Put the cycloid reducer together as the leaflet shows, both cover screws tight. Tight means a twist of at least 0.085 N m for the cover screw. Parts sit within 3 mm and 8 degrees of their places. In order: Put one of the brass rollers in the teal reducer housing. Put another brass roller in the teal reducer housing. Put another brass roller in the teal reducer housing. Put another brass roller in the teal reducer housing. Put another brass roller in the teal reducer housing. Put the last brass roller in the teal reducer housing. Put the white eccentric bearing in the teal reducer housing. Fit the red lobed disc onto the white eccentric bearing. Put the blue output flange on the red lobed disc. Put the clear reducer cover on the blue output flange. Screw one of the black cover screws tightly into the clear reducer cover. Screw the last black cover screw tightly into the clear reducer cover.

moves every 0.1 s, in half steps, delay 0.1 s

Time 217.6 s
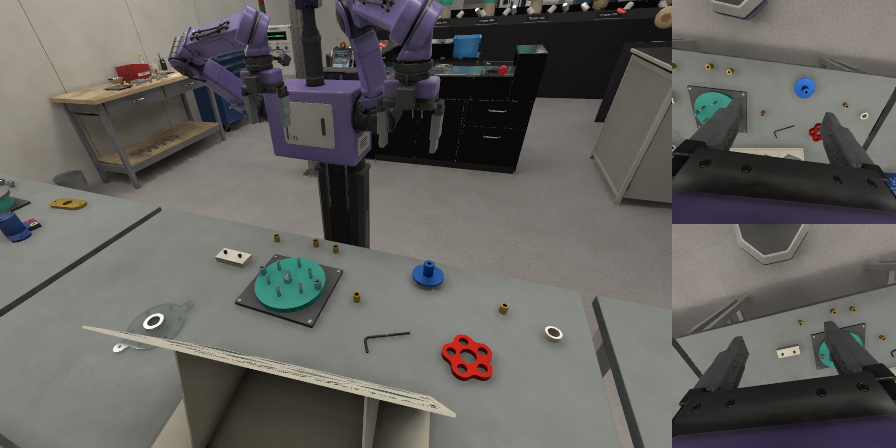C535 R453565462500600500590500456094e389528514 L533565407501600500590499456094e513508488

hold
R500496500 L500496500
R500486500e500486500 L500486500e500486500
R500470500e500470500 L500470500e500470500
R499452502e500454500 L500452500e500454500
R499438502e501444503 L499438502e502446501
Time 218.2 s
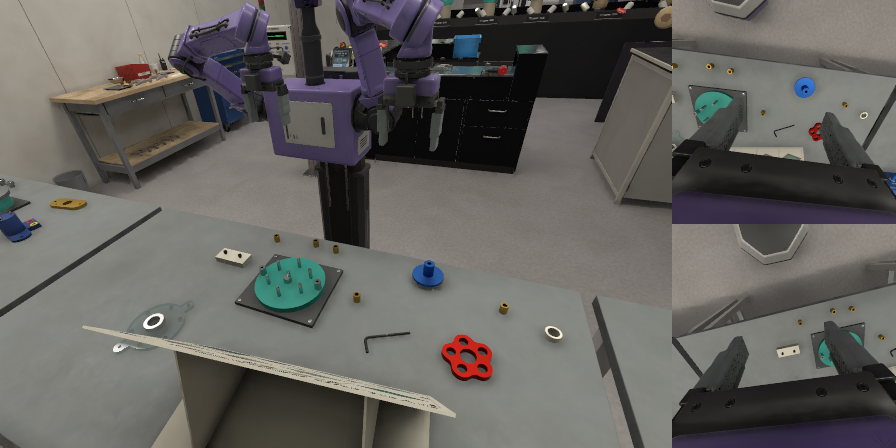C535 R453564462500600500590500456094e389526514 L533563406501600501590499456094e513506488

R499436502e503440503 L499434502e502444501
R500436500e504440501 L500436500e502444501
R500442500e502442501 L500440500e502444501
R501444498e500444500 L500444500e500444500
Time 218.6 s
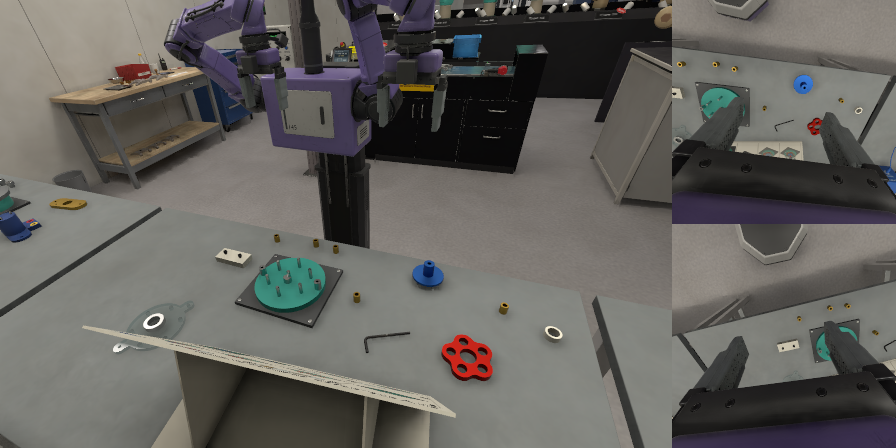C535 R453553462500600500590500456094e390517515 L533553407501600500590499456094e514497488

R500446500e500444500 L500446500e500444500
R500446500e498446499 L500448500e500444500
R499446502e500446500 L500446500e500444500
R500446500e500446500 L500446500e500444500
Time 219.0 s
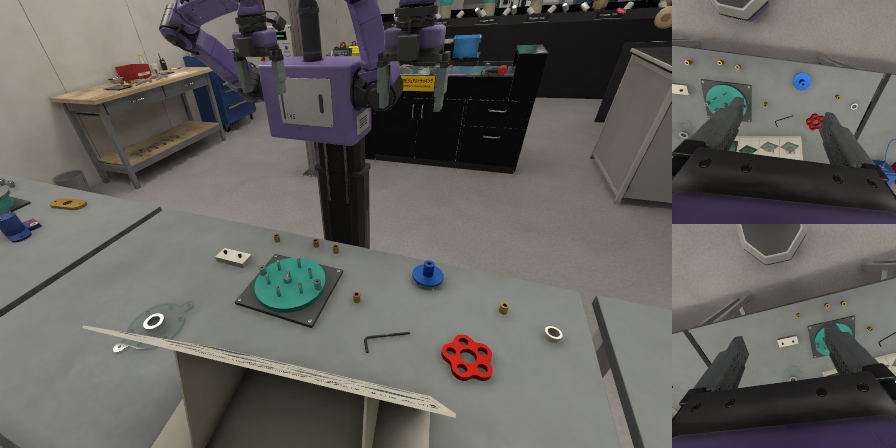C535 R453544462500600500590500456094e390507515 L533544406501600500590499456094e514488488

R500444500e500444500 L500444500e500444500
R500446500e500446500 L500446500e498444499
R500452500e497448497 L500452500e498446499
R500466500e495460496 L499466502e496456499
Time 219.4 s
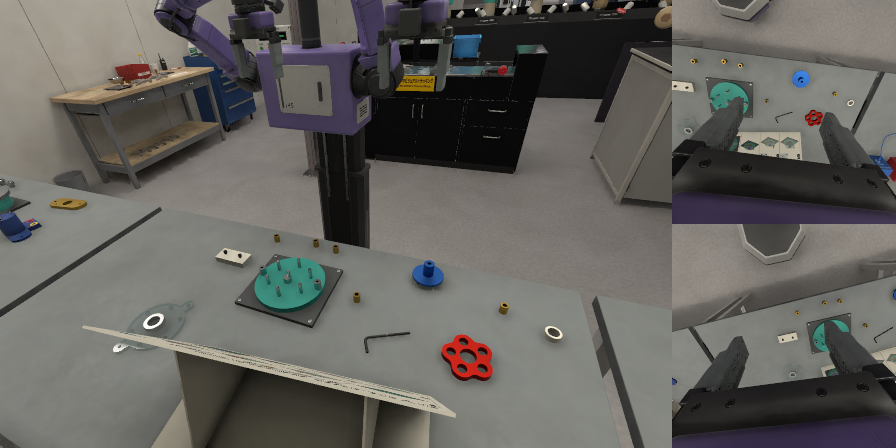C535 R453534462500600500590500456094e389496514 L533534406501600500590499456094e514477488

R500482500
hold
hold
hold
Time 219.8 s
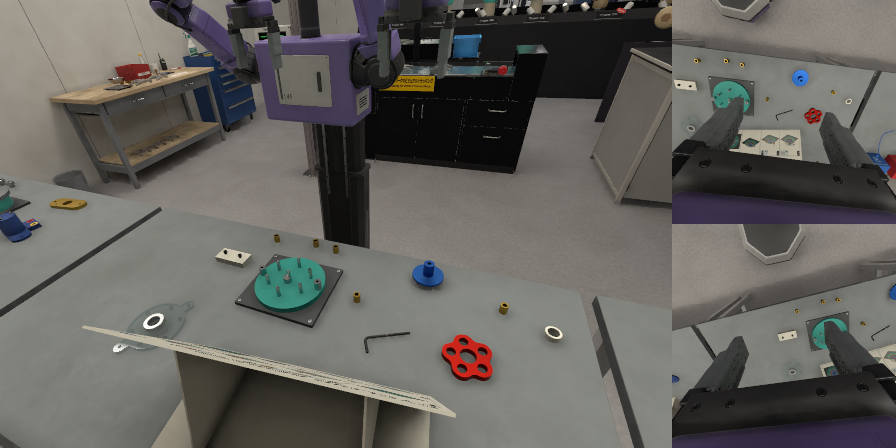C535 R453531462500600500590500456094e389493514 L533531407501600500590499456094e513473488

L500500500
L500512500505502497500
L497536501513504493500e505502478
L492572504523508486500e510506461
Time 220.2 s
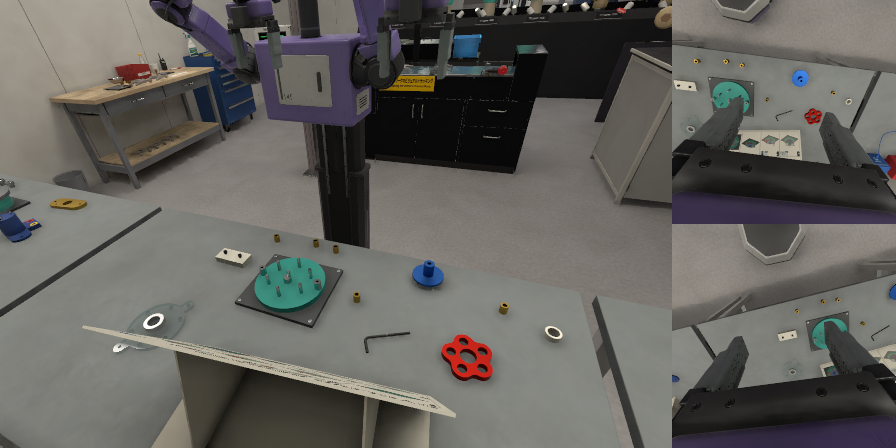C535 R453531462500600500590500456094e389493514 L533533407502600503589499455094e513474487

L489608507536512480500e516512442
L485640514545520472500e520520423
L483662522550528468500e524530405
L478676529551536466500e529540394
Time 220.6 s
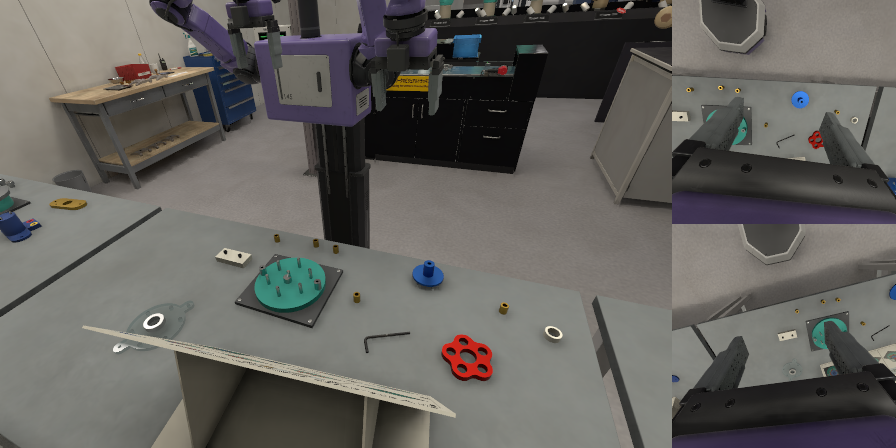C535 R453531462500600500590500456094e389493514 L531553408517596524584498446094e516476475

L472682535548544467500e536554386
L462684540542552473500e541566383
L451680541533558481500e546578387
L437672539521562492500e553588393
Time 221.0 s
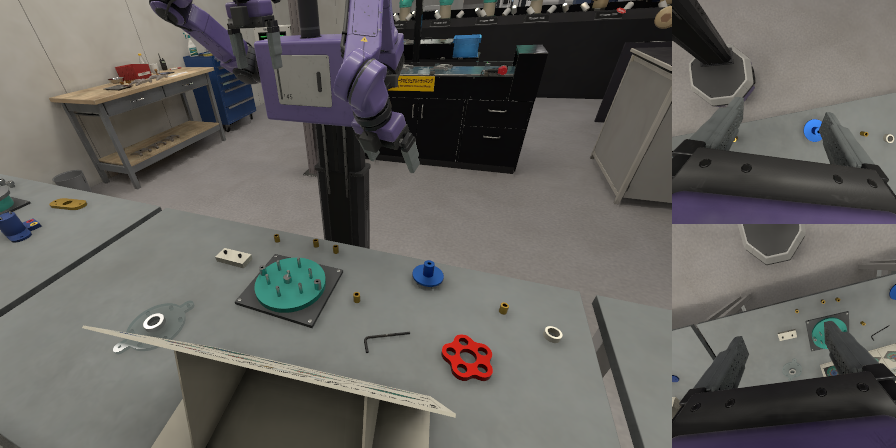C535 R453531462500600500590500456094e389493514 L527579413539583539570501428094e520483461

L425658533510560503500e558594403
L412640527500554515500e563598415
L402620517492546525500e565596428
L399596508485536533500e567594441
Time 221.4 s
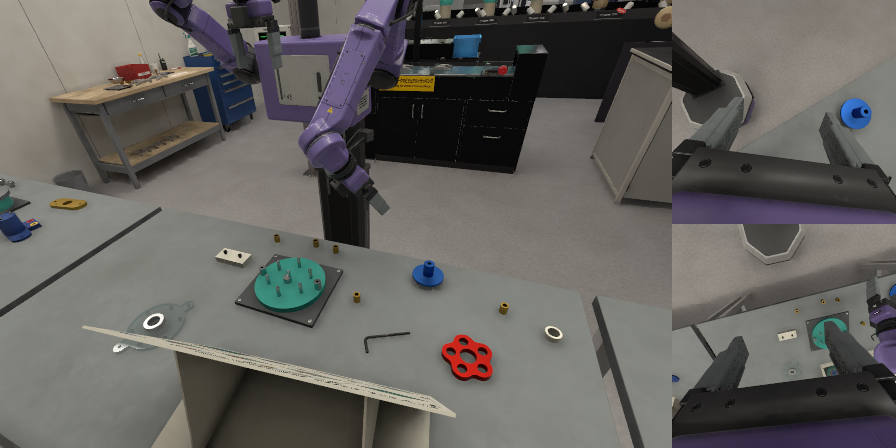C535 R453531462500600500590500456094e389493514 L513607419550582528540507409094e531502441

L401574496480528536500e565586455
L409552488478518537500e563576467
L423534484478512535500e555564478
L438520483480506529500e549552486
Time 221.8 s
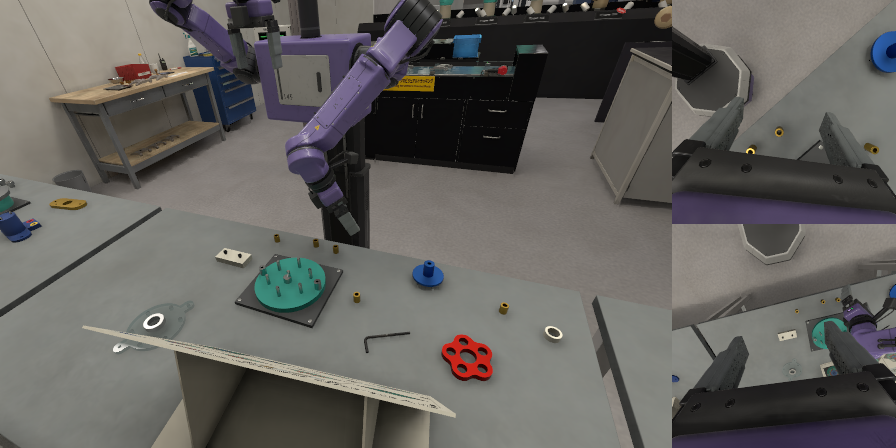C535 R453531462500600500590500456094e389493514 L499617418538591514527504404094e538513436

L457510484485502522500e534536492
L474506490e520522496
L489502494496500507500
L496500499
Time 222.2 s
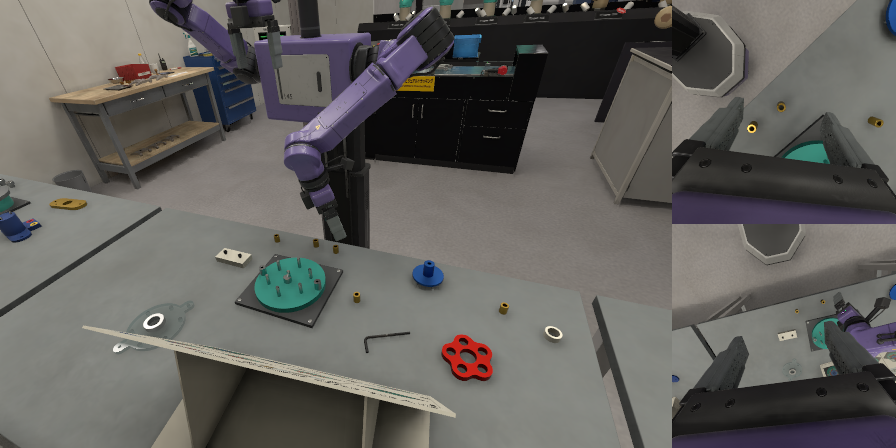C535 R453531462500600500590500456094e389493514 L492619416527596506525499403094e545521434

hold
hold
hold
L500518500500500500460
L500538500500500500460
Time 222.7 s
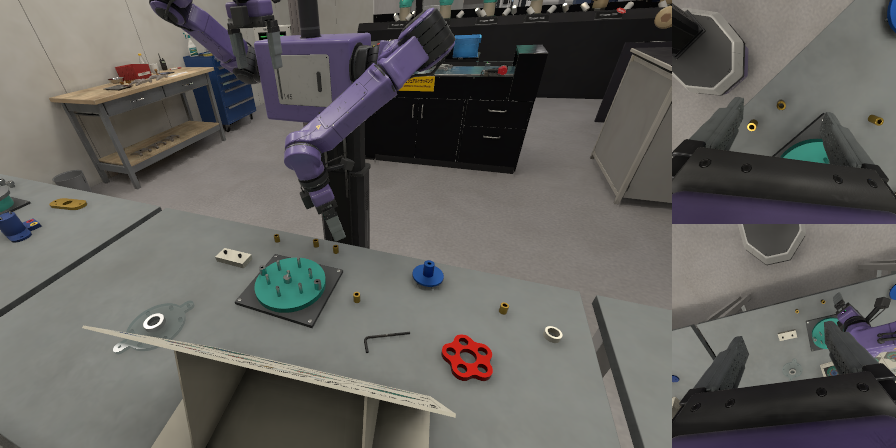C535 R453531462500600500590500456094e389493514 L492619416526596506525499403094e545521434

L500566500500500500460
L500580500500500500481
L500582500e477548486
L498574499e478544489
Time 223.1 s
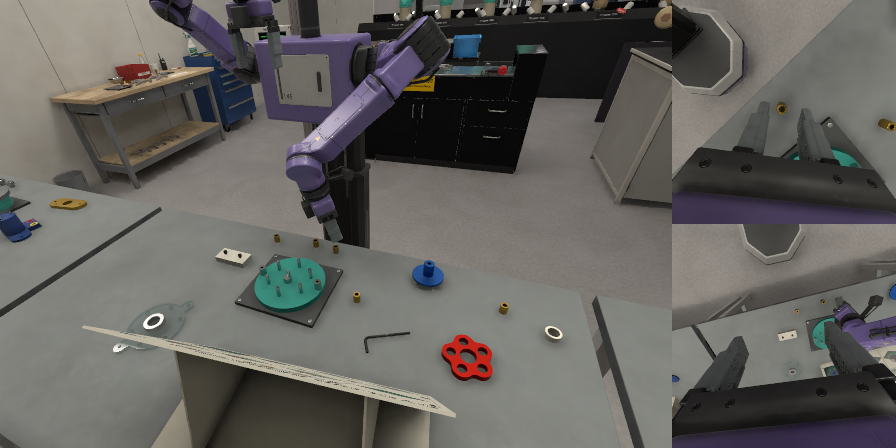C535 R453531462500600500590500456094e389493514 L492628416526596506525499403036e542524432

L500556500e486538491
L500540500
L500522500
hold
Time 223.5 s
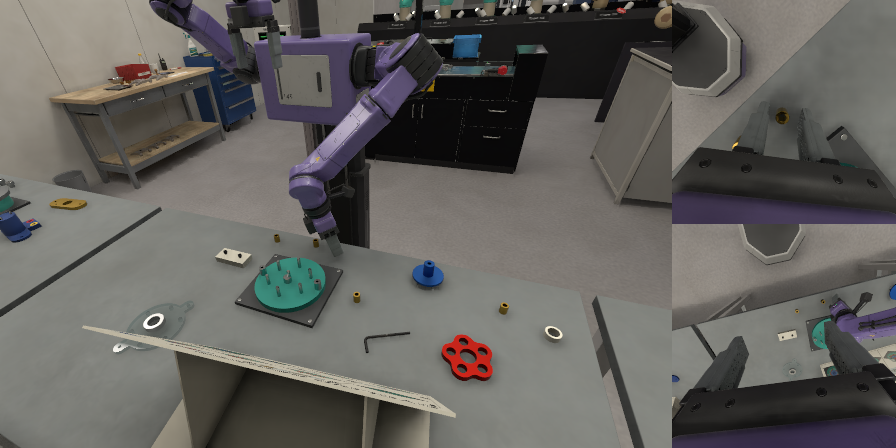C535 R453531462500600500590500456094e389493514 L492639416526596506525499403036e539532430

hold
hold
L500500500500500500464
hold
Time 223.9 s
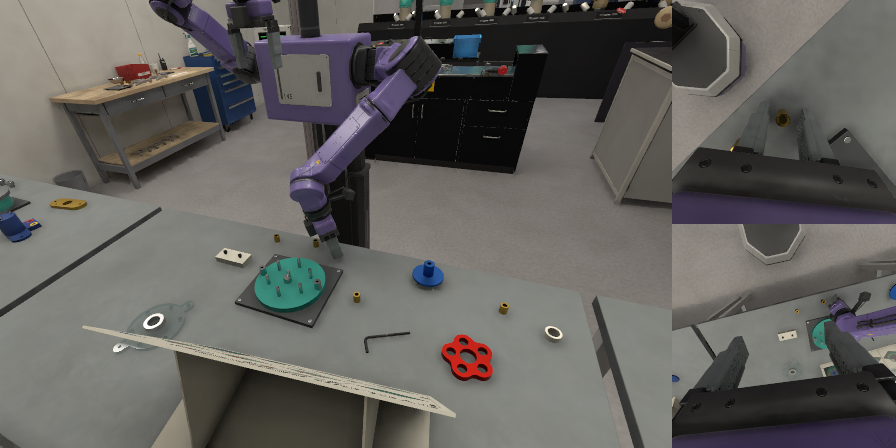C535 R453531462500600500590500456094e389493514 L492640416526596506525499403036e539532430

hold
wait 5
L499486502
L499468502
L499442502
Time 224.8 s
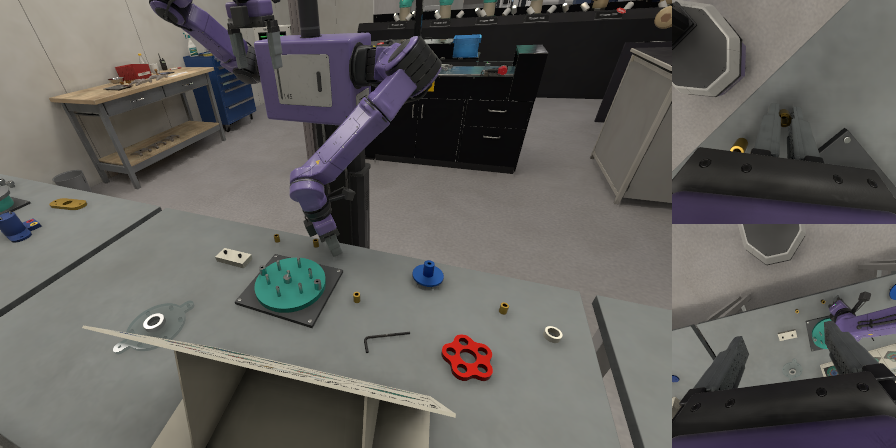C535 R453531462500600500590500456094e389493514 L492639416526596506525499403015e539532430

L501426503e524456512
L502418501e527458513
L502426501
L502448501
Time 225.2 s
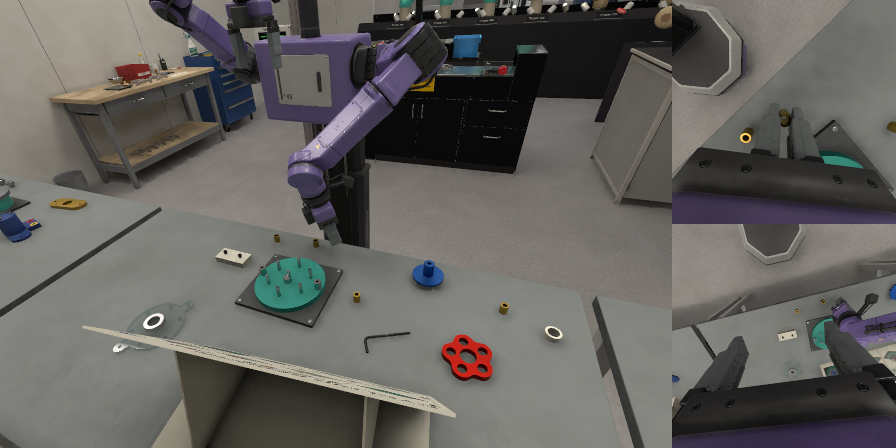C535 R453531462500600500590500456094e389493514 L492629416526596506525499403015e542525432

hold
hold
hold
hold
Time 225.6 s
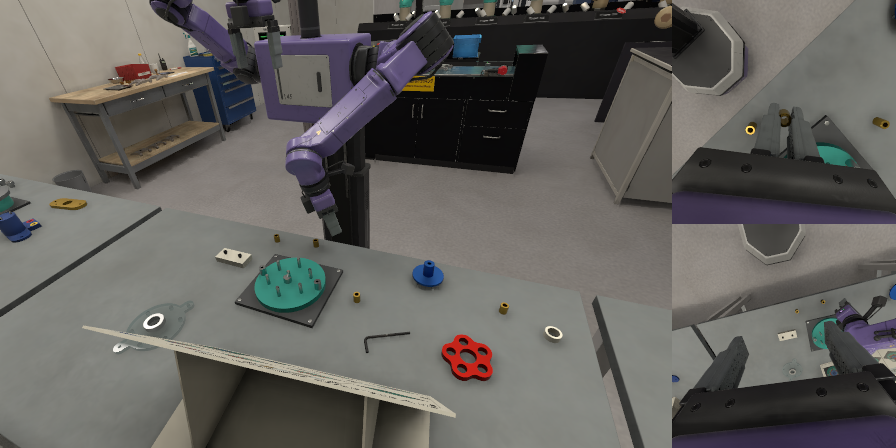C535 R453531462500600500590500456094e389493514 L492622416526596506525499403015e544522433

hold
L485496487
L467492473
L440490452
L419492437e423520490
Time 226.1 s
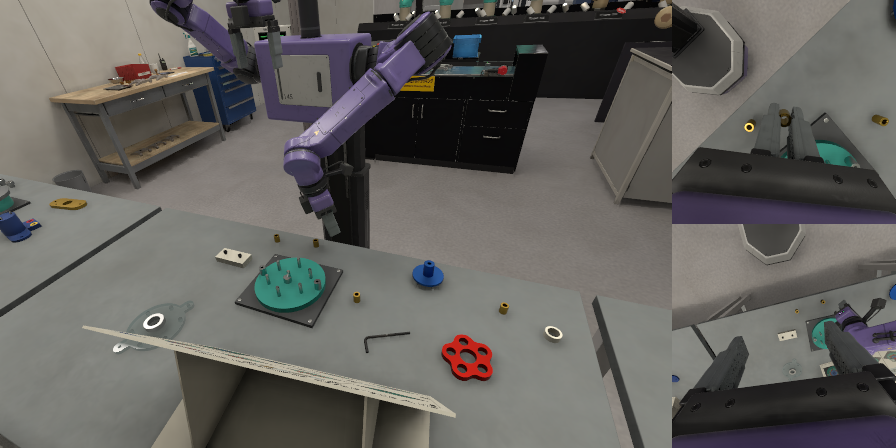C535 R453531462500600500590500456094e389493514 L490622414526596506525499403015e542522433

L410492425e414530492
L411492423e414540494
L426498435
L446506451
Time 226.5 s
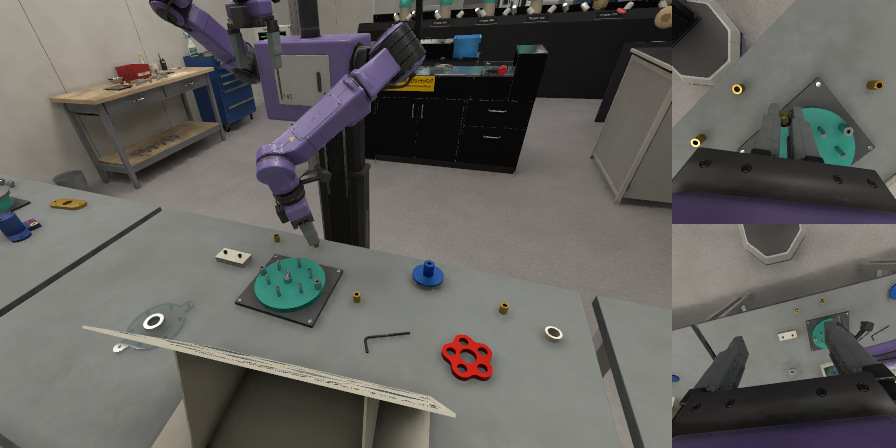C535 R452531462500600500590500456094e389493514 L475620402527596507525500403015e525528431

L467514471
L482516484497500501500
L492512491
L499508497
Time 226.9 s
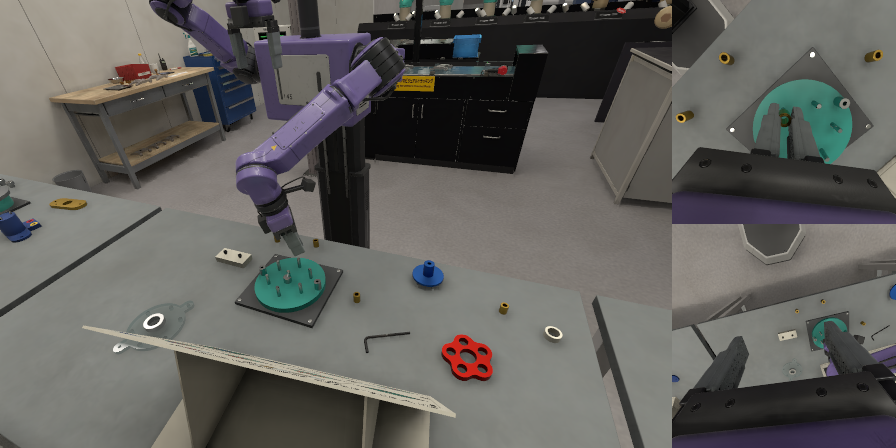C535 R453531462500600500590500456094e389493514 L470622397526596507525500403015e520531431

hold
hold
hold
L500508500
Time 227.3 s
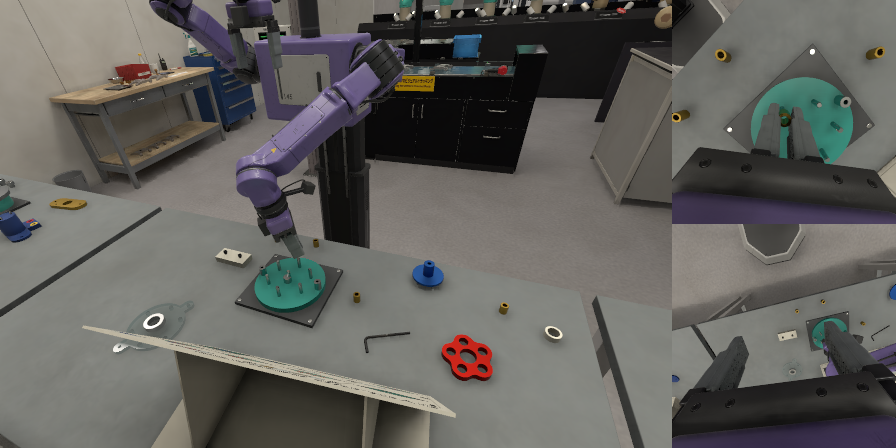C535 R453531462500600500590500456094e389493514 L470623397526596506525499403015e520532431

L497516501
L499522502
L500518500
L500516500
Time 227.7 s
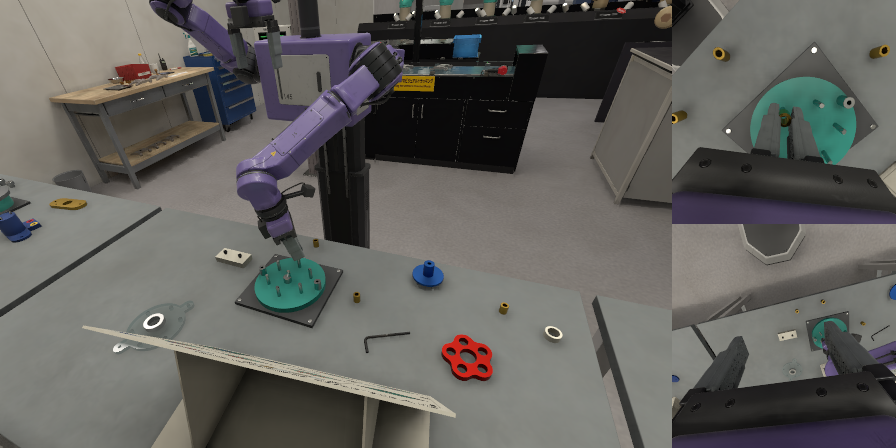C535 R453531462500600500590500456094e389493514 L470626397526596506525499403014e519533431

L500514500
hold
hold
hold
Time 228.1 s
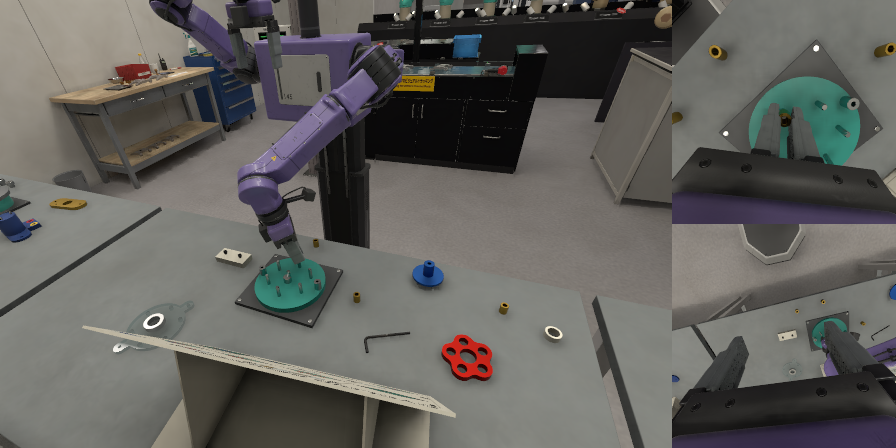C535 R453531462500600500590500456094e389493514 L469628397526596506525499403014e519534431

L500500500
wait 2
L500514500
L500526500
L500534500
L499532502
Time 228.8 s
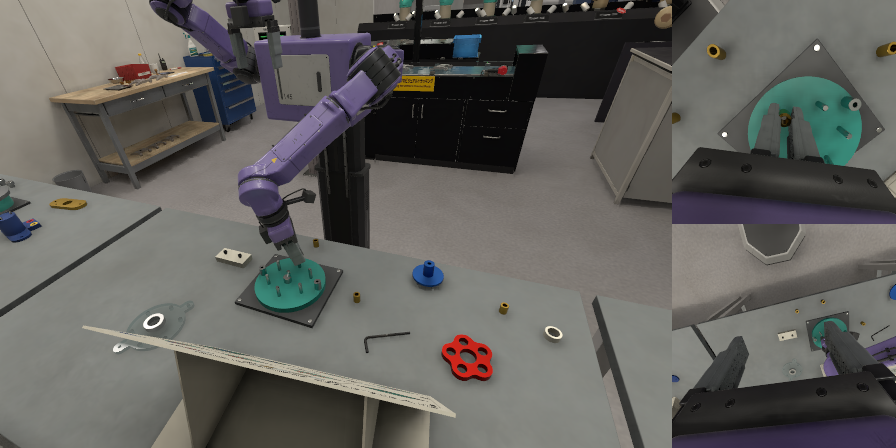C535 R453531462500600500590500456094e389493514 L469629396526596506525499403014e518536431

hold
L499510502500500500515
L500502500500500500513
hold
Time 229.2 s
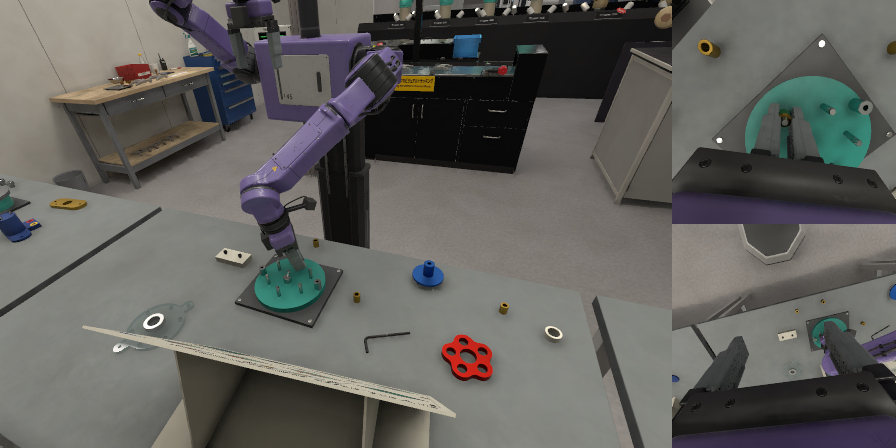C535 R453531462500600500590500456094e389493514 L469633397526596506525499403029e517538431

L500500500
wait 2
L499482502
L499462504499500502505e518480497
L505436518498500506500
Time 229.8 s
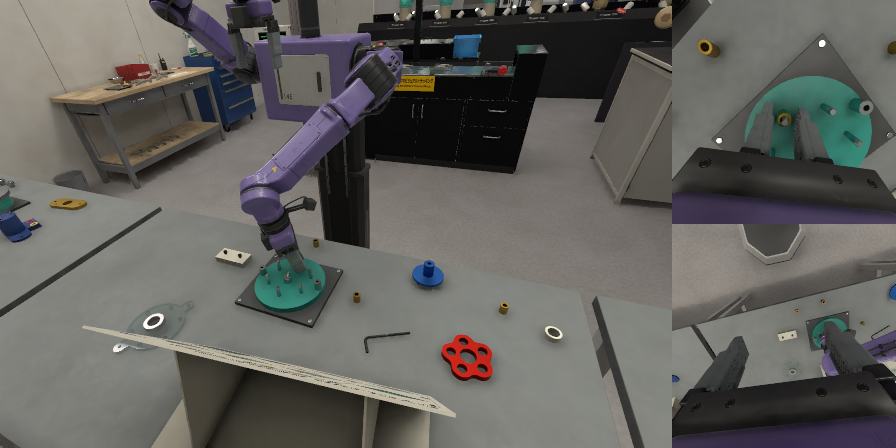C535 R453531462500600500590500456094e389493514 L469633397526596506525499403027e517538431

L513424540496500511500
L524442570494500519500
L532470598494500525503e608440505
L536498616495500530500e615460509
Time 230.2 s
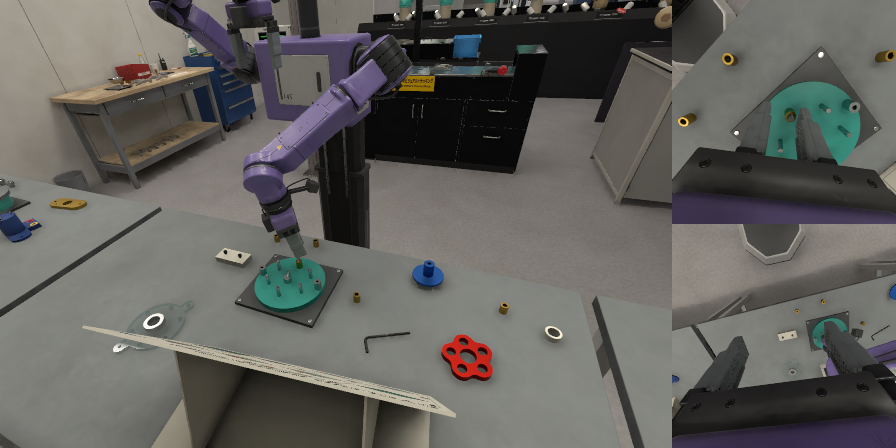C535 R452531462500600500590500456094e389493514 L471623401521598504525498403032e526528431

L536512618495500530500e610478512
L528528597496500526500
L518542569
L507538536499500508500
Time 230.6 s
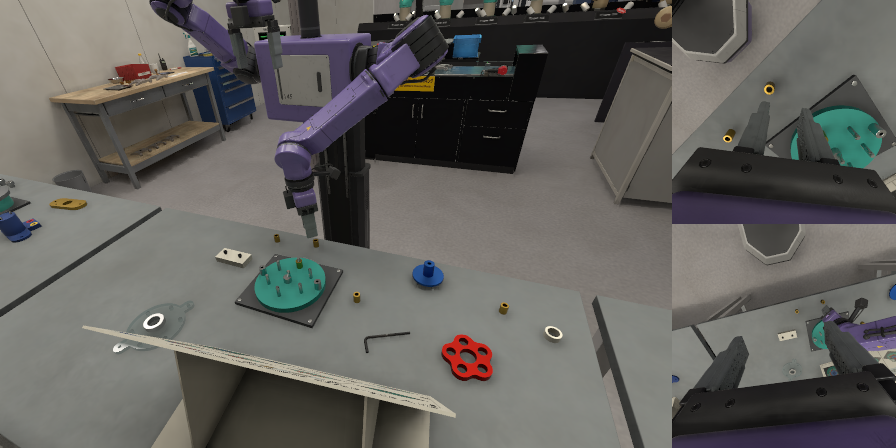C535 R453531462500600500590500456094e389493514 L477624419505600500525498403035e543523433

hold
L501508504
hold
hold
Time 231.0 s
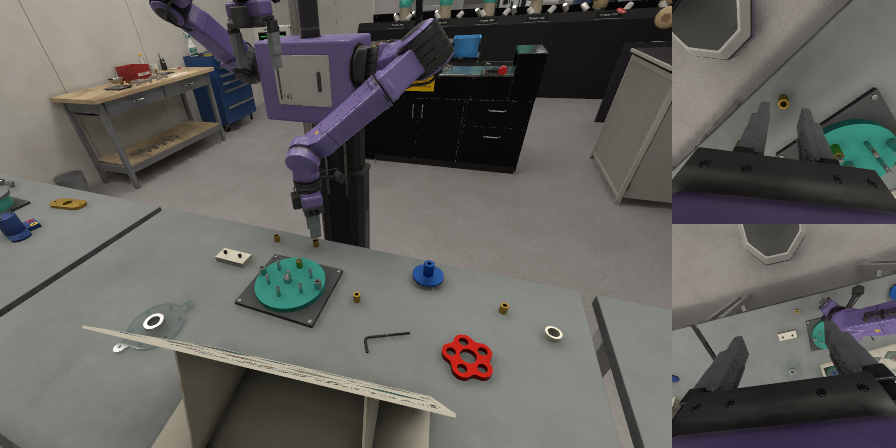C535 R452531462500600500590500456094e389493514 L477628424502600499525499403035e545525432

hold
hold
L498516499
L496534501
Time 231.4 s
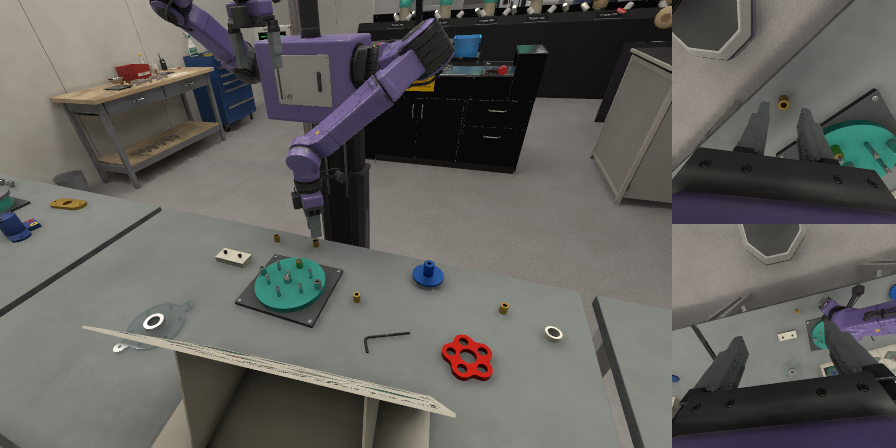C535 R453531462500600500590500456094e389493514 L478628424502600499525499403035e545525432

L497550501
L498554499e484534491
L499548497e490532493
L501536498e491524495
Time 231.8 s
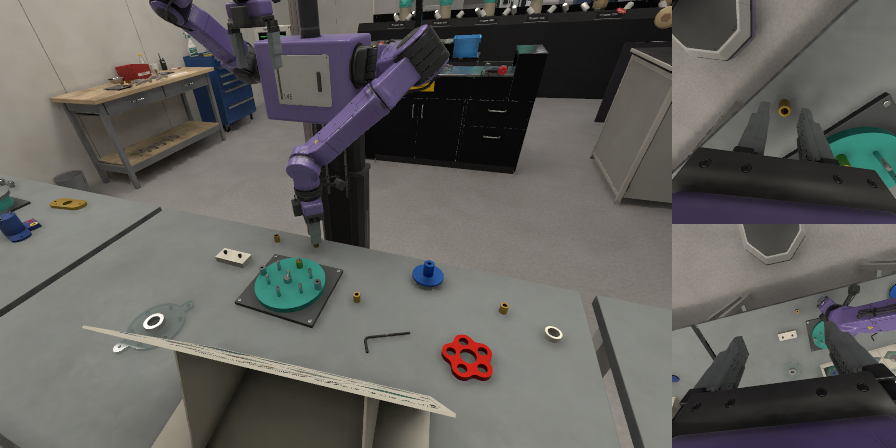C535 R453531462500600500590500456094e389493514 L477636424502600500525499403035e542530431

L501522498
L500510500
hold
hold
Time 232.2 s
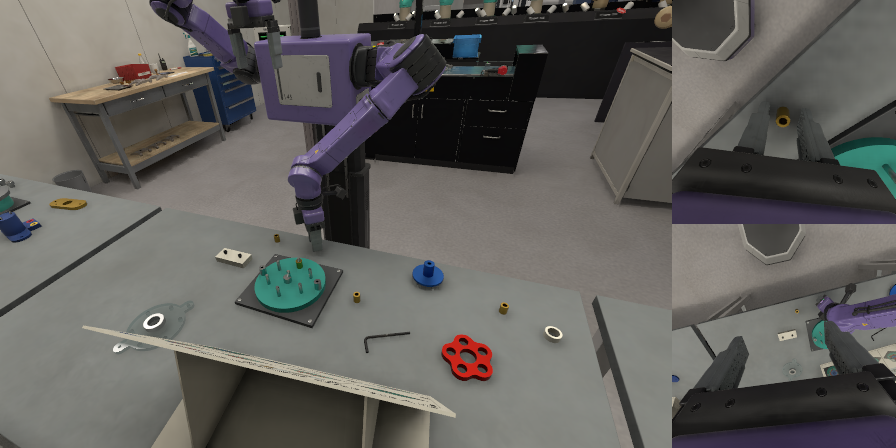C535 R453531462500600500590500456094e389493514 L477640424502600499525499403035e541531431

L500500500500500500464
hold
hold
hold
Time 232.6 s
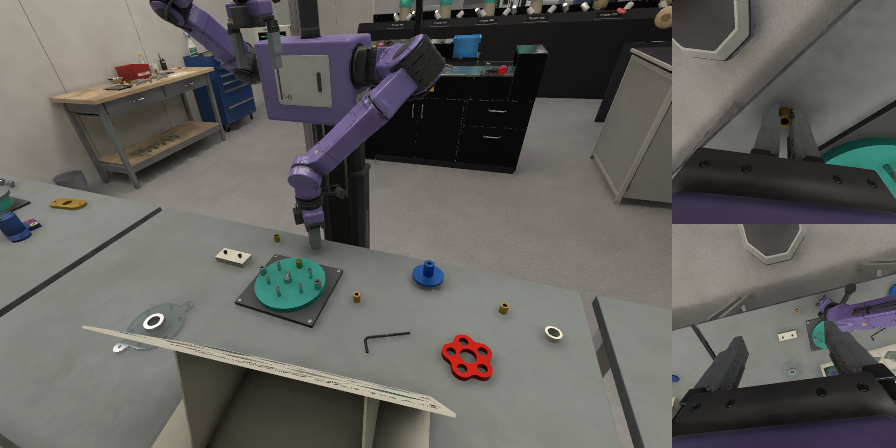C535 R453531462500600500590500456094e389493514 L477640424502600499525499403015e541531431

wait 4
L499486502
L499470502
L501446503
L503428503e530462512
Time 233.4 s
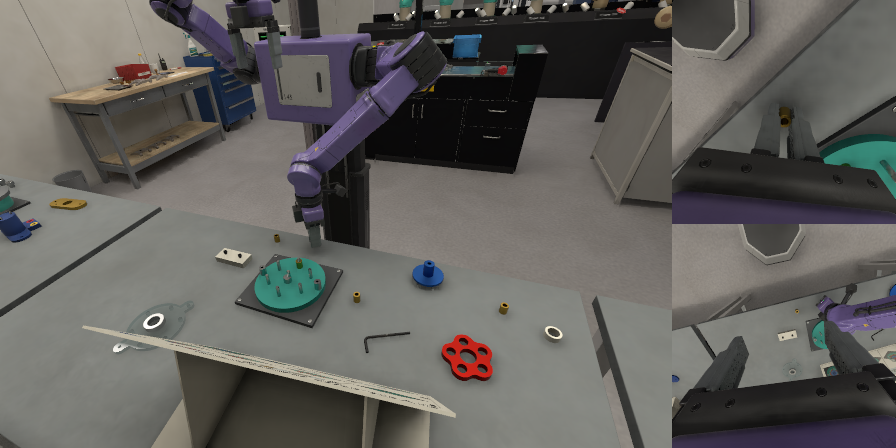C535 R453531462500600500590500456094e389493514 L477636424502600499525499403015e542529431

L501420503
L500426500
L500450500
hold
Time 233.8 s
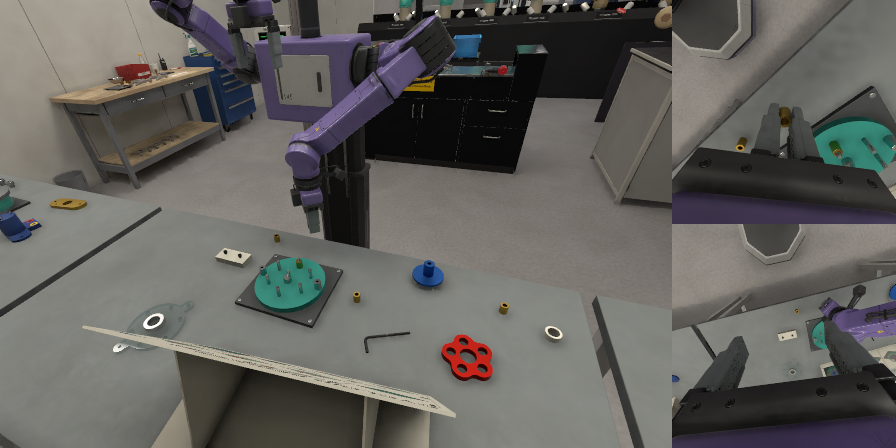C535 R453531462500600500590500456094e389493514 L477625424501600499525499403015e545524433

L500492500
hold
hold
hold
L491496489
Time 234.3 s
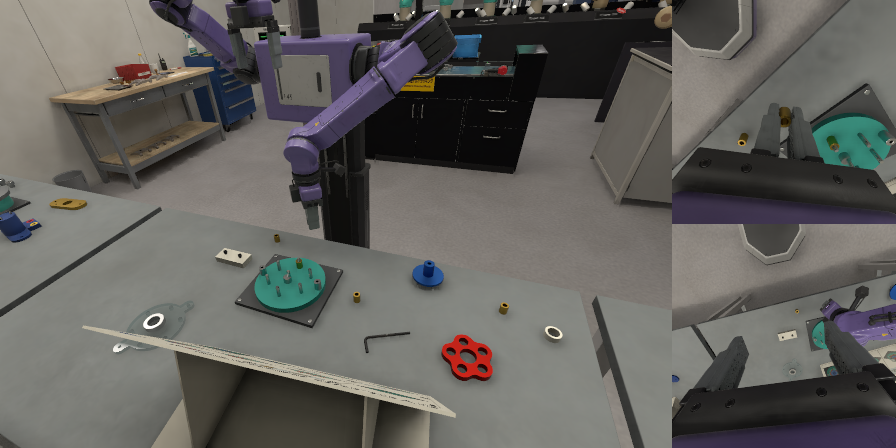C535 R453531462500600500590500456094e389493514 L477623424502600499525499403015e546522434

L479494472
L461494446e465512491
L447496422e454524487
L433496407
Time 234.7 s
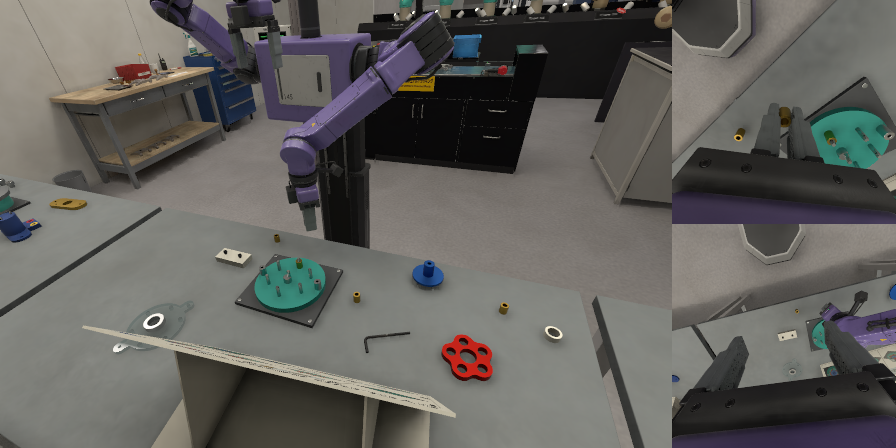C535 R453531462500600500590500456094e389493514 L474622419502600500525499403015e541523432

L426498401
L430498404
L437500413
L452506432
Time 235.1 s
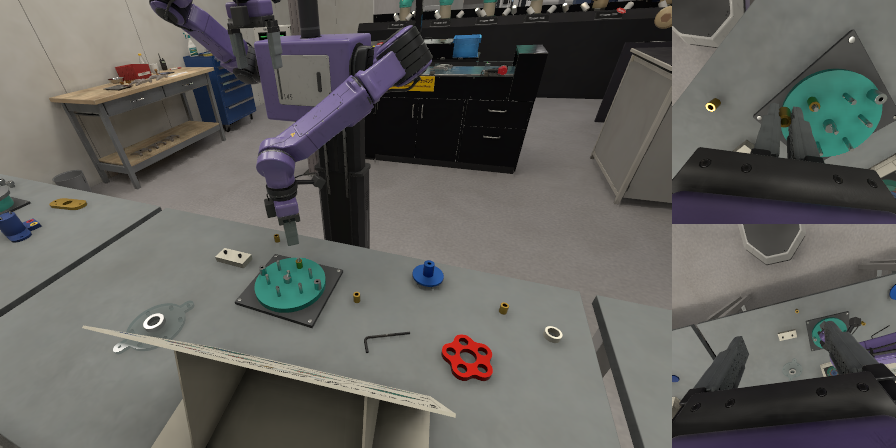C535 R453531462500600500590500456094e389493514 L464622405502600500525500403015e532527431

L465512451e461538498
L480518471e473532498
L489518482
hold
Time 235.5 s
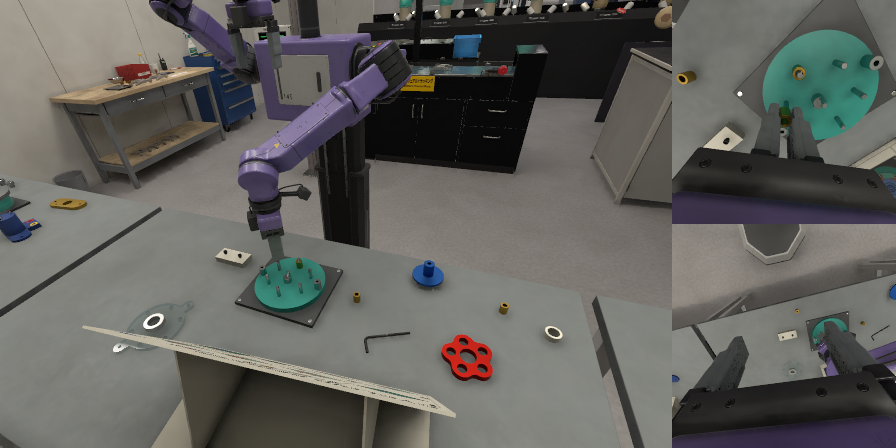C535 R453531462500600500590500456094e389493514 L457624395502600500525499403015e523534431

hold
hold
hold
L499504502
L499506504
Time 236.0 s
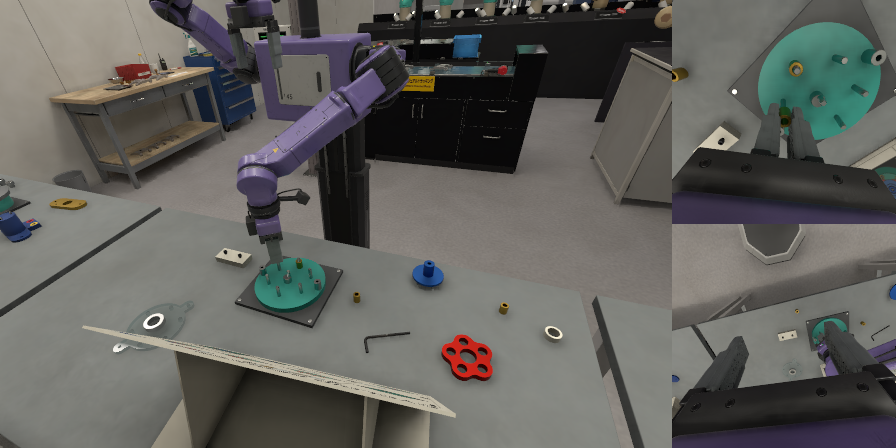C535 R453531462500600500590500456094e389493514 L457625394502600499525499403015e523535431

L501510504
L501510504
L501512503
L500512500
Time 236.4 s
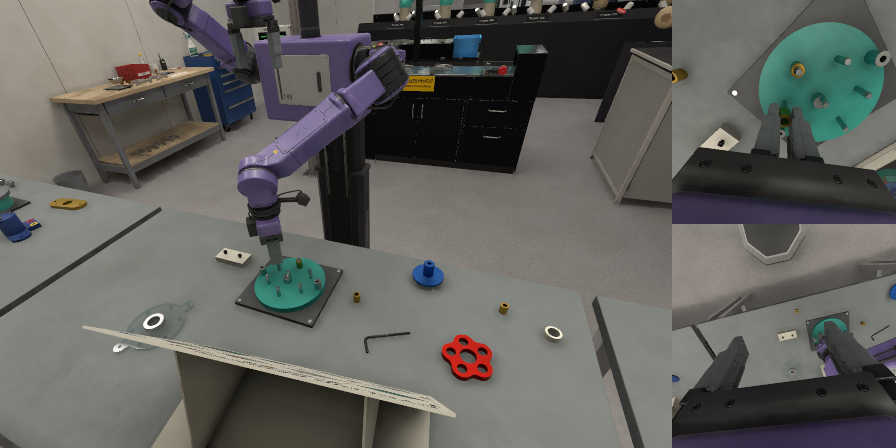C535 R453531462500600500590500456094e389493514 L457627395502600499525499403015e523535431

hold
hold
hold
hold
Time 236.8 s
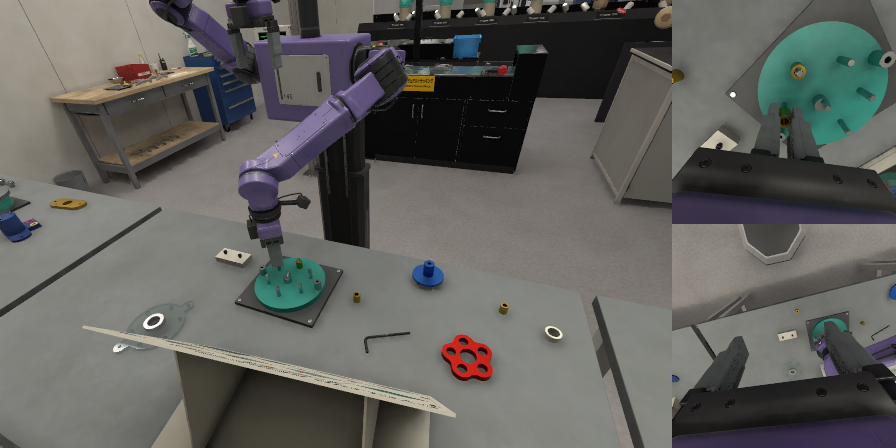C535 R453531462500600500590500456094e389493514 L456628395502600499525499403015e522536430

L499514502
L501526503
L501534503
L501532503
L499522502
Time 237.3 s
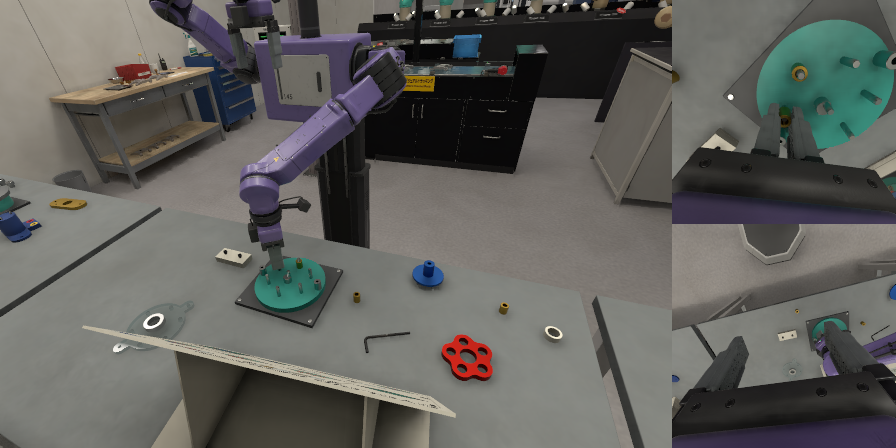C535 R453531462500600500590500456094e389493514 L456631395502600499525499403015e521537430

L499512502500500500514
hold
hold
hold
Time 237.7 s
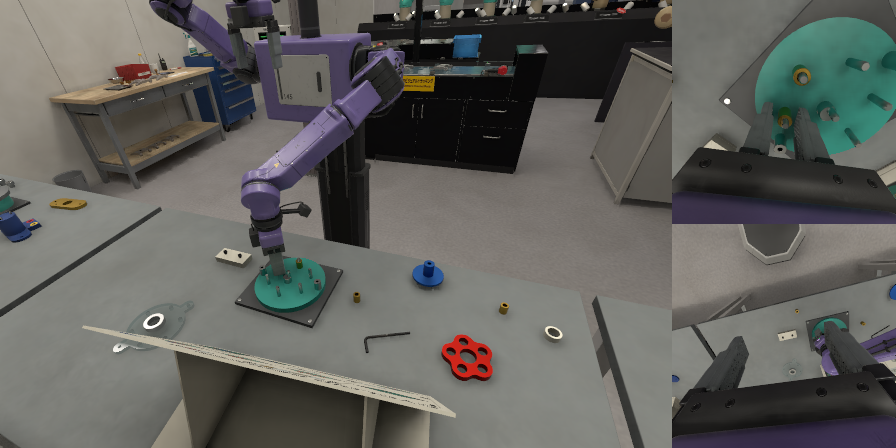C535 R453531462500600500590500456094e389493514 L456634395502600499525499403029e520539431

hold
hold
hold
L500482500
L499464504
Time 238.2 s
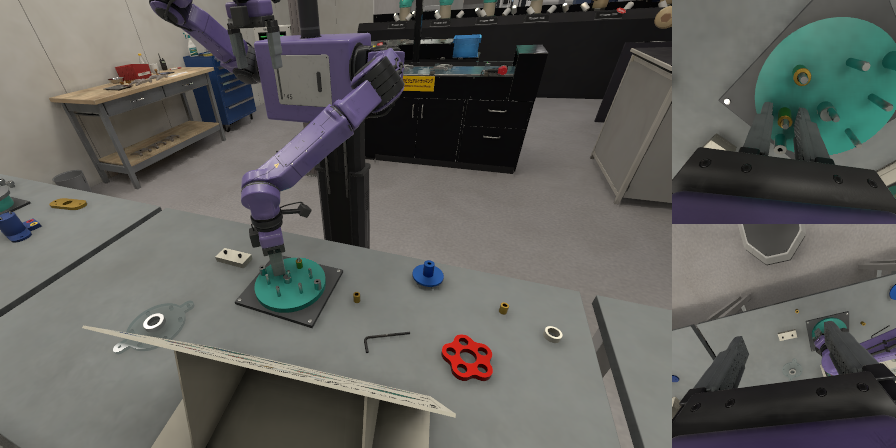C535 R453531462500600500590500456094e389493514 L456634395502600499525499403029e520539431

L496440518
L494428538500500500506e525450502
L488442570
L482466595500500500503
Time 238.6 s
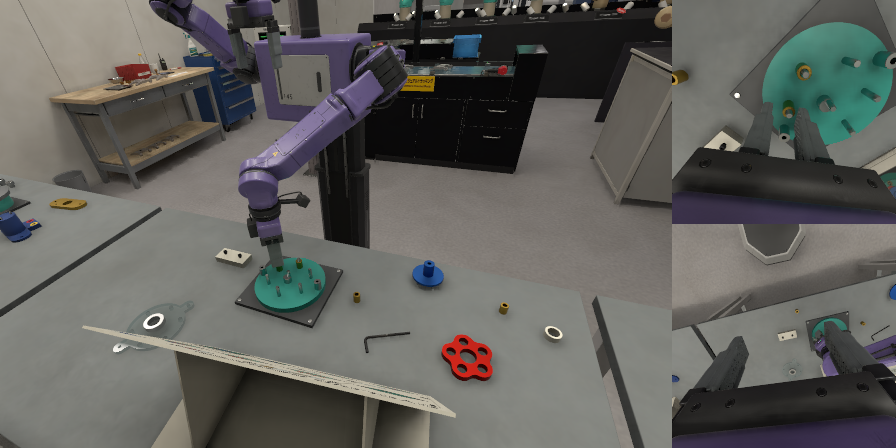C535 R453531462500600500590500456094e389493514 L456627397501600499525499403031e522534431

L478490617
L477502625e491468508
L477510627
L477516619
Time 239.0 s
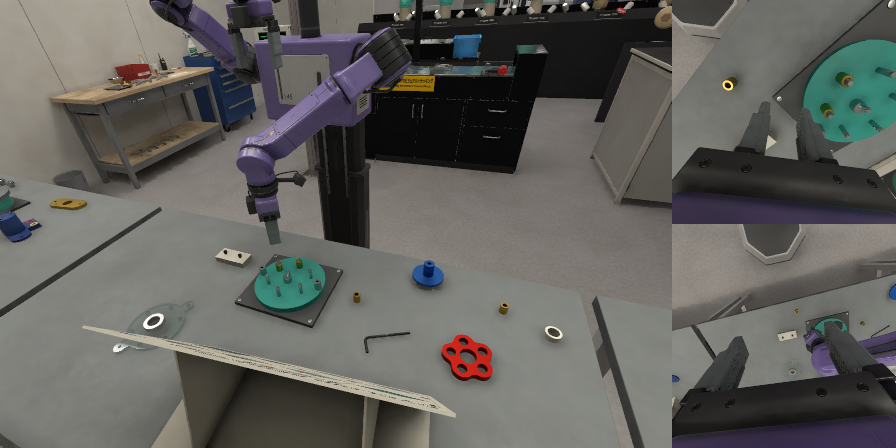C535 R453531462500600500590500456094e389493514 L452623417501600499526498403034e523525432

L481528593502500501505
L489538562
L494532532
L498520514502502501497
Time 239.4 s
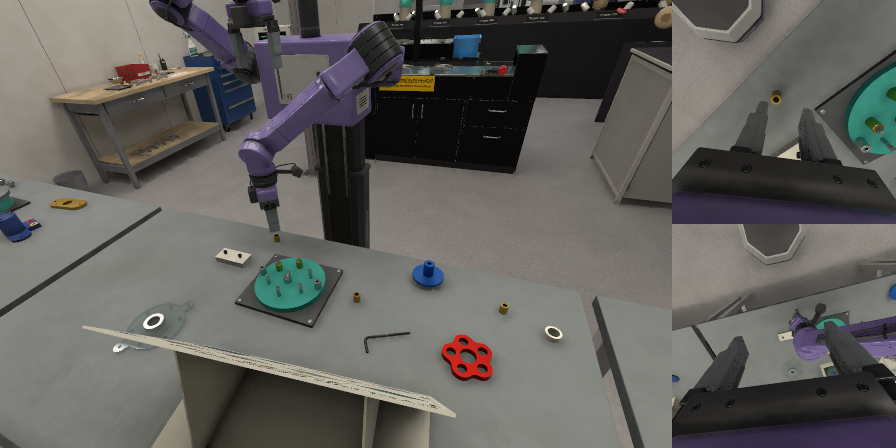C535 R453531462500600500590500456094e389493514 L449626430501600499526499403039e519524433

hold
hold
L500498500500500500500
hold
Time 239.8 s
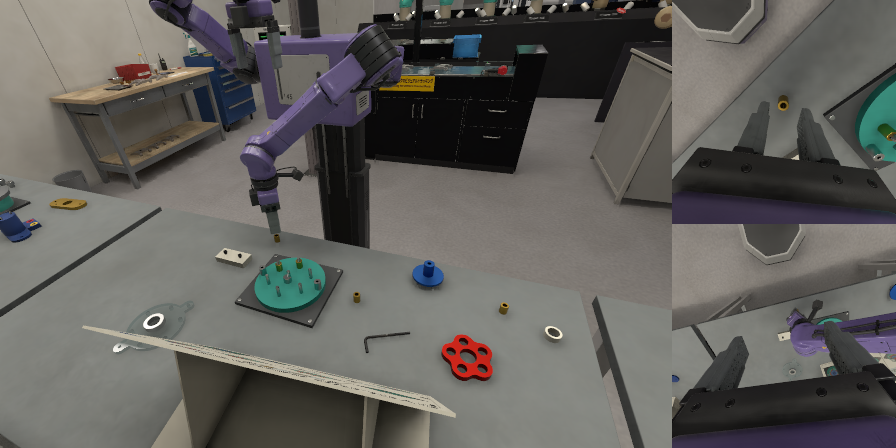C535 R453531462500600500590500456094e389493514 L449629432501600500525499403036e517526433

hold
L500500500
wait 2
L500516500
L497534501e492522498
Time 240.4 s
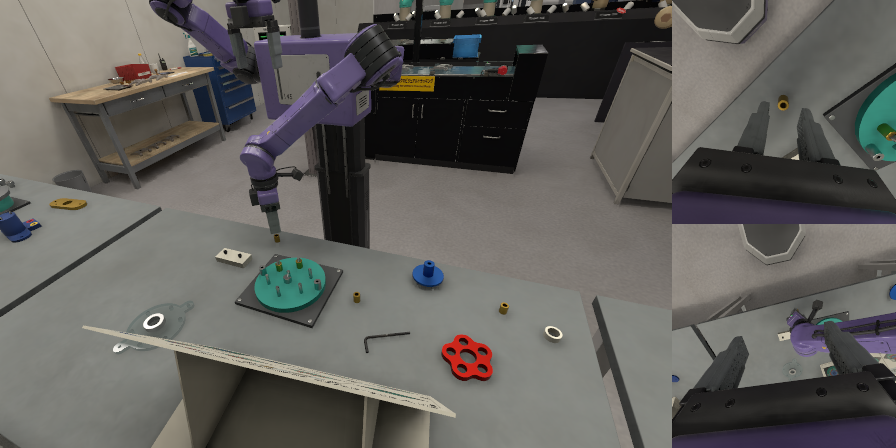C535 R453531462500600500590500456094e389493514 L449629432501600500525499403036e517525433

L497550501e487536496
L496554501e482542496
L498548499
L499538502
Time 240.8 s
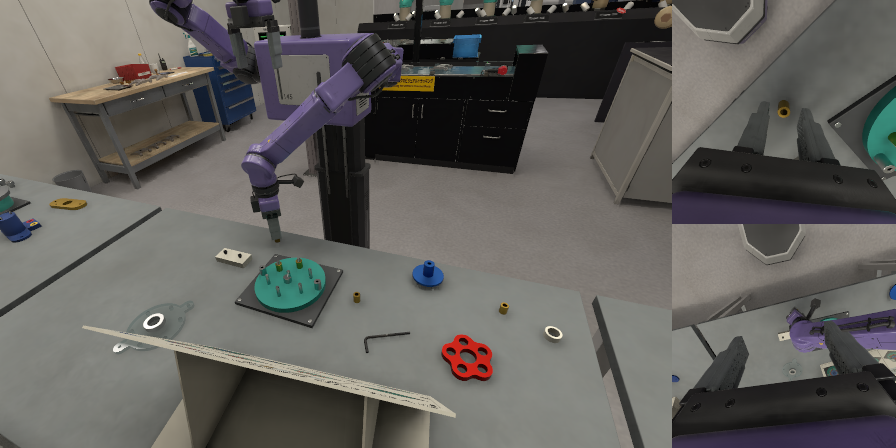C535 R453531462500600500590500456094e389493514 L449636432501600500525499403036e515531432

hold
hold
L500502500
hold
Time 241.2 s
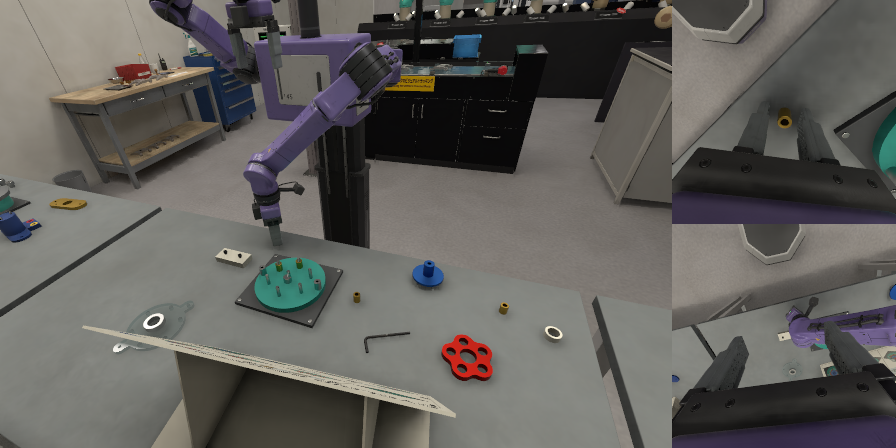C535 R453531462500600500590500456094e389493514 L449640432501600500525499403036e514533432

L500502500500500500464
L500500500
hold
hold
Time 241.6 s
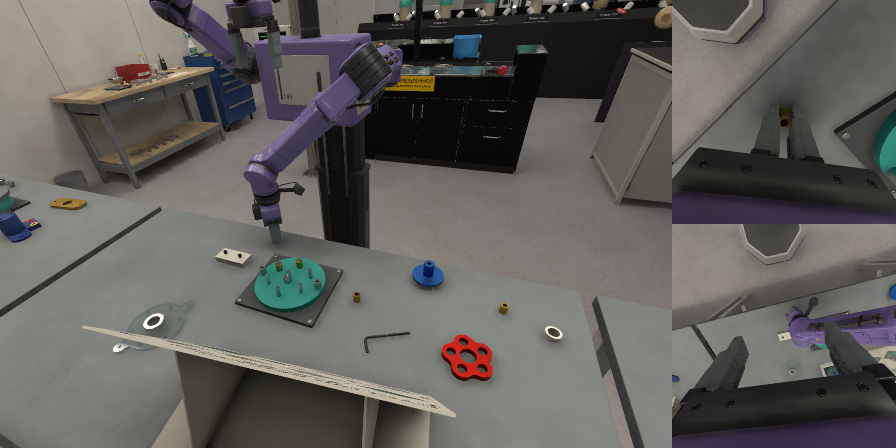C535 R453531462500600500590500456094e389493514 L449640432501600500525499403014e514533433

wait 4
L502486501
L502470501
L502444501
L502424501e522456503
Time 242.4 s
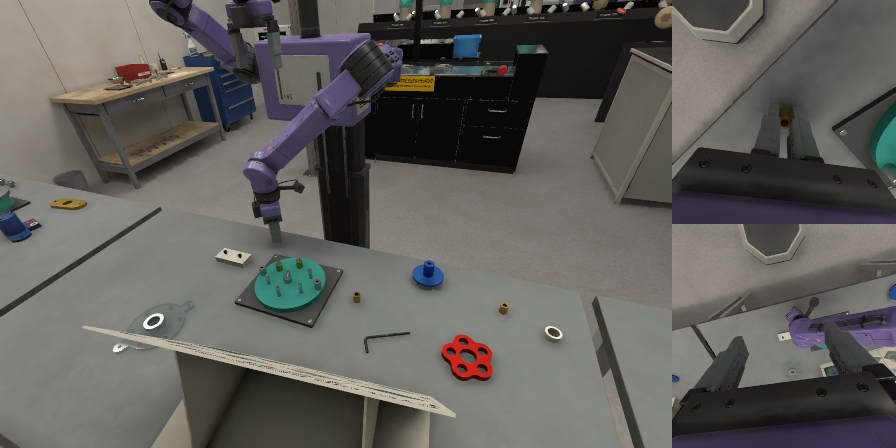C535 R453531462500600500590500456094e389493514 L449637432501600500525499403014e515532433

L500418500e524456503
L499426502
L499450502
hold
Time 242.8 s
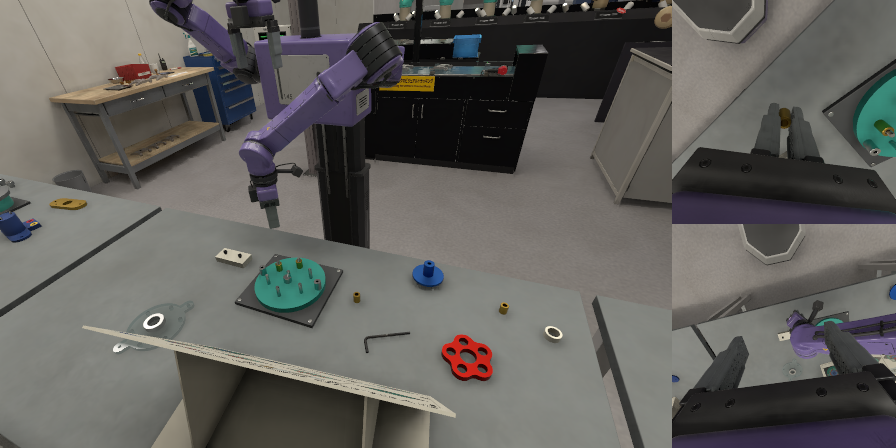C535 R453531462500600500590500456094e389493514 L449625432501600499525499403014e518525433

hold
hold
hold
L503498484
L503498463
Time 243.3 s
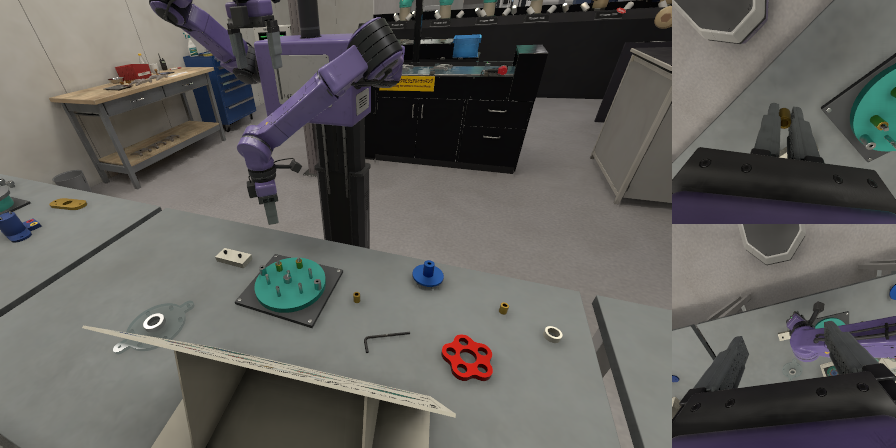C535 R453531462500600500590500456094e389493514 L449623432501600500525499403014e519523433

L505498430
L506500401e511528491
L510500377e512538489
L511502367e507544490
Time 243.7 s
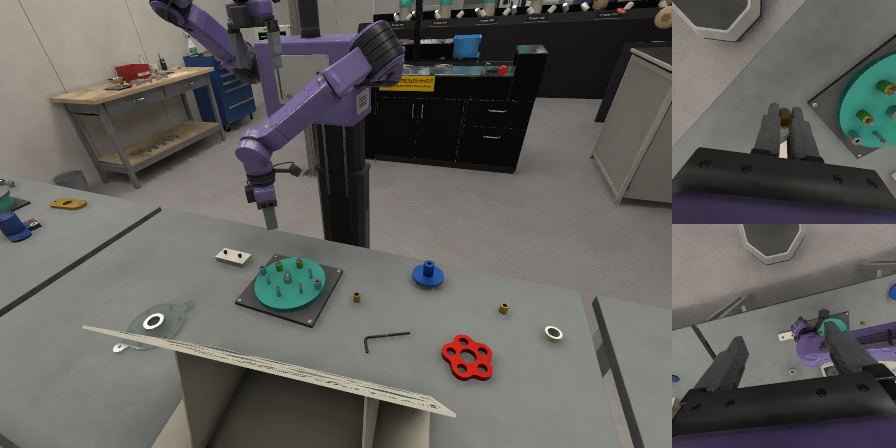C535 R453531462500600500590500456094e389493514 L449623421501600500525500403014e521526432

L512500363e498542493
L511500365e487544496
L510500375e475544498
L508502389e472546502
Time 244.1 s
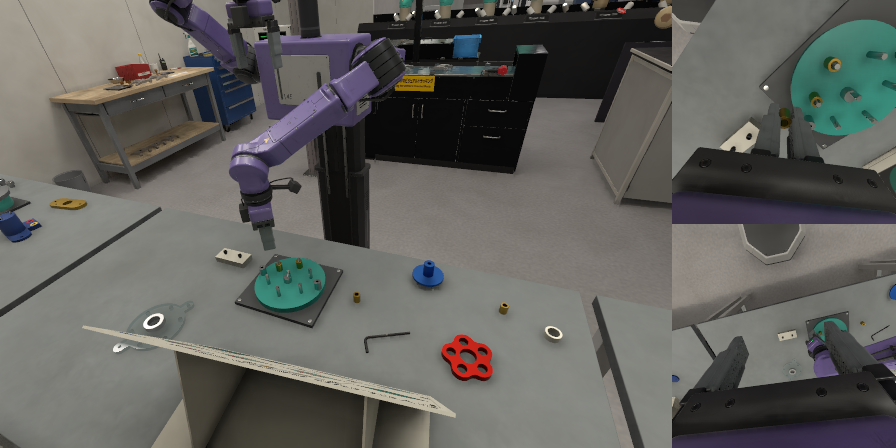C535 R453531462500600500590500456094e389493514 L451623402501600500525500403014e520532431

L504506413
L503512438
L501514463
L500516481
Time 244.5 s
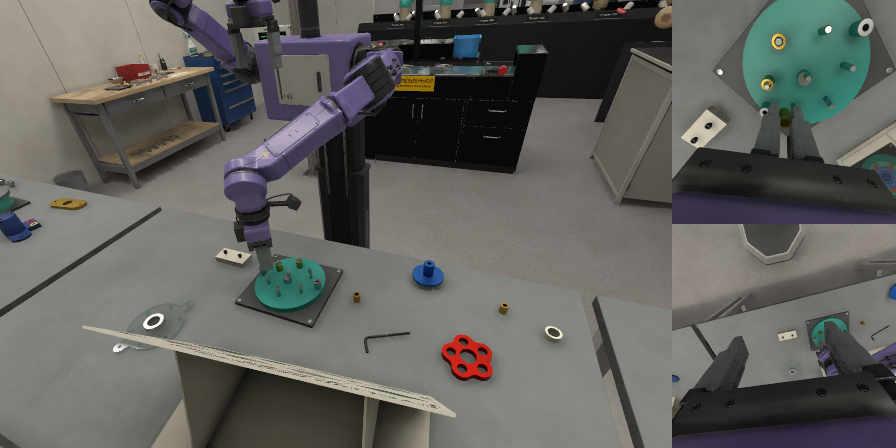C535 R453531462500600500590500456094e389493514 L452624386501600500525500403014e516539432

hold
L499506497
hold
hold
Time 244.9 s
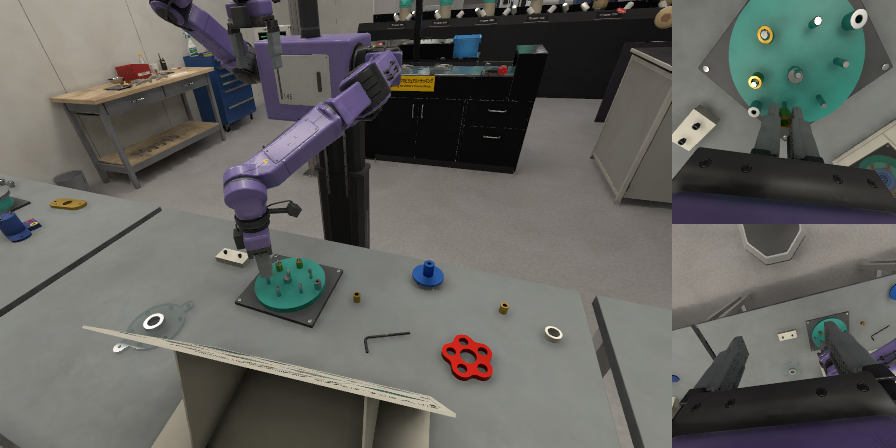C535 R453531462500600500590500456094e389493514 L452626383501600500525499403014e514542432

hold
L497502501
L496504501
L496506501
L498508499
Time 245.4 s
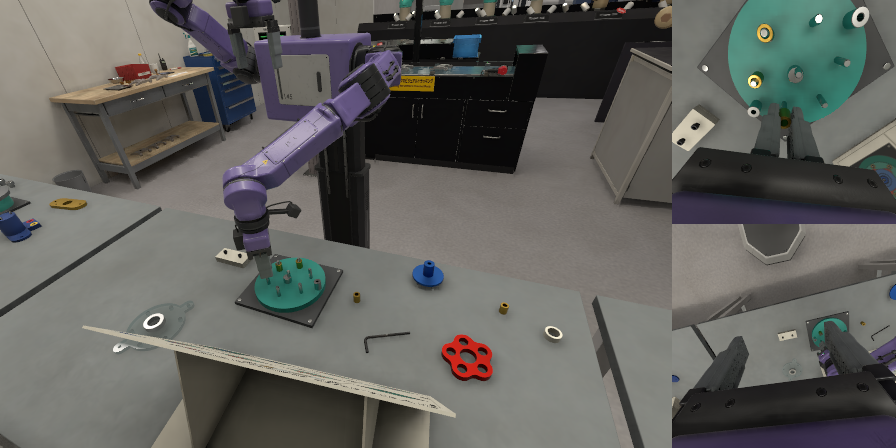C535 R453531462500600500590500456094e389493514 L452626383501600500525499403014e513542432

L500508500
L500510500
hold
L500504500
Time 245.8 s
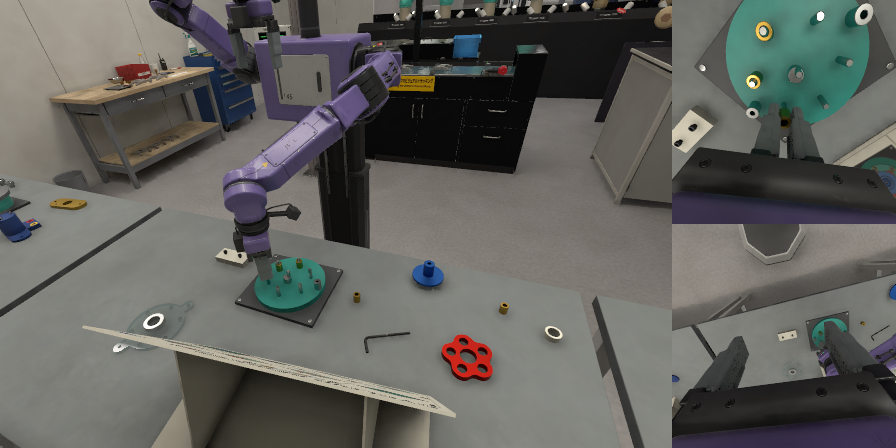C535 R453531462500600500590500456094e389493514 L452628383501600500525499403014e513543432

hold
hold
L500514500
L500528500
L500536500
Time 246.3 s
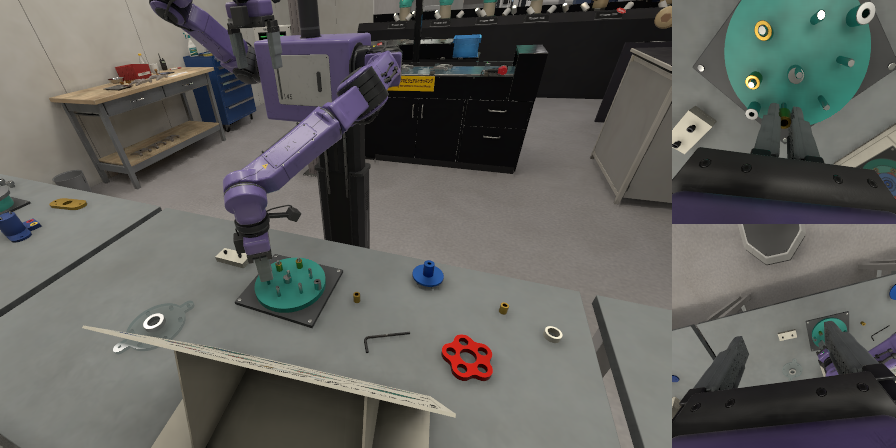C535 R453531462500600500590500456094e389493514 L452630383501600500525499403014e512544433

L500532500
L500520500
L500510500500500500515
L500502500500500500513
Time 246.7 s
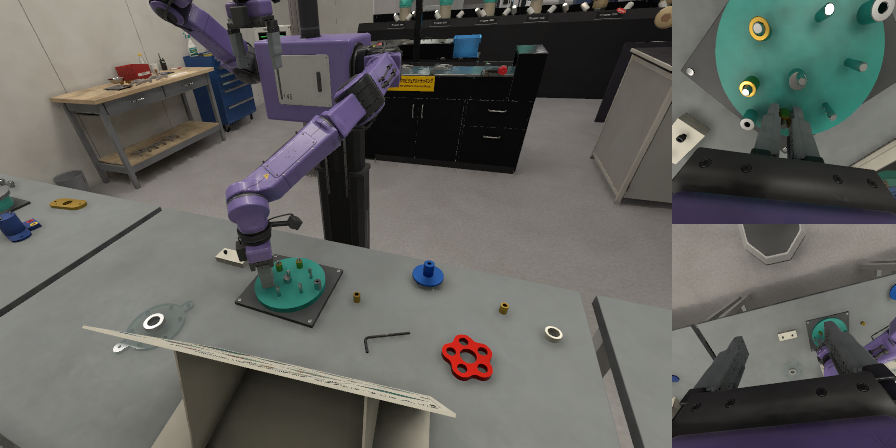C535 R453531462500600500590500456094e389493514 L452634383501600500525499403016e511547433

hold
L500500500
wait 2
L500482500
L502460501
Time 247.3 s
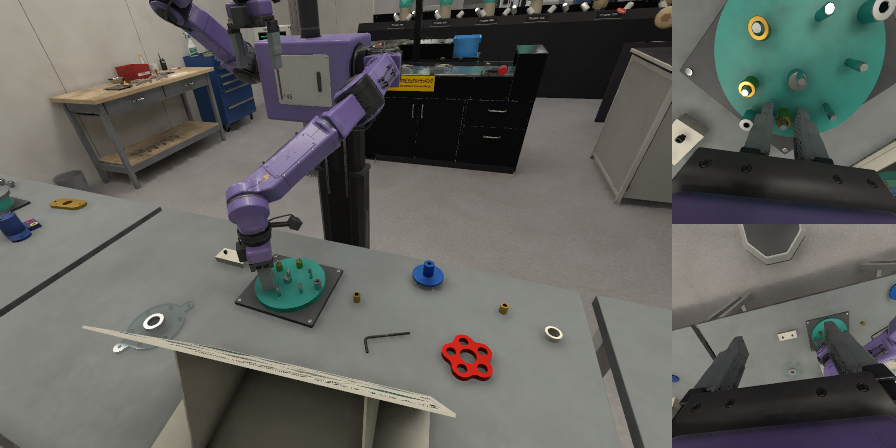C535 R453531462500600500590500456094e389493514 L452634383501600500525500403027e510547433

L522436497
L549428492500500500505e564444485
L585442485e590450482
L612464479e604466485
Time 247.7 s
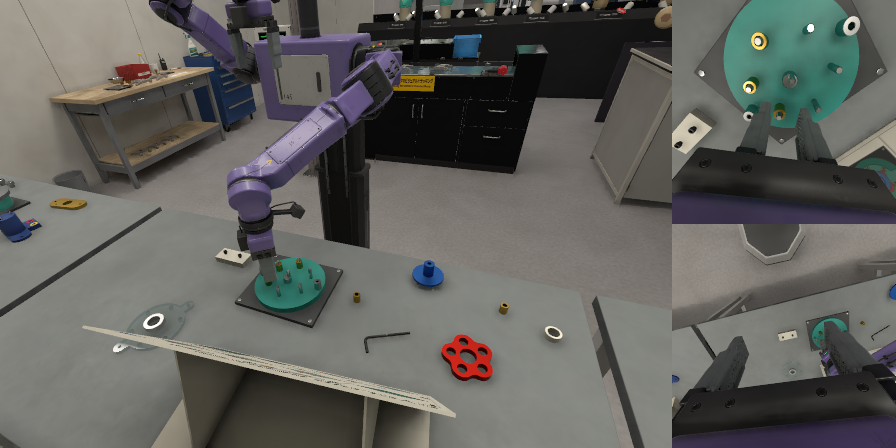C535 R452531462500600500590500456094e389493514 L458624382501600499525499403032e519539431

L629486476
L634498473
L634504473
L634504473500500500503
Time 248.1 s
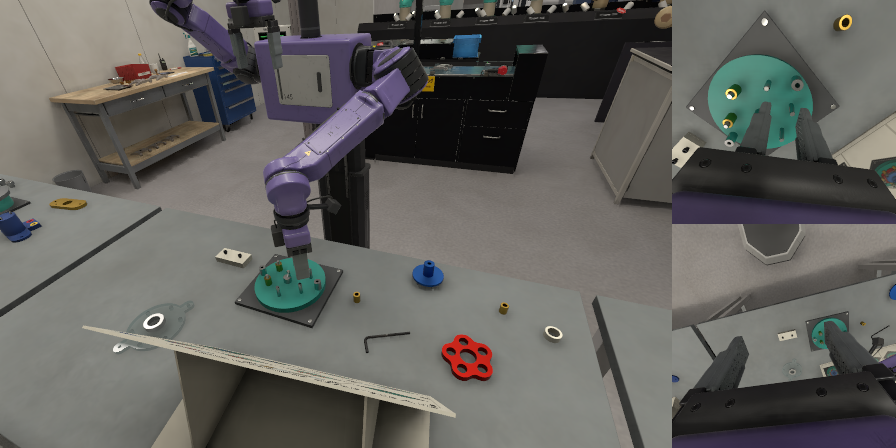C535 R453531462500600500590500456094e389493514 L479622378501600499525499403032e536535430

L632508475e591504510
L626516475
L601530480
L572540485
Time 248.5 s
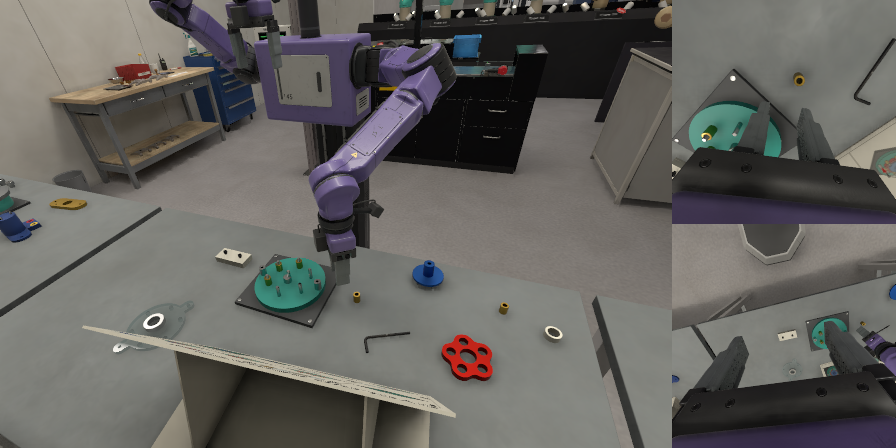C535 R453531462500600500590500456094e389493514 L497624374500600499525499403035e547535431

L538532493
hold
hold
L500500500
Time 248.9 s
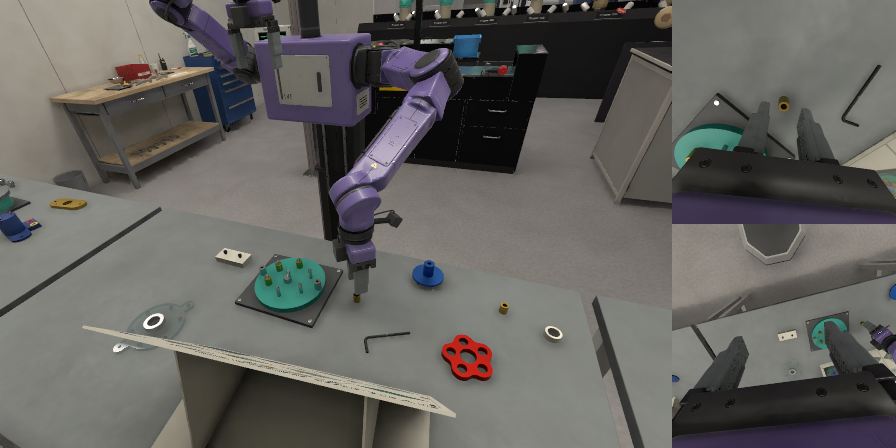C535 R453531462500600500590500456094e389493514 L504628373501600499525499403035e551538432

hold
hold
L496518499
L494534498
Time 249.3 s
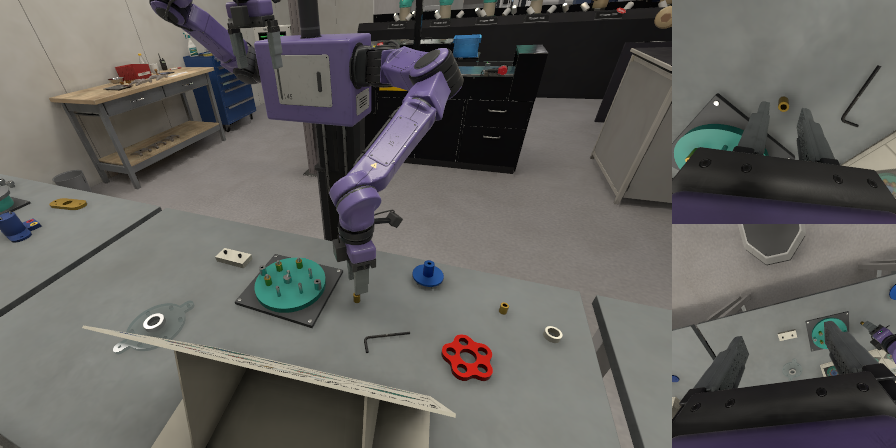C535 R453531462500600500590500456094e389493514 L504629373501600499525499403035e551538432

L494552500
L496554499
L498550499
L498538499
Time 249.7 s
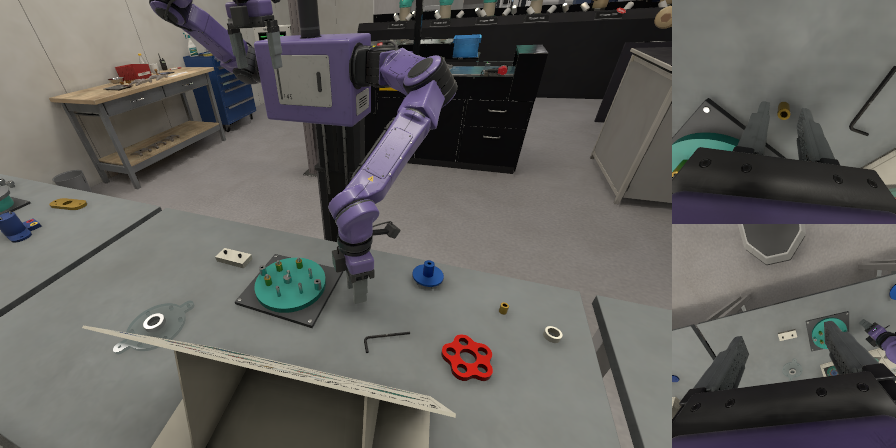C535 R453531462500600500590500456094e389493514 L503636372501600500525499403035e549541431

hold
L499510502
hold
hold
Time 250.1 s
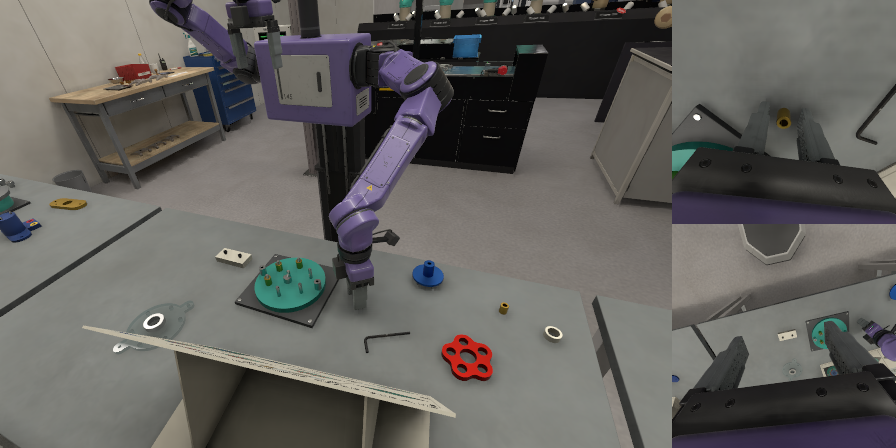C535 R453531462500600500590500456094e389493514 L503640372501600499525499403035e547544431

hold
L500498500500500500464
hold
hold
L500500500
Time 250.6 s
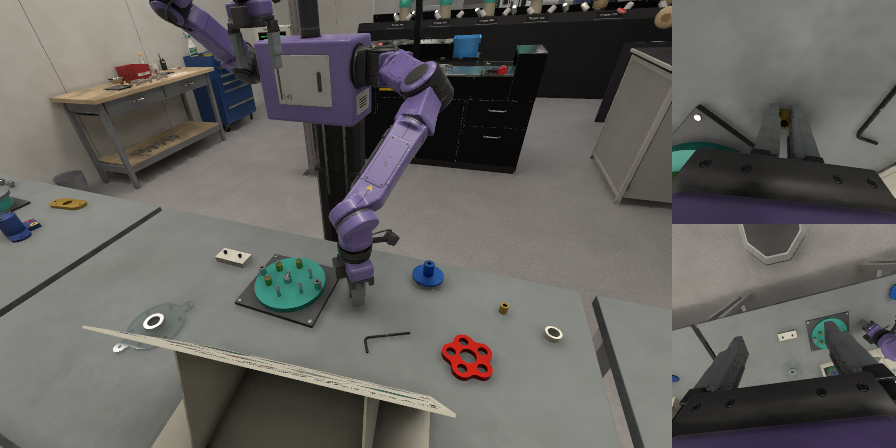C535 R453531462500600500590500456094e389493514 L503640373501600499525499403014e547544431

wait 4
L500486500
L500470500e513490504
L499446497
L499428497
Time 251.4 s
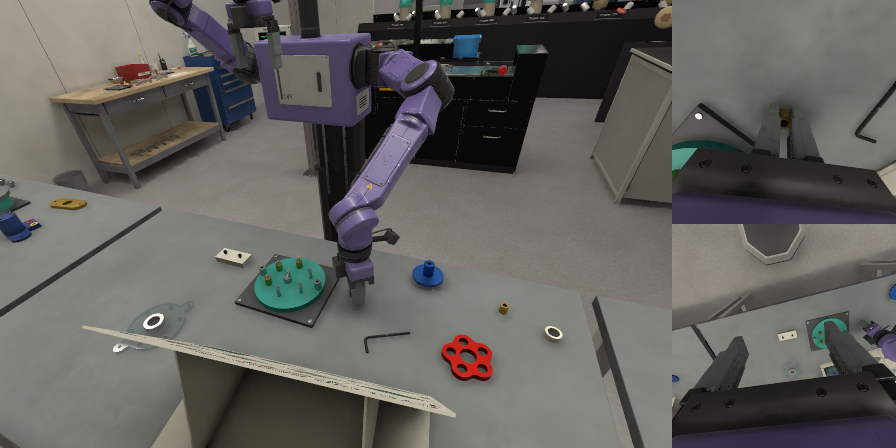C535 R453531462500600500590500456094e389493514 L503638372501600499525499403014e548542431

L501422498
L500426500
L502450501
hold
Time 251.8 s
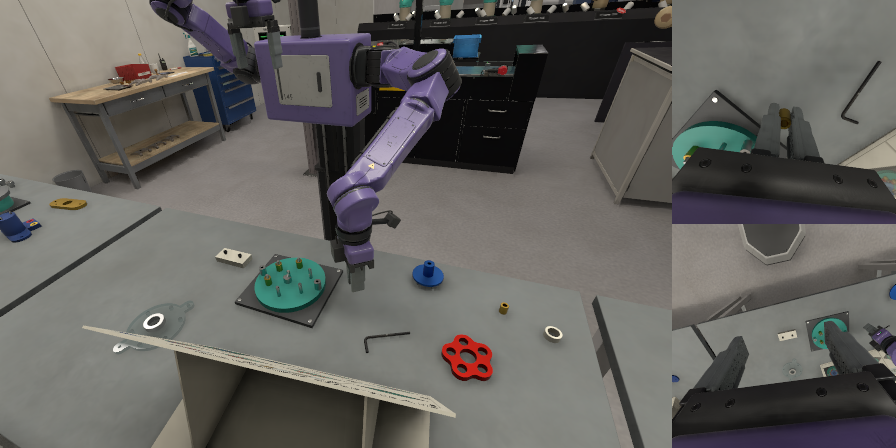C535 R453531462500600500590500456094e389493514 L503627372501600499525499403014e551537432

L500492500
hold
hold
hold
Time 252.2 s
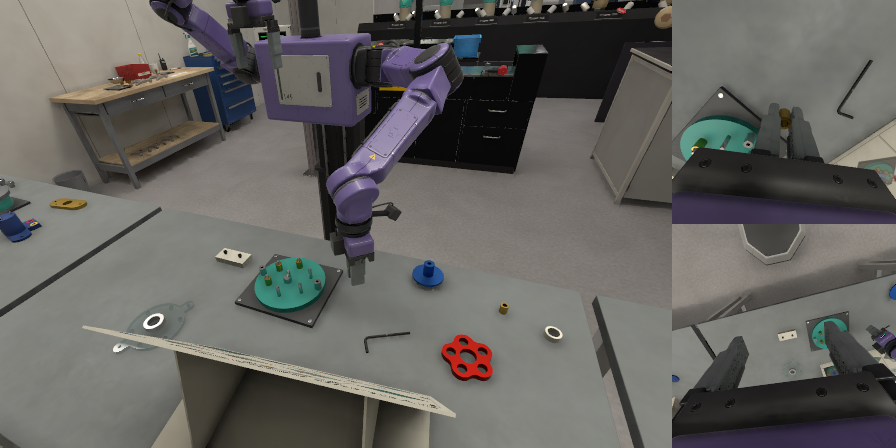C535 R453531462500600500590500456094e389493514 L503624372501600499525499403014e551536432

L480496502
L459492504
L422490507e447502487
L394490508e430504488
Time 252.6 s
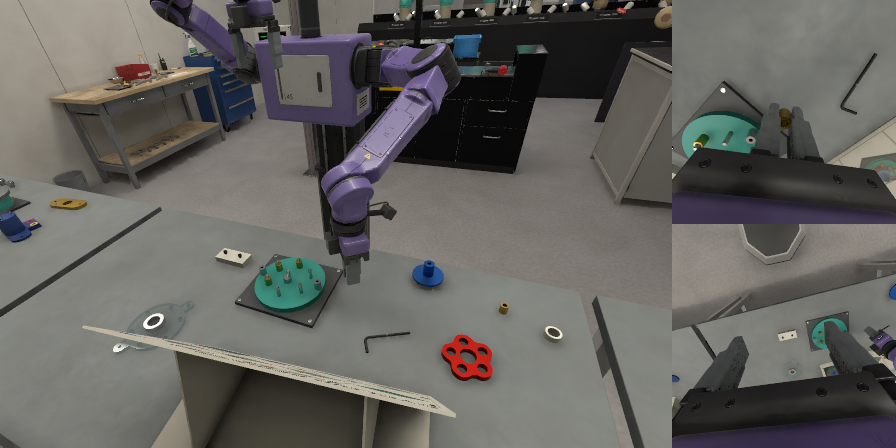C535 R453531462500600500590500456094e389493514 L498623372501600499525499403014e548535431

L374494513e412512487
L374500513
L393508512
L422514509
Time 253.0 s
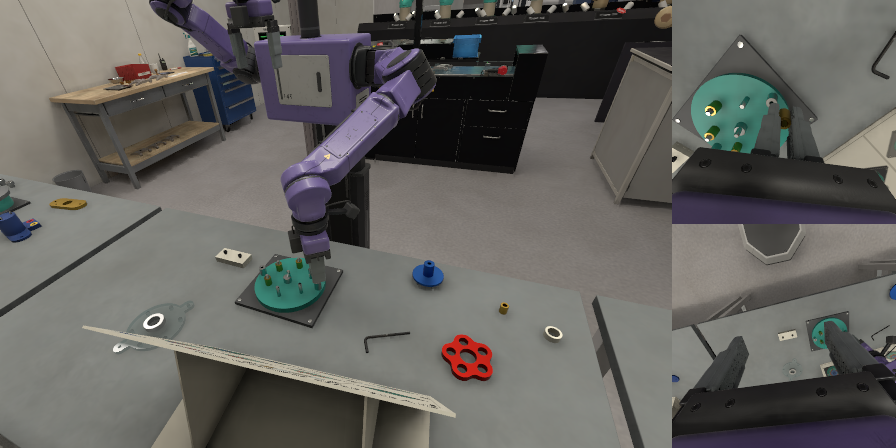C535 R452531462500600500590500456094e389493514 L480622374501600500525499403014e537537430

L454516506
L476518503
hold
L497508501
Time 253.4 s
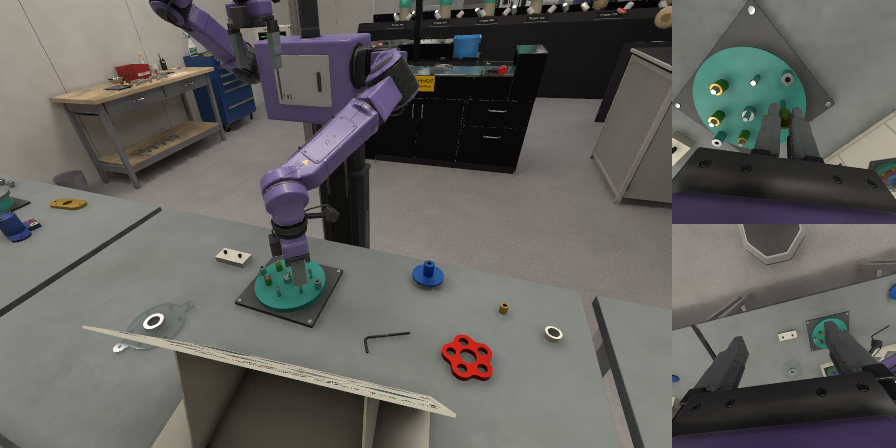C535 R453531462500600500590500456094e389493514 L472625375501600499525499403014e528540430

hold
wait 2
L500502500
L500506500
L500510500
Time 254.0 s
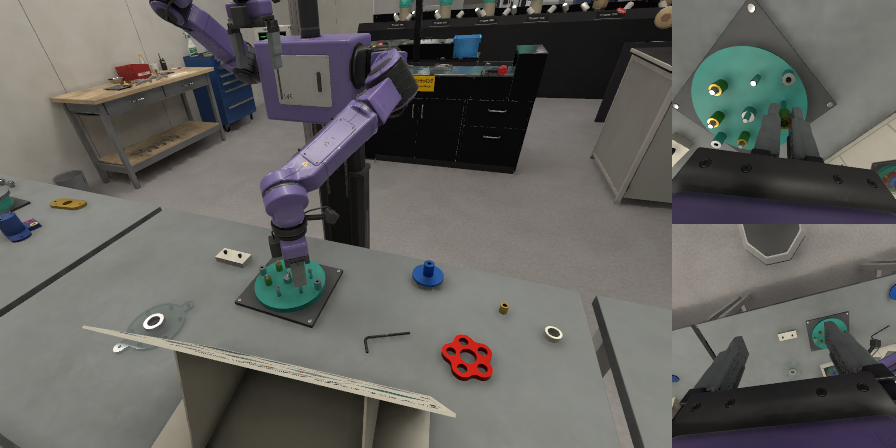C535 R453531462500600500590500456094e389493514 L472626375501600499525499403014e527540430

L499512502
L499512502
L501512503
hold
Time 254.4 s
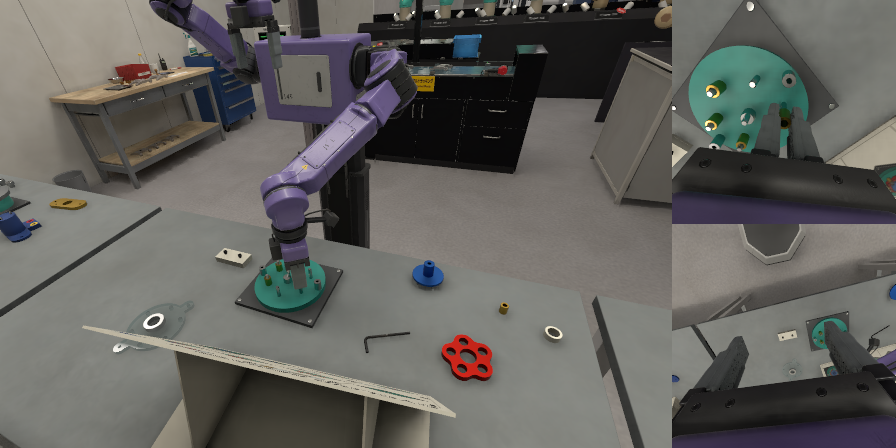C535 R453531462500600500590500456094e389493514 L472627375501600499525499403014e527541430

hold
L502502501
hold
hold
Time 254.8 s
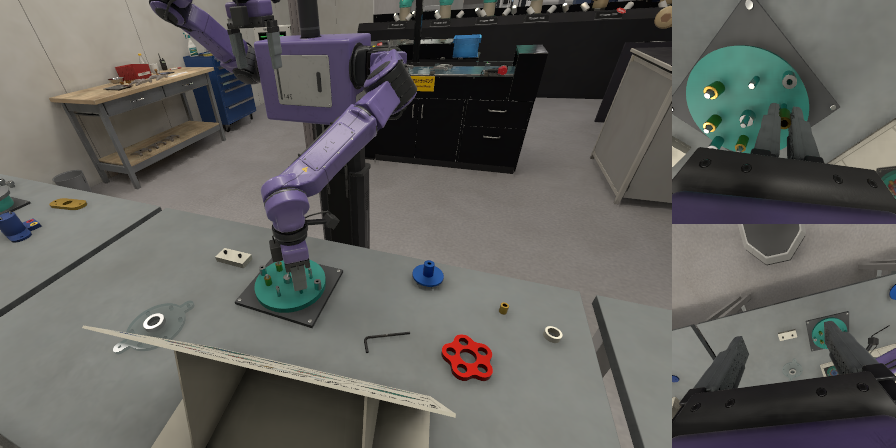C535 R452531462500600500590500456094e389493514 L472629375501600499525499403014e527541430

hold
L502514501
L502526501
L502532501
L502530501
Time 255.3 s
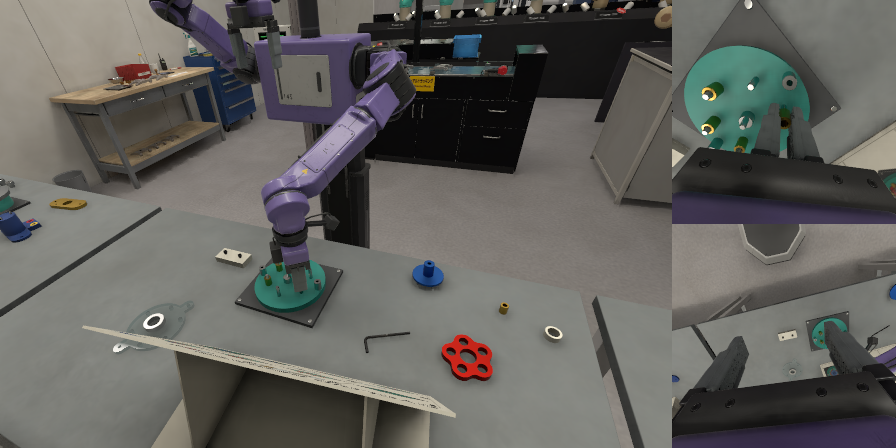C535 R453531462500600500590500456094e389493514 L472630375501600499525499403014e526542430

L502520501
L502512501500500500514
L502504501
hold
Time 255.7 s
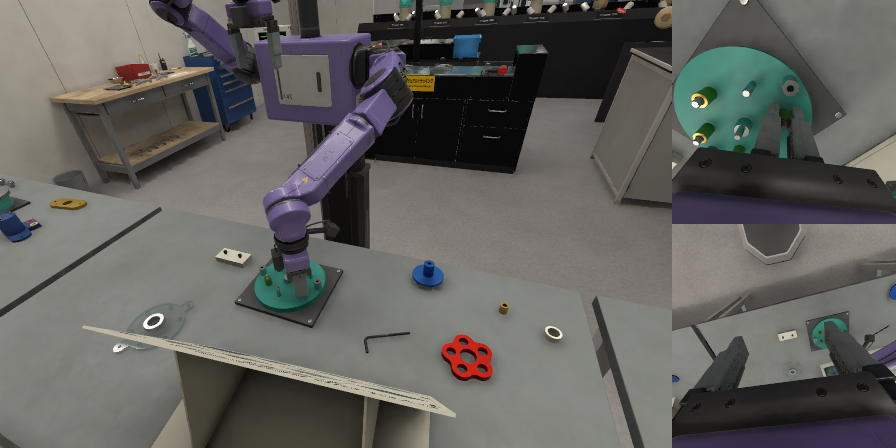C535 R452531462500600500590500456094e389493514 L472634375501600499525499403026e525544430

hold
hold
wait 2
L500480500
L504458499
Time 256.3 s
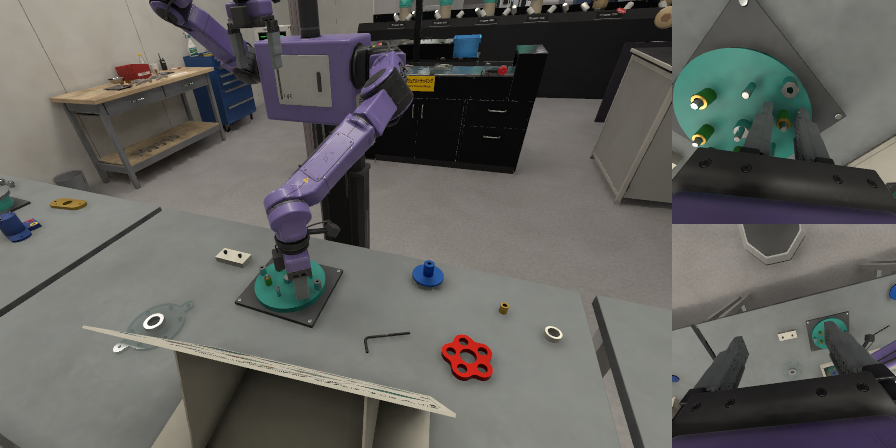C535 R453531462500600500590500456094e389493514 L472634375501600500525499403028e525544430

L533436494501502498500e539464496
L568430490502506494500e561458498
L605444485502510492500e580466500
L629464484503512490500e590472508
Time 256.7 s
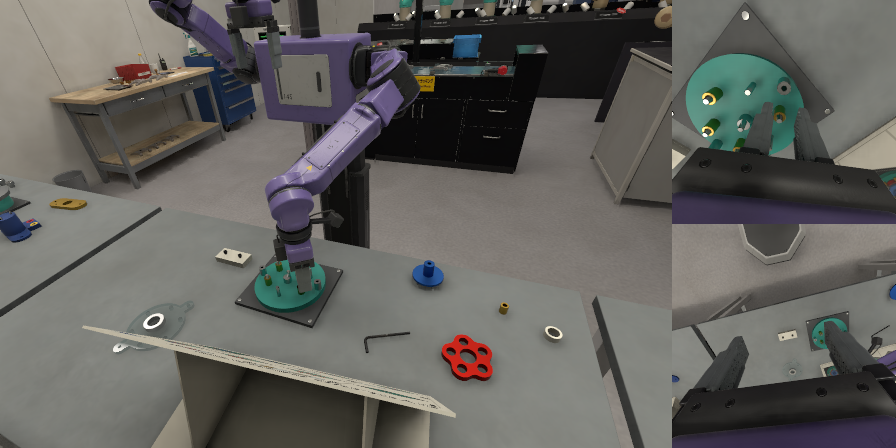C535 R452531462500600500590500456094e389493514 L478625374502600500524499403028e534538430

L643486485503514490500e591484510
L648494484502514488505e586490513
L646500483502514488500e577496514
L643500480502514488500e570502516
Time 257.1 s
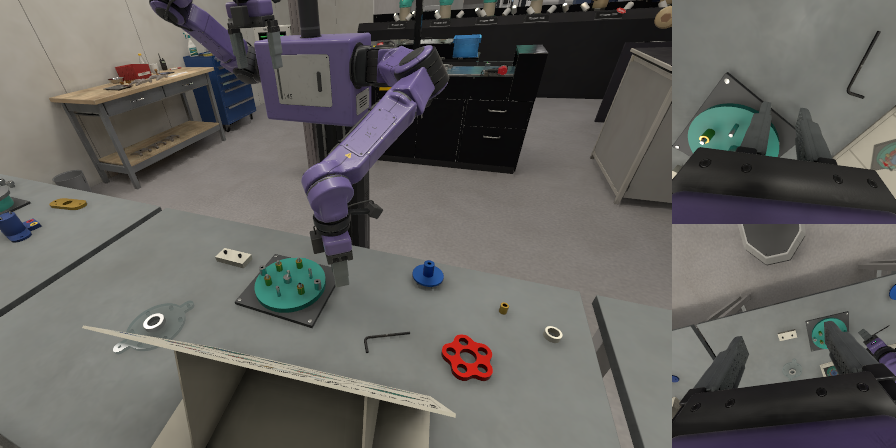C535 R453531462500600500590500456094e389493514 L498622372507600500517499401033e545536431

L645500479502514488500
L648500476501512490500
L649498474501512490500
L648498476501512490504
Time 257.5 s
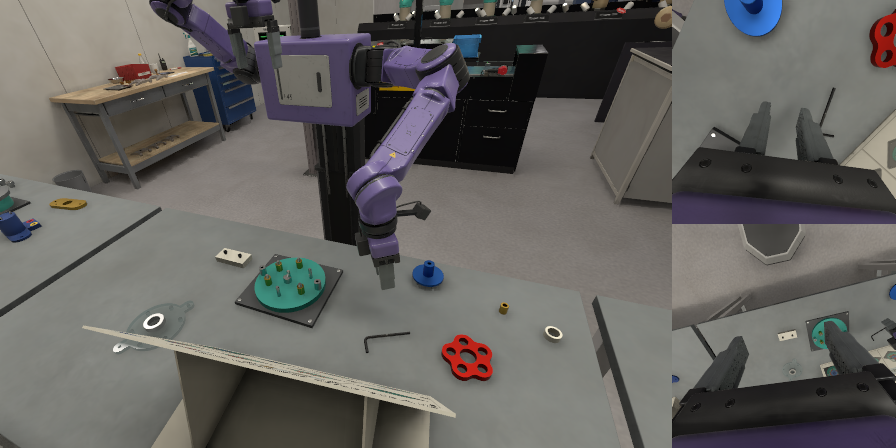C535 R453531462500600500590500456094e389493514 L522622368513599500509499400033e556536434

L647498480502514488500e550514520
L646500481499514489500
L646500481499514489500
L648502482499514489500
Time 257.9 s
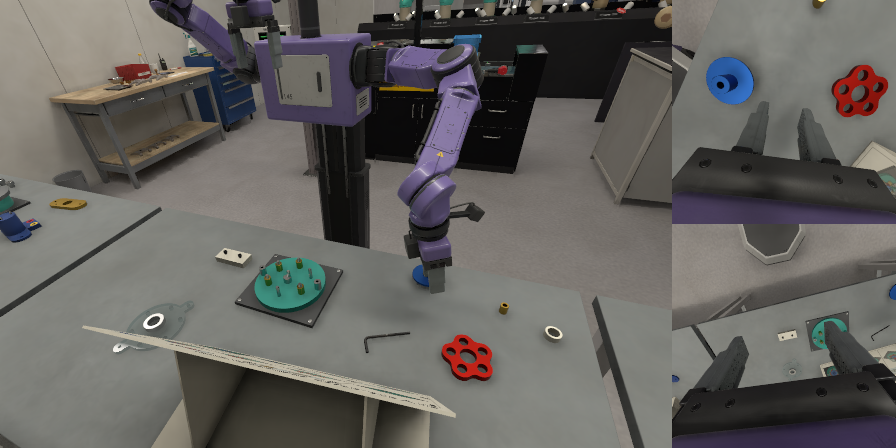C535 R453531462500600500590500456094e389493514 L549621364519598499501499400037e567538438

L647504480499514489500
L643510480499512489503
L617524482499510489500
L584536487499508491496
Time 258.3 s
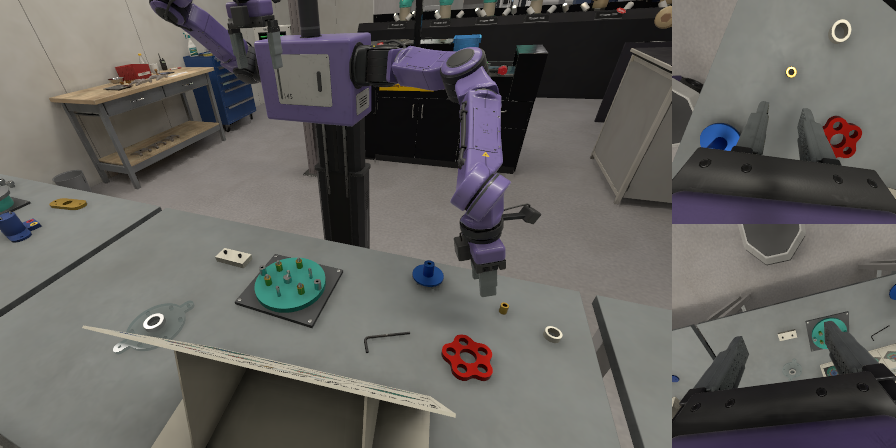C535 R453531462500600500590500456094e389493514 L570622361523597498494499400040e570540439

L547532492
hold
hold
hold
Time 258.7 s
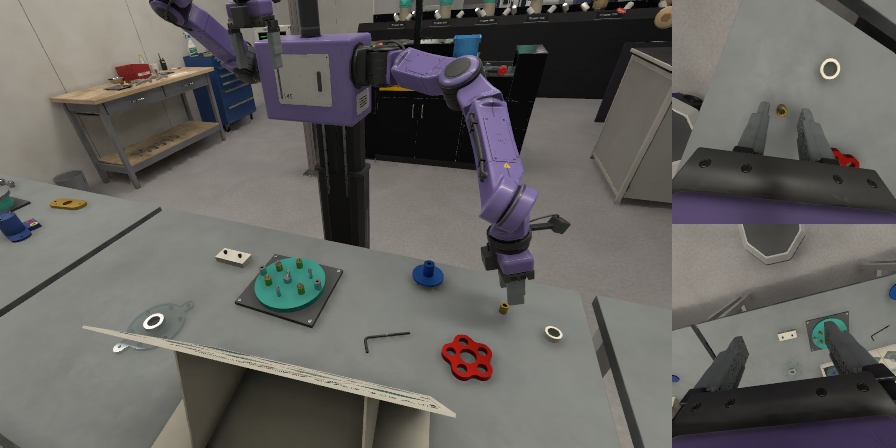C535 R453531462500600500590500456094e389493514 L581627359527596497490499400036e569543439

hold
hold
hold
L496518501
L493534502
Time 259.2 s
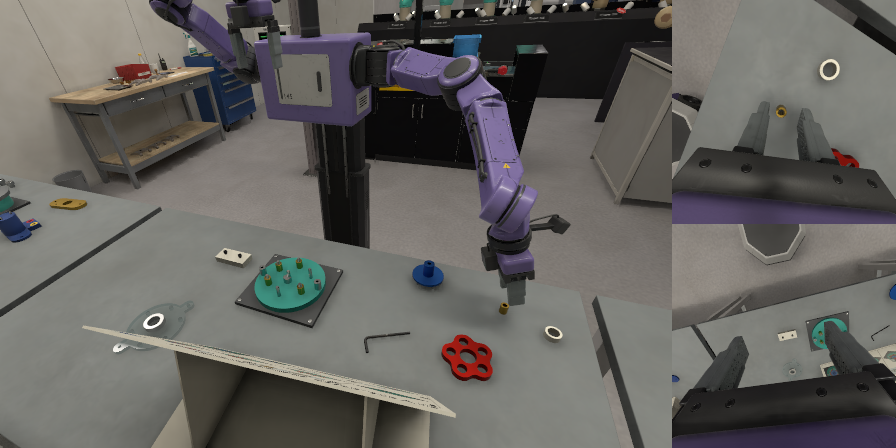C535 R453531462500600500590500456094e389493514 L581627359527596496490499400036e569543439

L492552504
L495556503
L499550502
L499538502
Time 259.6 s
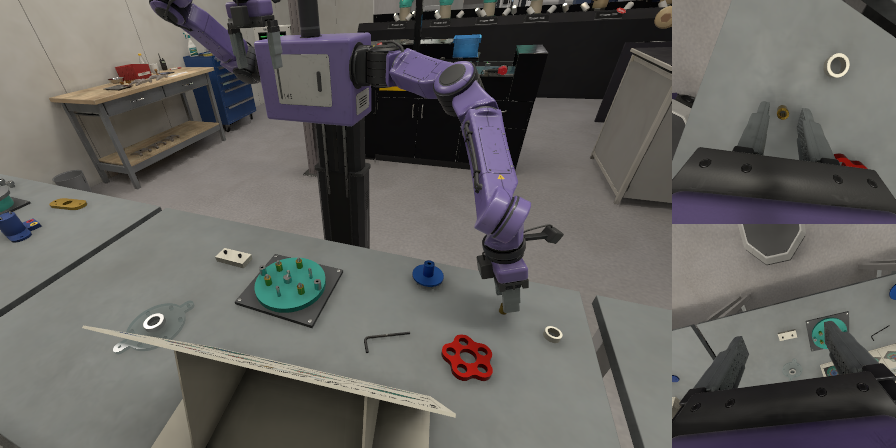C535 R453531462500600500590500456094e389493514 L580634360527596497490499400036e566547438

hold
hold
L500502500
hold
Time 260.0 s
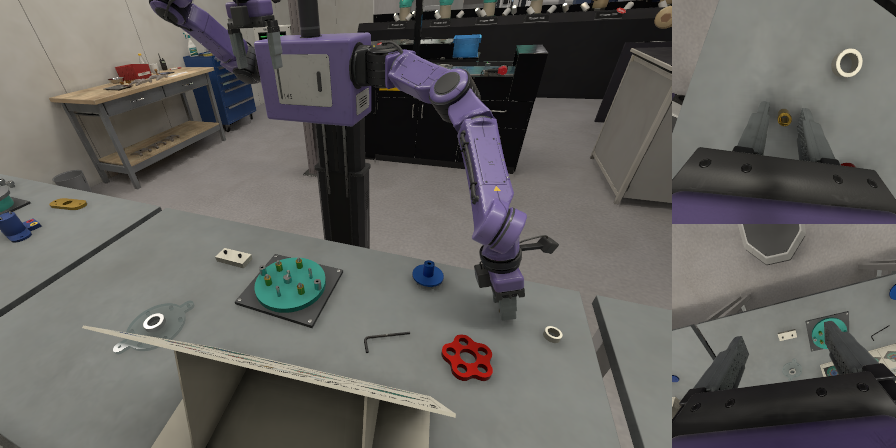C535 R453531462500600500590500456094e389493514 L580639360527596496490499400036e564549437

hold
hold
L500500500500500500464
hold
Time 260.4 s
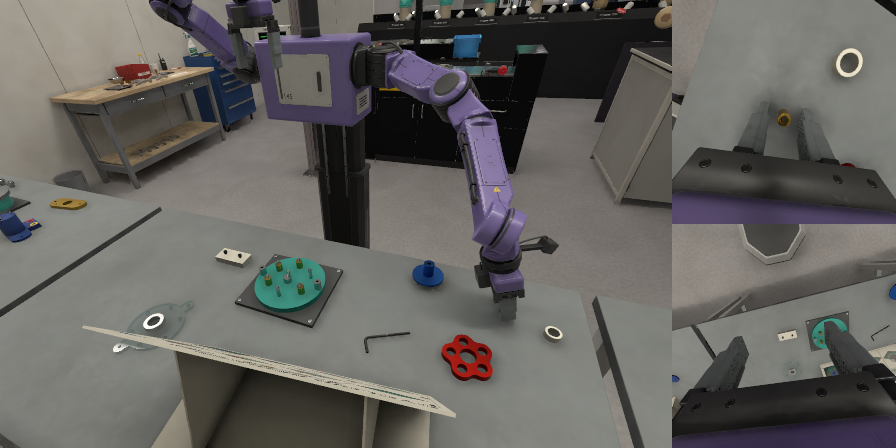C535 R453531462500600500590500456094e389493514 L580639360527596496490499400036e564550437

hold
hold
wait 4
L498486499
L498470499
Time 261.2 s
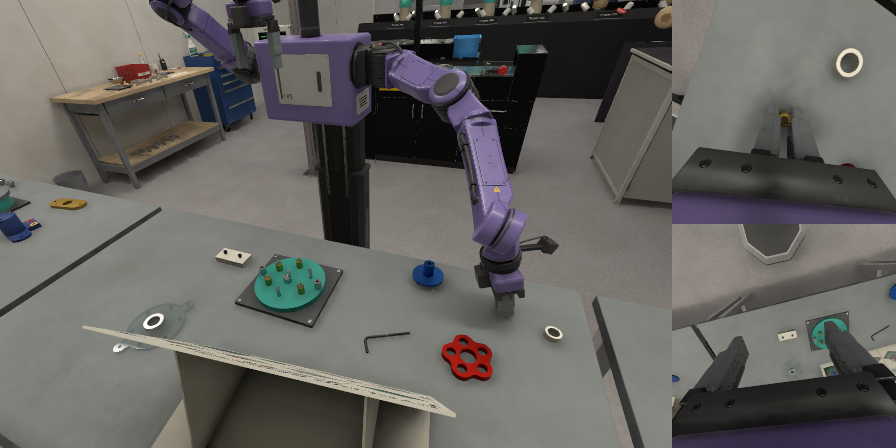C535 R453531462500600500590500456094e389493514 L580639360527596496490499400014e564550437

L496444501e528470511
L497428503e535464515
L497422503
L499428504
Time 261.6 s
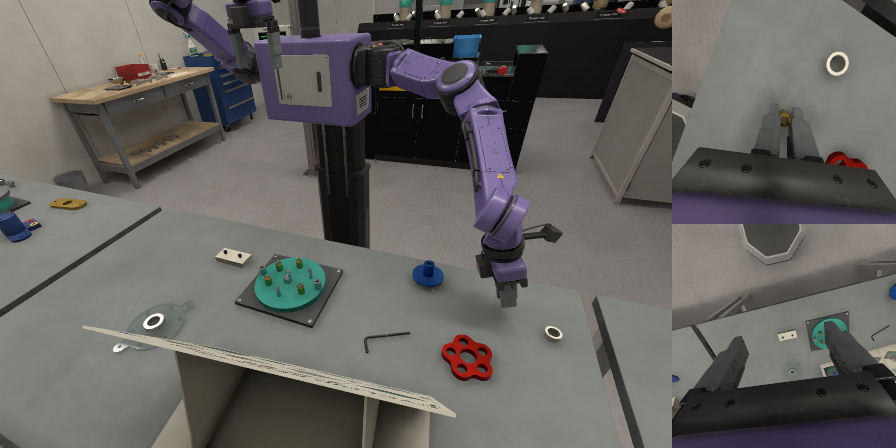C535 R453531462500600500590500456094e389493514 L579629360527596496490499401014e569544439

L499450502
hold
hold
hold
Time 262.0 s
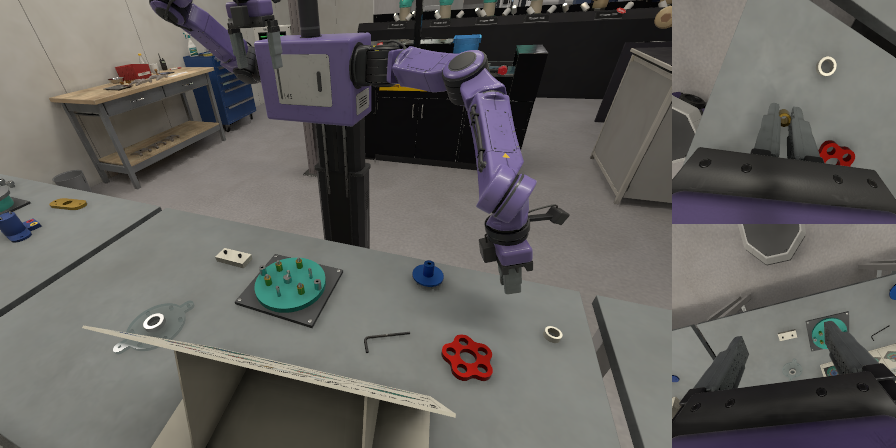C535 R453531462500600500590500456094e389493514 L579623360527596496490499400014e571541440

hold
hold
L481496507500498500500
L459492510500496500500
L421492519500492500500
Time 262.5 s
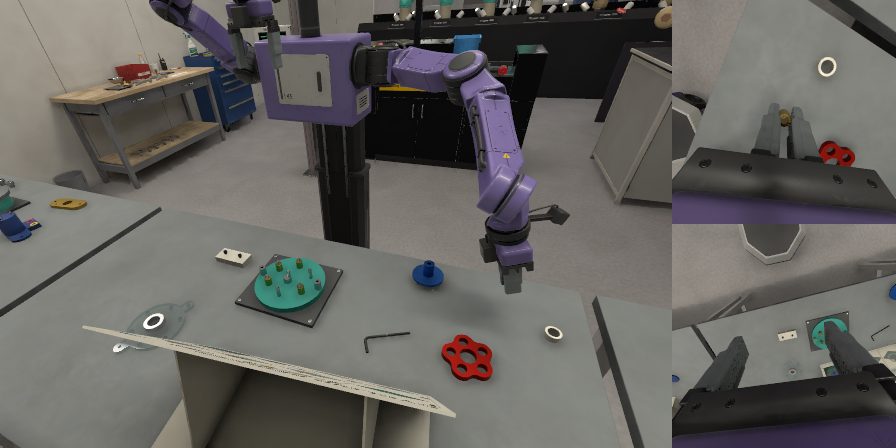C535 R453531462500600500590500456094e389493514 L579623360527596496490499400014e571541440

L391494526500488500500
L368498534502486501500e483486493
L361500540502484501500e476486488
L358500539502484501500
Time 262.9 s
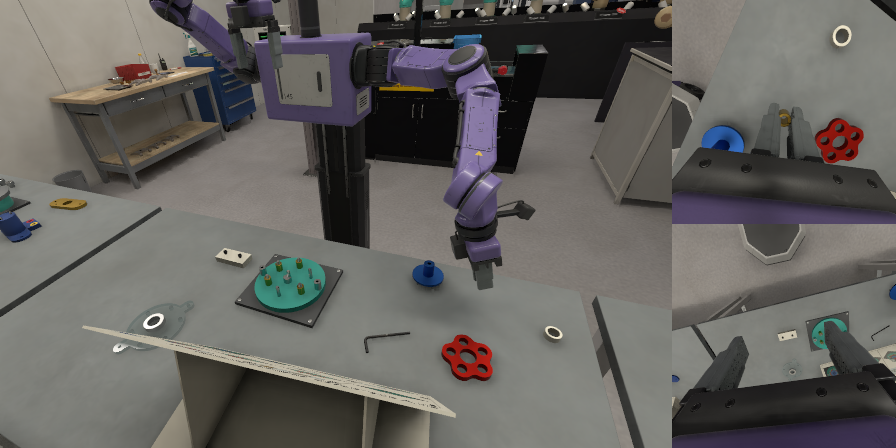C535 R453531462500600500590500456094e389493514 L561622365527596498497499400014e569538439

L360498539500484500500
L357496541500484500500
L354496542500484500500
L354494542502484501500e436486478
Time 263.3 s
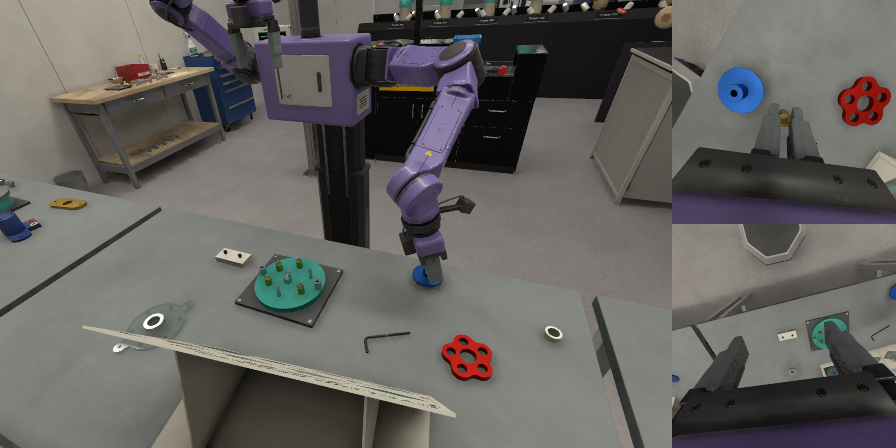C535 R453531462500600500590500456094e389493514 L538621371528596500506499400014e561534436

L353492541501486503500e430492476
L355496540501486503500e423494478
L355500540500486500500e412496479
L356502538500484500500e405498482
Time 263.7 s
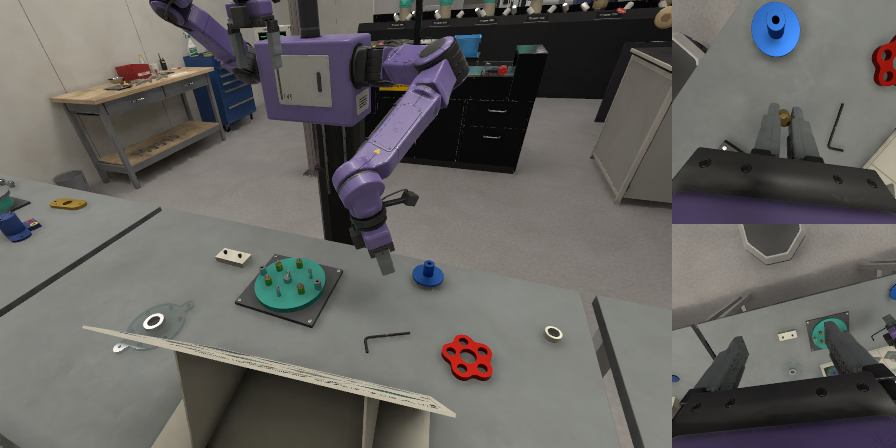C535 R453531462500600500590500456094e389493514 L517620377527596503514499401014e553533433

L358502539500484500500e404504486
L361502536500484500500
L370504532499486502500
L393508525499490502500
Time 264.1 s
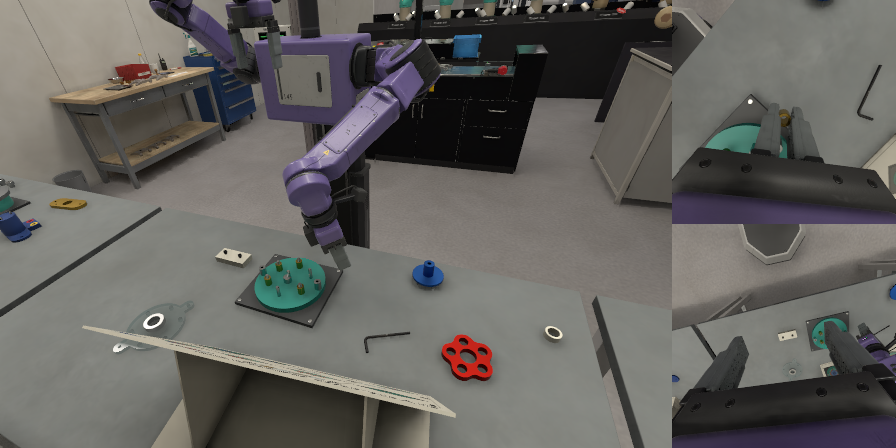C535 R453531462500600500590500456094e389493514 L494621383527596505522499403014e537533430

L421512519499492502500
L451518514
L472518508
L489514503
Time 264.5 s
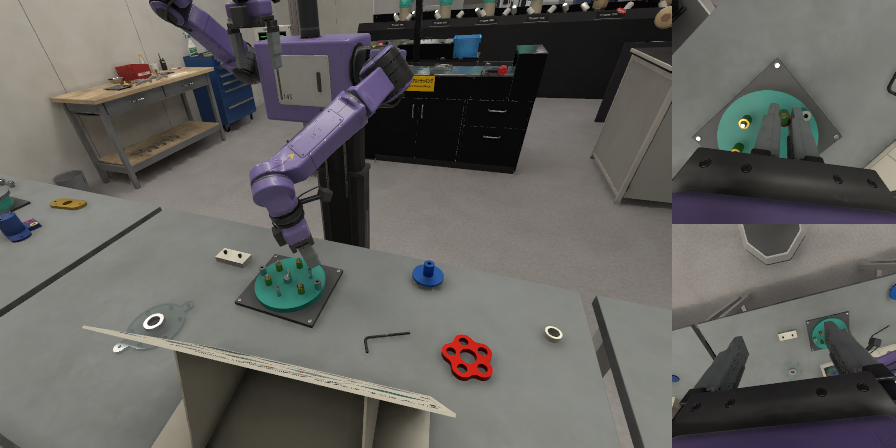C535 R452531462500600500590500456094e389493514 L478623387526596507528499404014e523536430

hold
hold
hold
hold
L498502499
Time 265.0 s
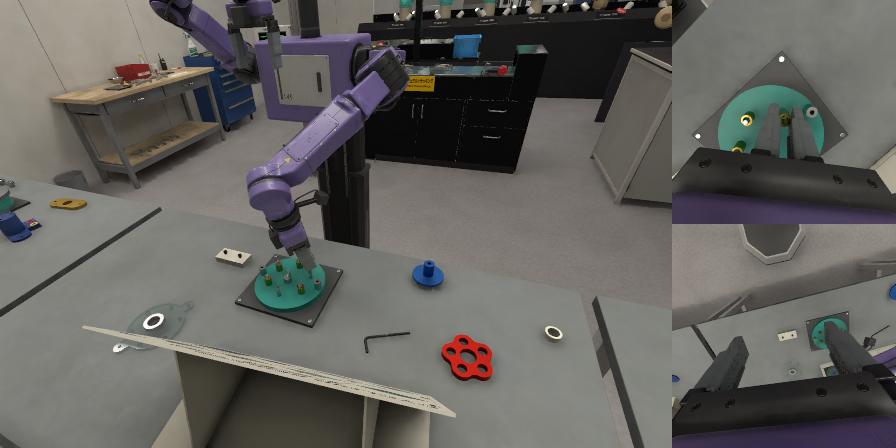C535 R453531462500600500590500456094e389493514 L477625387526596507528499404014e523536430

L498506499
L498510499
L498510499
L500510500
L500510500
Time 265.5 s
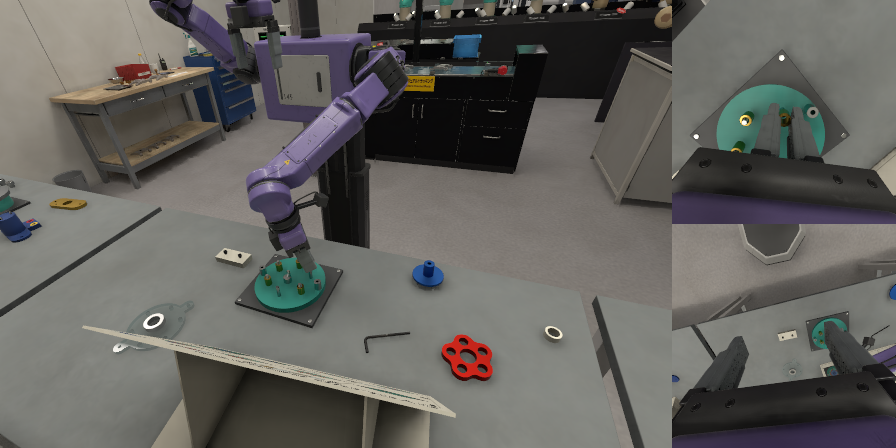C535 R453531462500600500590500456094e389493514 L477626387526596507528499404014e522537430

hold
L500506500
hold
hold
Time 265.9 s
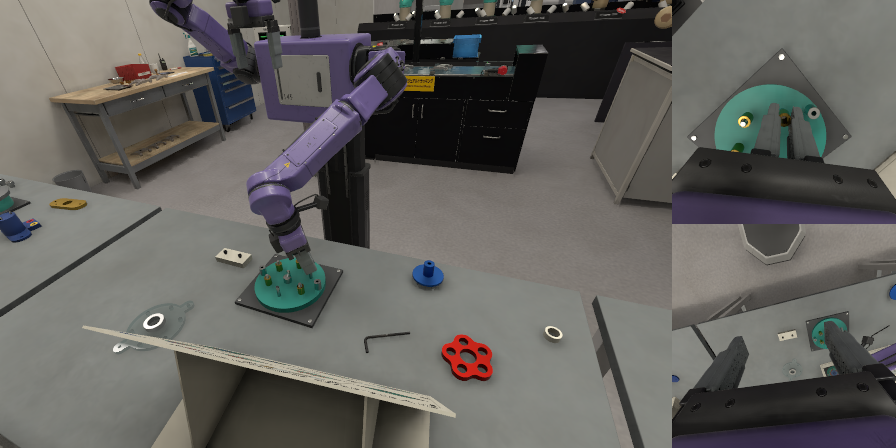C535 R453531462500600500590500456094e389493514 L477627387526596507528499404014e522538430

hold
L499514502
L499526502
L499534502e496526499
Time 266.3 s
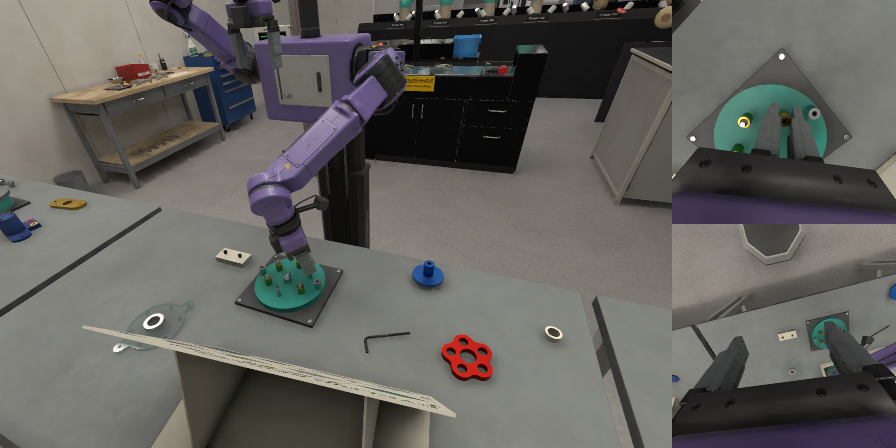C535 R453531462500600500590500456094e389493514 L477628387526596507528499404014e522538430

L500530500
L500520500
L500512500500498500514
L499504502
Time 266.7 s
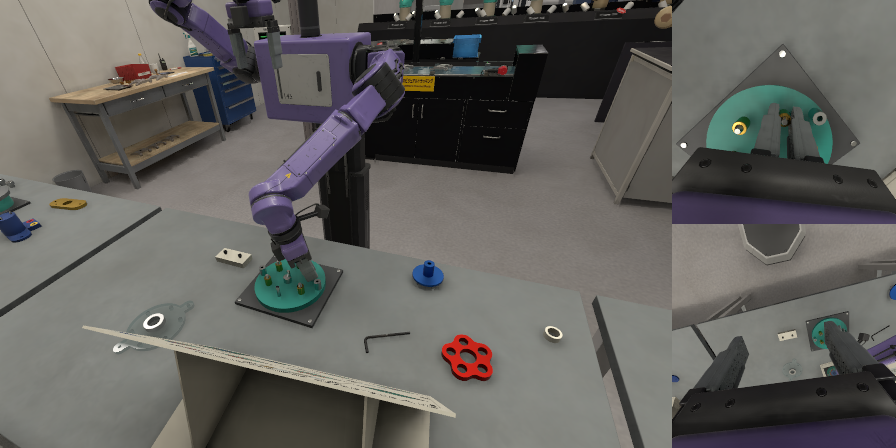C535 R453531462500600500590500456094e389493514 L477633387526596507528499404017e521542430

hold
hold
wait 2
L500480500
L501460503
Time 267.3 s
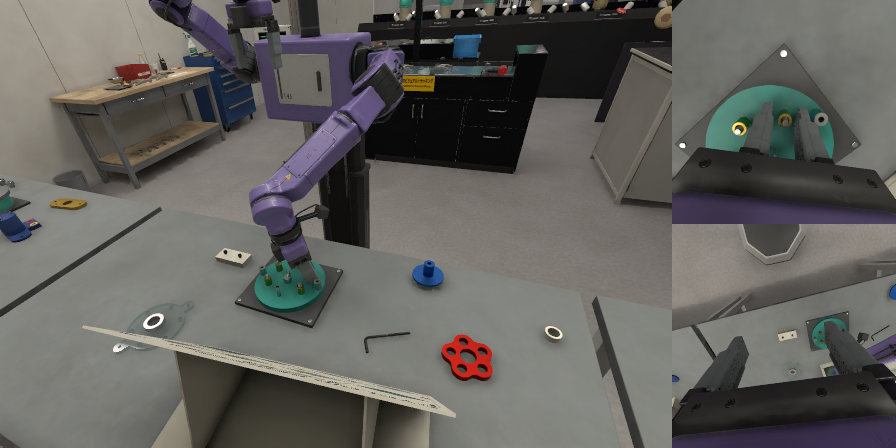C535 R453531462500600500590500456094e389493514 L477633387526596507529499404028e520542430

L504428508499500502500
L509408519498500506500
L516396543496500511500e581418503
L523396566495500515500e606416510
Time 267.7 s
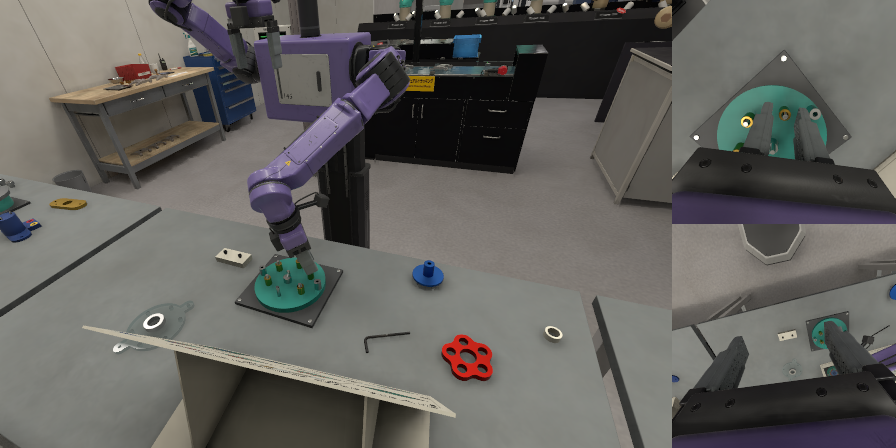C535 R452531462500600500590500456094e389493514 L478622388525597506529499404028e527532430

L528404584496500520500
L529410595495500522500
L530414596495500522500
L529416595495500522500e616460543
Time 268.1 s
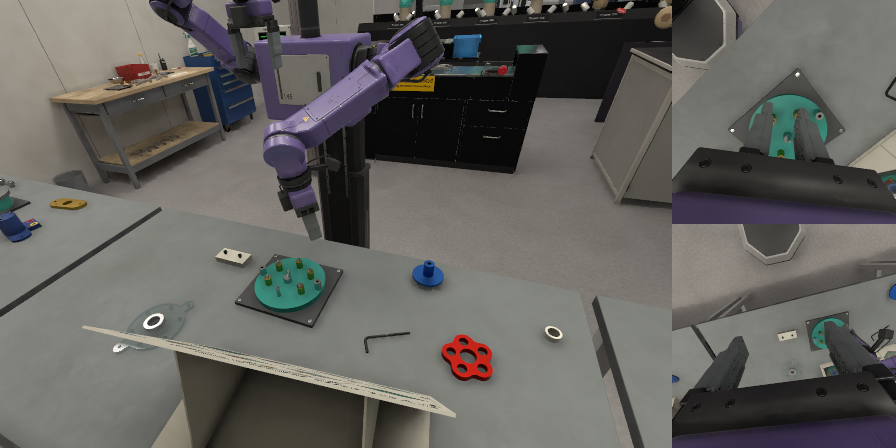C535 R453531462500600500590500456094e389493514 L482607401514599502529498404028e547520434

L525424586496500520500e606478542
L521438578497500516500e587488538
L513460552499500510500
L505480529
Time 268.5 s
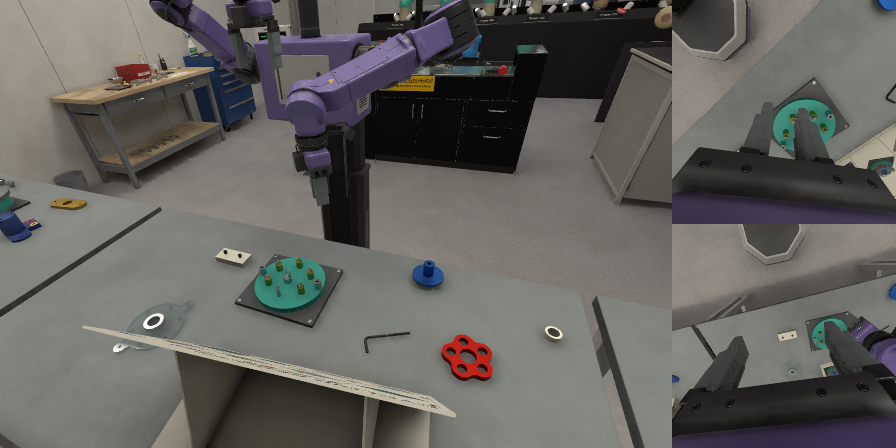C535 R453531462500600500590500456094e389493514 L486596413504600499529498404028e560517440

hold
L499500502502500501500
L500500500
hold
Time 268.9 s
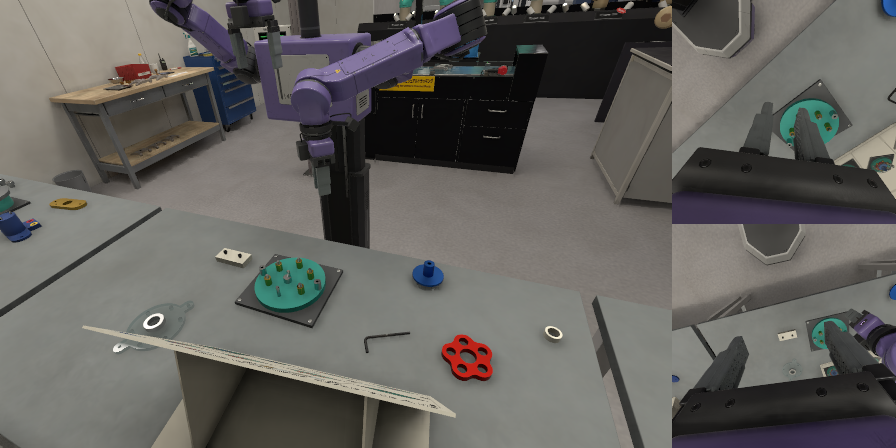C535 R452531462500600500590500456094e389493514 L486593417501600499529499404028e564516441

hold
hold
hold
B499500505
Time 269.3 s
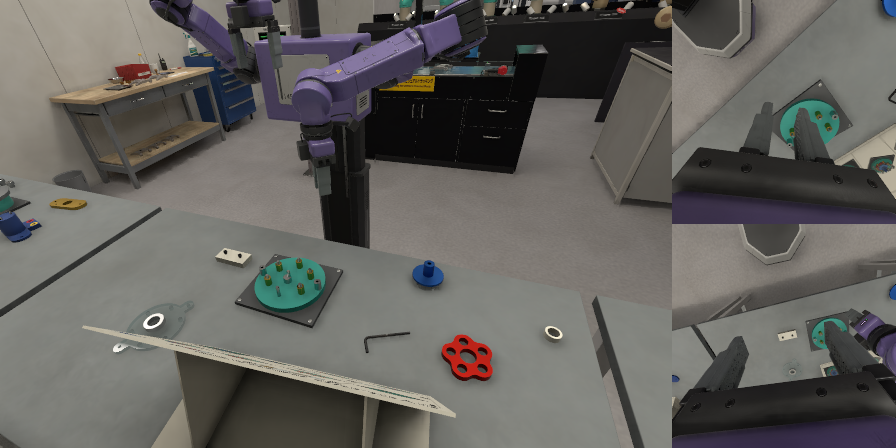C535 R453531462500600500590500456094e389493514 L487593417501600499529499404028e564516441

B497500515
B495500528
B493500539
L506500502 B491500549
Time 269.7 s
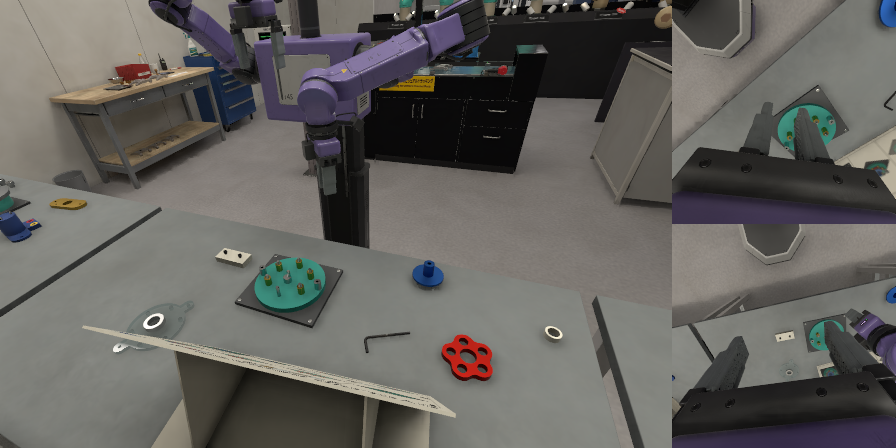C535 R455531462500600500591500459094e391493511 L491593418502600500532499405028e568516445

R506500502 B489499558
B488499567
L501498503 B486499573
B485499578
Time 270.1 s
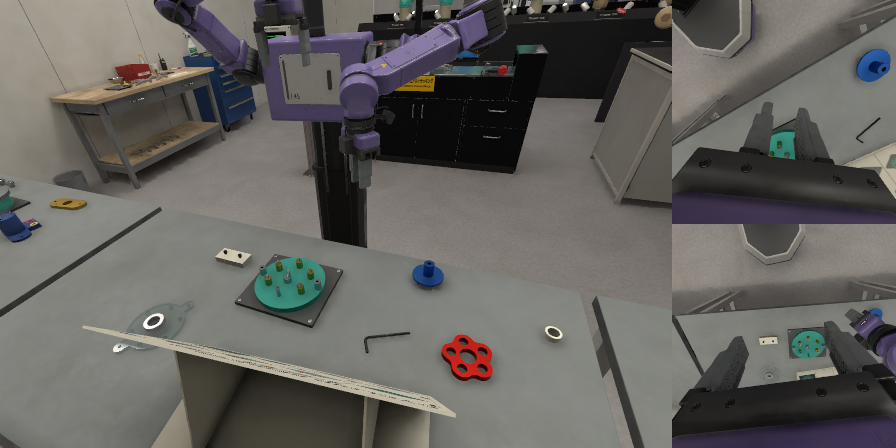C535 R474531462500600500597500477094e402493498 L517593426501600500549499413028e589516470

L503498503 B485499582
B485499585
B484499586
B484499585
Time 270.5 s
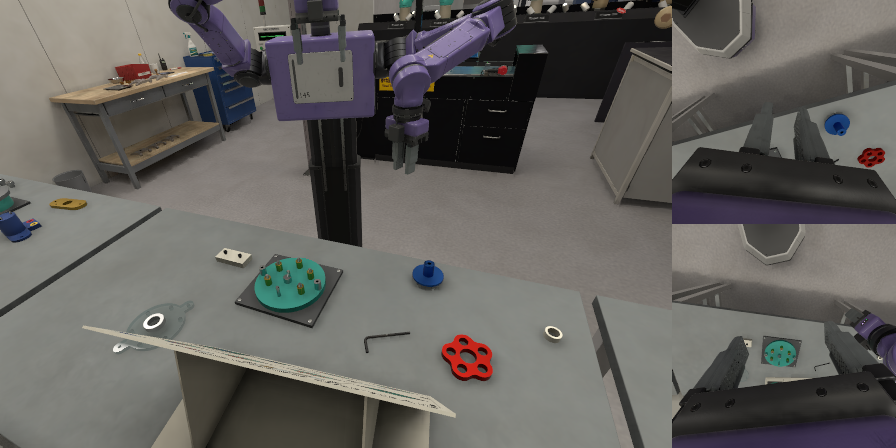C535 R495531468500600500600500500094e417493485 L546593442501600500568499426028e606516503

B484499583
B485499578
L498500499 B486499572
B488499565
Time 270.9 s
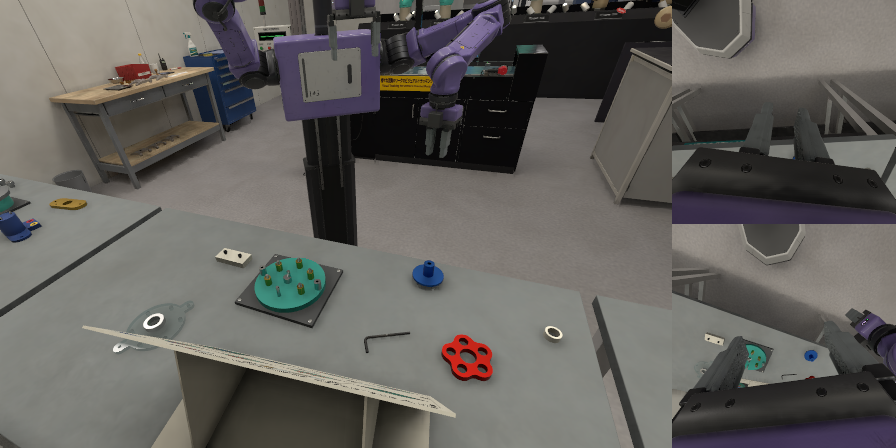C535 R513531477500600500598500520094e430493479 L567593462501600500581499442028e613516529

B490499557
L497500497 B491499547
B493499536
B495500525
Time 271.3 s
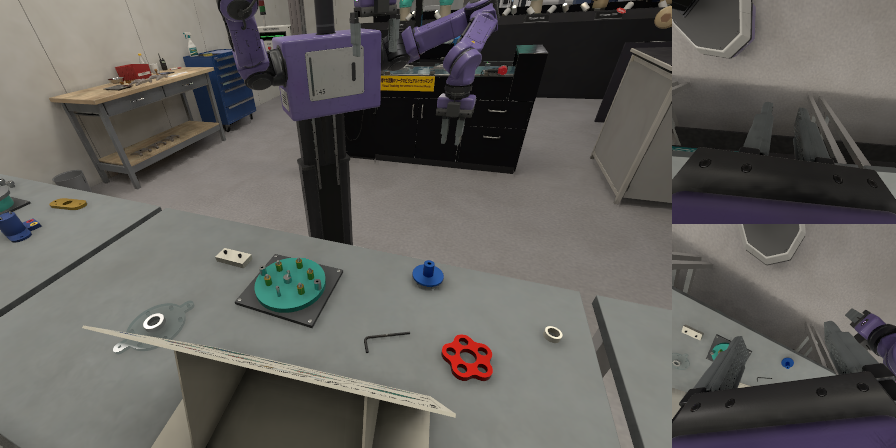C535 R525531486500600500593500536094e444493475 L582593481501600500590499456028e616516554

R497500497 B498500514
L497500495 B501500503
R497500495 B508500493
B517499484
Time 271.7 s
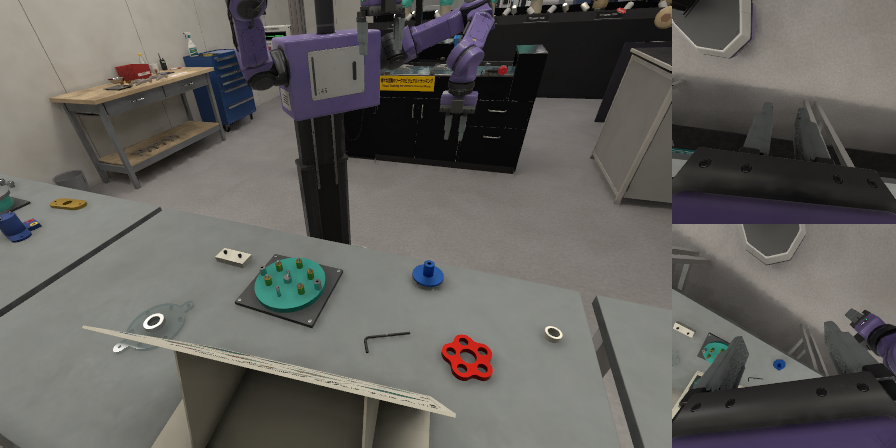C535 R528531489500600499592500540094e448493473 L585593486501600500592499460028e616516559

B526499475
B535499468
B543498462
R500502494 L499502496 B551498454
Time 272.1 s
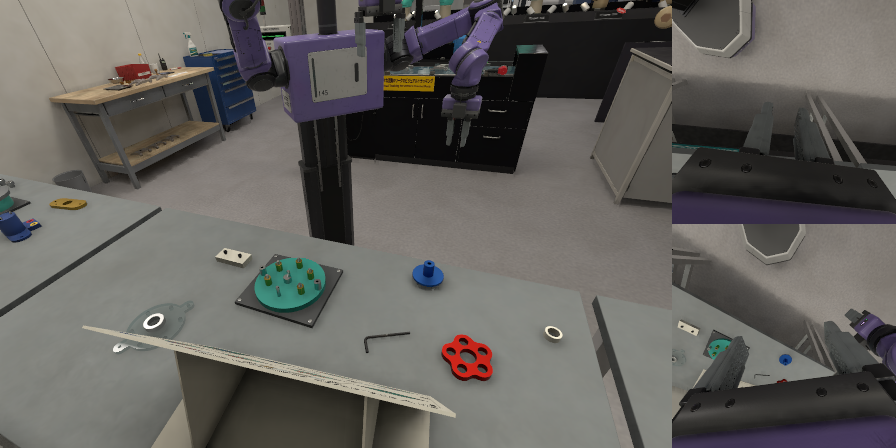C535 R527531479500600499594500535094e445493468 L583593472501600500589499455028e619516544

L497500495 B557497448
B563497443
R495500494 B568496437
B572496434
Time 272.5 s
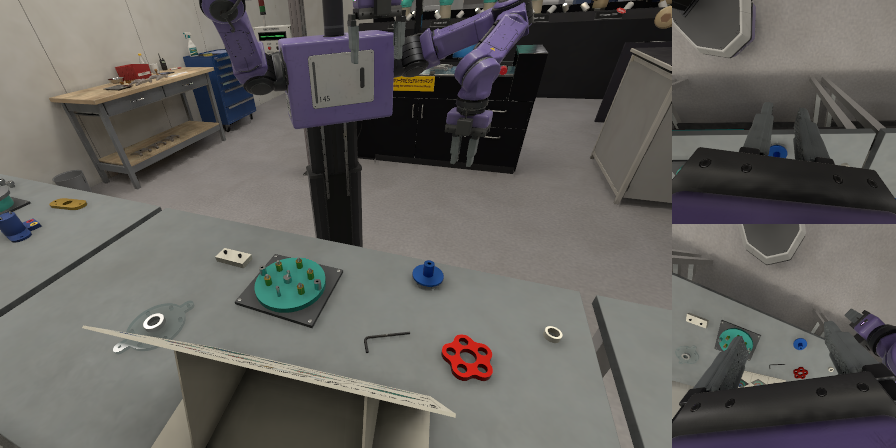C535 R521531452500600500598500521094e439493453 L575593437501600500582499442028e621516503

L497502497500502500500 B574495431
B575495431
B575495431
B574495433
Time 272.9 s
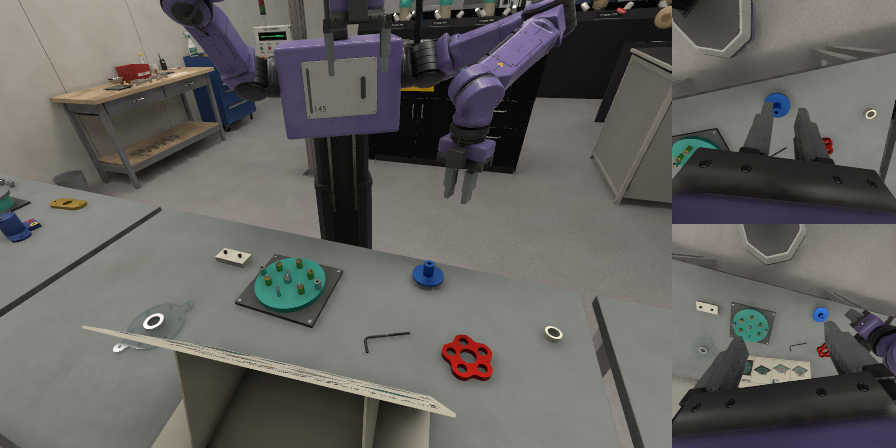C535 R507531419500600500600500501094e427493437 L558593394501600500568499427028e615516450

B572495434
B568495437
B564496442
B558496448
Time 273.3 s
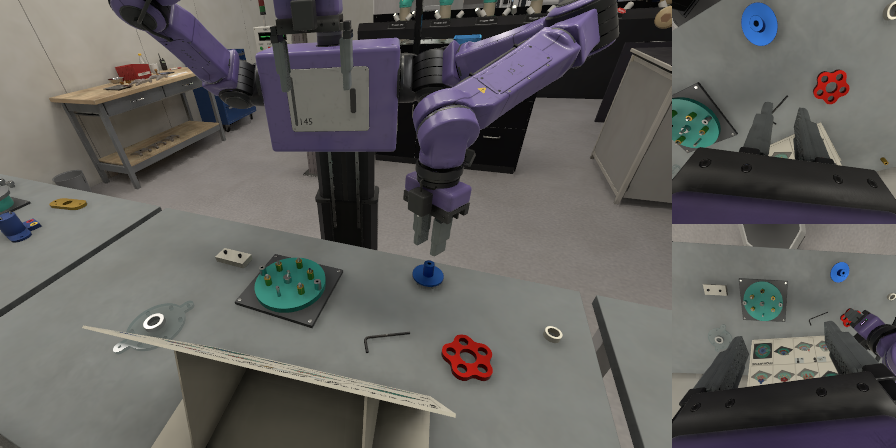C535 R485531386500600500598500480094e409493420 L529593351501600500551499414028e595516389

L501496504 B552497454
B544498460
B536498468
R505498506 B528499475
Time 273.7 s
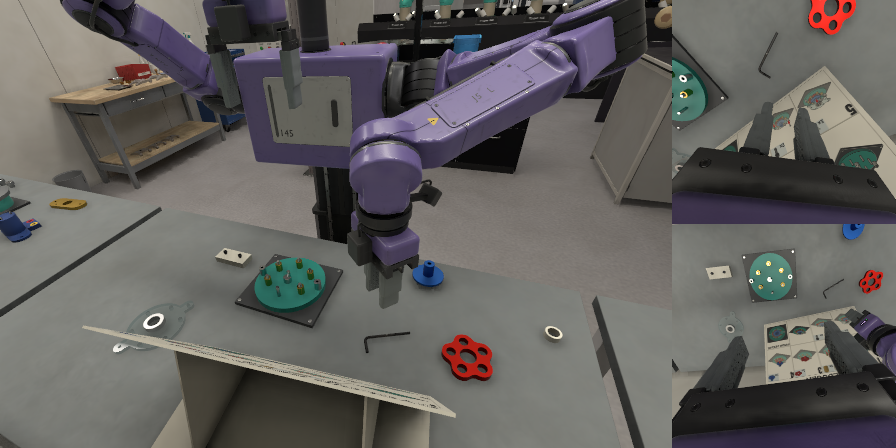C535 R468531369500600500595500468094e398493413 L507593328501600500540499408028e579516360

L503498505 B519499485
L505498506500498500500 B509499494
hold
hold
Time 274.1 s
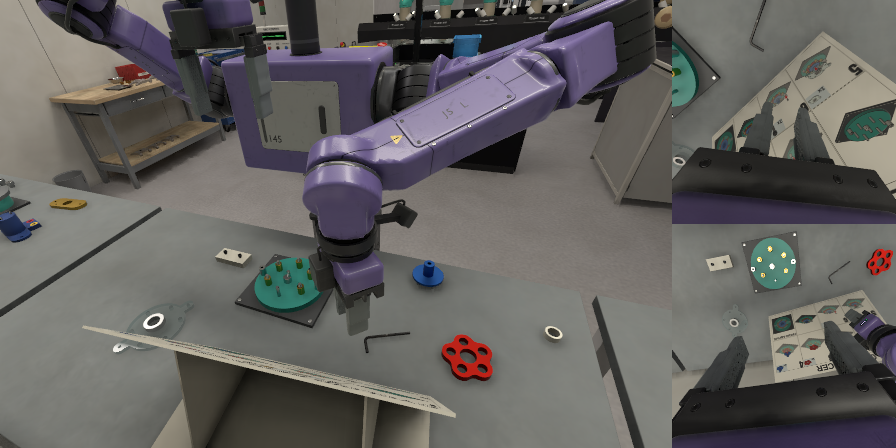C535 R462531363500600500593500464094e395493410 L500593321501600500536499407028e575516353

hold
hold
hold
hold
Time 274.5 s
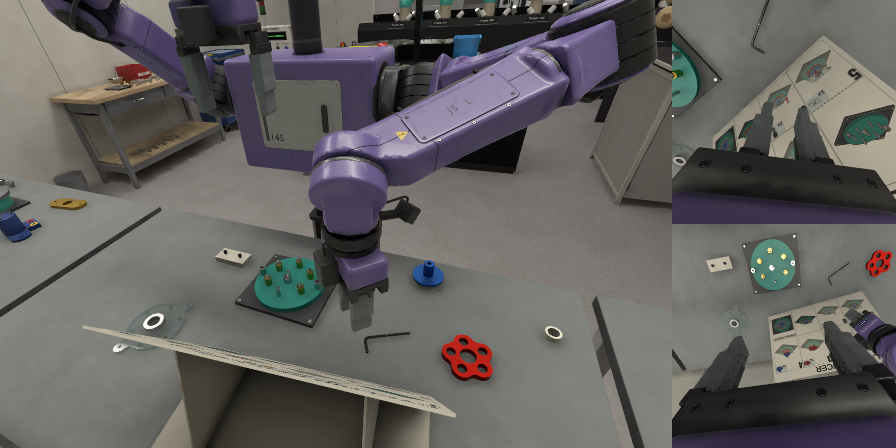C535 R463531364500600500593500464094e395493410 L501593322501600500537499407028e575516353

hold
R503500503
hold
hold
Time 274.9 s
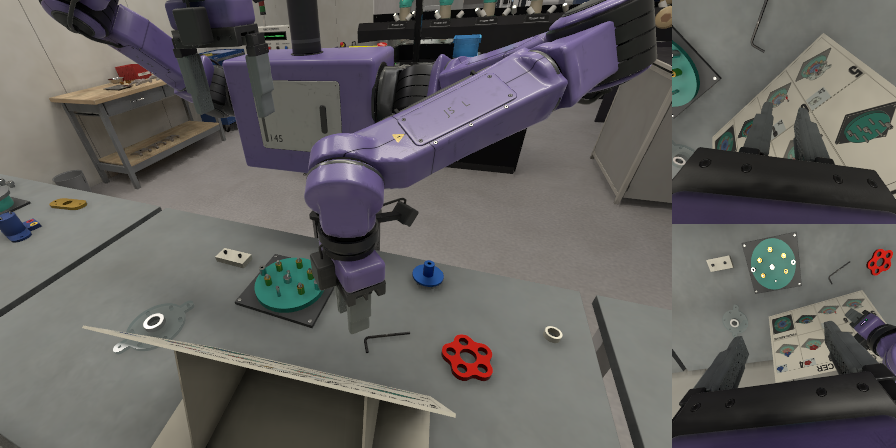C535 R463531364500600500593500464094e395493411 L500593322501600500537499407028e575516353

hold
hold
L500474500 B500500500
L501446498
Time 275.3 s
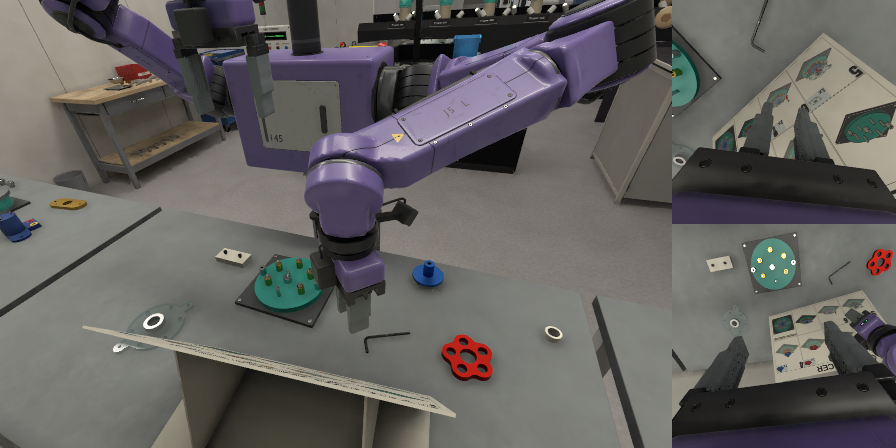C535 R463531364500600500593500464094e395493411 L500593322501600500537499407028e575516353

L501408496
L502382492499498502500e509464524
L509364484499496504500e512462529
L515358473498492506500e512466529
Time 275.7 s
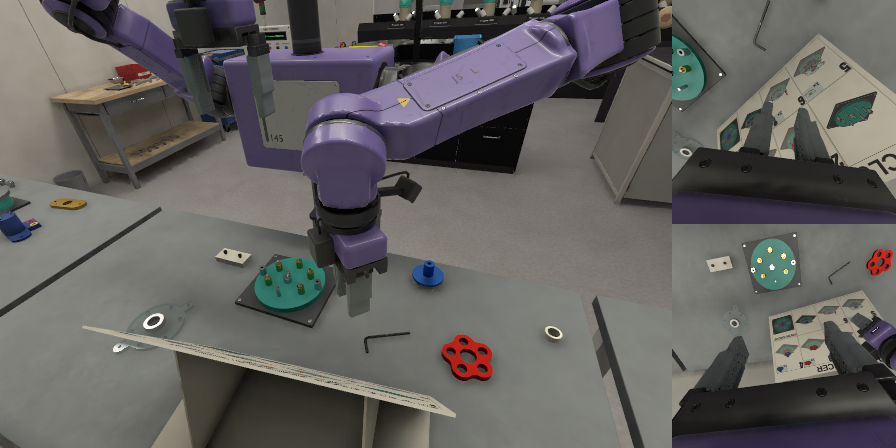C535 R463531364500600500593500464094e395493410 L501579321501600499537499407028e577511357

L528366457498488508500e514470530
L538378439494482511500e514480523
L553408414493476515500e518498516
L562442396490472518505
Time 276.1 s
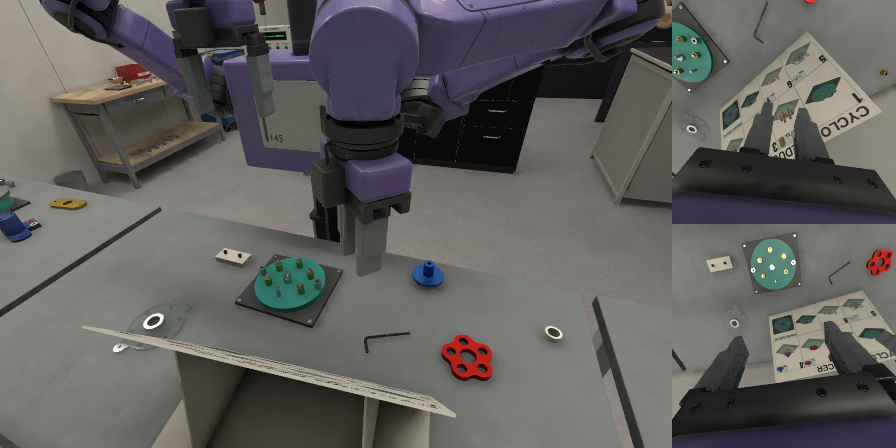C535 R463531364500600500593500464094e395493411 L504559316497600498542499409028e578507360

L569484381488470519500
L569516375488468519500
L568542377486468519500
L566560385486470517500
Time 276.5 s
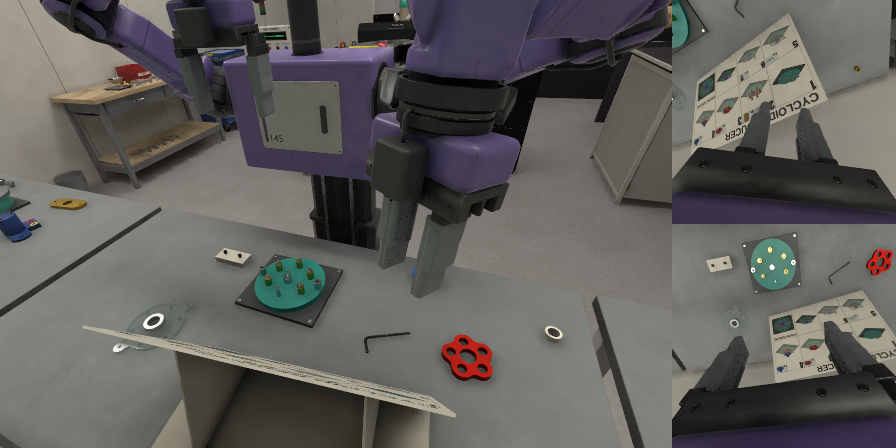C535 R463531364500600500593500464094e395493411 L516554295486598490558500419033e582512360

L565578395485472514500
L562592402485474514500e518554489
L558604409486476512500e514554488
L554614414486476512504
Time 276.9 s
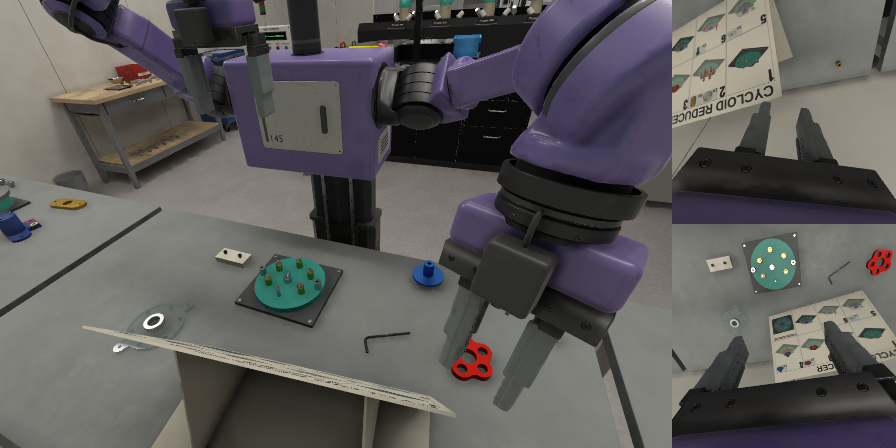C535 R463531364500600500593500464094e395493411 L525564280480596482569500428033e584517359

L550620421486478510500
L546624427487480508500
L543626432487482508500
L540626433487482507500
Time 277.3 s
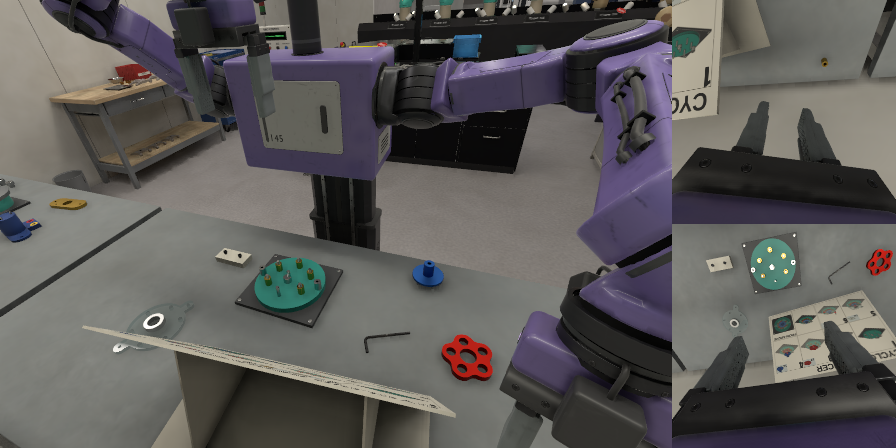C535 R463531364500600500593500464094e395493411 L533583267477593473578501437037e584525356

L540626433485482508500
L542626434486482506503e474558471
L541628437486482506500
L535626442487484507497
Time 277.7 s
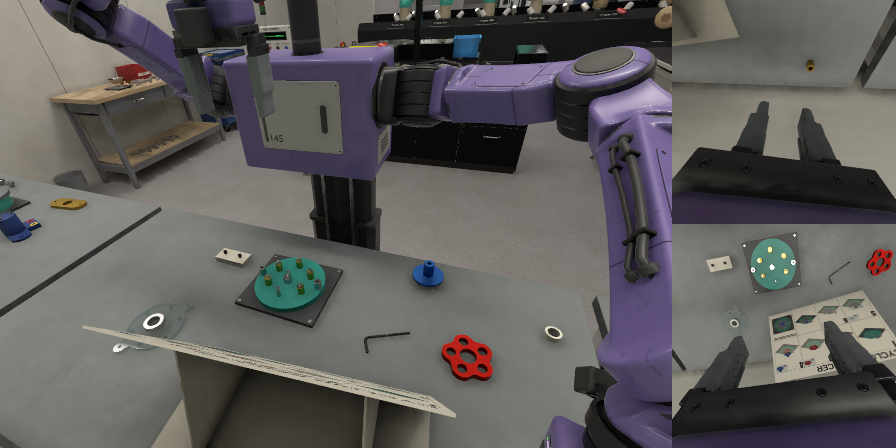C535 R463531364500600500593500464094e395493411 L540603256476590464583500445039e581532352

L527616454490486505500
L519598468
L512564483
hold
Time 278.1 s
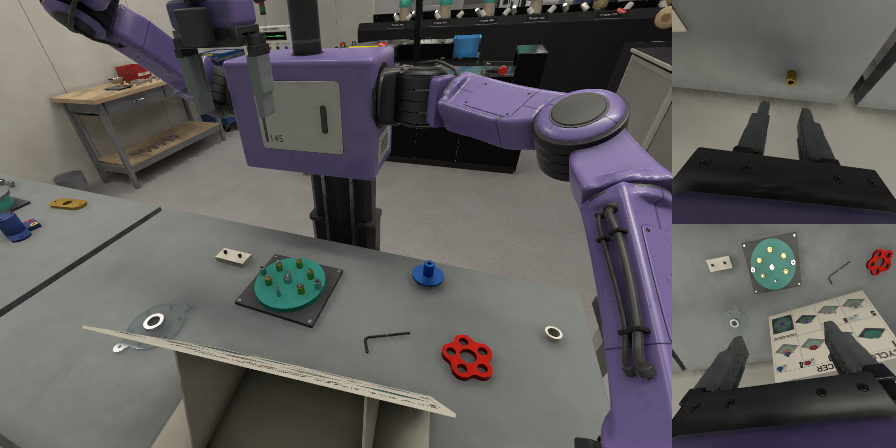C535 R463531364500600500593500464094e395493411 L545622247477588458588500452036e574542347

L501510498
hold
hold
hold
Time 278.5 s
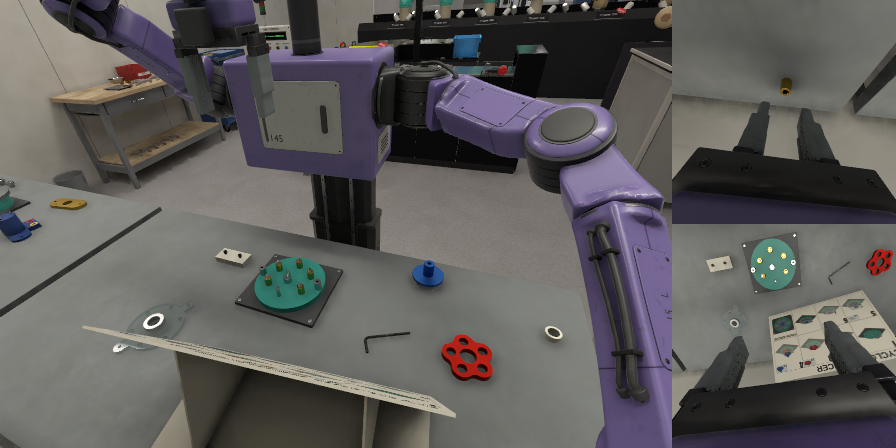C535 R463531364500600500593500464094e395493411 L546626247477587457588500452036e572545346

hold
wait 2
L495516496
L492534493
L490552491
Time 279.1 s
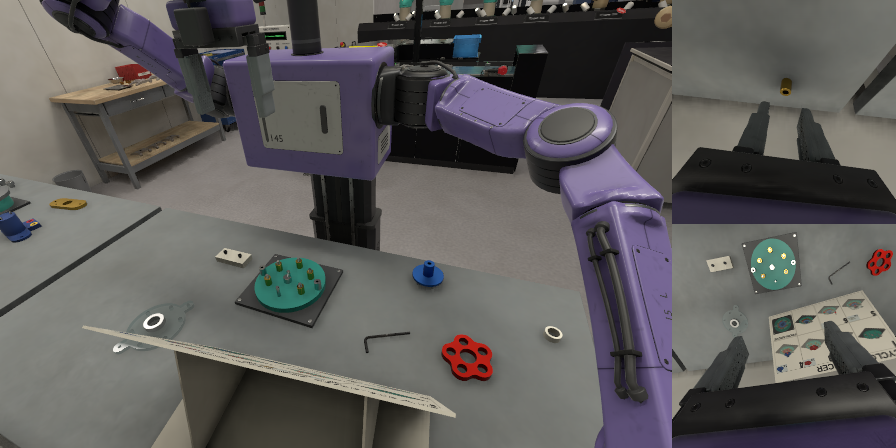C535 R463531364500600500593500464094e395493411 L546626246477587457588500452036e572545346

L492558491
L495552494
L499540497
L499522502
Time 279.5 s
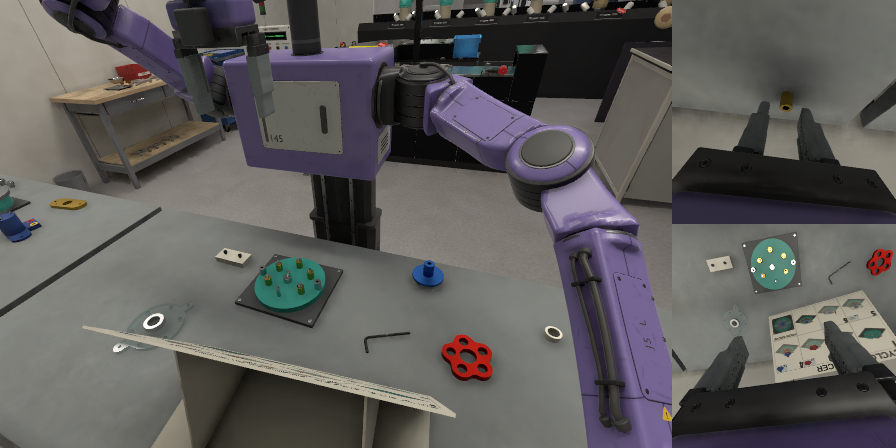C535 R463531364500600500593500464094e395493411 L544636245477587457588500452036e566553344

L499510502
hold
hold
hold
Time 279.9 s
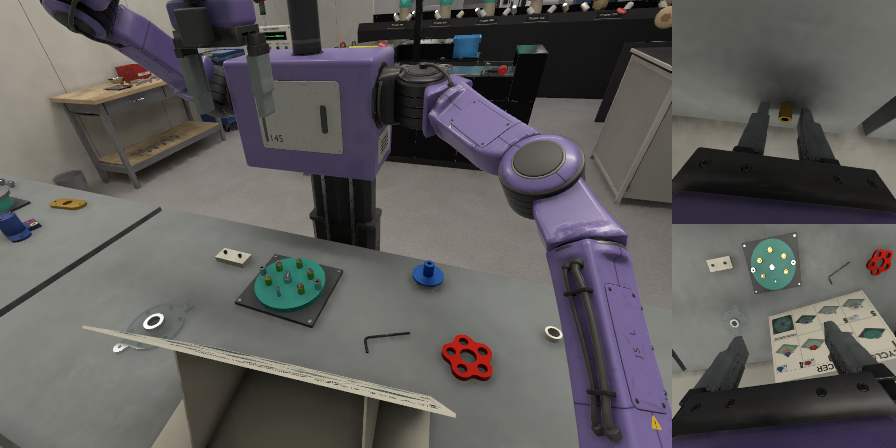C535 R463531364500600500593500464094e395493411 L544638245477587457588500452036e565554344

L500500500500500500464
hold
hold
hold
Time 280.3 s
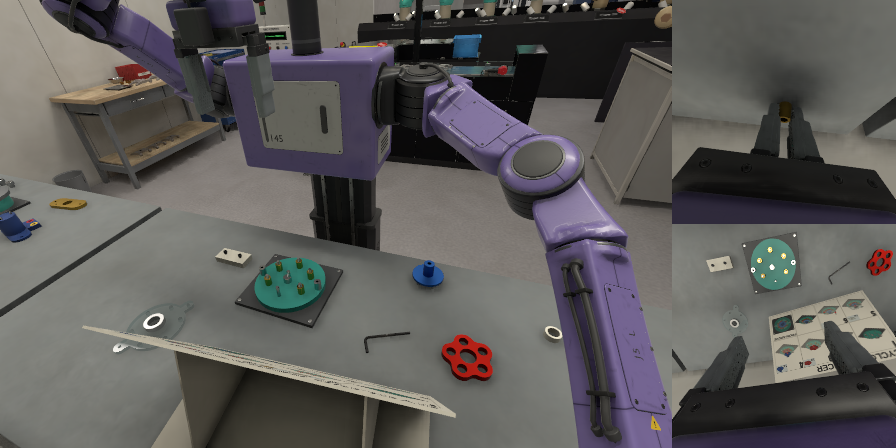C535 R463531364500600500593500464094e395493411 L544638245477587457588500452014e565554344

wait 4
L500486500
L502472501
L502446501
L500428500
L500420500
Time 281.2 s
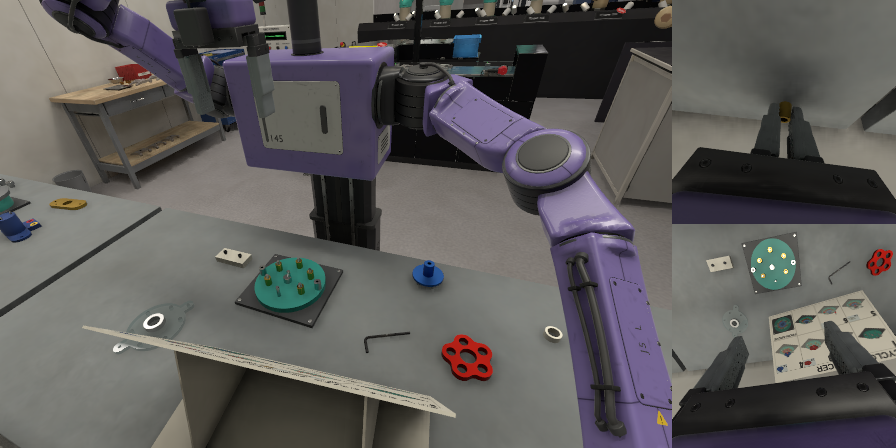C535 R463531364500600500593500464094e395493411 L544634245477587457588499452014e567551344

L498428499500500500500
L498450499e518478510
Le511494506
hold
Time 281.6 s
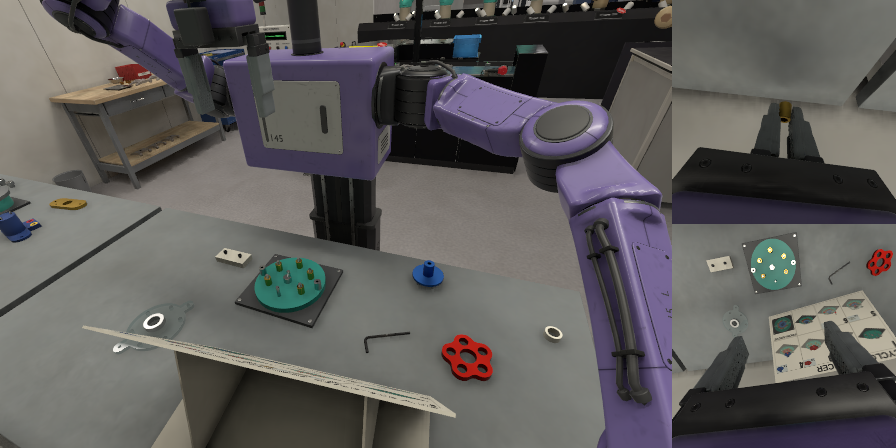C535 R463531364500600500593500464094e395493411 L544622245477587457588499452014e571544345

hold
hold
hold
L498472499
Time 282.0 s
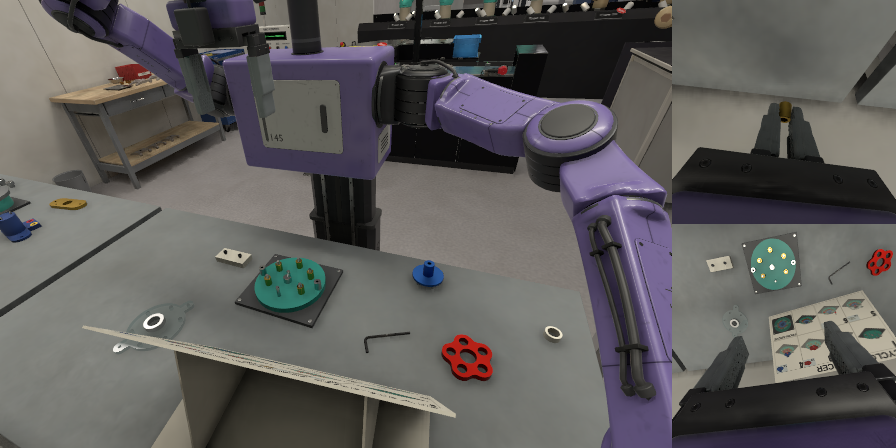C535 R463531364500600500593500464094e395493410 L544622245477587457588499452014e572544345

L498442499
L496402501
L494378505500502500500
L493362508500504500500
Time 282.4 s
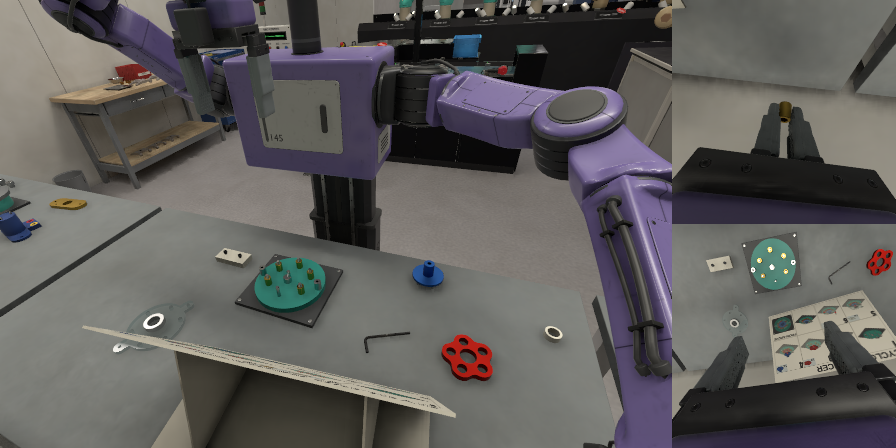C535 R463531364500600500593500464094e395493410 L544612244477587456588499453014e573540346

L492356512500506500500
L490356520500508500500
L485356527502510501500
L478360537502516501500e525460527
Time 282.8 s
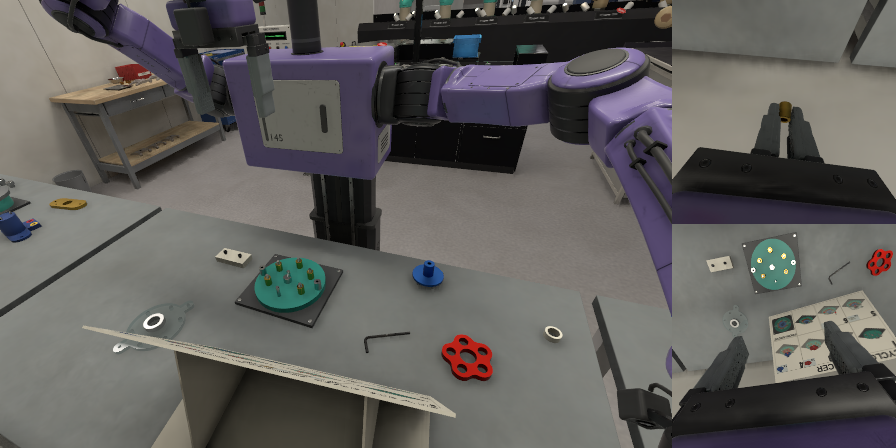C535 R463531364500600500593500464094e395493410 L543589247476587457586499450014e578530350

L468366549502522501500
L456380566500530500500
L445400581500538500500
L436434595500544500500
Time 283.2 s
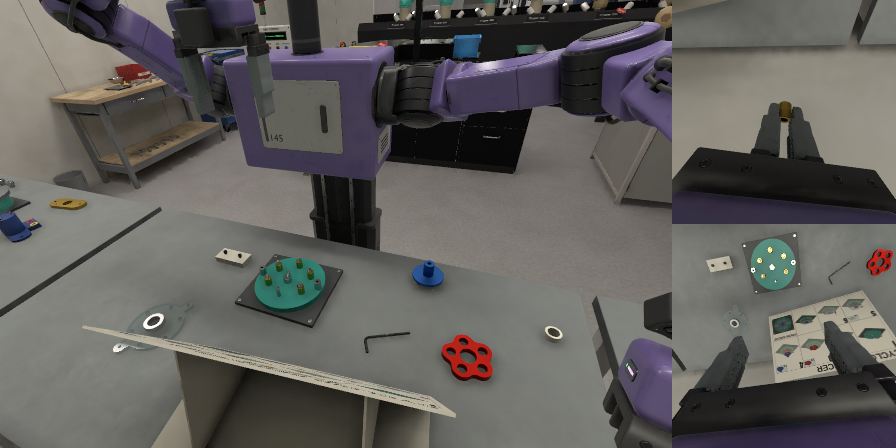C535 R463531364500600500593500464094e395493410 L537568255471587460580499439014e582524354

L430464602502550501500
L428488607502552501500
L426498609502552501500
L424502612502552501500
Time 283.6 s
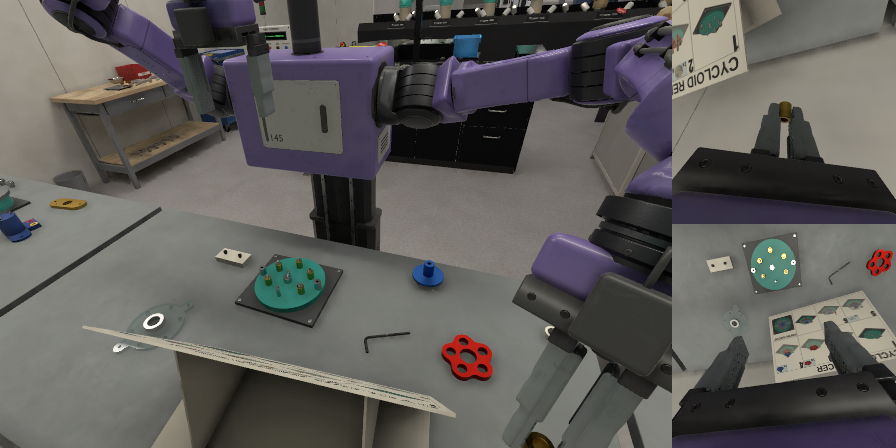C535 R463531364500600500593500464094e395493410 L525562273460587471558499418014e589523361

L422504614502552501500e519516514
L422508614502552501500
L424514614502552501500
L426522613502552501500
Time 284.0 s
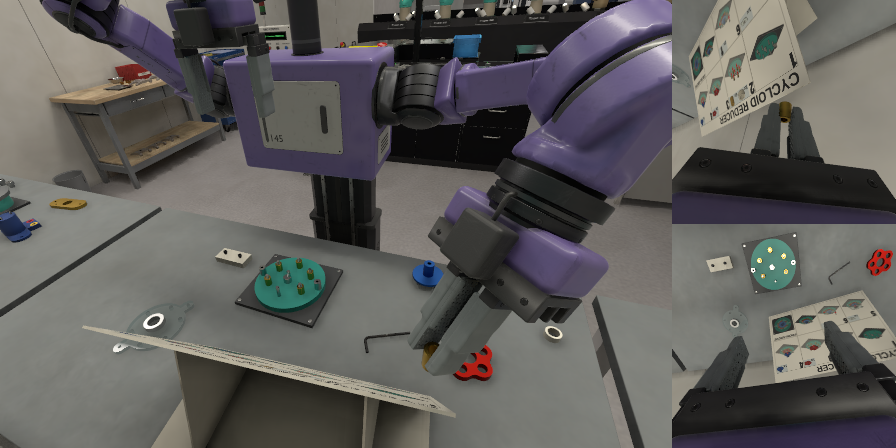C535 R463531364500600500593500464094e395493411 L514562289454587482536499407014e592525363

L428528614502552501500
L426536613502552501500
L424540612502552501500
L423548612502552501500
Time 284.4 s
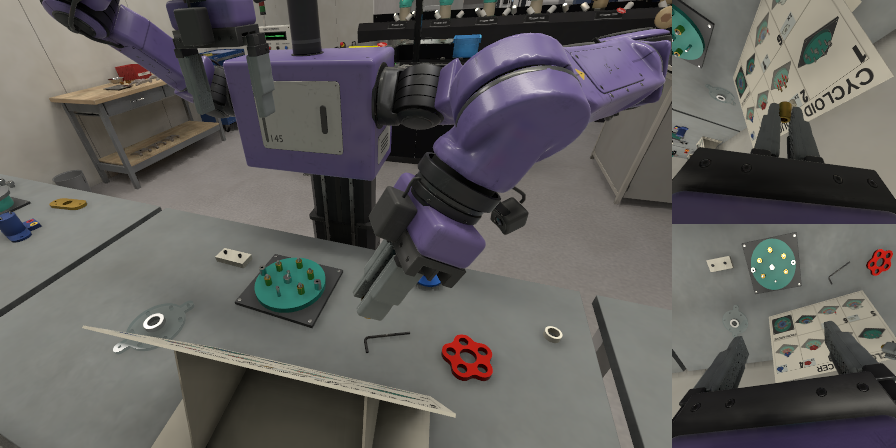C535 R463531364500600500593500464094e395493411 L501568309451587497505500400014e592526363

L423556610500552500500
L427566611500552500500e477506474
L431574612500552500500
L436582610502550501500
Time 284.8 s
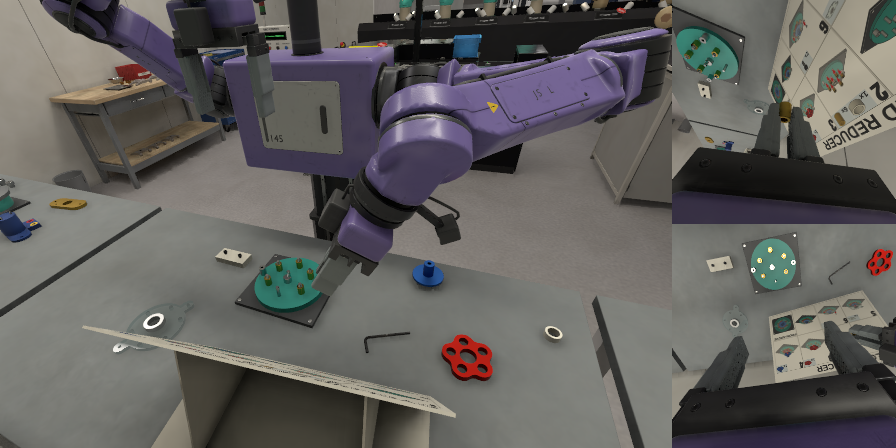C535 R463531364500600500593500464094e395493411 L490576324452587510479499402014e590526361

L437586606502548501500
L438588602502548501500
L438586602499548502500
L439586600499548502500
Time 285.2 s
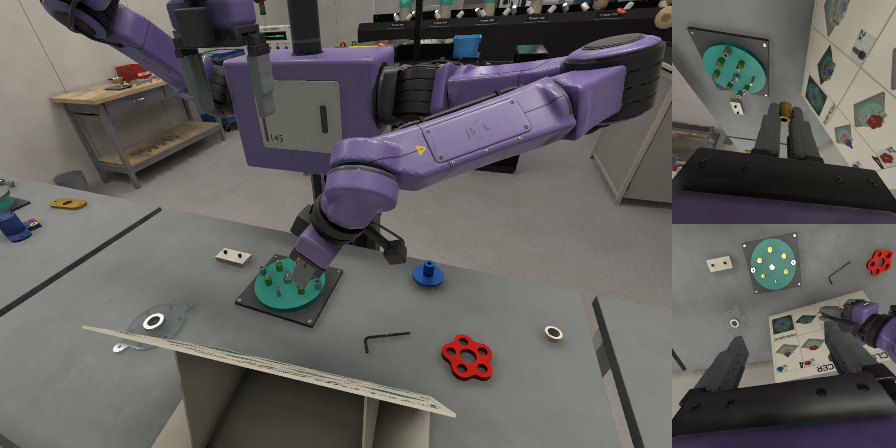C535 R463531364500600500593500464094e395493411 L479592343458587524450500413014e581527352

L437586600499546502500e418520449
L438588598500546500500e408528448
L439588598500546500500e402536450
L440586596502544501500
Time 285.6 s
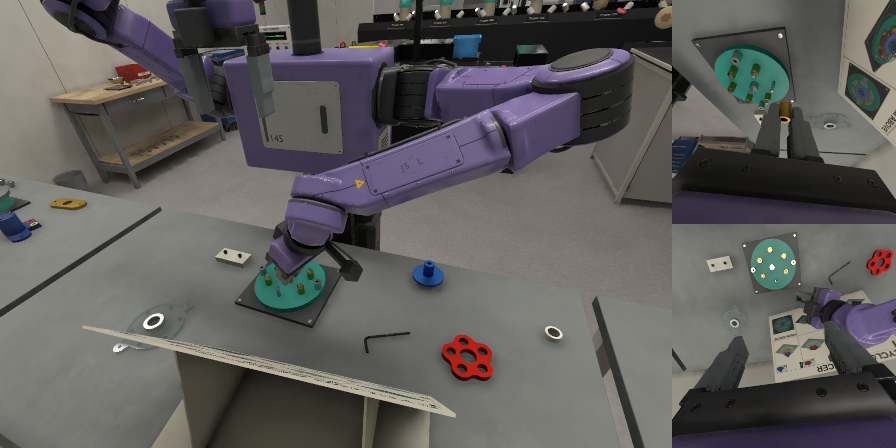C535 R463531364500600500593500464094e395493411 L469606359466587534429500429014e566531344

L444582591501542503500
L456572572501532503500
L469560551499524502500
L483546528
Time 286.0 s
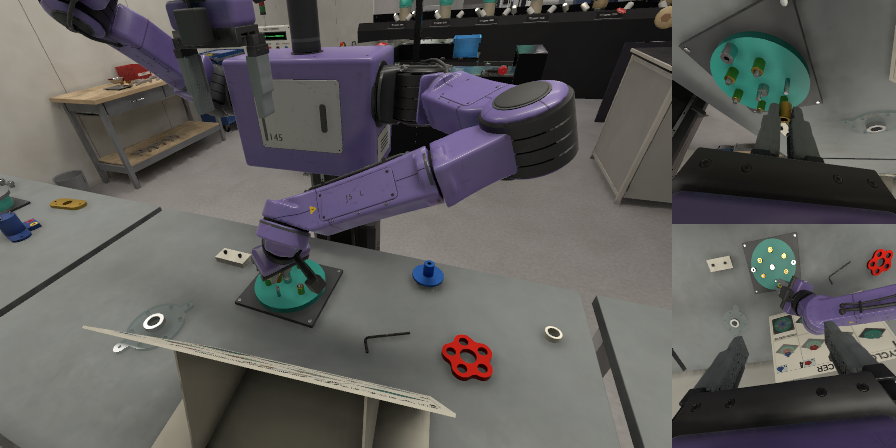C535 R463531364500600500593500464094e395493410 L462617371473587541417501444014e554536340

L491534516
L496520507
L499510504500502500500
hold
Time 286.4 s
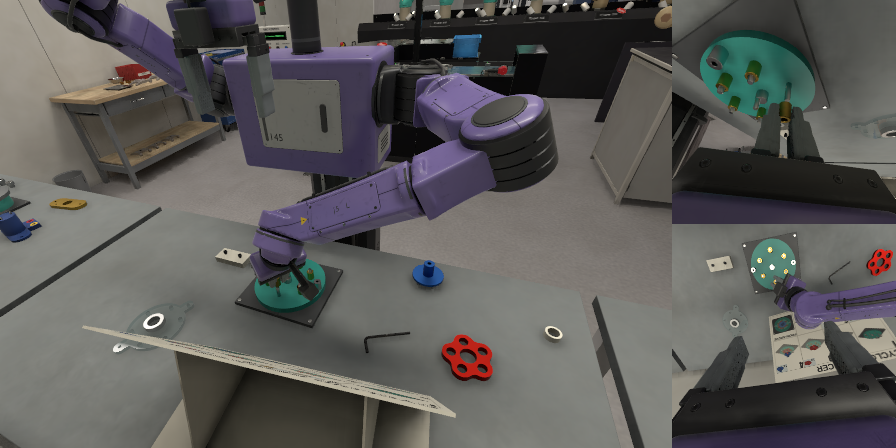C535 R463531364500600500593500464094e395493410 L460623374474587542415500447014e548539339

hold
L500500500
hold
L500502500
L498504499
L496506501
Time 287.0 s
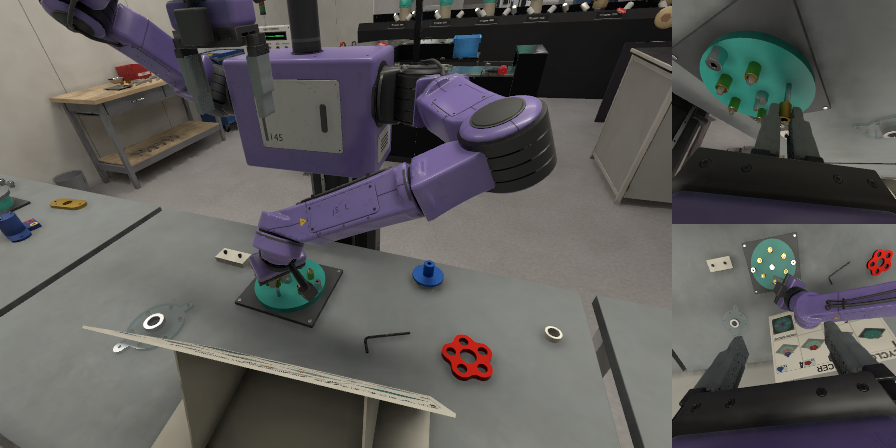C535 R463531364500600500593500464094e395493410 L460623374474587542415500448014e548539339

L496510501
L497512501
L499512502
L499510502
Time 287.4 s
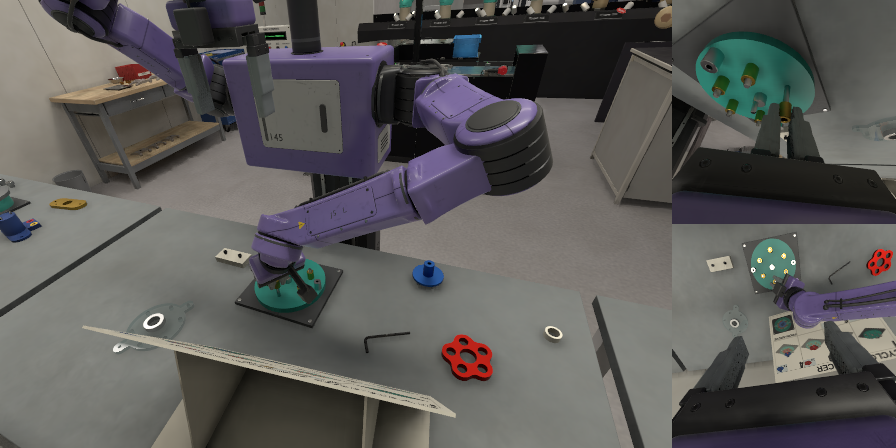C535 R463531364500600500593500464094e395493410 L459625374474587542415500448014e547540338

hold
hold
hold
hold
L499514502
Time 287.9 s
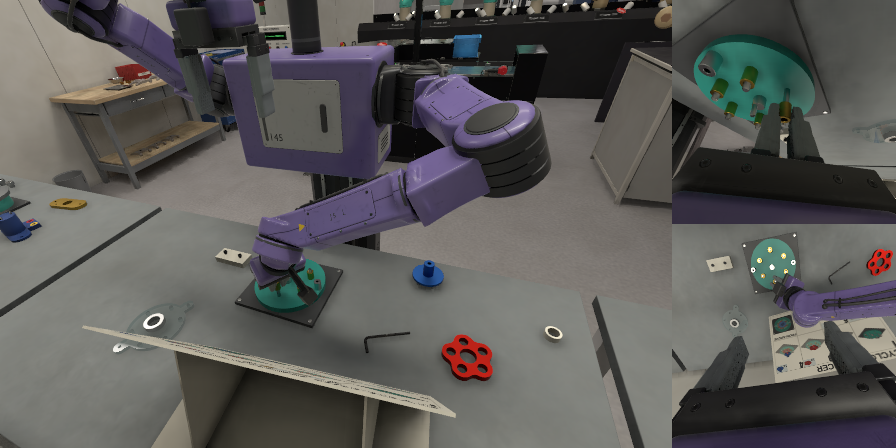C535 R463531364500600500593500464094e395493410 L459626374474587542415500448014e547540338

L499526502e500524500
L499536502e498526499
L500532500
L500522500
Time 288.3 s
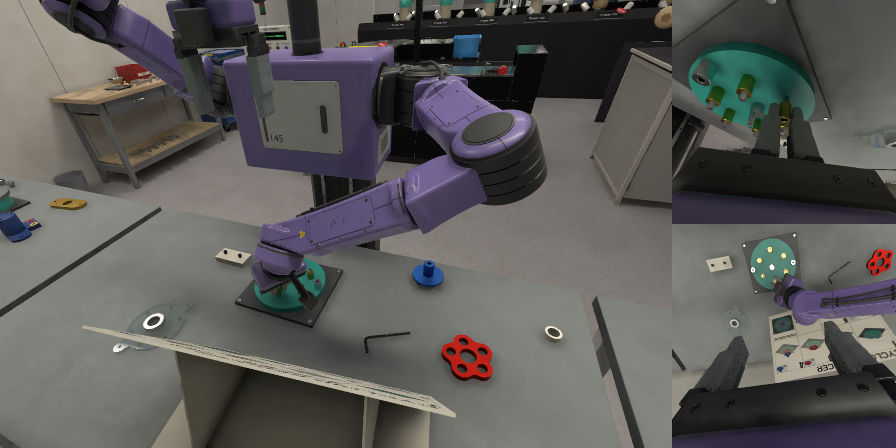C535 R463531364500600500593500464094e395493411 L459630374475587542415500448014e546544338

L500510500500500500514
hold
L500500500
hold
hold
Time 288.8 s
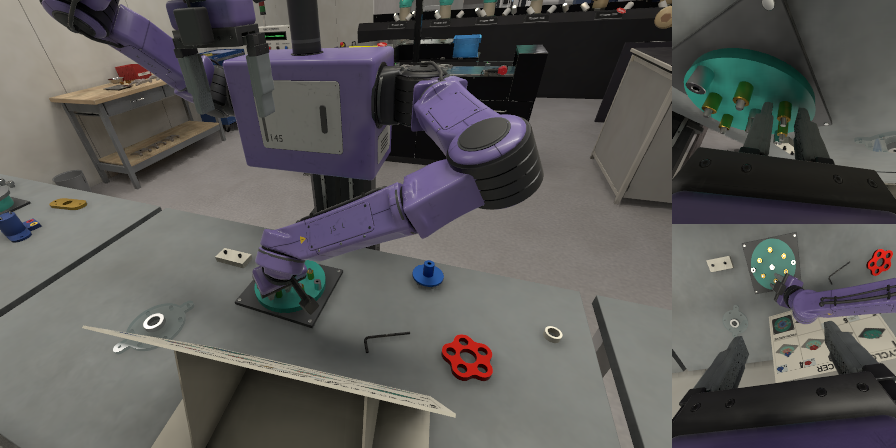C535 R463531364500600500593500464094e395493411 L459632374475587542415500448028e546545338

hold
L500484500
L500466500
L498434499
L496414499
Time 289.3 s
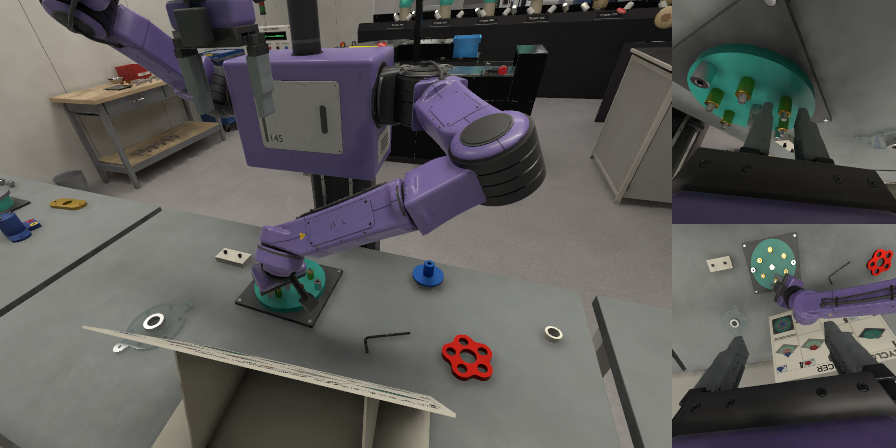C535 R463531364500600500593500464094e395493411 L459627374474587542415500448028e547542338

L497404501e520450504
L499414502500500500500e523458505
L501440503
hold
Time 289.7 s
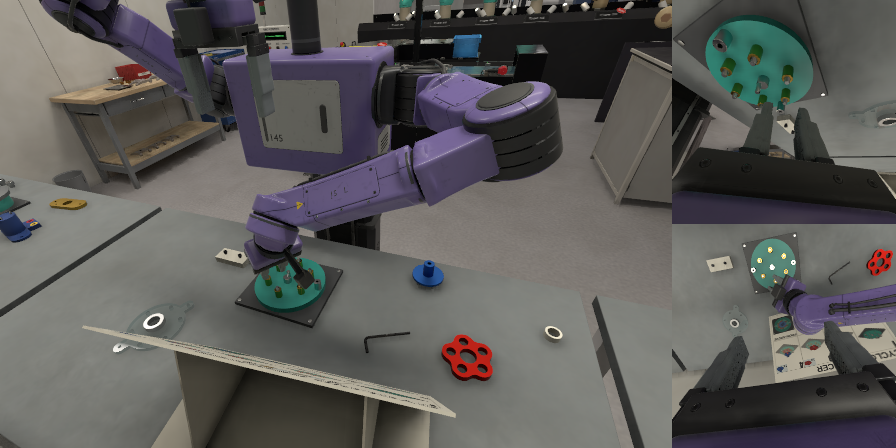C535 R463531364500600500593500464094e395493411 L459613374474587542415500447028e550534339

hold
hold
hold
hold
B496500503
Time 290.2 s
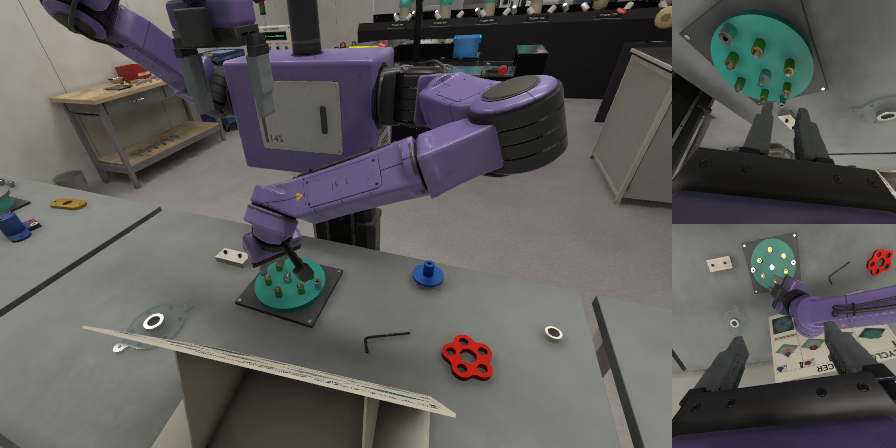C535 R463531364500600500593500464094e395493411 L459612374474587542415500448028e550534339

B486500511
B471499522
B457499534
B445498541
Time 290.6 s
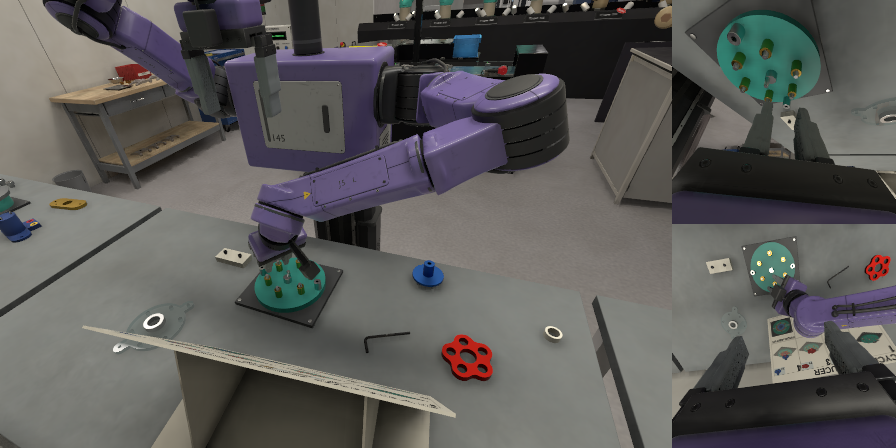C535 R466532367500600501594500467094e398494413 L462612377473587542416501445028e555534346

B439498546
R504498508 L503498505 B437497548
B440497546
B448498540
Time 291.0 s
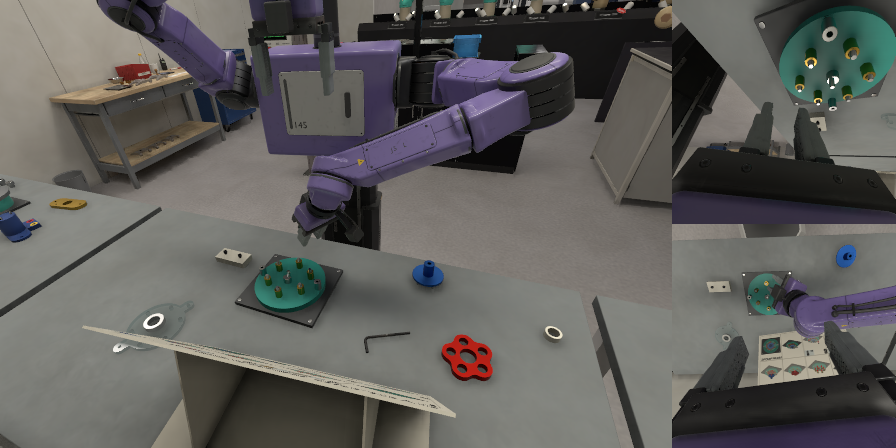C535 R488531392499600500598500480094e414493427 L482612401467587537425500434028e580534386

B460499529
B475499518
R495502490 L496502492
R493504487
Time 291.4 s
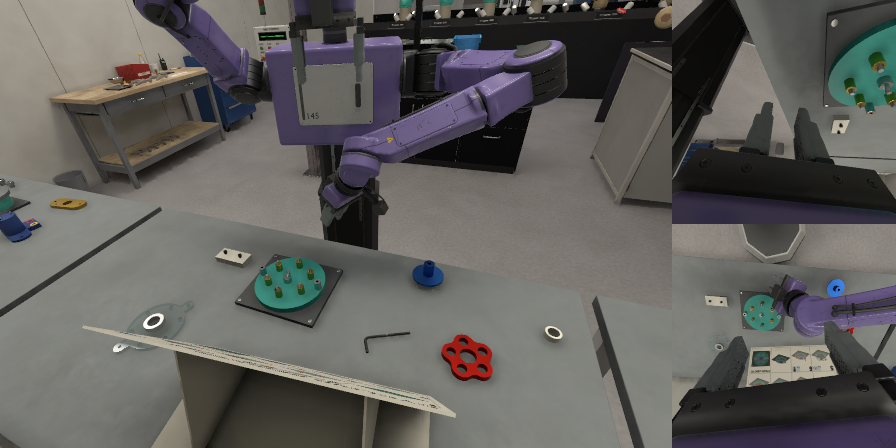C535 R497531406499600499599500488094e419493433 L490612414465587534430499428028e587534402

R493504487
hold
hold
hold
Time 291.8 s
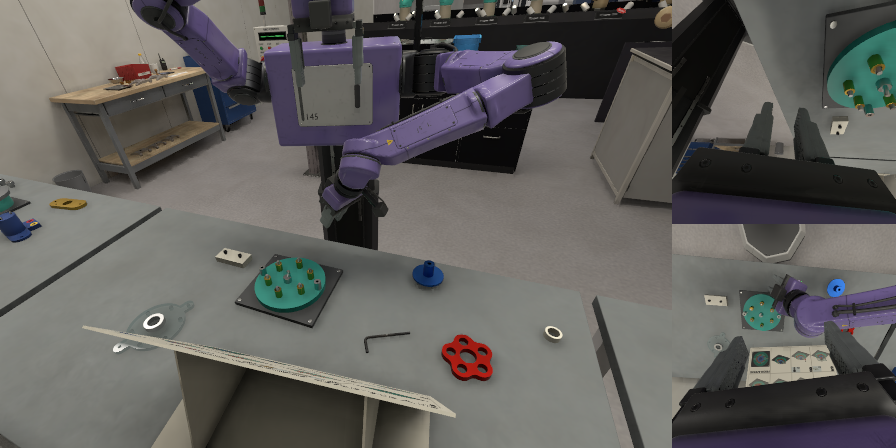C535 R495532404500600500599500488094e419494434 L490612412465587535430500428028e587534402

hold
hold
hold
hold
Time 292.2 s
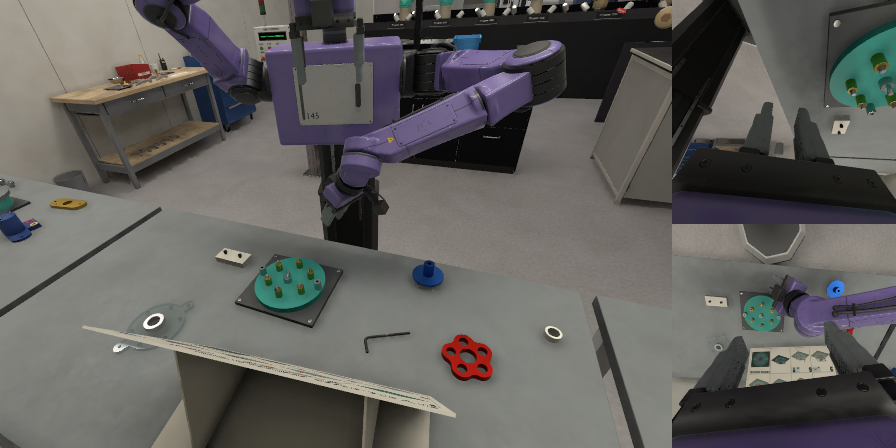C535 R496531405500600500599500488094e419493434 L490612413465587534430500428028e587534402

hold
hold
L499500502
L506500495
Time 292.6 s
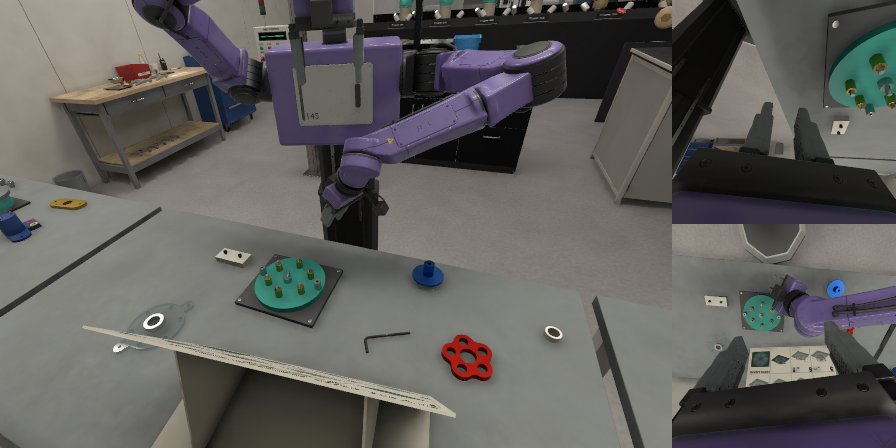C535 R496531405500600500599500488094e419494434 L490612413465587534430500428028e587534402

L522502484499504497500
L546504468495508496500
L576508451492514493500
L602510436490518491500
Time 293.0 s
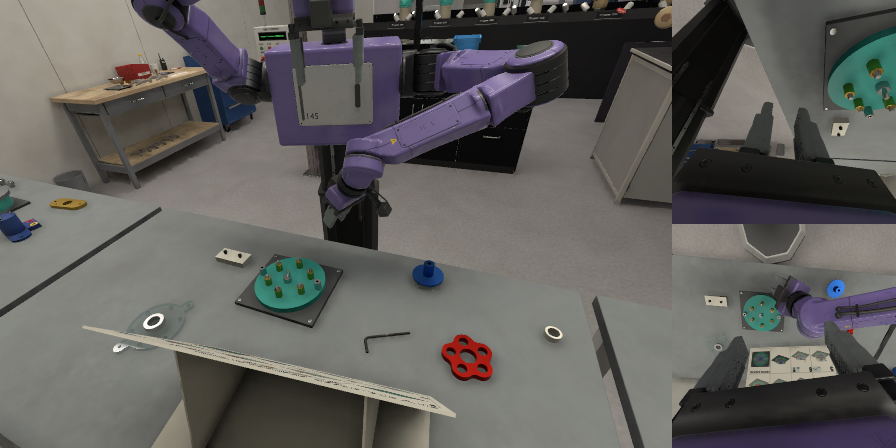C535 R496531405500600500599500488094e419494434 L493612411466588534429500429028e589534403

L616514426489522488500e557502531
L622514419487524488504e555506532
L622514419485524489500
L623512422485524489500
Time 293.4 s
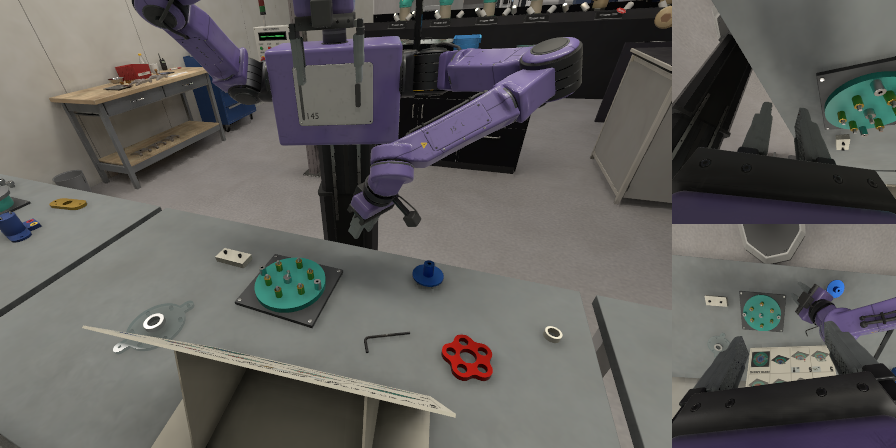C535 R496531405500600500599500488094e419494434 L512614398475592532421500439032e600534409

L625512424485522489500
L625514424485524489504
L625512422484524491500e536508530
L624512420484524491504e535512530
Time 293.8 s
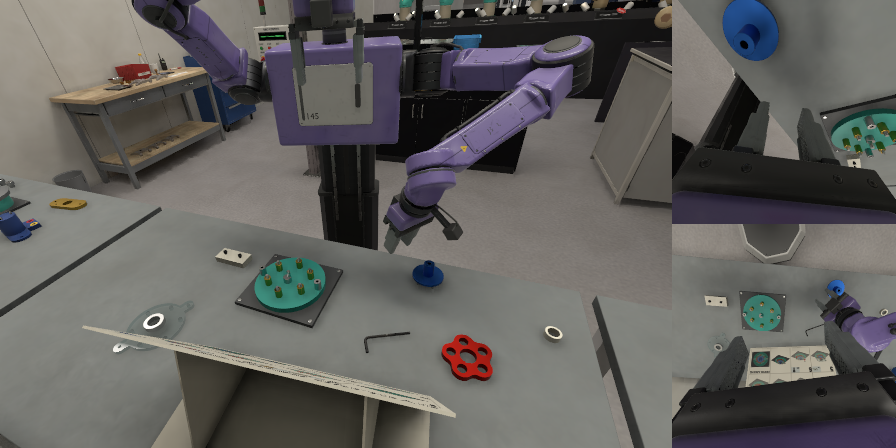C535 R496531405500600500599500488094e419494434 L532616386484595526414499450036e607534415

L624512420484522491500e533514529
L624512420484522491504e528514526
L627514418483524493500
L627516417483524493503
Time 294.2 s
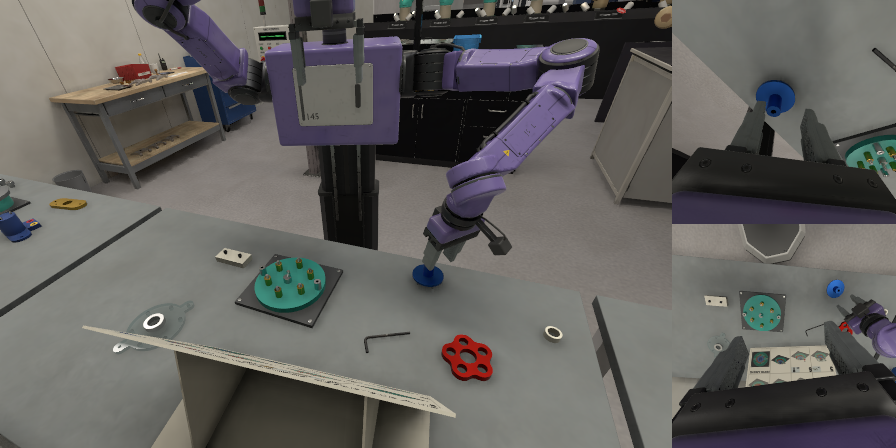C535 R496531405500600500599500488094e419494434 L552618373491598519408499461044e612536419

L627516418483524493500
L623514417483522493500
L621512417481522494500
L616512417480524496500
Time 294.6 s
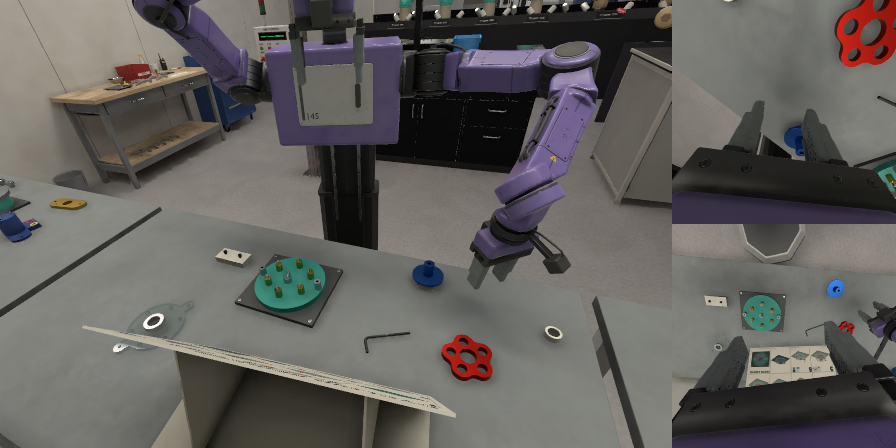C535 R496531405500600500599500488094e419494434 L570620361496599513404499472047e614538421

L616518417480524496500e502520501
L608524425482522496505e496522492
L586536441486516498500e493526487
L557542459490510497500e488524490
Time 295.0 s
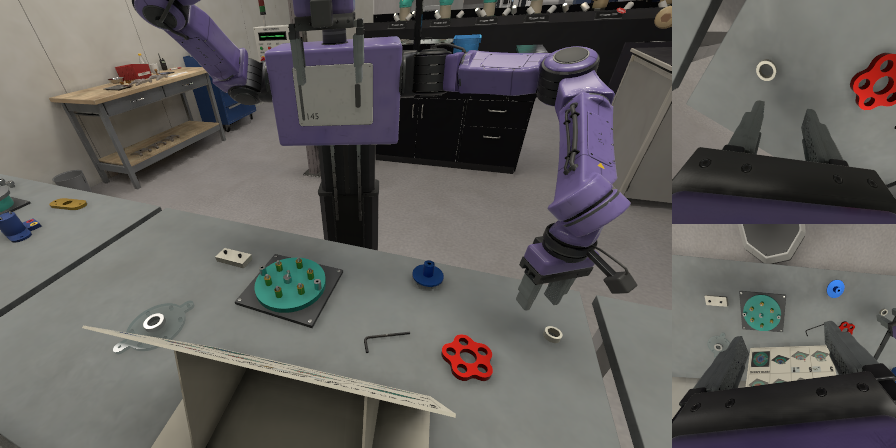C535 R496531405500600500599500488094e419494434 L589623348498600503401499485052e614540421

L530532478494506498500
hold
hold
L498500499498500499503
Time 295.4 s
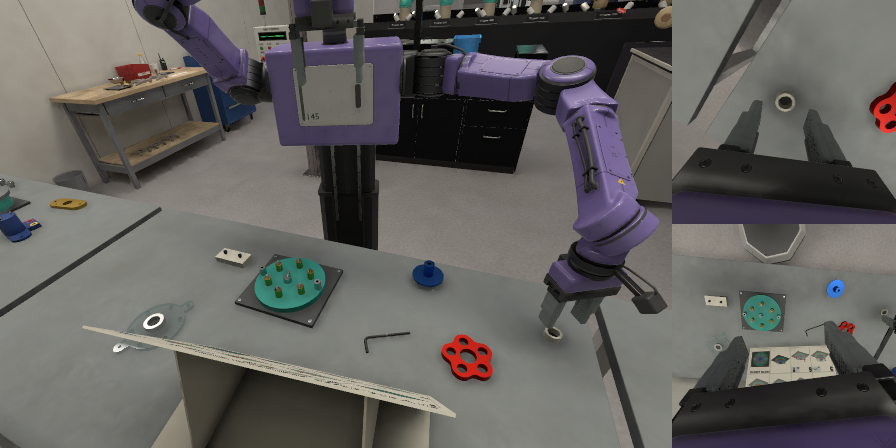C535 R496531405500600500599500488094e419494434 L597628343499600500401499490052e612544420

hold
L498500499498500499494
hold
L500500500500500500500
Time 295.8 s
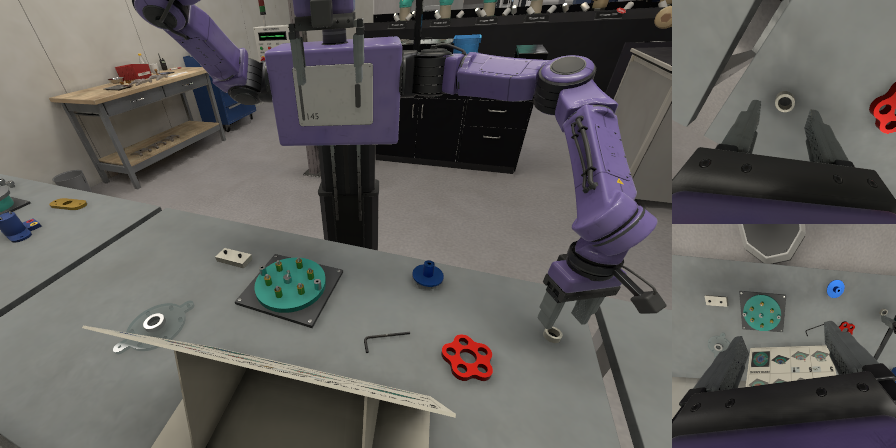C535 R496531405500600500599500488094e419494434 L597629343499600499401499490051e613544420

hold
hold
hold
L497516501
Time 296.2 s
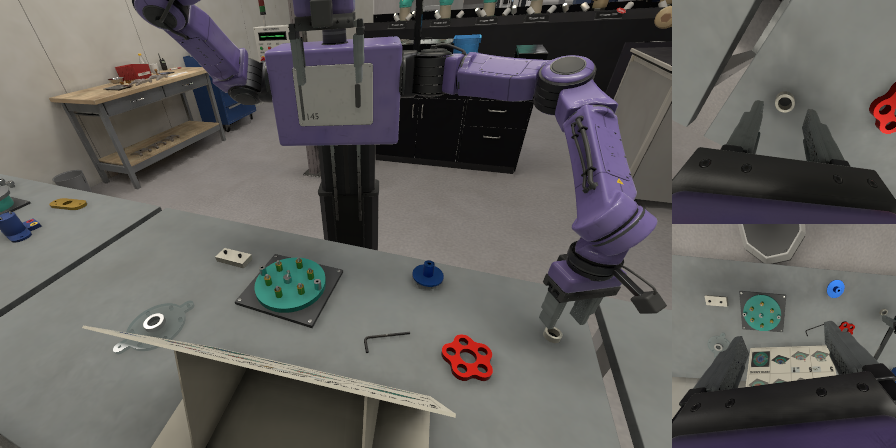C535 R496531405500600500599500488094e419494434 L597629343499600499401499490049e613544420

L497534501
L497552503
L499558502
L499550502
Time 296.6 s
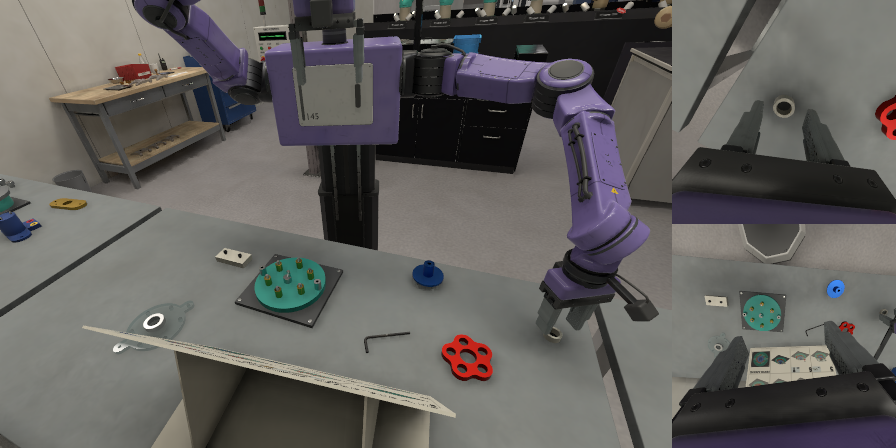C535 R496531405500600500599500488094e419494434 L596635343499600499401499490049e611546418

L499538502
L498520499
hold
L500502500
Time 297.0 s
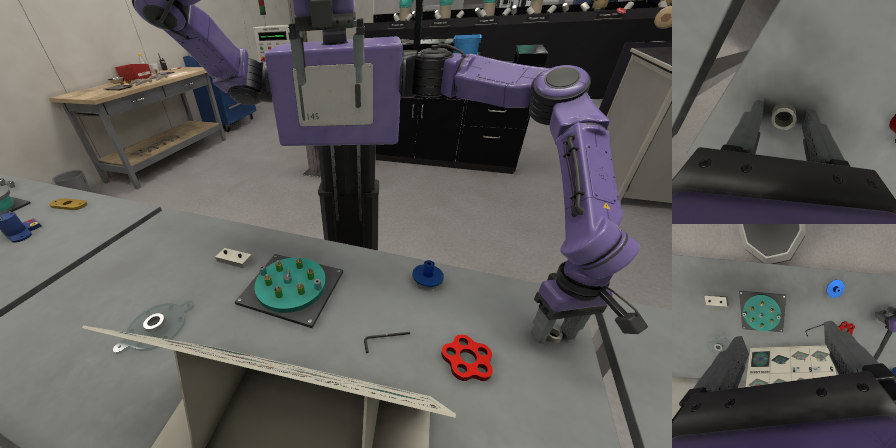C535 R496531405500600500599500488094e419494434 L596640343499600499400499490049e610548417

hold
L500500500500500500460
L500500500500500500460
L500500500500500500460
L500500500500500500490
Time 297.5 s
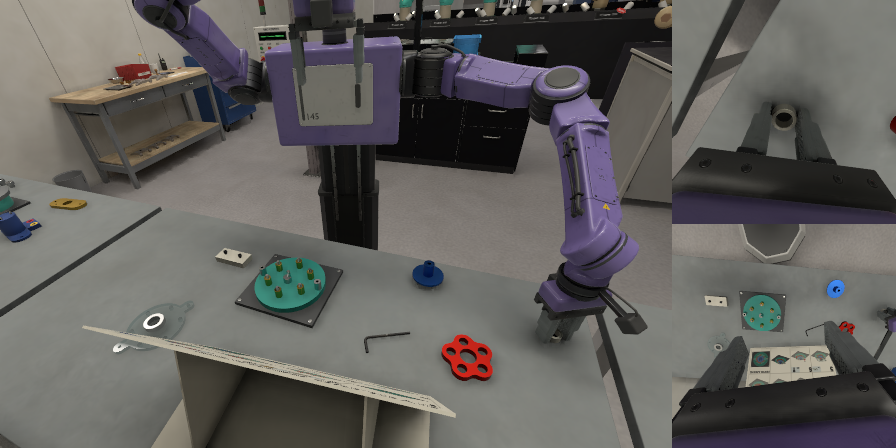C535 R496531405500600500599500488094e419494434 L596640343499600499401499490028e610548417

L500500500500500500490
L500500500500500500490
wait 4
L500486500
L500468500
L500442500
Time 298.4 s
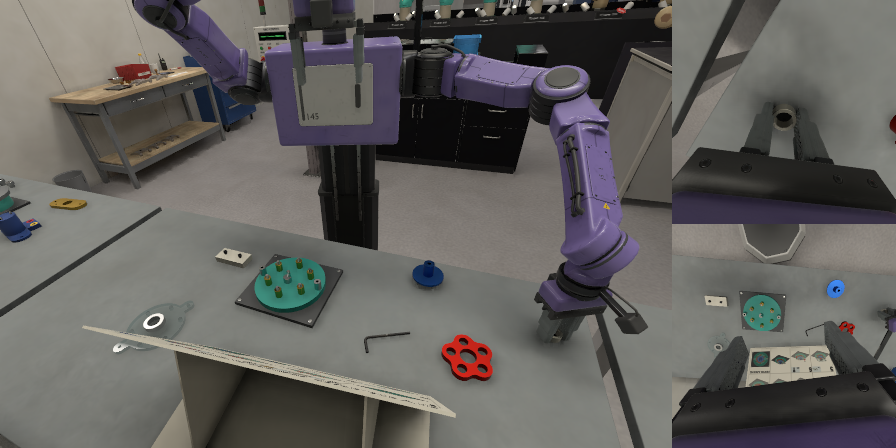C535 R496531405500600500599500488094e419494434 L596639343500600499400499490028e610547418

L499426502
L500420500
L502428501
L503450499
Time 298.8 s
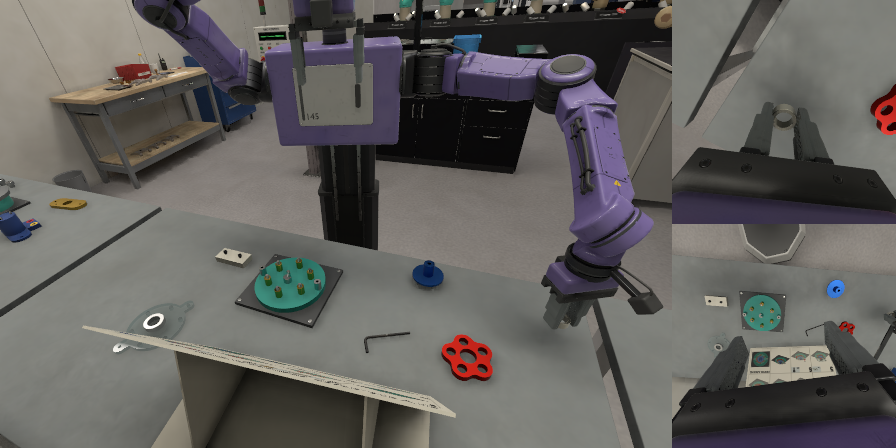C535 R496531405500600500599500488094e419494434 L596628343499600498401499490028e612543420

hold
hold
L500498500
hold
hold
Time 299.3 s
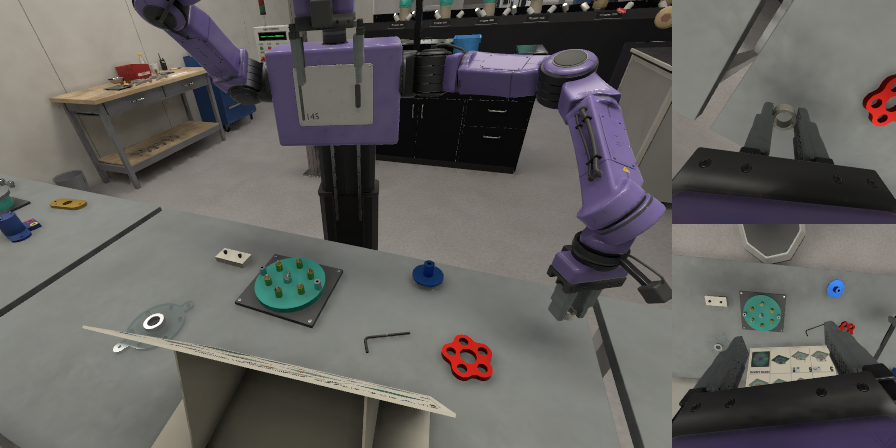C535 R496531405500600500599500488094e419494434 L597623343499600499401499490028e613541421

hold
L481496507500504500500e505506504
L458492514500508500500
L419492525500514500500
L389496534500518500500
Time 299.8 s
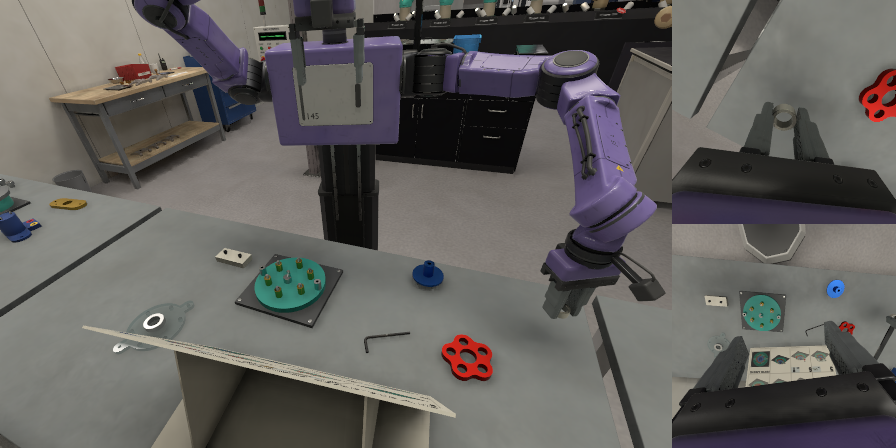C535 R496531405500600500599500488094e419493433 L591623345499600499400499493028e614541421

L368498540500522500500
L360500544500524500500
L358500545500526500500e476494476
L355500546500526500500e468494469
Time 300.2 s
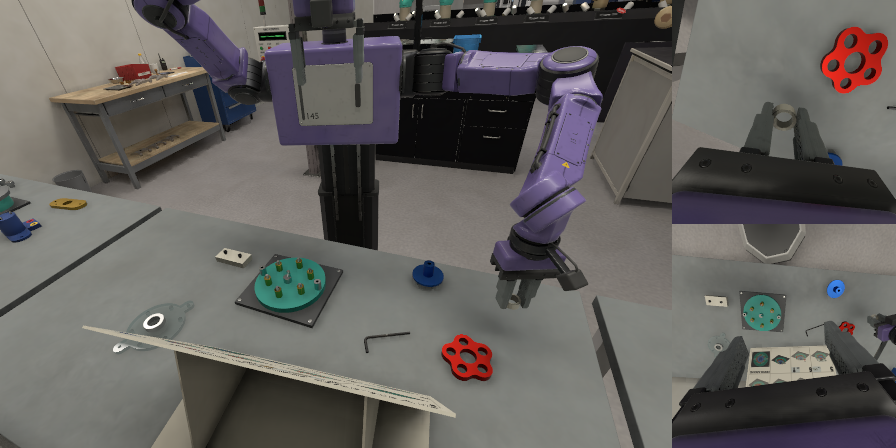C535 R496531405500600500599500488094e419493433 L569622352500600499400500507028e611539418

L355498546500526500500e460498462
L358498545502526501500
L358496543501526503500
L358498543501526503500
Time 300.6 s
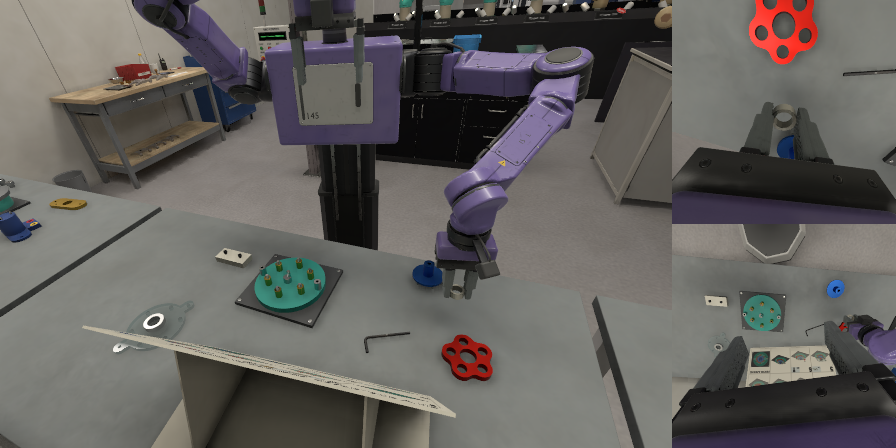C535 R496531405500600500599500488094e419493433 L549622358500600499402500519028e606539414

L358498543499526502500e427498452
L358498543500526500500e422498454
L358498545500526500500e417500457
L359498548500526500500e406502458
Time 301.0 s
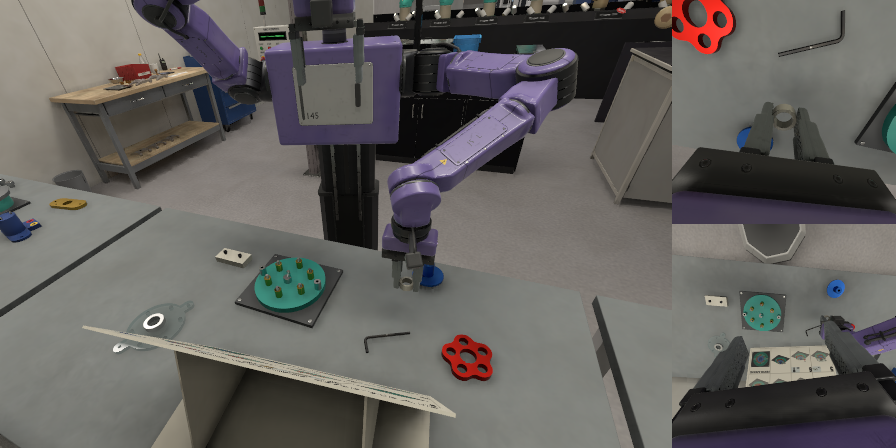C535 R496531405500600500599500488094e419494434 L523622366500600499406500535028e591538404

L358498545499526502500e401500462
L358500545499526502500e393506466
L356500543499526502500e385506472
L356498544499526502500e381510479
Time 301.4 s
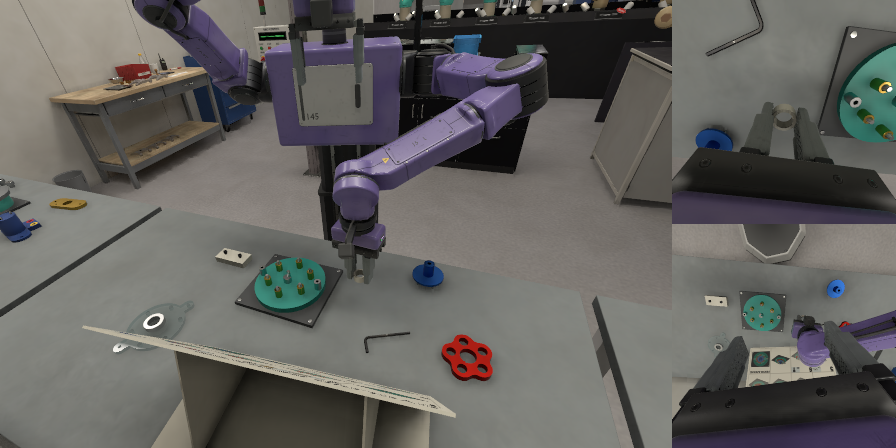C535 R496531405500600500599500488094e419494434 L502622372499600499412500547028e578538399

L356498544499526502500e378514487
L357498547499526502500e380514495
L364502545499524502500e384520503
L376508540497522501500e390522509
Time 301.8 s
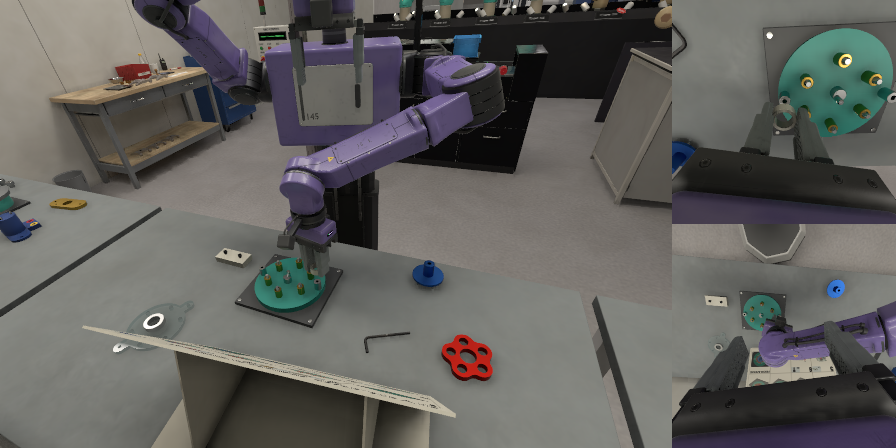C535 R496531405500600500599500488094e419494434 L479622379499600499420500560028e559539396

L409520530497516501500e419528512
L442532517499512502500
L475536507
L494532500
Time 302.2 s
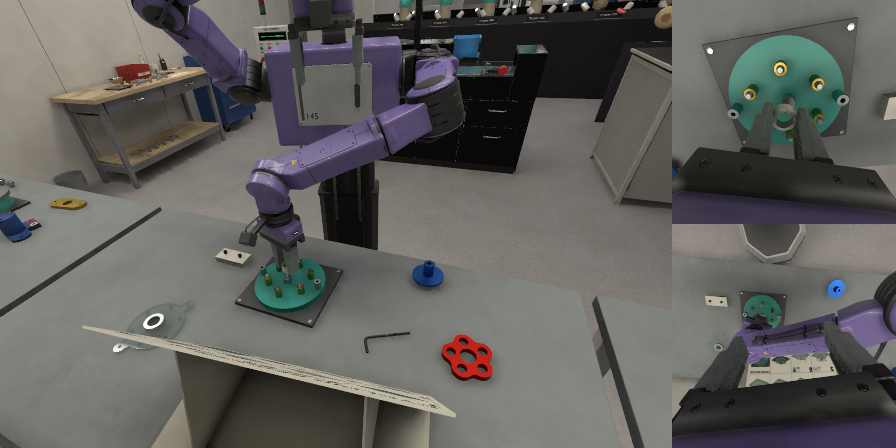C535 R496531405500600500599500488094e419494434 L464626384499600499426500567028e542545398

L501522498
hold
hold
hold
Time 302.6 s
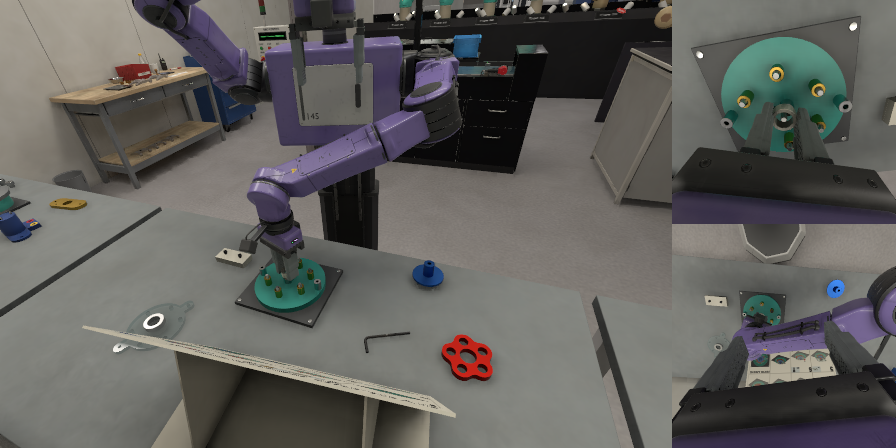C535 R496531405500600500599500488094e419494434 L464629384498600499426499567028e542546398

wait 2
L498502499
L496504501
L494506500
L496504501
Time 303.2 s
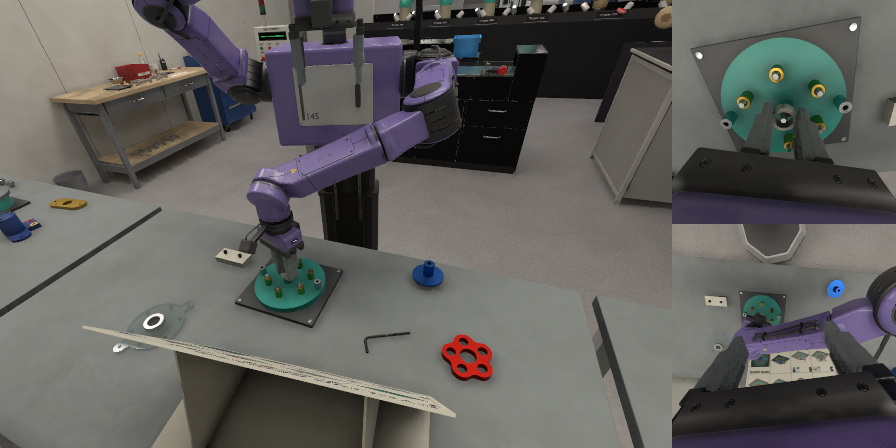C535 R496531405500600500599500488094e419494434 L464629384498600499426499567028e542546399

L497506501
L499510502
L500514500
L500514500
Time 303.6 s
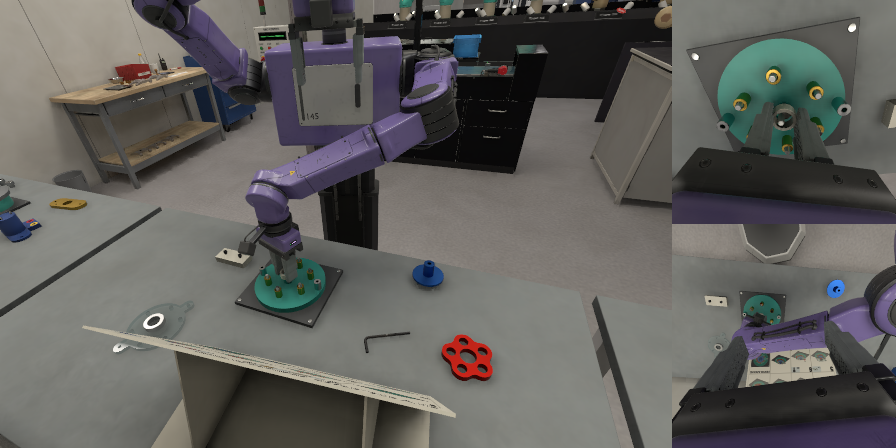C535 R496531405500600500599500488094e419494434 L463630384498600499426499567028e541547399

L498508499498500499500
L500504500
hold
hold
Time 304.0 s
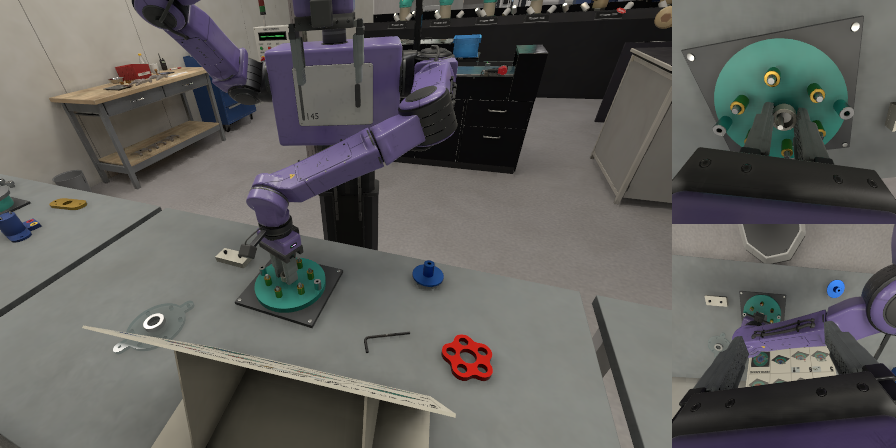C535 R496531405500600500599500488094e419494434 L463632384499600499426500567028e540548399

L500504500
L500510500
L500514500
L500512500
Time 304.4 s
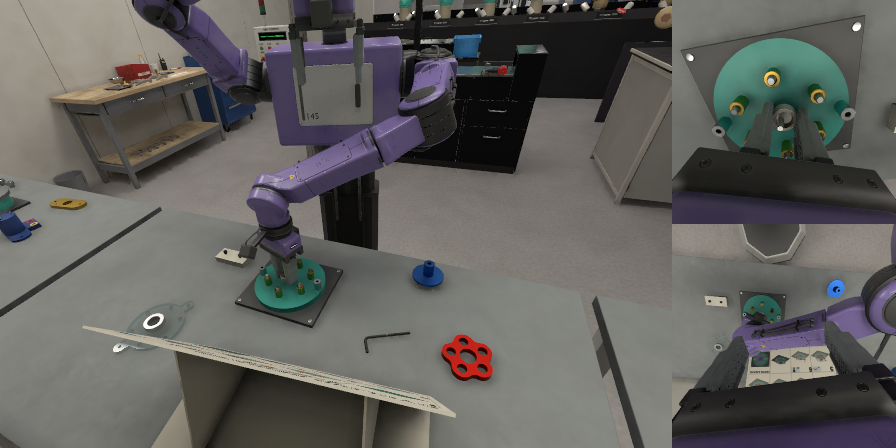C535 R496531405500600500599500488094e419494434 L463633384499600499426500567028e540548399

L500508500
L500504500500500500514
L500502500500500500511
hold
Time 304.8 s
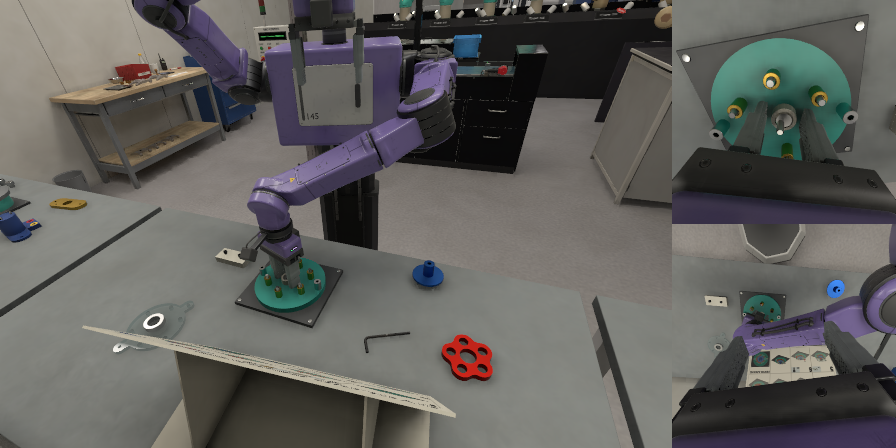C535 R496531405500600500599500488094e419494434 L463634384499600499426500567039e540549399

hold
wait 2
L500480500
L503458499500498500500e512482495
L523432488500494500500
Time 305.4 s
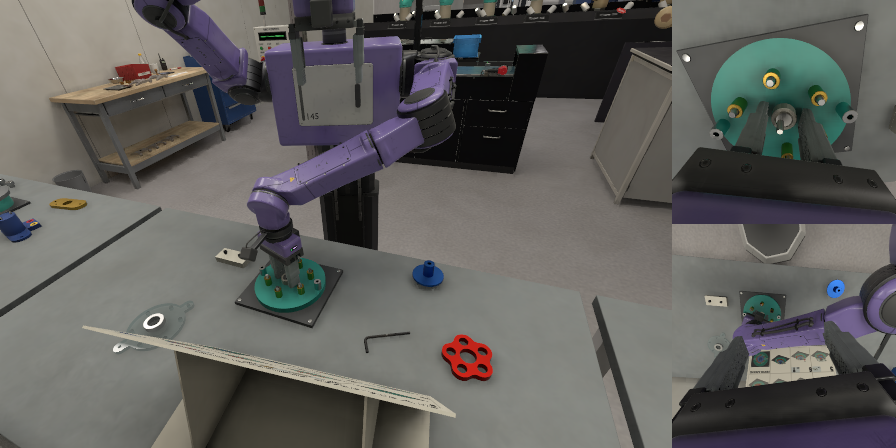C535 R496531405500600500599500488094e419494434 L463632384499600499426500567039e540548399

L550424476500490500500
L581440456500482500500
L605464441502478501507
L620486431503474499500e601486492
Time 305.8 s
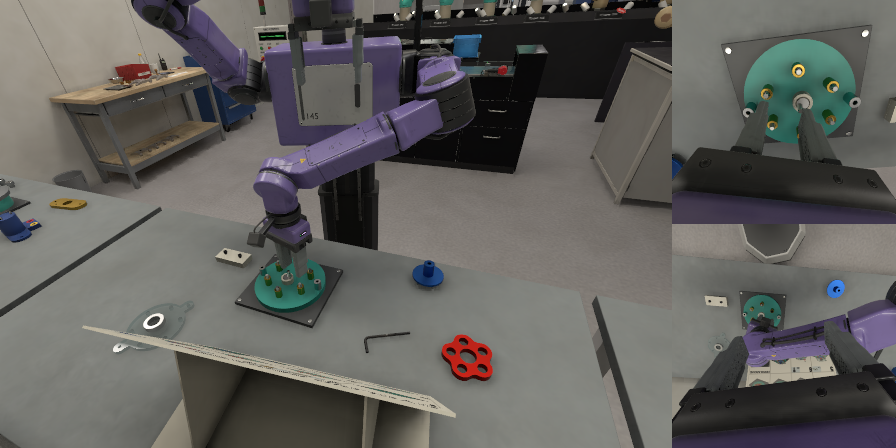C535 R496531405500600500599500488094e419494434 L473622379498600498421500561045e551541397

L625496429503472499511
L625500429501472498500
L626502427501470498510e591496510
L625502429500472500500e588498513
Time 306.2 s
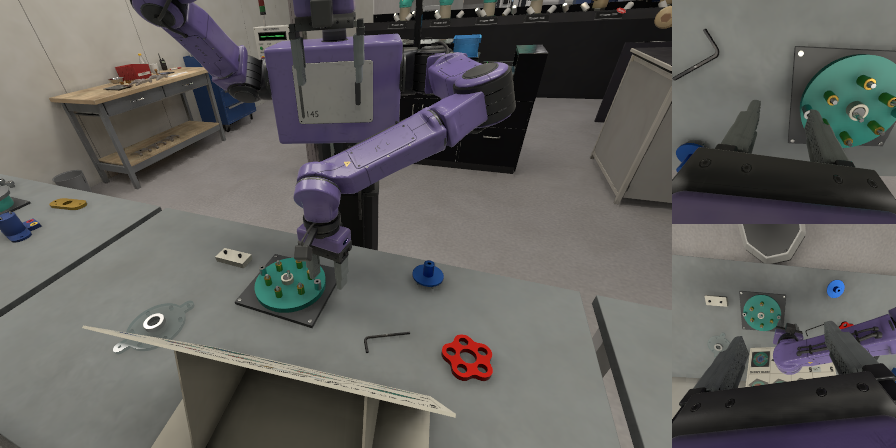C535 R496531405500600500599500488094e419493433 L494621367499600499412500548066e567539397

L627502429500472500510e585502516
L627502431500472500500e578500518
L629504432501472498510e571504520
L628506434501472498500
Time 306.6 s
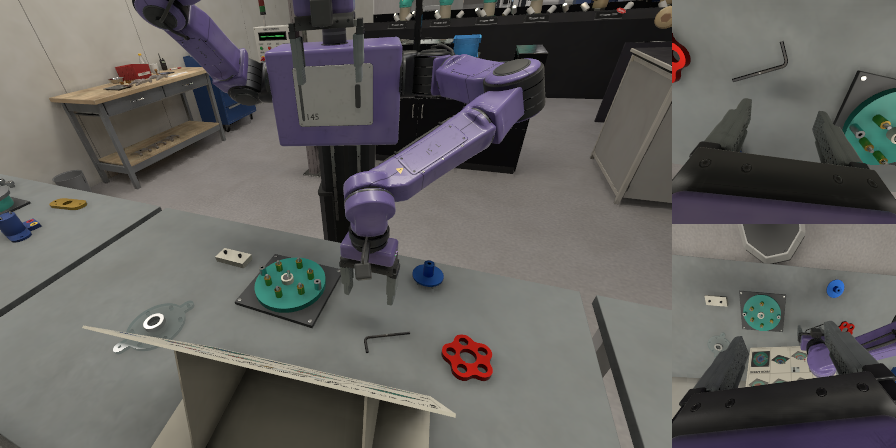C535 R496531405500600500599500488094e419493434 L514622355499600499406499533086e580540400

L626504433501472498508
L626506433500472500500
L626510433500472500500e543514518
L624524434500472500500
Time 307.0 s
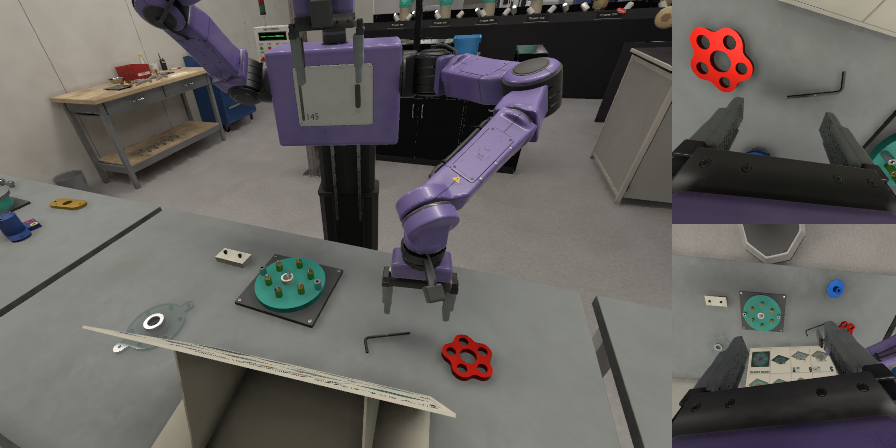C535 R496531405500600500599500488094e419494434 L532622346499600499402499520094e587540402

L617538436500474500500
L590552449500480500500
L557558466498488499500
L526544483499494497500
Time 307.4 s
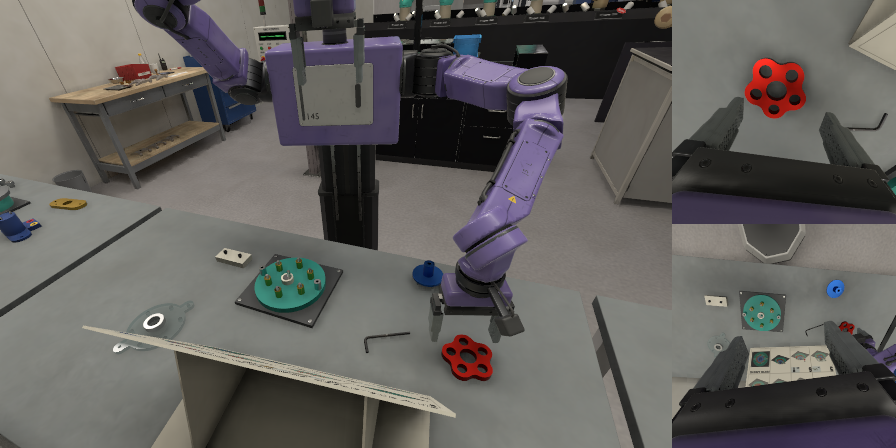C535 R496531405500600500599500488094e419494434 L550629336499600500400499506094e591544404

L508526494
hold
hold
hold
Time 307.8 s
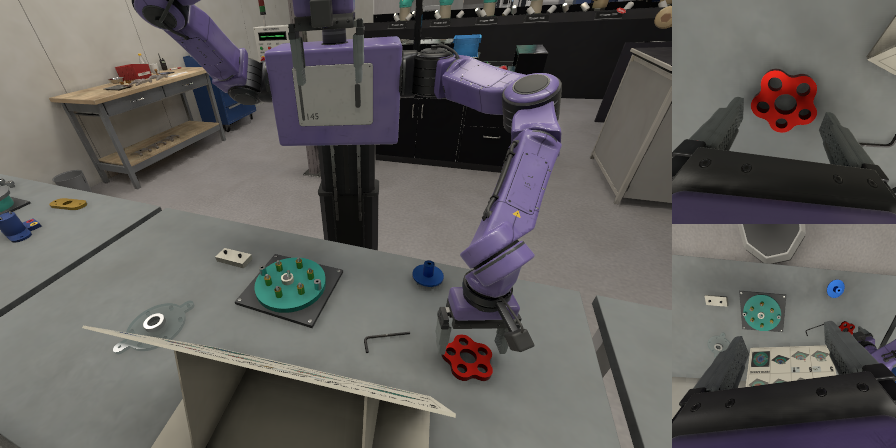C535 R496531405500600500599500488094e419494434 L553633335500600499400500504094e589547403

L500500500
L500506500499500502500
L497516501
L497526501
L497532501
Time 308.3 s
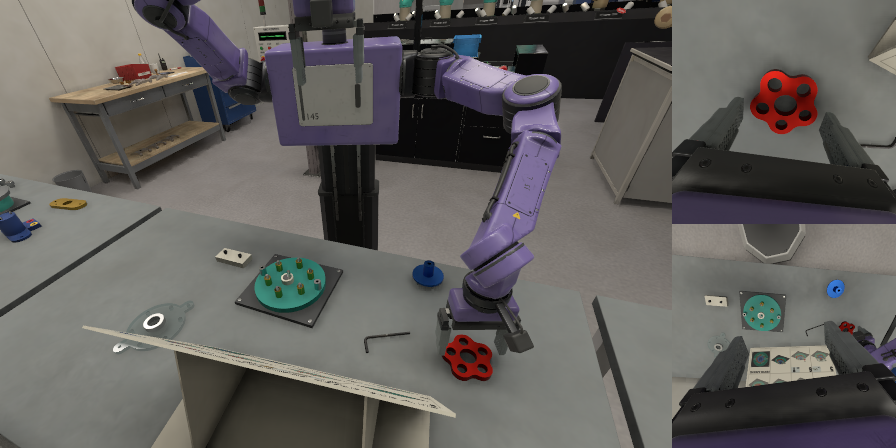C535 R496531405500600500599500488094e419494434 L552635335499600499400499504094e589548403

L500532500
L500528500
L500518500
hold
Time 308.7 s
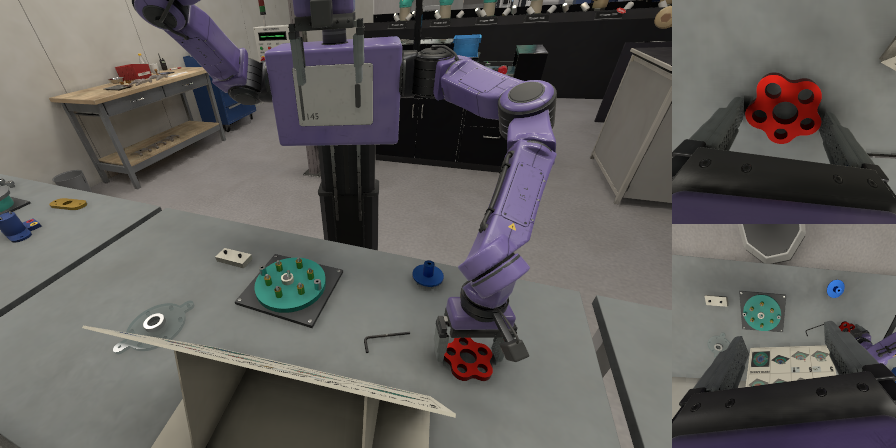C535 R496531405500600500599500488094e419494434 L552640335499600499400499504094e588550403

hold
hold
L500500500500500500460
L500500500500500500460
L500500500500500500460
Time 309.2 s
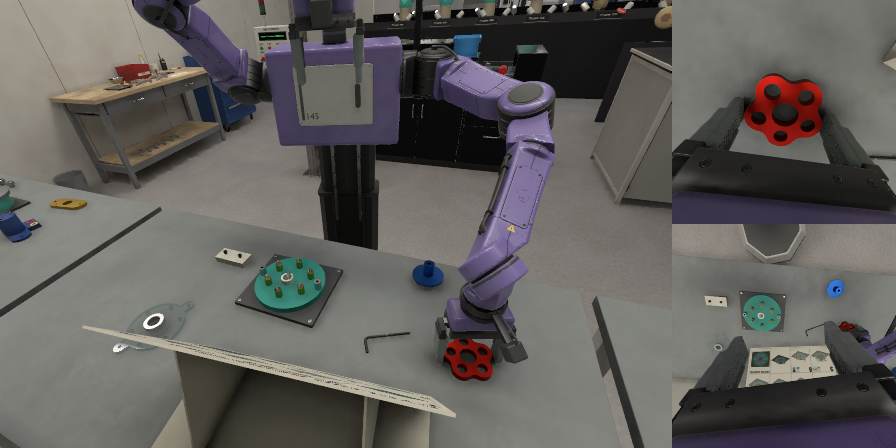C535 R496531405500600500599500488094e419494434 L552640335499600499400499504089e587551403

L500500500500500500490
L500500500500500500490
L500500500500500500490
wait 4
L498486499
L498470499e510492503
L499444497
L499424497
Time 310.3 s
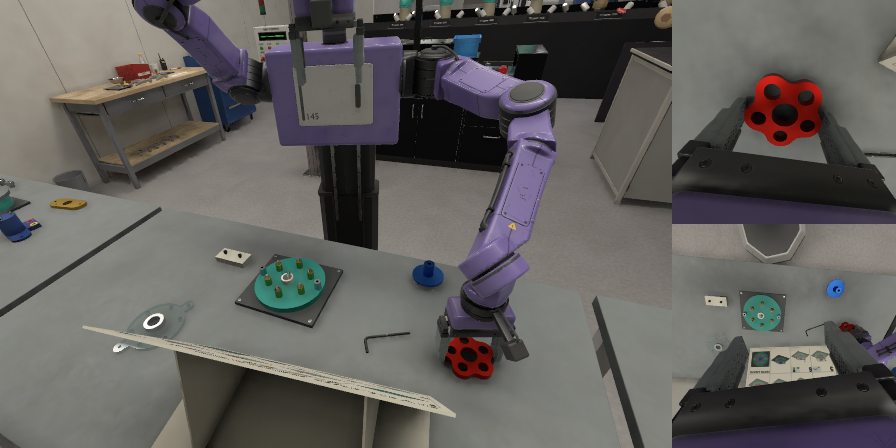C535 R496531405500600500599500488094e419493434 L552637334499600499400499504088e589549403

L499418497
L498424499
L500450500
L500474500
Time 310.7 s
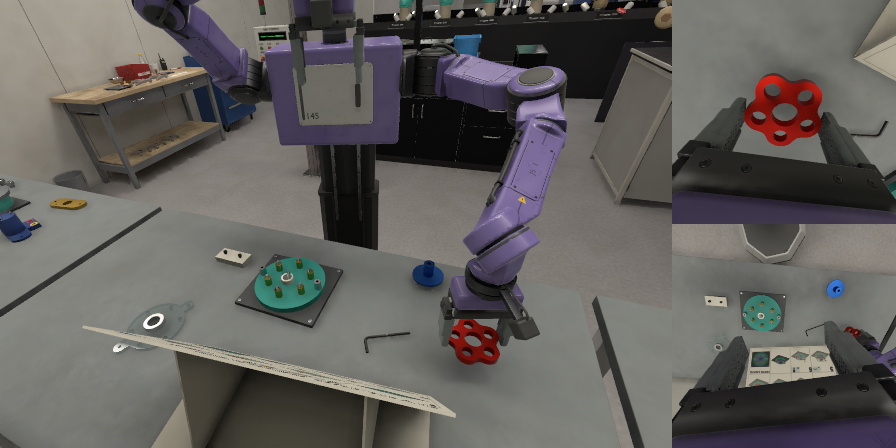C535 R496531405500600500599500488094e419493433 L552625334499600498400499504088e591544404

hold
L500498500
hold
hold
L484494510500506500500
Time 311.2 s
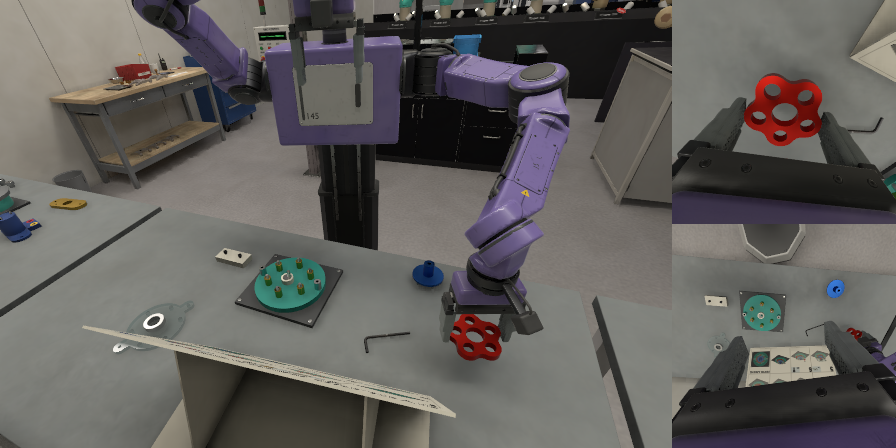C535 R496531405500600500599500488094e419493433 L552624334499600499400499504088e591543404

L466492521500514500500
L435492538502528501500e497496497
L414496552502538501500e489498494
L397496562503546499500e480502490
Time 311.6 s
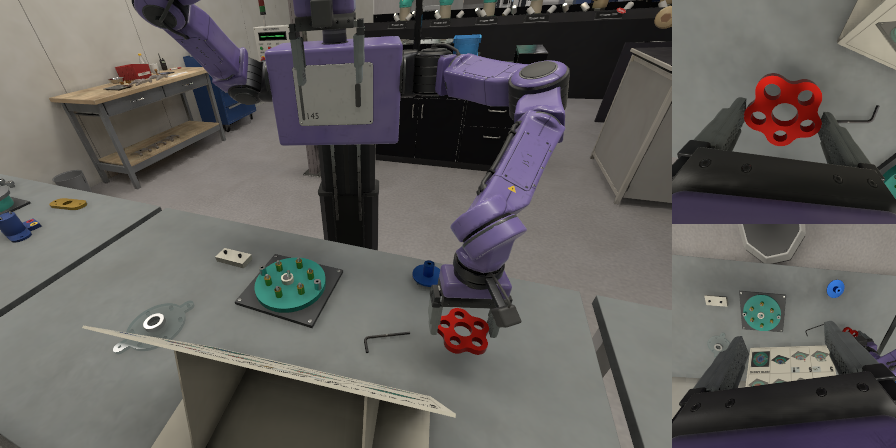C535 R496531405500600500599500488094e419493433 L546623338499600499401499514088e591542404

L389498566503550499500e471500487
L387496565503552499500
L387498565504552499500
L387496565503550499500
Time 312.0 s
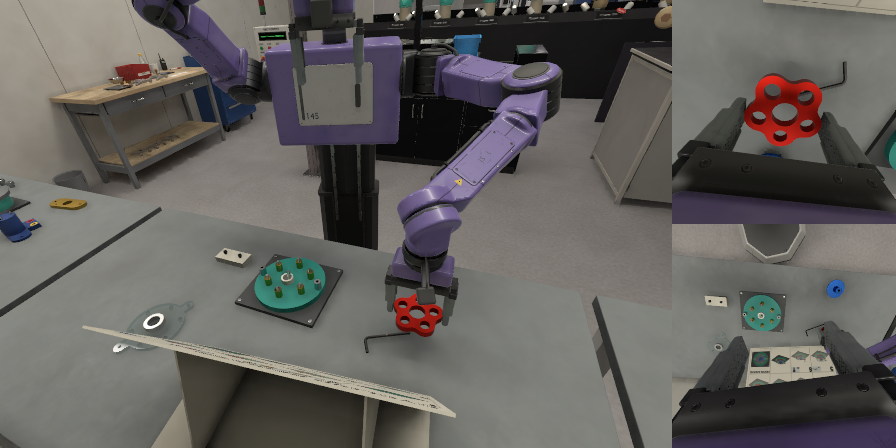C535 R496531405500600500599500488094e419493433 L526622349500600501410499544088e585542401

L388498567503550499500
L386498567502550501500e441506481
L386500567502552501500e434510483
L385500564503552499500e427510485
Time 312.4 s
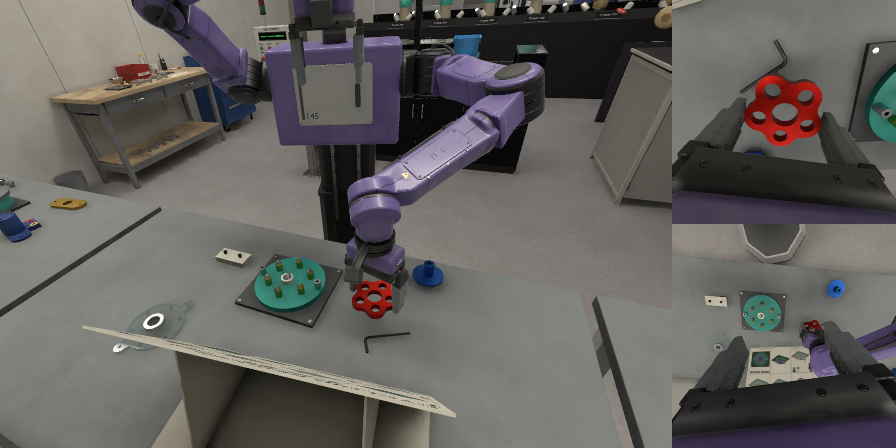C535 R496531405500600500599500488094e419493433 L507622360501600502426499568088e576542398

L388500561501550498500e422510488
L388498561501550498500
L388498563503550499500
L392498564503552499500
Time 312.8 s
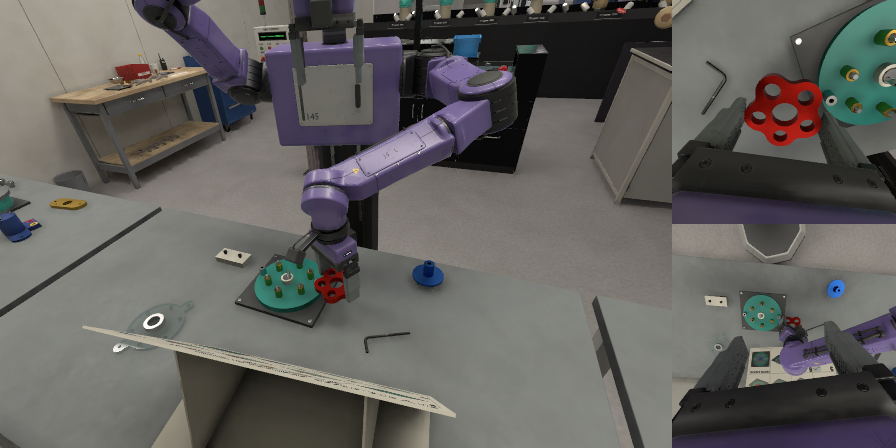C535 R496531405500600500599500488094e419494434 L489622370503600503449499586088e562543396

L394500563501550498500e413512504
L397502562500548500500e412516508
L402504559500546500500e419520512
L420512548500538500500e431518514
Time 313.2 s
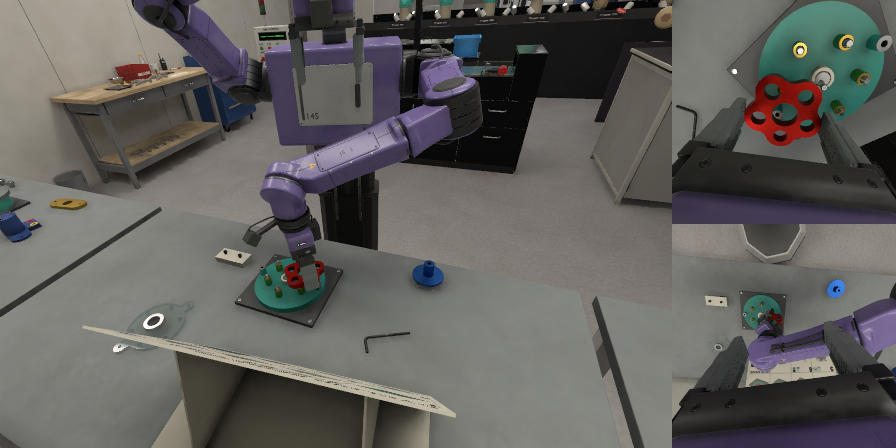C535 R496531405500600500599500488094e419493433 L472623380505600502474499597088e547545397

L440518536500528500500e448522513
L466522521500516500500
L484522510
hold
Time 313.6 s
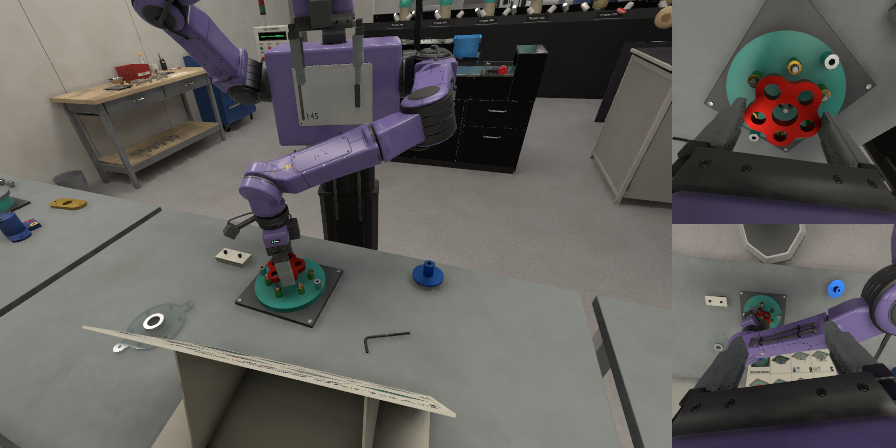C535 R496531405500600500599500488094e419494434 L464626385505600502487499599088e541548399

L500508500
hold
hold
hold
L502502501
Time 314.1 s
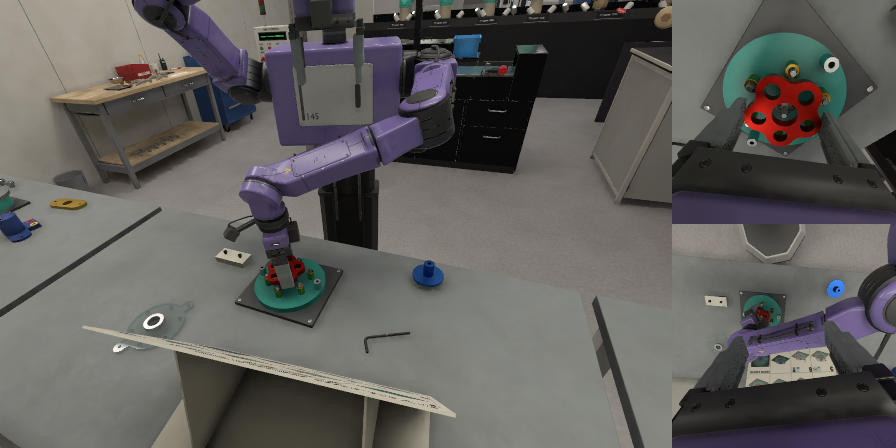C535 R496531405500600500599500488094e419494434 L464627385505600502487499599088e540549399

L504506501
L504508501501500498500
L501508503
L497508501
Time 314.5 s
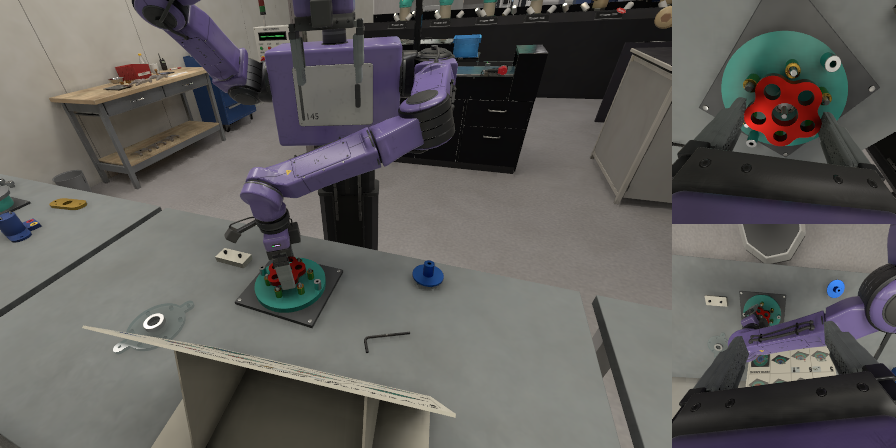C535 R496531405500600500599500488094e419494434 L464628385506600502487499599088e540550399

L494506500
L494506498
L496506499
hold
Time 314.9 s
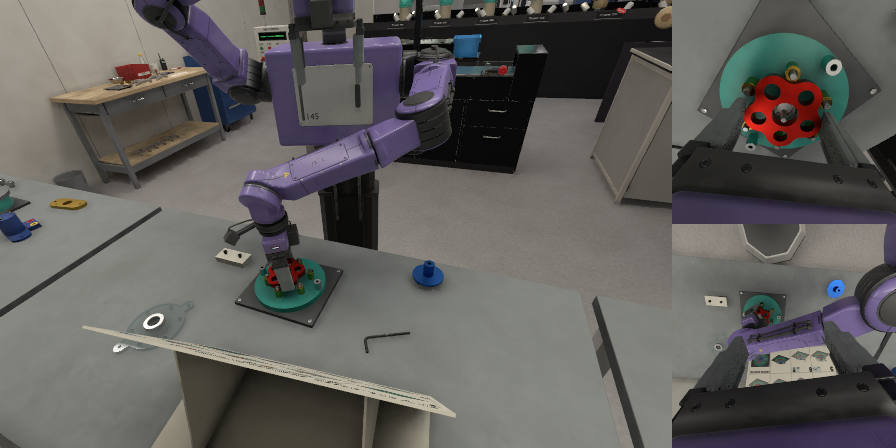C535 R496531405500600500599500488094e419494434 L464629385506600502487499599088e539550400

hold
hold
hold
L497500501
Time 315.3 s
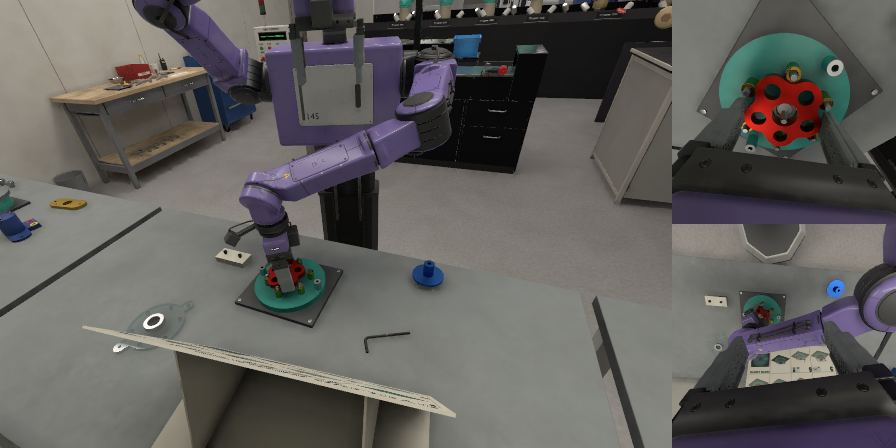C535 R496531405500600500599500488094e419494434 L464630385506600502487499599088e539551400

L497502501
L496506501499500502500
L497506501
L500506500
L502504501
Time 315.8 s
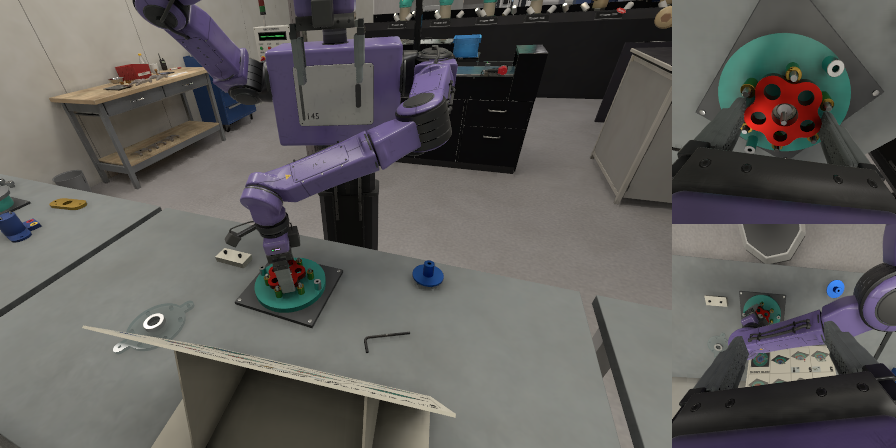C535 R496531405500600500599500488094e419494434 L464631385505600502487499599088e539551400

hold
L503502499499500502500
L502506501498500506500
L500506500499500508500
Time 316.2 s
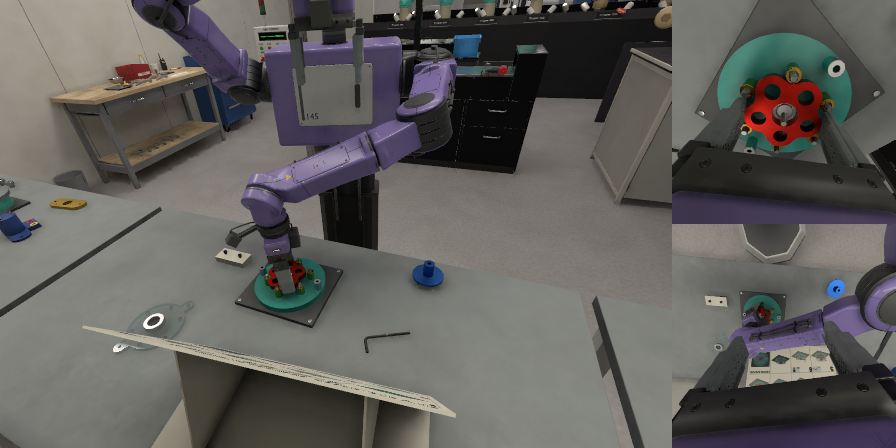C535 R496531405500600500599500488094e419494434 L464631385505600502487499599088e539551400

hold
hold
hold
L500502500500500500500
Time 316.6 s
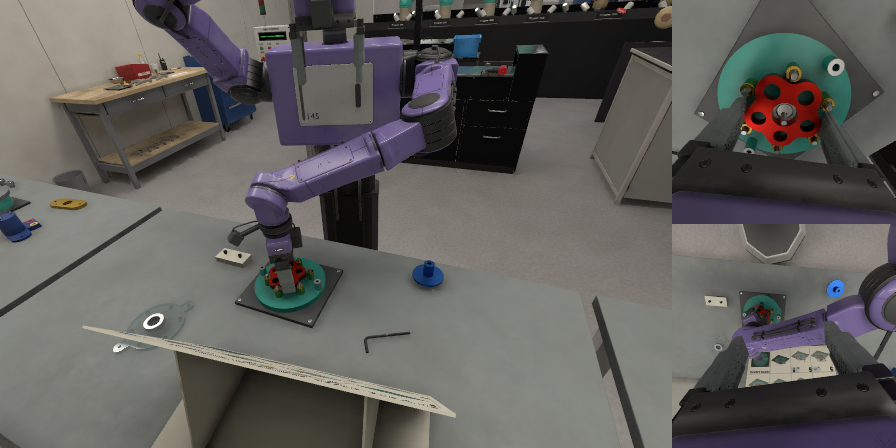C535 R496531405500600500599500488094e419494434 L464631385502600501487499599088e541551399

L500498500
L498496499501500496500
L498494499502500492500
L498498499
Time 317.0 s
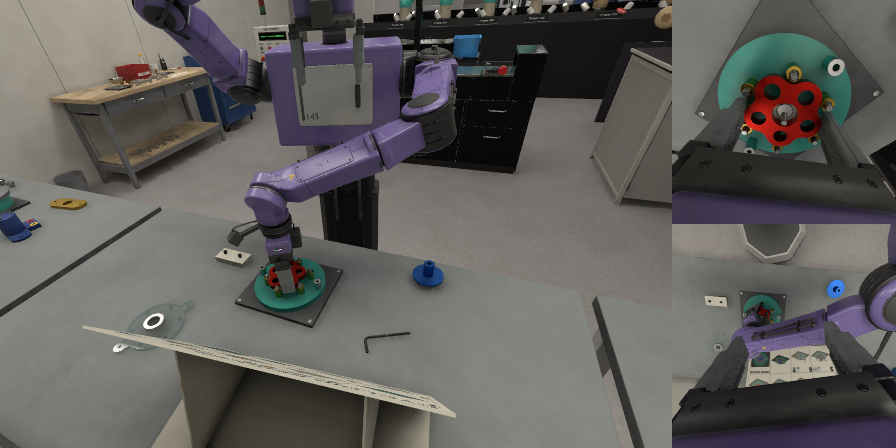C535 R496531405500600500599500488094e419494434 L464631385504600502487499599088e540551399

L500502500
L502504501
hold
L504502501
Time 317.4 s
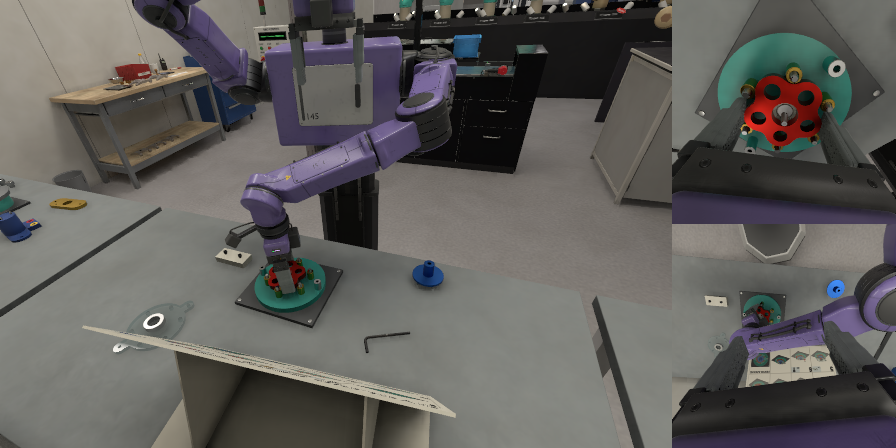C535 R496531405500600500599500488094e419494434 L464631385505600502487499599088e539551400

L504502501
L504506501499500504500
L501506503500500506500
L500504500500500506500
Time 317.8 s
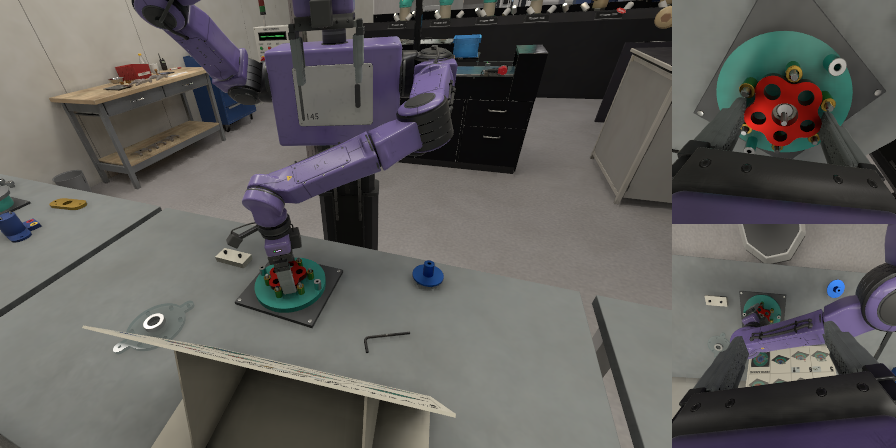C535 R496531405500600500599500488094e419494434 L464632385504600502487499599088e540551399

L500502500
hold
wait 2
L500504500499500502500
L498508499499500504500e508512501
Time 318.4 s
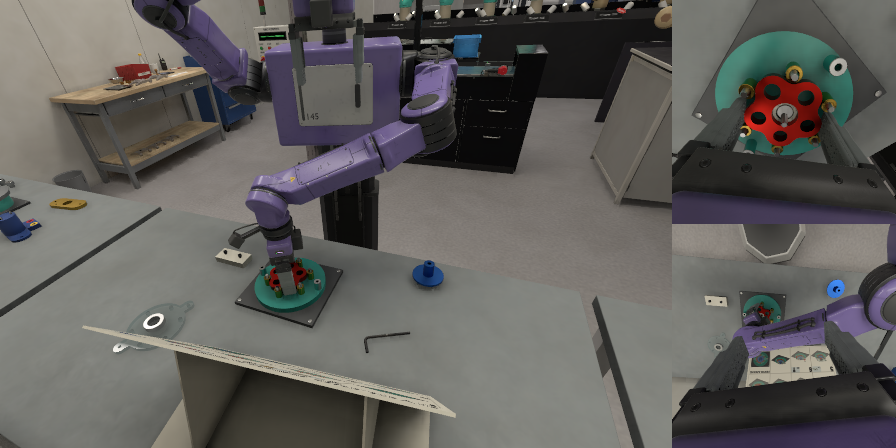C535 R496531405500600500599500488094e419494434 L464632385502600502487498599088e541551399

L498512499498500506500
L498510499498500506500
hold
L500504500499500502514
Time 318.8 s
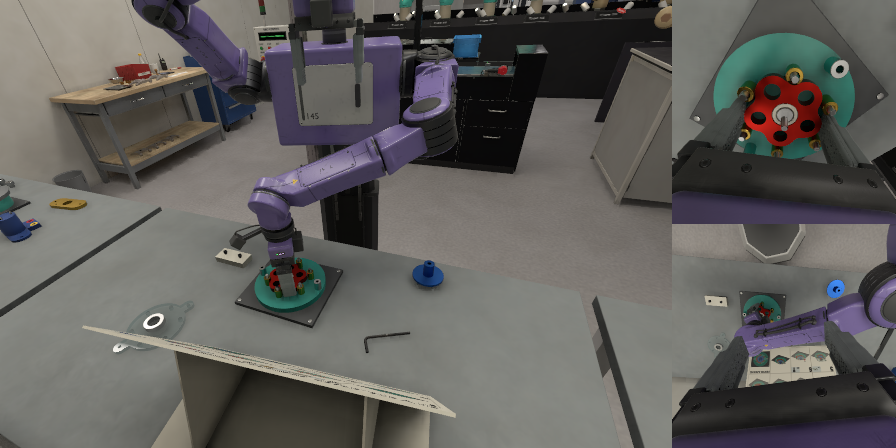C535 R496531405500600500599500488094e419493433 L464634385500600501487499599088e542553399

hold
hold
hold
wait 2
L500482500
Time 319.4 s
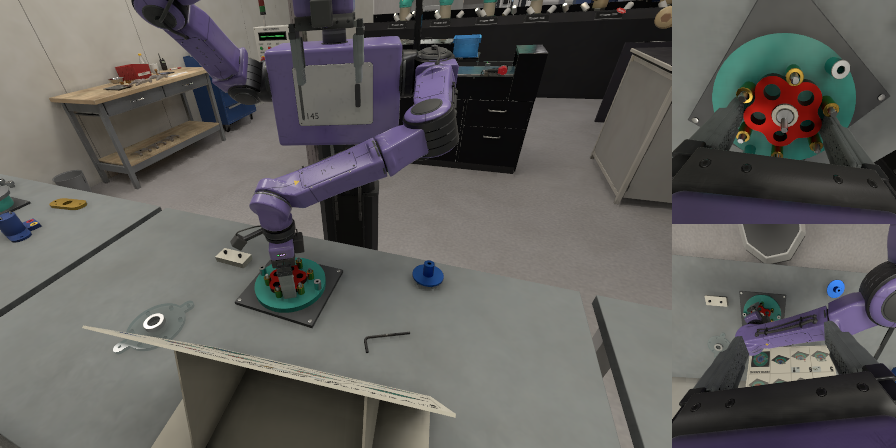C535 R496531405500600500599500488094e419493433 L464634385499600501487499599094e542554399

L502460501500498500500
L520434498499494497500
L543424497500488494497e540450487
L580438498502480488500e563450486
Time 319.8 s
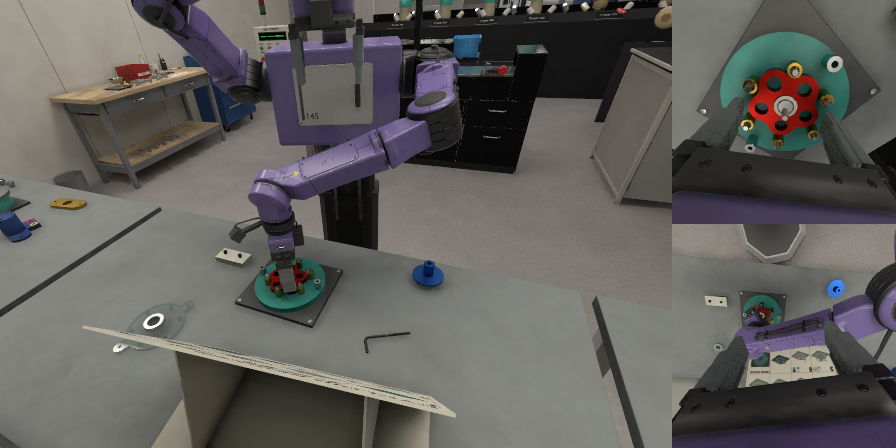C535 R496531405500600500599500488094e419493433 L465628385500600501486499599093e544550398

L610462497505472483489e575456488
L633486496507468479500e582466494
L644496495507464477489e585466498
L646502496509464478500e585470502
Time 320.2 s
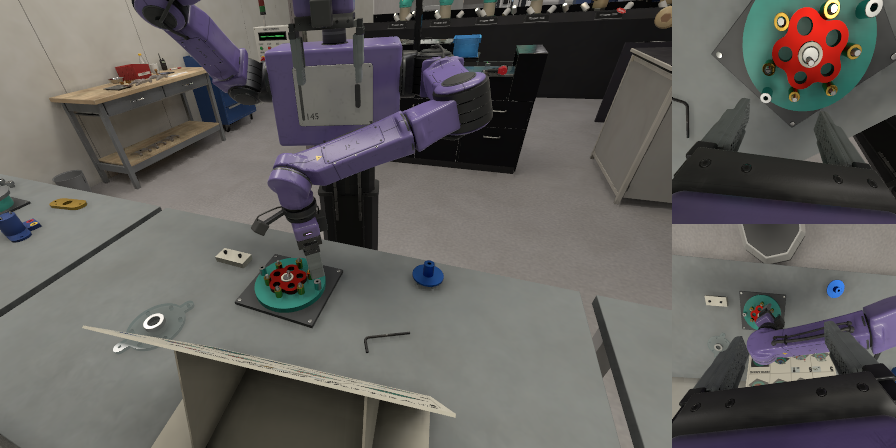C535 R496531405500600500599500488094e419494434 L485621384509600504469499595069e558541396

L646502496509464478490e586476506
L644502495511464478500e587482511
L644502495511464478489
L642502497513464479500
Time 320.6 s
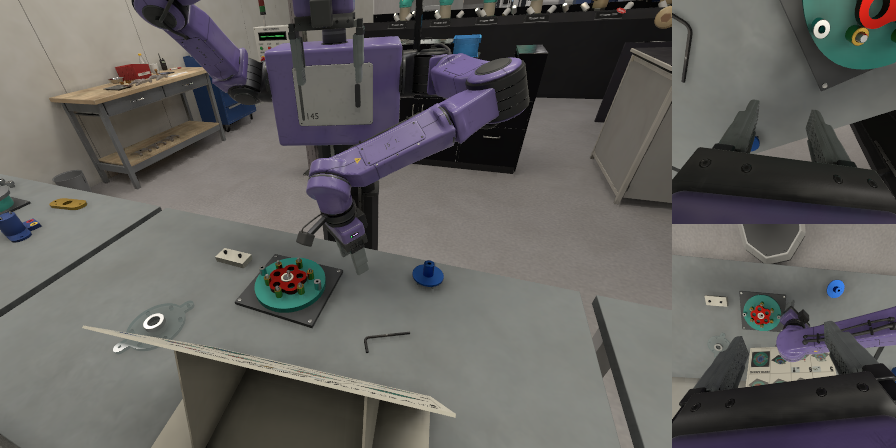C535 R496531405500600500599500488094e419493433 L509622383519598512450499587048e573538398

L640500500515464480500
L639496500515464480500e578484527
L634498501514464481500e571494527
L616504499513470485500
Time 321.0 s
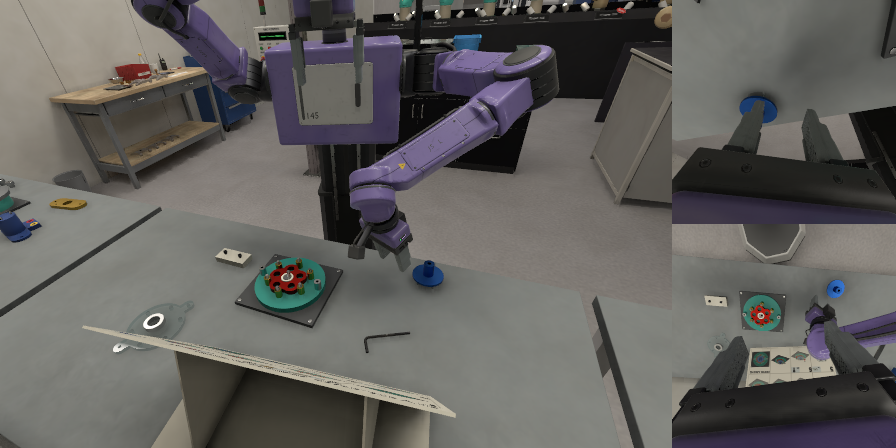C535 R496531405500600500599500488094e419493433 L528621383525594522436499577048e583535401

L590512499510476488503
L556512501507486492500
L527508500504494495496
hold
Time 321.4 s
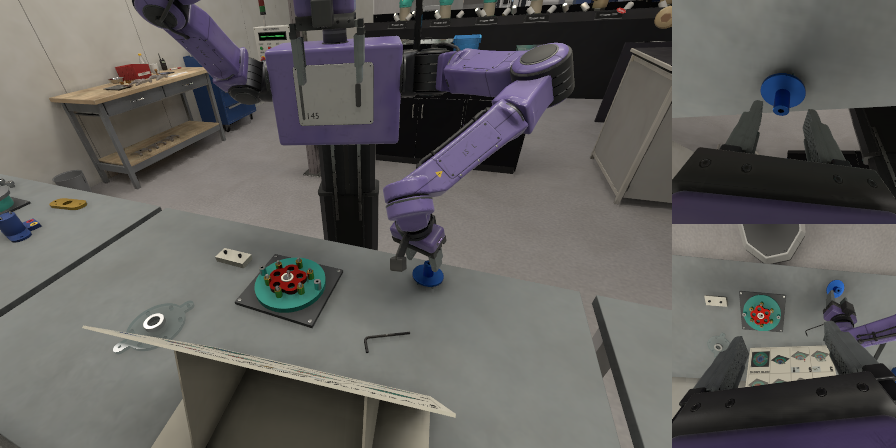C535 R496531405500600500599500488094e419493433 L542623382527591530426499568050e591535404

hold
hold
hold
hold
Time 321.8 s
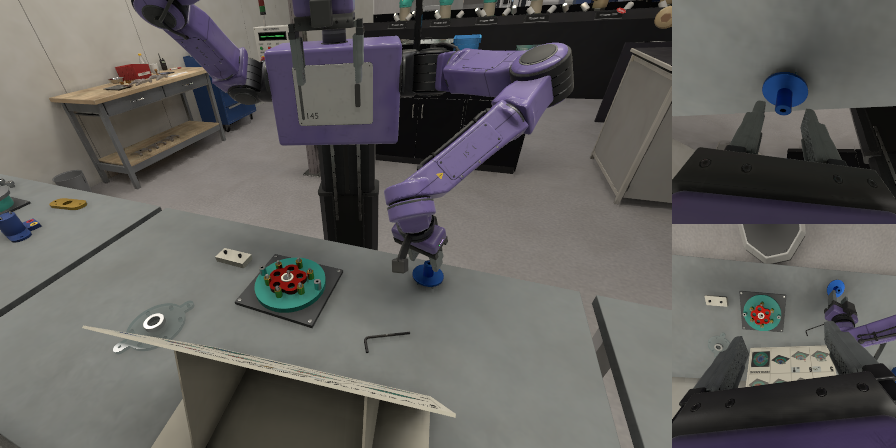C535 R496531405500600500599500488094e419493433 L543623382527591531426499568045e591535404

hold
hold
L504514508
L510528516
L517544520
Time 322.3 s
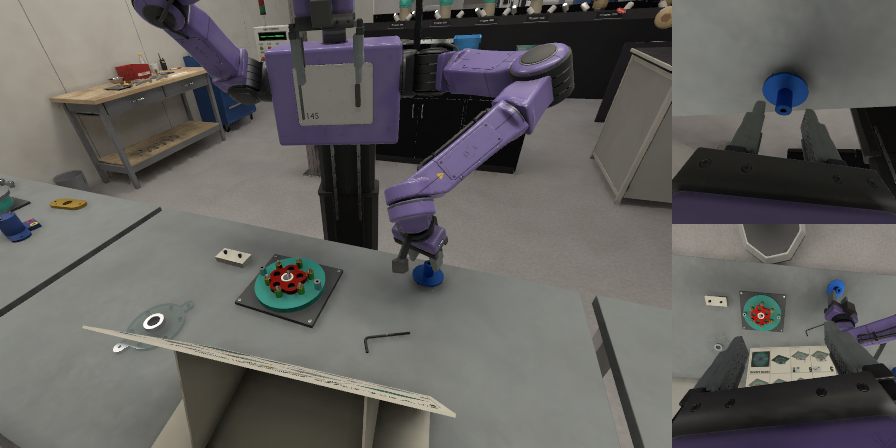C535 R496531405500600500599500488094e419493433 L543624383528591531426499568045e592536404

L517550520
L514546515
L509534511
L506520506
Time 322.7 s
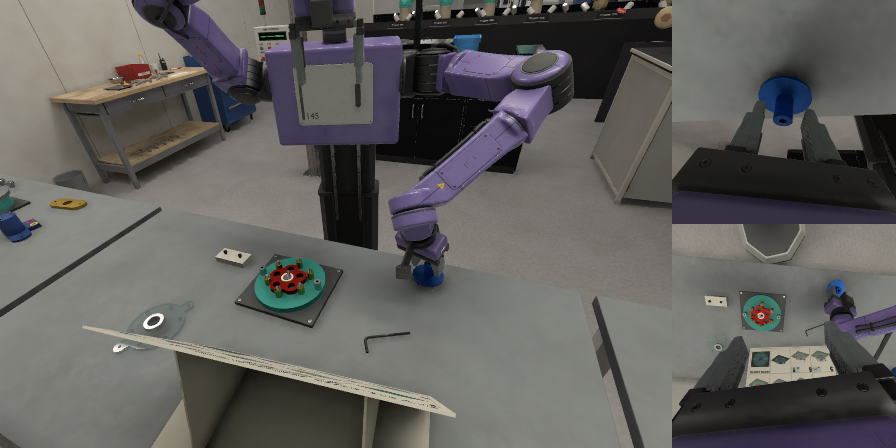C535 R496531405500600500599500488094e419493433 L546632386528591531426499568045e593540405

hold
hold
hold
L500500500500500500460
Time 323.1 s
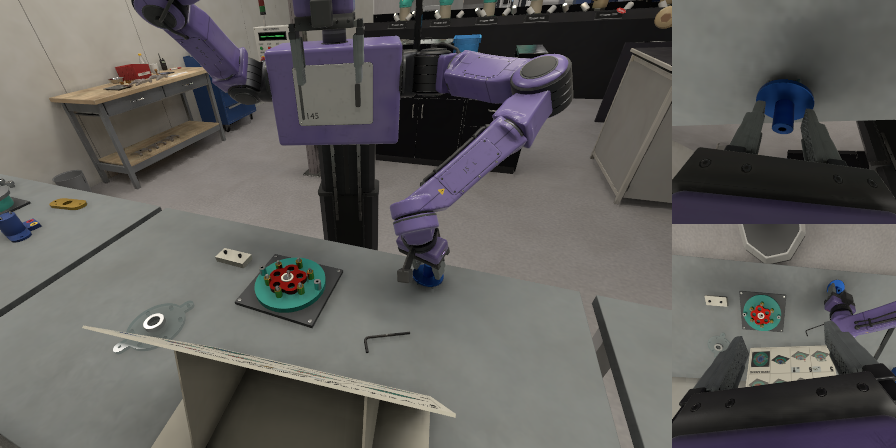C535 R496531405500600500599500488094e419493433 L546633386528591531426499568045e593540405

L500500500500500500460
L498500499500500500464
hold
hold
L500500500
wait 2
L500486500
L500470500e507490504
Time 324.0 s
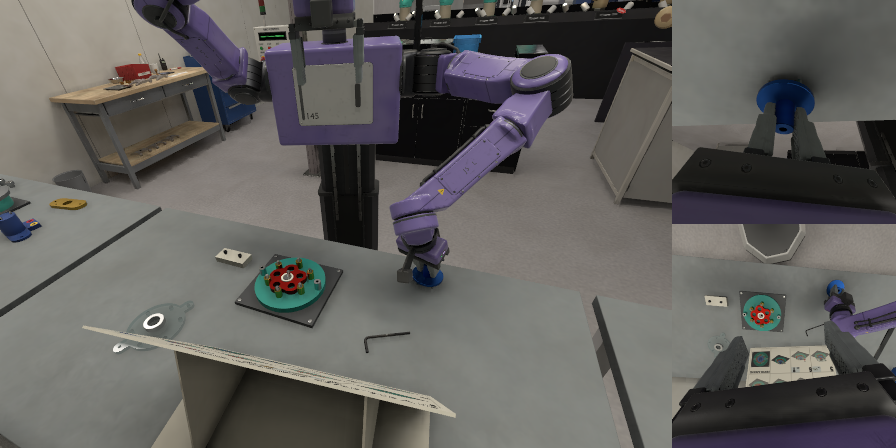C535 R496531405500600500599500488094e419493433 L546633386527591531426499568023e593540405

L499444497e512476508
L498428499
L501420498
L500428500
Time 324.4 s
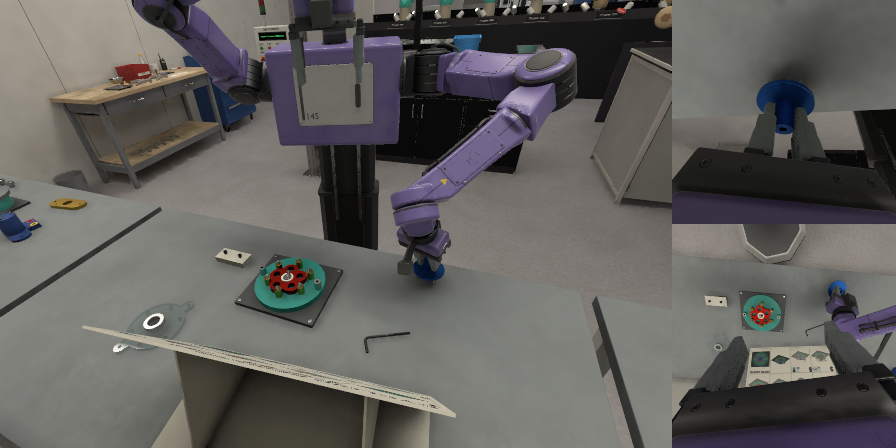C535 R496531405500600500599500488094e419493434 L546627386527591530426499568023e595537406

L501450498
L500474500
hold
hold
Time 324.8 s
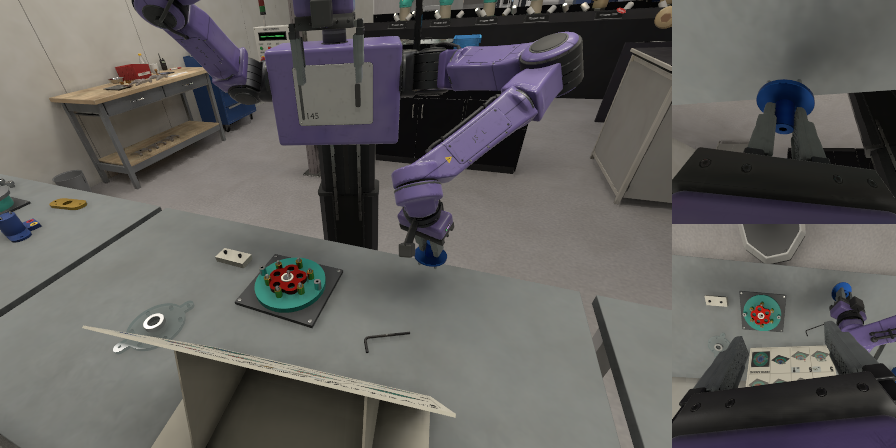C535 R496531405500600500599500488094e419493433 L546617386527591530426499568023e596532407

hold
L487496500500492500500
L470492501500484500500
L448492500500472500500
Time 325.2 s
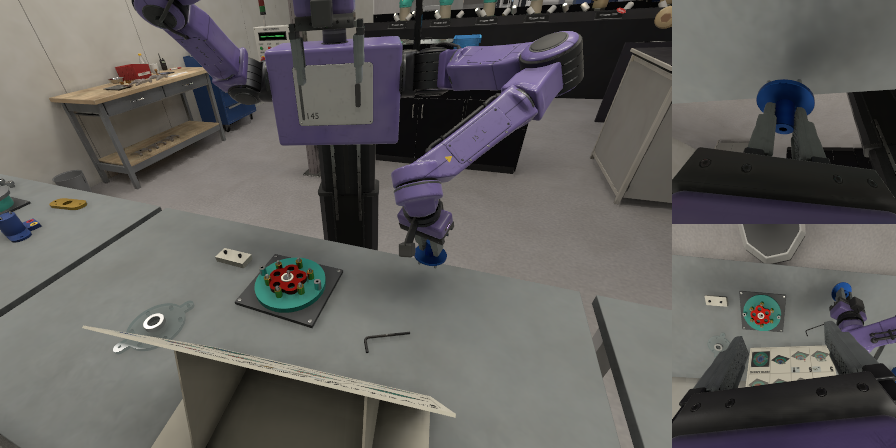C535 R496531405500600500599500488094e419493433 L545617386527591531425499566023e596531407

L428496502500462500500e459500478
L414498500500454500500e451500476
L407500502500450500500e447506475
L405498501500450500500
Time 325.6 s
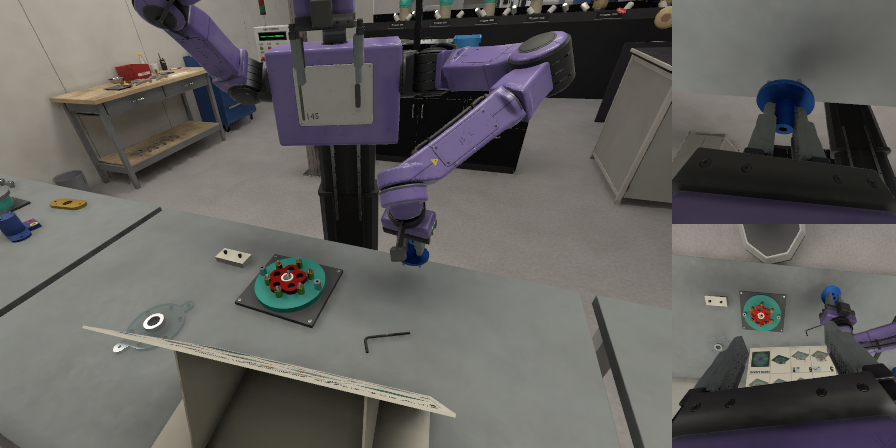C535 R496531405500600500599500488094e419493434 L532616386519591537411500546023e588531403

L405498503499450502500
L403498503499450502500
L403496503499448502500
L403496501500448500500
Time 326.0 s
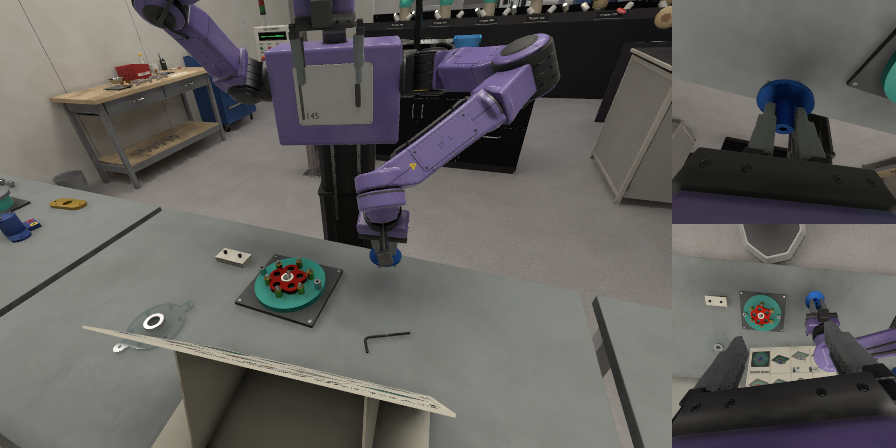C535 R496531405500600500599500488094e419493433 L517616386507591541402500519023e579531400

L404496499500448500500
L404498499500450500500e455506490
L406500499499450502500e459508491
L405500501499450502500e458506493
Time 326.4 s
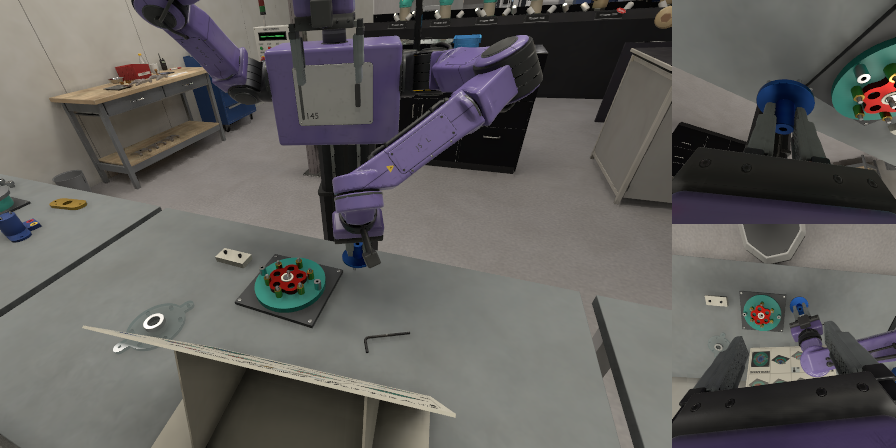C535 R496531405500600500599500488094e419493433 L501616386496591542400500491023e571531398

L406498499499448502500e456500494
L404498499498448499500e451500495
L404496497498448499500
L403496496500450500500
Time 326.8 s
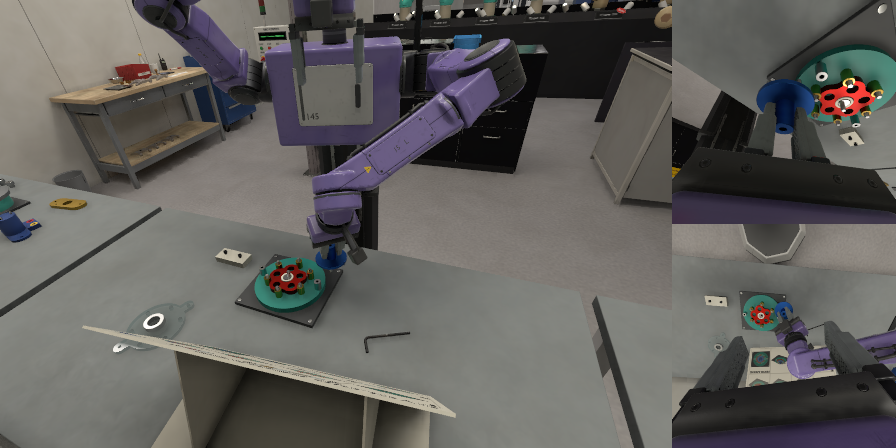C535 R496531405500600500599500488094e419494434 L486616386485591538407500462023e563532397

L404496497499450502500
L409500494499452502500
L416504494497454501500
L433512493499462502500
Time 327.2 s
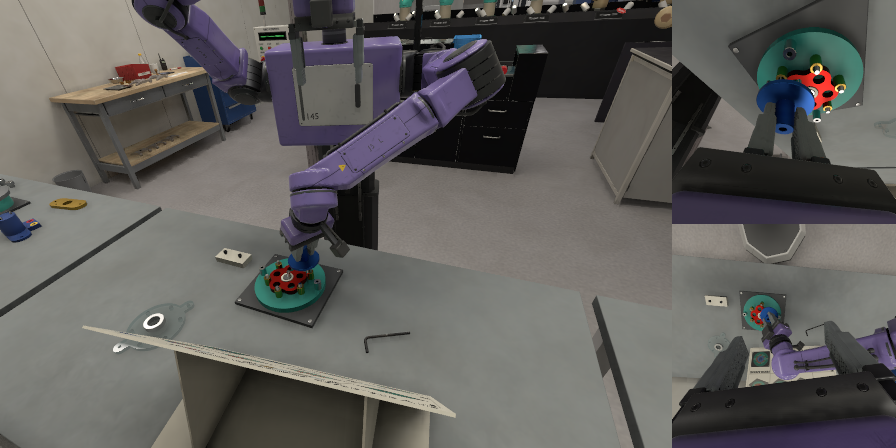C535 R496531405500600500599500488094e419494434 L471616385475591533421500439023e554531397

L449520496499472502500
L471524499500484500500
L487524500
L498516499
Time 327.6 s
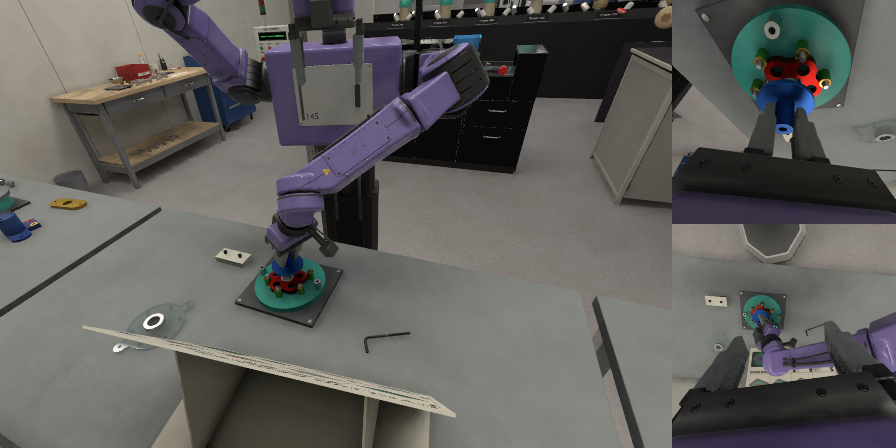C535 R496531405500600500599500488094e419494434 L464619385471591529429500430023e550532398

L500508500
L500502500
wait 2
L499504502
L499508502500498500500
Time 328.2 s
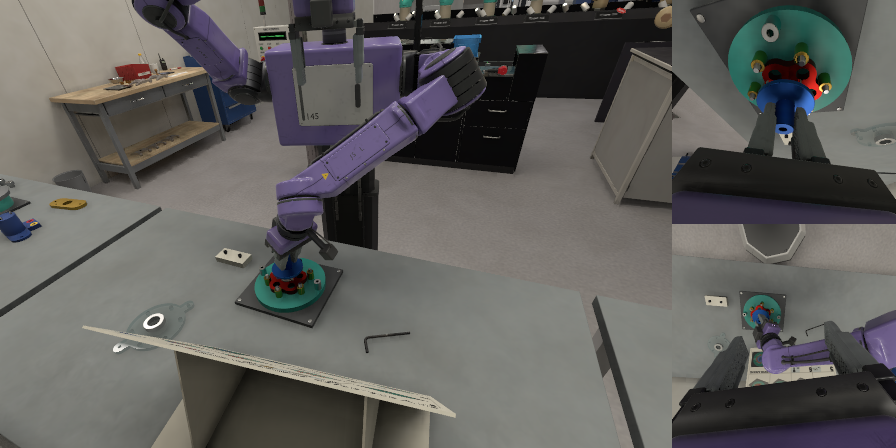C535 R496531405500600500599500488094e419494434 L464620385471591529429500429023e549533398

L499512502
L500512500
L499512502
L499512502
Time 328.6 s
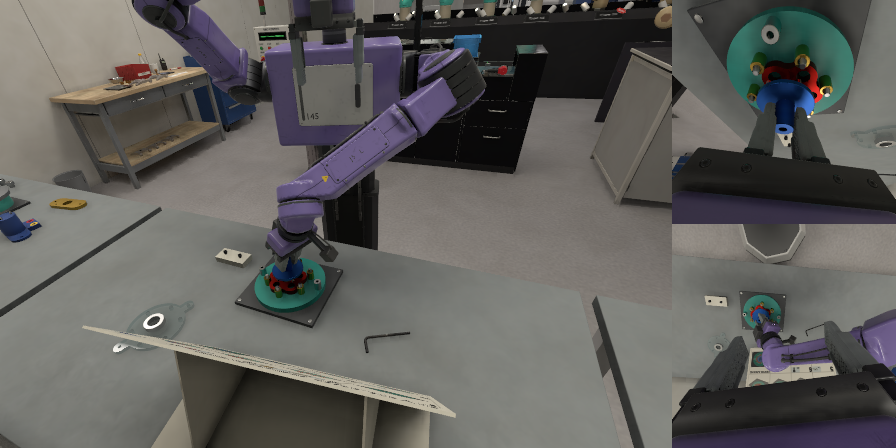C535 R496531405500600500599500488094e419494434 L464622385471591529430500429023e549534397

hold
hold
hold
L499500502
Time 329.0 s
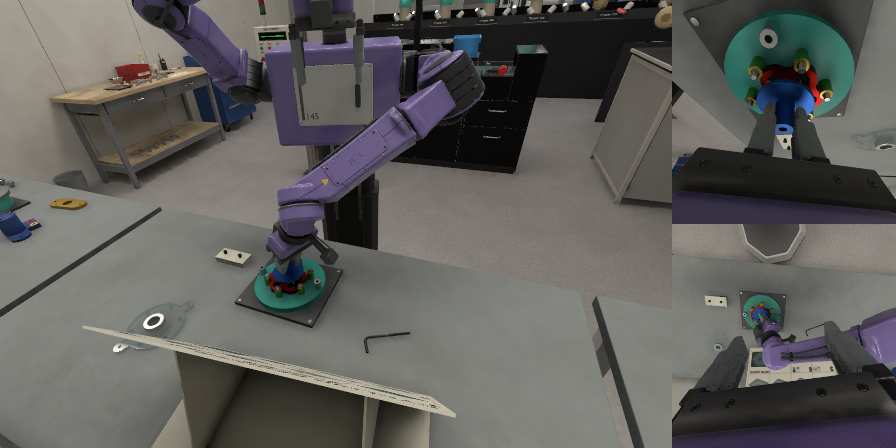C535 R496531405500600500599500488094e419494434 L464624385471591529430500429023e548535397

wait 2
L499500502
L497502501
L497504501
L497506501
L497510501
L497510501
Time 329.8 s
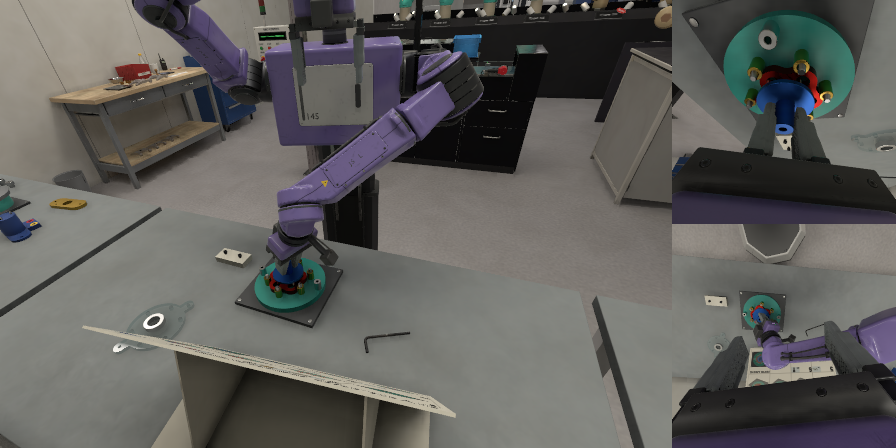C535 R496531405500600500599500488094e419494434 L464624385471591529430500429023e548535397

L497508501
L497504501499500502500
hold
hold
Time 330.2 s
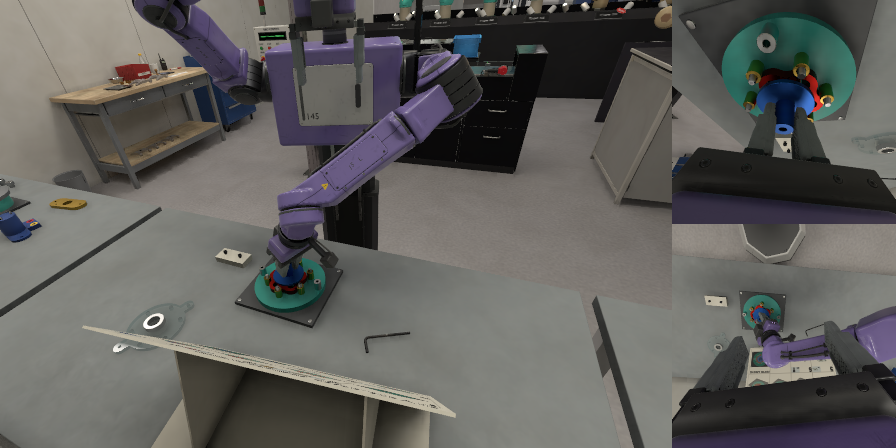C535 R496531405500600500599500488094e419494434 L464626385471591529430500429023e548536397

hold
L497504501
L499508502
hold
L497506501500500500514
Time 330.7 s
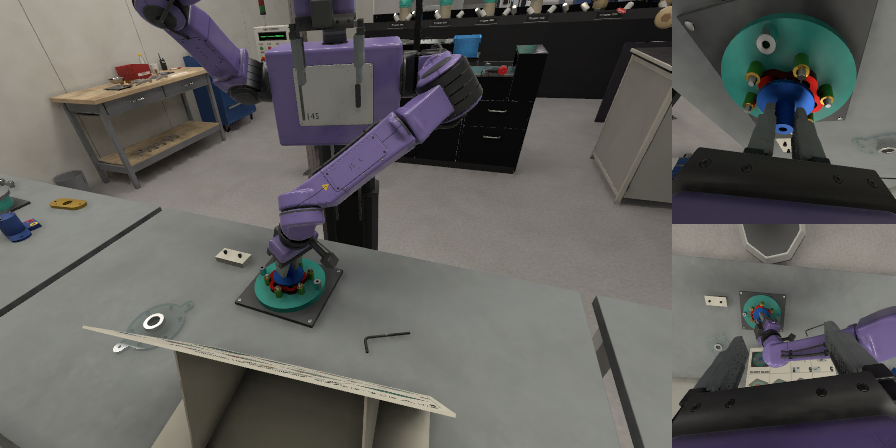C535 R496531405500600500599500488094e419494434 L464626385471591529430500429023e548536397

hold
hold
hold
hold
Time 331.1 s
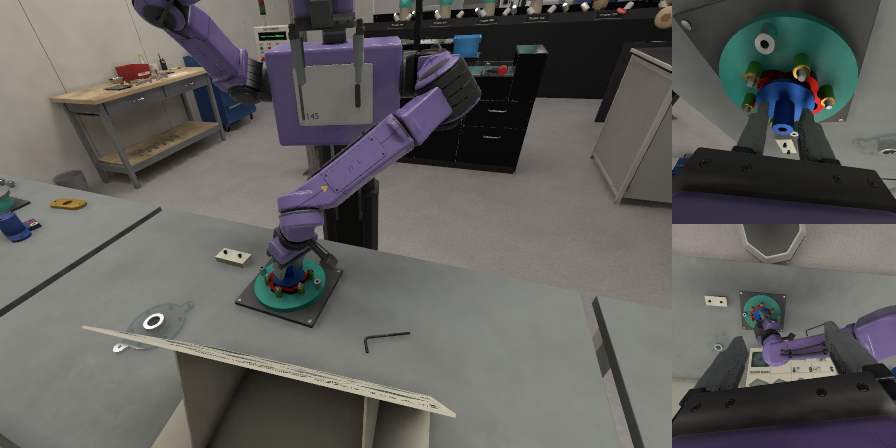C535 R496531405500600500599500488094e419494434 L464627385471591529430500429037e547537397

hold
L502500501
R498502499 L502496501
R485514493500502500500 L500482500
R467530485500506500500 L502462501e513480500
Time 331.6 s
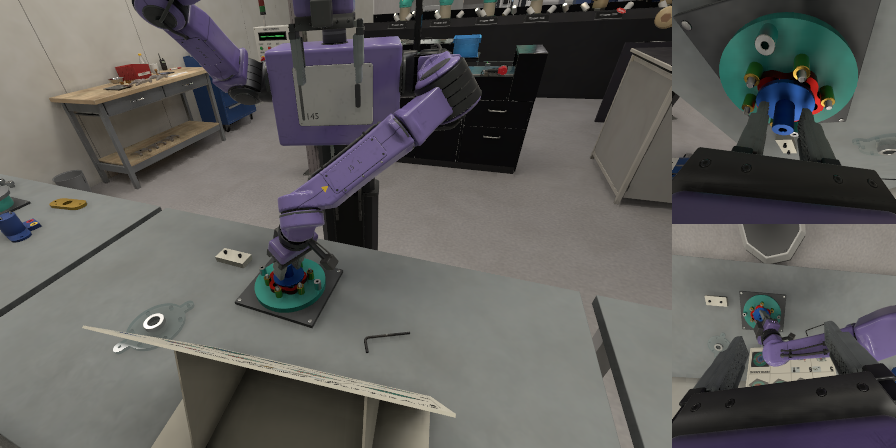C535 R496531405500600500599500488094e419494433 L464627385471591529430500429037e548537397

R441552473500512500500 L520440498498500499500e534462500
R421568464500516500500 L546426494497500497500
R408580460500518500500 L581438488494502494500
R403586461500520500500 L610460484493500489500
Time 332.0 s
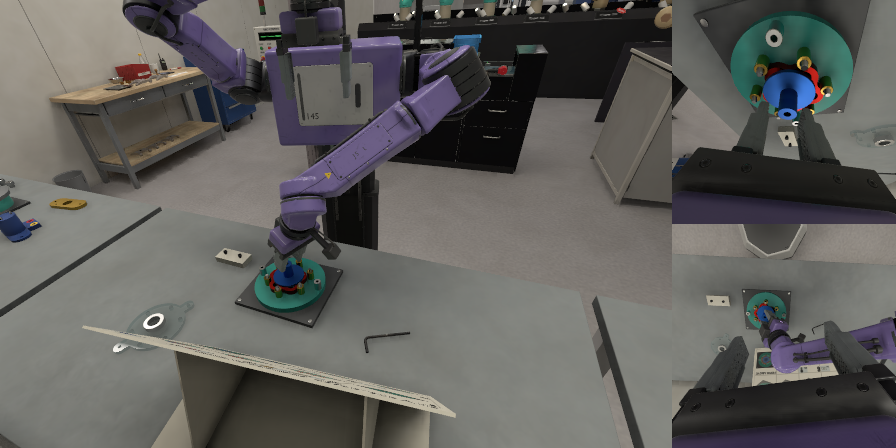C535 R486540401500600500598500481094e409499433 L468618385471592527430499429037e555529398

R401588460500520500500 L628482480491500489500
R401590460500520500497 L635492478489500488500
R398588459499520502500 L637494478489502488500e590468520
R395588460499520502495 L639496479490502486500
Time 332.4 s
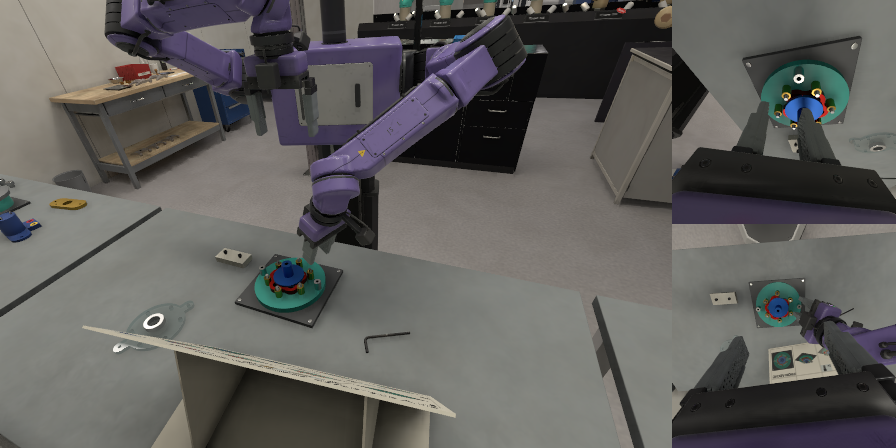C535 R472552395500600500596500472091e399506434 L485614382475594522430499429037e566523399

R393586460499518502500 L641494480490500486500
R396586459500518500496 L641494480488500486500
R400588458500520500500 L641492480488500486500
R402588458500520500496 L641494480488500486500e585482544
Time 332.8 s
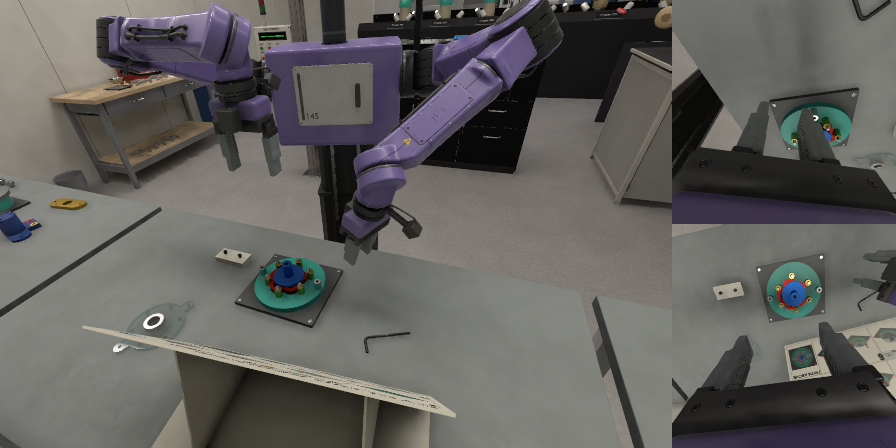C535 R455567388500600500592500462082e388514438 L507613378482597516430499429037e580517404

R400590458499520502500 L643496480490500486500
R400588458499520502495 L643498478490500486500
R398586457499520502500 L643498478490502486500
R398584457499520502496 L643498478490500486500e577504556
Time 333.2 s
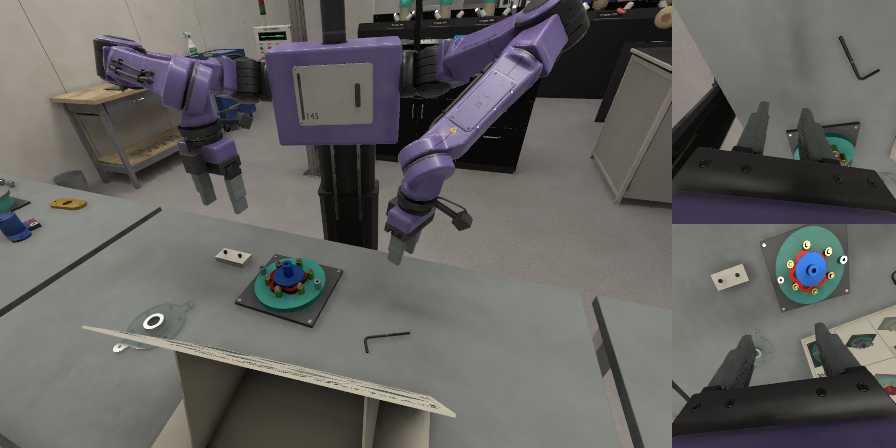C535 R439582381500600500587500451073e382521442 L530612375489599509430499429037e594515412

R398586457500520500500 L641496478490500486500
R400588458500520500496 L639496479490500486500
R399590455497520501500 L628498482489500488500
R397592455497520501500 L611502487491500489500
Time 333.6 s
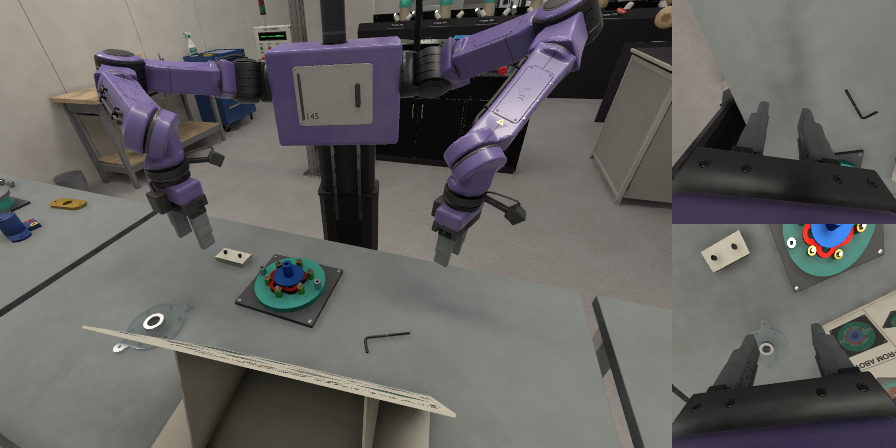C535 R423596374500600501581500442065e378528444 L553611371495600503430499429037e607516421

R397592455497520501500 L574504492
R400594458500520500500 L541502496
R404596459500518500500
R413600462497516501503
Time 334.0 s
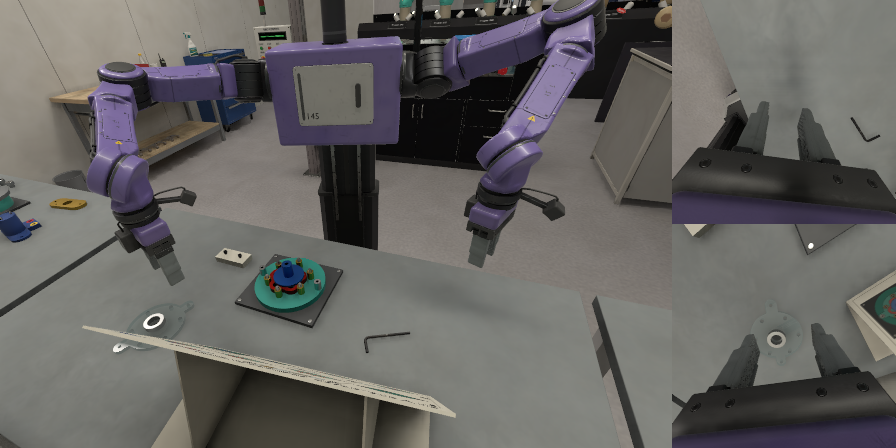C535 R404613366500600501573501432065e378536441 L567611370500600499430499429037e613518428

R434594471497512501500
R458580480497508501496
R480552490
hold
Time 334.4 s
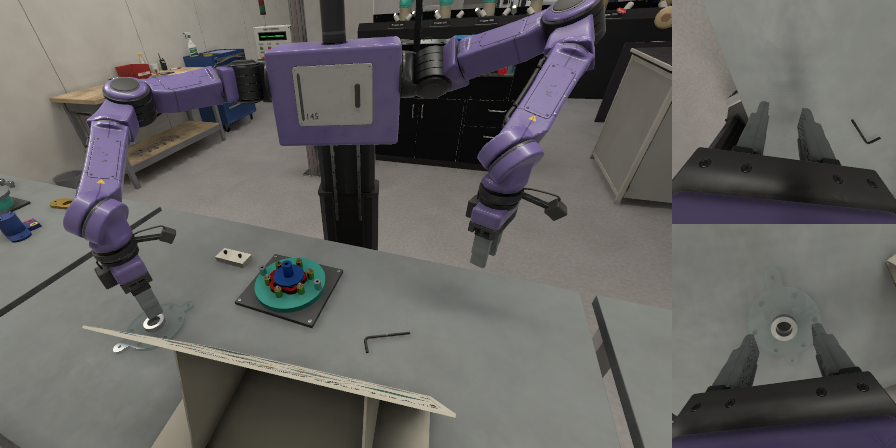C535 R394626362500600501569501427064e380542439 L567611370500600499429500429037e613517428

hold
hold
hold
hold
hold
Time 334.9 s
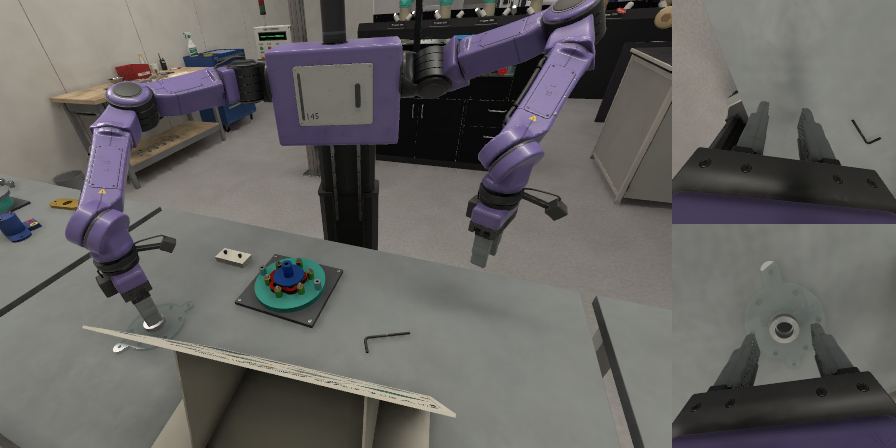C535 R393630361499600500568500427064e381543438 L567611370500600499430500429037e613517428

R500512500
R500526500 L500500500
R498540499
R498544499
R499536497
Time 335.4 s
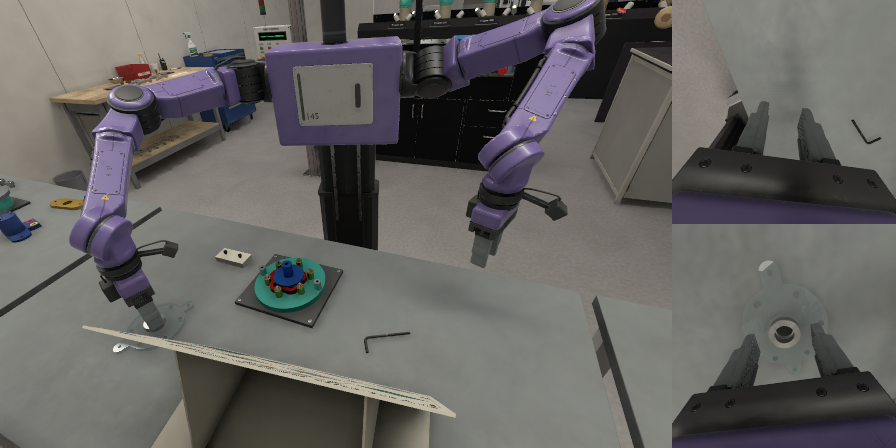C535 R393635361500600500568500427064e382546437 L567611370500600499430500429037e613517428

R501528498
R501514498
R500508500
hold
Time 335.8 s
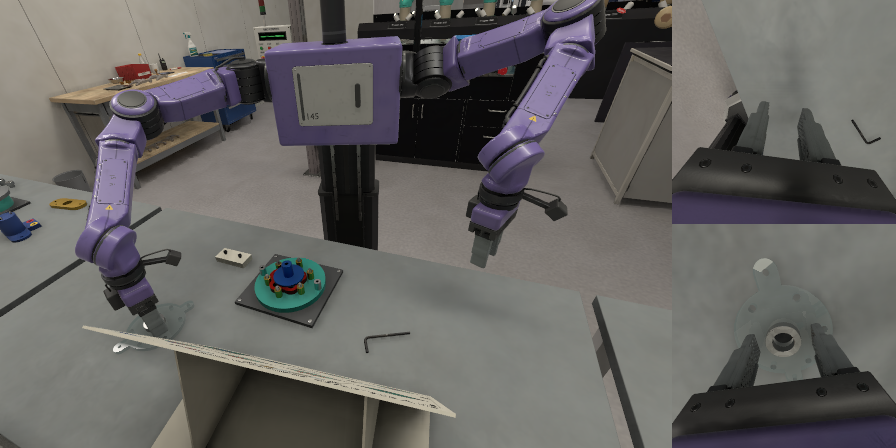C535 R393638361499600500568500427064e383548436 L567611370500600499430500429037e613517428

hold
R500500500500500500460
R500500500500500500460
R500500500500500500460
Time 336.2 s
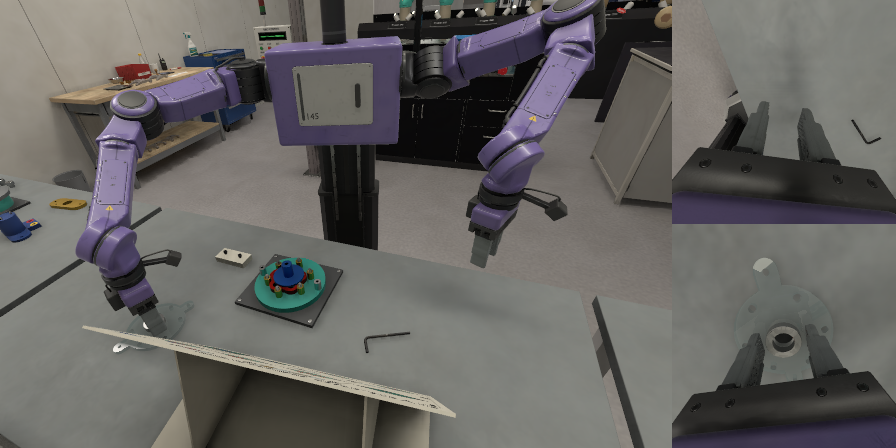C535 R393638361499600500568500427042e383548436 L567611370500600499430500429037e613517428

R500498500500500500490
R500498500500500500490
R500498500500500500490
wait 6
R499484502e494500506
R499470502 Le504506501
R499444502
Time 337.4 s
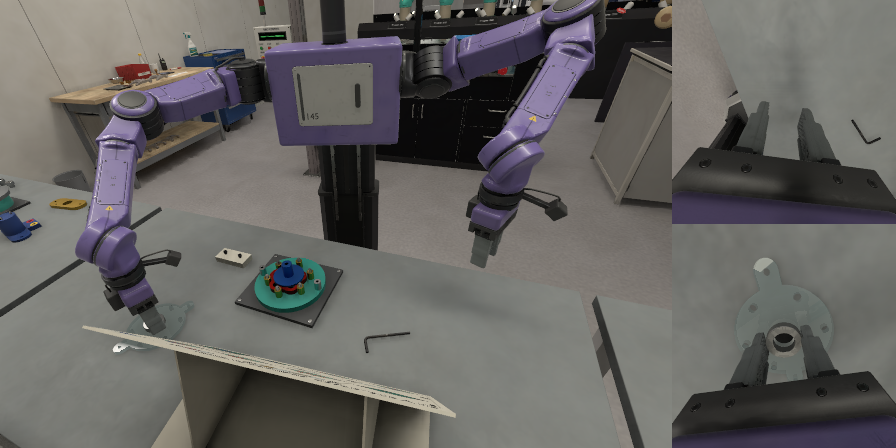C535 R393637361499600500568500427041e382548437 L567611370500600499430500429037e613517428

R500426500
R500420500
R500426500
R502450501
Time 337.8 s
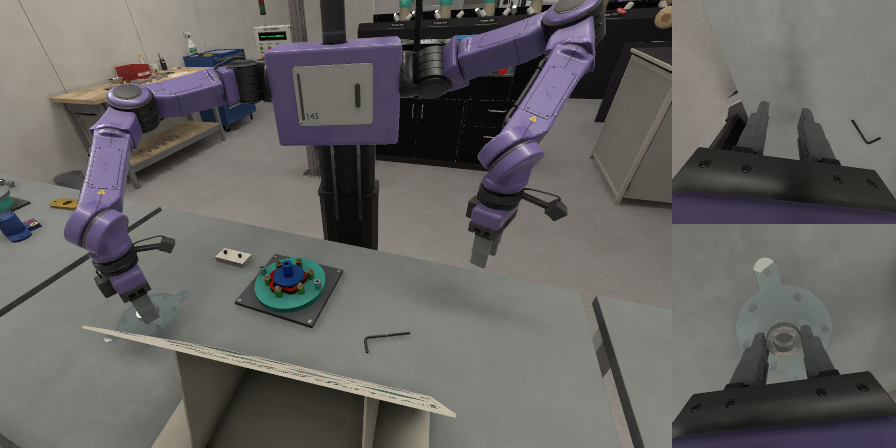C535 R393626361499600500568500427041e380542439 L567611370500600499429500429037e614518428

hold
hold
hold
hold
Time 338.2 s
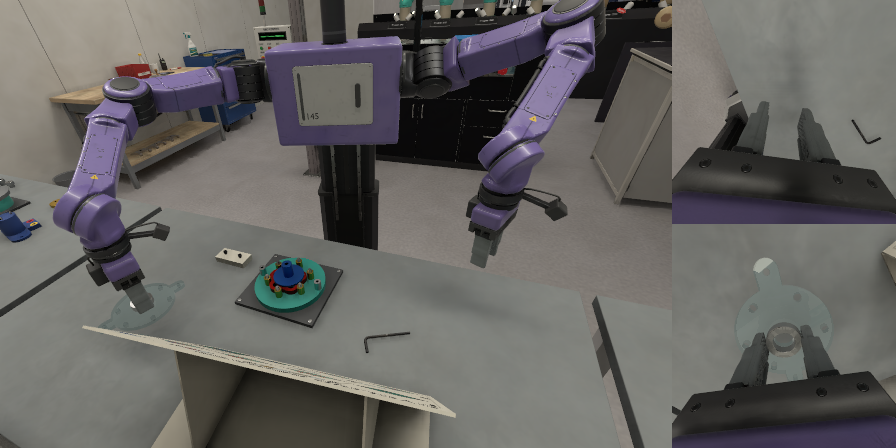C535 R393622361500600500568500427041e380541439 L567611370500600499430500429037e614518428

hold
R511492504500506500500
R527486508500514500500
R551480516502526501500
R574482525502536501500
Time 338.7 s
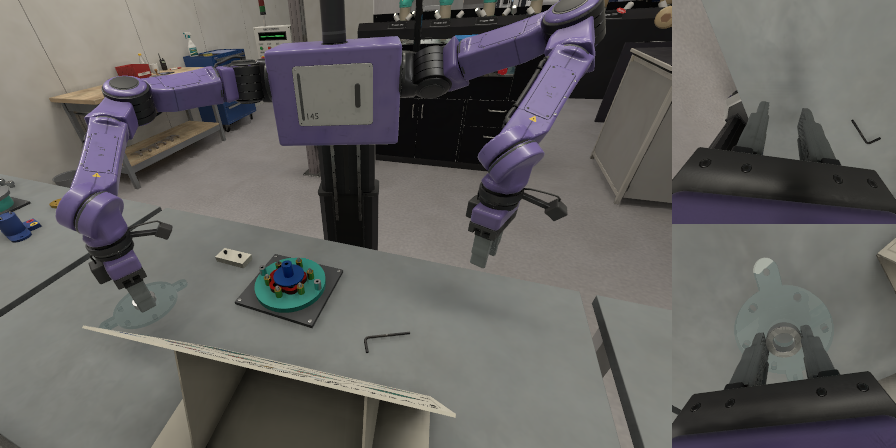C535 R396620362499600500563501423041e379540440 L567611370500600499430500429037e614518428

R593484532502542501500
R600488536502546501500
R604490537504548501500
R604492537504548501500
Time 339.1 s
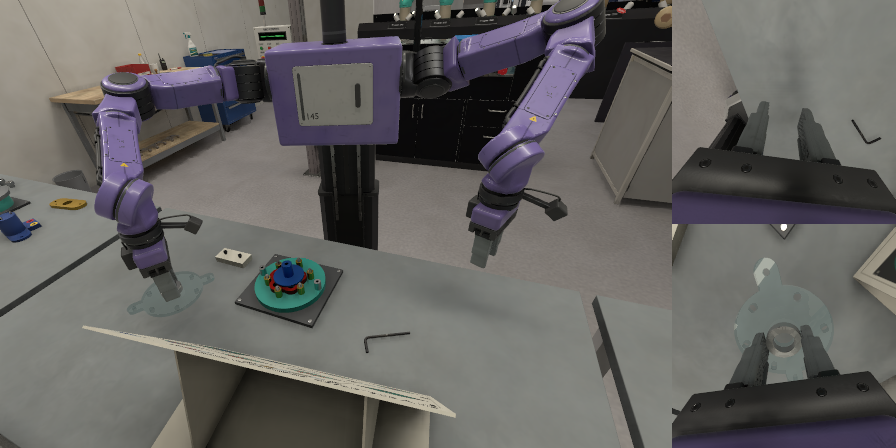C535 R409618366499600501545502411041e379538440 L567611370500600499430500429037e614518428

R602492535504548501500
R602490535502548501500
R604490535502548501500
R604490535503548499500
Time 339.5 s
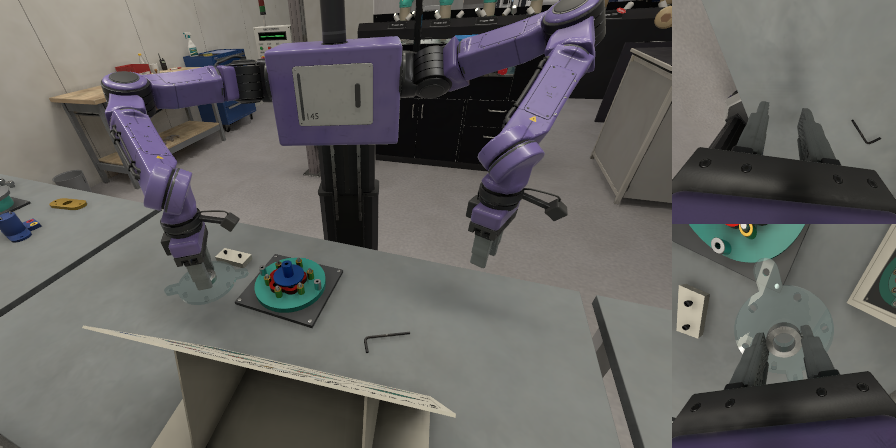C535 R428617373499600503516504401041e382537436 L567611370500600499430500429037e614518428

R604490535504548499500e526506472
R602488535504550499500e526512472
R602488535504550499500e531510470
R602488535503548499500e533512469
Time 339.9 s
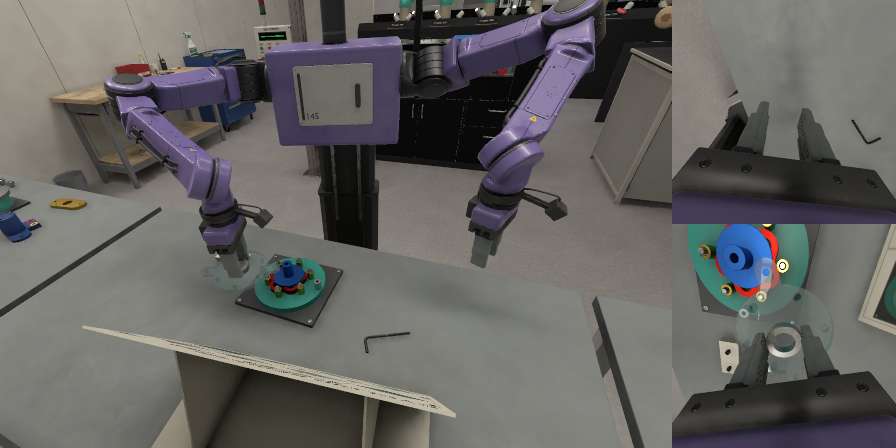C535 R445615378500600506488506401041e387539432 L567611370500600499430500429037e614518428

R598492535503546499500e535510469
R590494533503542499500
R574500525501534498500
R555506519501526498500
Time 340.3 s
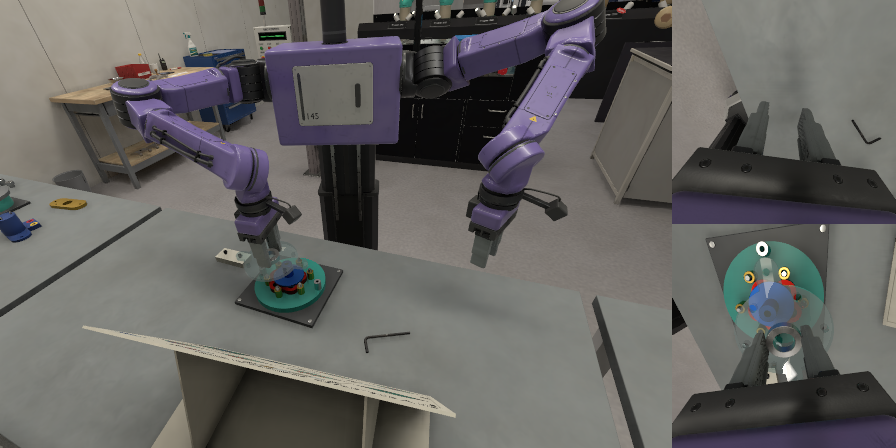C535 R459614383502600507467507406041e391540428 L568611370500600499430500429037e614518428

R534512511501516498500
R519516506500510500500
hold
hold
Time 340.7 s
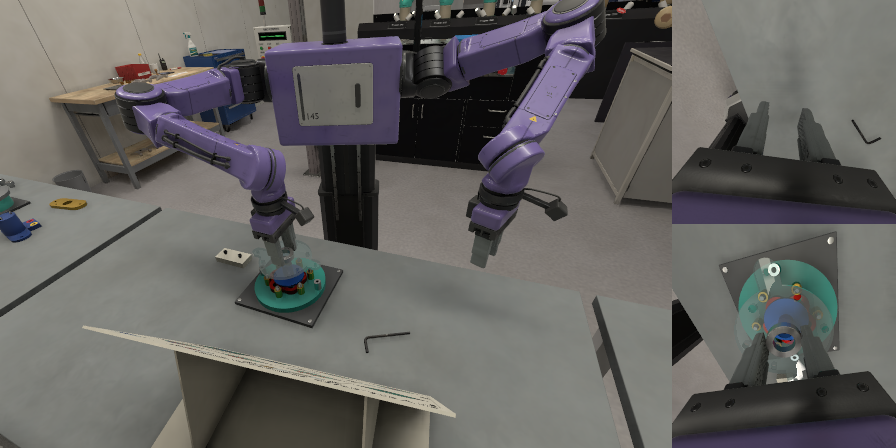C535 R465617384503600507458507410041e394542425 L567611370500600499430500429037e614518428

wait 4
R500500500
hold
hold
R496506499
R494512498501500498500
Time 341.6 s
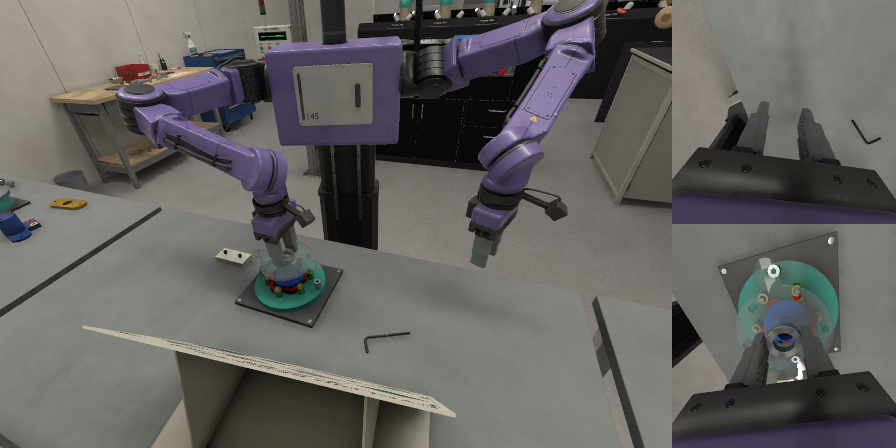C535 R465617384503600507458507410041e395542425 L567611370500600499430500429037e614518428

R496514499
R498512499
R501506503
hold
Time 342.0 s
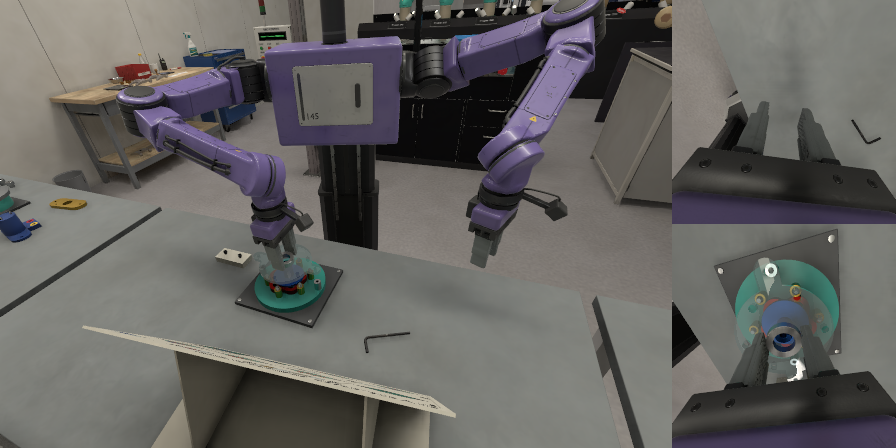C535 R465619384503600507458508410041e394543425 L567611370500600499430500429037e614518428

R503502505
R503504505
R501506503497502501500
R500506500493502502500
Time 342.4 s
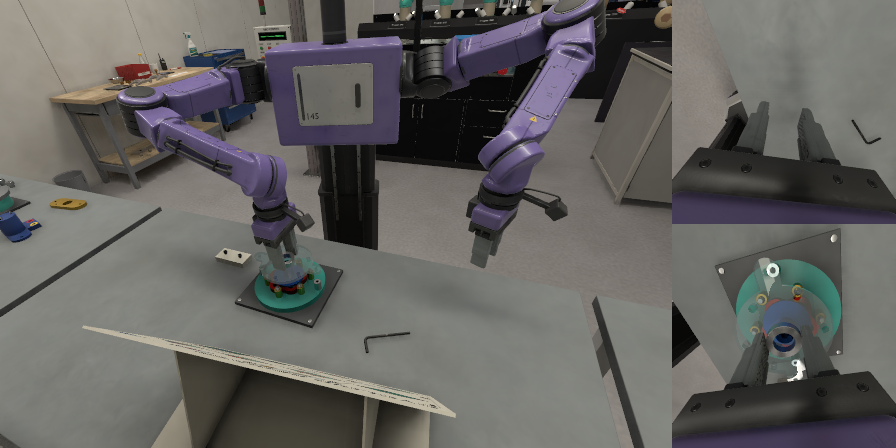C535 R465620385503600507458508410041e394544425 L567611370500600499430500429037e614518428

hold
hold
hold
hold
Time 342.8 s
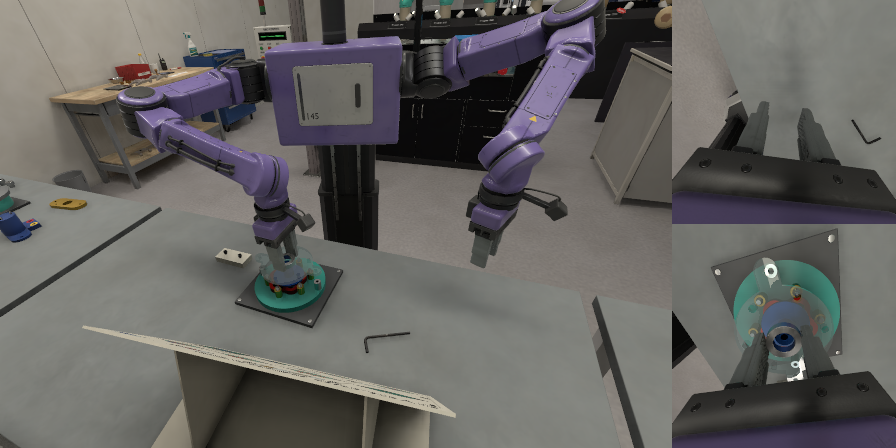C535 R465620385502600504457505410041e394544426 L567611370500600499430500429037e614518428

R500506500496498505500
R501514498494498506500
R502524501494498506500
R502526501
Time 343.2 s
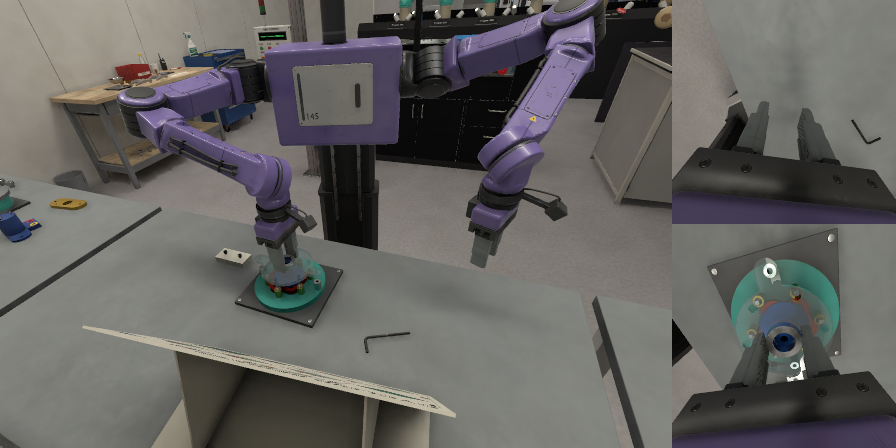C535 R465622384500600502457502410041e395544425 L567611370500600499430500429037e614518428

R500524500
R498516499
R500512500
R499510502
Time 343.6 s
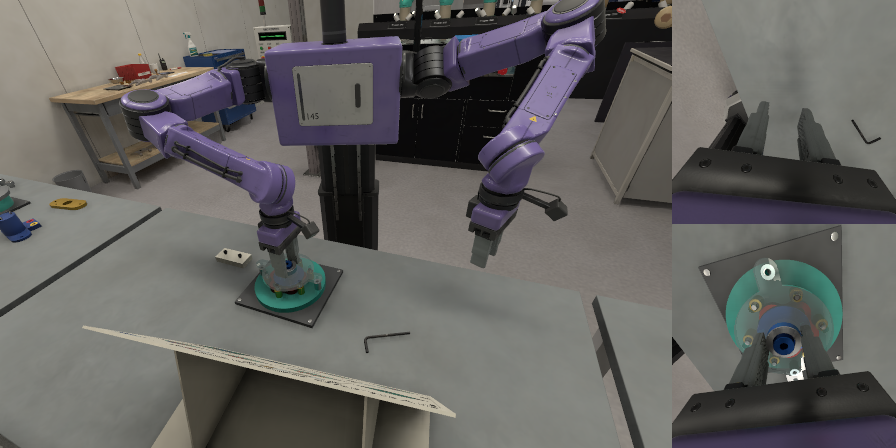C535 R465626384499600501457501410041e396545425 L567611370500600499429500429037e614518428

hold
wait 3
R502500501
R502502501
hold
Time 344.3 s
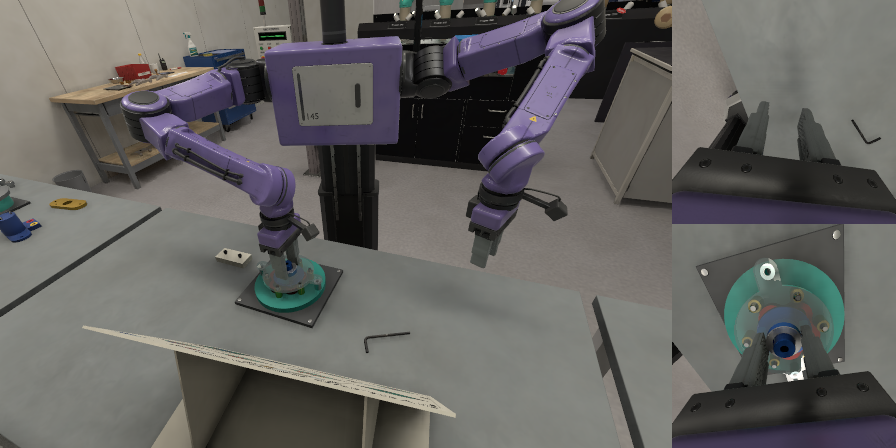C535 R465627385499600501457500410041e396546425 L567611370500600499430500429037e614518428

R502502501500500500514
R502502501500500500513
hold
hold
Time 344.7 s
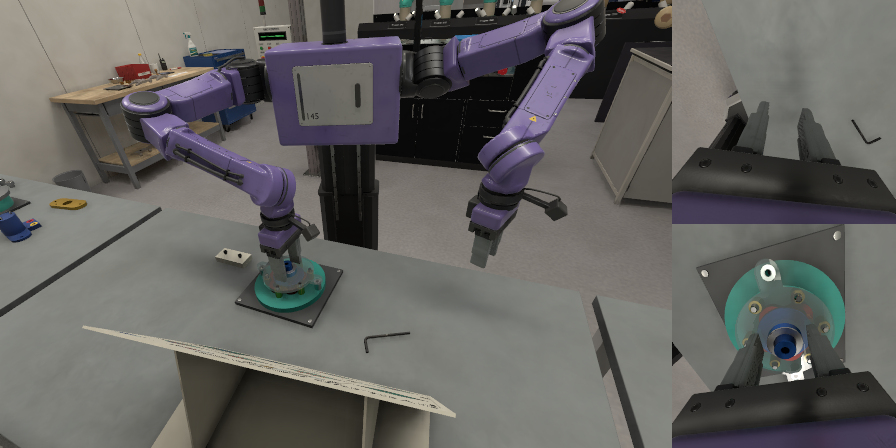C535 R465627385499600501457500410054e396546425 L568611370500600499430500429037e614518428

hold
hold
R500482500
R497464501499498502500
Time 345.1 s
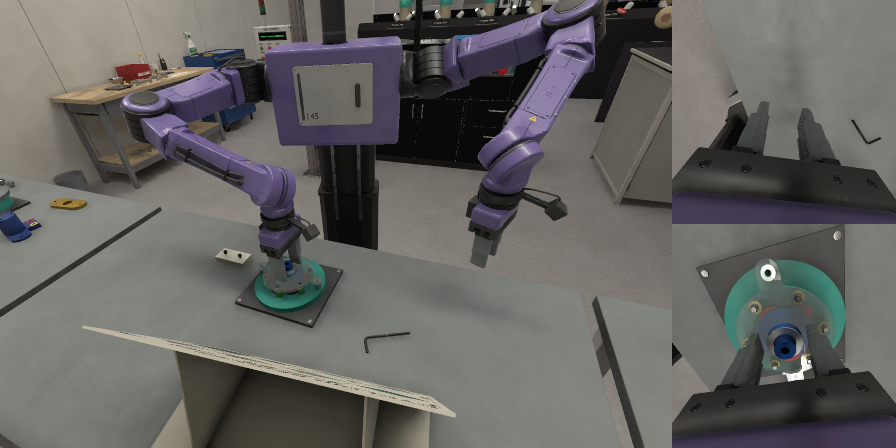C535 R465627385500600501457500410054e396546425 L567611370500600499430500429037e614518428

R486446510500488500500
R470444522500478500503
R453460535500466500500
R442482543500460500488
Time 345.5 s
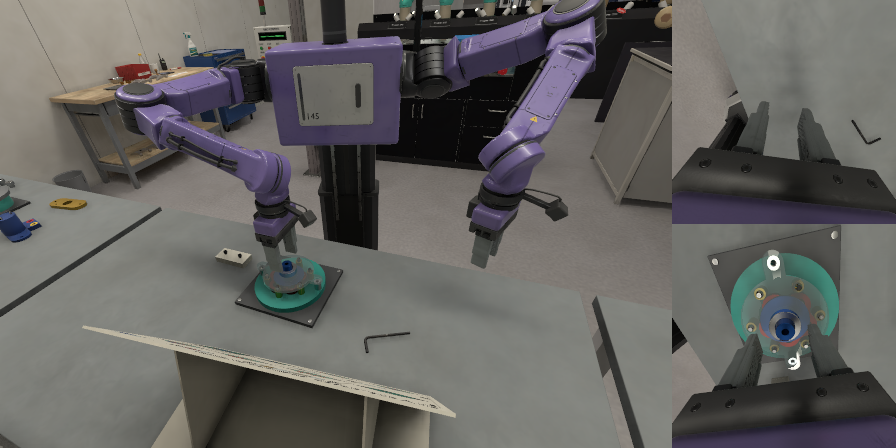C535 R463619387499600500464500407057e393542426 L568611370500600499430500429037e614518428

R437500547500454500500
R435508546502454501494
R437510545502454501500
R439510546502454501493
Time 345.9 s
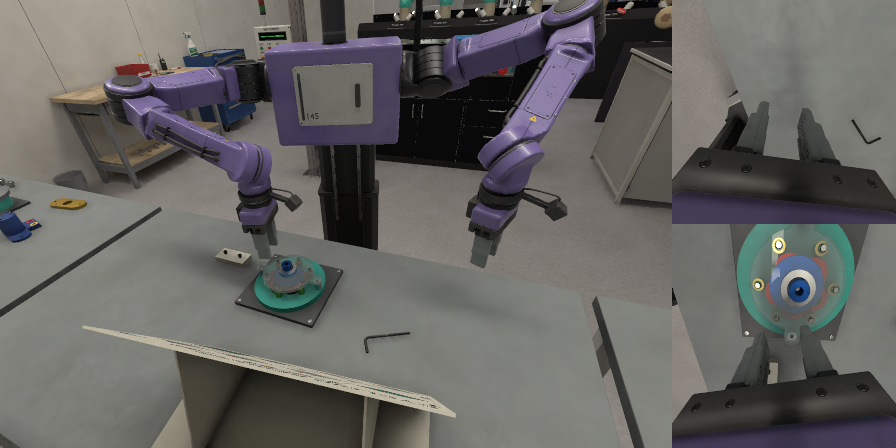C535 R452619394499600500488500401040e384539434 L567611370500600499430500429037e614518428

R439510546500454500500e453500561
R439510546500454500494e454504565
R437512545500454500500
R436516543502454501500
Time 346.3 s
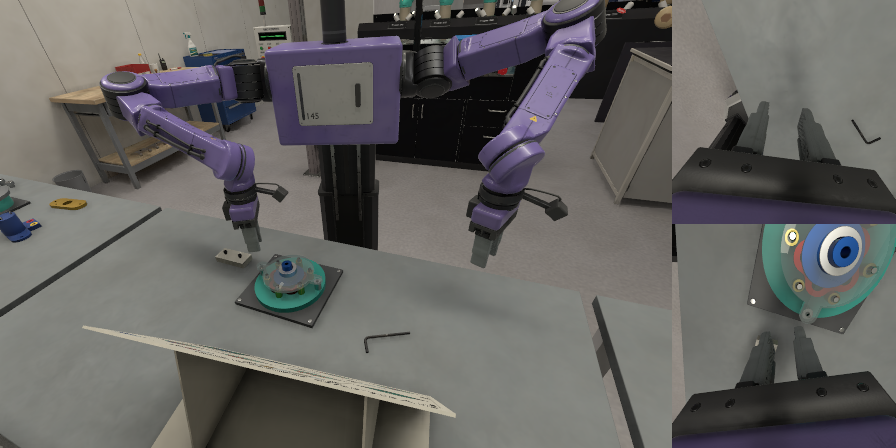C535 R443620402500600500515500401027e376539444 L568611370500600499430500429037e614518428

R438520543502454501500
R441526542502456501500 L500500500
R451536535500462500500
R464542526500472500503
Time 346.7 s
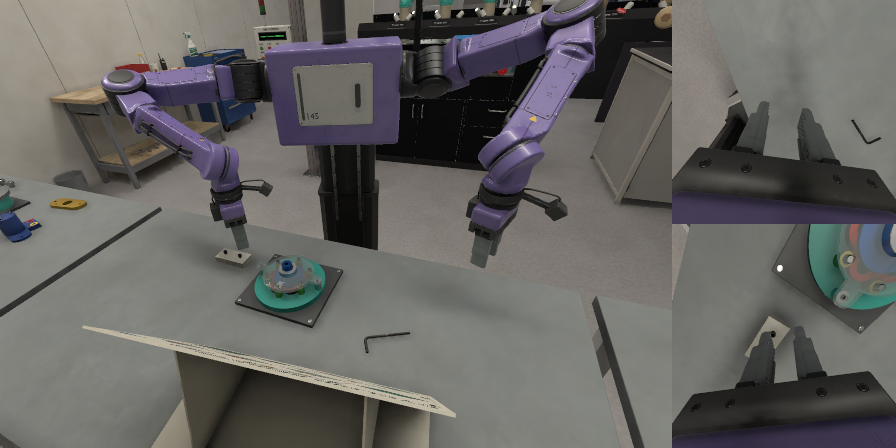C535 R431625409500600500542500409027e369540458 L567611370500600499430500429037e614518428

R478534516
R491520508502494501496
hold
hold
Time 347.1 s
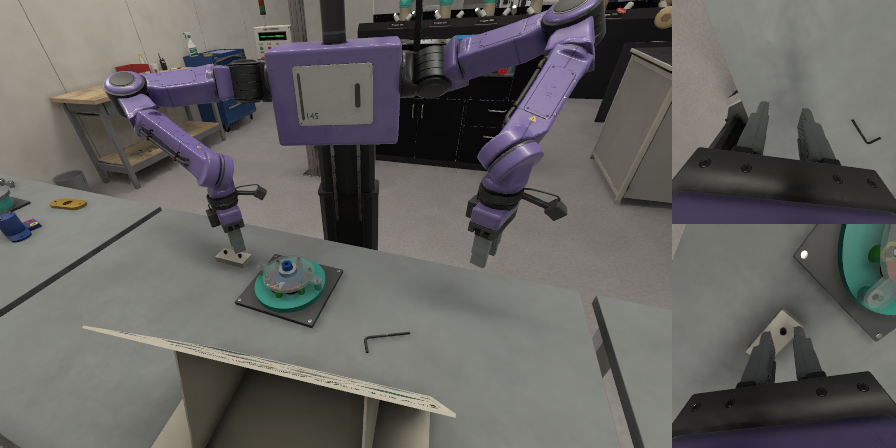C535 R429629411500600500548500412026e368541460 L567611370500600499430500429037e614518428

hold
hold
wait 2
R496510501
R494520500
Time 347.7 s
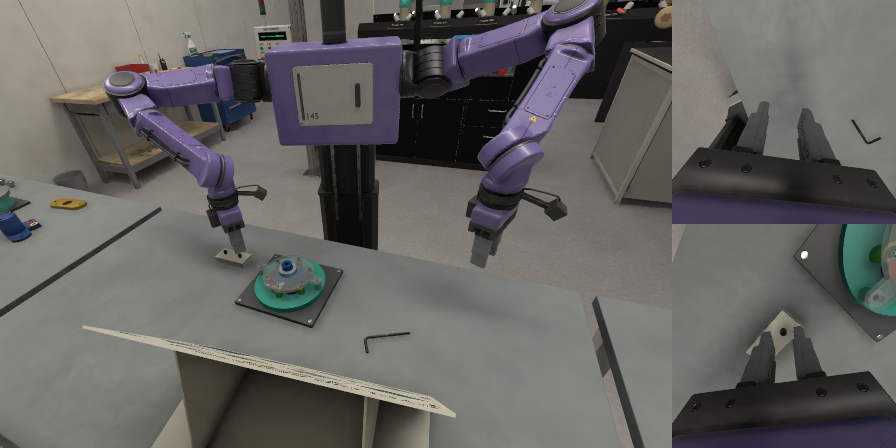C535 R429629411500600501548501412026e368541459 L567611370500600499430500429037e614518428

R493530502
R496534501
R497530501
R500522500
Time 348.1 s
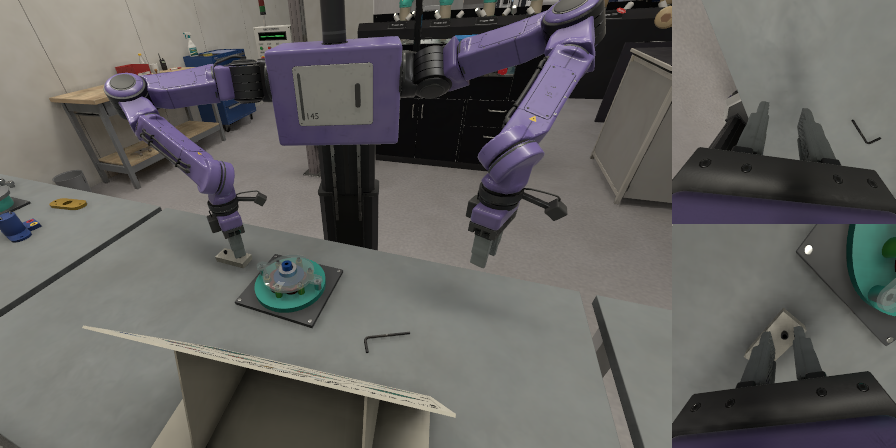C535 R428634411500600501548501412026e369542459 L567611370500600499429500429037e614518428

R500514500
R500506500
hold
hold
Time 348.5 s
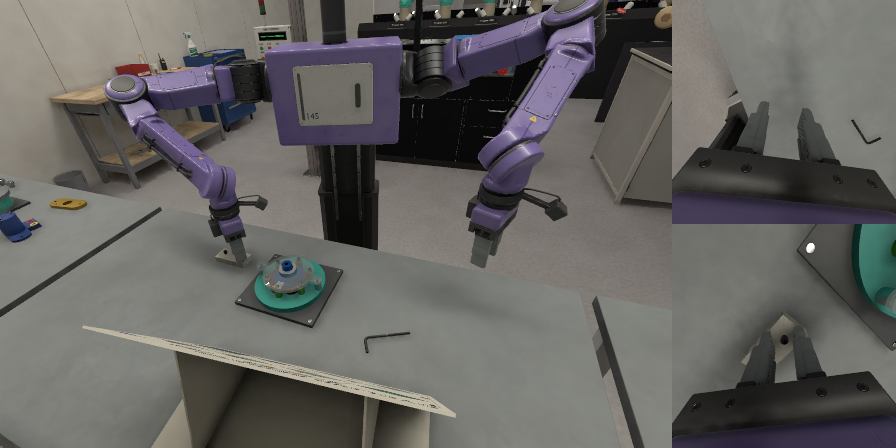C535 R428636411500600501548501412026e369543458 L567611370500600499430500429037e614518428

R500500500500500500475
hold
hold
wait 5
R500488500
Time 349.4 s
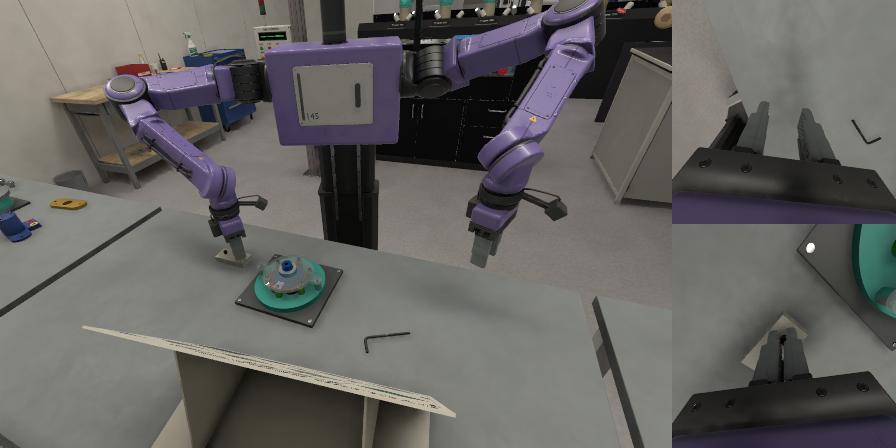C535 R428636411500600501548501412009e369543458 L567611370500600499430500429037e614518428

R500472500
R501450498
R500434500
R500428500
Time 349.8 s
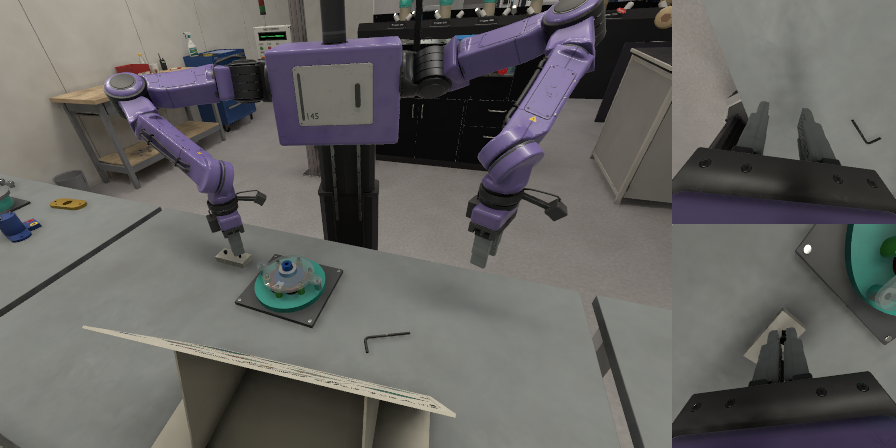C535 R428631411500600500548500412009e369542459 L567611370500600499430500429037e614518428

R500434500
R502456501
hold
R500494500
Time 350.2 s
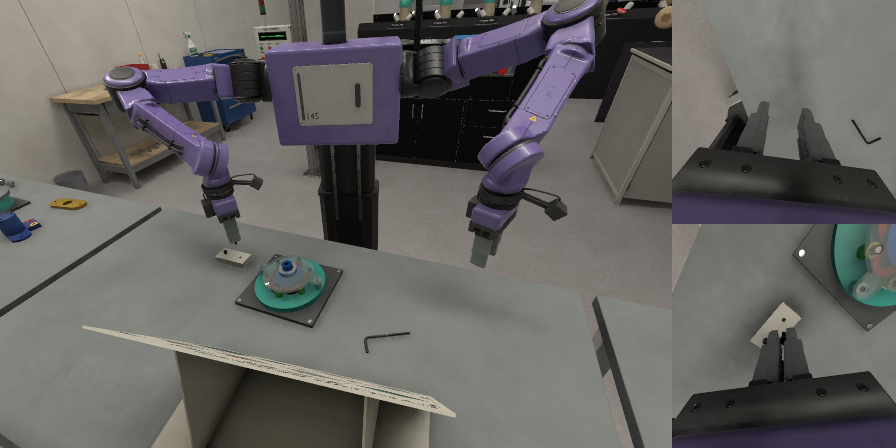C535 R428621411500600500548500412009e368539463 L567611370500600499430500429037e614518428

hold
hold
hold
R505494497498492499500
R509488492500484500500
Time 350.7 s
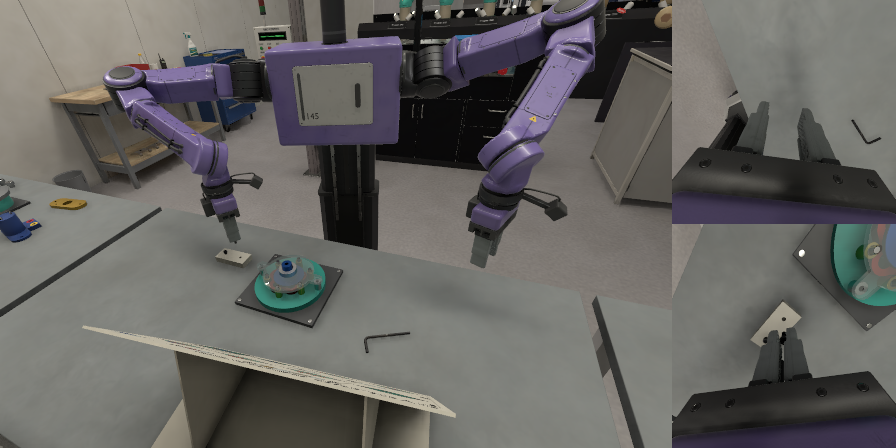C535 R428621411500600501548501412009e368538463 L567611370500600499430500429037e614518428

R517484485500472500500
R524486478500464500500e513490466
R529488474500458500500e514494462
R532490472500454500500e518494457
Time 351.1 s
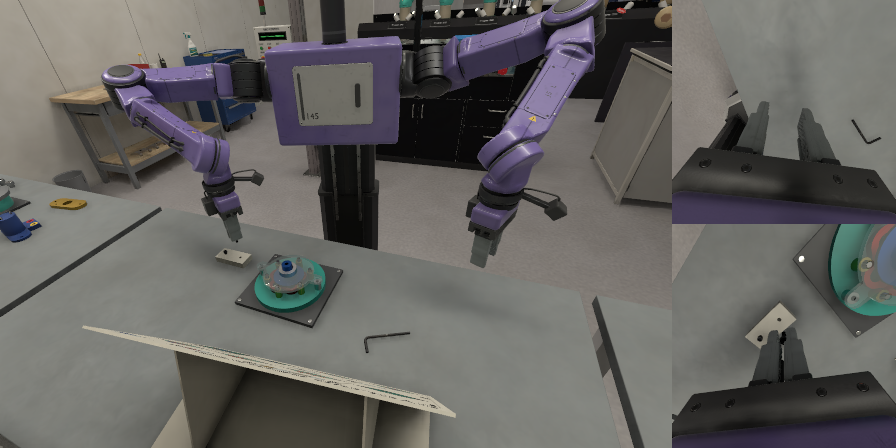C535 R430619409500600500559501419009e369537460 L567611370500600499430500429037e614518428

R532488470500452500500e520488456
R531488470500450500500
R531490470501450498500
R531490470501452498500
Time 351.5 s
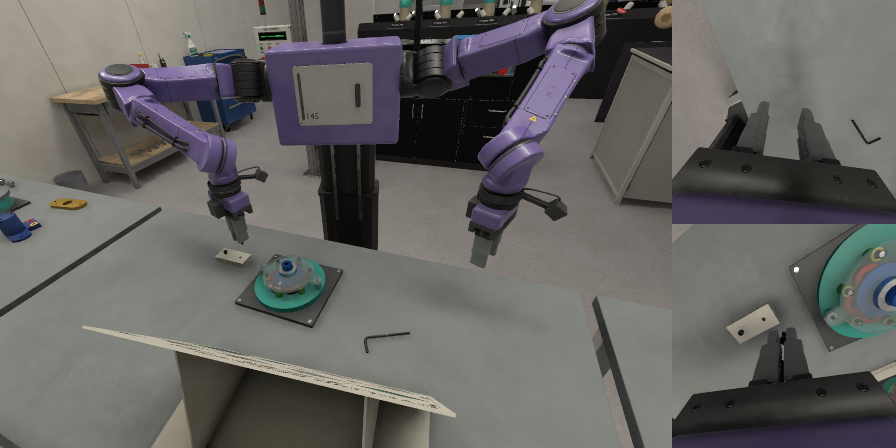C535 R435617405499600501578501437009e372535452 L567611370500600499430500429037e614518428

R532490470501452498500
R532490470498452499500
R532490470498452499500
R532492470500452500500
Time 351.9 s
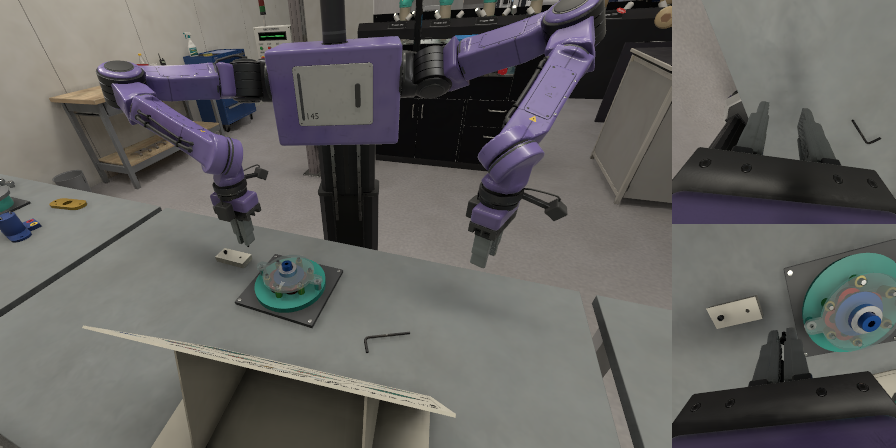C535 R440616400500600501592500461009e376533446 L567611370500600499430500429037e614518428

R532502472500454500500
R529512474500456500500
R523526480500466500500
R515534486500476500500
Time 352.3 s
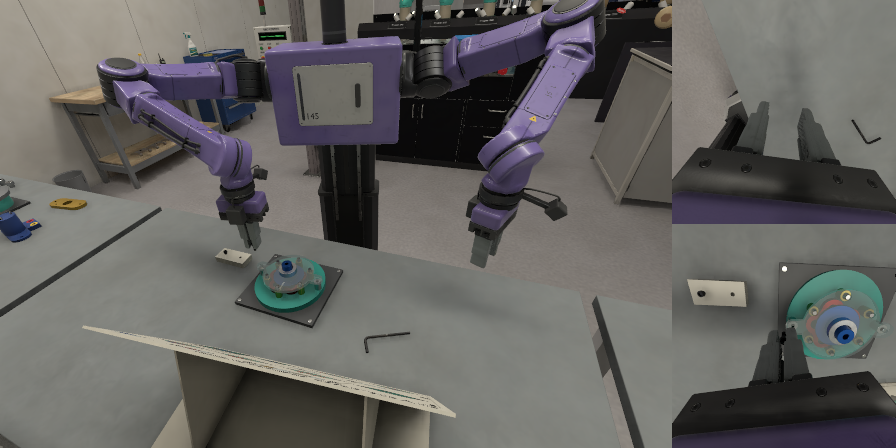C535 R446616395500600501599500490009e382531438 L567611370500600499430500429037e614518428

R507536492
R504530495500494500500
hold
hold
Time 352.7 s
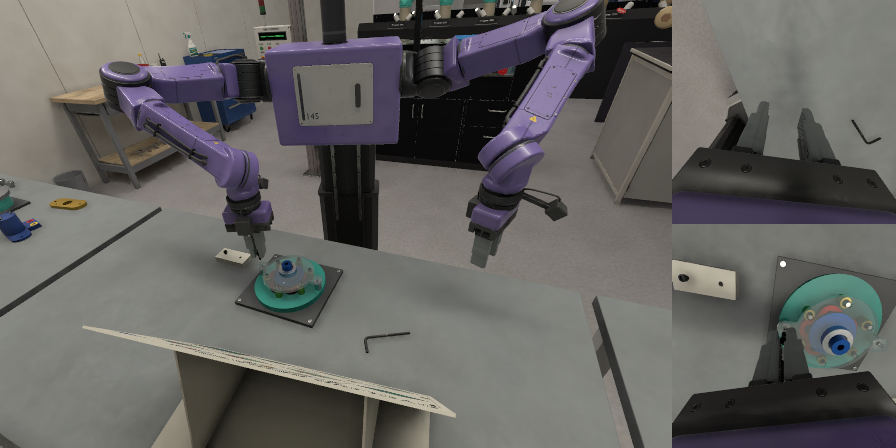C535 R447621393499600501600501497009e384533436 L567611370500600499429500429037e614518428

hold
hold
R499504502
R500506500
R500510500
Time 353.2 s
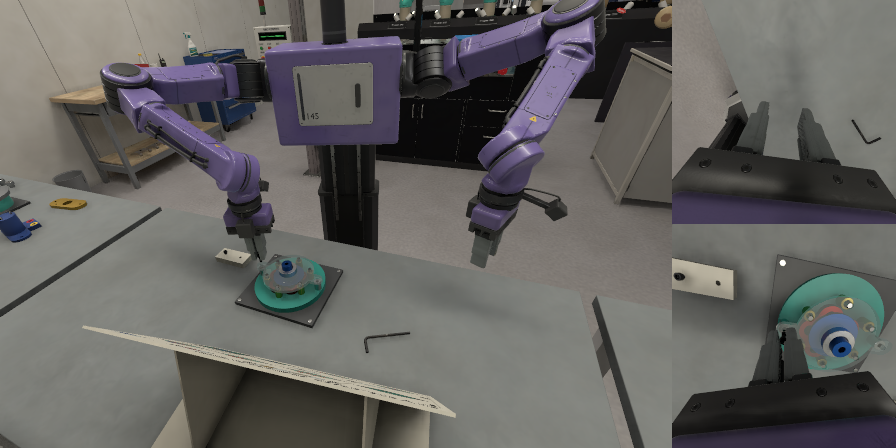C535 R447622393499600501600501498009e384533435 L567611370500600499430500429037e614518428

R501512498
R500512500
R500510500
hold
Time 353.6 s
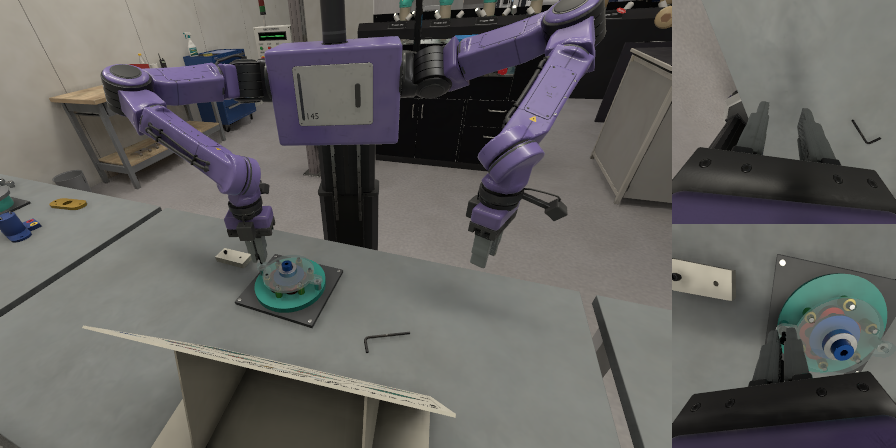C535 R447624393499600501600501498009e384534435 L567611370500600499430500429037e614518428

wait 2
R498502499
R498500499
R499498497
hold
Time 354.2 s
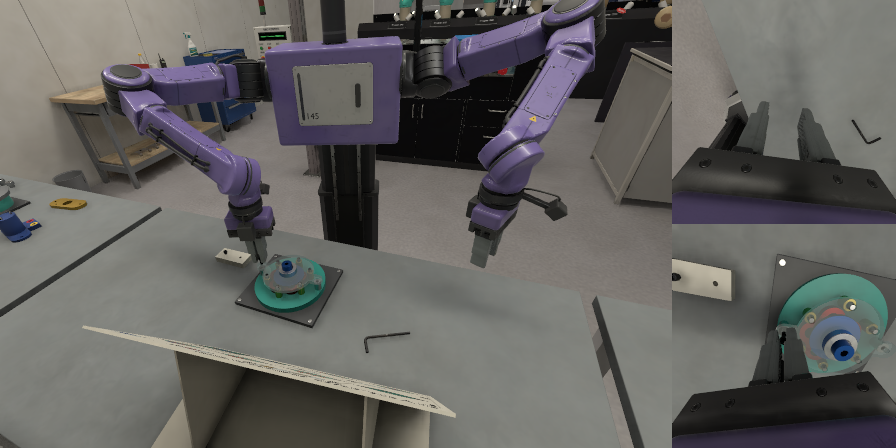C535 R447624393500600501600501498009e384534435 L568611370500600499430500429037e614518428

R499500496
R501502498
R501506498
R500506500
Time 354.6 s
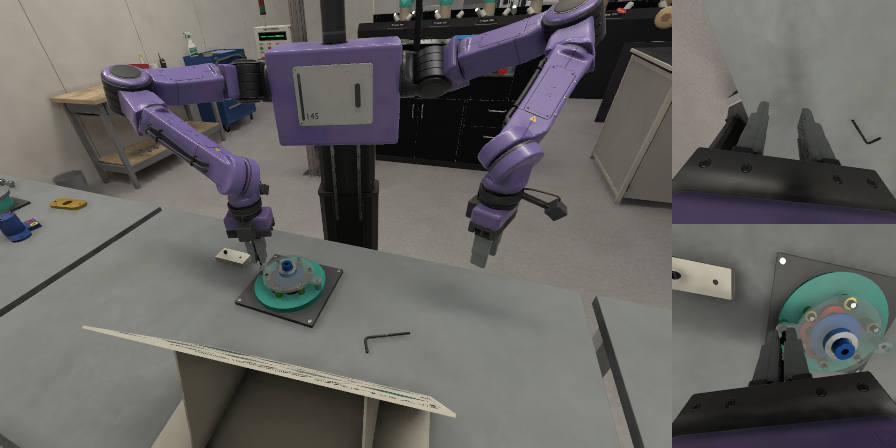C535 R447624392499600501600501498009e384534435 L567611370500600499430500429037e614518428

hold
hold
hold
hold
R500498500
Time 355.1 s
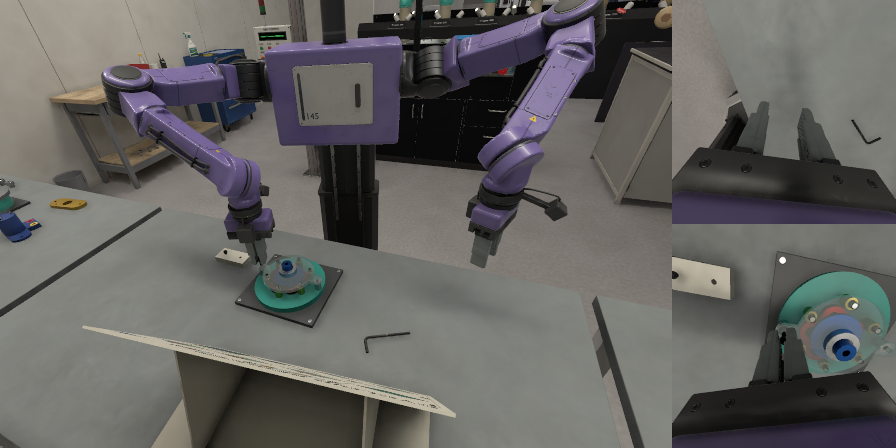C535 R447625392499600501600501498009e384535435 L567611370500600499430500429037e614518428

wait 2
R500500500
R499502502
R499506502
R499508502
R499508502
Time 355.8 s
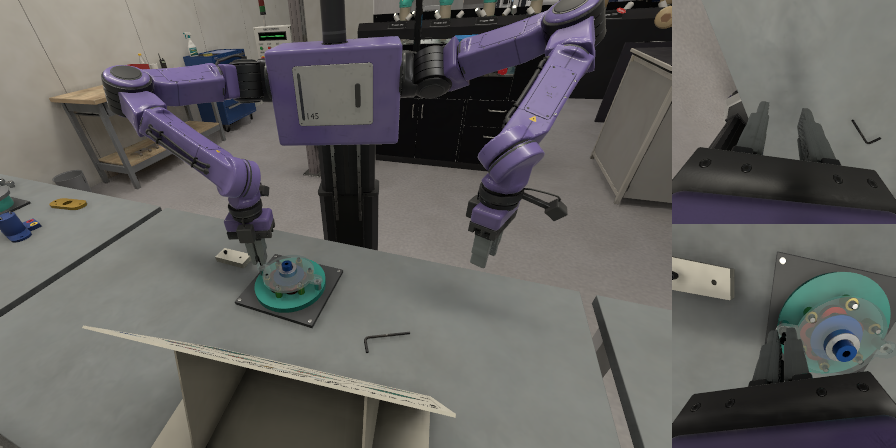C535 R447625392499600501600501498009e384535435 L567611370500600499430500429037e614518428

hold
hold
hold
R500506500
R500510500498500499500
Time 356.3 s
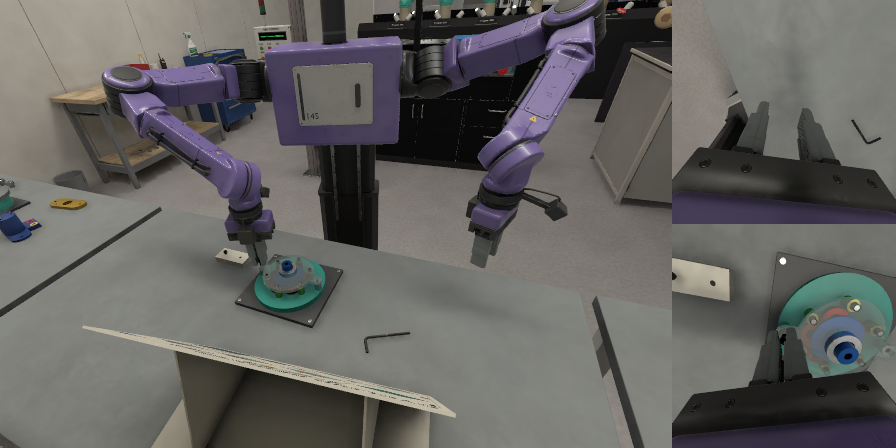C535 R447626393499600501600501498009e384535434 L567611370500600499430500429037e614518428

R500512500
R499512502
hold
hold
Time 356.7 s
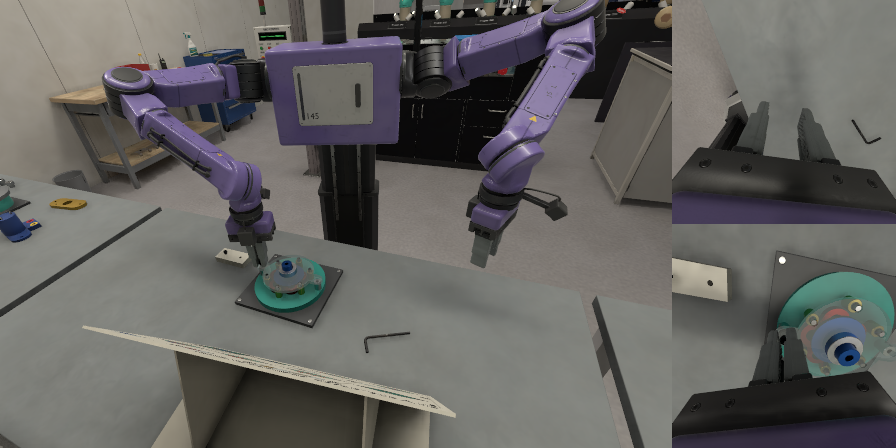C535 R447627392500600500600500498009e384536434 L567611370500600499430500429037e614518428

hold
R499510502500544500500e497518501
R500510500500588500500e495524503
R500510500500626500500e492532506
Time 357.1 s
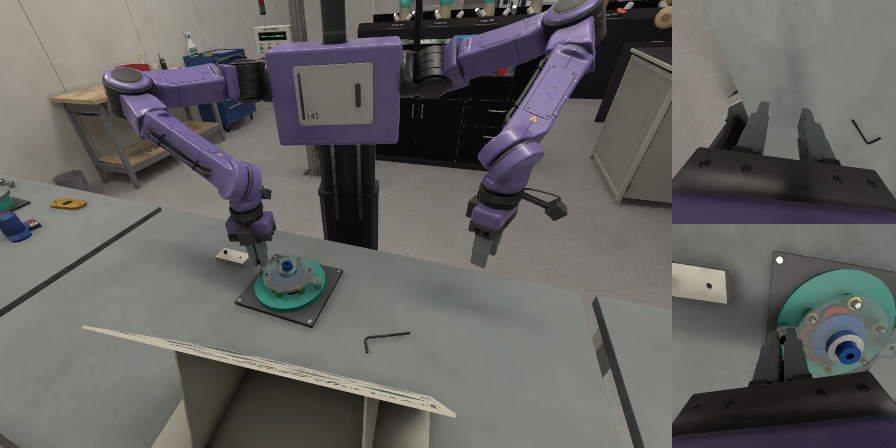C535 R447627392499600499598500480009e384537435 L568611370500600499430500429037e614518428

R500508500500638500500
R500508500501642498500
R500508500501644498500
R500508500501644498500
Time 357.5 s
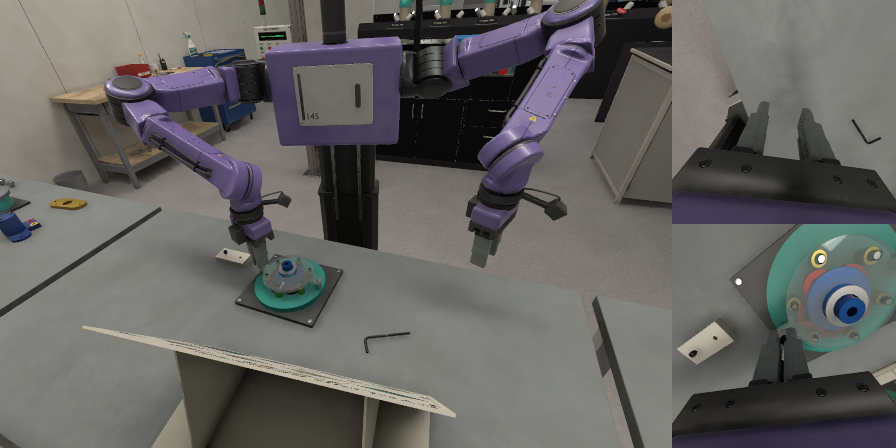C535 R447627392499600500555500417009e383541436 L567611370500600499429500429037e614518428

R500510500500644500500
R500508500500644500500e493530508
R500508500500644500500e496534507
R500508500500644500500e495538509
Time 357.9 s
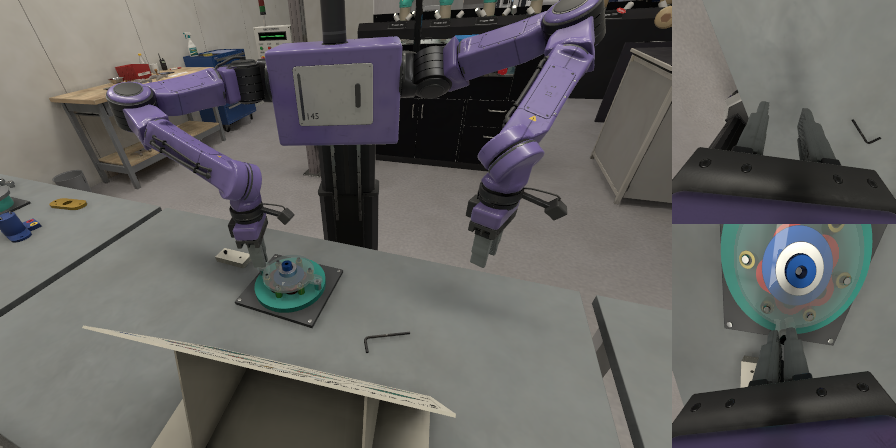C535 R448627392499600500488500401009e382543436 L567611370500600499430500429037e614518428

R500508500500644500500e495534509
R498508499500644500500
R498508499500644500500
R498508499500644500500
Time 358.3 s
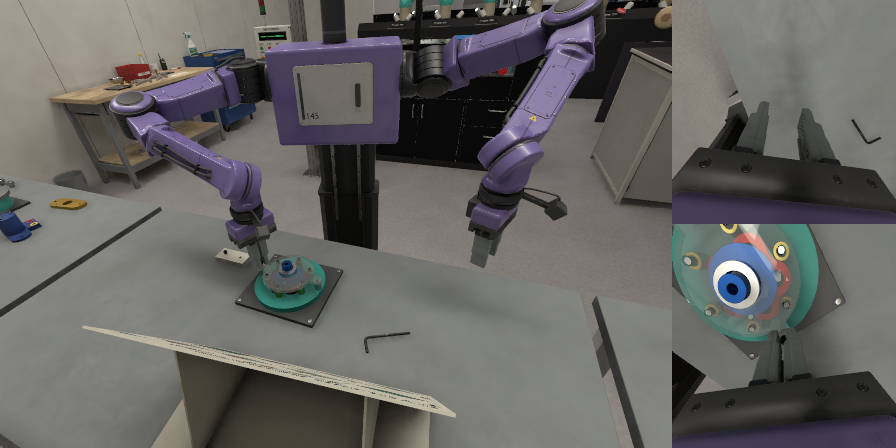C535 R447627392500600501414500448009e381549438 L568611370500600499430500429037e614518428

R498508499500644500500
R498508499500644500500
R500508500500644500500
R500508500500644500500e499534510
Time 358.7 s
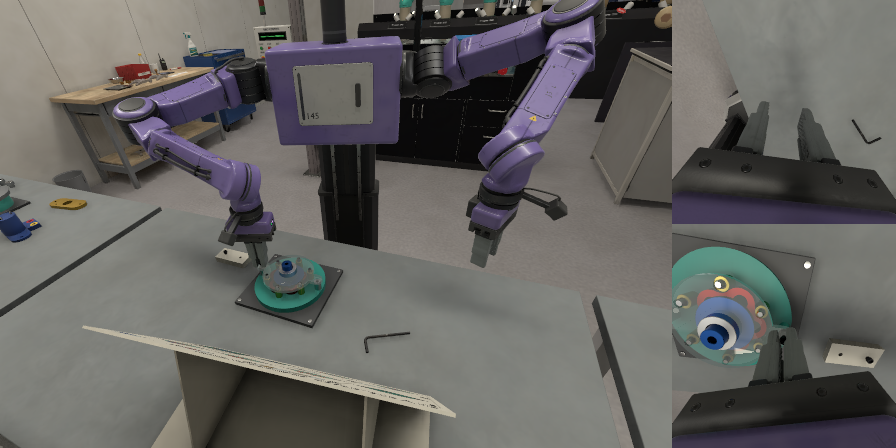C535 R447627391500600501401500516009e381552439 L568611370500600499430500429037e614518428

R500508500500644500500e498536512
R500508500500644500500e501536511
R500508500500644500500e501534511
R500508500500644500500
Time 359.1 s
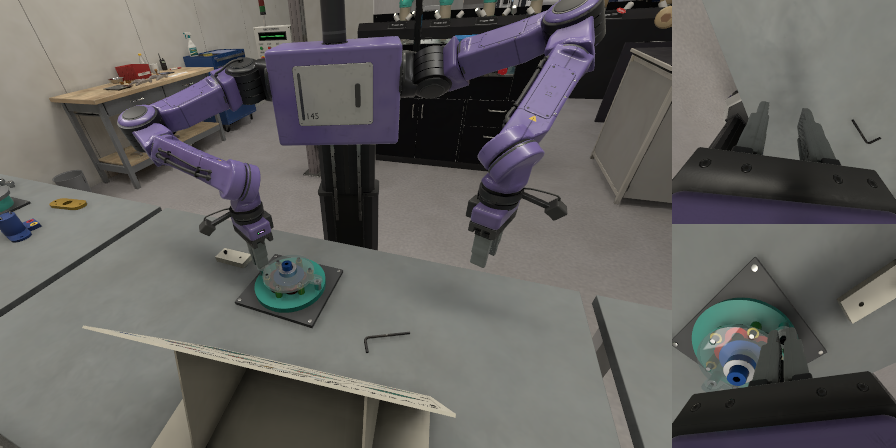C535 R447627392500600500443500582009e381557441 L567611370500600499430500429037e614518428

R498508499500644500500
R500508500500644500500
R500508500500638500500
R500508500500600500500
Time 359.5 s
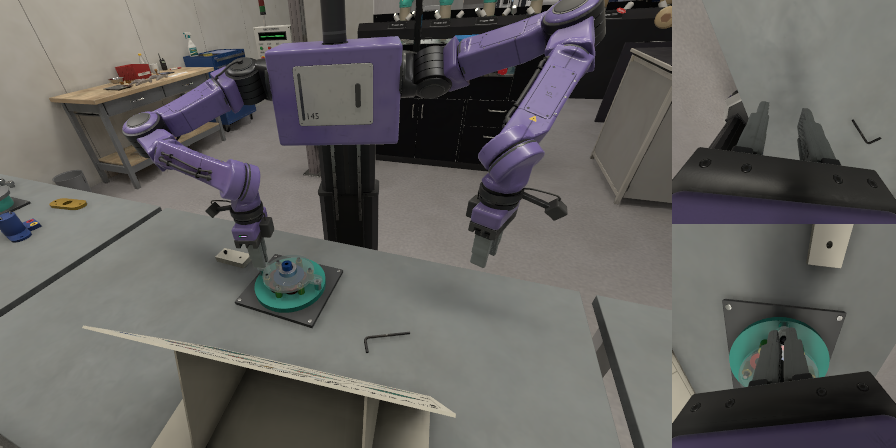C535 R447627392500600499529501596009e381562442 L568611370500600499430500429037e614518428

hold
hold
hold
hold
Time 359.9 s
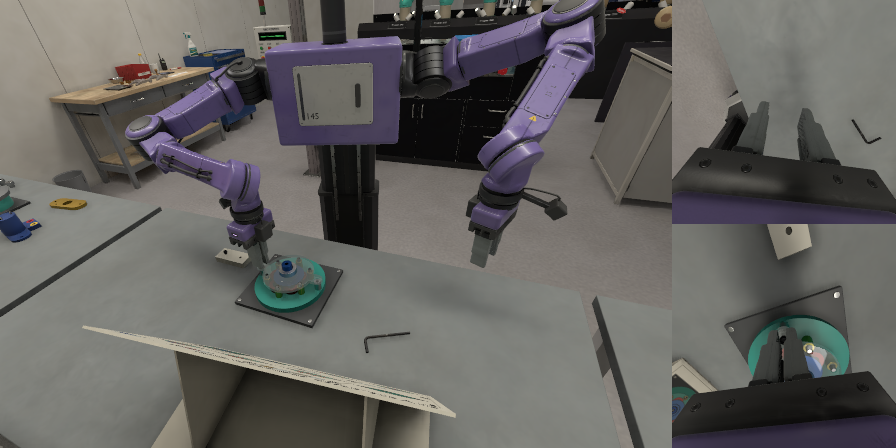C535 R447627392500600499551501586009e381564443 L567611370500600499430500429037e614518428

hold
R500508500501502498514
R500508500501502498508
hold
R500500500500500500500
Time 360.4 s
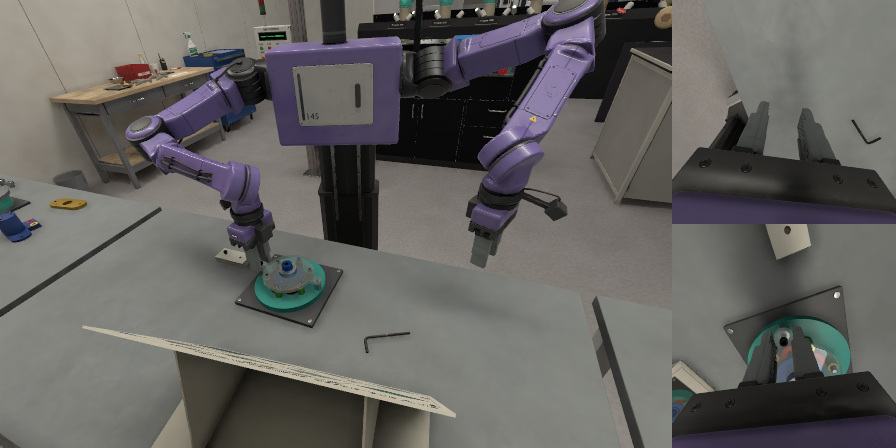C535 R447628392500600500552500585017e381564443 L567611370500600499430500429037e614518428

R500500500500476500500
R500502500500432500500
R498502499500392500500
R498502499500368500500e498478493
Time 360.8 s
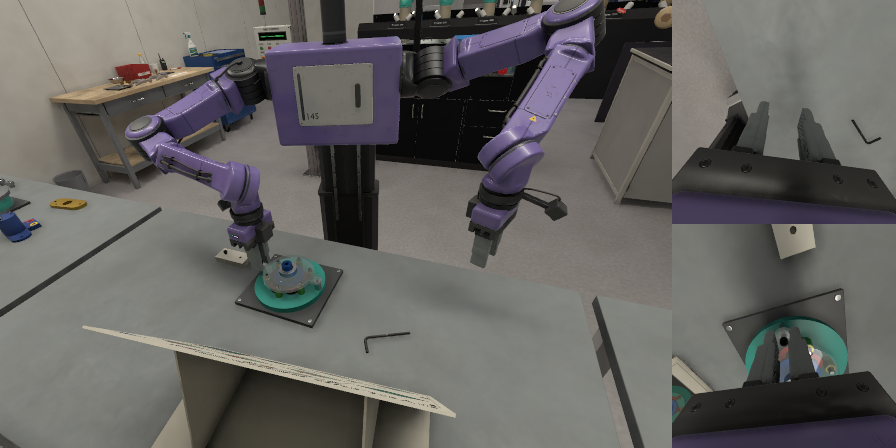C535 R447628392500600500542500591017e381563443 L567611370500600499430500429037e614518428

R498500499500360500500
R500500500500358500500
R500502500500356500500
R500500500500356500500
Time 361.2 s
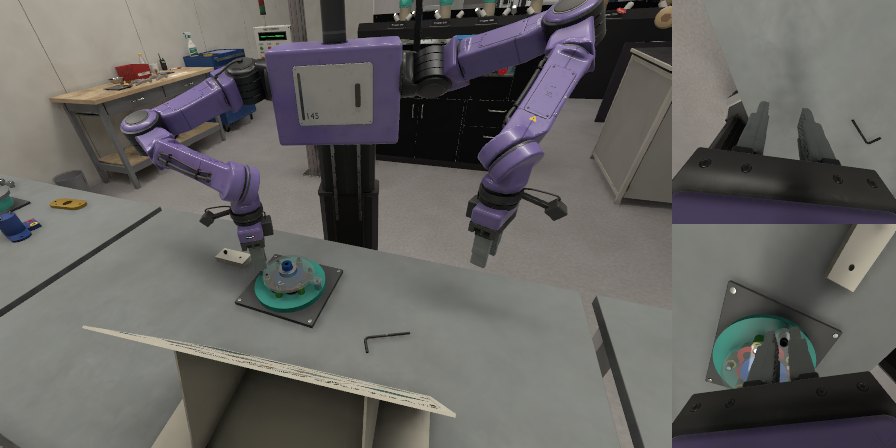C535 R446628391500600500458500591017e381558441 L567611370500600499430500429037e614518428

R502502501500356500500
R502500501500358500500e501476492
R502500501500358500500
R500502500500358500500
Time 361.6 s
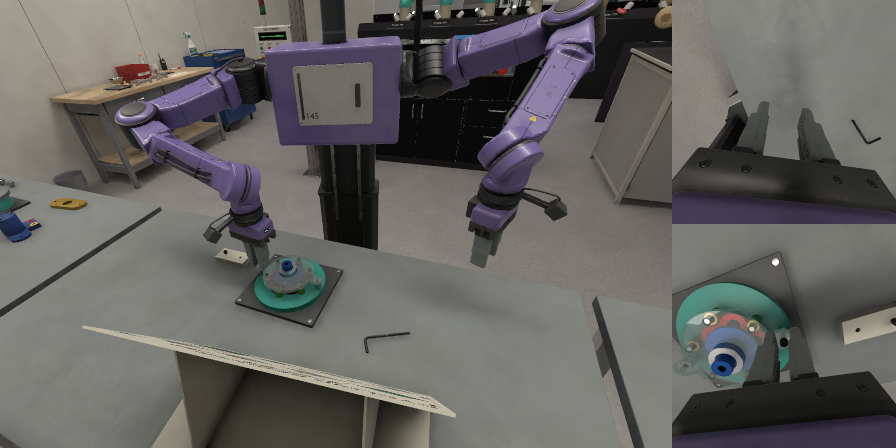C535 R447628391500600500409500542017e381554440 L567611370500600499430500429037e614518428

R499500502500358500500
R499500502500358500500
R499500502500356500500e502476494
R500500500500356500500
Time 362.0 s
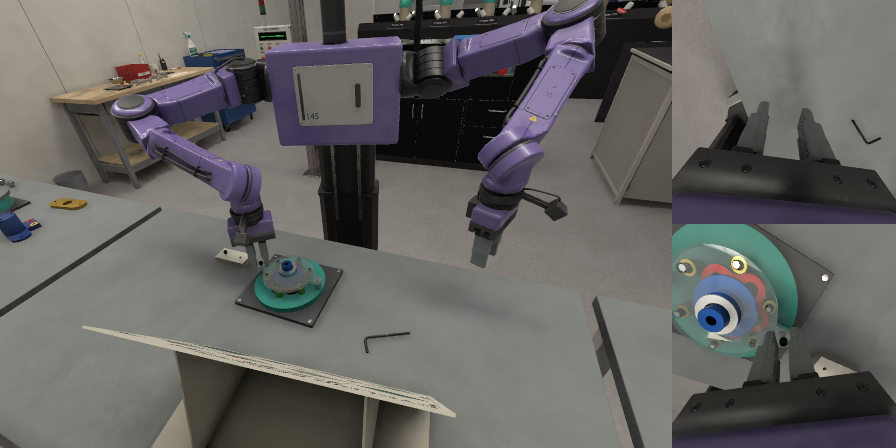C535 R447628391500600500411500455017e381549438 L567611370500600499430500429037e614518428

R500500500500356500500
R500500500500358500500
R498500499500358500500e507478492
R500500500500358500500
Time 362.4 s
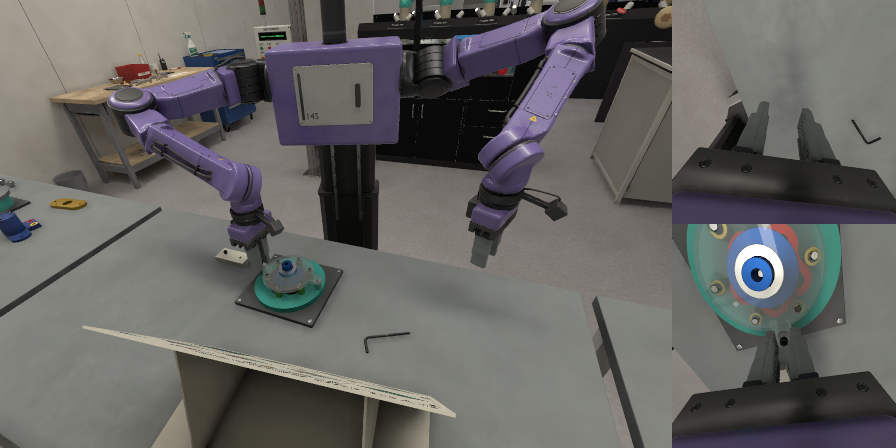C535 R448628392500600500462500408017e382546437 L567611370500600499430500429037e614518428

R498500499500358500500
R500500500500358500500
R498500499500358500500e506478494
R500500500500358500500
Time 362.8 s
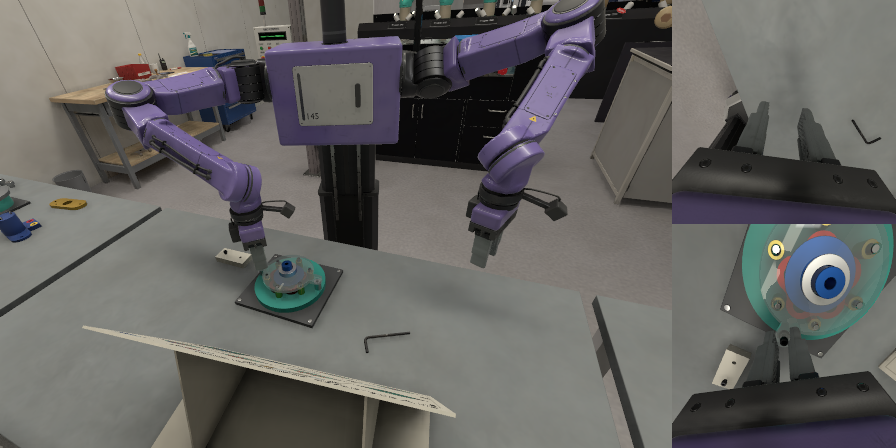C535 R447628392500600500540500408017e382542436 L567611370500600499430500429037e614518428

R500502500500358500500
R500502500500356500500
R500502500500380500500e506484495
R500502500499424502500
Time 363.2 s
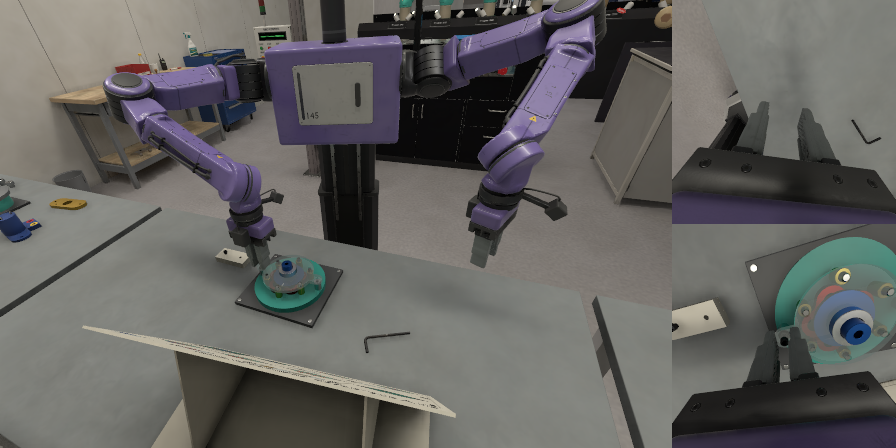C535 R447628392500600500597500475017e384537435 L567611370500600499430500429037e614518427

hold
R498502499500490500500
hold
hold
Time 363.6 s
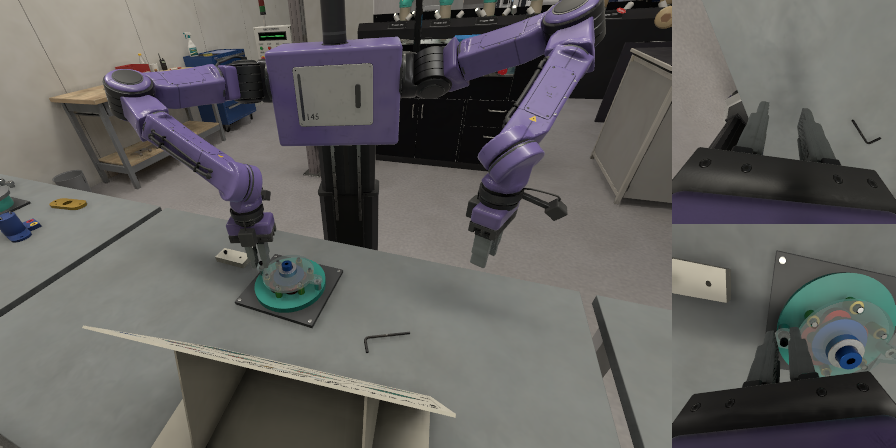C535 R447628393500600499600500498017e384537435 L567611370500600499430500429037e614518428

hold
R501498498500502500496
R501494498500502500484
hold
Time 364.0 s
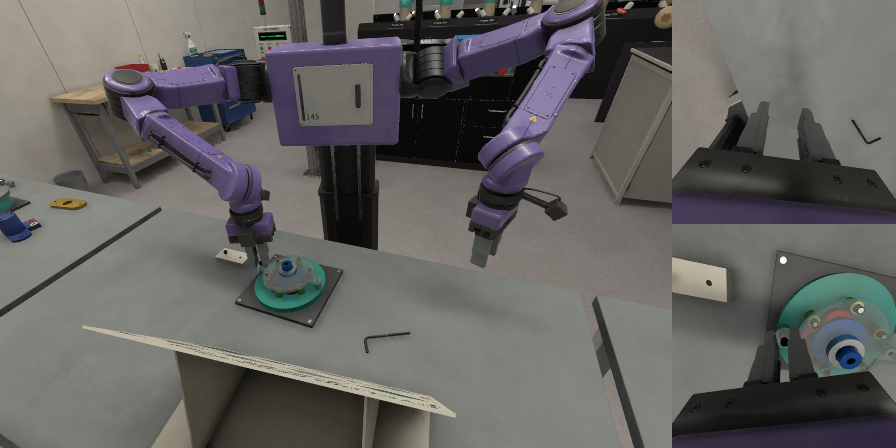C535 R447628392500600500600500498009e384537435 L567611370500600499430500429037e614518428

R501494498500508500500
R501494498500544500500
R500494500499588502500
R501494498499622502500
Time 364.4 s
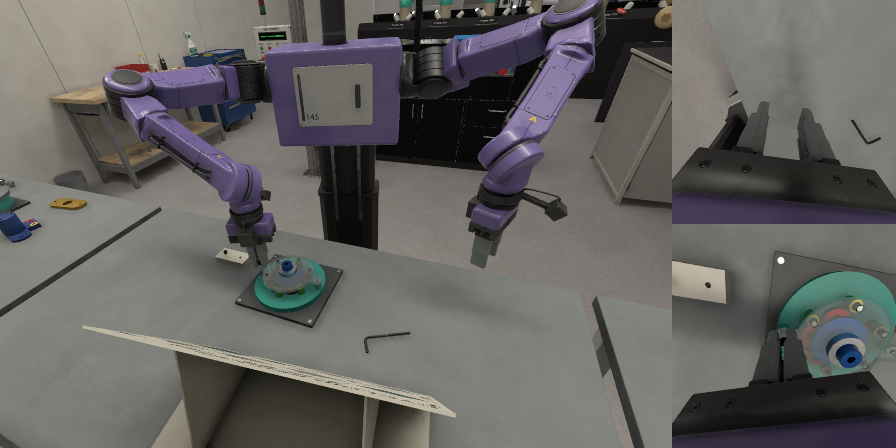C535 R447628392500600500600500492009e384537435 L567611370500600499430500429037e614518428

R499494497500638500500e491524508
R499492497500642500500
R499492497498642499500
R499492497497642501500
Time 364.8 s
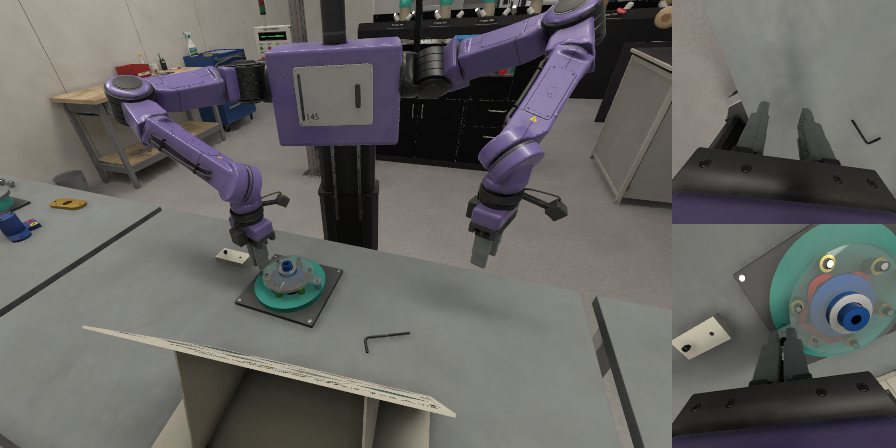C535 R447628392500600501570501429009e383540435 L567611370500600499430500429037e614518428

R499492497497644501500
R498492499499644502500e493524510
R498492499500644500500
R498492499500642500500
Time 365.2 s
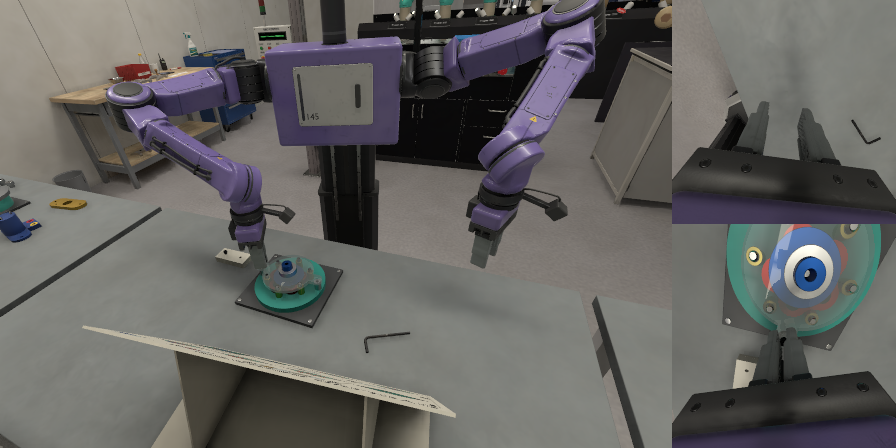C535 R448628392500600501487501401009e382545437 L567611370500600499430500429037e614518428

R500492500500642500500
R500492500499642502500
R498492499499644502500
R500492500499644502500e498526508
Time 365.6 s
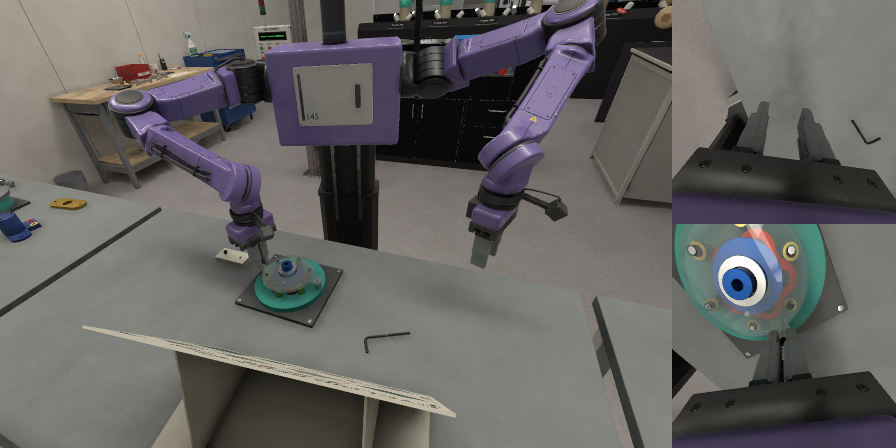C535 R448628392500600501426501433009e381548438 L567611370500600499430500429037e614518428

R500492500499644502500e494528511
R500492500499642502500
R501492498500642500500
R500492500500642500500
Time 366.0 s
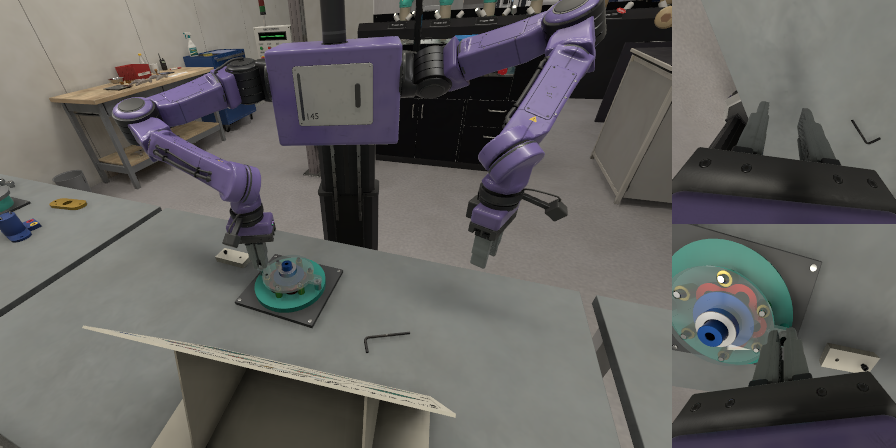C535 R447628391500600501401500517009e381553439 L567611370500600499429500429037e614518428

R500492500498642499500
R500492500499642502500
R500492500499642502500e499528510
R500492500500644500500
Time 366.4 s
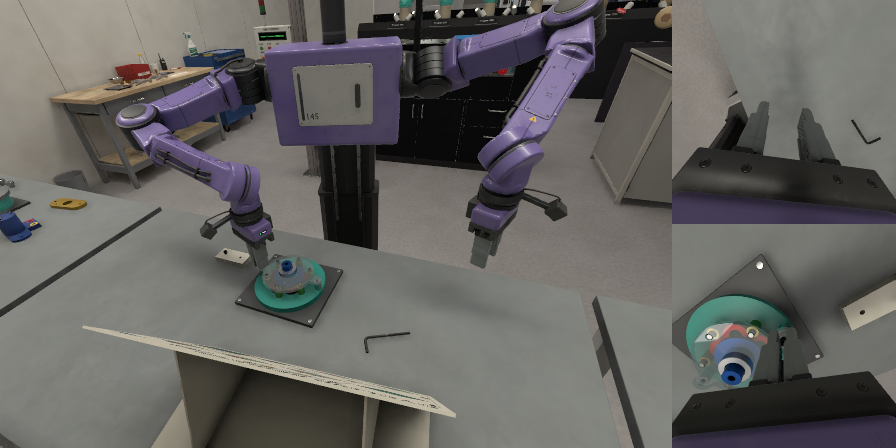C535 R447628391501600500436500577009e381556440 L567611370500600499429500429037e614518428

R500494500500644500500
R500494500500644500500
R498494499500636500500
R498494499500598500500
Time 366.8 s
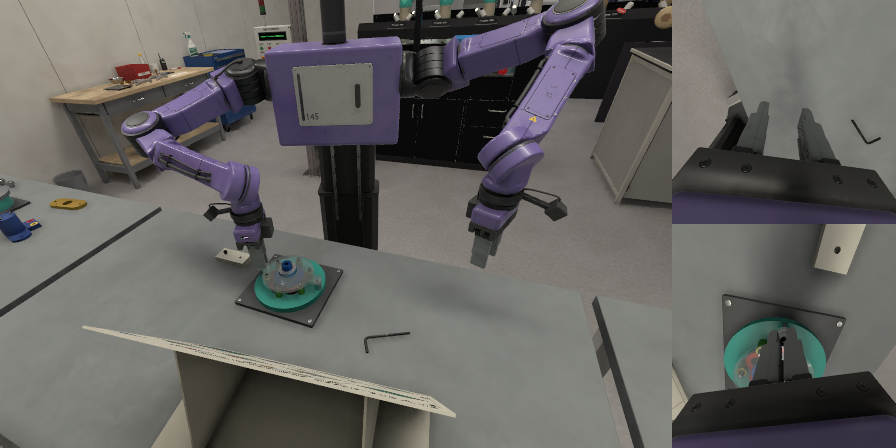C535 R447628392500600500521500598009e381562443 L567611370500600499430500429037e614518428

R499494497500554500500
hold
hold
hold
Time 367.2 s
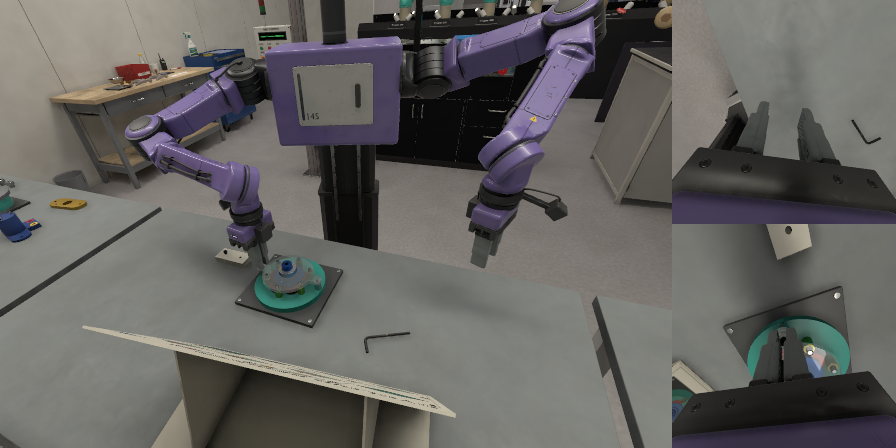C535 R447628392500600500552500586009e381564443 L567611370500600499430500429037e614518428

hold
R499494497499500502515
R499494497499500502509
R499500502500498500500
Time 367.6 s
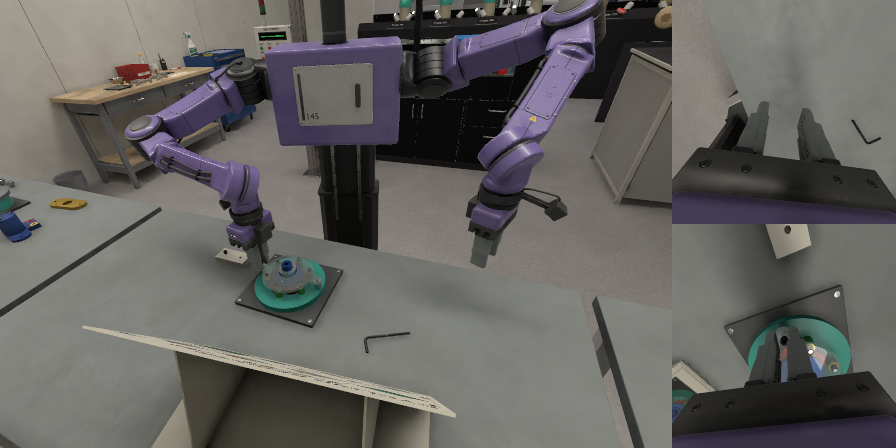C535 R446627392500600499552500585024e381563443 L567611370500600499430500429037e614518428

hold
R501500503500474500500
R501500503500432500500
R501500503500392500500
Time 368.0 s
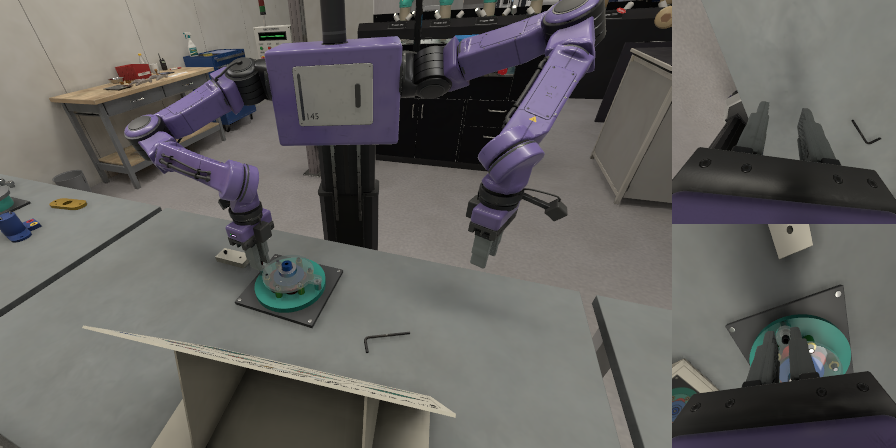C535 R446627392500600499550500587018e381563443 L567611370500600499430500429037e614518428

R499498502500368500500e498476493
R498498499500360500500
R497498501500358500500
R500500500500358500500
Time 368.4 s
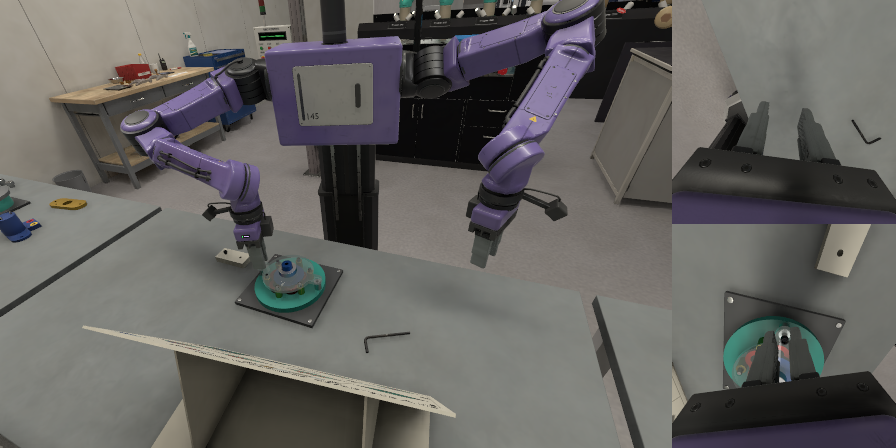C535 R446627391500600500477500597018e380558441 L567611370500600499430500429037e614518428

R499498502500358500500
R502498501500358500500e501476492
R500500500500358500500
R500500500500358500500
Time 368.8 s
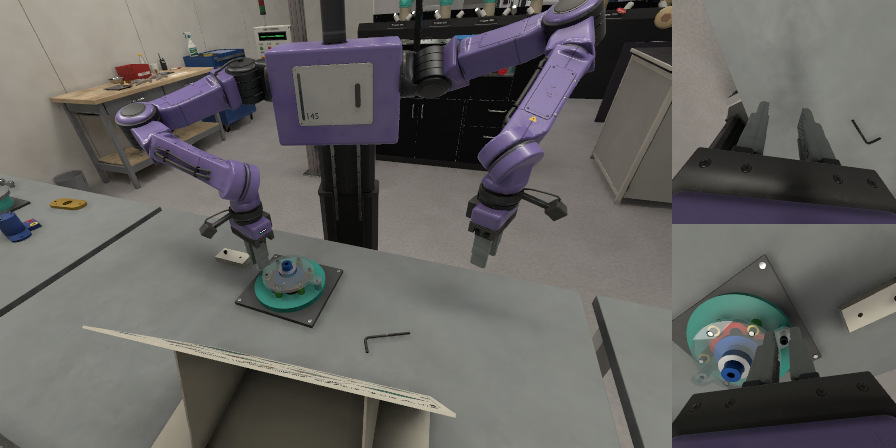C535 R447627391501600500419500559018e380554440 L567611370500600499430500429037e614518428

R500500500500358500500
R500500500500358500500
R500500500500356500500
R500498500500356500500e502476494
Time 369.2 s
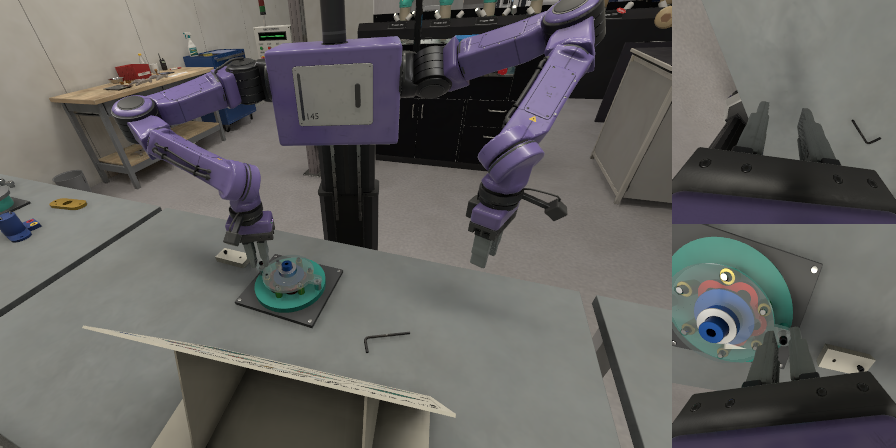C535 R447627391500600500401500483018e381550439 L567611370500600499430500429037e614518428

R502498501500358500500
R502498501500358500500
R502500501500358500500
R500500500500358500500
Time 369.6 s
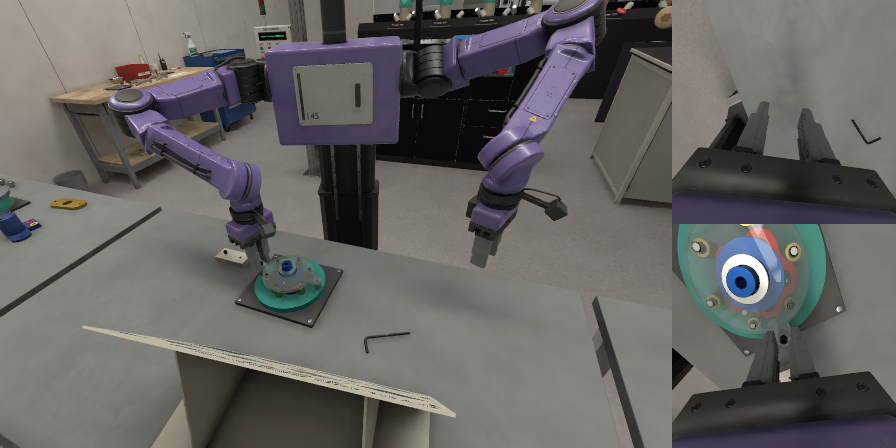C535 R448627392500600500453500412018e382545437 L567611370500600499430500429037e614518428

R500500500500358500500e504480495
R500500500500358500500
R500498500500356500500
R498498499500356500500
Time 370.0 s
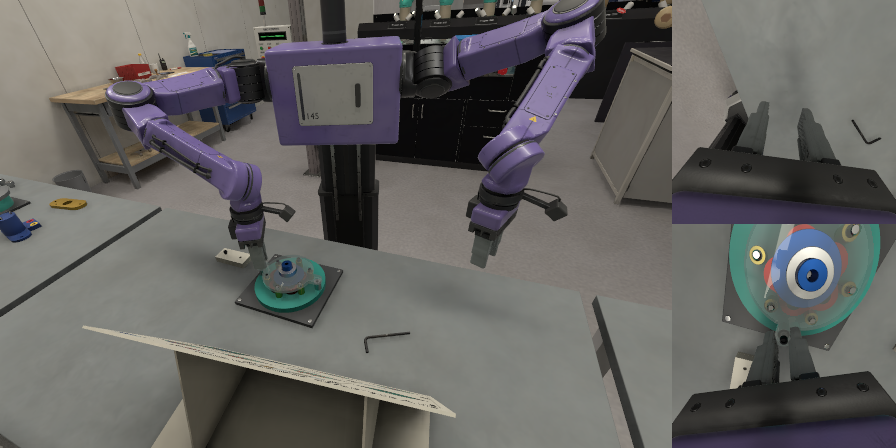C535 R448627392500600500530500405018e383541436 L567611370500600499429500429037e614518428

R498500499502358501500
R497500501502358501500e509480492
R500500500500358500500
R499500502500382500500
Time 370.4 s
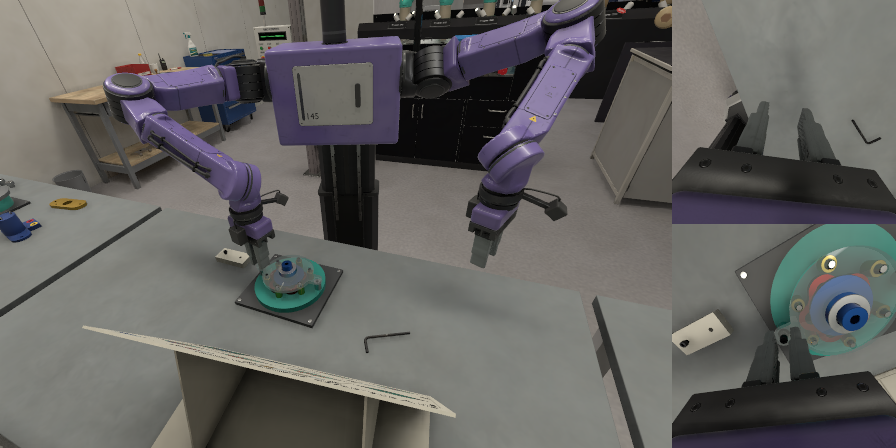C535 R447627392500600500585500447018e384538435 L567611370500600499430500429037e614518428

R500500500500424500500
hold
hold
R500498500500498500500
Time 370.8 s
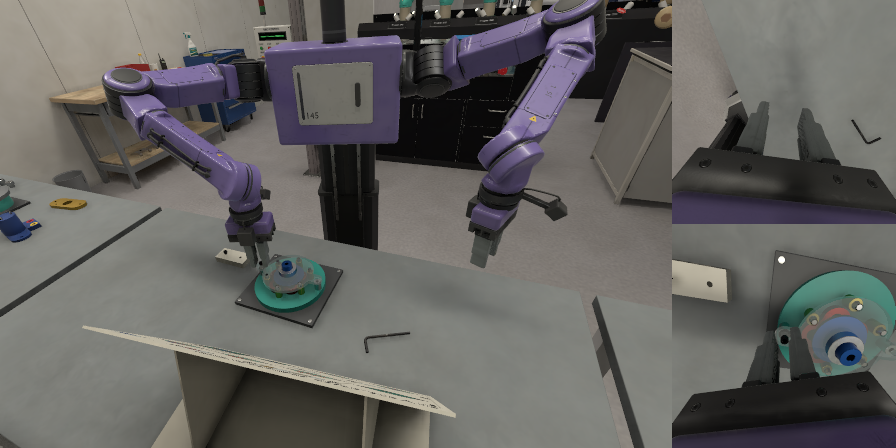C535 R447627392500600500600500498018e384536434 L567611370500600499430500429037e614518427

hold
R500498500500500500495
hold
hold
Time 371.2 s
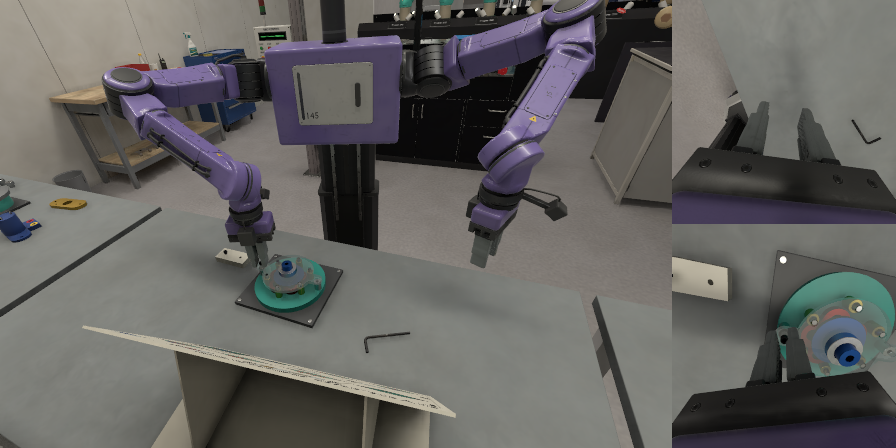C535 R447627392500600500600500498013e384536434 L567611370500600499430500429037e614518427

hold
R502500501500500500488
hold
R500500500500508500500
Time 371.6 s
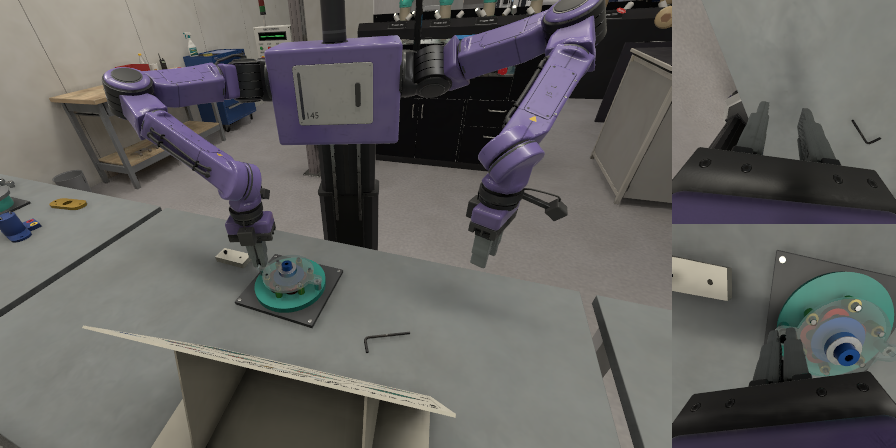C535 R447627392500600500600500498008e384536434 L567611370500600499430500429037e614518427

R499500502500544500500
R499500502500588500500
R499500502500622500500e491524508
R499500502500638500500
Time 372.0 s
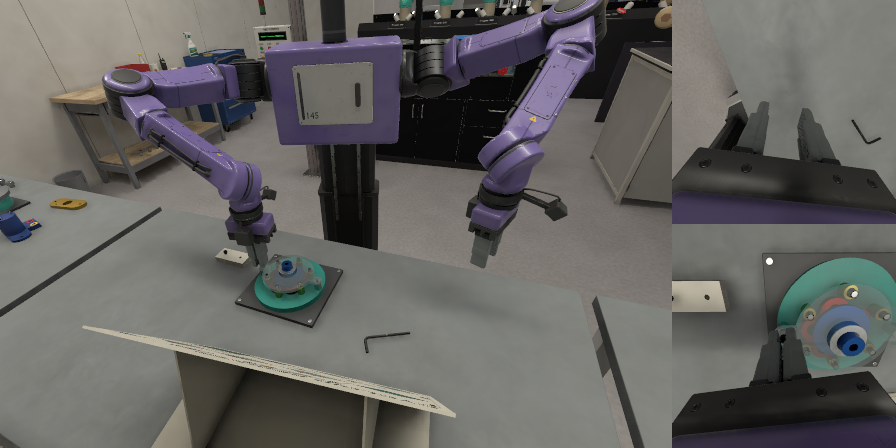C535 R447627392499600500596500470008e384536435 L567611370500600499430500429037e614518427

R500500500500642500500
R502500501500642500500
R502500501500642500500
R502500501500642500500e493528508 Le500498500
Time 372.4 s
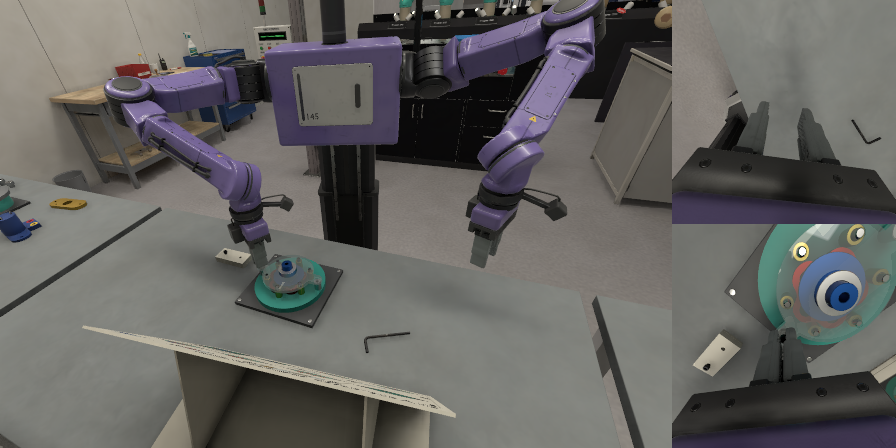C535 R447627392499600501537501407008e383541436 L567611370500600499430500429037e614518428

R502500501498642499500
R502500501498644499500
R502500501498644499500
R502500501500644500500
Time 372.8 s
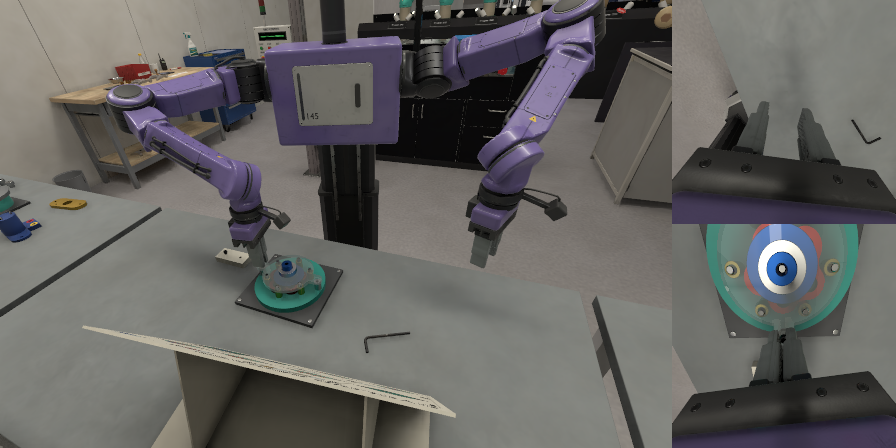C535 R447627392499600500467500405008e382544437 L567611370500600499429500429037e614518428

R502500501500642500500
R500500500500642500500e495528509
R500500500500642500500
R500500500500642500500
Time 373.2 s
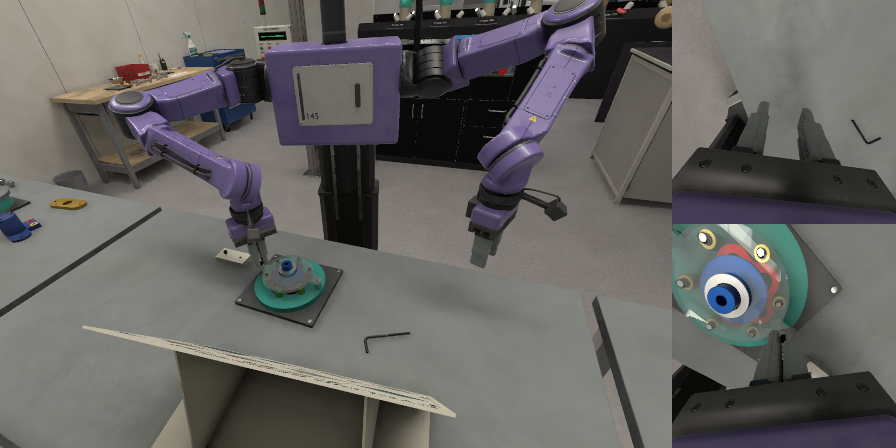C535 R447627392500600501406500467008e381549438 L567611370500600499429500429037e614518428

R500500500500642500500
R500500500500642500500e496532511
R500500500500644500500
R500500500500644500500
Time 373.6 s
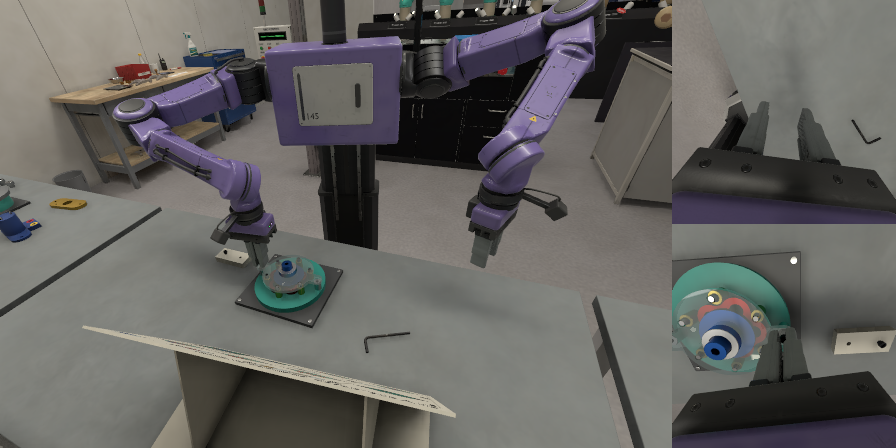C535 R447627392500600500407500536008e381553439 L567611370500600499430500429037e614518428

R500500500500644500500
R500500500500642500500
R500500500500642500500
R500498500500642500500
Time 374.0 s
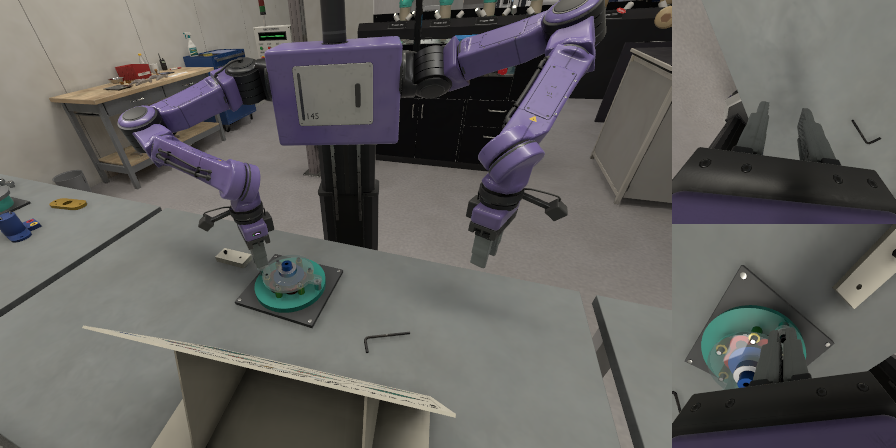C535 R447627392501600500471500596008e381558441 L567611370500600499430500429037e614518428

R500498500500642500500e503532509
R500498500500636500500
R500498500500598500500
R500498500500554500500
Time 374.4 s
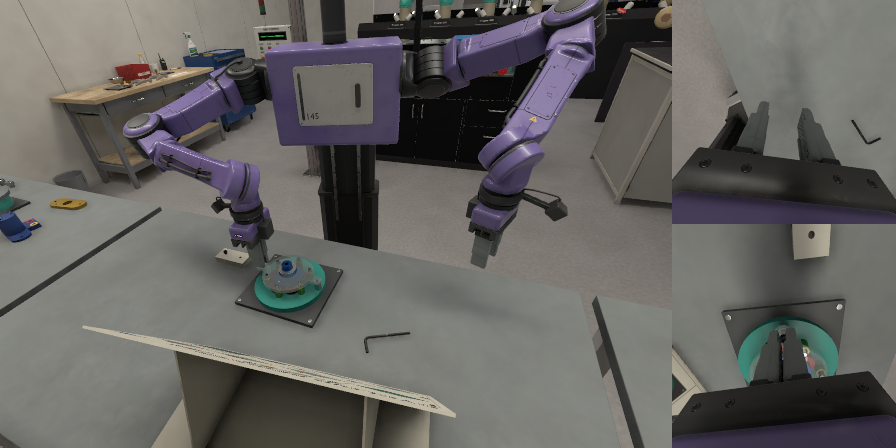C535 R447627392500600500538500592008e381562442 L567611370500600499430500429037e614518428

hold
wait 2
R499498502500500500500
hold
R499498502500500500514
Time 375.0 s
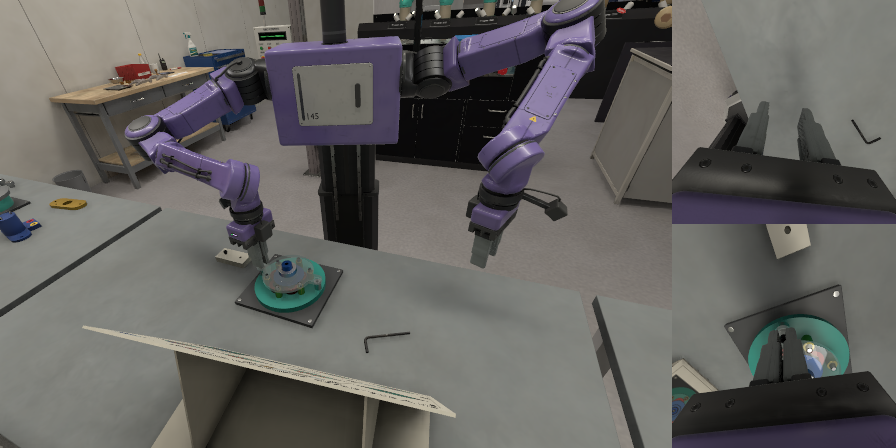C535 R447627392500600500552500586008e381564443 L567611370500600499430500429037e614518428

R499498502500500500509
hold
hold
R500502500500476500500
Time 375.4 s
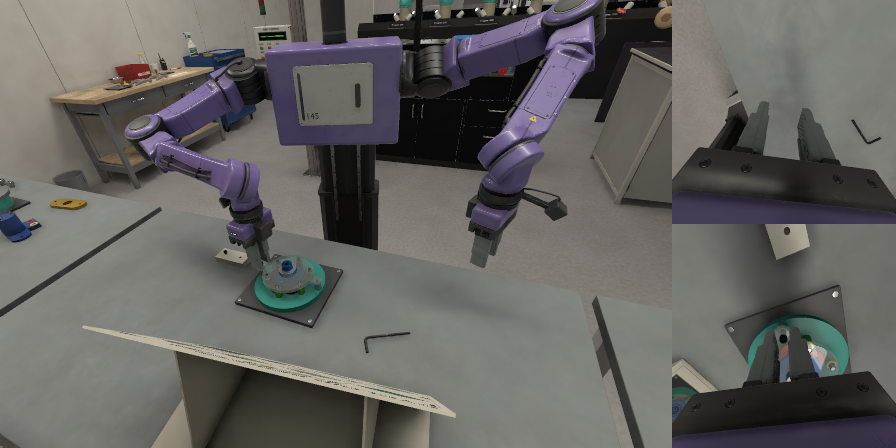C535 R447627392500600500552500586017e381563443 L567611370500600499430500429037e614518428

R500500500500434500500
R500500500500392500500
R498500499500368500500
R500500500500360500500
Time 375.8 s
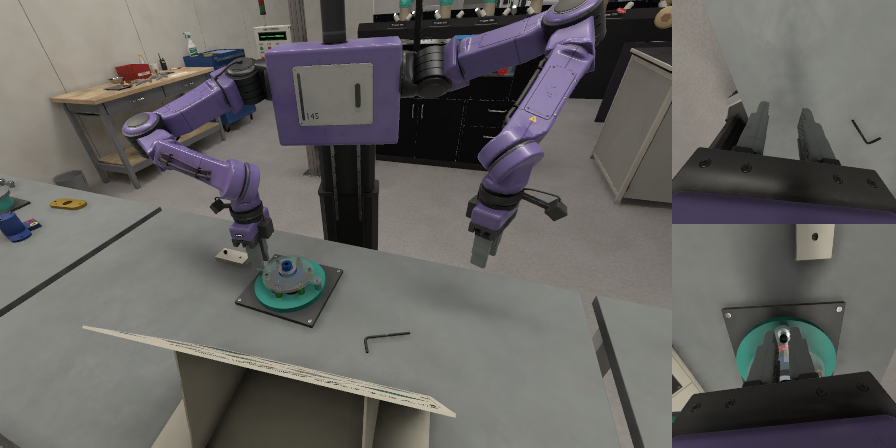C535 R447627392500600500517500599017e381562442 L567611370500600499430500429037e614518428

R500500500500358500500
R500500500500358500500e501476492
R500500500500358500500
R500500500500358500500
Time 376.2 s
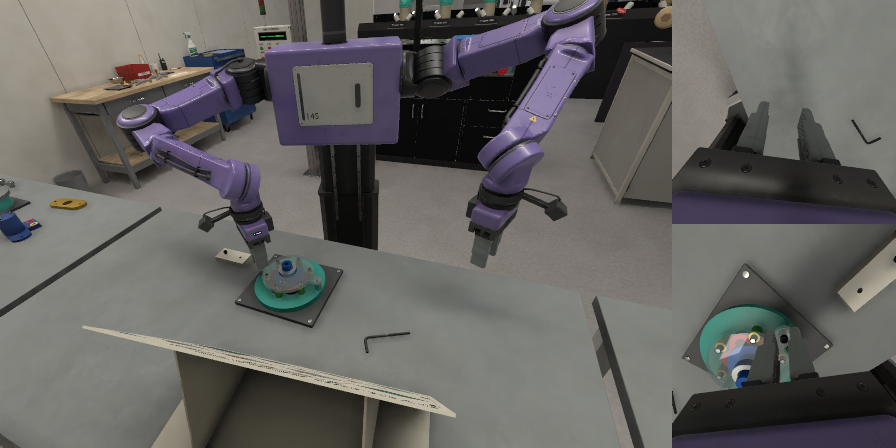C535 R447627392500600500433500574017e381556440 L567611370500600499430500429037e614518428

R500500500500356500500
R500500500500356500500
R500500500500358500500e500476494
R500500500500358500500
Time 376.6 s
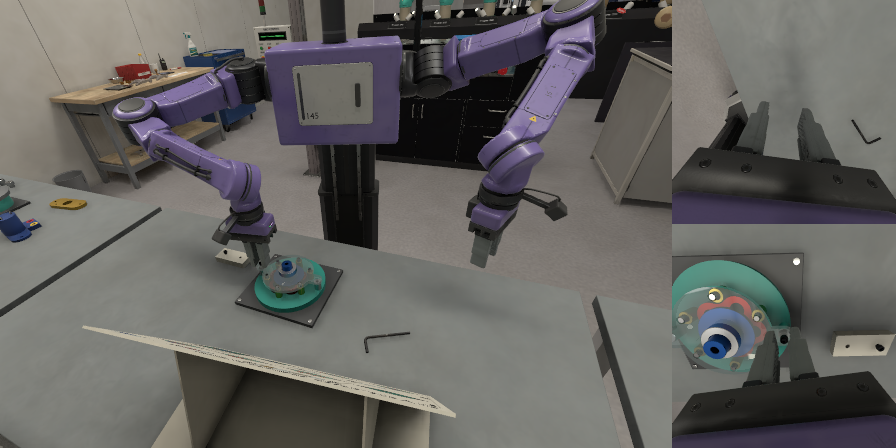C535 R447627391500600500400500503017e381551439 L567611370500600499430500429037e614518428

R499500502500358500500
R500498500500358500500
R500500500500358500500
R500500500500358500500e504476493
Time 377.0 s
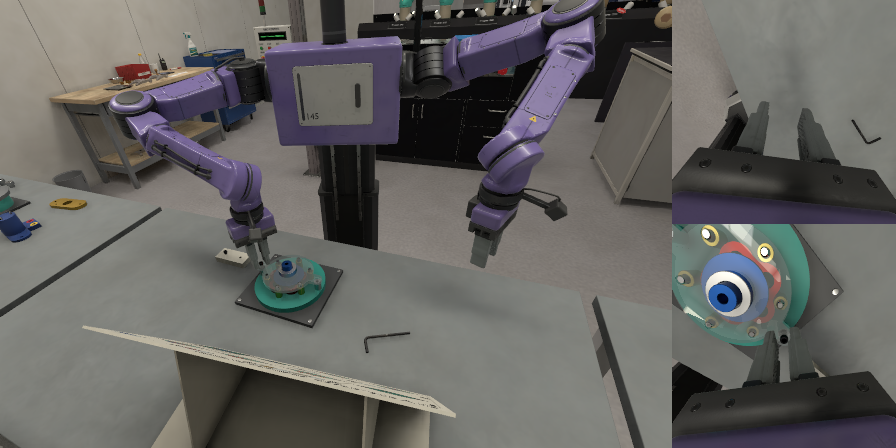C535 R448627392500600500422500438017e381548438 L567611370500600499430500429037e614518428

R500500500500358500500
R500498500500358500500
R500498500500356500500e504478495
R498498499502356501500
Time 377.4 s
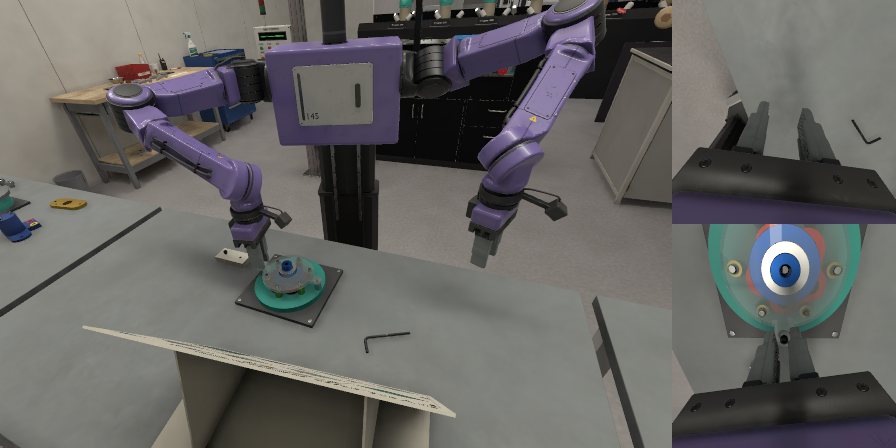C535 R448627392499600500491500400017e382544437 L567611370500600499430500429037e614518428

R499500502502356501500
R500500500502358501500
R500500500500358500500
R500500500500358500500e506482495
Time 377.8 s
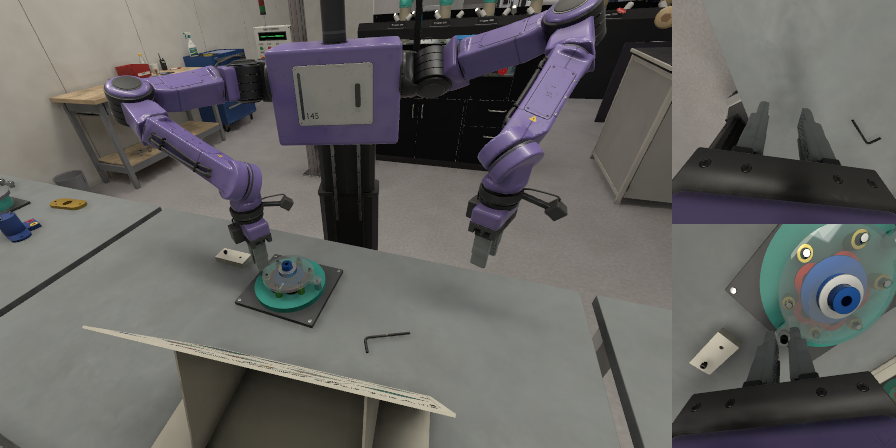C535 R448627392499600500566501425017e383540435 L567611370500600499430500429037e614518428

R500498500500358500500
R501500503500382500500
R500498500500424500500
hold
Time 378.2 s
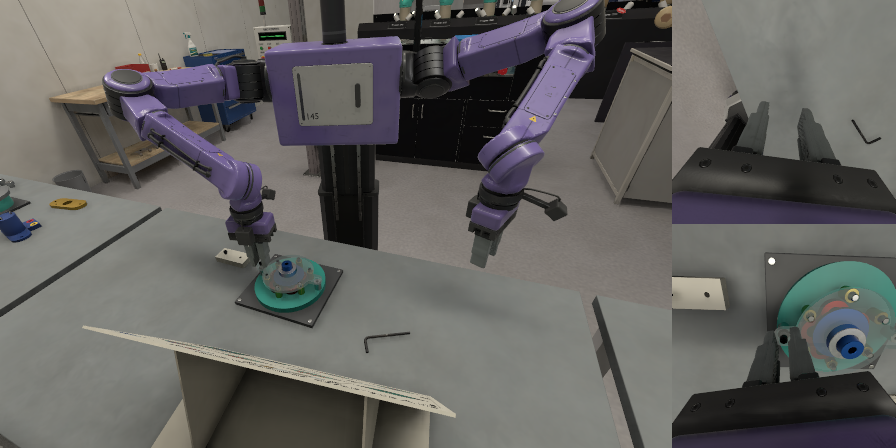C535 R447627392500600499599500489017e384537435 L567611370500600499430500429037e614518428

hold
R500500500
hold
R500500500500500500495
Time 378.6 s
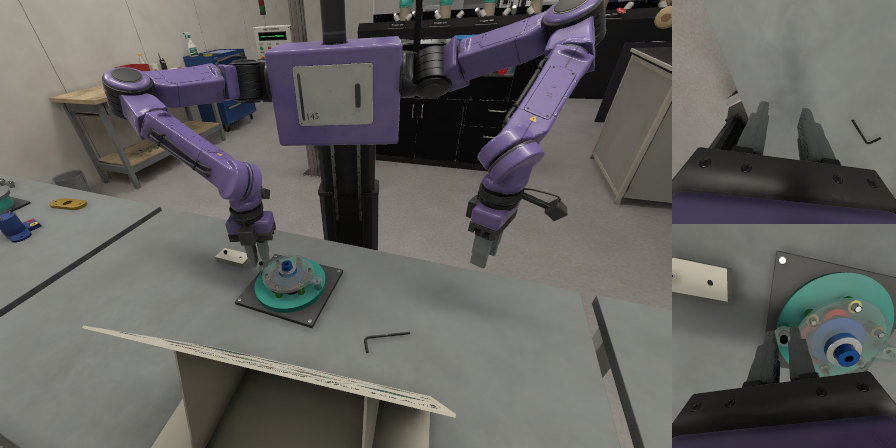C535 R447627392500600499600500498017e384536435 L567611370500600499430500429037e614518428

hold
R498502499500500500488
hold
R500502500500508500500
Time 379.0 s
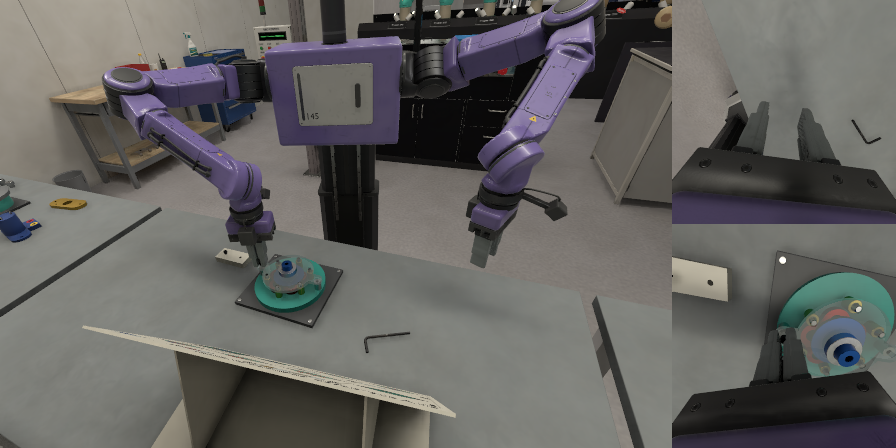C535 R447627392500600499600500498008e384536435 L567611370500600499430500429037e614518428

R501502498500544500500
R501502498500588500500
R501502498500622500500
R501502498500638500500e492524506
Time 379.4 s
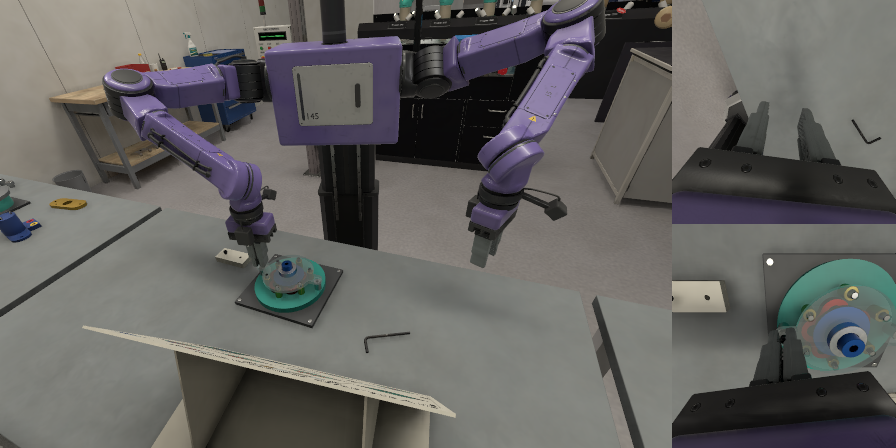C535 R447627392499600500596500471008e384536435 L567611370500600499429500429037e614518428

R501502498500644500500
R501502498500644500500
R501502498500644500500
R499502497500644500500e493528508
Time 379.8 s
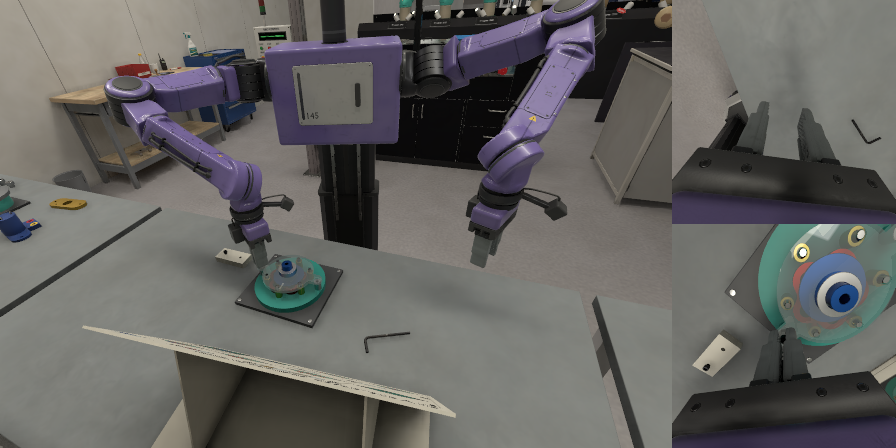C535 R448627392499600500537501407008e383541436 L567611370500600499429500429037e614518428

R501502498498644499500
R501500498498644499500
R501500498498644499500
R500502500500644500500e495532509
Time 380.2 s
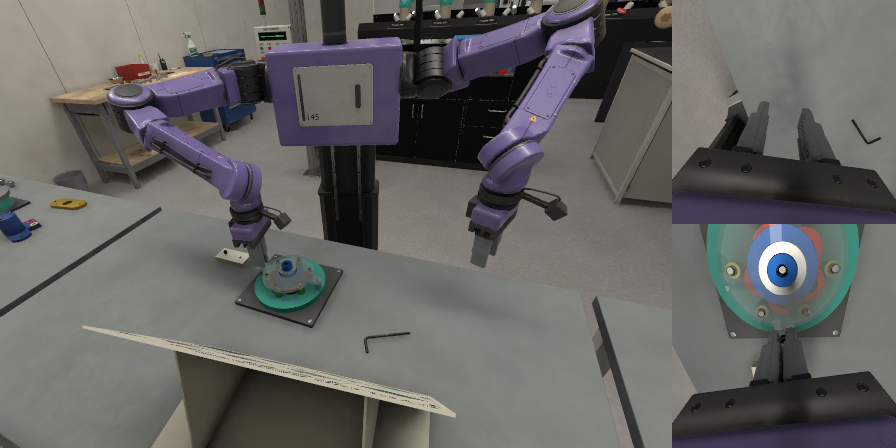C535 R448627392500600501468500405008e382544437 L567611370500600499430500429037e614518428

R500502500500642500500
R500502500500642500500
R500502500500642500500
R500502500500642500500
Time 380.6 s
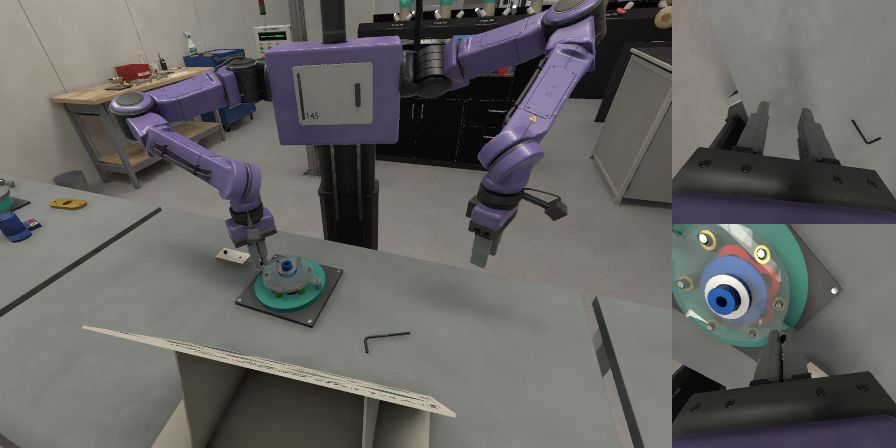C535 R447627391500600501409500458008e381549438 L567611370500600499430500429037e614518428

R498502499500644500500
R498500499500644500500
R498500499500644500500e496530511
R499500497500642500500
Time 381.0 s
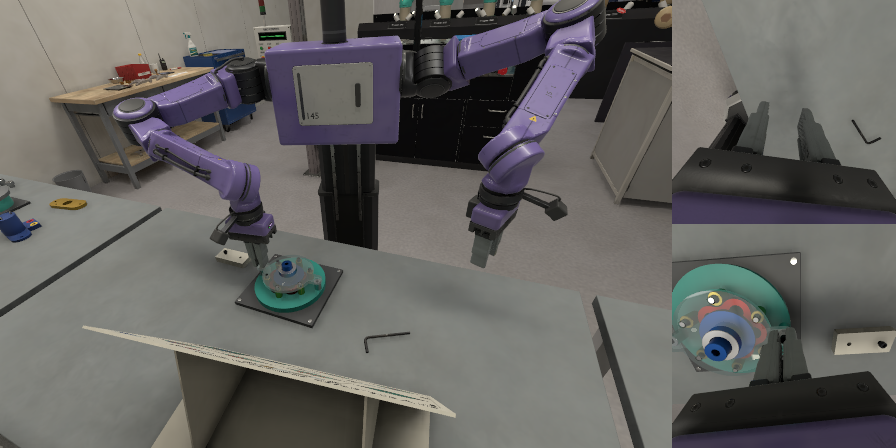C535 R447627391501600501407500537008e381552439 L568611370500600499430500429037e614518428

R499500497500642500500
R501500498499642502500
R501500498499642502500
R501500498500642500500
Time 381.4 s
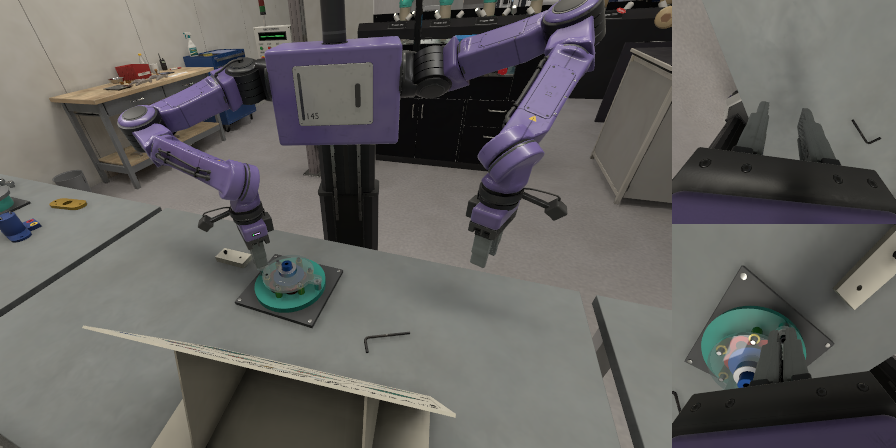C535 R447627392501600500462500592008e381557441 L567611370500600499430500429037e614518428

R501500498500642500500e503534511
R501500498500636500500
R499500497500598500500
R499500497500554500500
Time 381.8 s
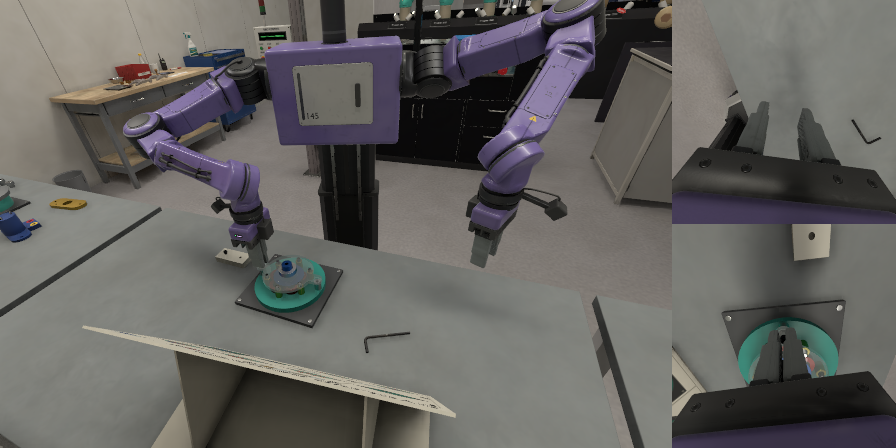C535 R447627392500600500544500590008e381563443 L567611370500600499429500429037e614518428

R499500497500520500500
hold
hold
hold
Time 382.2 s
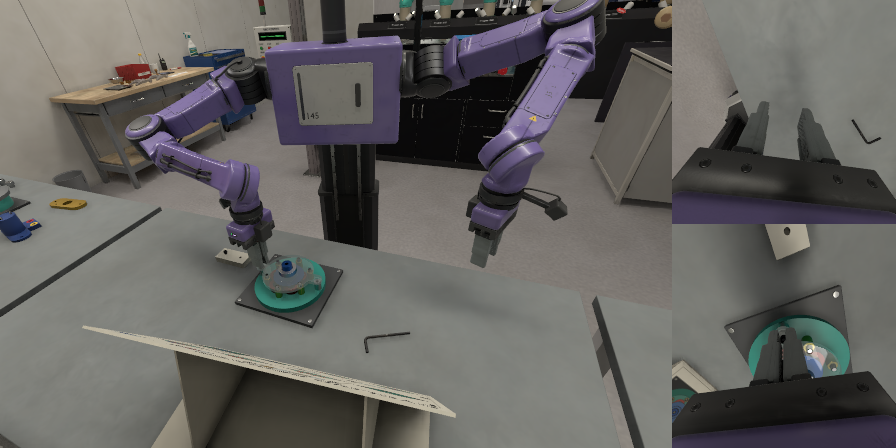C535 R447627392500600500552500585008e381564443 L567611370500600499430500429037e614518428

R499500497500498500514
R499500497500498500510
hold
hold
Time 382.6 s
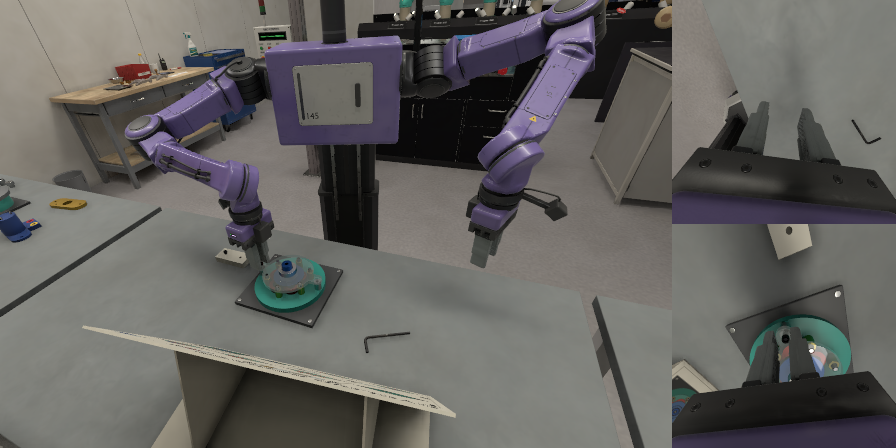C535 R446627392500600500552500585018e381563443 L567611370500600499430500429037e614518428

R501500503500476500500
R501500503500434500500
R501500503500392500500
R500500500498368499500
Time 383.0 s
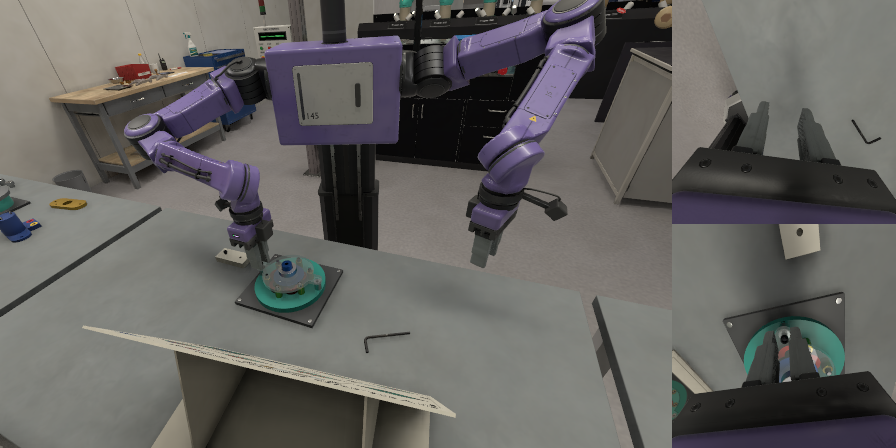C535 R447627392500600500526500597018e381562442 L567611370500600499430500429037e614518428

R500500500500360500500
R500498500500358500500
R500498500500356500500e498476493
R500498500500356500500
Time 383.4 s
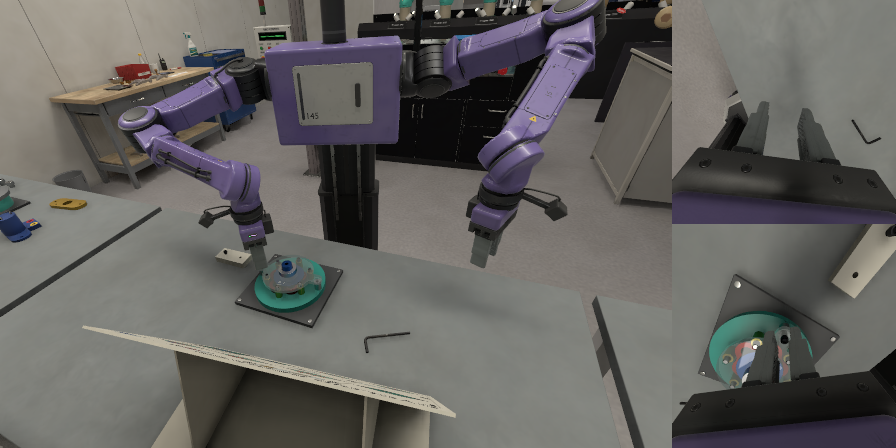C535 R447627391500600500458500591018e381558441 L567611370500600499430500429037e614518428

R499500502500358500500
R500500500500358500500
R500500500500358500500
R500500500500358500500
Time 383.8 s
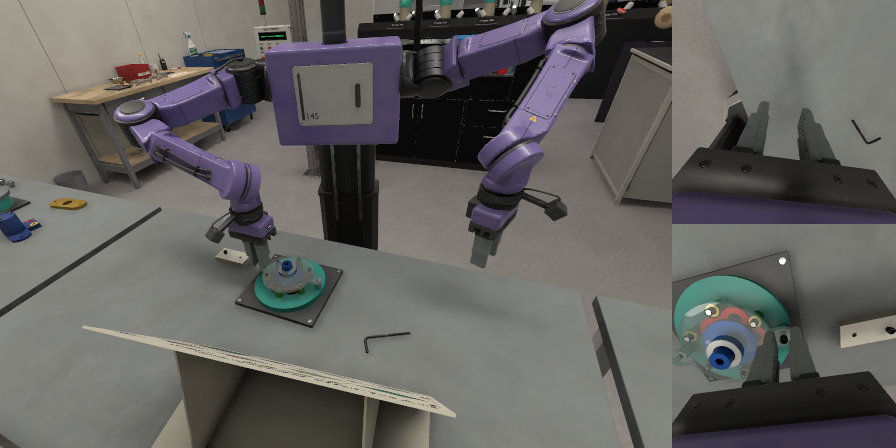C535 R447627391500600500405500533018e381554440 L567611370500600499430500429037e614518428

R500498500500358500500e502474492
R499498502500358500500
R500500500500356500500
R500500500500356500500
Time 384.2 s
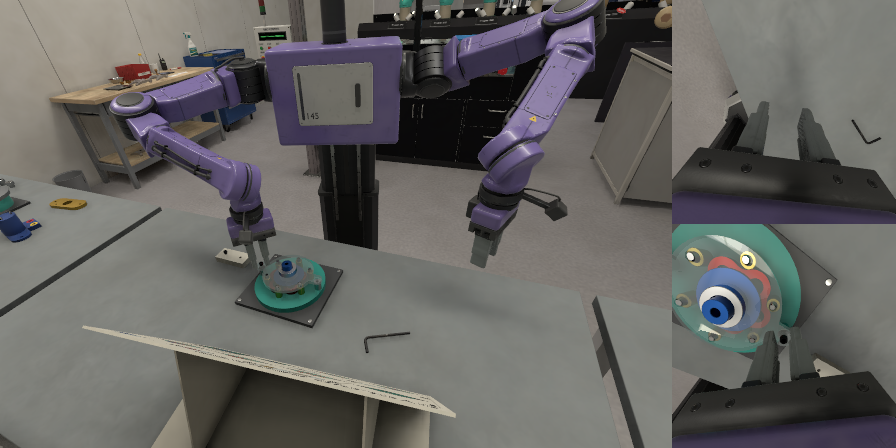C535 R447627391500600500416500446018e381548438 L567611370500600499430500429037e614518428

R500500500500358500500e504478493
R500500500500358500500
R499500502502358501500
R500500500500358500500
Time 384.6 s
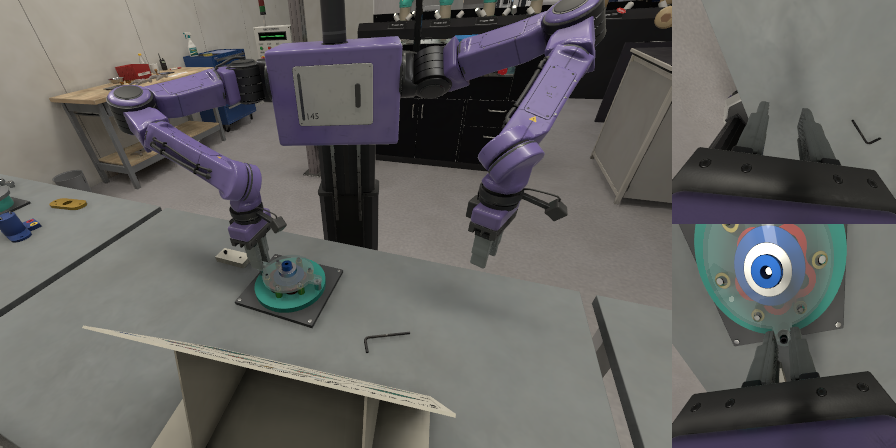C535 R448627392500600500471500404018e382545437 L567611370500600499430500429037e614518428

R499500502500358500500e506480494
R500500500500358500500
R499500502500358500500
R500500500500356500500
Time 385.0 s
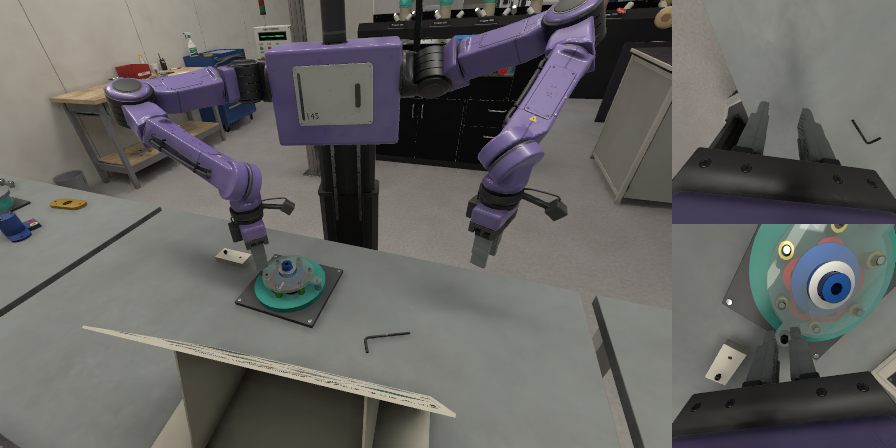C535 R448627392500600500549500413018e383541436 L567611370500600499430500429037e614518428

R500500500502358501500
R500500500502358501500e509480492
R500500500500382500500
R500500500500424500500
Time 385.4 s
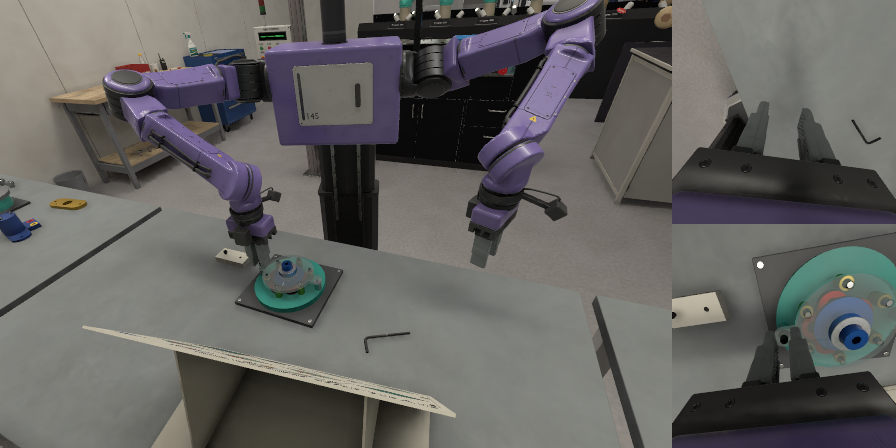C535 R447627392500600500597500475018e384537435 L567611370500600499430500429037e614518428

hold
hold
R500498500500498500500
hold
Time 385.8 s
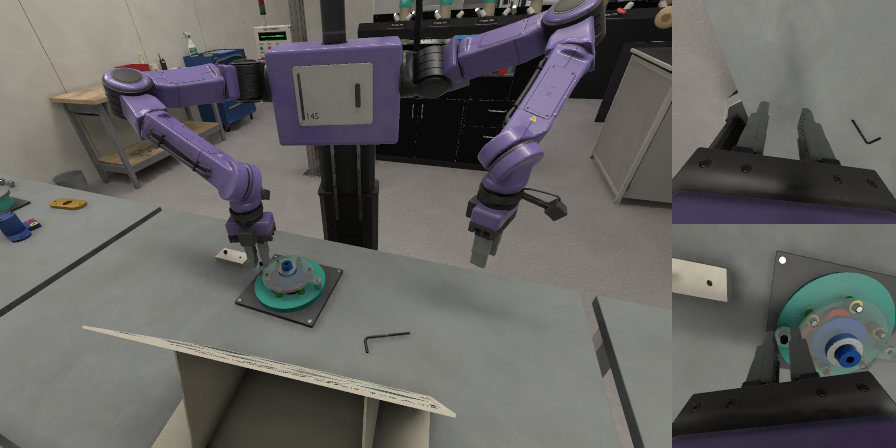C535 R447627392500600500600500498018e384536434 L567611370500600499430500429037e614518428

hold
R500500500500500500494
hold
R498500499500500500489
hold
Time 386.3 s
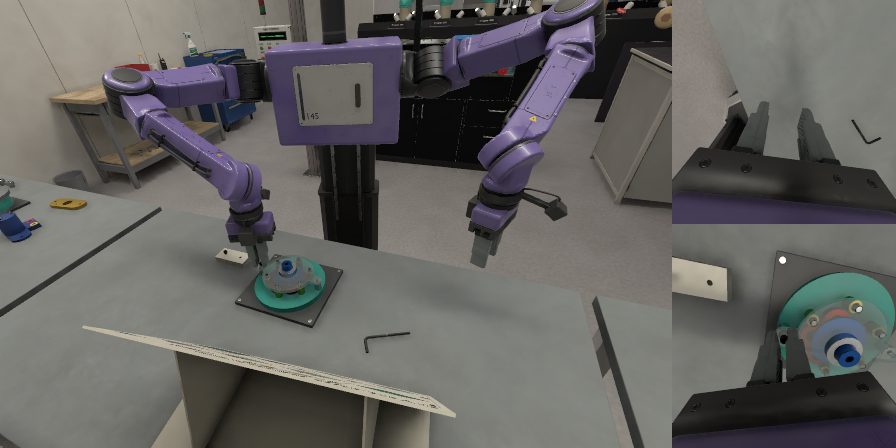C535 R447627392500600500600500498008e384536434 L567611370500600499430500429037e614518428

R498502499500508500500
R500500500500546500500
R500500500500588500500
R500500500500622500500
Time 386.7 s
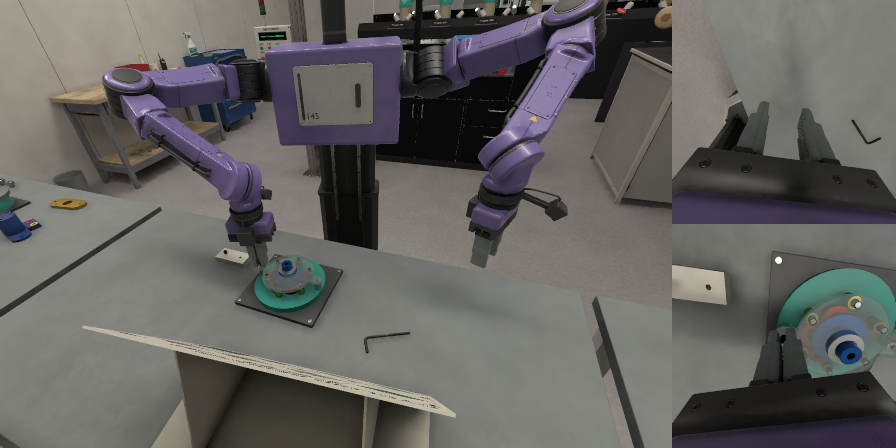C535 R447627392500600500599500486008e384536435 L568611370500600499430500429037e614518428

R500500500500636500500e489524509
R500500500500642500500
R498500499500642500500
R498500499500642500500
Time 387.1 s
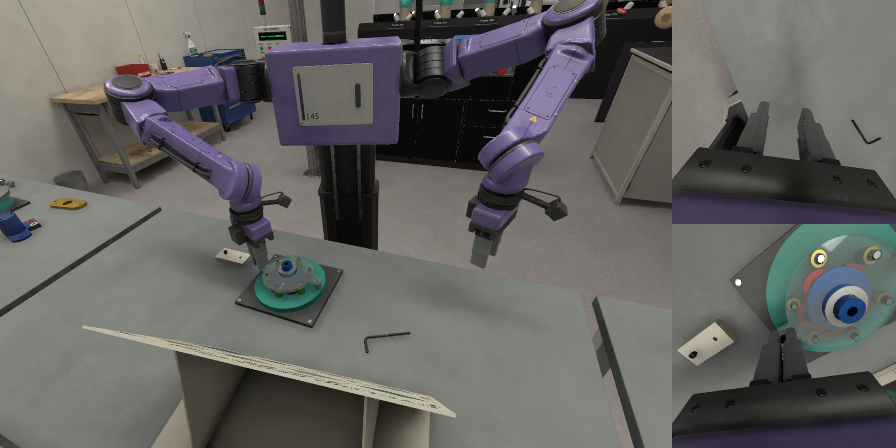C535 R447627392499600500563500422008e383539435 L567611370500600499430500429037e614518428

R498500499500642500500
R498500499500644500500e493526510
R498500499500644500500
R498500499500644500500
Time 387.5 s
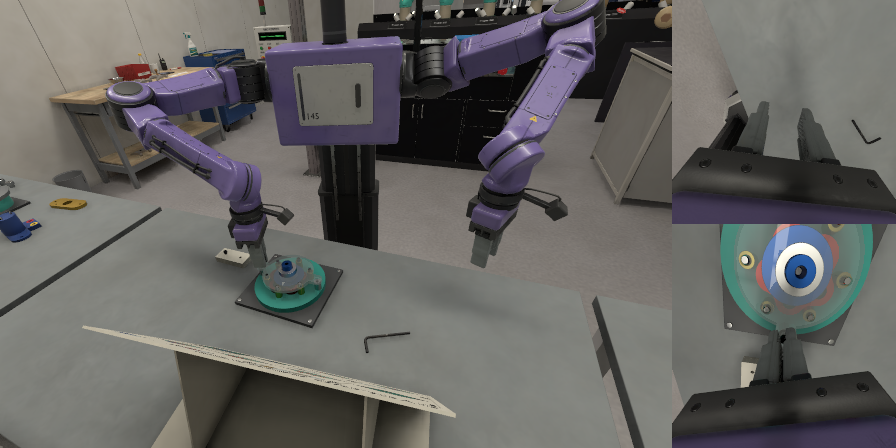C535 R448627392500600501487501401008e382543436 L568611370500600499430500429037e614518428

R500500500500642500500
R500500500500642500500
R500500500500642500500e495528509
R500500500500642500500
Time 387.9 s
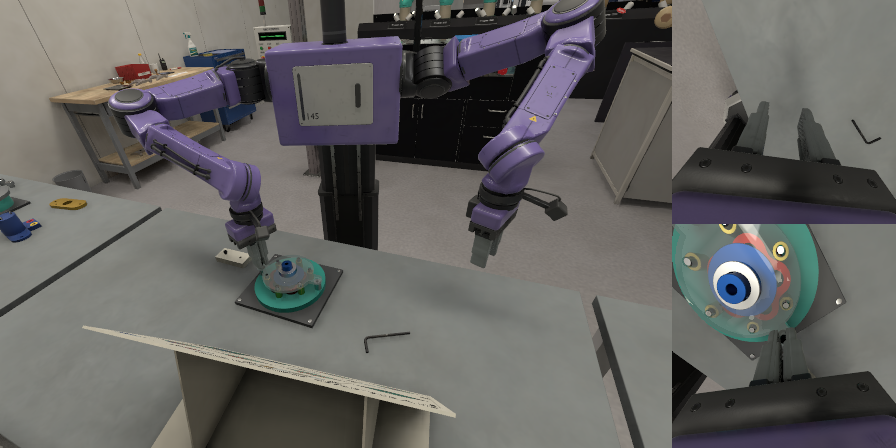C535 R448627392500600501420501441008e381547438 L567611370500600499430500429037e614518428

R500500500500642500500
R500500500500642500500
R500500500500644500500e499530508
R500500500500644500500
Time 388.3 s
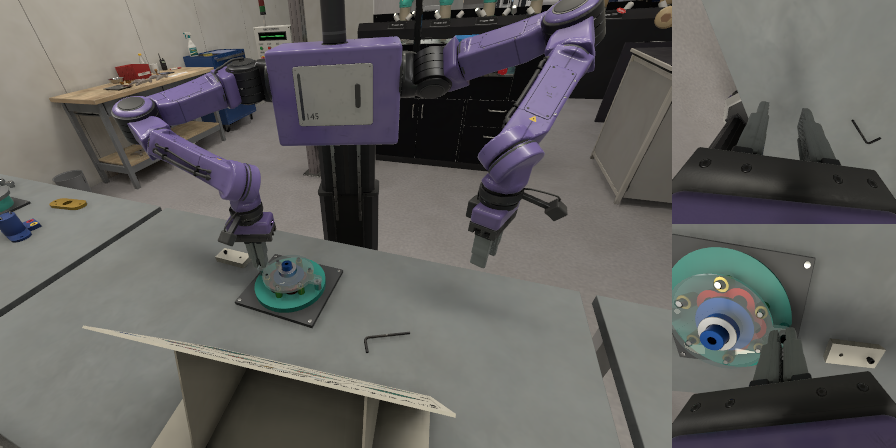C535 R447627391501600500404501527008e381552439 L567611370500600499430500429037e614518428

R500500500500644500500
R500500500500642500500
R500500500500642500500
R500500500500642500500
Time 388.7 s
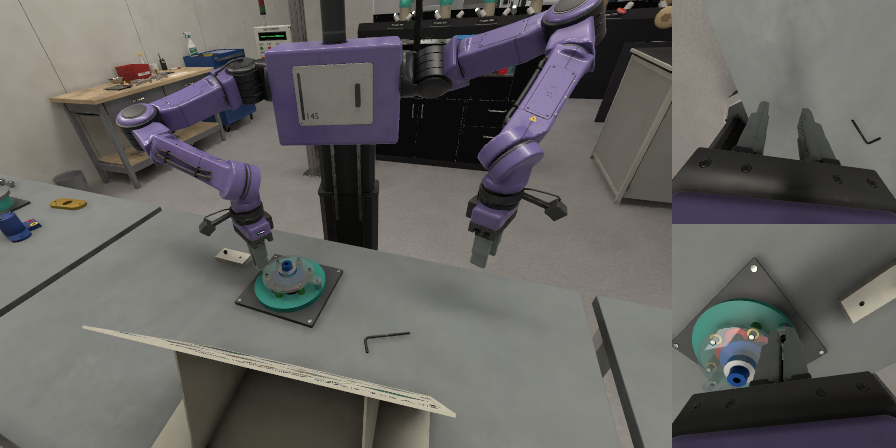C535 R447627392500600500453501588008e380557441 L567611370500600499430500429037e614518428

R500500500500642500500e501532511
R500500500500642500500
R500500500500636500500
R500500500500600500500
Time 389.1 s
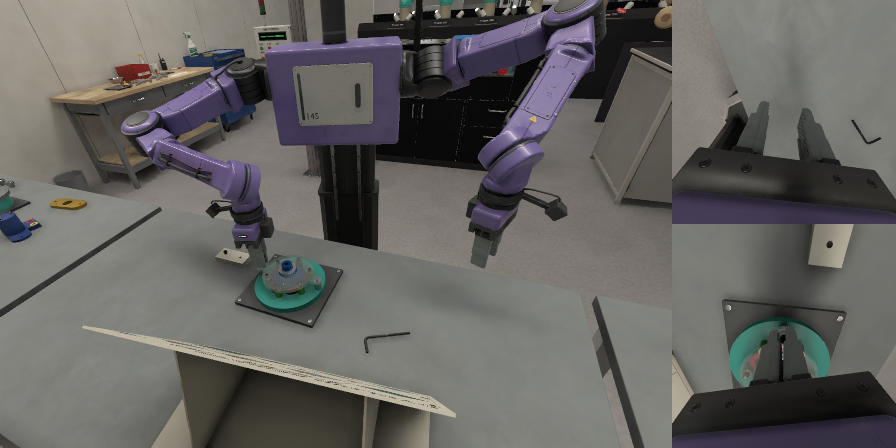C535 R447627392500600499529501596008e381562442 L567611370500600499430500429037e614518428

hold
hold
hold
hold
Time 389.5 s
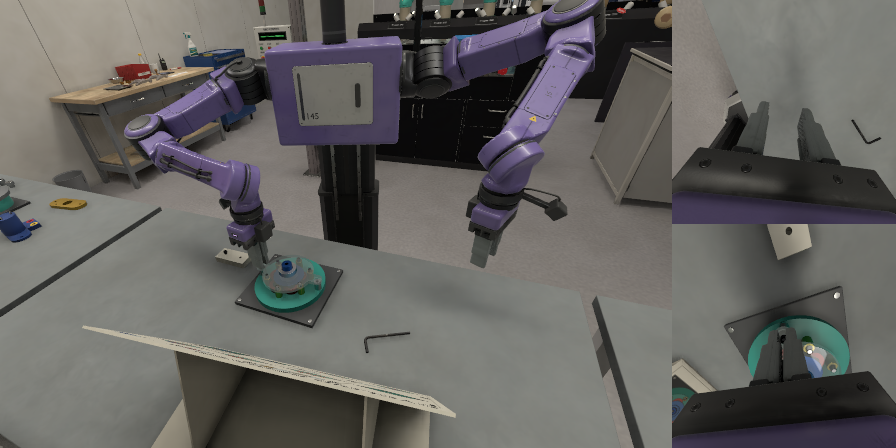C535 R447627392500600500551500586008e381563443 L567611370500600499430500429037e614518428

hold
R500500500500502500515
R500500500500502500513
hold
hold
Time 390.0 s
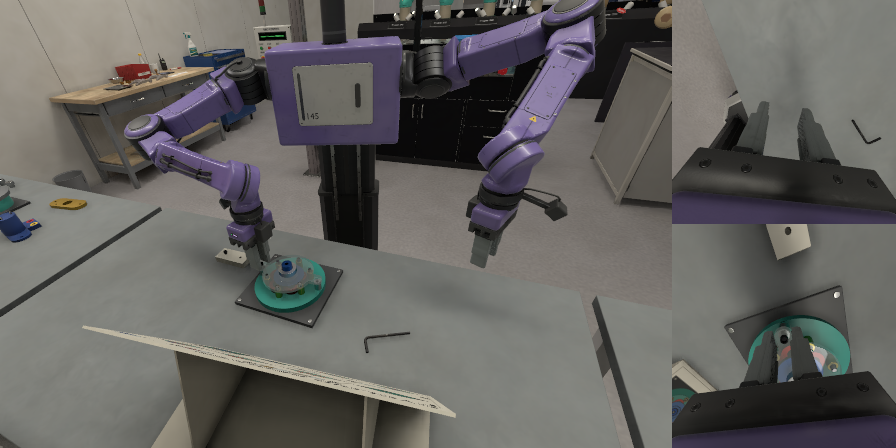C535 R447627392500600500552500585021e381563443 L567611370500600499430500429037e614518428

R500494500
R500482500
R500476500
hold
hold
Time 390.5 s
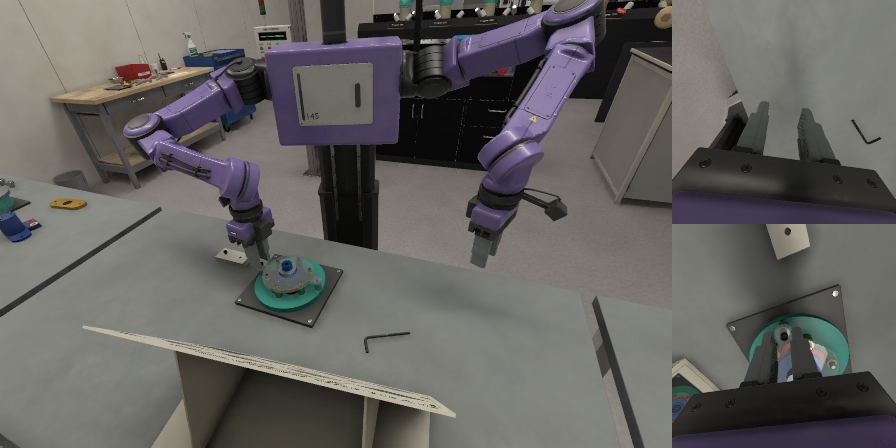C535 R447625392500600499552501585021e381562442 L567611370500600499430500429037e614518428

hold
hold
R500480500
R502458501
R502430501
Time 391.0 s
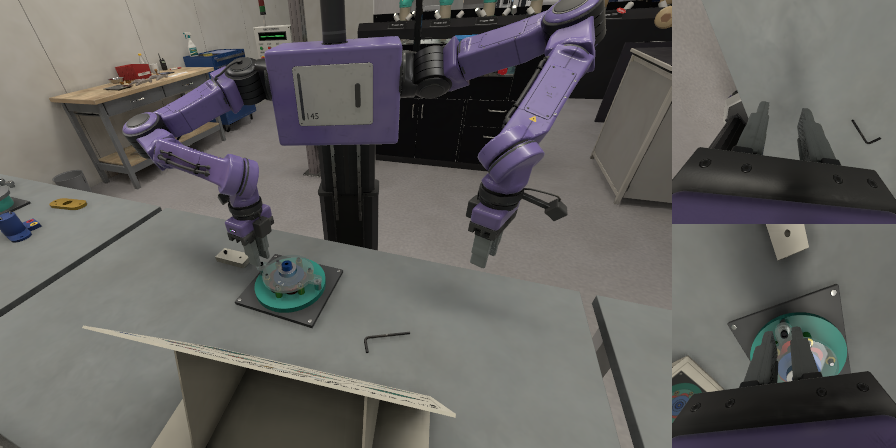C535 R447624392500600500552500585021e381562442 L567611370500600499430500429037e614518428

R502420501
R502436501
hold
R499488502
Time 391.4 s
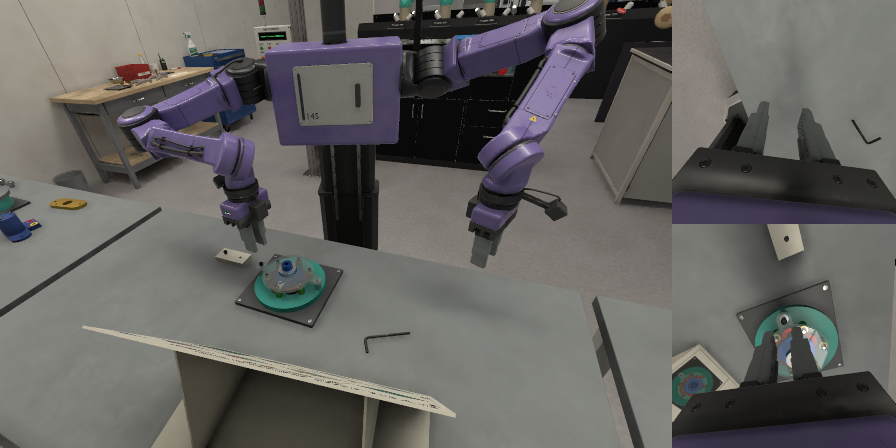C535 R447612392500600499552501585021e380557442 L567611370500600499430500429037e614518428

hold
hold
hold
R500500500500498500500
R496502501499492502500
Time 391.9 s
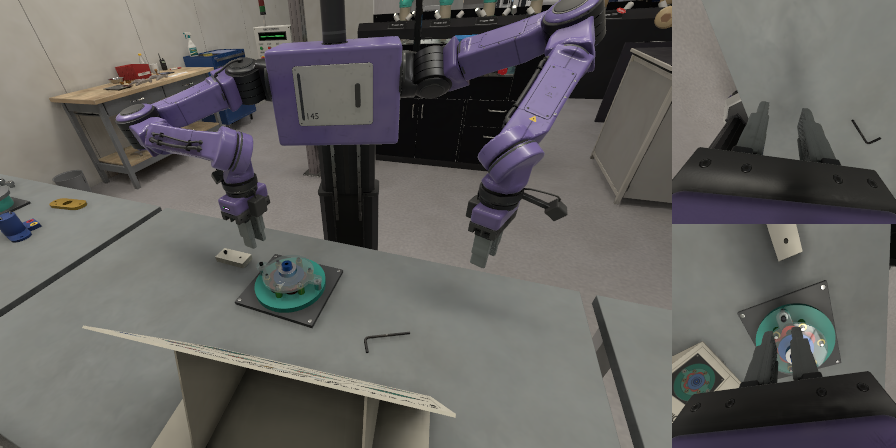C535 R447611392500600500552500585021e380556442 L567611370500600499429500429037e614518428

R484504503499484504500
R468506507497470510500e486474512
R450508511498458512500e479456519
R436510515499446516500e476442524
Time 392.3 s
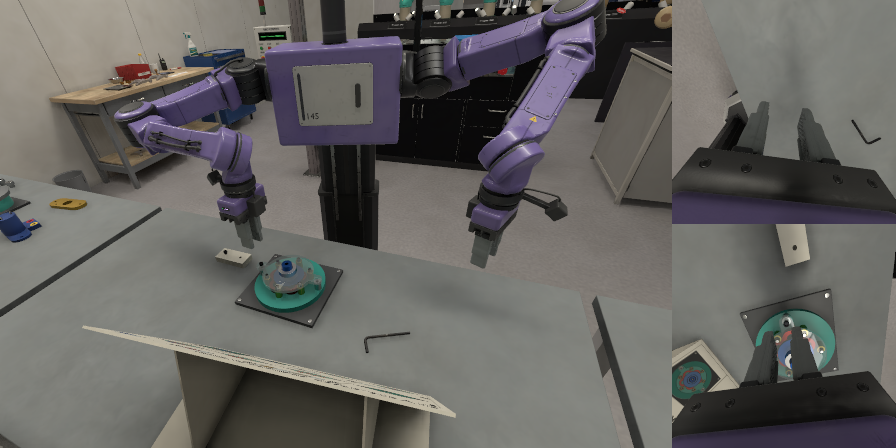C535 R443612393496600498539503592021e378553443 L567611370500600499430500429037e614518428

R423512524503438518500e470436535
R414512532505430516500e467434544
R410514539508428513500e467434557
R410514547510426509500e468442568
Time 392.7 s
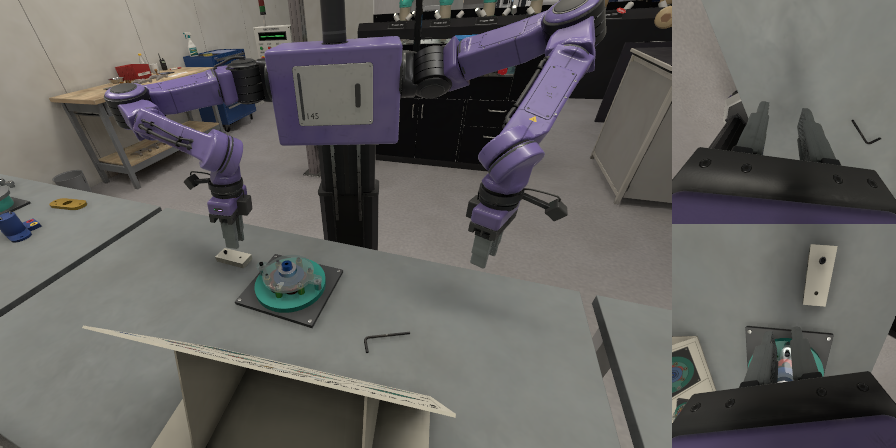C535 R432614396488599497508504600021e374545447 L567611370500600499430500429037e614518428

R418516554511428504500e471446573
R431518558513430498500e471458577
R450518560513434493500e476472574
R467520557510438488500e483484568
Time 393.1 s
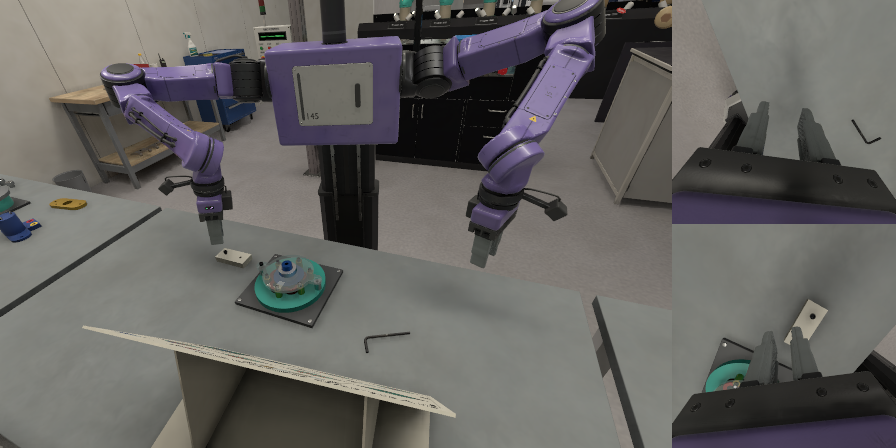C535 R418616404488599498468498595021e369536459 L567611370500600499430500429037e614518428

R485518554509446486500e484492562
R496516545505454485500e490498551
R504512535502464486500e494504540
R507510525502474488500e495504530
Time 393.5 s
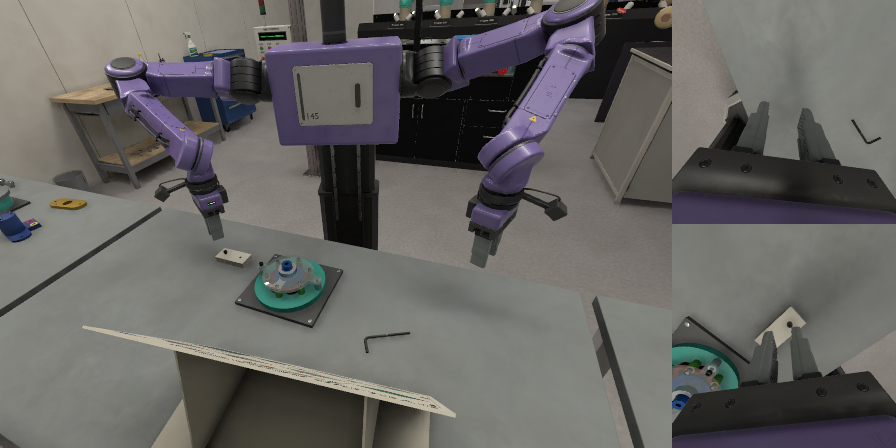C535 R416620413497600499439499579021e366534472 L567611370500600499430500429037e614518428

R506506514501484492500
R504502508501492496500
hold
hold
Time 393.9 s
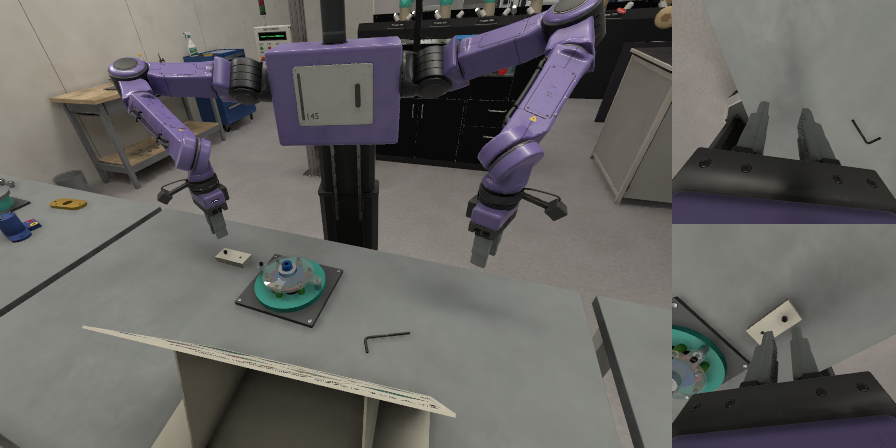C535 R417620415501600500433501574021e365535474 L567611370500600499430500429037e614518428

R500500500
hold
R500502500500500500504
R500512500
R500526500
R497546501
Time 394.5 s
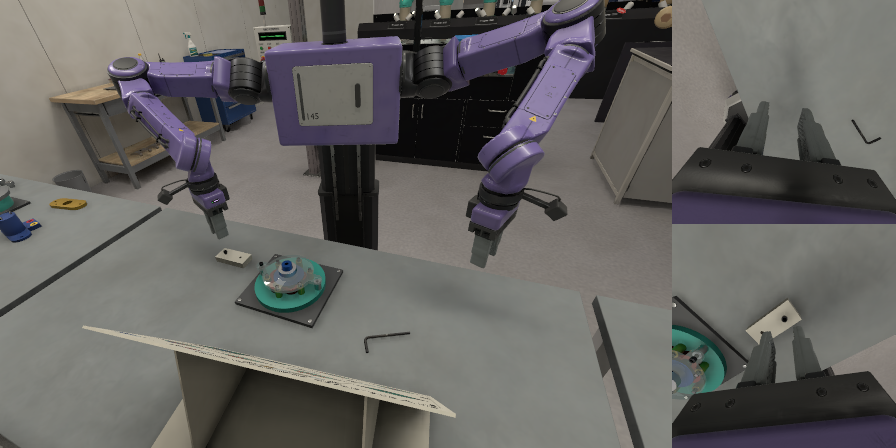C535 R417621415500600500433500574025e365534474 L567611370500600499430500429037e614518428

R495564503
R495568503
R497562501
R500546500
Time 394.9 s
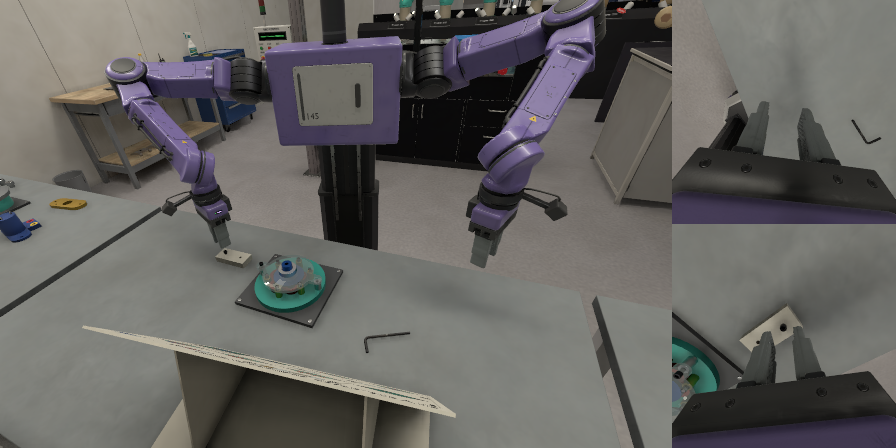C535 R416630416500600500433500574025e366535470 L567611370500600499430500429037e614518428

R501532498
R500518500
hold
hold
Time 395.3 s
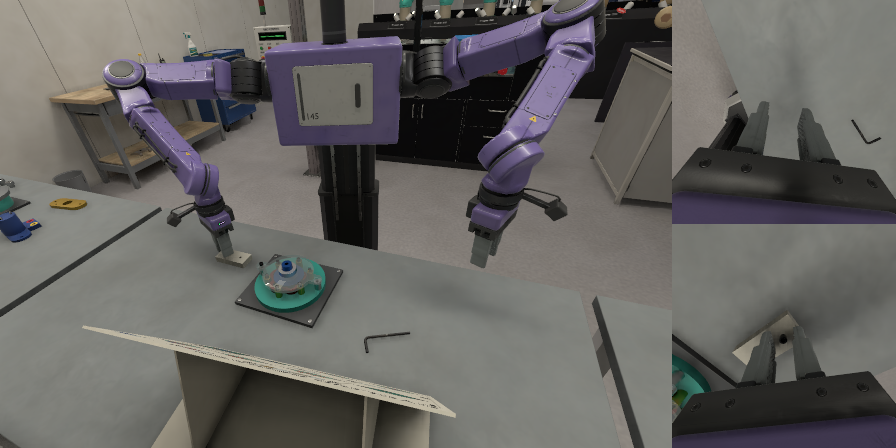C535 R416636415500600500433500574025e367535466 L567611370500600499430500429037e614518428

hold
R500500500
hold
R501500498
R501500498
R501500496
hold
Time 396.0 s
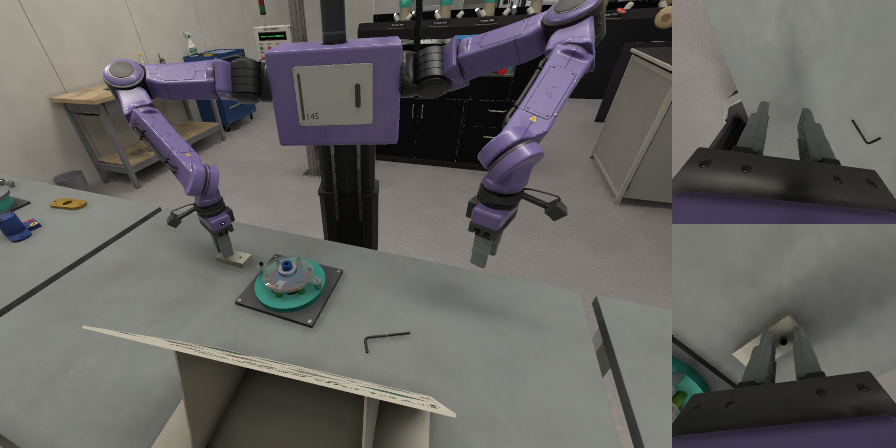C535 R416636415500600500433500574025e367535465 L567611370500600499430500429037e614518428

hold
hold
R500500500500500500475
hold
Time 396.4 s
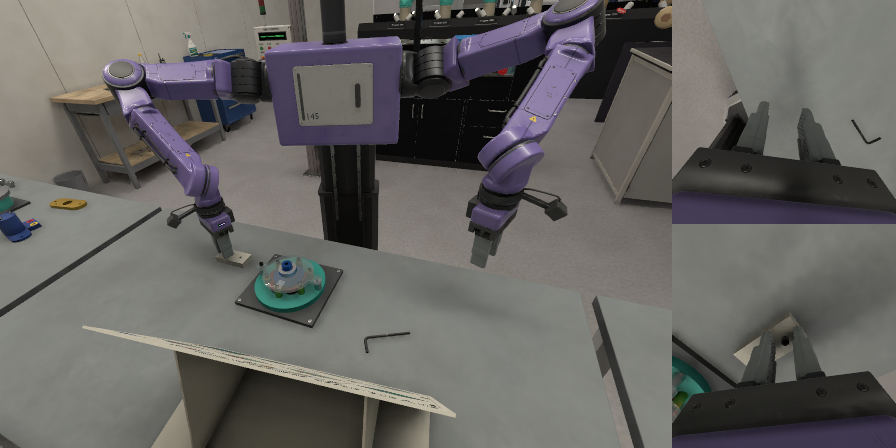C535 R416636415500600500433500574022e367535465 L567611370500600499430500429037e614518428

hold
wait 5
R500486500
R502472501
R502450501
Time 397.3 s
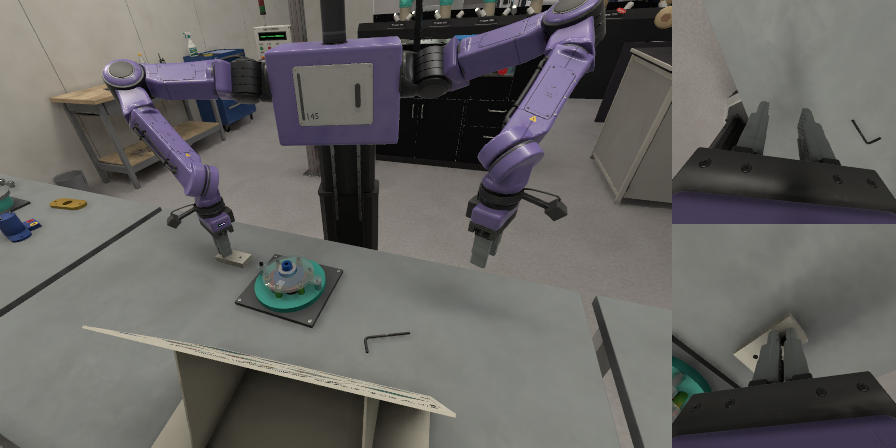C535 R416636415500600500433500574009e367535465 L567611370500600499430500429037e614518428

R502434501
R502428501
R503434503
R503456503
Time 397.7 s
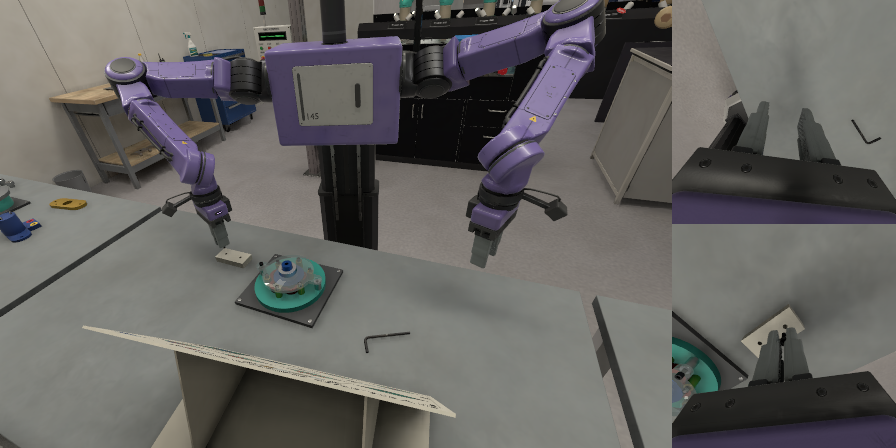C535 R416627415501600500433501574009e366534471 L567611370500600499430500429037e614518428

hold
R500492500
hold
hold
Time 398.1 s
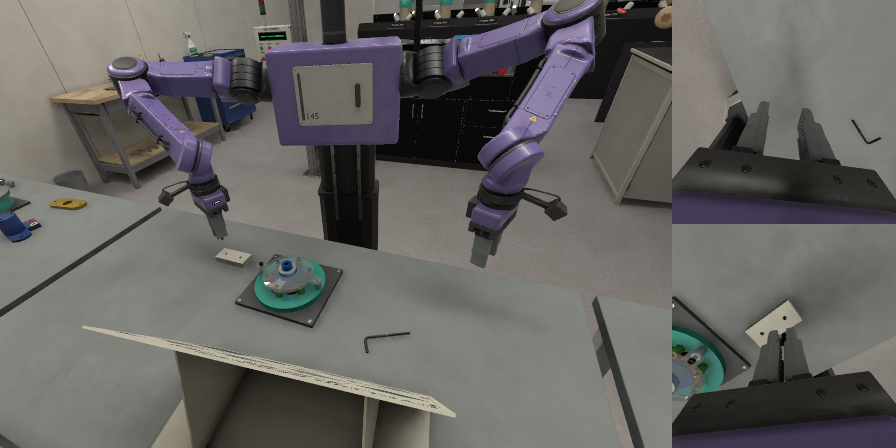C535 R417621415500600500433500574009e365534473 L567611370500600499430500429037e614518428

hold
R508496496500484500500
R516492490500466500500
R532490479500436500500
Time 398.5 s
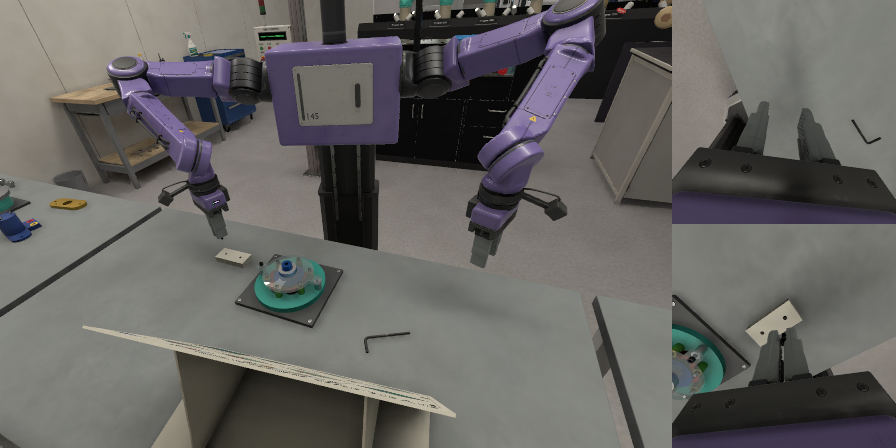C535 R417621415500600500430500572009e365534473 L567611370500600499430500429037e614518428

R545492470500414500500
R555494465500396500500
R560496462498388499500
R562494463499384497500
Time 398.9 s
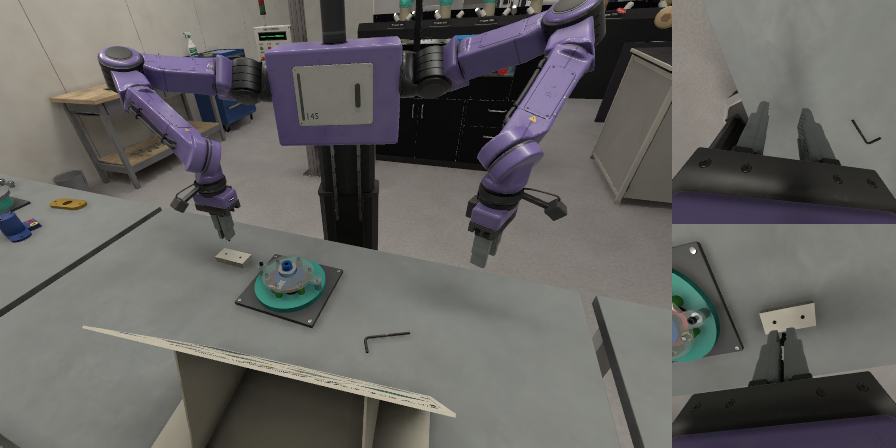C535 R424620410500600501405499532009e369527463 L567611370500600499430500429037e614518428

R564492464499382497500
R565492462501382498500
R564492464500382500500
R565494462500384500500
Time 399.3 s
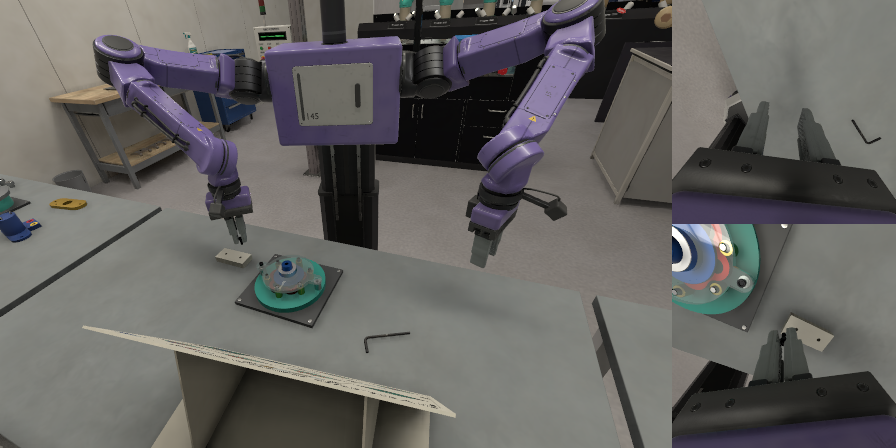C535 R435619404500600501406500466009e376521450 L567611370500600499430500429037e614518428

R565492462499384497500
R564494464501384498500
R561492465499382497500
R561494465499382497500
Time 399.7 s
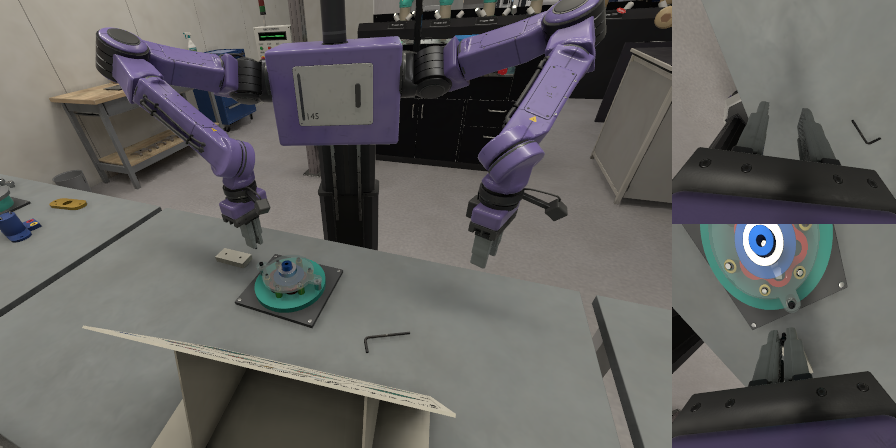C535 R447617398500600501454500411009e388518437 L567611370500600499430500429037e614518428

R563496466501382498500
R564496464500382500500
R566496464500382500500
R564494464498382499500
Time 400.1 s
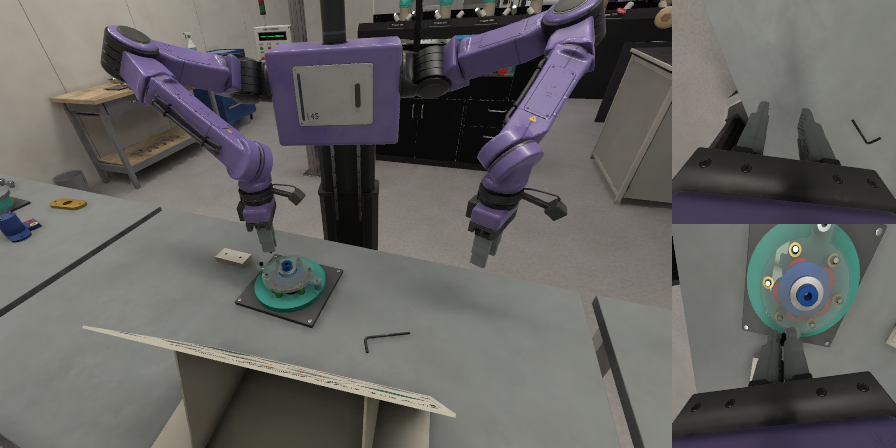C535 R457617392500600501518501402009e397517429 L567611370500600499430500429037e614518428

R564494464501384498500
R561496465501384498500
R563496466501382498500
R561498465498382499500
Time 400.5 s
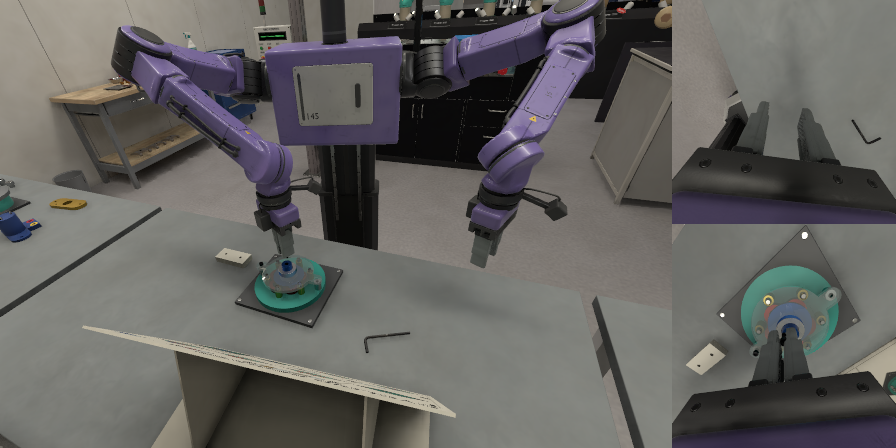C535 R466616387500600501569501428009e403518425 L567611370500600499430500429037e614518428

R562500463498382499500
R558508464498388499500
R555516467500396500500
R544526474500416500500
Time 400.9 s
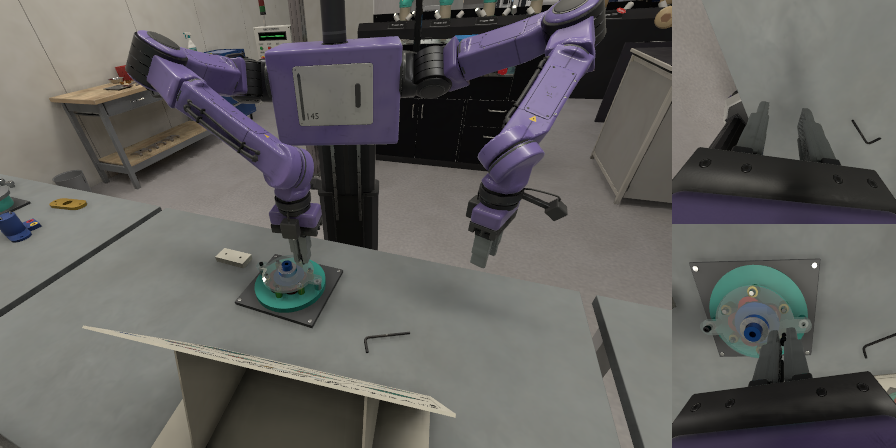C535 R476617381500600500599501485009e412520420 L567611370500600499430500429037e614518428

R533532481500438500500
R520530490499462497500
R510526495
R502516501498492499500
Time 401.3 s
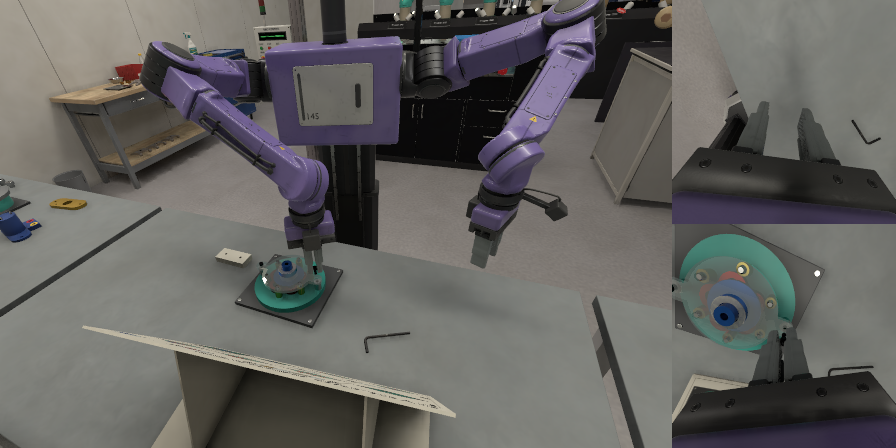C535 R481622378500600500598500520009e419525416 L568611370500600499429500429037e614518428

hold
hold
R500500500
hold
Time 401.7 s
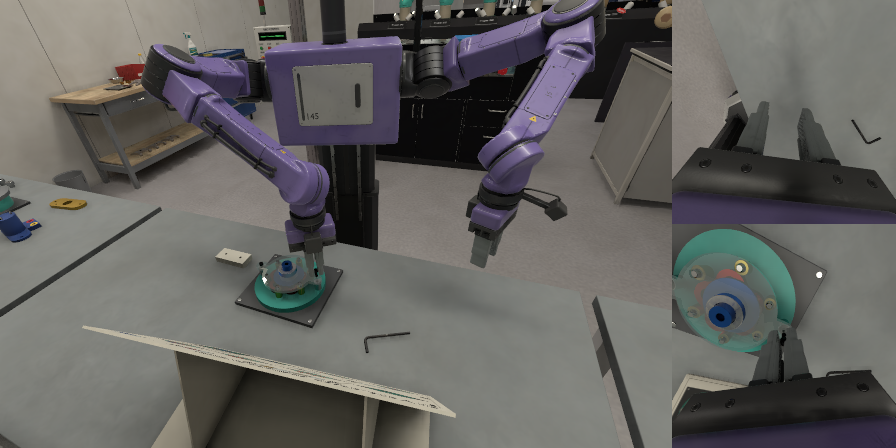C535 R481623378500600500598500521009e420525416 L567611370500600499430500429037e614518428

hold
R498500499489500496500
R499500497478500495500
R499500497473500493500
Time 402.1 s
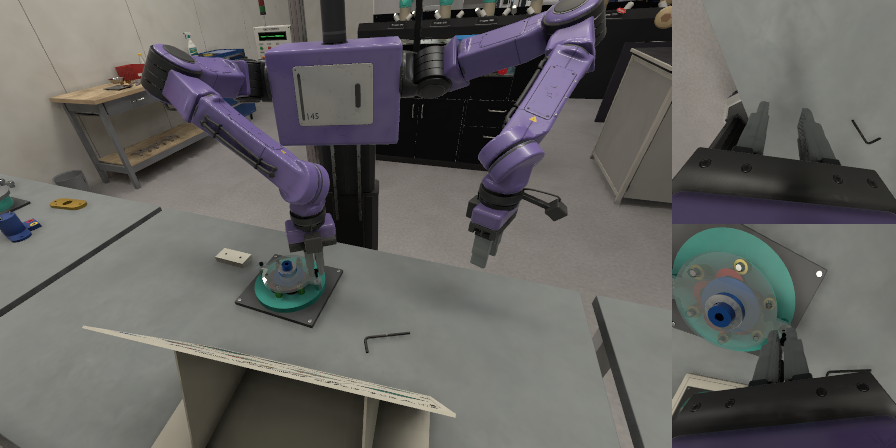C535 R481623378501600495598500521009e418525416 L568611370500600499430500429037e614518428

R500498500475500494500
R502498501483500495500
hold
hold
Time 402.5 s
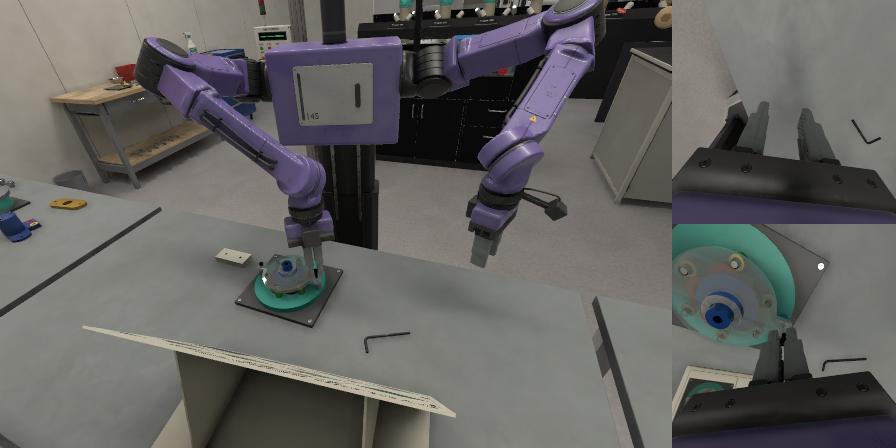C535 R481623378504599484598500521009e416523417 L567611370500600499430500429037e614518428

hold
hold
R497502501511500504500
R497504503523500505500
R499504502531500508500
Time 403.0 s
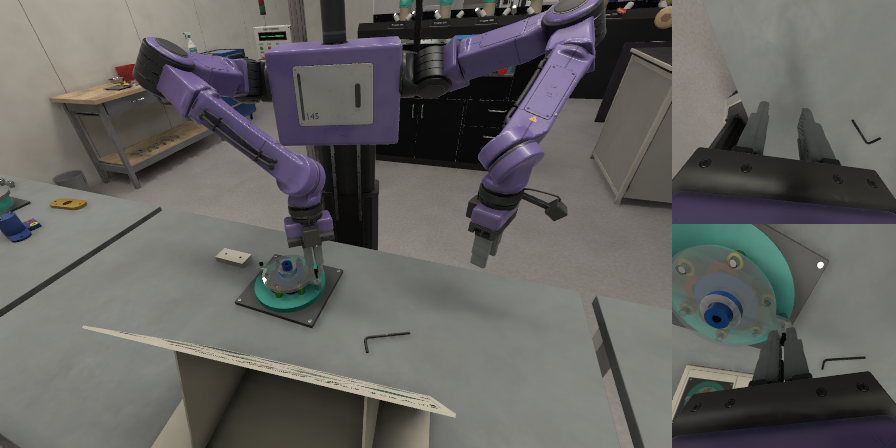C535 R481623378504599484598500521009e416523418 L567611370500600499430500429037e614518428

R499504502527500507500
R501502503520500504500
hold
hold
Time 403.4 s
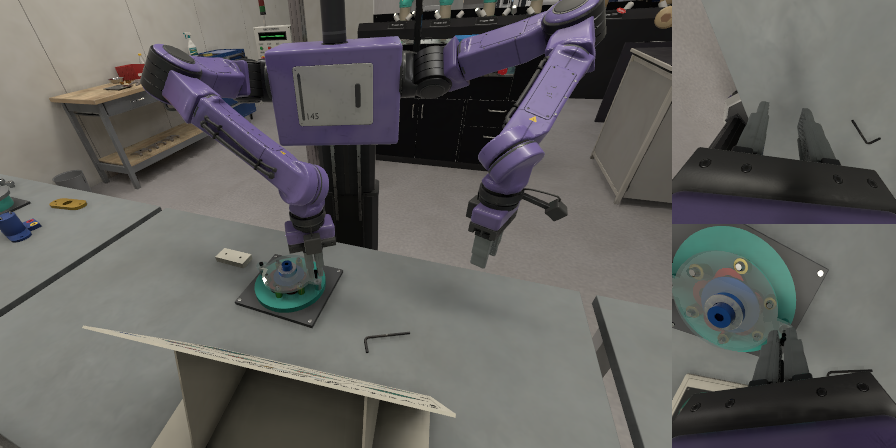C535 R481624378500600500598500521009e420526416 L567611370500600499430500429037e614518428

hold
R500500500
hold
hold
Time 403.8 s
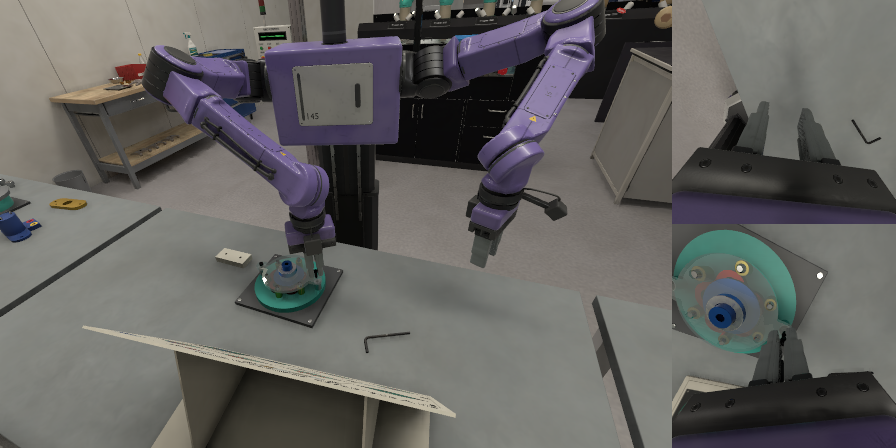C535 R481623378500600501598500521009e420526416 L567611370500600499430500429037e614518428

R500502500
R500504500
R498508499
R498510499
R500510500
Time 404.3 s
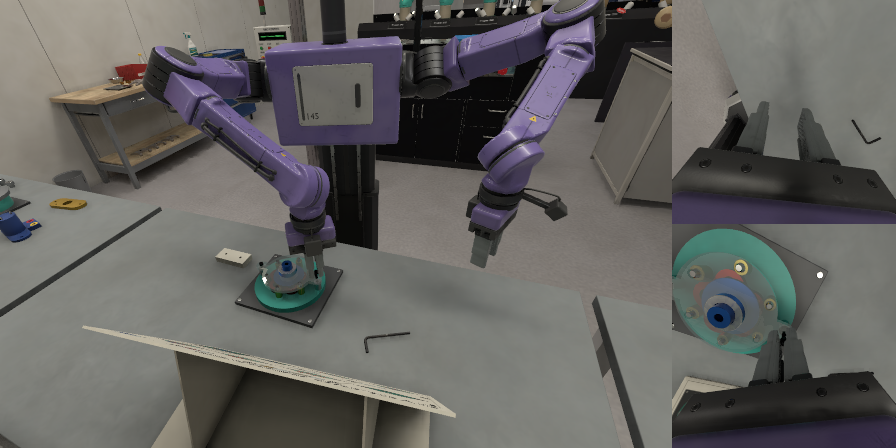C535 R481624378500600501598500521009e420526416 L567611370500600499430500429037e614518428

R499508502
hold
hold
R500500500
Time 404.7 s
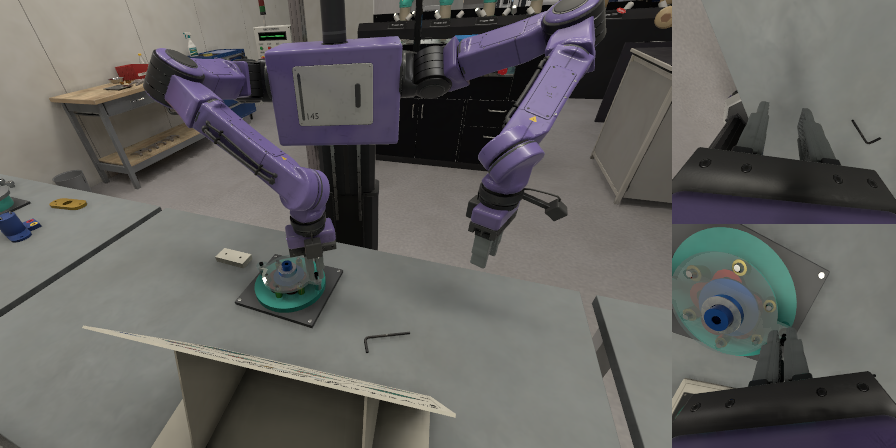C535 R481626378500600501598500521009e420527415 L567611370500600499430500429037e614518428

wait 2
R502508501498500499500
R502514501496500499500
R502516501
hold
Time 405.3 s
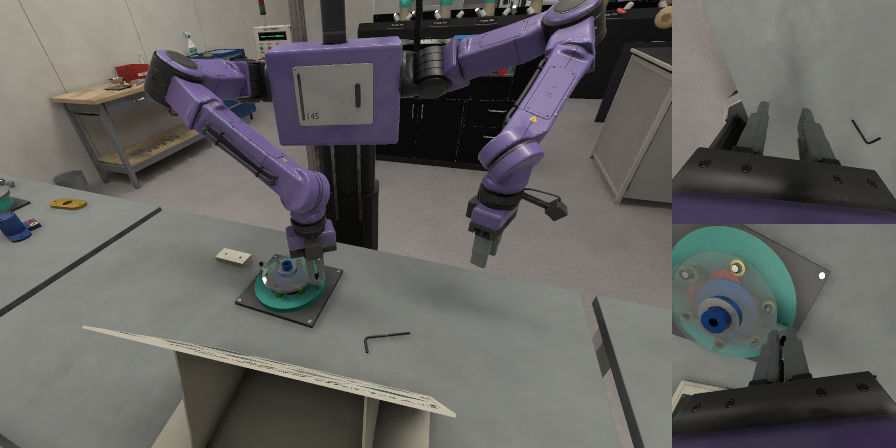C535 R481627378500600500598500521009e420528415 L567611370500600499430500429037e614518428

hold
hold
hold
R500504500500544500500
R500504500500590500500e504498499
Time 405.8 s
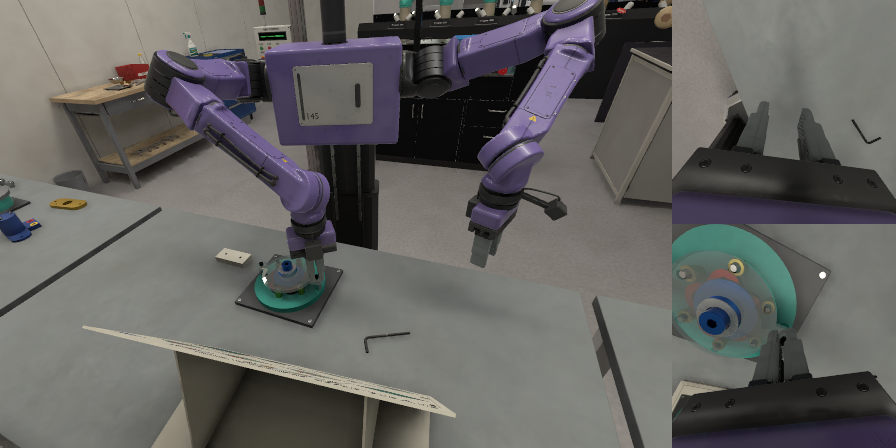C535 R481627378500600500598500520009e420528415 L567611370500600499429500429037e614518428

R500504500500626500500
R500504500500640500500
R498504499500642500500
R499504497500644500500
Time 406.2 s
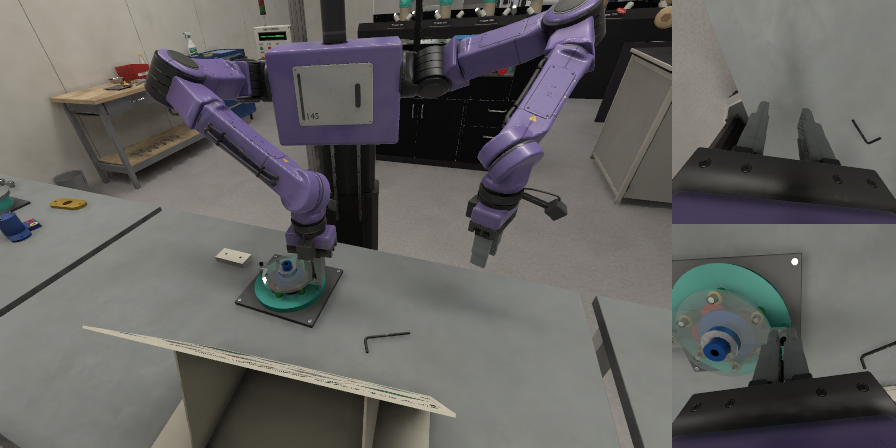C535 R482627378500600500590500456009e421528415 L567611370500600499430500429037e614518428

R499504497500644500500
R499504497500644500500e503502499
R498504499500644500500
R498504499500644500500
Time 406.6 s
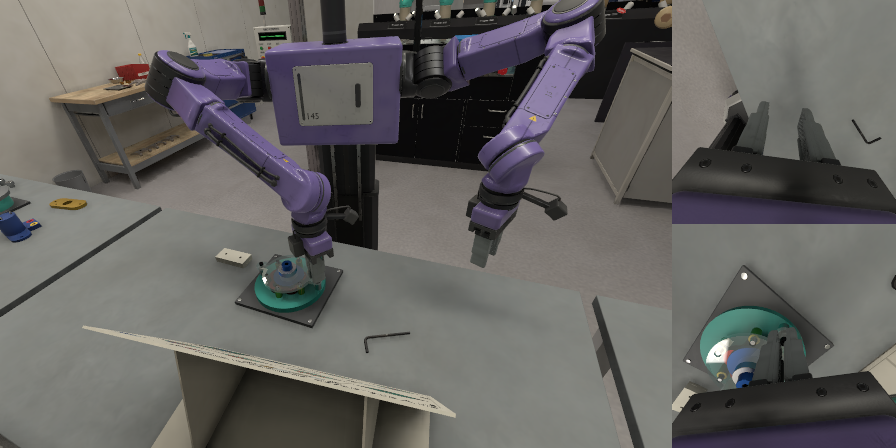C535 R482627378499600500531500405009e421528415 L567611370500600499430500429037e614518428

R498504499500644500500
R498504499500644500500
R498502499500644500500e500500500
R498502499500646500500
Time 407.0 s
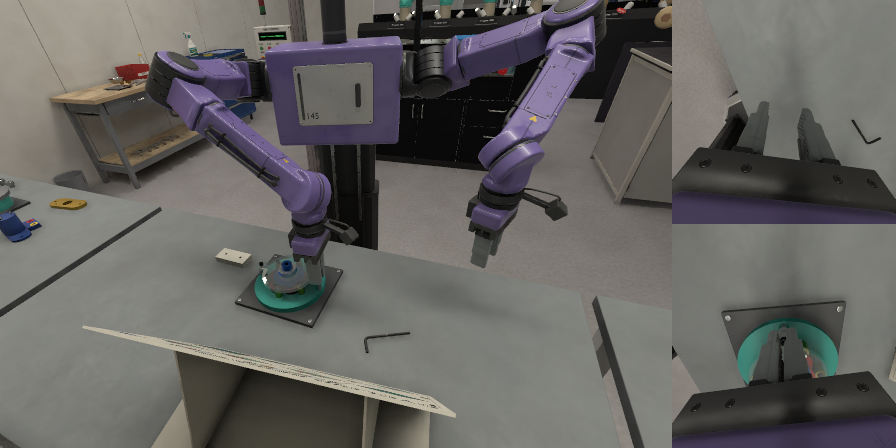C535 R482627377500600500462500408009e421528415 L568611370500600499430500429037e614518428

R498502499500644500500
R497504501500644500500
R497504501500644500500
R497504501500644500500
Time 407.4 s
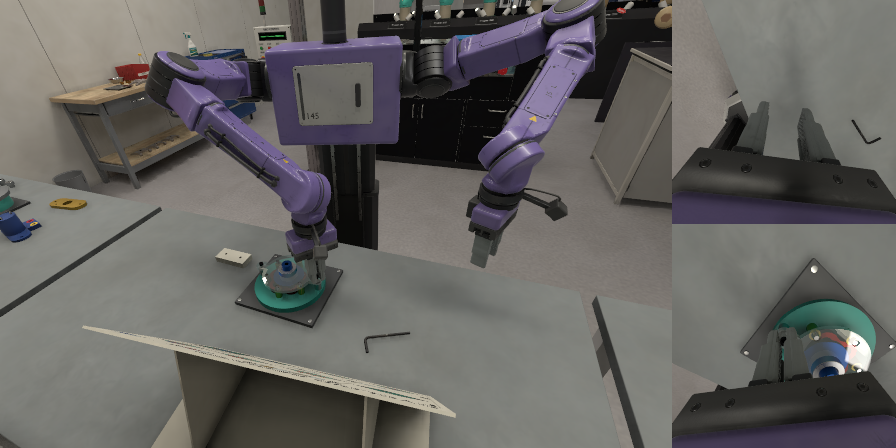C535 R482627377500600500404500474009e420529415 L568611370500600499430500429037e614518428

R497504501500644500500e500500500
R497504501500642500500
R499504502500642500500
R499504502500642500500
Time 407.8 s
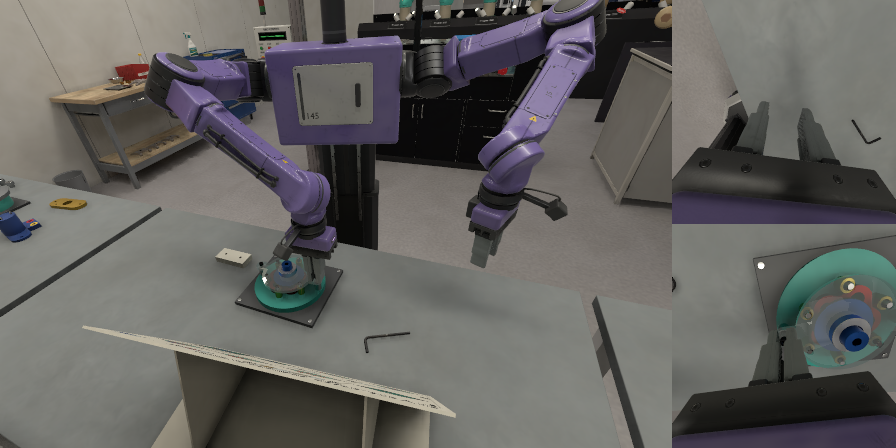C535 R481627377500600500410500543009e420529415 L567611370500600499430500429037e614518428

R500504500500644500500
R500504500500644500500
R500504500500644500500
R500504500500636500500
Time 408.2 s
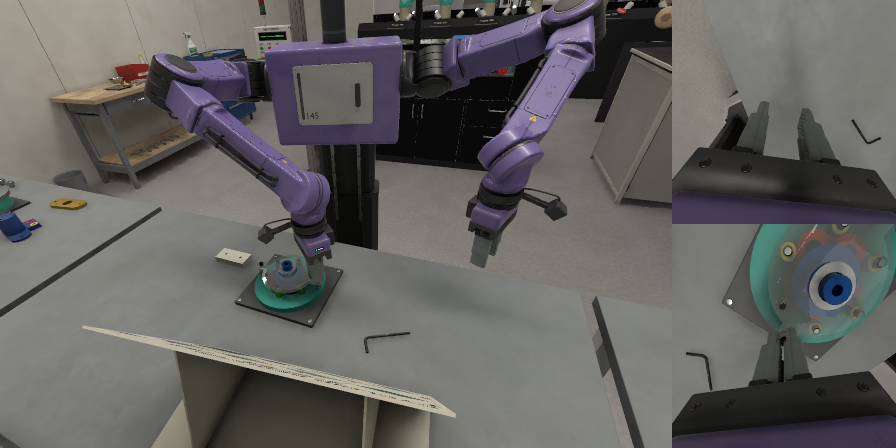C535 R481627377500600500468500595009e420529415 L567611370500600499429500429037e614518428

R500504500500598500500
R500504500500554500500
R500504500500520500500
hold
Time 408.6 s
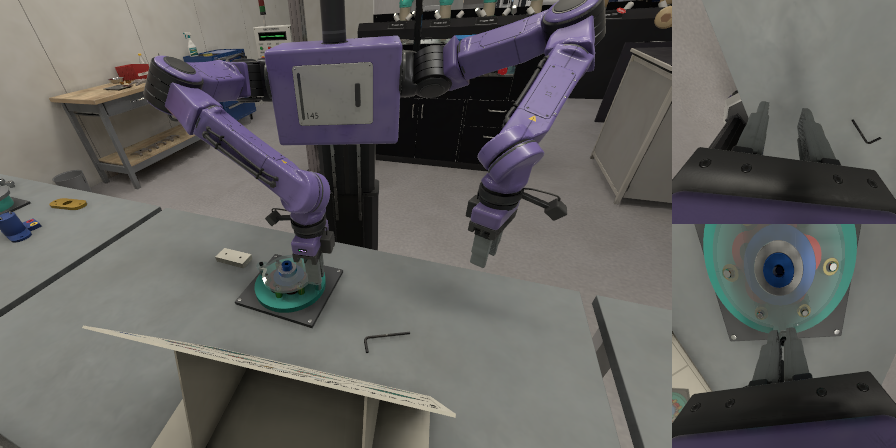C535 R481627378500600500528500596009e419530415 L567611370500600499429500429037e614518428

hold
hold
R500504500500500500515
R500504500500500500508
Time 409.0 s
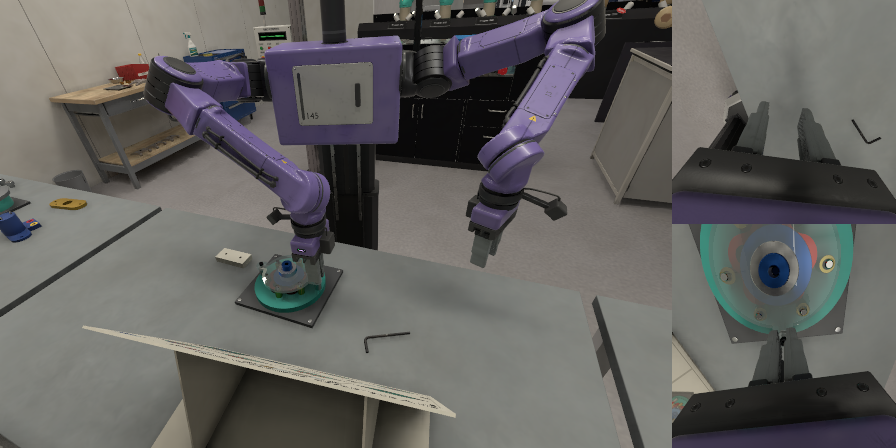C535 R481627378500600500531500595010e419530415 L567611370500600499430500429037e614518428

hold
hold
hold
hold
R500500500500476500500e502496501
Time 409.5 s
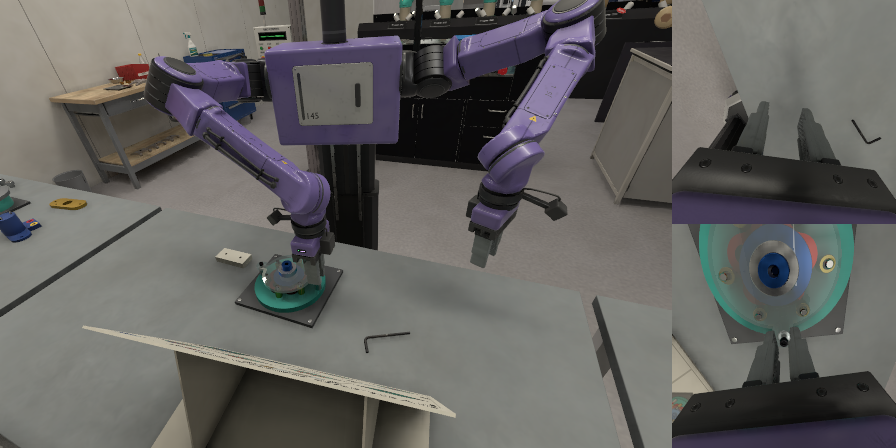C535 R481628378500600500531500595017e419530415 L567611370500600499430500429037e614518428

R500500500500432500500
R500500500500392500500
R500500500500368500500
R500500500500360500500
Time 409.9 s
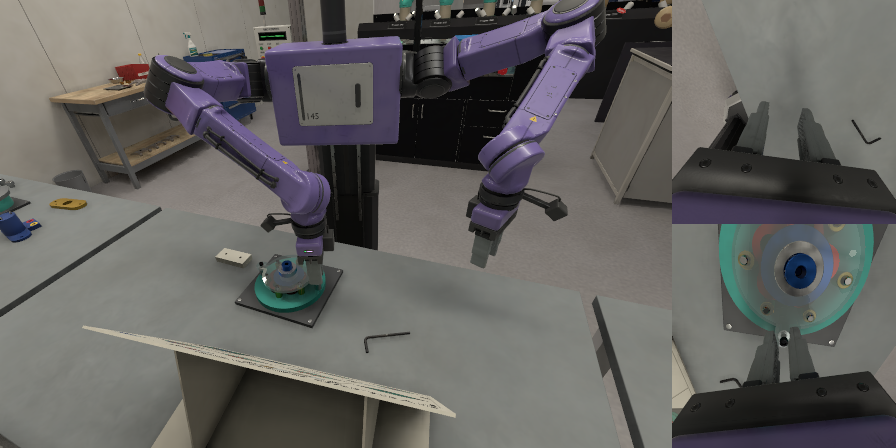C535 R481628378500600500484500599017e419530415 L567611370500600499430500429037e614518428

R500500500500358500500
R500500500500358500500
R500500500500356500500e506492500
R500500500500356500500
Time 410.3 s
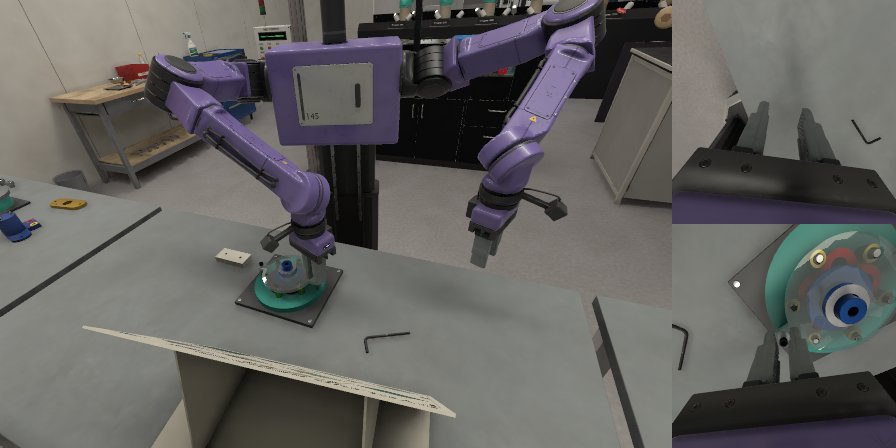C535 R481628377500600500418500557017e420529415 L567611370500600499430500429037e614518428

R500500500500356500500
R500500500500358500500
R500500500500358500500
R500500500500358500500
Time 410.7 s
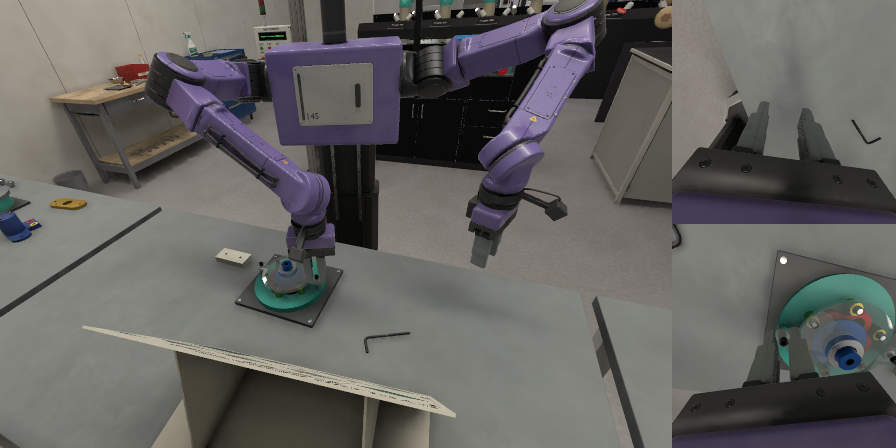C535 R481628377500600500400500490017e420529415 L567611370500600499430500429037e614518428

R500500500500358500500
R500500500500358500500
R500500500500356500500
R500500500500356500500
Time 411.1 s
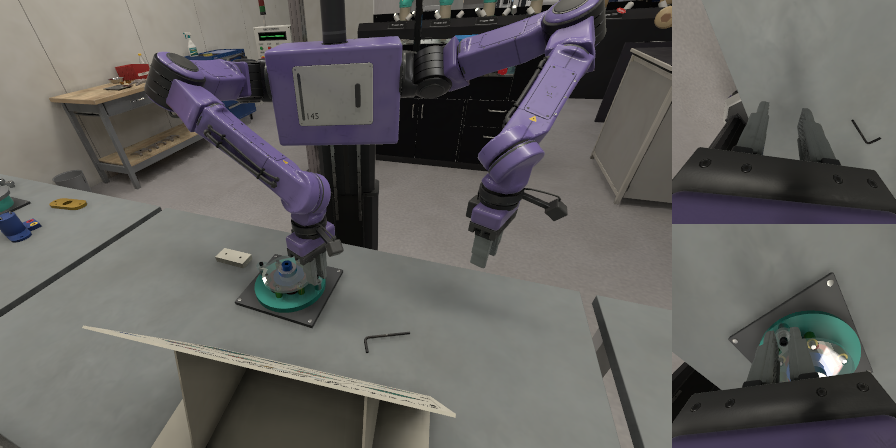C535 R482628377500600500438500422017e420529415 L567611370500600499430500429037e614518428

R498500499500356500500
R498500499500358500500
R499500502500358500500
R499500502500358500500e504496499
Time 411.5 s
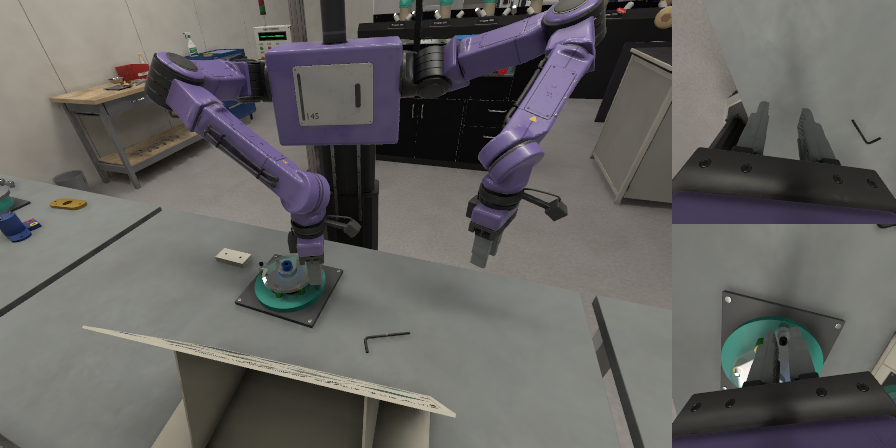C535 R482628378500600500524500403017e420529415 L567611370500600499430500429037e614518428

R500500500500358500500
R500500500500358500500
R501500498500358500500
R500500500500356500500
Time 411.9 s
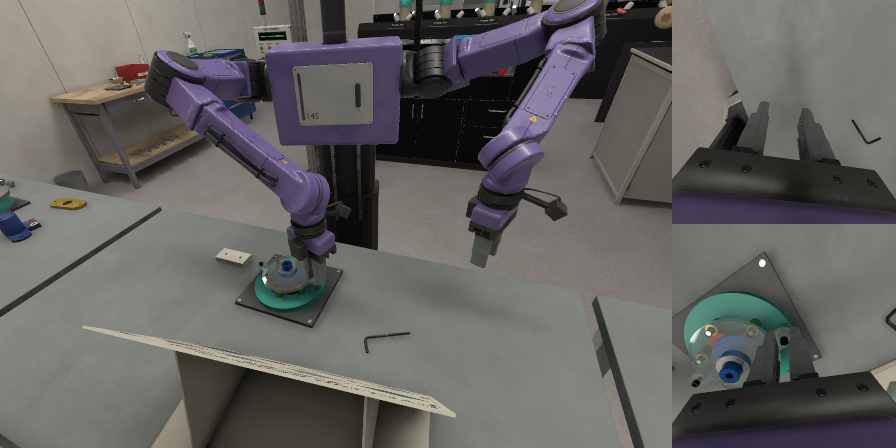C535 R481628378500600500586500450017e420528415 L567611370500600499430500429037e614518428

R500498500500356500500
R500498500500380500500
R500498500500424500500
hold
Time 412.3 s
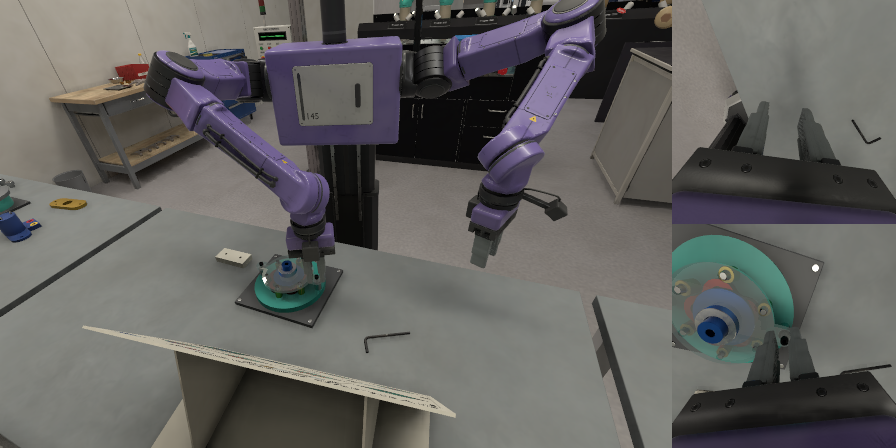C535 R481628378500600499599500513017e420528415 L567611370500600499430500429037e614518428

R500500500
hold
hold
R499498502500500500495
R499496502500500500483
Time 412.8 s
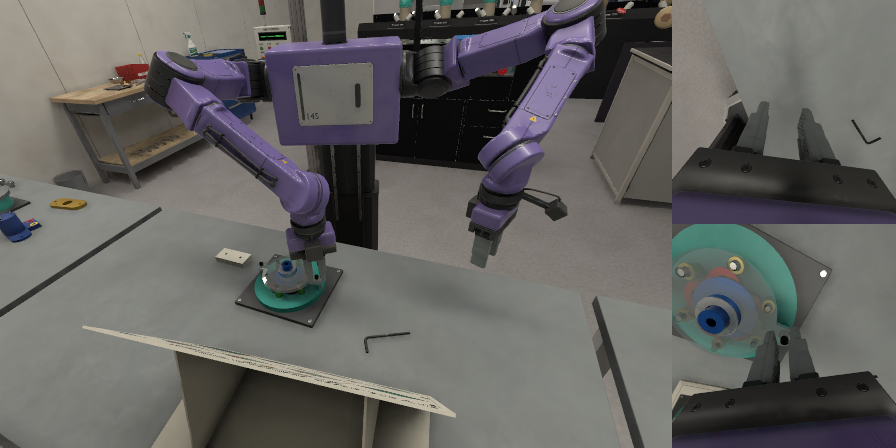C535 R481628378500600499598500521017e420528415 L567611370500600499430500429037e614518428

hold
R499496502499508502500
R499496502499546502500
R499496502500588500500e506492500
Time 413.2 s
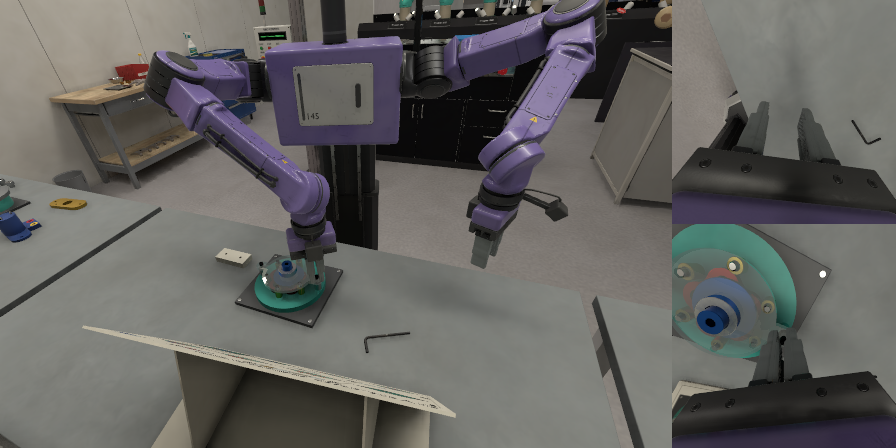C535 R481628378500600499598500519009e420528415 L568611370500600499430500429037e614518428

R499496502500622500500
R499496502500636500500
R499496502500642500500
R499496502500642500500
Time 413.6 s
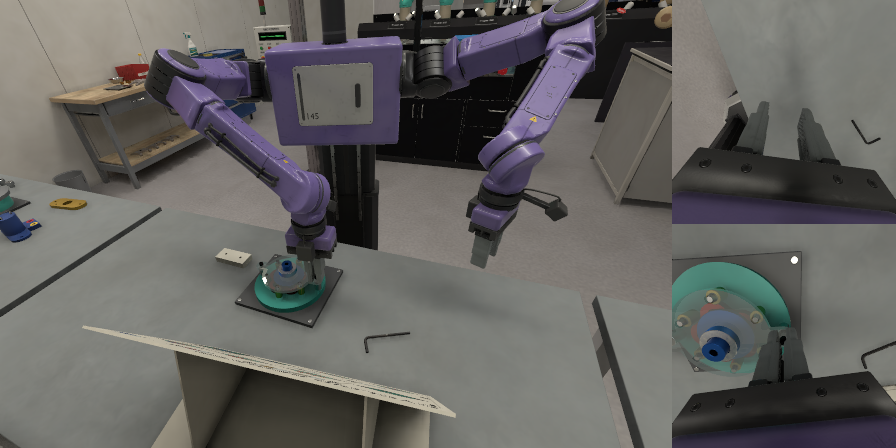C535 R481628378499600500594500465009e421527415 L567611370500600499430500429037e614518428

R499496502500644500500
R499496502500642500500
R499496502500644500500
R499496502500642500500
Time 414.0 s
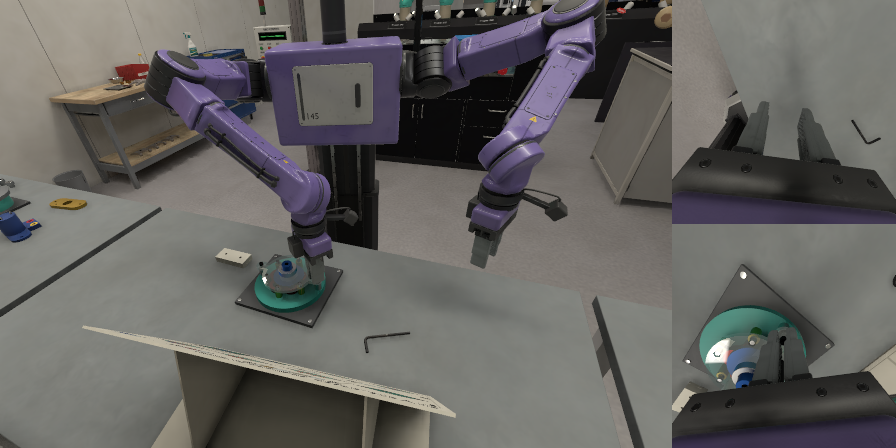C535 R482628378499600500530500405009e421528415 L567611370500600499430500429037e614518428

R499496502500644500500
R500494500500642500500e499494502
R500496500500642500500
R500496500500642500500
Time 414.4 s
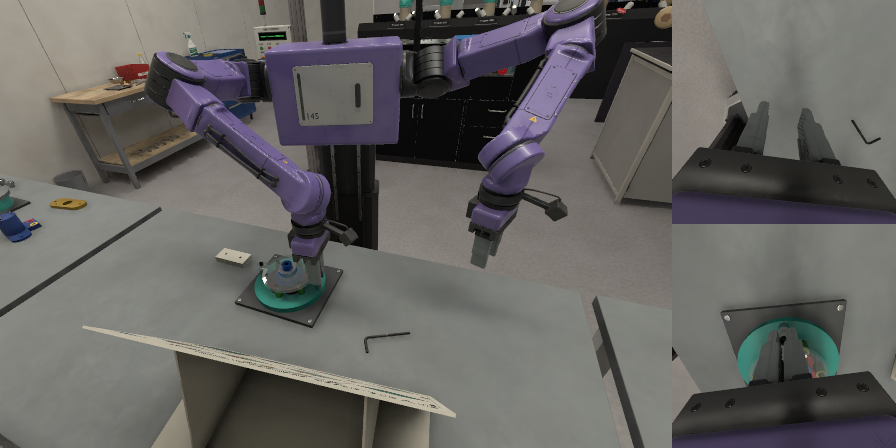C535 R482628378500600501452500412009e421528415 L567611370500600499430500429037e614518428

R500496500498644499500
R500496500498644499500
R500496500500642500500
R500496500500642500500
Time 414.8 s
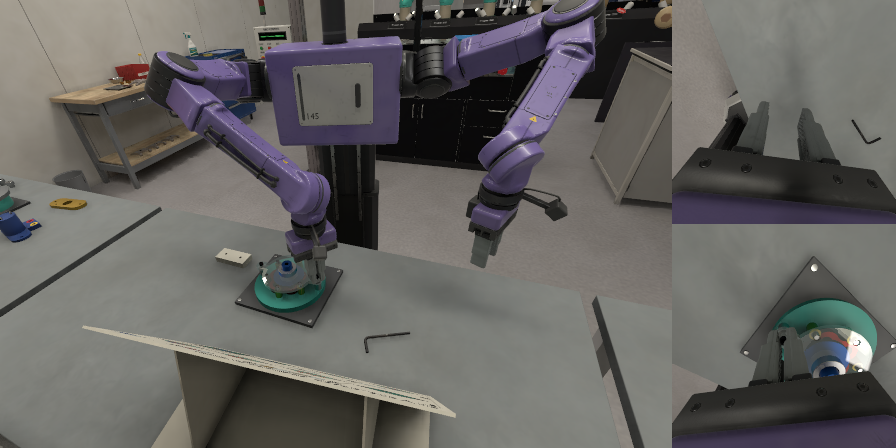C535 R481628377500600501406500465009e420528415 L567611370500600499429500429037e614518428

R500496500500642500500e502494501
R500496500500644500500
R500494500500644500500
R500494500500642500500
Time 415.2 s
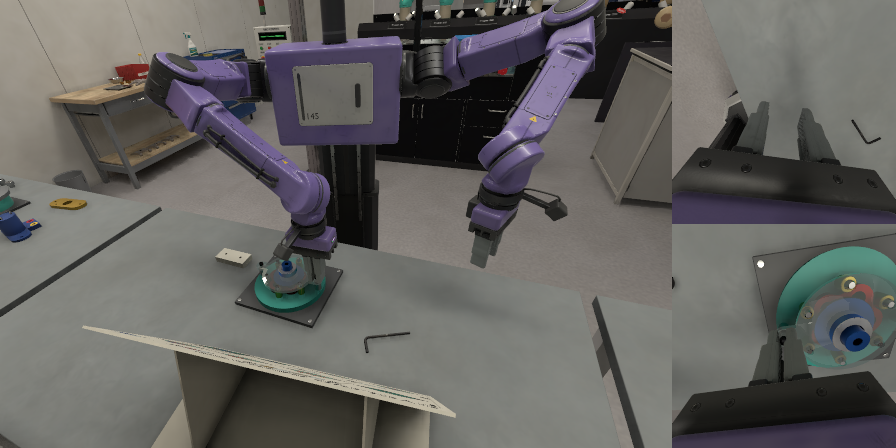C535 R481628377501600500414501552009e420528415 L567611370500600499430500429037e614518428

R500494500500642500500
R498494499500642500500
R497494501500644500500
R497494501500636500500
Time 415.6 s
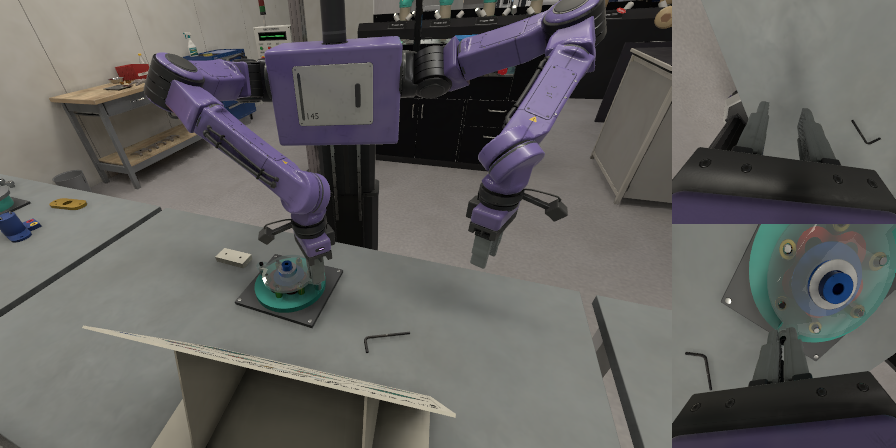C535 R481628377501600500468500595009e420529415 L567611370500600499430500429037e614518428

R497494501500598500500
R497494501500554500500
hold
hold
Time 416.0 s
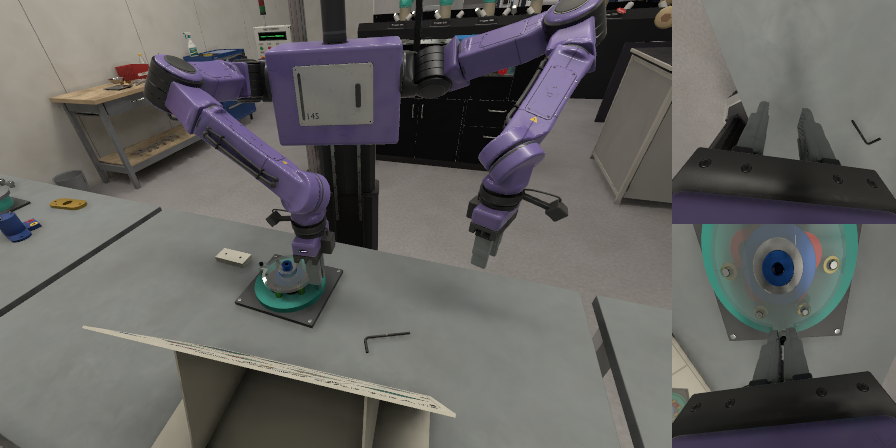C535 R481628378501600499529501596009e419530415 L568612369500600499430500429037e614518428

hold
hold
R497494501500500500514
R497494501500500500508
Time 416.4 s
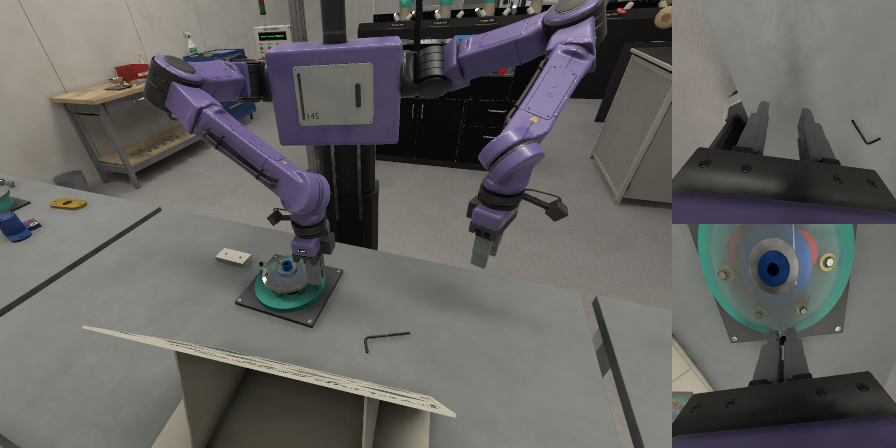C535 R481628378501600499531500595009e419530415 L568612370500600499430500429037e614518428

hold
hold
R502502501502476501500
R502502501501432503500
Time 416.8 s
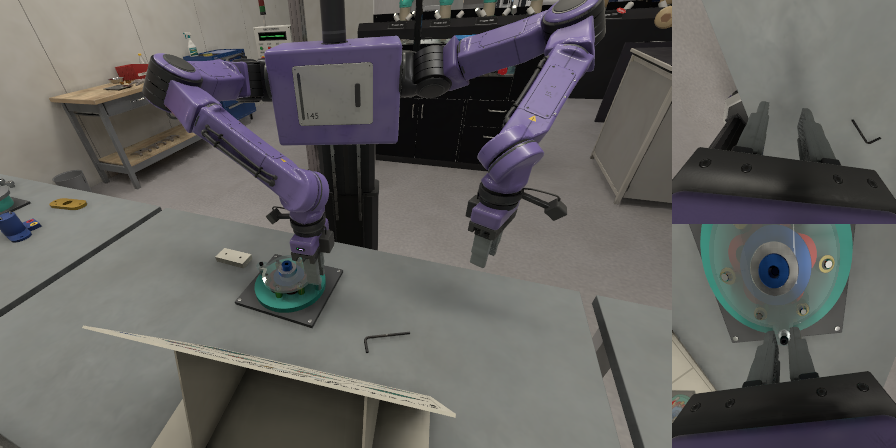C535 R481627378501600499531501595017e419529415 L567611370500600499429500429037e614518428

R500502500500392500500
R499500502500368500500
R499500502500360500500
R499500502500358500500
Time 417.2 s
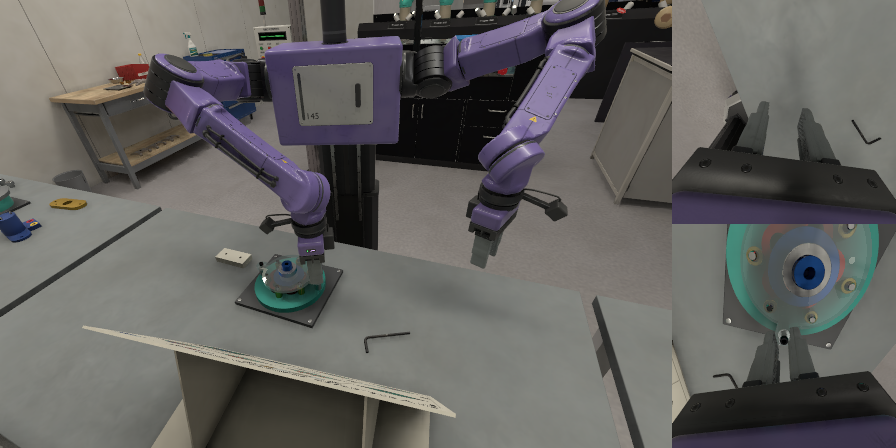C535 R481627378501600500484500599017e419529415 L567611370500600499429500429037e614518428

R500500500500356500500
R501500498500356500500e504492501
R498498499500356500500
R498498499500358500500
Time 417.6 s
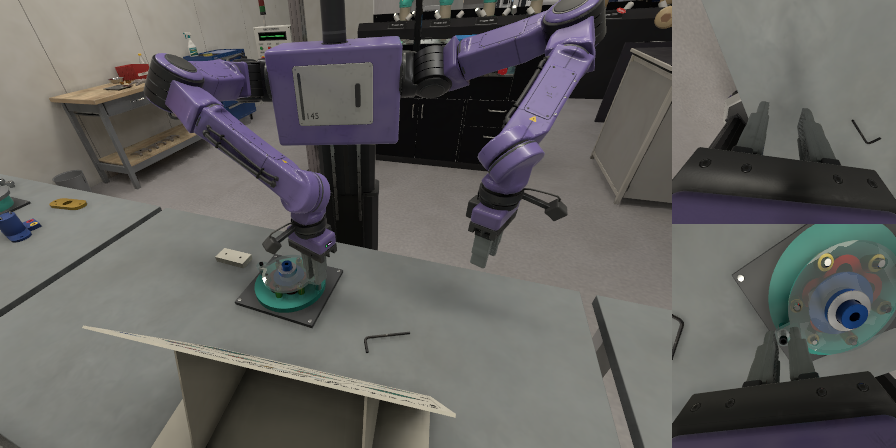C535 R481627377500600500418500557017e420529415 L567611370500600499430500429037e614518428

R499500502500358500500
R500500500500358500500
R500500500500358500500
R500500500500358500500
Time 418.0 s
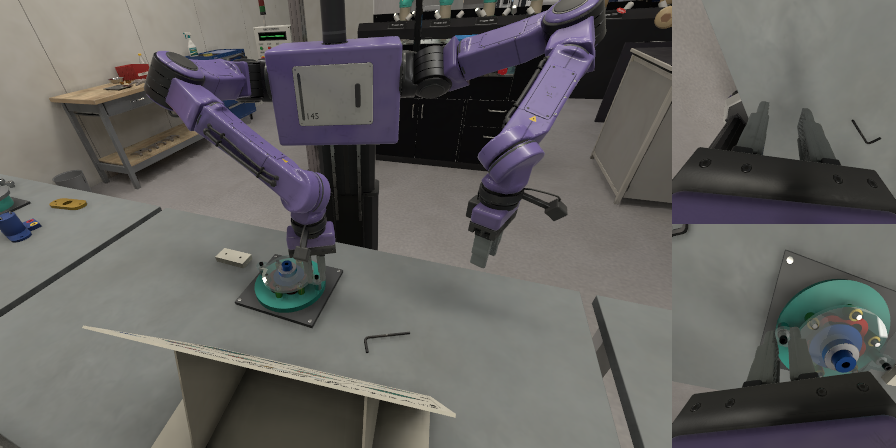C535 R481627377500600501402500480017e420528415 L567611370500600499430500429037e614518428

R500500500501356498500
R499500502501356498500
R499500502501356498500
R499500502500358500500e504496499
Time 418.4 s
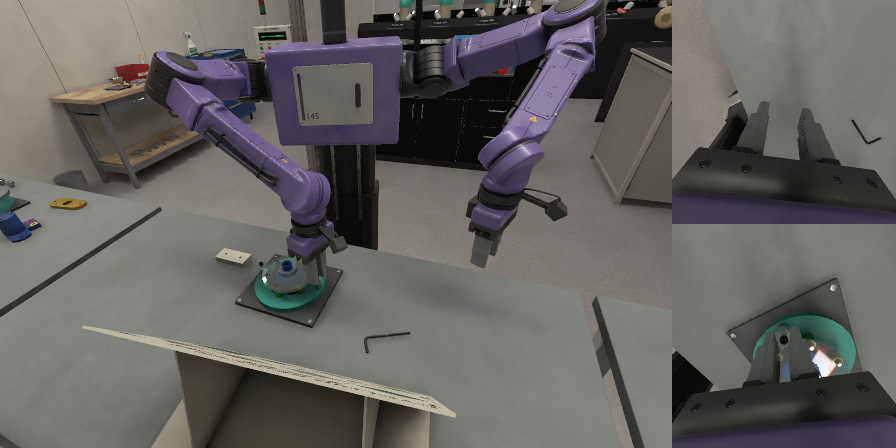C535 R482627378500600501455501411017e420528415 L567611370500600499430500429037e614518428

R500500500500358500500
R500500500500358500500
R502500501500358500500
R500500500500358500500
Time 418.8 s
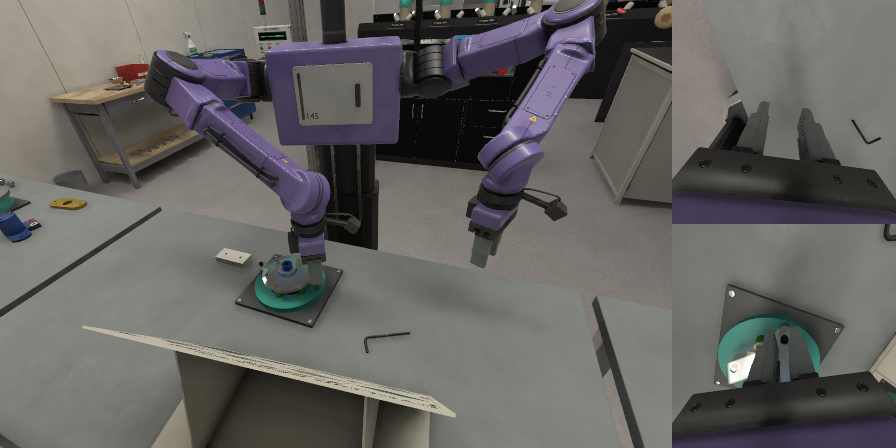C535 R482627378500600500533500406017e420528415 L567611370500600499430500429037e614518428

R500500500500358500500
R498498499500356500500
R500498500500356500500
R500498500500356500500
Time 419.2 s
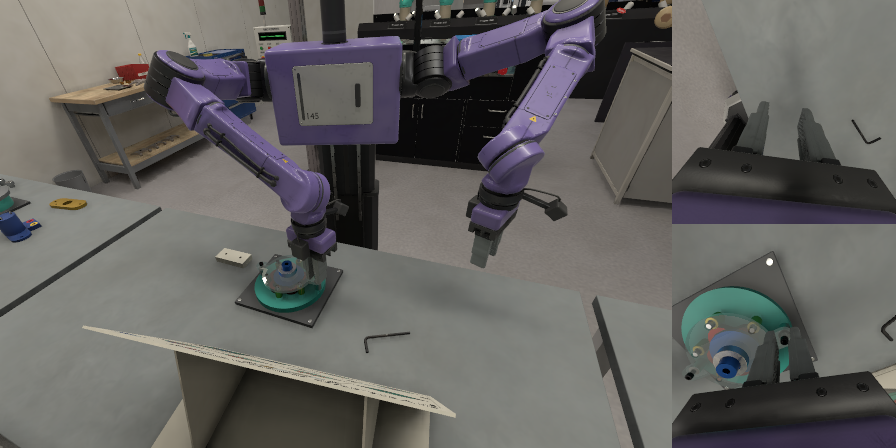C535 R481627378500600500591500459017e420528415 L567611370500600499430500429037e614518428

R500500500500382500500
R500500500500424500500
hold
hold
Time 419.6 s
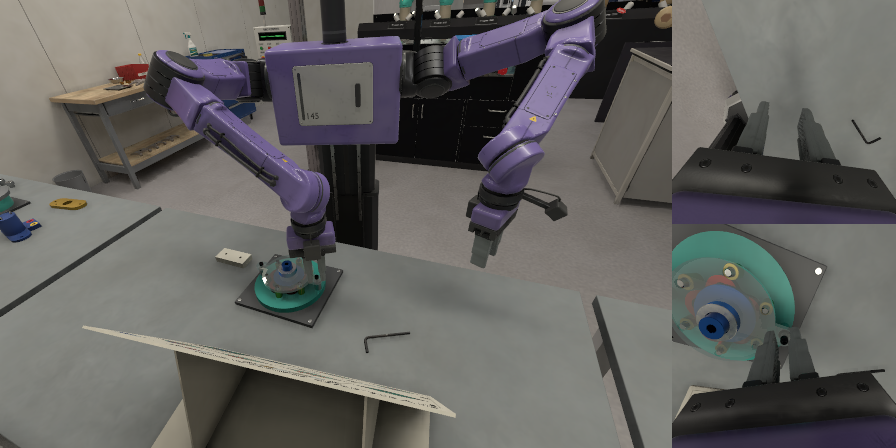C535 R481627378500600499598500519017e420528415 L567611370500600499430500429037e614518428

hold
hold
R500498500500500500495
R500498500500500500483
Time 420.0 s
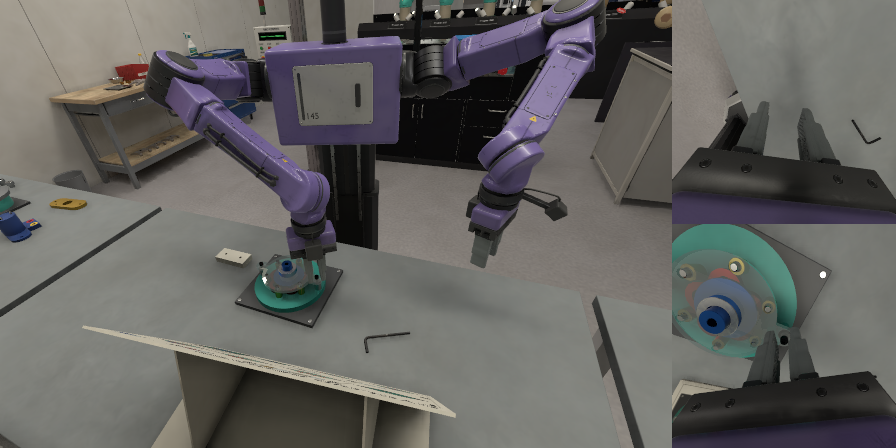C535 R481627378500600500598500521013e420528415 L567611370500600499430500429037e614518428

hold
R498498499500508500500e504492501
R498498499500546500500
R498498499500588500500
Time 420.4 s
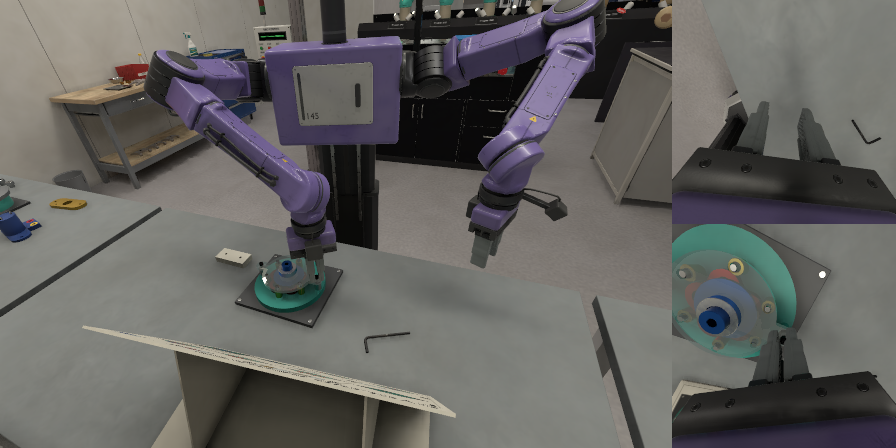C535 R481627378500600500598500519009e420528415 L567611370500600499430500429037e614518428

R498498499500624500500
R498498499500638500500
R500498500500642500500
R500498500500642500500
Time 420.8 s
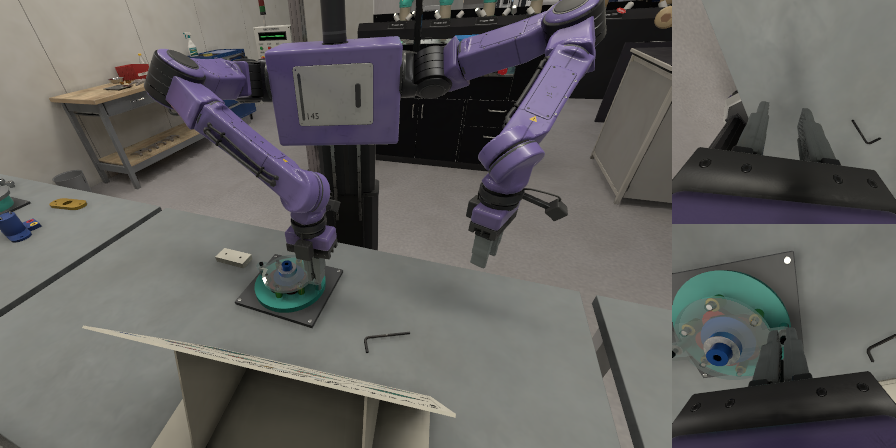C535 R482627378500600500584500446009e421528415 L568611370500600499430500429037e614518428

R500498500500642500500
R498498499500642500500e502496501
R498498499500642500500
R498498499500642500500
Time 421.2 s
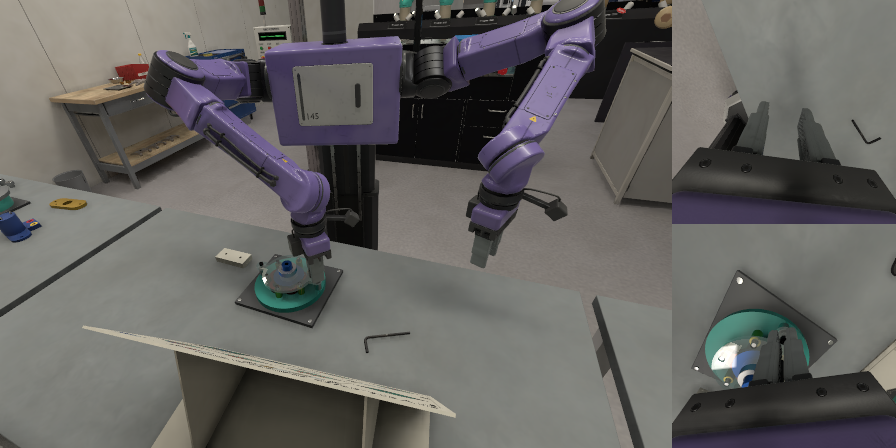C535 R482627378500600500520500402009e421528415 L567611370500600499430500429037e614518428

R497498501500644500500
R497496501500644500500
R497496501500644500500
R497496501500642500500
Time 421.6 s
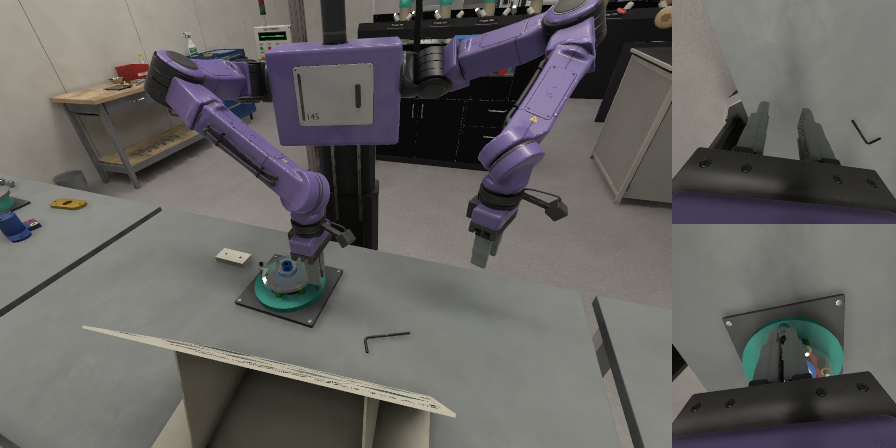C535 R482627377500600500443500418009e420528415 L568611370500600499430500429037e614518428

R497496501500642500500
R497498501500642500500e502494501
R498498499500642500500
R498496499502644501500
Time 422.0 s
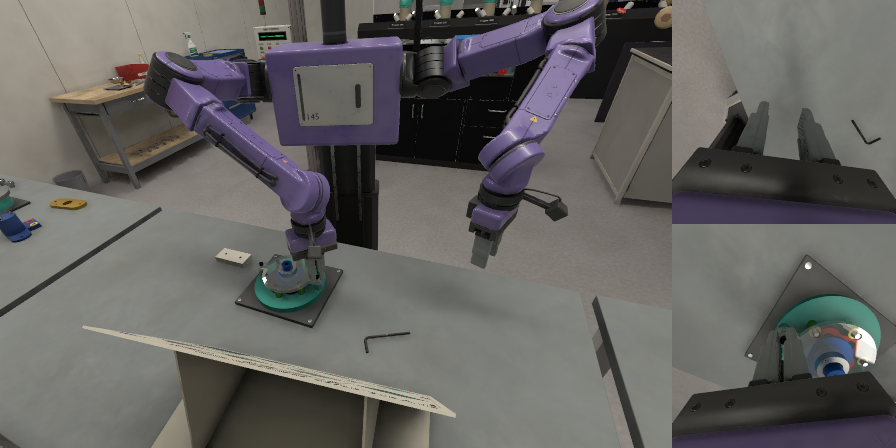C535 R481627377501600500401501484009e420528415 L568611370500600499430500429037e614518428

R498496499502644501500
R498496499500644500500
R498496499500642500500
R498496499499642502500
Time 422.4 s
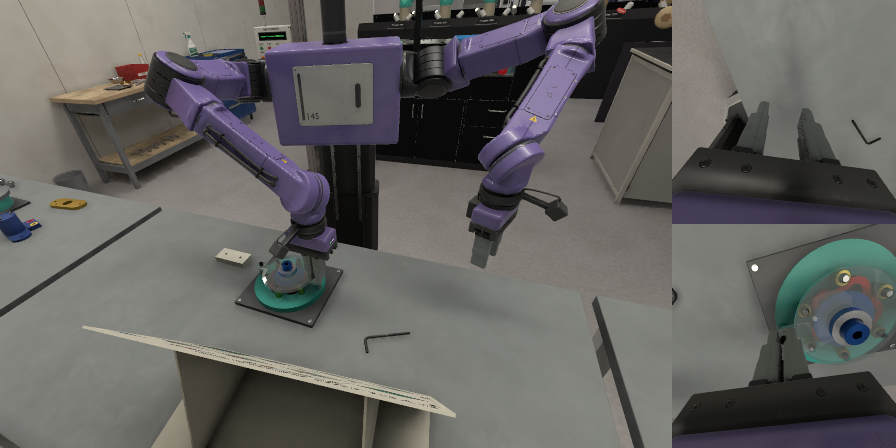C535 R481627377501600500414501552009e420528415 L568611370500600499430500429037e614518428

R498496499500642500500
R498496499500644500500
R498496499500644500500e502494501
R498496499500636500500
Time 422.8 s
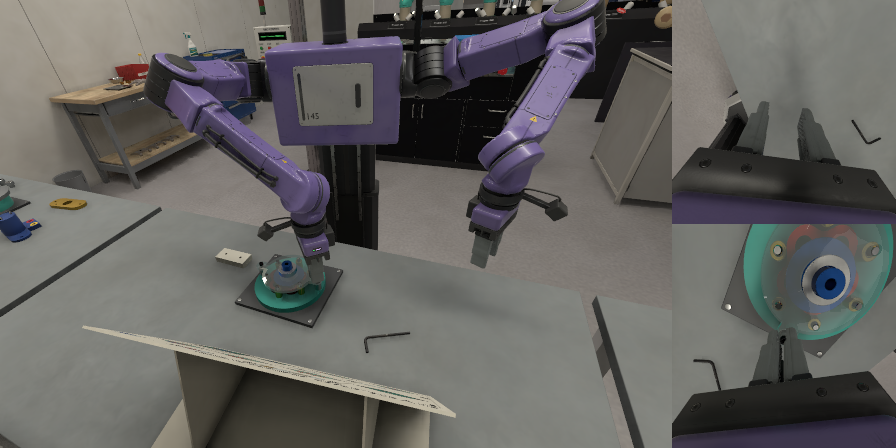C535 R481627378501600500488500599009e419529415 L568611370500600499429500429037e614518428

R500496500500598500500
hold
hold
hold
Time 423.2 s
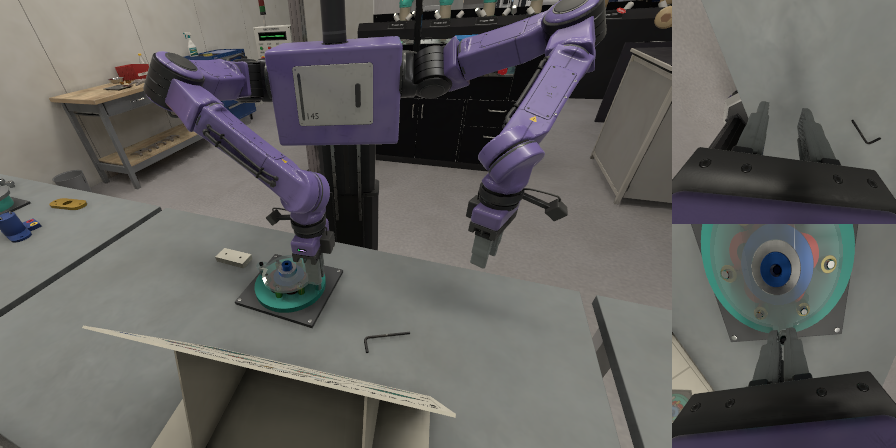C535 R481627378500600499530500595009e420528415 L567611370500600499429500429037e614518428

hold
hold
R498494499500500500514
R498494499500500500508
R499498502
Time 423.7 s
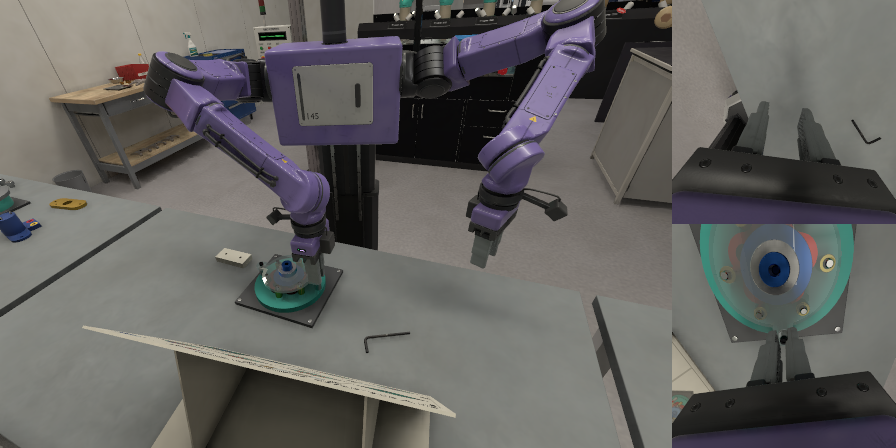C535 R481627377501600499531501595023e420528415 L567611370500600499429500429037e614518428

hold
R499502502500476500500
R499502502500434500500
R499500502500392500500
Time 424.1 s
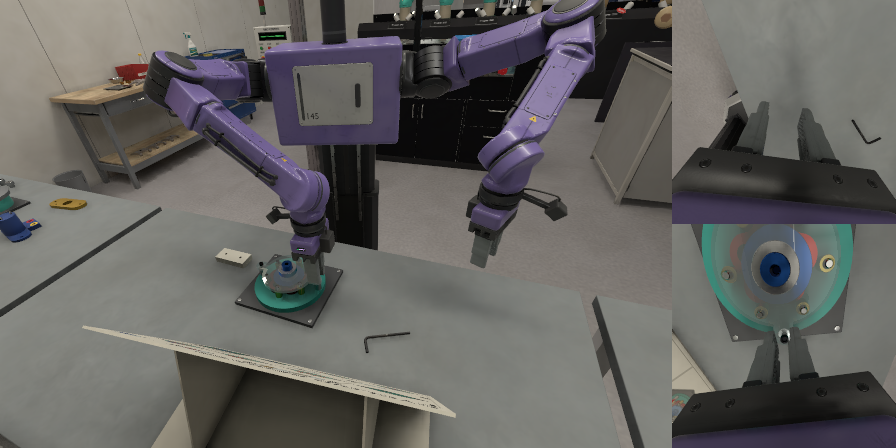C535 R481627378501600499529500596017e420528415 L567611370500600499430500429037e614518428

R500500500500368500500
R500500500500360500500
R500500500500358500500
R499500502500358500500
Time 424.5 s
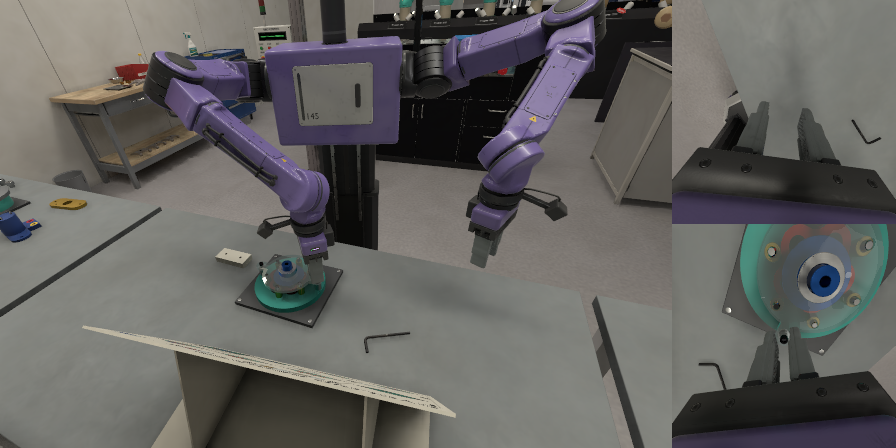C535 R481627377501600500465500594017e420528415 L567611370500600499430500429037e614518428

R500500500500358500500
R500500500500358500500
R500500500498356499500
R500500500498356499500
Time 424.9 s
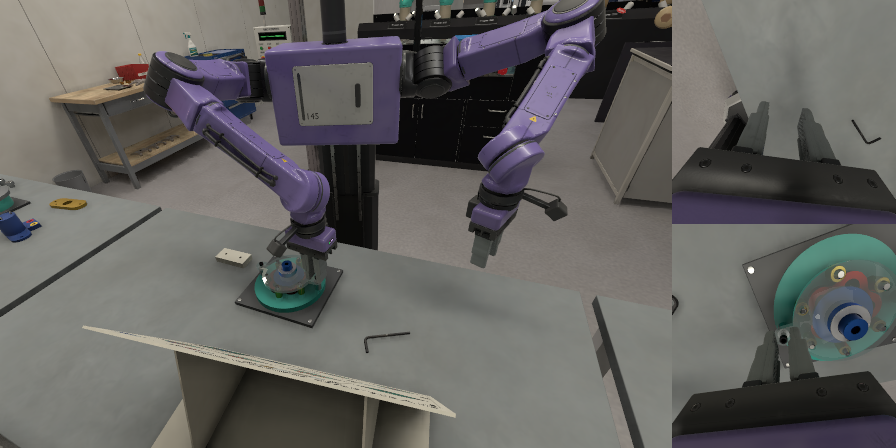C535 R481627377500600501405500530017e420528415 L567611370500600499430500429037e614518428

R499500502498356499500
R500500500500358500500
R499500502500358500500e506492500
R500498500500358500500
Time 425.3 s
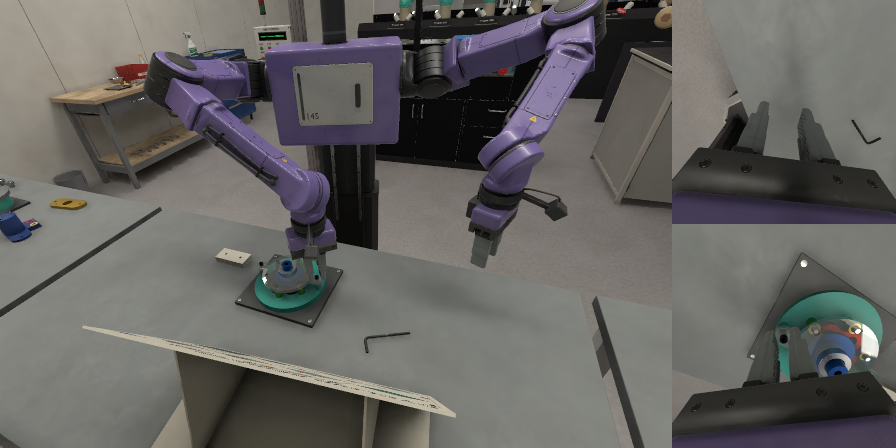C535 R481627377500600500408500461017e420528415 L567611370500600499430500429037e614518428

R500498500500358500500
R500498500500358500500
R500500500500358500500
R500500500500356500500
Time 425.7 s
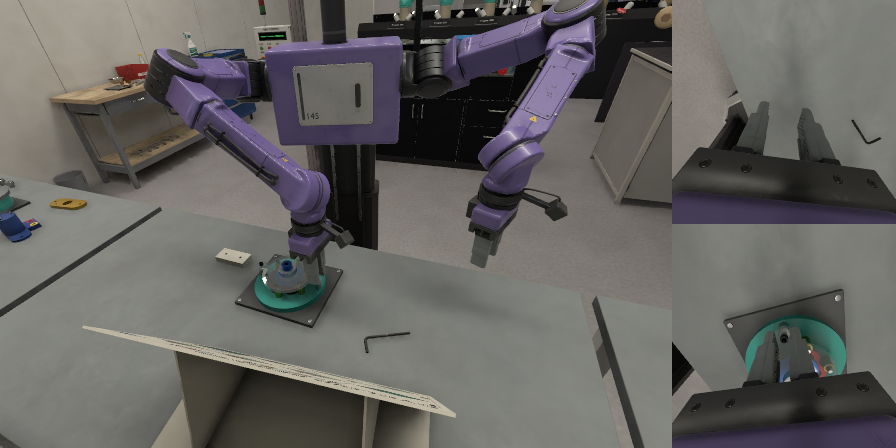C535 R482627378500600500464500407017e421527415 L567611370500600499430500429037e614518428

R500500500500356500500
R500500500500356500500
R500500500500358500500
R500500500500358500500
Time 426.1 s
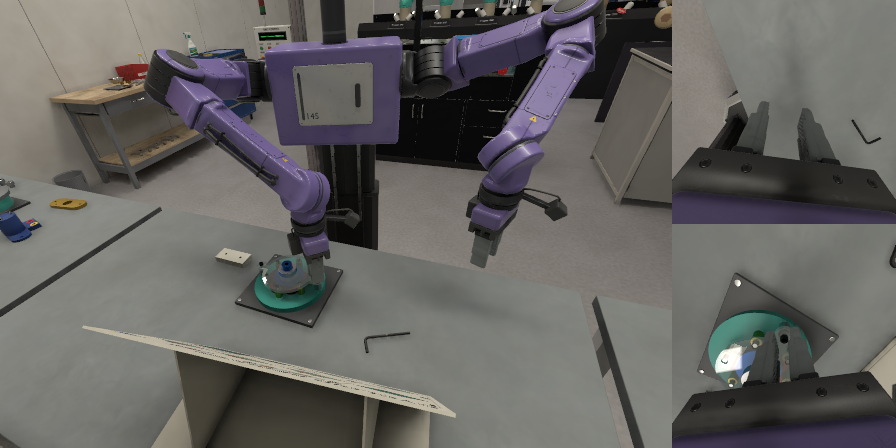C535 R482627378500600500543500410017e420527415 L567611370500600499430500429037e614518428

R499500502500358500500
R497500501500358500500
R499500502500358500500
R500500500500382500500
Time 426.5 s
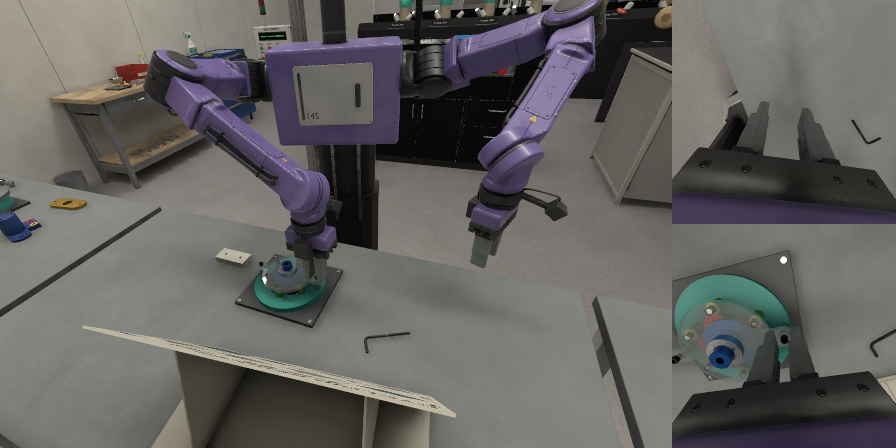C535 R481627378500600500595500468017e420528415 L567611370500600499430500429037e614518428

R500500500500424500500
hold
hold
hold
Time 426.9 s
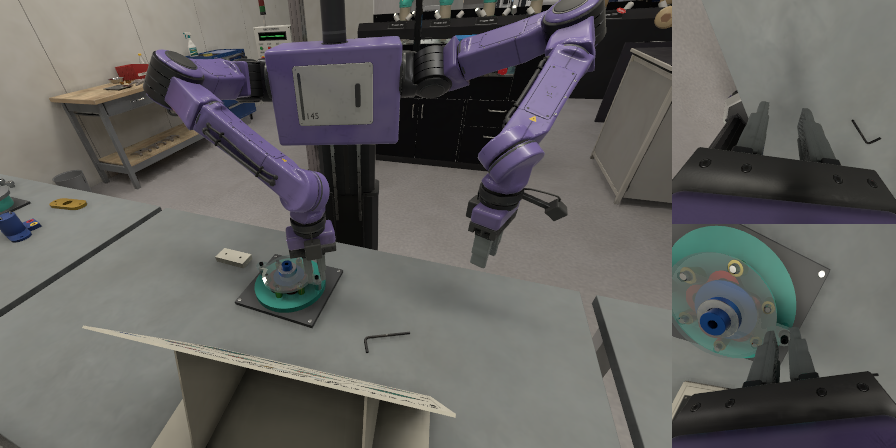C535 R481627378500600499598500520017e420528415 L567611370500600499430500429037e614518428

hold
R500498500500500500495
hold
hold
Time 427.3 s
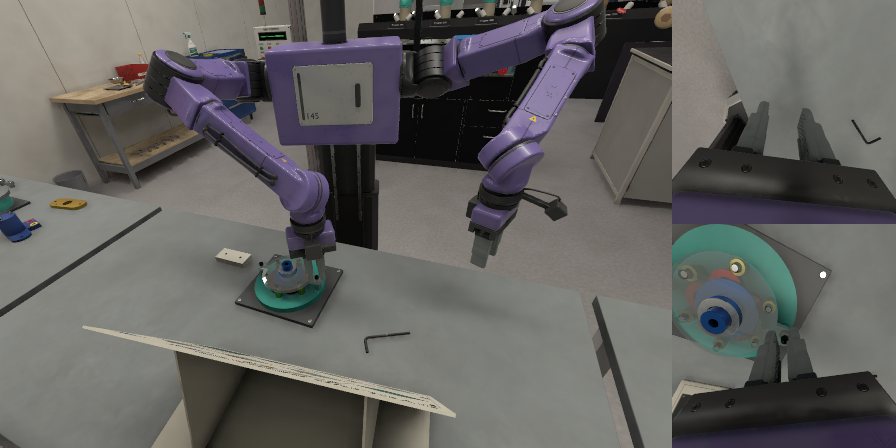C535 R481627378500600499598500521012e420528415 L567611370500600499430500429037e614518428

R500500500
R500500500500500500488
hold
R498500499500508500500
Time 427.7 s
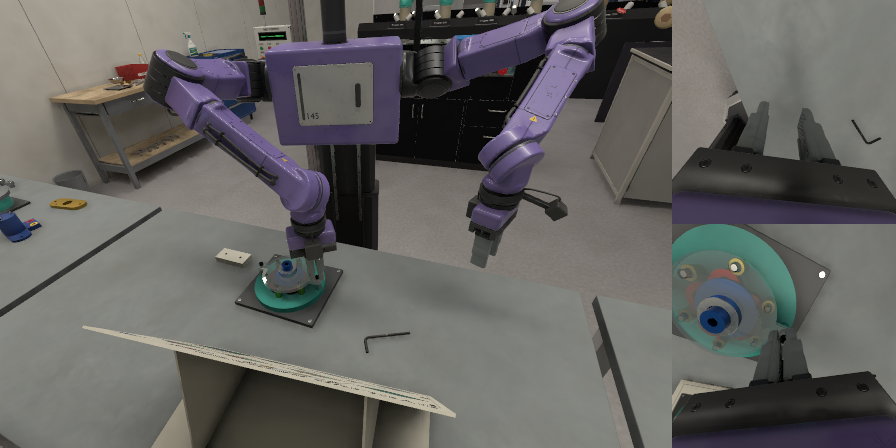C535 R481627378500600499598500521008e420528415 L568611370500600499430500429037e614518428

R498500499500544500500e506494500
R500500500500588500500
R500500500500622500500
R498500499500638500500
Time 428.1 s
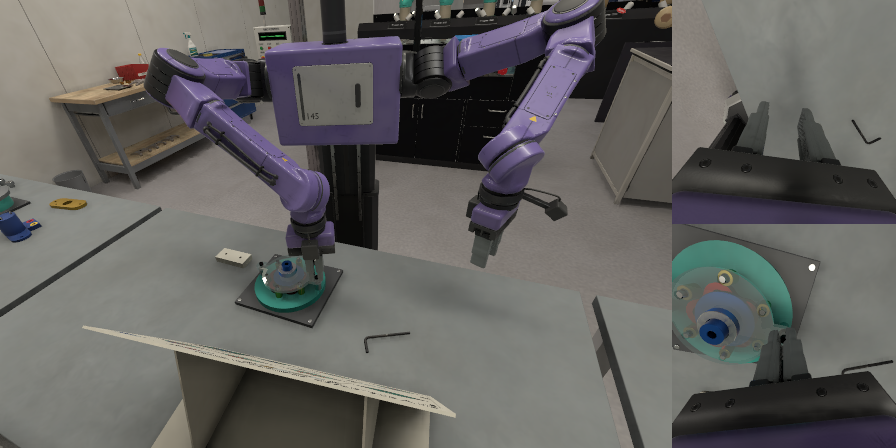C535 R481627378500600500600500493008e421527415 L568611370500600499430500429037e614518428

R498500499500642500500
R500500500500642500500
R500500500500642500500
R500500500500642500500
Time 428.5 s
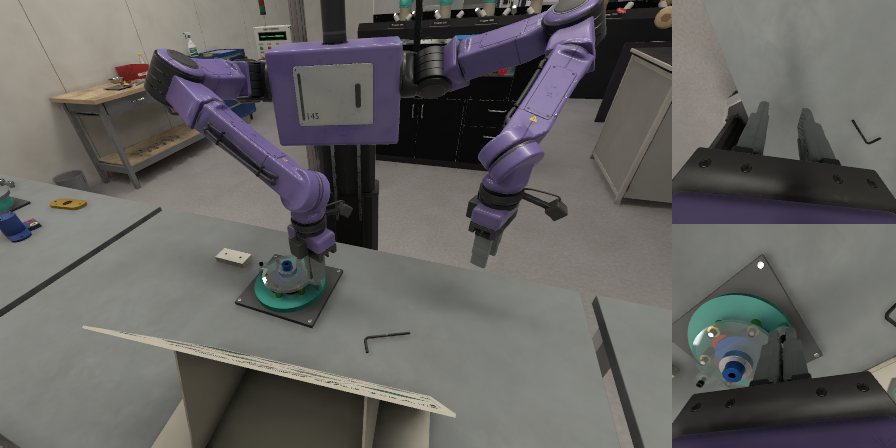C535 R482627378500600500557500418008e421528415 L568611370500600499430500429037e614518428

R500500500500644500500e502496501
R500500500500644500500
R500500500500642500500
R498500499500642500500
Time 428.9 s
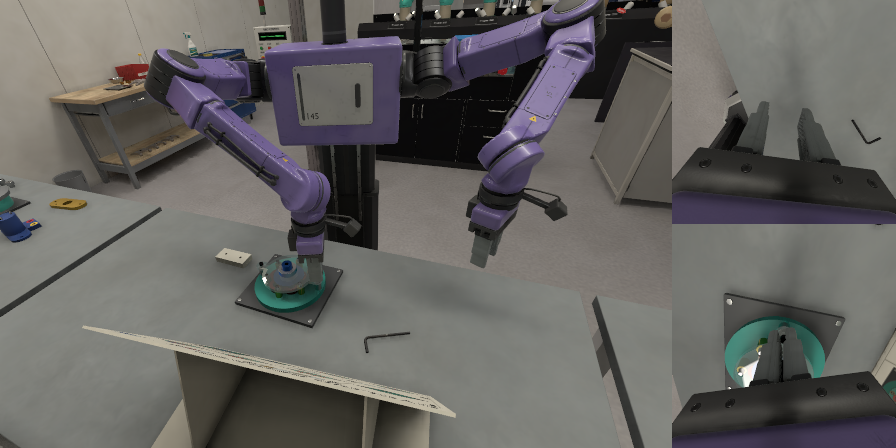C535 R482627378500600500480500402008e421527415 L567611370500600499430500429037e614518428

R498502499500642500500
R498502499500644500500
R500502500500644500500
R500500500500642500500
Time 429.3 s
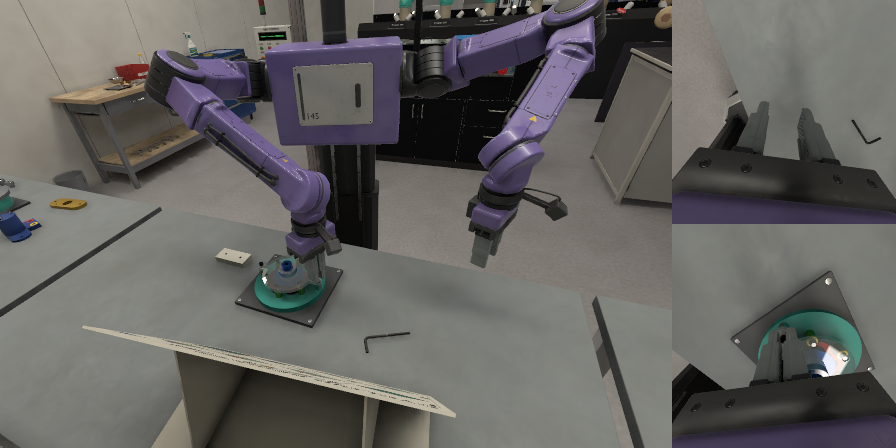C535 R482627377500600500415500447008e420528415 L568611370500600499430500429037e614518428

R500500500500642500500e502496501
R499500502500642500500
R499500502500642500500
R500500500500642500500
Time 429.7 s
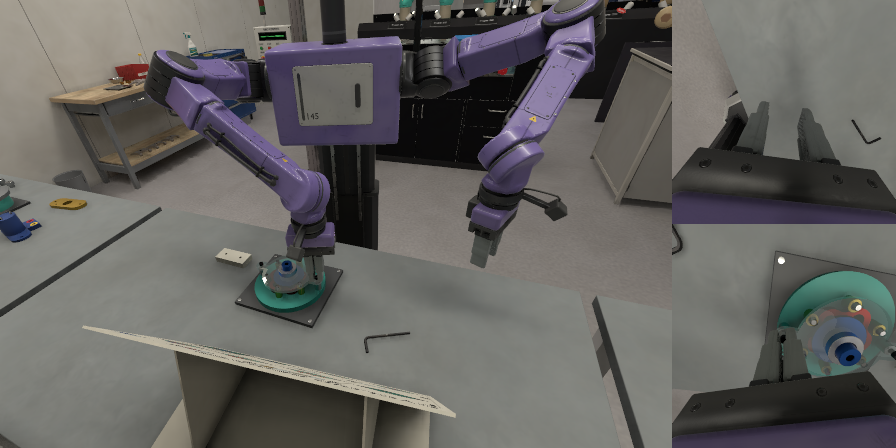C535 R481627377501600500401500514008e420528415 L567611370500600499430500429037e614518428

R499500502500644500500
R497500501500644500500
R497500501500644500500
R498500499500642500500
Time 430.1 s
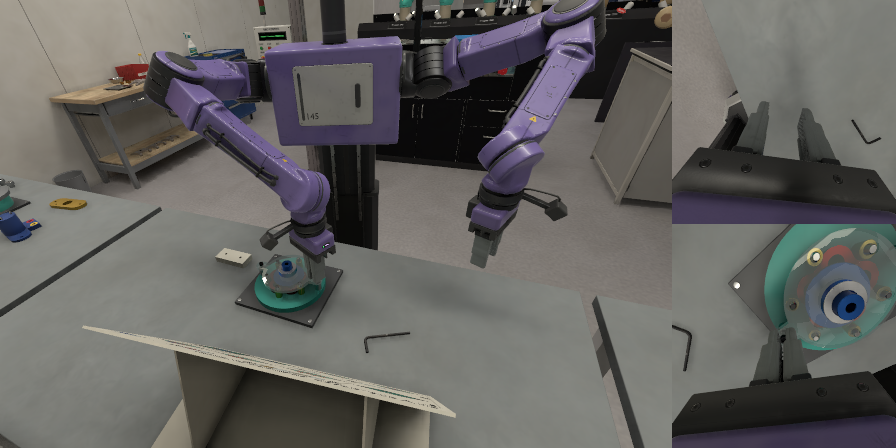C535 R481627377501600500450501587008e420528415 L568611370500600499430500429037e614518428

R500500500500642500500e500500500
R500500500500636500500
R500498500500598500500
R500498500500554500500
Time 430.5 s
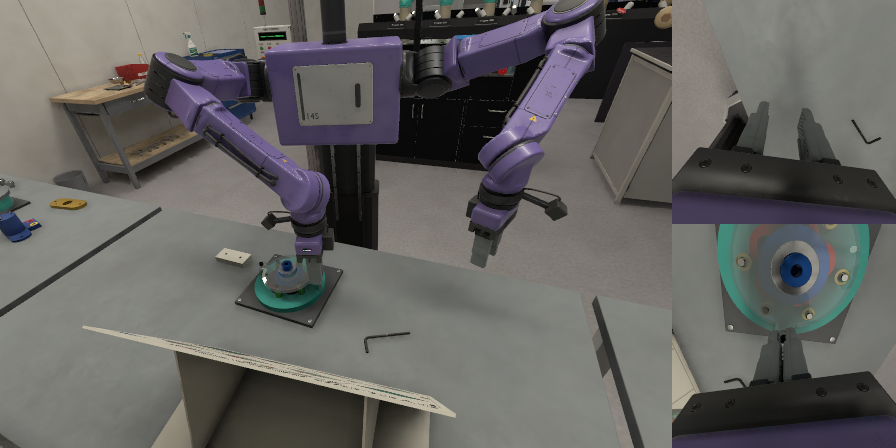C535 R481627378500600499516501599008e420529415 L567611370500600499430500429037e614518428

hold
hold
hold
hold
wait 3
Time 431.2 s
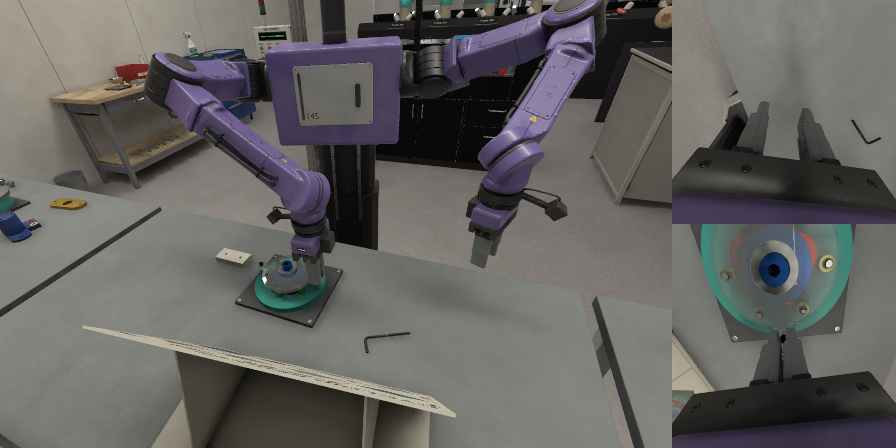C535 R481627378500600499530500595008e420529415 L567611370500600499429500429037e614518428

hold
R500498500500500500515
R500498500500500500509
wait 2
R500500500500476500500
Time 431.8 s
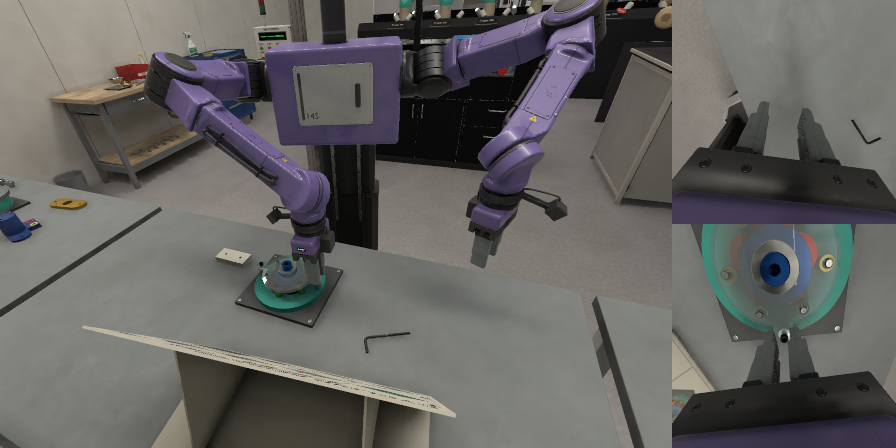C535 R481627378500600499531500595017e420529415 L567611370500600499430500429037e614518428

R498500499500434500500
R498500499500392500500
R500500500500368500500
R500500500500360500500
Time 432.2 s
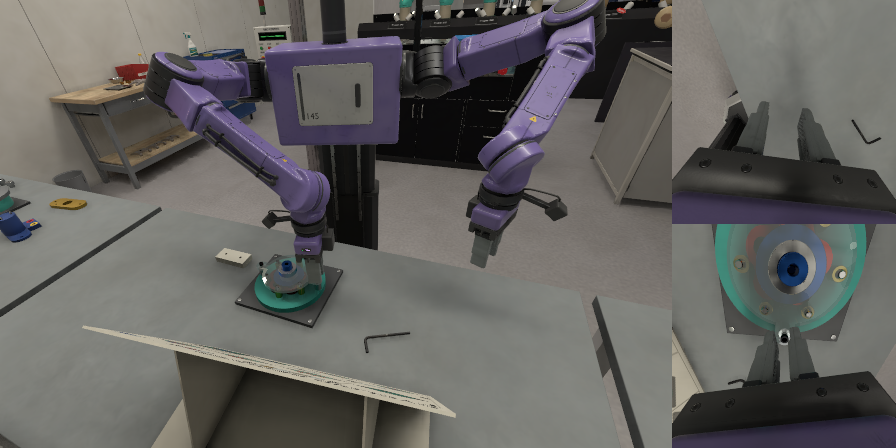C535 R481627377500600500503500600017e420529415 L567611370500600499430500429037e614518428

R500500500500358500500
R499500502500358500500
R499500502500358500500
R500500500500358500500e506492500
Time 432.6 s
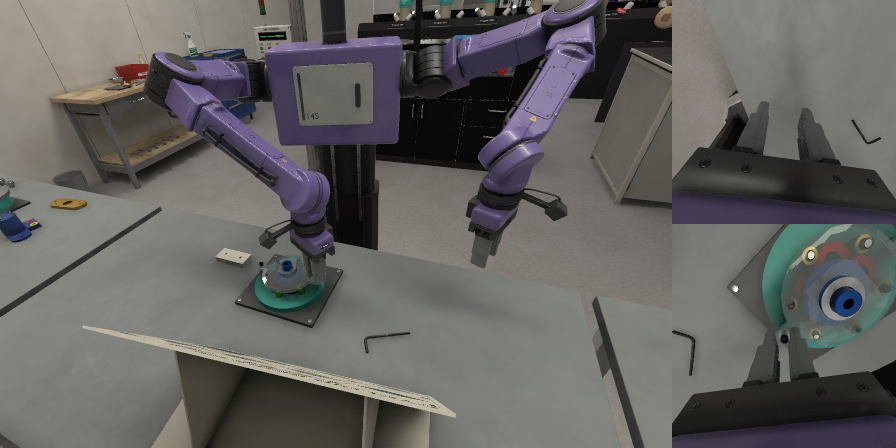C535 R481627377500600500431500572017e420529415 L567611370500600499430500429037e614518428

R500500500500358500500
R500500500500356500500
R500500500500356500500
R500498500500356500500
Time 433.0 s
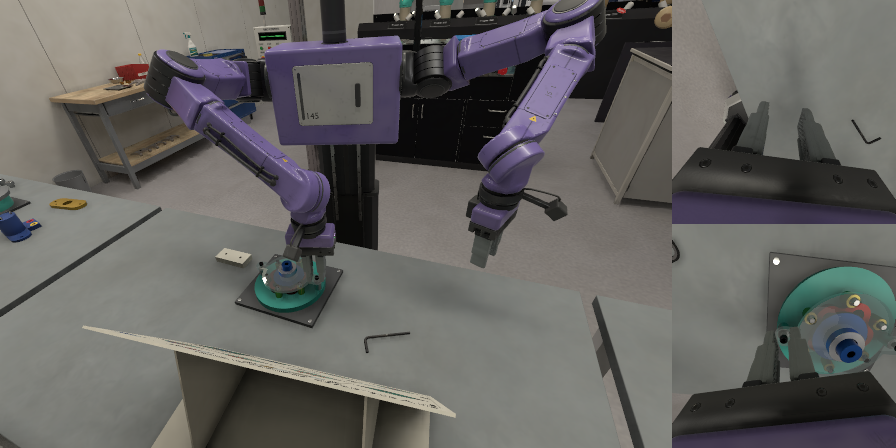C535 R481627377500600501400500490017e421528415 L567611370500600499430500429037e614518428

R500498500500358500500
R500500500500358500500
R500500500500358500500
R500500500501358498500
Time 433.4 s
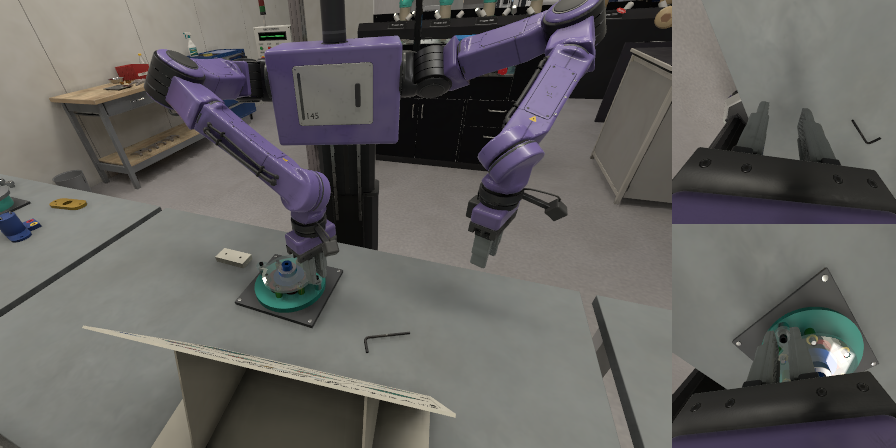C535 R482627377500600500438500421017e421528415 L567611370500600499430500429037e614518428

R500500500501358498500
R500500500500358500500
R499500502500356500500
R499500502500356500500
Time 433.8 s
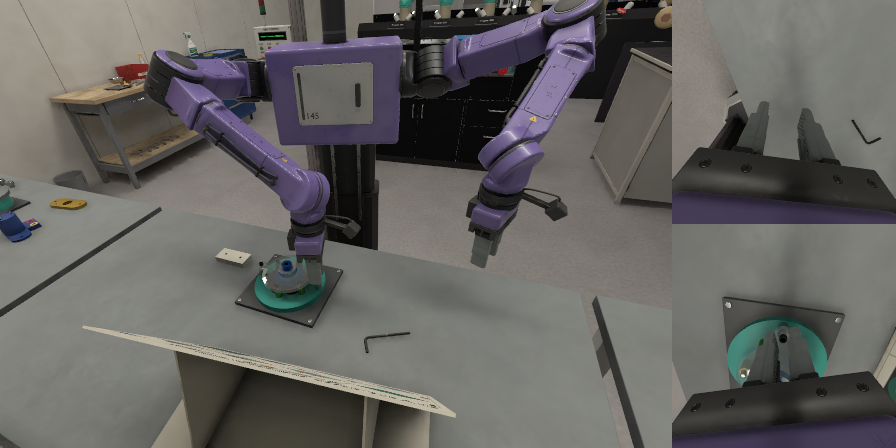C535 R482627378500600500514500401017e420528415 L567611370500600499430500429037e614518428

R499500502500356500500
R500500500500358500500e506494500
R500500500500358500500
R500500500500358500500
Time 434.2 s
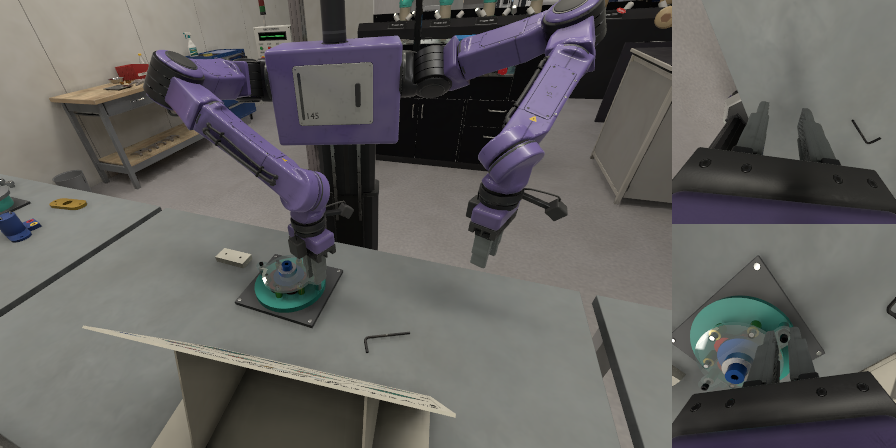C535 R481627378500600500581500442017e421527415 L567611370500600499430500429037e614518428

R500498500500358500500
R500498500500382500500
R500500500500424500500
R500500500
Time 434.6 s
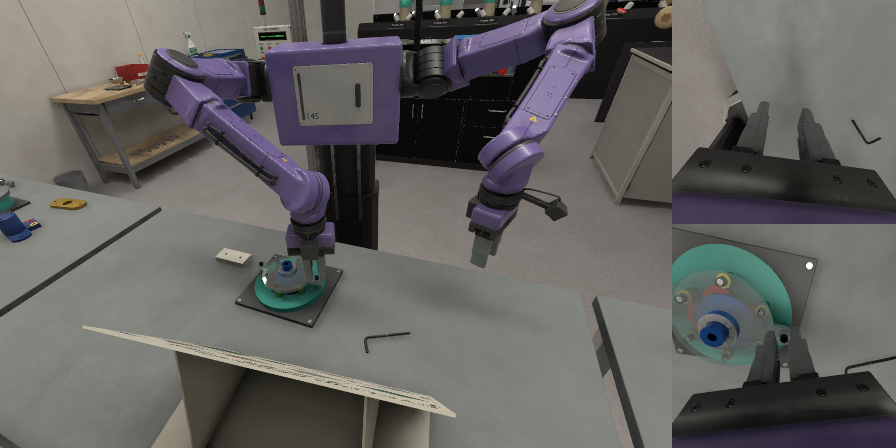C535 R481627378500600500600500506017e421527415 L567611370500600499430500429037e614518428

hold
hold
hold
hold
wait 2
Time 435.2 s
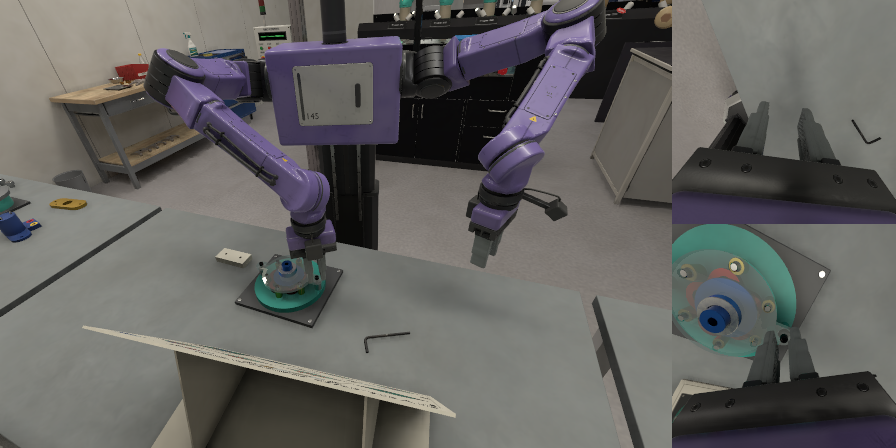C535 R481627378500600500598500521017e421527415 L567611370500600499430500429037e614518428

R500502500
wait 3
R499500502500500500495
R497500501500500500483
hold
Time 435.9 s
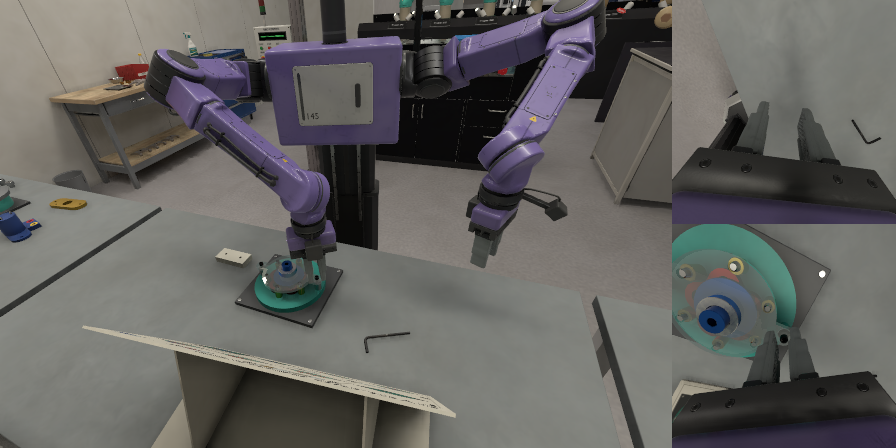C535 R481627378500600500598500521008e421527415 L567611370500600499430500429037e614518428

R497502501500506500500
R497502501500544500500
R497502501500588500500
R499500504500622500500
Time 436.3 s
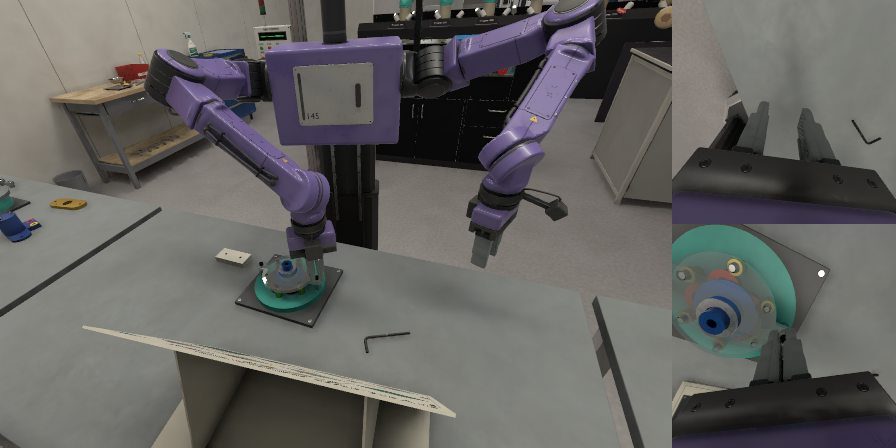C535 R481627378500600500599500516008e420528415 L568611370500600499430500429037e614518428

R499500504500638500500
R499500502500642500500e504496499
R499500502500644500500
R499500502500644500500
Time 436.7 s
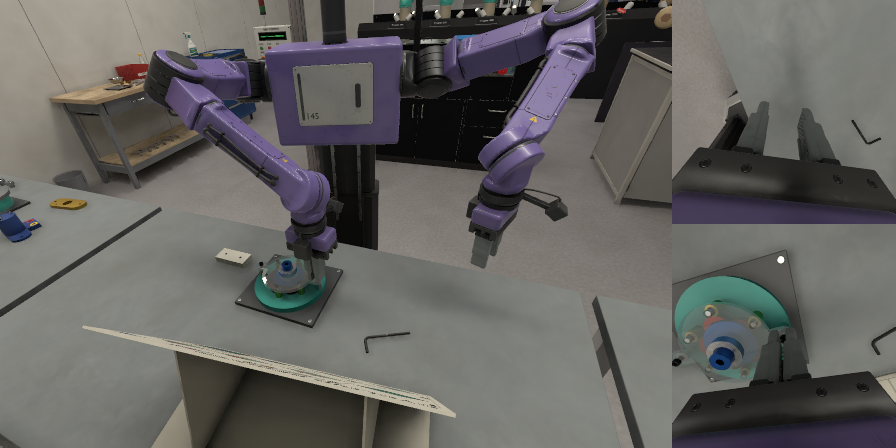C535 R482627378500600500579500439008e421527415 L567611370500600499430500429037e614518428

R499500502500644500500
R500500500500644500500
R500500500500644500500
R500500500500642500500
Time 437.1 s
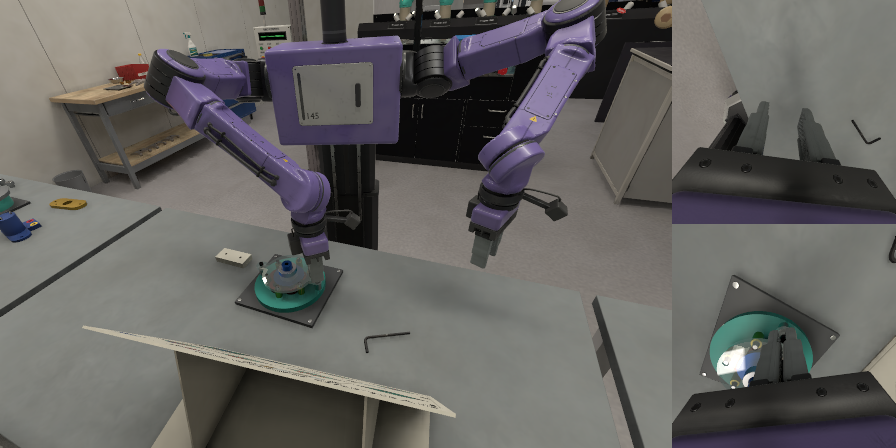C535 R482627378499600500520500402008e421528415 L567611370500600499430500429037e614518428

R499500502500642500500e500500500
R500500500500642500500
R500500500500644500500
R499500502500644500500
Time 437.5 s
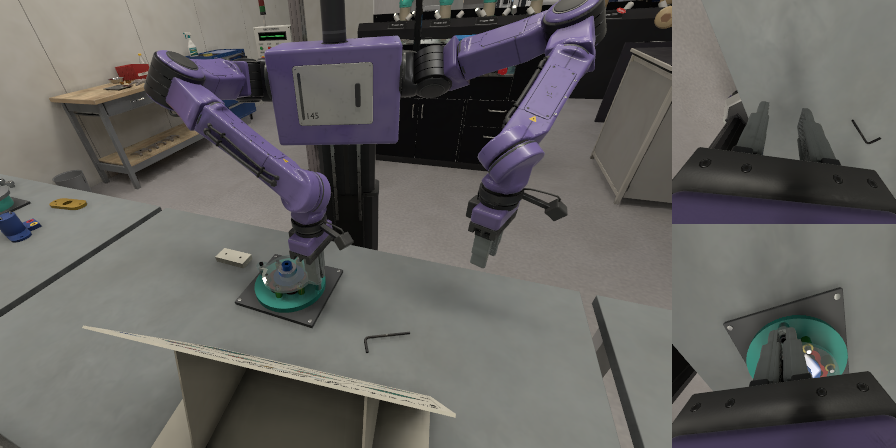C535 R482627377500600500443500418008e420528415 L567611370500600499429500429037e614518428

R499500502500644500500
R499500502500642500500e500500500
R499500502500642500500
R500500500500642500500
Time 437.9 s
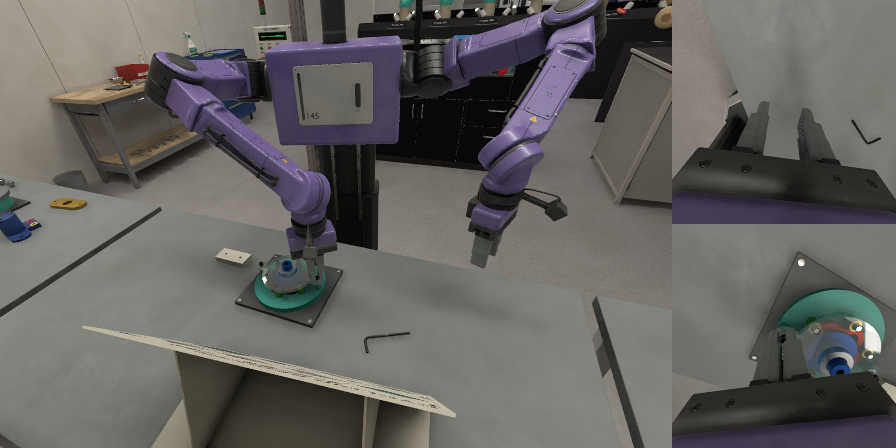C535 R481627377500600501401500484008e420529415 L567611370500600499429500429037e614518428

R500500500500642500500
R500500500500642500500
R500500500500642500500e502496501
R499500502500644500500
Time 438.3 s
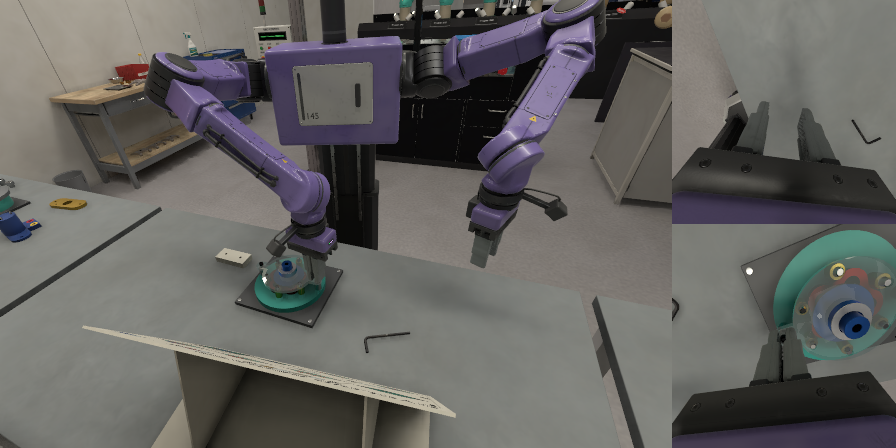C535 R481627377501600500420500560008e420529415 L567611370500600499430500429037e614518428

R499500502500644500500
R499500502500644500500
R497500501500638500500
R497500501500600500500
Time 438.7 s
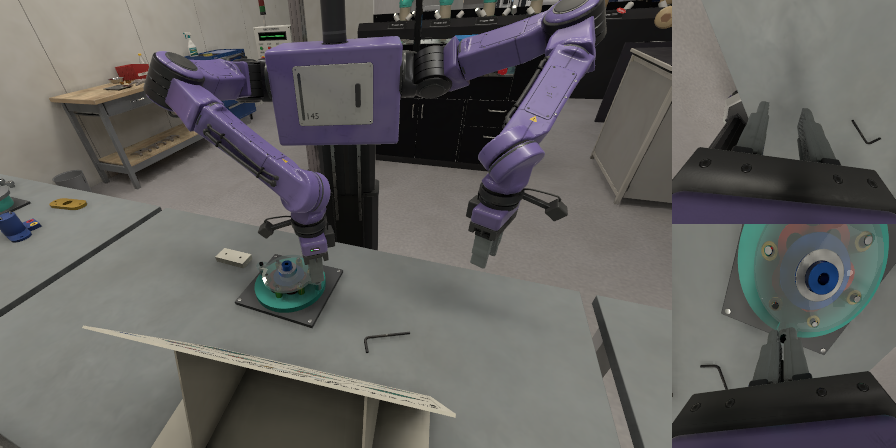C535 R481627378501600499487501599009e420528415 L568611370500600499430500429037e614518428

R497500501500556500500
hold
hold
hold
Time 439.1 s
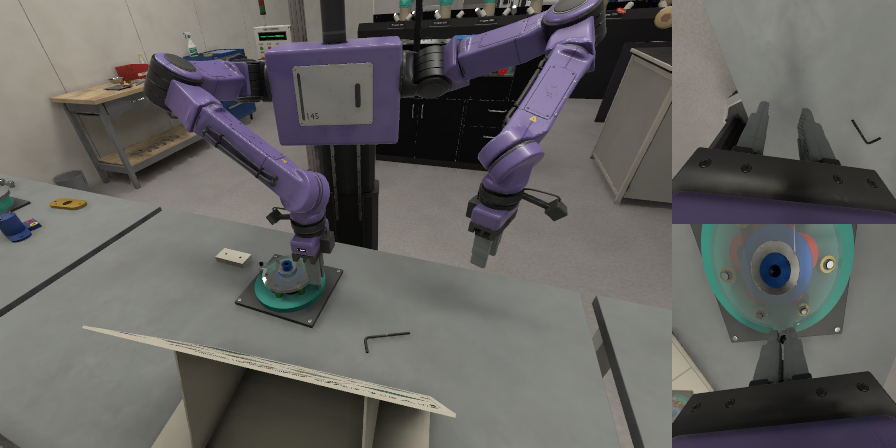C535 R481627378500600499531500595008e419529415 L567611370500600499430500429037e614518428

hold
R500500500500500500515
R500500500500500500512
hold
hold
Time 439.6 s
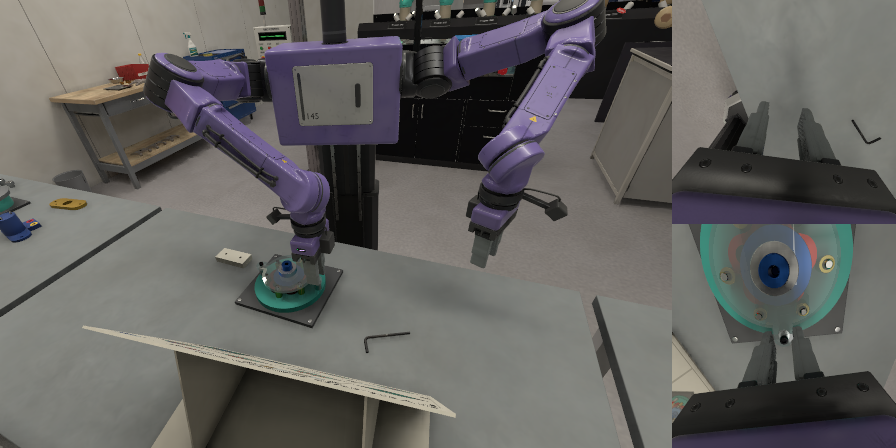C535 R481627378500600500531500595020e420529415 L567611370500600499430500429037e614518428

R500494500
R499482502
R499476502
hold
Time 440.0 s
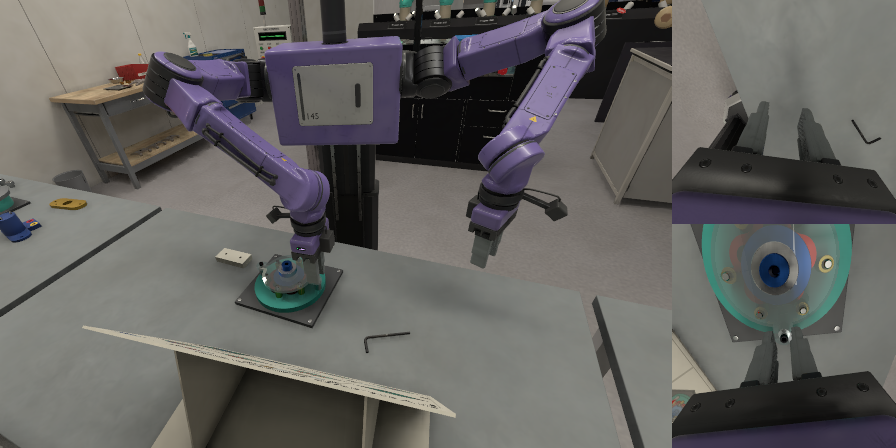C535 R481625378500600499531501595020e419528415 L567611370500600499429500429037e614518428

hold
hold
hold
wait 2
R493482502 L487502494498486499500
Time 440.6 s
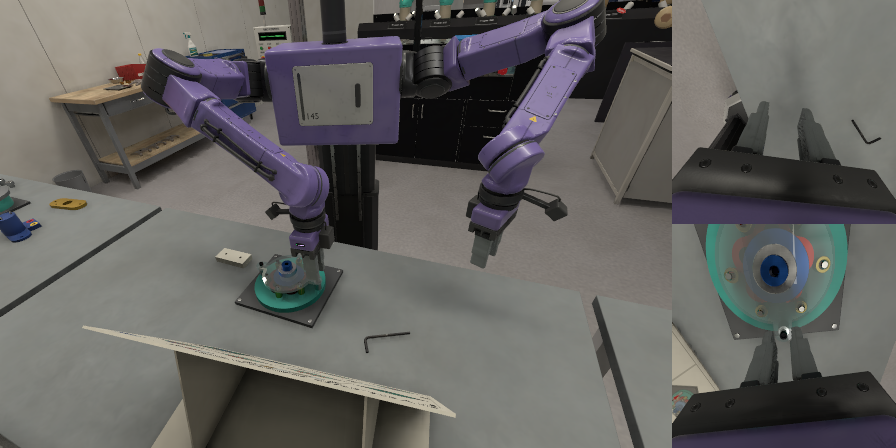C535 R481624378500600499531500595020e419527416 L567611370500600499430500429037e614518428

R480464504 L473504487498470499500
R449450509 L451508476500444500500
R415452515 L432512468500426500500
R384462522 L420512462500412500500e416474435
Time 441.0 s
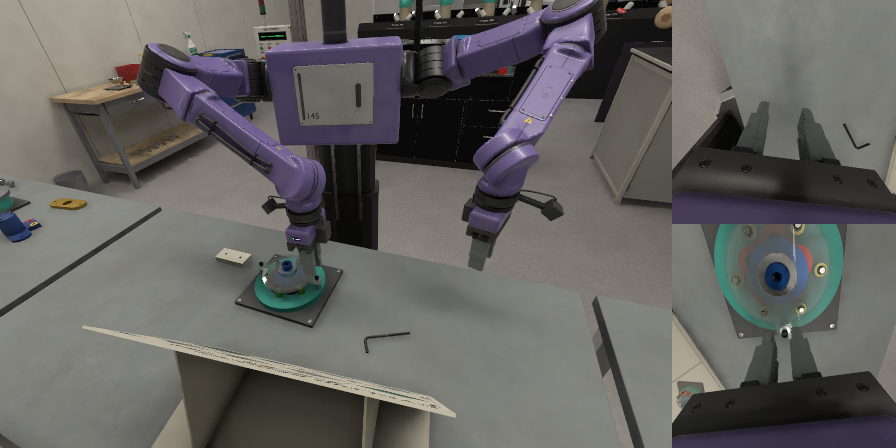C535 R476619379500600499531501595020e412523419 L563612367500600499444500417037e607515422

R368474525 L412512461500404500497e409478437
R361484527 L412512461500402500507e405484443
R360488525 L414514460498400499506e401488448
R359490522 L414516460498400499500
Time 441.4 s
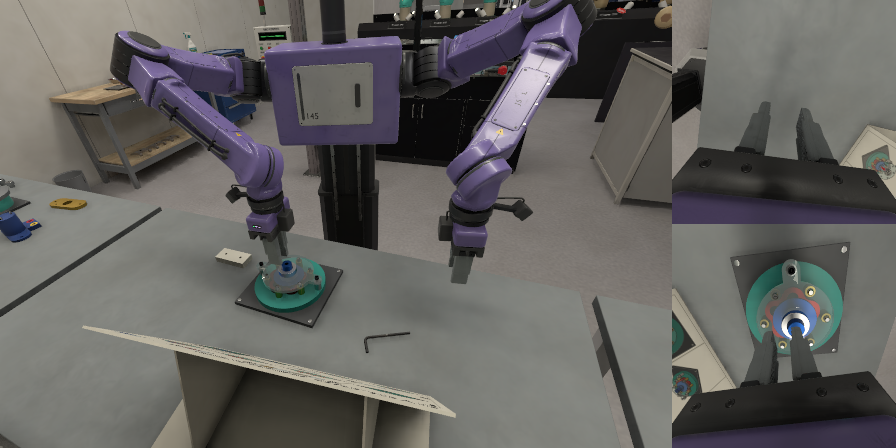C535 R458614382501600499531501595020e400519426 L551614362501600500488500401034e595512414

R357490520 L412516460497400501497
R357492522 L412516460499402502500
R358492524 L412516461499402502497
R359492527 L412516461499402502500
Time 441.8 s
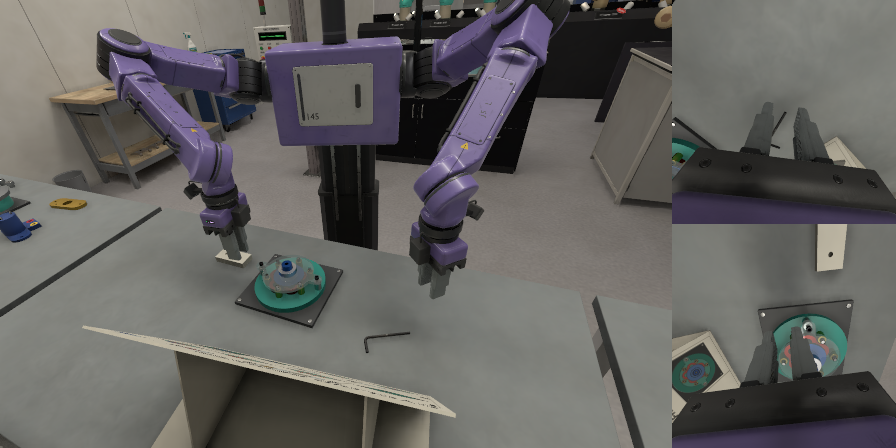C535 R436613385501600499531501595020e385518440 L537617355502600500543499410027e578511406

R362492525 L412516461498400499496e400520477
R373494525 L412518461498400499500
R389496519 L414520460498400499500
R424498514 L414534460499402502500
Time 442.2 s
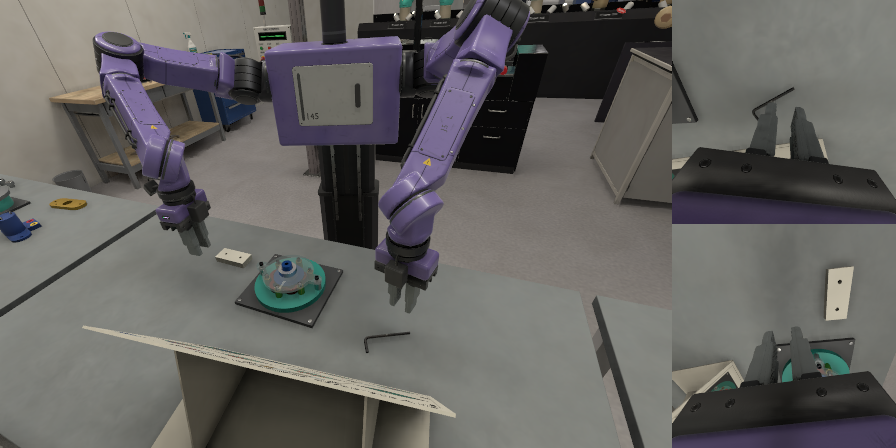C535 R413611389501600499531501595020e374520454 L522620349502600501584499446020e561514402

L420546460499406502500
L437560467499426502500
L461562477497450501500
R500500500 L481548488
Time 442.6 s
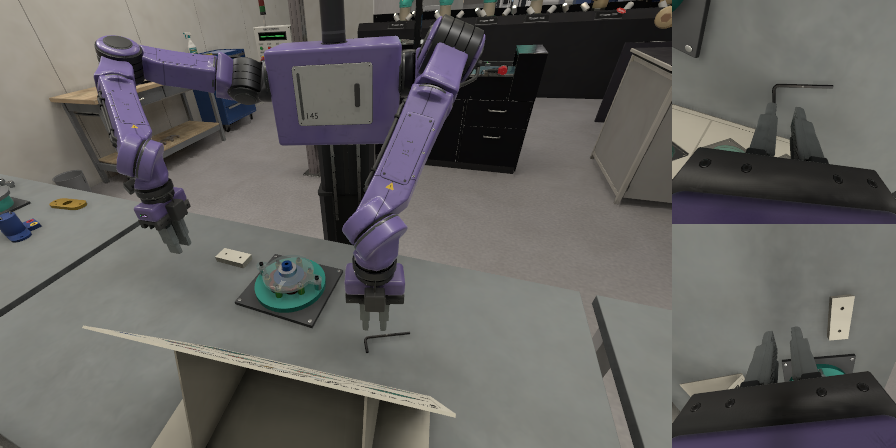C535 R404611391501600499531501595020e371522460 L508627342501600502600499500020e544527400

L495526496498490499500
hold
L502500501500500500500
hold
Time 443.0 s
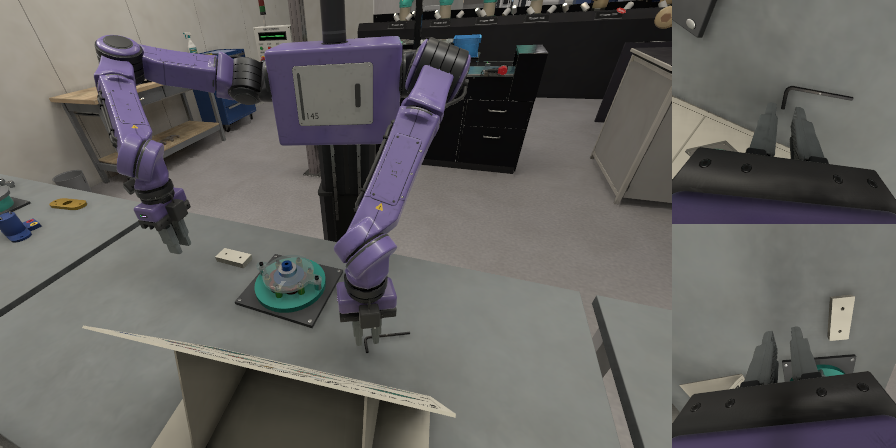C535 R404611391500600499531500595020e371522460 L506632341501600501600499508020e542529399

hold
L502512501
L501526503
L501538503
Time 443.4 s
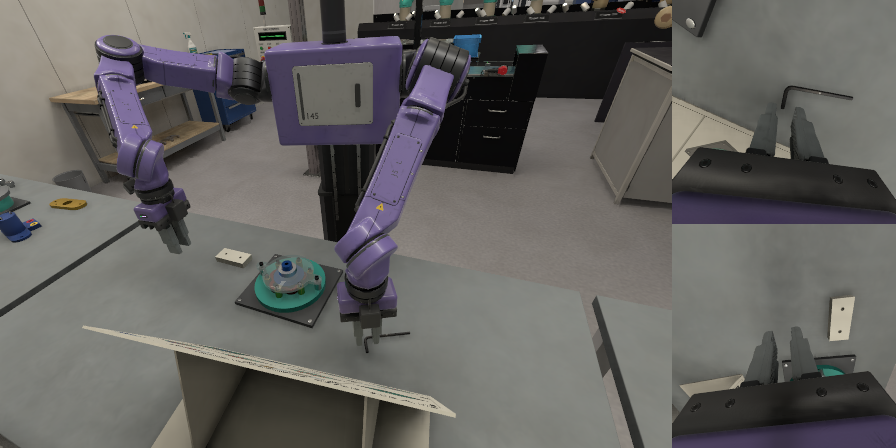C535 R404611391500600499531500595020e371522460 L506632341500600501600499507020e543529399

L502542501
L500536500
L500528500
L500516500
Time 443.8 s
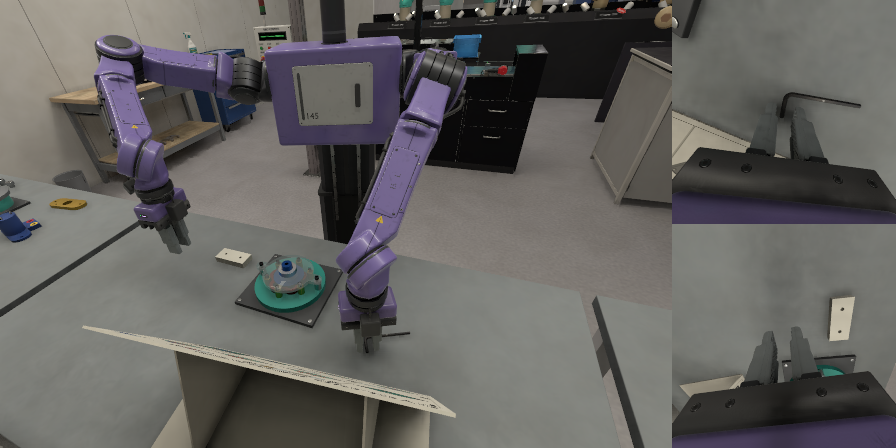C535 R404611391500600499531500595020e371522460 L506639341501600502600499507020e542534399

hold
hold
hold
L500500500500500500479
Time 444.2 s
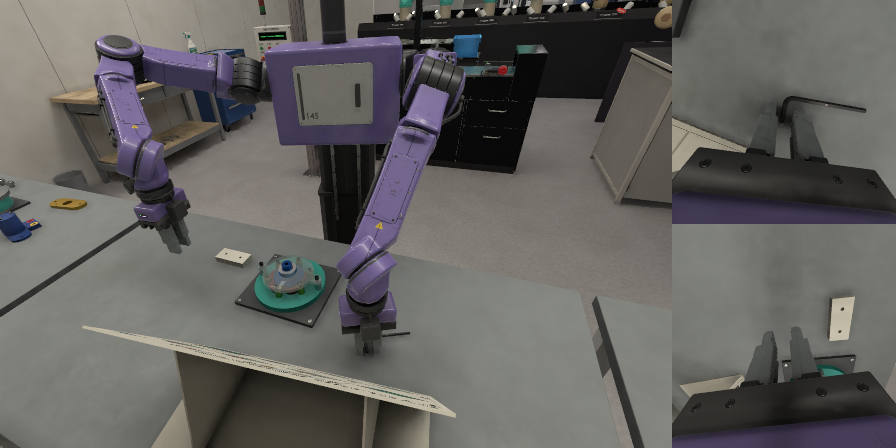C535 R404611391500600499531500595020e371522460 L506641341501600501600499507020e541536399

hold
hold
hold
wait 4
L500486500
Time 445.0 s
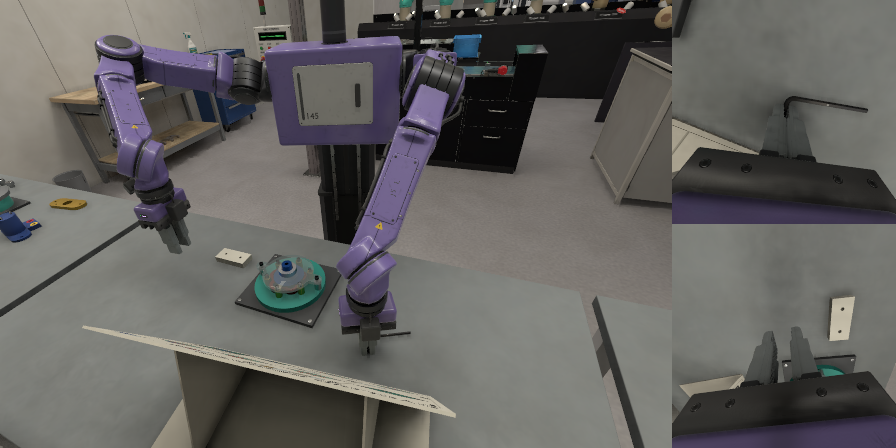C535 R404611391500600499531500595020e371522460 L506641341501600501600499507004e541536399

L500472500
L500450500
L501436503
L502428501
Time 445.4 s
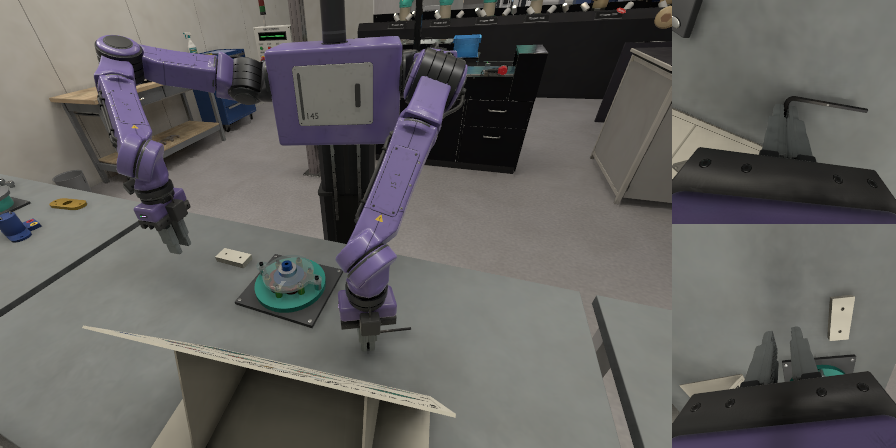C535 R404611391500600499531500595020e371522460 L506636341500600501600499507004e542533399

L502434501
L502454501
hold
hold
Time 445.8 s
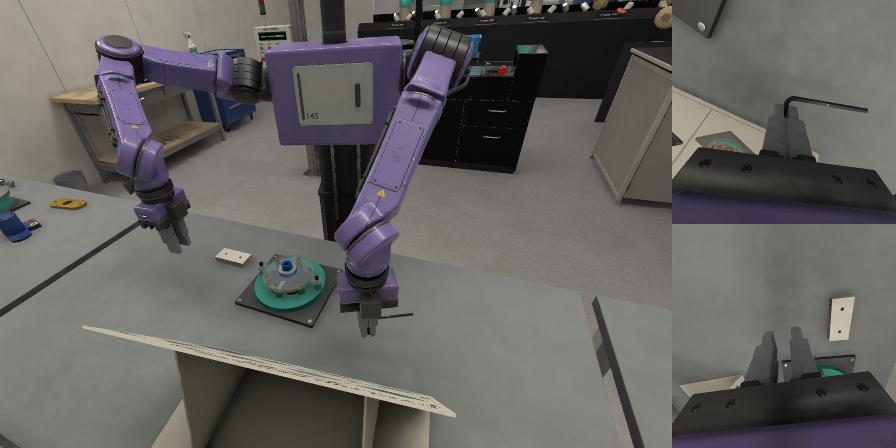C535 R404611391500600499531500595020e371522460 L507626341500600501600499507004e543524400

hold
hold
L497478503499498502500e512486502
L494456506498496506500
L485426520497486524500
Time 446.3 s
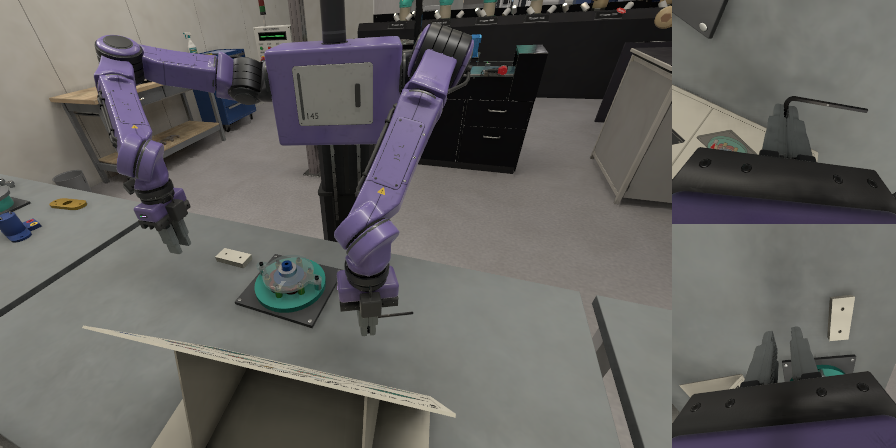C535 R404611391500600499531500595020e371522460 L506625341500600501600500507004e544524400

L474414536495474542500
L463420549489464562500
L457436558484458570500
L456452559478456575500
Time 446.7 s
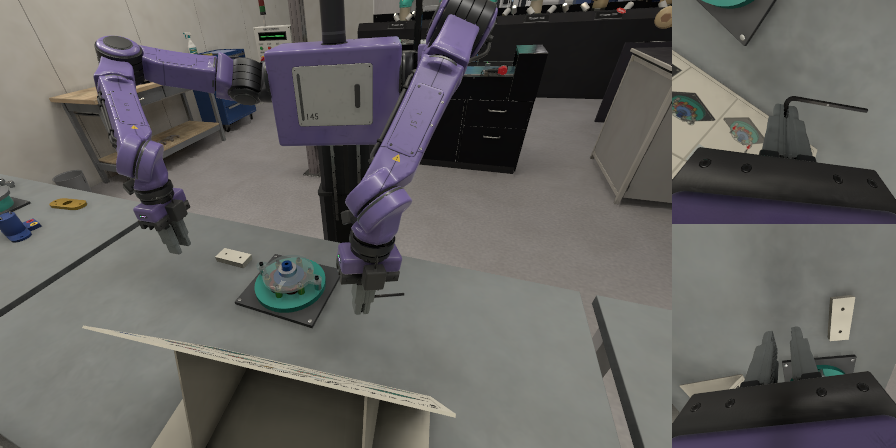C535 R404611391500600500531500595020e371522460 L502612347477597495595523521004e558508405

L454458559474454576500
L457462558468454574500
L459462556462454572500
L463462556457454568500
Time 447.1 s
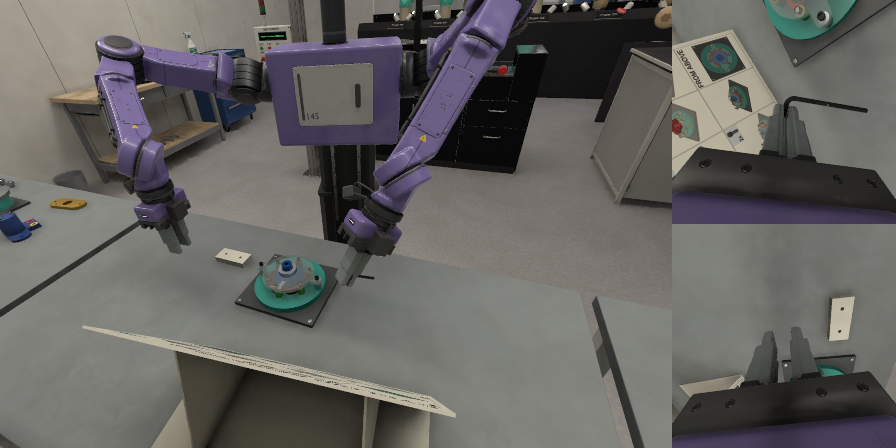C535 R404611391500600500531500595020e371522460 L496606355448581475574558535004e570504409

L466460554454454567500
L470458554448454563500e511570466
L474460555445454560500
L479468554443454553500
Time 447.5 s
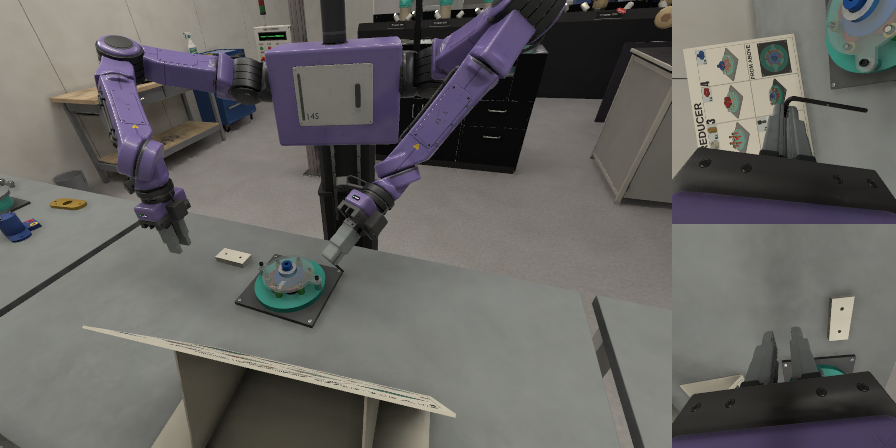C535 R404611391500600499531500595020e371522460 L489599365434543439533590528004e578513405

L481482553447458548500
L488504544457466537500
L492522533469476526500
L498530520
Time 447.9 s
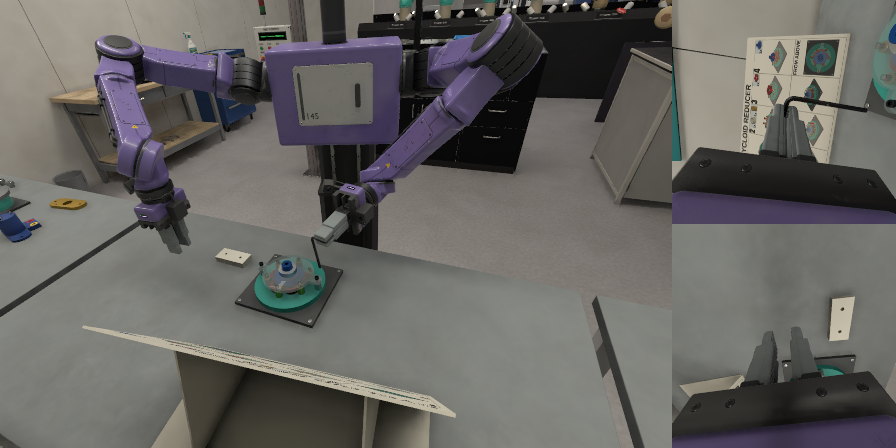C535 R403611391500600499531500595020e371522460 L486596373443507418505600505004e565530398

L499528510491494508500
L501518503
hold
hold
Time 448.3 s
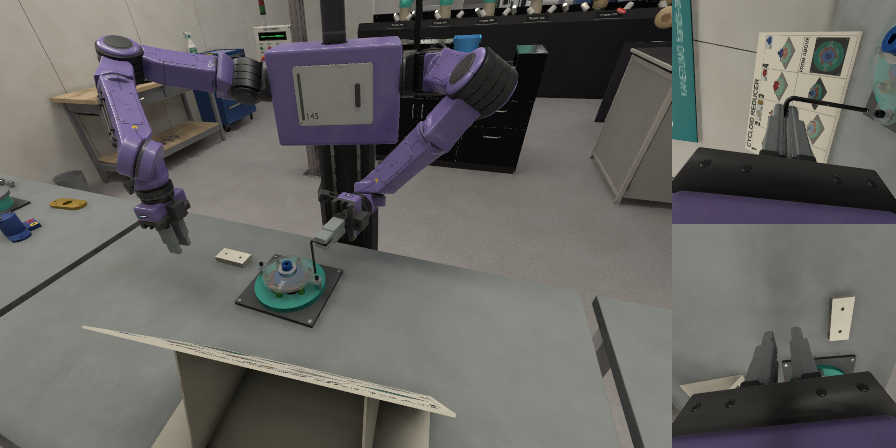C535 R404611391500600499531500595020e371522460 L486601374446500416500600500004e561535397

hold
hold
L501502503
L503504503
L503508503
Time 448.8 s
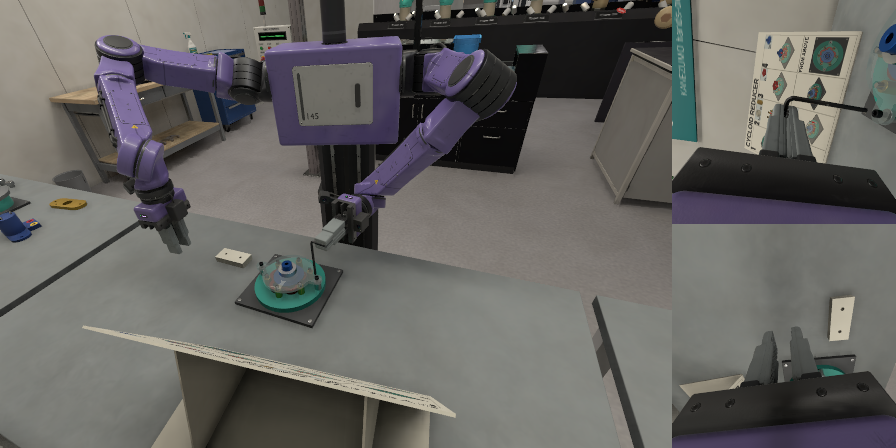C535 R404611391500600499531500595020e371522460 L486601375446500416500600500004e561536397

L502510501
L500512500
L500510500
L500510500
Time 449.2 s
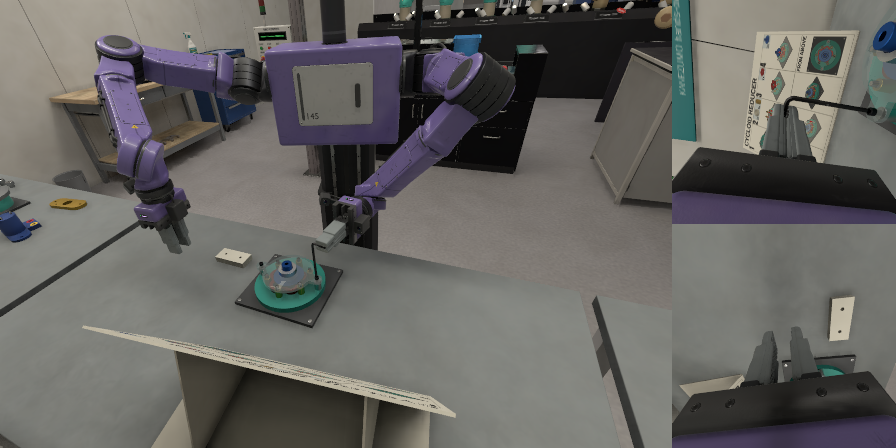C535 R404611391500600499531500595020e371522460 L486603375446500416500600500004e561536397

L500508500
hold
L499504502
hold
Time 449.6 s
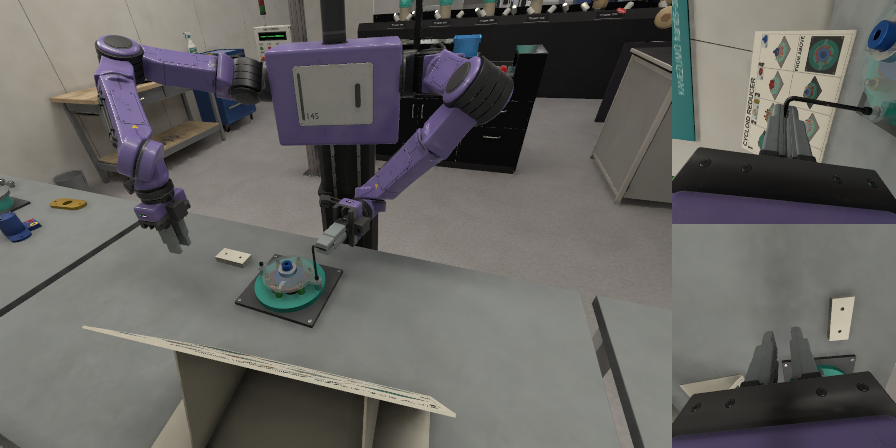C535 R404611391500600499531500595020e371522460 L486604375446500416500600500004e560538396

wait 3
L500500500
L499500497500512500500
L497502497500522500500
L495500496500532500500
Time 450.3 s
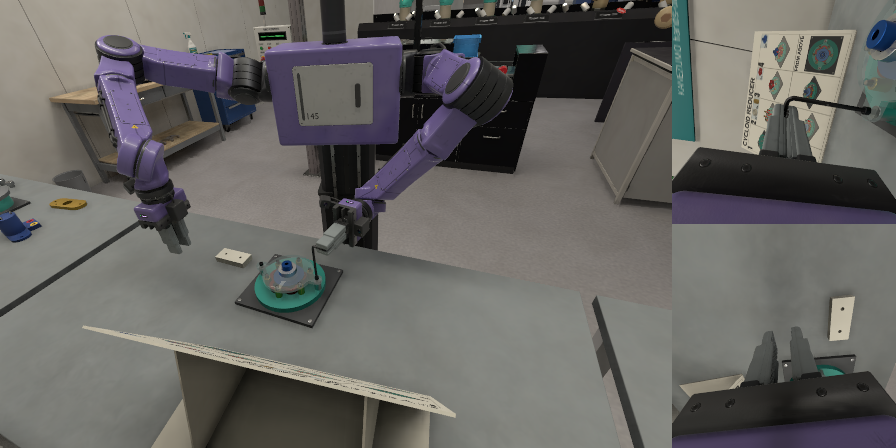C535 R404611391500600499531500595020e371522460 L486604375444500417501600500004e561537397

L495500496500536500500
L495500496500536500500
L493500496500538500500
L491500495500538500500
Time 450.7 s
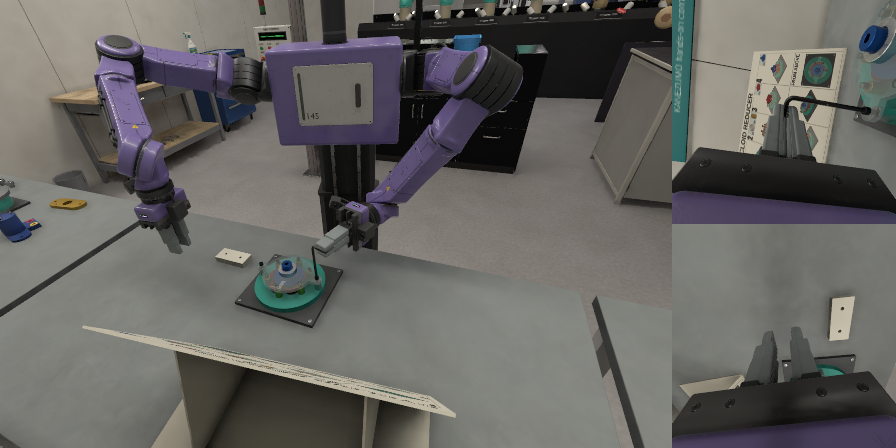C535 R404611391500600499531500595020e371522460 L486604374431500428500600500004e563533397

L491502495500538500500
L492502493501538498500
L493502496501536498500
L495502496501526498500
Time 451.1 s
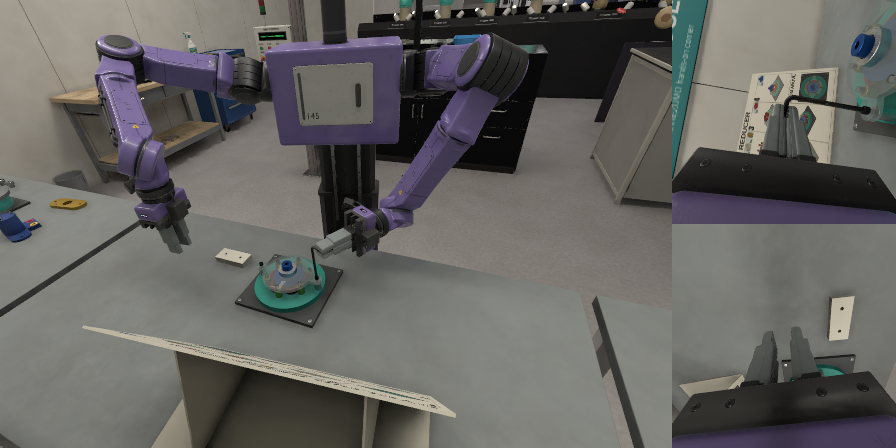C535 R404611391500600499531501595020e371522460 L485604373416500446500600499004e565528398

hold
L498502499500498500500
L500502500500488500500
hold
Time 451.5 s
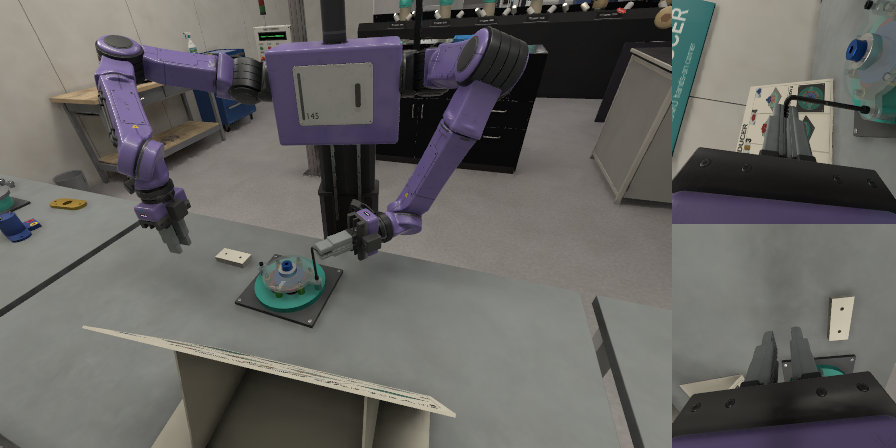C535 R404611391500600499531501595020e371522460 L485604373412500452501600499004e565527398

hold
hold
hold
L497484501
L493464502500498500500
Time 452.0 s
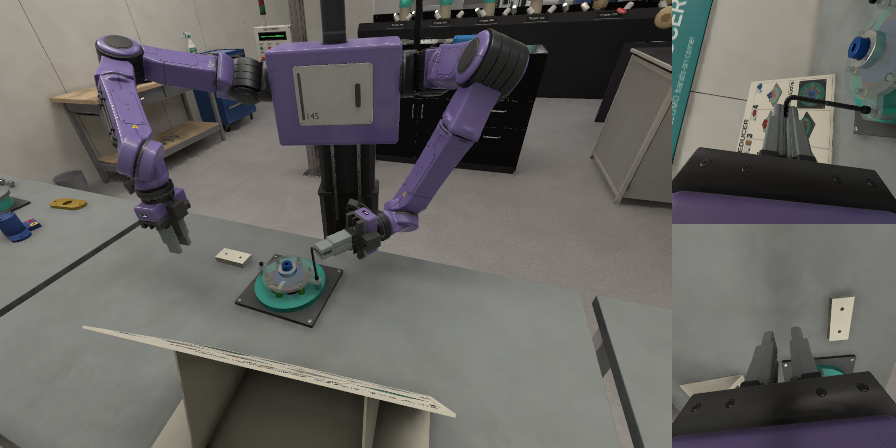C535 R404611391500600499531500595020e371522460 L485604373414500448500600499004e565528398

L473438512500492500500
L450430524499486502500
L422444540499480502500
L400466550499474502500
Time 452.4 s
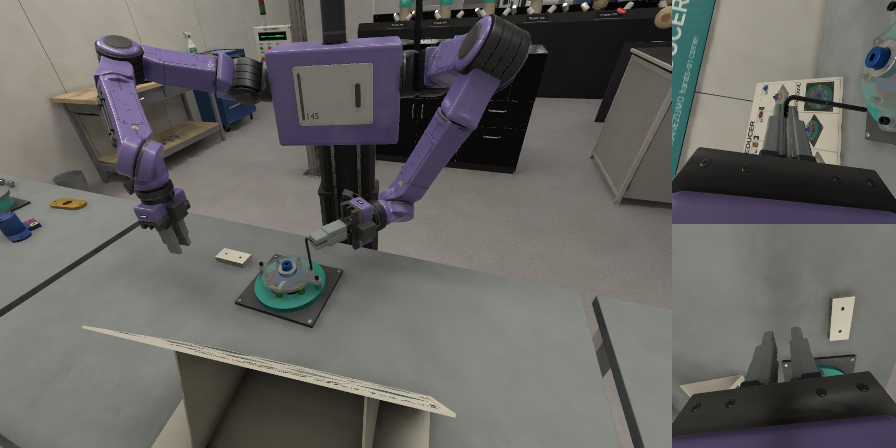C535 R404611391500600499531500595020e371522460 L480595375417500444500600499004e562521399

L388486555499472502500
L386498556499470502500
L396510551499472502500
L413524544499476502500
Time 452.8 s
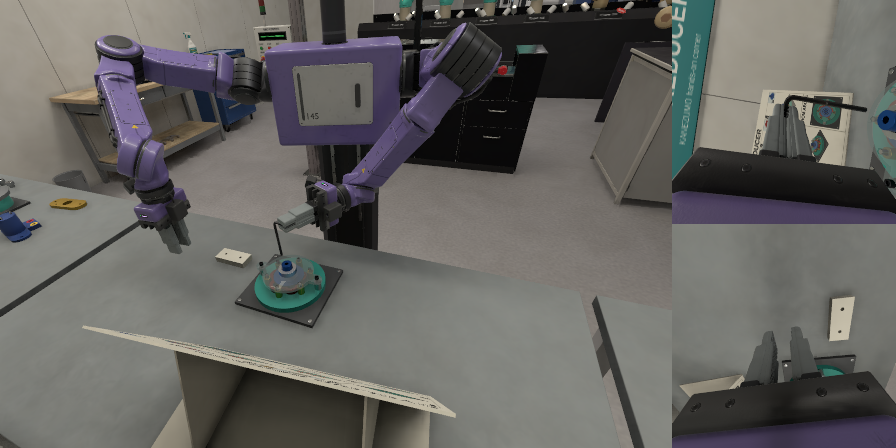C535 R404611391500600500531500595020e371522460 L462593383427498432499600498004e547529398

L440536531499484502500
L464540520
L484536510500496500500
L496528505
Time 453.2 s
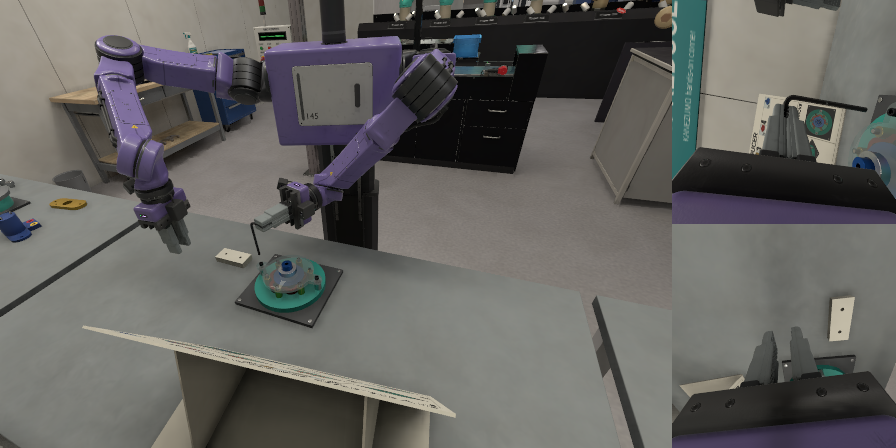C535 R403611391500600499531500595020e371522460 L452597388433498426499600498004e537537400

L499518502
hold
L500502500
hold
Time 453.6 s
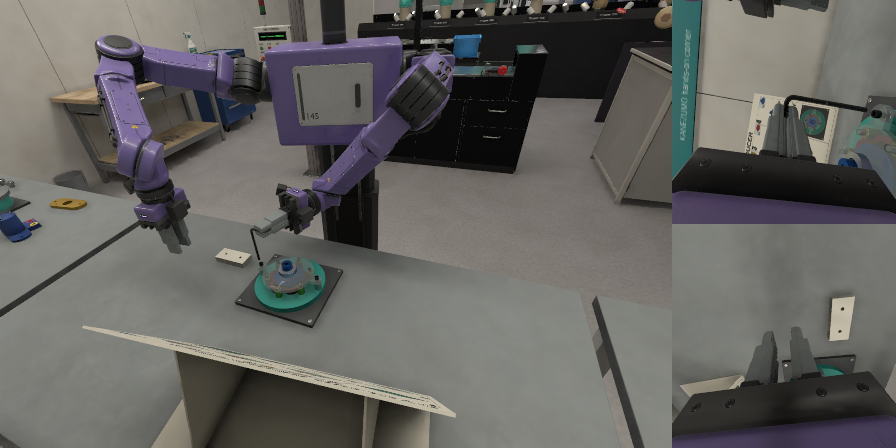C535 R404611391500600499531500595020e371522460 L452601389434498425499600498004e535540400

hold
L504502499500496500500
L506504500500494500500
L504508501500494500500
L502512501
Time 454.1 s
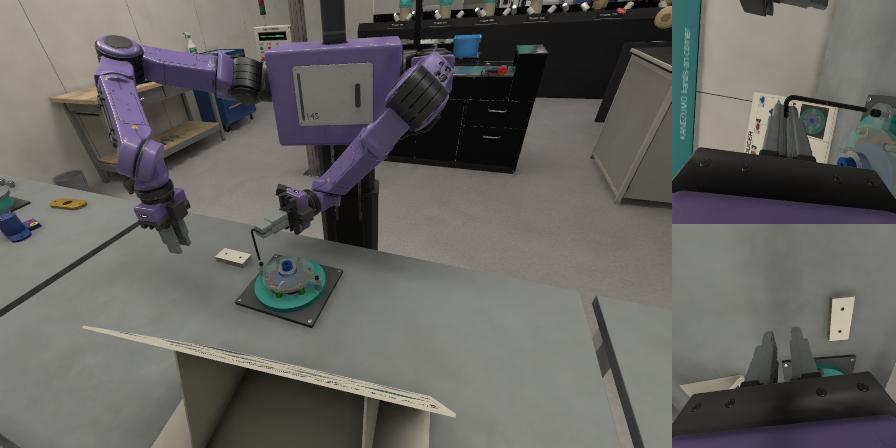C535 R404611391500600499531500595020e371522460 L452601389435498424499600498004e535540401

L500512500
L502512501
L502510501
L502510501
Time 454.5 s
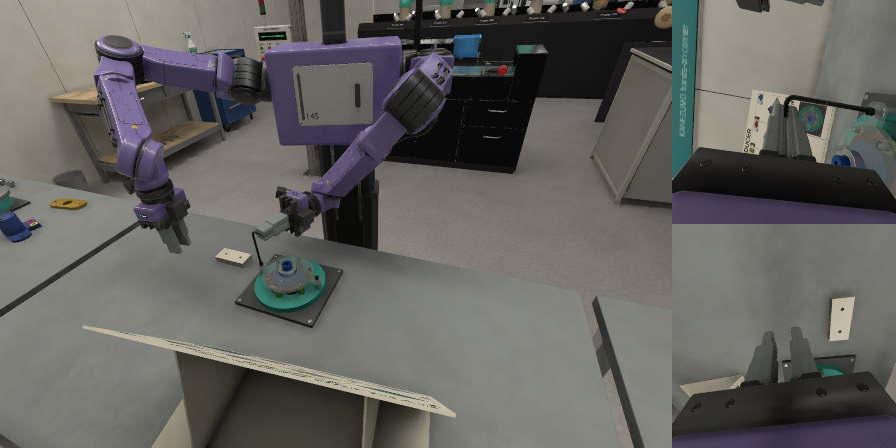C535 R404611391500600499531500595020e371522460 L452603389436498423499600498004e534542401

L500508500
L500506500
hold
hold
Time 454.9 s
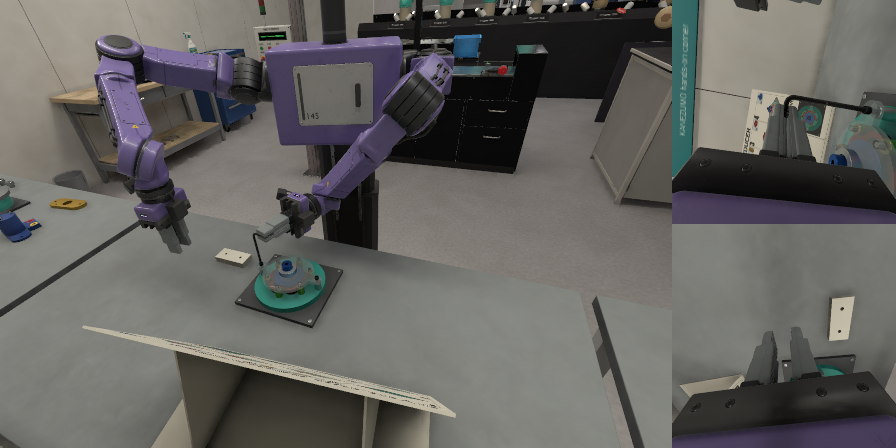C535 R404611391500600499531501595020e371522460 L452604389436497423499600498004e533543401

L500504500
hold
L498504499501510498500
L497504497501520498500
L497504497500528500500
L497504497500532500500
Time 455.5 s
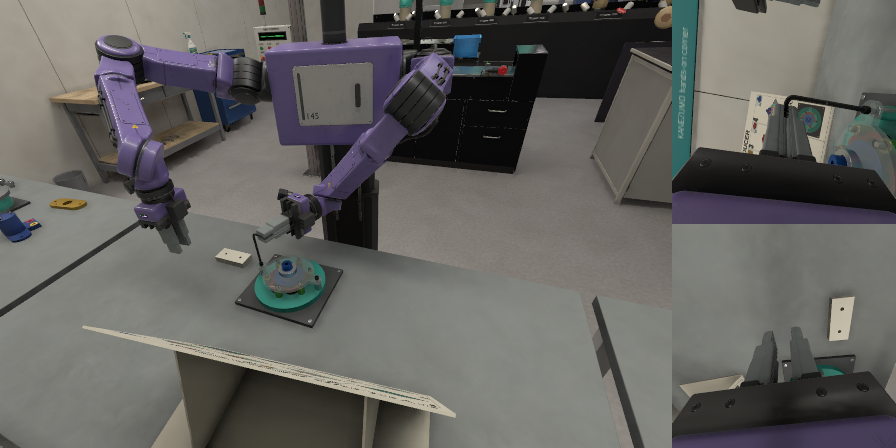C535 R404611391500600499531501595020e371522460 L452604388431497427499600498004e536541400

L495504496501532498500
L493502496501534498500
L495502496501534498500
L495502496501532498500
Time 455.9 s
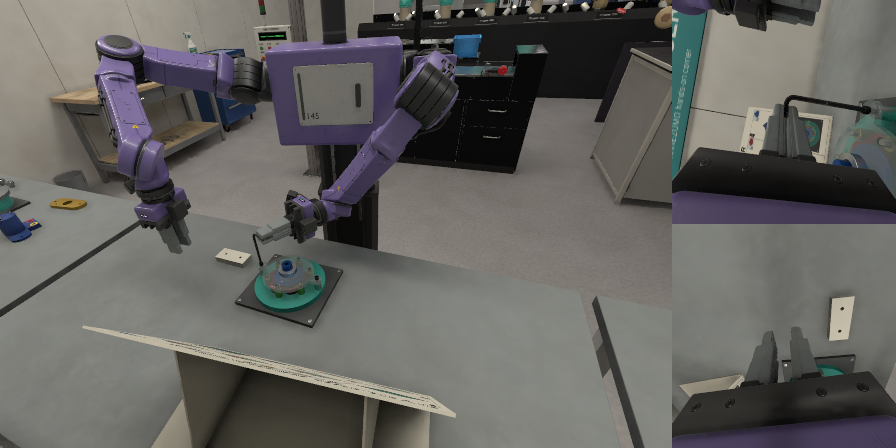C535 R404611391500600499531501595020e371522460 L452604388420497441498600498004e540538399

L497502497501524498500
L497502497501512498500
L498502499501498498500
L500502500500488500500
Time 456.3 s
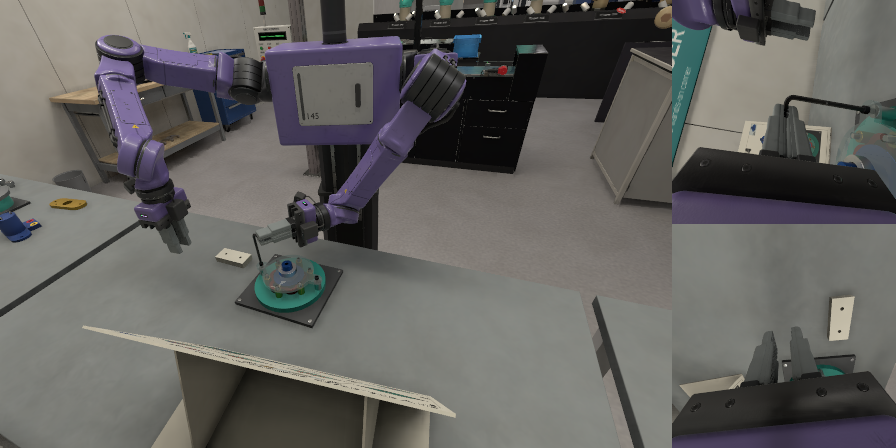C535 R404611391500600499531501595020e371522460 L451604387413497450498600499004e541536399

L502502501500488500500
hold
L500502500
hold
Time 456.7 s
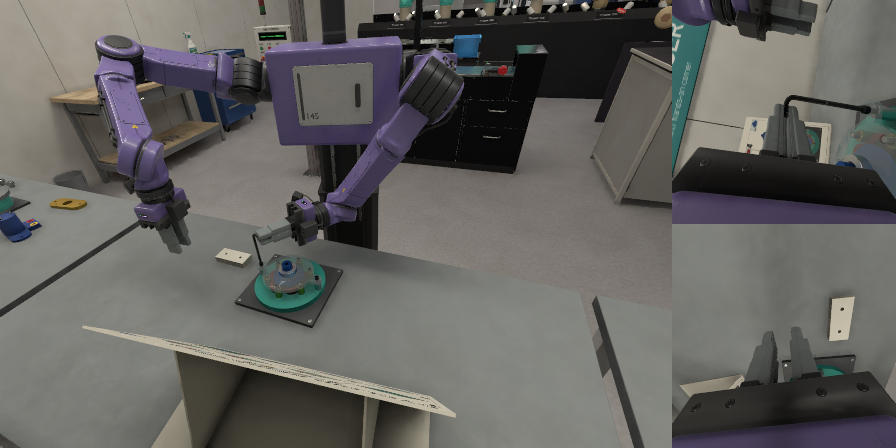C535 R404611391500600499531500595020e371522460 L451604387416497446498600498004e540537399

hold
L503482499501500496500
L506464494504502495500
L519452481509506484500
L533458469516510476500
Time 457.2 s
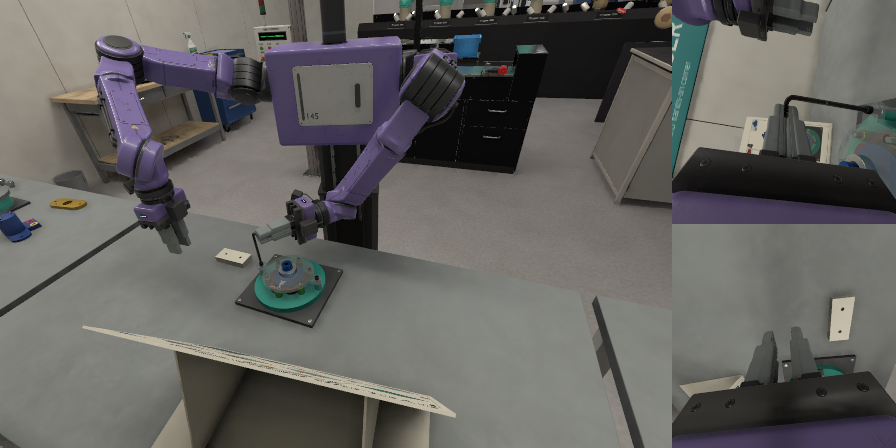C535 R403611391500600500531500595020e371522460 L452601387416500446500600499004e543531399

L544474460522512465500
L550494455523514461500
L551508453524514457500
L551518453524514457500
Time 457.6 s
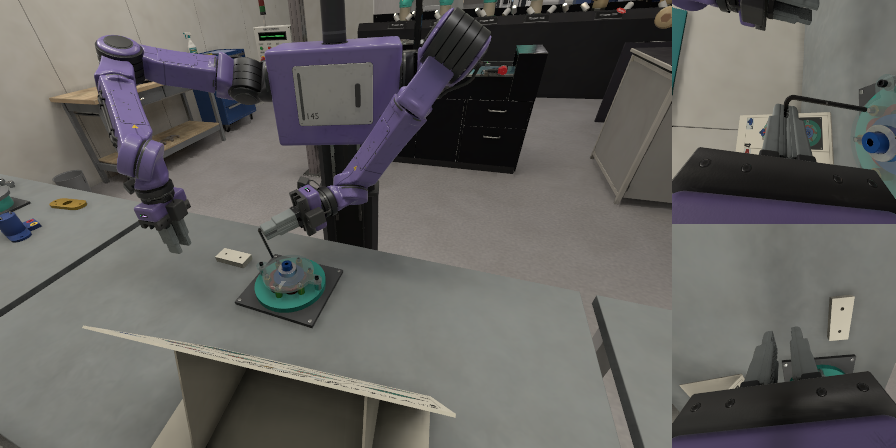C535 R404611391500600499531500595020e371522460 L457597381414518452516598508004e550518401

L552522454522514457500
L554526456522516457500
L554526456520516456500
L557528453518516455500
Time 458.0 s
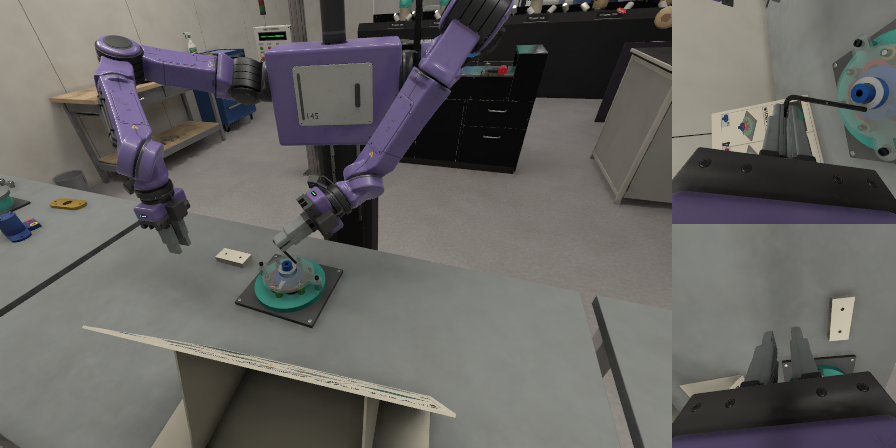C535 R404611391500600499531500595020e371522460 L466600374418543463539590518004e558509404

L557528453517516453500
L559526452517514453500
L561524452517514453500
L563524453515514454500
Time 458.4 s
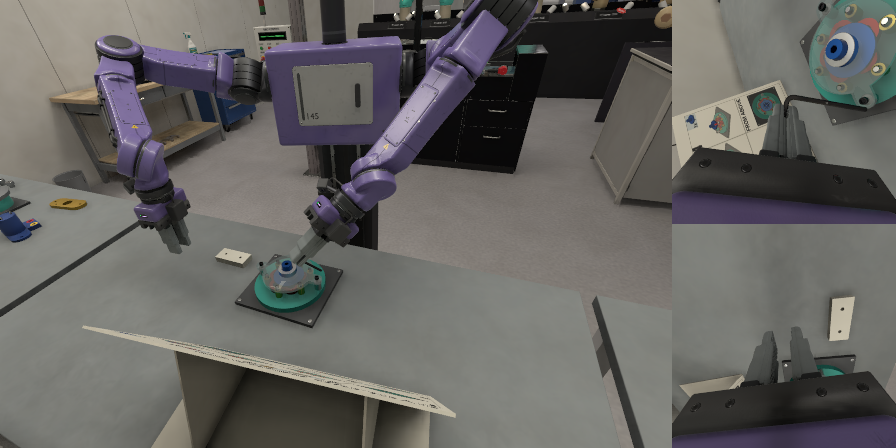C535 R404611391500600499531500595020e371522460 L474605366429566475562575522004e568510404

L563522455515516454500
L563522455513516454500
L561520454513516454500
L561520452511516453500
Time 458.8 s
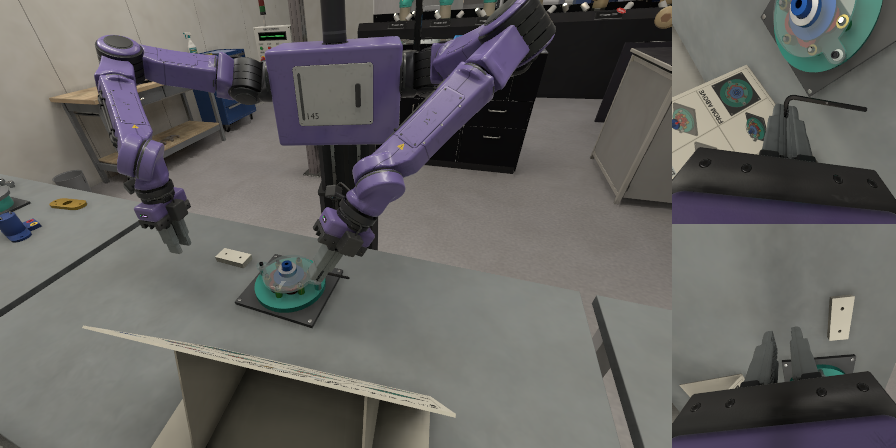C535 R404611391500600499531501595020e371522460 L485608358446583487580555522004e574517402

L561522452509516452500
L563526453509516451500
L563536453507516450500e440528485
L561548452507514452500
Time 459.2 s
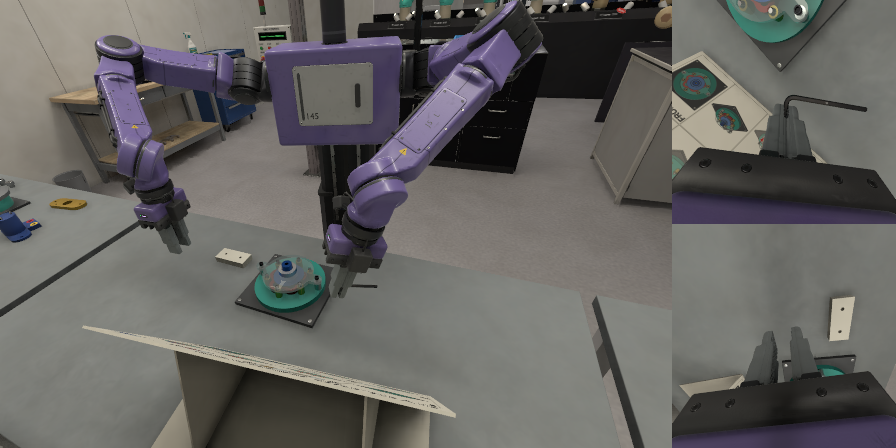C535 R404611391500600499531501595020e371522460 L494612351469595496594531516004e568520400

L556576457506514456500
L548598463503512463500
L533606475500508473500
L517598485
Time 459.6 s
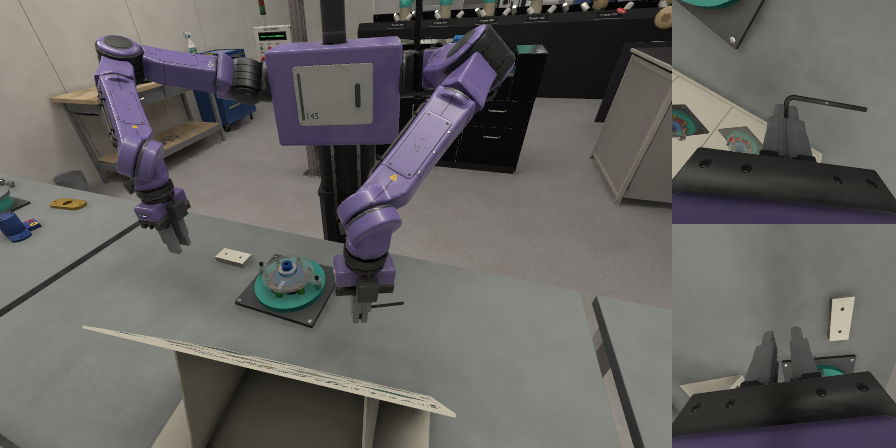C535 R404611391500600499531501595020e371522460 L504622343494600502599506509004e558528398

L506578494498502493500
L501558498
L500540500
L501526503
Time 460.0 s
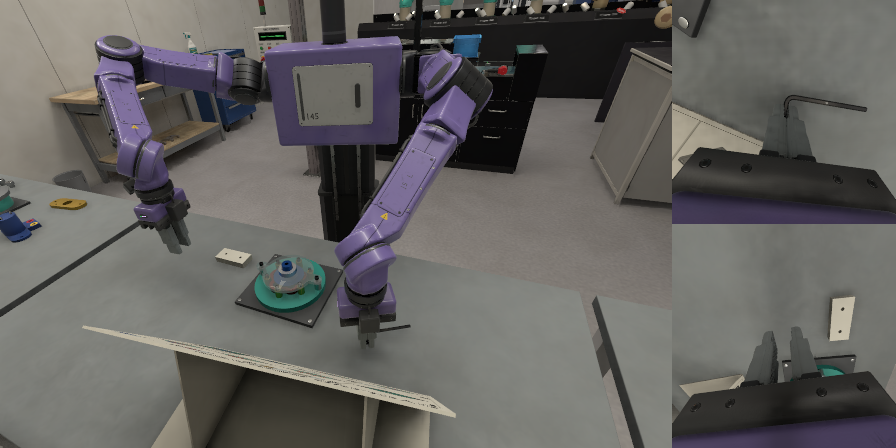C535 R404611391500600499531500595020e371522460 L506637341501600502600499507004e551540397

L502516501
L501508503500500500517
hold
hold
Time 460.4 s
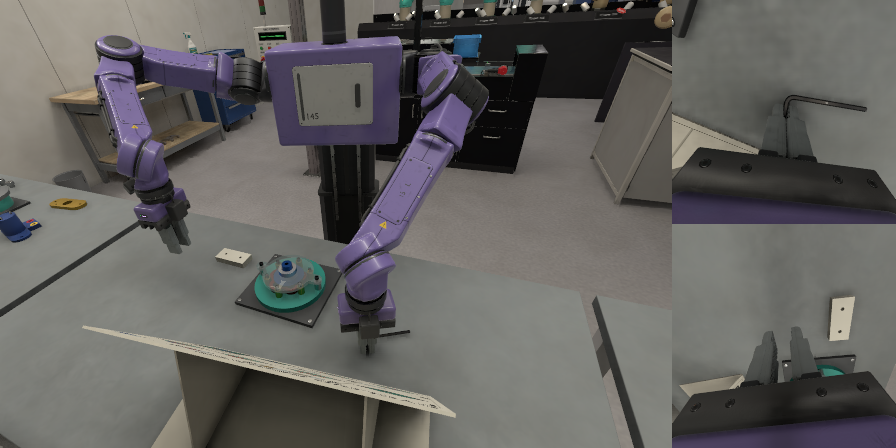C535 R404611391500600499531500595020e371522460 L506639341501600501600499507019e551541397

L500500500
hold
hold
L500480500e512488502
Re503494499 L502458501e519472500
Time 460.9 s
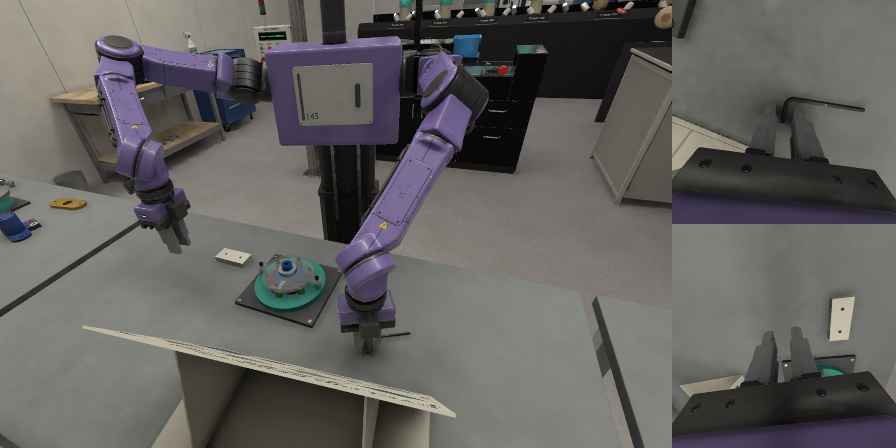C535 R404611391500600499531500595020e371522460 L506639342501600501600499507021e551540397

L502420501
L502392501500500500519
L500384500500500500500
L500396500
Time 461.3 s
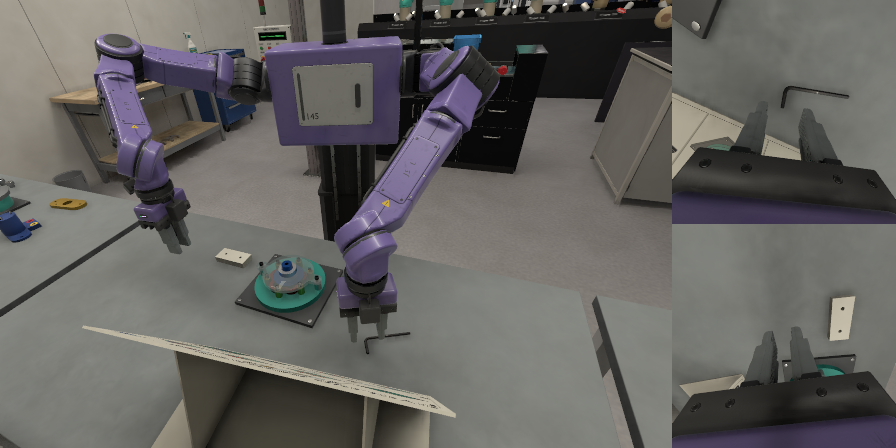C535 R404611391500600499531500595020e372521460 L506627341501600501600499507040e554534397

L500430500
L500464500
hold
hold
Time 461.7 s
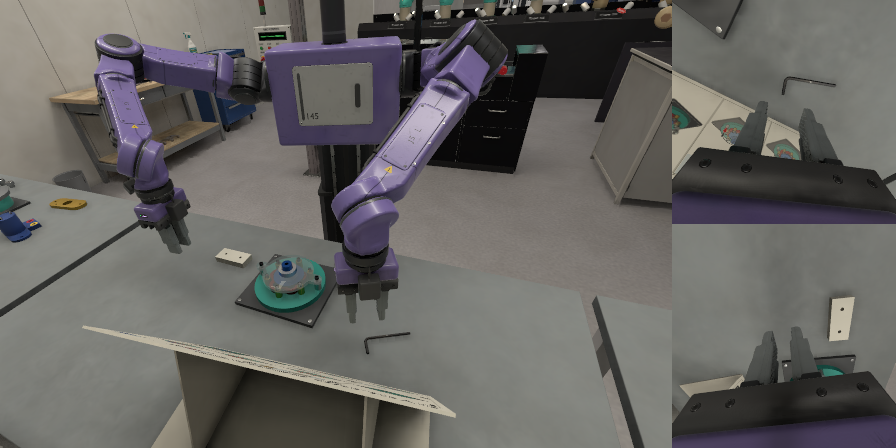C535 R404611391500600499531500595020e372521460 L506616342501600501600499507040e556525398

hold
hold
hold
hold
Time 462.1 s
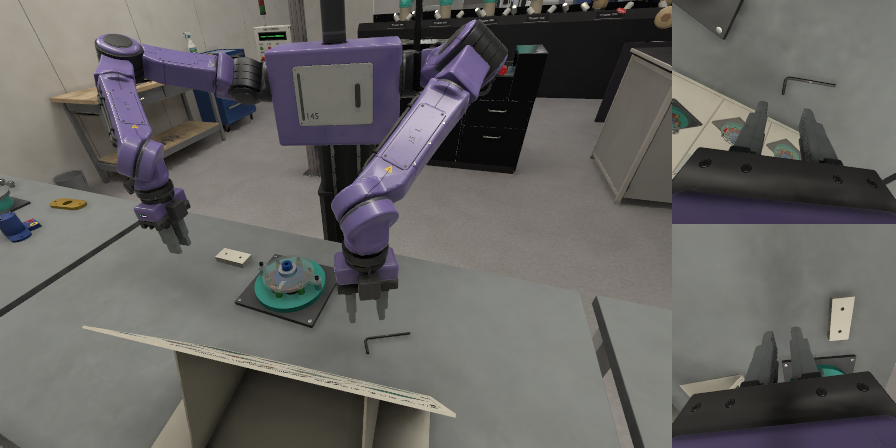C535 R404611391500600499531500595020e372521460 L506616342501600501600499507040e556525399

hold
hold
hold
hold
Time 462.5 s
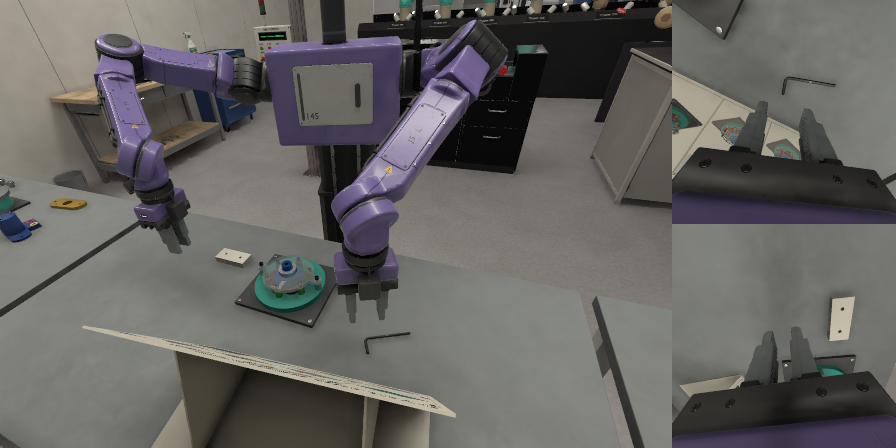C535 R404611391500600499531500595020e372521460 L506616341501600501600499507040e556525399

done
